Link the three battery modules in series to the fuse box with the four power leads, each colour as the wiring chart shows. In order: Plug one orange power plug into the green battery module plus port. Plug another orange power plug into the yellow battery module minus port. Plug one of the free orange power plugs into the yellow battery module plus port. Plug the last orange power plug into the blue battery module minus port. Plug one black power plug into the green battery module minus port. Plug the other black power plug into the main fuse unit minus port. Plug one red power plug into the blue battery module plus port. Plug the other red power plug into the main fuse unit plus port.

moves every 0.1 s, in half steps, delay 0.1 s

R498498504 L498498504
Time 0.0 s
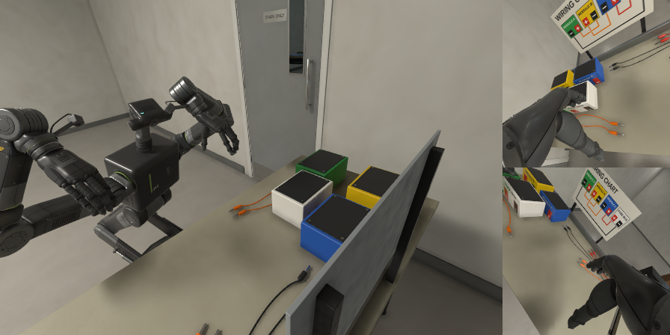C530 R396580364499600501592501461096t515488623i521606624m504606625r487607622l472604602e333593356 L465583433500600501408500539096t515512623i521394624m504394625r487393622l472396602e460579506

R500498502
L500500502
R500498502e494498500 Le500498500
Re488496500 L500500502e500494502
R498498504e484492500 Le500490506
R498500504e484492498 L498500504e500492506
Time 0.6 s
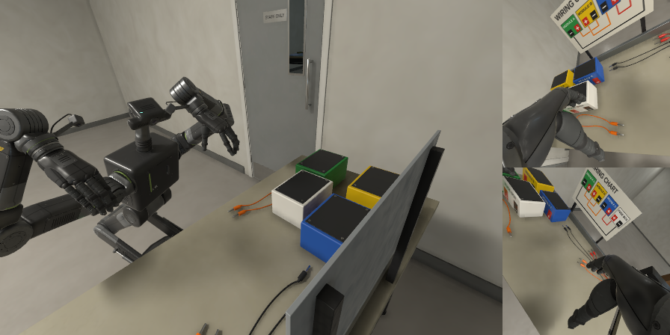C530 R397580364499600501592501461096t515488623i521606624m504606625r487607622l472604602e331592356 L465583433500600501408500539096t515512623i521394624m504394625r487393622l472396602e460578507

Re482492500 Le500490506
R500500502e480490501 Le500488508
Re478488501 Le500486508
Re474484501 Le498482510
Re472482503 Le498482510
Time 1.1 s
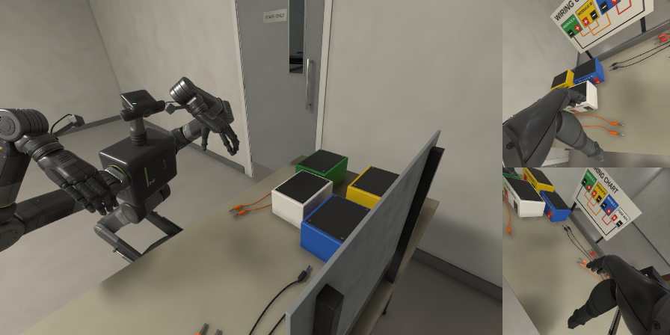C530 R397580364499600501592501461096t515488623i521606624m504606625r487607622l472604602e327589356 L465583433500600501408500539096t515512623i521394624m504394625r487393622l472396602e460574510

Re472482505 Le498482510
Re474482505 Le498482510
Re474482505 Le496480510
Re476480505 Le496480510
Re476482505 Le496482508
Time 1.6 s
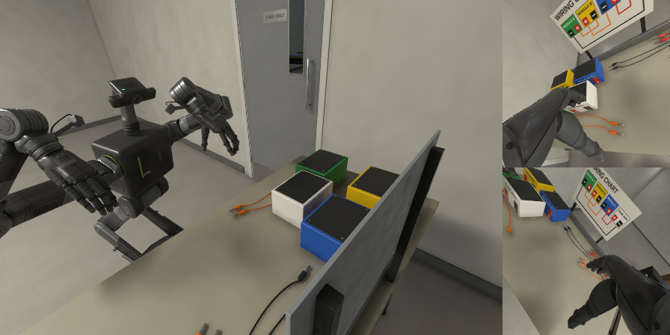C530 R397580364499600501592501461096t515488623i521606624m504606625r487607622l472604602e320584357 L465583433500600501408500539096t515512623i521394624m504394625r487393622l472396602e460570513

Re478482505 Le496482508
Re478482505 Le496482508
Re478482505 Le496482508
Re478480505 Le496482508
Re476478507 Le496480508
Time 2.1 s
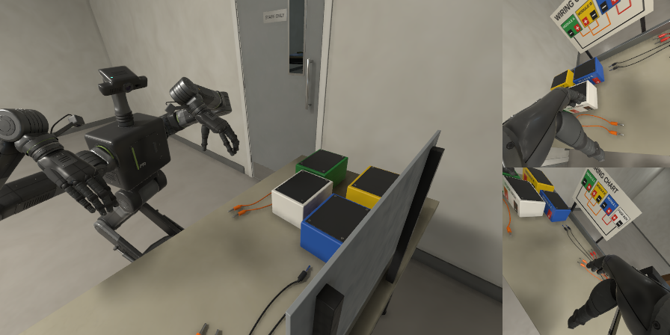C530 R397580364499600501592501461096t515488623i521606624m504606625r487607622l472604602e315579358 L465583433500600501408500539096t515512623i521394624m504394625r487393622l472396602e459565515

Re476478507 Le496480508
Re478478507 Le496480506
Re480480505 Le496480506
Re480480507 Le496480506
Re480478507 Le496480506
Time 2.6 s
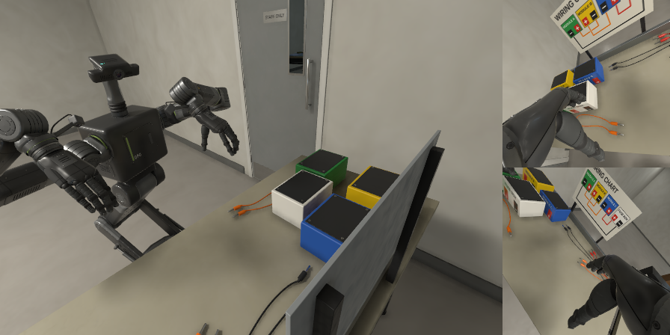C530 R397580364499600501592501461096t515488623i521606624m504606625r487607622l472604602e310573360 L465583433500600501408500539096t515512623i521394624m504394625r487393622l472396602e458560517

Re480478507 Le496480506
Re482476506 Le496478506
Re480474507 Le496478506
Re480472507 Le496476506
Re480470509 Le496474506
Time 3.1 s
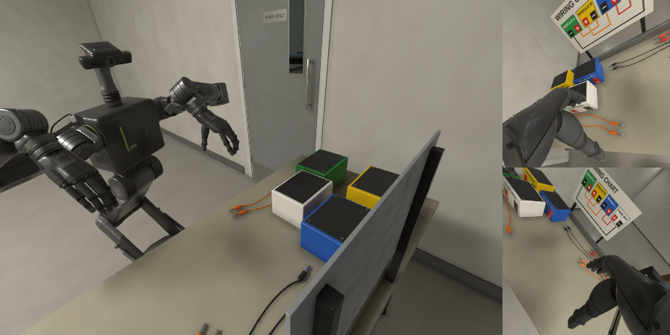C530 R397580364499600501592501461096t515488623i521606624m504606625r487607622l472604602e307568361 L465583433500600501408500539096t515512623i521394624m504394625r487393622l472396602e457556519

R498496504e480468509 L498498502e496474504
Re482470508 Le498476504
Re484474506 Le498480504
Re488480504 L500498504e498484502
Re490484504 Le498486502
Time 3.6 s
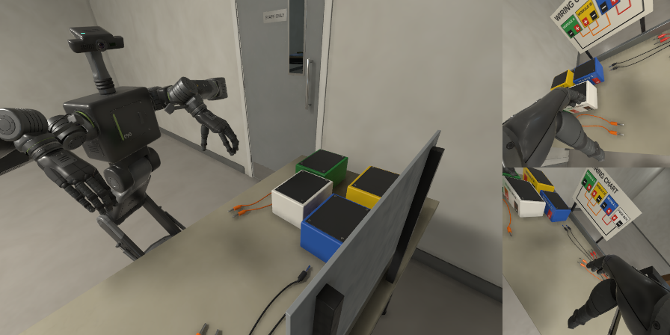C530 R396580364499600501592501461096t515488623i521606624m504606625r487607622l472604602e302559363 L465583433500600501408500539096t515512623i521394624m504394625r487393622l472396602e457549520

R500496502e492484504 Le498488500
hold
Re494490502 L500496504e500490500
hold
hold
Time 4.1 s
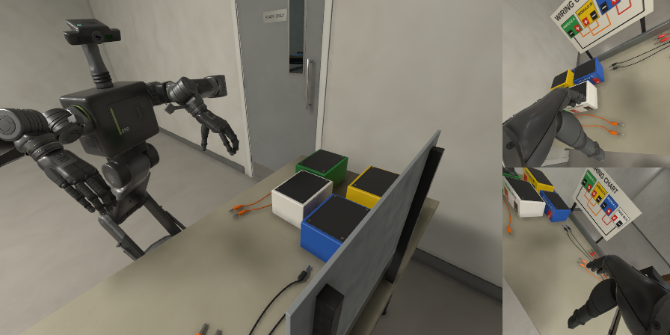C530 R396580364499600501592501461096t515488623i521606624m504606625r487607622l472604602e301557363 L465583433500600501408500539096t515512623i521394624m504394625r487393622l472396602e456548521

hold
hold
hold
B502501497
B507505486
B516510470
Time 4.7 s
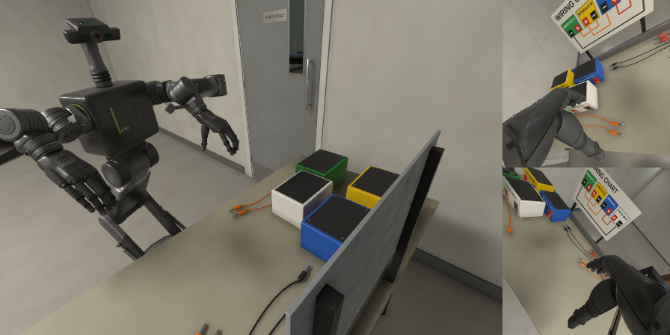C530 R396580364499600501592501461096t515488623i521606624m504606625r487607622l472604602e300556364 L465583432500600501408500539096t515512623i521394624m504394625r487393622l472396602e458547520

B525515453
B533519441
B537522432
B540523428
B539522429
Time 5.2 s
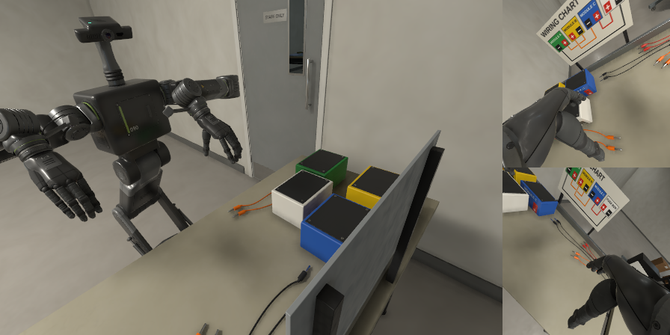C530 R389580360499600501583501444096t515488623i521606624m504606625r487607622l472604602e294556379 L470583414500600500417500556096t515512623i521394624m504394625r487393622l472396602e481547499

B536520435
B529517445
B521513460
B512507477
hold
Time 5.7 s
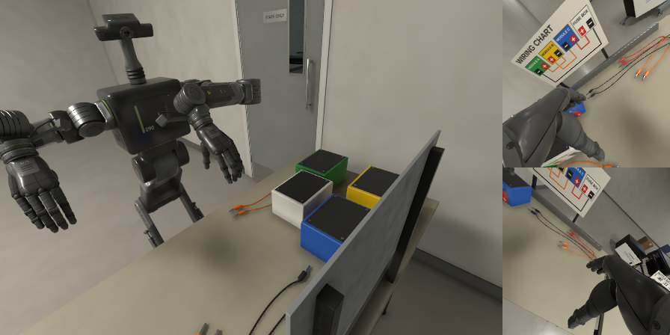C530 R380580356500600502570501429096t515488623i521606624m504606625r487607622l472604602e291557393 L470583393500600501430500571096t515512623i521394624m504394625r487393622l472396602e495547477

hold
hold
hold
hold
L504500502
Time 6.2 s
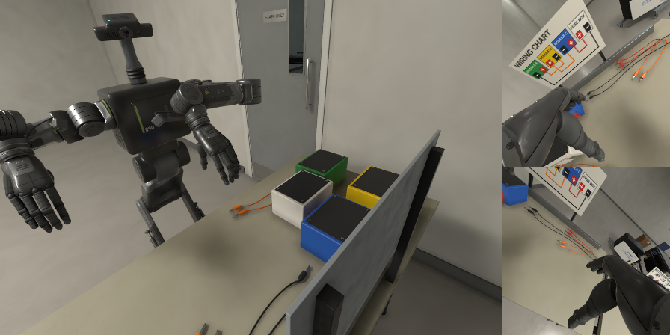C530 R379580356500600501570501428096t515488623i521606624m504606625r487607622l472604602e291556392 L469583393501600500430500572096t515512623i521394624m504394625r487393622l472396602e495547477

L500498502 B508500500
B521500499
B533501499
B536501499
B530500499
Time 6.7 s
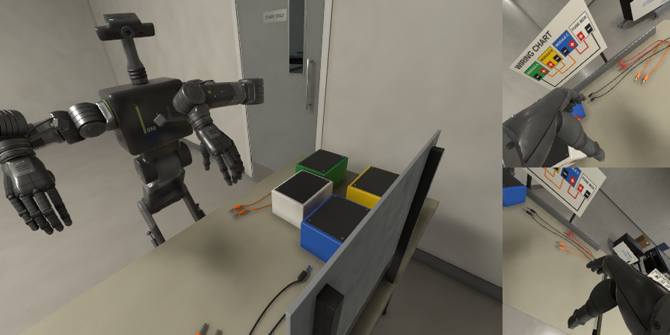C530 R384579350500600501570501428096t515488623i521606624m504606625r487607622l472604602e299556385 L474582387501600500430500572096t515512623i521394624m504394625r487393622l472396602e503547469

B517500499
hold
hold
hold
hold
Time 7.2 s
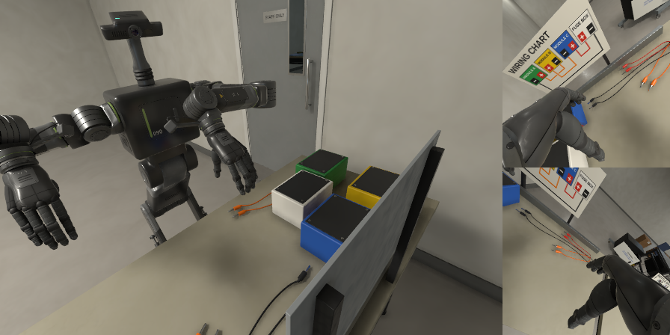C530 R388579346500600501569501428096t515488623i521606624m504606625r487607622l472604602e301557383 L478582383501600500431501572096t515512623i521394624m504394625r487393622l472396602e506547466

hold
hold
hold
hold
hold
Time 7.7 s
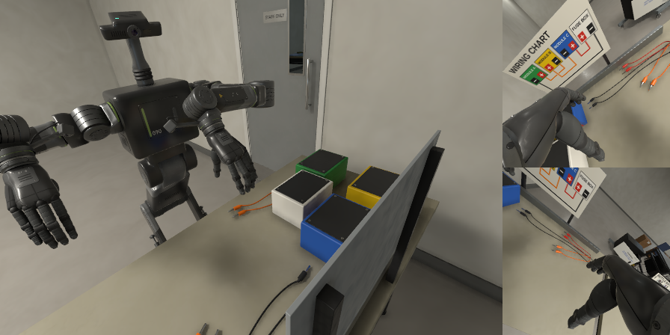C530 R390580345500600502569501428096t515488623i521606624m504606625r487607622l472604602e301556382 L480583381500600501430500572096t515512623i521394624m504394625r487393622l472396602e506547466

hold
L510500510
L522504517502500502500
L535510529504500504500
L543512537504500506500
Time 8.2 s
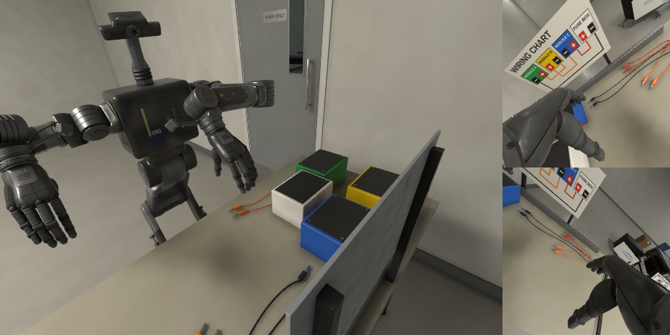C530 R389580345500600501569501428096t515488623i521606624m504606625r487607622l472604602e301556382 L482584384500600501431499572096t515512623i521394624m504394625r487393622l472396602e508548469

L553516547504500506500
L559516552506500506500
L564516556506500506500
L566514556506500506500e530506561
L566514556506500506500
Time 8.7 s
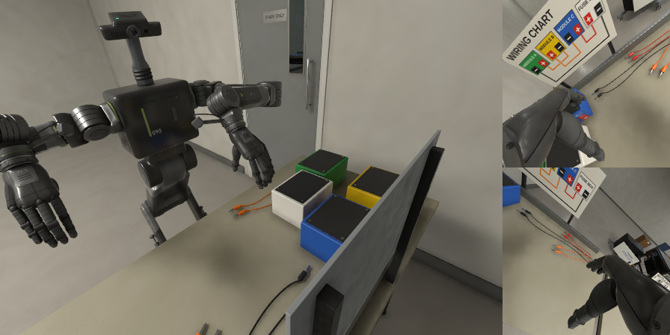C530 R389580345500600501569501428096t515488623i521606624m504606625r487607622l472604602e301556382 L495588395495600506431492572096t515512623i521394624m504394625r487393622l472396602e516552483

L564516556506500506500
L564516558506500506500
L562516558506500506500
L562514556506500506500
L564516554508500506500e512502556
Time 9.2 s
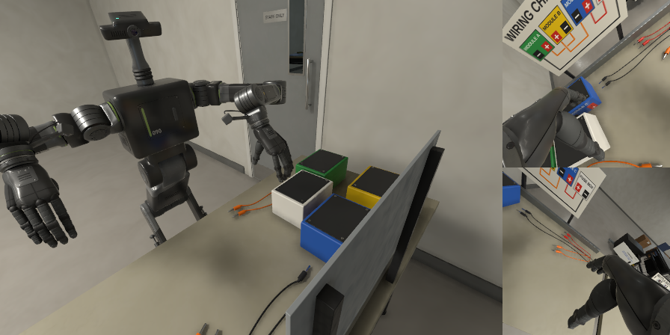C530 R389580345500600501569501428096t515488623i521606624m504606625r487607622l472604602e301556382 L510592409490599511431485571096t515512623i521394624m504394625r487393622l472396602e521555499

L564518556508500506500
L564518556506500506500
L564520560506500506500
L564518556506500506500
L564516556506500506500
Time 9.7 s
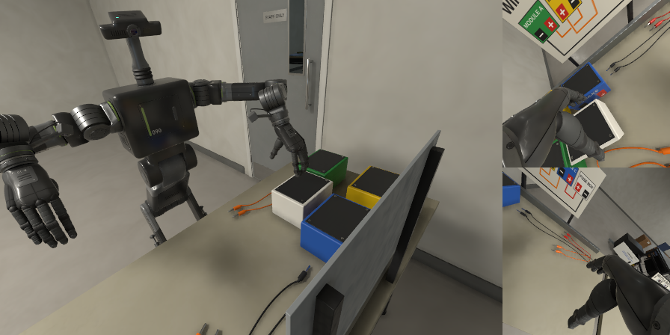C530 R389580345500600501569501428096t515488623i521606624m504606625r487607622l472604602e301556382 L525597422485597517433478570096t515512623i521394624m504394625r487393622l472396602e523556512

L564516554506498506500
L562518554506498506500
L562520554506500506500
L564518556506500506500e499498536
L564518558506500506500
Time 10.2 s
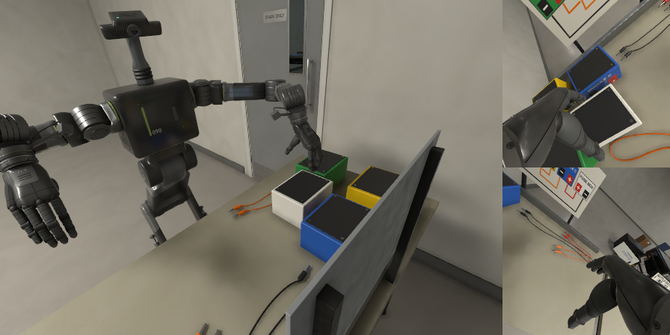C530 R389580346500600501569501428096t515488623i521606624m504606625r487607622l472604602e301556382 L540601436480596522434470569096t515512623i521394624m504394625r487393622l472396602e523557522

L566518558506500506500
L564516556506500506500
L566518556506500506500
L564518554506500506500
L564516554506500506500
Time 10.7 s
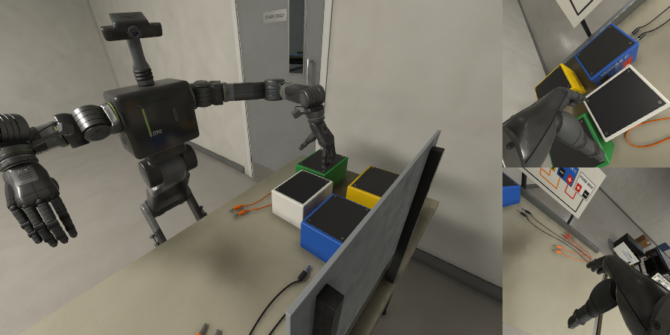C530 R389579346500600501569501428096t515488623i521606624m504606625r487607622l472604602e301556382 L554606448475593526435464567096t515512623i521394624m504394625r487393622l472396602e522558526

L562516554506500504500
L560516554506500504500
L560516554506500506500e500496494
L555516549506500506500
L551514543506500504500
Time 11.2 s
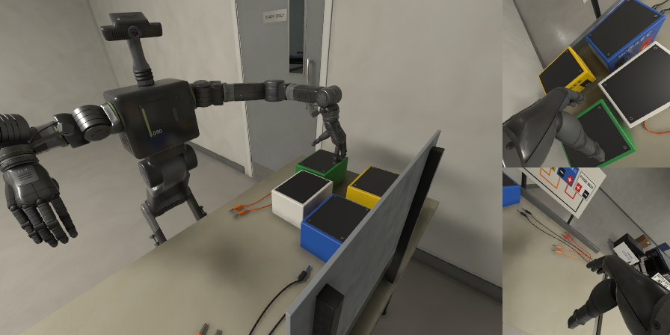C530 R389579346500600501569501428096t515488623i521606624m504606625r487607622l472604602e301556382 L571610463470590531437456565096t515512623i521394624m504394625r487393622l472396602e522558526

L539512531
L529506523504500500500
L514502514502500500500
hold
hold
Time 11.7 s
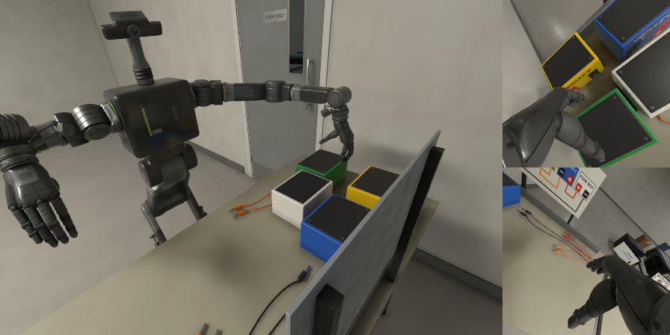C530 R389580346500600501569501428096t515488623i521606624m504606625r487607622l472604602e301556382 L578613469468588534438453563096t515512623i521394624m504394625r487393622l472396602e523559523

hold
hold
hold
L500496500
hold
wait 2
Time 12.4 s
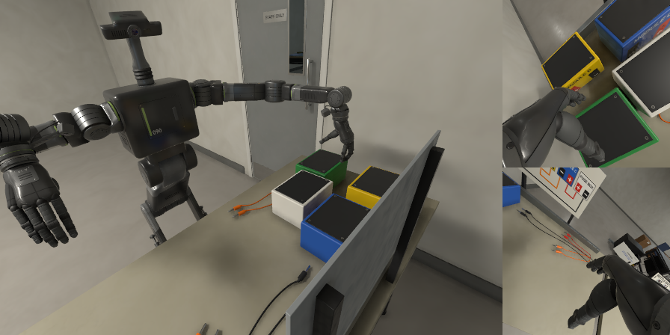C530 R389580346500600501569501428096t515488623i521606624m504606625r487607622l472604602e301556382 L578613469468589534438453563096t515512623i521394624m504394625r487393622l472396602e523559523

L498506500
L498514500
L496526502
L496534502
L494546504
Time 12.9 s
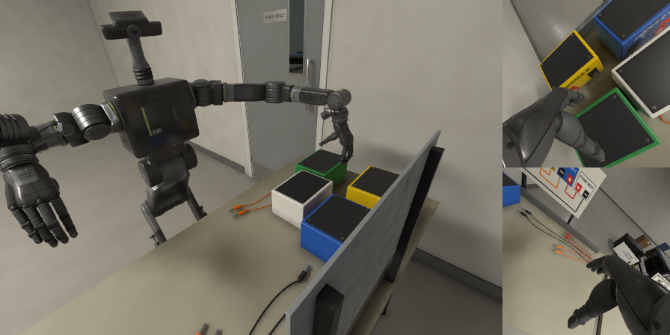C530 R389580346500600501569501428096t515488623i521606624m504606625r487607622l472604602e301556382 L578617469468588534438453563096t515512623i521394624m504394625r487393622l472396602e522561523

L494552504
L494552506
L494546506
L496534504500500500500
L496522504
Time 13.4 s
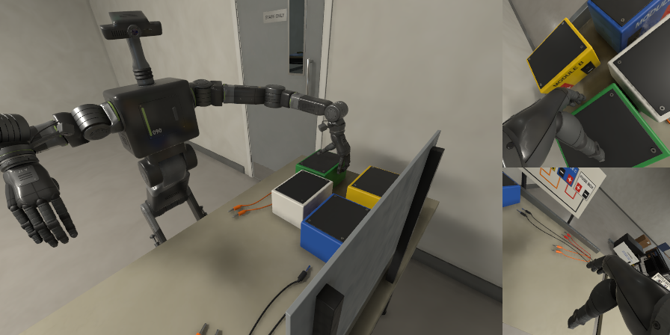C530 R389580346500600501569501428096t515488623i521606624m504606625r487607622l472604602e301556382 L576629470468588534438453563096t515512623i521394624m504394625r487393622l472396602e522566524

L498510502
hold
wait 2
L496498504
L494498506
L492498508
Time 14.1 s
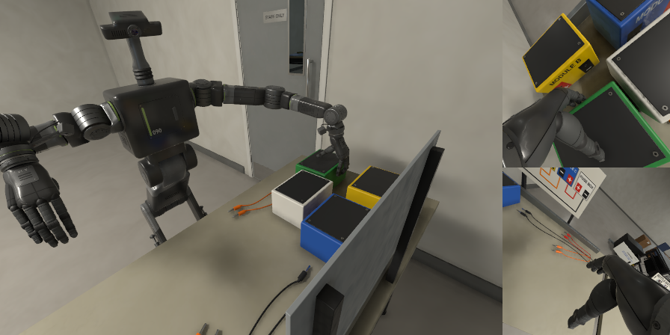C530 R389580346500600501569501428096t515488623i521606624m504606625r487607622l472604602e301556382 L576630471468588534438453563096t515512623i521394624m504394625r487393622l472396602e521566525

L492498508
L492498508
L492500508
L490500510
L488500510m500503501
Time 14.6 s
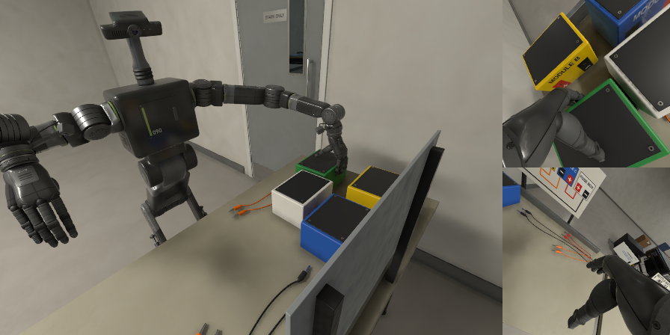C530 R390580346500600501569501428096t515488623i521606624m504606625r487607622l472604602e301556382 L575630472469589534438454564096t515512623i521392623m504391625r487393621l472396602e521566528

L490500510i500504501
Li500505502m500505501
Li500506502m501507501r500503501
Li501507503
Li501508503m501508502
L490500508i501509503m501509502r501504501
L488500512i500509503
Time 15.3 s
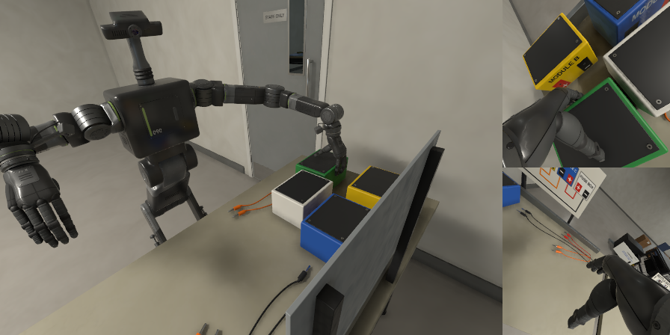C530 R390580345500600501569501428096t515488623i521606624m504606625r487607622l472604602e301556382 L574630472469589533438455564096t515512623i521391623m504390624r487391621l472396602e521566530

L486500514i500510503m501510502r501504501
L484500516m500511502r500505501
L484500516i500512504m500512502
Lm501513502r500506502
Li500514505m501515502r501507502
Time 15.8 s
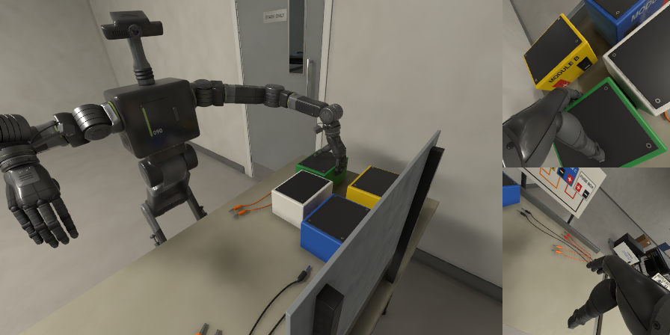C530 R390580345499600501569501428096t515488623i521606624m504606625r487607622l472604602e301556383 L574630473470589533438455564096t515512623i521389622m504389624r487390620l472396602e521566531

Li500515505m501516502r501508503
Li500517505m501517502
Li500517505m501517502r501509503
L484498514i500517505m501517502
L484494514i500518505m501518502
L486490514i500519505m501519502r501509502
L486486514r501510502
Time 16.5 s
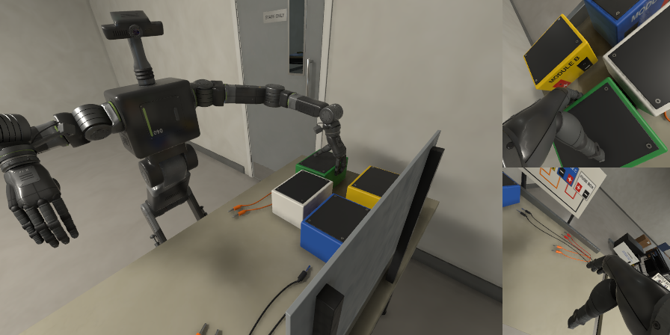C530 R390580345499600501569501428096t515488623i521606624m504606625r487607622l472604602e301556383 L574630473470589533438455564096t515512623i521391623m504390624r488391621l472396602e521566532

L486484514i500520505m501520502r500510502e504488498
L488482514i500520505m500520502
L488484514i500519505m500520502r500509502
Li500518504m500520502r500509502
Li499517504m500520502
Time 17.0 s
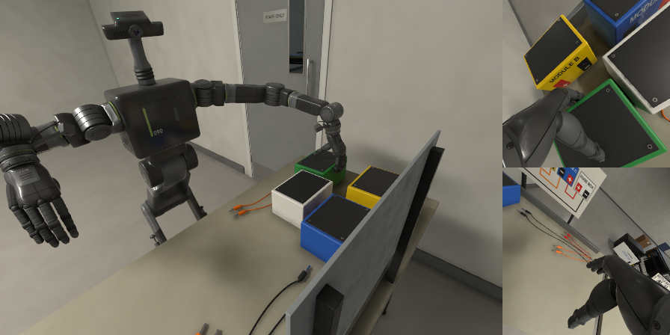C530 R390580346499600501569501428096t515488623i521606624m504606625r487607622l472604602e301557383 L574628473469589533438454564096t515512623i522393624m504392625r488394622l472396602e521564532

Li499516504
hold
Lm500520501
Lr500507501
Li500515504m500521501
hold
hold
Lr500506502
Lm500522501
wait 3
Lm501522500
Li499515504m501523500
Lr500506502
hold
Lr500505501
Lm500523500
hold
hold
Lr500504501
hold
L486492518
L483494520
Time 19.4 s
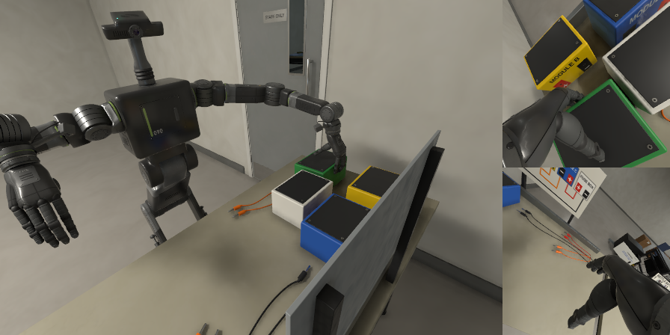C530 R390580345499600501569501428096t515488623i521606624m504606625r487607622l472604602e301557383 L573628473469589533439454564096t515512623i521393624m504393625r487394622l472396602e521564532

L481494523
L483496522
L485496522m501524501r501504501
hold
hold
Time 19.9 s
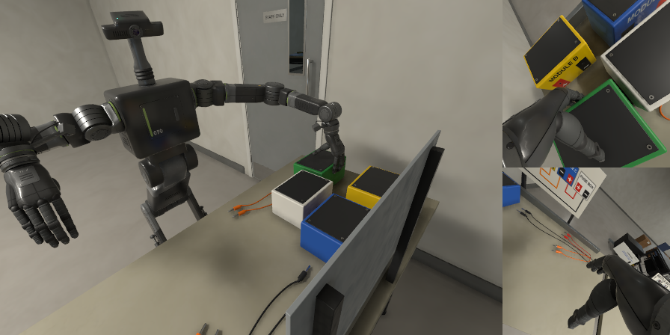C530 R390580345499600501569501428096t515488623i521606624m504606625r487607622l472604602e301557383 L572629474469589533439455565096t515512623i521393624m504393625r488393622l472396602e520564534

L488494516m500524501r500504501
Lm500525501
hold
L488492516
L486492518
L485492522m500525501
L483494524
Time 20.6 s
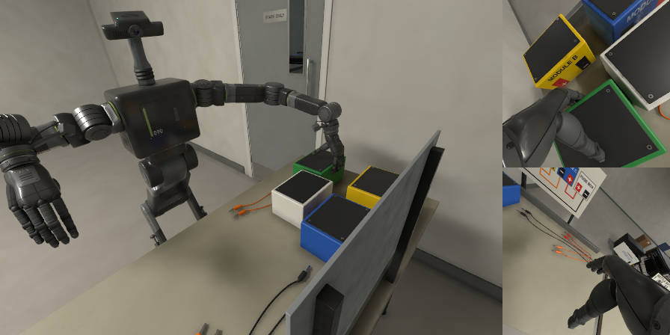C530 R390580345499600501569501428096t515488623i521606624m504606625r487607622l472604602e301557383 L572629474469589533439455565096t515512623i521393624m504393625r488393622l472396602e520564535

L481494527m500526501
L479496527
L481496525
L483498522r499504501
hold
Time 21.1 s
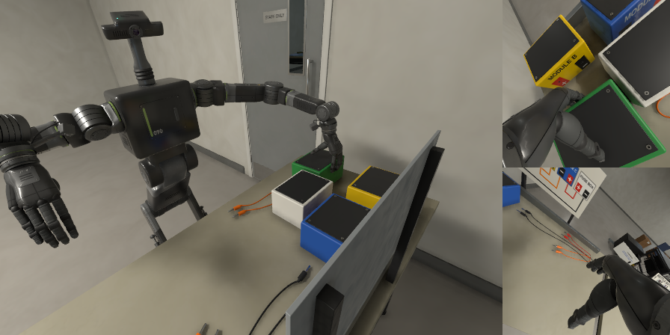C530 R390580345499600501569501428096t515488623i521606624m504606625r487607622l472604602e301557383 L570628475470589533438455565096t515512623i521393624m504393625r488393622l472396602e520563537

Lm500527501
Lr500504501
hold
hold
hold
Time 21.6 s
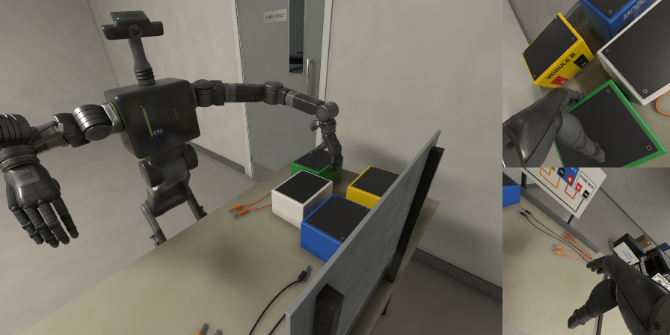C530 R390580345499600501569501428096t515488623i521606624m504606625r487607622l472604602e301557383 L570629476469589533439455565096t515512623i521394624m504393625r487393622l472396602e520564537

hold
L488492518
L487492520
L485492524
L483494524m500527501r501503501
L481494527
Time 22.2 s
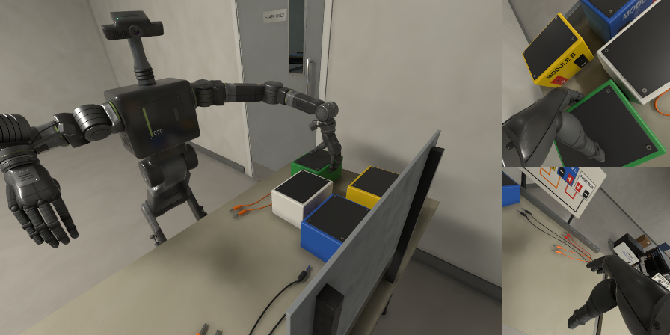C530 R390580345499600501569501428096t515488623i521606624m504606625r487607622l472604602e301557383 L570628476469589533439455565096t515512623i521393624m504393625r487393622l472396602e519563539

L481496527
L481496529i500515504
L481498529m500528500
L483498528r500504501
L483498526
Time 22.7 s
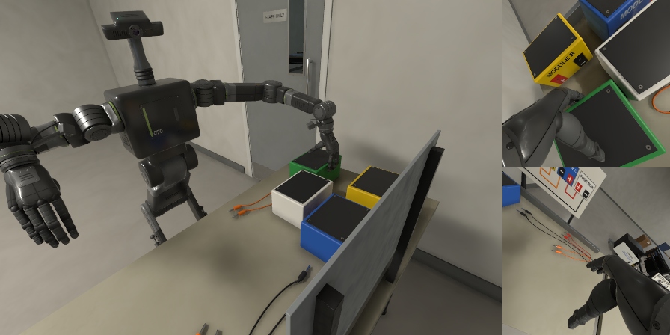C530 R390580345499600501569501428096t515488623i521606624m504606625r487607622l472604602e301557383 L568628478469589533439455565096t515512623i522394624m504393625r488393622l472396602e518563541

Lm499528500
hold
hold
L492500514
L496504510m500528500
L498508508i499514503
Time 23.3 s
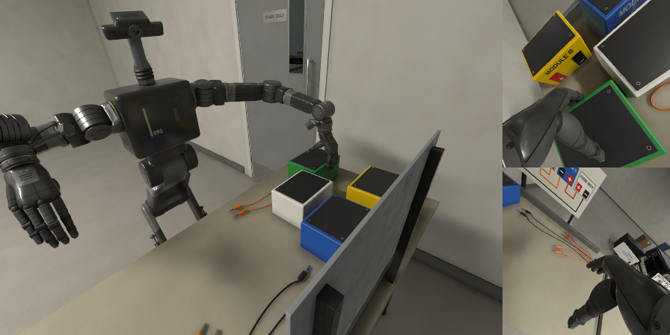C530 R390580345499600501569501428096t515488623i521606624m504606625r487607622l472604602e301557383 L567629479469589533439455565096t515512623i521395625m504395625r488394622l472396602e518563541

L500508506
L504508504m500523499r500498500
L506506502i499510502m500520499r500497499
Li500507502m500516500
Lm500512500
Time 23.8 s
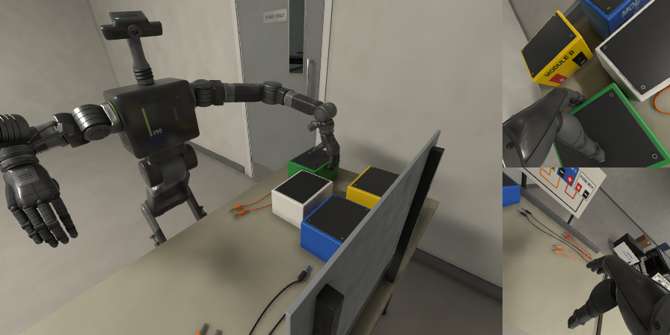C530 R390580345500600501570501428096t515488623i521606624m504606625r487607622l472604602e301556382 L569630477469589533439455564093t515512623i521405627m504405626r488394622l472396602e519564537

L498500510i500504501m500509500
Li499502500m499506500
Li499501500m499504501
Li499499499m499502501
Li500499499m499500500
Lm499499500
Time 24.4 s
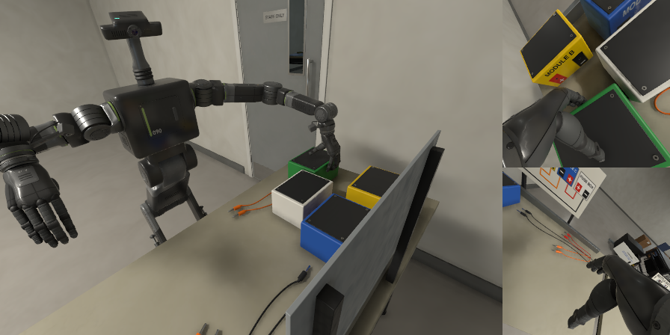C530 R389580345500600501569501428096t515488623i521606624m504606625r487607622l472604602e301556382 L569630477469589533438454564094t515512623i521403626m504403627r488393621l472396602e519564537

Li500502501m499498500
Lm499497500
Lm499496500
L498494502i499501500m500496500
L498484502m501495499
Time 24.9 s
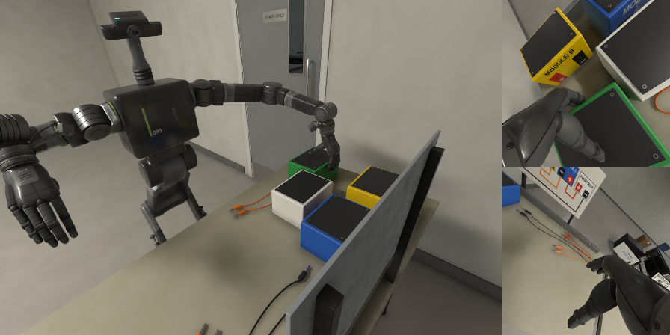C530 R389580346500600501569501428096t515488623i521606624m504606625r487607622l472604602e301556382 L569630478468589534438454564096t515512623i521402626m503398626r488393621l472396602e519564537

L500468502502500502500i499500500
L500450500i500501500
L494440496
L486438492500498498500m500499500
L474442489496498496500i500503501
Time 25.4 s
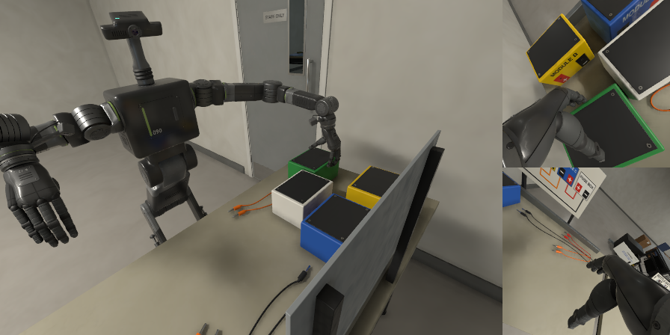C530 R390580346500600501569501428096t515488623i521606624m504606625r487607622l472604602e301556382 L568621478468588535439453563096t515512623i520400626m504394625r488393621l472396602e520561538

L460448483494500494500i501496499
L452454483492500494500i501493499
L452462483494500494500
L460470487494500494500i500497499
L468478489
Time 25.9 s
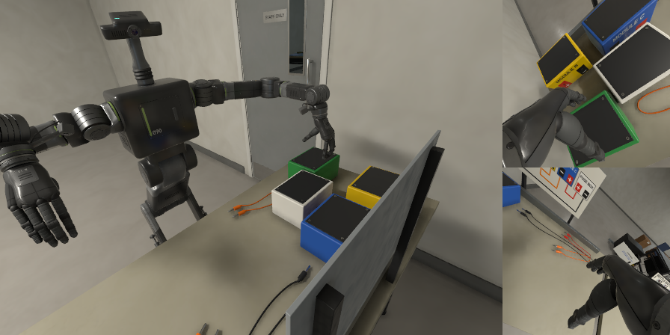C530 R389580346500600501569501428096t515488623i521606624m504606625r487607622l472604602e301556382 L560610474472591530436459565096t515512623i521395625m504394625r488393621l472396602e518559544

L480486495496500498500
L490494496
hold
hold
hold
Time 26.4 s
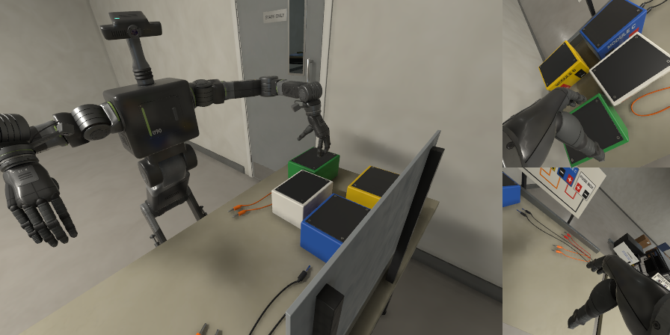C530 R389580346500600501569501428096t515488623i521606624m504606625r487607622l472604602e301556382 L555607473474592528435461566096t515512623i521397625m504394625r488393621l472396602e517558546

hold
Lr500502501
Li501497499m501500500r500524501l501510505
Li502497499m502500500r501555484l504540505
Li503497499r502559458l507562483
Lr502537449l506552456
Lr501513466l503524456
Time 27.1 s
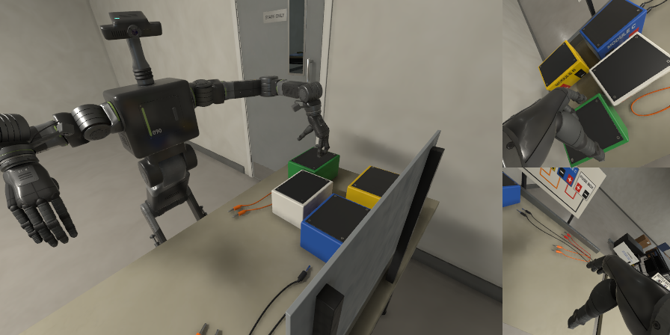C530 R389580346500600501569501428096t515488623i521606624m504606625r487607622l472604602e301556382 L555607473474592528435461566096t515512623i523396625m506394626r489455593l477451598e517558546

Lr501502487l500502476
Ll500498493
L498498498t500497501i500503501m500503500r500499495l500499496
L490500494t500491502i500509501m500509500
L478500489496502498500t500489501i500511500m500511500
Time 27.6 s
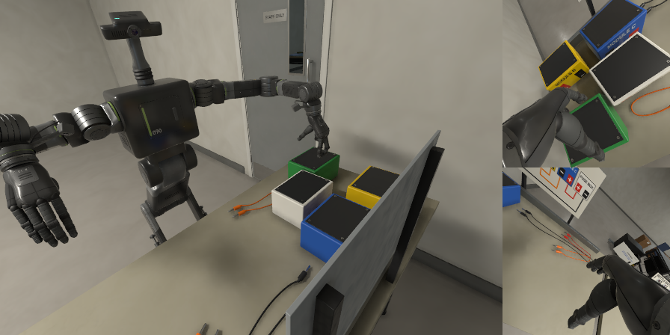C530 R389580346500600501569501428096t515488623i521606624m504606625r487607622l472604602e301556382 L555607473474592528435461566096t515512623i524396625m506394625r490460569l479461561e517558546

L461502479494504498500t500489500m500511500r500500499
L449504473490504498500t500490500i500503498m500512500e496494510
L437506466490504498500t500489500i500506499m500512500
L431506464488504498500t500487500i500511500m500512500
L427508462488506496500t500489500i500512500m500512500
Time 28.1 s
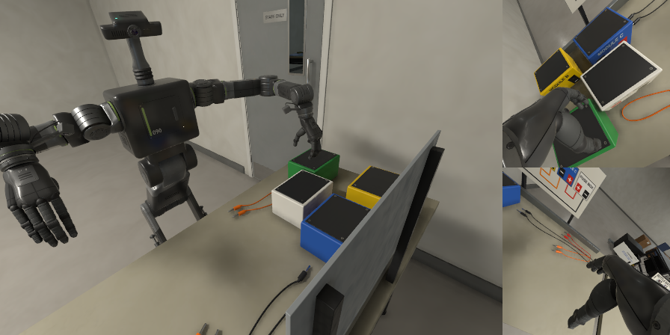C530 R389579346500600501569501428096t515488623i521606624m504606625r487607622l472604602e301556382 L544608466476594523437467570065t515493625i524412625m506415626r490460566l478461560e516558548

L429508462486506496500t500490500i500512500m500512500
L429506462486506498500t500491500i500512500m500511500
L431504462486504498500t500492500i500505500m501505500
L431504460488506498500t500497500i500505500m501503500
L429506460488506496500t500497500m500501500
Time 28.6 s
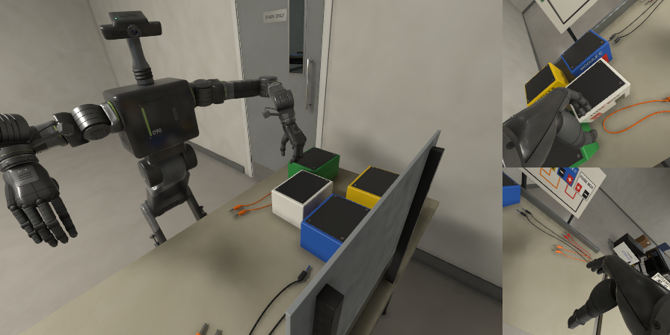C530 R389580346500600501569501428096t515488623i521606624m504606625r487607622l472604602e301556382 L528610457479597514439476575035t515479625i524428625m506430626r490460566l478461560e516559549

L427508460488506496500t500494499i500505500m500504499r500500499
L427510464486504498500t500498500i500501500m500501500r500501500
L429510464486506498500m500499500e507508478
L429508462486506498500m500498500
L429506462488506496500
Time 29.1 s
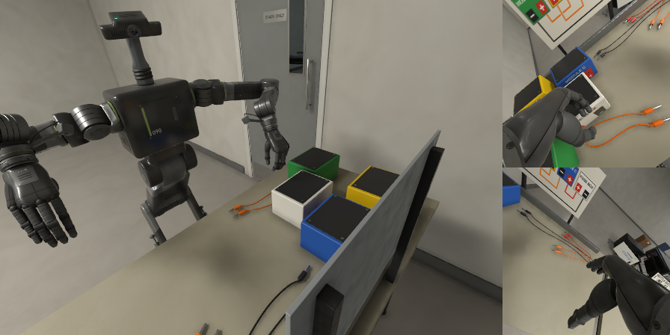C530 R389580346500600501569501428096t515488623i521606624m504606625r487607622l472604602e301556382 L509612446483598504442487581029t515475625i524431626m506431625r490460566l478461560e518562543

L429506464488504498500r500499500
L431510464488504498500
L437516468488504498500
L441528472490506498500
L447538475492504498500
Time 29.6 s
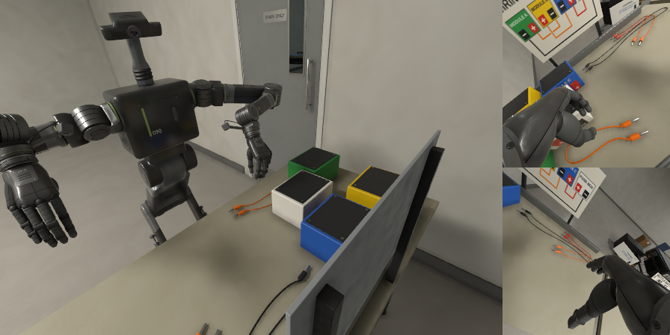C530 R389580346500600501569501428096t515488623i521606624m504606625r487607622l472604602e301556382 L492615437485599494445497584030t515475625i524430626m506430625r490460566l478461560e520569533

L457548481
L462558485496502498500
L472568489e491540476
L474572491
L480568493
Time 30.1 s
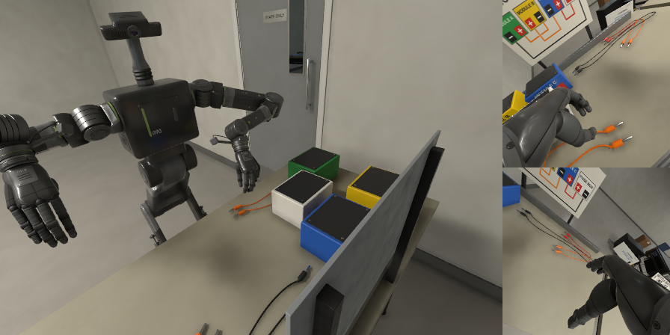C530 R389580346500600501569501428096t515488623i521606624m504606625r487607622l472604602e301556382 L483629433486599491447500585030t515475625i524430626m506430625r490460566l478461560e518579525

L482560494
L486546498
L492532500
L496516500
hold
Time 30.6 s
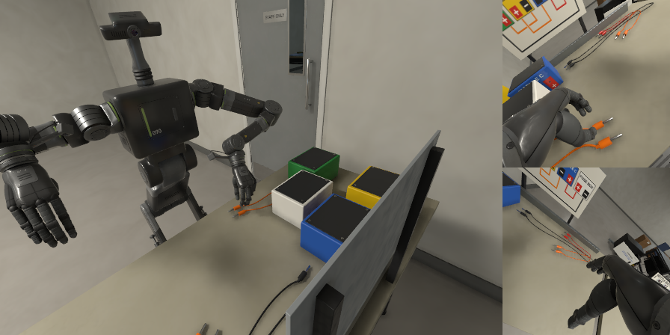C530 R389580346500600501569501428096t515488623i521606624m504606625r487607622l472604602e301556382 L479641431486599491447500585030t515475625i524430626m506430625r490460566l478461560e516586523

hold
L502498502
hold
hold
L504498502
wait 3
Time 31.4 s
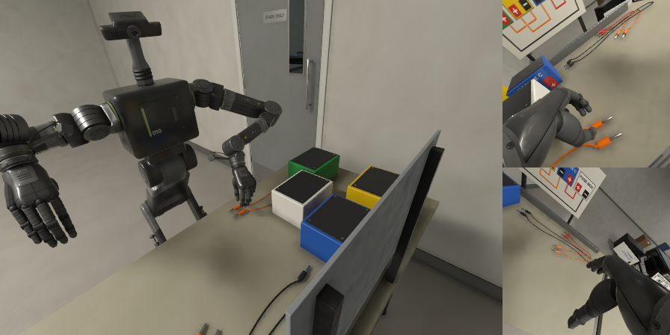C530 R389580346500600501569501428096t515488623i521606624m504606625r487607622l472604602e301556382 L479641432486599491447500585030t515475625i524430626m506430625r490460566l478461560e516585524

L502504500
L504508500
L504514500
L502518502
L502524502
L502528502500500502500e498506500
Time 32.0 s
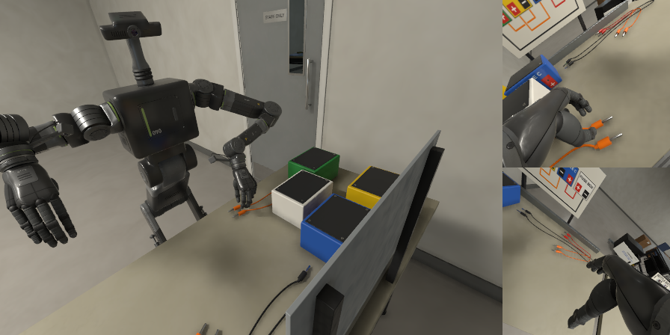C530 R389580346500600501569501428096t515488623i521606624m504606625r487607622l472604602e301556382 L479644431486599491447500585030t515475625i524430626m506430625r490460566l478461560e515587524

L504528502
L502528502
L502526502
L502522502
L502516502
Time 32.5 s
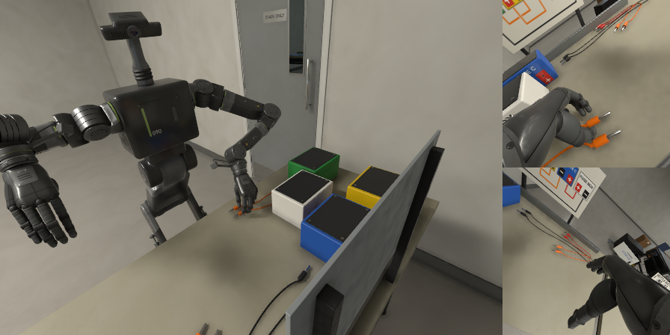C530 R389580346500600501569501428096t515488623i521606624m504606625r487607622l472604602e301556382 L479651432485599491447500585030t515475625i524430626m506430625r490460566l478461560e514589524

L502512500
hold
hold
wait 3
L500500500
L500502500
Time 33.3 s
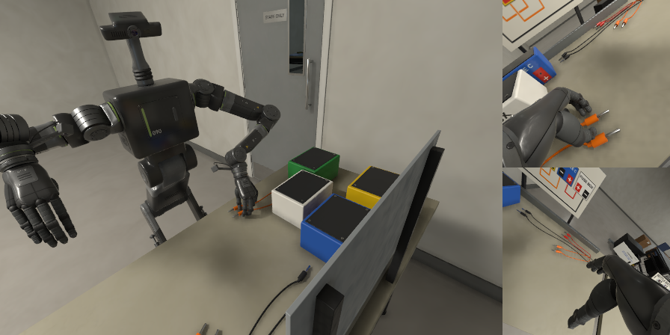C530 R389580346500600501569501428096t515488623i521606624m504606625r487607622l472604602e301556382 L479653431485599491447500585030t515475625i524430626m506430625r490460566l478461560e514590524

hold
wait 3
Lt500496500i500503500m500502500
Lt500494500i500505500m500505500
Lt500494500i500505500
Lt500495500i500506500m500505500
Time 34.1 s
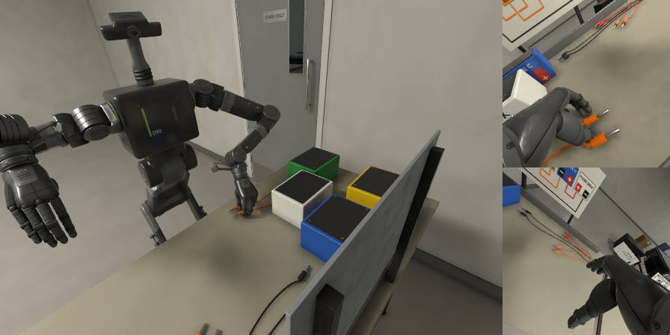C530 R389580346500600501569501428096t515488623i521606624m504606625r487607622l472604602e301556382 L479654431485599491447500585023t515471625i524434626m506433625r490460566l478461560e514590524

Lt500495500i500506500m500505500
Lt500495500i500506500m500505500
Lt500495500i500506500m500505500
Lt500498499i500502499m500501500
Lt501484494i498507497m499506497r500500498l501500499
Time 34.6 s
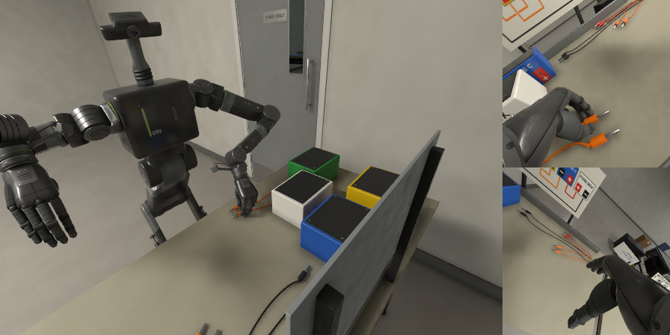C530 R389580346500600501569501428096t515488623i521606624m504606625r487607622l472604602e301556382 L479654431485599491447500585012t515467625i524441626m507439626r490460566l478461560e514590524

Lt503471487i497513494m499512494r500500497l501500497
Lt505463481i497518492m499517491
Li497519492r500500497l501500497
Lm499517491r500500497
Ll500500498
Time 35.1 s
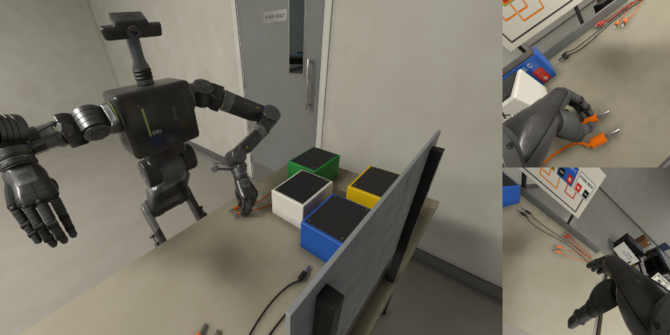C530 R389580346500600501569501428096t515488623i521606624m504606625r487607622l472604602e301556382 L479654431485599491447500585008t515464624i525441625m507440625r490460563l479461556e514590524

Lr500500497l500500498
hold
Lt505466483m498518491r500499497l500499498
L500500500
hold
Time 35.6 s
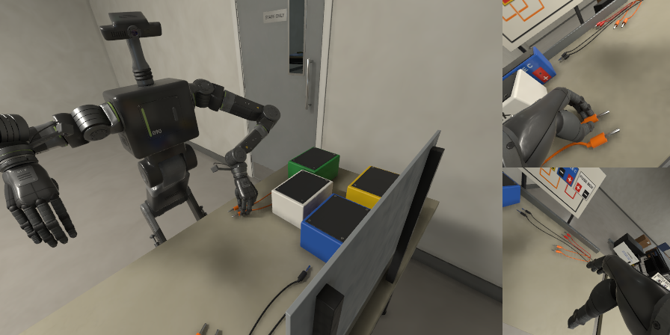C530 R389580346500600501569501428096t515488623i521606624m504606625r487607622l472604602e301556382 L479654431485599491447500585008t515464624i524441625m508440625r490460559l479460554e514590524

Lr500499498l500499498
L500502500
hold
Lm494518490r499499499l500499499
hold
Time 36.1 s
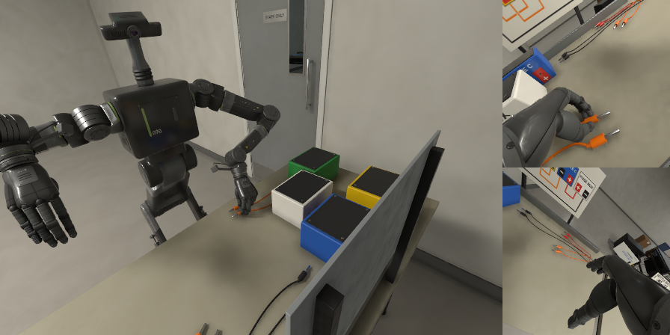C530 R389580346500600501569501428096t515488623i521606624m504606625r487607622l472604602e301556382 L479653431485598491447500585008t515464624i524442625m508440625r490458556l478459551e514590524

L500498502
L500492502t506466482m504513493r500499500
L500484502t504469485i496516493m505511495
L502480502t502477490i497513495m504508497l501500501
L502482500t501490496i498510497r500500501l501501502
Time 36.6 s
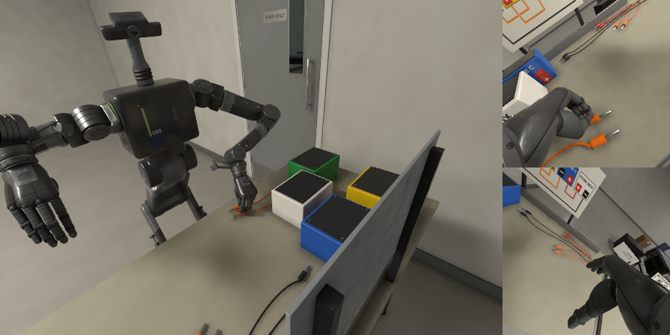C530 R389580346500600501569501428096t515488623i521606624m504606625r487607622l472604602e301556382 L479651431485598491447500585000t516450619i523445624m505451620r490457556l478458551e514589524

L502480498t501489495i498512496
L502478500t498507505i500502501m501496505r500503510l500503508
L502478500i500504500m501497504
L502480502t499505503i500505500m501499503
Lt500495498i499506498m500502499r500500501
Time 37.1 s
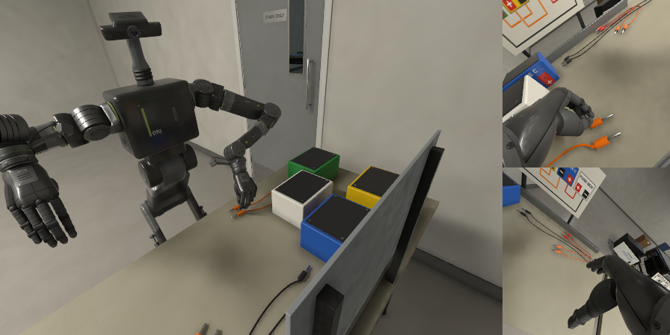C530 R389580346500600501569501428096t515488623i521606624m504606625r487607622l472604602e301556382 L479646431485599491447500585000t516456624i524446626m506448625r490460566l478461559e515588524

L502496502t502479490i497512495m499509495r500499498l501499498
Lt504467482i495518491m499515491r500500497
Lt504467481i495518491m499515491r500500497l501499497
Lt504471482m500513492r500500498
L500502500502502494500t503484490i498510494m500504496r500500499
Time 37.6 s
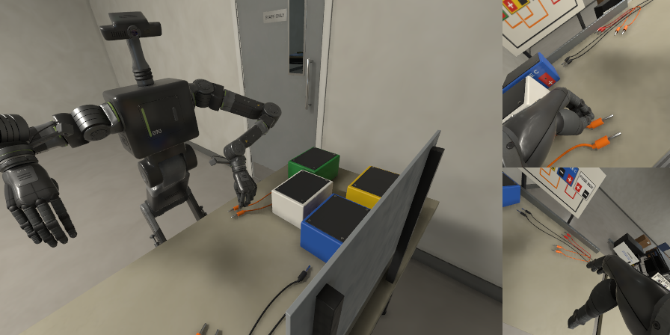C530 R389580346500600501569501428096t515488623i521606624m504606625r487607622l472604602e301556382 L479646431485599491447500585000t516450622i523447626m505453622r490460563l479460556e515587524

L496504500502502490500t500507500i500495499m501489501r500500502l500500502
L494506498504502488500t500523503i502485500m501479503l500501503e497506476
L494506498504502486500t499526503r500500502
L494506498504502486500t499520503i500489501m501487503r500500502l500500502
L494506498504502488500i499496500m500496500l500500501
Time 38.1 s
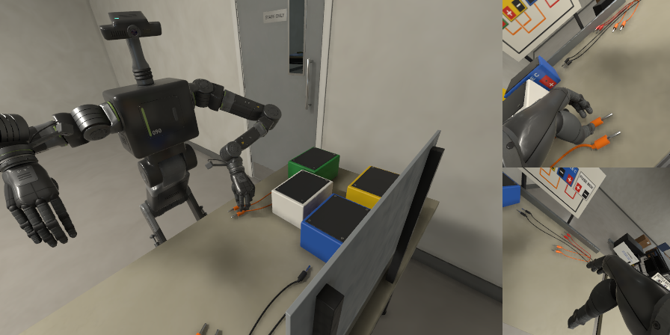C530 R389580346500600501569501428096t515488623i521606624m504606625r487607622l472604602e301556382 L478647431495600494449503586026t515473624i525432626m506432625r490460565l479461559e515589519

L496504500502502492500
Lt500501500
hold
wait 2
L502502502
L502504502
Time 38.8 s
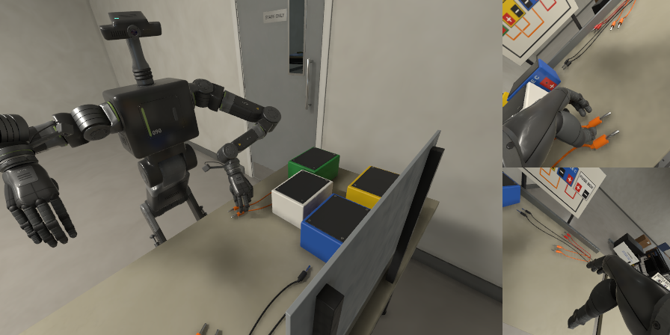C530 R389580346500600501569501428096t515488623i521606624m504606625r487607622l472604602e301556382 L477648431499600495450504586030t515476624i524431625m506431625r490460566l479461559e514590518

L502508502
L502512500
L500516500
L500516502
L502514502
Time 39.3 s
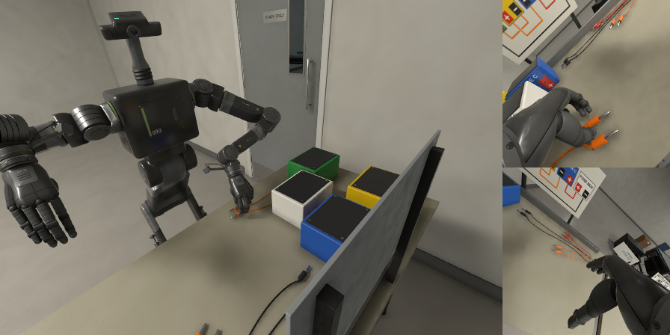C530 R389580346500600501569501428096t515488623i521606624m504606625r487607622l472604602e301556382 L477651431499600495450504586030t515476624i524431625m506431625r490460566l479461559e513592518

L502514502
L502514500
L500514500
L502510500
L502506500
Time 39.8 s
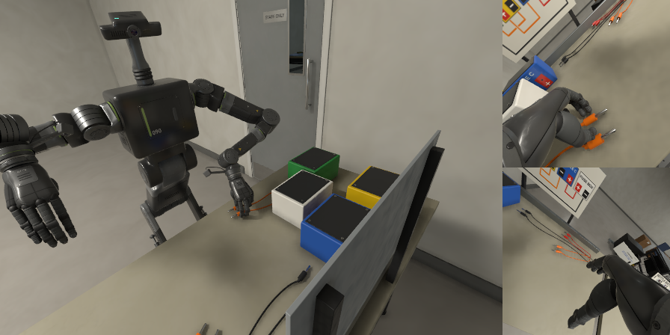C530 R389580346500600501569501428096t515488623i521606624m504606625r487607622l472604602e301556382 L477654430499600495450504586030t515476624i524431625m506431625r490460566l479461559e513593518

hold
L502506502
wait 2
Lt500495500i500505500m500504500
L502504502
Li500505500m500504500
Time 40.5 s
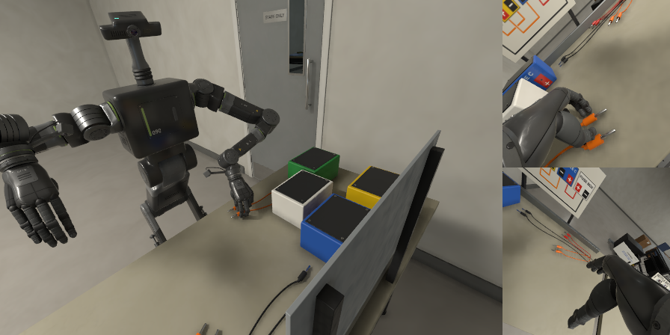C530 R389580346500600501569501428096t515488623i521606624m504606625r487607622l472604602e301556382 L477654431499600495450503586026t514475624i524434625m506434625r490460566l479461559e513593518

L504504500t501495500i500505500m500504500
Lt501494500i500505500m500504501
Li500505500m500504501
Lt500493499i500505500m500505500
Lt500492500i500505500m500506500
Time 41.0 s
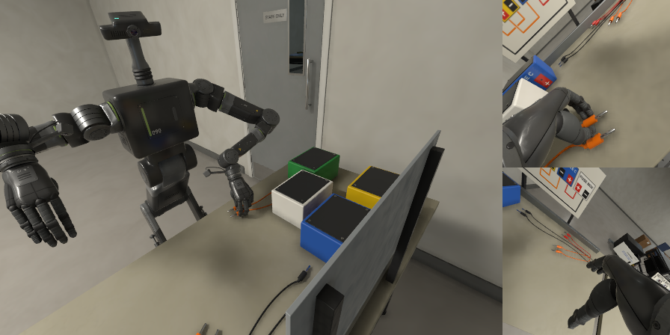C530 R389580346500600501569501428096t515488623i521606624m504606625r487607622l472604602e301556382 L477654431499600495450503586016t515471625i524441626m506440626r490460566l479461559e513593518

Li500506500m500506500
Lt500497499i500502499m500501499
Lt501491497i499503498m500502498r500500499l500500499
Lt501485495i498505497m500505497r500500497l500500497
Lt502482494i498507497m500506497l501500497
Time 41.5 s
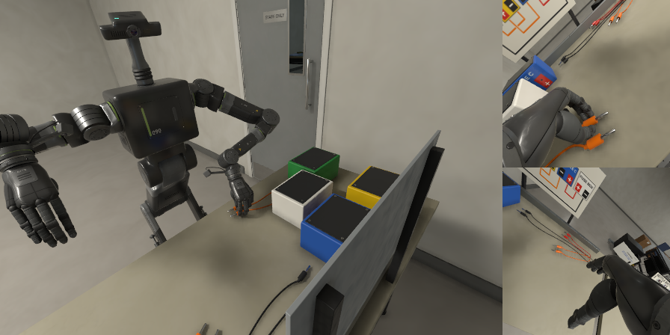C530 R389580346500600501569501428096t515488623i521606624m504606625r487607622l472604602e301556382 L477654431499600495450504586012t515470625i524443625m506442625r490460565l479461558e513593518

Lr500500497
Li499508498m499507497r500500497l501499498
L504500500t501484495l500500498
L504492502r500500497l500500498
L504486502i498508497r500500497l500500498
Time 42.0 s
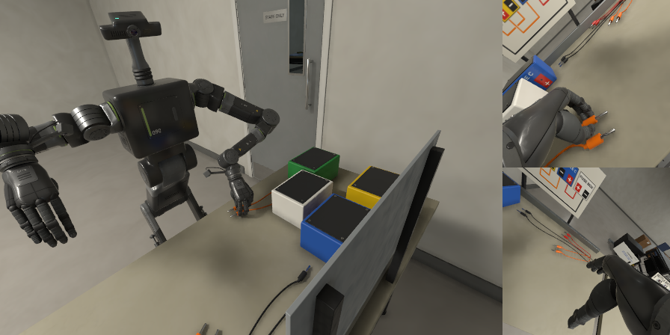C530 R389580346500600501569501428096t515488623i521606624m504606625r487607622l472604602e301556382 L478654431499600495450504586011t515469624i524443626m506442625r490460560l479461555e513593518

L502480502500500500500e506488494
L500480502r500499498l500499498
L500480500
L502482500
L502482500r500499499l500499499
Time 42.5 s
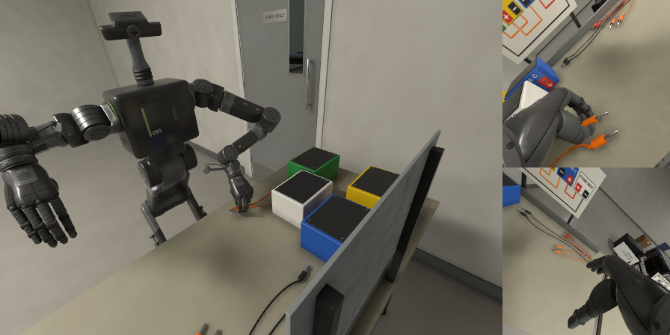C530 R389580346500600501569501428096t515488623i521606624m504606625r487607622l472604602e301556382 L477649431499600495450504586011t515469624i524443626m506442625r490459558l479460552e514591517

L502482502
L502482502
L502486502r499499499l500499499
hold
hold
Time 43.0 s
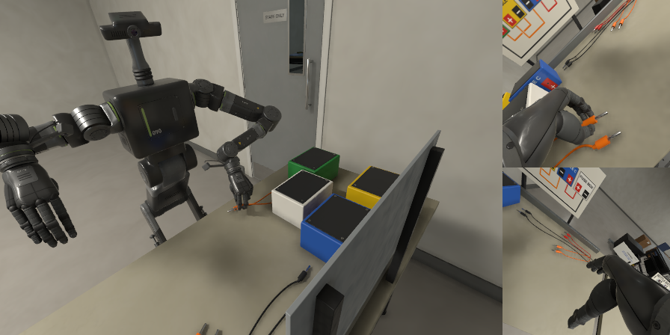C530 R389580346500600501569501428096t515488623i521606624m504606625r487607622l472604602e301556382 L478646431499600495450504586011t515469624i524443626m506442625r490458556l478458551e515590518

hold
L506494508500498500500
L510488516500496500500
L519482527500492500500
L527478537500490500500
L535474547500488500500
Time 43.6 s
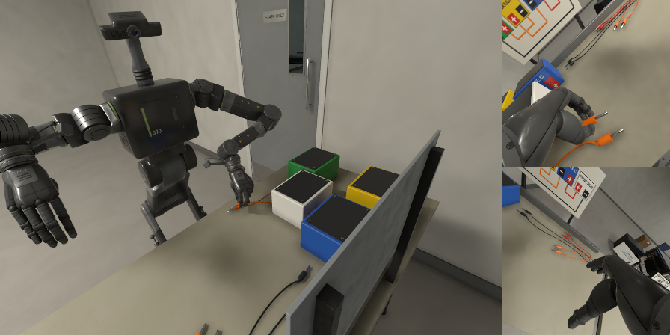C530 R389580345500600501569501428096t515488623i521606624m504606625r487607622l472604602e301556382 L479644433499600495448504585011t515469624i524443626m506442625r490458556l478458551e515588520

L539470551500486500500e508462556
L539470553500484502500
L537474551500482502500
L535482551500478500500
L533486549500476500500
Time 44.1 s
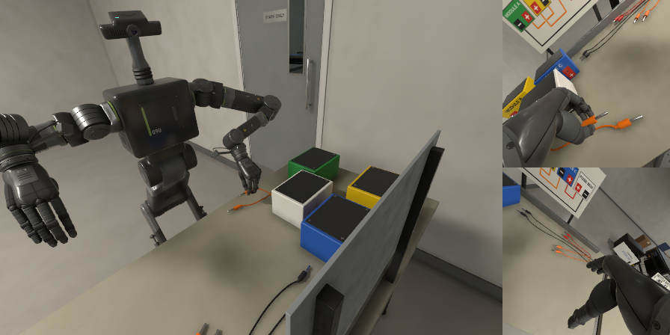C530 R389580346500600501569501428096t515488623i521606624m504606625r487607622l472604602e301556382 L489637446499600495436503577011t515469624i524444626m506442625r490458556l478458551e516579536

L531490547502474500500
L531492545502472502500
L531496547500470500500
L531500549500468500500
L529502549500468500500
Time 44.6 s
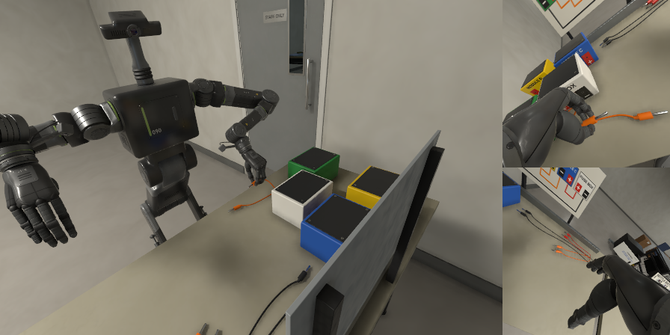C530 R389580346500600501569501428096t515488623i521606624m504606625r487607622l472604602e301556382 L496635458500600495420503560011t515469624i524444626m506442625r490458556l478458551e514576546

L529500545500470502500
L529500545500470500500
L529500545502468500500
L527500545502468500500
L527498543500470502500
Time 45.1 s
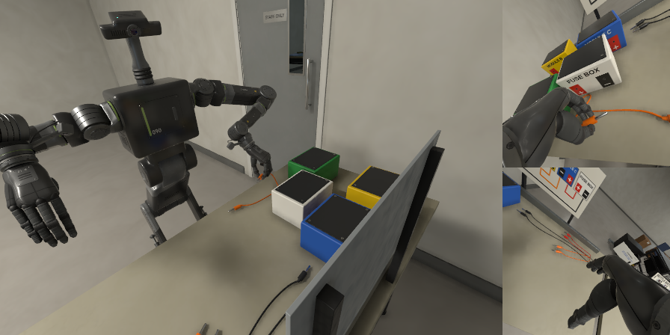C530 R389579346500600501569501428096t515488623i521606624m504606625r487607622l472604602e301556382 L503636470501600495407503537011t515469624i524444626m506442625r490458556l478458551e512572553

L527498545500470502500t503485496r500499499
L529500547500470500500
L531500545502470500500
L531502541500470500500
L529504539500468502500
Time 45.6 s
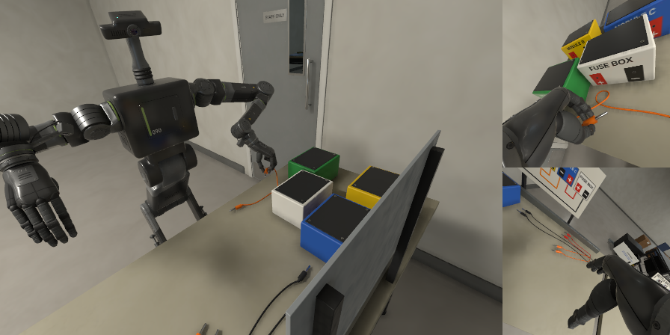C530 R389579346500600501569501428096t515488623i521606624m504606625r487607622l472604602e301556382 L510636481501600495401502512011t515469625i524444626m506443625r490457556l478458551e509568559

L527506535500468500500
L527504533502468500500
L525506529502470500500
L525506527500470502500
L525506527500470502500
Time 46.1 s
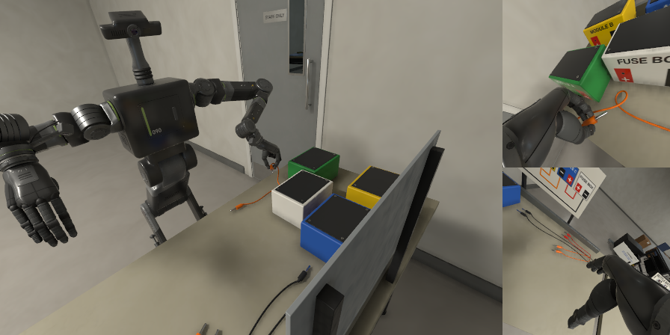C530 R389579346500600501569501428096t515488623i521606624m504606625r487607622l472604602e301556382 L516637490502600496401502485011t515469625i524444626m506443625r490457556l478458551e508566561

L527506527500468500500
L527508527500468500500
L527508527500470500500
L527506527502470502500
L527506527500470502500
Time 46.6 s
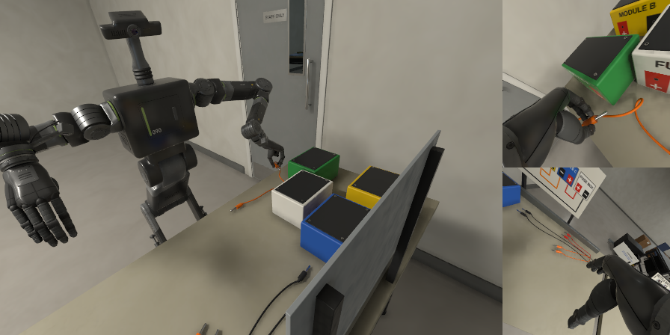C530 R389579346500600501569501428096t515488623i521606624m504606625r487607622l472604602e301556382 L522639497503600496408501460011t515469625i524444626m506443625r490457556l478458551e508565561

L525506527500468500500
L525508527500468500500
L523508525500470500500t501484495m500506497
L523508525500472502500
L521506523502476500500
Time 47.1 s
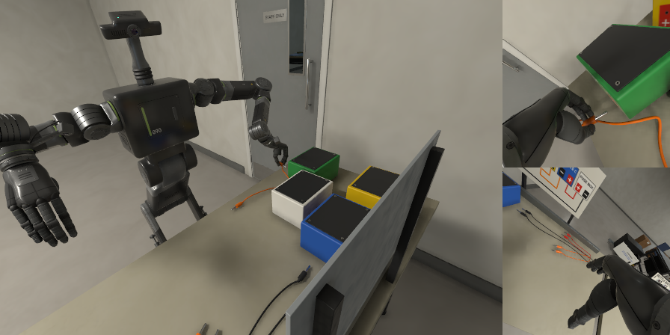C530 R389579346500600501569501428096t515488623i521606624m504606625r487607622l472604602e301556382 L527641504503600497422500438011t515469624i524444626m506443625r490457556l478458551e508565562

L516502518502482500500
L510500512500488500500
hold
L502500502
L502500500500498500500
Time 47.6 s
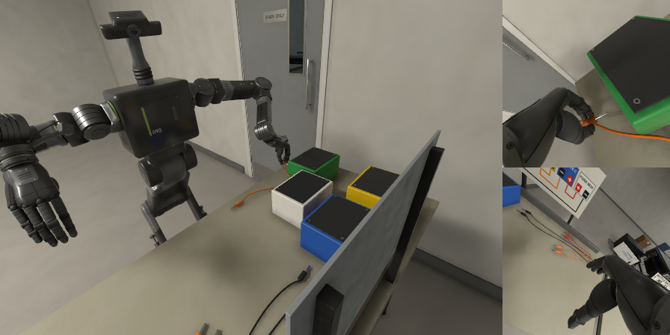C530 R389579346500600501569501428096t515488623i521606624m504606625r487607622l472604602e301556382 L530642508503600497429500429011t515469624i524444626m506442625r490457556l478458551e508564562

hold
hold
hold
L502500496
L502502492
L504504488e508502488
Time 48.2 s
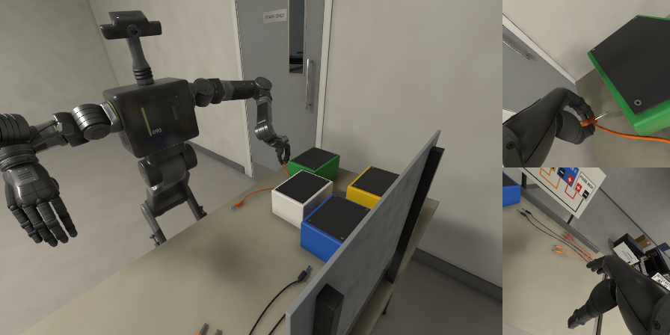C530 R389579346500600501569501428096t515488623i521606624m504606625r487607622l472604602e301556382 L530642507503600497430500428011t515469624i524444626m506442625r490457556l478458551e508565562

L506504486
L508504484
L508506484502498502500
L508506484
L510502486
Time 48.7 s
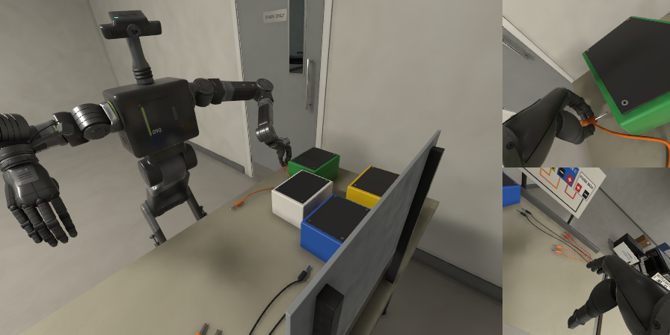C530 R389579346500600501569501428096t515488623i521606624m504606625r487607622l472604602e301556382 L532643504502600498431500428011t515469624i524444626m506442625r490457556l478458551e510567558

L508500490
L506500492
L504500496
hold
hold
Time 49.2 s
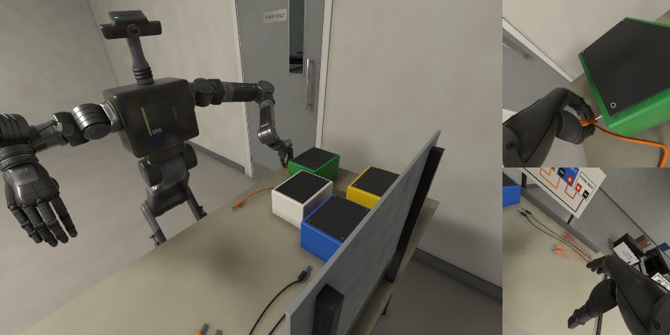C530 R389579346500600501569501428096t515488623i521606624m504606625r487607622l472604602e301556382 L533644502502600498431500428011t515469624i524444626m506442625r490457556l478458551e511568557

hold
L502500498
L504500496
L506500494
L506498494
L506498494
L506500494
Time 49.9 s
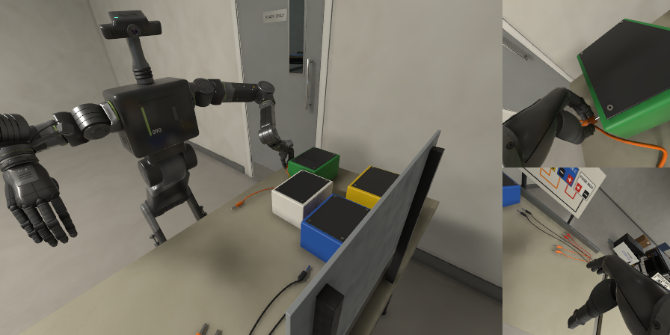C530 R389579346500600501569501428096t515488623i521606624m504606625r487607622l472604602e301556382 L534644501502600498431500428011t515469624i524444626m506442625r490457556l478458551e511568556

L506500494
L506500494t503485496i498509497
hold
hold
hold
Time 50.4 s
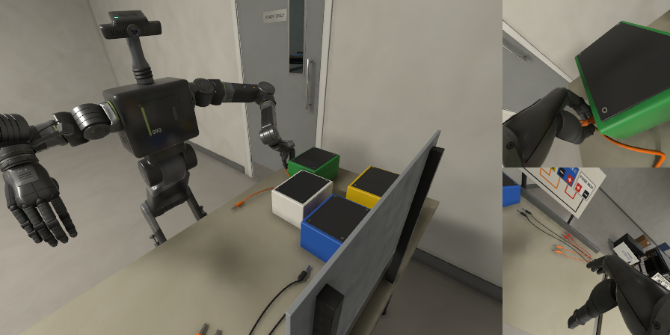C530 R389579346500600501569501428096t515488623i521606624m504606625r487607622l472604602e301556382 L535644500502600498431500428011t515469625i524444626m506442625r490457556l478458551e511569555

L502500498
L504498496
L506498494
L506498492
L506500492
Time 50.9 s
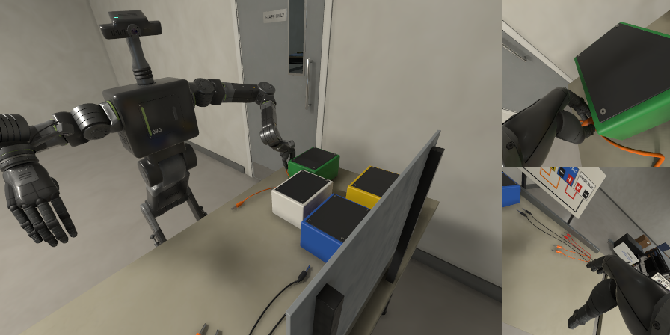C530 R389579346500600501569501428096t515488623i521606624m504606625r487607622l472604602e301556382 L536644499502600498431500428011t514469625i524444626m506442625r490457556l478458551e511569554

L508500492
L508500490
L508500488
hold
hold
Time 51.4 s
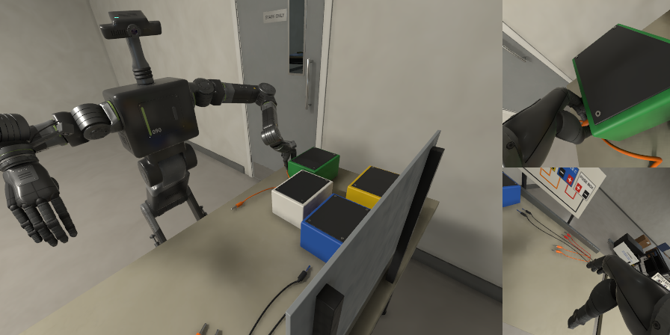C530 R389579346500600501569501428096t515488623i521606624m504606625r487607622l472604602e301556382 L537644498502600498431500428011t514469625i523444626m506442625r490457556l478458551e512570553

hold
L504498494498500498500t504478493i498511495m499510496
L506498492t505476492i498512495m499510495
L506498490496500498500
L508500490496500498500
L508500490496502496500m500510495
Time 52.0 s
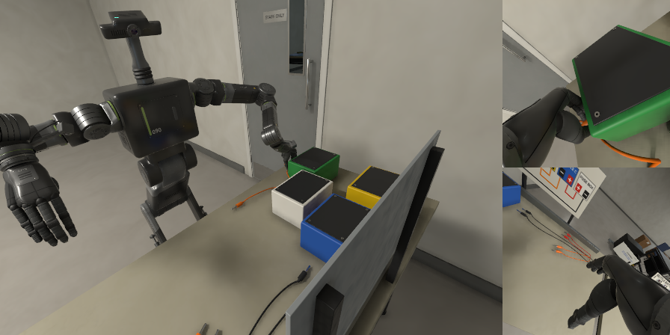C530 R389579346500600501569501428096t515488623i521606624m504606625r487607622l472604602e301556382 L537644498503600497431500428010t514468625i524444625m505443625r490457556l478458551e512570553

L510498488496502496500i497513495
L510498486496500496500
L510498486496500496500
L510498486
hold
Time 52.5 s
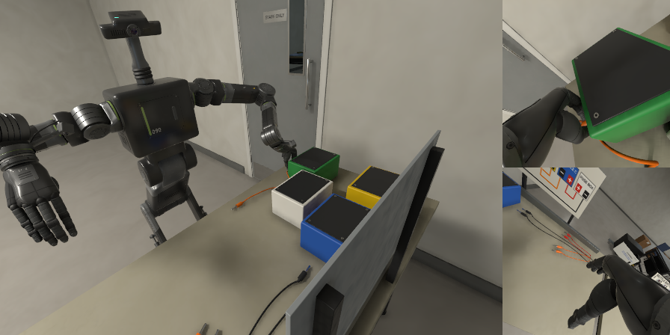C530 R389579346500600501569501428096t515488623i521606624m504606625r487607622l472604602e301556382 L538644497505600495431500428010t513468624i523444626m506443625r490457556l478458551e512570553

Lt508476491
hold
hold
hold
L506500490496500498500
hold
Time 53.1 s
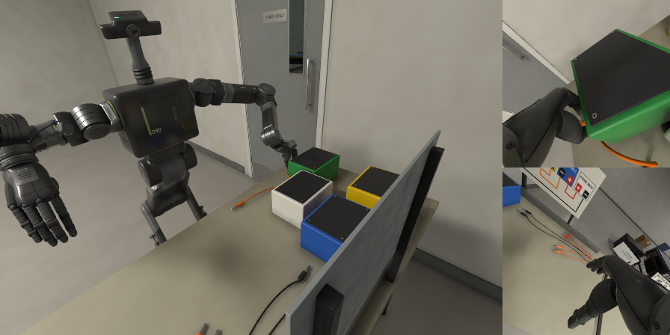C530 R389579346500600501569501428096t515488623i521606624m504606625r487607622l472604602e301556382 L538644496506600495431500428010t513468624i523444626m506442625r490457556l478458551e512571553

L508500490494500496500
L508500488
L508498488496502496500
L510498488496502496500t509477492m499511495
L510498488494500496500
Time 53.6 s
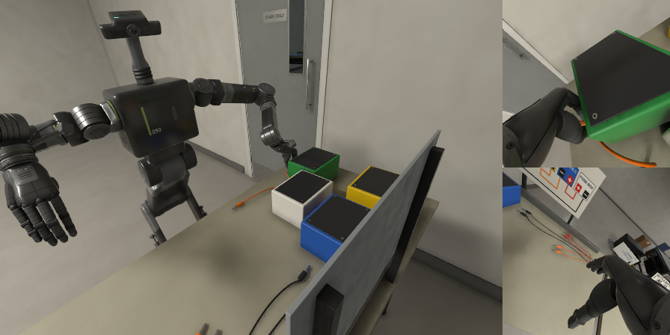C530 R389579346500600501569501428096t515488623i521606624m504606625r487607622l472604602e301555382 L538644496507599493431500428010t513468624i523444626m506442625r490457556l478458551e512570553

L510498488
hold
hold
hold
L506498490
L504498494
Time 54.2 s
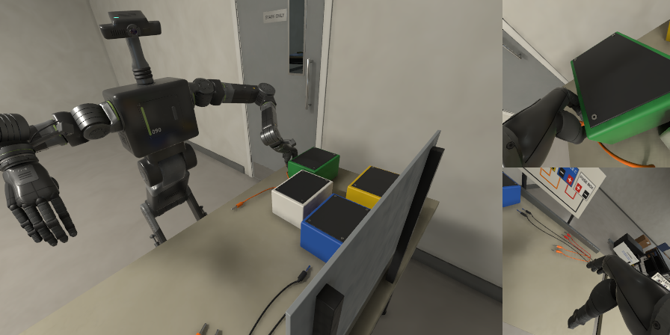C530 R389579346500600501569501428096t515488623i521606624m504606625r487607622l472604602e301555382 L539644496508599491431499428010t513468624i523444626m505442625r490457556l478458551e512570554

L502500496
L500500498
L498498500
L496498500
L496500500
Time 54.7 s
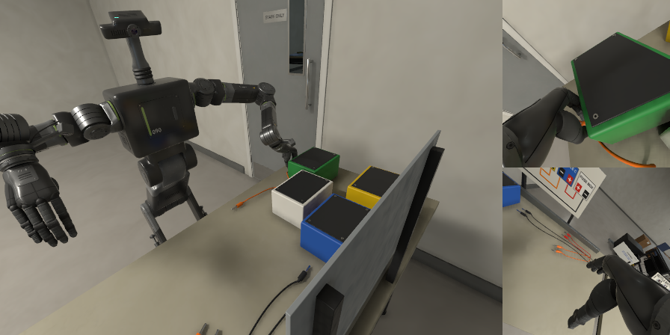C530 R389579346500600501569501428096t515488623i521606624m504606625r487607622l472604602e301556382 L538644496509599490431499428010t514468624i524444626m505443625r490457556l478458551e511570554

L498500500
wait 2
Lt504488497i499507497m500505498
L500500498t499500500i499500500m500501500
Lt500501500i500499500m500499500
Lt500501500i500499500m500498500
Lt501502500i500498500m500498500
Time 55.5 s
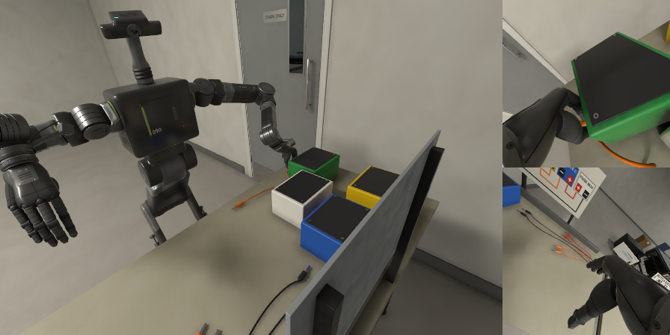C530 R389579346500600501569501428096t515488623i521606624m504606625r487607622l472604602e301556382 L538644496509599490431499428014t514470625i524441626m505440626r490457556l478458551e511570555

Lt501503500i500498500m500498500
Lt500507499i500489499m500492499r500502504l500502503
Li500489499m500491499r500501503l500501503
Lt500504500r500502507l501502506
Lt500501500i500497500m501497500r500501504l501501503
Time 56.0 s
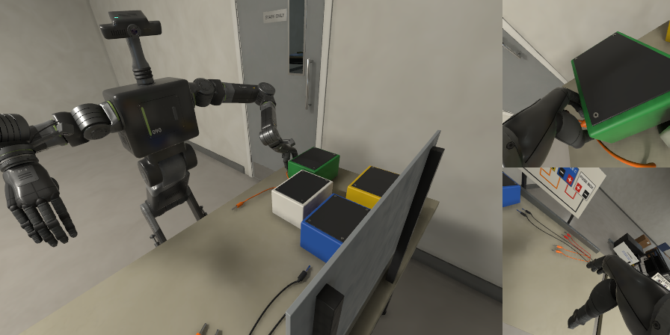C530 R389579346500600501569501428096t515488623i521606624m504606625r487607622l472604602e301556382 L538644496509599490431499428031t515477624i524430625m505431625r490459560l478459554e511570555

hold
Lt500499500r500500504l500501504
L500492502i500501500r500500502l500500502
L498482504r500500502l500500502
L492468506r500500501l500500501
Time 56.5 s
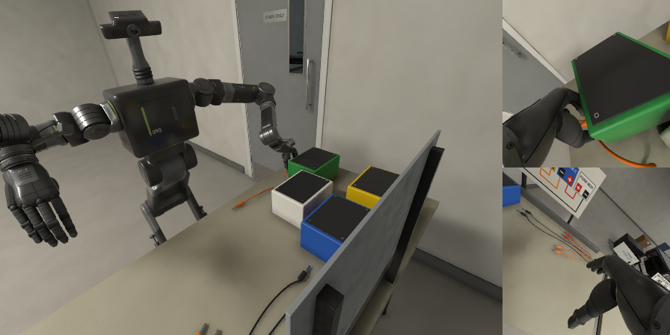C530 R389579346500600501569501428096t515488623i521606624m504606625r487607622l472604602e301556382 L538642496509599490431499428031t515476624i524430625m506431625r490460565l478461558e511569555

L486456506500504500500
L474454499500510500500r500500501
L466460489500518500500
L457470477500524500500
L457478473502528498500
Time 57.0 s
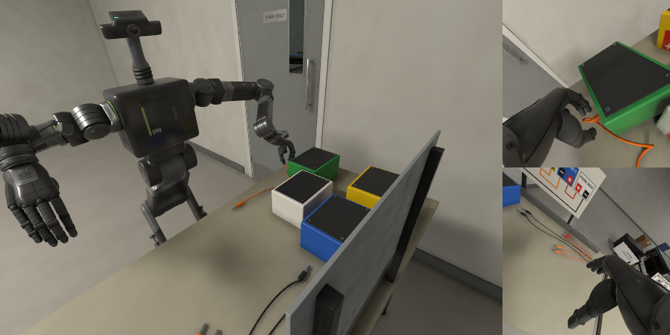C530 R389579346500600501569501428096t515488623i521606624m504606625r487607622l472604602e301556382 L531633495508599489424499435031t515476624i524430625m506430625r490460566l478461559e510565558

L459488465502532498500
L461496461502532500500
L467502457502532500500e511514476
L469504455502532500500
L473506455502532498500
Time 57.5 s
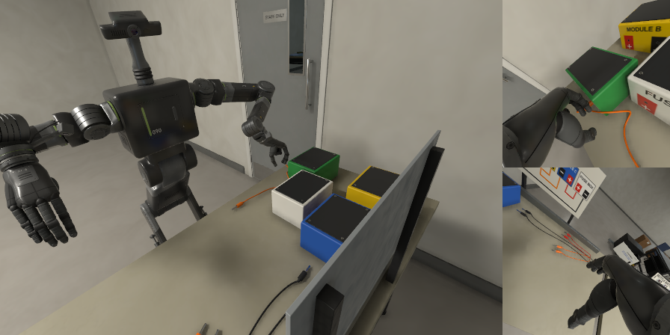C530 R389580346500600501569501428096t515488623i521606624m504606625r487607622l472604602e301556382 L522632485506599489409501458031t515476624i524430625m506430625r490460566l478461559e512568554

L471506457502530500500
L471506457502530500500
L471506455502532500500
L471506457502532498500
L473506457502532498500
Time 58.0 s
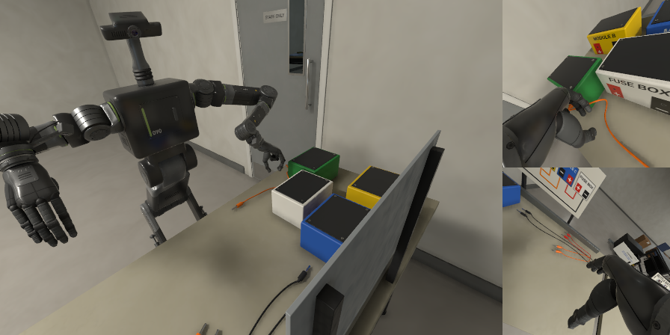C530 R389579346500600501569501428096t515488623i521606624m504606625r487607622l472604602e301556382 L515634474504599490401503483031t515476624i524430625m506431625r490460566l478461559e514574547

L473506461502530500500
L475506465500530500500
L473504469500532500500
L473504473502532498500
L473504473502532498500e504500486
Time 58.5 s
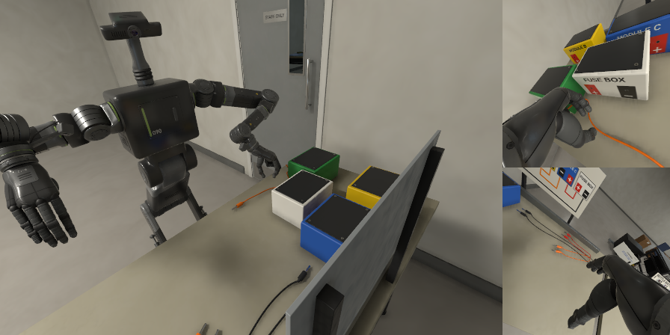C530 R389580346500600501569501428096t515488623i521606624m504606625r487607622l472604602e301556382 L508635466503599490401504510031t515476624i524430625m506430625r490460566l478461559e515577543

L473504471502532500500
L475502471502532500500
L475502473502530500500
L473502473500530498500
L471502471500530500500
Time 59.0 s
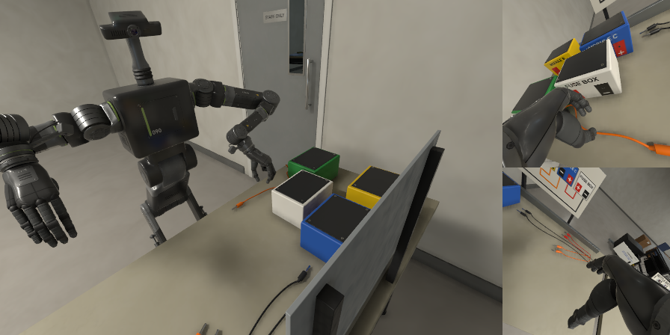C530 R389580346500600501569501428096t515488623i521606624m504606625r487607622l472604602e301556382 L501636458501600491407504536031t515476624i524430625m506430625r490460566l478461559e516577540

L473504471502532500500
L475504473502532500500
L475504473502532498500
L473504473502530498500
L469504471502530500500
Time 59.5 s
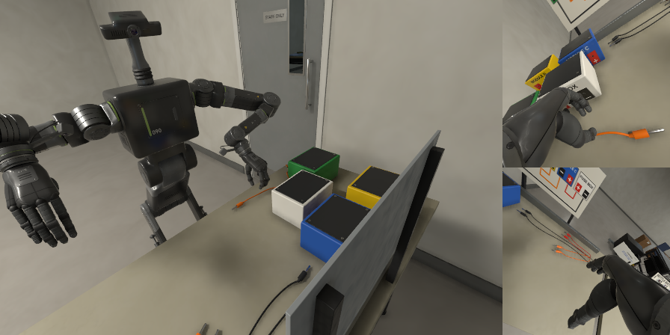C530 R389580346500600501569501428096t515488623i521606624m504606625r487607622l472604602e301556382 L495637451500600493419504559031t515476624i524430625m506430625r490460566l478461559e516579536

L463506473500530500500e505504476
L455510471500532500500
L447516471502532500500
L445516471502530500500
L447516477502528500500
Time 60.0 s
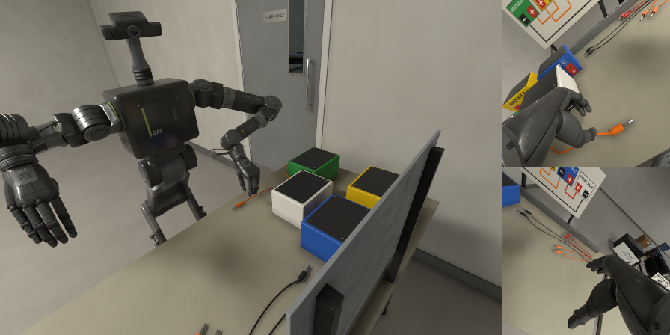C530 R389580346500600501569501428096t515488623i521606624m504606625r487607622l472604602e301556382 L484639444499600495436504576031t515476624i524430625m506430625r490460566l478461559e517581530

L460514485500522500500
L470510489500516500500
L482506492
L492502498500504500500
hold
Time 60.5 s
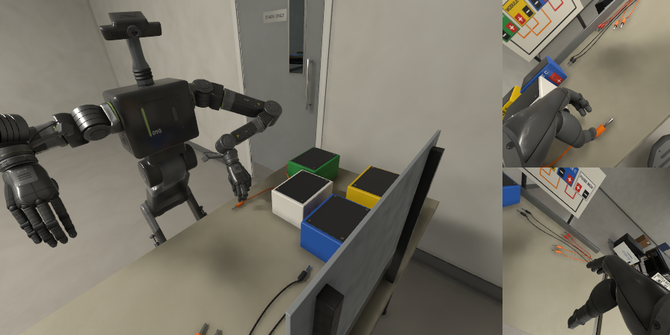C530 R389580346500600501569501428096t515488623i521606624m504606625r487607622l472604602e301556382 L476642441499600495447503585031t515476624i524430625m506430625r490460566l478461559e516585524

hold
L502498500
L502500500
L502504502500496500500
L500508504500492500500
L500514506500486500500
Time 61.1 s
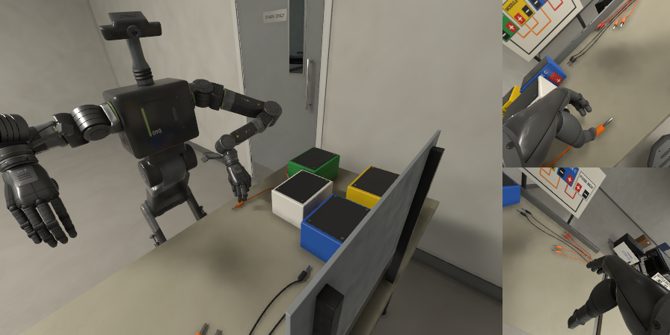C530 R389580346500600501569501428096t515488623i521606624m504606625r487607622l472604602e301556382 L476643441499600496446503584031t515476624i524430625m506430625r490460566l478461559e516586524

L500518508500484500500e494516490
L498524512500480500500
L498528512500478500500
L498532510500482500500
L500532506500488500500
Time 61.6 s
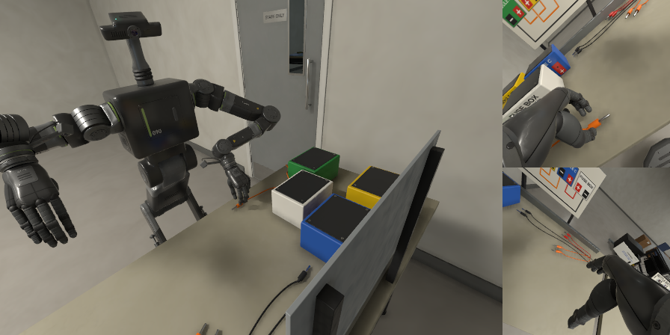C530 R389580346500600501569501428096t515488623i521606624m504606625r487607622l472604602e301556382 L475649443500600495433503574031t515476624i524430625m506430625r490460566l478461559e513592522

L500528502
L502522500
L502516500
L502510502
L502506502
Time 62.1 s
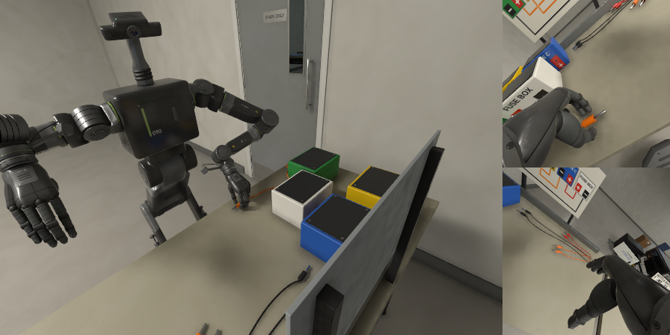C530 R389580346500600501569501428096t515488623i521606624m504606625r487607622l472604602e301556382 L475654443500600495432503573031t515476624i524430625m506430625r490460566l478461559e512595522

hold
hold
L504502504
L506500506
L506502506
L506502506
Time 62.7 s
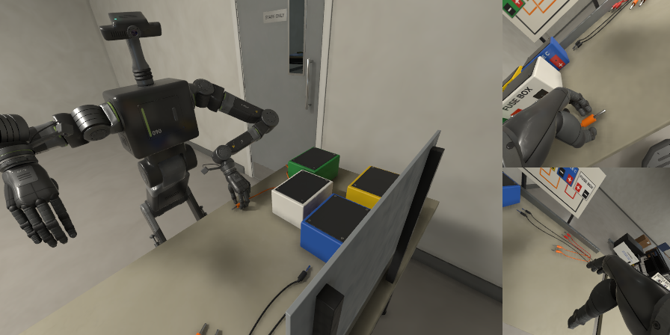C530 R389580346500600501569501428096t515488623i521606624m504606625r487607622l472604602e301556382 L475654444500600495432503573030t515476624i524430625m506431625r490460566l478461559e512594522

hold
L504504504
hold
hold
Lt499496500i500505500m500504500
hold
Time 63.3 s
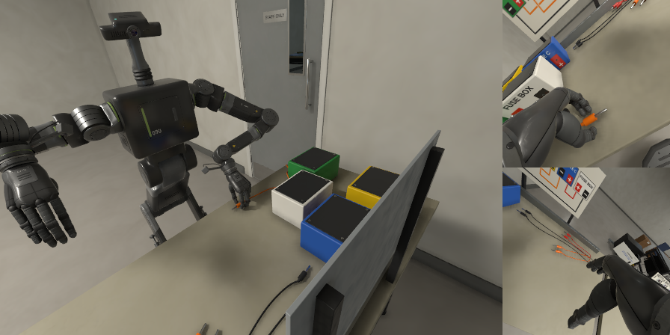C530 R389580346500600501569501428096t515488623i521606624m504606625r487607622l472604602e301556382 L476654444500600495432503573029t516475624i524431625m506431625r490460566l478461559e512594523

Li500505500m500504500
Lt499496500i500505500m500504500
Lt499495500i500505500m500504501
Li500505500m500504501
Lt499494500i500505500m500505500
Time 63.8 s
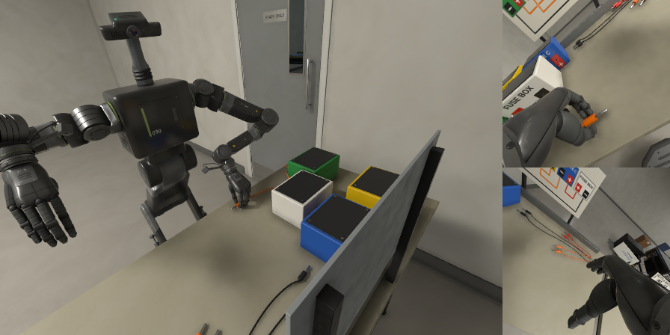C530 R389580346500600501569501428096t515488623i521606624m504606625r487607622l472604602e301556382 L476654445500600496432503573019t516473625i524440625m506438626r490460566l478461559e512594523

Lt499493500i500505500m500506500
Lt499492500i500506500m500506500
Lt499491499i500506500m500505500
Lt499492498i499502499m500502499
Lt500486496i498504498m499503498r500500499l501500499
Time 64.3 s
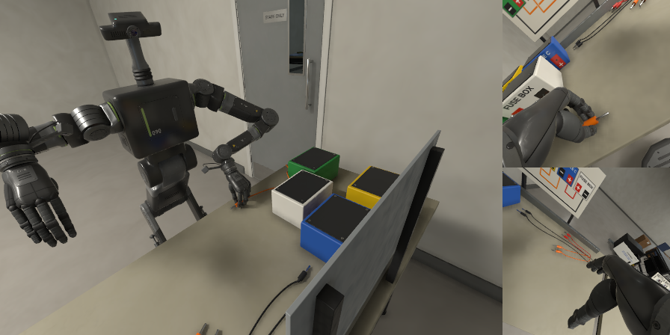C530 R389580346500600501569501428096t515488623i521606624m504606625r487607622l472604602e301556382 L476654444500600495432503573013t516472626i524445626m507444626r490460566l478461559e512594523

Lt500481494i498506497m499506496r500500497l501500497
Lt501480494i499507497
Li499508497m500507497r500500497l501500497
Lt500482494r500500497l501500498
Ll500500498
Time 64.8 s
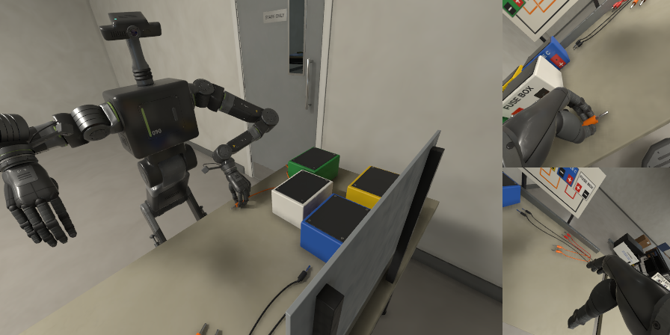C530 R389580346500600501569501428096t515488623i521606624m504606625r487607622l472604602e301556382 L476654445500600496432503573011t516470625i524444626m506444625r490460562l480461556e512594523

Lr500500497l500500498
hold
L504504500r500499497l500499498
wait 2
L504496500r500499498l500499499
L506488500
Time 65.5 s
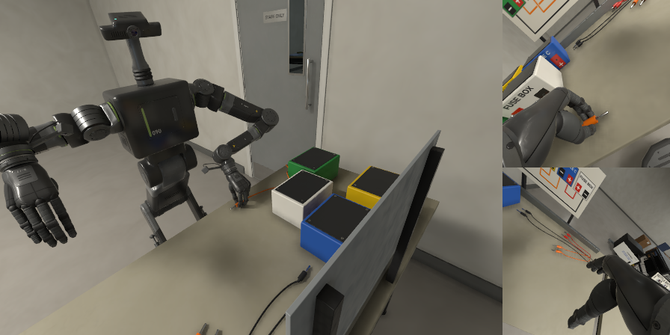C530 R389580346500600501569501428096t515488623i521606624m504606625r487607622l472604602e301556382 L476654445500600496432503573011t516470625i524444626m507444625r490459558l479460552e512594523

L506482500e506488498
L506478502
L504478502t501483495m499507496r499498499l500499499
L504478502
L504478500
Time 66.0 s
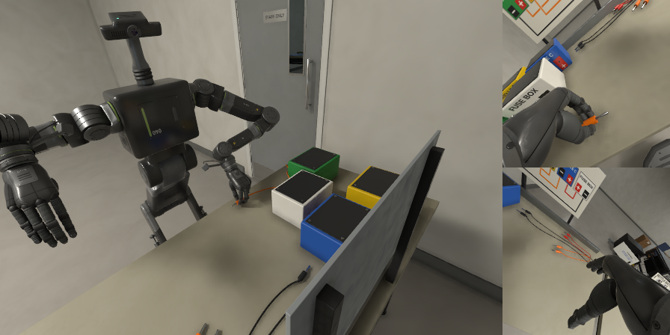C530 R389580346500600501569501428096t515488623i521606624m504606625r487607622l472604602e301556382 L477650445500600495432503573011t516470625i524444626m506443626r490458556l478459551e513592523

L506478500
L506478500
L504480502
L502486502
hold
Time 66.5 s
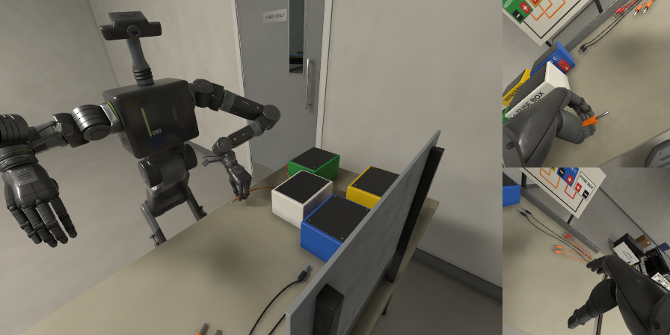C530 R389580346500600501569501428096t515488623i521606624m504606625r487607622l472604602e301556382 L477645445500600496432503573011t516470625i524444626m506443625r489457556l478458551e514590524

L502498500
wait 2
L510494502500496500500
L520488503500492502500
L532480507500486502500t502483495i497509497
L540474511500482504500
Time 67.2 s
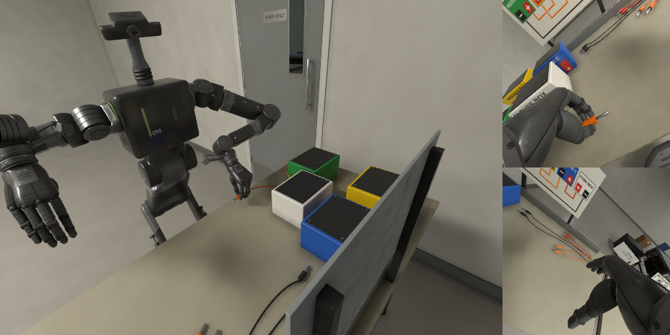C530 R389580346500600501569501428096t515488623i521606624m504606625r487607622l472604602e301556382 L480643445500600495429503571011t516470625i524444626m506443625r489457556l478458551e515588525

L550466515500478506500e511466524
L556462514500476506500
L560462514500474506500
L562464516500474506500
L563464518500474506500
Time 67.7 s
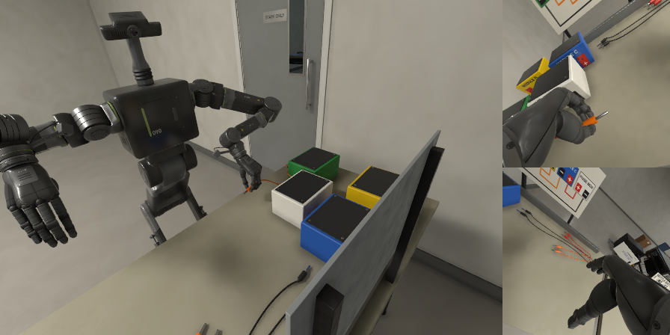C530 R389580346500600501569501428096t515488623i521606624m504606625r487607622l472604602e301556382 L492635448496600495417499555011t516470625i523444626m506444625r489457556l478458551e517580532

L559462520500474506500
L555464521500474506500
L553466523500472506500
L547470525502472506500e503470522
L541470525502470506500
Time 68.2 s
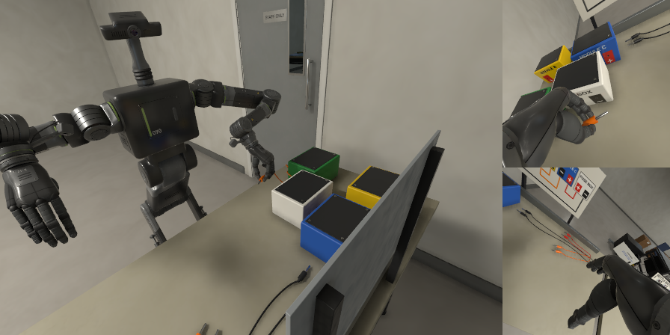C530 R389580346500600501569501428096t515488623i521606624m504606625r487607622l472604602e301556382 L505627454492599494407495535011t516470625i523444626m506444625r489457556l478458551e517573539

L537474525500472508500
L535478527500470508500
L535476529500470508500
L535474529502470506500
L537474529502470506500
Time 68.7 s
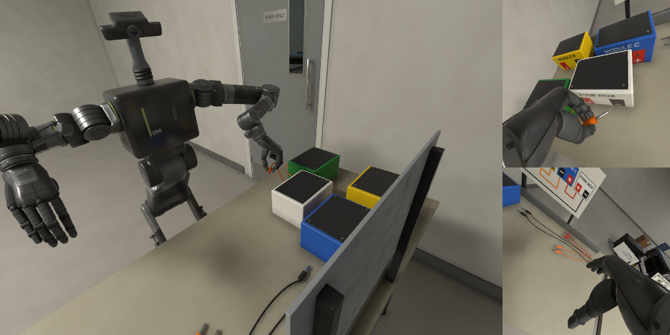C530 R389580346500600501569501428096t515488623i521606624m504606625r487607622l472604602e301556382 L514621460487599491401488511011t516470625i523444626m506444625r489457556l478458551e517568544

L535476529500470506500
L535476531500470508500
L535476531500472508500
L535476529502472508500
L535478527500470506500
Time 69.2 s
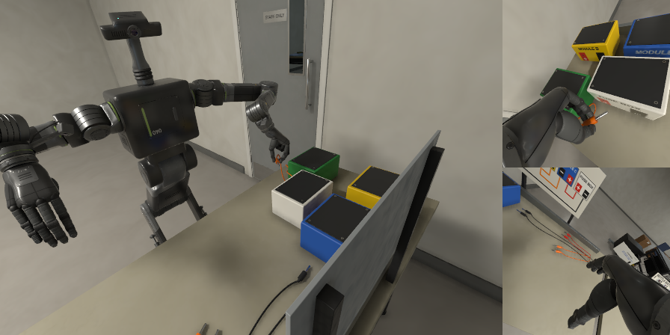C530 R389580346500600501569501428096t515488623i521606624m504606625r487607622l472604602e301556382 L522615468484598488402483487011t516470625i523444626m506444625r489457556l478458551e515564549

L533482523500470506500
L533486519500470508500
L532486517502470508500
L532486517502470508500
L530486517502470506500
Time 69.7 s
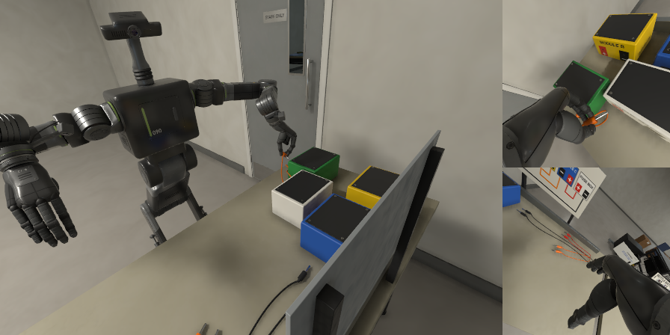C530 R389579346500600501569501428096t515488623i521606624m504606625r487607622l472604602e301556382 L530611473482597485410477462011t516470625i523444626m506444625r489457556l478458551e515563550

L530486517500470506500
L528488513500474506500t500483495i499510496m500506498
L524490511500476506500
L518492510500482504500
L512492508500488502500
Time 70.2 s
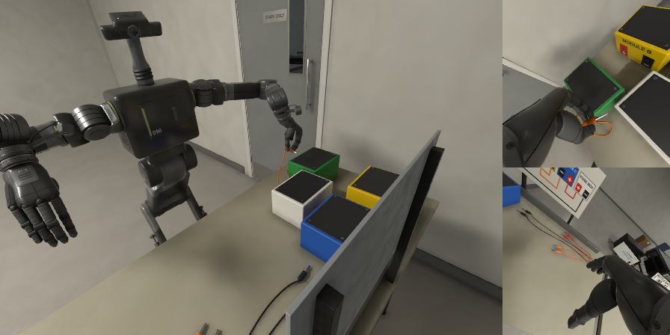C530 R389579346500600501569501428096t515488623i521606624m504606625r487607622l472604602e301556382 L536608477480596480423472443011t515469625i524445626m506443626r489457556l478458551e516562549

L508496504500494502500
Lt503483495m499508496
hold
L500498500
hold
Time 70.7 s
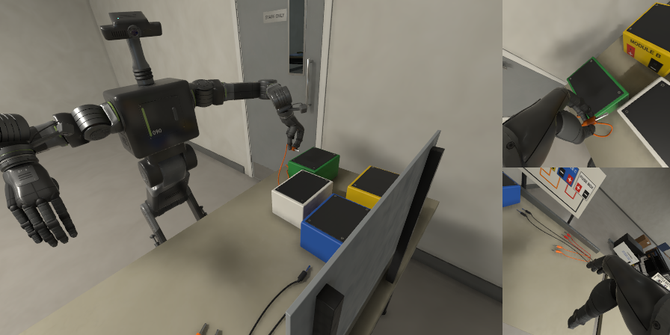C530 R389580346500600501569501428096t515488623i521606624m504606625r487607622l472604602e301556382 L537608477480596479425472440011t515470625i524445626m506443625r489457556l478458551e516562549

hold
B501501500
B507506500
B517516500
B529526500
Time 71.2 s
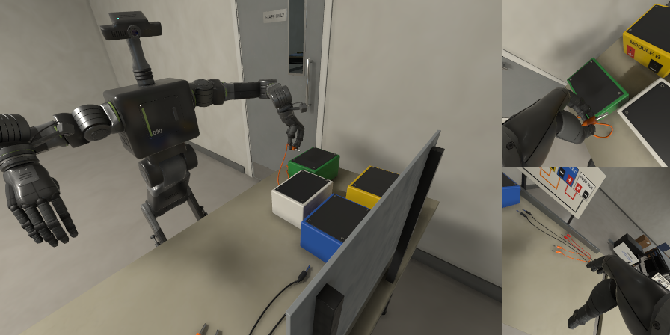C530 R391579346501600501569501428096t515488623i521606624m504606625r487607622l472604602e305556382 L540607477481596479425472440011t515470625i524445626m506443625r489457556l478458551e519562549

B538534500
B541537500
B540536500
B534530500
B523520500
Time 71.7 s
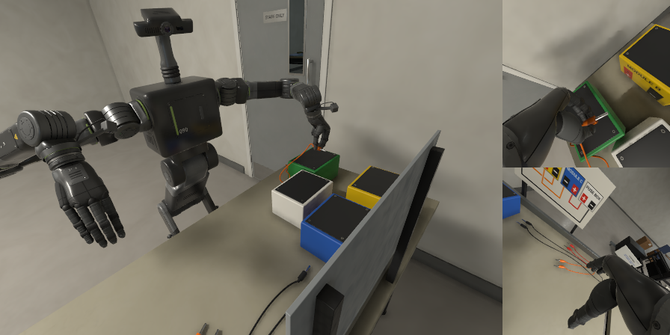C530 R421579343499600501569502428096t515488623i521606624m504606625r487607622l472604602e331556380 L569608475480596479425471440011t515470625i524445626m506443625r489457556l478458551e545562547

B509509500
hold
Lt503483496
hold
hold
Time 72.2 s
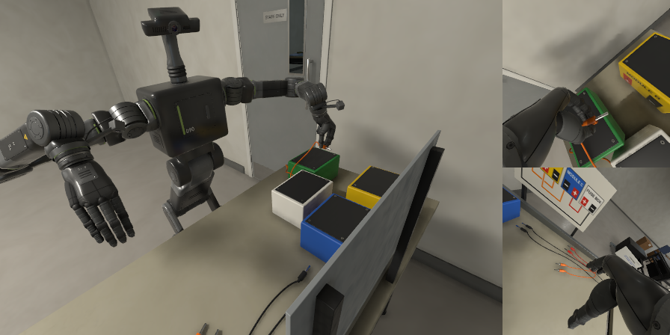C530 R421579344500600501569501428096t515488623i521606624m504606625r487607622l472604602e334556380 L569607475481596479425472440011t516470625i524445626m506443625r489457556l478458551e548562547

hold
hold
hold
hold
hold
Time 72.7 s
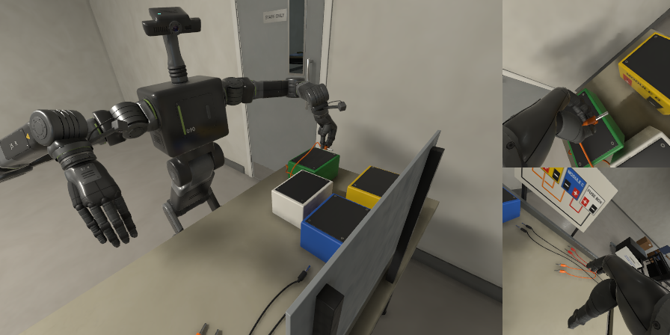C530 R423579343500600501569501428096t515488623i521606624m504606625r487607622l472604602e334556380 L571608475480596479425472440011t516470626i524445626m506444625r489457556l478458551e549562547

hold
hold
L504502494500498500500
L506502484500494502500
L511504472500490502500
L515506462500488502500
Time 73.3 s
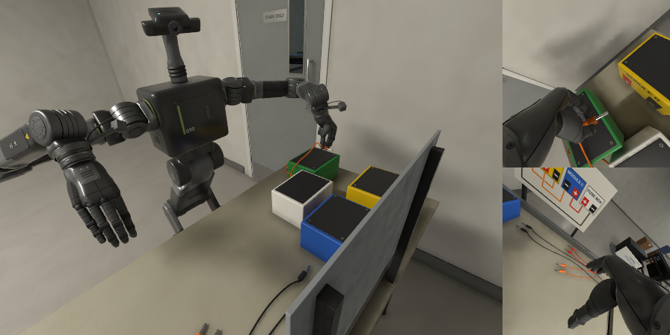C530 R422579343500600501569501428096t515488623i521606624m504606625r487607622l472604602e334556380 L571608473480596479427471438011t516470626i524445626m506444625r489457556l478458551e550563543

L519510453500486504500
L519512449500484504500
L521516449500486502500
L519522451500490502500t503483495i497510496m500506498
L517526452500494500500
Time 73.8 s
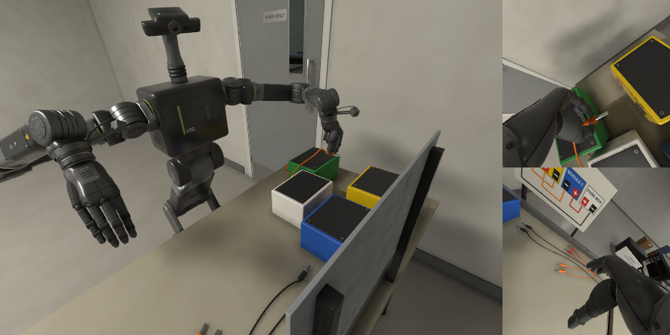C530 R422580343500600501569501428096t515488623i521606624m504606625r487607622l472604602e334556380 L576611462480595477435470430011t516470626i524445626m506444625r489457556l478458551e553568530

L515528454500496500500
L513528458
L513526466
L509520474
L508514482
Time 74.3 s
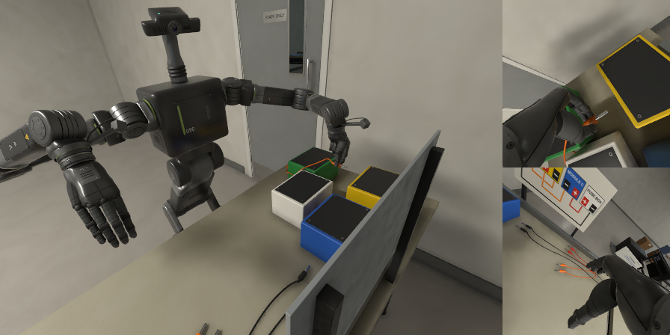C530 R422580343500600501569501428096t515488623i521606624m504606625r487607622l472604602e334556380 L579618451480595477437469429011t517470626i523444626m506444625r489457556l478458551e554571519

L504506490t501483494
L502502498
hold
hold
hold
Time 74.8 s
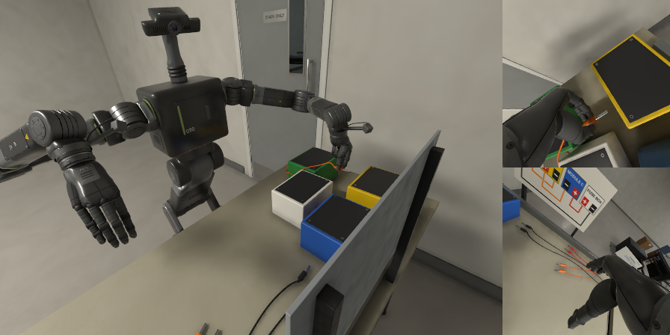C530 R422580343500600501569501428096t515488623i521606624m504606625r487607622l472604602e334556380 L580619449480595476437469429011t516470625i523444626m506444626r489457556l478458551e554572518

hold
hold
hold
L500496502
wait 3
L500504500
L500510500500502500500
L498520502t500483496i499510496
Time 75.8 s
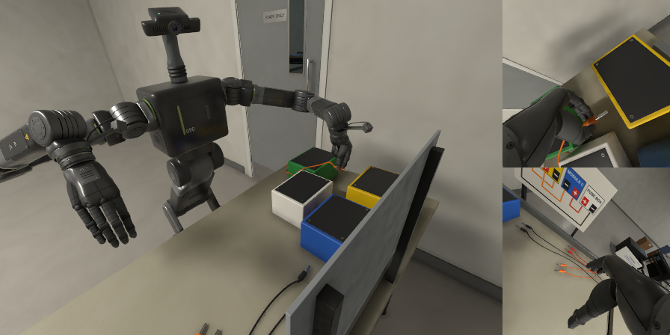C530 R422580343500600501569501428096t515488623i521606624m504606625r487607622l472604602e334556380 L580620449480595476437469429011t516470625i523444626m506444626r489457556l478458551e554572518

L498528502500504500500
L500536502498504500500
L500540504498504498500e498508506
L500542502498504498500
L500542502498504498500
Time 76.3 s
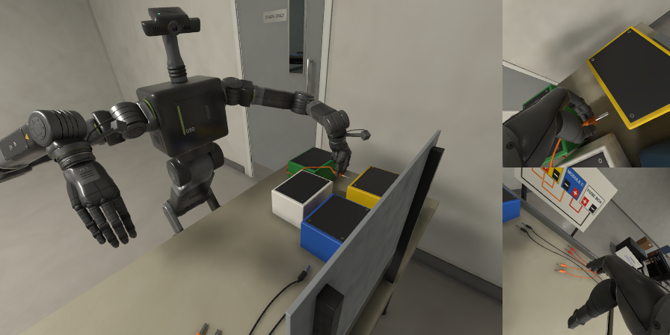C530 R422580343500600501569501428096t515488623i521606624m504606625r487607622l472604602e334556380 L580628450480595477435469431011t515470625i524445625m506444626r489457556l478458551e553574519

L500542500498504500500
L500542502500504498500
L500542500500504498500t502483495m499506497
L500540500
L502536498498502500500
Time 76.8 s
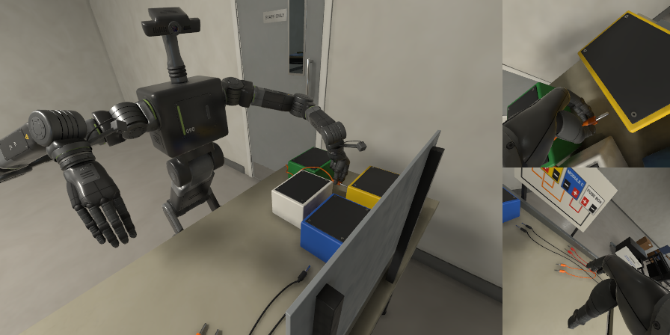C530 R422580343500600501569501428096t515488623i521606624m504606625r487607622l472604602e334556380 L579638450480595477432470433011t515470625i524445625m506444625r489457556l478458551e552578519

L504530498
L506520496
L504510494t500491497i500501500
L502502496t500492497m500502499
Lt499503502i501497502m501498503r501503510l501503509
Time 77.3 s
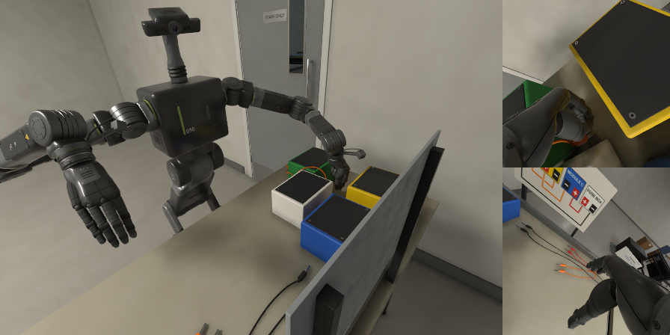C530 R423580343500600501569501428096t515488623i521606624m504606625r487607622l472604602e334556380 L580644449480595476432469434000t516460623i523450623m505449623r489457556l478458551e551580518

Lt499501502i500500502m501500503
Lt499500502i500501501m501500502
Lt500496501
L502498504t500505500i501490501m500492500
L502496506502500504500t500511499i500491499m500487499
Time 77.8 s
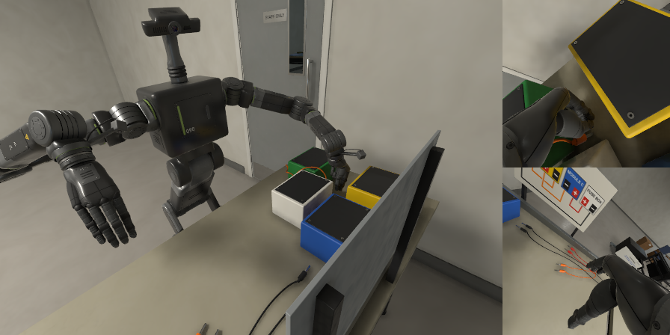C530 R422580343500600501569501428096t515488623i521606624m504606625r487607622l472604602e334556380 L580644448480595476432469434000t515460625i524449626m507448626r490460566l479461560e551580518

L504492510504502506500t500517499i501481500m500483499
L506488512506504508500t500517500i500483500m500484500
L506484514506506510500t500511500i500487500
L508482516506506514500
L511480520508506516500
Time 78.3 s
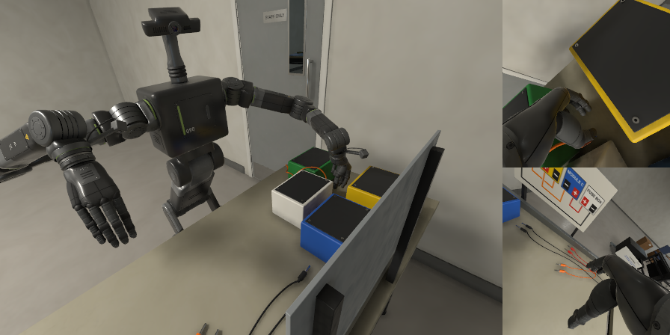C530 R422580343500600501569501428096t515488623i521606624m504606625r487607622l472604602e334556380 L581642451474595481432468435037t515479624i524427626m507427625r490460566l479461560e552579518

L511482520508506516500
L508482518508506514500
L508484514508504512500
L506486512506504510500
L506488510504504508500
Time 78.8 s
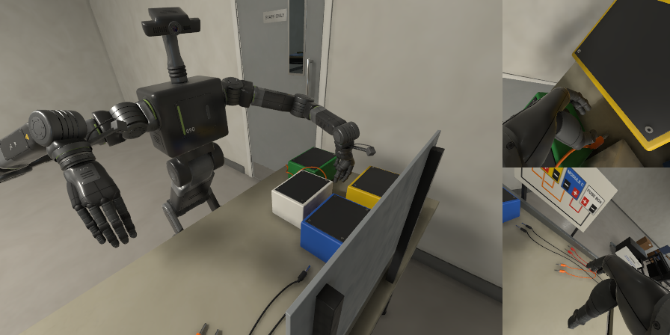C530 R422580343500600501569501428096t515488623i521606624m504606625r487607622l472604602e334556380 L583638455462592488433464435039t515480624i524426625m507426625r490460566l479461560e553577516

L504492508502502506500
hold
hold
L500498500
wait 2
Lt500503501i499496501m499504498
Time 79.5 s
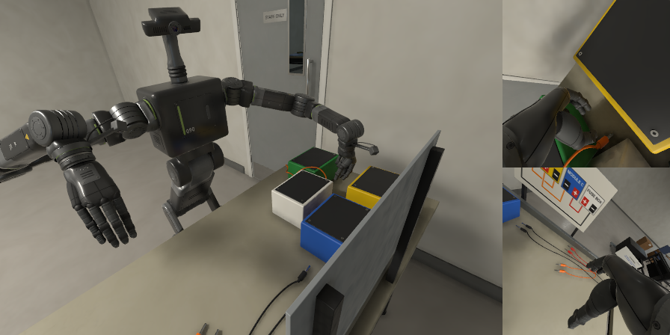C530 R422580343500600501569501428096t515488623i521606624m504606625r487607622l472604602e334556380 L584636456459590490433462435039t515480624i524426625m507426625r490460566l479461560e553576516

Lt500513502i497485502m498517487
Lt500524500i495476500m499529467
Lt501527498i495477498m501524459
Lt501520497i494484496m501511465
Lt500510498m501503485
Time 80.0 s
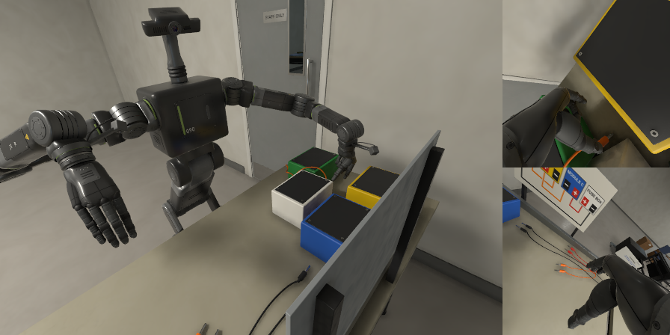C530 R422580343500600501569501428096t515488623i521606624m504606625r487607622l472604602e334556380 L584636456459591490433463435067t515509624i518398625m506456582r490460566l479461560e553576516

Lm500501494
Lm500500497
Li500499500
hold
hold
L498500502t500493501i500510502
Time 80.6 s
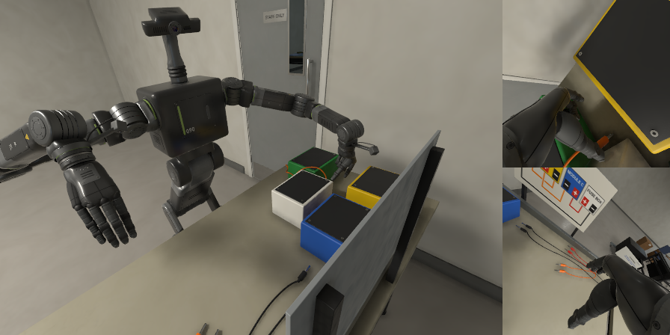C530 R422580343500600501569501428096t515488623i521606624m504606625r487607622l472604602e334556380 L584636456459591490433463435072t515512623i515394623m506457575r490460566l479461560e553576516

L494502500502502502500t500487501i500515502
L490502498t500485501i500517501
L488504494502502504500t500487500i500513500
L486504494504502506500t500487500i500512500
L484506494504502506500t500487500i500513500e500498486
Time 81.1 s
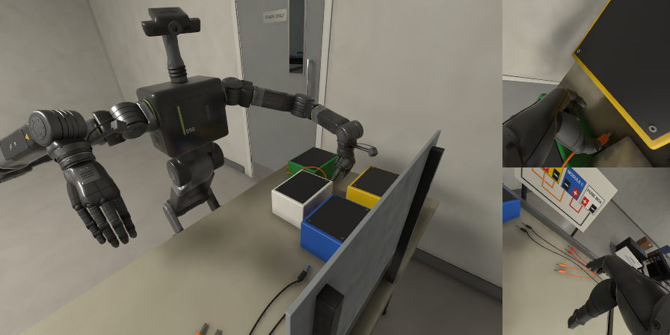C530 R422580343500600501569501428096t515488623i521606624m504606625r487607622l472604602e334556380 L582637455457590492433462436044t515495624i515415625m506457575r490460566l479461560e553577514

L484506492504502506500t500487500i500510500
L484506492504504506500i500505500
L484508492504504508500t500498500i500503500
L484506492504502508500t500498500
L484506494502502506500i500504500m500500499
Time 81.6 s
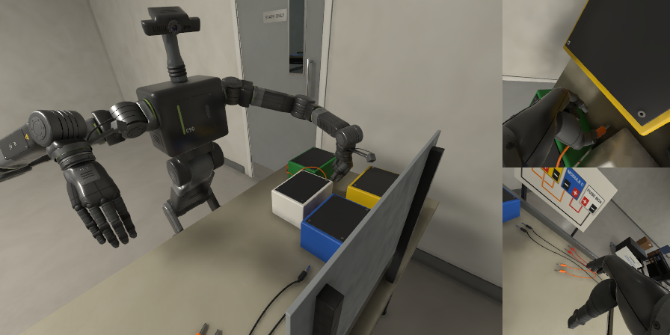C530 R422580343500600501569501428096t515488623i521606624m504606625r487607622l472604602e334556380 L578639454452587496434461436025t515481624i515426625m506457574r490460566l479461560e552577511

L484504494502502504500t500499500i499500500m500499500
L488504496502502504500m500499500
L492502498m500500501
hold
hold
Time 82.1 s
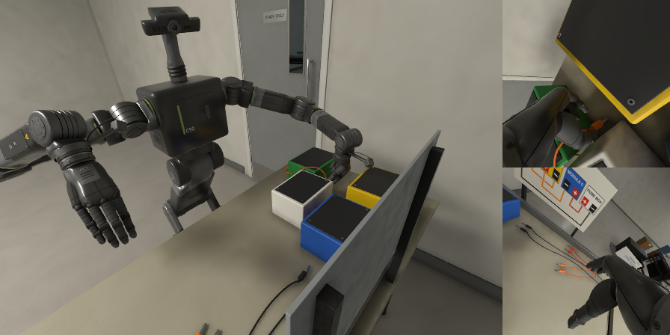C530 R422580343500600501569501428096t515488623i521606624m504606625r487607622l472604602e334556380 L575640452449586499435460436024t515480624i515426625m506456574r490460566l479461560e552578509

L500498502
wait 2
L498502502
L498504502
L496508504502500500500
L494508506502500498500
L492512504502500498500
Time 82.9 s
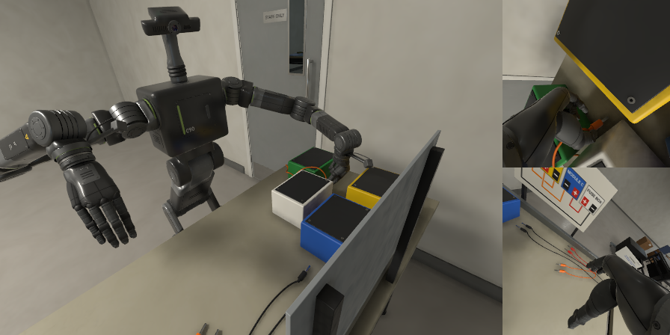C530 R422580343500600501569501428096t515488623i521606624m504606625r487607622l472604602e334556380 L574641453449586499435460436024t515480624i515426625m506457575r490460566l479461560e552579509

L490512504502500498500
L490514502502500498500
L490514504502500496500
L492514504502500496500
L492512504502500498500
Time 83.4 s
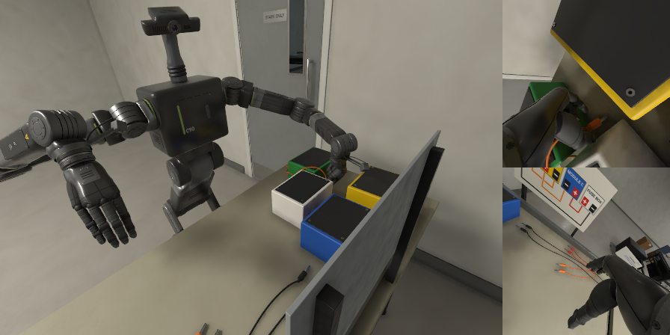C530 R422580343500600501569501428096t515488623i521606624m504606625r487607622l472604602e334556380 L572645453451587501434463435024t515480624i515426625m506457575r490460566l479461560e551580510

L494508504502500500500
L496504502
L498502502
hold
hold
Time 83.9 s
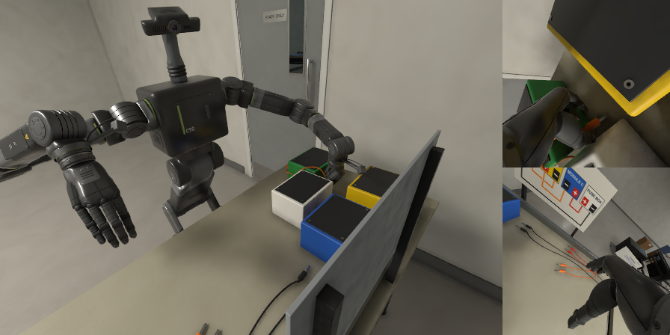C530 R422580343500600501569501428096t515488623i521606624m504606625r487607622l472604602e334556380 L571646454451587502433464435024t515480624i515426625m506457575r490460566l479461560e551581510

hold
L500502500t500495500i500505500
L500504498
Lt500495500i500505500
Lt500501500i500506500
hold
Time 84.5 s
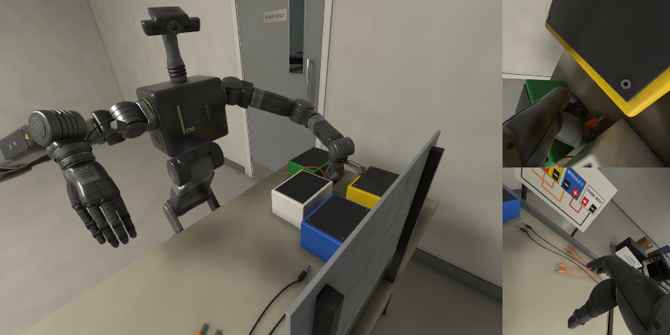C530 R422580343500600501569501428096t515488623i521606624m504606625r487607622l472604602e334556380 L571647454451587502433464435018t515476625i515431626m506457575r490460565l479461560e551581509

Li500506500
Li500506500
Li501506500
Li501506500
Li501506500
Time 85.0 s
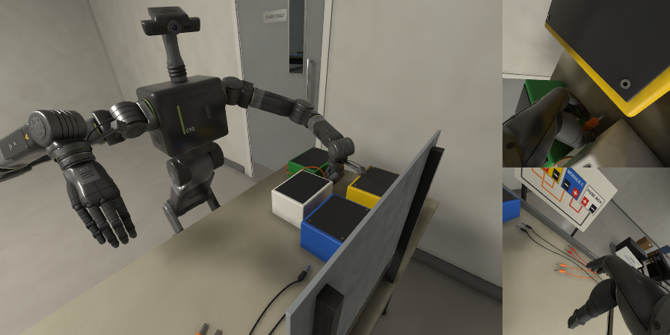C530 R422580343500600501569501428096t515488623i521606624m504606625r487607622l472604602e334556380 L571647454451587502433464435016t515478625i515439626m506457575r490460566l479461560e551581509

Li500506500
Li500506500
Li501506499
Li501507498
Lt501493499m500500499
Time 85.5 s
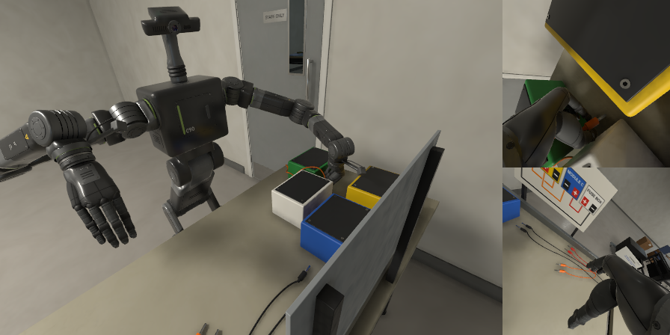C530 R422580343500600501569501428096t515488623i521606624m504606625r487607622l472604602e334556380 L571647454451587502433464435012t515479625i516448626m506457575r490460566l479461560e551581509

Lt501487498i501507497m500500497r500500498l500500498
Lt501487498i501506498r500500497
Lt500488499i501506498m500500497l501500497
Li501505498m500500497r500500497
Lt501489498m500500497r500500497l501500497
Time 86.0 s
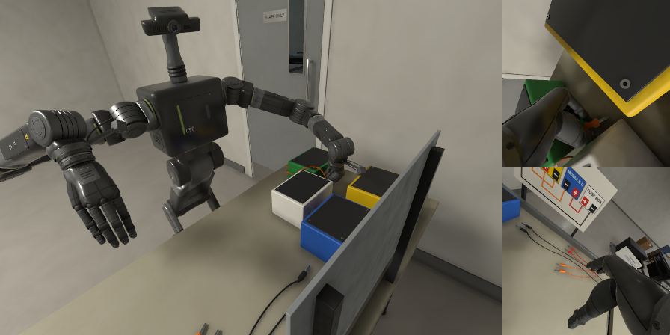C530 R422580343500600501569501428096t515488623i521606624m504606625r487607622l472604602e334556380 L571647453451587502433464435004t515474625i518454624m506456571r490460563l479461557e551581509

Lt501489498m500500497
Li501507497m500500497r500500497l500500498
hold
Lm500500497r499499498l500499498
hold
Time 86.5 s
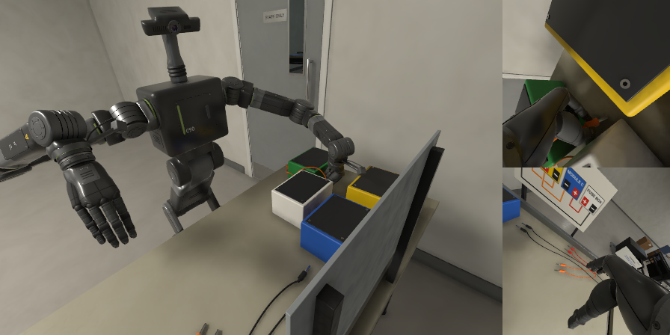C530 R422580343500600501569501428096t515488623i521606624m504606625r487607622l472604602e334556380 L571647453451587502433464435003t515473625i517453624m506456567r491460559l479461554e551581509

L502498502500500498500
L506496502500500496500m500499499r500499499l500499499
L510494502500498492500
L512490502498496488500
L514490504498496486500
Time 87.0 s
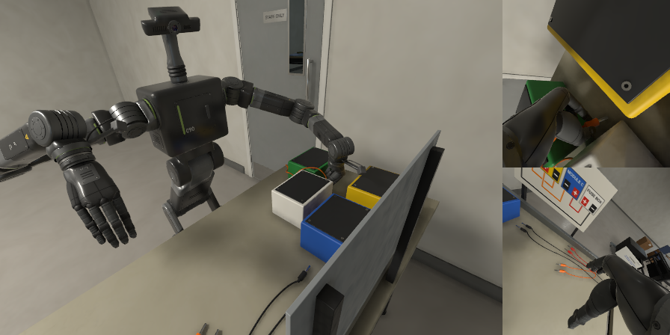C530 R422580343500600501569501428096t515488623i521606624m504606625r487607622l472604602e334556380 L572647454454589502433466434004t515473625i517453624m506456564r490458558l479459552e551581510

L518490504498496482500
L520494503497496480500
L520496501497496480500
L518498502497496480500
L518500500497496478500
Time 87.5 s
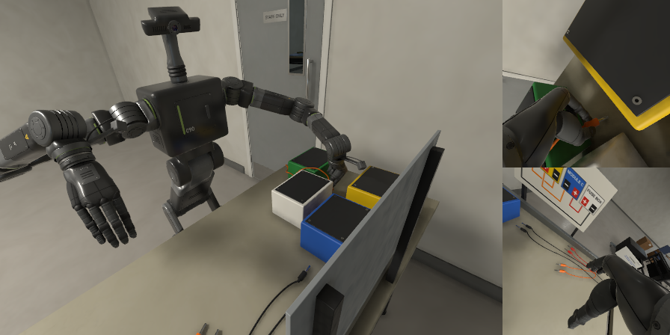C530 R422580343500600501569501428096t515488623i521606624m504606625r487607622l472604602e334556380 L577645454469595498431476432004t515473625i517453624m506455564r490458558l479459552e551580512

L518500500497496478500
L518502500497496478500
L516502500497498478500e502496502
L514504498497498478500
L514504498497498478500
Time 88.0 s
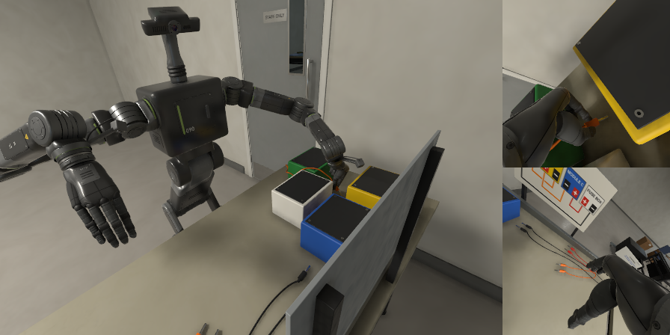C530 R422580343500600501569501428096t515488623i521606624m504606625r487607622l472604602e334556380 L581646453487599496429488431004t515473625i517453624m506455564r490458558l479459552e552580513

L512506498499498478500
L510508498499500480500
L510506498498500482500
L510506500498500486500
L508504500500500488500
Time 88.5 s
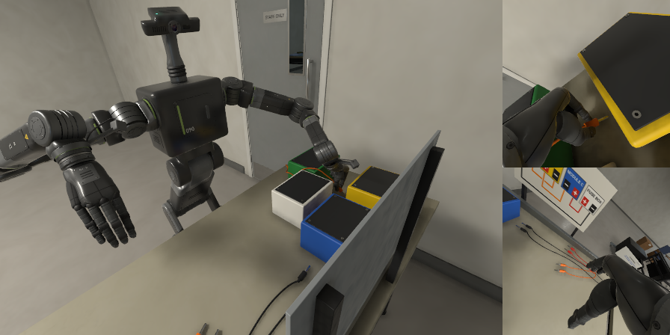C530 R422580343500600501569501428096t515488623i521606624m504606625r487607622l472604602e334556380 L584646453504600494428499430004t514473625i517453624m506455564r490458558l479459552e551581513

L506504500500500492500
L504504498
hold
hold
hold
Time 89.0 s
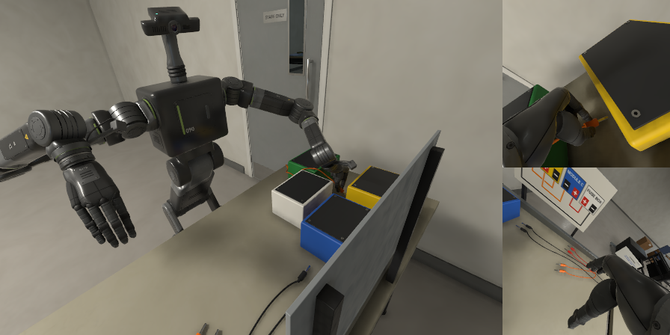C530 R422580343500600501569501428096t515488623i521606624m504606625r487607622l472604602e334556380 L585647452509599494428502430004t514473625i517453624m506455564r490458558l479459552e551582512

hold
hold
L504506500
L504510498
L504514498
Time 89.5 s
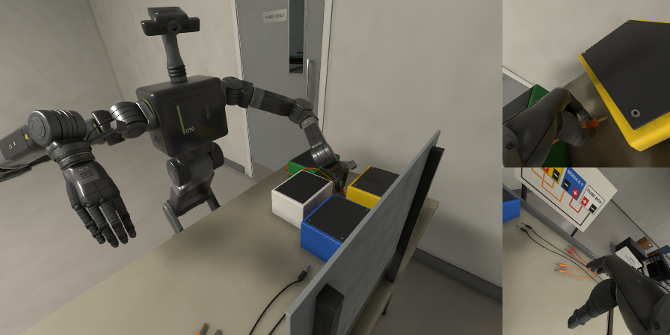C530 R422580343500600501569501428096t515488623i521606624m504606625r487607622l472604602e334556380 L585648452509599494428502430004t514473625i517453624m506455564r490458558l479459552e551582512

L502516500
L500516504t503489498i501506498
L500516504
L498514506
L498516506
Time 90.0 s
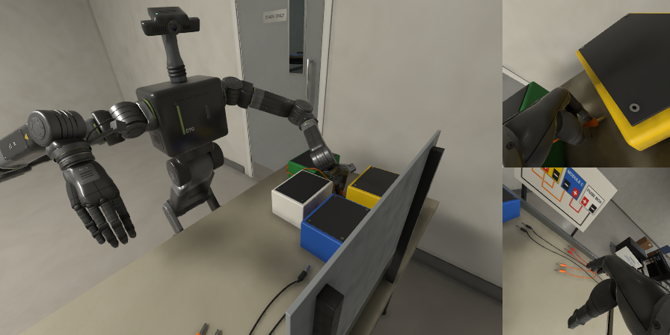C530 R422580343500600501569501428096t515488623i521606624m504606625r487607622l472604602e334556380 L584651453509599494428502430004t515473625i517453624m506455564r490458558l479459552e550584512

L498516506
L500514504
L500510502t500492498
L500508502t500493498i501505498m500500501r500500501l500500501
Lt500495499i501504499m500500502r500500502
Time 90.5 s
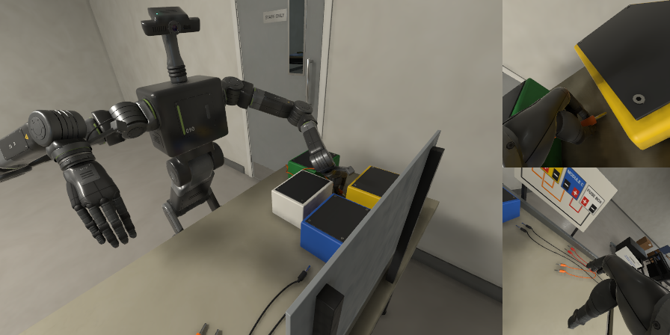C530 R422580343500600501569501428096t515488623i521606624m504606625r487607622l472604602e334556380 L584654453509599494428502430000t516470624i517454624m506455564r490458557l479459552e550585512

Lt500495499m500501503l500500502
hold
Lr500501501
hold
Lt500496499i499500500m500500501r500501502l501501501
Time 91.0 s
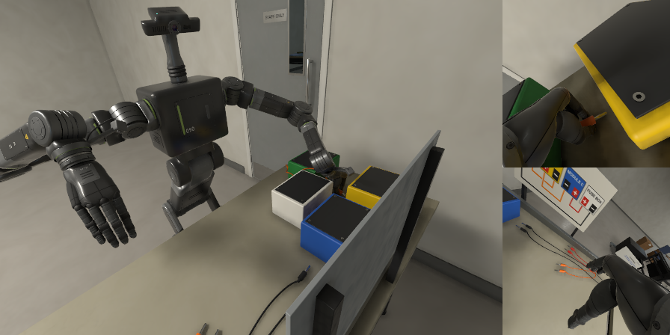C530 R422580343500600501569501428096t515488623i521606624m504606625r487607622l472604602e334556380 L584654453509599494428502430000t515470624i518455624m506456567r490459559l478459554e550585512

Lt500501499i498489502m500500503l501501503
Lt500507500i498478503m500500506r500500504l500501504
Lt500509500i498477502m500500506r500500504l500501504
Li498478500
L500500502i499487498r500500502
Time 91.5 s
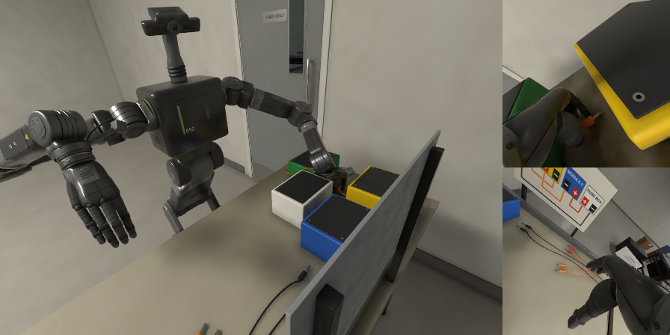C530 R422580343500600501569501428096t515488623i521606624m504606625r487607622l472604602e334556380 L584654453509599494428502430019t515478624i515431627m506456574r490459564l479461559e550585512

Li500496498r500500502l500500501
Li500501499
Lr500501501
hold
hold
Lt499501500
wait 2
L500496502
L500490502
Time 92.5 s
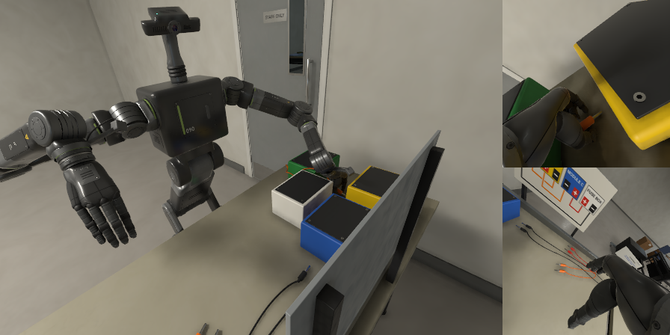C530 R422580343500600501569501428096t515488623i521606624m504606625r487607622l472604602e334556380 L584654454508599494428502430023t515479624i515427625m506457574r490460566l479461560e550585512

L500482500
L500478500
L500474500t500499500
L500470500500498500500
L498468498502492502500e508484492
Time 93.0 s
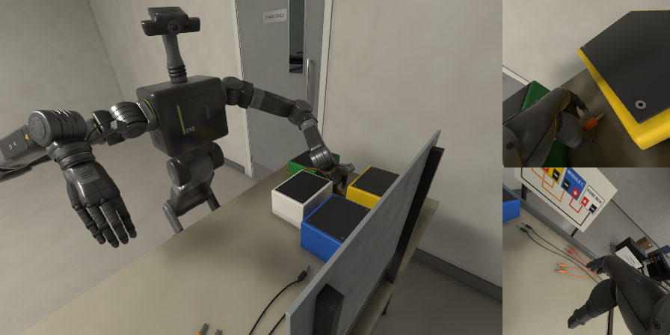C530 R422580343500600501569501428096t515488623i521606624m504606625r487607622l472604602e334556380 L584649453509599494429502430022t515479624i515427625m506457574r490460566l479461560e550583513

L498468498504486504500
L498472496504484506500
L498474496504484506500
L500482496504486504500
L500486498502488502500
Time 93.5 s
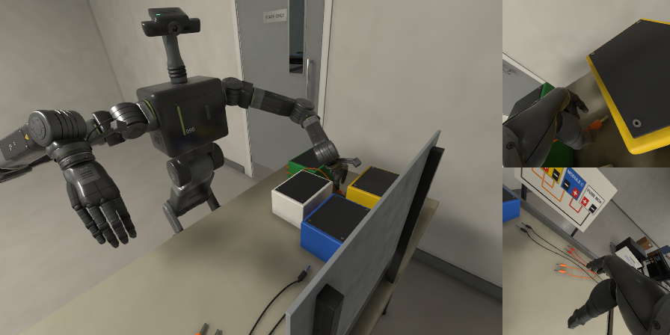C530 R422580343500600501569501428096t515488623i521606624m504606625r487607622l472604602e334556380 L583642453505600498438502422022t515479624i515427625m506457574r490460566l479461560e551581509

hold
hold
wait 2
L500498502t500504501i500495501m500500504
Lt500514502i501486502m499496521
Lt500525501i503476501m498475542
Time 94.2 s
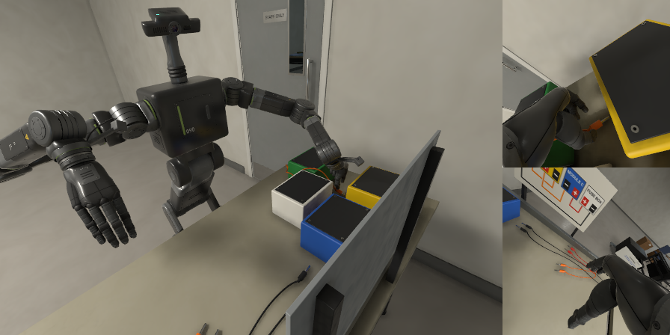C530 R422580343500600501569501428096t515488623i521606624m504606625r487607622l472604602e334556380 L583642452505600499440502420030t515483625i515421626m506457581r490460566l479461560e551581508

Lt501527498i507475498m499451545
Lt501520497i505484498m499444528
Li505491498m502466508
Lt500504499m502481500
hold
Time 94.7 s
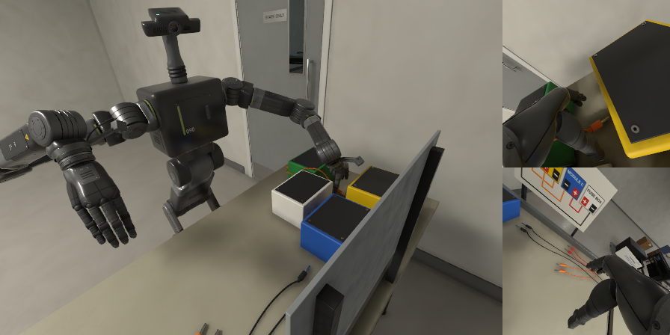C530 R422580343500600501569501428096t515488623i521606624m504606625r487607622l472604602e334556380 L583642452505600499440502420096t515512623i523394624m506399626r490460566l479461560e551581508

Lt500498501i501502501m500503500
L500500500502496500500t500492501i501507501m500511499
L500500500502494500500t500488501i500512500
L500500498500492502500t500487501i500512500m500511500
L502500500500492502500i500510499m500512500
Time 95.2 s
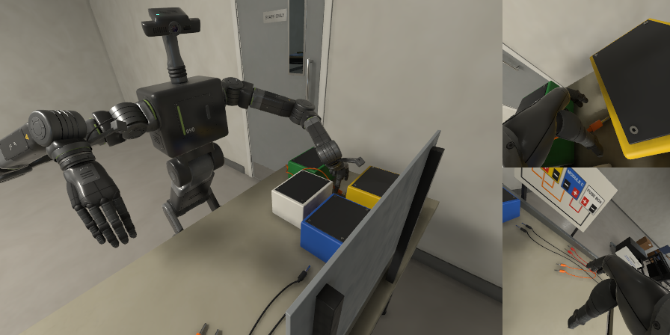C530 R422580343500600501569501428096t515488623i521606624m504606625r487607622l472604602e334556380 L583642452505600500442503419083t515504624i524406625m506405625r490460566l479461560e551581507

L502500500500492500500i500512500m500512500
L500500500500492500500t500497498i500513500m500512500
L500500500500492500500t500492499i500513500m500512500
L500502500500490502500t500490500i500512500m500512500
L500502500500490500500t499489500i500512500m500512500
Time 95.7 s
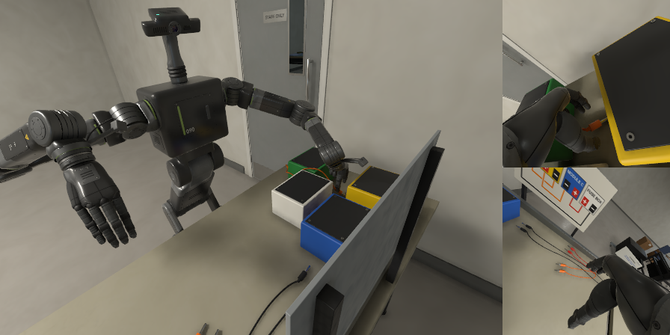C530 R422580343500600501569501428096t515488623i521606624m504606625r487607622l472604602e334556380 L583642452504600500449502414048t515490624i524426625m506427625r490460566l479461560e551582504

L500502500500492500500t500489500i500511500m500512500
L500500500500492500500t500489500i500512500m500512500
L502500500500492502500t500489500i500505500m500505500
L500500498500492502500t500489500i500505500m500504500
L500500500500492500500t500488500i500503500
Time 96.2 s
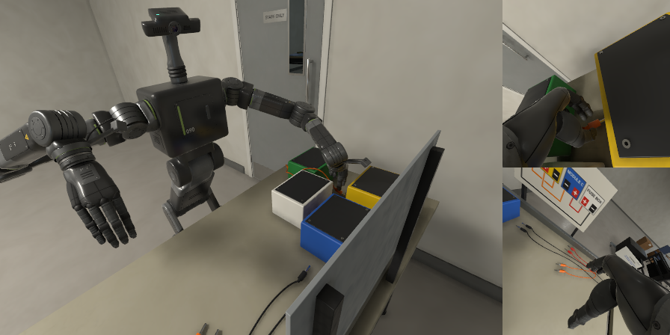C530 R422580343500600501569501428096t515488623i521606624m504606625r487607622l472604602e334556380 L583643451503600500454502411020t515475625i524439625m506440625r490460566l479461560e550582503

L500500500500494500500t500497499m500503499r500500499l500500499
Lt500495498i499505499m500504498r500500497l501500497
Lt500497500i500501500m501500500r500499500l501500500
L500498502t500496500i500501500m500501500
Lt500494499i500501499m500501500r500499498l500499499
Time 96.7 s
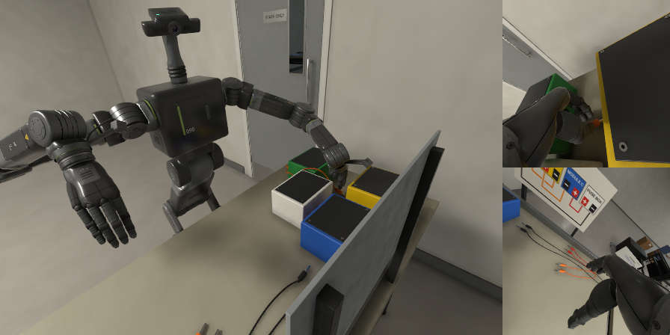C530 R422580343500600501569501428096t515488623i521606624m504606625r487607622l472604602e334556380 L583643451503600501457502410007t515465624i524444625m507443625r490460565l479461559e550583501

Lt500501500i500499500m500499500r500500501l500500501
L500502502t500501501m500498501
L500504500r500500502
L500508500
L500508500i500499500
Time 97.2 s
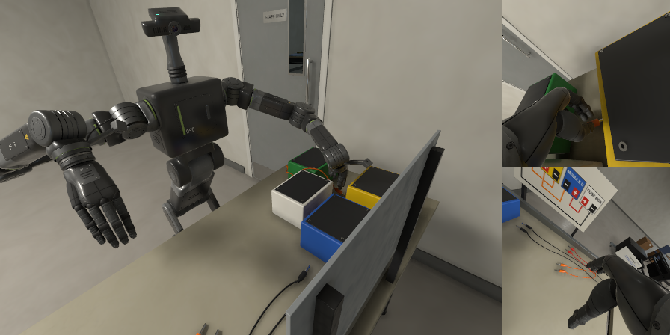C530 R422580343500600501569501428096t515488623i521606624m504606625r487607622l472604602e334556380 L583644451503600501457502410007t515465625i523443625m506442625r490459566l479461560e550583501

L500510502
L500510502
L498512502
L498512502
L498512504
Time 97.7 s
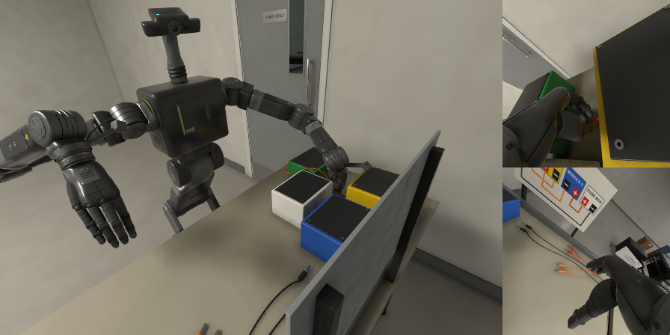C530 R422580343500600501569501428096t515488623i521606624m504606625r487607622l472604602e334556380 L583647451503600501457502410008t515465625i523442625m506442625r490459566l479461560e549585501

L498512504
L496512504
L494512502
L496512502
L496512502
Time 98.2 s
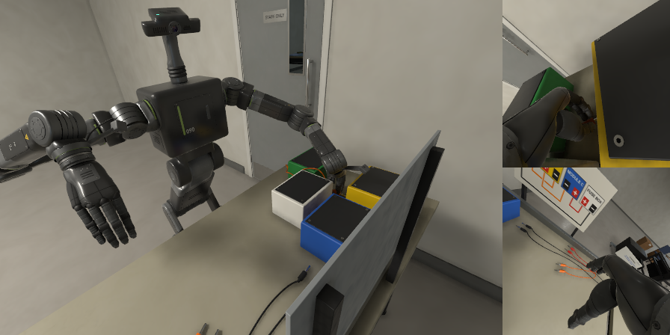C530 R422580343500600501569501428096t515488623i521606624m504606625r487607622l472604602e334556380 L582650451503600501457502410008t515465625i523442625m506442626r490459566l479461560e548586501

L496510504
L496508504t500499499
L498506502m500501499
L500506502
Lt499498499
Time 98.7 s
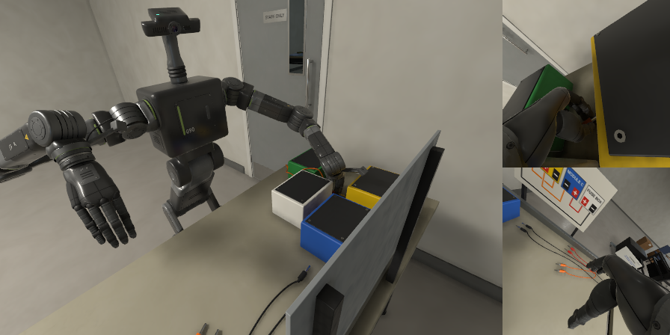C530 R422580343500600501569501428096t515488623i521606624m504606625r487607622l472604602e334556380 L581652452503600501457502410009t515465624i523442625m506441625r490459566l479461560e548587501

hold
Lt500494498i500502499m500503499r500500498l500500499
Lt501493498i500503499m500504499r500500497l500500497
hold
Lr500500497l501500497
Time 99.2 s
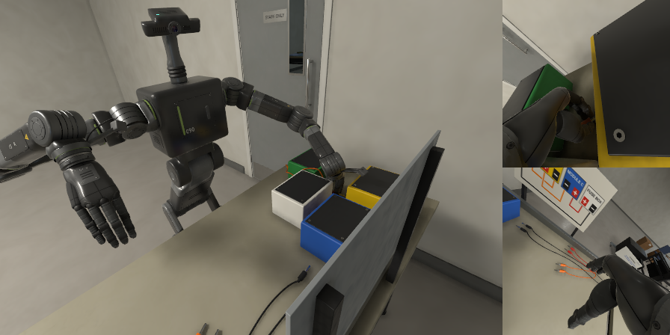C530 R422580343500600501569501428096t515488623i521606624m504606625r487607622l472604602e334556380 L581652452503600501457502410006t515464624i524445624m507441625r490459564l479461558e548587501

Lt501495499r500500497l501500497
L502498502t500497499m500503499r500500499l500500499
L502492502t500499500m500501500r500500501l500500501
L504482502t500501500i500499500m500499500r500500502
L504470502t500501500i500498500m500498500e508480504
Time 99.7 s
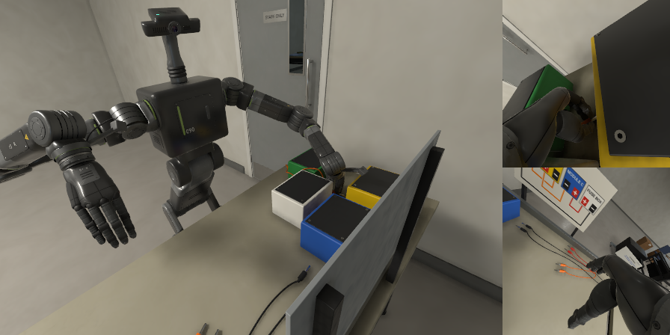C530 R422580343500600501569501428096t515488623i521606624m504606625r487607622l472604602e334556380 L581651452503600501457502410007t515464624i524445624m507441626r491460563l479461557e548587501

L504458504500502502500t500502500i500497500m500497500l500500501
L504446504500506502500t500509500i500490501m500492500r500500502l500500502
L502442504500510504500t500514501i500485501m500488500
L500438502500514504500
L500438502500518504500r500500501l500500501e517460520
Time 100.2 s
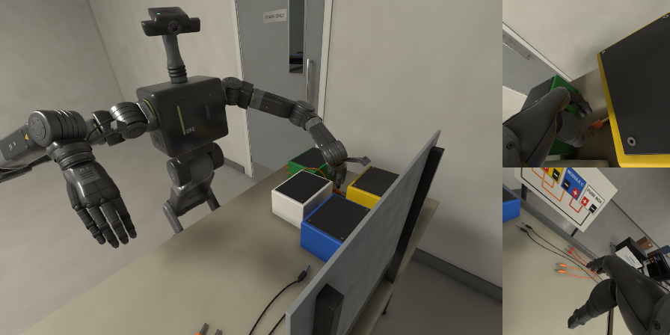C530 R422580343500600501569501428096t515488623i521606624m504606625r487607622l472604602e334556380 L582638452501600501452501412032t515477625i524430625m507429626r491460565l479461559e551581504

L500440502500520504500t500502500e518450517
L500444500498520506500i500499500e516446516
L496450498498522508500e512450514
L492456496500524508500e510452512
L488464496500526508500e508456512
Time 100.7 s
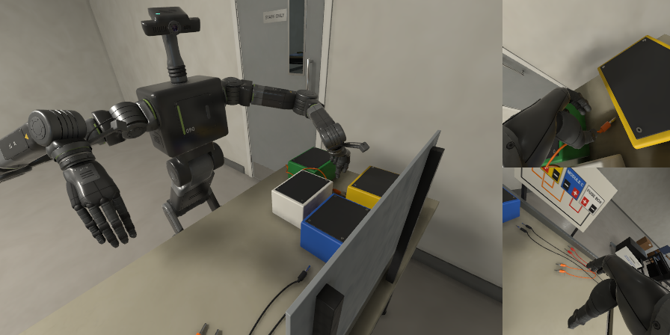C530 R422580343500600501569501428096t515488623i521606624m504606625r487607622l472604602e334556380 L581626452497600500437498423036t515479625i524428625m507427626r491460566l479461559e555568508

L486466494500528508500e508458512
L484468494498528508500e506460514
L484472492498528508500
L484468490498528508500
L484470492500528508500
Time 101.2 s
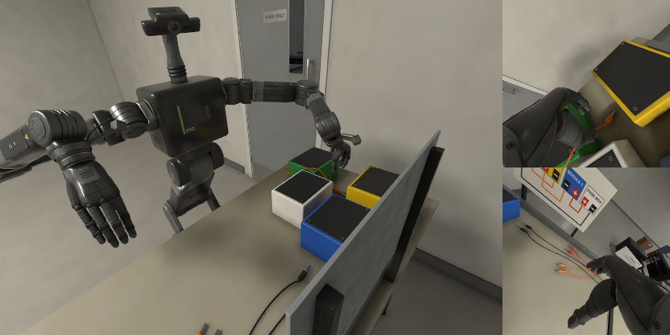C530 R422580343500600501569501428096t515488623i521606624m504606625r487607622l472604602e334556380 L577618449490600501420493440036t515479625i524428625m507427626r491460566l479461559e556560511

L484468492500528508500
L484470492500528508500
L484468492498528508500
L486470492498528508500
L486472492498526508500
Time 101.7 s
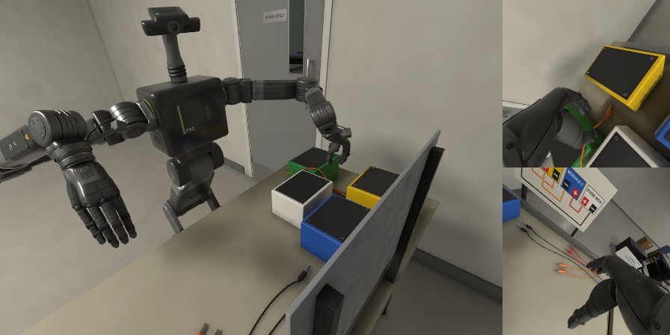C530 R422580343500600501569501428096t515488623i521606624m504606625r487607622l472604602e334556380 L573611447484599504409487460036t515479625i524428625m507427626r491460566l479461559e556557514

L490478494500522506500
L492484496500516504500
L494490498500512502500
hold
L500496500
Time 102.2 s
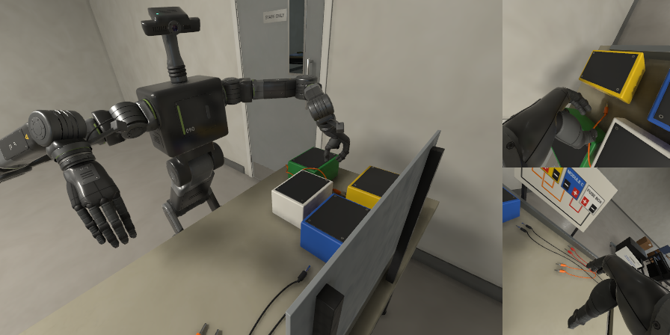C530 R422580343500600501569501428096t515488623i521606624m504606625r487607622l472604602e334556380 L571607446482598506405484473036t515479625i524428625m507427626r491460566l479461559e556556515

hold
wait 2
L500500502t500502500i500497501
Lt500510501i500488502m499493501r499502508l500500502
Lt500522501i499478501m499481501r499498529l501503517
Lt500527499i498476499m498474500r497466552l498485542
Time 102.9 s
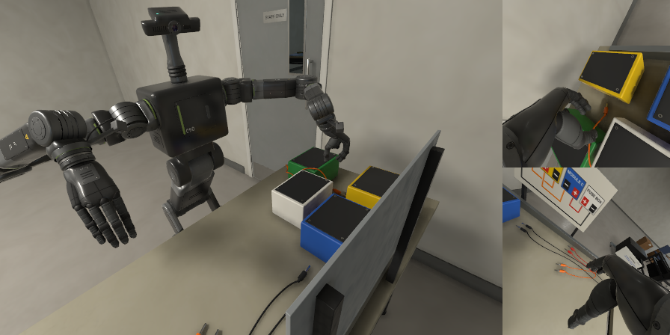C530 R422580343500600501569501428096t515488623i521606624m504606625r487607622l472604602e334556380 L571607446482598506405484473042t515481625i524423626m507426626r490460567l479461560e556556515

Lt500524497i498479497m498475498r497442546l494451545
Lm498484498r497444525l492437525
Lr501464504l494453501
Lr501484498l499481494
Lr501492498l500492496
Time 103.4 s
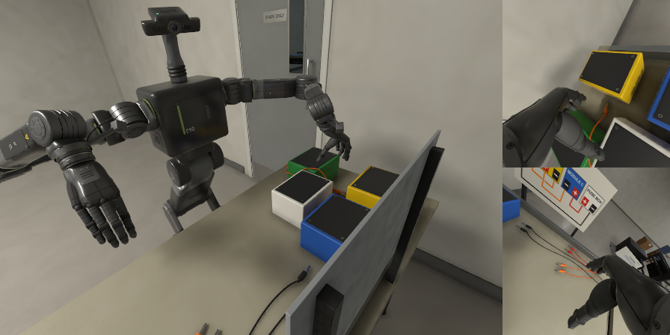C530 R422580343500600501569501428096t515488623i521606624m504606625r487607622l472604602e334556380 L571607446482598506405484473096t515512623i522395624m504394625r487399623l472403606e556556515

hold
hold
L498498498498504502500
L496500496498508504500
L492500494500514504500
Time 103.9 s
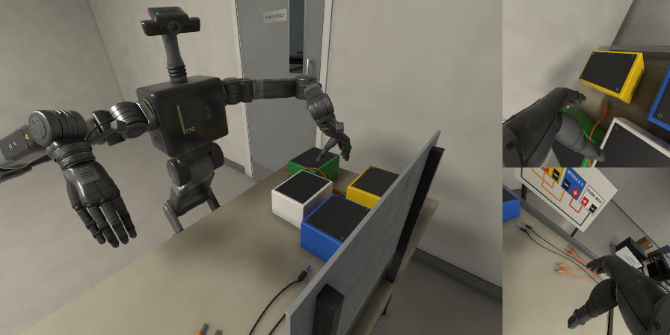C530 R422580343500600501569501428096t515488623i521606624m504606625r487607622l472604602e334556380 L571607445481598506405483474096t515512623i522395624m504394625r488394621l472396603e556556515

L488500494500520506500e500492502
L486500490500526506500
L484502490498528508500
L482504488498530508500
L482502490498530508500
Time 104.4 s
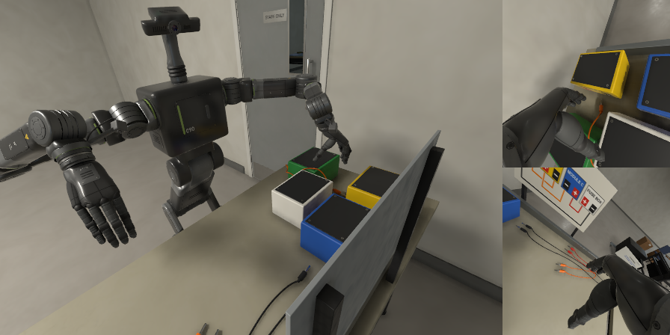C530 R422580343500600501569501428096t515488623i521606624m504606625r487607622l472604602e334556380 L567608443478597510403478493096t515513623i522395624m504394625r488394621l472396602e556555516

L482502488498530508500
L482502488498530508500
L484502486500530508500
L484500486500530508500
L482500486500530508500
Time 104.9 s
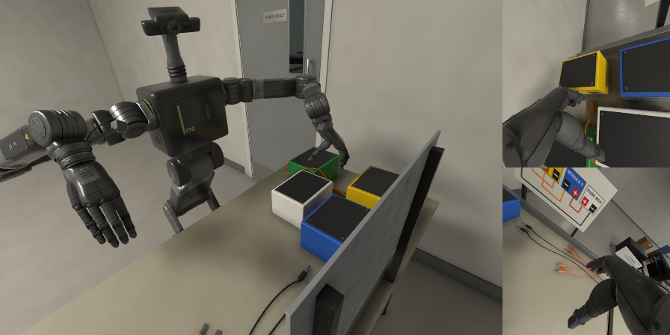C530 R422580343500600501569501428096t515488623i521606624m504606625r487607622l472604602e334556380 L563609440475596514405473515096t515513623i522395624m504394625r488394621l472396602e556556517

L482500488498530508500
L482502488498528508500
L484502488498528508500
L482502486498530508500
L482502486498530508500
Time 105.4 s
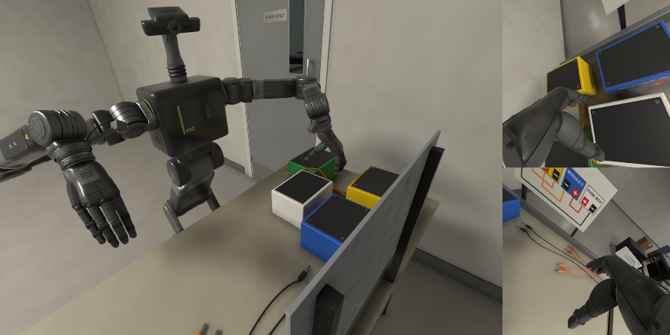C530 R422580343500600501569501428096t515488623i521606624m504606625r487607622l472604602e334556380 L558609436473594521415466541096t515513623i522395624m504394625r488394621l472396602e556557516

L482502486498530508500e500498494
L482502488500528508500
L482502488500528508500
L482508486500526508500
L480516485498520506500
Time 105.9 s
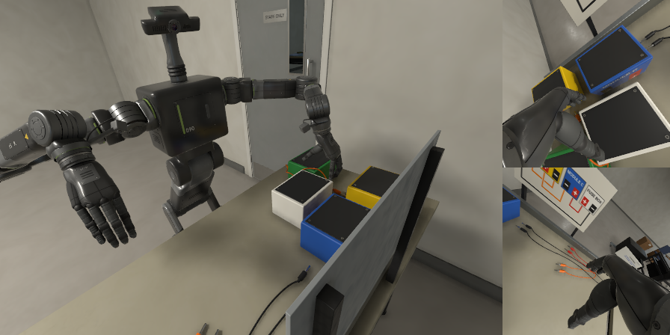C530 R422580343500600501569501428096t515488623i521606624m504606625r487607622l472604602e334556380 L554610433473592528430461560096t515513623i522395624m504394625r488394621l472396602e556557514

L478526485498512504500
L478528487
L482524488
L490514494500500500500
hold
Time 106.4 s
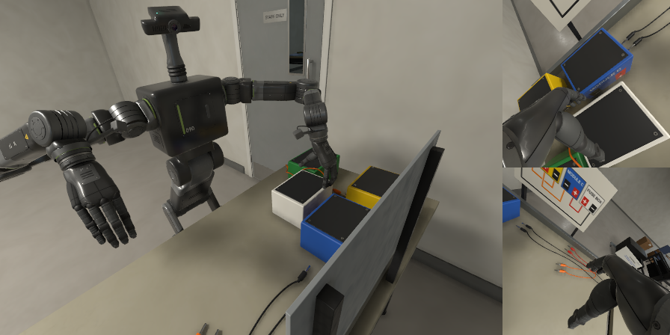C530 R422580343500600501569501428096t515488623i521606624m504606625r487607622l472604602e334556380 L549616429472591530436460565096t515513623i522395624m504394625r488394621l472396602e556560510

hold
hold
hold
hold
hold
hold
hold
hold
hold
hold
hold
hold
hold
hold
L500500500
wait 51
L500502502
L500506502
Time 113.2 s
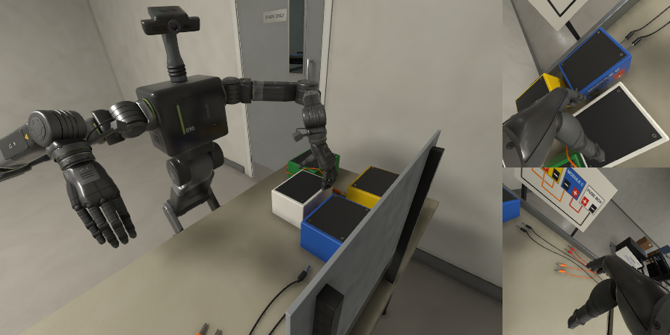C530 R422580343500600501569501428096t515488623i521606624m504606625r487607622l472604602e334556380 L549617428472591530436460565096t515513623i522395624m504394625r488394621l472396602e556560510

L500512502
L500516502
L500522502
L500526500
L500528502
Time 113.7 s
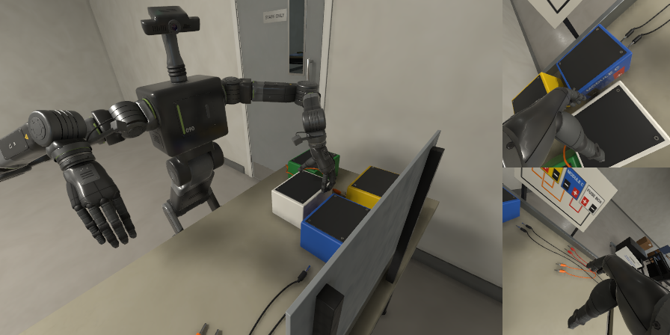C530 R422580343500600501569501428096t515488623i521606624m504606625r487607622l472604602e334556380 L548621428472591530436459565096t515513623i522395624m504394625r488394621l472396602e555562510

L502526502
L502526504e500504500
L502524504
L500520502
L500520502
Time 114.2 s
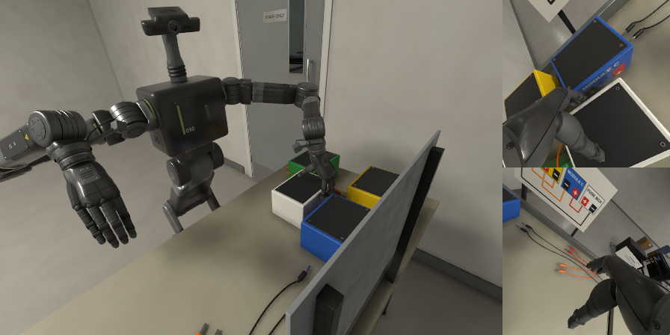C530 R422580343500600501569501428096t515488623i521606624m504606625r487607622l472604602e334556380 L548627429473592529436460566096t515513623i522395624m504396625r488394621l472396602e555564510

L502520500
L504516500m501496500
hold
Lm501494499
Lm501494498
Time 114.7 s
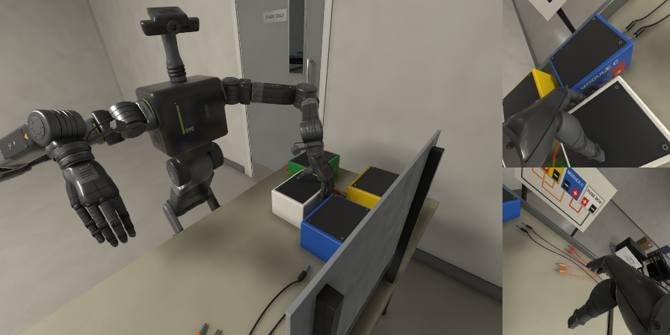C530 R422579343500600501569501428096t515488623i521606624m504606625r487607622l472604602e334556380 L548629429474592528435462566096t515513623i522395624m504397626r488394621l472396602e555565510

hold
Lm501493498
Lm500492498
hold
Lm500492497
hold
Lm501491497
hold
hold
Lm501491497
Lm501490497
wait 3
Lm500490497
hold
L506506498
L504504502
L500500504m501490496
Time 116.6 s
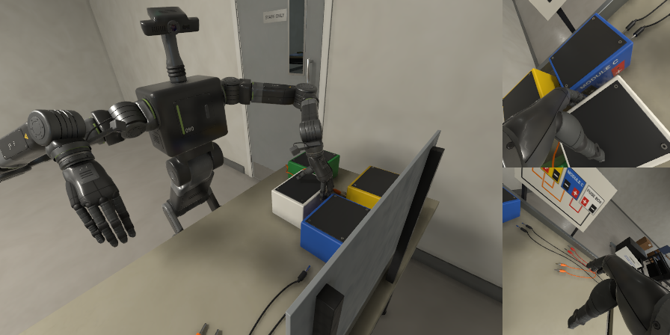C530 R422579343500600501569501428096t515488623i521606624m504606625r487607622l472604602e334556380 L548629429474592528435462566096t515513623i522395624m504393625r488394621l472396602e555565511

L498496506m501491497
L496494508
L492492508m500496498
L490492508i499502501m500499499
L488492510i499504501m500503501
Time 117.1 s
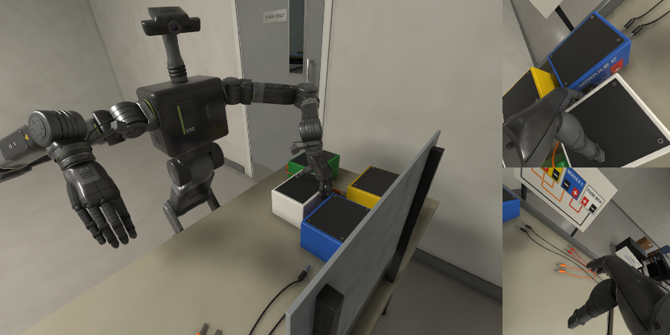C530 R423580343500600501569501428096t515488623i521606624m504606625r487607622l472604602e334556380 L547629430473592529436460565096t515513623i521390622m504385622r488391621l472396602e555565512

L486494512i499506502m500507502r500502501
L484494512i499508503m500507502
L482496514i499510504m499506502r500504502
Li500511504m499506502r500505502
Li500512504m500508502r500506502
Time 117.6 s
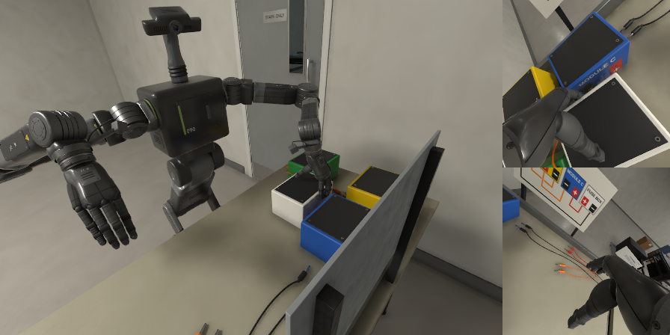C530 R423580343500600502569501428096t515488623i521606624m504606625r487607622l472604602e334556380 L546628431473592529436460565096t515513623i521388622m504388624r487389621l472396602e555564513

Li500514505m500509503r501507502
Li500515505m500511503r501508502
Li501516506m500512503r501509502
Li501517505m500512502r501509502
Li501517505m500513502
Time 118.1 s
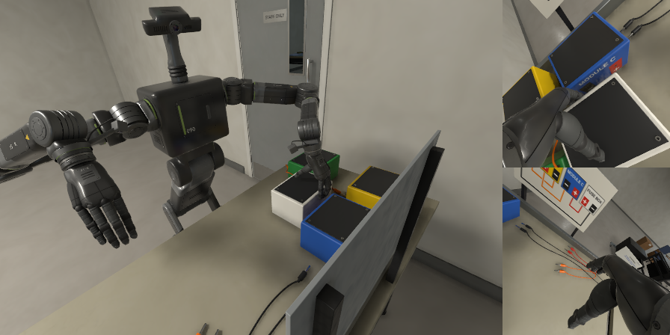C530 R423580343500600501569501428096t515488623i521606624m504606625r487607622l472604602e334556380 L546628431473592529435461565096t515513623i521391623m504391625r487393621l472396602e555564513

L482498512i500516505r501507502
L478500517i500515504m500510501
L476500517
L476498517r500504501
L480496515
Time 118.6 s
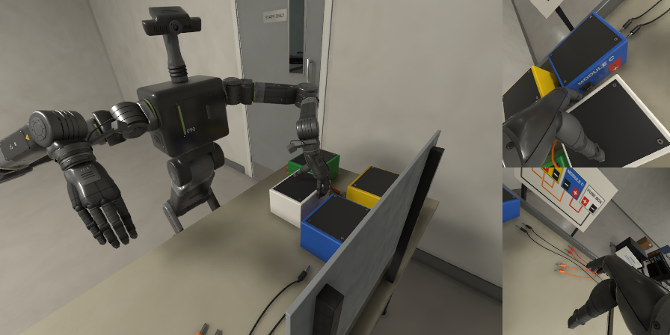C530 R423580343500600501569501428096t515488623i521606624m504606625r487607622l472604602e334556380 L545628432473592529435460565096t515512623i521394624m504393625r488395622l472396602e555565514

L480496515i501514504m501510501
L478498515
L476498515r501504501
L474498517i501516504
L474498517
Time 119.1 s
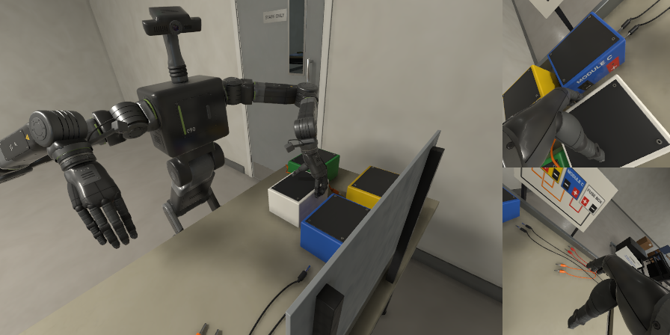C530 R423580343499600502569501428096t515488623i521606624m504606625r487607622l472604602e334556380 L543628433473592529435461565096t515512623i521393624m504393625r488394622l472396602e555564514

L474500517i500516504
L474500517m500512501r500504501
L480496515m500511501
L478496517
L476498517
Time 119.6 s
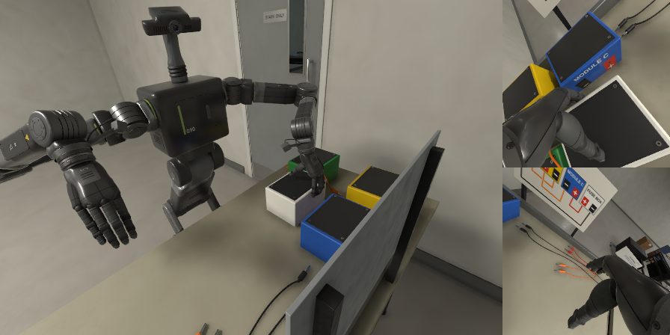C530 R423580343500600501569501428096t515488623i521606624m504606625r487607622l472604602e334556380 L541628434473592529435461565096t515513623i521394624m504393625r488393622l472396602e555565515

L475498519r500504501
Lm500512502
Lm500513502
hold
Li499515504
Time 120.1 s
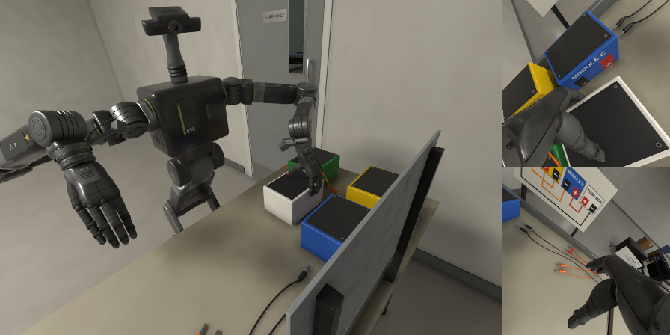C530 R423580343500600501569501428096t515488623i521606624m504606625r487607622l472604602e334556380 L539628435473592529436460565096t515513623i522395624m504393625r488394622l472396602e555565516

hold
hold
L484498512i499514503r499503501
L480498515m500511501r499502500
L478498517502498502500
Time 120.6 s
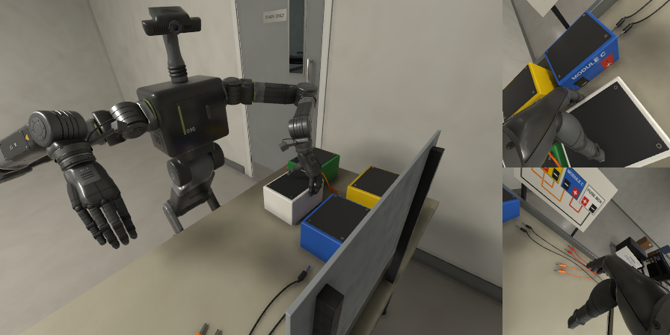C530 R423580343500600502569501428096t515488623i521606624m504606625r487607622l472604602e334556380 L539628435473592529435461566096t515512623i521395624m504393625r487394622l472396602e555565516

L478498517
L478500517502498502500m500513501
L477502519502498502500i500515504r501504501
L475502519r501504502
L478498517502498502500m501514501
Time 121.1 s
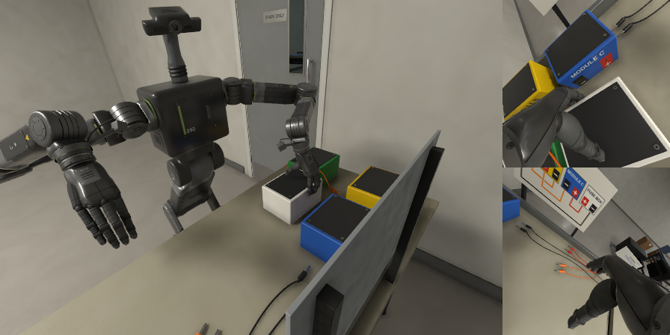C530 R423580343500600501569501428096t515488623i521606624m504606625r487607622l472604602e334556380 L537628436473592528434461564096t515513623i521393624m504392625r487392621l472396602e555565516

L477500519504498504500
L477500519m501516502r501506502
L477498519502498504500
L477498519502498502500m500516502r500507502
L475500521
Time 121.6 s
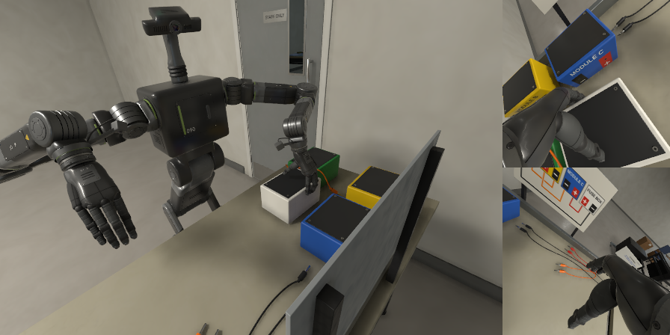C530 R423580343500600502569501428096t515488623i521606624m504606625r487607622l472604602e334556380 L535628438472592527433461563096t515513623i521395624m504393625r488392622l472396602e555565517

L478498517502498502500m500516501
L478500517502496504500
L478500515r500507501
L480500515
hold
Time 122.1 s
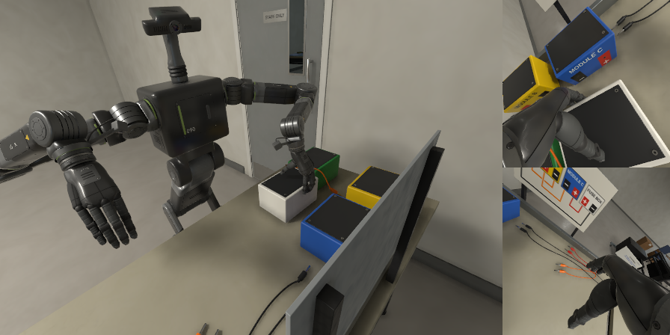C530 R423580343500600501569501428096t515488623i521606624m504606625r487607622l472604602e334556380 L533628439471592526431461561096t515513623i521396625m504394625r487393621l472396602e555566518

hold
Lm500515502
hold
hold
hold
hold
Lr500506502
hold
hold
hold
hold
Lm500514501
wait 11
Lr501507501
hold
hold
hold
hold
hold
Lr500506502
Lm499513501
hold
hold
Li499513503m500513502
hold
hold
hold
hold
Lm500513501
hold
hold
hold
hold
L484498514
L480498517r501507502e502494498
L479498519i500513503
L477500521m501513501
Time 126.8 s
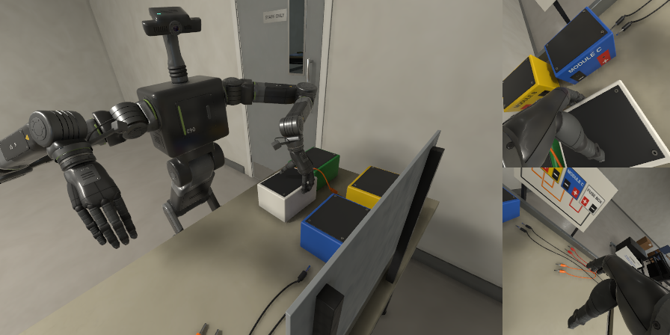C530 R423580343499600502569501428096t515488623i521606624m504606625r487607622l472604602e334557380 L532628439472592526431461562096t515512623i521396625m504394625r488393622l472396602e555565518

L475498521
L475500519
L477498519
L479498519
L477498519r500507501
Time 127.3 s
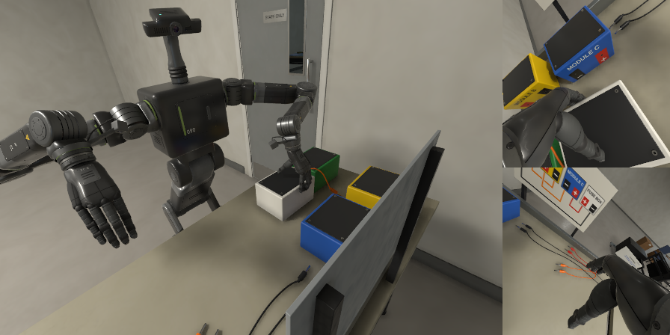C530 R423580343500600501569501428096t515488623i521606624m504606625r487607622l472604602e334557380 L530627441472592526431461562096t515512623i521396625m504394625r488393622l472396602e555565519

L477500519
L476498517
L478500517
L478500517
hold
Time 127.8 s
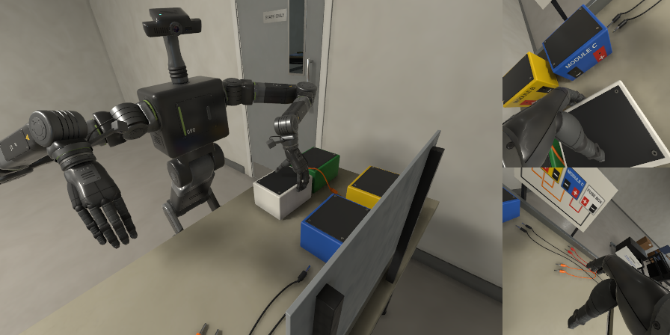C530 R423580343500600501569501428096t515488623i521606624m504606625r487607622l472604602e334557380 L528627442471592526431461561096t515513623i521396625m504394625r488394621l472396602e555565519

Lm500512501r500506502
hold
hold
hold
hold
hold
Lm500511502
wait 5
Li500512503
hold
Lm500511501
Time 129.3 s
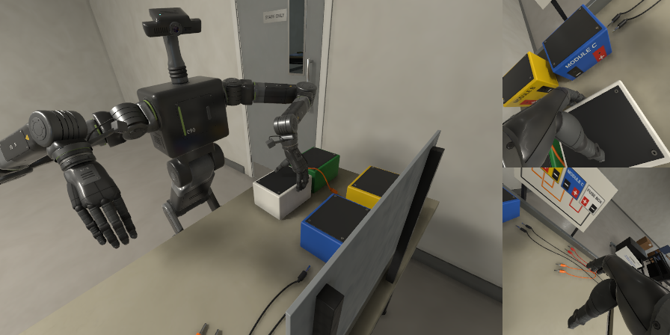C530 R423580343500600501569501428096t515488623i521606624m504606625r487607622l472604602e334557380 L528627442471592526431461561096t515512623i521396625m504394625r487393621l472396602e555565519

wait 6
Lr500506501
hold
Lm500511500
hold
hold
Li501513503m500511501r500506502
hold
L490500508504500502500
L494500502
L500494496504500504500
L504482494i500511502m500509501r500504501
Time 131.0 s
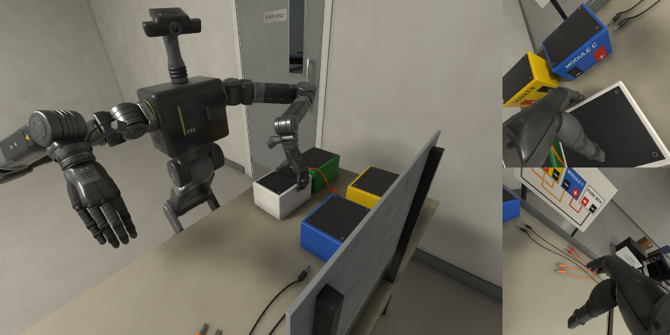C530 R423580343500600501569501428096t515488623i521606624m504606625r487607622l472604602e334557380 L528627442471592527431460561096t515512623i521398625m504396625r488395622l472396602e555565519

L508464494
L512448496502500502500m500505501r500501500
L518442502i499507501m500502501r500496499
L526450509500502500500i499501500m500497500
L537464521498504498500i500490498m500492499r500496499
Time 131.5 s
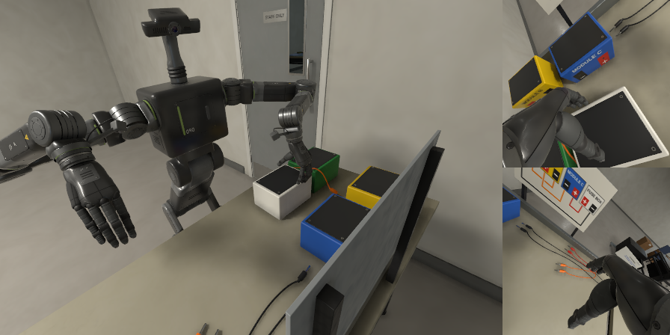C530 R422580343500600501569501428096t515488623i521606624m504606625r487607622l472604602e334556380 L532617441470591529432458561092t515513623i521409627m504402627r487395622l472396602e556561519

L545480535496506496500i500487498m500492499
L551490543496506496500i500489497e492486562
L551494547496506496500
L551492545496504496500
L551494545496504496500i500499500
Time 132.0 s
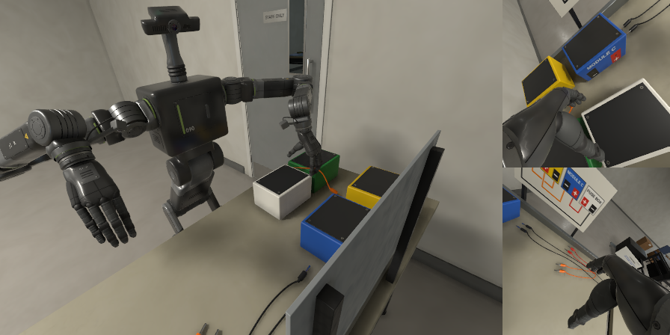C530 R422580343500600501569501428096t515488623i521606624m504606625r487607622l472604602e334556380 L544614451474593527434462565096t515513623i521395624m504394626r487393622l472396602e554558533

L553494543498504496500
L553498541498504498500
L551500541
L551500543
L551500543
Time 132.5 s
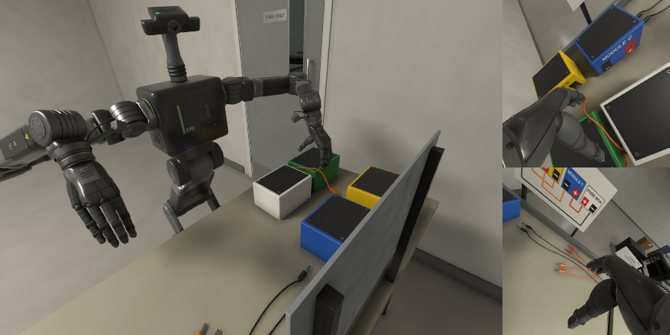C530 R422580343500600501569501428096t515488623i521606624m504606625r487607622l472604602e334556380 L556613461476593526435464567096t515513623i521394624m504394626r487393622l472396602e550557545

L553502545
L551502543
L545502539
L537500531
L527500523
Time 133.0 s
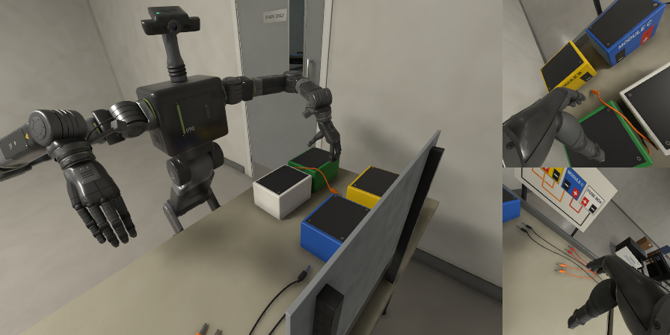C530 R422579343500600501569501428096t515488623i521606624m504606625r487607622l472604602e334556380 L568614471476593526435464567096t515513623i521394624m504394626r487393622l472396602e546556552

L516500514
hold
hold
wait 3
L500500498
hold
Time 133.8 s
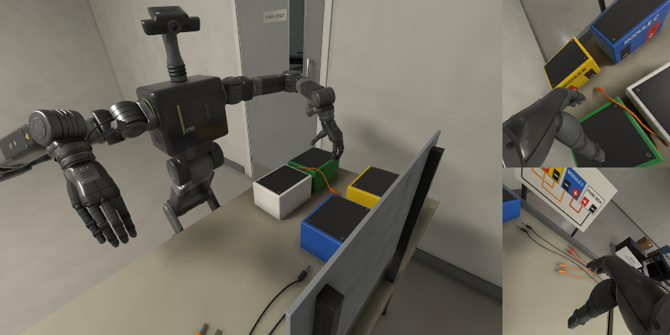C530 R422579343500600501569501428096t515488623i521606624m504606625r487607622l472604602e334556380 L570614472476593526435464567096t515513623i521394624m504394626r487393622l472396602e546556553

L500500498
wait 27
L500504500
L498508500
L496516502
L494522502502500500500
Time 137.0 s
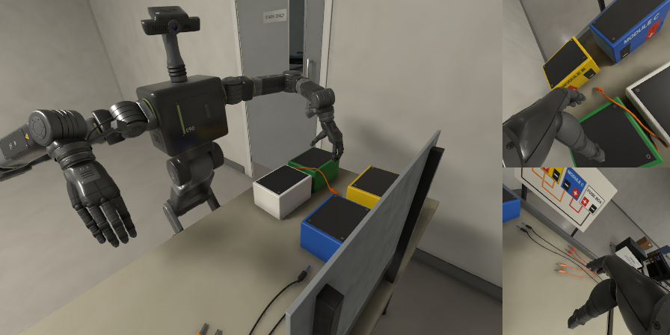C530 R422579343500600501569501428096t515488623i521606624m504606625r487607622l472604602e334556380 L569616472476593526435464567096t515513623i521394624m504394626r487393622l472396602e546556553

L492530504
L490534504
L488534504500500502500
L488534504
L486532500
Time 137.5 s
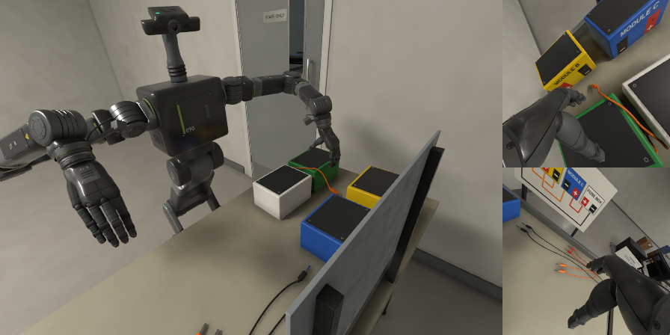C530 R422579343500600501569501428096t515488623i521606624m504606625r487607622l472604602e334556380 L567624473475593527435463567096t515513623i521394624m504394626r487393622l472396602e545558554

L484530498
L478524491
L476516485502500500500
L471510479
L471506479
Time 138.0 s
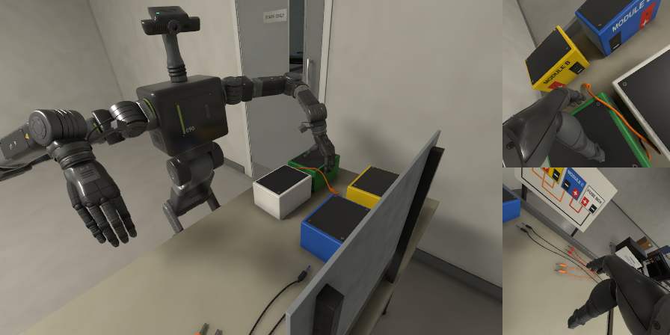C530 R422579343500600501569501428096t515488623i521606624m504606625r487607622l472604602e334556380 L561629471475593528435463566096t515513623i521394624m504394626r487393622l472396602e547559551

L471504477e510500482
L473502475
L473500473
L473500475
L477498477
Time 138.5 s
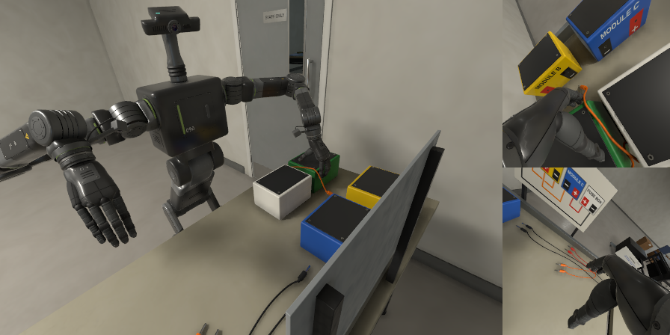C530 R422580343500600501569501428096t515488623i521606624m504606625r487607622l472604602e334556380 L555630465475593528435463566096t515513623i521394624m504394626r487393622l472396602e549560546

L479498479
L484498482
L488498488
hold
hold
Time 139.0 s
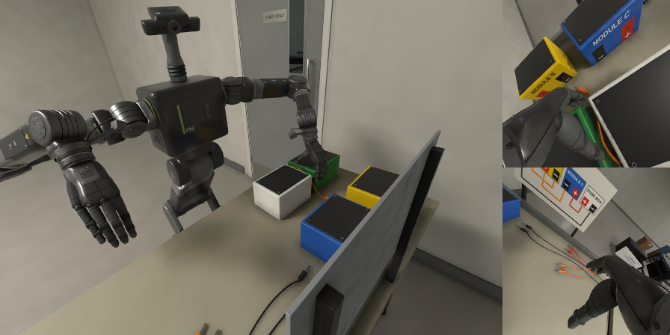C530 R422580343500600501569501428096t515488623i521606624m504606625r487607622l472604602e334556380 L551630461475593528435463566096t515513623i521394624m504394626r487393622l472396602e550561543

L500500500
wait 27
L504488498496500498500
L508474496494500494500
L514454492490500490500
L518442490488498486500
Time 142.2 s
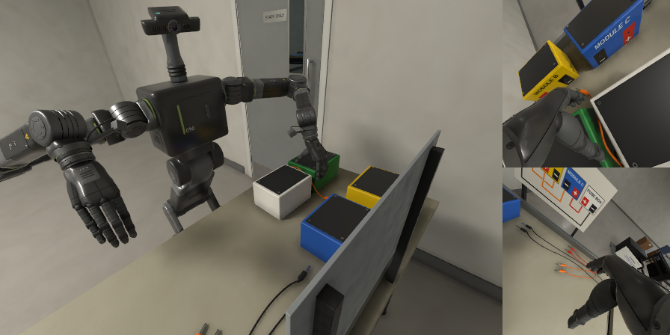C530 R422580343500600501569501428096t515488623i521606624m504606625r487607622l472604602e334556380 L552625460478594524434467568096t515513623i521394624m504394626r487393622l472396602e550560544

L522444487488490486500
L520458487490480486500
L518476490494472488500
L516486490496466490500
L514494492498464492500e509498478
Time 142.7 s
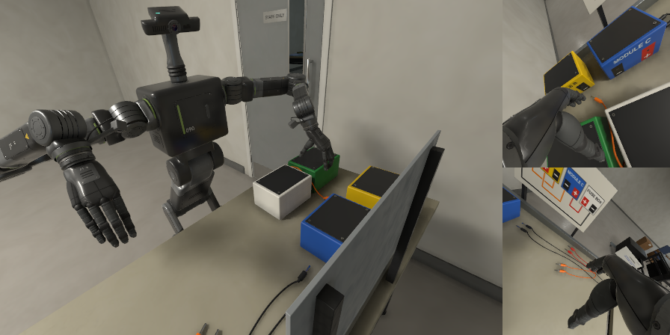C530 R422580343500600501569501428096t515488623i521606624m504606625r487607622l472604602e334556380 L557616457485598514420480557096t515513623i521394624m504394626r487393622l472396602e550559545

L514496490498462492500
L514498492498462490500
L512496490496462490500
L514498492498462490500
L514496490498462492500
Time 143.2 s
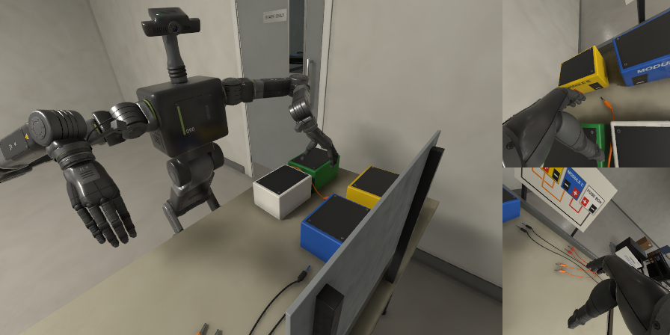C530 R422579343500600501569501428096t515488623i521606624m504606625r487607622l472604602e334556380 L560616455489599507405488529096t515513623i521394624m504394626r487393622l472396602e552560538

L516498490498462492500
L514498490498462492500
L514498490498462490500
L514498492498462490500
L514498492498462490500e507502460
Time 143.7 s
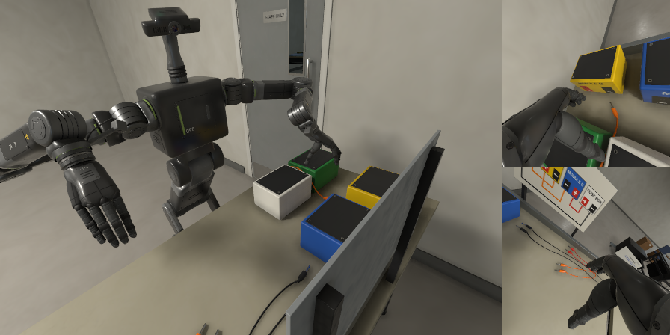C530 R422580343500600501569501428096t515488623i521606624m504606625r487607622l472604602e334556380 L563615453494600503400494500096t515513623i521394624m504394626r487393622l472396602e554561531

L512498490498462492500
L510498490498462492500
L510502490500462494500
L510504492500462496500
L510506492500462498500e503498458
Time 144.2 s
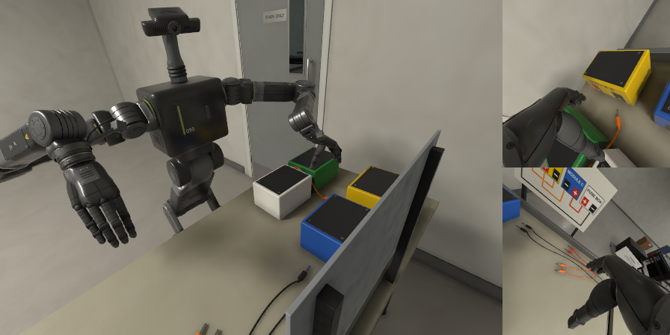C530 R422580343500600501569501428096t515488623i521606624m504606625r487607622l472604602e334556380 L566615451500600501405501468096t515513623i521394624m504394626r487393622l472396602e555563521

L508506494500462498500e503486460
L510504492500462498500e503482460
L510504492500462498500e501484458
L510504492500462498500e499484458
L510504492500460498500e497482458
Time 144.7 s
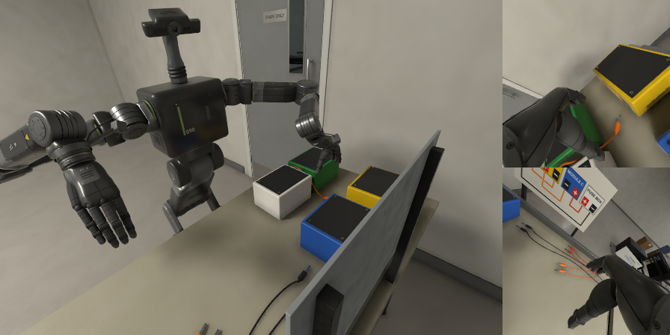C530 R422580343500600501569501428096t515488623i521606624m504606625r487607622l472604602e334556380 L568617448502600501422502437096t515513623i521394624m504394626r487393622l472396602e556560509

L510504494500460500500e497482460
L510506494500462500500e497484462
L510506494500462498500e497484464
L508504492500462498500e495482462
L508506494500460498500e493484462
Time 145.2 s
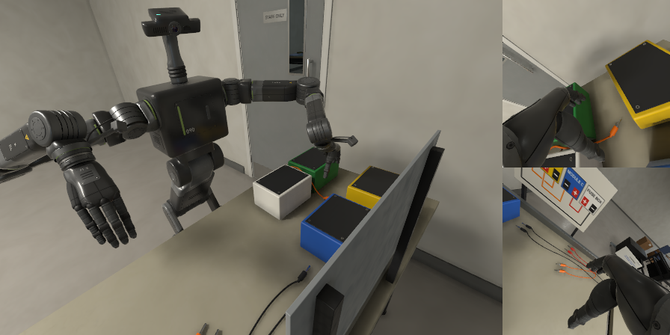C530 R422580343500600501569501428096t515488623i521606624m504606625r487607622l472604602e334557380 L570619446503600502447503415096t515513623i521394624m504394626r487393622l472396602e555556499

L508504494500460498500e493486462
Re500498500 L510506492500462498500e491486464
L508506494500466500500e491486466
L508498494500470498500e491482470
L506504498500476498500
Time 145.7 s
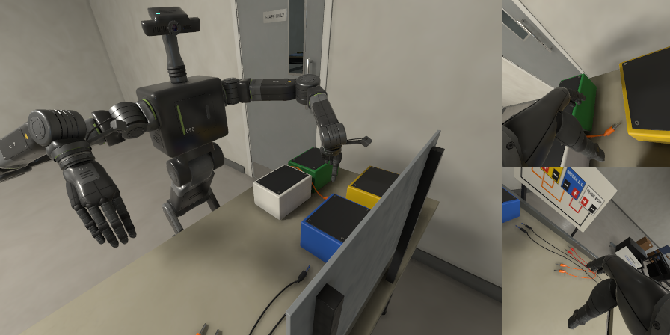C530 R422579343500600501569501428096t515488623i521606624m504606625r487607622l472604602e334555380 L572620444503600503476504403096t515513623i521394624m504394626r487393622l472396602e553552491

L504504498500484500500e496496484
hold
L502498502500498500500
hold
hold
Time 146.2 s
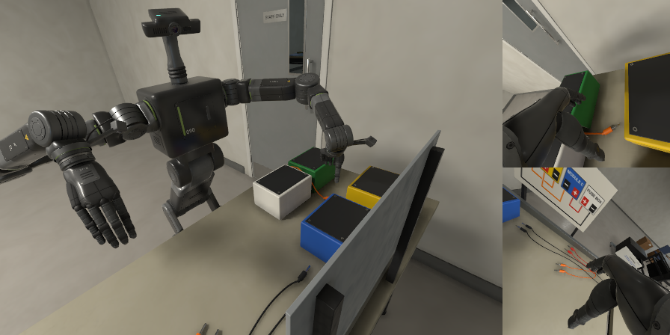C530 R422580343500600501569501428096t515488623i521606624m504606625r487607622l472604602e334557380 L572620444503600503483504401096t515513623i521394624m504394626r487393622l472396602e552552489

hold
hold
hold
L500498504
hold
L502498504
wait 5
Li501500500r500502500
Lm501499500r500525500l501510504
Li502500500m502499500r501555484l504539505
Li502500500r502559458l507561483
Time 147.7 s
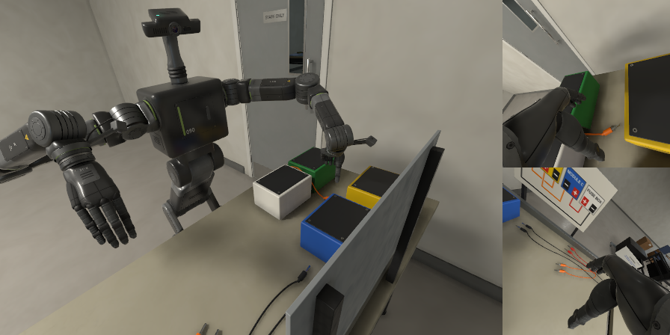C530 R422580343500600501569501428096t515488623i521606624m504606625r487607622l472604602e334557380 L573620444503600503483504402096t515513623i522394624m505394626r487410622l472403606e552551489

Lr502538451l506551458
Lr502513465l503525456
Lr501502486l500503475
Ll500499491
Lr500499496l501499496
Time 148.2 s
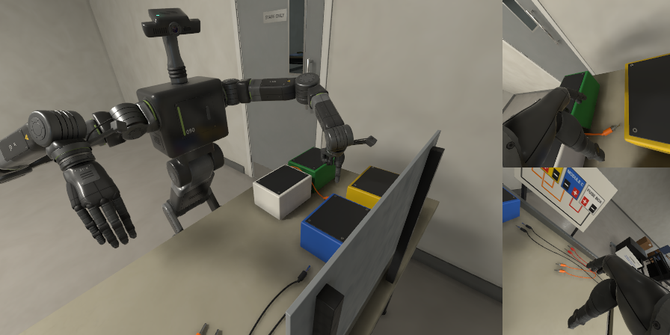C530 R422580343500600501569501428096t515488623i521606624m504606625r487607622l472604602e334557380 L573620444503600503483504402096t515513623i524394624m506393626r490461570l478461563e552551489

Lr500499496
Ll500500499
L500500504t500492501i500507501m500503499
L500504504t500486501i500512501m500509499
L498510502t500484501i500515501m500512500e498494496
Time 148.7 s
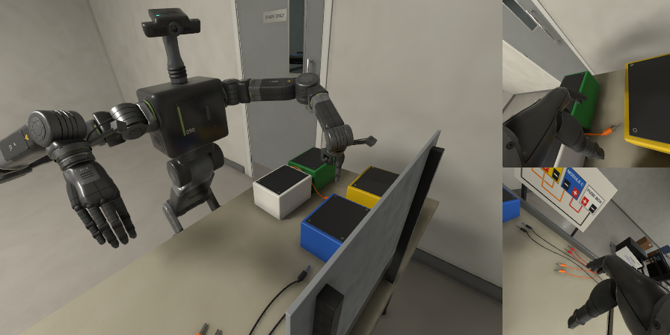C530 R422580343500600501569501428096t515488623i521606624m504606625r487607622l472604602e334557380 L573620444503600503483504402091t515505624i523402625m506397625r490460566l479461560e553552489

L500518502t500486500i500512500m500513500
L500524502t500486500i500512500m500513500e496496490
L500534504t500487500i500512500m500512500
L500536502t500487500i500512500m500512500
L498540502t500489500i500512500m501512500
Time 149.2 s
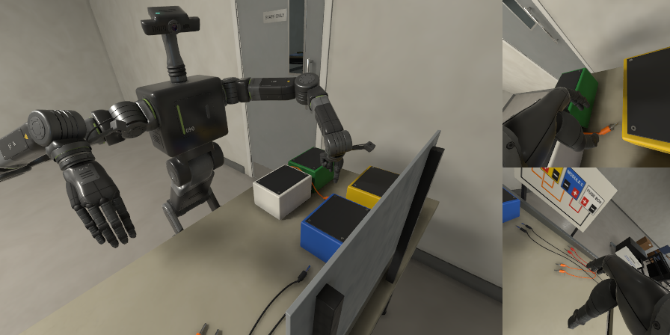C530 R422580343500600501569501428096t515488623i521606624m504606625r487607622l472604602e334556380 L572627444503600503483504402049t515484624i523422625m506417625r490460566l478461560e552553487

L498536502i500505500m501512500
L500536502t500499500i500505500m500505500
L500538502t500498500m500505500
L500538504t500499500m500501500
L500538504t500494499i500503499m500503499r500500497l500499498
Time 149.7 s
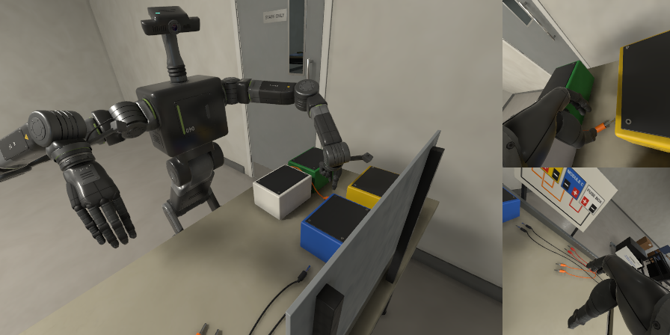C530 R422580343500600501569501428096t515488623i521606624m504606625r487607622l472604602e334556380 L572637444503600504483504402032t515477624i523430625m506429625r490460566l478461560e551558485

L500534504t500501500i500501500m499500500r499500500l501500500
L500530502t500497500i500502500m500502500r500500499l501500499
L500522502t500502501i500499501m500501501r500500502l500500501
L500516504t500497500i500501500m500501500r500500501
L500508504t500501500i500499500l500500501
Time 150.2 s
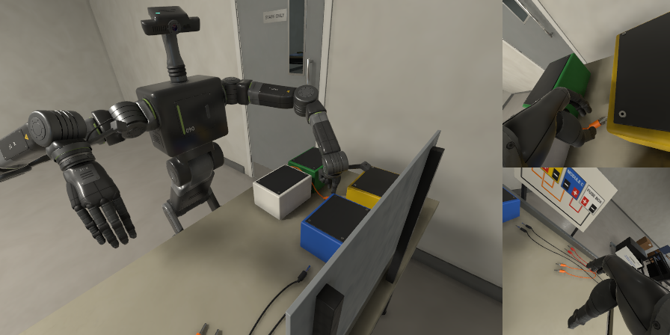C530 R422580343500600501569501428096t515488623i521606624m504606625r487607622l472604602e334556380 L572644444503600503483504402029t515475624i523432626m506431625r490460566l478461559e550563484

Lt500501500
hold
hold
L498500504e500494498
L498504504498498500500
L496510504
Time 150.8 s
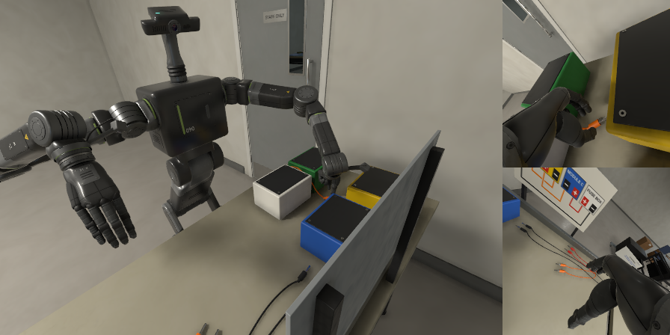C530 R422580343500600501569501428096t515488623i521606624m504606625r487607622l472604602e334556380 L572645445503600503483504402030t515475624i523431625m506431625r490460566l479461560e550563484

L494516506
L494518506500498500500
L494520506
L494524506
L496526504
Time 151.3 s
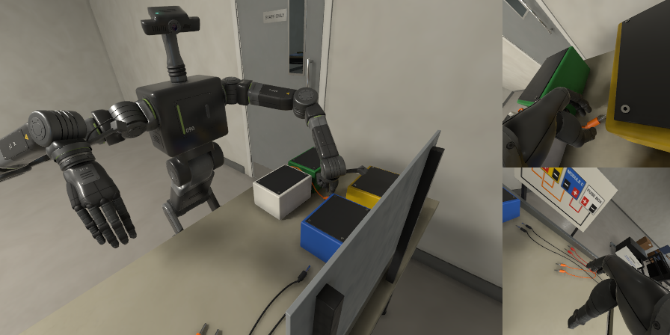C530 R422580343500600501569501428096t515488623i521606624m504606625r487607622l472604602e334556380 L570650446503600503485503401030t515475624i523431625m506431625r490460566l479461560e549565483

L498522502
L498520502
L498516504
L500510504
hold
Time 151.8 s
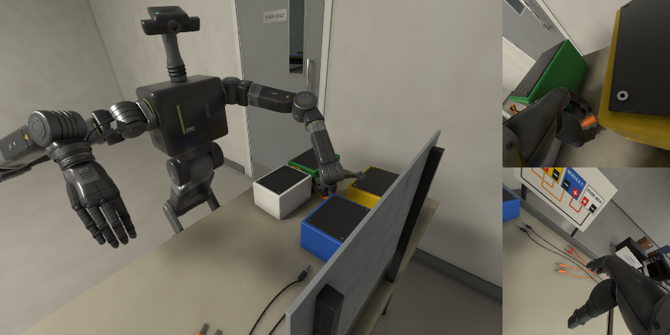C530 R422580343500600501569501428096t515488623i521606624m504606625r487607622l472604602e334556380 L570654446503600503485503401030t515475624i523431625m506431625r490460566l479461560e548568482

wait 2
Lt500498500i500503500m500502500
Lt500495500i500505500m500504500
Li500505500
Lt500495500i500505500m500504500
Lt500495500i500505500m500504500
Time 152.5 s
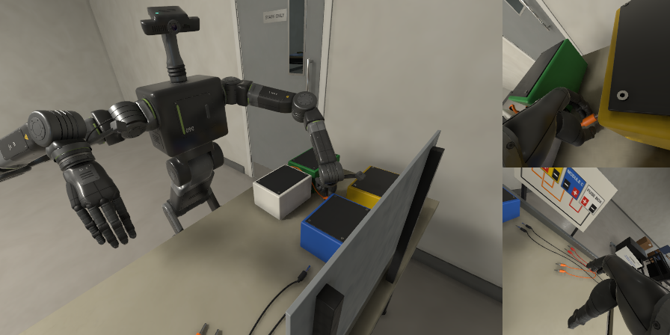C530 R422580343500600501569501428096t515488623i521606624m504606625r487607622l472604602e334556380 L570654446503600502485503401023t515473625i523436625m506434625r490460566l479461560e549568483

Lt500495500i500505500m500504500
Lt500494500i500506500m500504501
Lt500494500i500506500m500504501
L500504504i500502500m500505500
Lt500498499i500500499m500506499
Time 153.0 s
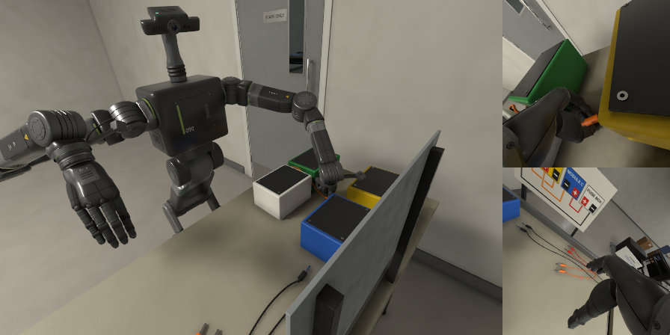C530 R422580343500600501569501428096t515488623i521606624m504606625r487607622l472604602e334556380 L570654446503600502485503401013t515470626i524442626m506441626r490460566l479461560e549568483

Lm500504499
Lt500491498i499506499m500502499r500500499l500500499
Lt501486497i499508499m500503498r500500497l500500497
Lt501484496i499508498m500504498l501500497
Lr500500497
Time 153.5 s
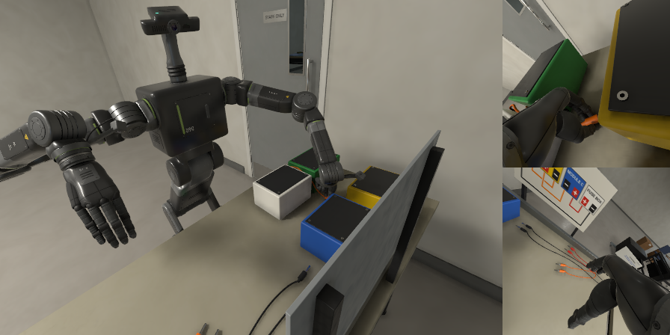C530 R422580343500600501569501428096t515488623i521606624m504606625r487607622l472604602e334556380 L570654445503600502485503401010t515468625i524443626m506443625r490460564l478461557e549568483

Lr500500497l501499498
Ll501499498
Lr500500497l500500498
Lr500500497l500500498
hold
Li498508497r500499497l500499498
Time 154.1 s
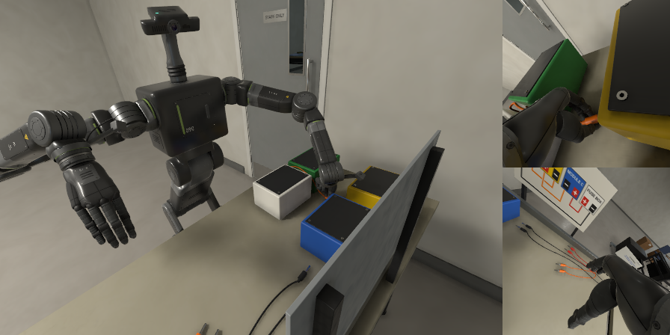C530 R422580343500600501569501428096t515488623i521606624m504606625r487607622l472604602e334556380 L570654445503600502485503401010t515468625i525443626m506443625r490460559l479460553e549568483

hold
hold
Lt501493499i499504499m500502499
Lt501500500i500500501m500501500r500501501l500500501
Lt500501500i500499500m500499500
Lt500502500i500499500m500498500
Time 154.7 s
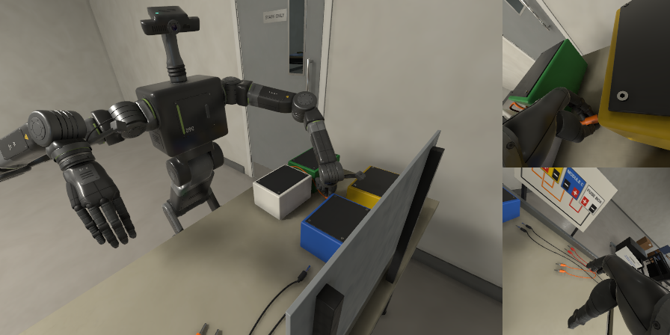C530 R422580343500600501569501428096t515488623i521606624m504606625r487607622l472604602e334556380 L570654446504600502485503401012t515469625i525442627m506442626r490460558l478459553e549568483

Lt500502500i500498499m500498500
Lt500503500i500497500m500497500
Lt500509500i499490499m500492500r500500503l500500502
Lt500510499m500492499r500500504
Lt500511499i499494499r500501503l501502503
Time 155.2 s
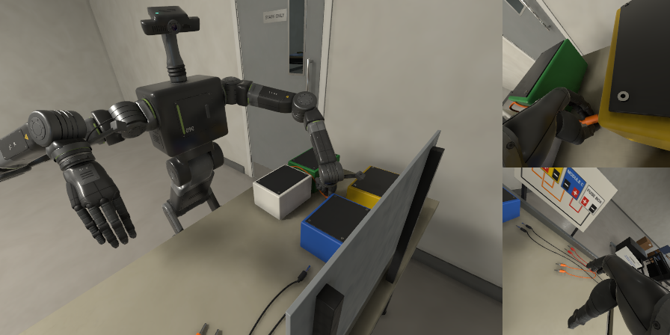C530 R422580343500600501569501428096t515488623i521606624m504606625r487607622l472604602e334556380 L570654446503600503485503401024t515473624i524434626m506434625r490460561l478459555e549568483

Lt500509500r500500502l501501504
Lr500500502l501501503
Lr500500502l500500502
Lt500503501r500500502l500500502
hold
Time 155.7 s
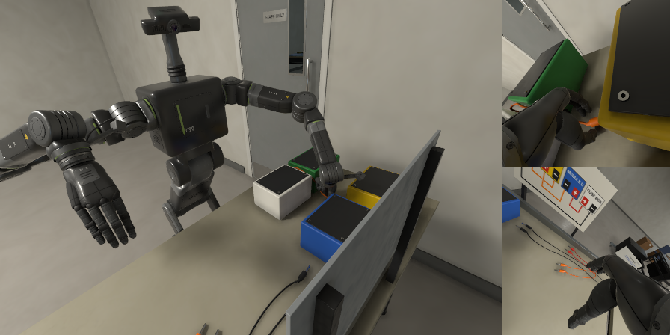C530 R422580343500600501569501428096t515488623i521606624m504606625r487607622l472604602e334556380 L570654446503600503485503401032t515479624i524432625m506432625r490461564l479461559e548568483

Lt500502501r500499501
Lt500501501r500499501
Lr500499501
hold
Lt500501500
hold
Lt499500500
L502502502
L502500502
Lt500499500
hold
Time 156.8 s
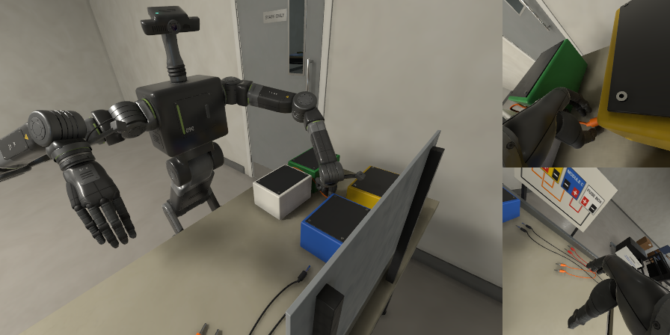C530 R422580343500600501569501428096t515488623i521606624m504606625r487607622l472604602e334556380 L570654446503600503485503401031t514477624i524432625m506432625r490460566l479461560e548568483

hold
L502498502
L504498502500504500500
L506496500500508500500t501498500
L508494498500512500500
L510494494500512500500t500498500
L512494494500514500500
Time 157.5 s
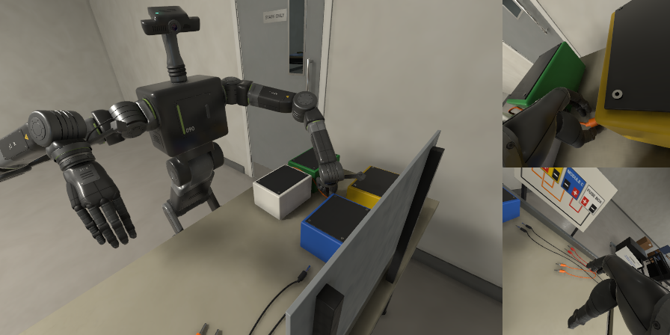C530 R422580343500600501569501428096t515488623i521606624m504606625r487607622l472604602e334556380 L571654445503600503479503402029t515476624i524432625m506432625r490460566l479461560e549568482

L514498494500514500500t500499500
L514500494500516500500
L510504496500512500500
L508504498498510500500
L506504500
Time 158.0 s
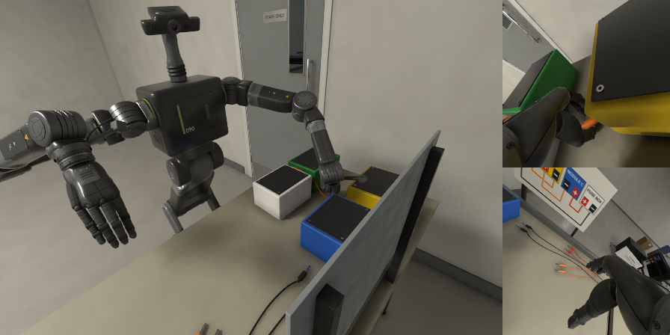C530 R422580343500600501569501428096t515488623i521606624m504606625r487607622l472604602e334556380 L574654443503600503468504405028t515475624i524432625m506432625r490460566l479461560e548568482

hold
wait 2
L502500502
L502500500
hold
hold
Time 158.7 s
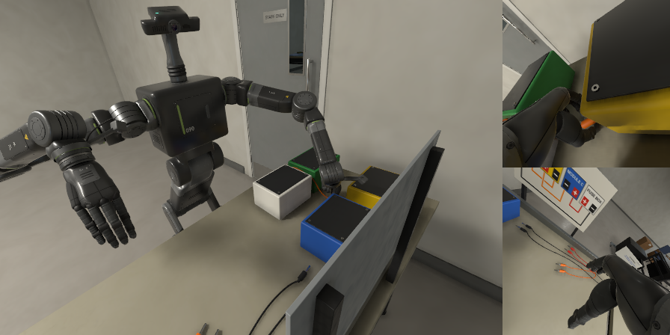C530 R422580343500600501569501428096t515488623i521606624m504606625r487607622l472604602e334556380 L575654443503600502467503406027t515474624i524432625m506432625r490460566l479461560e548568481

hold
Lt500496500i500505500m500504500
hold
Lt500496500i500505500m500504500
Lt500496500i500505500m500504500
L502500504t500496500i500505500m500504500
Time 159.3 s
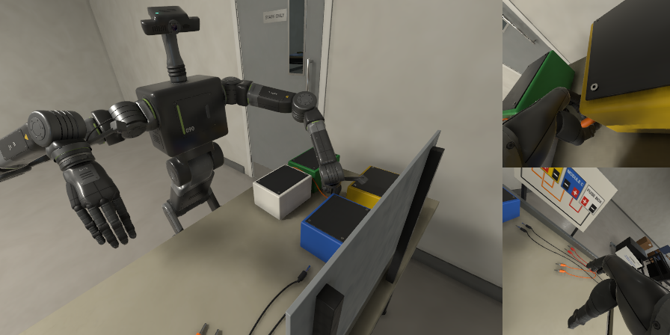C530 R422580343500600501569501428096t515488623i521606624m504606625r487607622l472604602e334556380 L575654442503600502467503406018t515470624i524438625m506437625r490460566l479461560e548568481

Lt500496500i500505500m500504500
Lt500495500i500505500m500504500
Lt501500500i500500499m500504501
Lt500498499i500502499m500499500
L500502502t501492498i499504499m500502499l500500499
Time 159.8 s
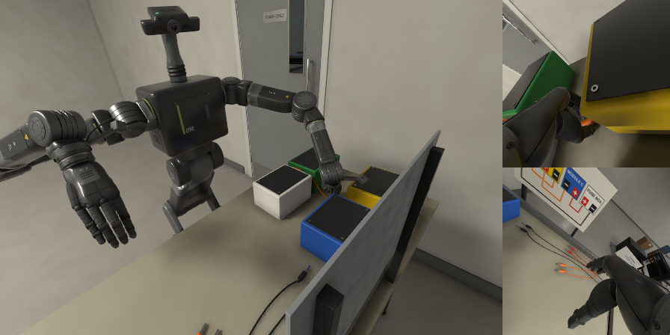C530 R422580343500600501569501428096t515488623i521606624m504606625r487607622l472604602e334556380 L575654443503600502467503406014t515470625i524441625m506441626r490460566l479461560e548568482

Lt501486496i499507498m500504497r500500497l500500497
Lt502483495i498508498m499507497l501500497
Li498508497r500500497
Lr500500497l501499498
Ll500500498
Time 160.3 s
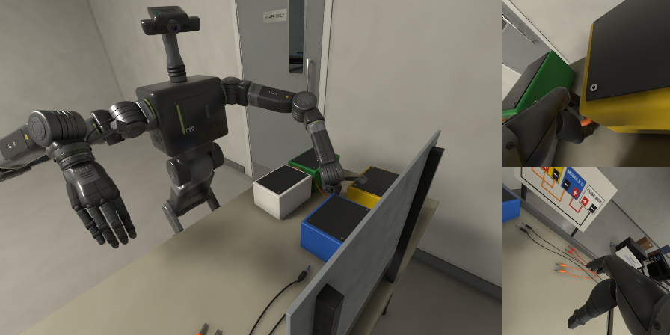C530 R422580343500600501569501428096t515488623i521606624m504606625r487607622l472604602e334556380 L575654442504600502467503406011t515468624i524442626m506441625r490460563l479461557e548568481

Lr500500497l500500498
Lr500500497l500500498
hold
Lr500499497l500499498
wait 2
L502498504r499499499l500499499
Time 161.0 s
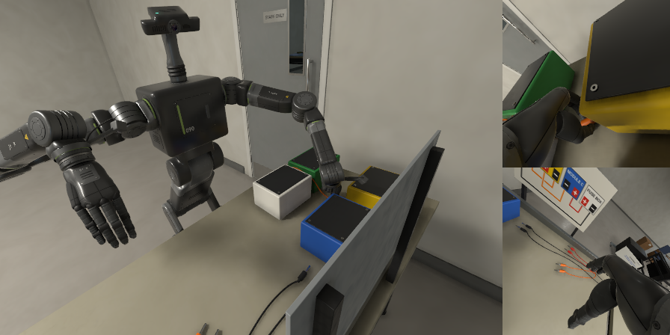C530 R422580343500600501569501428096t515488623i521606624m504606625r487607622l472604602e334556380 L575654442504600502467503406011t515468624i524442625m506441625r491459557l479459552e548568481

L502494504
L502488504e504486498
L500480502t501485495m500506497r500499499l500500499
L500476504500502500500
L498476506500504500500
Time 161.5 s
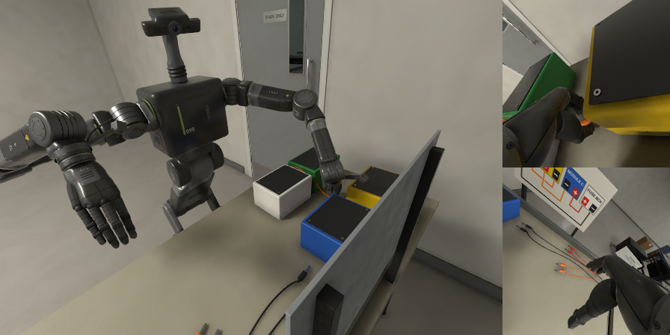C530 R422580343500600501569501428096t515488623i521606624m504606625r487607622l472604602e334556380 L575652443504600502467503406011t514467624i523442625m506441625r490458556l478458551e549566481

L498478512500506500500
L498478514500508500500
L500476516500508500500
L500478514500508500500
L500480512500508500500
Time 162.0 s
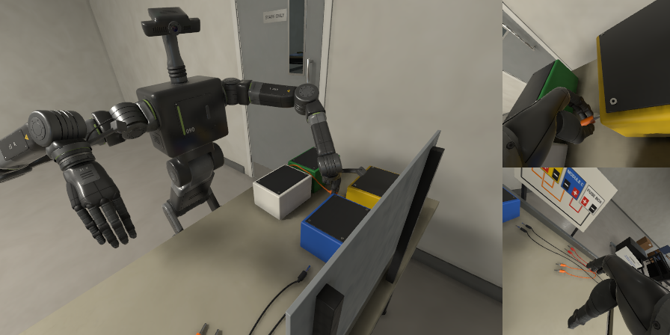C530 R422580343500600501569501428096t515488623i521606624m504606625r487607622l472604602e334556380 L575646445504600502461503408011t514467624i523442625m506441625r490457556l478458551e551561487

L498482512500508500500
L498486510
L500488506500504500500
hold
hold
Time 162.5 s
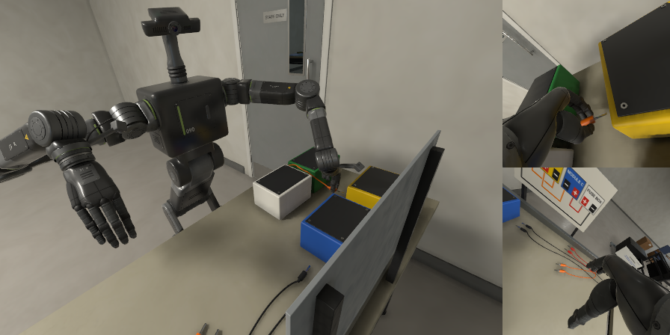C530 R422580343500600501569501428096t515488623i521606624m504606625r487607622l472604602e334556380 L575643447504600502457503410011t514467624i523442625m506441625r490457556l478458551e552558489

hold
L502500502498502500500
L502500504498504498500
L504500504496508496500
L506500504494512494500
L508500504492516492500
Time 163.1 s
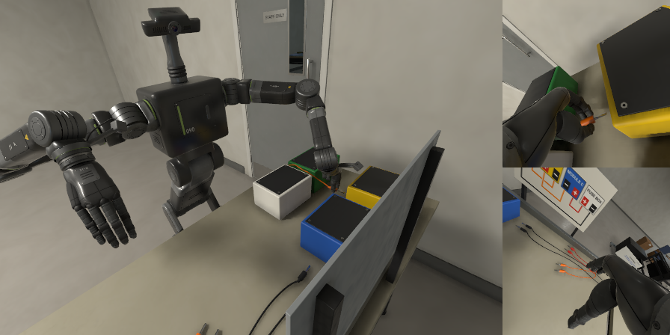C530 R422580343500600501569501428096t515488623i521606624m504606625r487607622l472604602e334556380 L576643447506600499452502412011t514467624i523442625m506441625r490457556l478458551e553558491

L508502504492516492500
L508502504492518492500
L510502504492518492500e507508528
L510500504492518490500
L508502504490516490500e505514532
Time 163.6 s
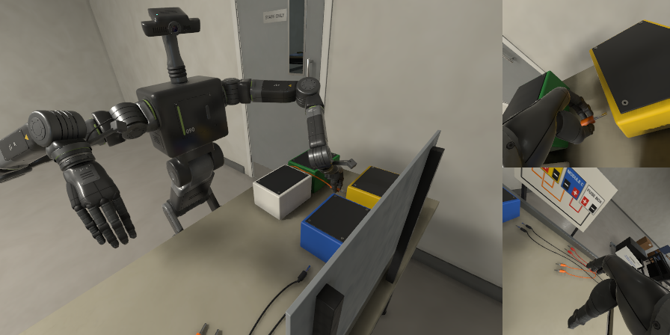C530 R422580343500600501569501428096t515488623i521606624m504606625r487607622l472604602e334557380 L578644447513599491440500420011t514467624i523442625m506441625r490457556l478458551e554558497

L508502504492516492500
L508504504492514494500e503516528
L506504502494512494500
L506500502496508496500
hold
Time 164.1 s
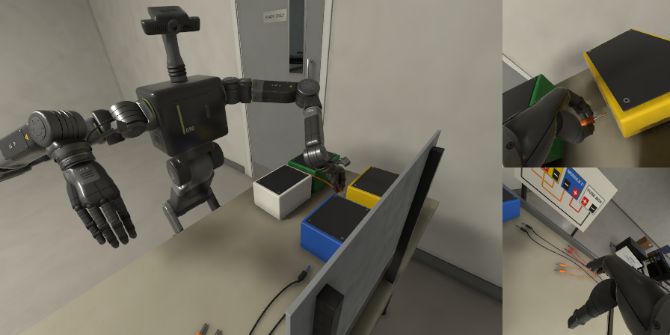C530 R422580343500600501569501428096t515488623i521606624m504606625r487607622l472604602e334556380 L580645447516597484432499427011t514467624i523442625m506442624r490457556l478458551e555560503

L502498502
hold
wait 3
L504498498
L506498496
L508500494
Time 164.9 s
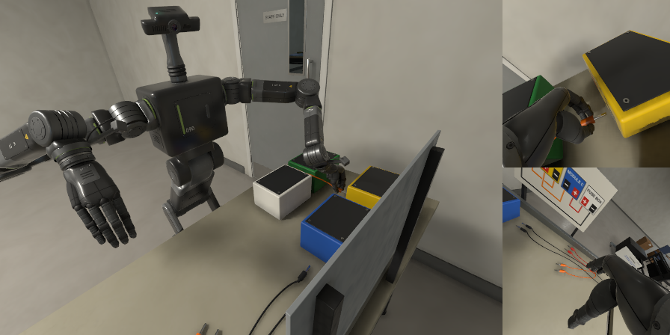C530 R422580343500600501569501428096t515488623i521606624m504606625r487607622l472604602e334556380 L580645447517597484431500427011t514467624i523442625m506442624r490457556l478458551e555560503

L506500494
L506500494
L508498494
L508498496
L508498494
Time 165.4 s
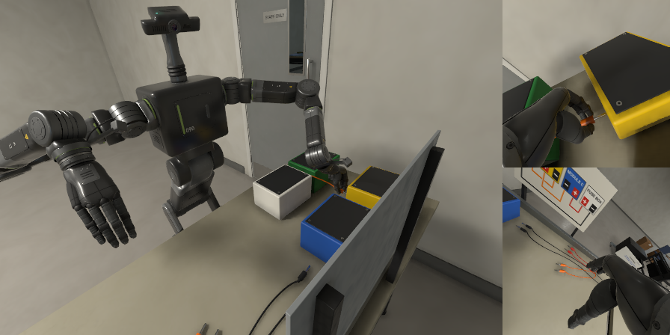C530 R422580343500600501569501428096t515488623i521606624m504606625r487607622l472604602e334556380 L582645445516597484431500427011t513467624i523442625m506441624r490457556l478458551e555561501

Lt504486496
L506500496
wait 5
Lt506486496
hold
hold
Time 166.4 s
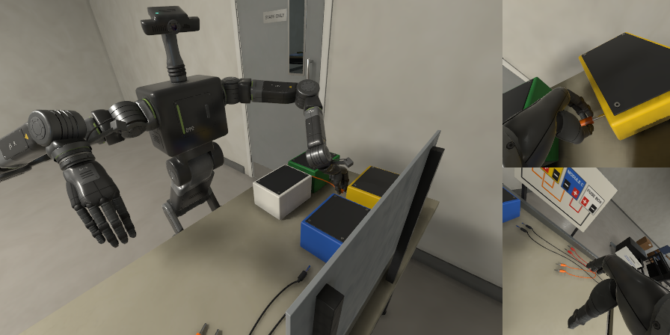C530 R422580343500600501569501428096t515488623i521606624m504606625r487607622l472604602e334556380 L582645445516597484431500427010t512467624i523442625m506441624r490457556l478458551e555561501

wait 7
Lt506485496
hold
hold
hold
hold
hold
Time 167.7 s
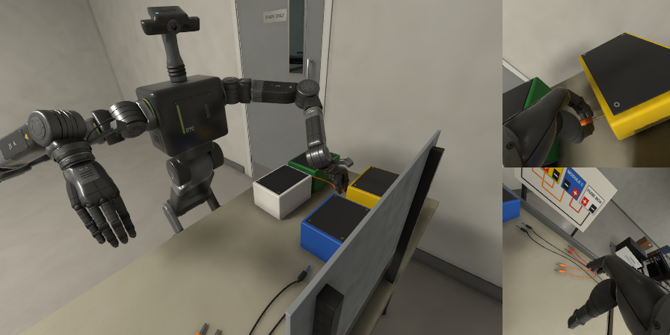C530 R422580343500600501569501428096t515488623i521606624m504606625r487607622l472604602e334556380 L582645445516597484431500427010t514467624i523442625m506442624r490457556l478458551e555561501

hold
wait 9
L502498500
L500498504
L496498506
L496498506
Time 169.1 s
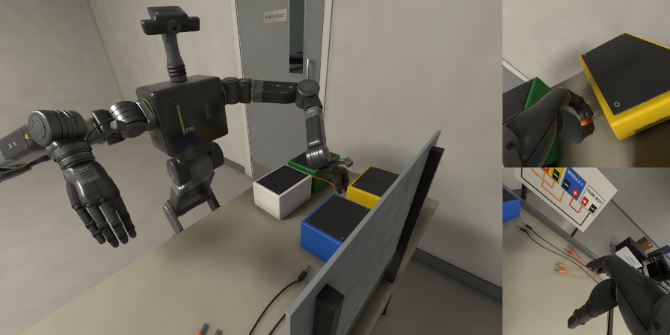C530 R422580343500600501569501428096t515488623i521606624m504606625r487607622l472604602e334556380 L582645445517597484431500427010t514467624i523442625m506442624r490457556l478458551e555561501

L496496504
hold
L498496502
hold
hold
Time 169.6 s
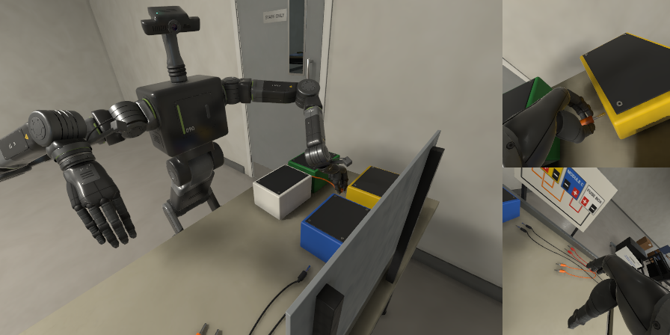C530 R422580343500600501569501428096t515488623i521606624m504606625r487607622l472604602e334556380 L581644445517597484431500427010t516467624i524442625m506442624r490457556l478458551e555560502

hold
L500500502498502498500
L498500502496504496500
L496502504494504494500
L496502504494504494500
L498502504494504494500e503514520
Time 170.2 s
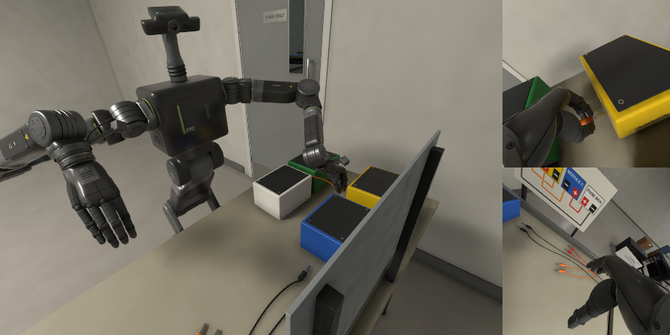C530 R422580343500600501569501428096t515488623i521606624m504606625r487607622l472604602e334556380 L581645446519596480430500429010t516467624i524442625m506442624r490457556l478458551e555561504

L500500504494504494500t502486495i499509497
L500500504494504494500
L500496502494506494500
hold
hold
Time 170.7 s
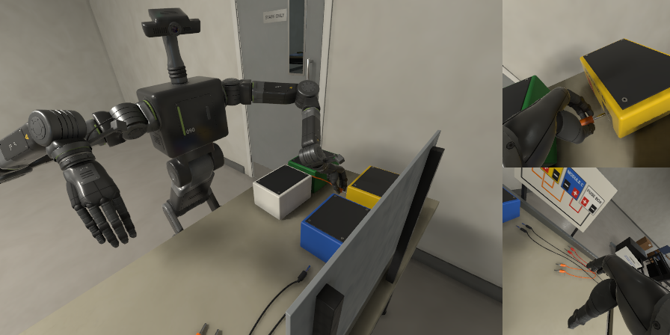C530 R422580343500600501569501428096t515488623i521606624m504606625r487607622l472604602e334557380 L581645446523594475427500432010t515467624i524442625m506442624r490457556l478458551e556563507

hold
hold
hold
hold
hold
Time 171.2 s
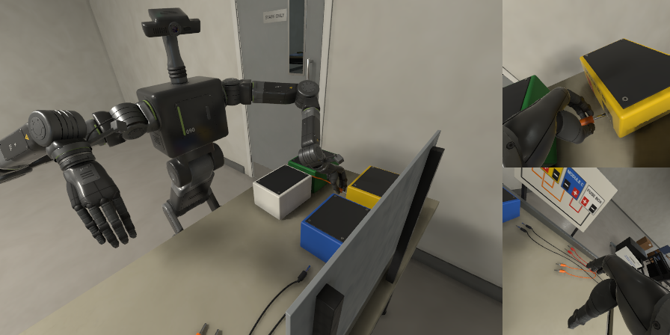C530 R422580343500600501569501428096t515488623i521606624m504606625r487607622l472604602e334557380 L581645446523594475427500432010t516467624i524442625m506442624r490457556l478458551e556563507

hold
Lt501486496
hold
hold
hold
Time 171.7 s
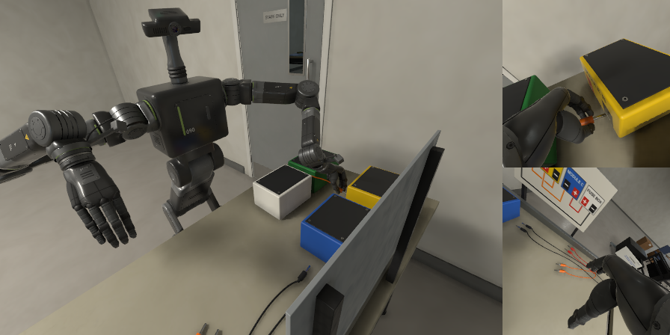C530 R422580343500600501569501428096t515488623i521606624m504606625r487607622l472604602e334557380 L581645446523594475427500432010t515467624i524442625m506442624r490457556l478458551e556563507

hold
hold
hold
hold
hold
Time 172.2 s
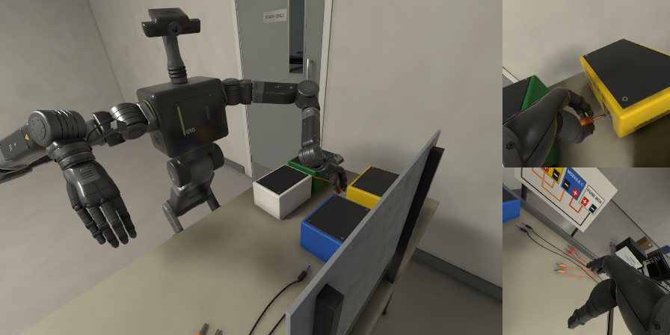C530 R422580343500600501569501428096t515488623i521606624m504606625r487607622l472604602e334557380 L581645446523594475427500432010t515467624i524442625m506442624r490457556l478458551e556563507

hold
hold
hold
hold
hold
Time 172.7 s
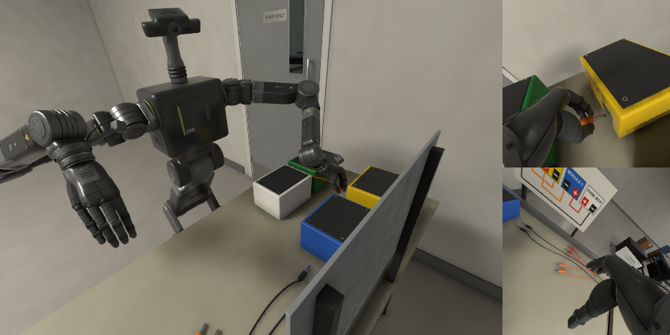C530 R422580343500600501569501428096t515488623i521606624m504606625r487607622l472604602e334557380 L581645446523594475427500432010t515467624i524442625m506443624r490457556l478458551e556563507

hold
hold
hold
hold
hold
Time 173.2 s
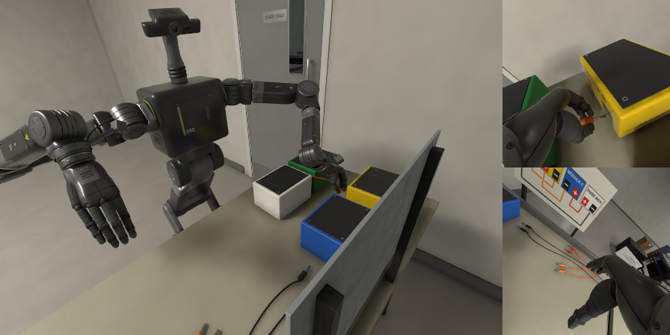C530 R422580343500600501569501428096t515488623i521606624m504606625r487607622l472604602e334557380 L581645446523594475427500432010t514467624i524442625m506443624r490457556l478458551e556563507

Li498509497m500504499
hold
hold
hold
Lt502485496
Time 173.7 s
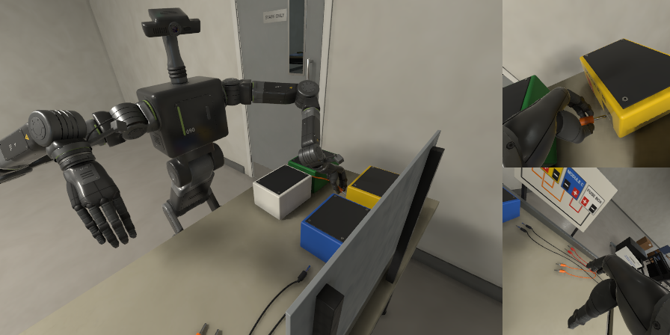C530 R422580343500600501569501428096t515488623i521606624m504606625r487607622l472604602e334557380 L581645446523594475427500432009t514466624i525442625m506443625r490457556l478458551e556563507

hold
hold
Lm500505497
hold
hold
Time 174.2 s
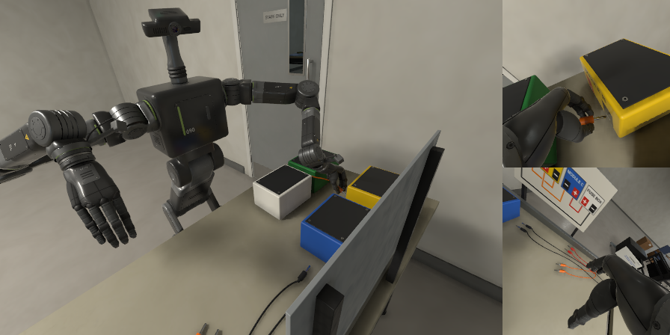C530 R422580343500600501569501428096t515488623i521606624m504606625r487607622l472604602e334557380 L581645446523594475427500432009t514466624i525442626m506443624r490457556l478458551e556563507

hold
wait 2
Lt502487496i498509498m500504499r500499500
L498502502502498504500t502491497i498507498m500502499
L494506504510494510500t502492498m500502500
L490512504516492514500t502493498i498506498r500500501l501500501
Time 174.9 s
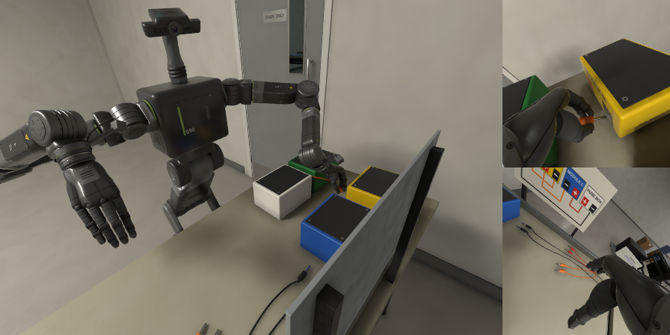C530 R422580343500600501569501428096t515488623i521606624m504606625r487607622l472604602e334557380 L581645446522594476427500432009t514466624i525442626m507442625r490457556l478458551e556563507

L488514504520492515500r500501502
L490514504518492516500t502493498l501501502
L492514504516490516500m500501499r500501502l500501502
L492516504514490512500
L492518504512490510500t501493499i499505499r500501502l500500501
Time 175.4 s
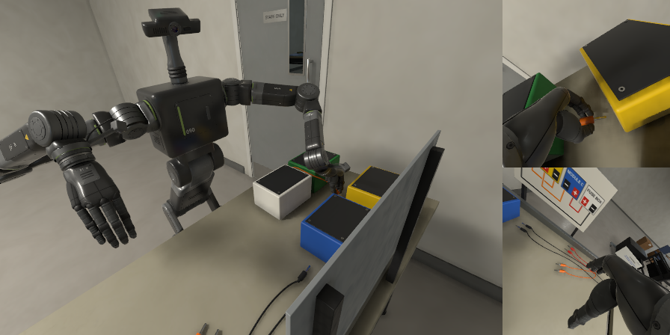C530 R422580343500600501569501428096t515488623i521606624m504606625r487607622l472604602e334557380 L578649447510599492433501426010t514467624i524442626m507443625r490458558l479459553e554565499

L494518504510490508500t501494499l501500501
L496520502508488508500
L496516502506492506500t502493498
L498508502504496504500
L498502502
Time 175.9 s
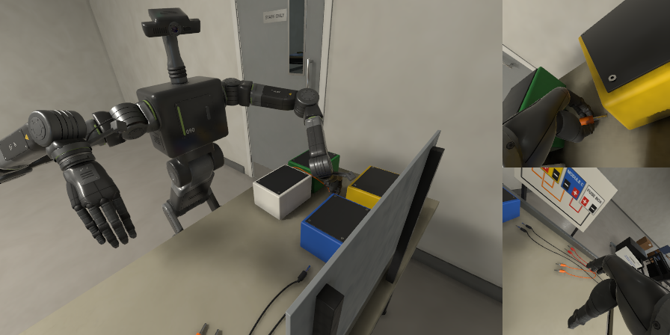C530 R422580343500600501569501428096t515488623i521606624m504606625r487607622l472604602e334557380 L576653448504600500439503421009t514466625i524442626m507443625r490459560l479460554e553568494

hold
Li500502499l500500501
Lt500499500
hold
Lt500501500i500499500m500499500r500500501
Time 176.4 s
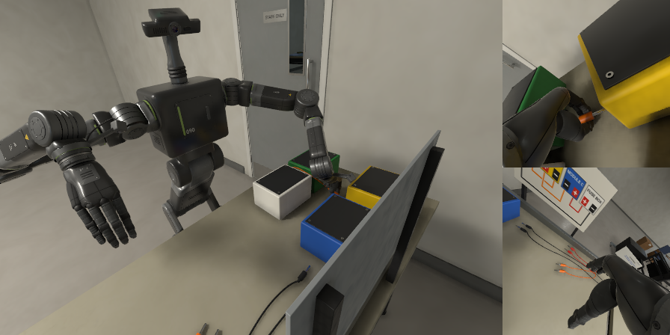C530 R422580343500600501569501428096t515488623i521606624m504606625r487607622l472604602e334557380 L576654448504600501439503421002t515461623i523446625m507444624r490459560l479460555e553569494

Lt500507501i501492501m500494501r500500502l500500502
Lt500513501i501488500m500488501r500502503
Lt500513501i500486500m500488501r500502504
Lr500501503l500500502
hold
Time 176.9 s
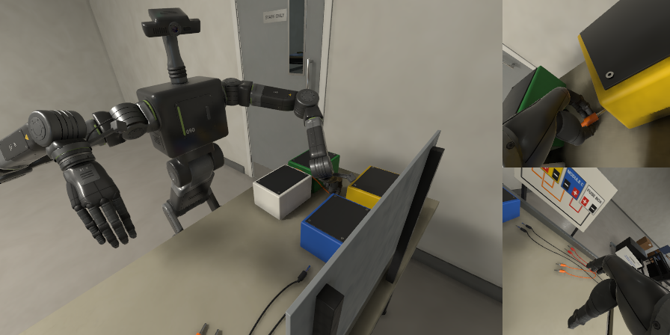C530 R422580343500600501569501428096t515488623i521606624m504606625r487607622l472604602e334557380 L576654448504600501439503421027t515474625i524433625m507432625r490461564l479460557e553569494

Lr500499502l500501502
hold
hold
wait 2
L502500500502494502500
L504500500502488506500
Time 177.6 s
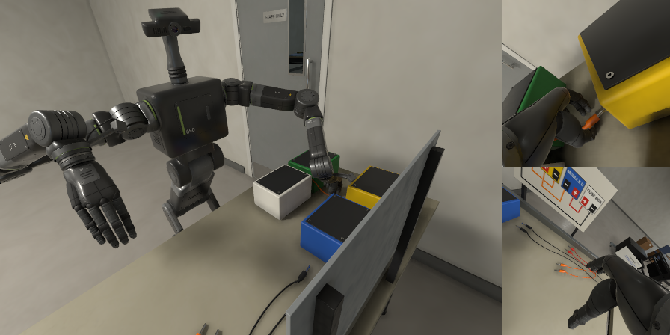C530 R422580343500600501569501428096t515488623i521606624m504606625r487607622l472604602e334557380 L576654448504600501440503420031t515476625i523430625m507430625r490460566l479461559e552569494

L504498498504484508500
L504498498504484508500
L504498498504484508500
L504498498504484508500
L504498498504484508500
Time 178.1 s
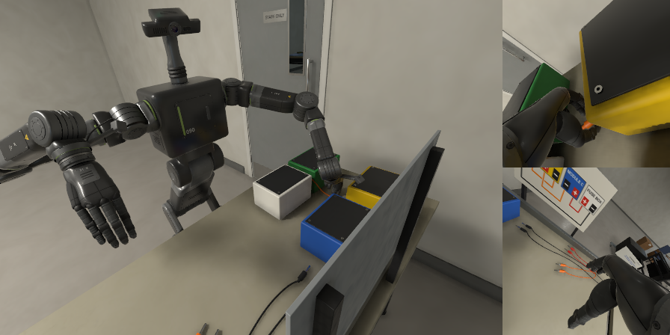C530 R422580343500600501569501428096t515488623i521606624m504606625r487607622l472604602e334557380 L577653447497600505451503413031t515476625i523430625m507430625r490460566l479461559e551571490

L502498498506484508500
L504498500506484508500
L504498498504484508500
L502498500
hold
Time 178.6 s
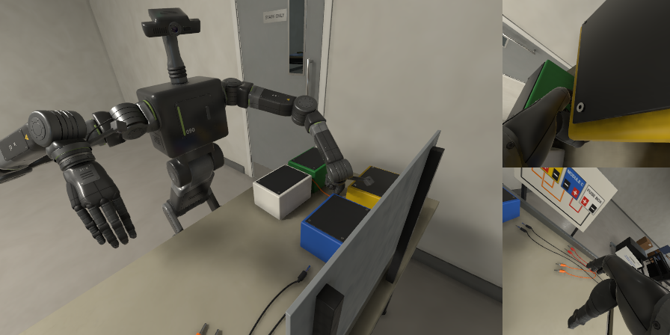C530 R422580343500600501569501428096t515488623i521606624m504606625r487607622l472604602e334557380 L577653446489599508462503407031t515476625i523430625m507430625r490460566l479461559e549573484

hold
hold
Lt500496500i500502500m500503500
Lt500494500i500504500m500505500
Lm500505500
Lt500495500i500504500m500505500
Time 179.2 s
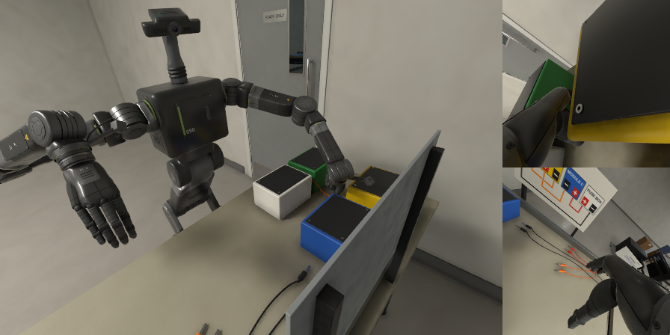C530 R422580343500600501569501428096t515488623i521606624m504606625r487607622l472604602e334557380 L577653446490599508462503407023t515471625i523433625m507434625r490460566l479461559e549573485

Lt500496500i500504500m500505500
Lt500496500i500504500m500505500
Lt500495500i500504500m500506500
Lt499500500i500504501m500506500
Li500504500m500500499
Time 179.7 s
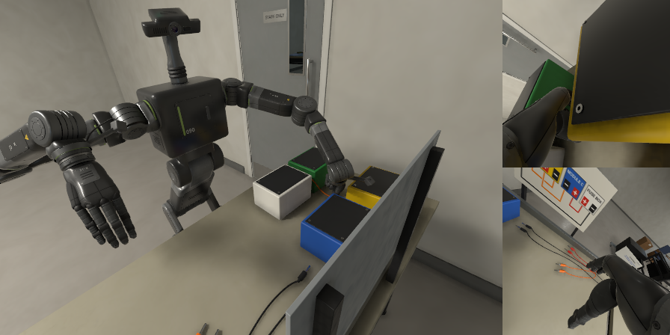C530 R422580343500600501569501428096t515488623i521606624m504606625r487607622l472604602e334557380 L577653446490599508462503407013t516468625i524439626m507441626r490460566l479461559e549573485

Li500506500
Li500507499
Lt501493498i500502499m500504499r500500499
Lt502488497i499502499m499507499r500500497l500500498
Lt502487497i499502499l501500497
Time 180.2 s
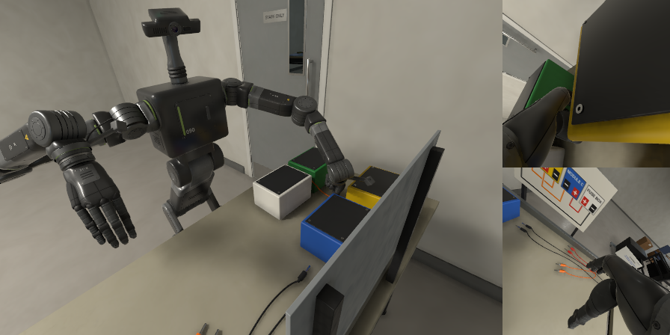C530 R422580343500600501569501428096t515488623i521606624m504606625r487607622l472604602e334557380 L577653446490599508462503407011t515468625i524442626m507442625r490460565l478461559e549573485

Lt501489497i499504498r500500497
Li499506498m500505498r500500497l501499498
Ll500500498
Lt501491497r500500497l500500498
hold
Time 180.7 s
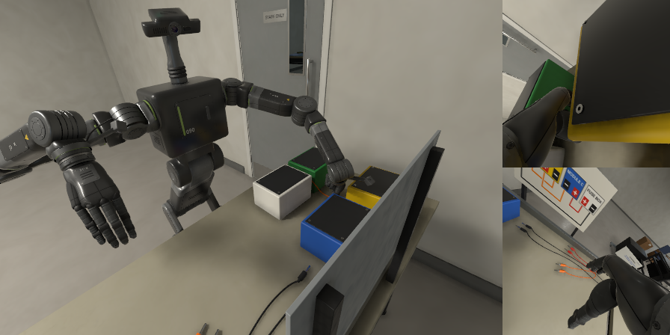C530 R422580343500600501569501428096t515488623i521606624m504606625r487607622l472604602e334557380 L577653446490599508462503407010t515467624i524442626m506442626r491460561l479460555e549573485

Li499505498r500500497l500499498
L500494502
L500482502
L502474504498506496500r499499498l500499498e508476512
L502474506496512492500
L500478508494516490500
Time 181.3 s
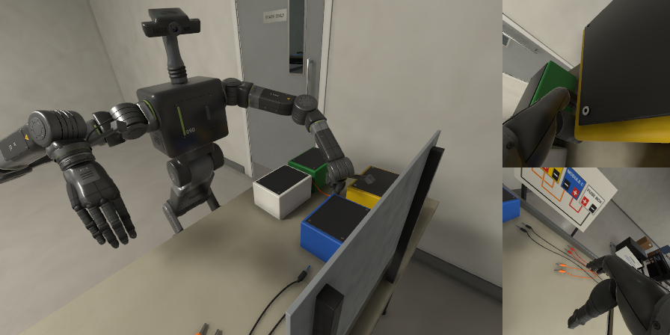C530 R422580343500600501569501428096t515488623i521606624m504606625r487607622l472604602e334556380 L577650446491599507460503408010t515467624i524442625m506442626r490459557l479459552e550569487

L498480508492518490500r500498499
L498480508492520490500
L498480508494520488500
L500482506494520488500
L498482506494520488500
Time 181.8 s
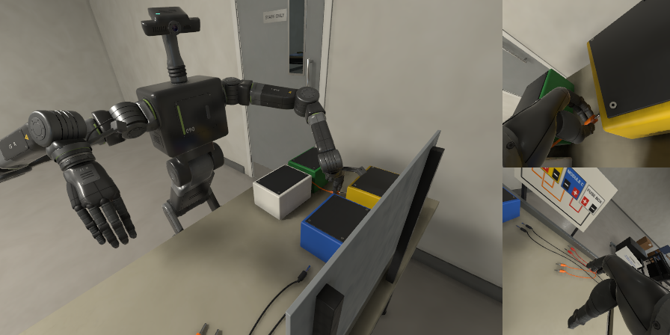C530 R422580343500600501569501428096t515488623i521606624m504606625r487607622l472604602e334556380 L577646448501600502446503416009t515467624i524442625m506443625r490458556l478458551e553565495

L500486508494516490500
hold
hold
hold
L502498500502504504500
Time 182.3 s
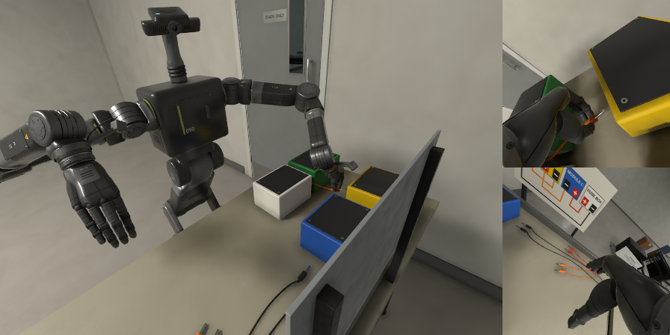C530 R422580343500600501569501428096t515488623i521606624m504606625r487607622l472604602e334556380 L578643448507600499439503421009t515467624i524442625m506443625r490458556l478458551e554563498

L504498500504508508500
L506498498506510510500
L504500498506510508500
L504500498506510508500t501492498m500504497
L504500500506510510500
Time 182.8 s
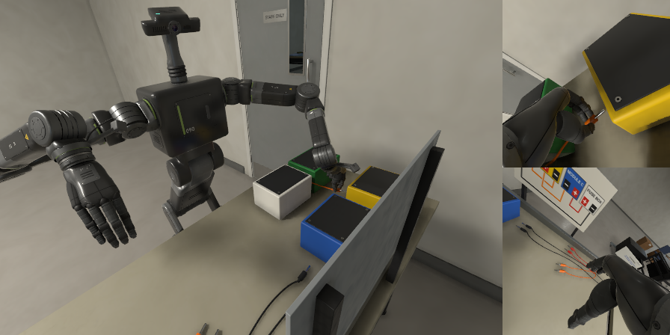C530 R422580343500600501569501428096t515488623i521606624m504606625r487607622l472604602e334556380 L578644448501600502435502424009t515467624i524442625m506443625r490458556l478458551e554563497

L506498500506510510500
L506498500506510510500t500497499i500501500m500500501
L506498500506510508500t500498499
L506498500506508508500t499502502i501501501m500500502r500502510l501503509
L504498500504506506500m500502501
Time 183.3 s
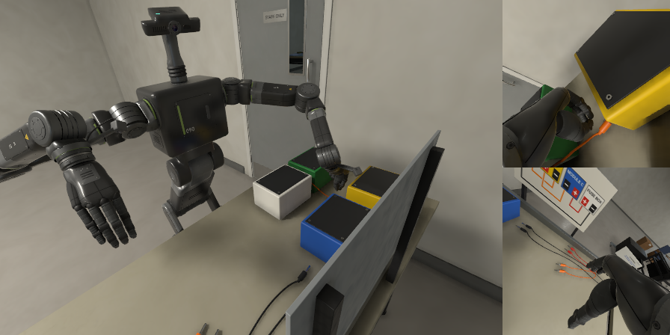C530 R422580343500600501569501428096t515488623i521606624m504606625r487607622l472604602e334556380 L579644447494599508428501431000t516458622i523446624m506446624r490458556l478459551e554563496

Lt499501502i500502501m500503501
Lt500497501i500503501
Lt500497500i500502500m500499500
Lt500495498i499503498m500502499r500500499l500499499
Lt500491497i498506498m500505498r500500497l500500498
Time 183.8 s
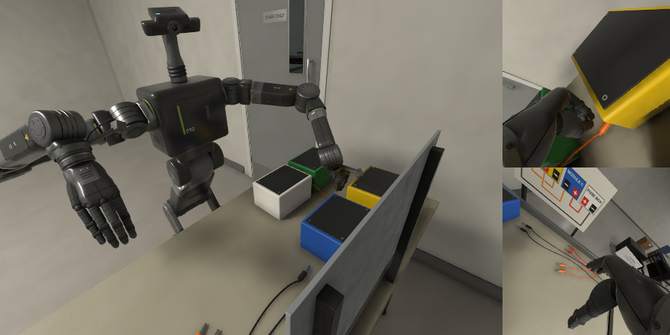C530 R422580343500600501569501428096t515488623i521606624m504606625r487607622l472604602e334556380 L580643447492599510426500432000t515459625i524449626m506448625r490460566l479461560e554563495

Lt501490497i499503498l501500497
L500500502t501493498i500499500m499502499l501500498
L500500502498496498500t501503499i501492500m500493500r500500501l500499500
L498502500496494496500t501513500i502485501m500484501r500500502l500500501
L496506498496490494500t500517500i501482500m500486500l500500502e498500492
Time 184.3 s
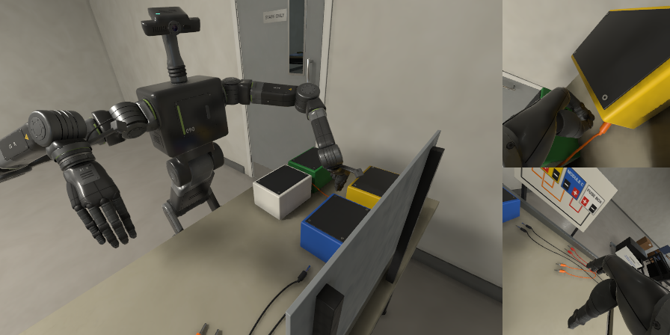C530 R422580343500600501569501428096t515488623i521606624m504606625r487607622l472604602e334556380 L580644447492599509427501431000t515459624i523448626m506446625r490460564l479461558e554563495

L494508498496488492500i500485500m500487501r500500502l500500502
L492508498494486490500t500507500m500494500
L492508498494486490500
L492510498494484490500m500499500
L494510496494484490500
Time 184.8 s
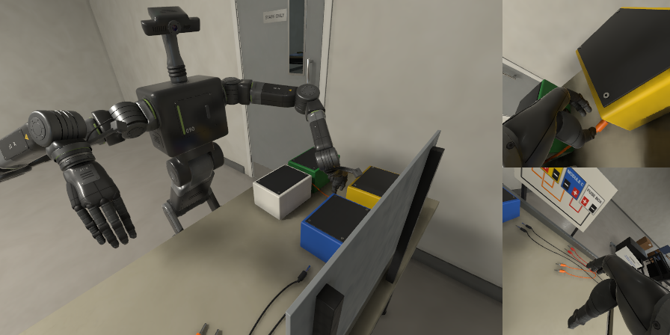C530 R422580343500600501569501428096t515488623i521606624m504606625r487607622l472604602e334556380 L578646446498600505434502425030t515475624i524430626m506431625r490460566l479461560e553564494

L494510496494484490500
L494508498494486490500
L494508498494488492500
L496506498496490492500
L498504498496492494500
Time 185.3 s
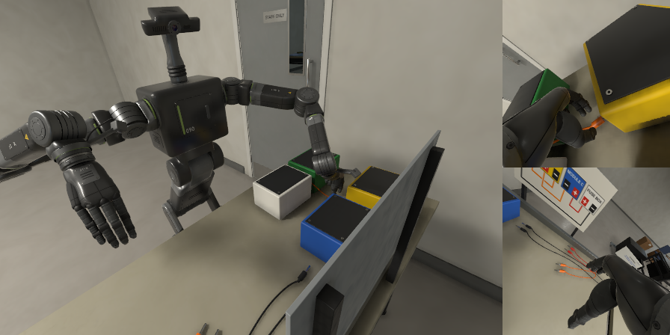C530 R422580343500600501569501428096t515488623i521606624m504606625r487607622l472604602e334556380 L577648445506600499445503416030t515476624i524430626m506431625r490460566l479461560e552567492

L498502500498494496500
hold
hold
hold
L502500502500500502500
L502504502
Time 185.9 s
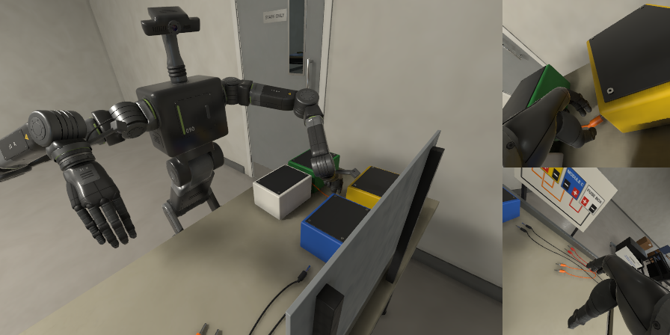C530 R422580343500600501569501428096t515488623i521606624m504606625r487607622l472604602e334556380 L576649445509600499448503415030t515476624i524430626m506431625r490460566l479461560e552567492

L504506500500498502500
L506510500502496502500
L508510498502496504500
L508512498502496504500
L508510498502496504500
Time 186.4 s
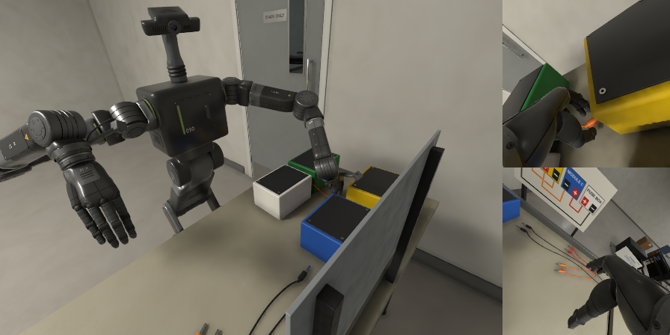C530 R422580343500600501569501428096t515488623i521606624m504606625r487607622l472604602e334556380 L577651444506600500450503413030t515476624i524430626m506431625r490460566l479461560e551569490

L506510502
L504508502500498502500
L502504502500498502500
hold
hold
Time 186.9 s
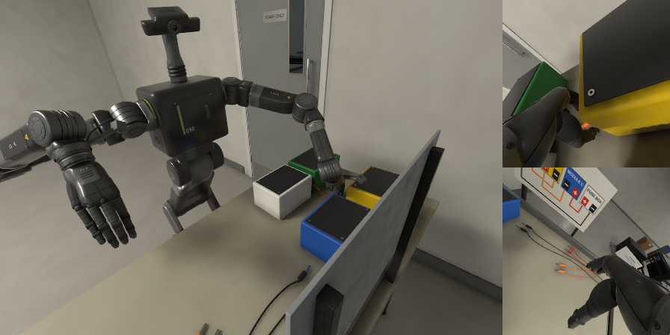C530 R422580343500600501569501428096t515488623i521606624m504606625r487607622l472604602e334556380 L579653444504600501452503412030t515476624i524430626m506431625r490460566l479461560e550571488

hold
L502500502
hold
hold
L500498502
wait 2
Lt500495500i500506500m500505500
hold
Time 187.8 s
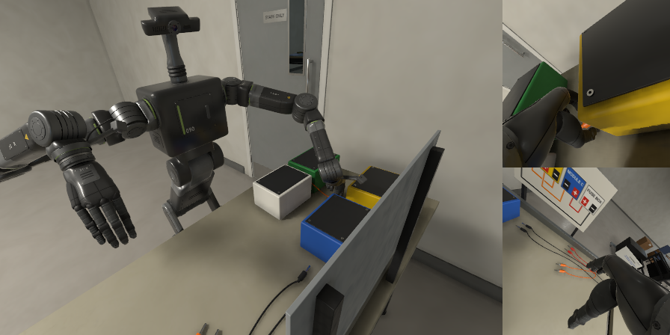C530 R422580343500600501569501428096t515488623i521606624m504606625r487607622l472604602e334556380 L579653444504600501452503412029t515475624i524431626m506432625r490460566l479461560e550571488

Li500506500m500505500
Lt500496500i500506500m500505500
Li500506500m500505500
Lt500497500i500506500m500505500
Lt500496500i500506500m500506500
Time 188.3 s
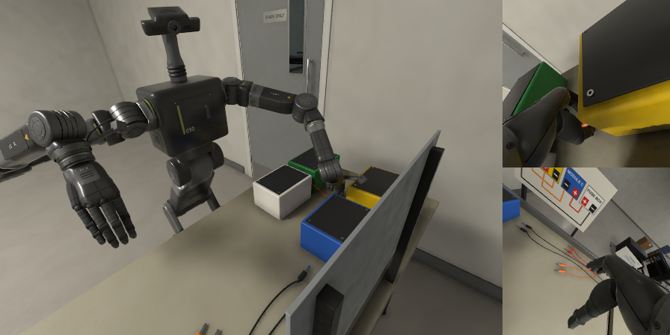C530 R422580343500600501569501428096t515488623i521606624m504606625r487607622l472604602e334556380 L579653444504600501452503412014t515469624i524440626m506440626r490460566l479461560e550571488

Lt500501500i500501500m500506500
Lt500498499i499503499m500501499
Lt500495498i499503498m500501498r500500498l500500498
Lr500500497
Lt500494499i500503499m500502499l500500497
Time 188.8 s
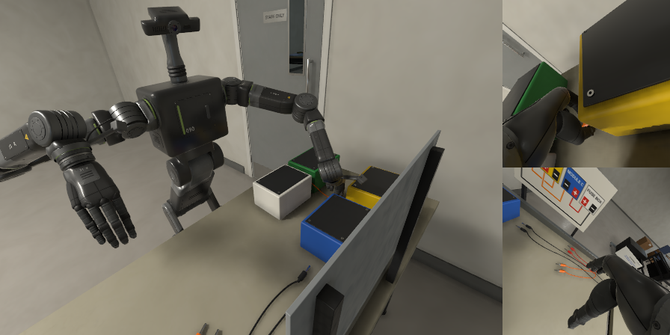C530 R422580343500600501569501428096t515488623i521606624m504606625r487607622l472604602e334556380 L579653444504600501452503412012t515469624i524443625m507442625r490460564l479461558e550571488

Lr500500497
Ll500500498
L500500502t501495499r500499498l500499498
L500504502
L500506502
L500508502
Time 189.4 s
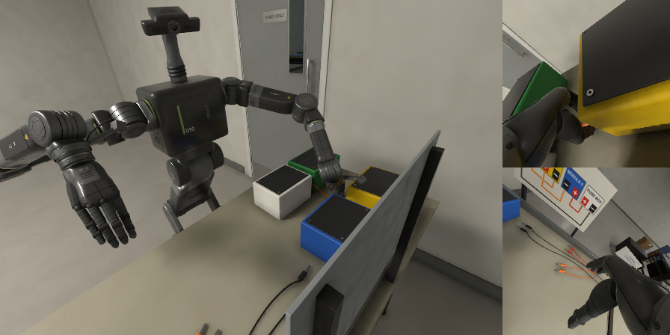C530 R422580343500600501569501428096t515488623i521606624m504606625r487607622l472604602e334556380 L579654444504600501452503412011t515469624i524443626m507442625r490459561l479460555e550571487

hold
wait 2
Lt501491498i499505499m499504499r500500499
Lt502486496i498507498m499506498r500499498l500500498
Li498508498r500500497
Lt502486496r500499497l500499498
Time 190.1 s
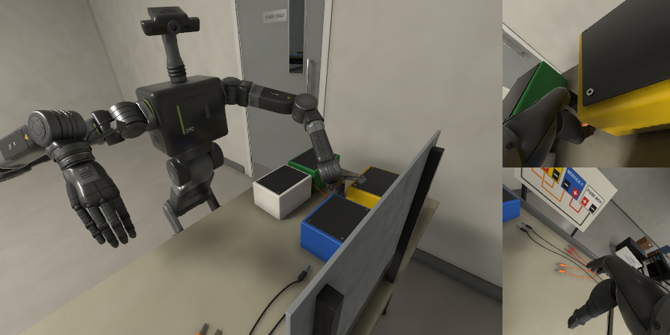C530 R422580343500600501569501428096t515488623i521606624m504606625r487607622l472604602e334556380 L579654444504600501452503412010t515468624i524443626m506442625r490458560l479460554e550571487

Li499508497l500499498
hold
Lr499499498
hold
hold
L500502502
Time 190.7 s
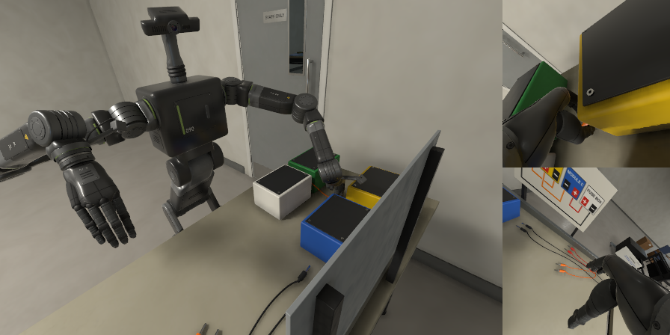C530 R422580343500600501569501428096t515488623i521606624m504606625r487607622l472604602e334556380 L579654444504600501452503412010t515468624i524444626m506442625r490457556l478459551e550571487

L500498502
L500490504500502500500
L498482504500504500500
L498474508500510500500e510476514
L496472512500514500500
L496472516500516500500
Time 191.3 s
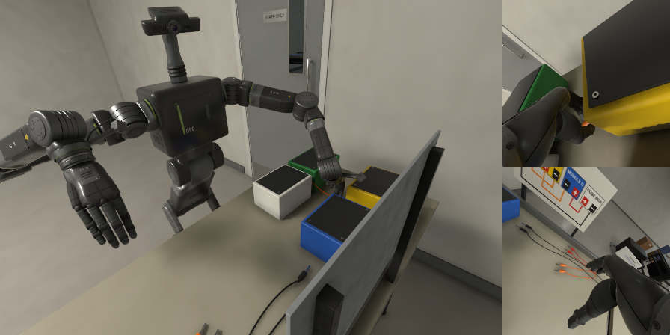C530 R422580343500600501569501428096t515488623i521606624m504606625r487607622l472604602e334556380 L578650444504600501448503415010t515468624i524444626m506442625r490457556l478459551e552567490

L496472516500518500500
L496474516500518502500
L496478514500516502500
L496484510500510500500
L498488508500508500500
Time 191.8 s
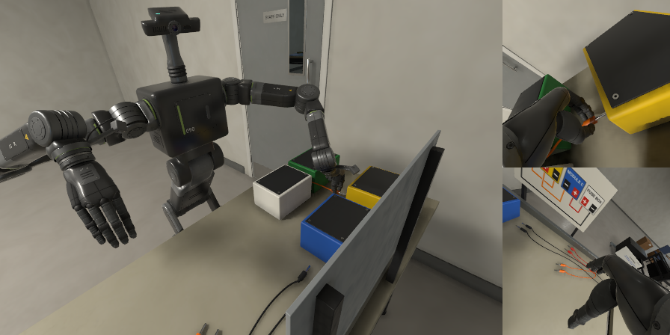C530 R422580343500600501569501428096t515488623i521606624m504606625r487607622l472604602e334556380 L577644447504600500437503423010t515468624i524444626m506442625r490457556l478459551e554563497

hold
hold
L500498502
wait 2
L504498500498502500500
L508496498498504498500
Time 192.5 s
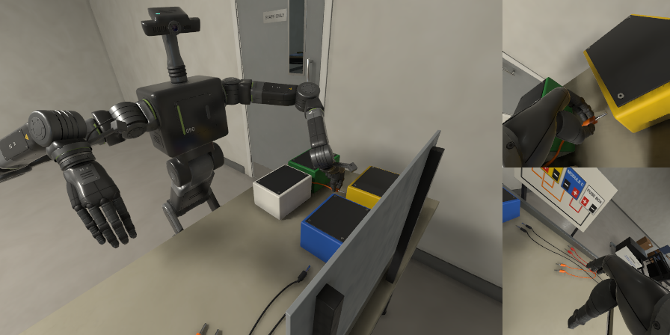C530 R422580343500600501569501428096t515488623i521606624m504606625r487607622l472604602e334556380 L577643448504600500435503424010t515468624i524444626m506442625r490457556l478459551e554562498

L512496496498506498500
L514496496498506498500
L514496496498506500500
L512496498498504500500
L508498500498504500500
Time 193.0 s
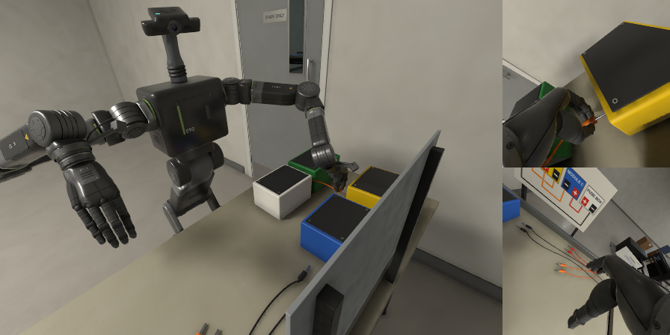C530 R422580343500600501569501428096t515488623i521606624m504606625r487607622l472604602e334556380 L580643447505600499431502427010t515468624i524444626m506443625r490457556l478459551e554562498

hold
hold
hold
hold
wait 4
L500500500
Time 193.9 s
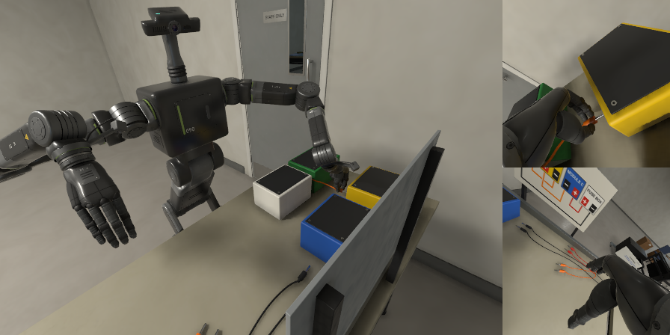C530 R422580343500600501569501428096t515488623i521606624m504606625r487607622l472604602e334556380 L581643446505600498430502428010t515468624i524444626m506443625r490457556l478459551e554562499

L502500498
L502500496
L504500498
L504500498
L504498498
L504498498
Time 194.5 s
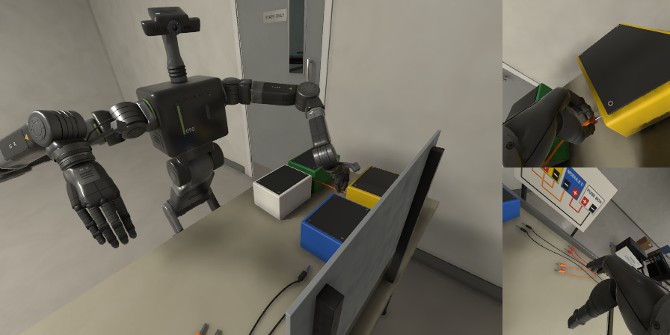C530 R422580343500600501569501428096t515488623i521606624m504606625r487607622l472604602e334556380 L581643446505600498430502428010t515468624i524444626m506443625r490457556l478459551e554562498

L504500498
L504500498
L504500498
hold
hold
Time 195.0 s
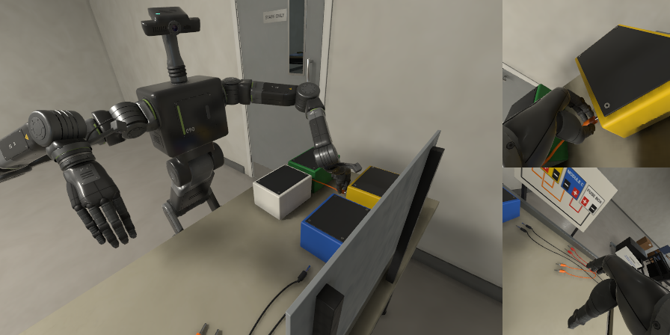C530 R422580343500600501569501428096t515488623i521606624m504606625r487607622l472604602e334556380 L582643445505600498430502428010t515468624i524444626m506443625r490457556l478459551e554563497

hold
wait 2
L502498500t502482494i497510496m500506497
L504500498
L506498496t502481493
L506498496t502481494
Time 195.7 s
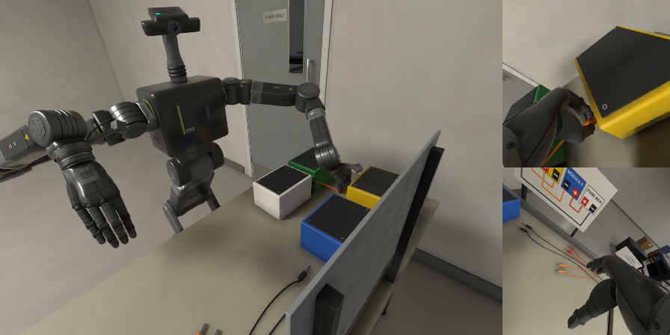C530 R422580343500600501569501428096t515488623i521606624m504606625r487607622l472604602e334556380 L583643444505600498430502428009t515467624i523444626m507443625r490457556l478459551e554563496

L506498496
L508498494
L508500494
L510500492
L508500492
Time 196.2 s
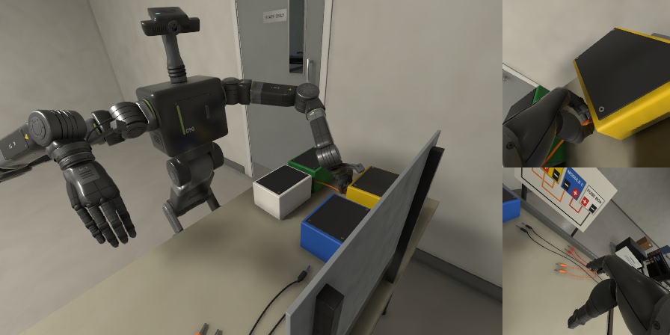C530 R422580343500600501569501428096t515488623i521606624m504606625r487607622l472604602e334556380 L584643443505600499431502428009t514467624i523444626m507443625r490457556l478459551e553563495

L510500492
Lt506482494l500500499
hold
hold
Lt508477491i498512495m499509496
Lt508475490i498513495
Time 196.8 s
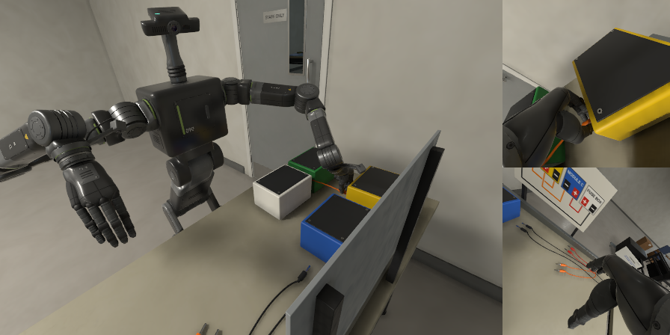C530 R422580343500600501569501428096t515488623i521606624m504606625r487607622l472604602e334556380 L584643443505600499431502428008t512467624i523444625m507443625r490457556l478459550e553563495

hold
Lt508479492i499512496m499508497
Lt508485495i499509497m500506498r500500501l501500501
Lt507491498i499507498m500503499r500501502l501500502
Lt506493498i499506498m500502499r500501503l501501503
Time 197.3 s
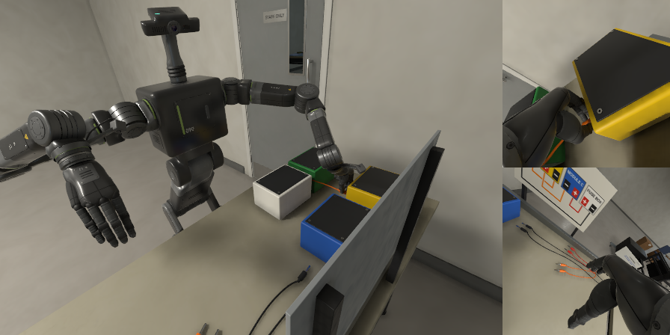C530 R422580343500600501569501428096t515488623i521606624m504606625r487607622l472604602e334556380 L584643443505600499431502428008t513466624i524444626m506443625r490457556l478459551e553563494

L506502494498500498500r500501504l501501503
L506504494496500498500i499505498r500501503l500501503
L506504494496500498500r500501502e500496496
L504504498496500498500
L504504498r500500501
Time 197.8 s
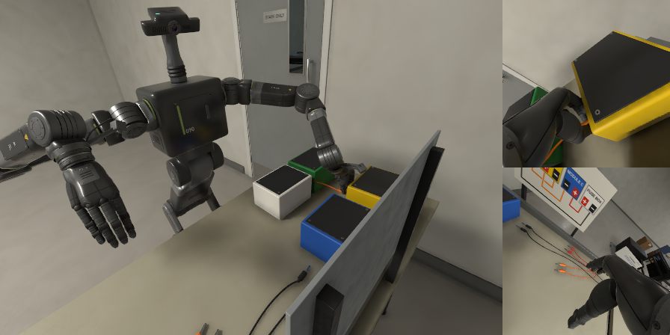C530 R422580343500600501569501428096t515488623i521606624m504606625r487607622l472604602e334556380 L585643442506600497431502428006t515466623i523446625m506443625r490459561l478460555e553562494

L506504498496500496500
hold
L506504498496500496500t503494499i501500500m500504499l501500501
L506504498
Lt502495499i500501500
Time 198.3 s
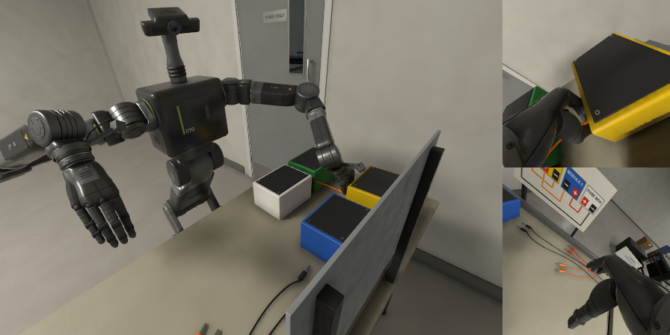C530 R422580343500600501569501428096t515488623i521606624m504606625r487607622l472604602e334556380 L585643441508599494431502428005t515465624i523448624m506443625r490459562l479460556e554562495

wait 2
Lt502497499i500499500m500502499
Lt501500500m500500501
Lt500501500i501498500m500499500
Lt501502500i501498500m500498500
Lt501502500i500497500m500498499
Lt500502500i500497500m500497500
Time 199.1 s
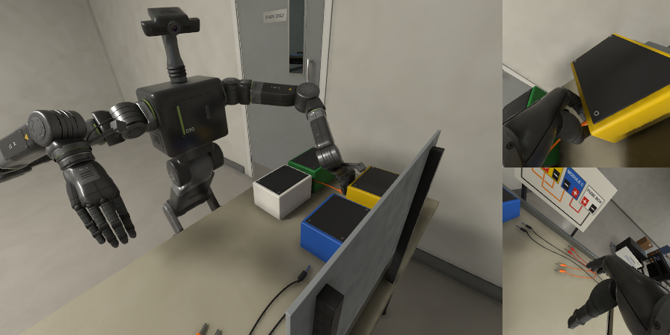C530 R422580343500600501569501428096t515488623i521606624m504606625r487607622l472604602e334556380 L586643441509599494431502428010t515468624i524446624m506441626r490459562l479460556e553563495

Lt500508500i500487501m500490500r500500502l500500501
Lt500511500i500487501m500490500l500500502
Lt500507501i500489501m500493500r500501503l500501502
Lt500501500m500498500r500500502l500500502
Lt500498500r500500502l500500501
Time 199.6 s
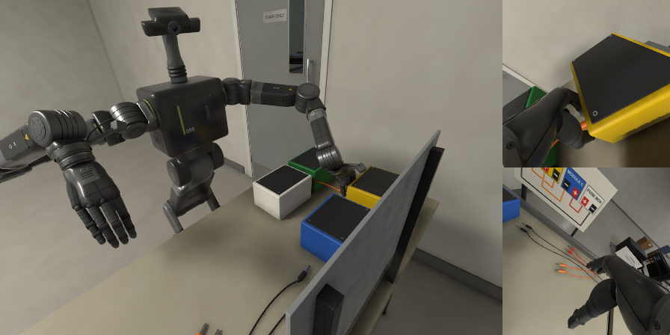C530 R422580343500600501569501428096t515488623i521606624m504606625r487607622l472604602e334556380 L586643441509599494431502428032t515478624i524432625m506430625r490459565l479461558e553563495

Li500499500r500500501l500500501
hold
L500498504
L498498506502500502500
L494498508
L492500510502502502500
L490500512502502502500
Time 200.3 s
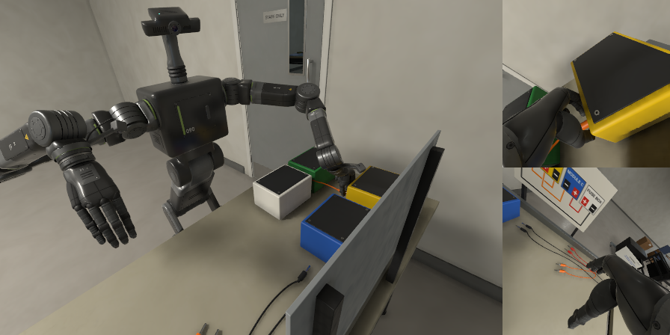C530 R422580343500600501569501428096t515488623i521606624m504606625r487607622l472604602e334556380 L585643442508600495430502428031t515476624i524431625m506430625r490459566l479461559e554563495

L490500514502502504500
L490500512502500504500
L490498512502500504500
L490500512
L492498512502502502500
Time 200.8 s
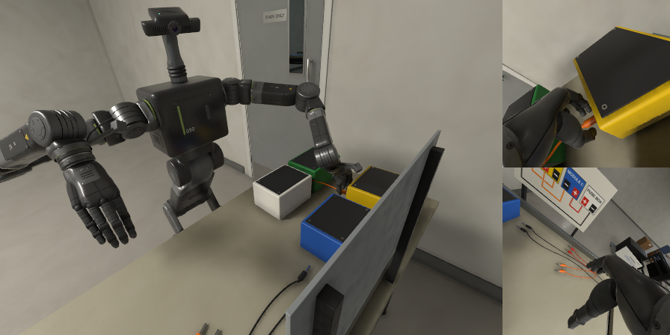C530 R422580343500600501569501428096t515488623i521606624m504606625r487607622l472604602e334556380 L583644444505600497430501429031t515476624i524431625m506430625r490459566l479461559e554562497

L494500508
L496498504
hold
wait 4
Lt500496500i500505500m500505500
hold
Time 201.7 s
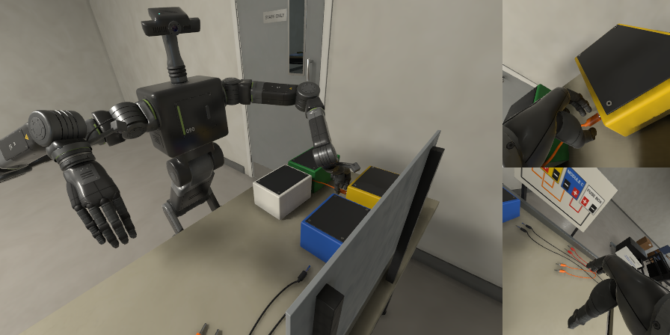C530 R422580343500600501569501428096t515488623i521606624m504606625r487607622l472604602e334556380 L582644445505600497429501429029t515475624i524432625m506431625r490459566l479461559e554562498

Lt500496500i500505500m500505500
Lt500496500i500505500m500505500
Li500505500m500505500
Lt500496500i500506500m500505500
Lt500496500i500506500m500505500
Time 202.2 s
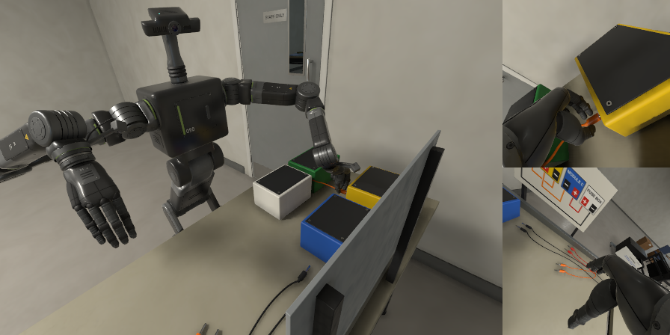C530 R422580343500600501569501428096t515488623i521606624m504606625r487607622l472604602e334556380 L582644445505600497429501429015t515470624i524440626m506440626r490459566l479461559e554562498

Lt500501500i500506500m500505500
Li500501500m500506500
Lm500506500
L500500502t500497500i499504499m500501500
Lt500490498i499508498m500502498r500500499l500500499
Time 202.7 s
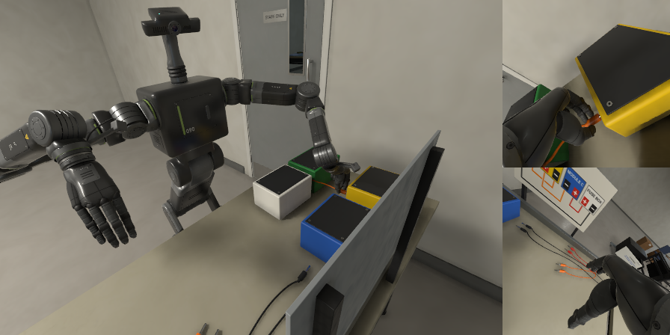C530 R422580343500600501569501428096t515488623i521606624m504606625r487607622l472604602e334556380 L582643445505600498429501429012t515471624i524442626m506446626r490459566l479461559e554562498

Lt501484496i498509497m500504496r500500497l500500497
Lt501484495m499506496l501500497
Li498510496r500500497
Lt501484495r500500497l501499498
L502500500t501487496m500504499l500500498
L504500498t501486495r500500497l500500498
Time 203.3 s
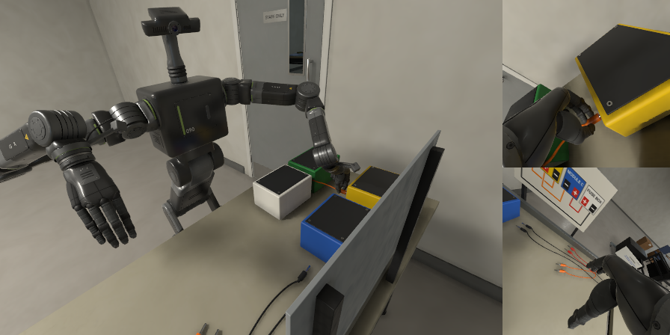C530 R422580343500600501569501428096t515488623i521606624m504606625r487607622l472604602e334556380 L582643445505600497429501429008t515468624i524444626m505447624r490459561l479460555e554562498

L506498496t501483495i497511496m500504498l500500498
L508498494t502481493i497512495m500505497r500499497l500499498
L508498492t502480493l500499498
L510500490r500499498l500499498
L510498488r500499498
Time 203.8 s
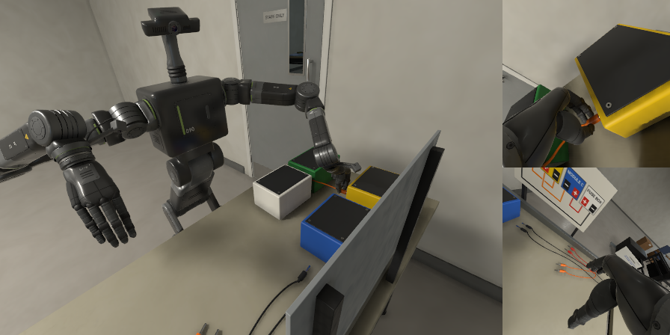C530 R422579343500600501569501428096t515488623i521606624m504606625r487607622l472604602e334556380 L582643445504600498429502429007t514468624i524444626m506447624r490459558l479459552e554563497

L510500488
L510498488
L510500490
hold
hold
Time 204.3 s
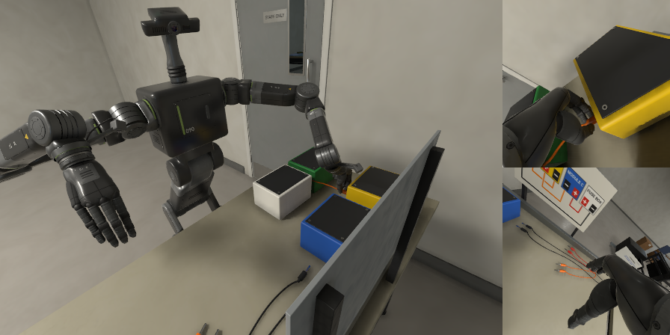C530 R422579343500600501569501428096t515488623i521606624m504606625r487607622l472604602e334556380 L583643444504600498430502429007t514468624i524444626m506447624r490458556l479459551e554563496

hold
L510500490t504481494i497513495m500505498r500499499l500499500
L512500488
L514500486
L514500484
L516502484496500498500t503481494i498512496m500507497
L516502484
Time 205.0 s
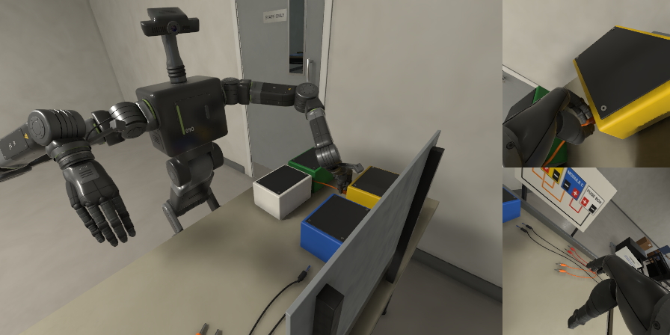C530 R422579344500600501569501428096t515488623i521606624m504606625r487607622l472604602e334556380 L583643444504600499430502429007t514468624i524444626m506447624r490457556l478458551e554563495

L516502482496502496500
L517502482496502496500
hold
hold
L516502482
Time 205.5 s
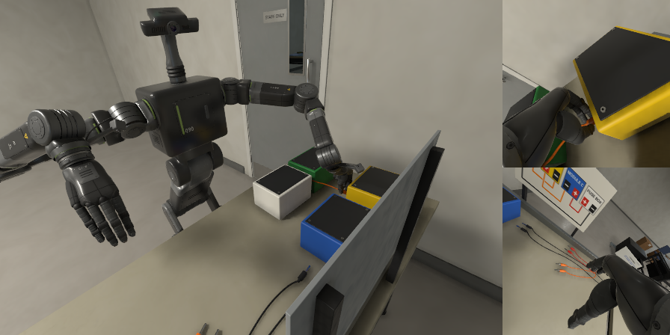C530 R422579344500600501569501428096t515488623i521606624m504606625r487607622l472604602e334556379 L584643444504600498430502429007t514469624i524445626m506448624r490457556l478458551e553563495

hold
hold
hold
hold
hold
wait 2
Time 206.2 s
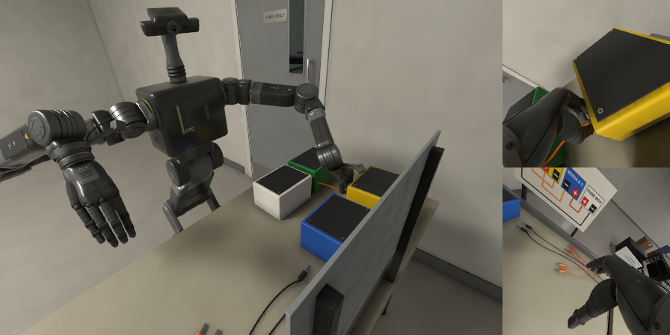C530 R422580343500600501569501428096t515488623i521606624m504606625r487607622l472604602e334556379 L584643443504600498430502429007t514468624i524444626m506448624r490457556l478458551e553563495

L508502488
L506502492
L504502494
L502502496
L500502500e502492502
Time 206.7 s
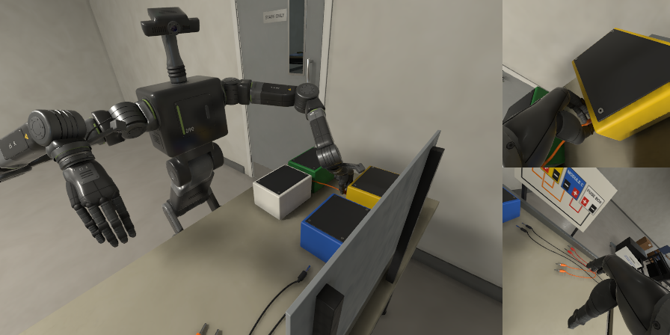C530 R422579343500600501569501428096t515488623i521606624m504606625r487607622l472604602e334556380 L584643443505600497430502429007t515468624i525444626m506448624r490457556l478458551e554563496

L498502502
hold
hold
hold
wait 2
L502502500t501483494i497511495m499506497
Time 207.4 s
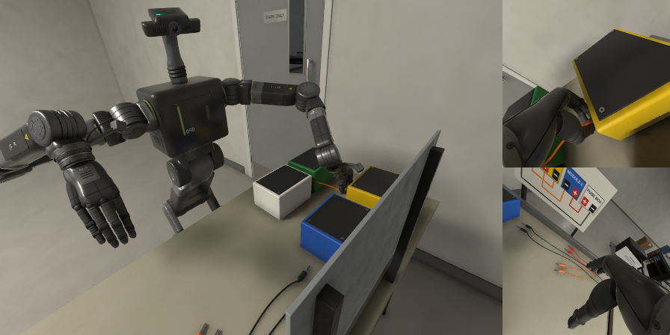C530 R422580343500600501569501428096t515488623i521606624m504606625r487607622l472604602e334556380 L584643443505600497430501429007t516468624i525444626m506448624r490457556l478458551e554562496

L506502498
L508502496t500485495i497510496m499505498
L510502494m500504498
L510502492i498509497
L512502490t502485495
L512500490
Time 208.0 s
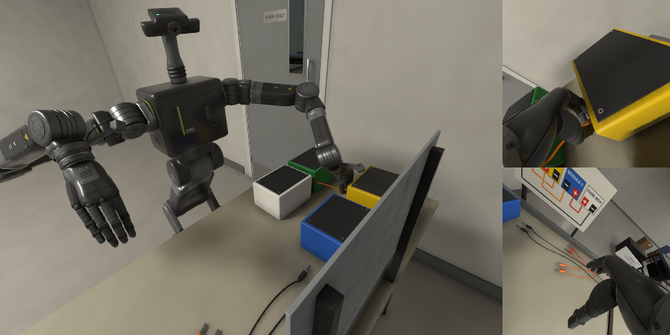C530 R422579343500600501570501428096t515488623i521606624m504606625r487607622l472604602e334556380 L585643443505600497430501429008t514469624i524444626m506448624r490457556l478458551e554562495

L514500488t502486496
L514500486
hold
L512500488
hold
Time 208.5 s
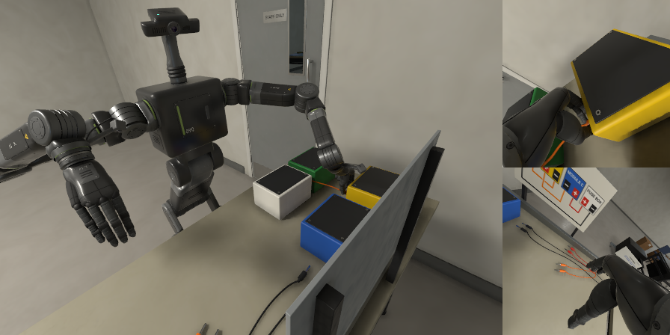C530 R422579343500600501569501428096t515488623i521606624m504606625r487607622l472604602e334556380 L585643442505600498430502429008t514469624i524444626m506448624r490457556l478458551e553563494

hold
hold
hold
L510500488
L512498488
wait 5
L510500490
L506500494
L504500498
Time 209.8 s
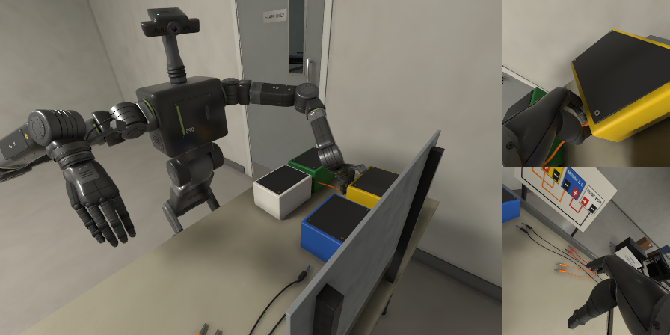C530 R422579343500600501569501428096t515488623i521606624m504606625r487607622l472604602e334556380 L585643442505600498430502429008t514469624i524444626m506448624r490457556l478458551e553563494

L500500500
L498500502
L496500504
L496500504
hold
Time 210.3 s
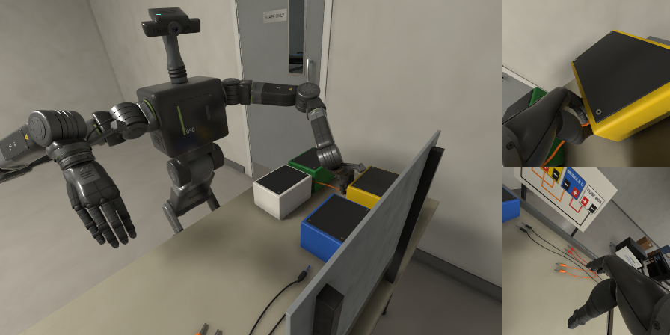C530 R422580343500600501569501428096t515488623i521606624m504606625r487607622l472604602e334556380 L585643442505600497429501429008t515468624i524444626m506448624r490457556l478458551e554562495

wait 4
Ri501500500r500492501l500499501
Ri502500500m501500500r500462496l502480507
Ri502500500m502500500r502437471l505448498
Rr502447450l507438471
Rr502474452l505459452
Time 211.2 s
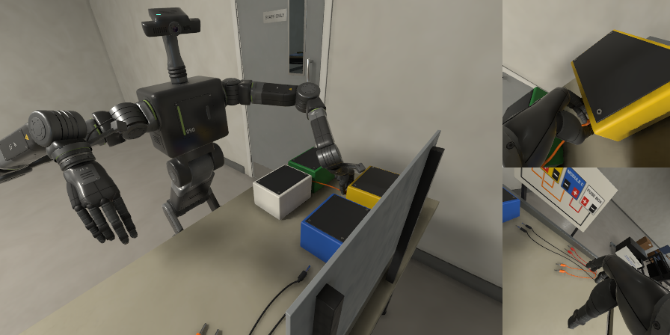C530 R423580343500600501569501428096t515488623i523605624m505606625r488552606l475565607e334556380 L585643442506600496430501429008t516469624i524444626m506448624r490457556l478458551e554562496

Rr501496473l502486462 Lt499486496
Rl500500483
hold
Rr500500499l500501498 Lt500493498i499505498m500502499
Rr500500499l501501499 Lt501500500i500501500m500501500
Rl501501499 Lt500501500i500499500m500499500
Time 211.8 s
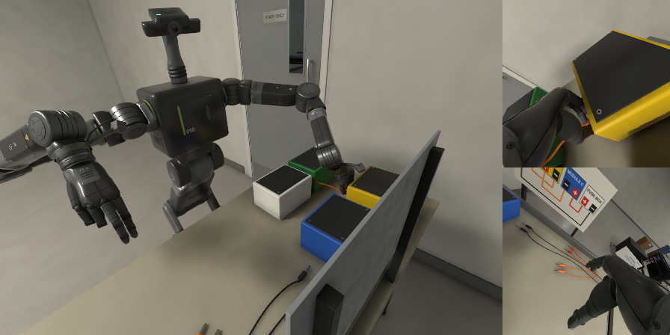C530 R422580343500600501569501428096t515488623i523606624m506606625r490540567l478539561e334556380 L585643442506600496430501429008t515469624i524444626m506448624r490457556l478458551e554562496

Lt500502500i500498500m500498500
Lt499502500i499498500m500497500
Lt499503500i500497500m500497500
Lt499507499i499489499m500488500r500501504l501502502
Lt500509500i500487499m500485501l500501502
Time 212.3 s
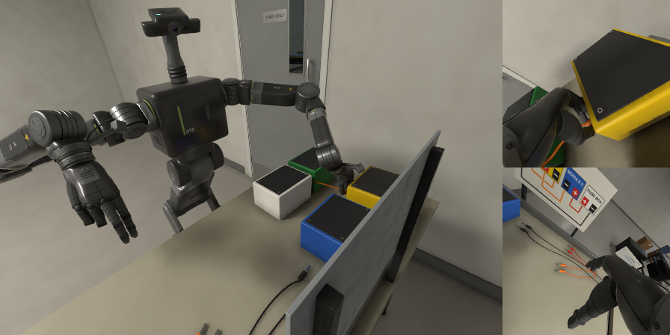C530 R422580343500600501569501428096t515488623i523606624m506606625r490540566l479539560e334556380 L584643443505600497429501429016t515473624i524440626m506444624r490457556l478458551e554562496

Lt500506500i500490499r500502507l500502506
Lt500501500i500496500l500500504
Lm500498500r500499503l500501502
Lm500499500r500500502l500500502
Lr500500502
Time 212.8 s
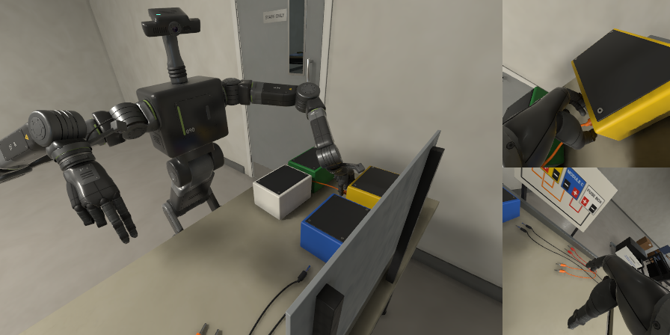C530 R422580343500600501569501428096t515488623i523606624m506606625r490540566l479539560e334556380 L585643443505600497429501429034t515478624i524429626m506429625r490459564l478460557e554562496

hold
Lr500501502l501501502
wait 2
R504504500500498500500t500505501i500491501m500494500 L498490504
R506510498t500511501i500486501m500489500 L496476506
R510518496500494500500t500512501i501486500m500488500 L494458510
R514522494500492498500t500513500i501489500m500488500 L492446514
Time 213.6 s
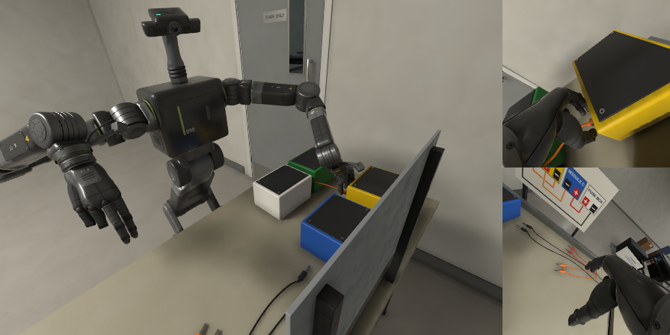C530 R423581343500600502570501429090t515493624i523596626m506600625r490540566l479539560e334556379 L584641443505600497430502429034t515478624i524429626m506429625r490460566l479461559e554561497

R518528490500490498500t500512500i500488500m500488500 L490432516e507460528
R522532487500490498500t500513500i500487500m500488500 L490424518
R524534485498490500500t500513500i500488500m501488500 L490418516
R522536483500490500500t500511500i500488500m501488500 L490422518500502500500
R522534485500490498500t500510500i500495500m500488500 L491434522500508500500
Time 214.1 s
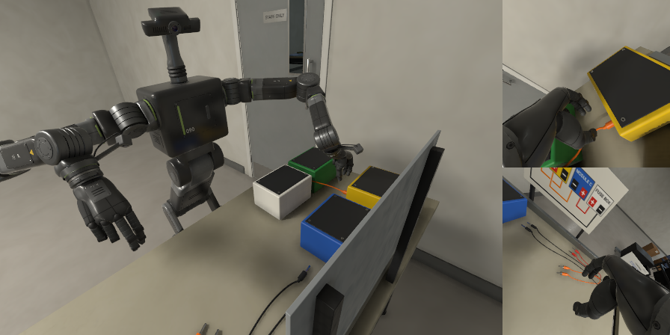C530 R428589339500600501576501435047t515515624i524575625m506579625r490540566l479539560e336554378 L582623447506600496429501429034t515478624i524429626m506429625r490460566l479461559e556551505

R520536485500488498500t500508500i500495500m500495500 L491452530502516502500
R520536487498488498500t500502500m500495500 L491472536502522502500e501480550
R520536487500490498500t500503500 L493484540502526500500
R524534487500490498500t500505499i499497499m500495499r500500499l500500499 L491490542502530500500
R524538487500490498500t500501500i499500500m500499500r500500499e520496483 L489494542502530502500
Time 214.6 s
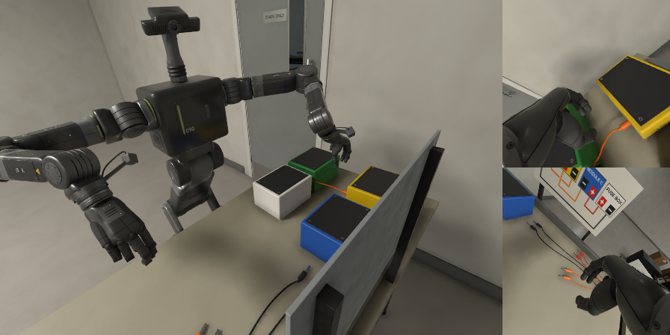C530 R433598335501600502582500442030t515523624i524568625m507569625r490540566l479539560e340550375 L580615454505600496419502441034t515478624i524429626m506429625r490460566l479461559e556547518

R524536487498488498500t500501500i500501500r500500501 L489490542502530502500e492492566
R522536487500488498500r500500501 L489490542500530502500
R522534485500490498500l500500501 L491488542500530500500
R522532483500490498500 L491490542502530500500
R522536485500490498500 L491492544502530500500
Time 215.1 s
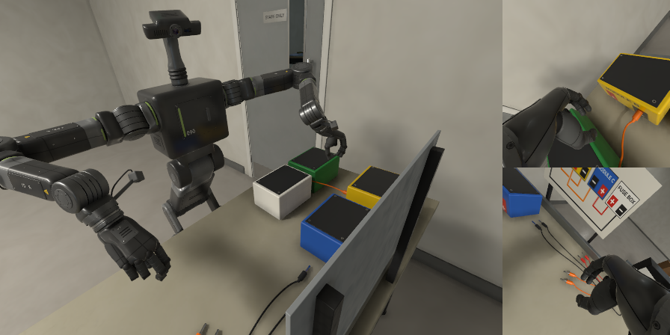C530 R439608331502600502587499450028t515525624i524569625m507568625r490540566l479539560e345550370 L577613464503600496407502464034t515478624i524429626m506429625r490460566l479461559e553547535

R522536485500490498500 L491490544502530502500
R522538487498490498500 L491490544502530502500e474506573
R522538487498488498500 L491490542502530500500
R522536485500488498500 L491490542500530500500
R522540485500490500500e527522481 L491492544500530500500
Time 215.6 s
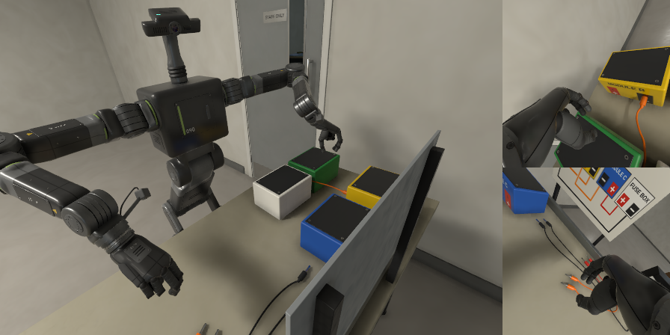C530 R444617328503600502591498459028t515525624i524569625m507568625r490540566l479539560e353546365 L575610474502600498401502489034t515478624i524429626m506429625r490460566l479461559e546549553

R522534485500490498500 L491488542502530500500
R518536488500490498500 L489488542502530500500
R518536484500492498500 L489488540502530500500
R516538486500494500500 L491492540500528502500
R516538486 L491492540502530502500
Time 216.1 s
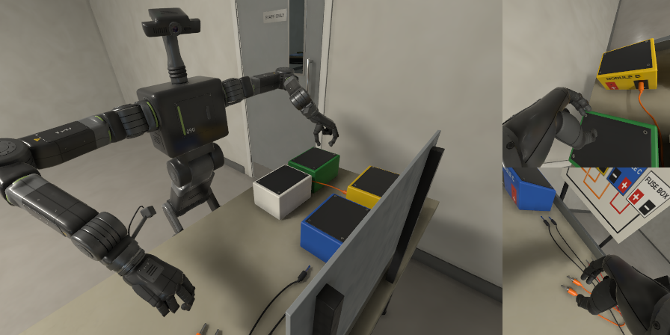C530 R449626324503600503594498466028t515525624i524569625m507568625r490540566l479539560e360551361 L573608484502600499401502515034t515478624i524429626m506429625r490460566l479461559e534555569

R514540486 L491492542502530502500
R512542488 L491492542502530500500
R510542488 L491492540500530500500
R510542488 L491492540500530500500
R512542486 L491490540502530500500
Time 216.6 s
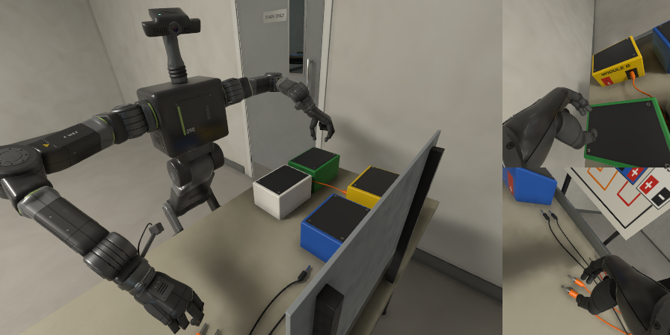C530 R452637321503600503594498467028t515525624i524569625m507568625r490540566l479539560e367555359 L570606494501600499408501539034t515478624i524429626m506429625r490460566l479461559e520561581

R510540488 L491490538502526502500e451522527
R508534490 L493492532502524502500
R506524492 L495494524500518500500
R504520494 L496498518502514500500
R502510496 L496498510
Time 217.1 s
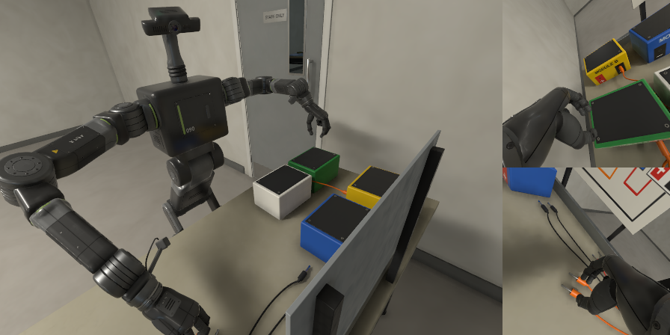C530 R454645319503600503594498467028t515525624i524569625m507568625r490540566l479539560e372559358 L568605502500600500417500556034t515478624i524429626m506429625r490460566l479461559e511565586

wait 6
L500498498
hold
hold
hold
L500500498
hold
hold
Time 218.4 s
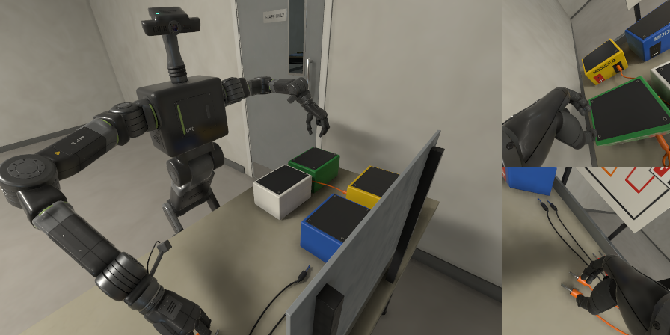C530 R454646318503600503594498467028t515525624i524569625m507568625r490540566l479539560e372559358 L568605502500600501419499558034t515478624i524429626m506429625r490460566l479461559e511564586

hold
R500502498
R500506498
R498510498500502500500
R498514500500504500500
R496520500500506500500
R498522500
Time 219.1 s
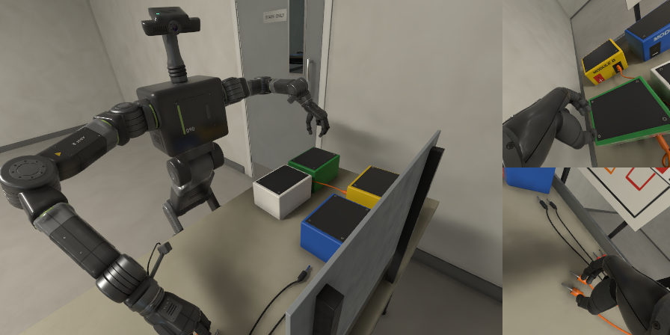C530 R454648318503600503594498466028t515525624i524569625m507568625r490540566l479539560e372560358 L568605502500600501419499558034t515478624i524429626m506429625r490460566l479461559e511564586

R498524498
R500524500500502500500
R500522500
R500518500
R500512498
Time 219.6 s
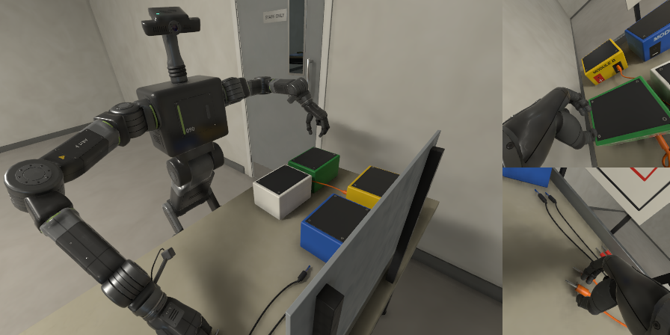C530 R454654318503600503593498463028t515525624i524569625m507568625r490540566l479539560e374563357 L568605502500600501419499558034t515478624i524429626m506429625r490460566l479461559e511564586

R500508498
hold
hold
Rm500501500
hold
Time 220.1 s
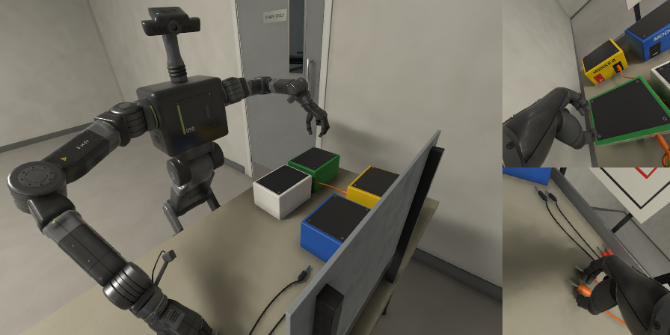C530 R454655318504600502593497463028t515525624i524569625m507568625r490540566l479539560e374564357 L568605503500600501419499558034t515478624i524429626m506429625r490460566l479461559e511564586

Rm499502500
hold
hold
Rm500501501
hold
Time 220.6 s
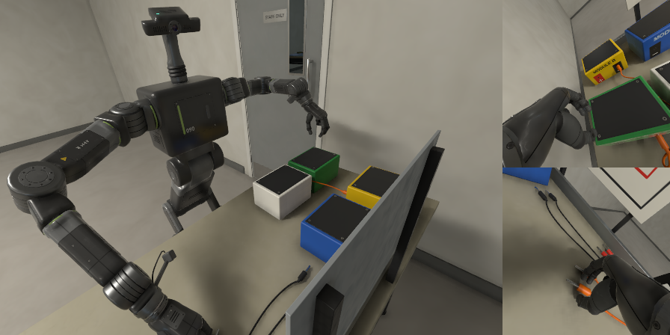C530 R454655318504600502593497463028t515525624i524569625m506569625r490540566l479539560e374564357 L568605503500600501419499558034t515478624i524429626m506429625r490460566l479461559e511564586

hold
hold
hold
hold
R498502498t500501500m500500501
R498502496t500502500i500499500m500499500
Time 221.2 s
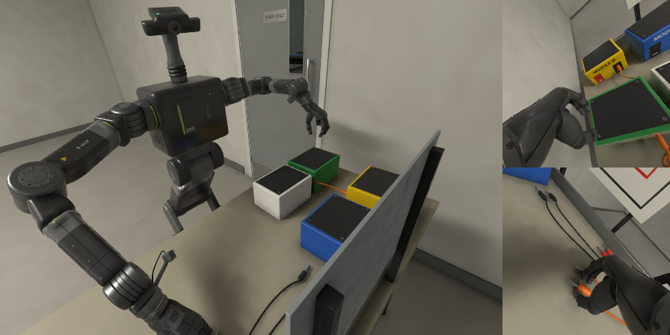C530 R454655318504600502593497463028t515525624i524569625m506568625r490540566l479539560e374564357 L568605503500600501419499558034t515478624i524429626m506429625r490460566l479461559e511564586

Rt501512497i499494499m500494498r500500498l500500498
Rt502522493i499489497m500489495r500500497
R500502498t502524491i499488496m500488495r500500497l501500497
Rt501514495i499493498m500493498r500500497l501501497
Rt499488504i501504502m500504503r500500502l500500502
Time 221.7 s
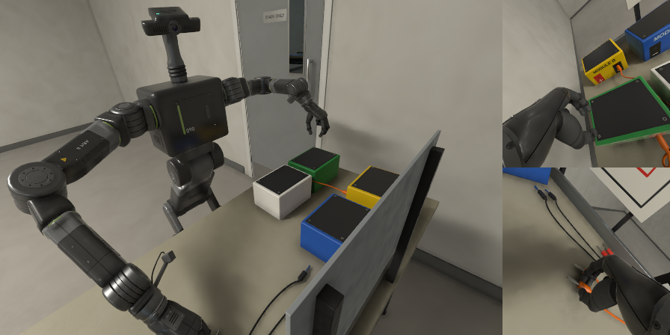C530 R453656318504600503593498463009t516538621i523562624m507562623r490540564l479539557e374564357 L568605502500600501419499558034t515478624i524429626m506429625r490460566l479461559e511564586

Rt498486504m500505503r500500502l500500502
Rt498485504i501504502m500505502
Rt499495500i500501500m500502500r500500501l500500501
Rt500502499m500500499
Rt501504499m500499499
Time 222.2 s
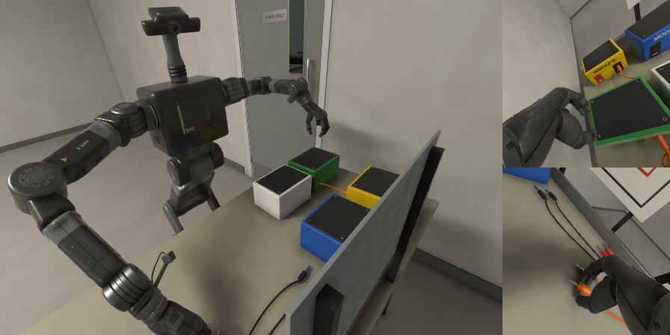C530 R454656318503600503593498463028t514524625i524567626m507567626r490540565l479540559e374564357 L568605502500600501419499558034t515478624i524429626m506429625r490460566l479461559e511564586

hold
hold
Rt500502500i500497500m500498500
R502498502t500505500i500495500m500495500
Ri500495500
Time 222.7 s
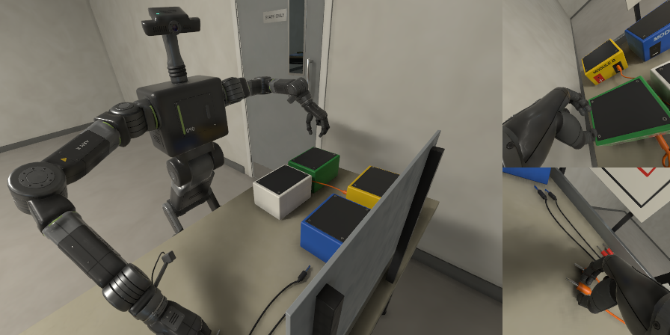C530 R454656318503600503593498463021t515529624i524565625m506565625r490540566l478539559e374564357 L568605502500600501419499558034t515478624i524429626m506429625r490460566l479461559e511564586

Rt500504500i500495500m500495500
Rt500504500i500495500m500495500
Rt500499500i500499500m500495500
Rt500503499i500499499m500499499
Rt501509497i499497498m499499498r500500498l501500498
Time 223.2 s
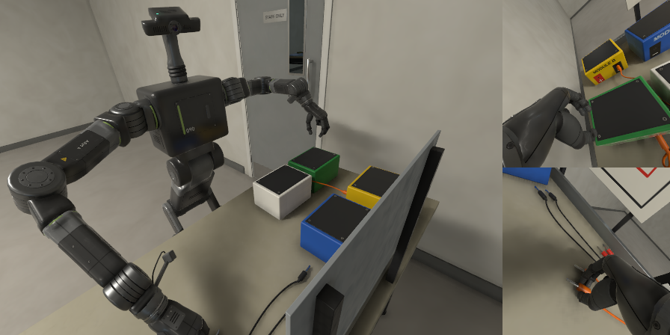C530 R454655318504600503593498463013t515531625i524560626m507559626r490540566l478539559e374564357 L568605502500600501419499558034t515478624i524429626m506429625r490460566l479461559e511564586

R500502498t501514496i499495498m499497498r500500497
Rt501513496i499494498m500495498l501500497
R500500500r500500497
Rr500500497l500500498
Rr500500497l500500498
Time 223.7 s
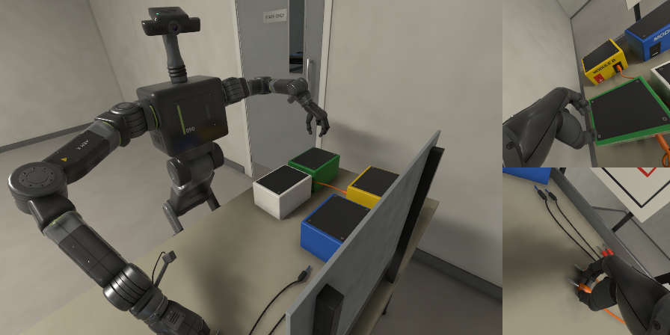C530 R454656318503600503593498463011t515534624i524560625m507560625r490540562l479540556e374564357 L568605502500600501419499558034t515478624i524429626m506429625r490460566l479461559e511564586

Rr500500497l500500498
hold
Rr500501497l500501498
hold
hold
R500492500m499494497r499501499l500501498
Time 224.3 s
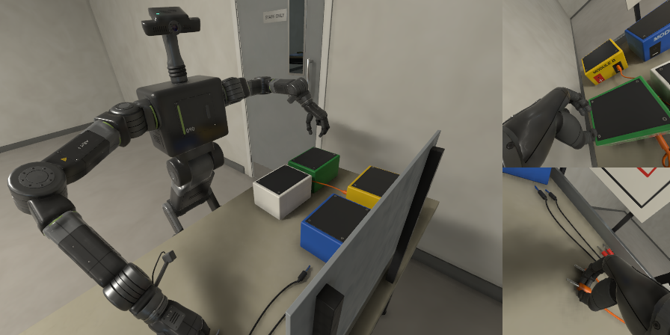C530 R454656318503600503593498463011t515534624i524560625m507560625r490541557l478541553e374564357 L568605502500600501419499558034t515478624i524429626m506429625r490460566l479461559e511564586

R500482502e498482498
R504472506500502500500
R508468516500504500500r500502499
R515470532500506500500
R519476545500510502500e508460496
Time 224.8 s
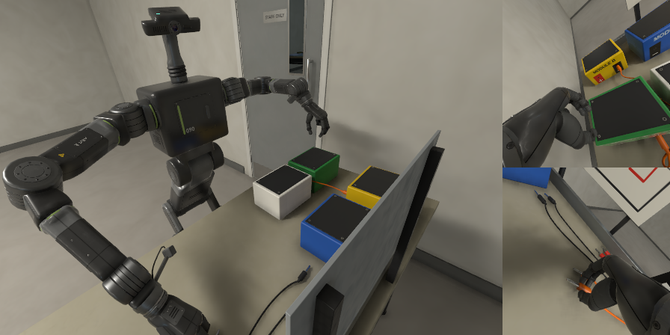C530 R455651320504600503592498462011t515534624i524559625m506560625r490542556l478541551e374557357 L568605502500600501419499558034t515478624i524429626m506429625r490460566l479461559e511564586

R526484555502512502500e498484500
R528488557502514502500
R526488557502514502500
R526488557502514502500
R526488557502514502500
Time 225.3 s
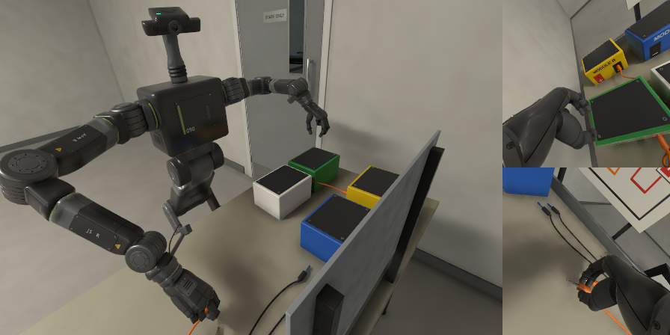C530 R460647332502600503589499454011t515534624i524559625m506560625r490543556l478541551e373556357 L568605502500600501419499558034t515478624i524429626m506429625r490460566l479461559e511565586

R528488561500514500500
R530486559500516502500
R530486557502518502500
R529484545504520502500
R525484537506522502500
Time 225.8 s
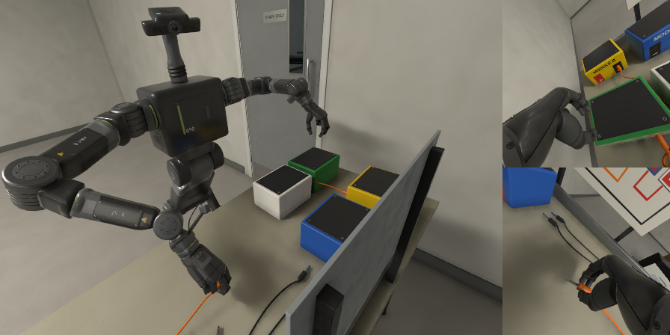C530 R467644348501600504581501441011t515534624i524559625m506560625r490543556l478541551e376561357 L568605503500600501419499558034t515478624i524429626m506429625r490460566l479461559e511565586

R525482527506524502500
R525480523506526502500
R527480521506526502500
R527480521506528502500e542494493
R526480517506528504500
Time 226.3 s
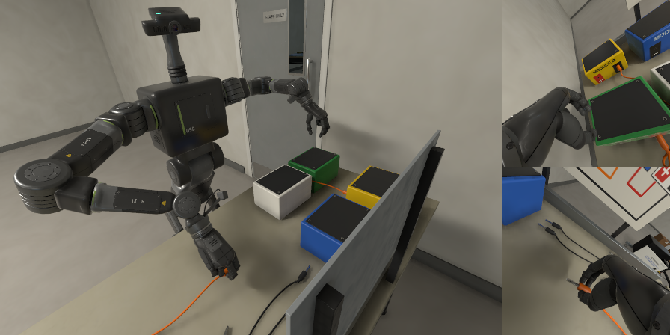C530 R473639355501600509567505426011t515534624i524559625m506560625r490543556l478541551e385562355 L568605502500600501419499558034t515478624i524429626m506429625r490460566l479461559e511565586

R526480517506528504500
R524480517508526502500
R525480519508528502500
R522480517506528502500
R522478517506528502500
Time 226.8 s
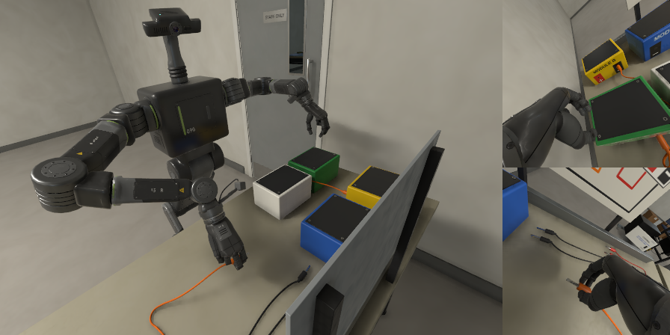C530 R480635360502599514547511412011t515534624i524559625m506560625r490543556l478541551e395561355 L568605503500600501419499558034t515478624i524429626m506429625r490460566l479461559e511565586

R522478517506526502500
R524478517506526502500
R524480517506526504500
R522480517506528504500
R522480517506528502500e546490507
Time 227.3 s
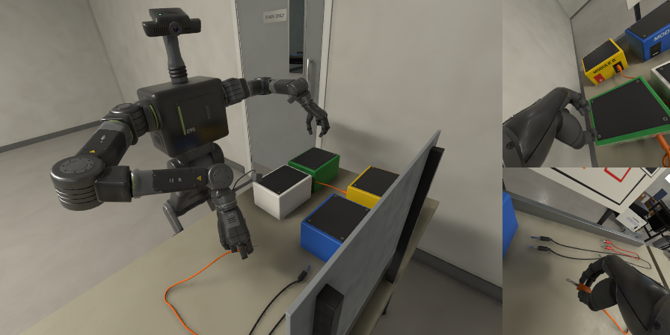C530 R486629365504598518525517405011t515534624i524559625m506560625r490543556l478541551e406561356 L568605503500600501419499558034t515478624i524429626m506429625r490460566l479461559e511565586

R524480517506528502500
R524478517508528502500
R522478517508528502500
R520478517506528502500
R521478519506526502500e542484511
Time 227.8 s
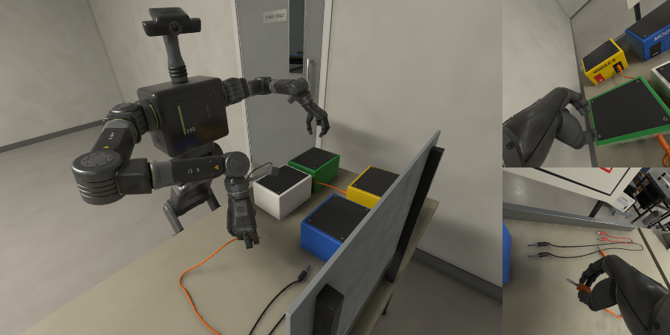C530 R491625370507597522504522403011t515534624i524559625m506560625r490543556l478541551e414559357 L568605503500600501419499558034t515478624i524429626m506429625r490460566l479461559e511565586

R520480517506524502500
R518482514506522502500
R512486510504518502500
R508490506502512502500
R504494504502506500500
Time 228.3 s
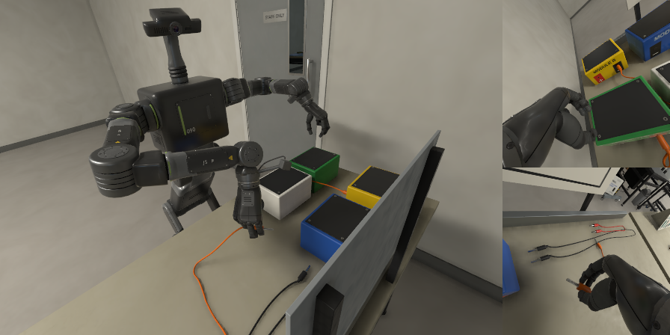C530 R497620374510596525483526405011t515534624i524559625m506560625r490543556l478541551e423557360 L568605503500600501419499558034t515478624i524429626m506429625r490460566l479461559e511565586

hold
hold
hold
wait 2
R496498498
hold
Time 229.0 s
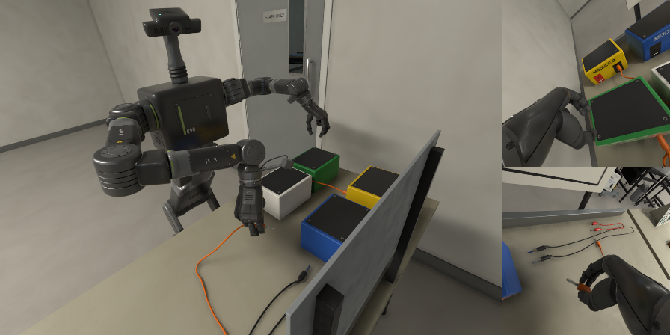C530 R497620375511596525482527405011t515534624i524559625m506560625r490543556l478541551e423557360 L568605502500600501419499558034t515478624i524429626m506429625r490460566l479461559e511565586

hold
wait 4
B501503503
B502510511
B504521523
B506532536
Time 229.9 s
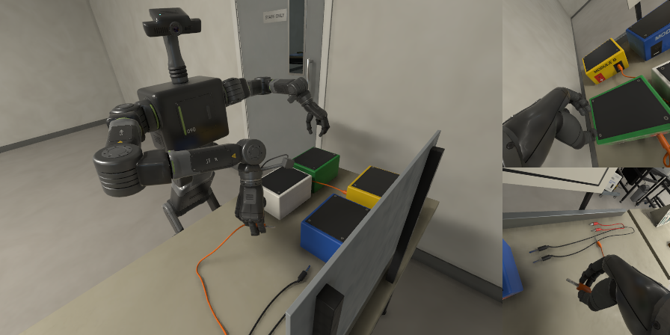C530 R500620376511596526484527405011t515534624i524559625m506560625r490543556l478541551e430557362 L569604506500600501417500556034t515478624i524429626m506429625r490460566l479461559e511565590

B507542547
R508498506 B508550555
B508556561
B509559564
B508558564
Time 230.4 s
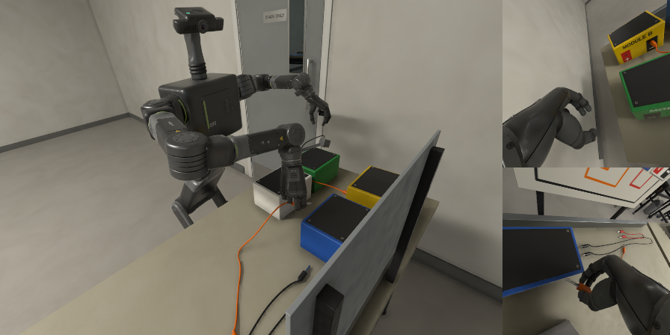C530 R538620406505596527501527404011t515534624i524559625m506560625r490543556l478541551e473557379 L582605546500600501408499540034t515478624i524429626m506429625r490460566l479461559e508565619

B508556562
B508551557
L494494496 B507544550
B506535540
B504524527
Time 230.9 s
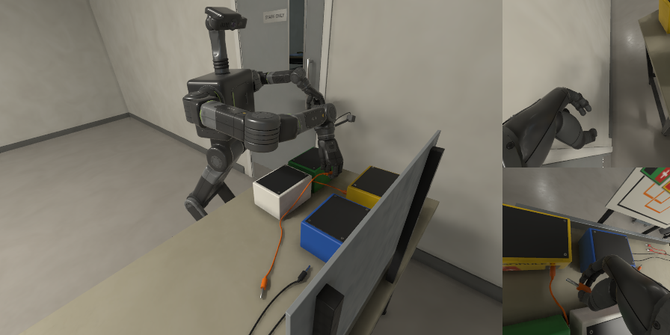C530 R571620445499596527521527406011t515534624i524559625m506560625r490543556l478541551e510557404 L586605591499600501402499521034t515478624i524429626m506429625r490460566l479461559e499565646

B503513514
hold
hold
hold
hold
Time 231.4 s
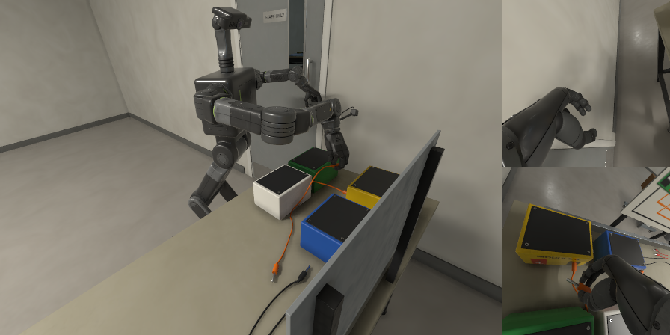C530 R576620452499596528524527407011t515534624i524559625m506560625r490543556l478541551e515557407 L585605598500600501402499518034t515478624i524429626m506429625r490460566l479461559e498565650

hold
hold
hold
hold
hold
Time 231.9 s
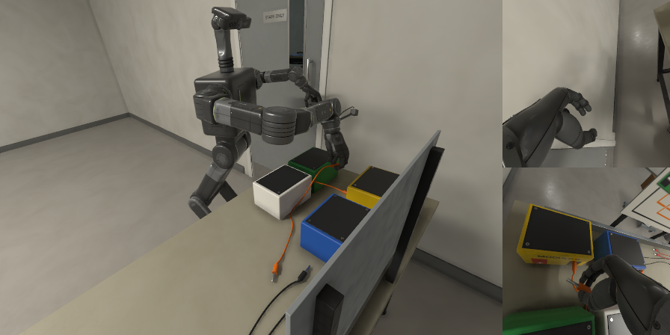C530 R576620453499596527524527407011t515534624i524559625m506560625r490543556l478541551e515557408 L585605599499600501402499517034t515478624i524429626m506429625r490460566l479461559e498565649

hold
hold
hold
hold
hold
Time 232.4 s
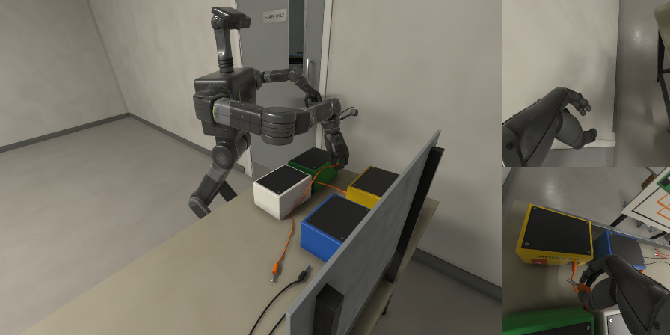C530 R576620453499596527524527407011t515534624i524559625m506560625r490543556l478541551e515557408 L585605599500600501402499518034t515478624i524429626m506429625r490460566l479461559e498565649

R500500498502504500500
R504500500504508500500
R508500504506512498500
R510500508506516498500
R510500510508522498500
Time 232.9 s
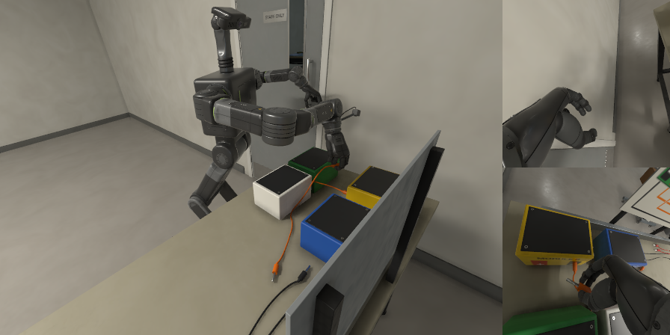C530 R577620454502595530518530406011t515534624i524559625m506560625r490543556l478541551e516558409 L585605599500600501402499518034t515478624i524429626m506429625r490460566l479461559e498565649

R512500510510526498500
R512500510510526496500
R512502510510526496500
R512500510510526496500
R514500510512526498500
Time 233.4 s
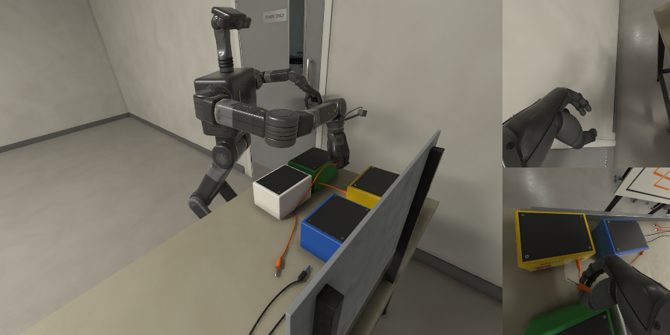C530 R581620456510593536500536407011t515534624i524559625m506560625r490543556l478541551e517560411 L585605599500600501402499517034t515478624i524429626m506429625r490460566l479461559e498565649

R514500510512526498500
R512502510512526498500
R512502510510526496500
R512500510510526496500e508504510
R512502512510528496500
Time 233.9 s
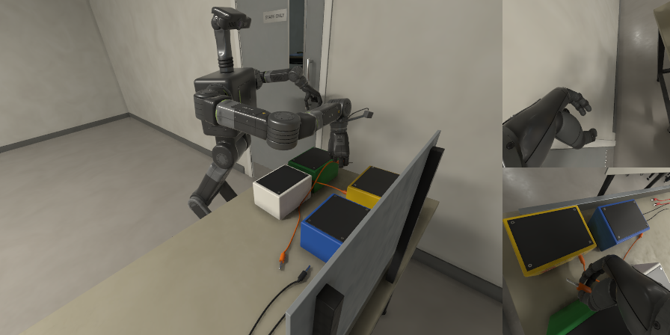C530 R585621460522588541479546413011t515534624i524559625m506560625r490543556l478541551e519563413 L585605599499600501402499517034t515478624i524429626m506429625r490460566l479461559e498565649

R512502510510526498500
R514502510510526498500
R514500510510526498500
R512500512512526496500
R512502512512526496500
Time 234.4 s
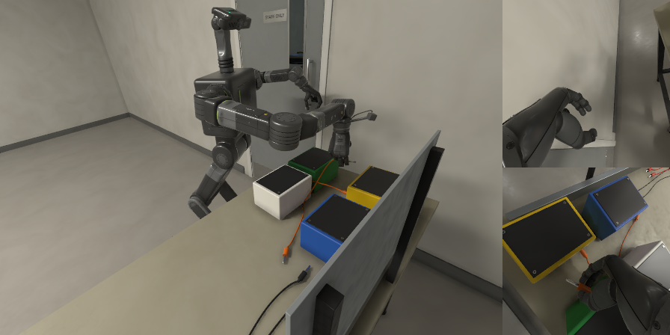C530 R589621463534584542462553424011t515534624i524559625m506560625r490543556l478541551e521566416 L585605599500600501402499518034t515478624i524429626m506429625r490460566l479461559e498565649

R512506510510526496500
R514512510508524498500
R512522508506520498500
R512532506504516500500
R512542502502514500500e503542522
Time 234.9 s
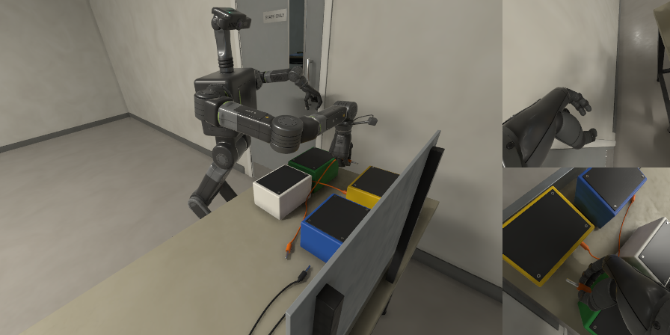C530 R593625465543581540450558436011t515534624i524559625m506560625r490543556l478541551e522570419 L585605599500600501402499518034t515478624i524429626m506429625r490460566l479461559e498565649

R512546502500512500500e501560528
R510548502500512500500e497568532
R512546500500512498500e499560532
R512544500500512498500
R512546500500512498500e501534528
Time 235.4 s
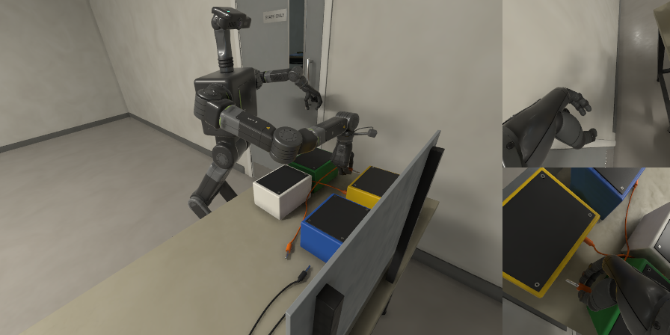C530 R597637466547581536443558442011t515534624i524559625m506560625r490543556l478541551e522583425 L585605599500600501402499518034t515478624i524429626m506429625r490460566l479461559e498565649

R510540498
R510534494500504500500
R508526492
R504518494
hold
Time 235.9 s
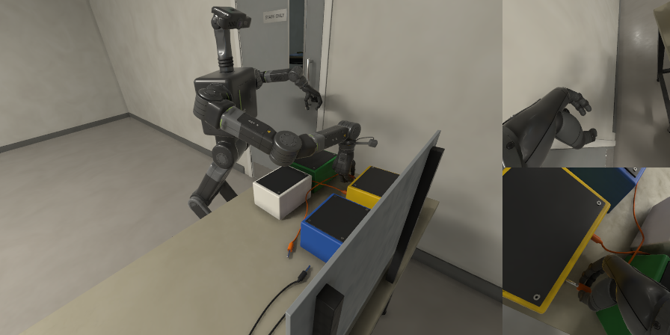C530 R599645465548581534441558444011t515534624i524559625m506560625r490543556l478541551e522587429 L585605599499600501402499518034t515478624i524429626m506429625r490460566l479461559e498565649

hold
hold
hold
R500500498
hold
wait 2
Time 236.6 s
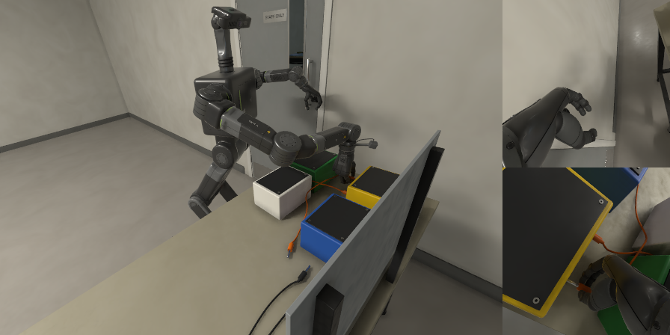C530 R599646465548581534441558444011t515534624i524559625m506560625r490543556l478541551e522587429 L585605599499600501402499518034t515478624i524429626m506429625r490460566l479461559e498565649

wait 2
R498496498
R498496496
R500496494
R500496492
R500496492
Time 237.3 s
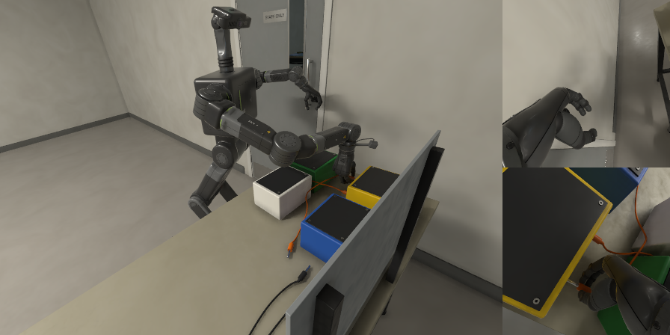C530 R599645464548581534441558444011t515534624i524559625m506560625r490543556l478541551e522587429 L585605599500600501402499518034t515478624i524429626m506429625r490460566l479461559e498565649

R500496494
R500496496
hold
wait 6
R500500496
R502500496
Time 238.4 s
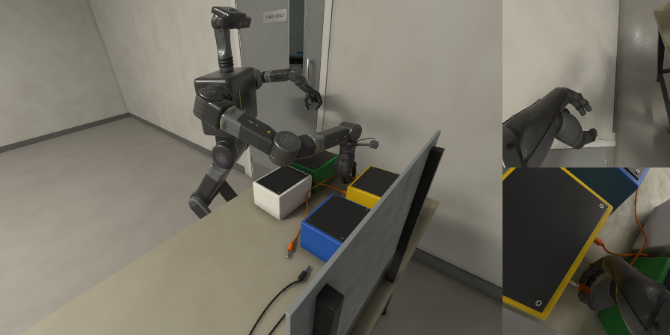C530 R599645463548581534441558444011t515534624i524559625m506560625r490543556l478541551e522587429 L585605599499600501402499518034t515478624i524429626m506429625r490460566l479461559e498565649

R502500494
R502498496
R502498494
R502498496
R502498496i498493498m500495498
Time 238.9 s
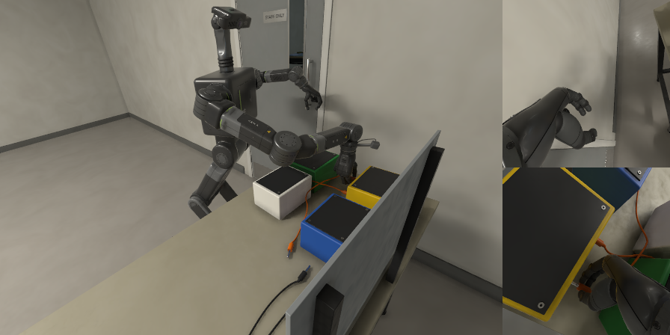C530 R600645462548581534441558444011t515534624i524559625m506560625r490543556l478541551e522586429 L585605599500600501402499518034t515478624i524429626m506429625r490460566l479461559e498565649

R502498496
R502498496
R502498496
hold
hold
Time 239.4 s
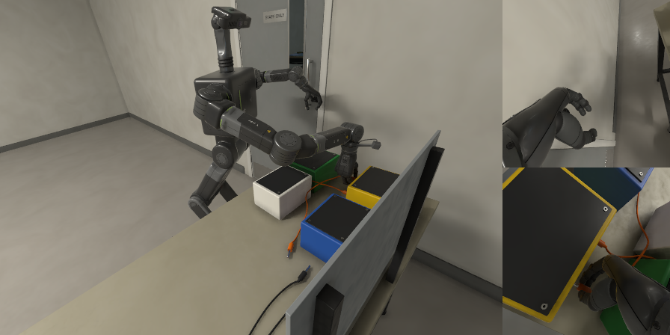C530 R601645462548581534441558444011t515534624i523559625m507560625r490543556l478541551e522586429 L585605599500600501402499518034t515478624i524429626m506429625r490460566l479461559e498565649

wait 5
R500498498t501515495i499492497m500494497
R502500496m499493497
Rt501516495
R502500496
R504498494
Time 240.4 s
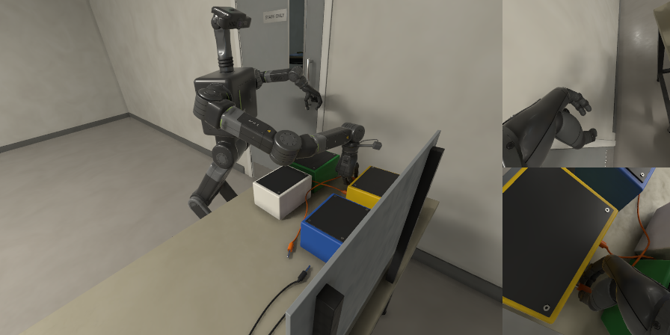C530 R601645461548581534441558444010t514534624i523559625m506560624r490543556l478541551e522586429 L585605599500600501402499518034t515478624i524429626m506429625r490460566l479461559e498565649

R504498494
R504498494
R504498494
R506498494
R506498494
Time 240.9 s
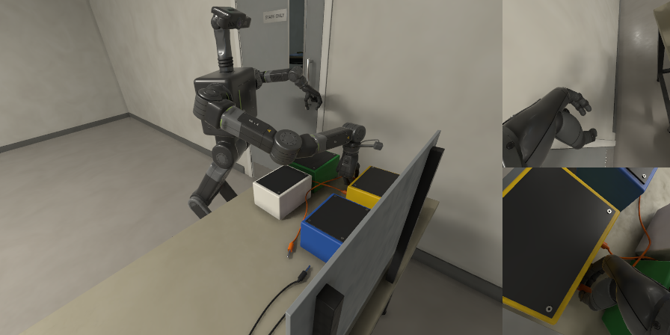C530 R602645461548581534441558444010t514534624i523559625m506560625r490543556l478541551e523586430 L585605599500600501402499518034t515478624i524429626m506429625r490460566l479461559e498565649

R506498492
R506498492
R506500492t503515495
R506500494
hold
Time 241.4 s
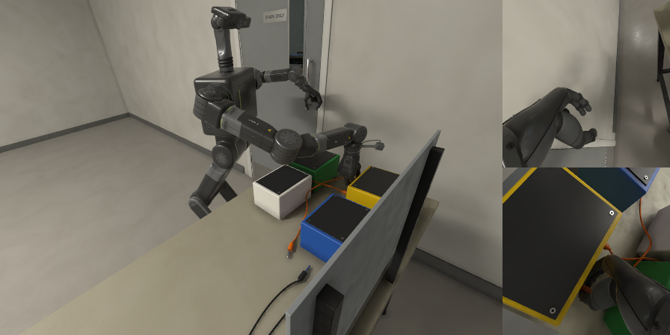C530 R603645460548581534441558444010t514534624i523559625m506560625r490543556l478541551e523585430 L585605599500600501402499518034t515478624i524429626m506429625r490460566l479461559e498565649

hold
hold
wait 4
R502498498t502508498i500496499m500496499
Rt499500500i500499500m500499500
R500496500t500499500i500501500m500501500
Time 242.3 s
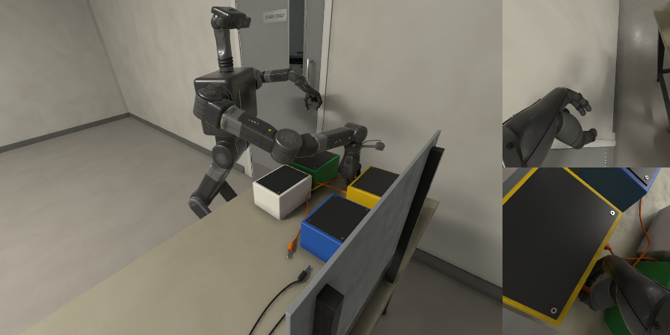C530 R603645460548581534441558444012t514533624i523560625m506560625r490543556l478541551e523585431 L585605599500600501402499518034t515478624i524429626m506429625r490460566l479461559e498565649

R500498498t500498500i500502500m500502500
Rt500498500i500502500m500502500
Rt500497500i500502500m500503500
Rt501493500i500507500m500507500r500499504l500500502
Rl500499503
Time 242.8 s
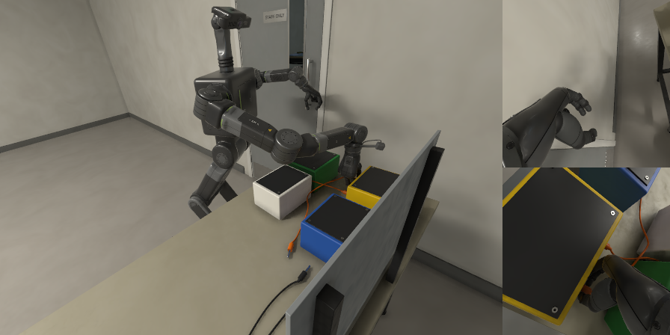C530 R603645460548581534441558444018t514530624i523563625m506564625r490543556l478541551e523585430 L585605599499600501402499518034t515478624i524429626m506429625r490460566l479461559e498565649

Ri500505500r500498507l501498506
Rr500500504
Ri500501500r500501503l500500503
Rr500500502l500500502
R498498500l500500502
R496498502
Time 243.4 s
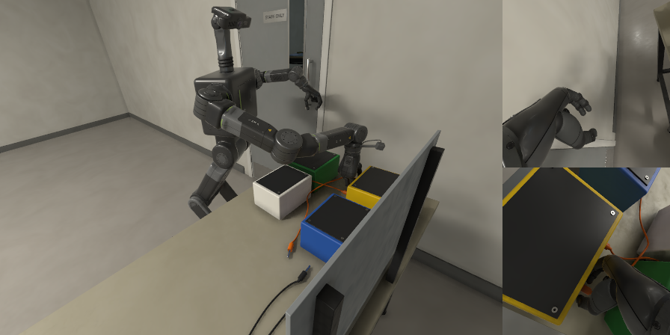C530 R603645460548581534441558444029t515525624i523569625m506569625r490542564l478540558e523585431 L585605599499600501402499518034t515478624i524429626m506429625r490460566l479461559e498565649

R494498502r500499501
R492498502l500500501
R490498504r500499501
R490498504
R492498504r500500501
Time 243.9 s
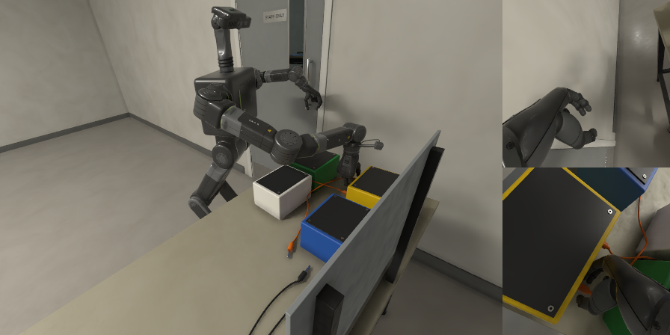C530 R602645461548581534441558444029t515525624i523569625m506569625r490540565l478539560e522586430 L585605599499600501402499518034t515478624i524429626m506429625r490460566l479461559e498565649

R492498502
R494498502
R496500500
hold
hold
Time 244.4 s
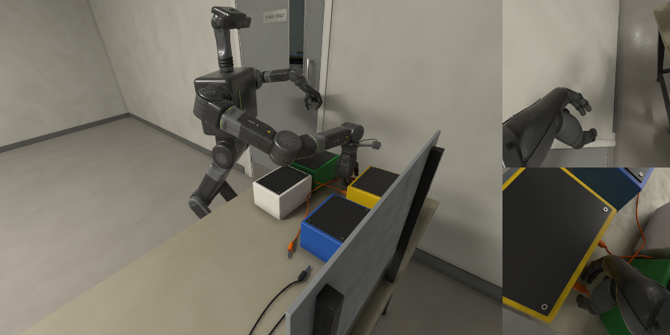C530 R601645462548581534441558444029t515525624i523569625m506569625r490540566l478539560e522586429 L585605599499600501402499518034t515478624i524429626m506429625r490460566l479461559e498565649

hold
Rt500505500i500495500m500495500
hold
Ri500495500m500495500
Rt500504500i500495500m500495500
Ri500495500m501495500
Rt500504500i500495500m501495500
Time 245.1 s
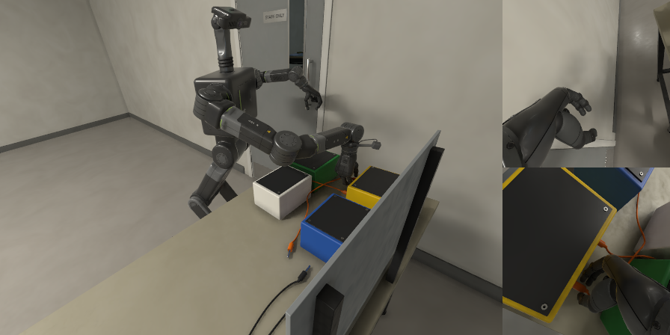C530 R601645462548581534441558444018t515530624i523563625m506563625r490540566l478539560e522586429 L585605599499600501402499518034t515478624i524429626m506429625r490460566l479461559e498565649

Rt500504500i500495500m500495500
Rt500504500i500499500m500495500
Rt500501500i500498500m500499500
Rt501506498i499496498m500498498r500500499l501500499
Rt501511496i499493497m499496497r500500497l501500497
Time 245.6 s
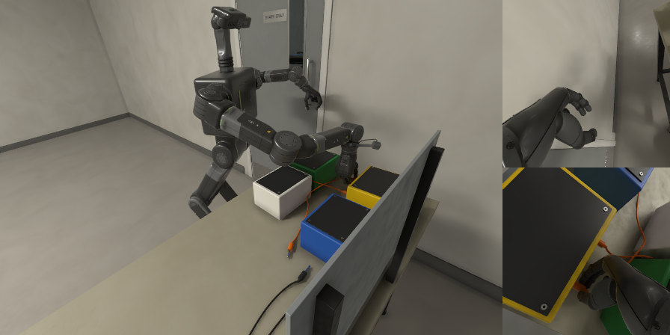C530 R601645462548581534441558444011t515532625i524559626m507558626r490540566l479539560e522586429 L585605599500600501402499518034t515478624i524429626m506429625r490460566l479461559e498565649

Ri499494498
Ri499494498r500500497
Rt501510497i499493498r500500497l500500498
Rl500500498
Ri499492498r500500497l500500498
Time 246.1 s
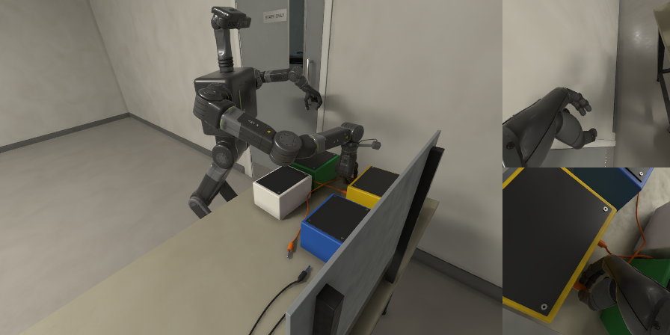C530 R601645462548581534441558444008t515534624i524559626m506556624r490540561l479540556e522586429 L585605599500600501402499518034t515478624i524429626m506429625r490460566l479461559e498565649

Rm500496499r500500497l500501498
Rt501510497l500501498
Ri498492497m500497499r500501497l500501498
hold
Rt501511497l500501498
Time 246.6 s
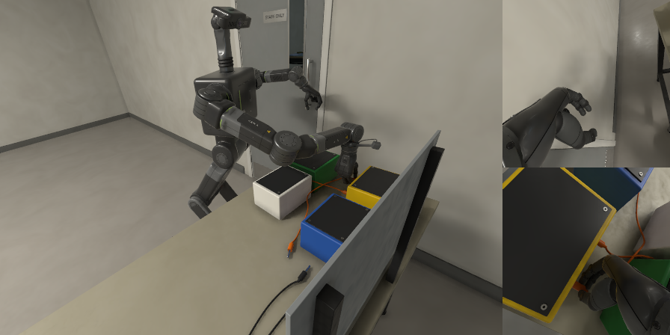C530 R601645462548581534441558444007t515534624i524558626m506555624r490541557l478541552e522586429 L585605599500600501402499518034t515478624i524429626m506429625r490460566l479461559e498565649

Rt501512497m500497499r500501499
R502498498i499492497
R504498496r499501499
Rt501513496i498491497m500496498r499501499
R504500494t500509497i498492497m500497499
R506500494t500505498i499494498m500499499r500500501l501499501
R508500492r500500503l501499502
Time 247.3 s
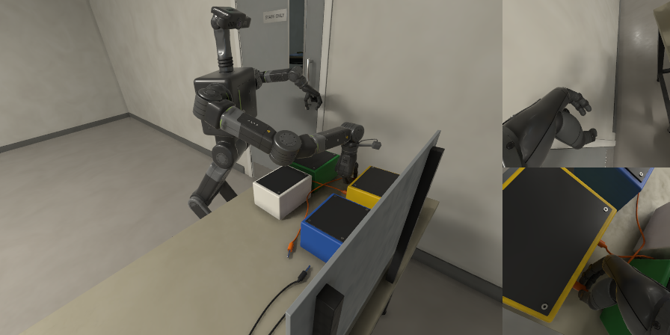C530 R601645462548581534441558444007t515534624i524558626m506556625r490542556l478541551e522586430 L585605599500600501402499518034t515478624i524429626m506429625r490460566l479461559e498565649

R508500490
R510498490m501500500r500500503l500499502
R512498488
R512498488
R512500488498502498500
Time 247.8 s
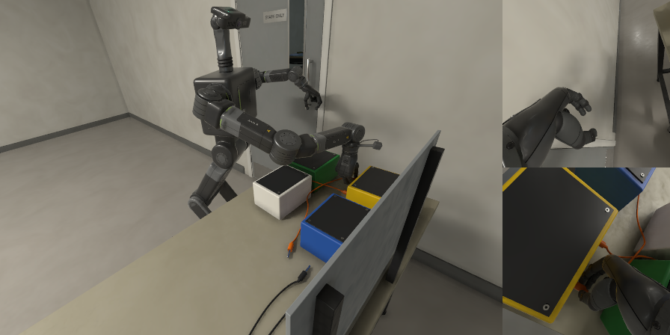C530 R601645461547581535441558444008t514534624i524558626m506556624r490542560l478540554e523586430 L585605599500600501402500517034t515478624i524429626m506429625r490460566l479461559e498565649

R514500486
hold
R514498484
R516498482t501506499i499495499m500498500l501500501
hold
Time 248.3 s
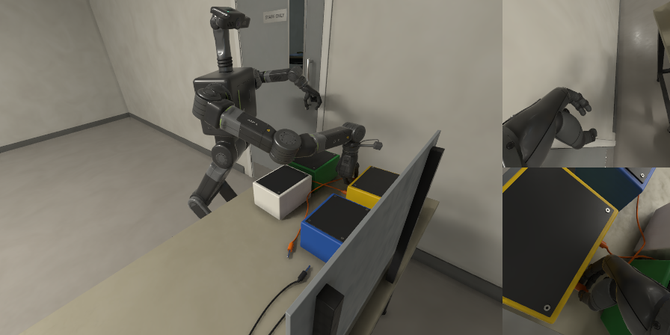C530 R602645461548581534441558444008t515534624i524559626m506556624r490542560l479540554e523586430 L585605599500600501402500518034t515478624i524429626m506429625r490460566l479461559e498565650

R514498486
R512498486
R512500486
R512500488
hold
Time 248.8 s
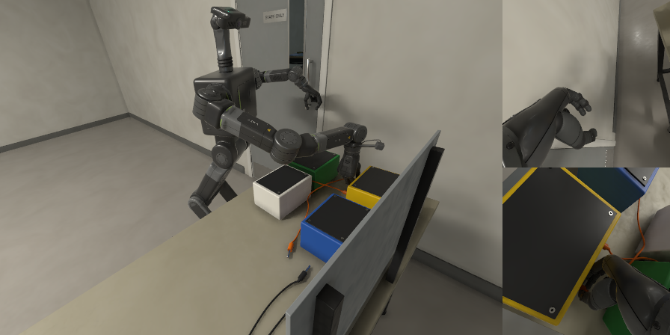C530 R603645460548581534441558444008t514534624i524559626m505556625r490542560l479540555e523586431 L585605599500600501402500518034t515478624i524429626m506429625r490460566l479461559e498565649

hold
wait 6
R512500488
R514500488
R514500486
R514500488
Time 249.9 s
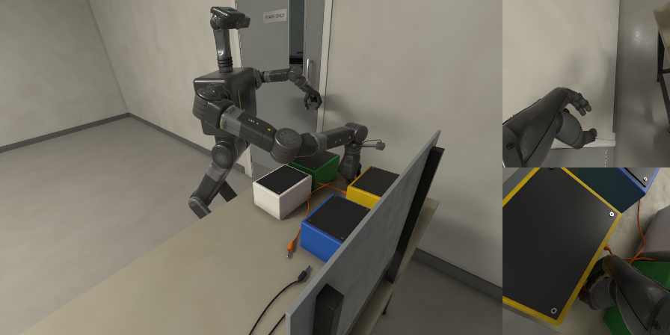C530 R603645460547581534441558444008t514534624i524559626m505556625r490542560l479540555e523585431 L585605599500600501402500518034t515478624i524429626m506429625r490460566l479461559e498565649

R514500488
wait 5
R514500486
hold
R516500486
R516500484
hold
hold
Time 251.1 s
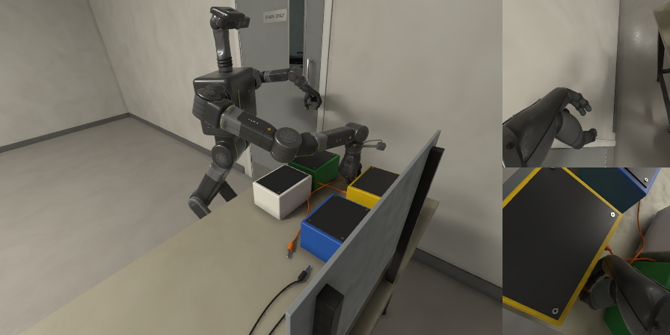C530 R603645459547581535441558444008t514535624i524559626m505556625r490542560l479540555e524585432 L585605599500600501402500518034t515478624i524429626m506429625r490460566l479461559e498565649

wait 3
R514500488
R510500490
R508500494
R506500496
R502500498
R500500500
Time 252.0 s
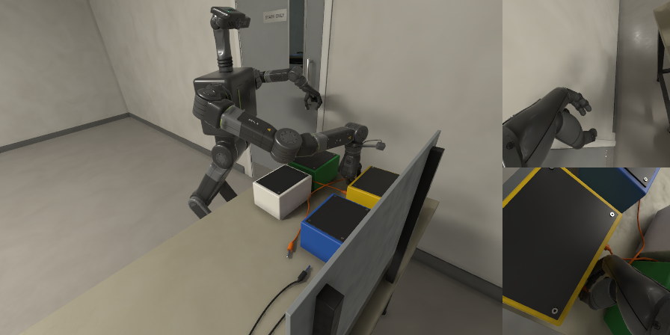C530 R603645460548581534441558444008t514535624i524559626m505556625r490542560l479540555e523585431 L585605599500600501402499518034t515478624i524429626m506429625r490460566l479461559e498565649

R498500502
R496500504
hold
hold
hold
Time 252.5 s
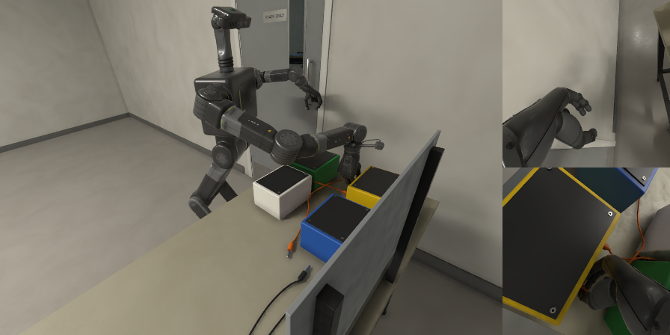C530 R603645460549581533441558444008t515535624i524559626m506556625r490542560l479540555e523586430 L585605599499600501402499518034t515478624i524429626m506429625r490460566l479461559e498565649

hold
hold
R498500504
R496500506
hold
hold
Rt498506498m500498499
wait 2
Rt499503499i499497499m500499499
Rt501500500i500499500m500500501
Rt500499500i500501500m500501500
Rt500498500i500502500m500502500
Rt500497500i500502500m500503500
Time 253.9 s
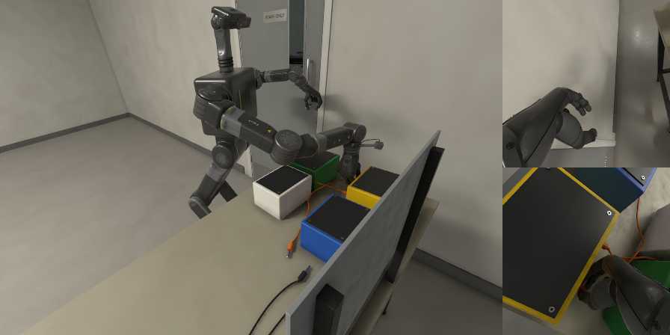C530 R602645460549581533441558444010t516534624i525560627m506557625r490542560l479540555e523586430 L585605599500600501402499518034t515478624i524429626m506429625r490460566l479461559e498565649

Rt500497500i500503500m500503500
Rt500492500i500509499m500510500r500500502l500500502
Rt499490500i499511498m500512500r500498503
Rt499493500i499508499r500498503
Ri499503500r500499503l500500502
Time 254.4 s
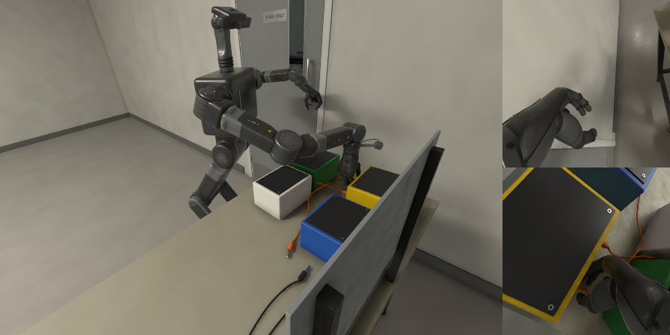C530 R603645461548581533441558444027t516526624i524569625m506566625r490541562l479540556e523586430 L585605599499600501402499517034t515478624i524429626m506429625r490460566l479461559e498565649

hold
Ri500499500r500500502l500500502
hold
hold
Rl500499501
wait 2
R496490500
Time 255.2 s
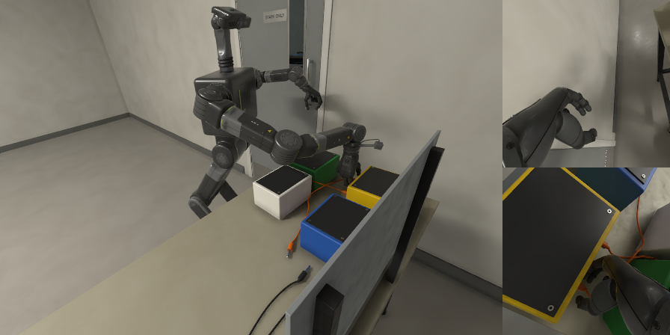C530 R602645461548581533441558444034t515523624i524572625m506571625r490540566l478539560e523586430 L585605599499600501402499518034t515478624i524429626m506429625r490460566l479461559e498565649

R490478504
R484460508e500484482
R480446509
R482432504
R486424500
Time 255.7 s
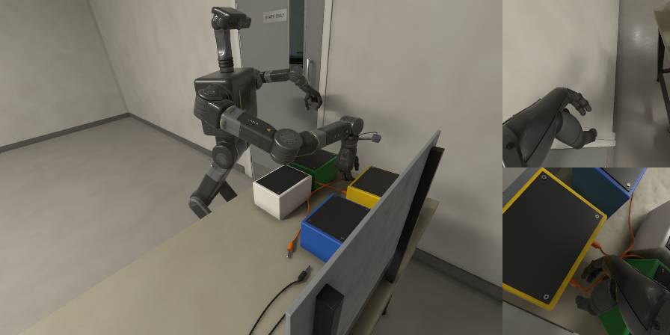C530 R599635462549581533441558444034t515523624i524572625m506571625r490540566l478539560e522583426 L585605599499600501402499518034t515478624i524429626m506429625r490460566l479461559e498565649

R488422498500498502500
R486426496498494502500
R484440492494488504500
R482454486492482508500
R482464483488478510500
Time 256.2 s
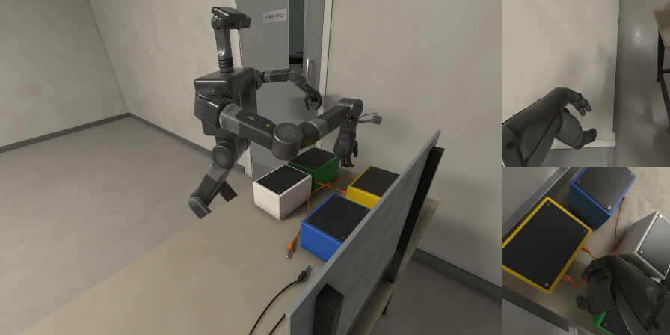C530 R596619461544583534444555438034t515523624i524572625m506571625r490540566l478539560e523576423 L585605599500600501402499518034t515478624i524429626m506429625r490460566l479461559e498565649

R479470481486476510500
R479474481486474510500
R479476481488472510500
R479476481488472510500e502462488
R477476481486474512500e502452486
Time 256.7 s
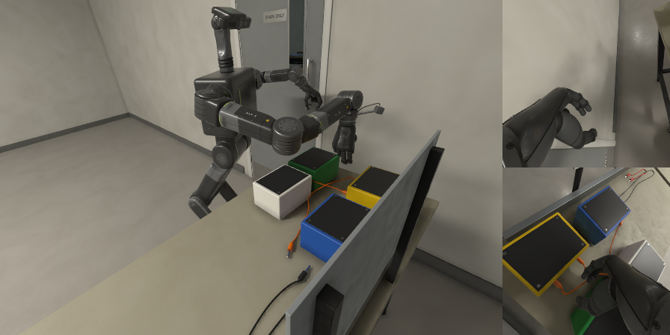C530 R590614457529590532455543421034t515523624i524572625m506571625r490540566l478539560e523570420 L585605599499600501402499518034t515478624i524429626m506429625r490460566l479461559e498565649

R479472481486474510500e502444486
R480476483486474510500e502448488
R480474483486472510500e498446488
R477478481486472510500e494450486
R477478477490472506500e487452480
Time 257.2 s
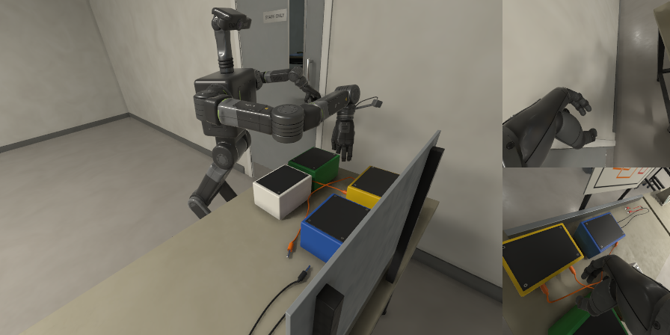C530 R584608453514595526472529409034t515523624i524572625m506571625r490540566l478539560e523557417 L585605599500600501402499518034t515478624i524429626m506429625r490460566l479461559e498565649

R475488473492472502500e479456473
R475492471494472500500e473456469
R475496471494472498500e473460469 Le500498500
R483500480496480498500
R492500490
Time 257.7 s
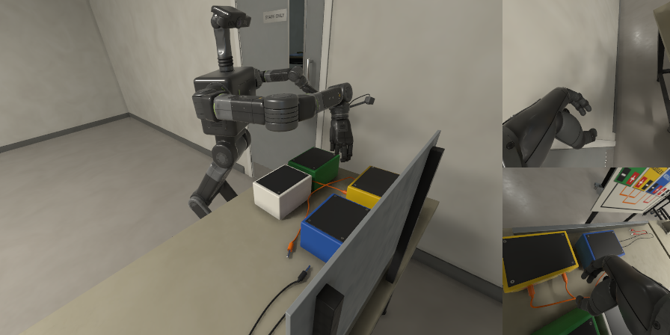C530 R579606446509597523492524403034t515523624i524572625m506571625r490540566l478539560e518548411 L585605599500600501402499518034t515478624i524429626m506429625r490460566l479461559e498564649

hold
hold
hold
R490498484498488500500
R479498471496478498500
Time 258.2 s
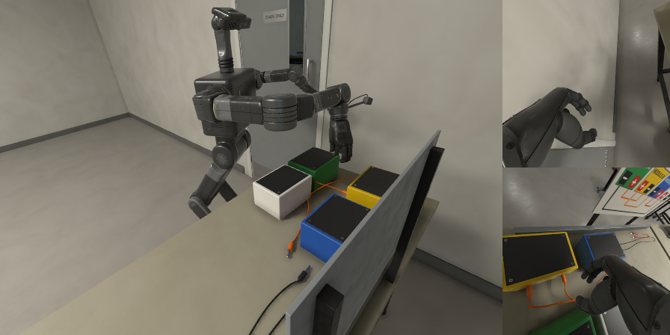C530 R578606446508597523496523403034t515523624i524572625m506571625r490540566l478539560e516548409 L585605599499600501402499517034t515478624i524429626m506429625r490460566l479461559e498565649

R473496465496470498500
R473498467496468498500
R475496469494468498500
R477498469494470496500
R477498469494470496500e457492467
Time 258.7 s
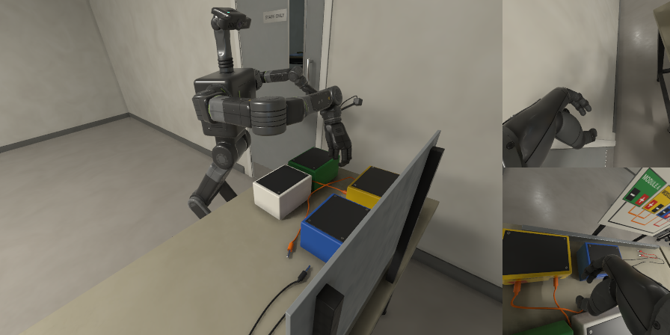C530 R573606438505598520519519404034t515523624i524572625m506571625r490540566l478539560e508547402 L585605599500600501402499518034t515478624i524429626m506429625r490460566l479461559e498565649

R477498467496470498500 Le500500500
R477496467496468498500e453494469
R477500467496470498500 Le500510500
R477492469494470496500
R475500467494470498500e449498473
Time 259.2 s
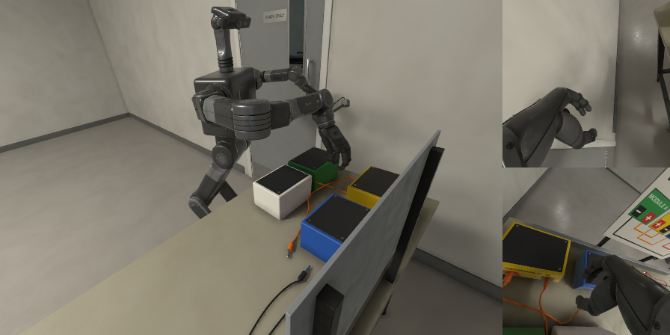C530 R567605431502598517544515411034t515523624i524572625m506571625r490540566l478539560e497546394 L585605599500600501402499518034t515478624i524429626m506429625r490460566l479461559e498564650

R477494467494468496500
R477494467496468496500
R475498467496470498500
R477498467496470498500
R477498469494470498500
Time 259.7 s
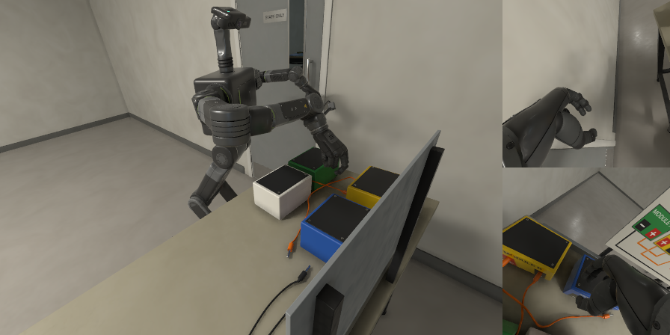C530 R561605422500599512567509427034t515523624i524572625m506571625r490540566l478539560e481546387 L585605599500600501402499518034t515478624i524429626m506429625r490460566l479461559e498565650

R477498471494468496500
R475500471494468496500
R475500469496468496500
R475498467496470498500
R477496469496472498500
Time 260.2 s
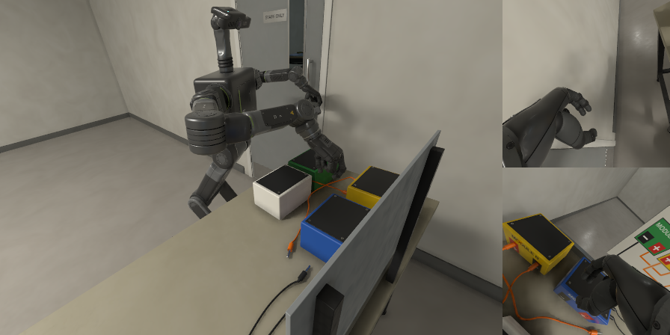C530 R555605414500600508585504447034t515523624i524572625m506571625r490540566l478539560e466548383 L585605599500600501402499518034t515478624i524429626m506429625r490460566l479461559e498565650

R481496471496472498500
R483498474496476498500
R487498478496482498500
R490500486498488498500
R496500492500492500500
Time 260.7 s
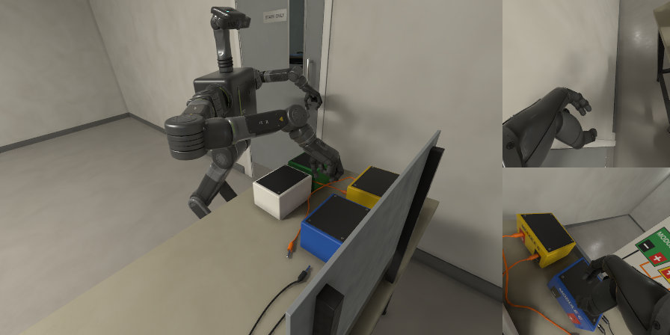C530 R551604408501600504593501463034t515523624i524572625m506571625r490540566l478539560e456550382 L585605599500600501402499518034t515478624i524429626m506429625r490460566l479461559e498565650

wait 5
R502500500
hold
hold
hold
R492502492500502500500
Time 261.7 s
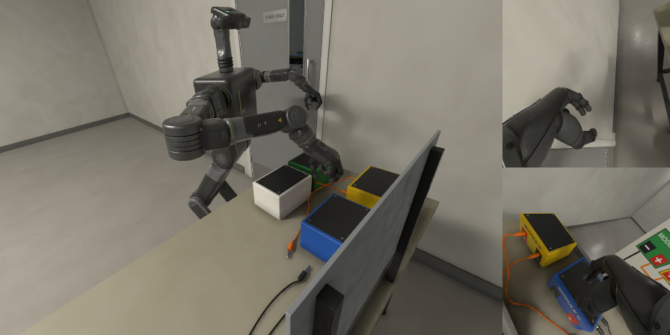C530 R551604408500600504593501465034t515523624i524572625m506571625r490540566l478539560e456550382 L585605599500600501402499518034t515478624i524429626m506429625r490460566l479461559e498565650

R484506486500506500500
R469512475500510498500
R459514467498512498500
R449516457498514498500
R443516452500516498500
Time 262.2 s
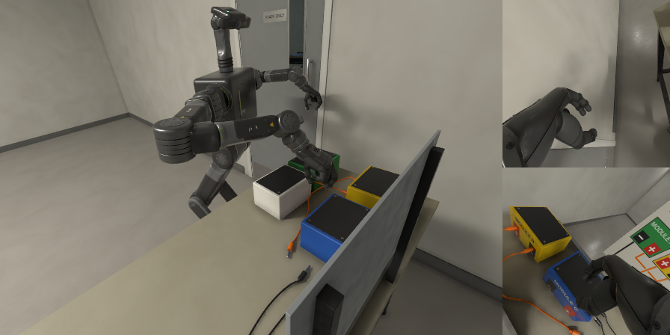C530 R543607402502600503590500457034t515523624i524572625m506571625r490540566l478539560e446552383 L585605599500600501402499518034t515478624i524429626m506429625r490460566l479461559e498565650

R441518448500518498500
R439518448500518500500
R441520450498516500500
R443522450498516500500
R447528453498516498500
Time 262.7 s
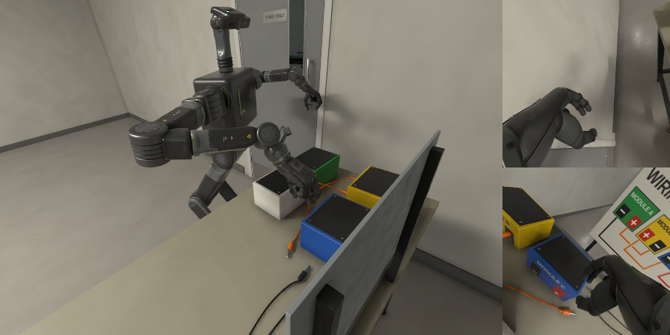C530 R530611391503600502584498446034t515523624i524572625m506571625r490540566l478539560e432554385 L585605599500600501402500518034t515478624i524429626m506429625r490460566l479461559e498565650

R453538457500518498500
R463552467500518500500e470508513
R473562475500516500500
R482574483500514500500
R488578486500512500500
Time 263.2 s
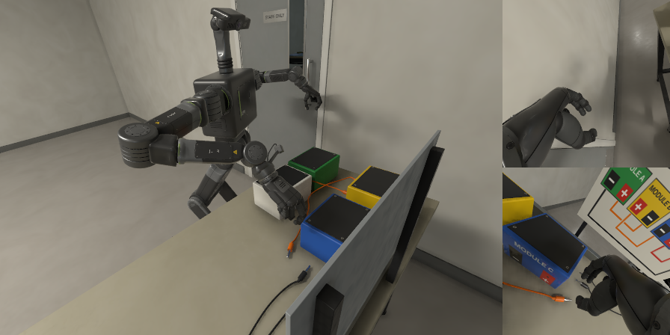C530 R519625382505600502575497434033t515523624i524572625m506571625r490540566l478539560e423556389 L585605599500600501402499517034t515478624i524429626m506429625r490460566l479461559e498565649

R496582494
R500580498
R504572500
R502564500
R504546502
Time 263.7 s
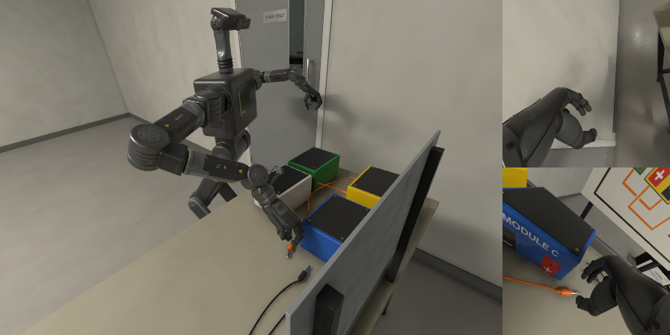C530 R519643381505600502573498432033t515523624i524572625m506571625r490540566l478539560e431557386 L585605599500600501402499518034t515478624i524429626m506429625r490460566l479461559e498565649

R502534502e526500493
R502518500500502500500
R502506500
hold
hold
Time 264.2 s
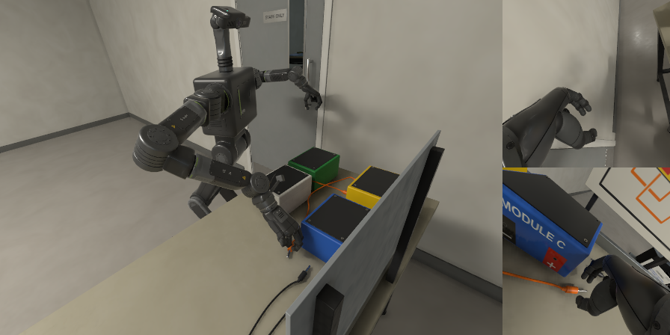C530 R519648382505600502572498431033t515523624i524572625m506571625r490540566l478539560e434557385 L585605599500600501402499518034t515478624i524429626m506429625r490460566l479461559e498564650

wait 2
R504502498
R504506498500498500500
R506510500500496500500
R504514500500496500500
R506518500500494500500
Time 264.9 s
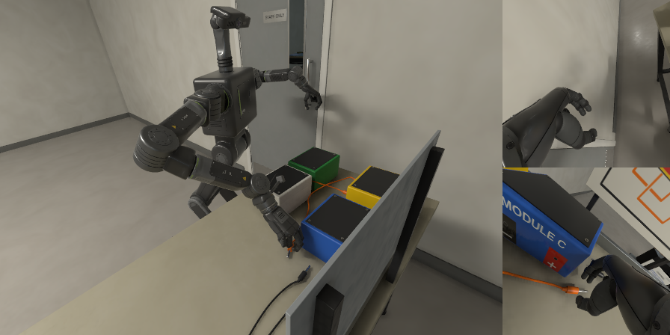C530 R519649382505600502573497432033t515523624i524572625m506571625r490540566l478539560e435557385 L585605599500600501402500518034t515478624i524429626m506429625r490460566l479461559e498564650

R506522500
R506520500500496502500
R504518500500496500500
R504512500
R502510500500498500500
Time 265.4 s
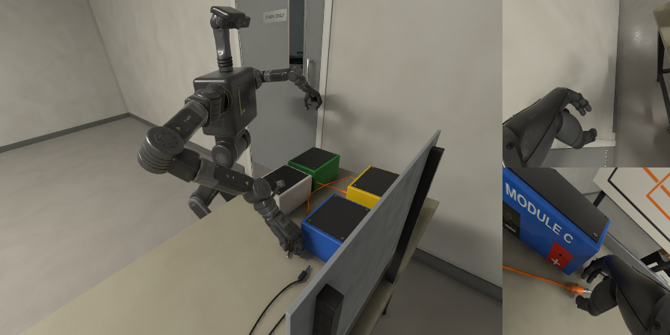C530 R520653382504600502576498435033t515523624i524572625m506571625r490540566l478539560e438559384 L585605599500600501402500518034t515478624i524429626m506429625r490460566l479461559e498564650

hold
hold
hold
R500500500500498500500
R498502502
R494504506500494500500
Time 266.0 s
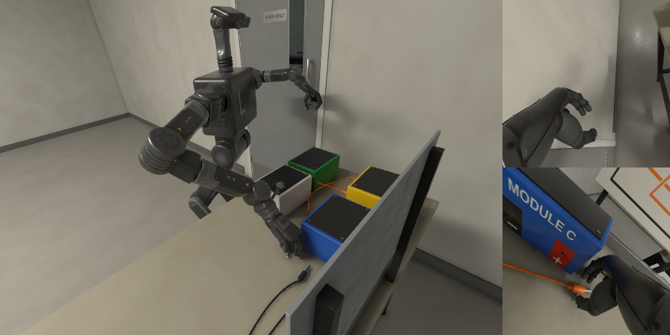C530 R520655382505600502577498436033t515523624i524572625m506571625r490540566l478539560e438559384 L585605599500600501402499518034t515478624i524429626m506429625r490460566l479461559e498564650

R492506508500492500500
R488508510500490500500
R486508510500488500500
R486508512500486500500
R486512512500486502500
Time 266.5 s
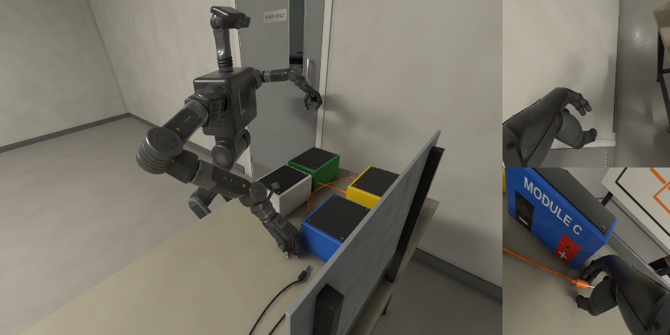C530 R517656384505600502582497442031t515525624i524572625m506571625r490540566l478539560e435558385 L585605599500600501402500518034t515478624i524429626m506429625r490460566l479461559e498564650

R486514514500488502500t500495501
R484516514500488502500t500492502
R482520516502488502500t500489502
R480522517502486502500t500486503
R478526517502486502500t500483503
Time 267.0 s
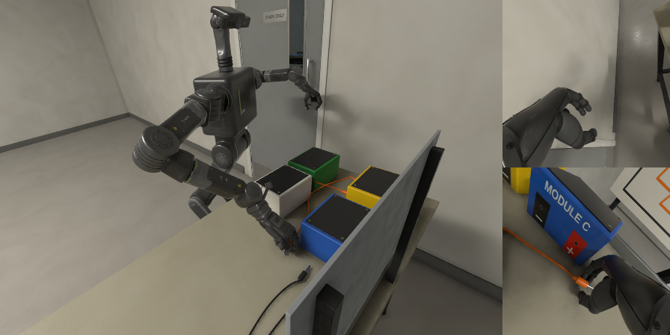C530 R515656387505600502587497451024t515533622i524572625m506571625r490540566l478539560e433558385 L585605599500600501402499518034t515478624i524429626m506429625r490460566l479461559e498564650

R476528517502486502500t500480503
R474532517502488504500t500477504
R473534519502488504500t500474504m501499501
R473538519504488504500t500471504i500499500
R473540519504490506500t501468504
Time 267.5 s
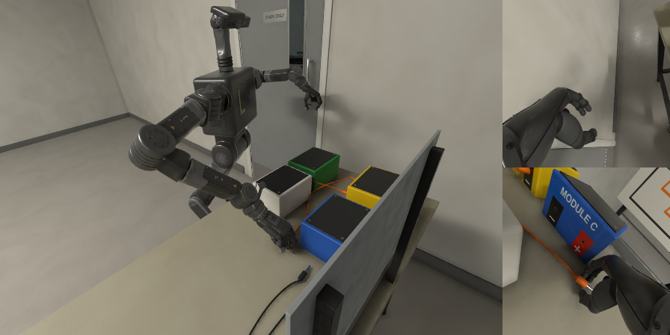C530 R513657389506600501592495461022t515535621i524572625m506572625r490540566l478539560e431557386 L585605599500600501402499517034t515478624i524429626m506429625r490460566l479461559e498564650

R474540515504492506500t502465504
R476542515t502462504i500498500m500498502
Rt502459503
R478542511t503457503
R502502496500500500500t504456502m501497501
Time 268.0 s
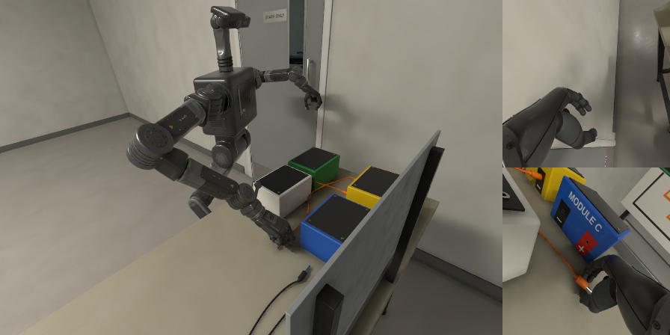C530 R512657391507600501594494465022t514535621i523571625m506572625r490540566l478539560e430557386 L585605599500600501402499517034t515478624i524429626m506429625r490460566l479461559e498564650

Rt504455501
Rt504461499
Rt501487498m500501499
Rt501499500
Rt499505501
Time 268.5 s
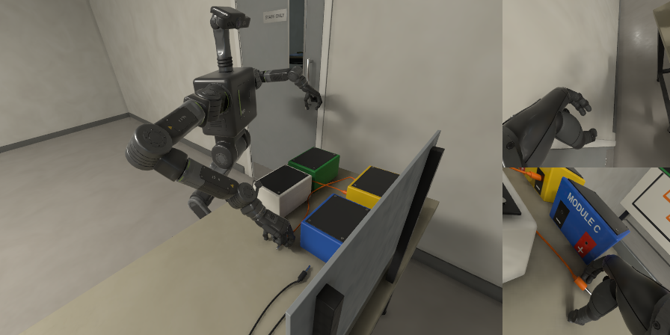C530 R513656390506600501594494466061t518494624i523570625m507570626r490540566l478539560e429557387 L585605599500600501402500518034t515478624i524429626m506429625r490460566l479461559e498564650

R498504498t499512501
R498502496t499517501
R500500494t499521500
R504500494t498524500
R504498496t499523499
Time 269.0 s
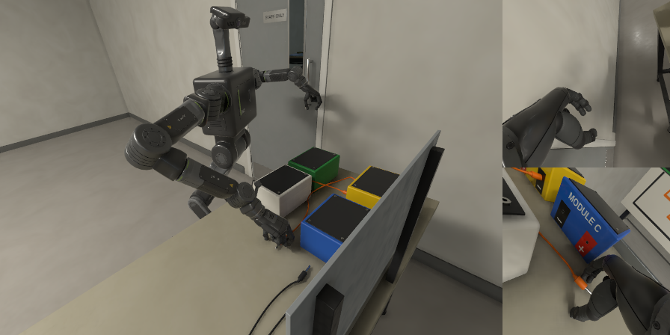C530 R511656391506600501594495465051t517504625i523570625m507571625r490540566l478539560e429557387 L585605599500600501402500518034t515478624i524429626m506429625r490460566l479461559e498564650

Rt499518498
Rt500512498
Rt499500500
Rt500495501
hold
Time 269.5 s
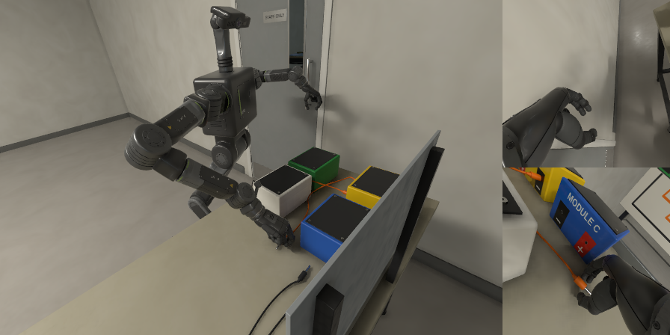C530 R512656390507600501594494465028t515527623i523570625m507571625r490540566l478539560e429556387 L585605599500600501402499518034t515478624i524429626m506429625r490460566l479461559e498564649

hold
R502494500
R502488500
R504478498
R504470496
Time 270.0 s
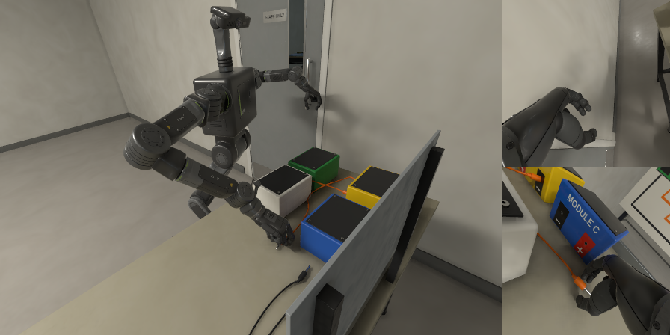C530 R512654390507600501594494465032t515523624i523570625m507571625r490540566l478539560e427556387 L585605599500600501402499518034t515478624i524429626m506429625r490460566l479461559e498564650

R504462494
R502458490
R500456486
R502454486
R502456486
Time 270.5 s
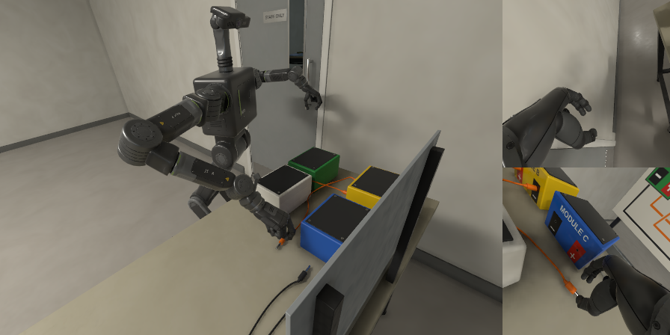C530 R512644388507600500594494465032t515523624i523570625m507571625r490540566l478539560e421553390 L585605599500600501402499518034t515478624i524429626m506429625r490460566l479461559e498564650

R502454486
R502456486
R502456486
R502460486
R500464488
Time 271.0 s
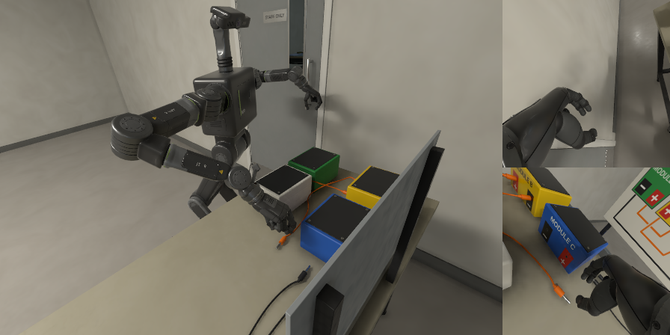C530 R512634385507600500594494465032t515523624i523570625m507571625r490540566l478539560e417550392 L585605599500600501402499518034t515478624i524429626m506429625r490460566l479461559e498564650

R502470490
R500478494
R502486496
R502494498
hold
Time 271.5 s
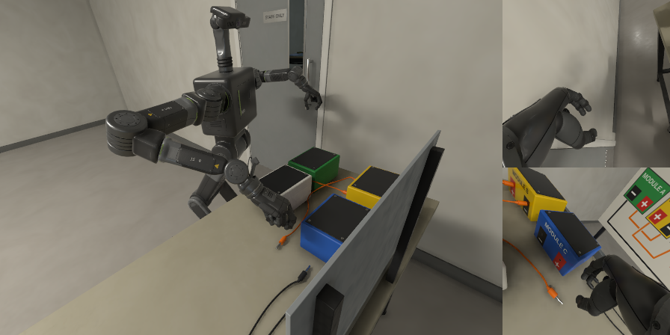C530 R512628383507600500594494465032t515523624i523570625m507571625r490540566l478539560e415548393 L585605599500600501402499518034t515478624i524429626m506429625r490460566l479461559e498564650

hold
hold
B500499499
B499492495
B496481488
B493469480
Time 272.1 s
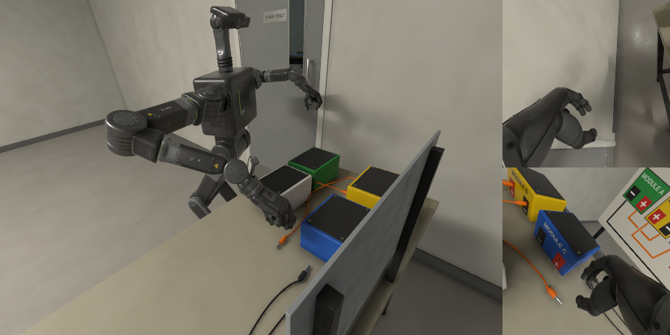C530 R510627382507600500593494465032t515523624i523570625m507571625r490540566l478539560e411548391 L585605597499600501402499518034t515478624i524429626m506429625r490460566l479461559e498564646

B491458473
B489450467
B487443463
B486440460
B485438459
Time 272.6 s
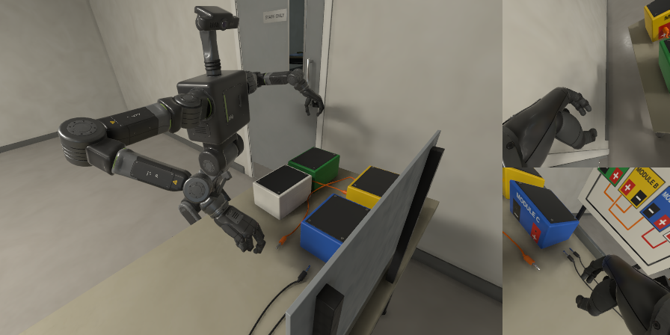C530 R480628357507600500589494454032t515523624i523570625m507571625r490540566l478539560e382548378 L578604563500600501404500529034t515478624i524429626m506429625r490460566l479461559e498564621

B485439459
B486442462
B489449467
B491457472
B493467478
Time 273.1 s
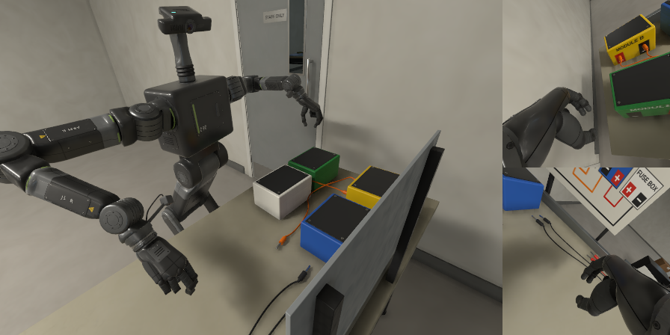C530 R441628334507600499582494443032t515523624i523570625m507571625r490540566l478539560e348548367 L565604524500600501409500542034t515478624i524429626m506429625r490460566l479461559e494564594

B495479486
hold
hold
hold
hold
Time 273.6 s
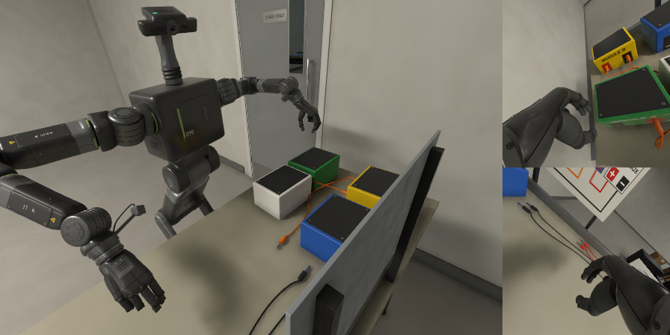C530 R431628329507600499580494440032t515523624i523570625m507571625r490540566l478539560e341548366 L562605515500600501410500545034t515478624i524429626m506429625r490460566l479461559e493564589

hold
hold
hold
hold
hold
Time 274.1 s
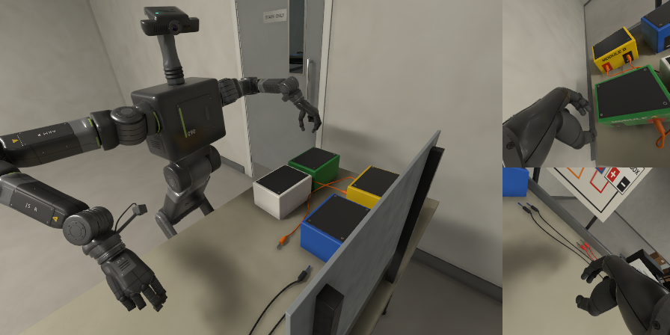C530 R431628329507600499580494440032t515523624i523570625m507571625r490540566l478539560e341548366 L562604515500600501410500545034t515478624i524429626m506429625r490460566l479461559e493564589

L500500490
L493500476500502500500
L483500458500504500500
L478500445500504500500
L472500433500504500500
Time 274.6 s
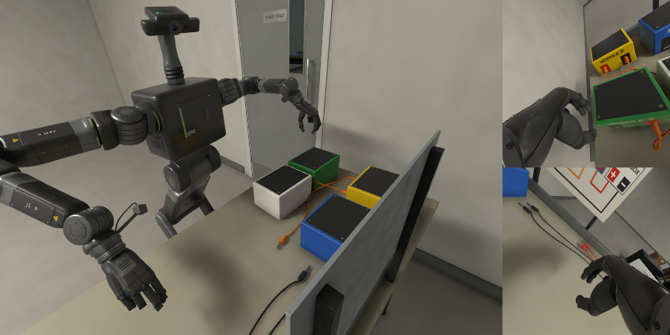C530 R431628329507600499580494440032t515523624i523570625m507571625r490540566l478539560e341548366 L560605510500600501411500546034t515478624i524429626m506429625r490460566l479461559e497562587

L470500425498506500500
L470498421498506502500
L470498421498506502500
L468498421500506502500
L466502421500508500500
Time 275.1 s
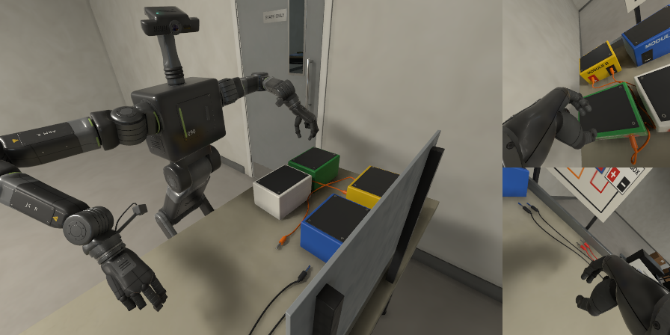C530 R431628329507600499580494440032t515523624i523570625m507571625r490540566l478539560e341548366 L553605494500600500413500549034t515478624i524429626m506429625r490460566l479461559e509558582

L466502419498508500500
L468500421498506500500
L470498421498506502500
L470498421500506502500e572464420
L472498421498506500500
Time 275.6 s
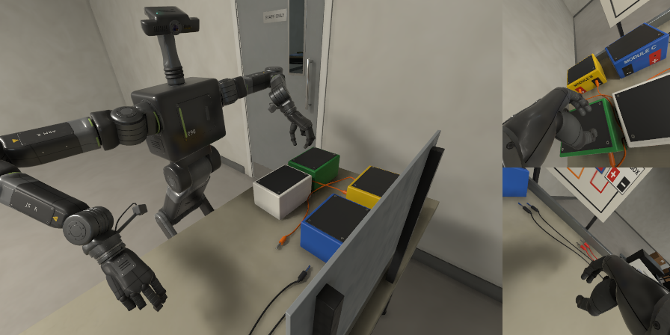C530 R431628329507600499580494440032t515523624i523570625m507571625r490540566l478539560e341548366 L544605473499600499416499555034t515478624i524429626m506429625r490460566l479461559e531550564

L472498421498506500500
L472500421498506502500e553472404
L472498421500506500500
L470498419500506500500
L466500419498506500500
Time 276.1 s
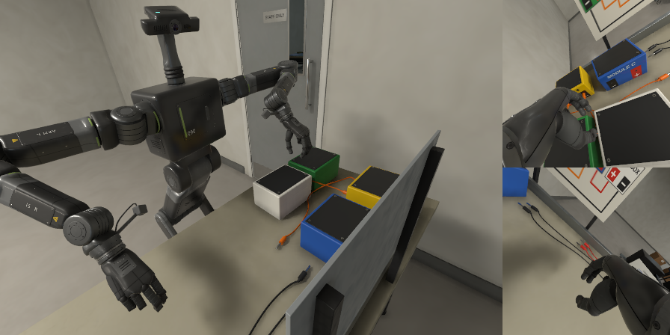C530 R431628329507600499580494440032t515523624i523570625m507571625r490540566l478539560e341548366 L537604453499600499419500559034t515478624i524429626m506429625r490460566l479461559e544543540

L466500421498506502500e527486399
L466500423498506500500
L466500425498506500500
L468502427498506500500e507492408
L470508427
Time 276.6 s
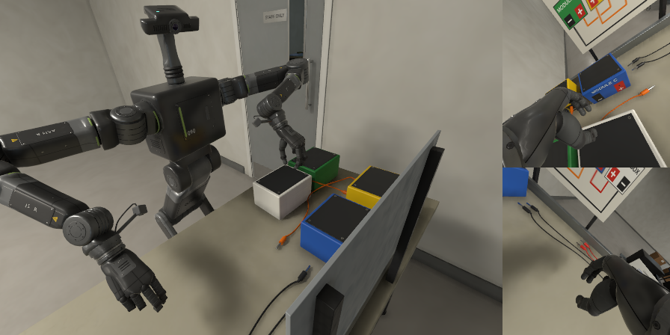C530 R431628329507600499580494440032t515523624i523570625m507571625r490540566l478539560e341548366 L529605435499600498422500562034t515478624i524429626m506429625r490460566l479461559e549541520

L474514427498504500500
L472520427
L472522427498504498500e490514410
L472524427
L474524429498502498500
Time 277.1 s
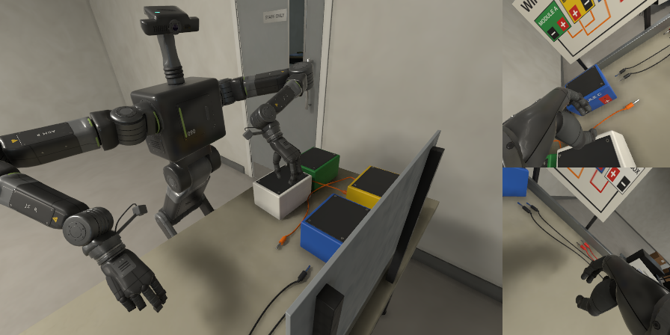C530 R431628329507600499580494440032t515523624i523570625m507571625r490540566l478539560e341548366 L521609415499600498424501565034t515478624i524429626m506429625r490460566l479461559e547543494

L474526427496502498500e478520419
L474528427
L476532433498502498500
L480540443498502498500
L487552458
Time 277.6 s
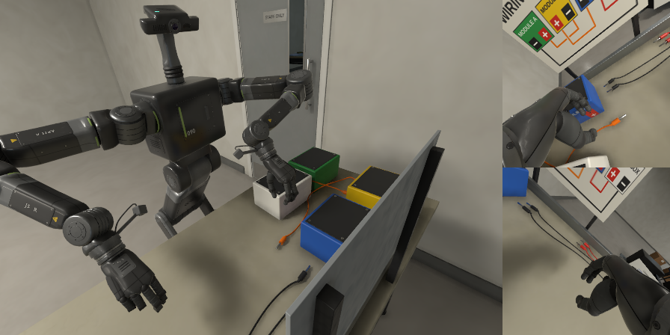C530 R431628329507600499580494440032t515523624i523570625m507571625r490540566l478539560e341548366 L515616399500600497425502566034t515478624i524429626m506429625r490460566l479461559e543547479

L495564474e485540468
L502576488
L506580496
L506574500e492546492
L506568500
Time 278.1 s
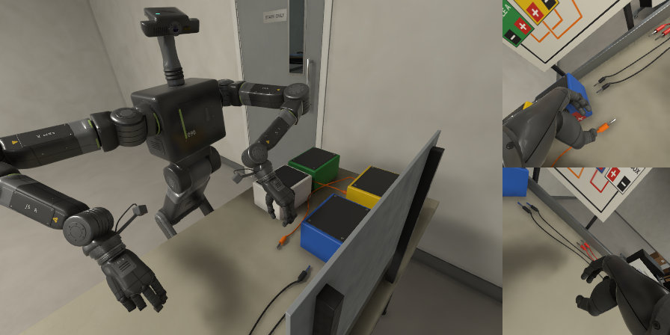C530 R431628329507600499580494440032t515523624i523570625m507571625r490540566l478539560e341549366 L514632392501600496425503567034t515478624i524429626m506429625r490460566l479461559e539558471

L504552500
L500538502
L500516502
hold
hold
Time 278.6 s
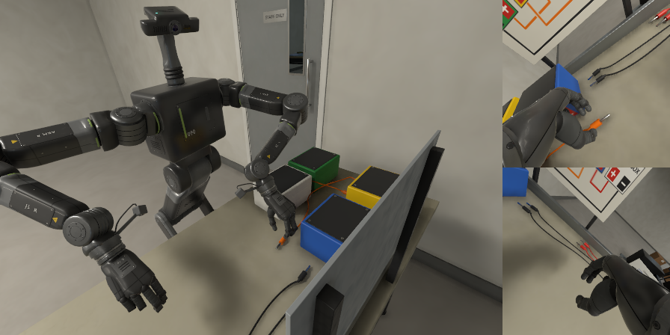C530 R431628329507600499580494440032t515523624i523570625m507571625r490540566l478539560e341548366 L515644391501600496425503567034t515478624i524429626m506429625r490460566l479461559e538566470

hold
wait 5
L502498504
hold
hold
hold
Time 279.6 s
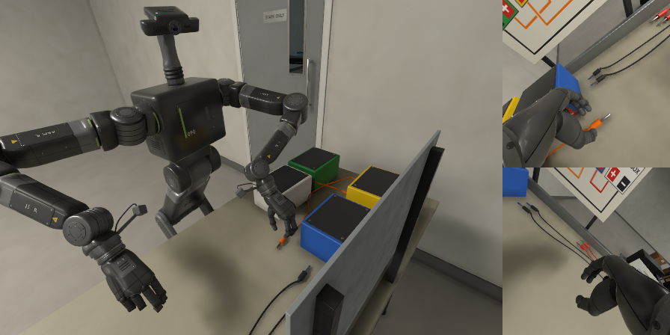C530 R431628329507600499580494440032t515523624i523570625m507571625r490540566l478539560e341548366 L515644392501600496425503566034t515478624i524429626m506429625r490460566l479461559e538566471

L502502502
L502506502
L504510502500498500500
L506514502
L508518504500498500500e496506496
L508522504500498500500
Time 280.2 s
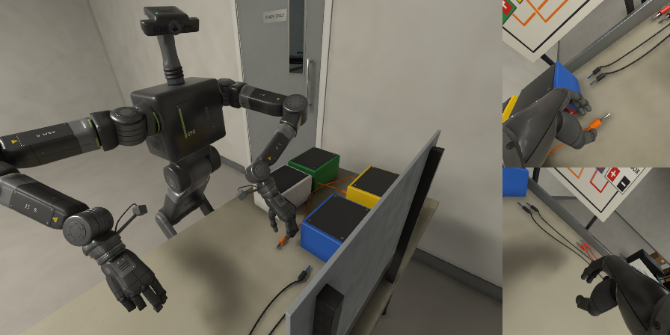C530 R431628329507600499580494440032t515523624i523570625m507571625r490540566l478539560e341548366 L516647392501600496425503566034t515478624i524429626m506429625r490460566l479461559e538567471

L504522504
L502524504500498500500
L502520502
L500518502
L500514502
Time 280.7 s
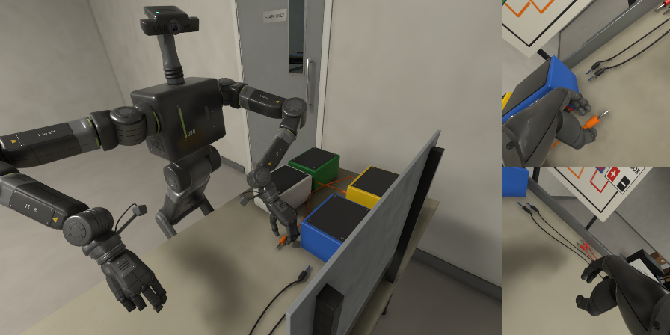C530 R431628329507600499580494440032t515523624i523570625m507571625r490540566l478539560e341548366 L517652392501600496424503565034t515478624i524429626m506429625r490460566l479461559e537571470

L500510502
hold
hold
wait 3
L502500500t500496500i500504500m500504500
Li500503500m500502500r500500499
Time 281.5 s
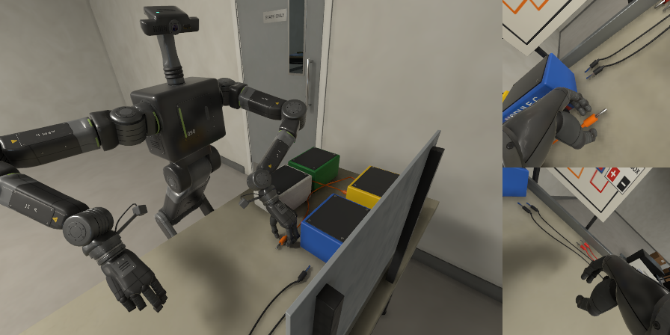C530 R431628329507600499580494440032t515523624i523570625m507571625r490540566l478539560e341548366 L517654392501600496424503565033t515477624i524429626m506430625r490460566l479461559e536572470

L504500500t500499500r499500500
L502500500t500499500i500502500m500501500
Lt500494499i500504499m500504499r500500499l500499499
Lt500499500i500501500m500501500r501500500l500499500
Lt500495499i500503499m500502499r500500499l500500499
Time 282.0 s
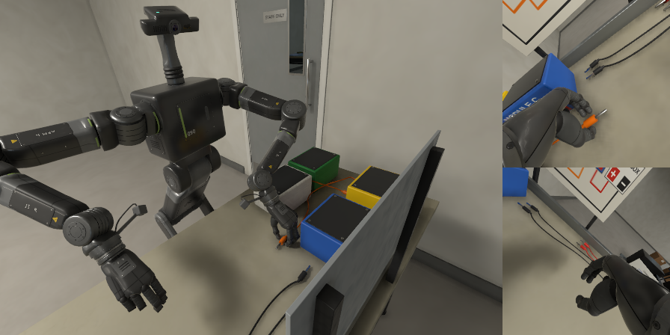C530 R431628329507600499580494440032t515523624i523570625m507571625r490540566l478539560e341548366 L517654392501600496424503565024t515472624i524434625m506434625r490460566l479461559e536572470

Lt500499501i500504501m500503501r500500501l500500501
Lt500498501i500504500
Lt500498501i500504500m500504501l500500501
Lt500496500i500506500m500505500
Lt500495500m500506500
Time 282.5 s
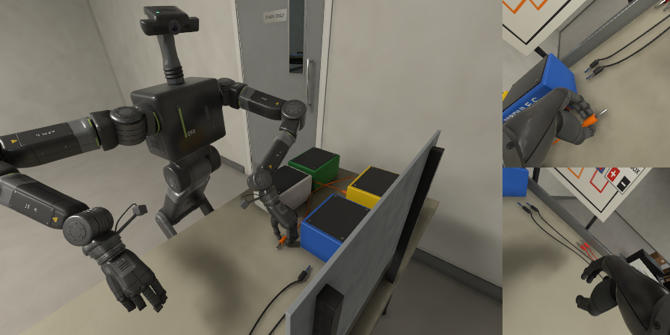C530 R431628329507600499580494440032t515523624i523570625m507571625r490540566l478539560e341548366 L517654392501600496424503565016t515469625i524439626m506439626r490460567l479461560e536572470

Lt500497500i500501500m500506500
Lt500500499m500503500
Lt500494498i499505498m500502498r500500499l500500499
Li499505499m500501498r500500497l500500497
hold
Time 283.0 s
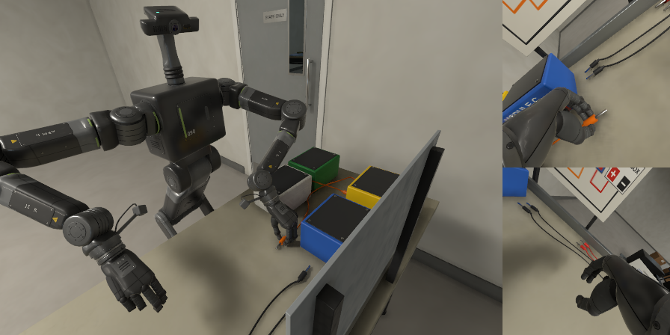C530 R431628329507600499580494440032t515523624i523570625m507571625r490540566l478539560e341548366 L517654392501600496424503565013t515469624i524442625m507441625r490460565l478461559e536572470

Lr500500497l501500497
Lr500499497l501499498
hold
hold
L500500502
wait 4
Lt502490498i499505499m499504499r500499499l500500499
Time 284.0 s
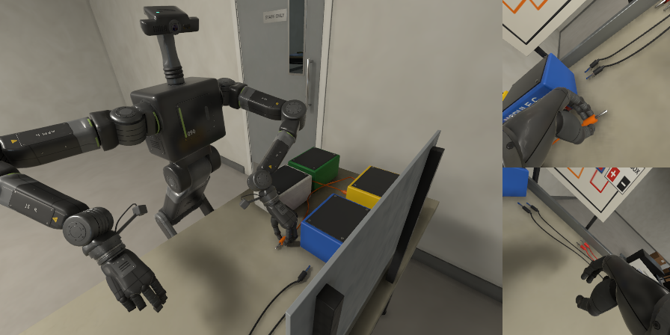C530 R431628329507600499580494440032t515523624i523570625m507571625r490540566l478539560e341548366 L517654392501600496424503565013t515469624i524441626m507441625r490459561l479460555e536572470

Lt502486496i499507497m499506497r500499498l500500498
Li499508497r500500497
Lt502486496m500507497r500500497l500500498
Lm500506498l500499498
Lr499499498
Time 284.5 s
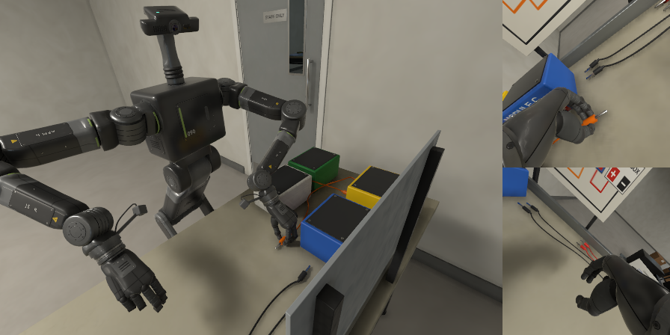C530 R431628329507600499580494440032t515523624i523570625m507571625r490540566l478539560e341548366 L517654392501600496424503565011t515468624i524442626m506441625r490459558l479459552e536572470

hold
hold
L500496500r500499499l500500499
L500490500
L498480498498498500500
L498472498500496500500e500482492
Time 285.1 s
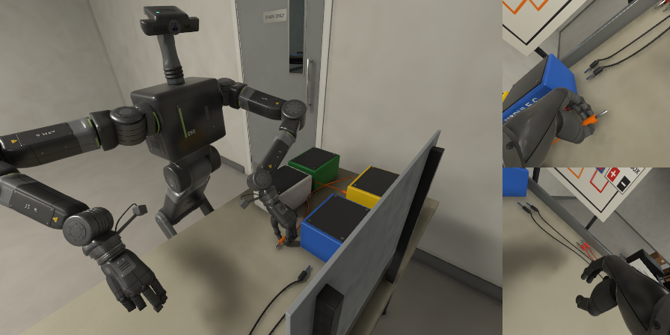C530 R431628329507600499580494440032t515523624i523570625m507571625r490540566l478539560e341548366 L517653391501600496424503565011t515468624i524442626m506441625r490457556l478459551e536572470

L496470496500492502500
L494470496500488502500
L490474496500484502500
L492474496502482500500
L492476496502476502500
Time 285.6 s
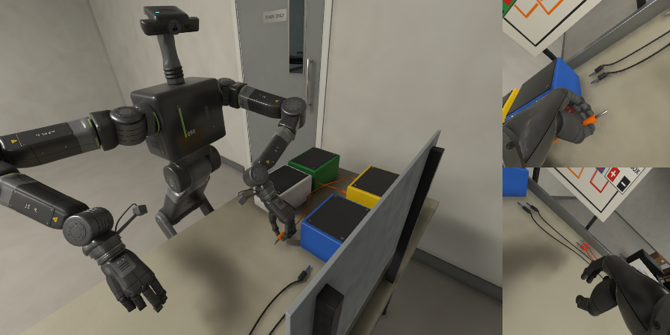C530 R431628329507600499580494440032t515523624i523570625m507571625r490540566l478539560e341548366 L515646390500600496417502556011t515468624i524442626m506441625r490457556l478459551e535569467

L490480496500472502500
L488482496500470502500e479500471
L490484494502470502500
L492484494502470502500
L494488498500468502500
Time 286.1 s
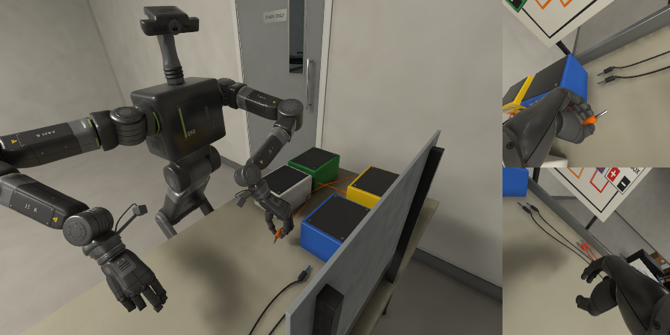C530 R431628329507600499580494440032t515523624i523570625m507571625r490540566l478539560e341548366 L513642389499600497407501537011t515468624i524442626m506441625r490457556l478459551e532569463

L494492500500468500500
L496494500500468500500
L498496500500470500500
L500496502500468500500e480532489
L500498504500468500500e478544493
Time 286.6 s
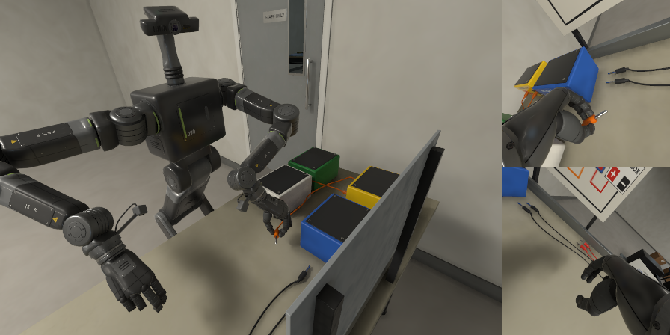C530 R431628329507600499580494440032t515523624i523570625m507571625r490540566l478539560e341548366 L512641389500600497400500508011t515468624i524442626m506441625r490457556l478459551e526573457

L500500504500468500500e474546493
L500498502500468500500
L500500502500468500500
L500498502500470500500
L502498504500470500500
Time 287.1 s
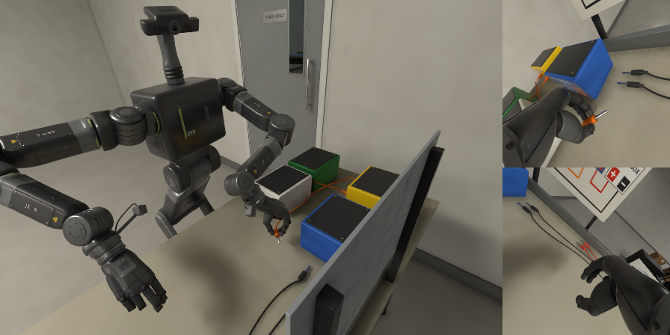C530 R431628329507600499580494440032t515523624i523570625m507571625r490540566l478539560e341548366 L511641389500600497402500481011t515468624i524442626m506441625r490457556l478459551e521580455

L502498504500468500500t503486496
L502500504500470500500
L502498504500480500500
hold
L500498502
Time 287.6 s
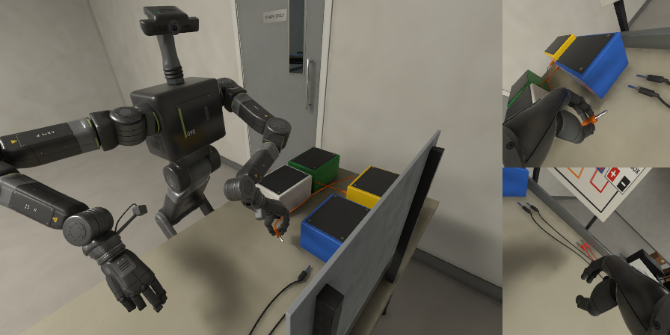C530 R431628329507600499580494440032t515523624i523570625m507571625r490540566l478539560e341548366 L512641390501600497407500462011t515468624i524442626m506441625r490457556l478459551e518582453

hold
hold
L504500506500490500500
L508500510500478500500
L514500514500470500500
L516500516500470500500
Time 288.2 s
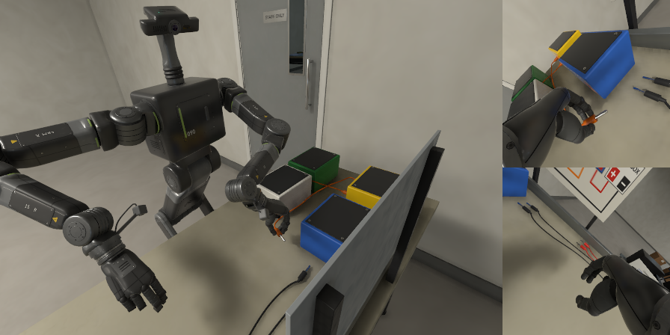C530 R431628329507600499580494440032t515523624i523570625m507571625r490540566l478539560e341548366 L513641391501600497412500452011t515468624i524442626m506441625r490457556l478459551e517583453

L523500519500470500500
L525500521500472500500
L529502525500476500500e512496508
L529502527500480500500
L531502529500484500500e522492513
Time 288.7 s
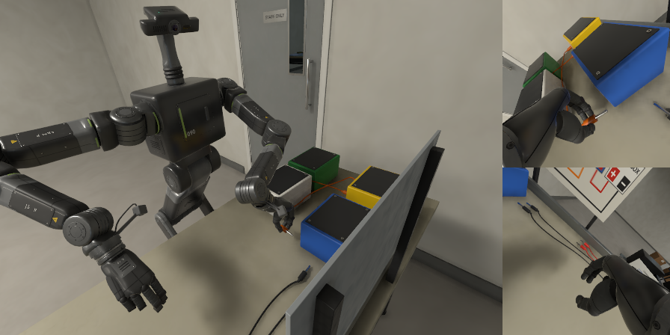C530 R431628329507600499580494440032t515523624i523570625m507571625r490540566l478539560e341548366 L519642396502600498425500434011t515468624i524442626m506441625r490457556l478459551e519584455

L529500529500488500500
L531500529500492500500
L531498529
L531500531
L531500531
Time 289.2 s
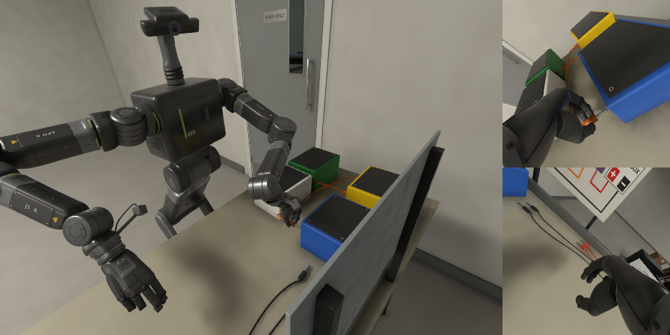C530 R431628329507600499580494440032t515523624i523570625m507571625r490540566l478539560e341548366 L525642402502600498429500429011t517468625i524442626m506442625r490457556l478459551e523584459

L529500531e523492523
L527500529e525482521
L529498529e527476519
L531500531
L531498529500498500500
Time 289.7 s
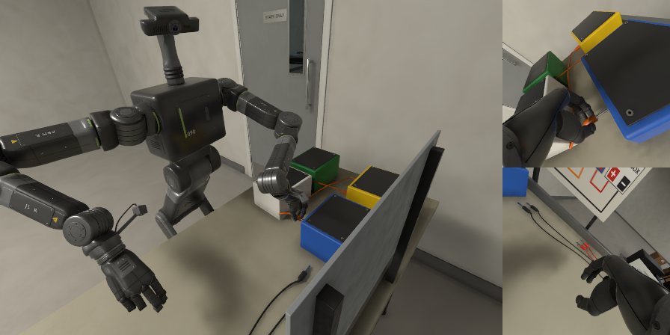C530 R431628329507600499580494440032t515523624i523570625m507571625r490540566l478539560e341548366 L533642410502600498429500429011t517468625i524442626m506442625r490457556l478459551e531581467

L529500531
L529500529
L531500529t500485496e519490525
L531500529
L531498529
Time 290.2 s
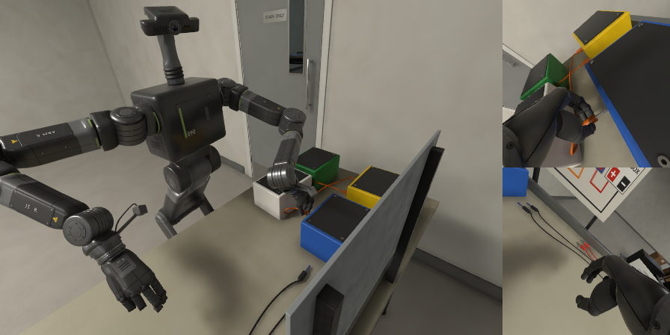C530 R431628329507600499580494440032t515523624i523570625m507571625r490540566l478539560e341548366 L540643417502600498430500429011t516468625i524442626m506442625r490457556l478459551e536579474

L527500525
L525498523
L518498517
L512498514
L506500508
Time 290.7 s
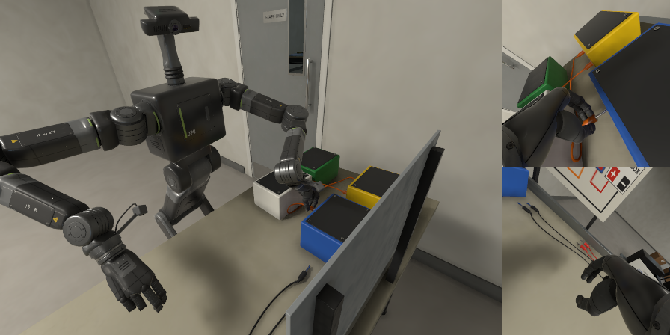C530 R431628329507600499580494440032t515523624i523570625m507571625r490540566l478539560e341548366 L545643422502600498430500429011t516468625i524442626m506442625r490457556l478459551e539579479

hold
hold
L500498502
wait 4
Lt500485495
hold
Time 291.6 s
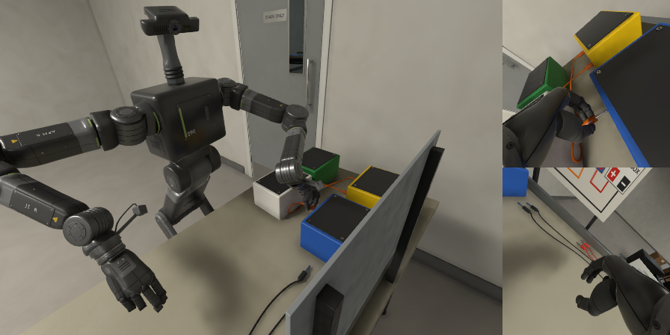C530 R431628329507600499580494440032t515523624i523570625m507571625r490540566l478539560e341548366 L545643422502600498430500429011t516468625i524442626m506442625r490457556l478459551e539579479

hold
hold
hold
hold
hold
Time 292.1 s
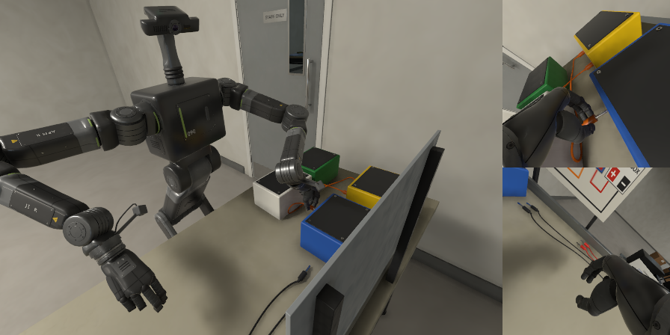C530 R431628329507600499580494440032t515523624i523570625m507571625r490540566l478539560e341548366 L545643422502600498430500429011t515468625i524442626m506442625r490457556l478459551e539579479

hold
L502500504
L504500504
L506500506
L506500506
L508500508
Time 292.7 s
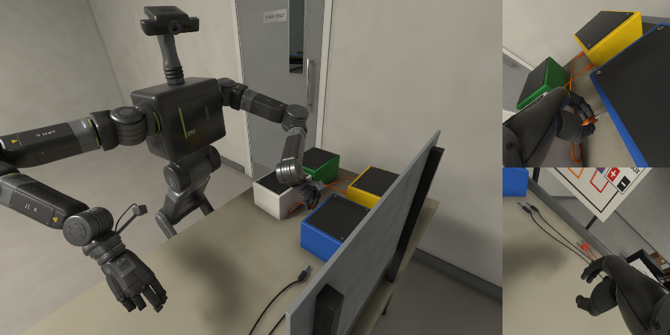C530 R431628329507600499580494440032t515523624i523570625m507571625r490540566l478539560e341548366 L546643423502600498430500429011t515468625i524442626m506442625r490457556l478459551e539579480

L508502506
L510502506
L510502506
L510500504
L508500500
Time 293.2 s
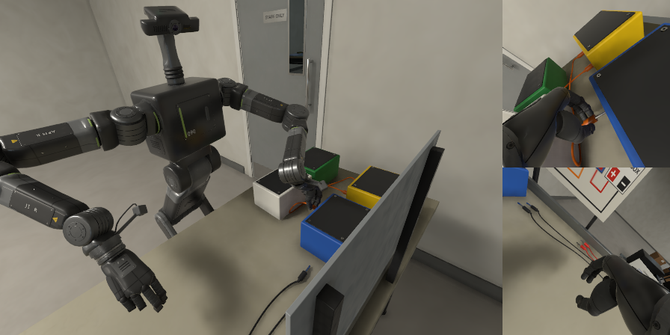C530 R431628329507600499580494440032t515523624i523570625m507571625r490540566l478539560e341548366 L548644423502600498430500429011t515467625i524442626m506442625r490457556l478459551e540579481

L506498498
hold
L502498500
hold
hold
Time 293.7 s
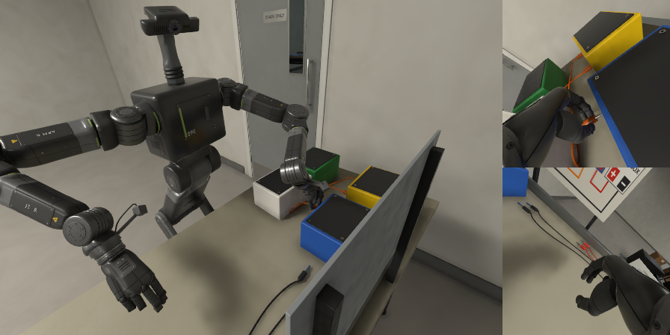C530 R431628329507600499580494440032t515523624i523570625m507571625r490540566l478539560e341548366 L549644423502600498430500429011t515467625i524442626m506442625r490457556l478459551e539579480

L500498502
hold
hold
hold
hold
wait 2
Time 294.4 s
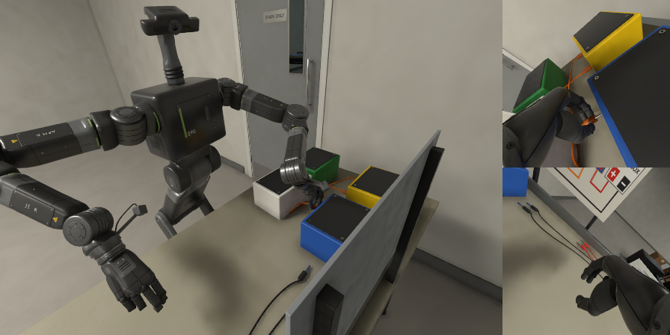C530 R431628329507600499580494440032t515523624i523570625m507571625r490540566l478539560e341548366 L549644423502600498430500429011t515467625i524442626m506442625r490457556l478459551e539579480

L502500500
L504498498
hold
L502498498
L502498498
L504498498
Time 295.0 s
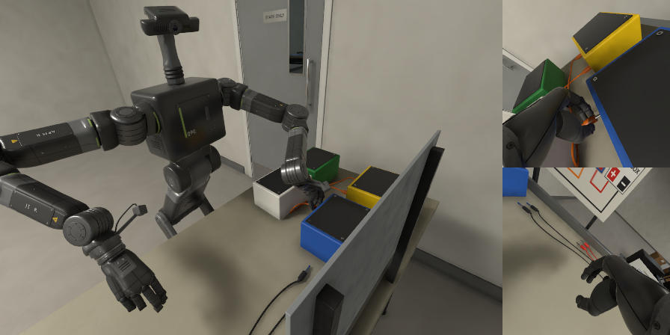C530 R431628329507600499580494440032t515523624i523570625m507571625r490540566l478539560e341548366 L550644422502600498430500429011t515467625i524442626m506442625r490457556l478459551e539579480

hold
L504498500
L504498500
hold
hold
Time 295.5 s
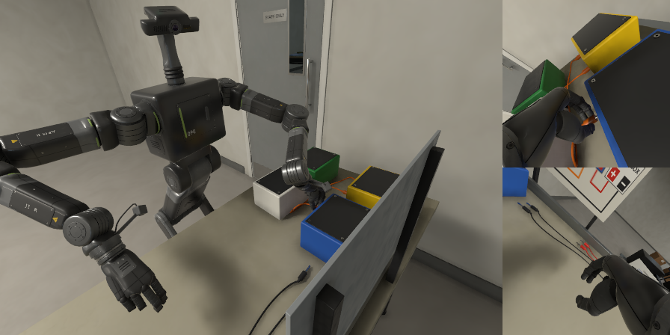C530 R431628329507600499580494440032t515523624i523570625m507571625r490540566l478539560e341548366 L550644421502600498430500429011t515467625i524442626m506441625r490457556l478459551e539579479

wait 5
L502500500t502481493i498510497m499508496
L504500498t503480493
L504500498m500509496
L504500498m500509496
L504500498
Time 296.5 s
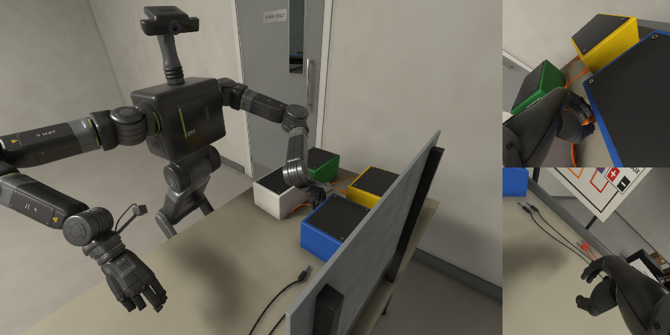C530 R431628329507600499580494440032t515523624i523570625m507571625r490540566l478539560e341548366 L551644421502600498430500429010t515467624i525442626m507441625r490457556l478459551e539579479

L504500498
L506500498
L506500496
L506500496
L506500494
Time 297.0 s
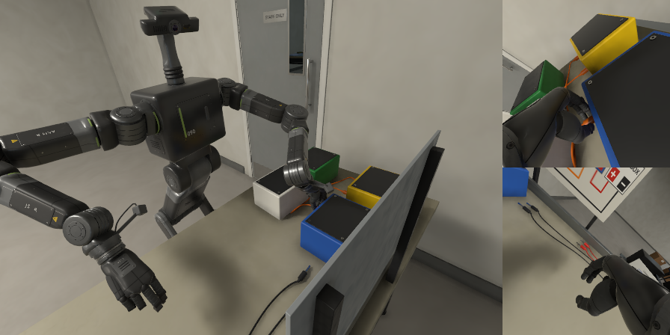C530 R431628329507600499580494440032t515523624i523570625m507571625r490540566l478539560e341548366 L551644420502600498430500429010t514467624i524442626m507441625r490457556l478459551e538579478

L508500494
L508500492
L510500492
L510500490
L510500490t506481493i497511496
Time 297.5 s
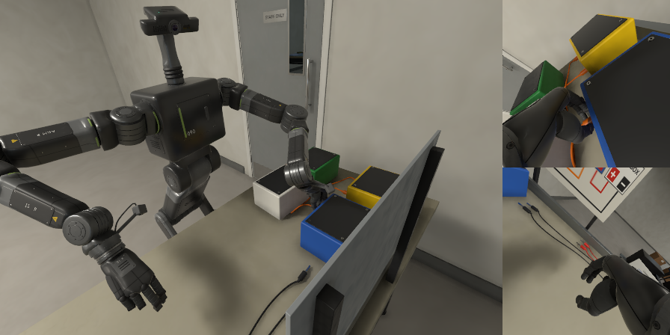C530 R431628329507600499580494440032t515523624i523570625m507571625r490540566l478539560e341548366 L552644420502600499430500428010t513467624i524442626m506441625r490457556l478459551e538579477

L510500490
hold
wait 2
Lt508481493i499511496
hold
hold
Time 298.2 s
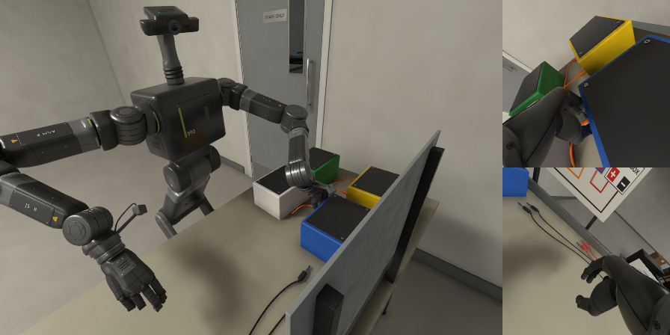C530 R431628329507600499580494440032t515523624i523570625m507571625r490540566l478539560e341548366 L553644419502600498430500429010t513467624i524442626m506441625r490457556l478459551e538578477

hold
L502500498t504490497i499506498m500505498
L500500500t499500500i499500500m500501500
Lt500501500i500499500m500499500
Lt500501500i500498500m500498500
L498500500t501502500i500498500m500498500
L498500500t501502500i500498500m500497500
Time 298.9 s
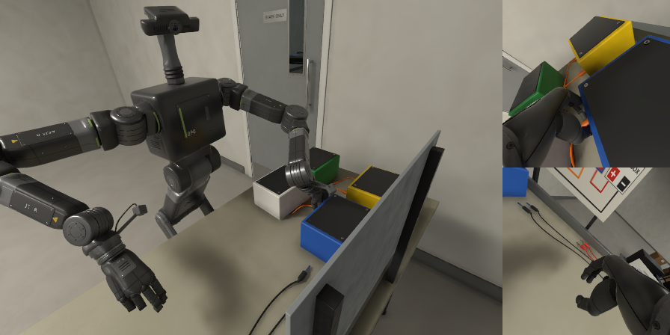C530 R431628329507600499580494440032t515523624i523570625m507571625r490540566l478539560e341548366 L553644419502600498430500429014t513469624i524440626m507440626r490457556l478459551e538578477

Lt501508500i500490499m500491499r500501502l500500502
Lt501506500i500489498m499490499r500502506l500501503
Li500493499m500494500r500501505l501502506
Lt501501500i500499500m500499500
Lr500500502l500500503
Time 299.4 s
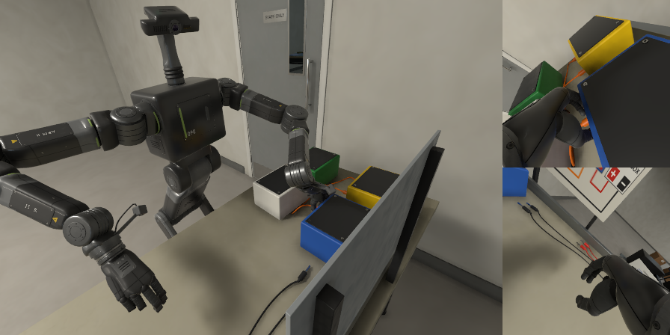C530 R431628329507600499580494440032t515523624i523570625m507571625r490540566l478539560e341548366 L552644418502600498430500429032t514475624i524429625m506429625r490459561l478460556e538579477

Lr500500502l500500502
L500498504i500501500r500500502l500500502
L500498506r500500502
L498500506
L496500508r500500501l501500501e504494502
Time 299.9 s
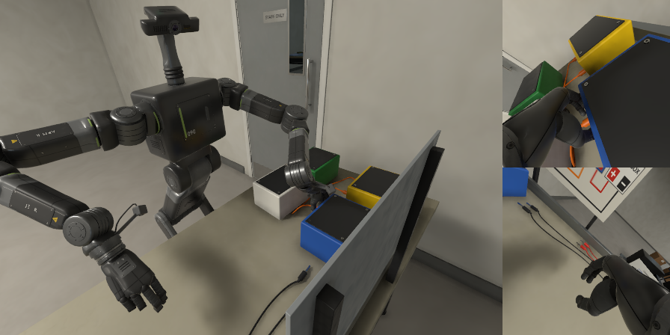C530 R431628329507600499580494440032t515523624i523570625m507571625r490540566l478539560e341548366 L552644419502600498430500429030t515476624i524431625m506430625r490459565l478461559e538579477

L494498508r500501501
L496496508
L496498506r500501501
L498500506
L498500506
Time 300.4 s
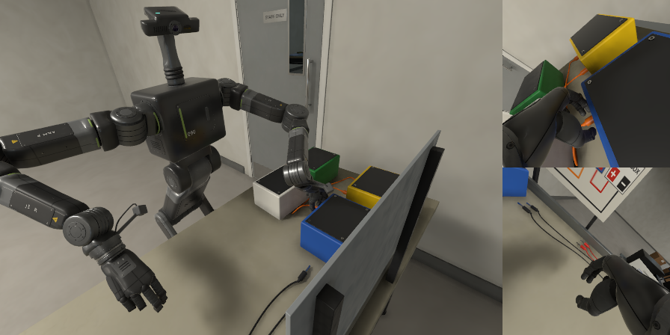C530 R431628329507600499580494440032t515523624i523570625m507571625r490540566l478539560e341548366 L551644420502600498430500429030t515476624i524431625m506430625r490460566l479461560e539578478

hold
hold
L500498502
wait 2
Lt500496500i500504500m500505500
hold
Lt500496500i500505500m500505500
Lt500496500i500505500m500505500
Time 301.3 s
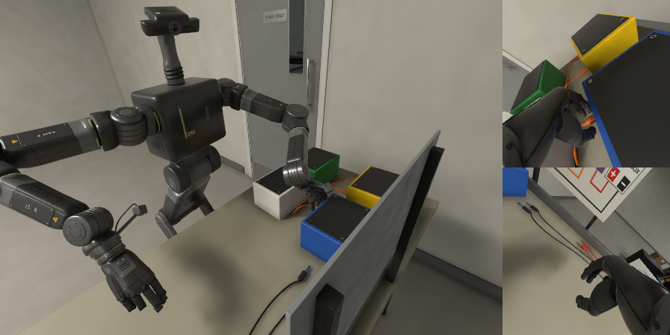C530 R431628329507600499580494440032t515523624i523570625m507571625r490540566l478539560e341548366 L551644421502600498430500429023t515472624i524434625m506435625r490460566l479461560e539578478

Li500505500m500505500
Lt500497500i500505500m500505500
Lt500497500i500505500m500505500
Lt500496500i500505500m500505500
Lt500501500i499500500m500505500
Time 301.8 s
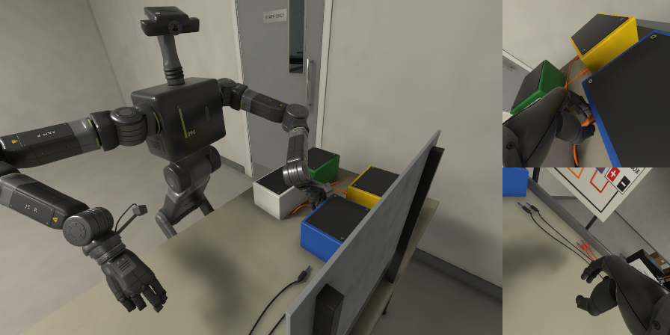C530 R431628329507600499580494440032t515523624i523570625m507571625r490540566l478539560e341548366 L551644421502600498430500429013t515469624i524440626m507441625r490460566l479461560e539578478

Lt500495499i499503499m500502499
Lt501489497i499505498m499503498r500500497l500500498
hold
Lr500500497l501500497
Lt501490497i499507498m500504498r500500497
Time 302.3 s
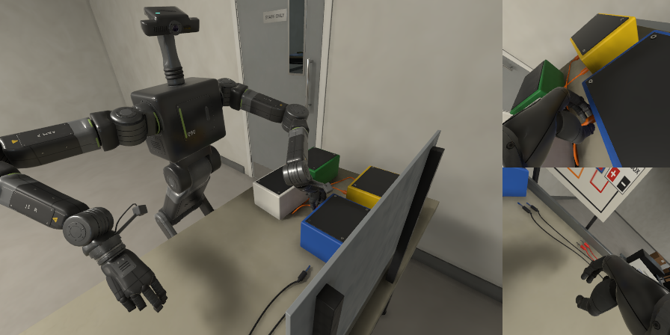C530 R431628329507600499580494440032t515523624i523570625m507571625r490540566l478539560e341548366 L551644421502600498430500429010t515467624i524441626m506443625r490460563l479461557e539578478

Lr500500497l501500498
Li498508498r500500497l500500498
Lt500489497m500504498r500500497l500500498
Ll500500498
Li499508497r500499497l500499498
Lm500505498l500499498
Lt501487496l500499498
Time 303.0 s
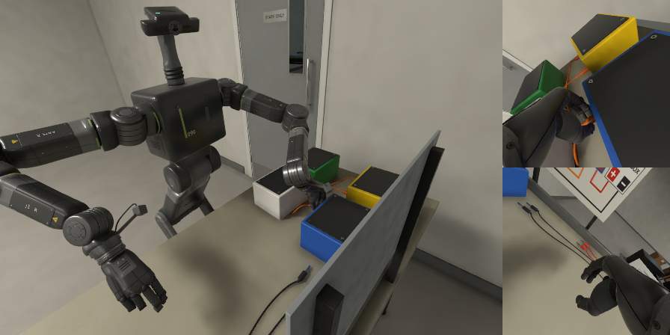C530 R431628329507600499580494440032t515523624i523570625m507571625r490540566l478539560e341548366 L551644421502600498430500429010t515467624i524441626m506443625r490460558l479460553e539578478

Lt501486496i498509497r500499499
Ll500499499
Lr499498499
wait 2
L502500500
L504500498
L506498498
L506498496
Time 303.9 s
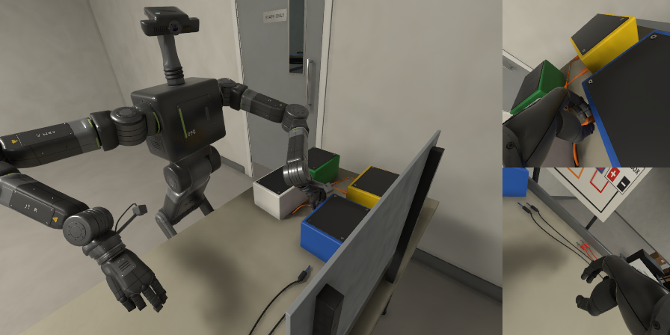C530 R431628329507600499580494440032t515523624i523570625m507571625r490540566l478539560e341548366 L551644421502600498430500429009t515467624i524441626m506443625r490458556l478458551e539578478

L506500496
L508500496
L508500494
L510498494
L510498492
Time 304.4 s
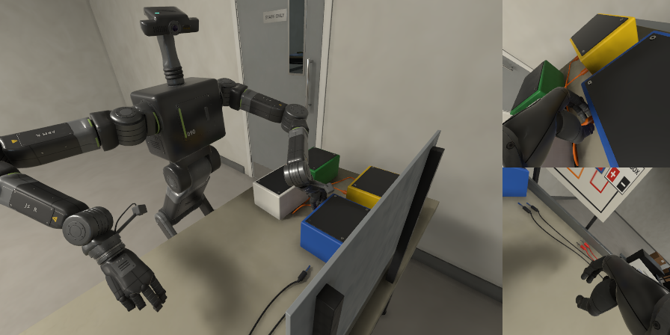C530 R431628329507600499580494440032t515523624i523570625m507571625r490540566l478539560e341548366 L552644420502600499430500428010t514467624i524442626m506443625r490458556l478458551e538578478

L510500490
L512500490
L512500490
L512500490
L514500488
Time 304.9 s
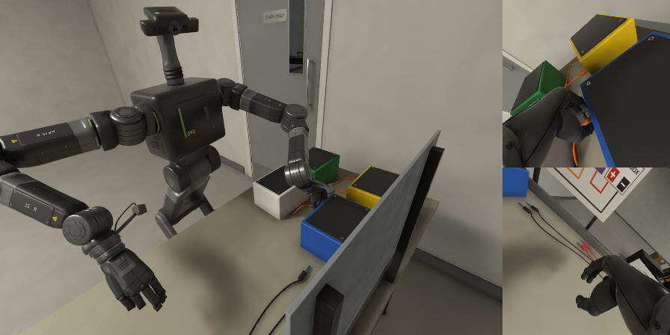C530 R431628329507600499580494440032t515523624i523570625m507571625r490540566l478539560e341548366 L552644420501600499430500428010t513467624i523442626m506443625r490458556l478458551e538578477

hold
L516498488i499508497m500506497
L516500488
L514500488
L512498490
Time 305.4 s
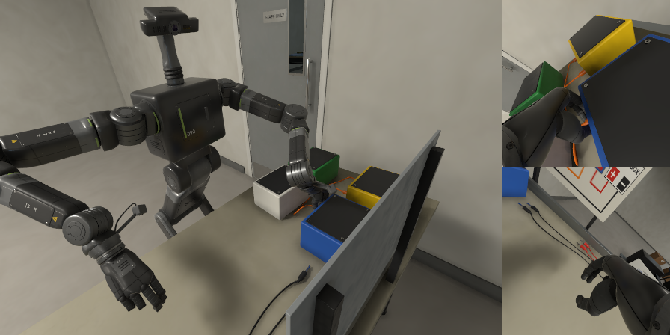C530 R431628329507600499580494440032t515523624i523570625m507571625r490540566l478539560e341548366 L553644419501600499430500428010t513467624i524442626m506444625r490458556l478458551e538578476

L512498490
hold
hold
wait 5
L508500492
L510500490
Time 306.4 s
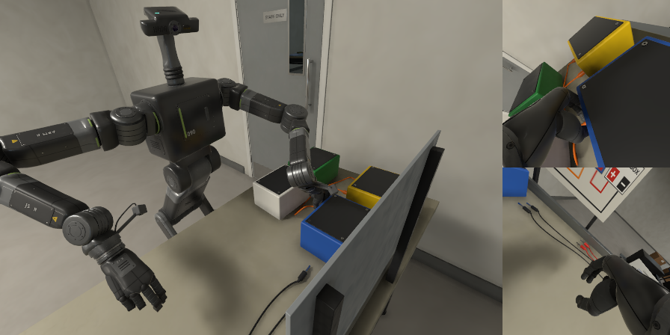C530 R431628329507600499580494440032t515523624i523570625m507571625r490540566l478539560e341548366 L554644418502600499430500428010t513467624i524442626m506444625r490458556l478458551e538578476

hold
hold
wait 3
L506498496
L504500498
L502500500
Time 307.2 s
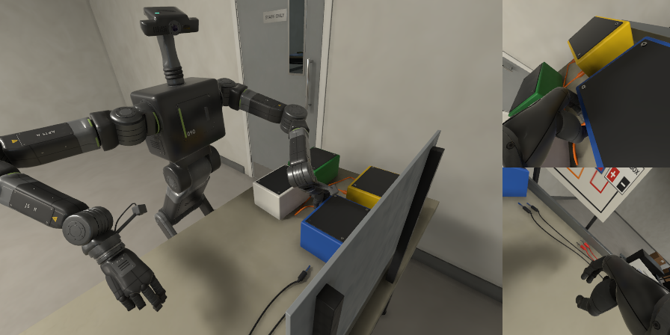C530 R431628329507600499580494440032t515523624i523570625m507571625r490540566l478539560e341548366 L554644418502600499430500428010t514467624i524442626m506443625r490458556l478458551e538578476

L500500502
L498500504
L496500506
hold
hold
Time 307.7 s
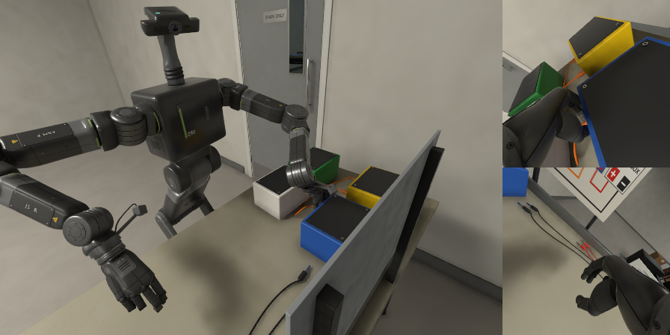C530 R431628329507600499580494440032t515523624i523570625m507571625r490540566l478539560e341548366 L553644418502600498430500429009t515467624i524441626m506444625r490458556l478458551e538578477

Lt500486495m500505498
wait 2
Lt500493498i499504499m500502499
L500500502t500500501i500500501m499500500
Lt500501500i500499500m500499500
Lt500501500i500498500m500498500
Lt500502499i500498499m500497500
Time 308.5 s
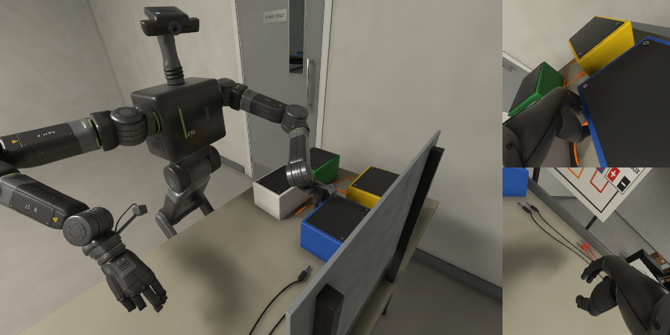C530 R431628329507600499580494440032t515523624i523570625m507571625r490540566l478539560e341548366 L553644419502600498430500429013t515469625i524440626m506443625r490458556l478458551e538578477

Lt500502500i500497500m500497500
L502498502t500508500i500492500m500490501r500500503l500501501
Lt500508500i500490500m500489501r500501504l501502505
Lt500506500r500502507l500501504
Lm500495500l500501503
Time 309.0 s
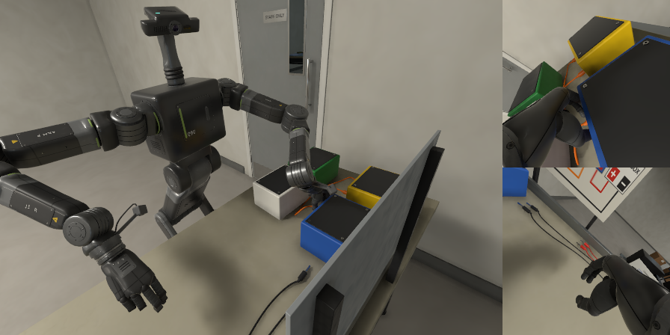C530 R431628329507600499580494440032t515523624i523570625m507571625r490540566l478539560e341548366 L553644419502600498430500429030t515476624i524431626m506432626r490458559l478460554e538578477

Li499499500r500499503l500500502
R504498502t500501500i500499500m499499500 L498494504r500500502
R512496504t500506499i500497499m499497499r500500499l500500499 L494484506r500500502l501500502
R524496505t500501500i500499500m500499500r500501500l501500500 L490468510
R534496509500502500500t500505499i500497499m500497499r500500499l501500499 L488454512r500500501l500500502e514470510
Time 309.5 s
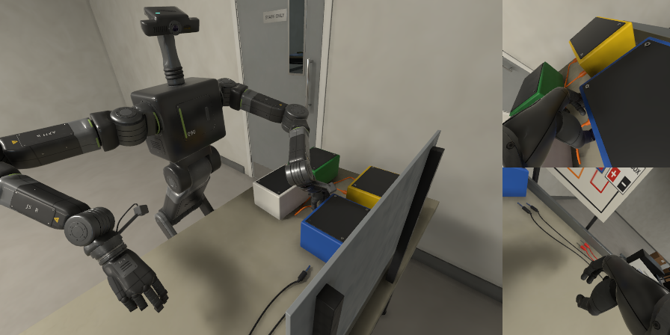C530 R433628329507600499580494440027t515527624i523568625m506569625r490540565l479539559e342549365 L552641419502600498430500429034t515478625i523429626m506429625r490459565l479460558e539577478

R544498511t500499501i500500501m500499501r500500501l500500501 L490438514r500501501e518448508
R552498511t500502500i500499500m500499500r500499500l500501500 L492426514e520428505
R556498510502502502500t500498501i500501501r500500501l500500501 L494420512e516418504
R556498510 L494420512500502502500l501501501e514414502
R556494510 L498428516500506500500e512416512
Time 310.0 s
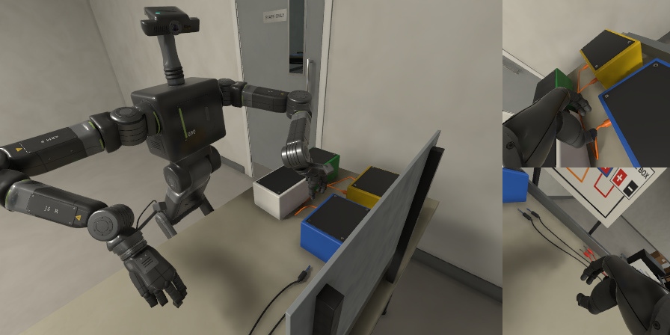C530 R446628331506600500579495439027t515526624i524568626m506568625r490540566l479539560e351553357 L550624422502600497430500429034t515478625i523429626m506429625r490460566l478461559e543560480

R556496512500502500500 L501442528500512500500e513428524
R556492512 L507452540500518500500e513432538
R558496514 L511466554500524502500
R558496512500502502500 L514474562502528502500e518460572
R558498512 L512480568502530500500
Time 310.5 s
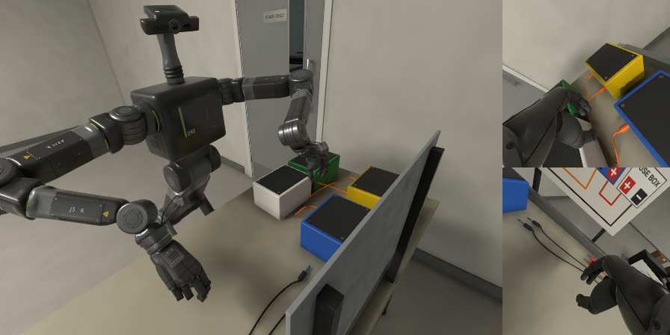C530 R460628334505600500578496438027t515526624i524569626m506568625r490540566l479539560e362557350 L552614432502600497419500441034t515478625i523429626m506429625r490460566l479461560e547546491

R558494512 L512478566500530500500
R556494512500502500500 L510474566500530500500
R556496514 L512476566500530500500
R556498514502502500500 L512478564500530500500
R556498514 L510480564500530500500e494484590
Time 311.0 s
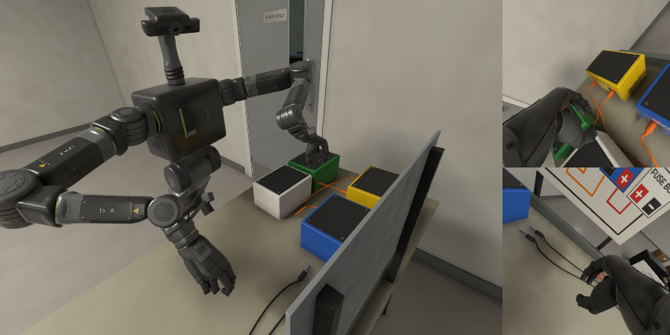C530 R474627336505600501577497437027t515526624i524569626m506568625r490540566l479539560e375562345 L555609447501600497407500464034t515478625i523429626m506428625r490460566l479461560e549542512

R557498518 L510480566500530500500
R555500521 L508482564500530500500
R553504521e558508490 L508482560500530500500
R551510521 L505486554500530500500e479514593
R551512521500502500500 L505490548500530500500
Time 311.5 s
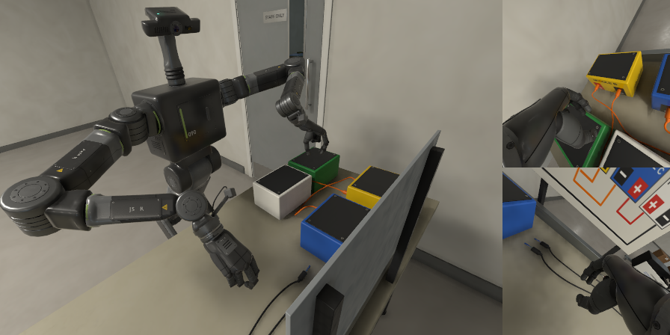C530 R487628341505600502577497436027t515526624i524568626m506568625r490540566l479539560e389565342 L557604461501600497401500489034t515478625i523429626m506428625r490460566l479461560e545541536

R551516523 L503496544500530500500
R553516525 L501496544500530500500
R551514525 L499496544500530500500
R551514525 L501496542500530500500
R551514525 L503496542500530500500
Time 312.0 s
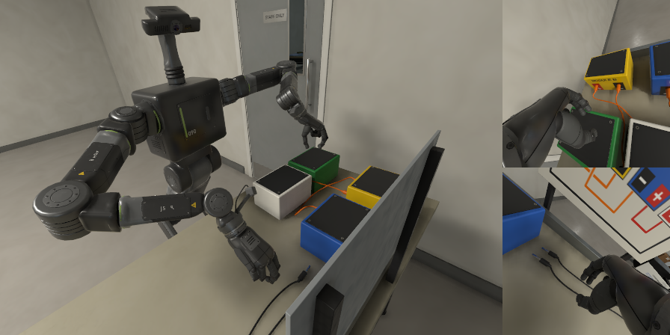C530 R499632346504600502577498436027t515526624i524568626m506568625r490540566l479539560e401569342 L558604470500600497401500512034t515478625i523429626m506428625r490460566l479461560e539545552

R551514523 L501496542500530500500
R551512521 L501494542500530500500
R551512523 L501494540500530500500
R551512523e556508512 L501494540500530500500
R549514523 L499494540498530500500
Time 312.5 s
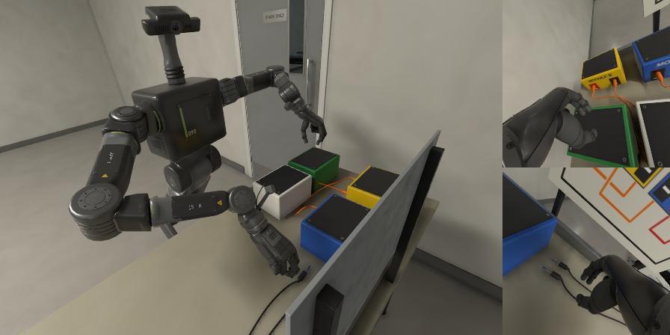C530 R513636352504600502577498436027t515526624i524568626m506568625r490540566l479539560e417574345 L559603481499600498408500539034t515478625i523429626m506428625r490460566l479461560e524552571

R547516519 L499494540498530500500
R541524519 L499496540500530500500
R532526515 L499496538500528500500
R524528513 L499496534500526500500e457526527
R516526510 L499496528500522500500
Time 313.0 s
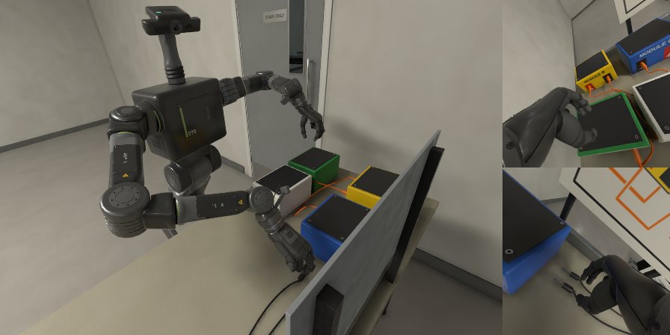C530 R523642356504600502577498436027t515526624i524568626m506568625r490540566l479539560e427577349 L559602491498600497420500560034t515478625i523429626m506428625r490460566l479461560e511558581

R508522506 L499496520500516500500
R504512502 L496494512500510500500
L496496506
hold
hold
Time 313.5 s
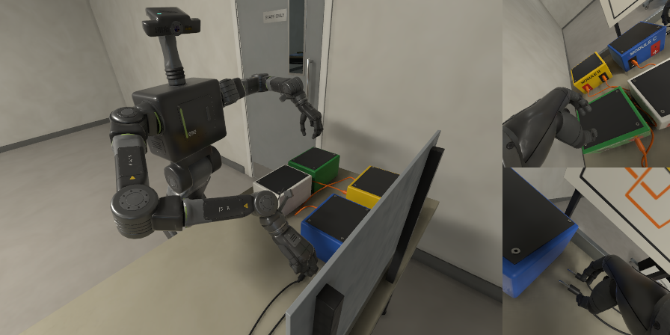C530 R524645357505600502577498436027t515526624i524568626m506568625r490540566l479539560e429580350 L559602494498600497425500566034t515478625i523429626m506428625r490460566l479461560e507560583

hold
hold
R498498500 L498498498
R496498500 L496498496
hold
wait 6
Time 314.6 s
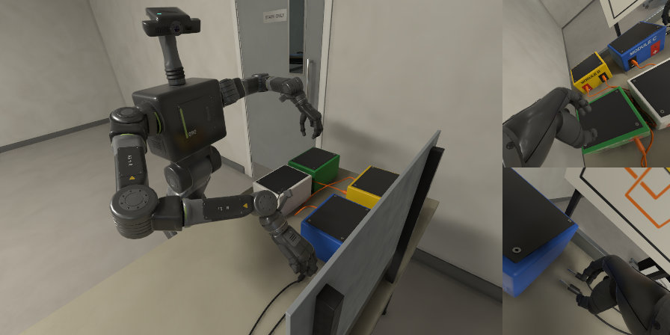C530 R524645358505600502577498436027t515526624i524568626m506568625r490540566l479539560e429580350 L558602493498600497425500566034t515478625i523429626m506428625r490460566l479461560e508560583

hold
R498502498
R500506500
R502512500500502500500
R504514500500504500500e512502508
R504518500500504500500
R506520500500504500500
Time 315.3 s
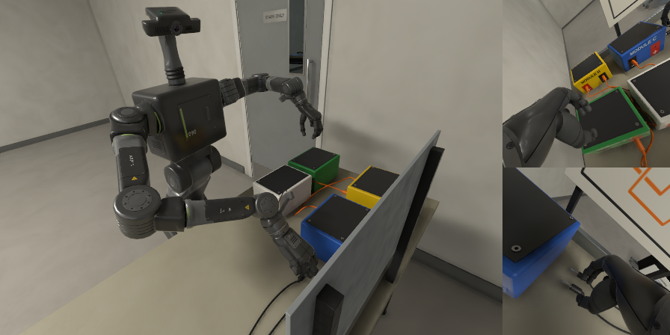C530 R525648358504600501575498434027t515526624i524568626m506568625r490540566l479539560e430580351 L558602493498600497425500566034t515478625i523429626m506428625r490460566l479461560e508559583

R502524500500504500500
R502522498
R500522500
R498520498
R496514498
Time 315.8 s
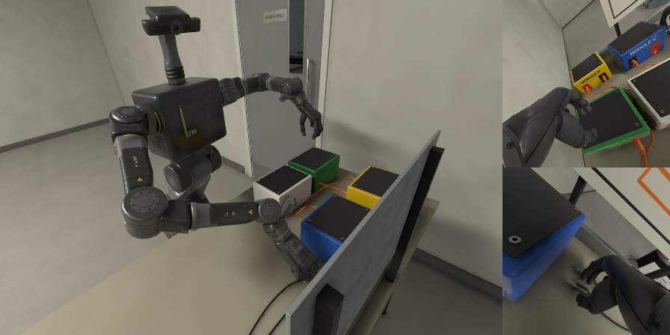C530 R525654358504600501574498433027t515526624i524568626m506568625r490540566l479539560e432583353 L558602493498600497425500566034t515478625i523429626m506428625r490460566l479461560e508559583

R496508498
hold
hold
hold
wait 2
R500500498
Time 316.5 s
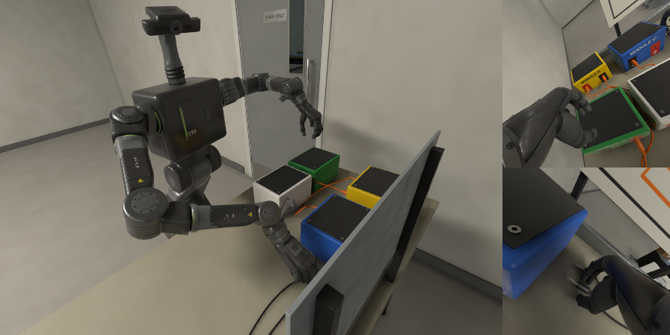C530 R525655358504600501574498433027t515526624i524568626m506568625r490540566l479539560e431584354 L558602493498600497425500566034t515478625i523429626m506428625r490460566l479461560e508559583

R502500498
R502500498
hold
hold
hold
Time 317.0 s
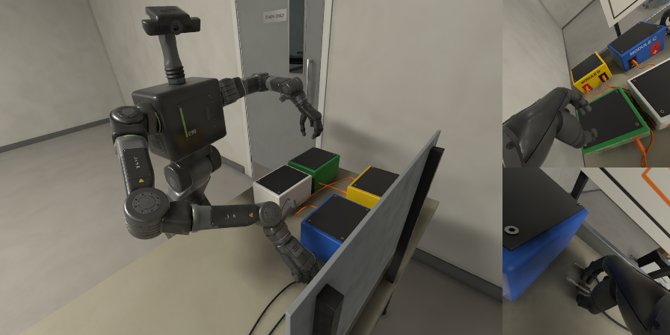C530 R526656358504600501574498433027t515526624i524568626m506568625r490540566l479539560e432584354 L558602493498600497425500566034t515478625i523429626m506428625r490460566l479461560e508559583

hold
Rt500506500i500494500m500496501
hold
Ri500493500m500495500
Rt500505500i500493500m500494500
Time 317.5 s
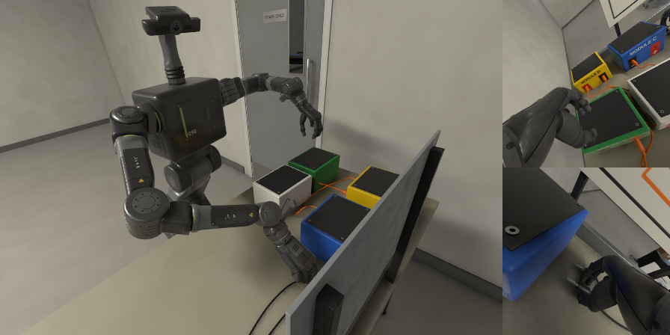C530 R526656358504600501574498433017t515531625i524563626m506564626r490540566l479539560e432584354 L558602493498600497425500566034t515478625i523429626m506428625r490460566l479461560e508559583

Rt500504500i500493500m500494500
Rt500502500i500497500m500495500
Rt500504499i500497499m500499499r500500499l500500499
Rt500506498i499497498m500499498r500500497l500500498
Rl500500497
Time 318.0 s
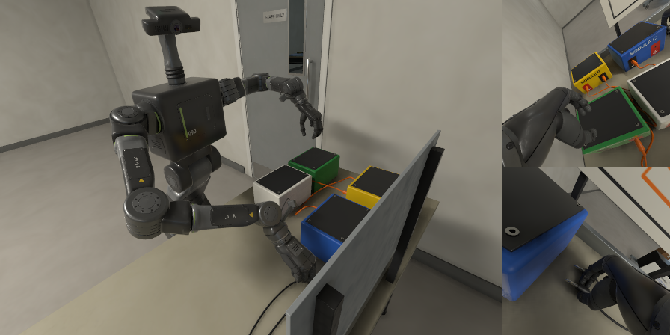C530 R526656358504600501574498433012t515532625i524559626m506560626r490540565l479539559e432584354 L558602493498600497425500566034t515478625i523429626m506428625r490460566l479461560e508559583

Rr500500497
Rr500501498l500501498
hold
R498500498
Rt501505499r500501498l500500499
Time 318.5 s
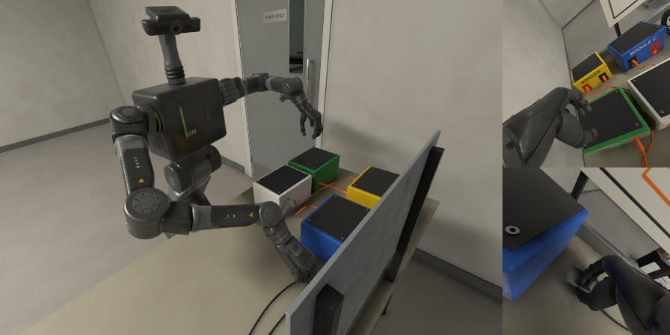C530 R526656358504600501574498433012t515532625i524559626m506560625r490541562l479540556e432584354 L558602493498600497425500566034t515478625i523429626m506428625r490460566l479461560e508559583

hold
hold
hold
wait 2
Rt502509497i500495499m500496499l501500499
Rt502514496i499493498m500494498r500500498l500501498
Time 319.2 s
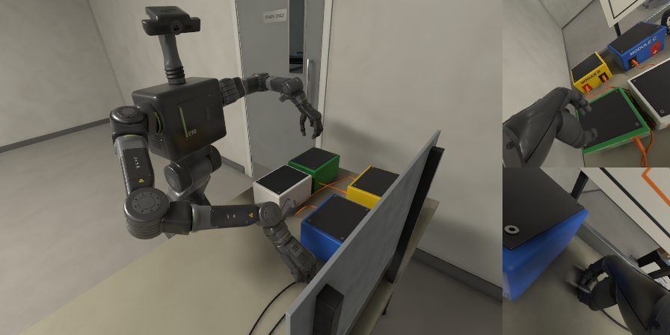C530 R526656358504600501574498433012t515533625i524559626m506560625r490542560l479540555e432584354 L558602493498600497425500566034t515478625i523429626m506428625r490460566l479461560e508559583

Rr500501497l501501498
Ri498492498m499494498l500501498
Rr500501498l500501498
hold
hold
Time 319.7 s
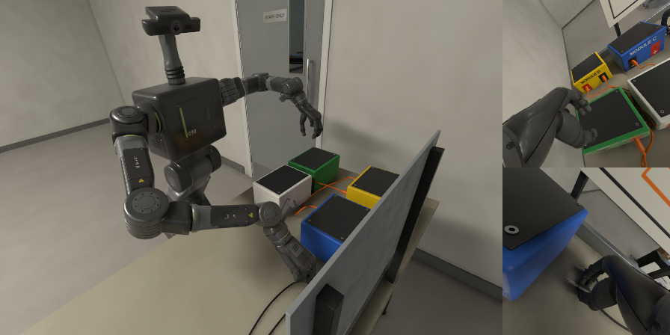C530 R526656358504600501574498433011t515533624i524559626m506560625r490543557l478541552e432584354 L558602493498600497425500566034t515478625i523429626m506428625r490460566l479461560e508559583

hold
R498494500
R496484500
R494470502
R492460502
R486454502500502500500e492474486
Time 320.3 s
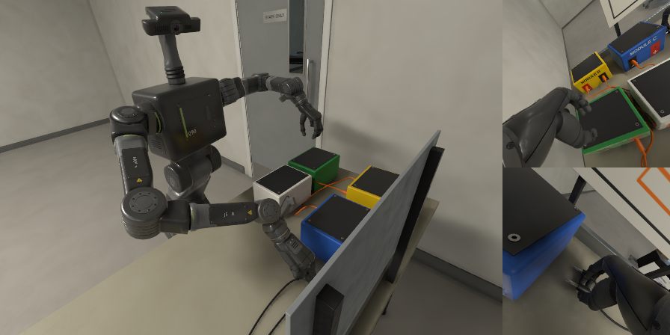C530 R525651358504600501574498433011t515533624i523558626m506560625r490543557l478542552e431583353 L558602493498600497425500566034t515478625i523429626m506428625r490460566l479461560e508559583

R482450500500504500500
R472452499502506502500
R466454499502506502500
R460460499502506502500
R458460499502506502500
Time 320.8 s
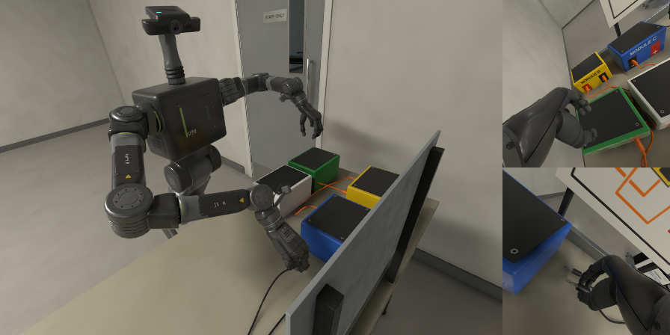C530 R518640358504600502571499430011t515533624i523558626m506560625r490543557l478542552e425577348 L558602493498600497425500566034t515478625i523429626m506428625r490460566l479461560e508559583

R456460497502508502500
R456460495502508502500
R456466493502508502500
R454470487502508502500
R454478483502508502500e462480487
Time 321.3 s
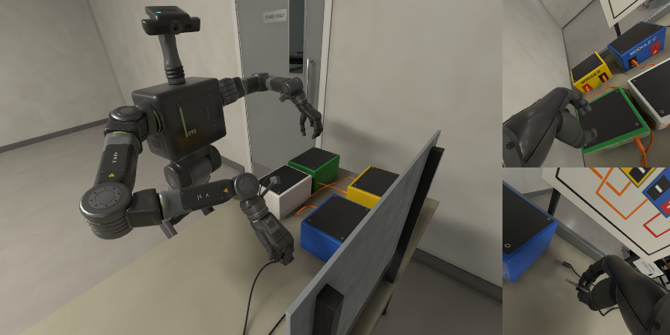C530 R508632357503600503567500425011t515533624i523558626m506559625r490543557l478542552e417573345 L558602493498600497425500566034t515478625i523429626m506428625r490460566l479461560e508559583

R449484479502508502500
R447490477500508500500
R447492475500508500500
R447490473500508500500
R447490473500508502500
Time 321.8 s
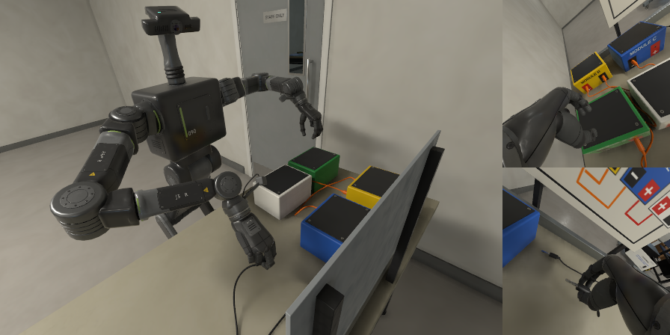C530 R497629352503600503562501421011t515533624i523558626m506559625r490543557l478542552e407571343 L558602493498600497425500566034t515478625i523429626m506428625r490460566l479461560e508559583

R447490475500508500500
R447492475500508500500
R451492477500508500500
R457492479
R468494483502504500500
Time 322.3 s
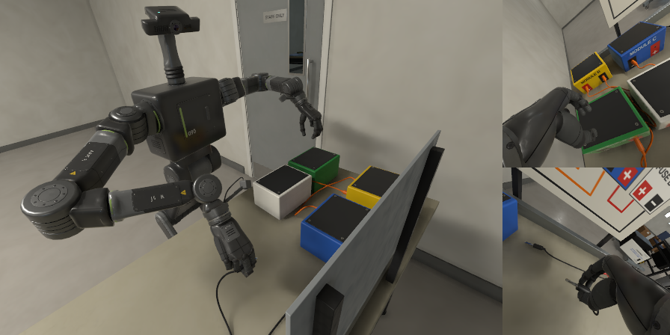C530 R483627346503600503556501417011t515533624i523558626m506559625r490543557l478542552e393568342 L558602493498600497425500566034t515478625i523429626m506428625r490460566l479461560e508559583

R478496487502504500500
hold
R496500496
hold
hold
hold
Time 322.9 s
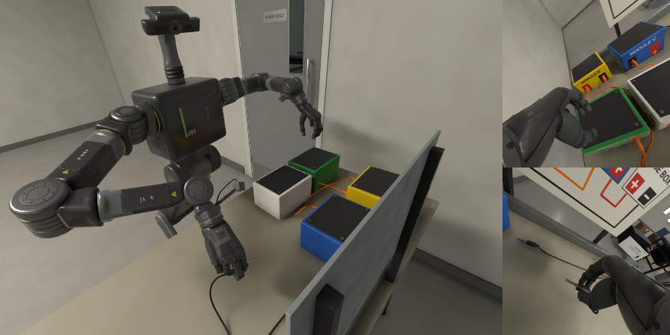C530 R480627344503600504554501416011t515533624i523558626m506559625r490543557l478542552e390567343 L558602493498600497425500566034t515478625i523429626m506428625r490460566l479461560e508559583

hold
R500500498
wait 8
B499502499
B496508497
B491517493
B485528489
B481536485
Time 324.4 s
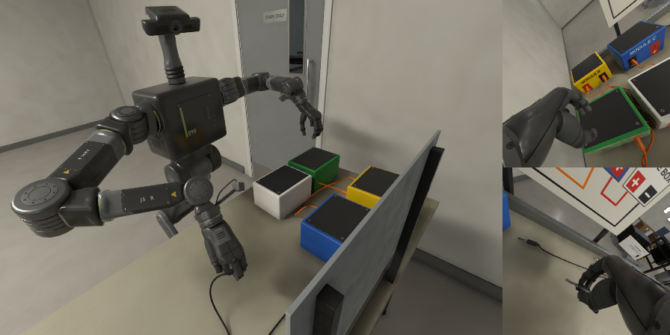C530 R479627347503600504553502415011t515533624i523558626m506559625r490543557l478542552e389567350 L559602495498600498426500567034t515478625i523429626m506428625r490460566l479461560e511559588

L500500512500500500500 B477544482
R502496504498500500500 L500500506 B473551479
B470557477
B469560476
B468564474
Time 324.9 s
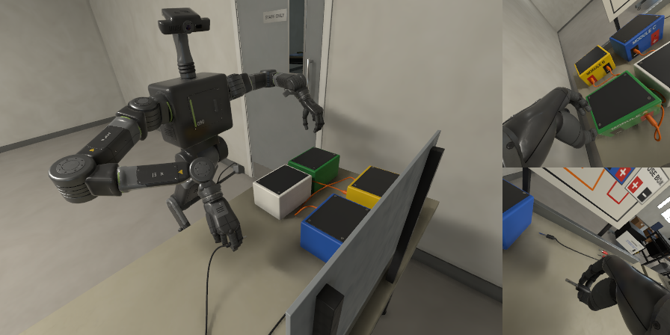C530 R477627370503600503548501412011t515533624i523558626m506559625r490543557l478542552e386567375 L565602513498600498430500572034t515478625i523429626m506428625r490460566l479461560e522559606

R500498502 B467564473
B467564474
B468562475
B471557477
B473553478
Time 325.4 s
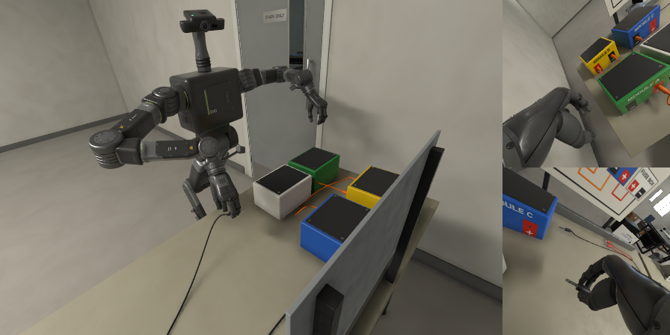C530 R475626406504600502539501408011t515533624i523558626m506560625r490543557l478542552e385567423 L577602539498600498438500579034t515478625i523429626m506428625r490460566l479461560e545559638

B476546481
B479539484
Rt501514496i499492497m500496498r499501499l500500499 B484530487
B489521491
B494511495
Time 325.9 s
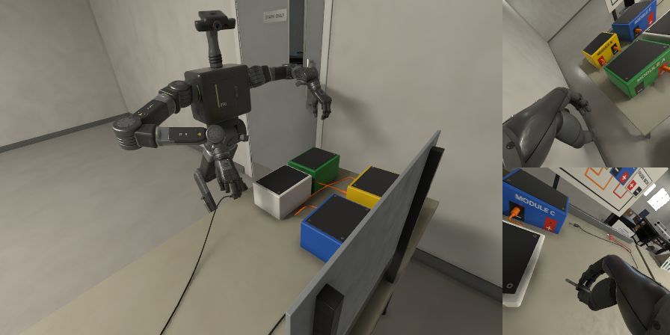C530 R475626426504600502533501406011t515533624i524558626m506560625r490543556l478542551e386567446 L585602553497600498443500582034t515478625i523429626m506428625r490460566l479461560e558559651

hold
B500501500
B499501500
B499503499
B498504499
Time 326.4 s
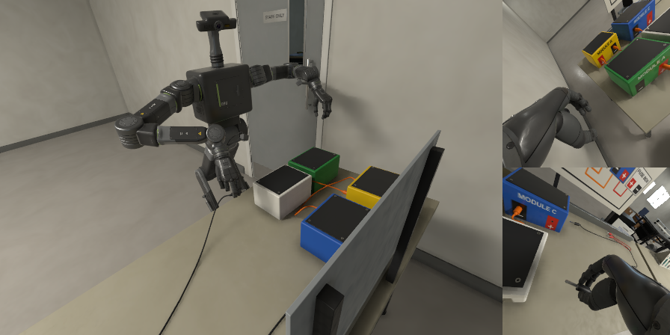C530 R475627427504600503533501406011t514533624i524558626m506560625r489543556l478542551e387567448 L586602553498600499443500582034t515478625i523429626m506428625r490460566l479461560e559559653

B498505498
B497505498
B497505497
Rt503513496m500494498 B496506497
B496507497
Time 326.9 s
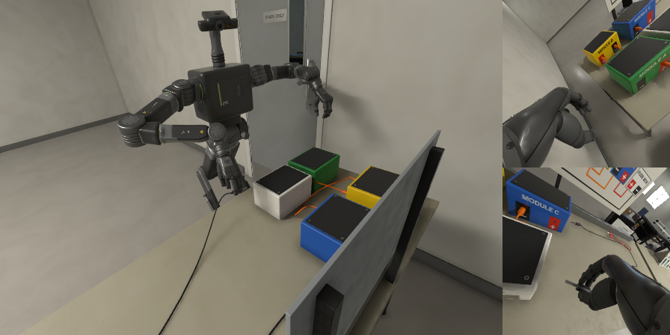C530 R475627430504600502532501405011t514533624i524558626m506560625r489543556l478542551e387567451 L587602556497600498444500583034t515478625i523429626m506428625r490460566l479461560e561559655

B496508497
B496508497
B495509497
B495509496
B495509496
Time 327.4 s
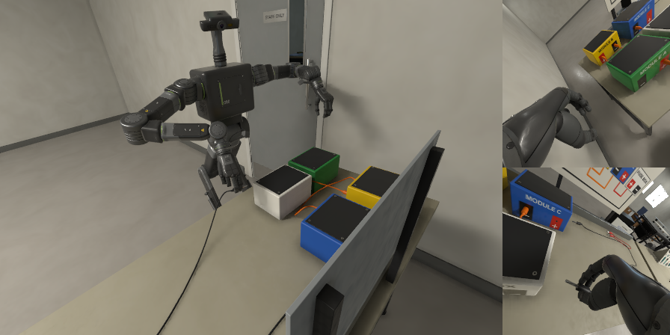C530 R476627434504600502531501405011t514533624i524558626m507560626r489543556l478542551e388567457 L589602558497600499445500583034t515478625i523429626m506428625r490460566l479461560e564559658

Rt504514495 B495509496
B494510496
B495510496
B495510496
B495510496
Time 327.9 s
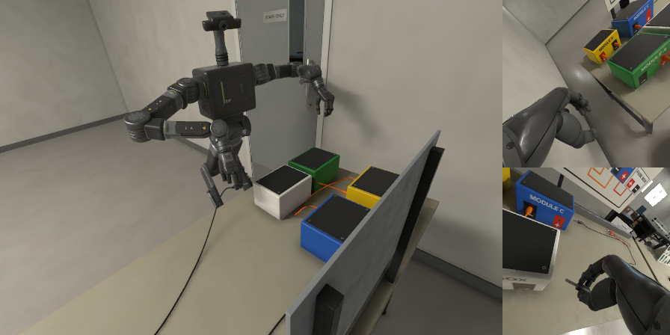C530 R476627439504600502530501405011t516533624i524558626m507560626r489543556l478542551e389567463 L591602562497600499446500584034t515478625i523429626m506428625r490460566l479461560e567559662

B494510496
B495510496
B495510496
B495509496
B495509496
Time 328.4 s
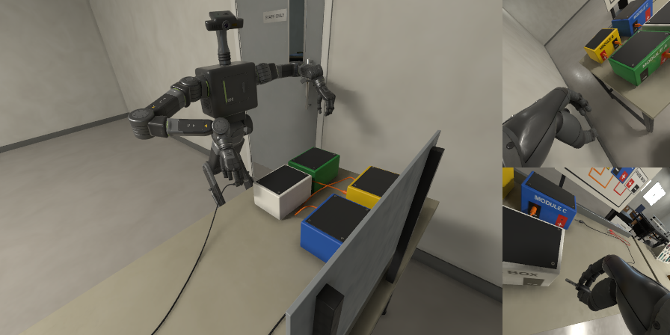C530 R477627444504600502528501404011t516533624i524558626m507560626r489543556l478542551e389567469 L593602565497600499447500585034t515478625i523429626m506428625r490460566l479461560e571559665

B496508497
B496508497
B496507497
B496506497
B497505498
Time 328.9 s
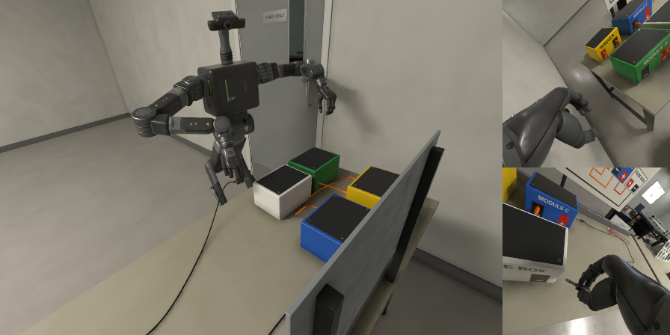C530 R477627448504600502527501404011t516533624i524558626m507560626r489543556l478542551e390567474 L595602568497600499448500586034t515478625i523429626m506428625r490460566l479461560e574559668

B497505498
B498504498
B498503498
B499503499
hold
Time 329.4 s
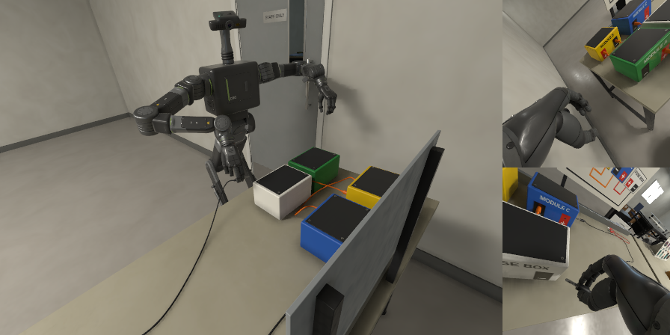C530 R477627451504600502527501404011t516533624i524558626m507560626r489543556l478542551e390567476 L596602569497600499449500586034t515478625i523429626m506428625r490460566l479461560e575559670

hold
hold
hold
hold
hold
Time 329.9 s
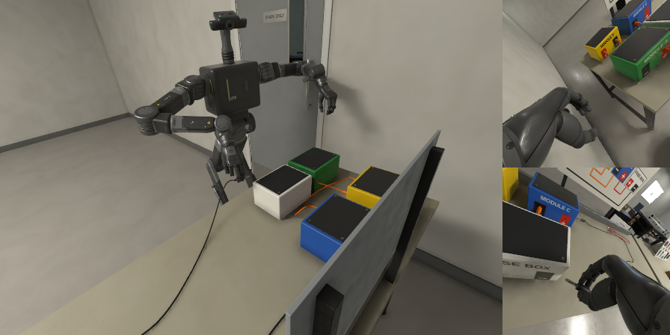C530 R477627451504600502527501404011t516533624i524558626m507560626r489543556l478542551e391567477 L596602569497600499449500586034t515478625i523429626m506428625r490460566l479461560e576559670

Rt502513496
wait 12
R502498506502502500500
R506496516504506500500
R515494526508508502500
R519492535510512502500
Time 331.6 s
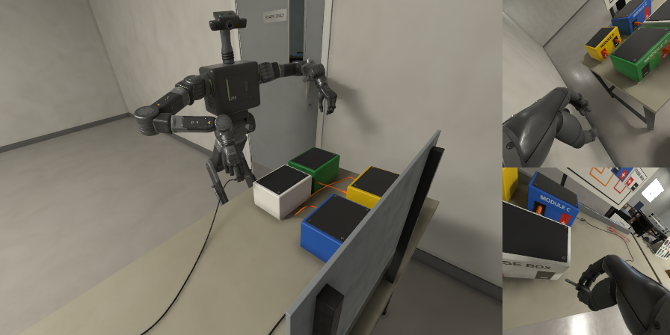C530 R478626453504600503524502403011t515533624i524558626m507560626r489543556l478542551e392568476 L596602569497600499449500586034t515478625i523429626m506428625r490460566l479461560e576559670

R525488543514514504500
R529486549516516502500
R531488549516518502500
R531492549514518502500
R535494547514518502500
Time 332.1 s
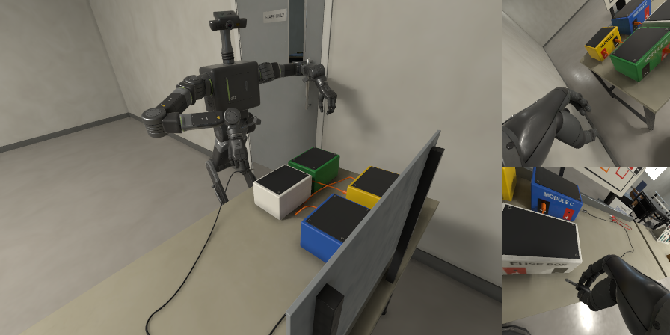C530 R485624464503599515511514402011t515533624i524558626m507560626r489543556l478542551e403570472 L596602569497600499449500586034t515478625i523429626m506428625r490460566l479461560e576559670

R539496545512518500500e560506488
R541498543512518500500
R543500541510518500500
R543502539510518500500
R543502539510518498500
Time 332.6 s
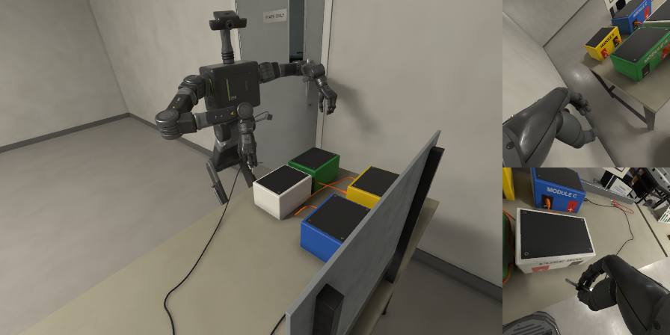C530 R495623476506597524496524403011t515533624i524558626m507560626r489543556l478542551e418573471 L597602569497600499449500586034t515478625i523429626m506428625r490460566l479461560e576559670

R545500539510520498500
R545500539510520498500e560512502
R545500541510518498500e562500500
R545500541510518498500e560488500
R543500541510518498500e558480500
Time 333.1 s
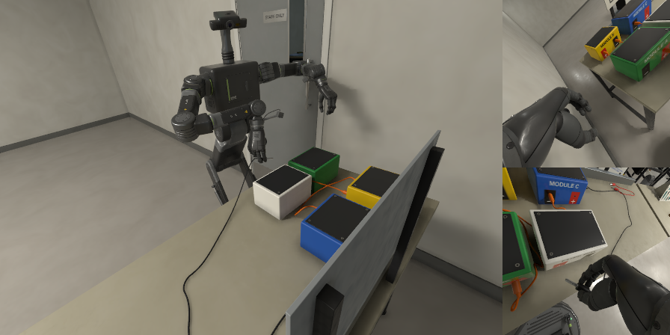C530 R506624486512595530482532407011t515533624i524558626m507560626r489543556l478542551e432574471 L597602569497600499449500586034t515478625i523429626m506428625r490460566l479461560e576559670

R541498539510520498500e556480502
R541500539510520498500
R543500541510520498500
R545502543510518498500t503513496m499494497
R543504541510520498500e551510519
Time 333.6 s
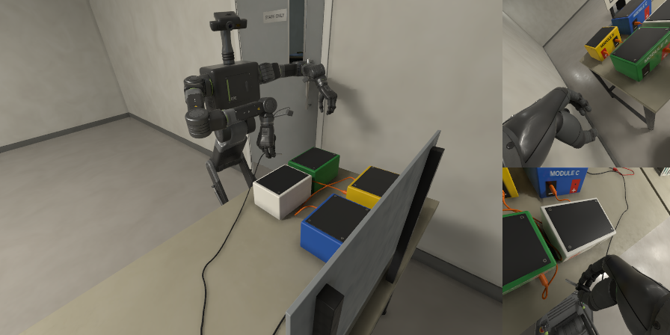C530 R518624497519592535467539414011t515533624i524558626m507560626r489543556l478542551e446574473 L597602569497600499449500586034t515478625i523429626m506428625r490460566l479461560e576560670

R543508537508520496500
R543512535508522496500
R543518537510522496500
R543518535510524494500
R543520535510524494500
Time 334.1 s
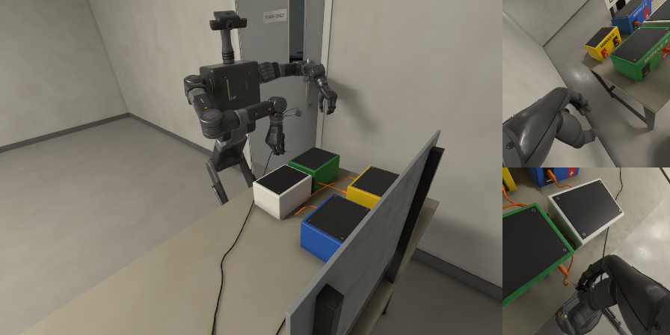C530 R528626505527589537455546423010t516533624i524558626m506559625r489543556l478542551e455577478 L597602569497600499449500586034t515478625i523429626m506428625r490460566l479461560e576559670

R543522537508524494500
R543522537508524494500
R543522537508524494500
R543522533510524496500e537518529
R539524529508522496500
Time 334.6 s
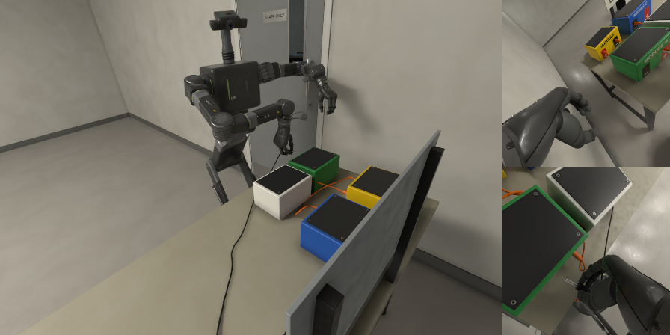C530 R540632514538585537443553437010t516533624i524558626m506559625r489543556l478542551e464583485 L597602569497600499449500586034t515478625i523429626m506428625r490460566l479461560e576559670

R535530523506518496500
R531536519506514496500
R526540513
R518540508502504498500
R510532504
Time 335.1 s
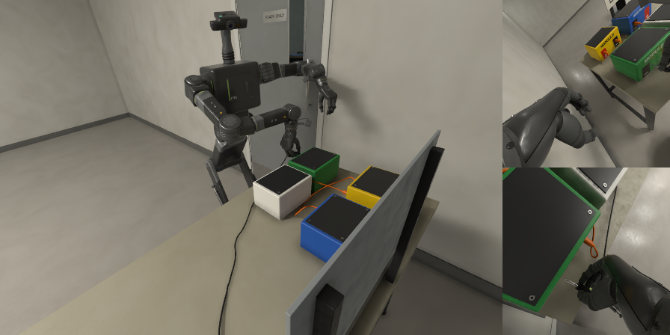C530 R549640520546581536436558449010t516533624i524558626m506559625r489543556l478542551e470588491 L597602569497600499449500586034t515478625i523429626m506428625r490460566l479461560e576559670

R506524500
R504512500
Rt501513496m500495498
R498498500
R498498498500502500500
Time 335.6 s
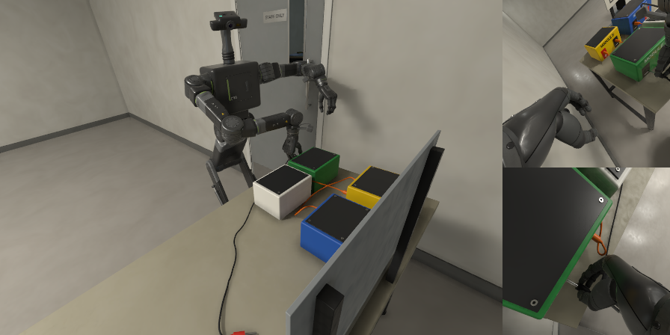C530 R551645520546581536436558449010t516533624i524558626m506559625r489543556l478542551e471590494 L597602569497600499449500586034t515478625i523429626m506428625r490460566l479461560e576559670

hold
hold
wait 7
R498498498
R498498496
R500498494
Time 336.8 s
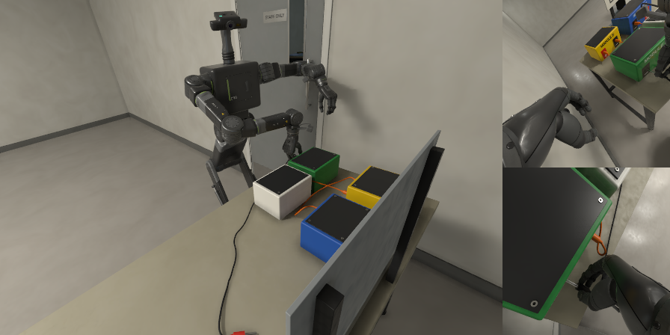C530 R551645520546581535436558450010t515533624i524558626m506560625r489543556l478542551e471590493 L597602569497600499449500586034t515478625i523429626m506428625r490460566l479461560e576559670

R500496494
R500496494
R500498496
R500500496
R500498498
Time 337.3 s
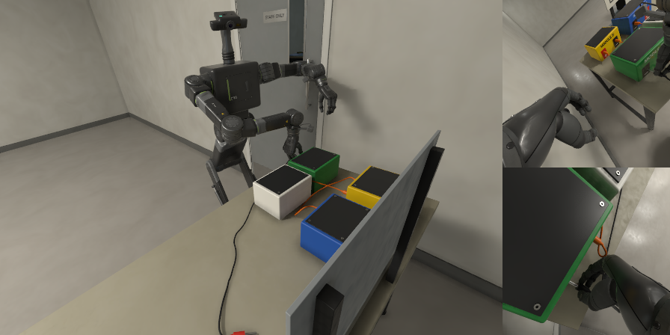C530 R552645519546581535436558450010t515533624i524558626m506559625r489543556l478542551e471590493 L597602569497600499449500586034t515478625i523429626m506428625r490460566l479461560e576559670

R500498496
hold
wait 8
R496498500
hold
hold
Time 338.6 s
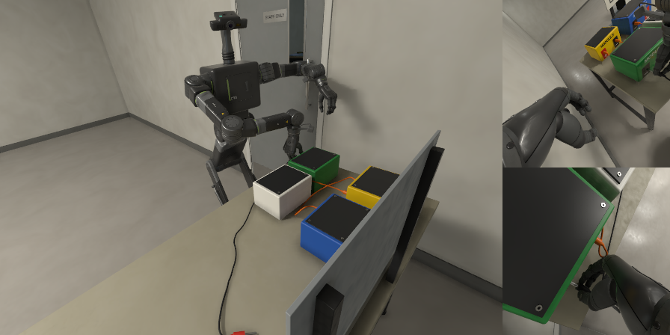C530 R552645518546581535436558450010t515533624i524558626m506559625r489543556l478542551e471590493 L597602569497600499449500586034t515478625i523429626m506428625r490460566l479461560e576559670

R498498500
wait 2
R500498500
hold
R502500498
R502500496
hold
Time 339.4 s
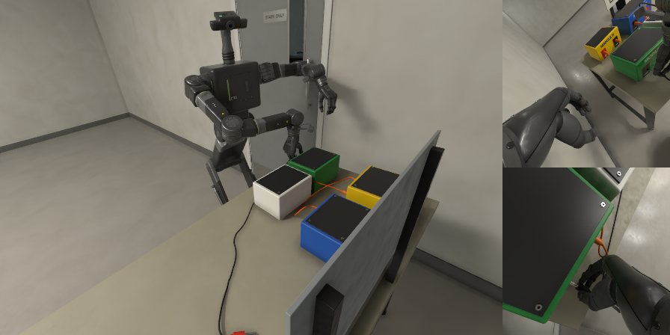C530 R552645518546581535436558450010t515533624i524558626m506559625r489543556l478542551e471590494 L597602569497600499449500586034t515478625i523429626m506428625r490460566l479461560e576559670

hold
hold
R498498500
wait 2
R500498498
R502498498
R502498496
R502498496
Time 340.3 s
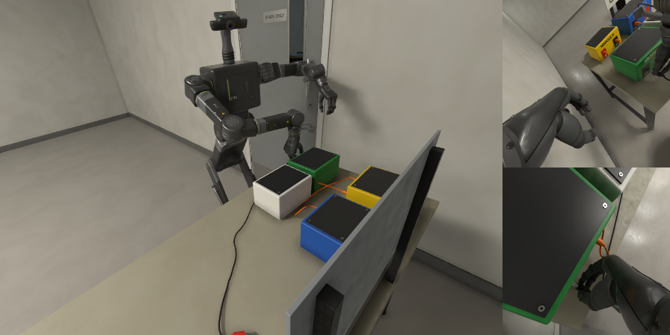C530 R553645518546581535436558450010t515533624i524558626m506559625r489543556l478542551e472590494 L597602569497600499449500586034t515478625i523429626m506428625r490460566l479461560e576559670

Re506486498
R502498498
R500498496t502512497i498491497
R502498496
hold
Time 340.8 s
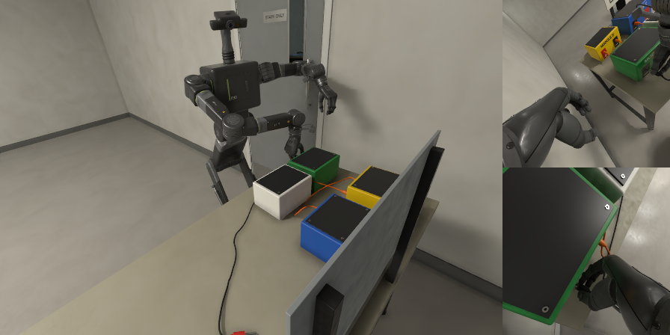C530 R553645517546581535436558450010t515533624i524558626m506559625r489543556l478542551e473588493 L597602569497600499449500586034t515478625i523429626m506428625r490460566l479461560e576559670

hold
hold
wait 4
R500498498t502517494i498489496m499494497
Rt502518494m499493497
R502498496t503519493i498488495m500492497
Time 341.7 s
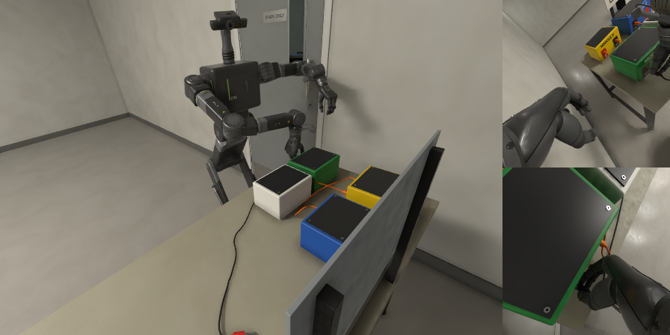C530 R554645517546581535436558450010t516533625i524558626m506559625r489543556l478542551e473588494 L597602569497600499449500586034t515478625i523429626m506428625r490460566l479461560e576559670

R502498496
R502498494
hold
R502498494
R504498494
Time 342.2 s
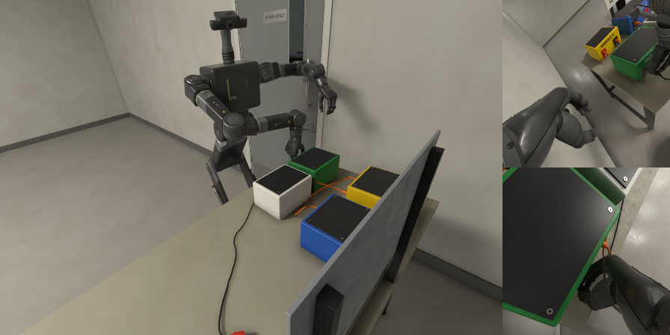C530 R554645516546581535436558450010t516534624i524558626m507559625r489543556l478542551e473587494 L596602569497600499449500586034t515478625i523429626m506428625r490460566l479461560e576559670

R504496492
R504496492
R506498492
R504498492
R504498492
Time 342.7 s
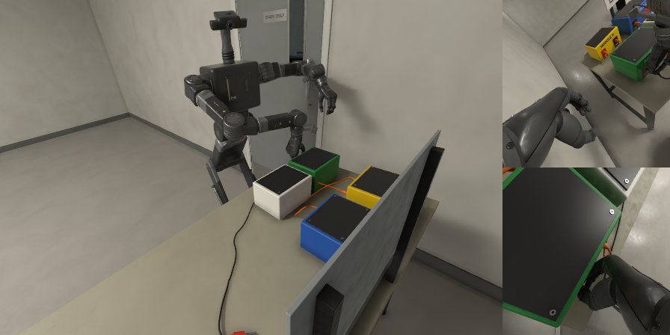C530 R555645515546581536436558450009t515534624i524558626m507559625r489543556l478542551e474587494 L596602569497600499449500586034t515478625i523429626m506428625r490460566l479461560e576559670

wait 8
Rt502510497i499494498m499496498
R500498498t500499500i500499500m500499500
Ri500501500m500501500
Rt500499500i500501500m500502500
Rt500498500i500502500m500502500
Rt500497500i500503500m500503500
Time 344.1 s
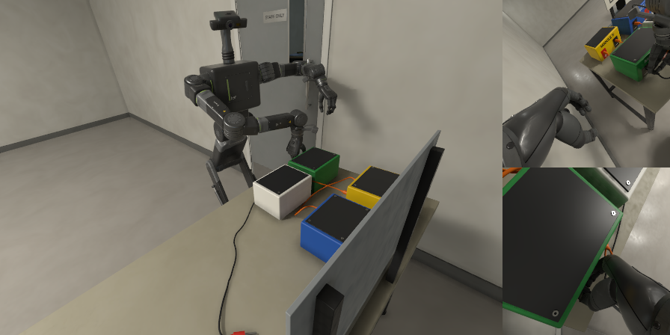C530 R556645515546581535436558450013t515532624i524560626m507561626r489543556l478542551e474587494 L597602569497600499449500586034t515478625i523429626m506428625r490460566l479461560e576559670

Rt500492500i500510499m500508500r500498503l500499503
Ri499509499r500499503
Rt500496500r500498506l501498506
Ri500502500
Rr500500504l500500503
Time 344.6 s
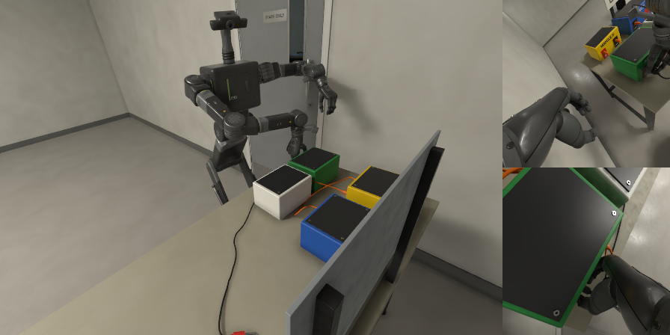C530 R556645515546581535436558450030t515524624i523570625m507569626r490541561l478540556e474587494 L597602569497600499449500586034t515478625i523429626m506428625r490460566l479461560e576559670

Rr500500502l500500502
R496498500r500500502
R494498502
R494498502r500500502l501500501
R494500504e500494496
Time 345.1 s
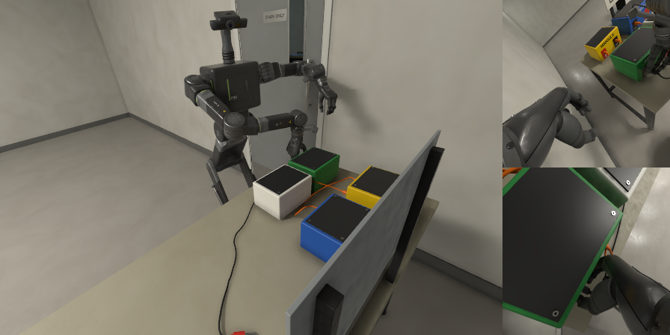C530 R555645515546581535436558450030t515524624i524570625m507570626r490541564l478539558e474587494 L597602569497600499449500586034t515478625i523429626m506428625r490460566l479461560e576559670

R492500504r500499501
R492498506
R494498504
R494498504
R494498502
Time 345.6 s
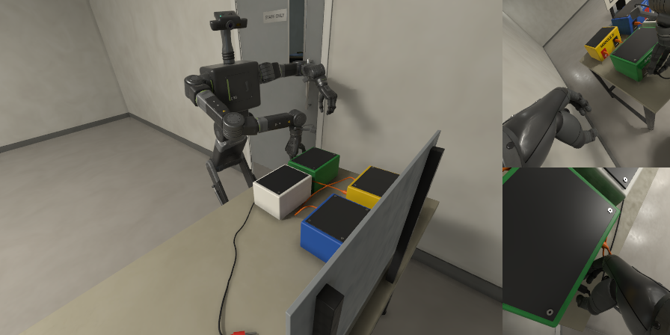C530 R554645516546581535436558450030t515524624i524570625m507570626r490540566l479539559e473587493 L597602569497600499449500586034t515478625i523429626m506428625r490460566l479461560e576559670

hold
hold
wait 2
Rt500505500i500496500m500494500
hold
Rt500505500i500496500m500494500
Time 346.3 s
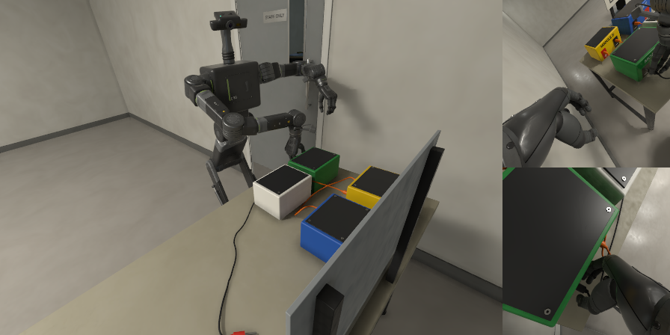C530 R554645516546581535436558450025t515527624i524568625m507567626r490540566l479539559e473587493 L597602569497600499449500586034t515478625i523429626m506428625r490460566l479461560e576559670

Rt500504500i500495500m500494500
Rt500504500m500494500
Rt500504500i500495500m500494500
Rt500505500i500495500m500494500
Rt500499500i500495500m500499499
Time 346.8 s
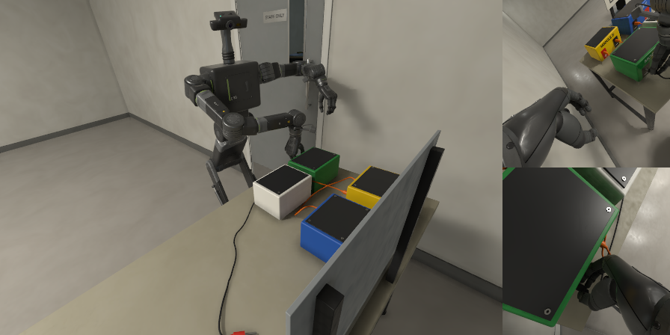C530 R554645516546581535436558450013t515532625i524561625m507558626r490540566l479539559e473587493 L597602569497600499449500586034t515478625i523429626m506428625r490460566l479461560e576559670

Rt500499500i500495500
hold
Rt500509498i499499499m499495499
Rt501514496i498497498m499493498r500500497l500500498
Rt501512497
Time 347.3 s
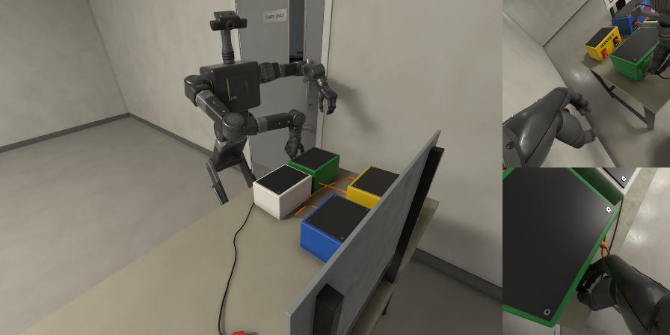C530 R554645516546581535436558450009t515533625i524558625m506556625r490540565l479539559e473587493 L597602569497600499449500586034t515478625i523429626m506428625r490460566l479461560e576559670

Rt501512497i499495499l501500497
Rt501511497r500500497
Rm500494498l501501498
Ri499495498r500500497l500500498
hold
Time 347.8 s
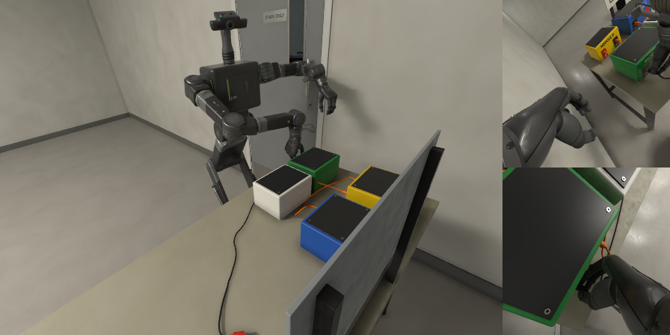C530 R554645516546581535436558450008t515534625i524558626m506556626r490540561l479540555e473587493 L597602569497600499449500586034t515478625i523429626m506428625r490460566l479461560e576559670

Rr500501497l500500498
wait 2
Rr500501498l500501498
R500500496
R502500496
R502498494
R504498494t501513496i499495498m500493497r500501499l500501499
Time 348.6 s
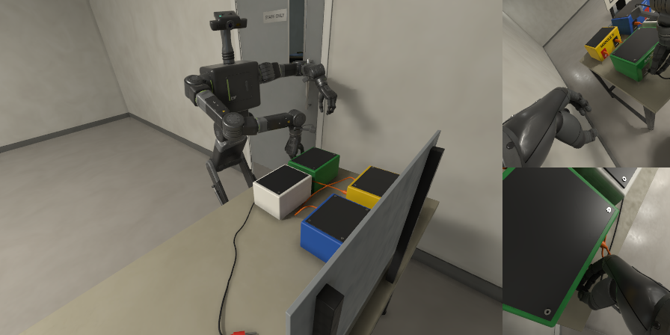C530 R554645516546581536436558450008t515534625i523558625m506556626r490542557l478541551e473587493 L596602569497600499449500586034t515478625i523429626m506428625r490460566l479461560e576559670

R504500492t501514495i499494498m500492496
R506500490t501515495r500501499
hold
R508498490
R508498488
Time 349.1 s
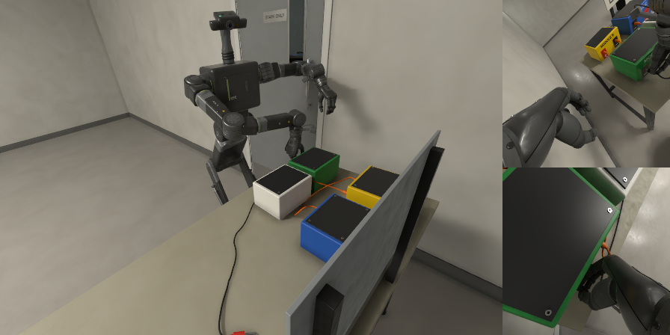C530 R554645516546581536436558450008t514534624i523557625m506556626r490543556l478542550e473587493 L596602570497600499449500586034t515478625i523429626m506428625r490460566l479461560e576559670

R510498486
hold
R510500488
R510500486
hold
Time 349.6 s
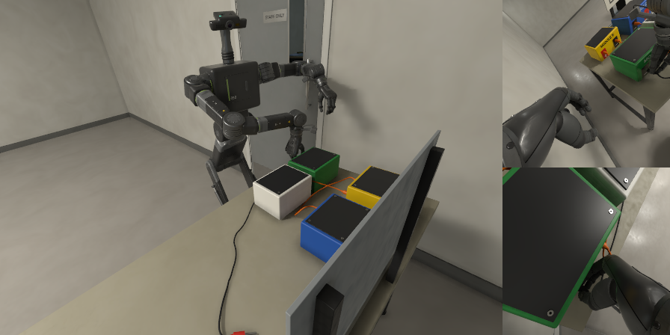C530 R554645516545581536436558450008t514534624i523557625m506556625r490543556l478542550e474586493 L596602570497600498449500586034t515478625i523429626m506428625r490460566l479461560e576559670

R512498486
R514498486
R514498484
R510498486
R510498486
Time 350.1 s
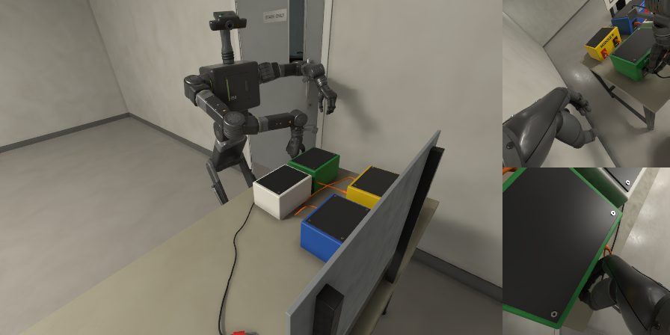C530 R555645515545581536436558450008t514534624i523558625m506556626r490543556l478542550e474586494 L596602570497600499449500586034t515478625i523429626m506428625r490460566l479461560e576559669

Rt503515496m499491496
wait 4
R506500490
hold
R508500490
R508500488
hold
R510500488t504514495m500490495
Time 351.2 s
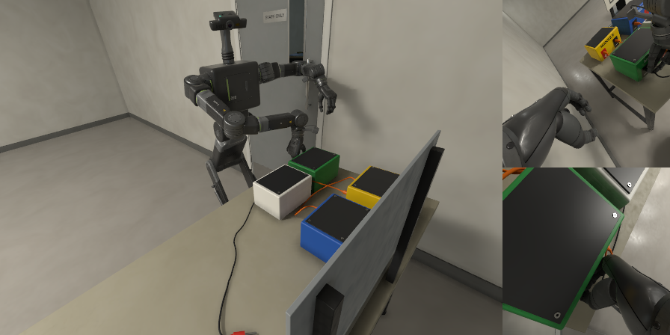C530 R556645514546581536436558450008t513534625i523558625m505556626r490543556l478542550e475586494 L596602570497600498449500586034t515478625i523429626m506428625r490460566l479461560e576559670

hold
hold
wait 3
R504500492
R502500496
R500500498
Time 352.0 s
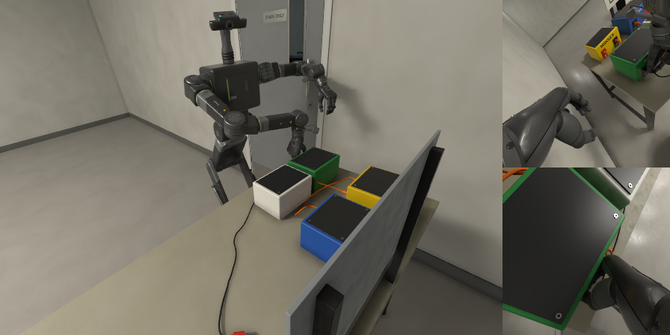C530 R556645514546581536436558450008t514534624i523558625m505556625r490543556l478542550e475586494 L596602570497600499449500586034t515478625i523429626m506428625r490460566l479461560e576559670

R498500500
R496500502
R494500504
hold
Rt501513496i499495498m501495498
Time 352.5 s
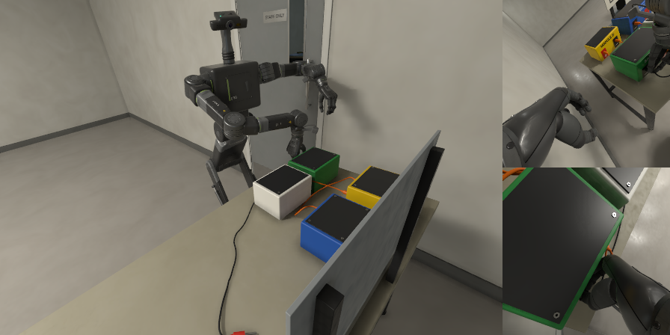C530 R556645514546581535436558450007t515534624i523557625m505554624r490543556l478542550e474586493 L597602569497600499449500586034t515478625i523429626m506428625r490460566l479461560e576559670

Rt500508498i500497499m501498499r500500501l501500502
Rr500499503l501499503
R498500502
hold
Rr500500502l500499502
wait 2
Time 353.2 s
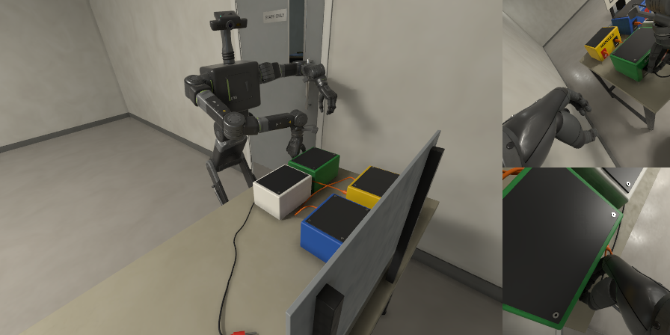C530 R556645514546581535436558450008t516533625i524558625m506555625r490542560l479540554e474586493 L597602569497600499449500586034t515478625i523429626m506428625r490460566l479461560e576559670

Rt500504499i499499500m500499500
Rt500499500i500499500m500499500r500500499l500501499
Ri500501500m500501500
Rt500498500i500502500m500502500
Rt500498500i500503500m500503500
Rt500497500i500503500m500503500
Rt500493500i500508500m500511500r500500502l501499502
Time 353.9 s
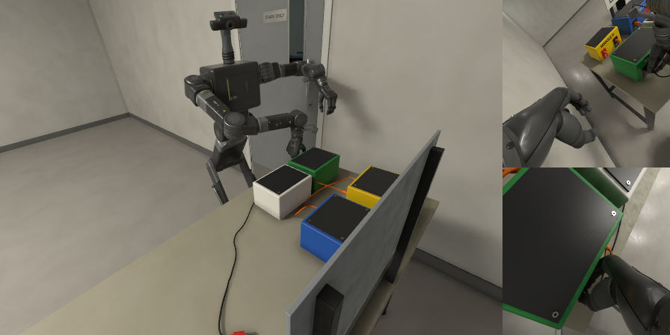C530 R556645515546581535436558450013t516530625i524560625m506557625r490542559l478541554e474586494 L597602569497600499449500586034t515478625i523429626m506428625r490460566l479461560e576559670

Rt499492500i500510500m500513500r500500503l501498503
Rl500499504
Rr500500502l500499503
Rr500500502
Rl500500502
Rr500500502
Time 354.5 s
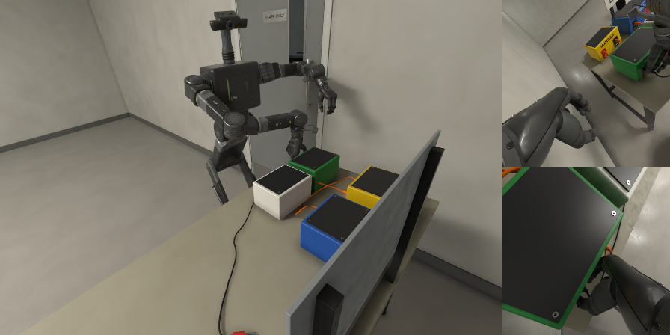C530 R556645514546581535436558450034t515522625i524571625m506571625r490542564l478539559e474586494 L597602569497600499449500586034t515478625i523429626m506428625r490460566l479461560e576559670

Rt500501500r500499501
Rr500499501
Rr500499501
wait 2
R496492500
R496486502
R494478504e502486494
R492474506
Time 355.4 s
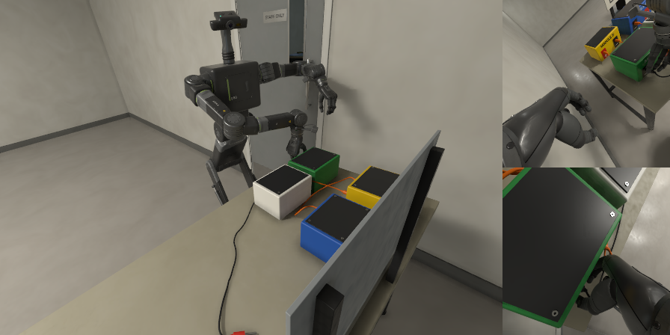C530 R555644515546581535436558450033t515523625i524571625m506571625r490540566l478539560e474586493 L597602569497600499449500586034t515478625i523429626m506428625r490460566l479461560e576559670

R488470502e498478486
R484468500
R480466493
R476466491
R476472487500498502500e485478480
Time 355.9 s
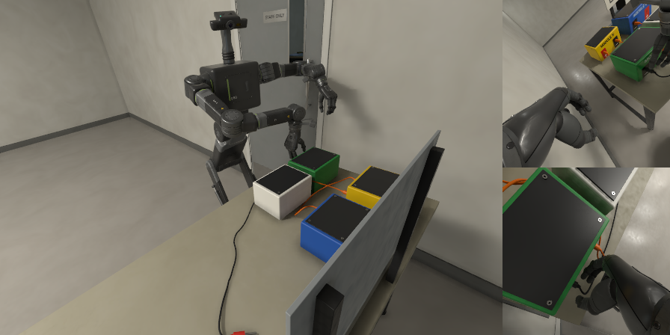C530 R552636515546581535436558450033t515523625i524571625m506571625r490540566l478539560e471582489 L597602569497600499449500586034t515478625i523429626m506428625r490460566l479461560e576559670

R476478483498498502500
R475486479494498504500
R471492475494498506500
R471494473492496506500
R471494471492496506500
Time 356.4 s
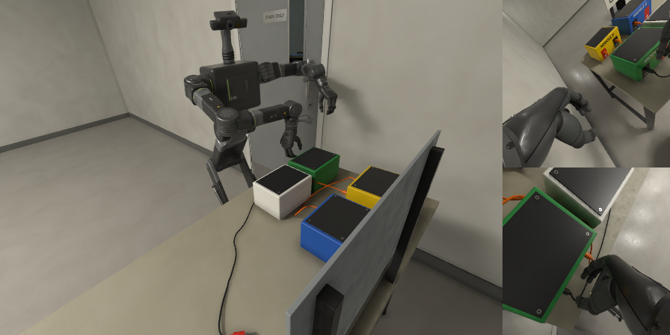C530 R547633511544584533435555447033t515523625i524571625m506571625r490540566l478539560e468578485 L597602569497600499449500586034t515478625i523429626m506428625r490460566l479461560e576559670

R473496473492496506500
R473496473492498506500
R471496473492498506500
R471496473492496506500
R475502475492496506500e490488490
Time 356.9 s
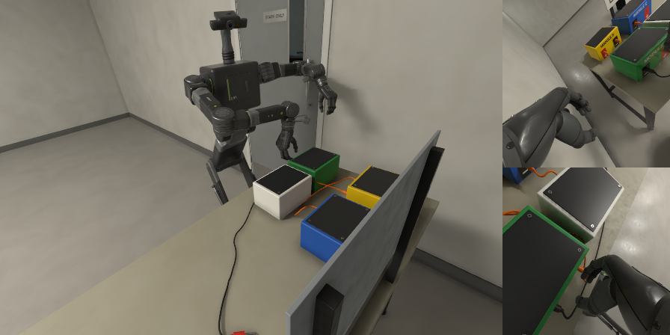C530 R539632503538588528434547442033t515523625i524571625m506571625r490540566l478539560e463576481 L597602569497600499449500586034t515478625i523429626m506428625r490460566l479461560e576559670

R479508479494498504500
R484518482496500504500
R488528484498500502500
R492534486
R494536488
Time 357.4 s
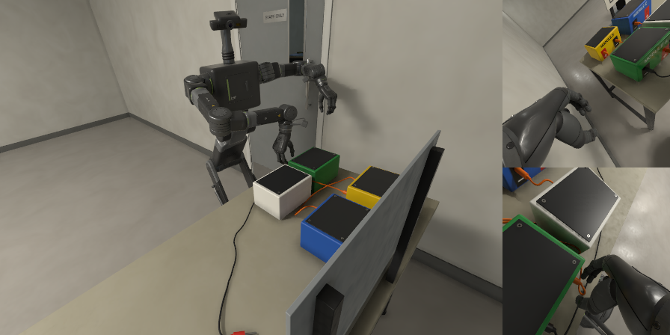C530 R535637498535590525433543439033t515523625i524571625m506571625r490540566l478539560e461577481 L597602569497600499449500586034t515478625i523429626m506428625r490460566l479461560e576559670

R496532490
R498530494
R500522496
R500516500
R500508500
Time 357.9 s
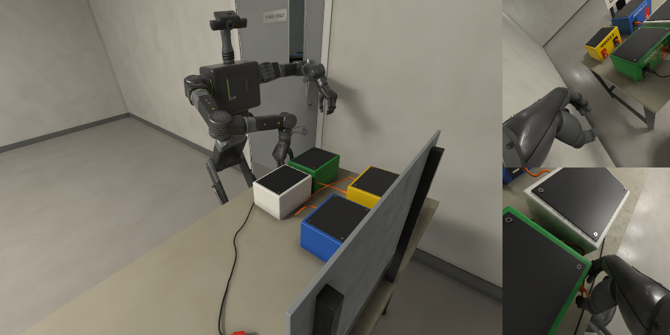C530 R535644496535590525433543439033t515523625i524571625m506571625r490540566l478539560e461580481 L597602569497600499449500586034t515478625i523429626m506428625r490460566l479461560e576559670

hold
Ri499500500
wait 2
R498500500t500507500i500495500m500496501
R498502500
Rt500506500i500495500m500495500
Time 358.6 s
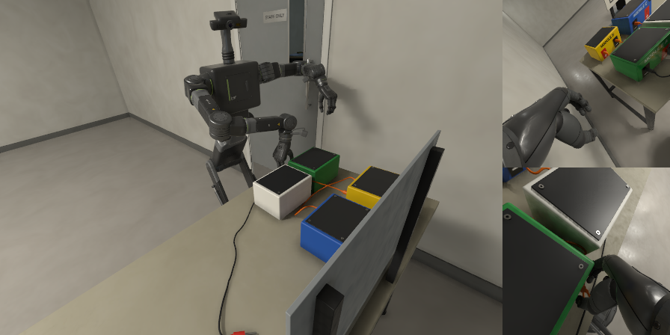C530 R535645496535590525433543439031t515524625i523570626m506570625r490540566l478539560e461580482 L597602569497600499449500586034t515478625i523429626m506428625r490460566l479461560e576559670

Rt500506500i500495500m500494500
R498498498t500506500i500495500m500494500
Rt500506500i500494500m500494500
Rt500500499i500494500m500494500
Ri500494500m500494500
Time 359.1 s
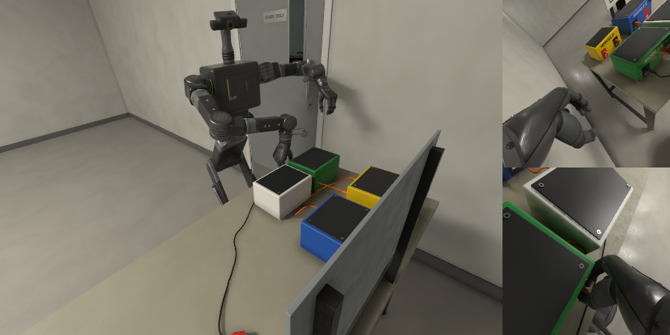C530 R535645496535590525433543439012t515533625i523561626m506560626r490540566l478539560e461581482 L597602569497600499449500586034t515478625i523429626m506428625r490460566l479461560e576559670

Rt500500499i500499499m500494499
Rt500506499i500498499m500499499
Rt501513497i499496498m500498498r500500498l501500498
Rt501515497i499495499m499497498r500500497
R498498498t501512497i499494499l501500497
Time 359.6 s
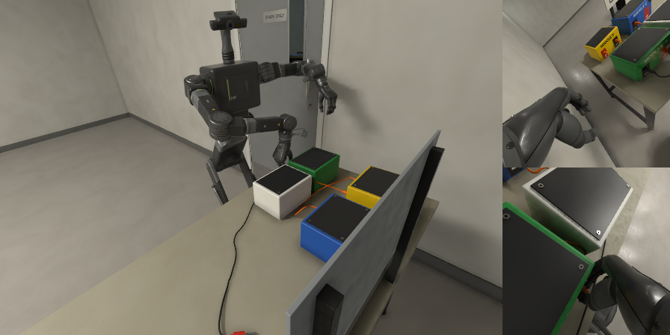C530 R535645496535590525433543439010t515533625i524559625m507557625r490540565l479539559e461581482 L597602569497600499449500586034t515478625i523429626m506428625r490460566l479461560e576559670

Ri499493498r500500497
Rm500496498r500500497l501500497
Rt501512496m500496498
Rr500500497l500500498
Rl500500498
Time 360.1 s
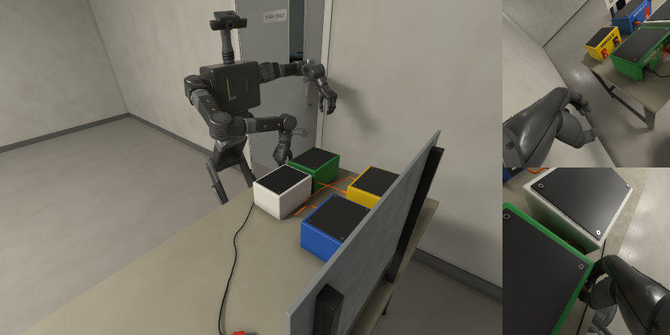C530 R535645496535590525433543439009t515534625i524559626m506556625r490540560l480539555e461581482 L597602569497600499449500586034t515478625i523429626m506428625r490460566l479461560e576559670

Rt501513496i499493497r500501497l500500498
hold
Rl500501499
Rt502514495i498492497m500496498r499501499l500501499
Rt502515495m500495498r499501499
Rl500501499
Rr500501499
Rl500501499
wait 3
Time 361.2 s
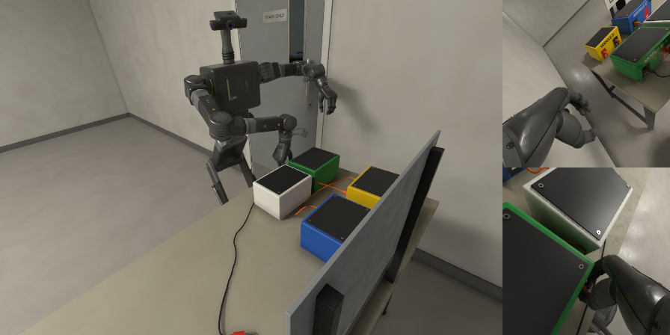C530 R535645496535590525433543439009t515534624i523559625m506556625r490542556l478541551e461581482 L597602569497600499449500586034t515478625i523429626m506428625r490460566l479461560e576559670

R500500496
R502500494
hold
R504500492
R504500490
R506498490
hold
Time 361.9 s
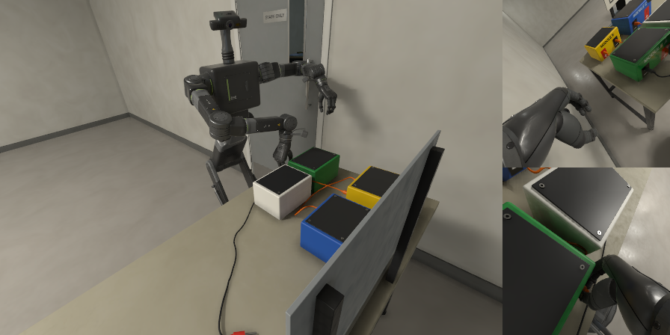C530 R535645496534590526433543439009t514534624i523559625m506556625r490542556l478541551e461581482 L596602570497600499449500586034t515478625i523429626m506428625r490460566l479461560e576559670

R506498488
R508500488
R508498486
R510498486
hold
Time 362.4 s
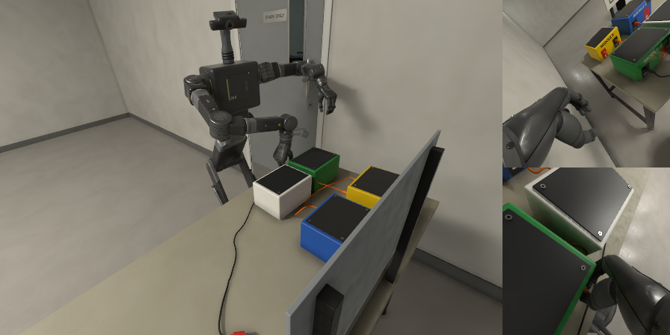C530 R536645496534590526433543439009t514534624i523558625m506556625r490542556l478541551e461581482 L596602570497600498449500586034t515478625i523429626m506428625r490460566l479461560e576559670

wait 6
R510498486t505516495m500496498r500501500
hold
Rt503515495i499492498m500494497
R510500486
hold
hold
hold
R506498490
R504498494
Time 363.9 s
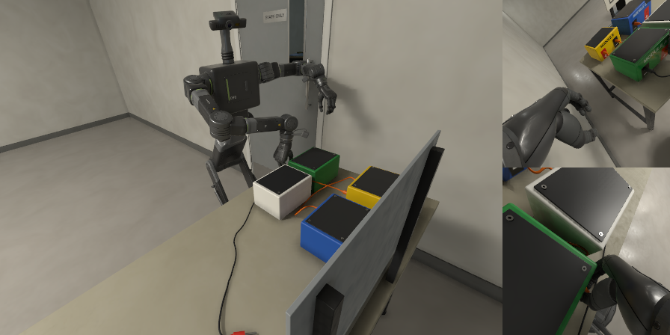C530 R536645495534590526433543439009t513533624i523558626m505556625r490543556l478541551e462581482 L596602570497600498449500586034t515478625i523429626m506428625r490460566l479461560e576559669

R500500496
R498498498
R496498502
R494500502
R494500502
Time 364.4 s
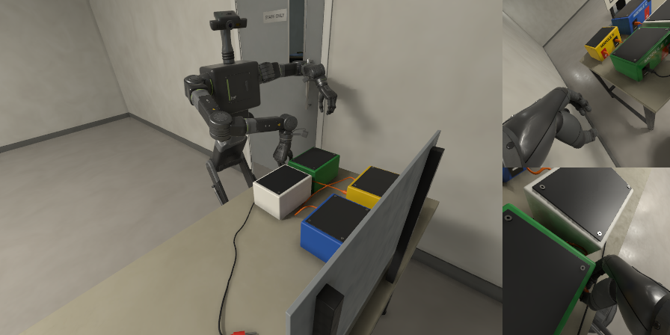C530 R536645496535590525433543439009t514533624i524558626m506556625r490543556l478541551e461581482 L597602569497600499449500586034t515478625i523429626m506428625r490460566l479461560e576559670

R496500502
hold
Rt500516495m500496498
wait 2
Rt500508498i499496499m500498499
Rt501500500i500499500m499500500
Rt500499500i500501500m500501500
Rt500499500i500502500m500502500
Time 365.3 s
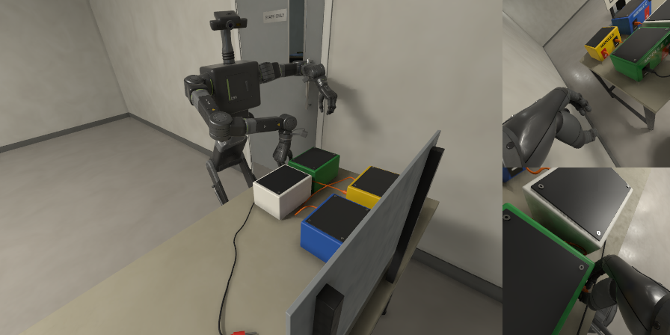C530 R535645496535590525433543439011t515531625i524559626m506556624r490543556l478541551e460581482 L597602569497600499449500586034t515478625i523429626m506428625r490460566l479461560e576559670

Rt499499500i500503500m500503500
R498498500t499498500i500503500m500503500
Rt500492499i500508499m500510500r500498503l500500502
Rt500491500i500509500m500511501r500497504l500499503
Rt500494500i500507500m500510501r500498507l501498506
Rt500498500
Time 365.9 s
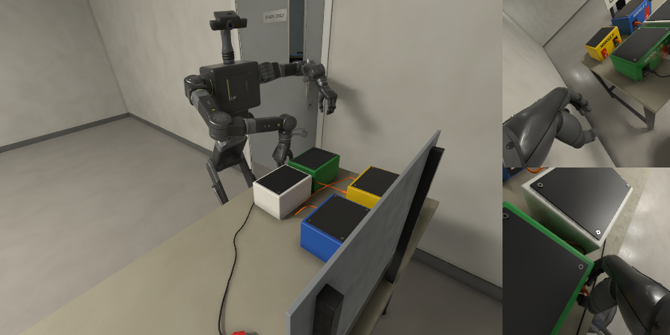C530 R535645496535590525433543439030t515523625i524568626m506567625r490541559l478541553e460581482 L597602569497600499449500586034t515478625i523429626m506428625r490460566l479461560e576559670

Rr500500504l500500503
Rt500501500l500500502
Rr500500502l500500502
Rr500500502
hold
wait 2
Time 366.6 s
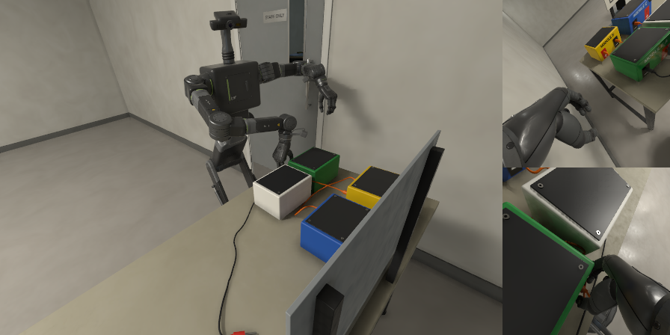C530 R535645496535590525433543439032t515523625i524570626m506570625r490540566l479540559e460581482 L597602569497600499449500586034t515478625i523429626m506428625r490460566l479461560e576559670

hold
R498498502l500499501
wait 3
R498488500
R494474502
R490456502
R484446502
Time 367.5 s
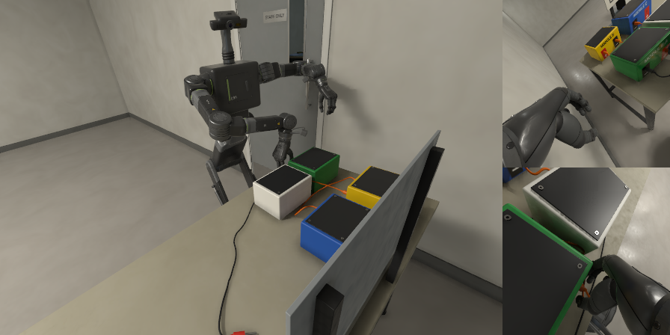C530 R535642497535590525433543439032t515523625i524570626m506570625r490540566l479539560e460579481 L597602569497600499449500586034t515478625i523429626m506428625r490460566l479461560e576559670

R478432501
R470424497
R464424491498496502500
R462432483496490502500
R457448471494482506500e469454477
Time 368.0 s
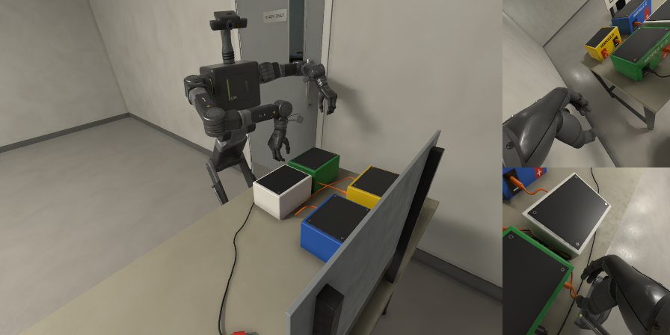C530 R528626496534591525434542437032t515523625i524570626m506570625r490540566l479539560e454572476 L597602569497600499449500586034t515478625i523429626m506428625r490460566l479461560e576559670

R451460459490478506500e461440473
R447466451488474508500
R447468451488474508500e453442479
R445468451488472510500e454438483
R443470452488472510500
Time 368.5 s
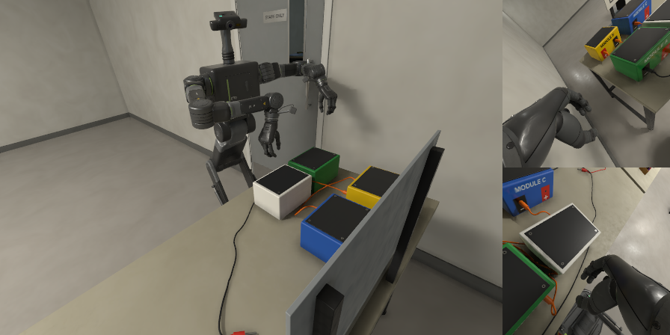C530 R516617486524594523446532422032t515523625i524570626m506570625r490540566l479539560e443558470 L597602569497600499449500586034t515478625i523429626m506428625r490460566l479461560e576558670

R445472451488472510500
R445472451488474508500
R445474451488474506500
R443480450488474506500e436474496
R439486448488472506500 Le500506500
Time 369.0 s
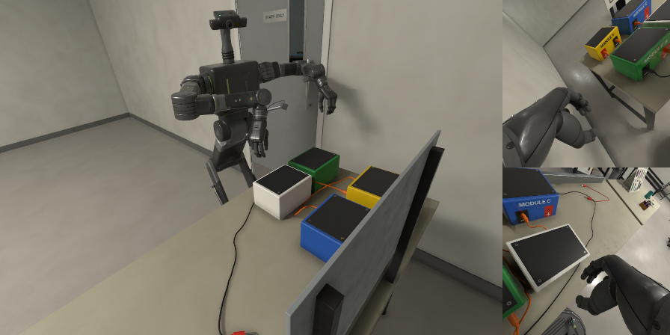C530 R502610474513598517464521409032t515523625i524570626m506570625r490540566l479539560e428551468 L597602569497600499449500586034t515478625i523429626m506428625r490460566l479461560e576558670

R434492446490472504500
R432500446490474502500
R432494444490474500500e410490510
R432498444490474500500
R432498444490474500500
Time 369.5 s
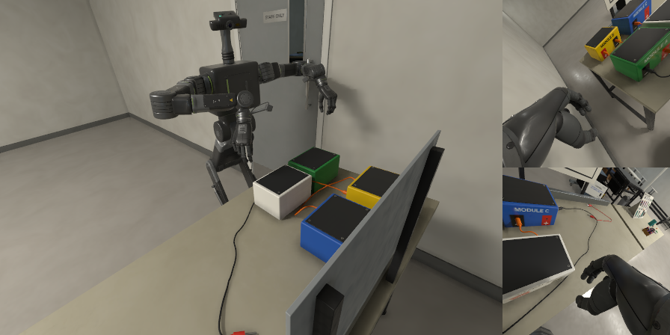C530 R487609460507599511485511402032t515523625i524570626m506570625r490540566l479539560e407549470 L596602569497600499449500586034t515478625i523429626m506428625r490460566l479461560e576560670

R432498444490474500500
R436498444490476500500
R441500450490478500500
R449498455492480500500
R461498465494484500500
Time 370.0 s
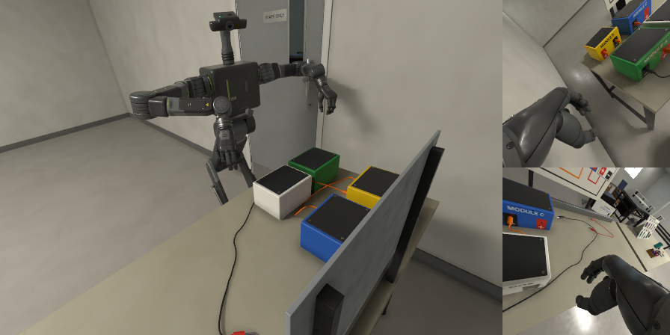C530 R473609447505600504504504400032t515523625i524570626m506570625r490540566l479539560e391551475 L596602569497600499449500586034t515478625i523429626m506428625r490460566l479461560e576560670

R471498473496488500500
R486500486
R494500494
hold
hold
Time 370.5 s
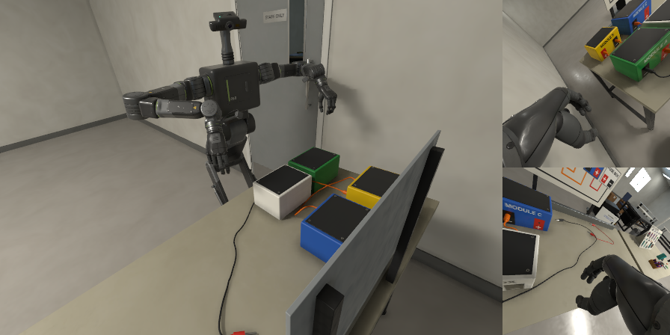C530 R466609442504600502513501401032t515523625i524570626m506570625r490540566l479539560e383552479 L596602569497600499449500586034t515478625i523429626m506428625r490460566l479461560e576560670

hold
hold
R502500500
hold
R502500498
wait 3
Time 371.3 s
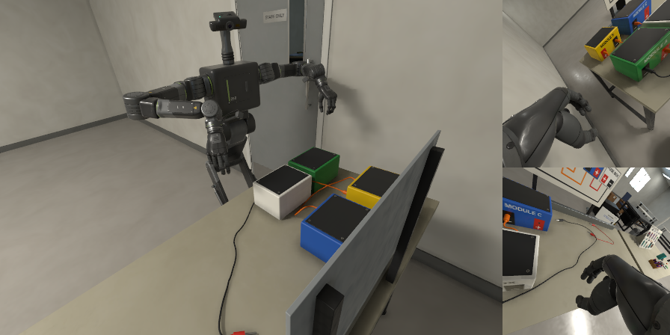C530 R467609442504600502513501401032t515523625i524570626m506570625r490540566l479539560e384552479 L596602569497600499449500586034t515478625i523429626m506428625r490460566l479461560e576560670

B501498501
B503493504
B507485508
R498502496500500500500 B512477513
B516469517
B520461520
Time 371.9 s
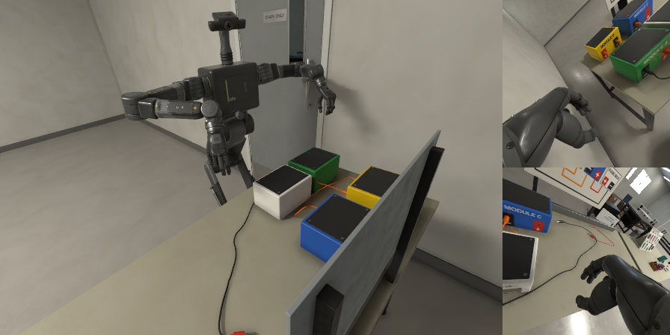C530 R467609436504600501515501401032t515523625i524570626m506570625r490540566l479539560e383552467 L593602567497600498447500585034t515478625i523429626m506428625r490460566l479461560e569560664

B524454524
B527449528
R500500496 B529445531
B531441532
B533438534
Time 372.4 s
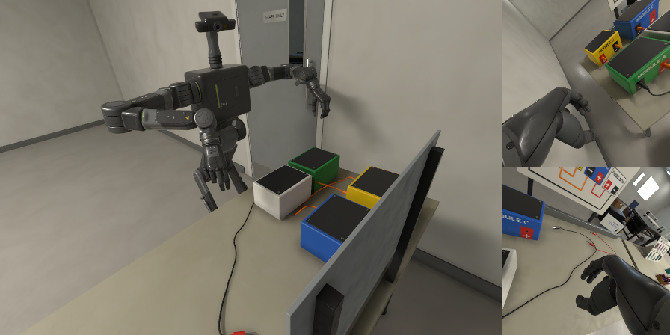C530 R468609410504600502525501403032t515523625i524570626m506570625r490540566l479539560e382552433 L582602552498600498439500579034t515478625i523429626m506428625r490460566l479461560e547560647

B535435536
B535434536
B535434536
B534436535
B533438534
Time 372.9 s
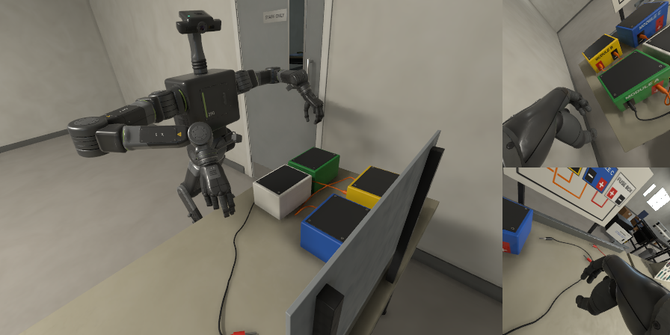C530 R474609377504600503537501407032t515523625i524570626m506570625r490540566l479539560e386552388 L568602533498600498429500571034t515478625i523429626m506428625r490460566l479461560e522560623

B531441532
B530444530
B527449528
B524455525
B520461521
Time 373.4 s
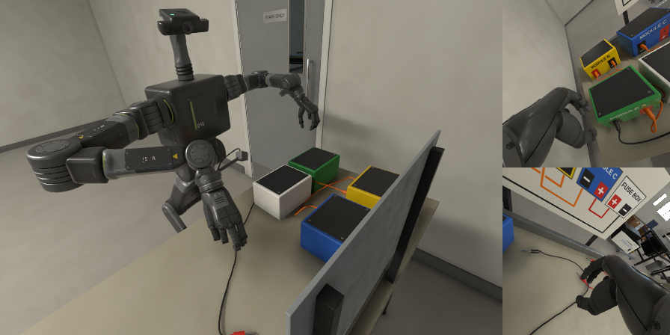C530 R483609350504600503547501412032t515523625i524570626m506570625r490540566l479539560e393552352 L559602514498600498422500563034t515478625i523429626m506428625r490460566l479461560e504560600

B515469516
B512476513
B508485509
B504493504
hold
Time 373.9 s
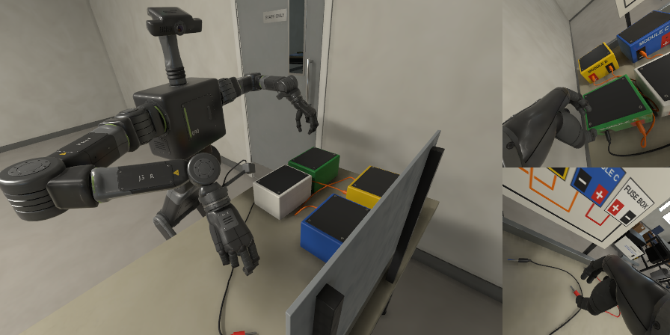C530 R487609338503600503551501414032t515523625i524570626m506570625r490540566l479539560e397552339 L556602506498600498419500559034t515478625i523429626m506428625r490460566l479461560e498560591

hold
hold
hold
hold
hold
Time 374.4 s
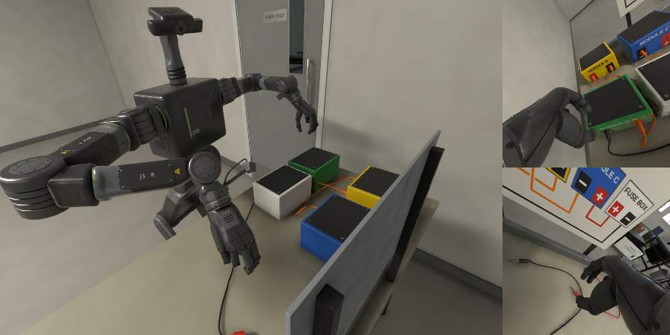C530 R488609338503600503551501414032t515523625i524570626m506570625r490540566l479539560e397552339 L556602507498600498419500559034t515478625i523429626m506428625r490460566l479461560e497560590

hold
hold
R508502502500496500500t500501500i500499500m501499500
R518508502500492500500
R530516503500486500500m500499500
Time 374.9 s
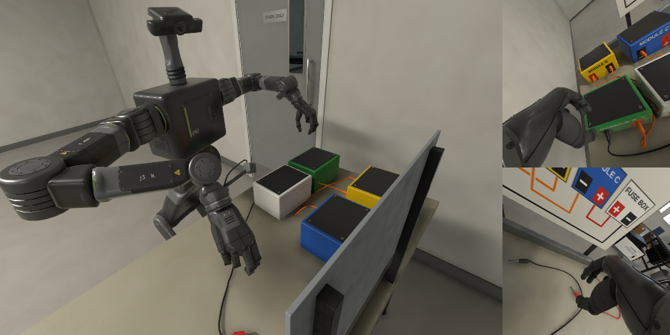C530 R489610338503600503553501415031t515524625i524570626m507570625r490540566l479539560e398552339 L556602506498600498419500559034t515478625i523429626m506428625r490460566l479461560e498560590

R540522505500482500500
R550528507498476498500
R556532506498474498500
R556532506500472498500
R556530506500472498500
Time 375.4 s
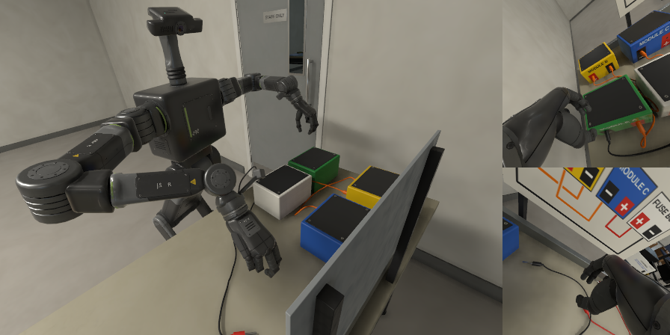C530 R501617340503600503568500427030t515524625i524569626m506569625r490540566l479539560e407554338 L556602506498600498419500559034t515478625i523429626m506428625r490460566l479461560e498560590

R556530506500472498500
R558530506498472498500
R558530506498472498500e548506505
R558530508498472498500
R556530508500472498500
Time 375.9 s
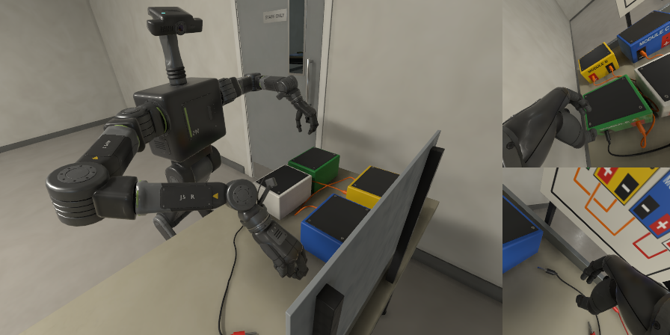C530 R515624341503600503584499446030t515524625i524569626m506569625r490540566l479539560e418557339 L556602506498600498419500559034t515478625i523429626m506428625r490460566l479461560e497559590

R556532506500472498500
R554534507500474498500
R554536509498476498500
R546544513498480498500
R538548517500486498500
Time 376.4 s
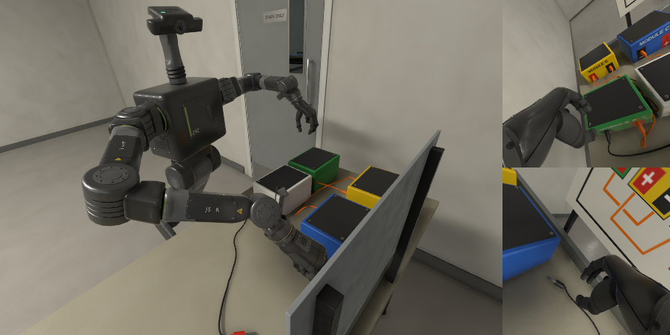C530 R529633344503600503593498465030t515524625i524569626m506569625r490540566l479539560e430561342 L556602506498600498419500559034t515478625i523429626m506428625r490460566l479461560e497559590

R529552521
R521550521
R512540518e522520511
R508528512
R504514506
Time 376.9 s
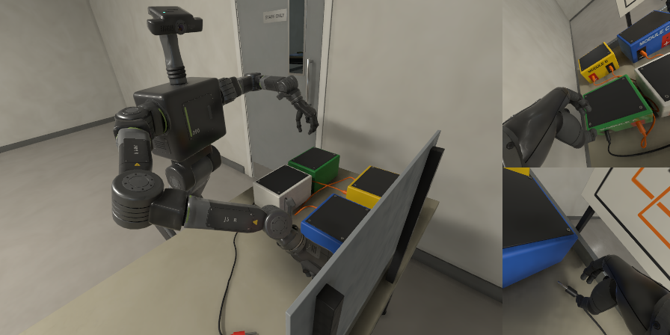C530 R534644348503600503595498468030t515524625i524569626m506569625r490540566l479539560e437567346 L557602506498600498419500559034t515478625i523429626m506428625r490460566l479461560e497559590

hold
hold
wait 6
R498496498
R496496498
hold
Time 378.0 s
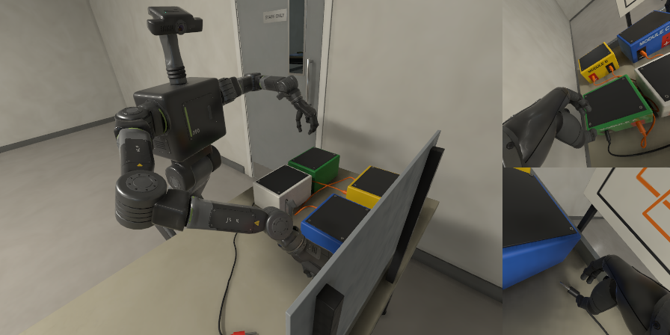C530 R534645349503600503594498467030t515524625i524569626m506569625r490540566l479539560e437567346 L557602506498600498419500559034t515478625i523429626m506428625r490460566l479461560e497559590

hold
hold
R500502500
R500506500500502500500
R500512502500506500500
R500514502500508500500
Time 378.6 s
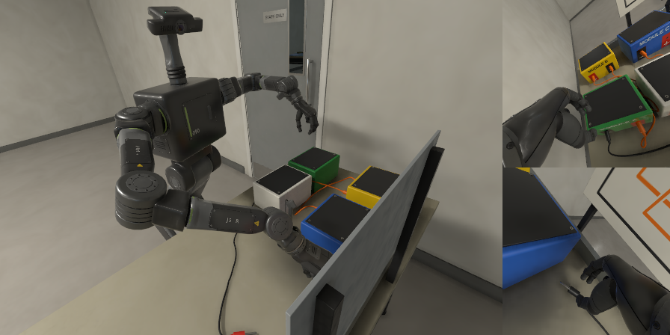C530 R534646349503600503594498466030t515524625i524569626m506569625r490540566l479539560e437568346 L557602506498600498419500559034t515478625i523429626m506428625r490460566l479461560e497559590

R500518502500508500500
R500522502500508500500
R498524502500506500500
R500524500
R498522498500502500500
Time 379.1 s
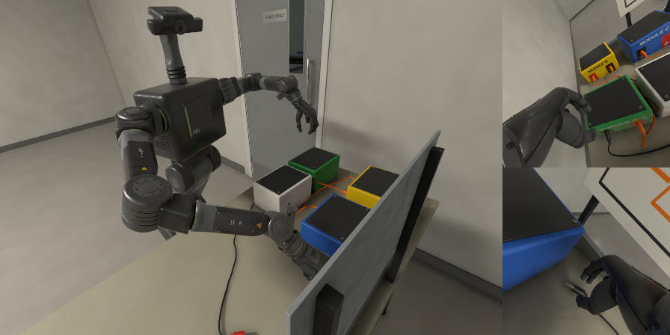C530 R534652349503600503592498461030t515524625i524569626m506569625r490540566l479539560e439572347 L557602506498600498419500559034t515478625i523429626m506428625r490460566l479461560e497559590

R498520500
R498512500
R498508498
R500504498
hold
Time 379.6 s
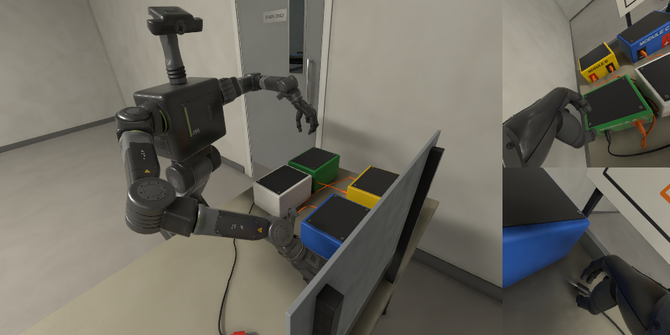C530 R534655349503600503592498460030t515524625i524569626m506569625r490540566l479539560e439574348 L557602506498600498419500559034t515478625i523429626m506428625r490460566l479461560e497559590

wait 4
R498500498
hold
hold
hold
Rt500503500i500496500m500497500
Rt500505500i500494500m500495500
Rt500506500i500494500m500495500
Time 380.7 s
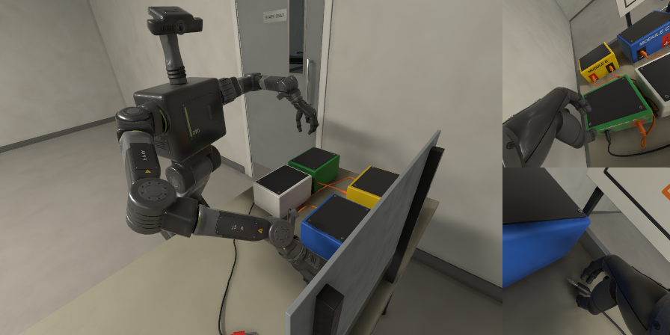C530 R534655349503600503592498460027t515526625i524567626m506568625r490540566l479539560e439574348 L557602506498600498419500559034t515478625i523429626m506428625r490460566l479461560e497559590

Rt500505500i500494500m500495500
Rt500505500i500494500m500495500
Rt500505500i500494500m500495500
Rt500505500i500493500m500495500
Rt500500499i500499499m500497500
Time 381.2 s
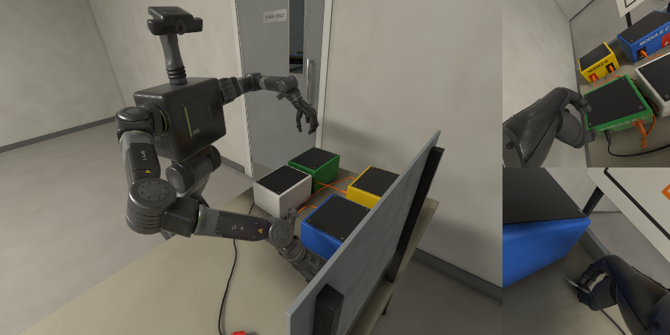C530 R535655349503600503592498460013t515532625i524559626m506560626r490540566l479539560e439574348 L557602506498600498419500559034t515478625i523429626m506428625r490460566l479461560e497559590

Rt500506498i499496498m500498499r500500499l500501499
Rr500500497l501501498
Rt501508498l501500497
Rr500500497l500500497
Rt501506499r500500497
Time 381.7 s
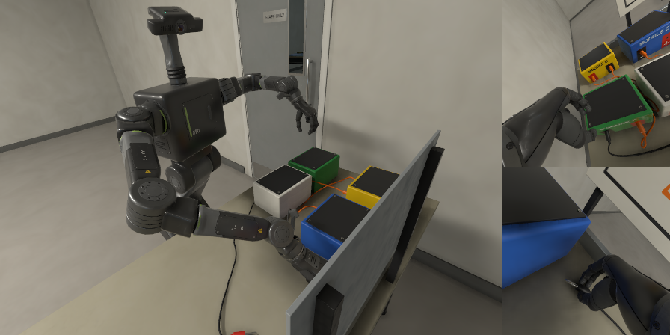C530 R534655349503600503592498460012t515532625i524558626m506560625r490540563l479539557e439574348 L557602506498600498419500559034t515478625i523429626m506428625r490460566l479461560e497559590

hold
hold
R498500500
R498502500
Rr500501499l500501499
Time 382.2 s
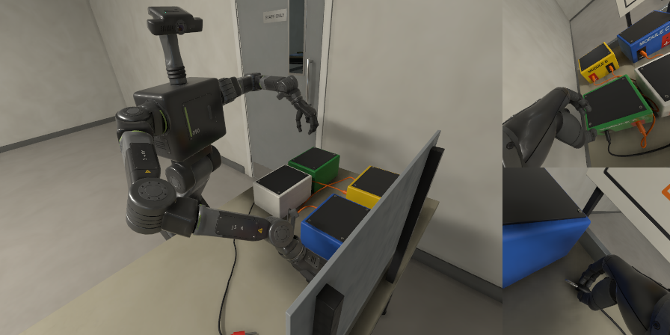C530 R534655349503600503592498460012t515532625i524558626m506560625r490540561l478539556e439574348 L556602506498600498419500559034t515478625i523429626m506428625r490460566l479461560e497559590

hold
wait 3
Rt502511497i499495499m500496498
Rt502515495i499493498m500494497r499501498l501500498
hold
Ri498492497r500501497l500501498
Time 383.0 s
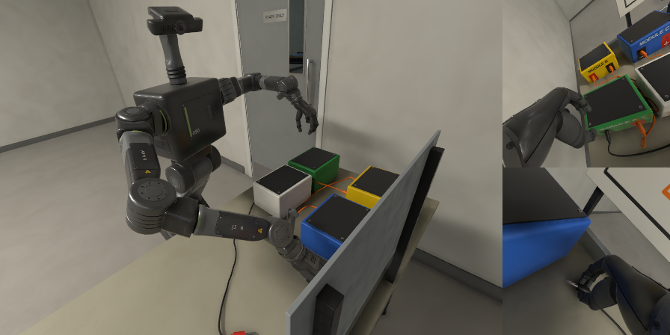C530 R534656349503600503592498460011t515533625i524558626m506560625r490541560l478540555e439575348 L556602506498600498419500559034t515478625i523429626m506428625r490460566l479461560e497559590

Rm499494497l500501498
hold
hold
R498494500t503514496m500494498r499501499
R498484500
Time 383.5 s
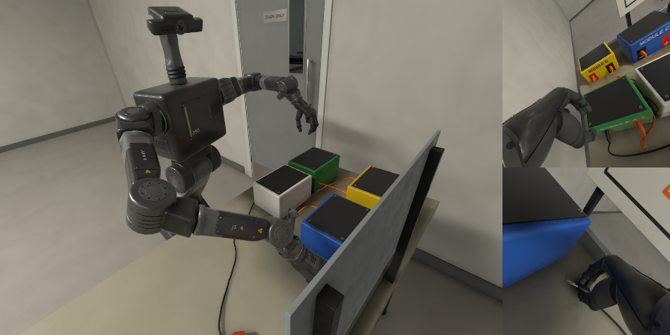C530 R534656349503600503592498460010t515533624i524558626m506559625r490542557l478541552e439574348 L556602506498600498419500559034t515478625i523429626m506428625r490460566l479461560e497559590

R498466502500500498500e494478490
R498452502
R492442502500502498500
R486436498500504500500
R480434497500506500500
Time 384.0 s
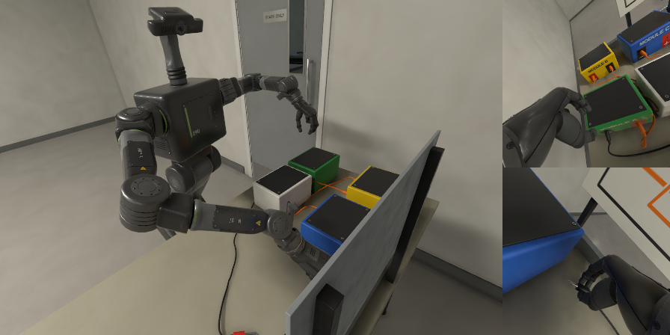C530 R534648350504600503592497460010t515533625i524558626m506559625r489543556l478541552e437570346 L557602506498600498419500559034t515478625i523429626m506428625r490460566l479461560e498560590

R474436493500508502500
R472436493500508502500e472462485
R470436493500508502500
R470440493502510502500
R470440493502510502500
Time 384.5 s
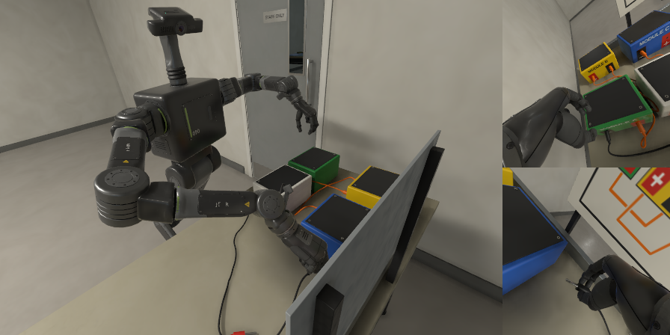C530 R527631349504600502589498454010t515533625i524558626m506559625r489543556l478541552e429561342 L556602506498600498419500559034t515478625i523429626m506428625r490460566l479461560e498560590

R472438493502510502500
R472436493502510502500
R472436493502510502500
R472438495500510502500e476468495
R470440495500512502500
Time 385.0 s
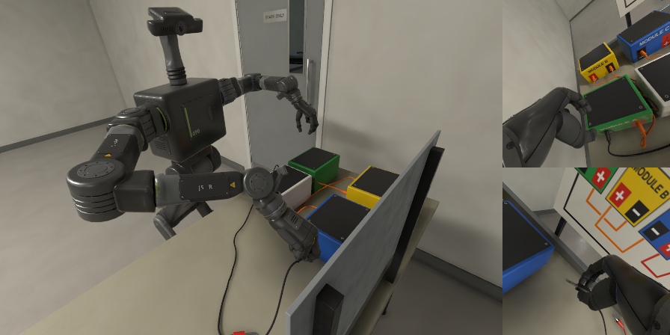C530 R521616347503600503584500446010t515533625i524558626m506559625r489543556l478541552e422554340 L556602506498600498419500559034t515478625i523429626m506428625r490460566l479461560e498560590

R470442497500512502500
R464446497502514502500
R460446501502516502500
R456448503500518500500
R456450503500520500500
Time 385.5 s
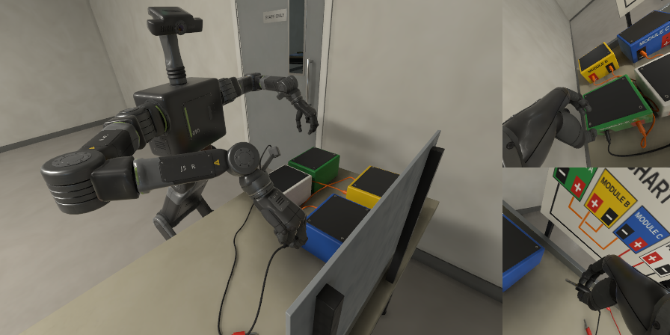C530 R512602347502600504577501436010t515533625i524558626m506559625r489543556l478541552e415549339 L556602506498600498419500559034t515478625i523429626m506428625r490460566l479461560e497560590

R454450503500520500500
R452448505500520502500e474474501
R454450507500520502500
R456450507500520502500
R460454505500518500500t501515496i499493498l500500499
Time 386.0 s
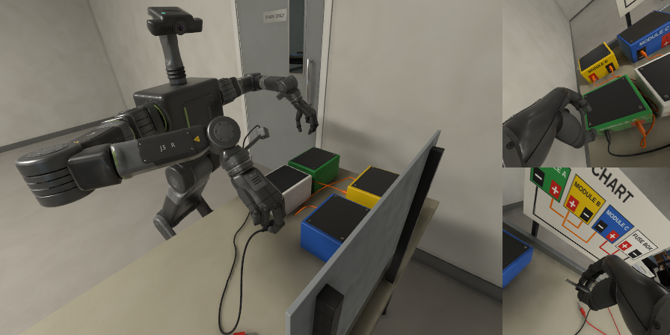C530 R502591348503600503566500425010t515533625i524558626m506559625r489543556l478541552e410545339 L556602506498600498419500559034t515478625i523429626m506428625r490460566l479461560e498560590

R464458503500516500500
R472470501500512500500
R478480501502510502500
R490488500
R496494500
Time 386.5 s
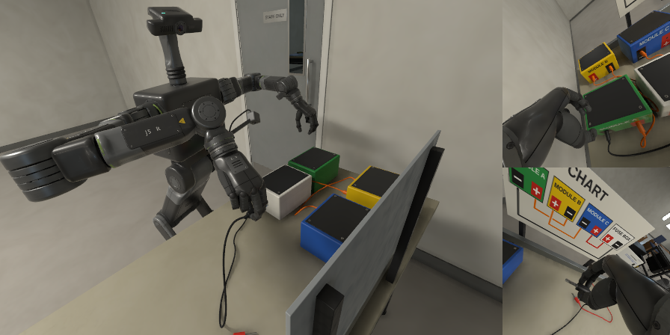C530 R494583349504600502556500417010t515533625i524558626m506559625r489543556l478541551e405542339 L556602506498600498419500559034t515478625i523429626m506428625r490460566l479461560e498560590

hold
hold
hold
hold
R502500498
hold
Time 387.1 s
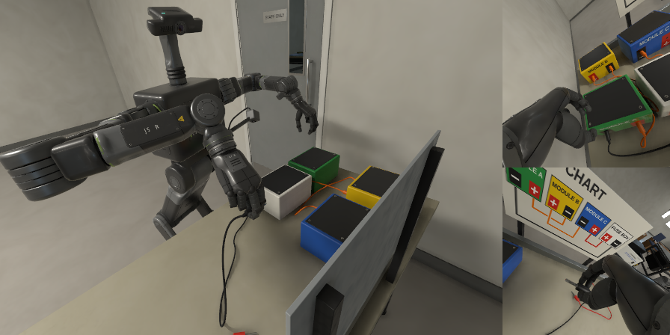C530 R494582349503600503556501417010t515533625i524558626m506559625r489543556l478541551e405542339 L556602506498600498419500559034t515478625i523429626m506428625r490460566l479461560e497560590

hold
hold
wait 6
B498502498
B493508492
B485516483
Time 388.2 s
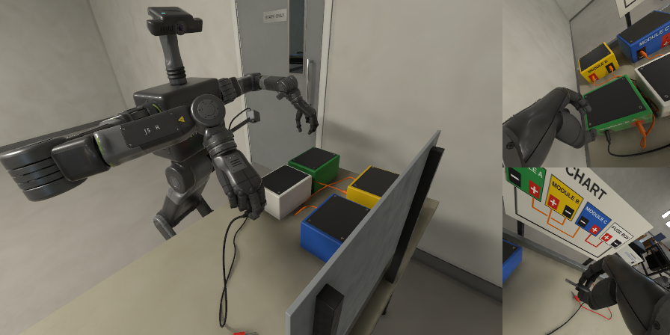C530 R493583349503600503555501416010t515533625i524558626m506559625r489543556l478541551e404542341 L556602506498600498420500559034t515478625i523429626m506428625r490460566l479461560e498560591

B477525474
B470533467
B464541460
R500496508498500500500 B460546455
B457550450
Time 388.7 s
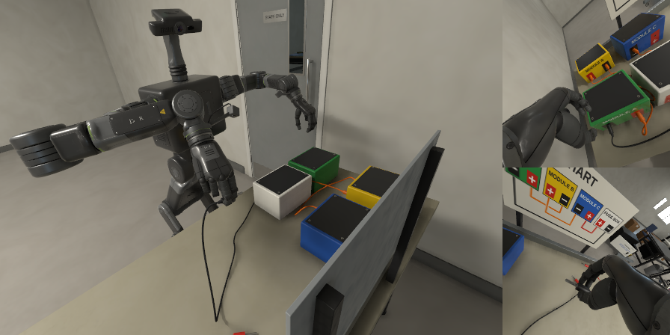C530 R474582367504600502544501410010t515534625i524558626m506559625r489543556l478541551e385542369 L556602515498600498427500569034t515478625i523429626m506428625r490460566l479461560e509560606

B455552448
B454553448
B455553448
B458549452
B462543456
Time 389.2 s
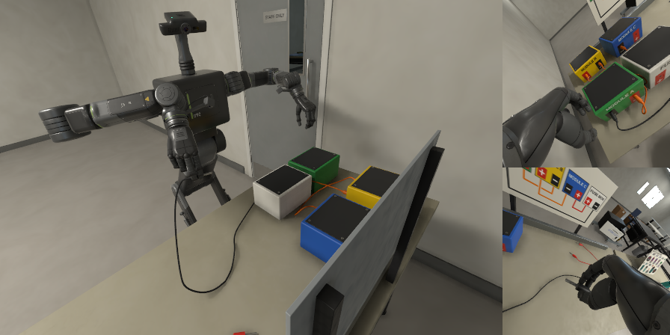C530 R450582397504600501527500404010t515534625i524558626m506559625r489543556l478541551e364542414 L559602527498600498441500581034t515478625i523429626m506428625r490460566l479461560e529560624

B467537462
B473531469
B480523477
Rt503514495 B487514486
hold
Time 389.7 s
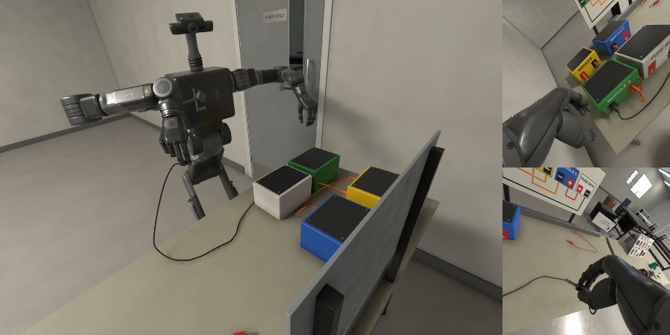C530 R441582415504600501517500401010t515534625i524558626m506559625r489543556l478541551e356542440 L561602533497600498450500587034t515478625i523429626m506428625r490460566l479461560e542559632

hold
hold
hold
hold
hold
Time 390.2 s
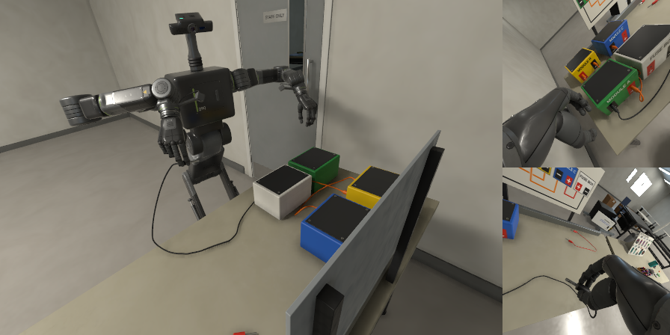C530 R440583413504600501517501401010t516534624i524558626m506559625r489543556l478541551e356542441 L561602532497600499450500586034t515478625i523429626m506428625r490460566l479461560e541560633

hold
hold
hold
hold
hold
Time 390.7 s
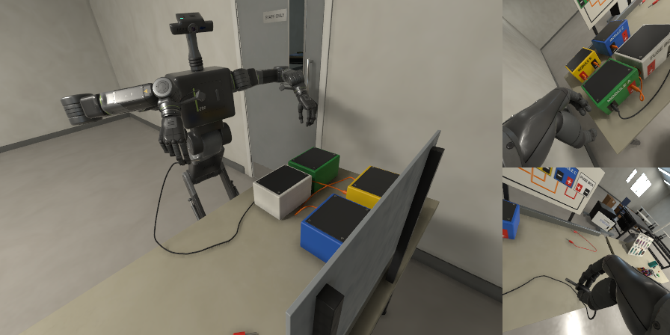C530 R440582414504600501517500401010t516534624i524558626m506559625r489543556l478541551e356542440 L561602532497600499450500586034t515478625i523429626m506428625r490460566l479461560e541560633

Rt501514495
hold
R500500500
R504506500
R508514502502502500500
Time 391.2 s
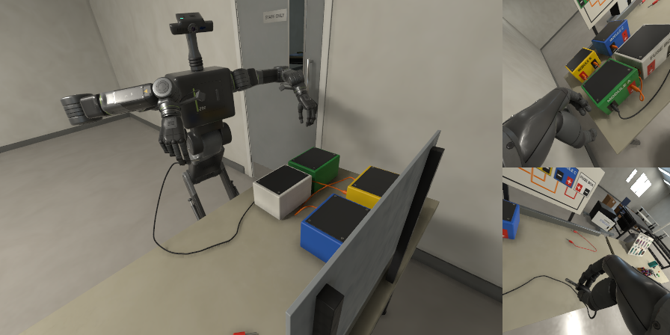C530 R440582414504600501517500401010t515534624i524558626m506559625r489543556l478541551e356542440 L561602532497600499450500586034t515478625i523429626m506428625r490460566l479461560e541560633

R516524502502506500500
R522532501504508500500
R528542501504508500500
R532548503504508500500
R534550505504510500500
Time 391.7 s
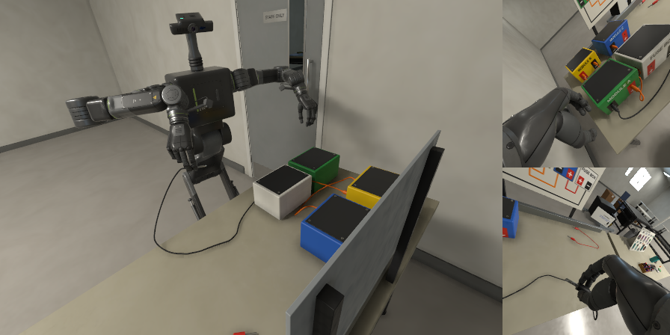C530 R446591415504600504512503401010t515534624i524558626m506559625r489543556l478541551e363544437 L561602532497600499450500586034t515478625i523429626m506428625r490460566l479461560e541560633

R532546503504510500500
R530546503506510500500
R530548505506510500500e542510489
R530548505506510500500
R532548509506512500500
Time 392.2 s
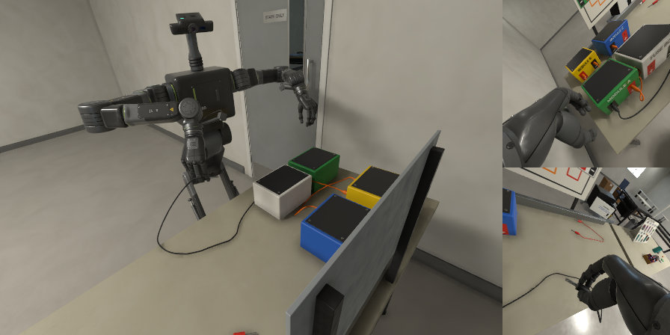C530 R454603417504600508503508400010t515534624i524558626m506559625r489543556l478541551e373547434 L561602532497600499450500586034t515478625i523429626m506428625r490460566l479461560e541560633

R530544513508514500500
R527540521508516498500
R523538527512520496500
R521536533514522496500
R519532537514524496500
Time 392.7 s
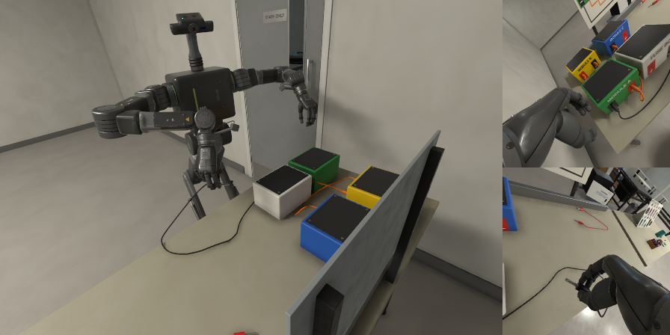C530 R461613422508598516488517402010t515534624i524558626m506559625r489543556l478541551e383553433 L561602532497600499450500586034t515478625i523429626m506428625r490460566l479461560e541560633

R521532541514524496500
R519532541516524496500
R517534540516524498500
R517534542516524498500e530520501
R519534541516524496500
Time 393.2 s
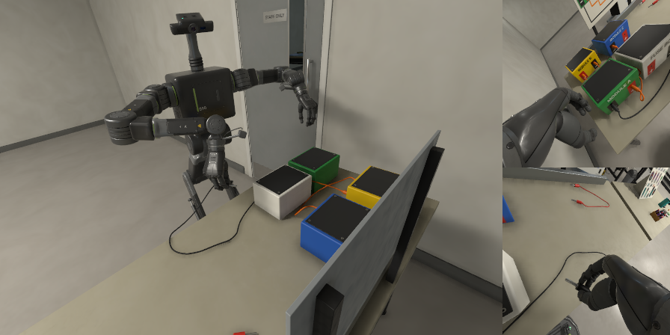C530 R467622433515596526469529409010t515534624i524558626m506559625r489543556l478541551e390558433 L561602532497600499450500586034t515478625i523429626m506428625r490460566l479461560e541560633

R519534541516526494500t501513496
R519534539514526494500
R519530539514526496500
R521528539514526494500
R523526539512528494500
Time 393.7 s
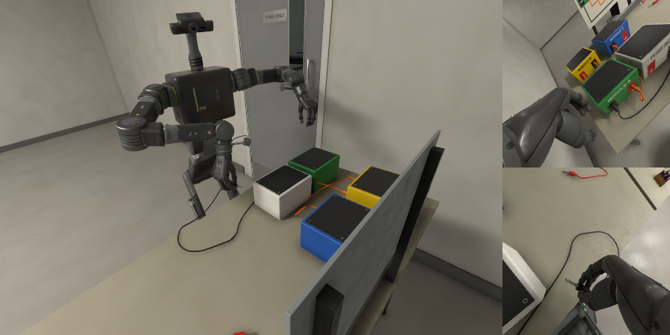C530 R473629444525591532452541422010t515534624i524558626m506559625r489543556l478541551e397565434 L561602532497600499450500586034t515478625i523429626m506428625r490460566l479461560e541559633

R523526541512528492500e524522505
R525526541512526494500
R525526541512526492500
R527526541510526494500
R527526537510524494500
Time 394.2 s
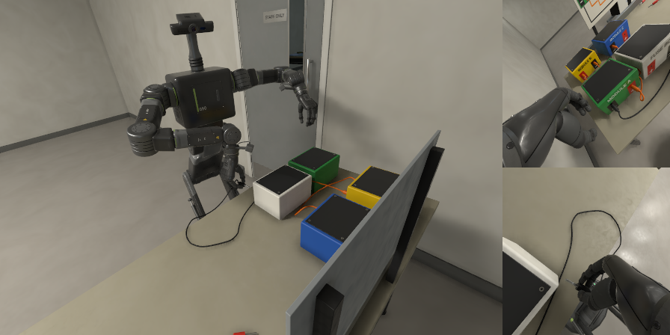C530 R480636454538586533439551439010t515534624i524558626m506559625r489543556l478541551e402572436 L561602532497600499450500586034t515478625i523429626m506428625r490460566l479461560e541560633

R527530535508520494500
R527530533506516496500
R527530529504510498500
R527526523502504498500
R520520515
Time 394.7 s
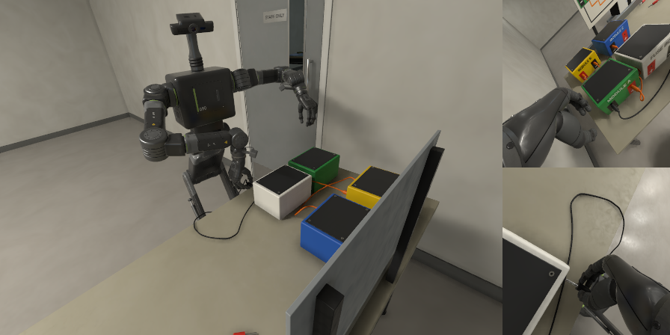C530 R488643462545583532434555449010t515534624i524558626m506559625r489543556l478541551e409578439 L561602532497600499450500586034t515478625i523429626m506428625r490460566l479461560e541560633

R514514512
R508508506
R502502502
hold
hold
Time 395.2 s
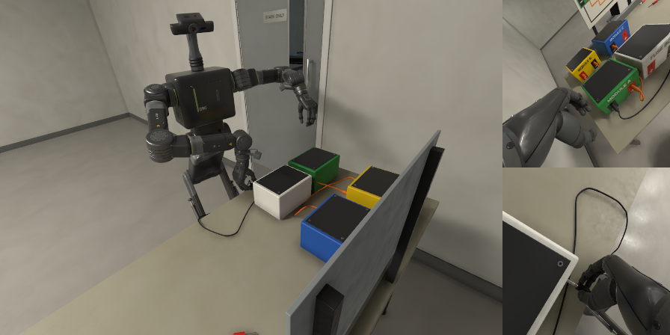C530 R490645463545583532434555449010t515534624i524558626m506559625r489543556l478541551e412580440 L561602532497600499450500587034t515478625i523429626m506428625r490460566l479461560e541560633

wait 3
R496498500
hold
hold
R498498498
hold
hold
Rm499493496
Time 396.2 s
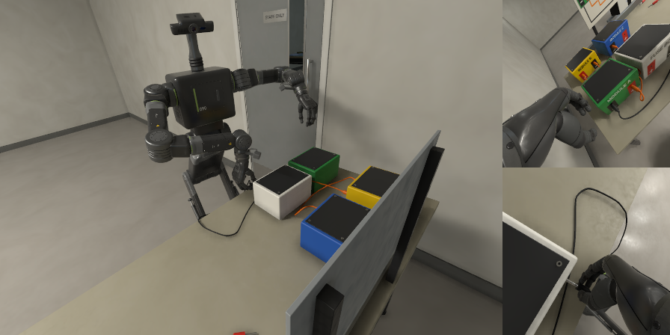C530 R490645463545583532434555449010t515534624i524558626m506559625r489543556l478541551e411580440 L561602532497600499450500586034t515478625i523429626m506428625r490460566l479461560e541560633

hold
hold
hold
hold
R500498498i499492497m500494498
R502498496
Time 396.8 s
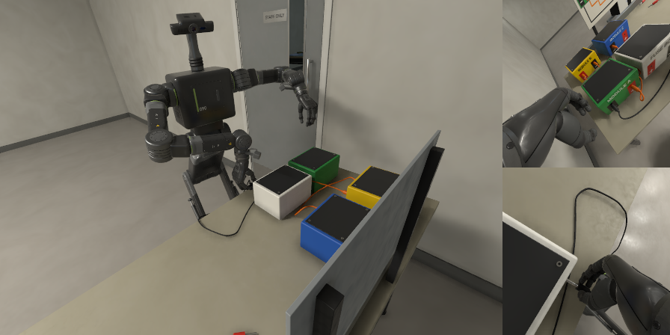C530 R490645463545583532434555449010t515533624i524558626m506559625r489543556l478541551e411580440 L561602532497600499450500586034t515478625i523429626m506428625r490460566l479461560e541560633

R502498494
R502498492
R502498492
R502498492
hold
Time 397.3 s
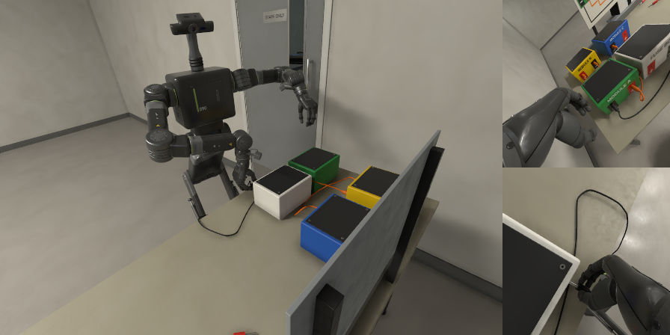C530 R490645462545583532434555449010t515533624i525558626m506559625r489543556l478541551e412580440 L561602532497600499450500586034t515478625i523429626m506428625r490460566l479461560e541560633

hold
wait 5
R500500500
hold
R502498498
hold
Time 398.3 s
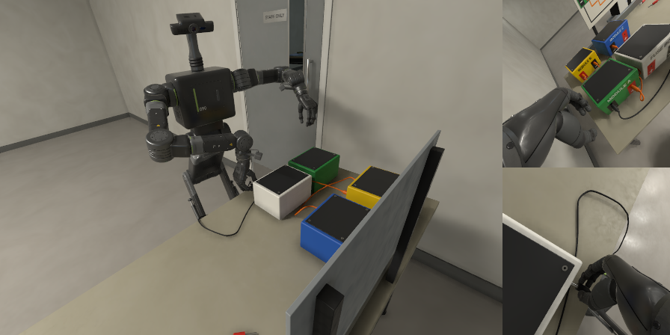C530 R491645462545583532434555449010t515533624i525558626m506559625r489543556l478541551e412580440 L561602532497600499450500586034t515478625i523429626m506428625r490460566l479461560e541560633

R502498496
R502498496
R502498496
R502498496
R500498496
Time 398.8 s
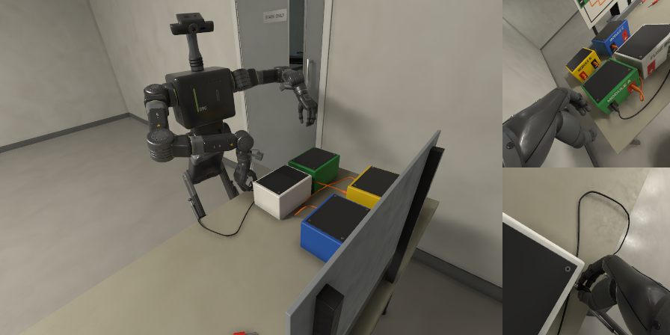C530 R492645461545583532434555449010t515533624i525558626m506559625r489543556l478541551e413579440 L561602532497600499450500586034t515478625i523429626m506428625r490460566l479461560e541560633

R500498496
hold
hold
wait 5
R500498498t503517495i497490497m500491496
R502498496t503519494i497490496
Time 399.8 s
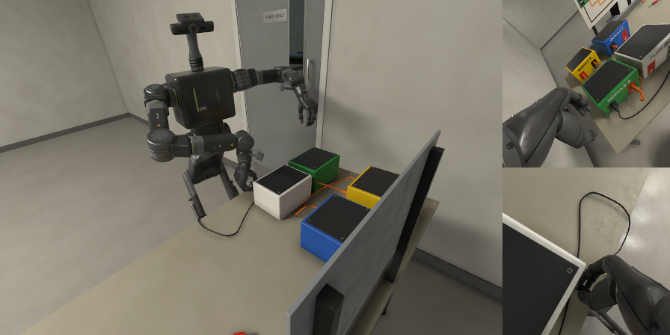C530 R492645460545583532434555449010t515533624i525558626m506559625r489543556l478541551e413579440 L561602532497600499450500586034t515478625i523429626m506428625r490460566l479461560e541560633

R502498496i497489496
R502498496
R502498496
R502498496e506492500
R502498494
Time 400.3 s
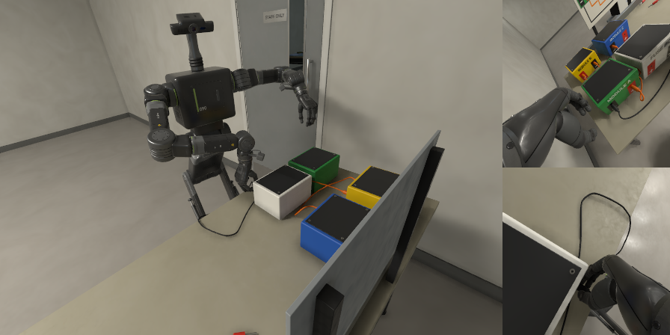C530 R493645460545583533434555449009t515533624i524558626m506558625r489543556l478541551e413579440 L561602532497600499450500586034t515478625i523429626m506428625r490460566l479461560e541560633

R502498494
R504498494
R504498494
R506498492
R506500492
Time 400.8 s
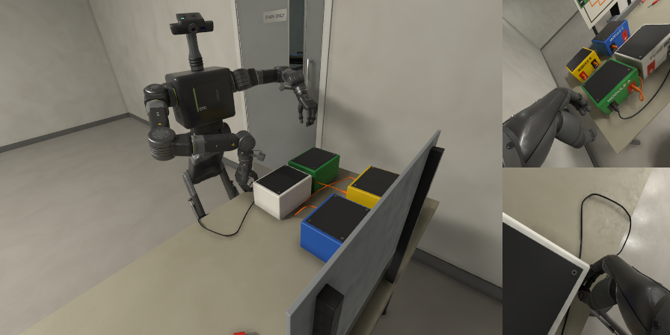C530 R493645459544583533434555449009t514534624i523558626m506558625r489543556l478541551e414578440 L561602532497600499450500587034t515478625i523429626m506428625r490460566l479461560e541560633

R506500492
hold
hold
R502498496
hold
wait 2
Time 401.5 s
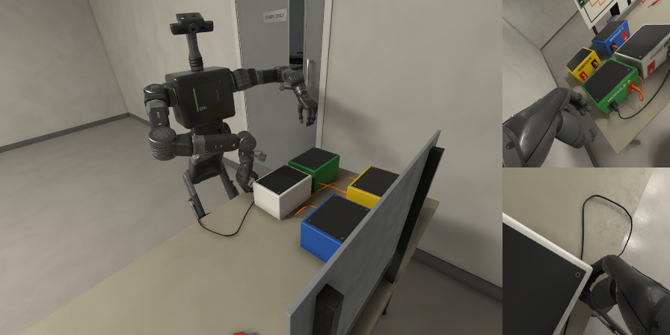C530 R494645458545583533434555449010t514533624i523558626m506559625r489543556l478541551e415578441 L561602532497600499450500586034t515478625i523429626m506428625r490460566l479461560e541560633

Rt502510497i499495498m500496498
Rt500499500i500499500m500499500
Ri500501500m500501500
Rt500499500i500502500m500502500
Rt501498500i500502500m500502500
Rt501497500i500503500m500503500
Rt501492500i500509500m500508500r500498503l500499503
Rm500508500r500499503
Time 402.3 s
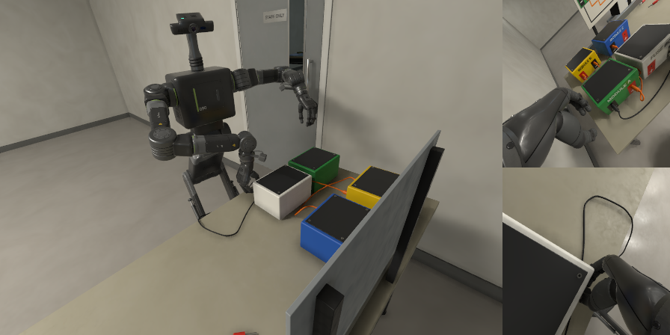C530 R495645457545583532434555449017t514530625i524561626m507562625r489543556l478541551e415578441 L561602532497600499450500586034t515478625i523429626m506428625r490460566l479461560e541560633

Rr500498506l501498506
Rt500499500r500500504l501499504
Rr500500504l501500502
Rr500500502l500500502
Ri500500499r500500502
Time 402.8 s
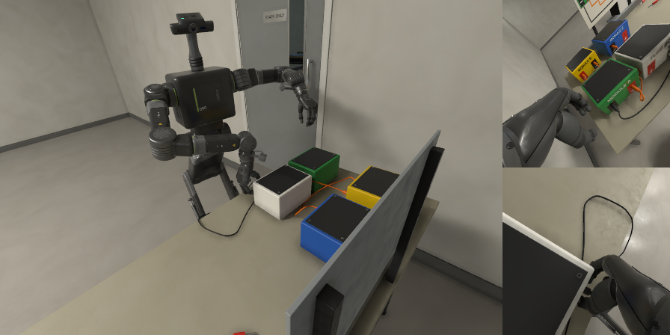C530 R495645458545583532434555449030t515524625i524569626m507570625r490541563l478539557e415578441 L561602532497600499450500586034t515478625i523429626m506428625r490460566l479461560e541560633

Rr500500502
Rl501500502
Rr500499501
hold
Rr500499501
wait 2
R496498500
R496498502
R494500504
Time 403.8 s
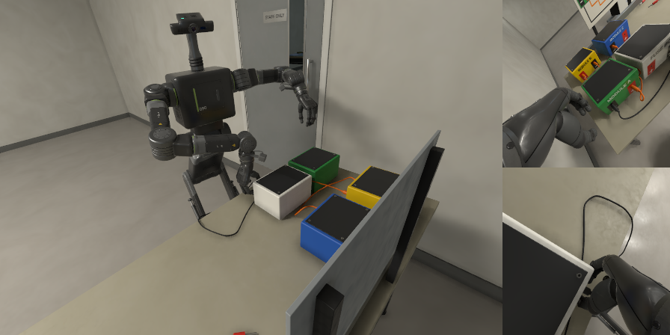C530 R495645458545583532434555449030t515524625i524569625m507570625r490540566l479539560e415578441 L561602532497600499450500586034t515478625i523429626m506428625r490460566l479461560e541560633

R492502504
R490502504
R492500504
R492500504
hold
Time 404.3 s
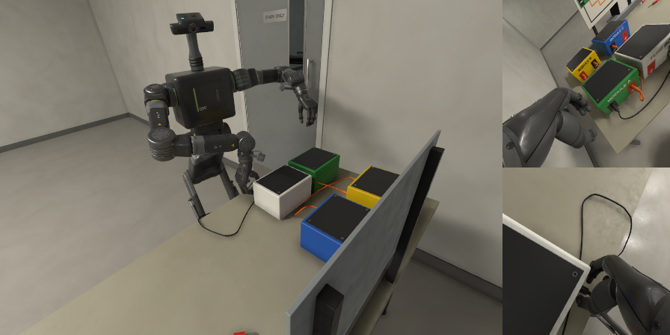C530 R493645459545583532434555449030t515524625i524569625m507570625r490540566l479539560e413579440 L561602532497600499450500586034t515478625i523429626m506428625r490460566l479461560e541560633

R496500502
hold
R498498500
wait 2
Rt500506500i500496500m500495500
hold
Rt500506500m500495500
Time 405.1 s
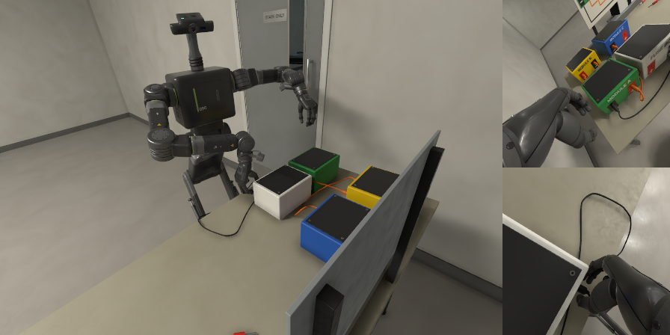C530 R493645459545583532434555449023t515528625i524566625m507566625r490540566l479539560e413579440 L561602532497600499450500586034t515478625i523429626m506428625r490460566l479461560e541560633

Rt500505500i500496500m500495500
Rt500505500m500495500
Rt500500499i500496501m500495500
Rt500499499i500496500m500495500
Ri500495500m500495500
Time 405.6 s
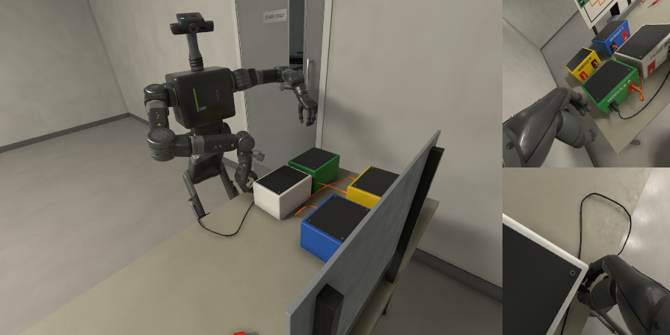C530 R493645459545583532434555449015t515531625i524562626m507560626r490540566l479539560e413579440 L561602532497600499450500586034t515478625i523429626m506428625r490460566l479461560e541560633

Ri500494500m500500499
Ri500495500m500501499
Ri500494500
Rt501504500i499498499m500497500
Rt501510498i499496498m499494499r500500498l500500498
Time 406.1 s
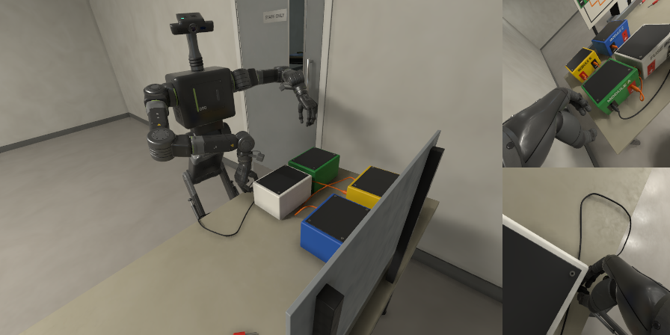C530 R493645459545583532434555449013t515529624i524556626m507559625r490540566l479539560e413579440 L561602532497600499450500587034t515478625i523429626m506428625r490460566l479461560e541560633

Rt502515495i498494496m499492497r500500497
Ri499493497l501500497
Rt501515496i498491497m500493497r500500497
Rt501512497i499492498m500494498r500500497l501500497
Rt501510498i499494498m500495498
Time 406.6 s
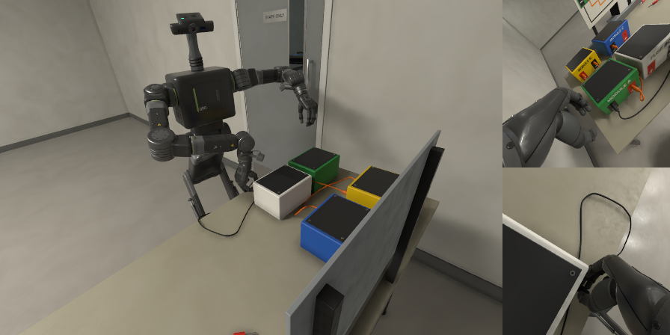C530 R493645459545583532434555449010t515531624i524556625m506557625r490540563l479539556e413579440 L561602532497600499450500586034t515478625i523429626m506428625r490460566l479461560e541560633

Ri499494498r500500497l500500498
Rr500501497l500500498
Rl500500498
Rt501514496i498492497m499493497r500501498l500501498
R500500498t501515495r500501498
R502500496l500501499
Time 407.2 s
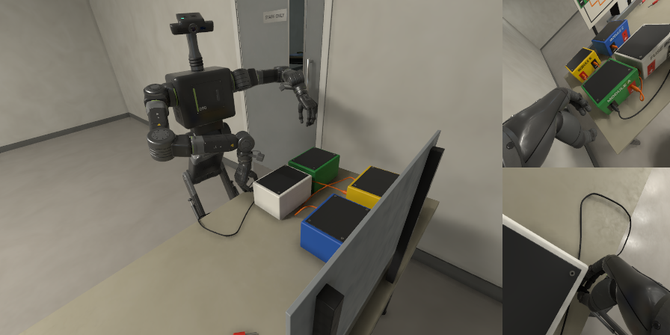C530 R493645459545583532434555449010t515531624i524556626m506556625r490541558l479540552e413579440 L561602532497600499450500586034t515478625i523429626m506428625r490460566l479461560e541560633

R504500496m500493497r500501498l500501499
R504498496t502517494i498490496m500492496r500501499
R504498494t503519494m500491496l500501499
R506498492t503521493i498489496m500490495r500501499
R506498492
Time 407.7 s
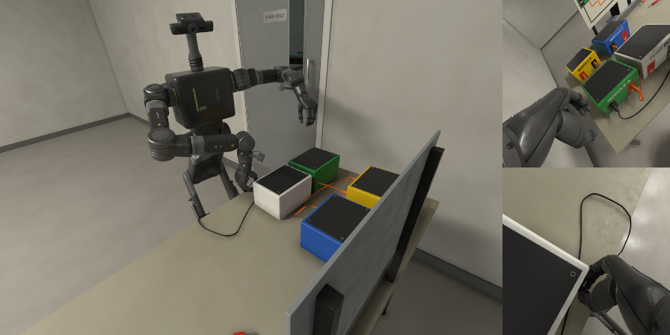C530 R493646459544583533434555449009t514532624i524555625m506556625r490542556l478542551e414579441 L561602533497600499450500587034t515478625i523429626m506428625r490460566l479461560e541560633

R506498492
R508498492t504521493
R508498490
R508498490
R510498490
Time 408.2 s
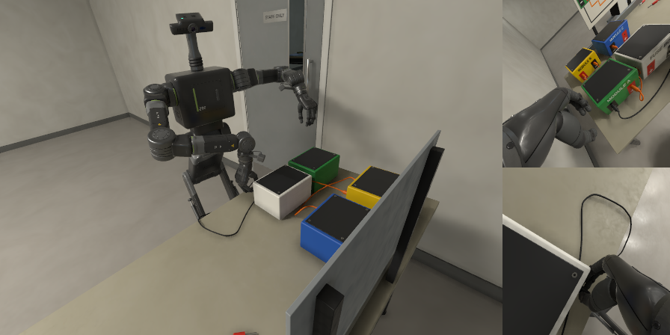C530 R493645458544583533434555449009t512532624i524555625m507556625r490543556l478542551e414579441 L561602533497600499450500587034t515478625i523429626m506428625r490460566l479461560e541560633

R510498490t507521493
R510498490
R510498488
R512498488
R512498488t509522493i497489496
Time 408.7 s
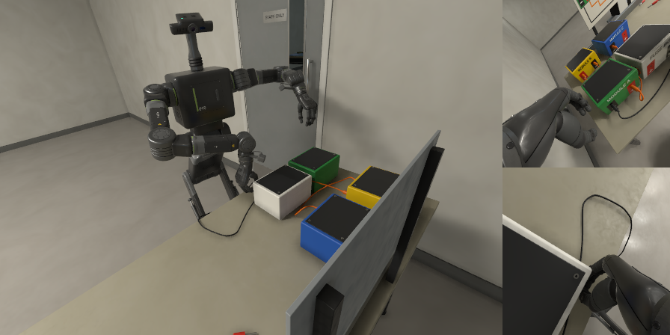C530 R494645458544584533434555449008t511532624i524555625m507556625r490543556l478542551e414579441 L561602533497600499450500586034t515478625i523429626m506428625r490460566l479461560e541560633

R510500490
R510500490
Rt510520493i498489495
Rt510514496i499492497m499493497r500500501
Rt509508498i500495498m499496499r500500502l501500502
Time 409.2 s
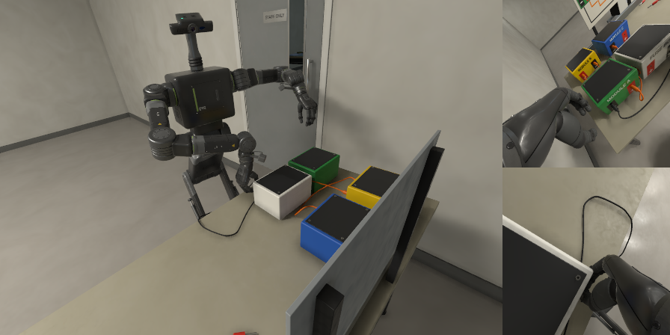C530 R494645457544583533434555449007t512533624i523554625m507555624r490543556l478542551e415578441 L561602533497600499450500586034t515478625i523429626m506428625r490460566l479461560e541560633

Rt507506498i500496498m499497499r500499503l501499503
hold
Rt504506499r500499503l500499503
Ri499497499
Rt503505499m500498499
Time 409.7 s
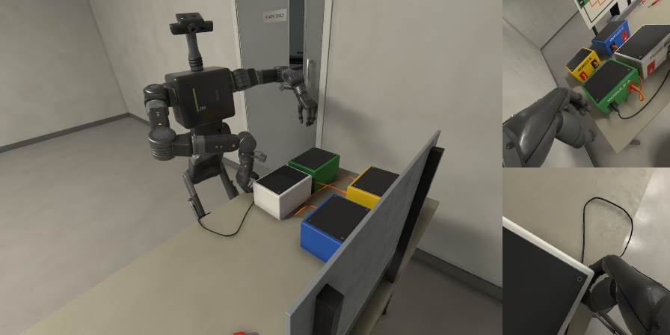C530 R494645456544583533434555449007t515533624i524554625m506555624r490542560l479540554e415578441 L561602533497600499450500586034t515478625i523429626m506428625r490460566l479461560e541560633

R502500500t501502500i500499500m500499500r500500499l500500499
R498500502t500499500i501500500m500501500
Rt500498500i500501500m500501500
Rt500498500i500502500m500502500
Rt500497500i500503500m500503500
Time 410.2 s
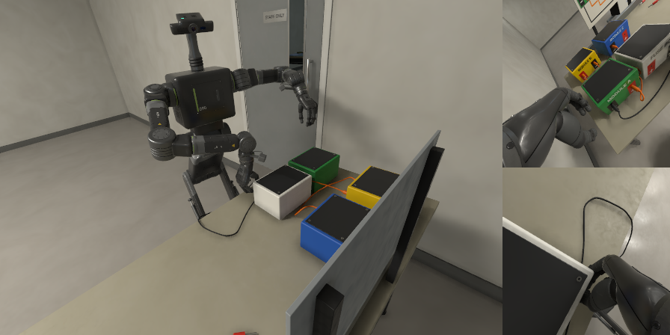C530 R494645456545583532434555449010t515531624i524555625m506556624r490541559l478540554e414578440 L561602532497600499450500586034t515478625i523429626m506428625r490460566l479461560e541560633

Rt500494500i500508500m500508500r500500501l500500501
R498498500t500491500i500514500m500513500r500500502l500500502
Rt501494500i500511500m500510501l500500503
Rt501499500m500505501r500500502
Rr500500502
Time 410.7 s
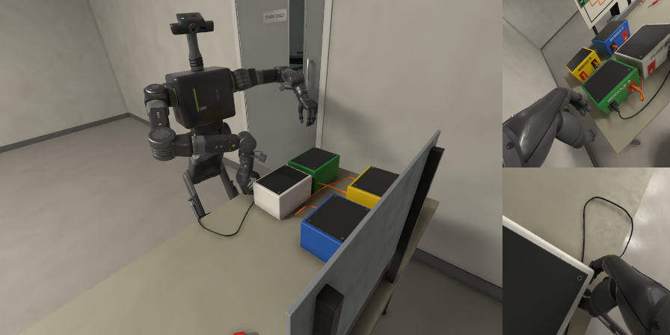C530 R494645457545583532434555449031t515523624i524569625m506570625r490541562l478540557e414578441 L561602532497600499450500586034t515478625i523429626m506428625r490460566l479461560e541560633

Rl500500502
Rr500500502
Rr500500502
R496500502l501499501
R496500506r500499502l501499501
R494500508
R494498508
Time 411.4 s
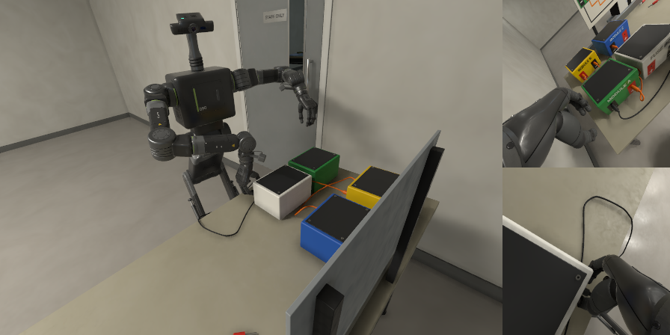C530 R494645457545583532434555449030t515524624i524569625m506569625r490541565l479539559e414579441 L561602532497600499450500587034t515478625i523429626m506428625r490460566l479461560e541560633

R494498506
R494500506
R494500506
R494500508
hold
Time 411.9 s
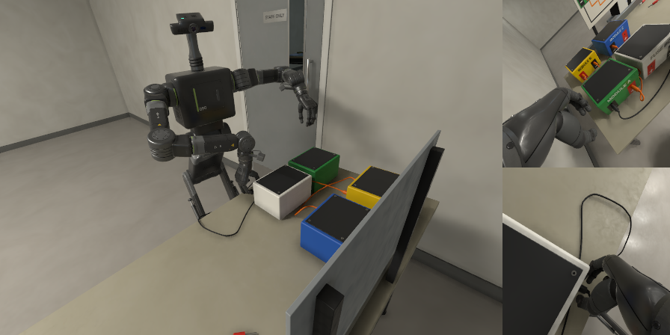C530 R493645459545583532434555449030t515524624i524569625m506569625r490540566l479539559e413579440 L561602532497600499450500586034t515478625i523429626m506428625r490460566l479461560e541560633

R496500504
R496498502
hold
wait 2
Rt500504500i500496500m500495500
hold
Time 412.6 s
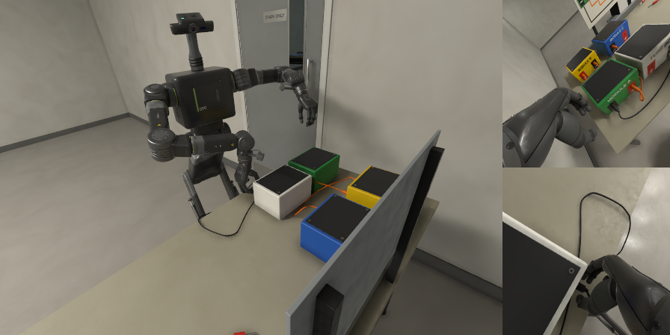C530 R493645460545583532434555449030t515524624i524569625m506569625r490540566l479539559e413579440 L561602532497600499450500586034t515478625i523429626m506428625r490460566l479461560e541560633

Ri500496500m500495500
Rt500503500i500496500m500495500
Rt500503500i500496500m500495500
Rt500503500i500496500m500494500
Rt499503500i500496500m500494499
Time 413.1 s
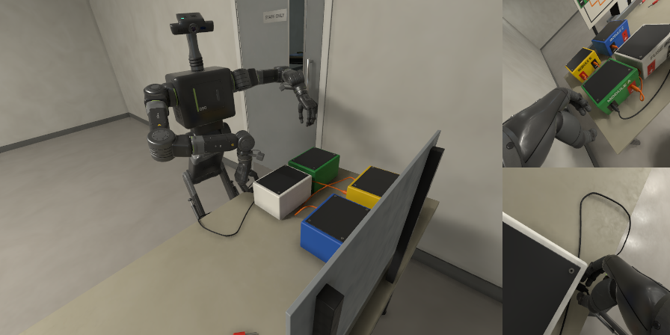C530 R493645460545583532434555449017t516530624i524563625m506561626r490540566l479539559e413579440 L561602532497600499450500586034t515478625i523429626m506428625r490460566l479461560e541560633

Rt499503500i500496500m500494499
Rt500504500i500496500m500499500
Rt500499500
Rt501505499i499498499m500498499
Rt501510497i498496498m499494497r500500497l500500498
hold
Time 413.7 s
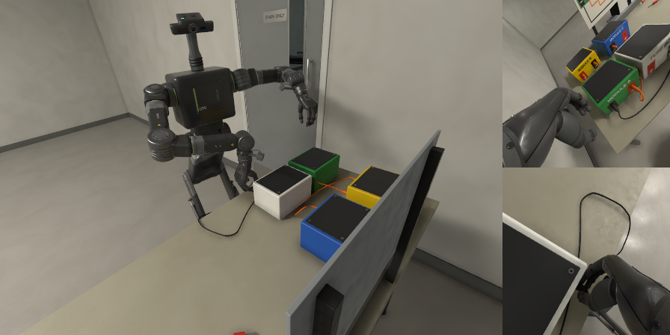C530 R493645460545583532434555449010t515533624i524559625m506556625r490540565l479539559e413579440 L561602532497600499450500587034t515478625i523429626m506428625r490460566l479461560e541560633

Ri499495499r500500497l501500497
Rm500495498r500500497
Rl501501498
Rr500500497l500500498
hold
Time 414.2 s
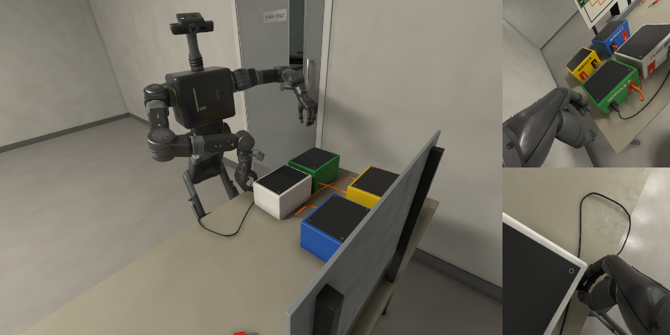C530 R493645460545583532434555449009t515533624i523558626m506556625r491540561l479540555e413579440 L561602532497600499450500586034t515478625i523429626m506428625r490460566l479461560e541560633

Rr500500497l500500498
hold
Rt500509497r499501498l500501498
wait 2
R500500498r500501499l500501499
hold
R502498496
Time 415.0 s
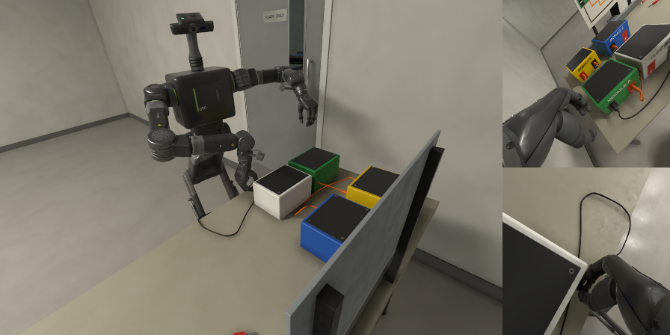C530 R493645460545583532434555449009t514533624i523558625m506556625r490541557l478541552e413579441 L561602532497600499450500586034t515478625i523429626m506428625r490460566l479461560e541560633

R504498494t501510497i499495498m500495498r500501499l500501499
hold
R504498494t502511497r500501499
R506498492t502512497i499494498m500494498
R506500490t502513496m500493497
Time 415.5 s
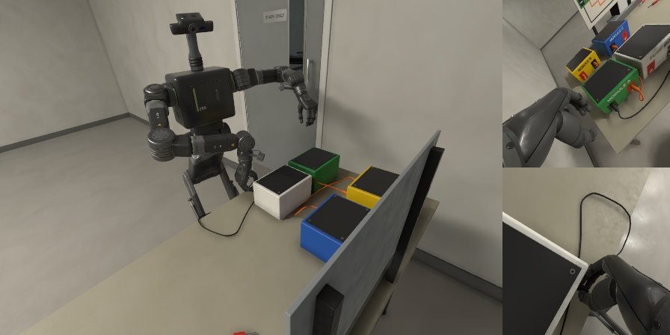C530 R493645460544583533434555449008t514534624i523558625m506556625r490543556l478542551e414579441 L561602533497600499450500587034t515478625i523429626m506428625r490460566l479461560e541560633

R508500490
R508500488
R510498488
R512498486
hold
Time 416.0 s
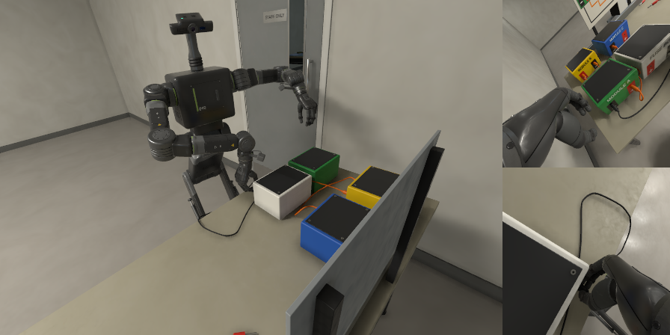C530 R493645459544583533434555449008t513534624i523558625m507556625r490543556l478542551e414579441 L561602533497600499450500586034t515478625i523429626m506428625r490460566l479461560e541560633

R512498486498502498500
R512498484
R514498484
R514500484
R512500486
R512500486
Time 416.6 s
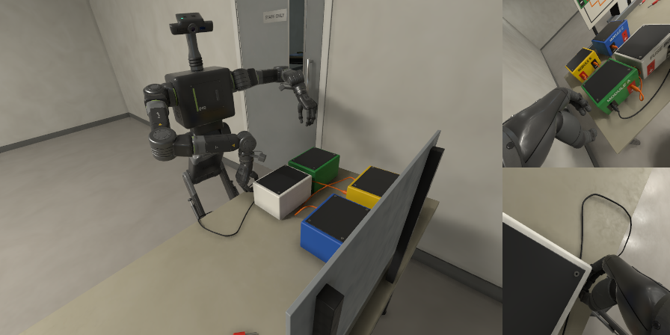C530 R494645459544584533433555450008t513534624i523558625m507556625r490543556l478542551e415579441 L561602533497600499450500586034t515478625i523429626m506428625r490460566l479461560e541560633

R514500486
hold
hold
hold
hold
hold
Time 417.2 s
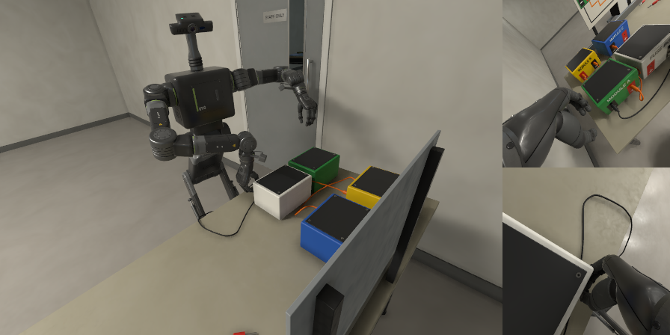C530 R494645458544584533433555450008t513534624i523558625m507556625r490543556l478542551e415579441 L561602533497600499450500587034t515478625i523429626m506428625r490460566l479461560e541560633

R510500488
hold
R512500486
hold
R512500486
hold
R512500488
R514500486
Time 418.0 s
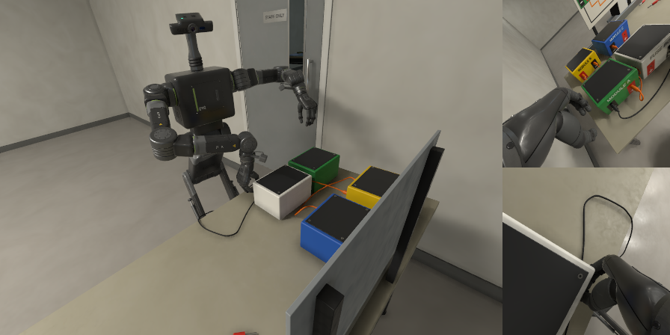C530 R495645457544584533433555450008t513534624i523558625m507556625r490543556l478542551e416579441 L561602533497600499450500586034t515478625i523429626m506428625r490460566l479461560e541560633

hold
hold
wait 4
R514500484
Re506492500
hold
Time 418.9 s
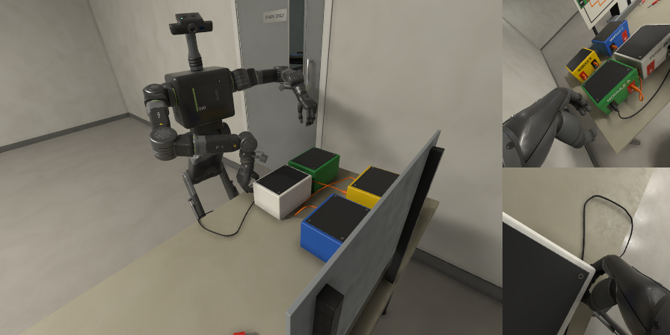C530 R495645457544584533433555450008t513534624i523558625m506556625r490543556l478542551e416579441 L561602533497600499450500586034t515478625i523429626m506428625r490460566l479461560e541560633

hold
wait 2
R510500490
R506498494
R504500496
R502500500
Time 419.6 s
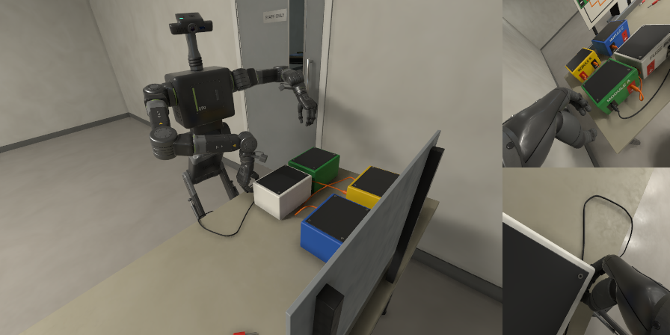C530 R495645457544584533433555450008t513534624i523558625m507556625r490543556l478542551e416578441 L561602533497600499450500586034t515478625i523429626m506428625r490460566l479461560e541559633

R500500502
R498500504
R498500504
hold
hold
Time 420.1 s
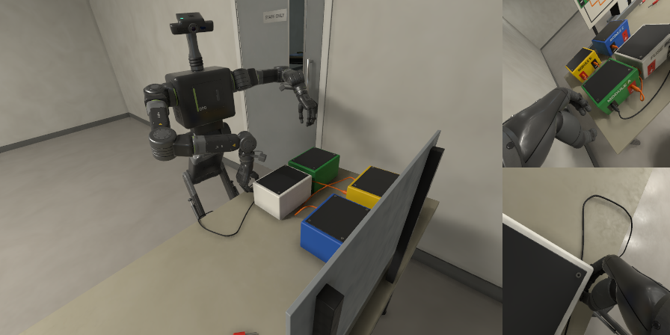C530 R494645458545584532433555449008t514534624i523558625m507556625r490543556l478542551e415579441 L561602532497600499450500586034t515478625i523429626m506428625r490460566l479461560e541560633

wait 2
Rt500506498i500497499m499497498
Rt499500500i500500501m500500501
Rt500499500i500501500m500501500
Rt500498500i500502500m500502500
R498500502t500498500i500502499m500502499
Rt500497500i500503500m500503500
Rt500492500i500508500m500511500r500500503l501498502
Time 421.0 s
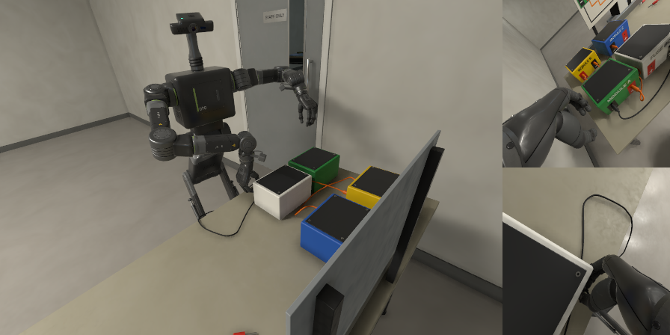C530 R494645458545583532434555449014t514531624i524561625m507559625r490543556l478542551e415579441 L561602532497600499450500586034t515478625i523429626m506428625r490460566l479461560e541560633

Ri500509500m500512500r500499503l500499502
Rt501495500m500509500r500498507l500499504
Ri500503500r500499504l500499503
Rr500499503l501498504
Rr500500502l501498503
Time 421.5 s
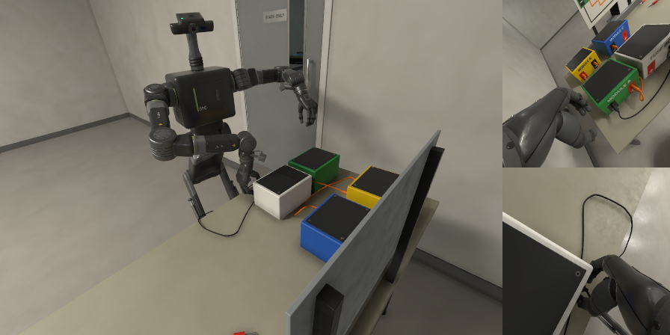C530 R494645458545583532434555449032t515524624i524570625m507571625r490541562l478540555e415579441 L561602532497600499450500586034t515478625i523429626m506428625r490460566l479461560e541560633

Rl501499504
Rm499500500r500500502l500500502
Rr500500502
Rl500500501
Rr500500502
hold
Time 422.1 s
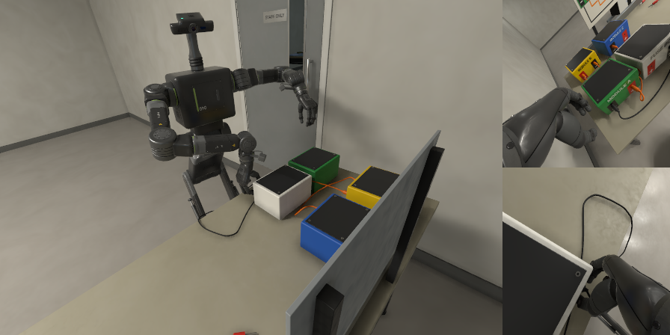C530 R494645458545583532434555449032t515524624i524571625m506571625r490541566l479539560e415579441 L561602532497600499450500586034t515478625i523429626m506428625r490460566l479461560e541560633

hold
R496490502
R492478504
R486458502
R480446501
R472434495
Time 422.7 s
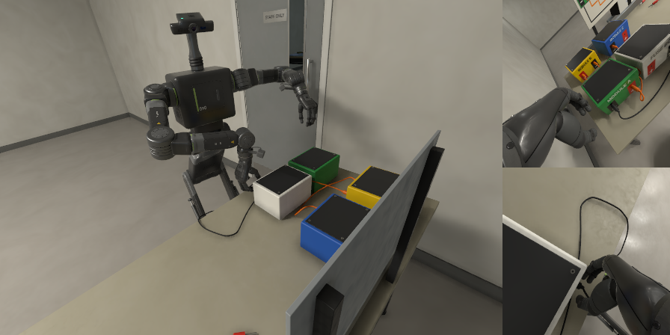C530 R492639459545583532434555449032t515524624i524571625m506571625r490540566l479539560e412576439 L561602532497600499450500586034t515478625i523429626m506428625r490460566l479461560e541560633

R466430491e471460481
R459436479498496502500
R453448469494492506500
R447466459490486508500
R443476450486482510500
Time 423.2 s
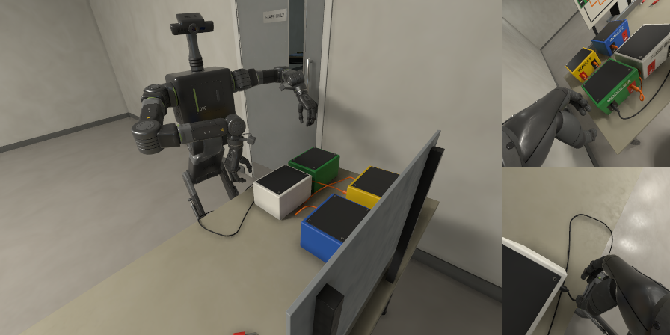C530 R482625453541586531435551444032t515524624i524571625m506571625r490540566l479539560e404567435 L561602532497600499450500587034t515478625i523429626m506428625r490460566l479461560e541560633

R440482444484478512500
R442482440484478514500
R440484442484478514500e460470493
R440482440482478512500
R440482444482478512500
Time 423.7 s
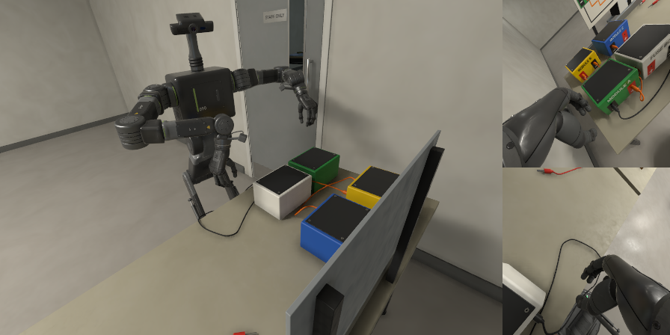C530 R468622439526593525442536427032t515524624i524571625m506571625r490540566l479539560e393561433 L561602532497600499450500586034t515478625i523429626m506428625r490460566l479461560e541560633

R438482442482478512500
R438486444484480512500
R436488444484480510500e442478502
R436492446486480508500
R436494444488480506500
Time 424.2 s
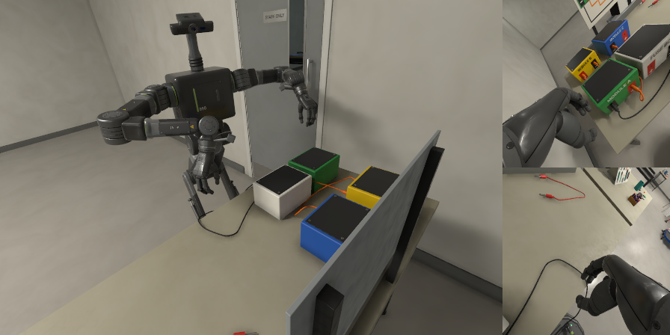C530 R452619425514598516454520414032t515524624i524571625m506571625r490540566l479539560e380556433 L561602532497600499450500586034t515478625i523429626m506428625r490460566l479461560e541560633

R438498446488482504500
R434502446488482504500
R434502446488482504500e430492518
R434500444490482504500
R436498446490480504500
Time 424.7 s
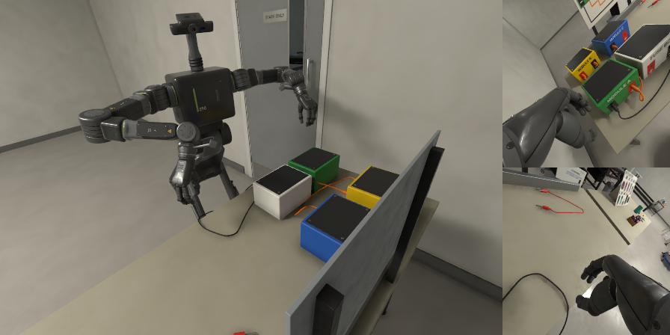C530 R437618411508599508468510406032t515524624i524571625m506571625r490540566l479539560e364554437 L561602532497600499450500587034t515478625i523429626m506428625r490460566l479461560e541559633

R435502448490482504500
R441498452490484502500
R449500455490486502500
R461500465492488502500
R473500475494492502500
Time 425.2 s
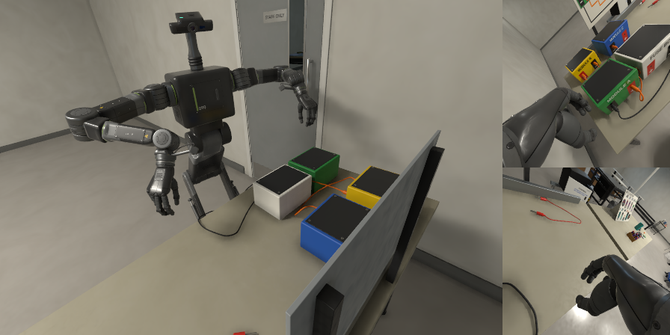C530 R424619400505600502480503402032t515524624i524571625m506571625r490540566l479539560e352555441 L561602532497600499450500586034t515478625i523429626m506428625r490460566l479461560e541559633

R486500486
hold
hold
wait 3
R504500500
hold
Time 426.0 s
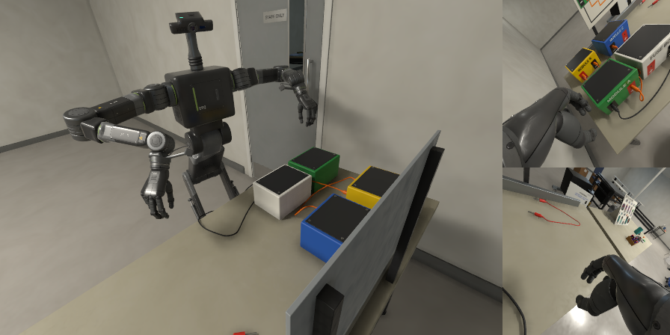C530 R421619397504600500482501402032t515524624i524571625m506571625r490540566l479539560e349555443 L561602532497600499450500586034t515478625i523429626m506428625r490460566l479461560e541559633

hold
R500498500
hold
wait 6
B502498502
B507492508
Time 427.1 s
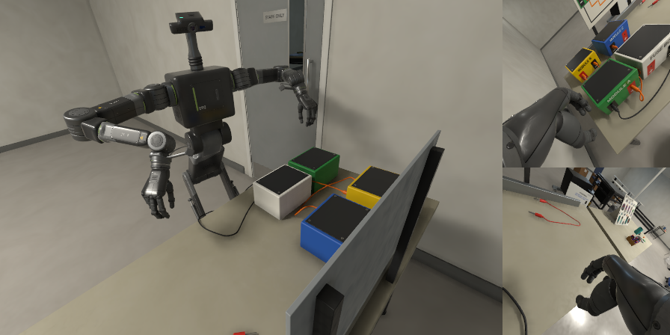C530 R422619397504600500482501402032t515524624i524571625m506571625r490540566l479539560e350555442 L561602532497600499450500586034t515478625i523429626m506428625r490460566l479461560e541559633

B515484517
B523475527
B530467535
B537460542
B542456547
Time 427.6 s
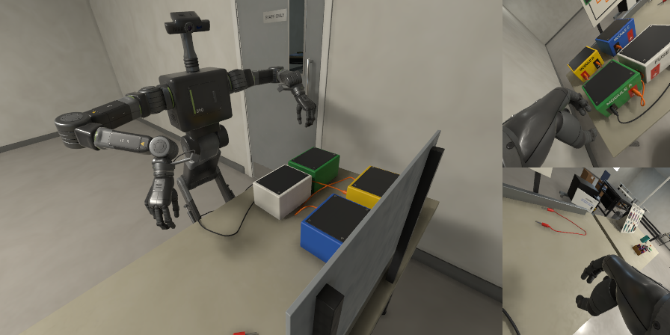C530 R433619379504600500492501400032t515524624i524571625m506571625r490540566l479539560e357555417 L558602527498600498441500581034t515478625i523429626m506428625r490460566l479461560e529559625

B546453551
B548450554
B549450554
B548451553
B545453550
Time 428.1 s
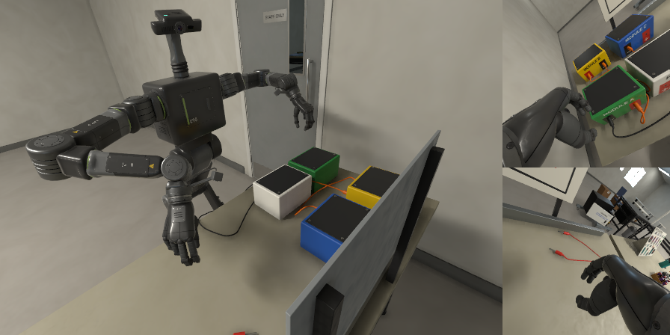C530 R459619347504600501511501401032t515524624i524571625m506571625r490540566l479539560e378555370 L554602517498600498427500568034t515478625i523429626m506428625r490460566l479461560e507559607

B539458545
B534464539
B528470532
B521478523
B513486514
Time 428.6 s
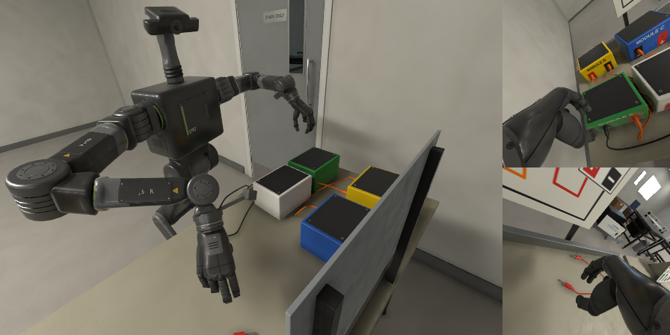C530 R481620328503600502524501403032t515524624i524571625m506571625r490540566l479539560e397555341 L554602508498600498419500558034t515478625i523429626m506428625r490460566l479461560e494559593

hold
hold
hold
hold
hold
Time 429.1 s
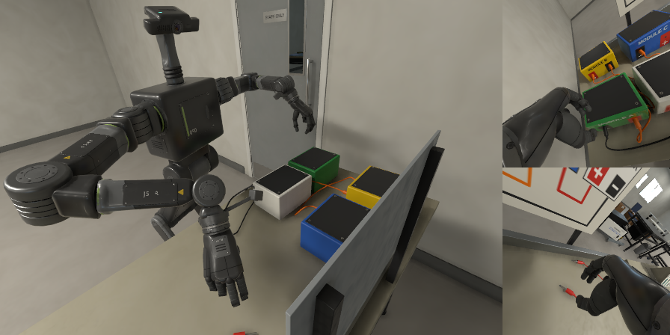C530 R483619328504600502525501403032t515524624i524571625m506571625r490540566l479539560e398555339 L553602509498600497418500558034t515478625i523429626m506428625r490460566l479461560e493559591

hold
hold
hold
hold
R498504498
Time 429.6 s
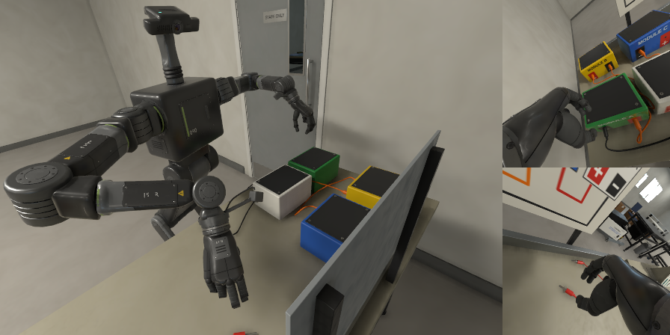C530 R483619327504600502525501403032t515524624i524571625m506571625r490540566l479539560e398555338 L553602508498600498418500558034t515478625i523429626m506428625r490460566l479461560e493559591

R498512496
R498522492498502502500
R500528490498502504500
R500536488498502504500
R498540486498502504500
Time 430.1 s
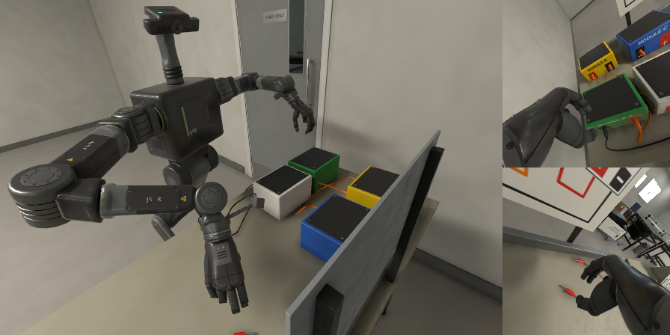C530 R482625326502600501524500403032t515524624i524571625m506571625r490540566l479539560e400557338 L553602508498600498418500558034t515478625i523429626m506428625r490460566l479461560e493559591

R498544486496502504500
R500542486
R498542488496500504500
R496542486498502504500
R496542486498502504500
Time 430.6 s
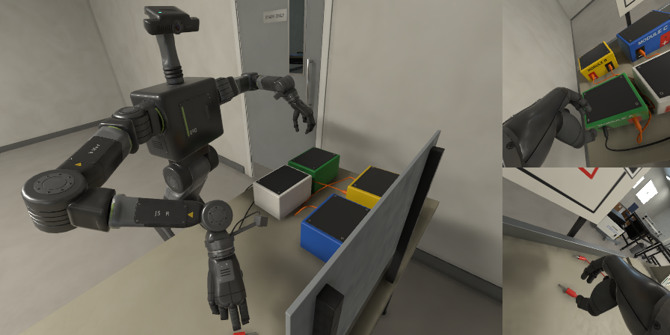C530 R482635322498600498523499403032t515524624i524571625m506571625r490540566l479539560e403561339 L553602508498600498418500558034t515478625i523429626m506428625r490460566l479461560e493559591

R496544486498502504500e516510502
R498544486496502504500
R498546488
R498546492498500502500
R496542496
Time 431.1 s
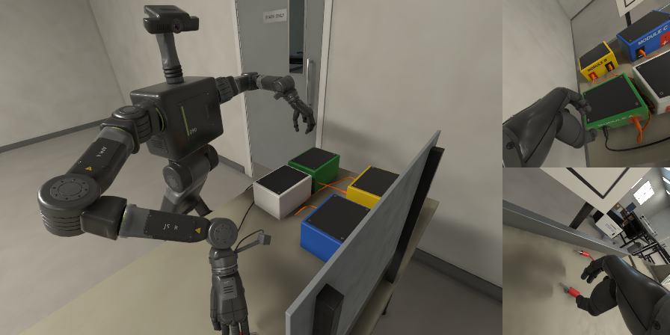C530 R481647319495600497521498402032t515524624i524571625m506571625r490540566l479539560e407564339 L553602508498600498418500558034t515478625i523429626m506428625r490460566l479461560e493558591

R500538498
R500534498
R502526498
R500520500
hold
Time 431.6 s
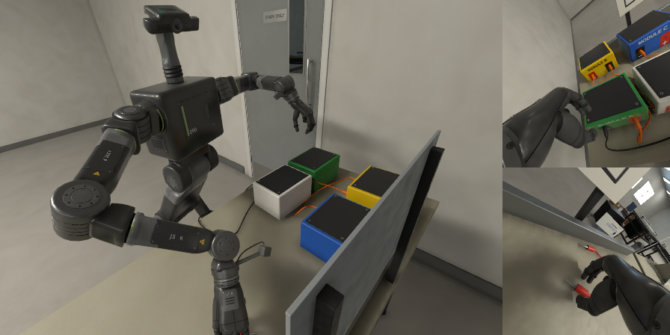C530 R481654319495600497522498402032t515524624i524571625m506571625r490540566l479539560e409568340 L553602508498600498418500558034t515478625i523429626m506428625r490460566l479461560e493558591

hold
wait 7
R498500498
hold
hold
hold
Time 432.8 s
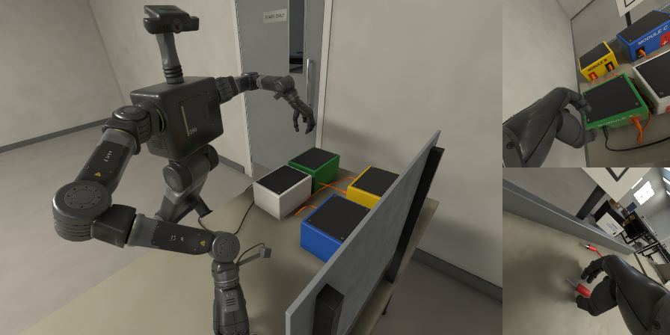C530 R481655319495600497522498402032t515524624i524571625m506571625r490540566l479539560e409568340 L553602508498600498418500558034t515478625i523429626m506428625r490460566l479461560e493558591

R500502502
R498504504
hold
R500502500
hold
R500500500
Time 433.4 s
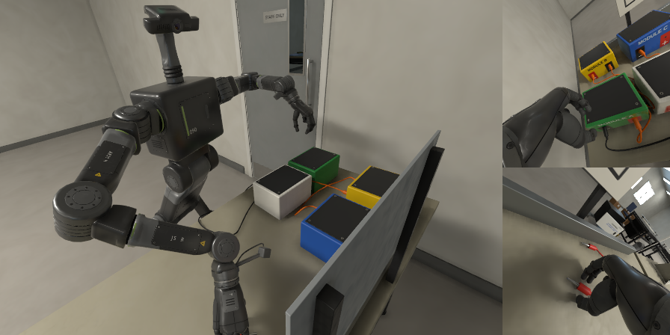C530 R481656319495600496522498402032t515524624i524571625m506571625r490540566l479539560e409569340 L553602508498600498418500558034t515478625i523429626m506428625r490460566l479461560e493558591

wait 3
Rt500504500i500495500m500495500
hold
Ri500495500m500495500
Rt500503500i500495500m500495500
Rt500503500i500495500m500495500
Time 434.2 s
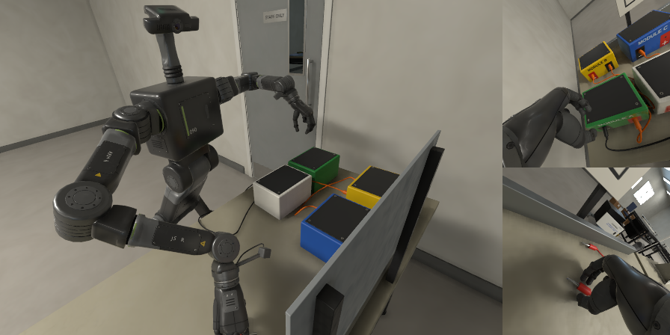C530 R481656319495600497522498402023t515527624i524565626m506565625r490540566l479539560e409569340 L553602508498600498418500558034t515478625i523429626m506428625r490460566l479461560e493558591

Ri500494500m500495500
Rt500503500i500494500m500495500
Rt500503500i500494500m500495500
Rt500499501i500498500m500495500
Rt500501500i500498499m500499499
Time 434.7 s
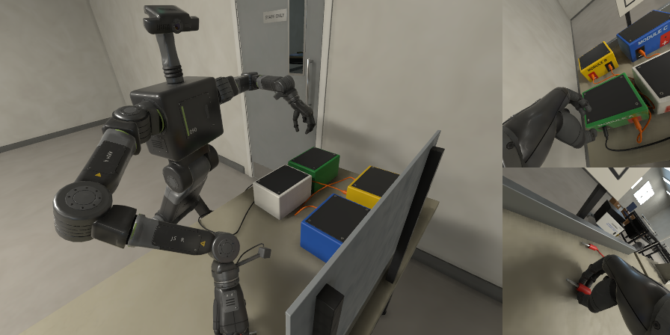C530 R481656319495600497522498402013t515530624i524558626m506558626r490540566l479539560e409569340 L553602508498600498418500558034t515478625i523429626m506428625r490460566l479461560e493558591

Rt500506499i499497499m500499499r500500498l500501498
Rr500500497
Rt500507498i499496499m500498499l501500497
Rr500500497l500500498
Rl500500498
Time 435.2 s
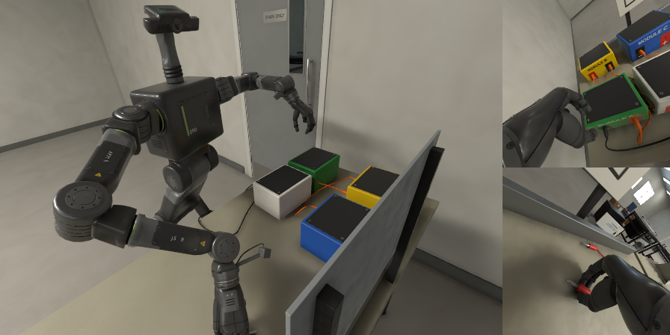C530 R481656319495600497522498402013t515530625i524557626m506558625r490541564l479539558e409569340 L553602508498600498418500558034t515478625i523429626m506428625r490460566l479461560e493558591

hold
Rr500501498l500501499
hold
R500500500
hold
R500502500
R498502500
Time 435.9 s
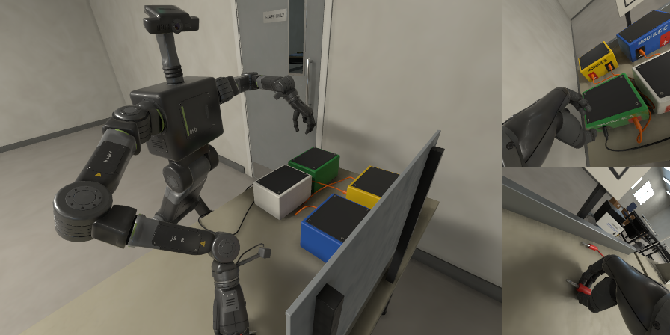C530 R481656319495600496522498402012t515530624i524557626m506558625r490541561l478540555e409569340 L553602508498600498418500558034t515478625i523429626m506428625r490460566l479461560e493558591

hold
hold
hold
Rt502510498i499495499m500496499
Rt502514497i499492498m500494498r499500498l500500498
Rt502514496i499492497r499500497l500501498
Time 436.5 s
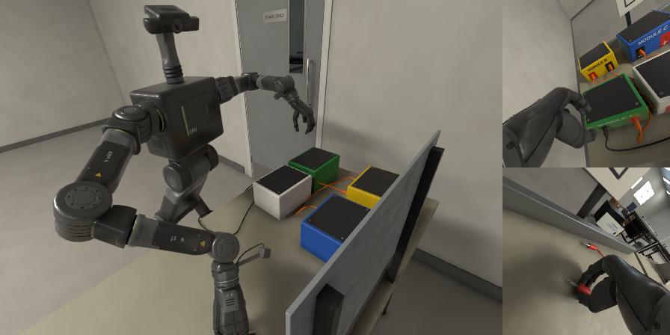C530 R481656319495600497522498402012t515531624i524557626m506558625r490541560l478540555e409569340 L553602508498600498418500558034t515478625i523429626m506428625r490460566l479461560e493558591

Rt502514496m500493497l500501498
Rr500501498l500501498
hold
hold
R500494500r500501499l500500499
R500484500
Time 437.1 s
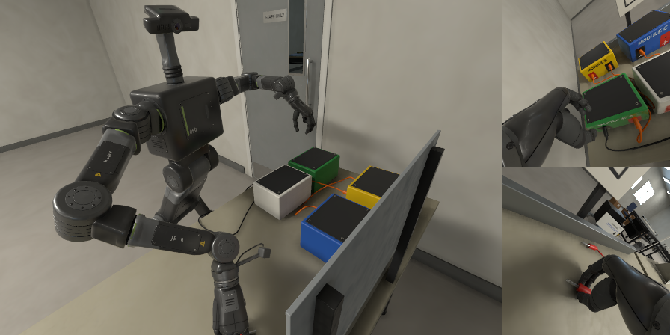C530 R480656320495600497522498402011t515531624i524557626m507557625r490542557l478542552e409569340 L553602508498600498418500558034t515478625i523429626m506428625r490460566l479461560e493558591

R502468504500502500500e498482496
R502462510502506500500
R505462526504512498500
R507468542508518496500
R512474556510522496500
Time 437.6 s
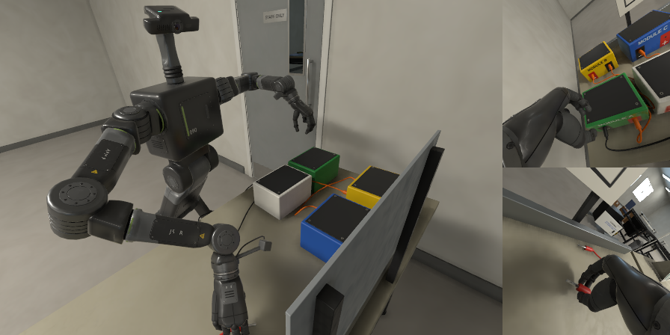C530 R481650322496600498518499402011t515531624i524557626m507557625r490543556l478542551e409566339 L553602508498600498418500558034t515478625i523429626m506428625r490460566l479461560e493559591

R514480562512526496500
R514482564512526496500
R514482564512526496500e528498501
R512480564512526496500t503514496
R510480564512528496500
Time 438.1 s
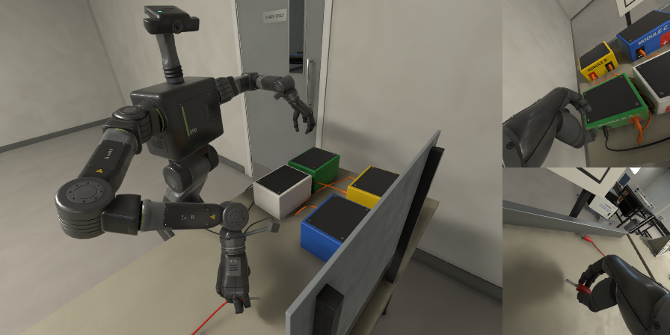C530 R485644339501600508495508400011t515531624i524557626m507557625r490543556l478542551e415566340 L553602508498600498418500558034t515478625i523429626m506428625r490460566l479461560e493559591

R512478564514528496500
R514482564514526496500
R514482562514526496500
R514482562512526496500
R514480564512526496500e532502507
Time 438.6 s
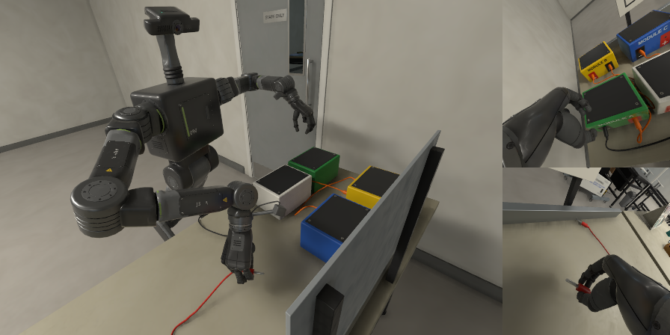C530 R488639355508598518473519406011t516531624i524557626m507557625r490543556l478542551e422568341 L553602508498600498418500558034t515478625i523429626m506428625r490460566l479461560e493559591

R514482562512526496500
R512480560512526496500
R510480562514528496500
R510482564514526496500
R508486564512526496500
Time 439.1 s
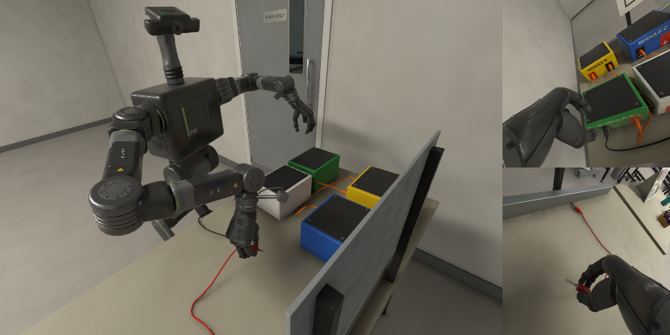C530 R491634371517595524454530416011t516531624i524557626m507557625r490543556l478542551e429569344 L554602508498600498418500558034t515478625i523429626m506428625r490460566l479461560e493559591

R508486558510524496500
R507486550510522496500
R505490538508516496500e516500508
R503494526506510498500
R500496512504506500500
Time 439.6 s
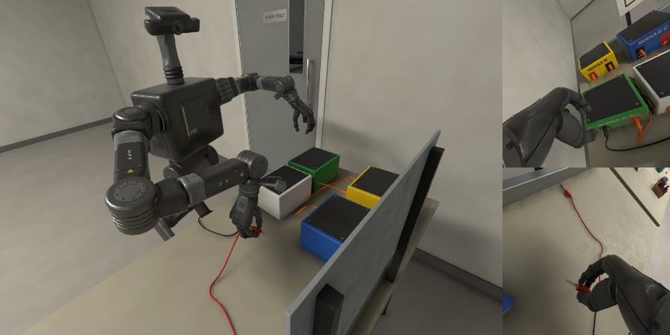C530 R494632383524593528442537428011t516531624i524557626m507557625r490543556l478542551e433571346 L554602508498600498418500558034t515478625i523429626m506428625r490460566l479461560e493559591

hold
hold
hold
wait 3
R504502502502500498500
R510504506502502496500
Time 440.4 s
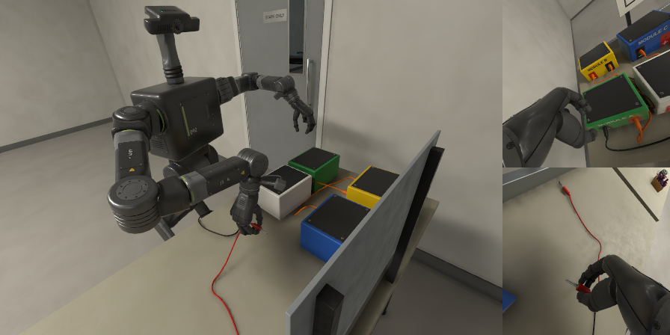C530 R494631385525592529440538430011t516531624i524557626m507557625r490543556l478542551e434571346 L554602508498600498418500558034t515478625i523429626m506428625r490460566l479461560e493559591

R520508511504504496500
R526510515506504494500
R533512519508504492500
R537512519508506492500
R539512521508508492500e520526517
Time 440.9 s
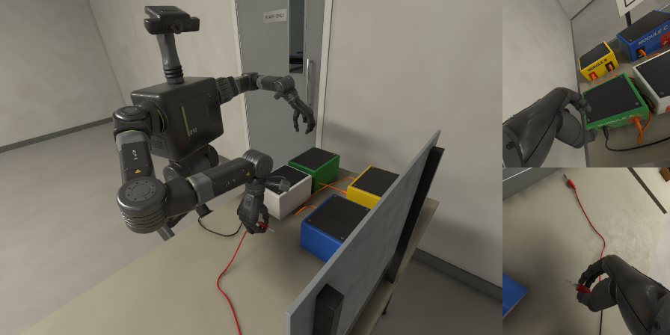C530 R501634389531589532440545434011t516531624i524557626m507557625r490543556l478542551e438574348 L554602508498600498418500558034t515478625i523429626m506428625r490460566l479461560e493559591

R539512521508508492500e517536520
R539514521508506490500
R541514521508506490500e517534522
R541514523508506490500e519536523
R541516525508506492500
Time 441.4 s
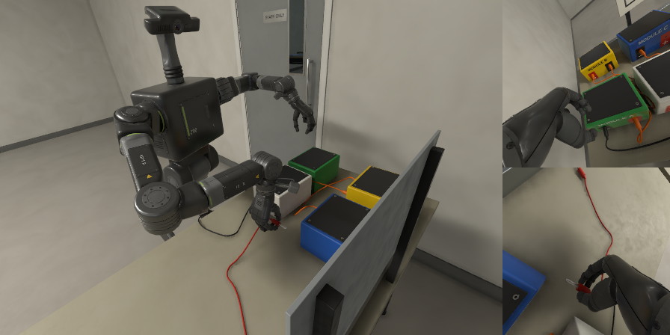C530 R512637395539585536439553441011t516531624i524557626m507557625r490543556l478542551e442582354 L554602508498600498418500558034t515478625i523429626m506428625r490460566l479461560e493559591

R539518523506506492500t503515495i498494498
R539518521506504494500
R539522519504502496500
R536522517
R534522517
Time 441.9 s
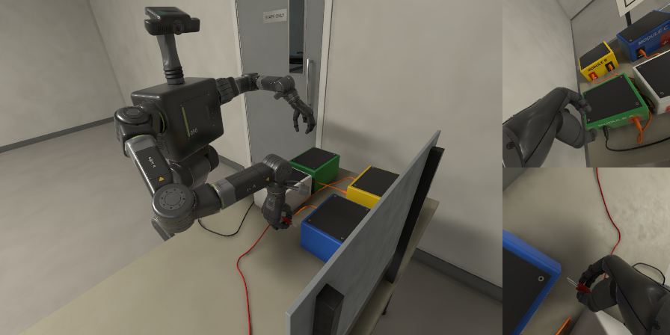C530 R522642400544582538440558445011t517531624i524558626m507557625r490543556l478542551e449586360 L554602508498600498418500558034t515478625i523429626m506428625r490460566l479461560e494559591

R530518515
R522514511
R514510508
hold
hold
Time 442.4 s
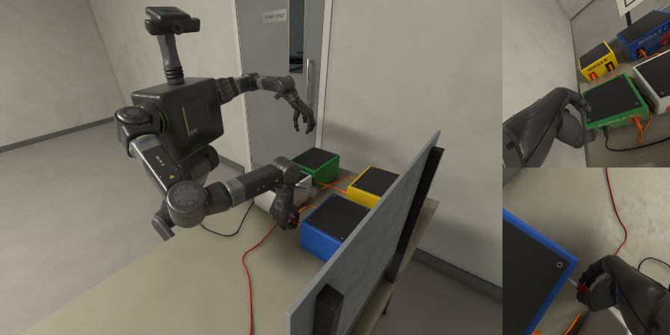C530 R527646403544582538440558445011t517531624i524558626m507557625r490543556l478542551e453588364 L554602508498600498418500558034t515478625i523429626m506428625r490460566l479461560e494559591

hold
hold
Rt501514496i499492498
hold
hold
R500500498
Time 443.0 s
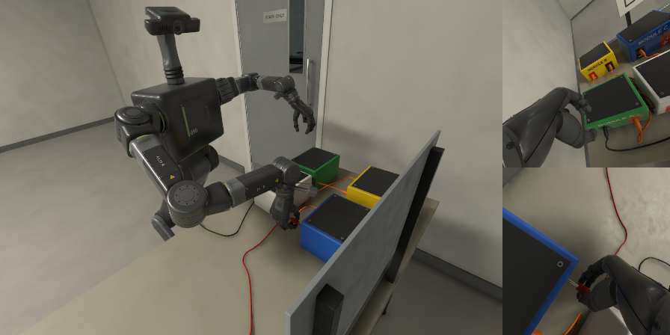C530 R527646403544582538440558445011t516531624i525557626m507557625r490543556l478542551e453588364 L554602508498600498418500558034t515478625i523429626m506428625r490460566l479461560e494559591

R502500496
R502498496500498498500
R502498494
R502498494498498498500
R502498492498498498500
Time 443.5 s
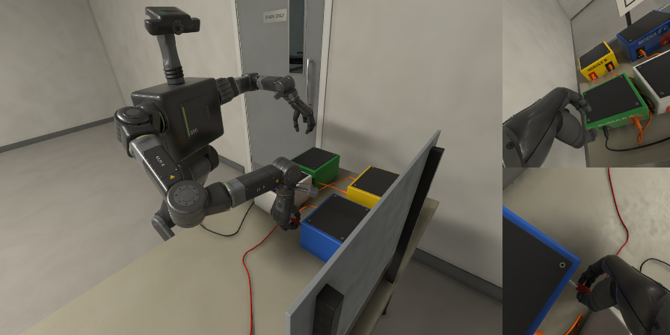C530 R528646402544581538441558444011t516531624i525557626m507557625r490543556l478542551e453588364 L554602508498600498418500558034t515478625i523429626m506428625r490460566l479461560e494559591

R502498494
R502498496500498500500
R500498498
hold
hold
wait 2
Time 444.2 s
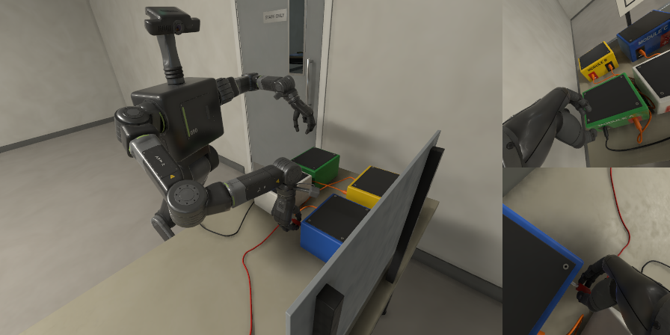C530 R528646402544581538442558443011t516531624i525557626m507557625r490543556l478542551e453588364 L554602508498600498418500558034t515478625i523429626m506428625r490460566l479461560e494559591

Rm499494498
hold
hold
hold
R500496498502502502500
R500496498504506504500
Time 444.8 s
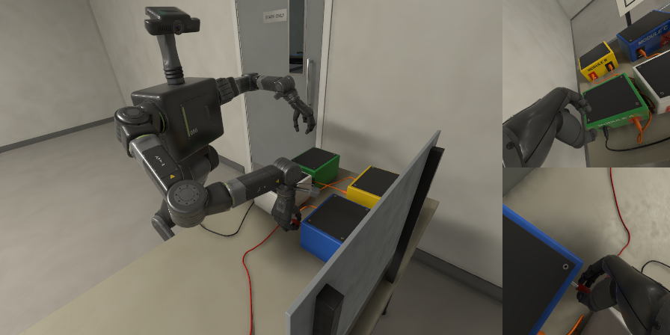C530 R528646402544582538442558443011t516531624i525557626m507557626r490543556l478542551e453588364 L554602508498600498418500558034t515478625i523429626m506428625r490460566l479461560e494559591

hold
R500498498
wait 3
R500498498
R500498496
R502498496
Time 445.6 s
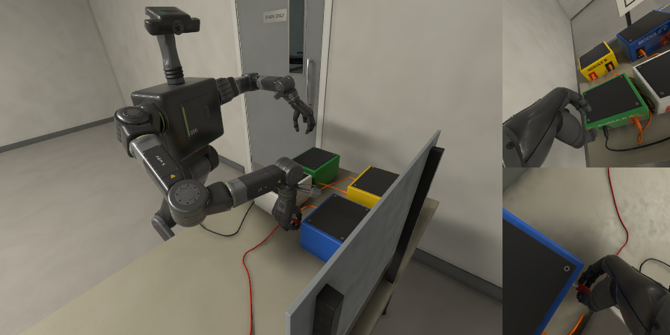C530 R529645401543582538440558445011t516531624i525557626m507557626r490543556l478542551e454587364 L554602508498600498418500558034t515478625i523429626m506428625r490460566l479461560e494559591

R502498494
hold
R502500496
hold
R502498496
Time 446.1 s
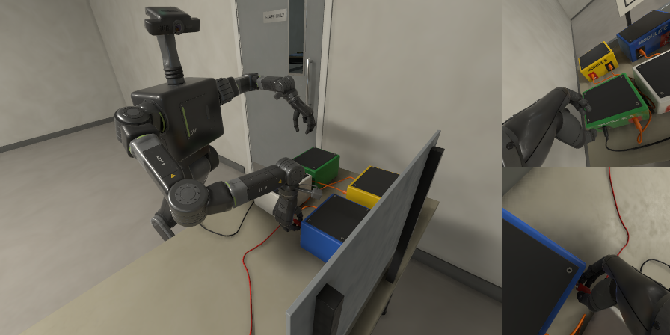C530 R530645401543582538440558445011t516531624i525557626m507557626r490543556l478542551e454587365 L554602508498600498418500558034t515478625i523429626m506428625r490460566l479461560e494559591

hold
hold
hold
R498500500
hold
hold
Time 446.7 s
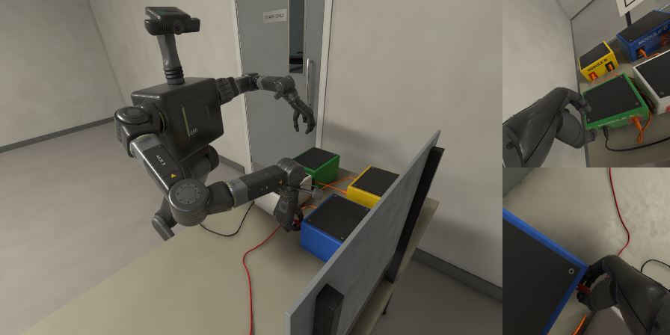C530 R530645400543582538440558445011t516531624i525557626m507557626r490543556l478542551e454587365 L554602508498600498418500558034t515478625i523429626m506428625r490460566l479461560e494559591

Rt500514496i498493497
hold
hold
R500498496t502518494i498491497m499492496
Rt502519494i498490497
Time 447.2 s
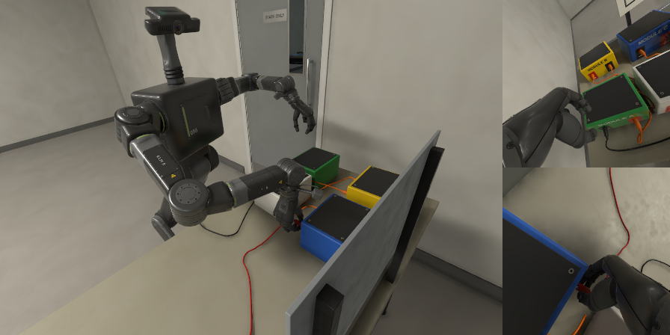C530 R530646400543582538440558445011t515531624i524557626m506557626r490543556l478542551e454587365 L554602508498600498418500558034t515478625i523429626m506428625r490460566l479461560e494559591

R502496494m499491496
R502498494t502520493
R502498494
R502498496
R502498496
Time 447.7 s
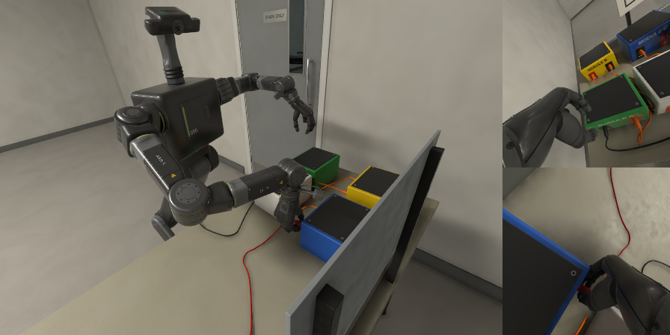C530 R530645399543582538440558445010t515532624i524557626m506558626r490543556l478542551e454587365 L554602508498600498418500558034t515478625i523429626m506428625r490460566l479461560e494559591

R504498494
R504498492
R504498492
R506498492
R506498492
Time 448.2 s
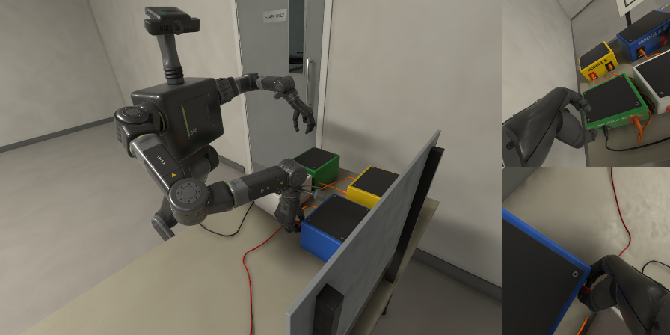C530 R531646399543582538440558445010t514532624i524557626m506558626r490543556l478542551e455587365 L553602508498600498418500558034t515478625i523429626m506428625r490460566l479461560e494559591

R506498492
R506498492
hold
hold
Rt504519494i498490496m500491495
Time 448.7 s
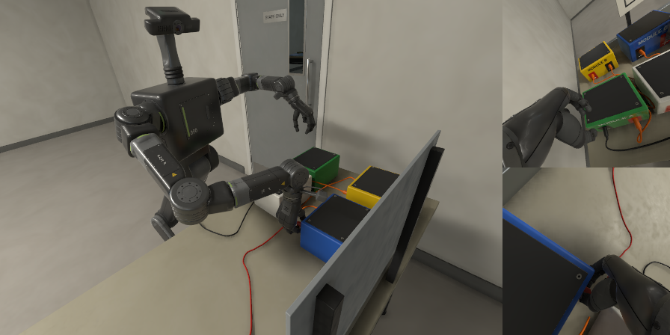C530 R532646398543582538440558445010t514532624i524557626m506558626r490543556l478542551e455587365 L553602508498600498418500558034t515478625i523429626m506428625r490460566l479461560e494559591

hold
hold
R502496498t502510497i499495498m500495498
R502496500t499500500i500500501m500500501
Rt500499500i500501500m500501500
Rt500498500i500501500m499501500
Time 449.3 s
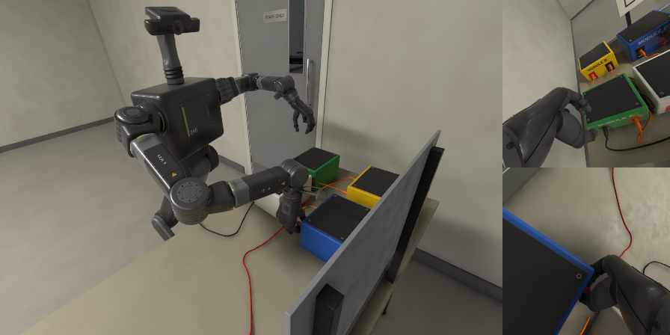C530 R532645398543582538440558445013t515531624i524559627m506559627r490543556l478542551e455587365 L553602508498600498418500558034t515478625i523429626m506428625r490460566l479461560e494559591

Rt500498500i500501499m499502499
Rt500497500i499502500m500502500
Rt500492500i500512499m500510499r500499502l501498502
Ri500514499r500497504l501498503
Rt501497500i500508499m500506499r500498506l501498506
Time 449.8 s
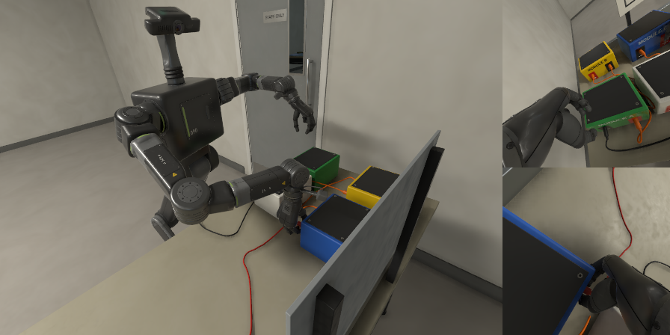C530 R532645398543582538440558445026t514525624i524566626m506566626r490542557l478540552e455587365 L554602508498600498418500558034t515478625i523429626m506428625r490460566l479461560e494559591

Ri499501500r500499503
Ri499497500r500500502
Rt500501500i500498500r500500502l500500502
hold
Rr500500502l500500502
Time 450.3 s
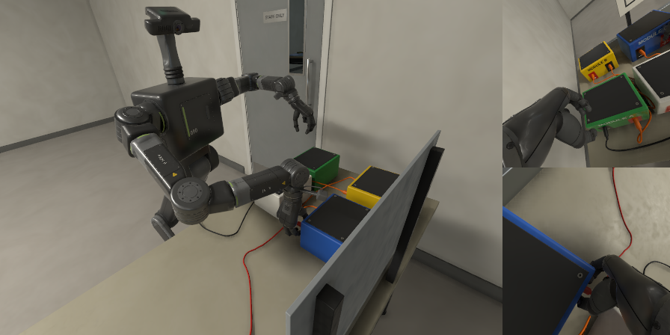C530 R532645398543582538440558445031t515524624i523570626m506569625r490540562l479539557e455587365 L554602508498600498418500558034t515478625i523429626m506428625r490460566l479461560e494559591

Rr500500502
Rr500500502
hold
Rr500500501
hold
R496498500
hold
R494498502
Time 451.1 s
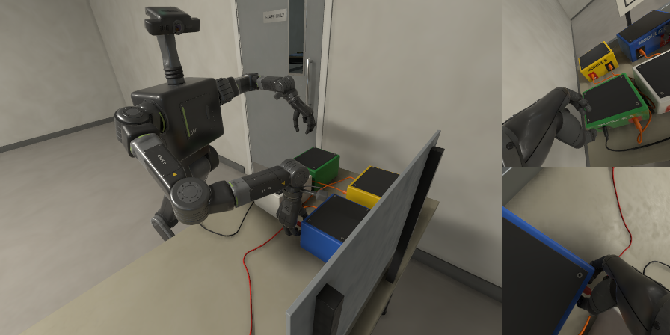C530 R532645398543582538440558445030t515524624i524570626m506569625r490540566l478539559e455587365 L554602508498600498418500558034t515478625i523429626m506428625r490460566l479461560e494559591

hold
R494498504
R492498506
R492498506
R492496504
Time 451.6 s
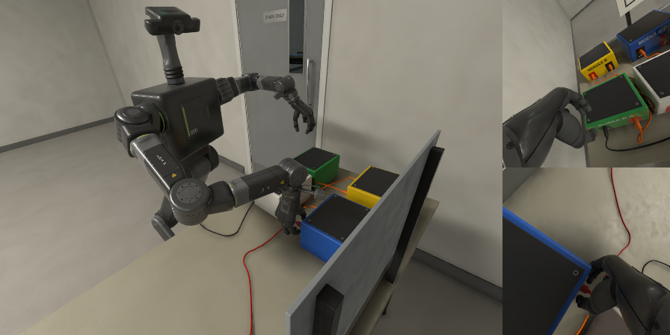C530 R531645400543582538440558445030t515524624i524570626m506569625r490540566l478539559e455587365 L554602508498600498418500558034t515478625i523429626m506428625r490460566l479461560e494559591

R494496504
R494496504
hold
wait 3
R498498500t500505500i500494500m501495500
hold
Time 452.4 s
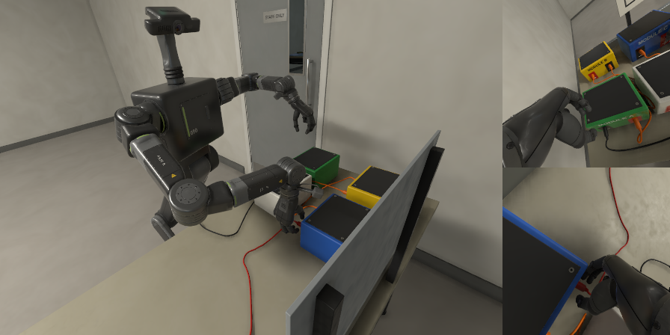C530 R530645400543582538440558445030t515524624i524569626m506569625r490540566l478539559e454587365 L554602508498600498418500558034t515478625i523429626m506428625r490460566l479461560e494559591

Rt500505500i500494500m500495500
Rt500504500i500494500m500495500
Rt500504500i500494500m500495500
Rt500504500i500494500m500495500
Rt500504500i500499499m500495500
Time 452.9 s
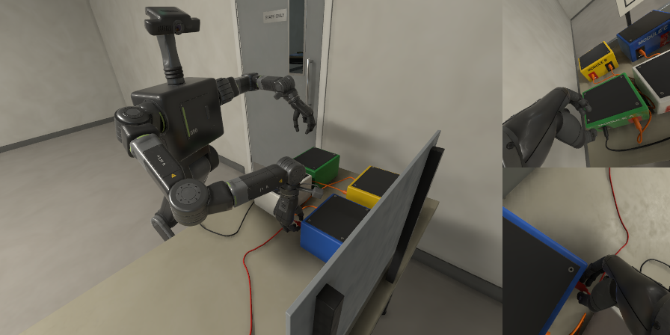C530 R530645401543582538440558445014t515532624i524561626m507561625r490540566l478539559e454587365 L554602508498600498418500558034t515478625i523429626m506428625r490460566l479461560e494559591

Rt500504500m500495500
Rt500499500m500495500
Rt500502499i499497499m500499499
Rt500508498i499494499m499497498r500500499l501500499
Rt501514496i499492498m499495497r500500497l501500497
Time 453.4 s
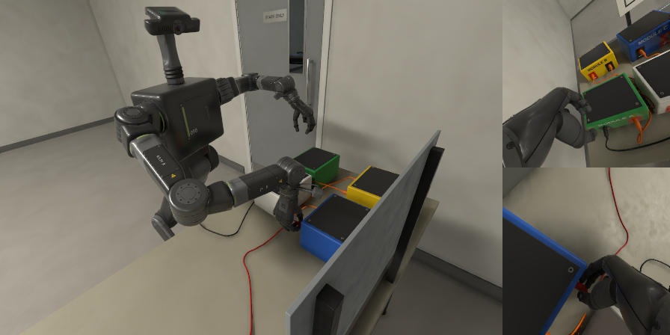C530 R530645401543582538440558445010t515533624i524560625m507557626r490540566l478539559e454587365 L554602508498600498418500558034t515478625i523429626m506428625r490460566l479461560e494559591

Rt501515495i499492498m499493497
Rr500500497l501500497
Ri498491497r500500497l501500498
Rt501508498i498494498m500496498l500500498
Rt500505499i499495499m500497499r500500497l500501498
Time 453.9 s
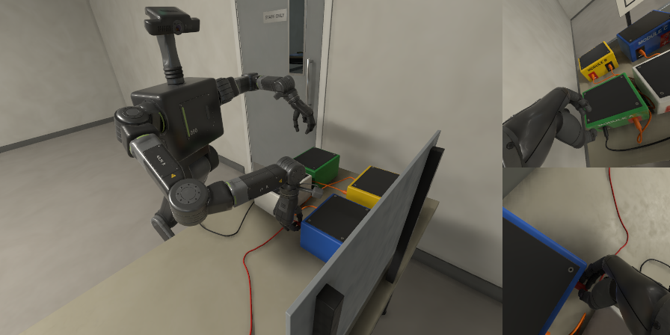C530 R530645401543582538440558445007t515536624i524560626m506556625r490540561l480539555e454587365 L554602508498600498418500558034t515478625i523429626m506428625r490460566l479461560e494559591

hold
Rr500501499l500501500
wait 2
R502500498i499495498r500501501
R502500496r500500501l500500501
R504500496t501507498
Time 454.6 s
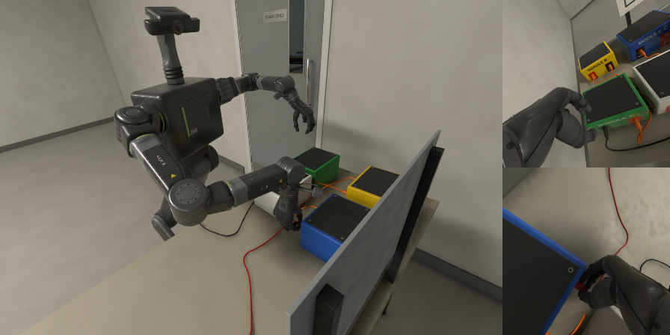C530 R530645400543582538440558445007t515535624i524560626m506556625r490541560l479540554e454587365 L553602508498600498418500558034t515478625i523429626m506428625r490460566l479461560e494559591

R504500496
R504500496
R506502494
R508500492
R508500492
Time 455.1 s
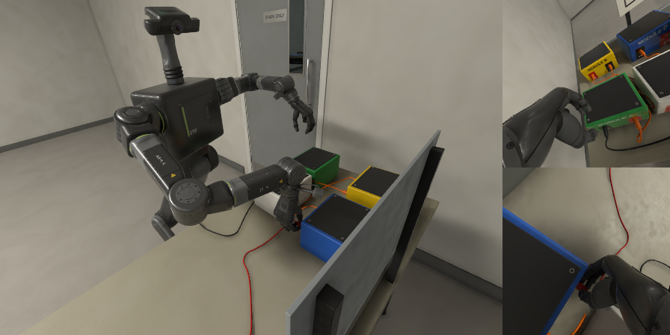C530 R530645400543582539440558445007t514535624i524559626m506556625r490541561l479540555e454587365 L553602508498600498418500558034t515478625i523429626m506428625r490460566l479461560e493559591

R508500492
R510500490
hold
R512500488
hold
R514500486t504507498
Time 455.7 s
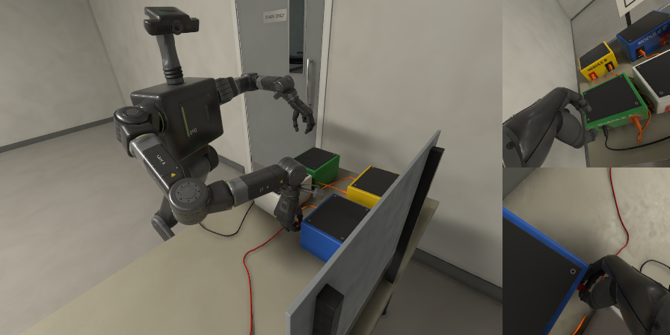C530 R530645400543582539439558445007t513535624i524559626m505556625r490541561l479540555e455587365 L553602509498600498418500558034t515478625i523429626m506428625r490460566l479461560e494559591

hold
R516500486
R516500484t502506499
R517500482
R517502482
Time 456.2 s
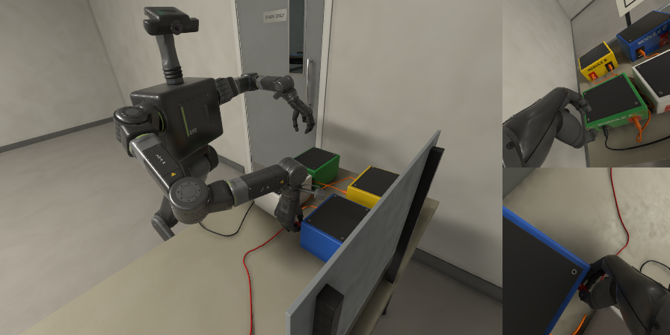C530 R531645400542582539439558445007t513535624i524559626m505556625r490541561l479540555e455587365 L553602509498600498418500558034t515478625i523429626m506428625r490460566l479461560e494559591

R519502481
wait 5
R517500482
R517498482
hold
R517496482
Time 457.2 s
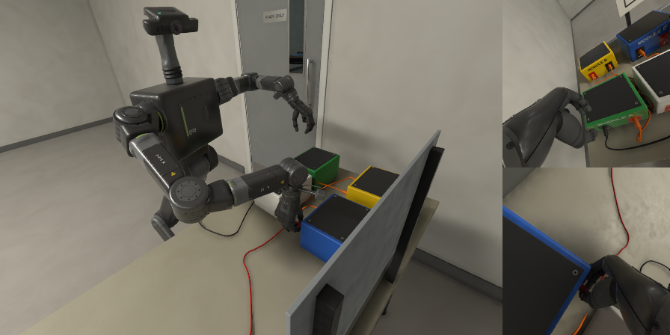C530 R531645400542582540439558445007t513536624i524560626m505556625r490541561l479540555e455587366 L553602509498600498418500558034t515478625i523429626m506428625r490460566l479461560e494559591

hold
R519496479
hold
R512498488
hold
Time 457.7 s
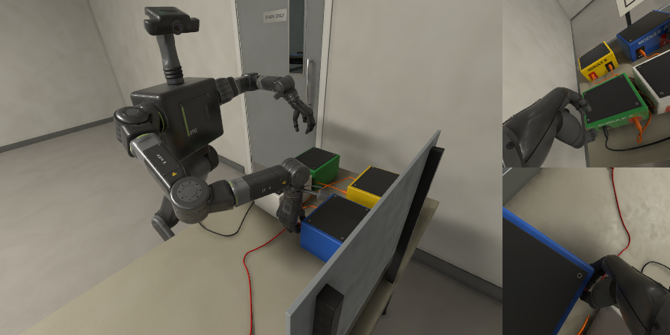C530 R532644398542582539439558445007t513536624i524560626m505556625r490541561l479540555e456586366 L553602508498600498418500558034t515478625i523429626m506428625r490460566l479461560e494559591

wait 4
R510498492
R510498490
hold
R510500490
R512500488
hold
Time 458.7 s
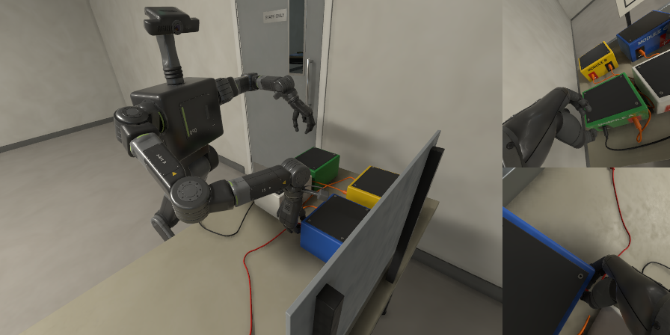C530 R533644398543582539439558445007t513536624i524560626m505556625r490541561l479540555e456586366 L553602509498600498418500558034t515478625i523429626m506428625r490460566l479461560e494559591

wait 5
R510500490
R508500492
R506500494
R504498496
hold
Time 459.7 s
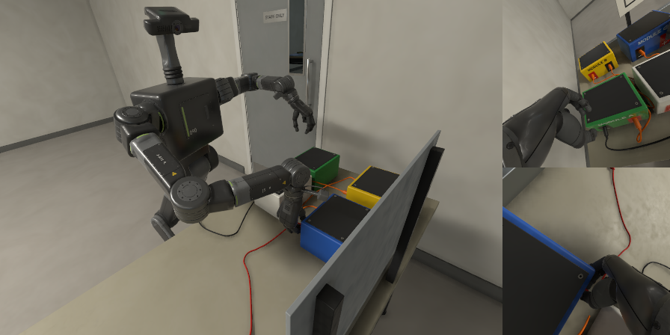C530 R532644398543582539439558445007t514536624i524560626m505556625r490541561l479540555e456587366 L553602508498600498418500558034t515478625i523429626m506428625r490460566l479461560e494559591

R502498498
R502498500t501506498
R500498502
R498500504
R496500504
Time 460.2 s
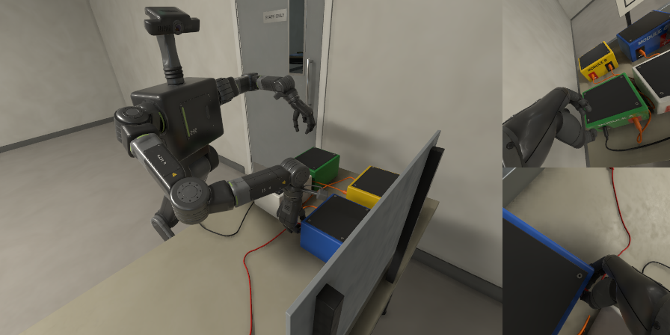C530 R532644398543582538439558445007t514536624i524560626m506556625r490541561l479540555e455587365 L553602508498600498418500558034t515478625i523429626m506428625r490460566l479461560e494559591

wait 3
Rt499506498
hold
hold
R496500504
R496500506
R494500506
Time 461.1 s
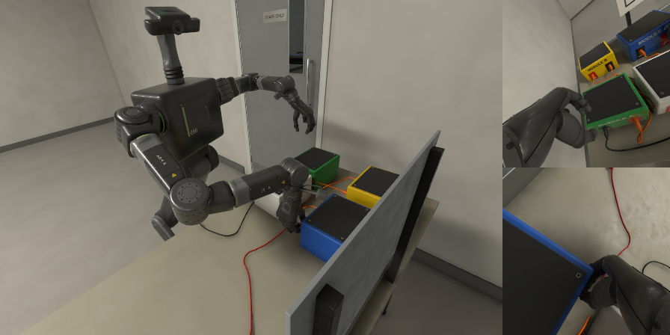C530 R532644398544582538440558445006t514536624i524560626m506556625r490541561l479540555e455587365 L554602508498600498418500558034t515478625i523429626m506428625r490460566l479461560e494559591

R494502506
hold
hold
Rt498505498i499496499m500498499
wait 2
Rt499502499i500498499m500499499
Rt501500500i501500500m500500501
Rt500499500i500501500m500501500
R498500504t500498500i500502500m500502500
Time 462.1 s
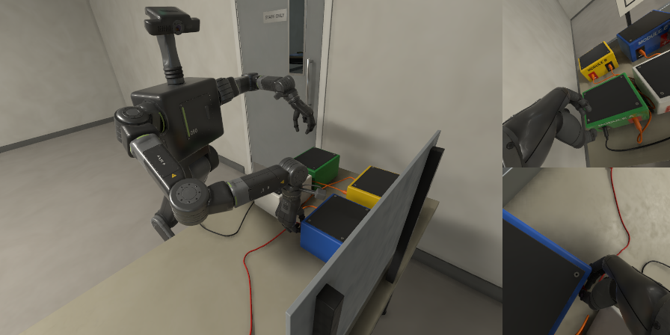C530 R532644399544582538440558445007t514536624i525560626m506555625r490541561l479540555e455587365 L554602508498600498418500558034t515478625i523429626m506428625r490460566l479461560e493559591

Rt500498500i499502500m500503500
Rt500497500i500503500m500503500
Rt500492500i500508499m500512500r500500502l500500502
Rt500490500i499510499m500513500r500499503
Rt500492501i499506500m500509501r500499503
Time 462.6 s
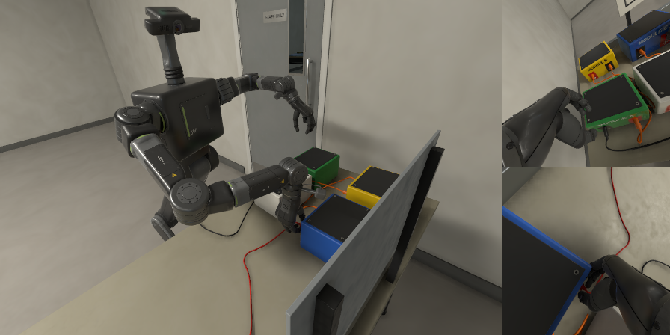C530 R532645399543582538440558445021t514530624i525567625m506564625r490541562l479540556e455587365 L554602508498600498418500558034t515478625i523429626m506428625r490460566l479461560e493559591

Rm500503500r500500502l500500502
Rr500500502
Rr500500502l500499502
Rt501500500
hold
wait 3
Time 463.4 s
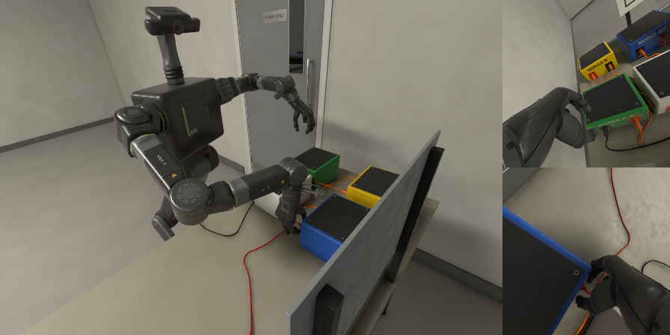C530 R532645399543582538440558445032t515523625i524571625m506570625r490540566l478539559e455587365 L554602508498600498418500558034t515478625i523429626m506428625r490460566l479461560e494559591

hold
R494492496
R488482492
R480470485
R473462479e481478475
R465460471496502504500
R461464463492502508500
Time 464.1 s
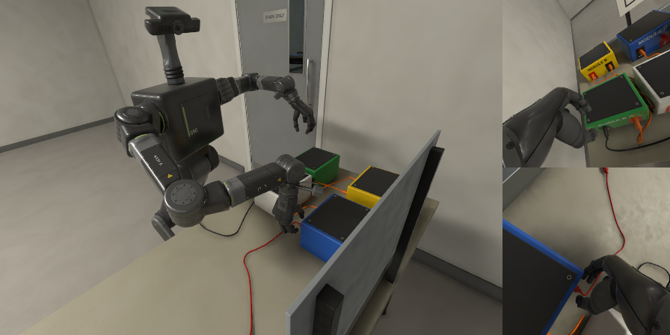C530 R528639396544582538440558445032t515523625i524571625m506570625r490540566l478539559e451584360 L554602508498600498418500558034t515478625i523429626m506428625r490460566l479461560e494559591

R455470457490504512500
R457470455490504512500
R457474453490504514500
R459478451490506514500
R463486447490506512500
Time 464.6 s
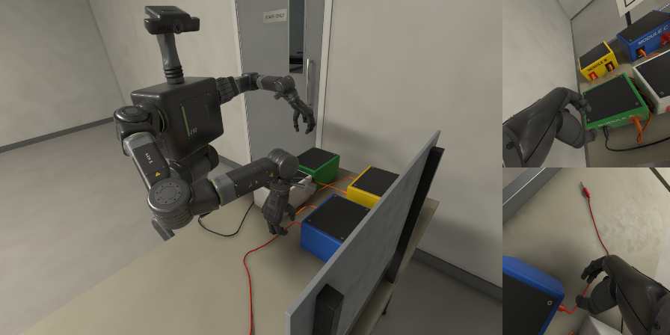C530 R518633386537588530433548443032t515523625i524571625m506570625r490540566l478539559e447580356 L554602508498600498418500558034t515478625i523429626m506428625r490460566l479461560e493559591

R466496441490508512500
R470508437492510512500
R474514435492512512500e484490486
R474516435494510510500
R476512435494510510500
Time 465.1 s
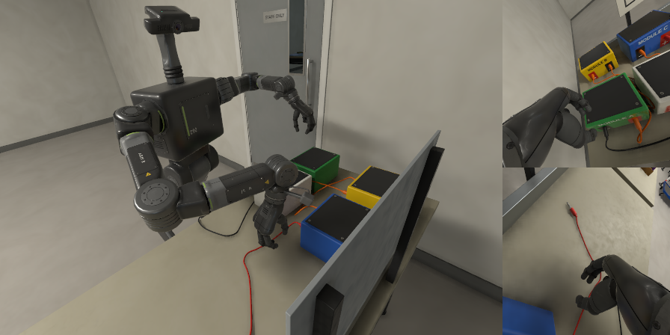C530 R510633370529594521424535446032t515523625i524571625m506570625r490540566l478539559e441577351 L554602508498600498418500558034t515478625i523429626m506428625r490460566l479461560e493559591

R476512435492510510500
R476512435492510510500
R476514435492510510500
R476512435494512512500
R476512435492512512500
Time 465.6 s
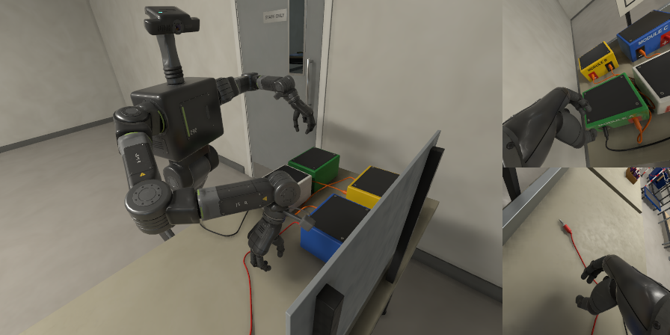C530 R505636356523596514418527450032t515523625i524571625m506570625r490540566l478539559e439577350 L554602508498600498418500558034t515478625i523429626m506428625r490460566l479461560e493559591

R476512433492510510500
R476514433492510510500e500490496
R476512431492510510500
R476512433492510510500
R476514435492510510500
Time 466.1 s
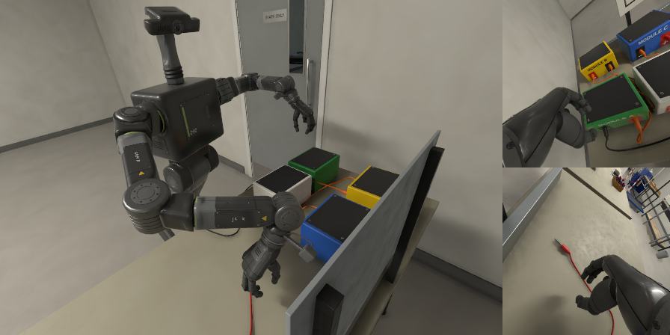C530 R499640339514599507411516457032t515523625i524571625m506570625r490540566l478539559e439575349 L554602508498600498418500558034t515478625i523429626m506428625r490460566l479461560e493559591

R476516437494510510500
R476516437494510510500
R476514435492512510500
R476514437492512510500
R478512443492510510500
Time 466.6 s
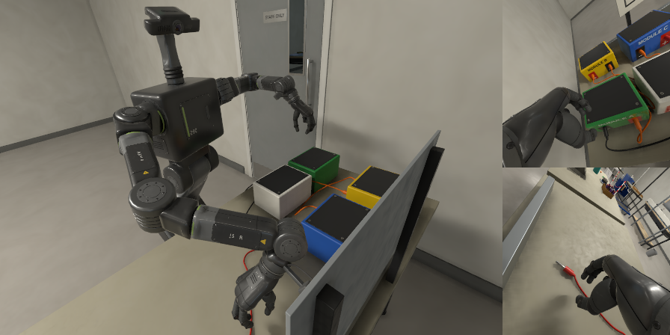C530 R492644321505600500406504465032t515523625i524571625m506570625r490540566l478539559e443576351 L554602508498600498418500558034t515478625i523429626m506428625r490460566l479461560e493559591

R481510453494508508500
R485508462494506506500
R489506472496504504500
R494502486
R496500494
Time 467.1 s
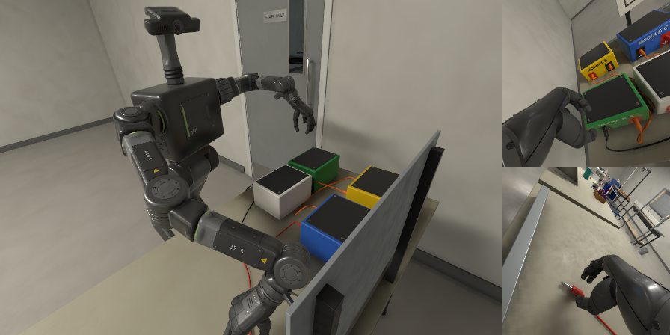C530 R489647311499600496404498471032t515523625i524571625m506570625r490540566l478539559e448577355 L554602508498600498418500558034t515478625i523429626m506428625r490460566l479461560e493559591

hold
hold
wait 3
R498502500
R498506502
R496512504500498500500
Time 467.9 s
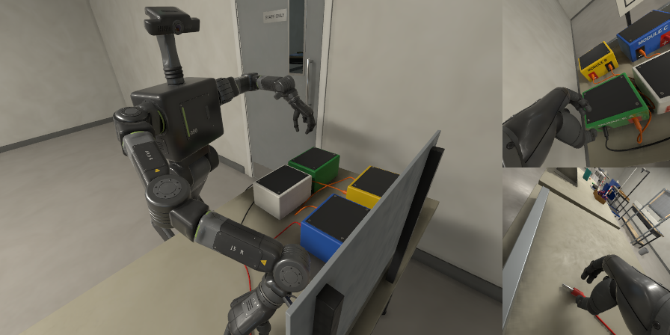C530 R488647311499600496404497471032t515523625i524571625m506570625r490540566l478539559e447577355 L554602508498600498418500558034t515478625i523429626m506428625r490460566l479461560e493559591

R494516504
R494520502
R496524502
R498524500
R496520498
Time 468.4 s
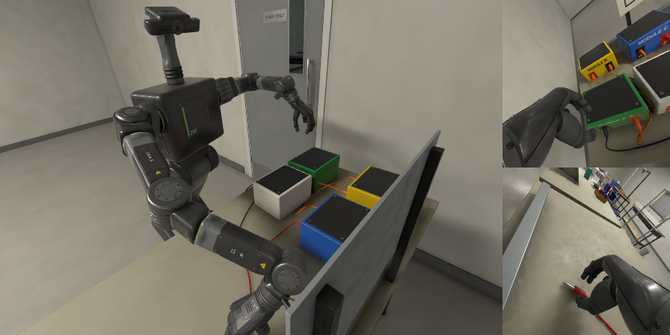C530 R488652312499600495405497470032t515523625i524571625m506570625r490540566l478539559e448580356 L554602508498600498418500558034t515478625i523429626m506428625r490460566l479461560e493559591

R498514500
R498510500
hold
hold
hold
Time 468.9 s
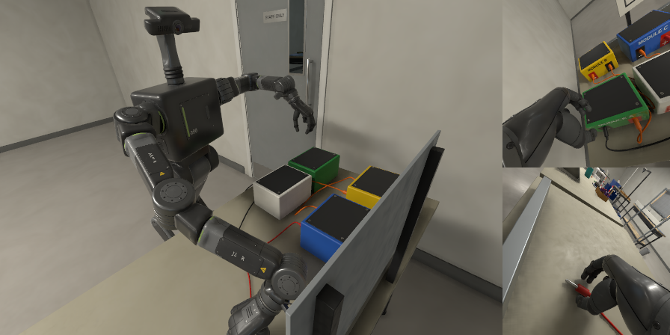C530 R487655312499600495405497470032t515523625i524571625m506570625r490540566l478539559e448581357 L554602508498600498418500558034t515478625i523429626m506428625r490460566l479461560e493559591

hold
hold
R500502500
R500504498
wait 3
Rt500506500i500495500m500496500
hold
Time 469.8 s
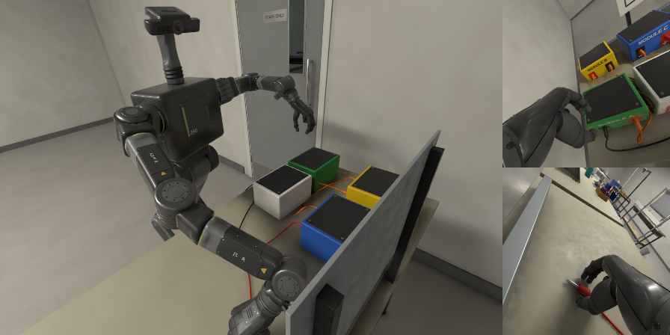C530 R488656312499600495405497470032t515524625i524571625m506570625r490540566l478539559e449581358 L554602508498600498418500558034t515478625i523429626m506428625r490460566l479461560e493559591

Rt500506500i500495500m500496501
Rt500505500i500495500m500496500
Rt500505500i500495500m500495500
Rt500505500i500494500m500495500
Rt500505500i500494500m500495500
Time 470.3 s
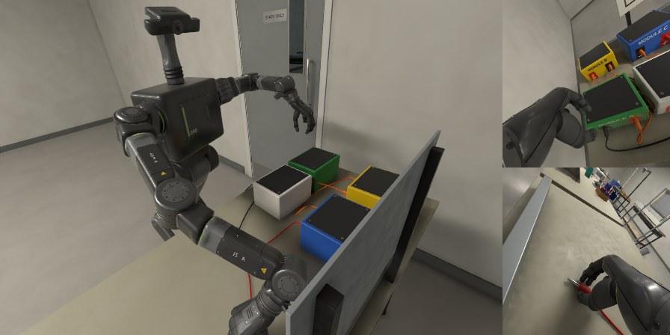C530 R488656312499600495405497470016t515532625i524563626m506564625r490540566l478539559e449581358 L554602508498600498418500558034t515478625i523429626m506428625r490460566l479461560e493559591

Rt500500499i500499500m500495500
Rt500504499i500497499m500499499
Rt500507498i499497499m500499499r500500498l501500499
Rr500500497l501500497
Rm500498499
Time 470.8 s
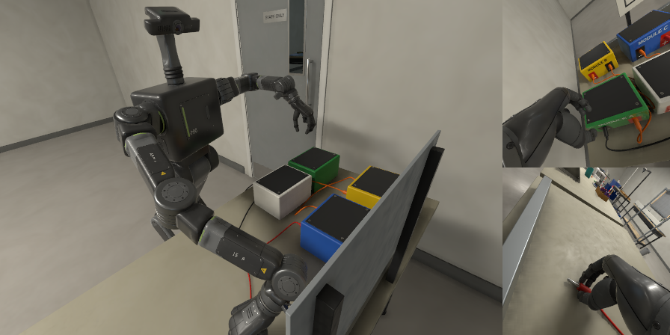C530 R488656312499600495405497470012t515533625i524560626m506561625r490540565l479539559e449581358 L554602508498600498418500558034t515478625i523429626m506428625r490460566l479461560e493559591

Rr500500497
Rr500501498l500501498
R498500500
R500502500
hold
R500504500
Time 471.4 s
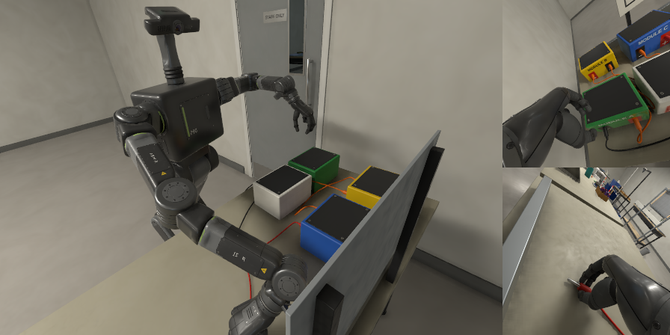C530 R488656312499600495405497470012t515533625i524561626m506561625r490541561l479540555e449581358 L554602508498600498418500558034t515478625i523429626m506428625r490460566l479461560e493559591

hold
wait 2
Rt502509497i499494498m500496498r499501499
Rt502514495i499492497m500494497r499501498l500500498
Rr500500497
Rt502514496r500501497l500501498
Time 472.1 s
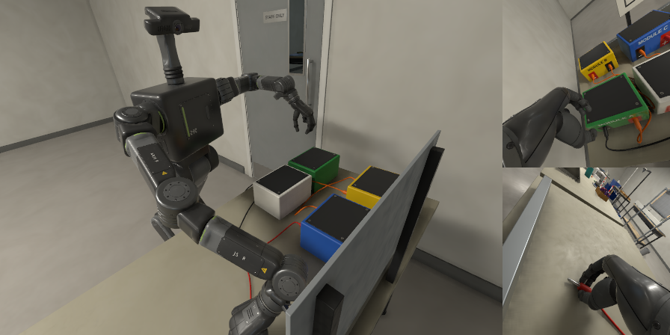C530 R488656312499600495405497470011t515534624i524560626m506561625r490541560l479540555e450582358 L554602508498600498418500558034t515478625i523429626m506428625r490460566l479461560e493559591

R498502500l500501498
hold
Rm499494498r500501498l500501498
hold
hold
R498492500
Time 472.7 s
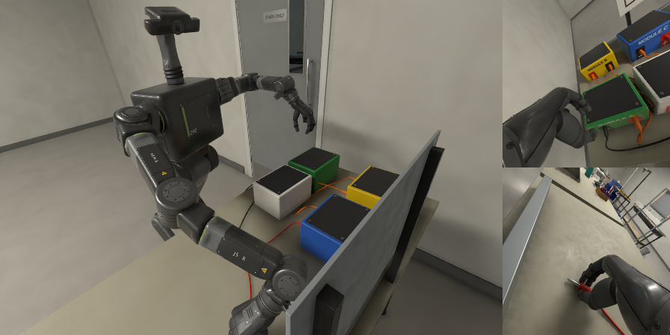C530 R488656312499600495405497470011t515534624i524560626m506561625r490543556l478542551e450582358 L554602508498600498418500558034t515478625i523429626m506428625r490460566l479461560e493559591

R498482500500498500500
R500466502e481476479
R502458506502496498500
R506454518506490494500
R511456530510482492500
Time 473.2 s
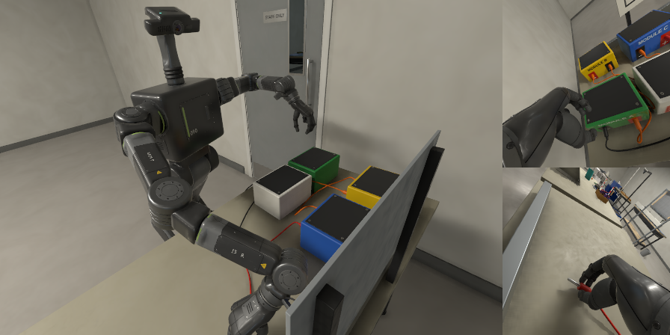C530 R488651312499600495405498468011t515534624i524560626m506561625r490543556l478542551e447578354 L554602508498600498418500558034t515478625i523429626m506428625r490460566l479461560e493559591

R513458538512476490500
R517460542512474490500
R517462542514474488500
R519462543514474488500
R519462543514476490500
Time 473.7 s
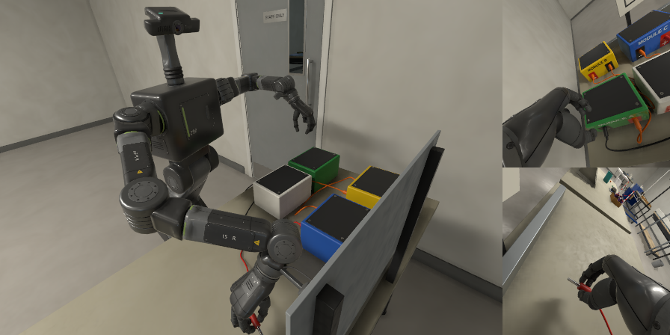C530 R493640323508599506414510450011t515534624i524560626m506560625r490543556l478542551e435573347 L554602508498600498418500558034t515478625i523429626m506428625r490460566l479461560e493559591

R519462545512476490500
R519464543514474488500
R519464543514474488500
R521464543514474488500
R521466543512474490500e494484494
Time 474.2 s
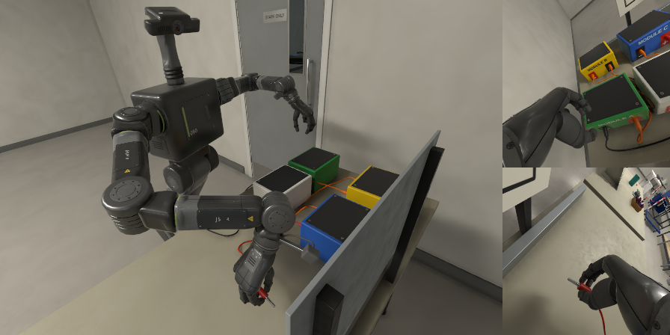C530 R498631334515597519428524435011t515534624i524560626m506560625r490543556l478542551e431570345 L554602508498600498418500558034t515478625i523429626m506428625r490460566l479461560e493559591

R521466543512474490500
R521466543514474488500
R521466543514474488500
R521464543514474488500
R521464545514474488500
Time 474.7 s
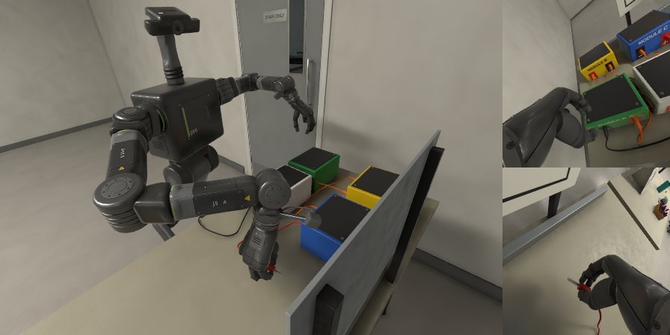C530 R503624345518593531445536425011t515534624i524560626m506560625r490543556l478542551e430568344 L554602508498600498418500558034t515478625i523429626m506428625r490460566l479461560e493559591

R521466543512476490500
R519470539512478490500
R517474536510480490500
R513480528508484492500
R509486520506488496500
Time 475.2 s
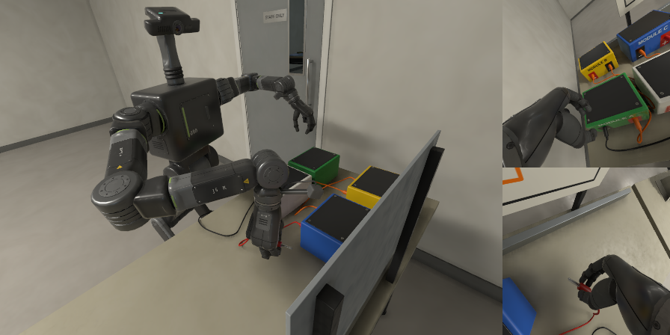C530 R508616356519588544464548420011t515534624i524560626m506561625r490543556l478542551e430566344 L554602508498600498418500558034t515478625i523429626m506428625r490460566l479461560e493559591

R504490510504494498500
hold
hold
hold
B499502498
B495508494
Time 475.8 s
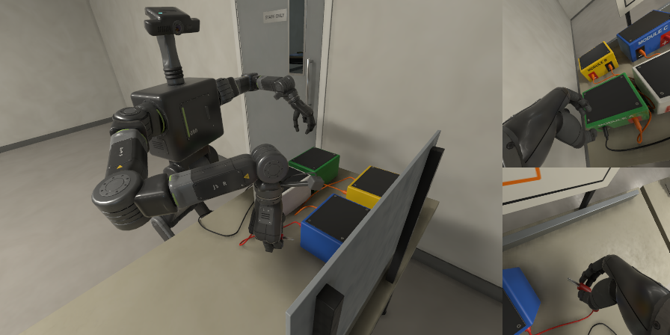C530 R509614358519586547470551419011t515534624i524560626m506561625r490543556l478542551e431566344 L554602508498600498418500558034t515478625i523429626m506428625r490460566l479461560e494559591

B490517487
B485527480
B480536472
B475544467
B472550462
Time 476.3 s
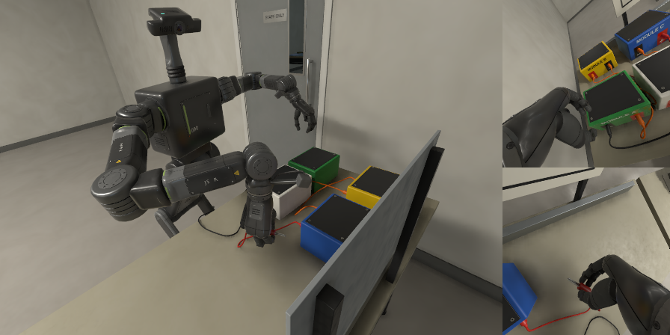C530 R502614367522586546464551422011t515534624i524560626m506560625r490543556l478542551e422566361 L556602513498600498422500563034t515478625i523429626m506428625r490460566l479461560e503560603

B470555458
R500500500 B468559454
B467563453
B466564452
B466564452
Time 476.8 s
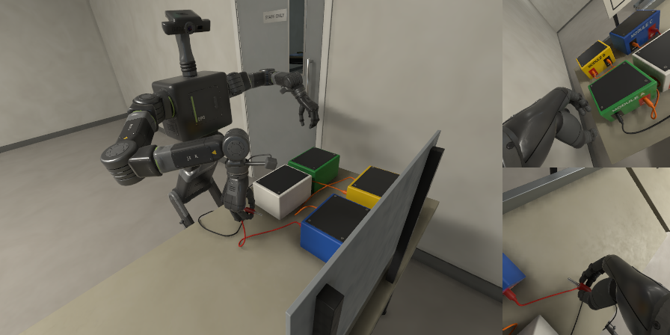C530 R488614391529586542453551428011t515534624i524560626m506560625r490543556l478542551e407566398 L564602527498600498433500574034t515478625i523429626m506428625r490460566l479461560e527559624

B467561453
B469558456
B471552460
B475545466
B479538471
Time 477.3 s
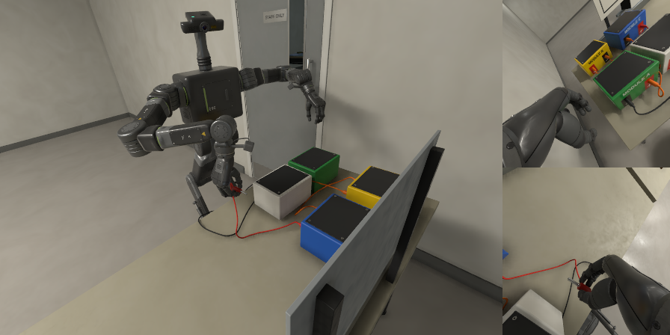C530 R479614415534586537443550435011t515534624i524560626m506560625r490543556l478542551e400566429 L574602539497600498444500583034t515478625i523429626m506428625r490460566l479461560e548559638

B483531476
B488521483
B493511491
hold
hold
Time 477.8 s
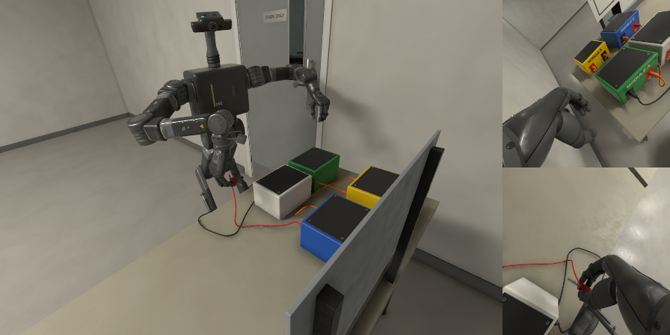C530 R475614428537586534438550440011t515534624i524560626m506560625r490543556l478542551e398566447 L579602544497600498451500587034t515478625i523429626m506428625r490460566l479461560e561559644

hold
hold
hold
hold
hold
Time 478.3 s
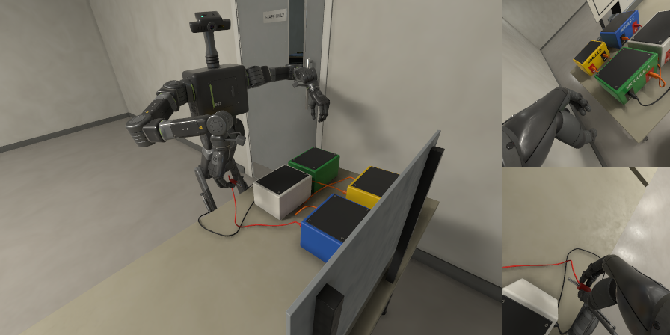C530 R475614427537586535438551440011t515534624i524560626m506560625r490543556l478542551e398566447 L579602543497600499451500587034t515478625i523429626m506428625r490460566l479461560e561560644

hold
hold
L494500492t500495500i500506500m500505500
L488502482498500498500
L481506471496500498500t500495500i500506500m500505500
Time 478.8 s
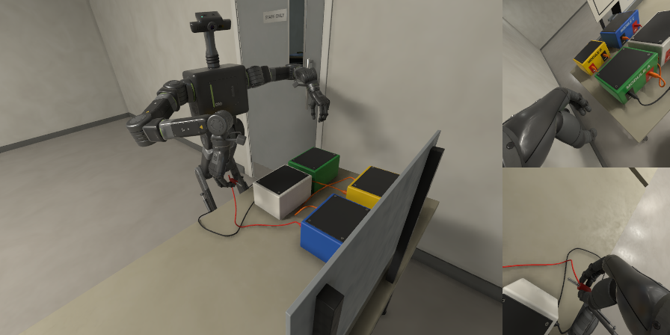C530 R475614427537586534438551440011t515534624i524560626m506560625r490543556l478542551e398566447 L579602543497600499451500587029t515476625i523431626m506431626r490460566l479461560e561559643

L475510459494498496500t500495500i500506500m500506500
L469512449494498496500t500495500i500506500m500505500
L462510441494498494500t500496500i500507500m500506500
L460510437494500494500t500495500i500507500m500506500
L460512437492500494500t500495500i500507500m500506500
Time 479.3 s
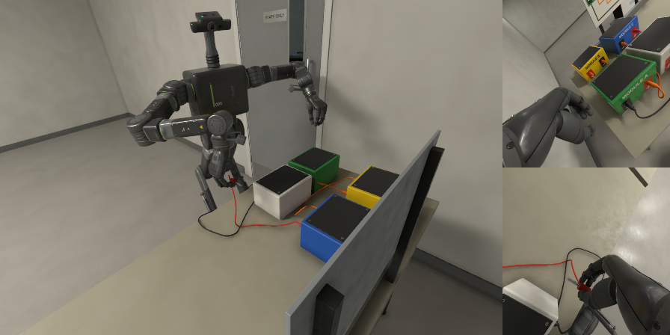C530 R475614427537586534438551440011t515534624i524560626m506560625r490543556l478542551e398566447 L573605533500600495450505587015t515469625i523440626m506438626r490460566l479461560e567556636

L462512439492498496500t500495500i500507500m500506500
L462514439492498496500t500495500m500506500
L460514437494498494500t500495500i500504499m500505500
L458516437494500494500t500495500i500502499e531482407
L458516439492498494500t500497499m500501499
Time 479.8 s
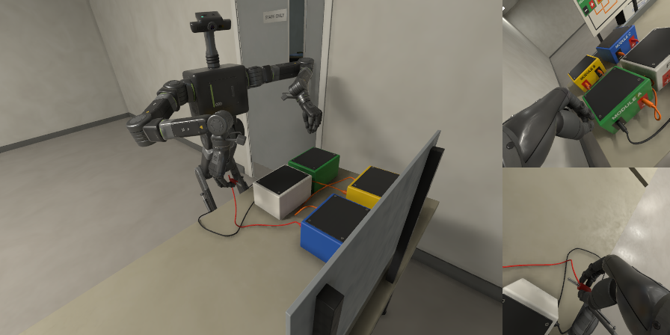C530 R475614427537586534438550440011t515534624i524560626m506560625r490543556l478542551e398566447 L563609516505599489450512585000t515461625i524450626m506448626r490460566l479461560e578550613

Rt503513496i498491497 L460516441492498494500t500495498i499503499m500503498r500499499l500500499
L454518445492498494500t501490496i498505498m500506497r500500497l500500498
L449514451492500494500t501486495i498507497m499507497l501500497e510504410
L441512460490498494500r500500497
L435510464490498492500r500500497l501499497
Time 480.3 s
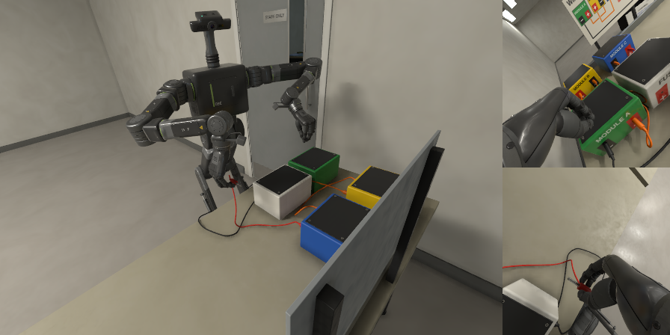C530 R475614427537586535438551440011t516534625i523560626m506560625r490543556l478542551e398566448 L553613502509598482450520584000t515458624i523450625m506451625r490460563l479461557e582551591

L431510466490498492500r500500497e495520404
L431508464490498492500r500500497l500500498
L433510466490498494500r500499497l500500498
L433510464490498494500l500500498e475528403
L435512466490498492500r500499497l500499498
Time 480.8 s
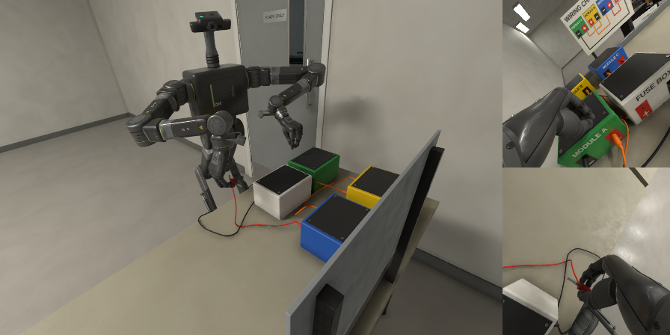C530 R475614427537586535438551440011t516534625i523560626m506560625r490543556l478542551e398566447 L537616492515595474449530581000t515457624i524450625m506451625r490460559l479461554e578557567

L435512464490498492500r500499498l500499498
L435514466490498492500r500499498e458534411
Rt501514495m500495498 L437514468490498494500r500499499l500499499
L439516470490498492500r500499499l500499499
L439522472490498492500r500499499e446538429
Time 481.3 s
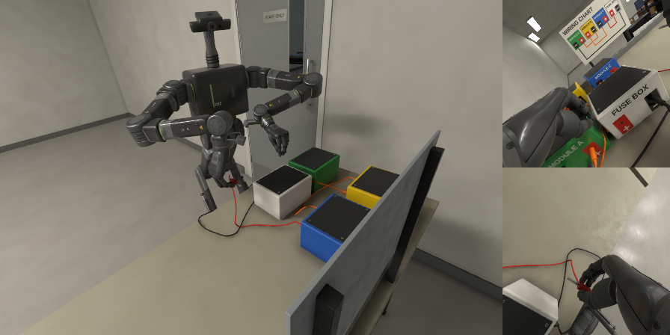C530 R475614427537586535438551440011t515534624i523560625m506560625r490543556l478542551e398566447 L522619483521592467450539577000t515457624i524450625m506451625r490458556l478459551e568565546

L445532471490498492500r499499499
L455542473490500494500
L465552475490500494500
L471556475490498494500
L471560475490498494500e453564481
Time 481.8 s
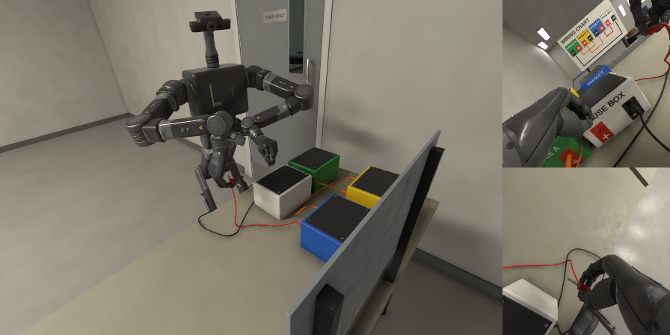C530 R475614427537586535438551440011t515534624i523560625m506560625r490543556l478542551e398566447 L510629475527587460452549573000t515457624i524450625m506451625r489457556l478459551e556577535

L469558473490498494500e456576495
L471554477492500494500e460580505
L475546481492498494500e462570511
L482536486494500496500e468552509
L486524490494500498500
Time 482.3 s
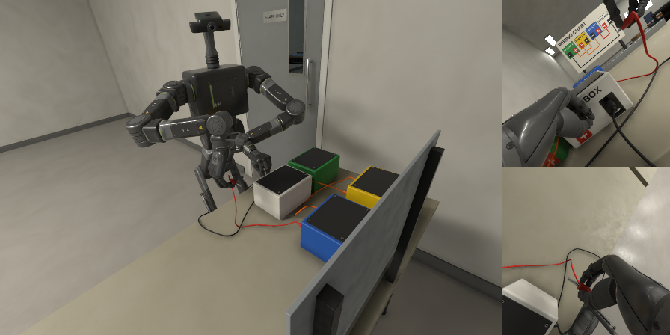C530 R475614427537586535438551440011t515534624i523560625m506560625r490543556l478542551e398566447 L504642469532583455453556569000t515457624i524450625m506451625r489457556l478459551e546593535

L492512494e488520504
hold
hold
hold
hold
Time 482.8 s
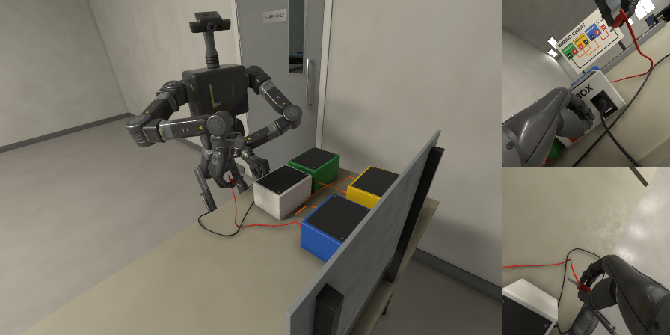C530 R475614427537586535438551440011t515534624i523560625m506560625r490543556l478542551e398566447 L502645468532582453454557568000t515457624i524450625m506451625r489457556l478459551e545596536

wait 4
L504498504
L504498506
hold
hold
L500498502
hold
L502498498
L510498494
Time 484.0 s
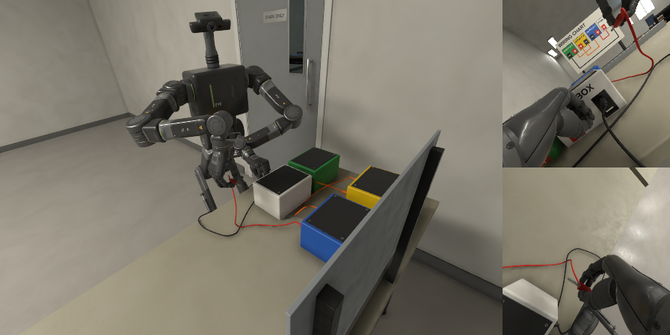C530 R475614427537586535438551440011t515534624i523560625m506560625r490543556l478542551e398566447 L503645468532582453454557568000t515457624i524450625m506451625r489457556l478459551e545596536

L514498490
L516498490
L512496490
L512496492
L510496494
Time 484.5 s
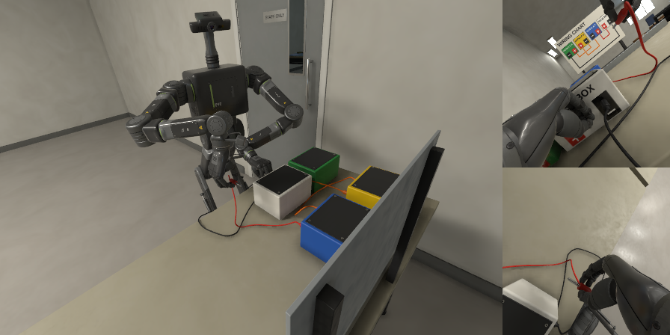C530 R475614427537586535438551440011t515534624i523560625m506560625r490543556l478542551e398566447 L505645465532582453454557568000t515457624i524450625m505452624r489457556l478459551e546595536

L514498492
L516498488
L520500485
Rt501513496i499492497 L522500483
L523502481
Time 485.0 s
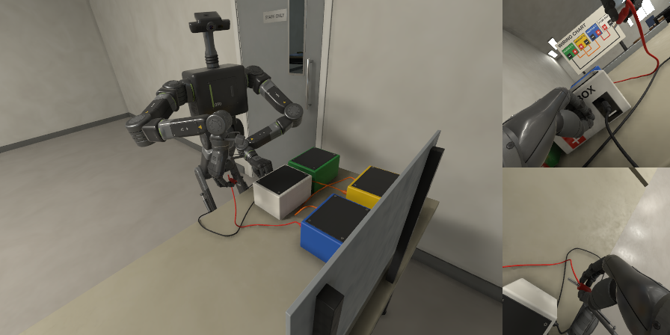C530 R474614428537586534438551440011t515534624i523560625m506560625r490543556l478542551e398566447 L506644465533581452454558567000t516458624i524450625m505456623r489457556l478459551e546595537

L527504479
L529506477e508486498
L533508475504498502500t500489496
L533508473m501494502
L533508473t500490496i498506498r500500501l500500501
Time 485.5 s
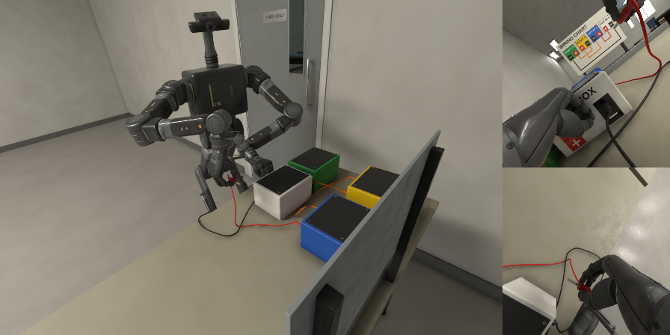C530 R474613428537586534438551440011t515534624i524559625m506560625r490543556l478542551e398566447 L507644463534580451455560566000t516457624i524450625m505463620r489457556l478459551e546594536

L535508473t500491497i498505498m501491504
L535508473
L537508473t500492497r500500501l501500501
L537508473m501490504
L539506473
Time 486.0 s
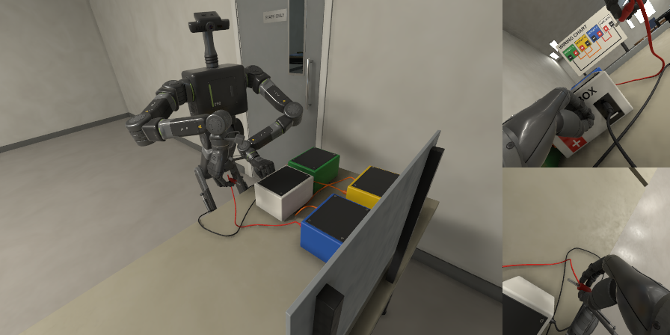C530 R474614428537586534438551440011t515534624i524559625m506560625r490543556l478542551e398566447 L508644462533580450455560566000t516457624i523450625m505464619r490458557l478459552e547593536

L539506471t500490496i499505498m501490504
L541506471
L541504473t500489496i499506498
L541504475m501490505r500500499l500500499
L539504475
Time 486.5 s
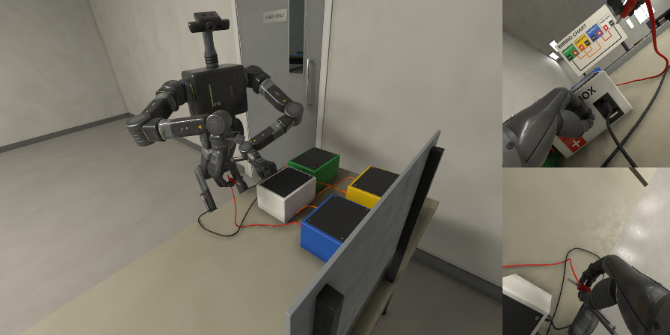C530 R474614428537586534438551440011t515534624i524559625m506560625r490543556l478542551e398566447 L510644459534580451455560567000t516457624i524450625m505465618r490458557l478458552e548593536

L539504473t500491497i498505498m501489505
L539504473t500492497i498504498l501500500
L539504475r500500501l501500501
L535502477
Lt500490496i498505498m501489505
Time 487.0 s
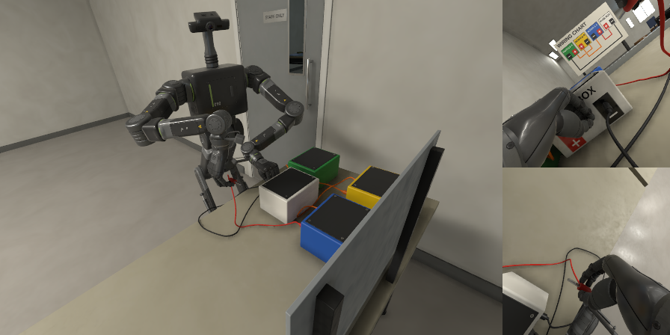C530 R474614428537586534438551440011t515534624i524559625m506560625r490543556l478542551e398566447 L513644456534580451455559567000t516457624i524450625m505465618r490458557l478459552e548592536

L530502483t500489496i498506498m501490505
Rt503514496i499493498 Lr500500499l500500499
Lr500499499
Lt500492497i499505498m501490505
hold
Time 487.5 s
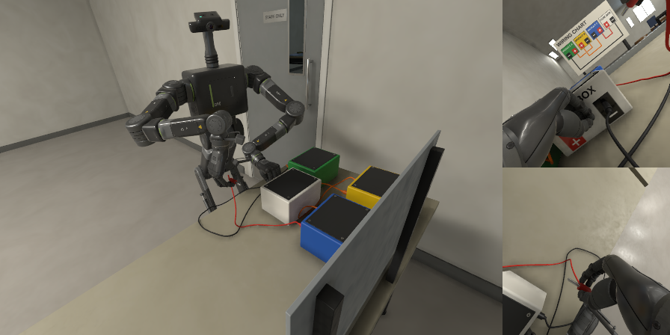C530 R474614427537586534438551440011t515534625i524560625m506560625r490543556l478542551e398566447 L514644456533581451455559567000t516456623i524450625m505465618r490457557l478459552e548592536

Lr500501500l500500501
hold
hold
Ll501500500
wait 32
Rt501514496
hold
L522502487
L524502485e506488496
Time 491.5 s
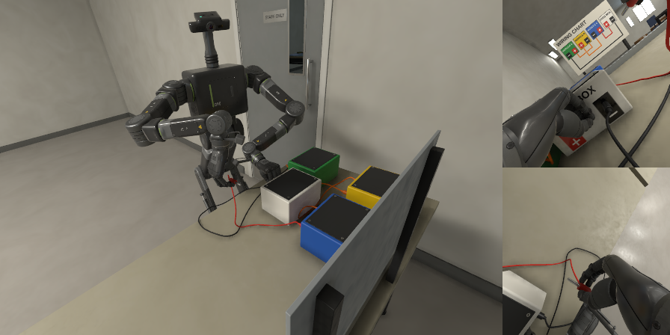C530 R474614428537586534438551440011t515534625i524560625m506560625r490543556l478542551e398566447 L514644456534581452455559567000t516456623i524450625m505464618r490458557l478459552e548592536

L528502483
L531502479
L531502479
L533502477
L531502479
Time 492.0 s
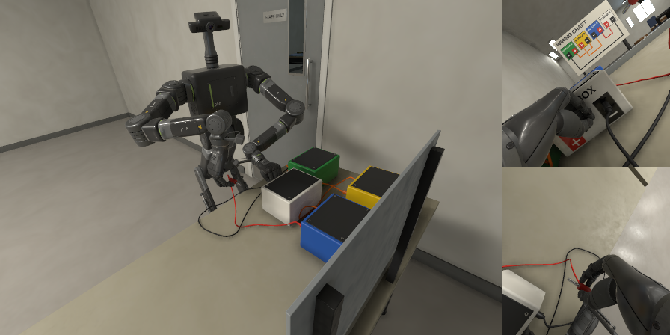C530 R474614428537586534438551440011t515534625i524560625m506560625r490543556l478542551e398566447 L515644454533581451455559567000t516456623i524450625m505465618r490458557l478459552e549591536

L529502481
Li498505498
hold
hold
Lt500491497r500499500
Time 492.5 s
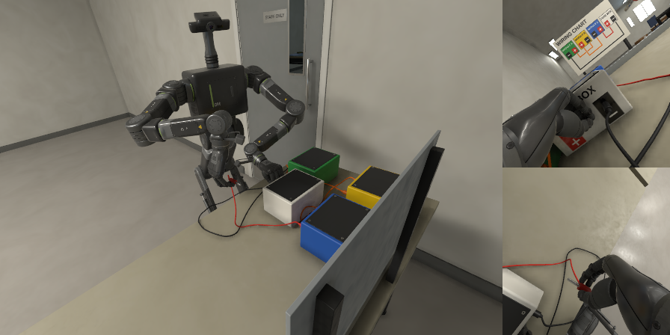C530 R474614427537586534438551440011t515534625i524560625m506560625r490543556l478542551e398566447 L516644453533581451455559567000t516456623i524450625m505465618r490458557l478459552e549591536

hold
hold
Lt500493497m501490505
Lt500494498i498505498m501489505
Lr500501501
Lt500492497m501490505
hold
hold
hold
Lr500499500
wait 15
Rt503514495
hold
L518500492t500494498i499505498m501489505
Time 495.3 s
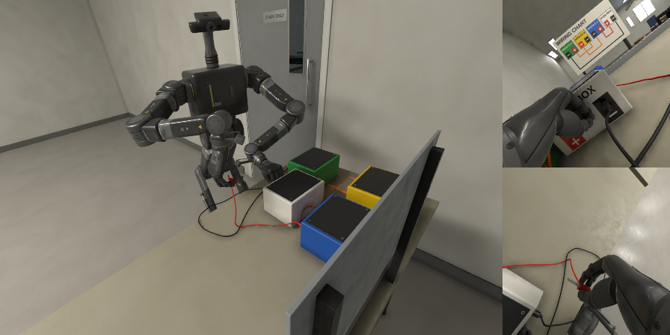C530 R474614428537586534438551440011t515534625i524560625m506560625r490543556l478542551e398566447 L516645453533581451455559567000t516456623i524449626m505464618r490457558l479459552e549591536

L512496498t499502500i500497500m501486505r500501502l501500501
L502490510t499514501i501488501m502475507r500502504l501503503
L487480524t498522501i500482500m502471507r500502507l500501504
L473470537m501466506l500501503e504492500
L467462549502500502500i499490499m500473502r500500504l500500502
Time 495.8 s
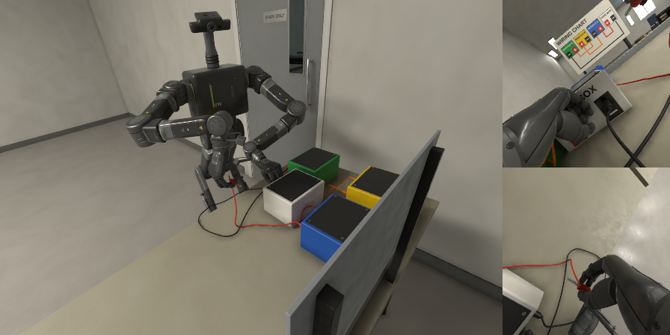C530 R475614427537586535438551440011t516534624i524560625m506560625r490543556l478542551e398566447 L514642457533581452454558567024t515474624i524433626m507438624r490460564l479460556e550591536

L470456557504502504500t500504500m499483501l500500502
L488448560508502506500m500498501l500500502
L506438558510502506500m500505500e540468517
L518434556512500508500l500500502
L521432553510502508500m500503500
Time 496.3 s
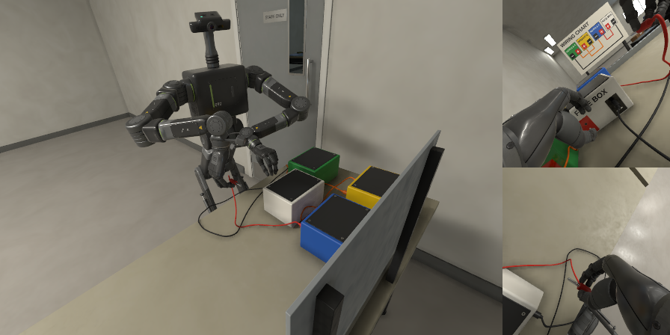C530 R475614427537586535438551440011t516534624i524560625m506560625r490543556l478542551e398566447 L511631469530585456453553571035t515478624i523429625m506427625r490459566l479460558e554587539

L523434551510502508500e545456531
L529442549512502508500
L541452545512502508500
L555466543512502508500
L569474544510502508500l500501500e556458580
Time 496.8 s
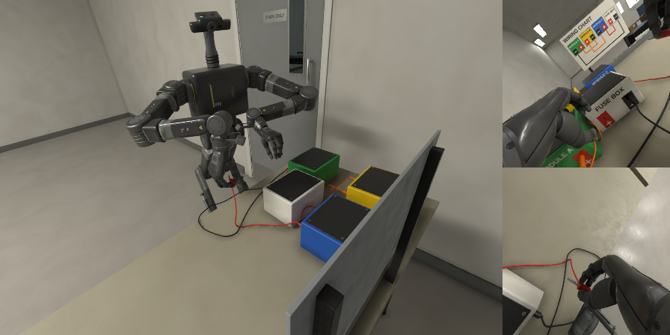C530 R475614427537586535438551440011t516534624i524560625m506560625r490543556l478542551e398566447 L520617482522591465451541577034t515478624i523429625m506428625r490459566l479460560e568576551

L575478544512502508500
L575480544512502508500
L575482544512502508500e541456603
L575484544510502508500
L575484544510502508500
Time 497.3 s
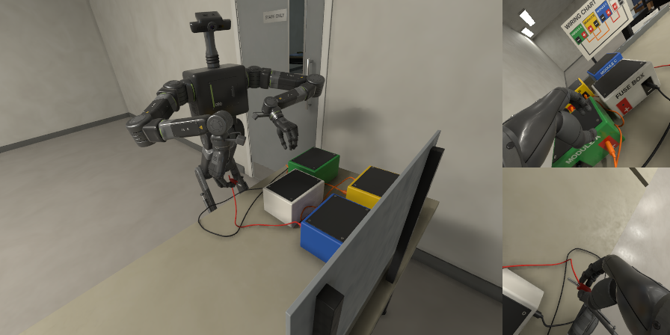C530 R475614427537586535438551440011t516534624i524560625m506560625r490543556l478542551e398566447 L536614491516595473450531581034t515478624i523429625m506428625r490459566l479461560e578567570

L575484546510502508500
L573482548512502508500
Rt501514496m500496499 L571480548512502508500
L567480550510502508500
L560484558510502508500
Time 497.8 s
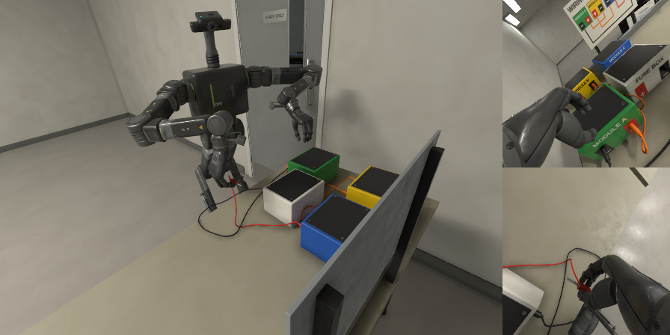C530 R475614427537586535438551440011t515534625i524560625m506561626r490543556l478542551e398566447 L555609504509598483450519584034t515478624i523429625m506428625r490459566l479461560e581558601

L550486565510502506500
L546484569508502506500
L544484569508502506500
Rm500494498 L544486571508500506500
L544488571510500506500
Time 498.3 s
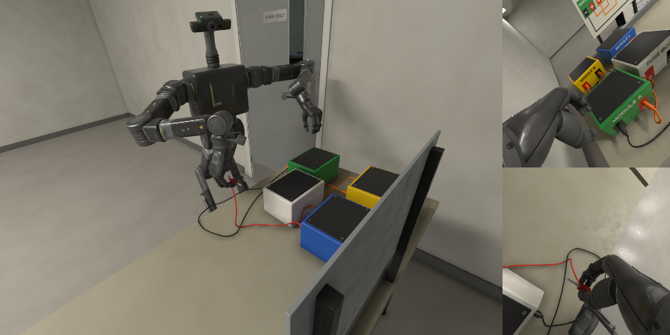C530 R475614427537586535438551440011t515534625i524560625m506561626r490543556l478542551e398566447 L567607521503599490450510586034t515478624i523429625m506428625r490459566l479461560e574554623

L544486571510502506500
L544486569508502506500
L540486563508502506500e462502559
L534488555
L523490543506500504500
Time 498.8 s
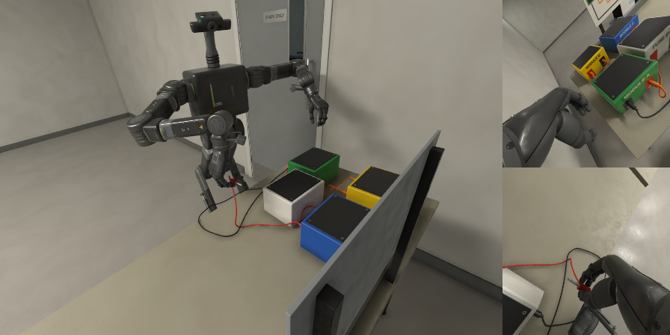C530 R475614427537586535438551440011t515534625i524560625m506561626r490543556l478542551e398567447 L577604537499600497451502587034t515478624i523429625m506428625r490459566l479461560e565554639

L515492530
L504496514
L500498504
hold
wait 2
Rt503514495m499494497
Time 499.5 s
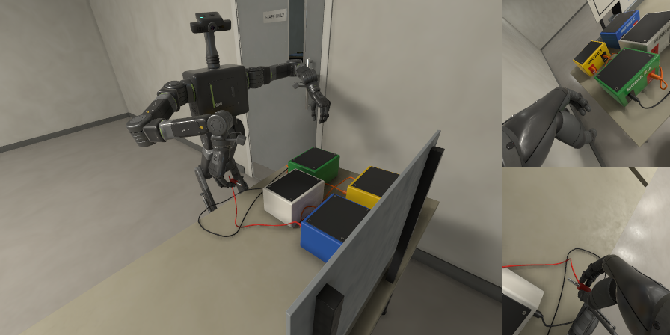C530 R475614427537586535438551440011t515534625i524560625m506561626r490543556l478542551e398566447 L579603541497600498451500587034t515478624i523429625m506428625r490459566l479461560e563554642

hold
L496498498
hold
hold
hold
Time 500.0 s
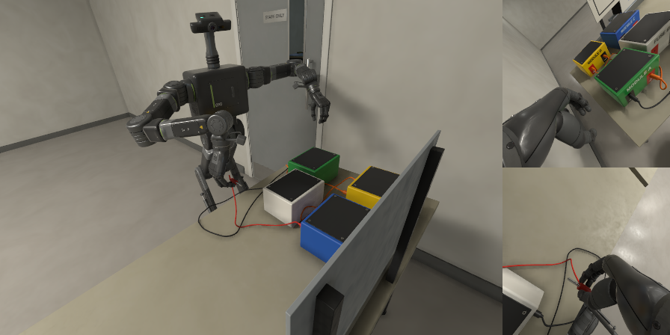C530 R475614427537586535438551440011t516534624i524560625m506560625r490543556l478542551e398566447 L579603541498600498451500587034t515478624i523429625m506428625r490459566l479461560e563554642

R502500506
R508502512
R517504522500502498500
R523506529
R531508537500502498500
R535510541502502498500
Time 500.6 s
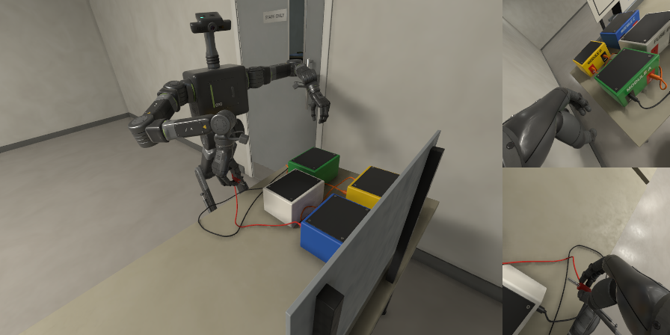C530 R478615431538586534438551441011t516534624i524560625m506560625r490543556l478542551e400568447 L579603541498600498451500587034t515478624i523429625m506428625r490459566l479461560e563554642

R535510543502504496500
R535510545502504496500
R533512543500504496500e526508501
R533512543
R533512541500504498500
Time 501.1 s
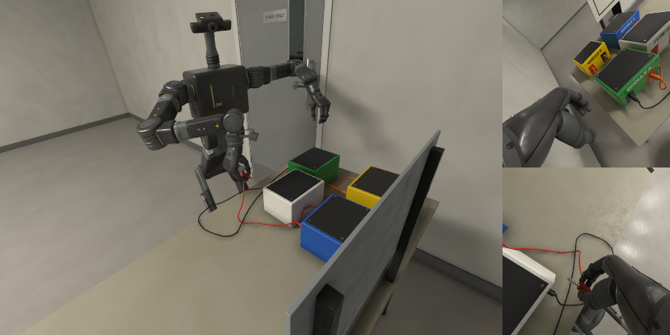C530 R488618442541585533437553443011t516534624i524560625m506560625r490543556l478542551e407571448 L579603541498600498451500587034t515478624i523429625m506428625r490459566l479461560e563553642

R533510543502504496500
R533510543
R533510543502502496500
R533514543500502498500
R533516541500502498500
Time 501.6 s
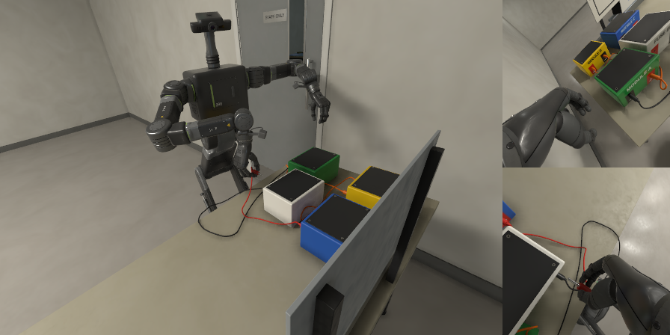C530 R497621453544584533437555445011t516534624i524560625m506560625r490543556l478542551e415574449 L579603541497600498451500587034t515478624i523429625m506428625r490459566l479461560e563553642

R533520539500502498500
R533526535t501514496m500495498
R531532531e532512511
R531534529 Le502506498
R531534527
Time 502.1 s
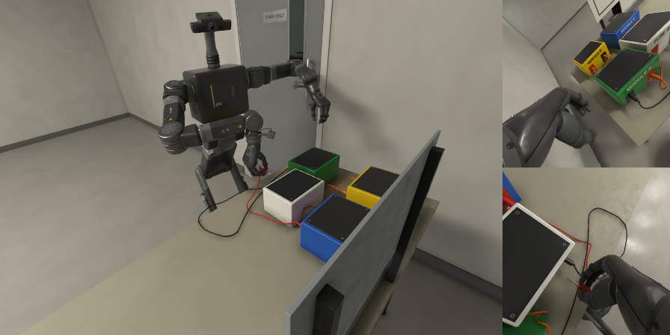C530 R505627462545583532437555445011t515534625i524560625m506560625r490543556l478542551e423578452 L579603541498600498451500587034t515478624i523429625m506428625r490459566l479461560e563553642

R531538529
R531536529
R531534529
R531536525
R533536519
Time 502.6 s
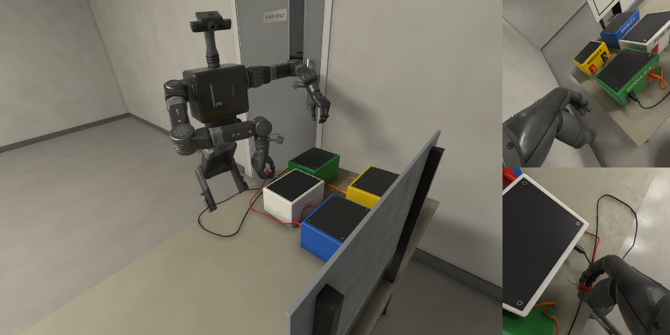C530 R513636469545583532437555445011t515534625i524560625m506560625r490543556l478542551e430582455 L579603541498600498451500587034t515478624i523429625m506428625r490459566l479461560e563553642

R530534513
R526532509
R518526504
R512518502
R506508500
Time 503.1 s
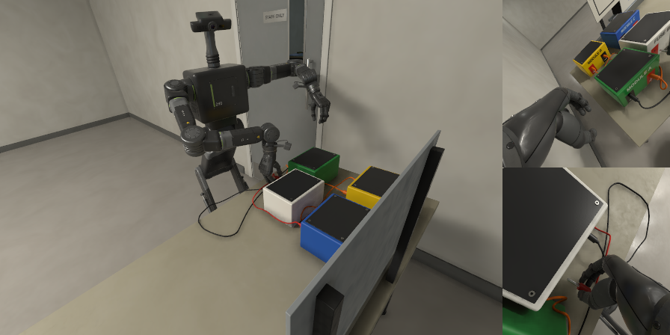C530 R520645472545583532437555445011t515534625i524560625m506560625r490543556l478542551e438587460 L579603541497600498451500587034t515478624i523429625m506428625r490459566l479461560e563553642

hold
hold
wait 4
R498498498
R500498496
R502498494
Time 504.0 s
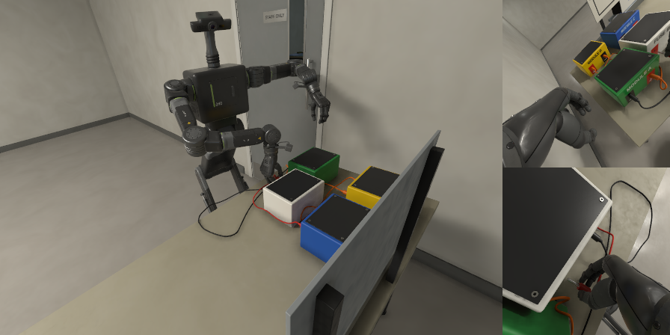C530 R521645472545583532437555445011t515534625i524560625m506560625r490543556l478542551e438587460 L579603541497600498451500587034t515478624i523429625m506428625r490459566l479461560e563553642

R502498494502500500500
R502498492
R504496492
R504496492500500502500
R504498492
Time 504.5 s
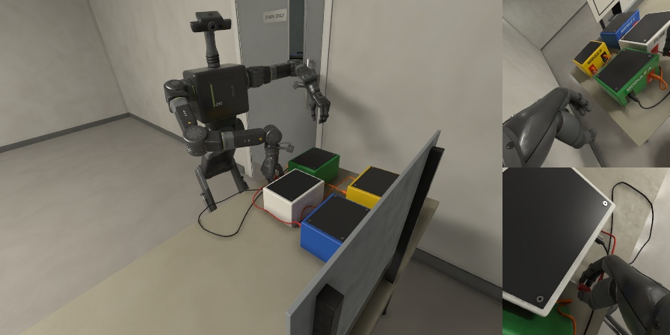C530 R522645470545583533437555446011t515534625i524560625m506560625r490543556l478542551e439586460 L579603541497600498451500587034t515478624i523429625m506428625r490459566l479461560e563553642

hold
R500500496
hold
R498498498502500500500
hold
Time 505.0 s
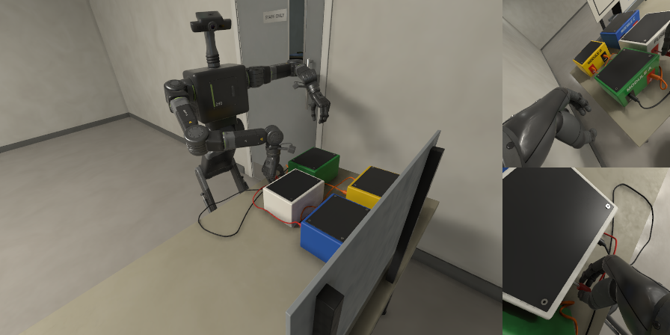C530 R522645469544583533436555446011t515534625i524560625m506560625r490543556l478542551e440586461 L579603541497600498451500587034t515478624i523429625m506428625r490459566l479461560e563553642

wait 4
R498498498
R498496498
R500496496
hold
R500498496
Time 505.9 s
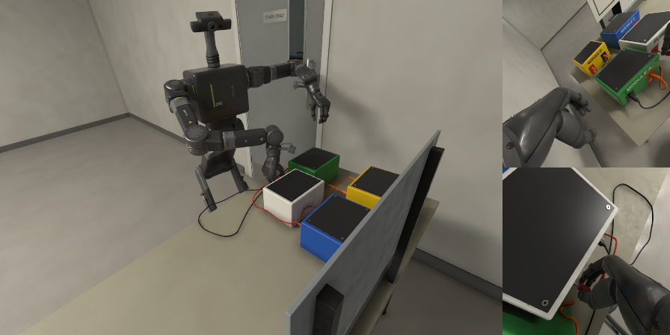C530 R523645468544583534436555446011t515534625i524560625m506560625r490543556l478542551e440586461 L579603541497600498451500587034t515478624i523429625m506428625r490459566l479461560e563553642

R500498496
R500498496t503514496
R500498498
R500498498
R500498496
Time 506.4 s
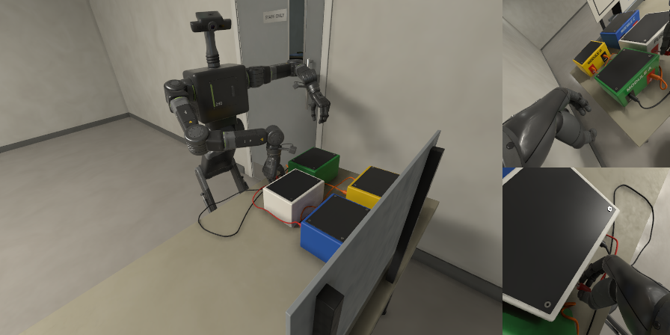C530 R523645468544583534436555446011t516534625i524560625m506560625r490543556l478542551e440586461 L579603541497600498451500587034t515478624i523429625m506428625r490459566l479461560e563553642

hold
hold
hold
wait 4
R500498498t502518494i498490497m500493497
R502498496t502519493m500492497
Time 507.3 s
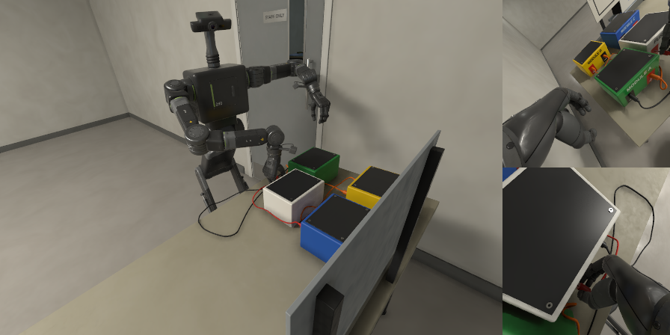C530 R523645467544583534436555446011t515534625i524560625m506560625r490543556l478542551e441586461 L579603541497600498451500587034t515478624i523429625m506428625r490459566l479461560e563553642

R502498496t503520492i498489496m500491496
R502498496
R502498496
R502498494
R502498494
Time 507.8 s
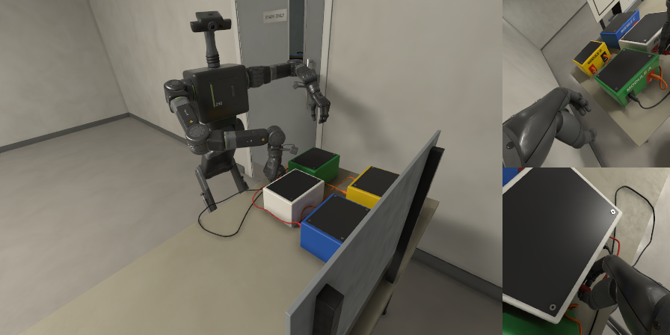C530 R524645466544583534436555446010t515534624i524559625m507560625r490543556l478542551e442585461 L579603541498600498451500587034t515478624i523429625m506428625r490459566l479461560e563553642

R502498494
R504498494
R504498494
R504498494
R504498494
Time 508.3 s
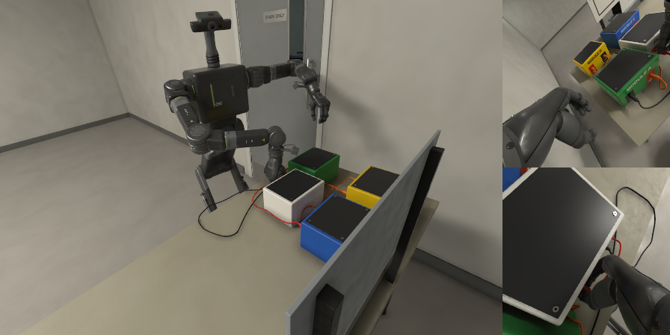C530 R525645466544583534436555446010t515534624i524559625m507560625r490543556l478542551e442585461 L579603541498600498451500587034t515478624i523429625m506428625r490459566l479461560e563553642

hold
hold
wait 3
Rt502510497i499495498m499496498
R498496500t499500500i500499500m500499500
Rt500499500i500501500m500501500
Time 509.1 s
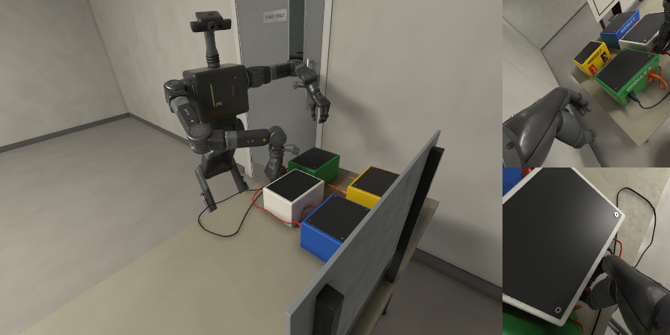C530 R525645465544583534436555446011t515534624i524560625m506560625r490543556l478542551e443585461 L579603541498600498451500587034t515478624i523429625m506428625r490459566l479461560e563553642

Rt500499500i500502500m500502500
Rt500499500i500502500m500502500
Rt500498500i500503500m500503500
R498498500t500492500i500508500m500508500r500498503l500498503
Rm500507500r500497504l500499503
Rr500498506l501498506
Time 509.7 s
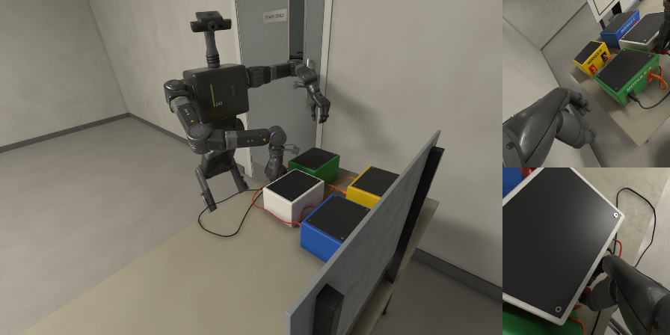C530 R525645465544583534436555446024t515528625i524567626m507567625r490542558l478541552e443585461 L579603541497600498451500587034t515478624i523429625m506428625r490459566l479461560e563553642

Rm500501500l500499504
Rl500500503
Rr500500502l500500502
R496498502r500500502e500494496
R494498504r500500502
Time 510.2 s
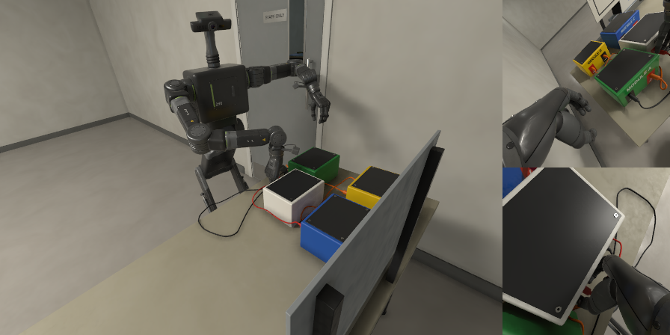C530 R525645465544583534436555446030t515524625i524570626m507569625r490540564l478540558e442585461 L579603541497600498451500587034t515478624i523429625m506428625r490459566l479461560e563553642

R492498504r500500502l501500501
R492496504r500500502
R492498506
R492498506l500499501
R492498506
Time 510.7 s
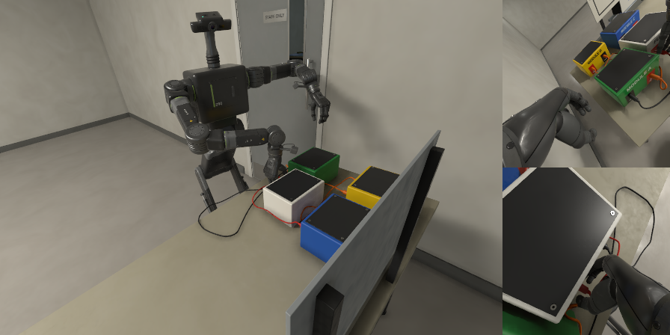C530 R524645467544583534436555446030t515524625i524570626m507569625r490540566l479540559e441584460 L579603541497600498451500587034t515478624i523429625m506428625r490459566l479461560e563554642

R492498504
R494498502
R494498500
hold
hold
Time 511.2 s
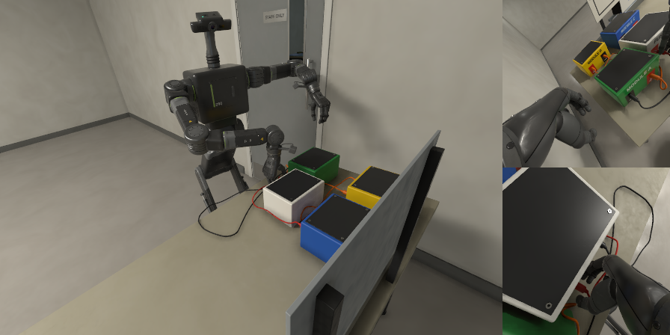C530 R523645467544583534436555446030t515524625i524570626m507569625r490540566l479539560e440585460 L579603541497600498451500587034t515478624i523429625m506428625r490459566l479461560e563554642

hold
Rt500506500i500494500m500495500
hold
Rt500506500i500494500m500495500
Rt500505500i500494500m500495500
Rt500505500i500494500m500495500
Rt500505500i500494500m500495500
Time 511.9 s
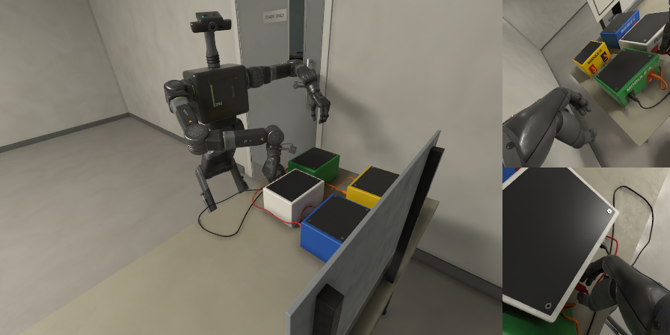C530 R523645467544583534436555446017t515531625i524562626m507563625r490540566l479539560e440585460 L579603541497600498451500587034t515478624i523429625m506428625r490459566l479461560e563554642

Rt500506500i500493500m500495500
Rt500501499i499498499m500495500
Ri499499499m500494500
Rt500507498i499494498m500499499
Rt501513497i499491498m499498498r500500498l500500498
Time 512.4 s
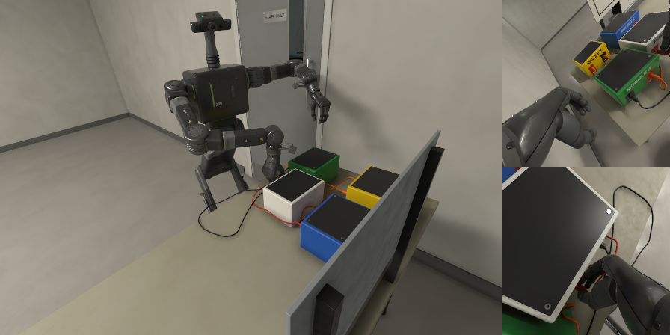C530 R523645467544583534436555446010t515533625i524559626m507556626r490540566l479539560e440585460 L579603541498600498451500587034t515478624i523429625m506428625r490459566l479461560e563554642

Rt501516496i499491498m499497497r500500497l501500497
Rt501514496i498491497m500495497
Rt501513496i497489496r500500497l501501497
Rt501509498i497490497m500499500r500500497
Rt501508498i498491497l500500498
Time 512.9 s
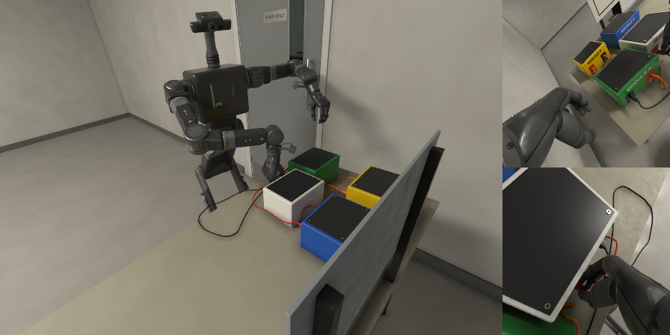C530 R523644467544583534436555446005t515536625i525558627m506555624r490540562l479539556e440585460 L579603541498600498451500587034t515478624i523429625m506428625r490459566l479461560e563554642

Rr500501498l500501499
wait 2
R502500500
R504500498r500500501
Rl500499501
R506500496
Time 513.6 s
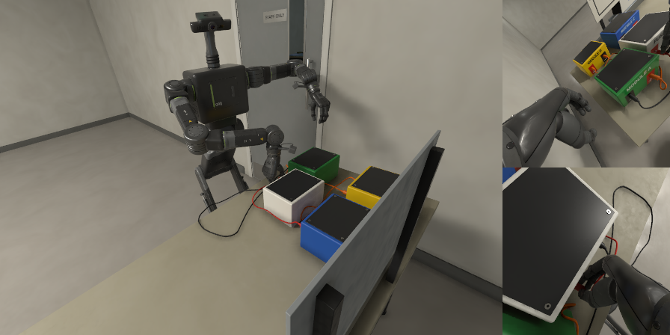C530 R523644467544583534436555446005t515536625i525558627m506555624r490541561l479541554e441585460 L579603541498600498451500587034t515478624i523429625m506428625r490459566l479461560e563554642

hold
R508500494
hold
R510500492
R510500490
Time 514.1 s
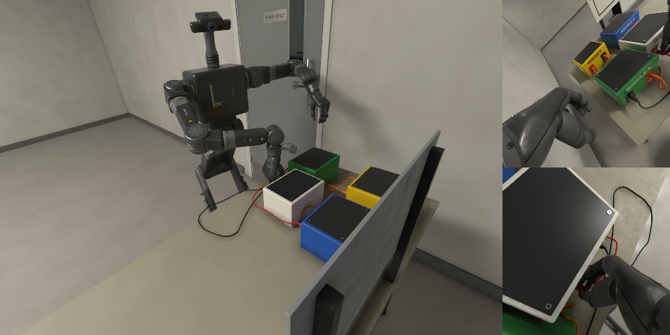C530 R523644467543583534436555447005t514536625i525558627m506555624r490541561l479540555e441585460 L579603541498600498451500587034t515478624i523429625m506428625r490459566l479461560e563554642

R512500490
R512500488m501500500
R514500488
R514500486
R516500486
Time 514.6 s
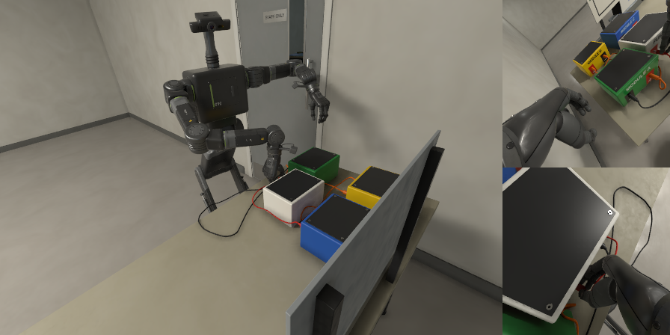C530 R523644467543583535436555447005t514536625i525558627m506555624r490541561l479540555e442584461 L578603541498600498451500587034t515478624i523429625m506428625r490459566l479461560e563554642

R514500486
R512500484
R512500484
R514498482
hold
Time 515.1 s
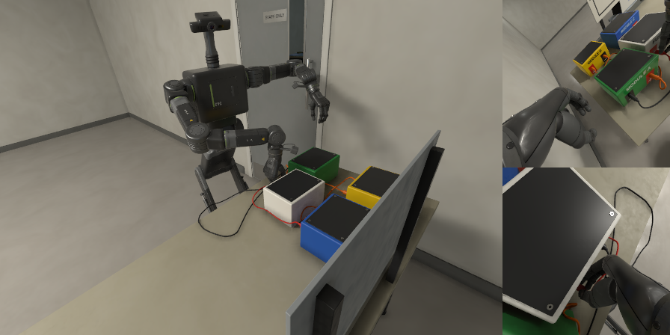C530 R524644467543583535436555447005t514536625i525558627m506555624r490541561l479540555e443584461 L579603541498600498451500587034t515478624i523429625m506428625r490459566l479461560e563554642

R516500482
R512500486i498492497m500499499
L500500496
hold
hold
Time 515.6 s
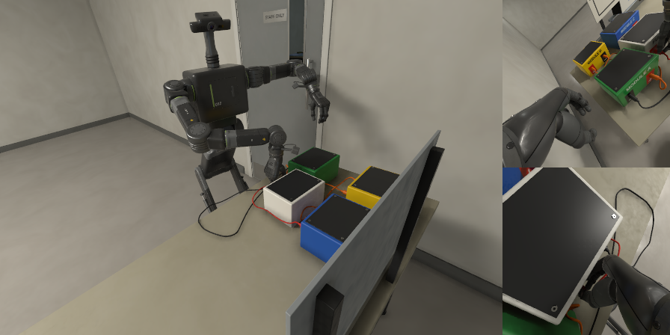C530 R525644465543583535436555447005t514536625i524558626m505555624r490541561l479540555e443584461 L579603541498600498451500587034t515478624i523429625m506428625r490459566l479461560e563554642

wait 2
R508498490
R508496492
hold
R508496492
hold
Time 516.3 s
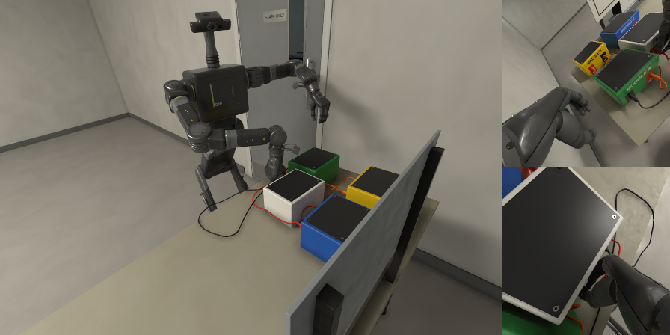C530 R525644465543583534436555447005t514536625i524558626m505555624r490541561l479540555e443584461 L579603541498600498451500587034t515478624i523429625m506428625r490459566l479461560e563554642

R508496490
R508498490
R508498490
R508498490
hold
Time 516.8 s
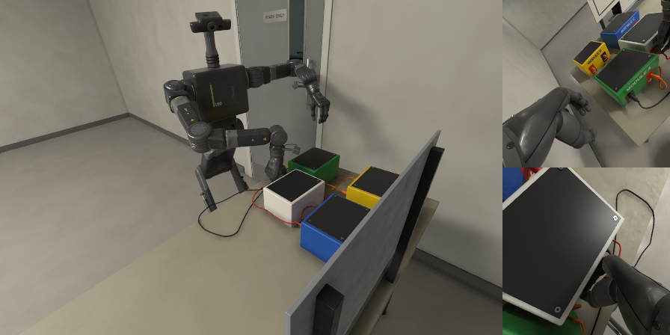C530 R526644464543583534436555447005t514537625i524558626m505555624r490541561l479540555e444584461 L579603541498600498451500587034t515478624i523429625m506428625r490459566l479461560e563554642

R508496490
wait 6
R510498490
R510498488
hold
R512498488
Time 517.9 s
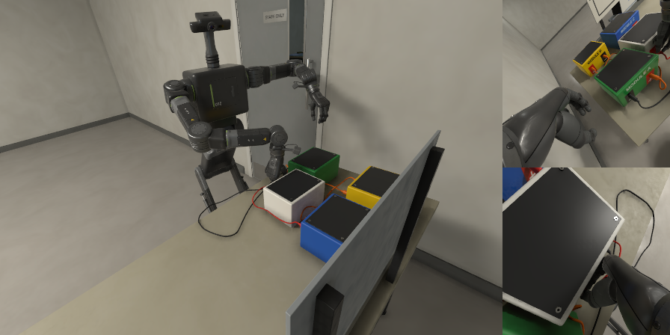C530 R526644464543583535436555447005t514537625i524558626m505555624r490541561l479540555e444584462 L579603541498600498451500587034t515478624i523429625m506428625r490459566l479461560e563554642

R512498486
hold
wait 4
R510498490
R508498492
R506498494
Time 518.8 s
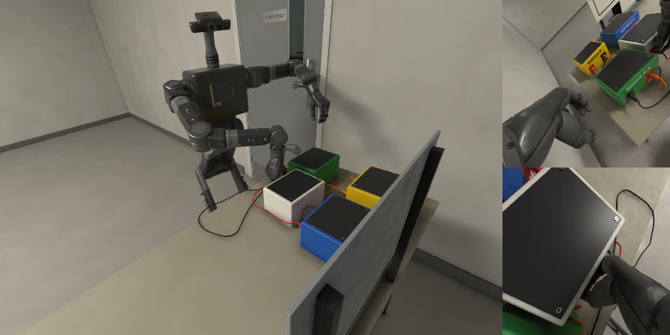C530 R526644464543583535436555447005t514537625i524558626m505556624r490541561l479540555e444584462 L579603541498600498451500587034t515478624i523429625m506428625r490459566l479461560e563554642

R504498494
R502498496
R502498498
R500498500
R498498502
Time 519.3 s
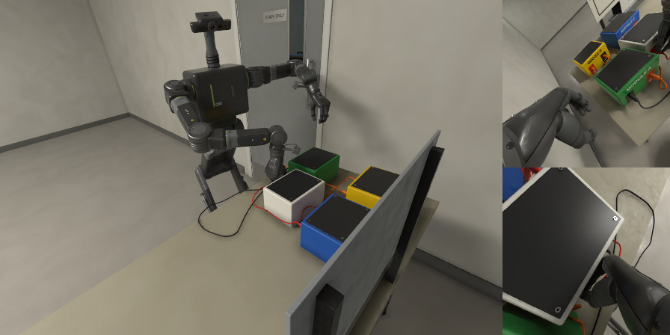C530 R526644464543583534436555447005t515537625i524558626m505556624r490541561l479540555e443584461 L579603541498600498451500587034t515478624i523429625m506428625r490459566l479461560e563554642

R496498504
R496500506
R496500506
hold
hold
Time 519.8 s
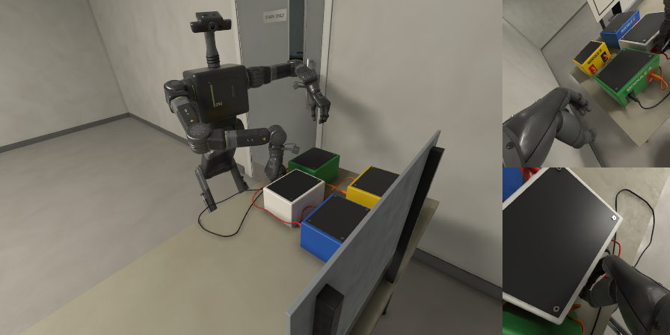C530 R525644465544583534436555446004t516538625i525558626m506555624r490541561l479540555e442584461 L579603540497600498451500587034t515478624i523429625m506428625r490459566l479461560e563554642

hold
Rt499507498
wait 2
R496500504
R496500506
R496500506
R496500506
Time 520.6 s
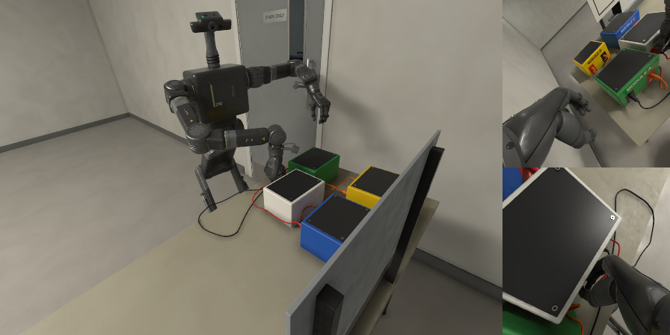C530 R525644465544583533436555446001t515539624i524557626m506554623r490541561l479540555e442584461 L579603540497600498451500587034t515478624i523429625m506428625r490459566l479461560e563554642

hold
R496502506
Rt498504498
Rt500504498
hold
Ri499495499
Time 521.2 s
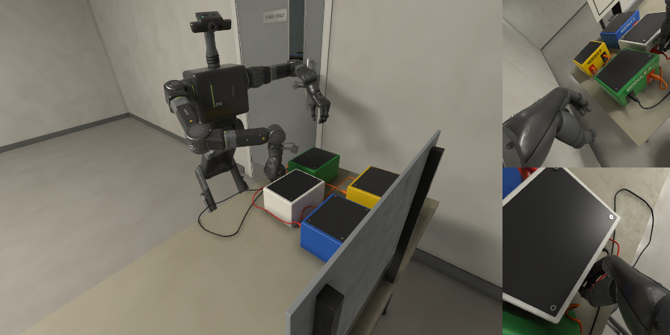C530 R524643465544583533436555446000t515542623i524554626m506554623r490541561l479540555e442584461 L579603540498600498451500587034t515478624i523429625m506428625r490459566l479461560e563554642

hold
Rt501501500i499497499m500501501l500500501
Rt500493501i500505500m501507502r500500502l500500502
Rt500484502i501509500m501514502
Rt500482501i502515500m500514501l500500502
Rt500486501i501514500r500500502l500500502
Rt500494500i499509500m500504500
Ri498503500r500500502
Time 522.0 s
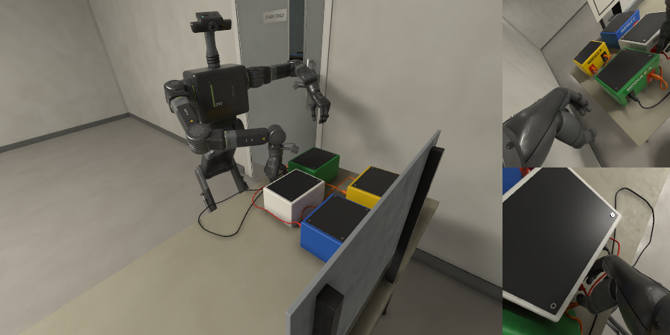C530 R525644466544583534436555446031t515524624i525570625m506570625r490541564l478540558e442585461 L579603541497600498450500587034t515478624i523429625m506428625r490459566l479461560e563554642

Ri499499500l500500501
Rr500499501
hold
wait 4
R496492498
R492486496
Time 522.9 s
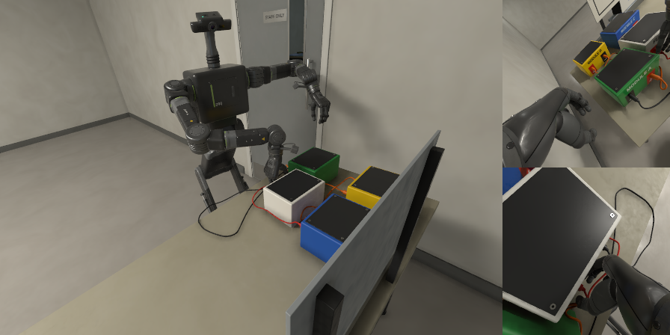C530 R525644466544583534436555446032t515523624i524570625m506570625r490540566l478540559e442584461 L579603540497600498451500587034t515478624i523429625m506428625r490459566l479461560e563554642

R486478492
R482474492
R478468495e482482484
R476466501
R472468509
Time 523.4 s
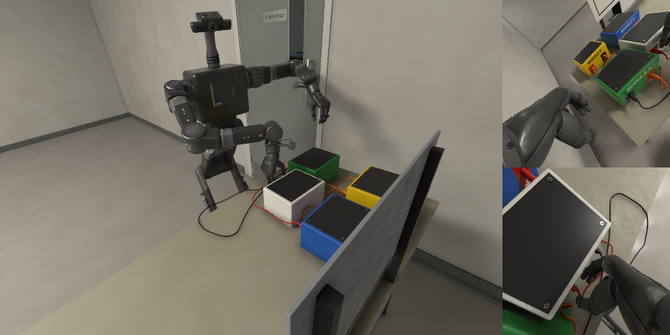C530 R521637465544583534436555446032t515523624i524570625m506570625r490540566l478540559e438581457 L579603540497600498451500587034t515478624i523429625m506428625r490459566l479461560e563554642

R471472519
R467476527
R467478531
R467480533
R469478533
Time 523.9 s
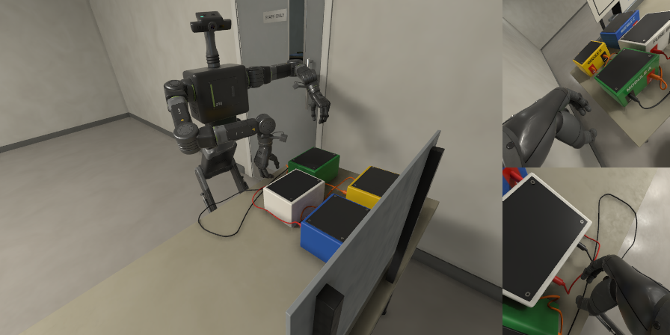C530 R513632471544583534436555446032t515523624i524570625m506570625r490540566l478540559e432581455 L579603541497600498451500587034t515478624i523429625m506428625r490459566l479461560e563554642

R469478531
R471480531
R473482527
R477484523e490492494
R480486517
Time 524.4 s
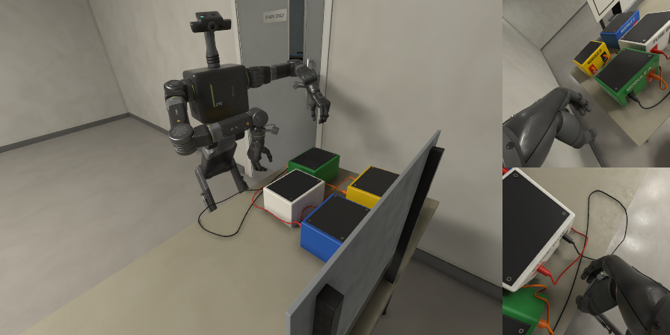C530 R507627478544583534436555446032t515523624i524570625m506570625r490540566l478540559e428581454 L579603541497600498451500587034t515478624i523429625m506428625r490459566l479461560e563554642

R486490512
R492494506
hold
hold
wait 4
R494490496t500495500i500506500m500506500 Lt500506500i500494500m500494500
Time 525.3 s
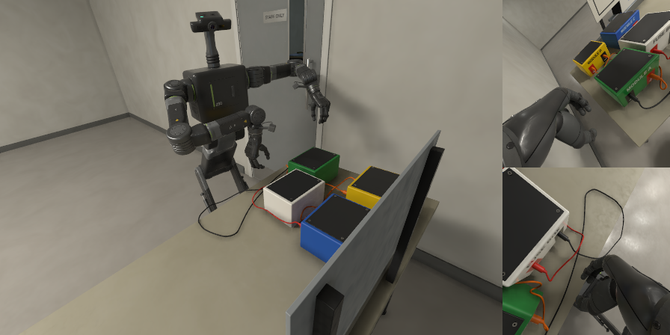C530 R505626480544583534436555446032t515523624i524570625m506570625r490540566l478540559e427580453 L579603541497600498451500587034t515478624i523429625m506428625r490459566l479461560e563554642

R488478492t500489500i500511500m500511500 L498496498t500511500i500488500m500489500
R482464484t500484500i500516500m500516500 L498494498t500516500i500484500m500484500
R477456481t500482500i500517500m500517500 L498492498t500518500i500483500m500483500
R473452473500498500500t500482500i500517500m500517500e476466485 L498492500t500518500i500483500m500483500
R467452465t500483499i500516499m500517499e467448479 L498492500t500518499i500484500m500483500
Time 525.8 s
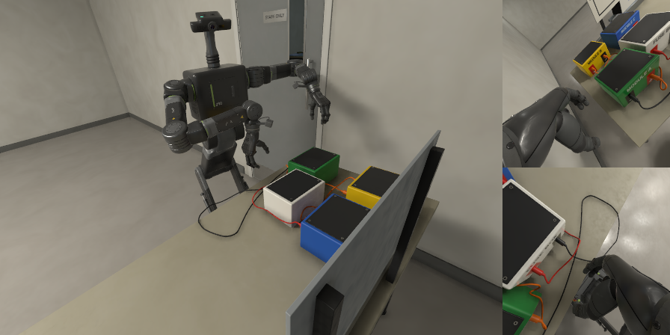C530 R501618476544583534437555446076t515501625i524592626m507592626r490540566l478540559e423576451 L579602540497600498451500587079t515500625i524406626m506406626r490459566l479461560e563553642

R465460453500496500500t500486498i500511499m500514499 L498492500t500512498i500489499m500487499
R460470445500494500500m500509500 L498494500i500494499
R460478437500494500500i500504499 L498492500
R458482431500494500500 L498492500m500499500
R460484431500494502500
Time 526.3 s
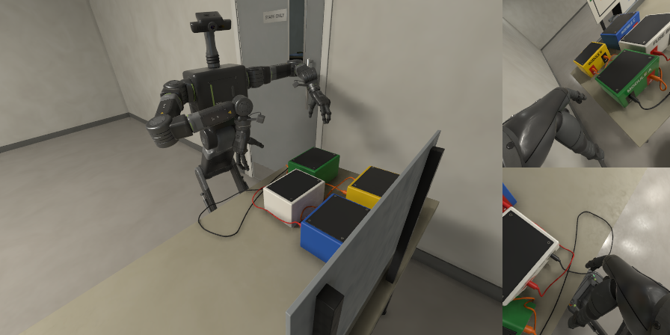C530 R492611462542583535439555443096t515488623i524605624m507607626r490540566l478540559e412568447 L579601541498600498451500587096t515512623i524394624m506394625r490459566l479461560e563554642

R462484433500492502500e458478495 L498494500
R464486435500492502500 L498494500
R462486433500494500500 L498492498
R462484431500494500500 L498492498
R462484431498494500500 L496490498
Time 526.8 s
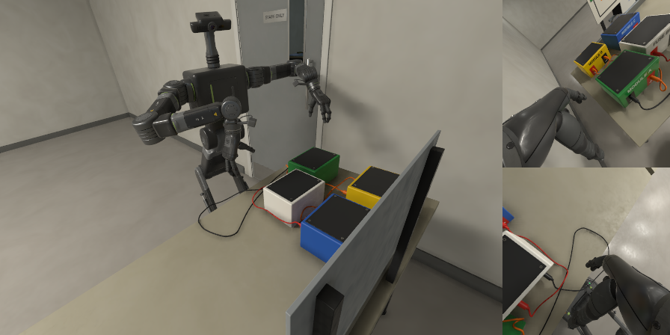C530 R483607446539584538442555440096t515488623i524606624m507607626r490540566l478540559e402564447 L579600540497600498451500587096t515512623i524394624m506393625r490459566l479461560e563554642

R460484431498494502500 L498492500
R460486433500494502500 L498492500
R462486439500494500500 L498494500
R467488449500494500500 L498494500
R475492461498496500500 L498494500
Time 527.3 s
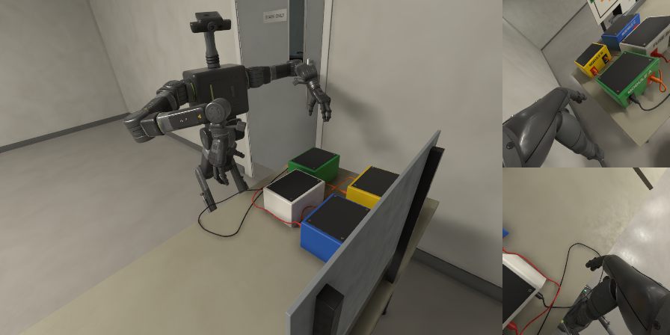C530 R475604431537584540445554437096t515488623i524606624m507607626r490540566l478540559e396562447 L579599540498600498451500587096t515512623i524394624m506393625r490459566l479461560e563554642

R483494470
R492498484
hold
L498498500
hold
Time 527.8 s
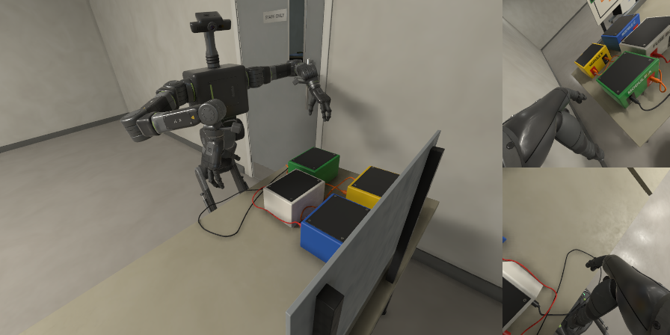C530 R472604427536584540445554436096t515488623i524606624m507607626r490540566l478540559e395561447 L579598540498600498451500587096t515512623i524394624m506393625r490459566l479461560e563554642

hold
hold
hold
hold
hold
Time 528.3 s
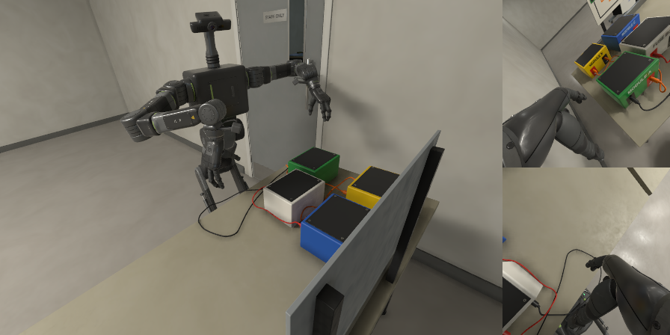C530 R472604427536584540445554436096t515488623i524606624m507607626r490540566l478540559e395561447 L579598540498600498451500587096t515512623i524394624m506393625r490459566l479461560e563554642

R498498500
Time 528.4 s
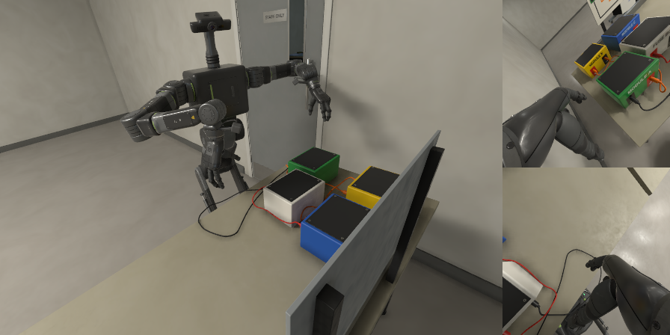C530 R472604427536584540445554436096t515488623i524606624m507607626r490540566l478540559e395561447 L579598540498600498451500587096t515512623i524394624m506393625r490459566l479461560e563554642

hold
hold
hold
hold
hold
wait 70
done
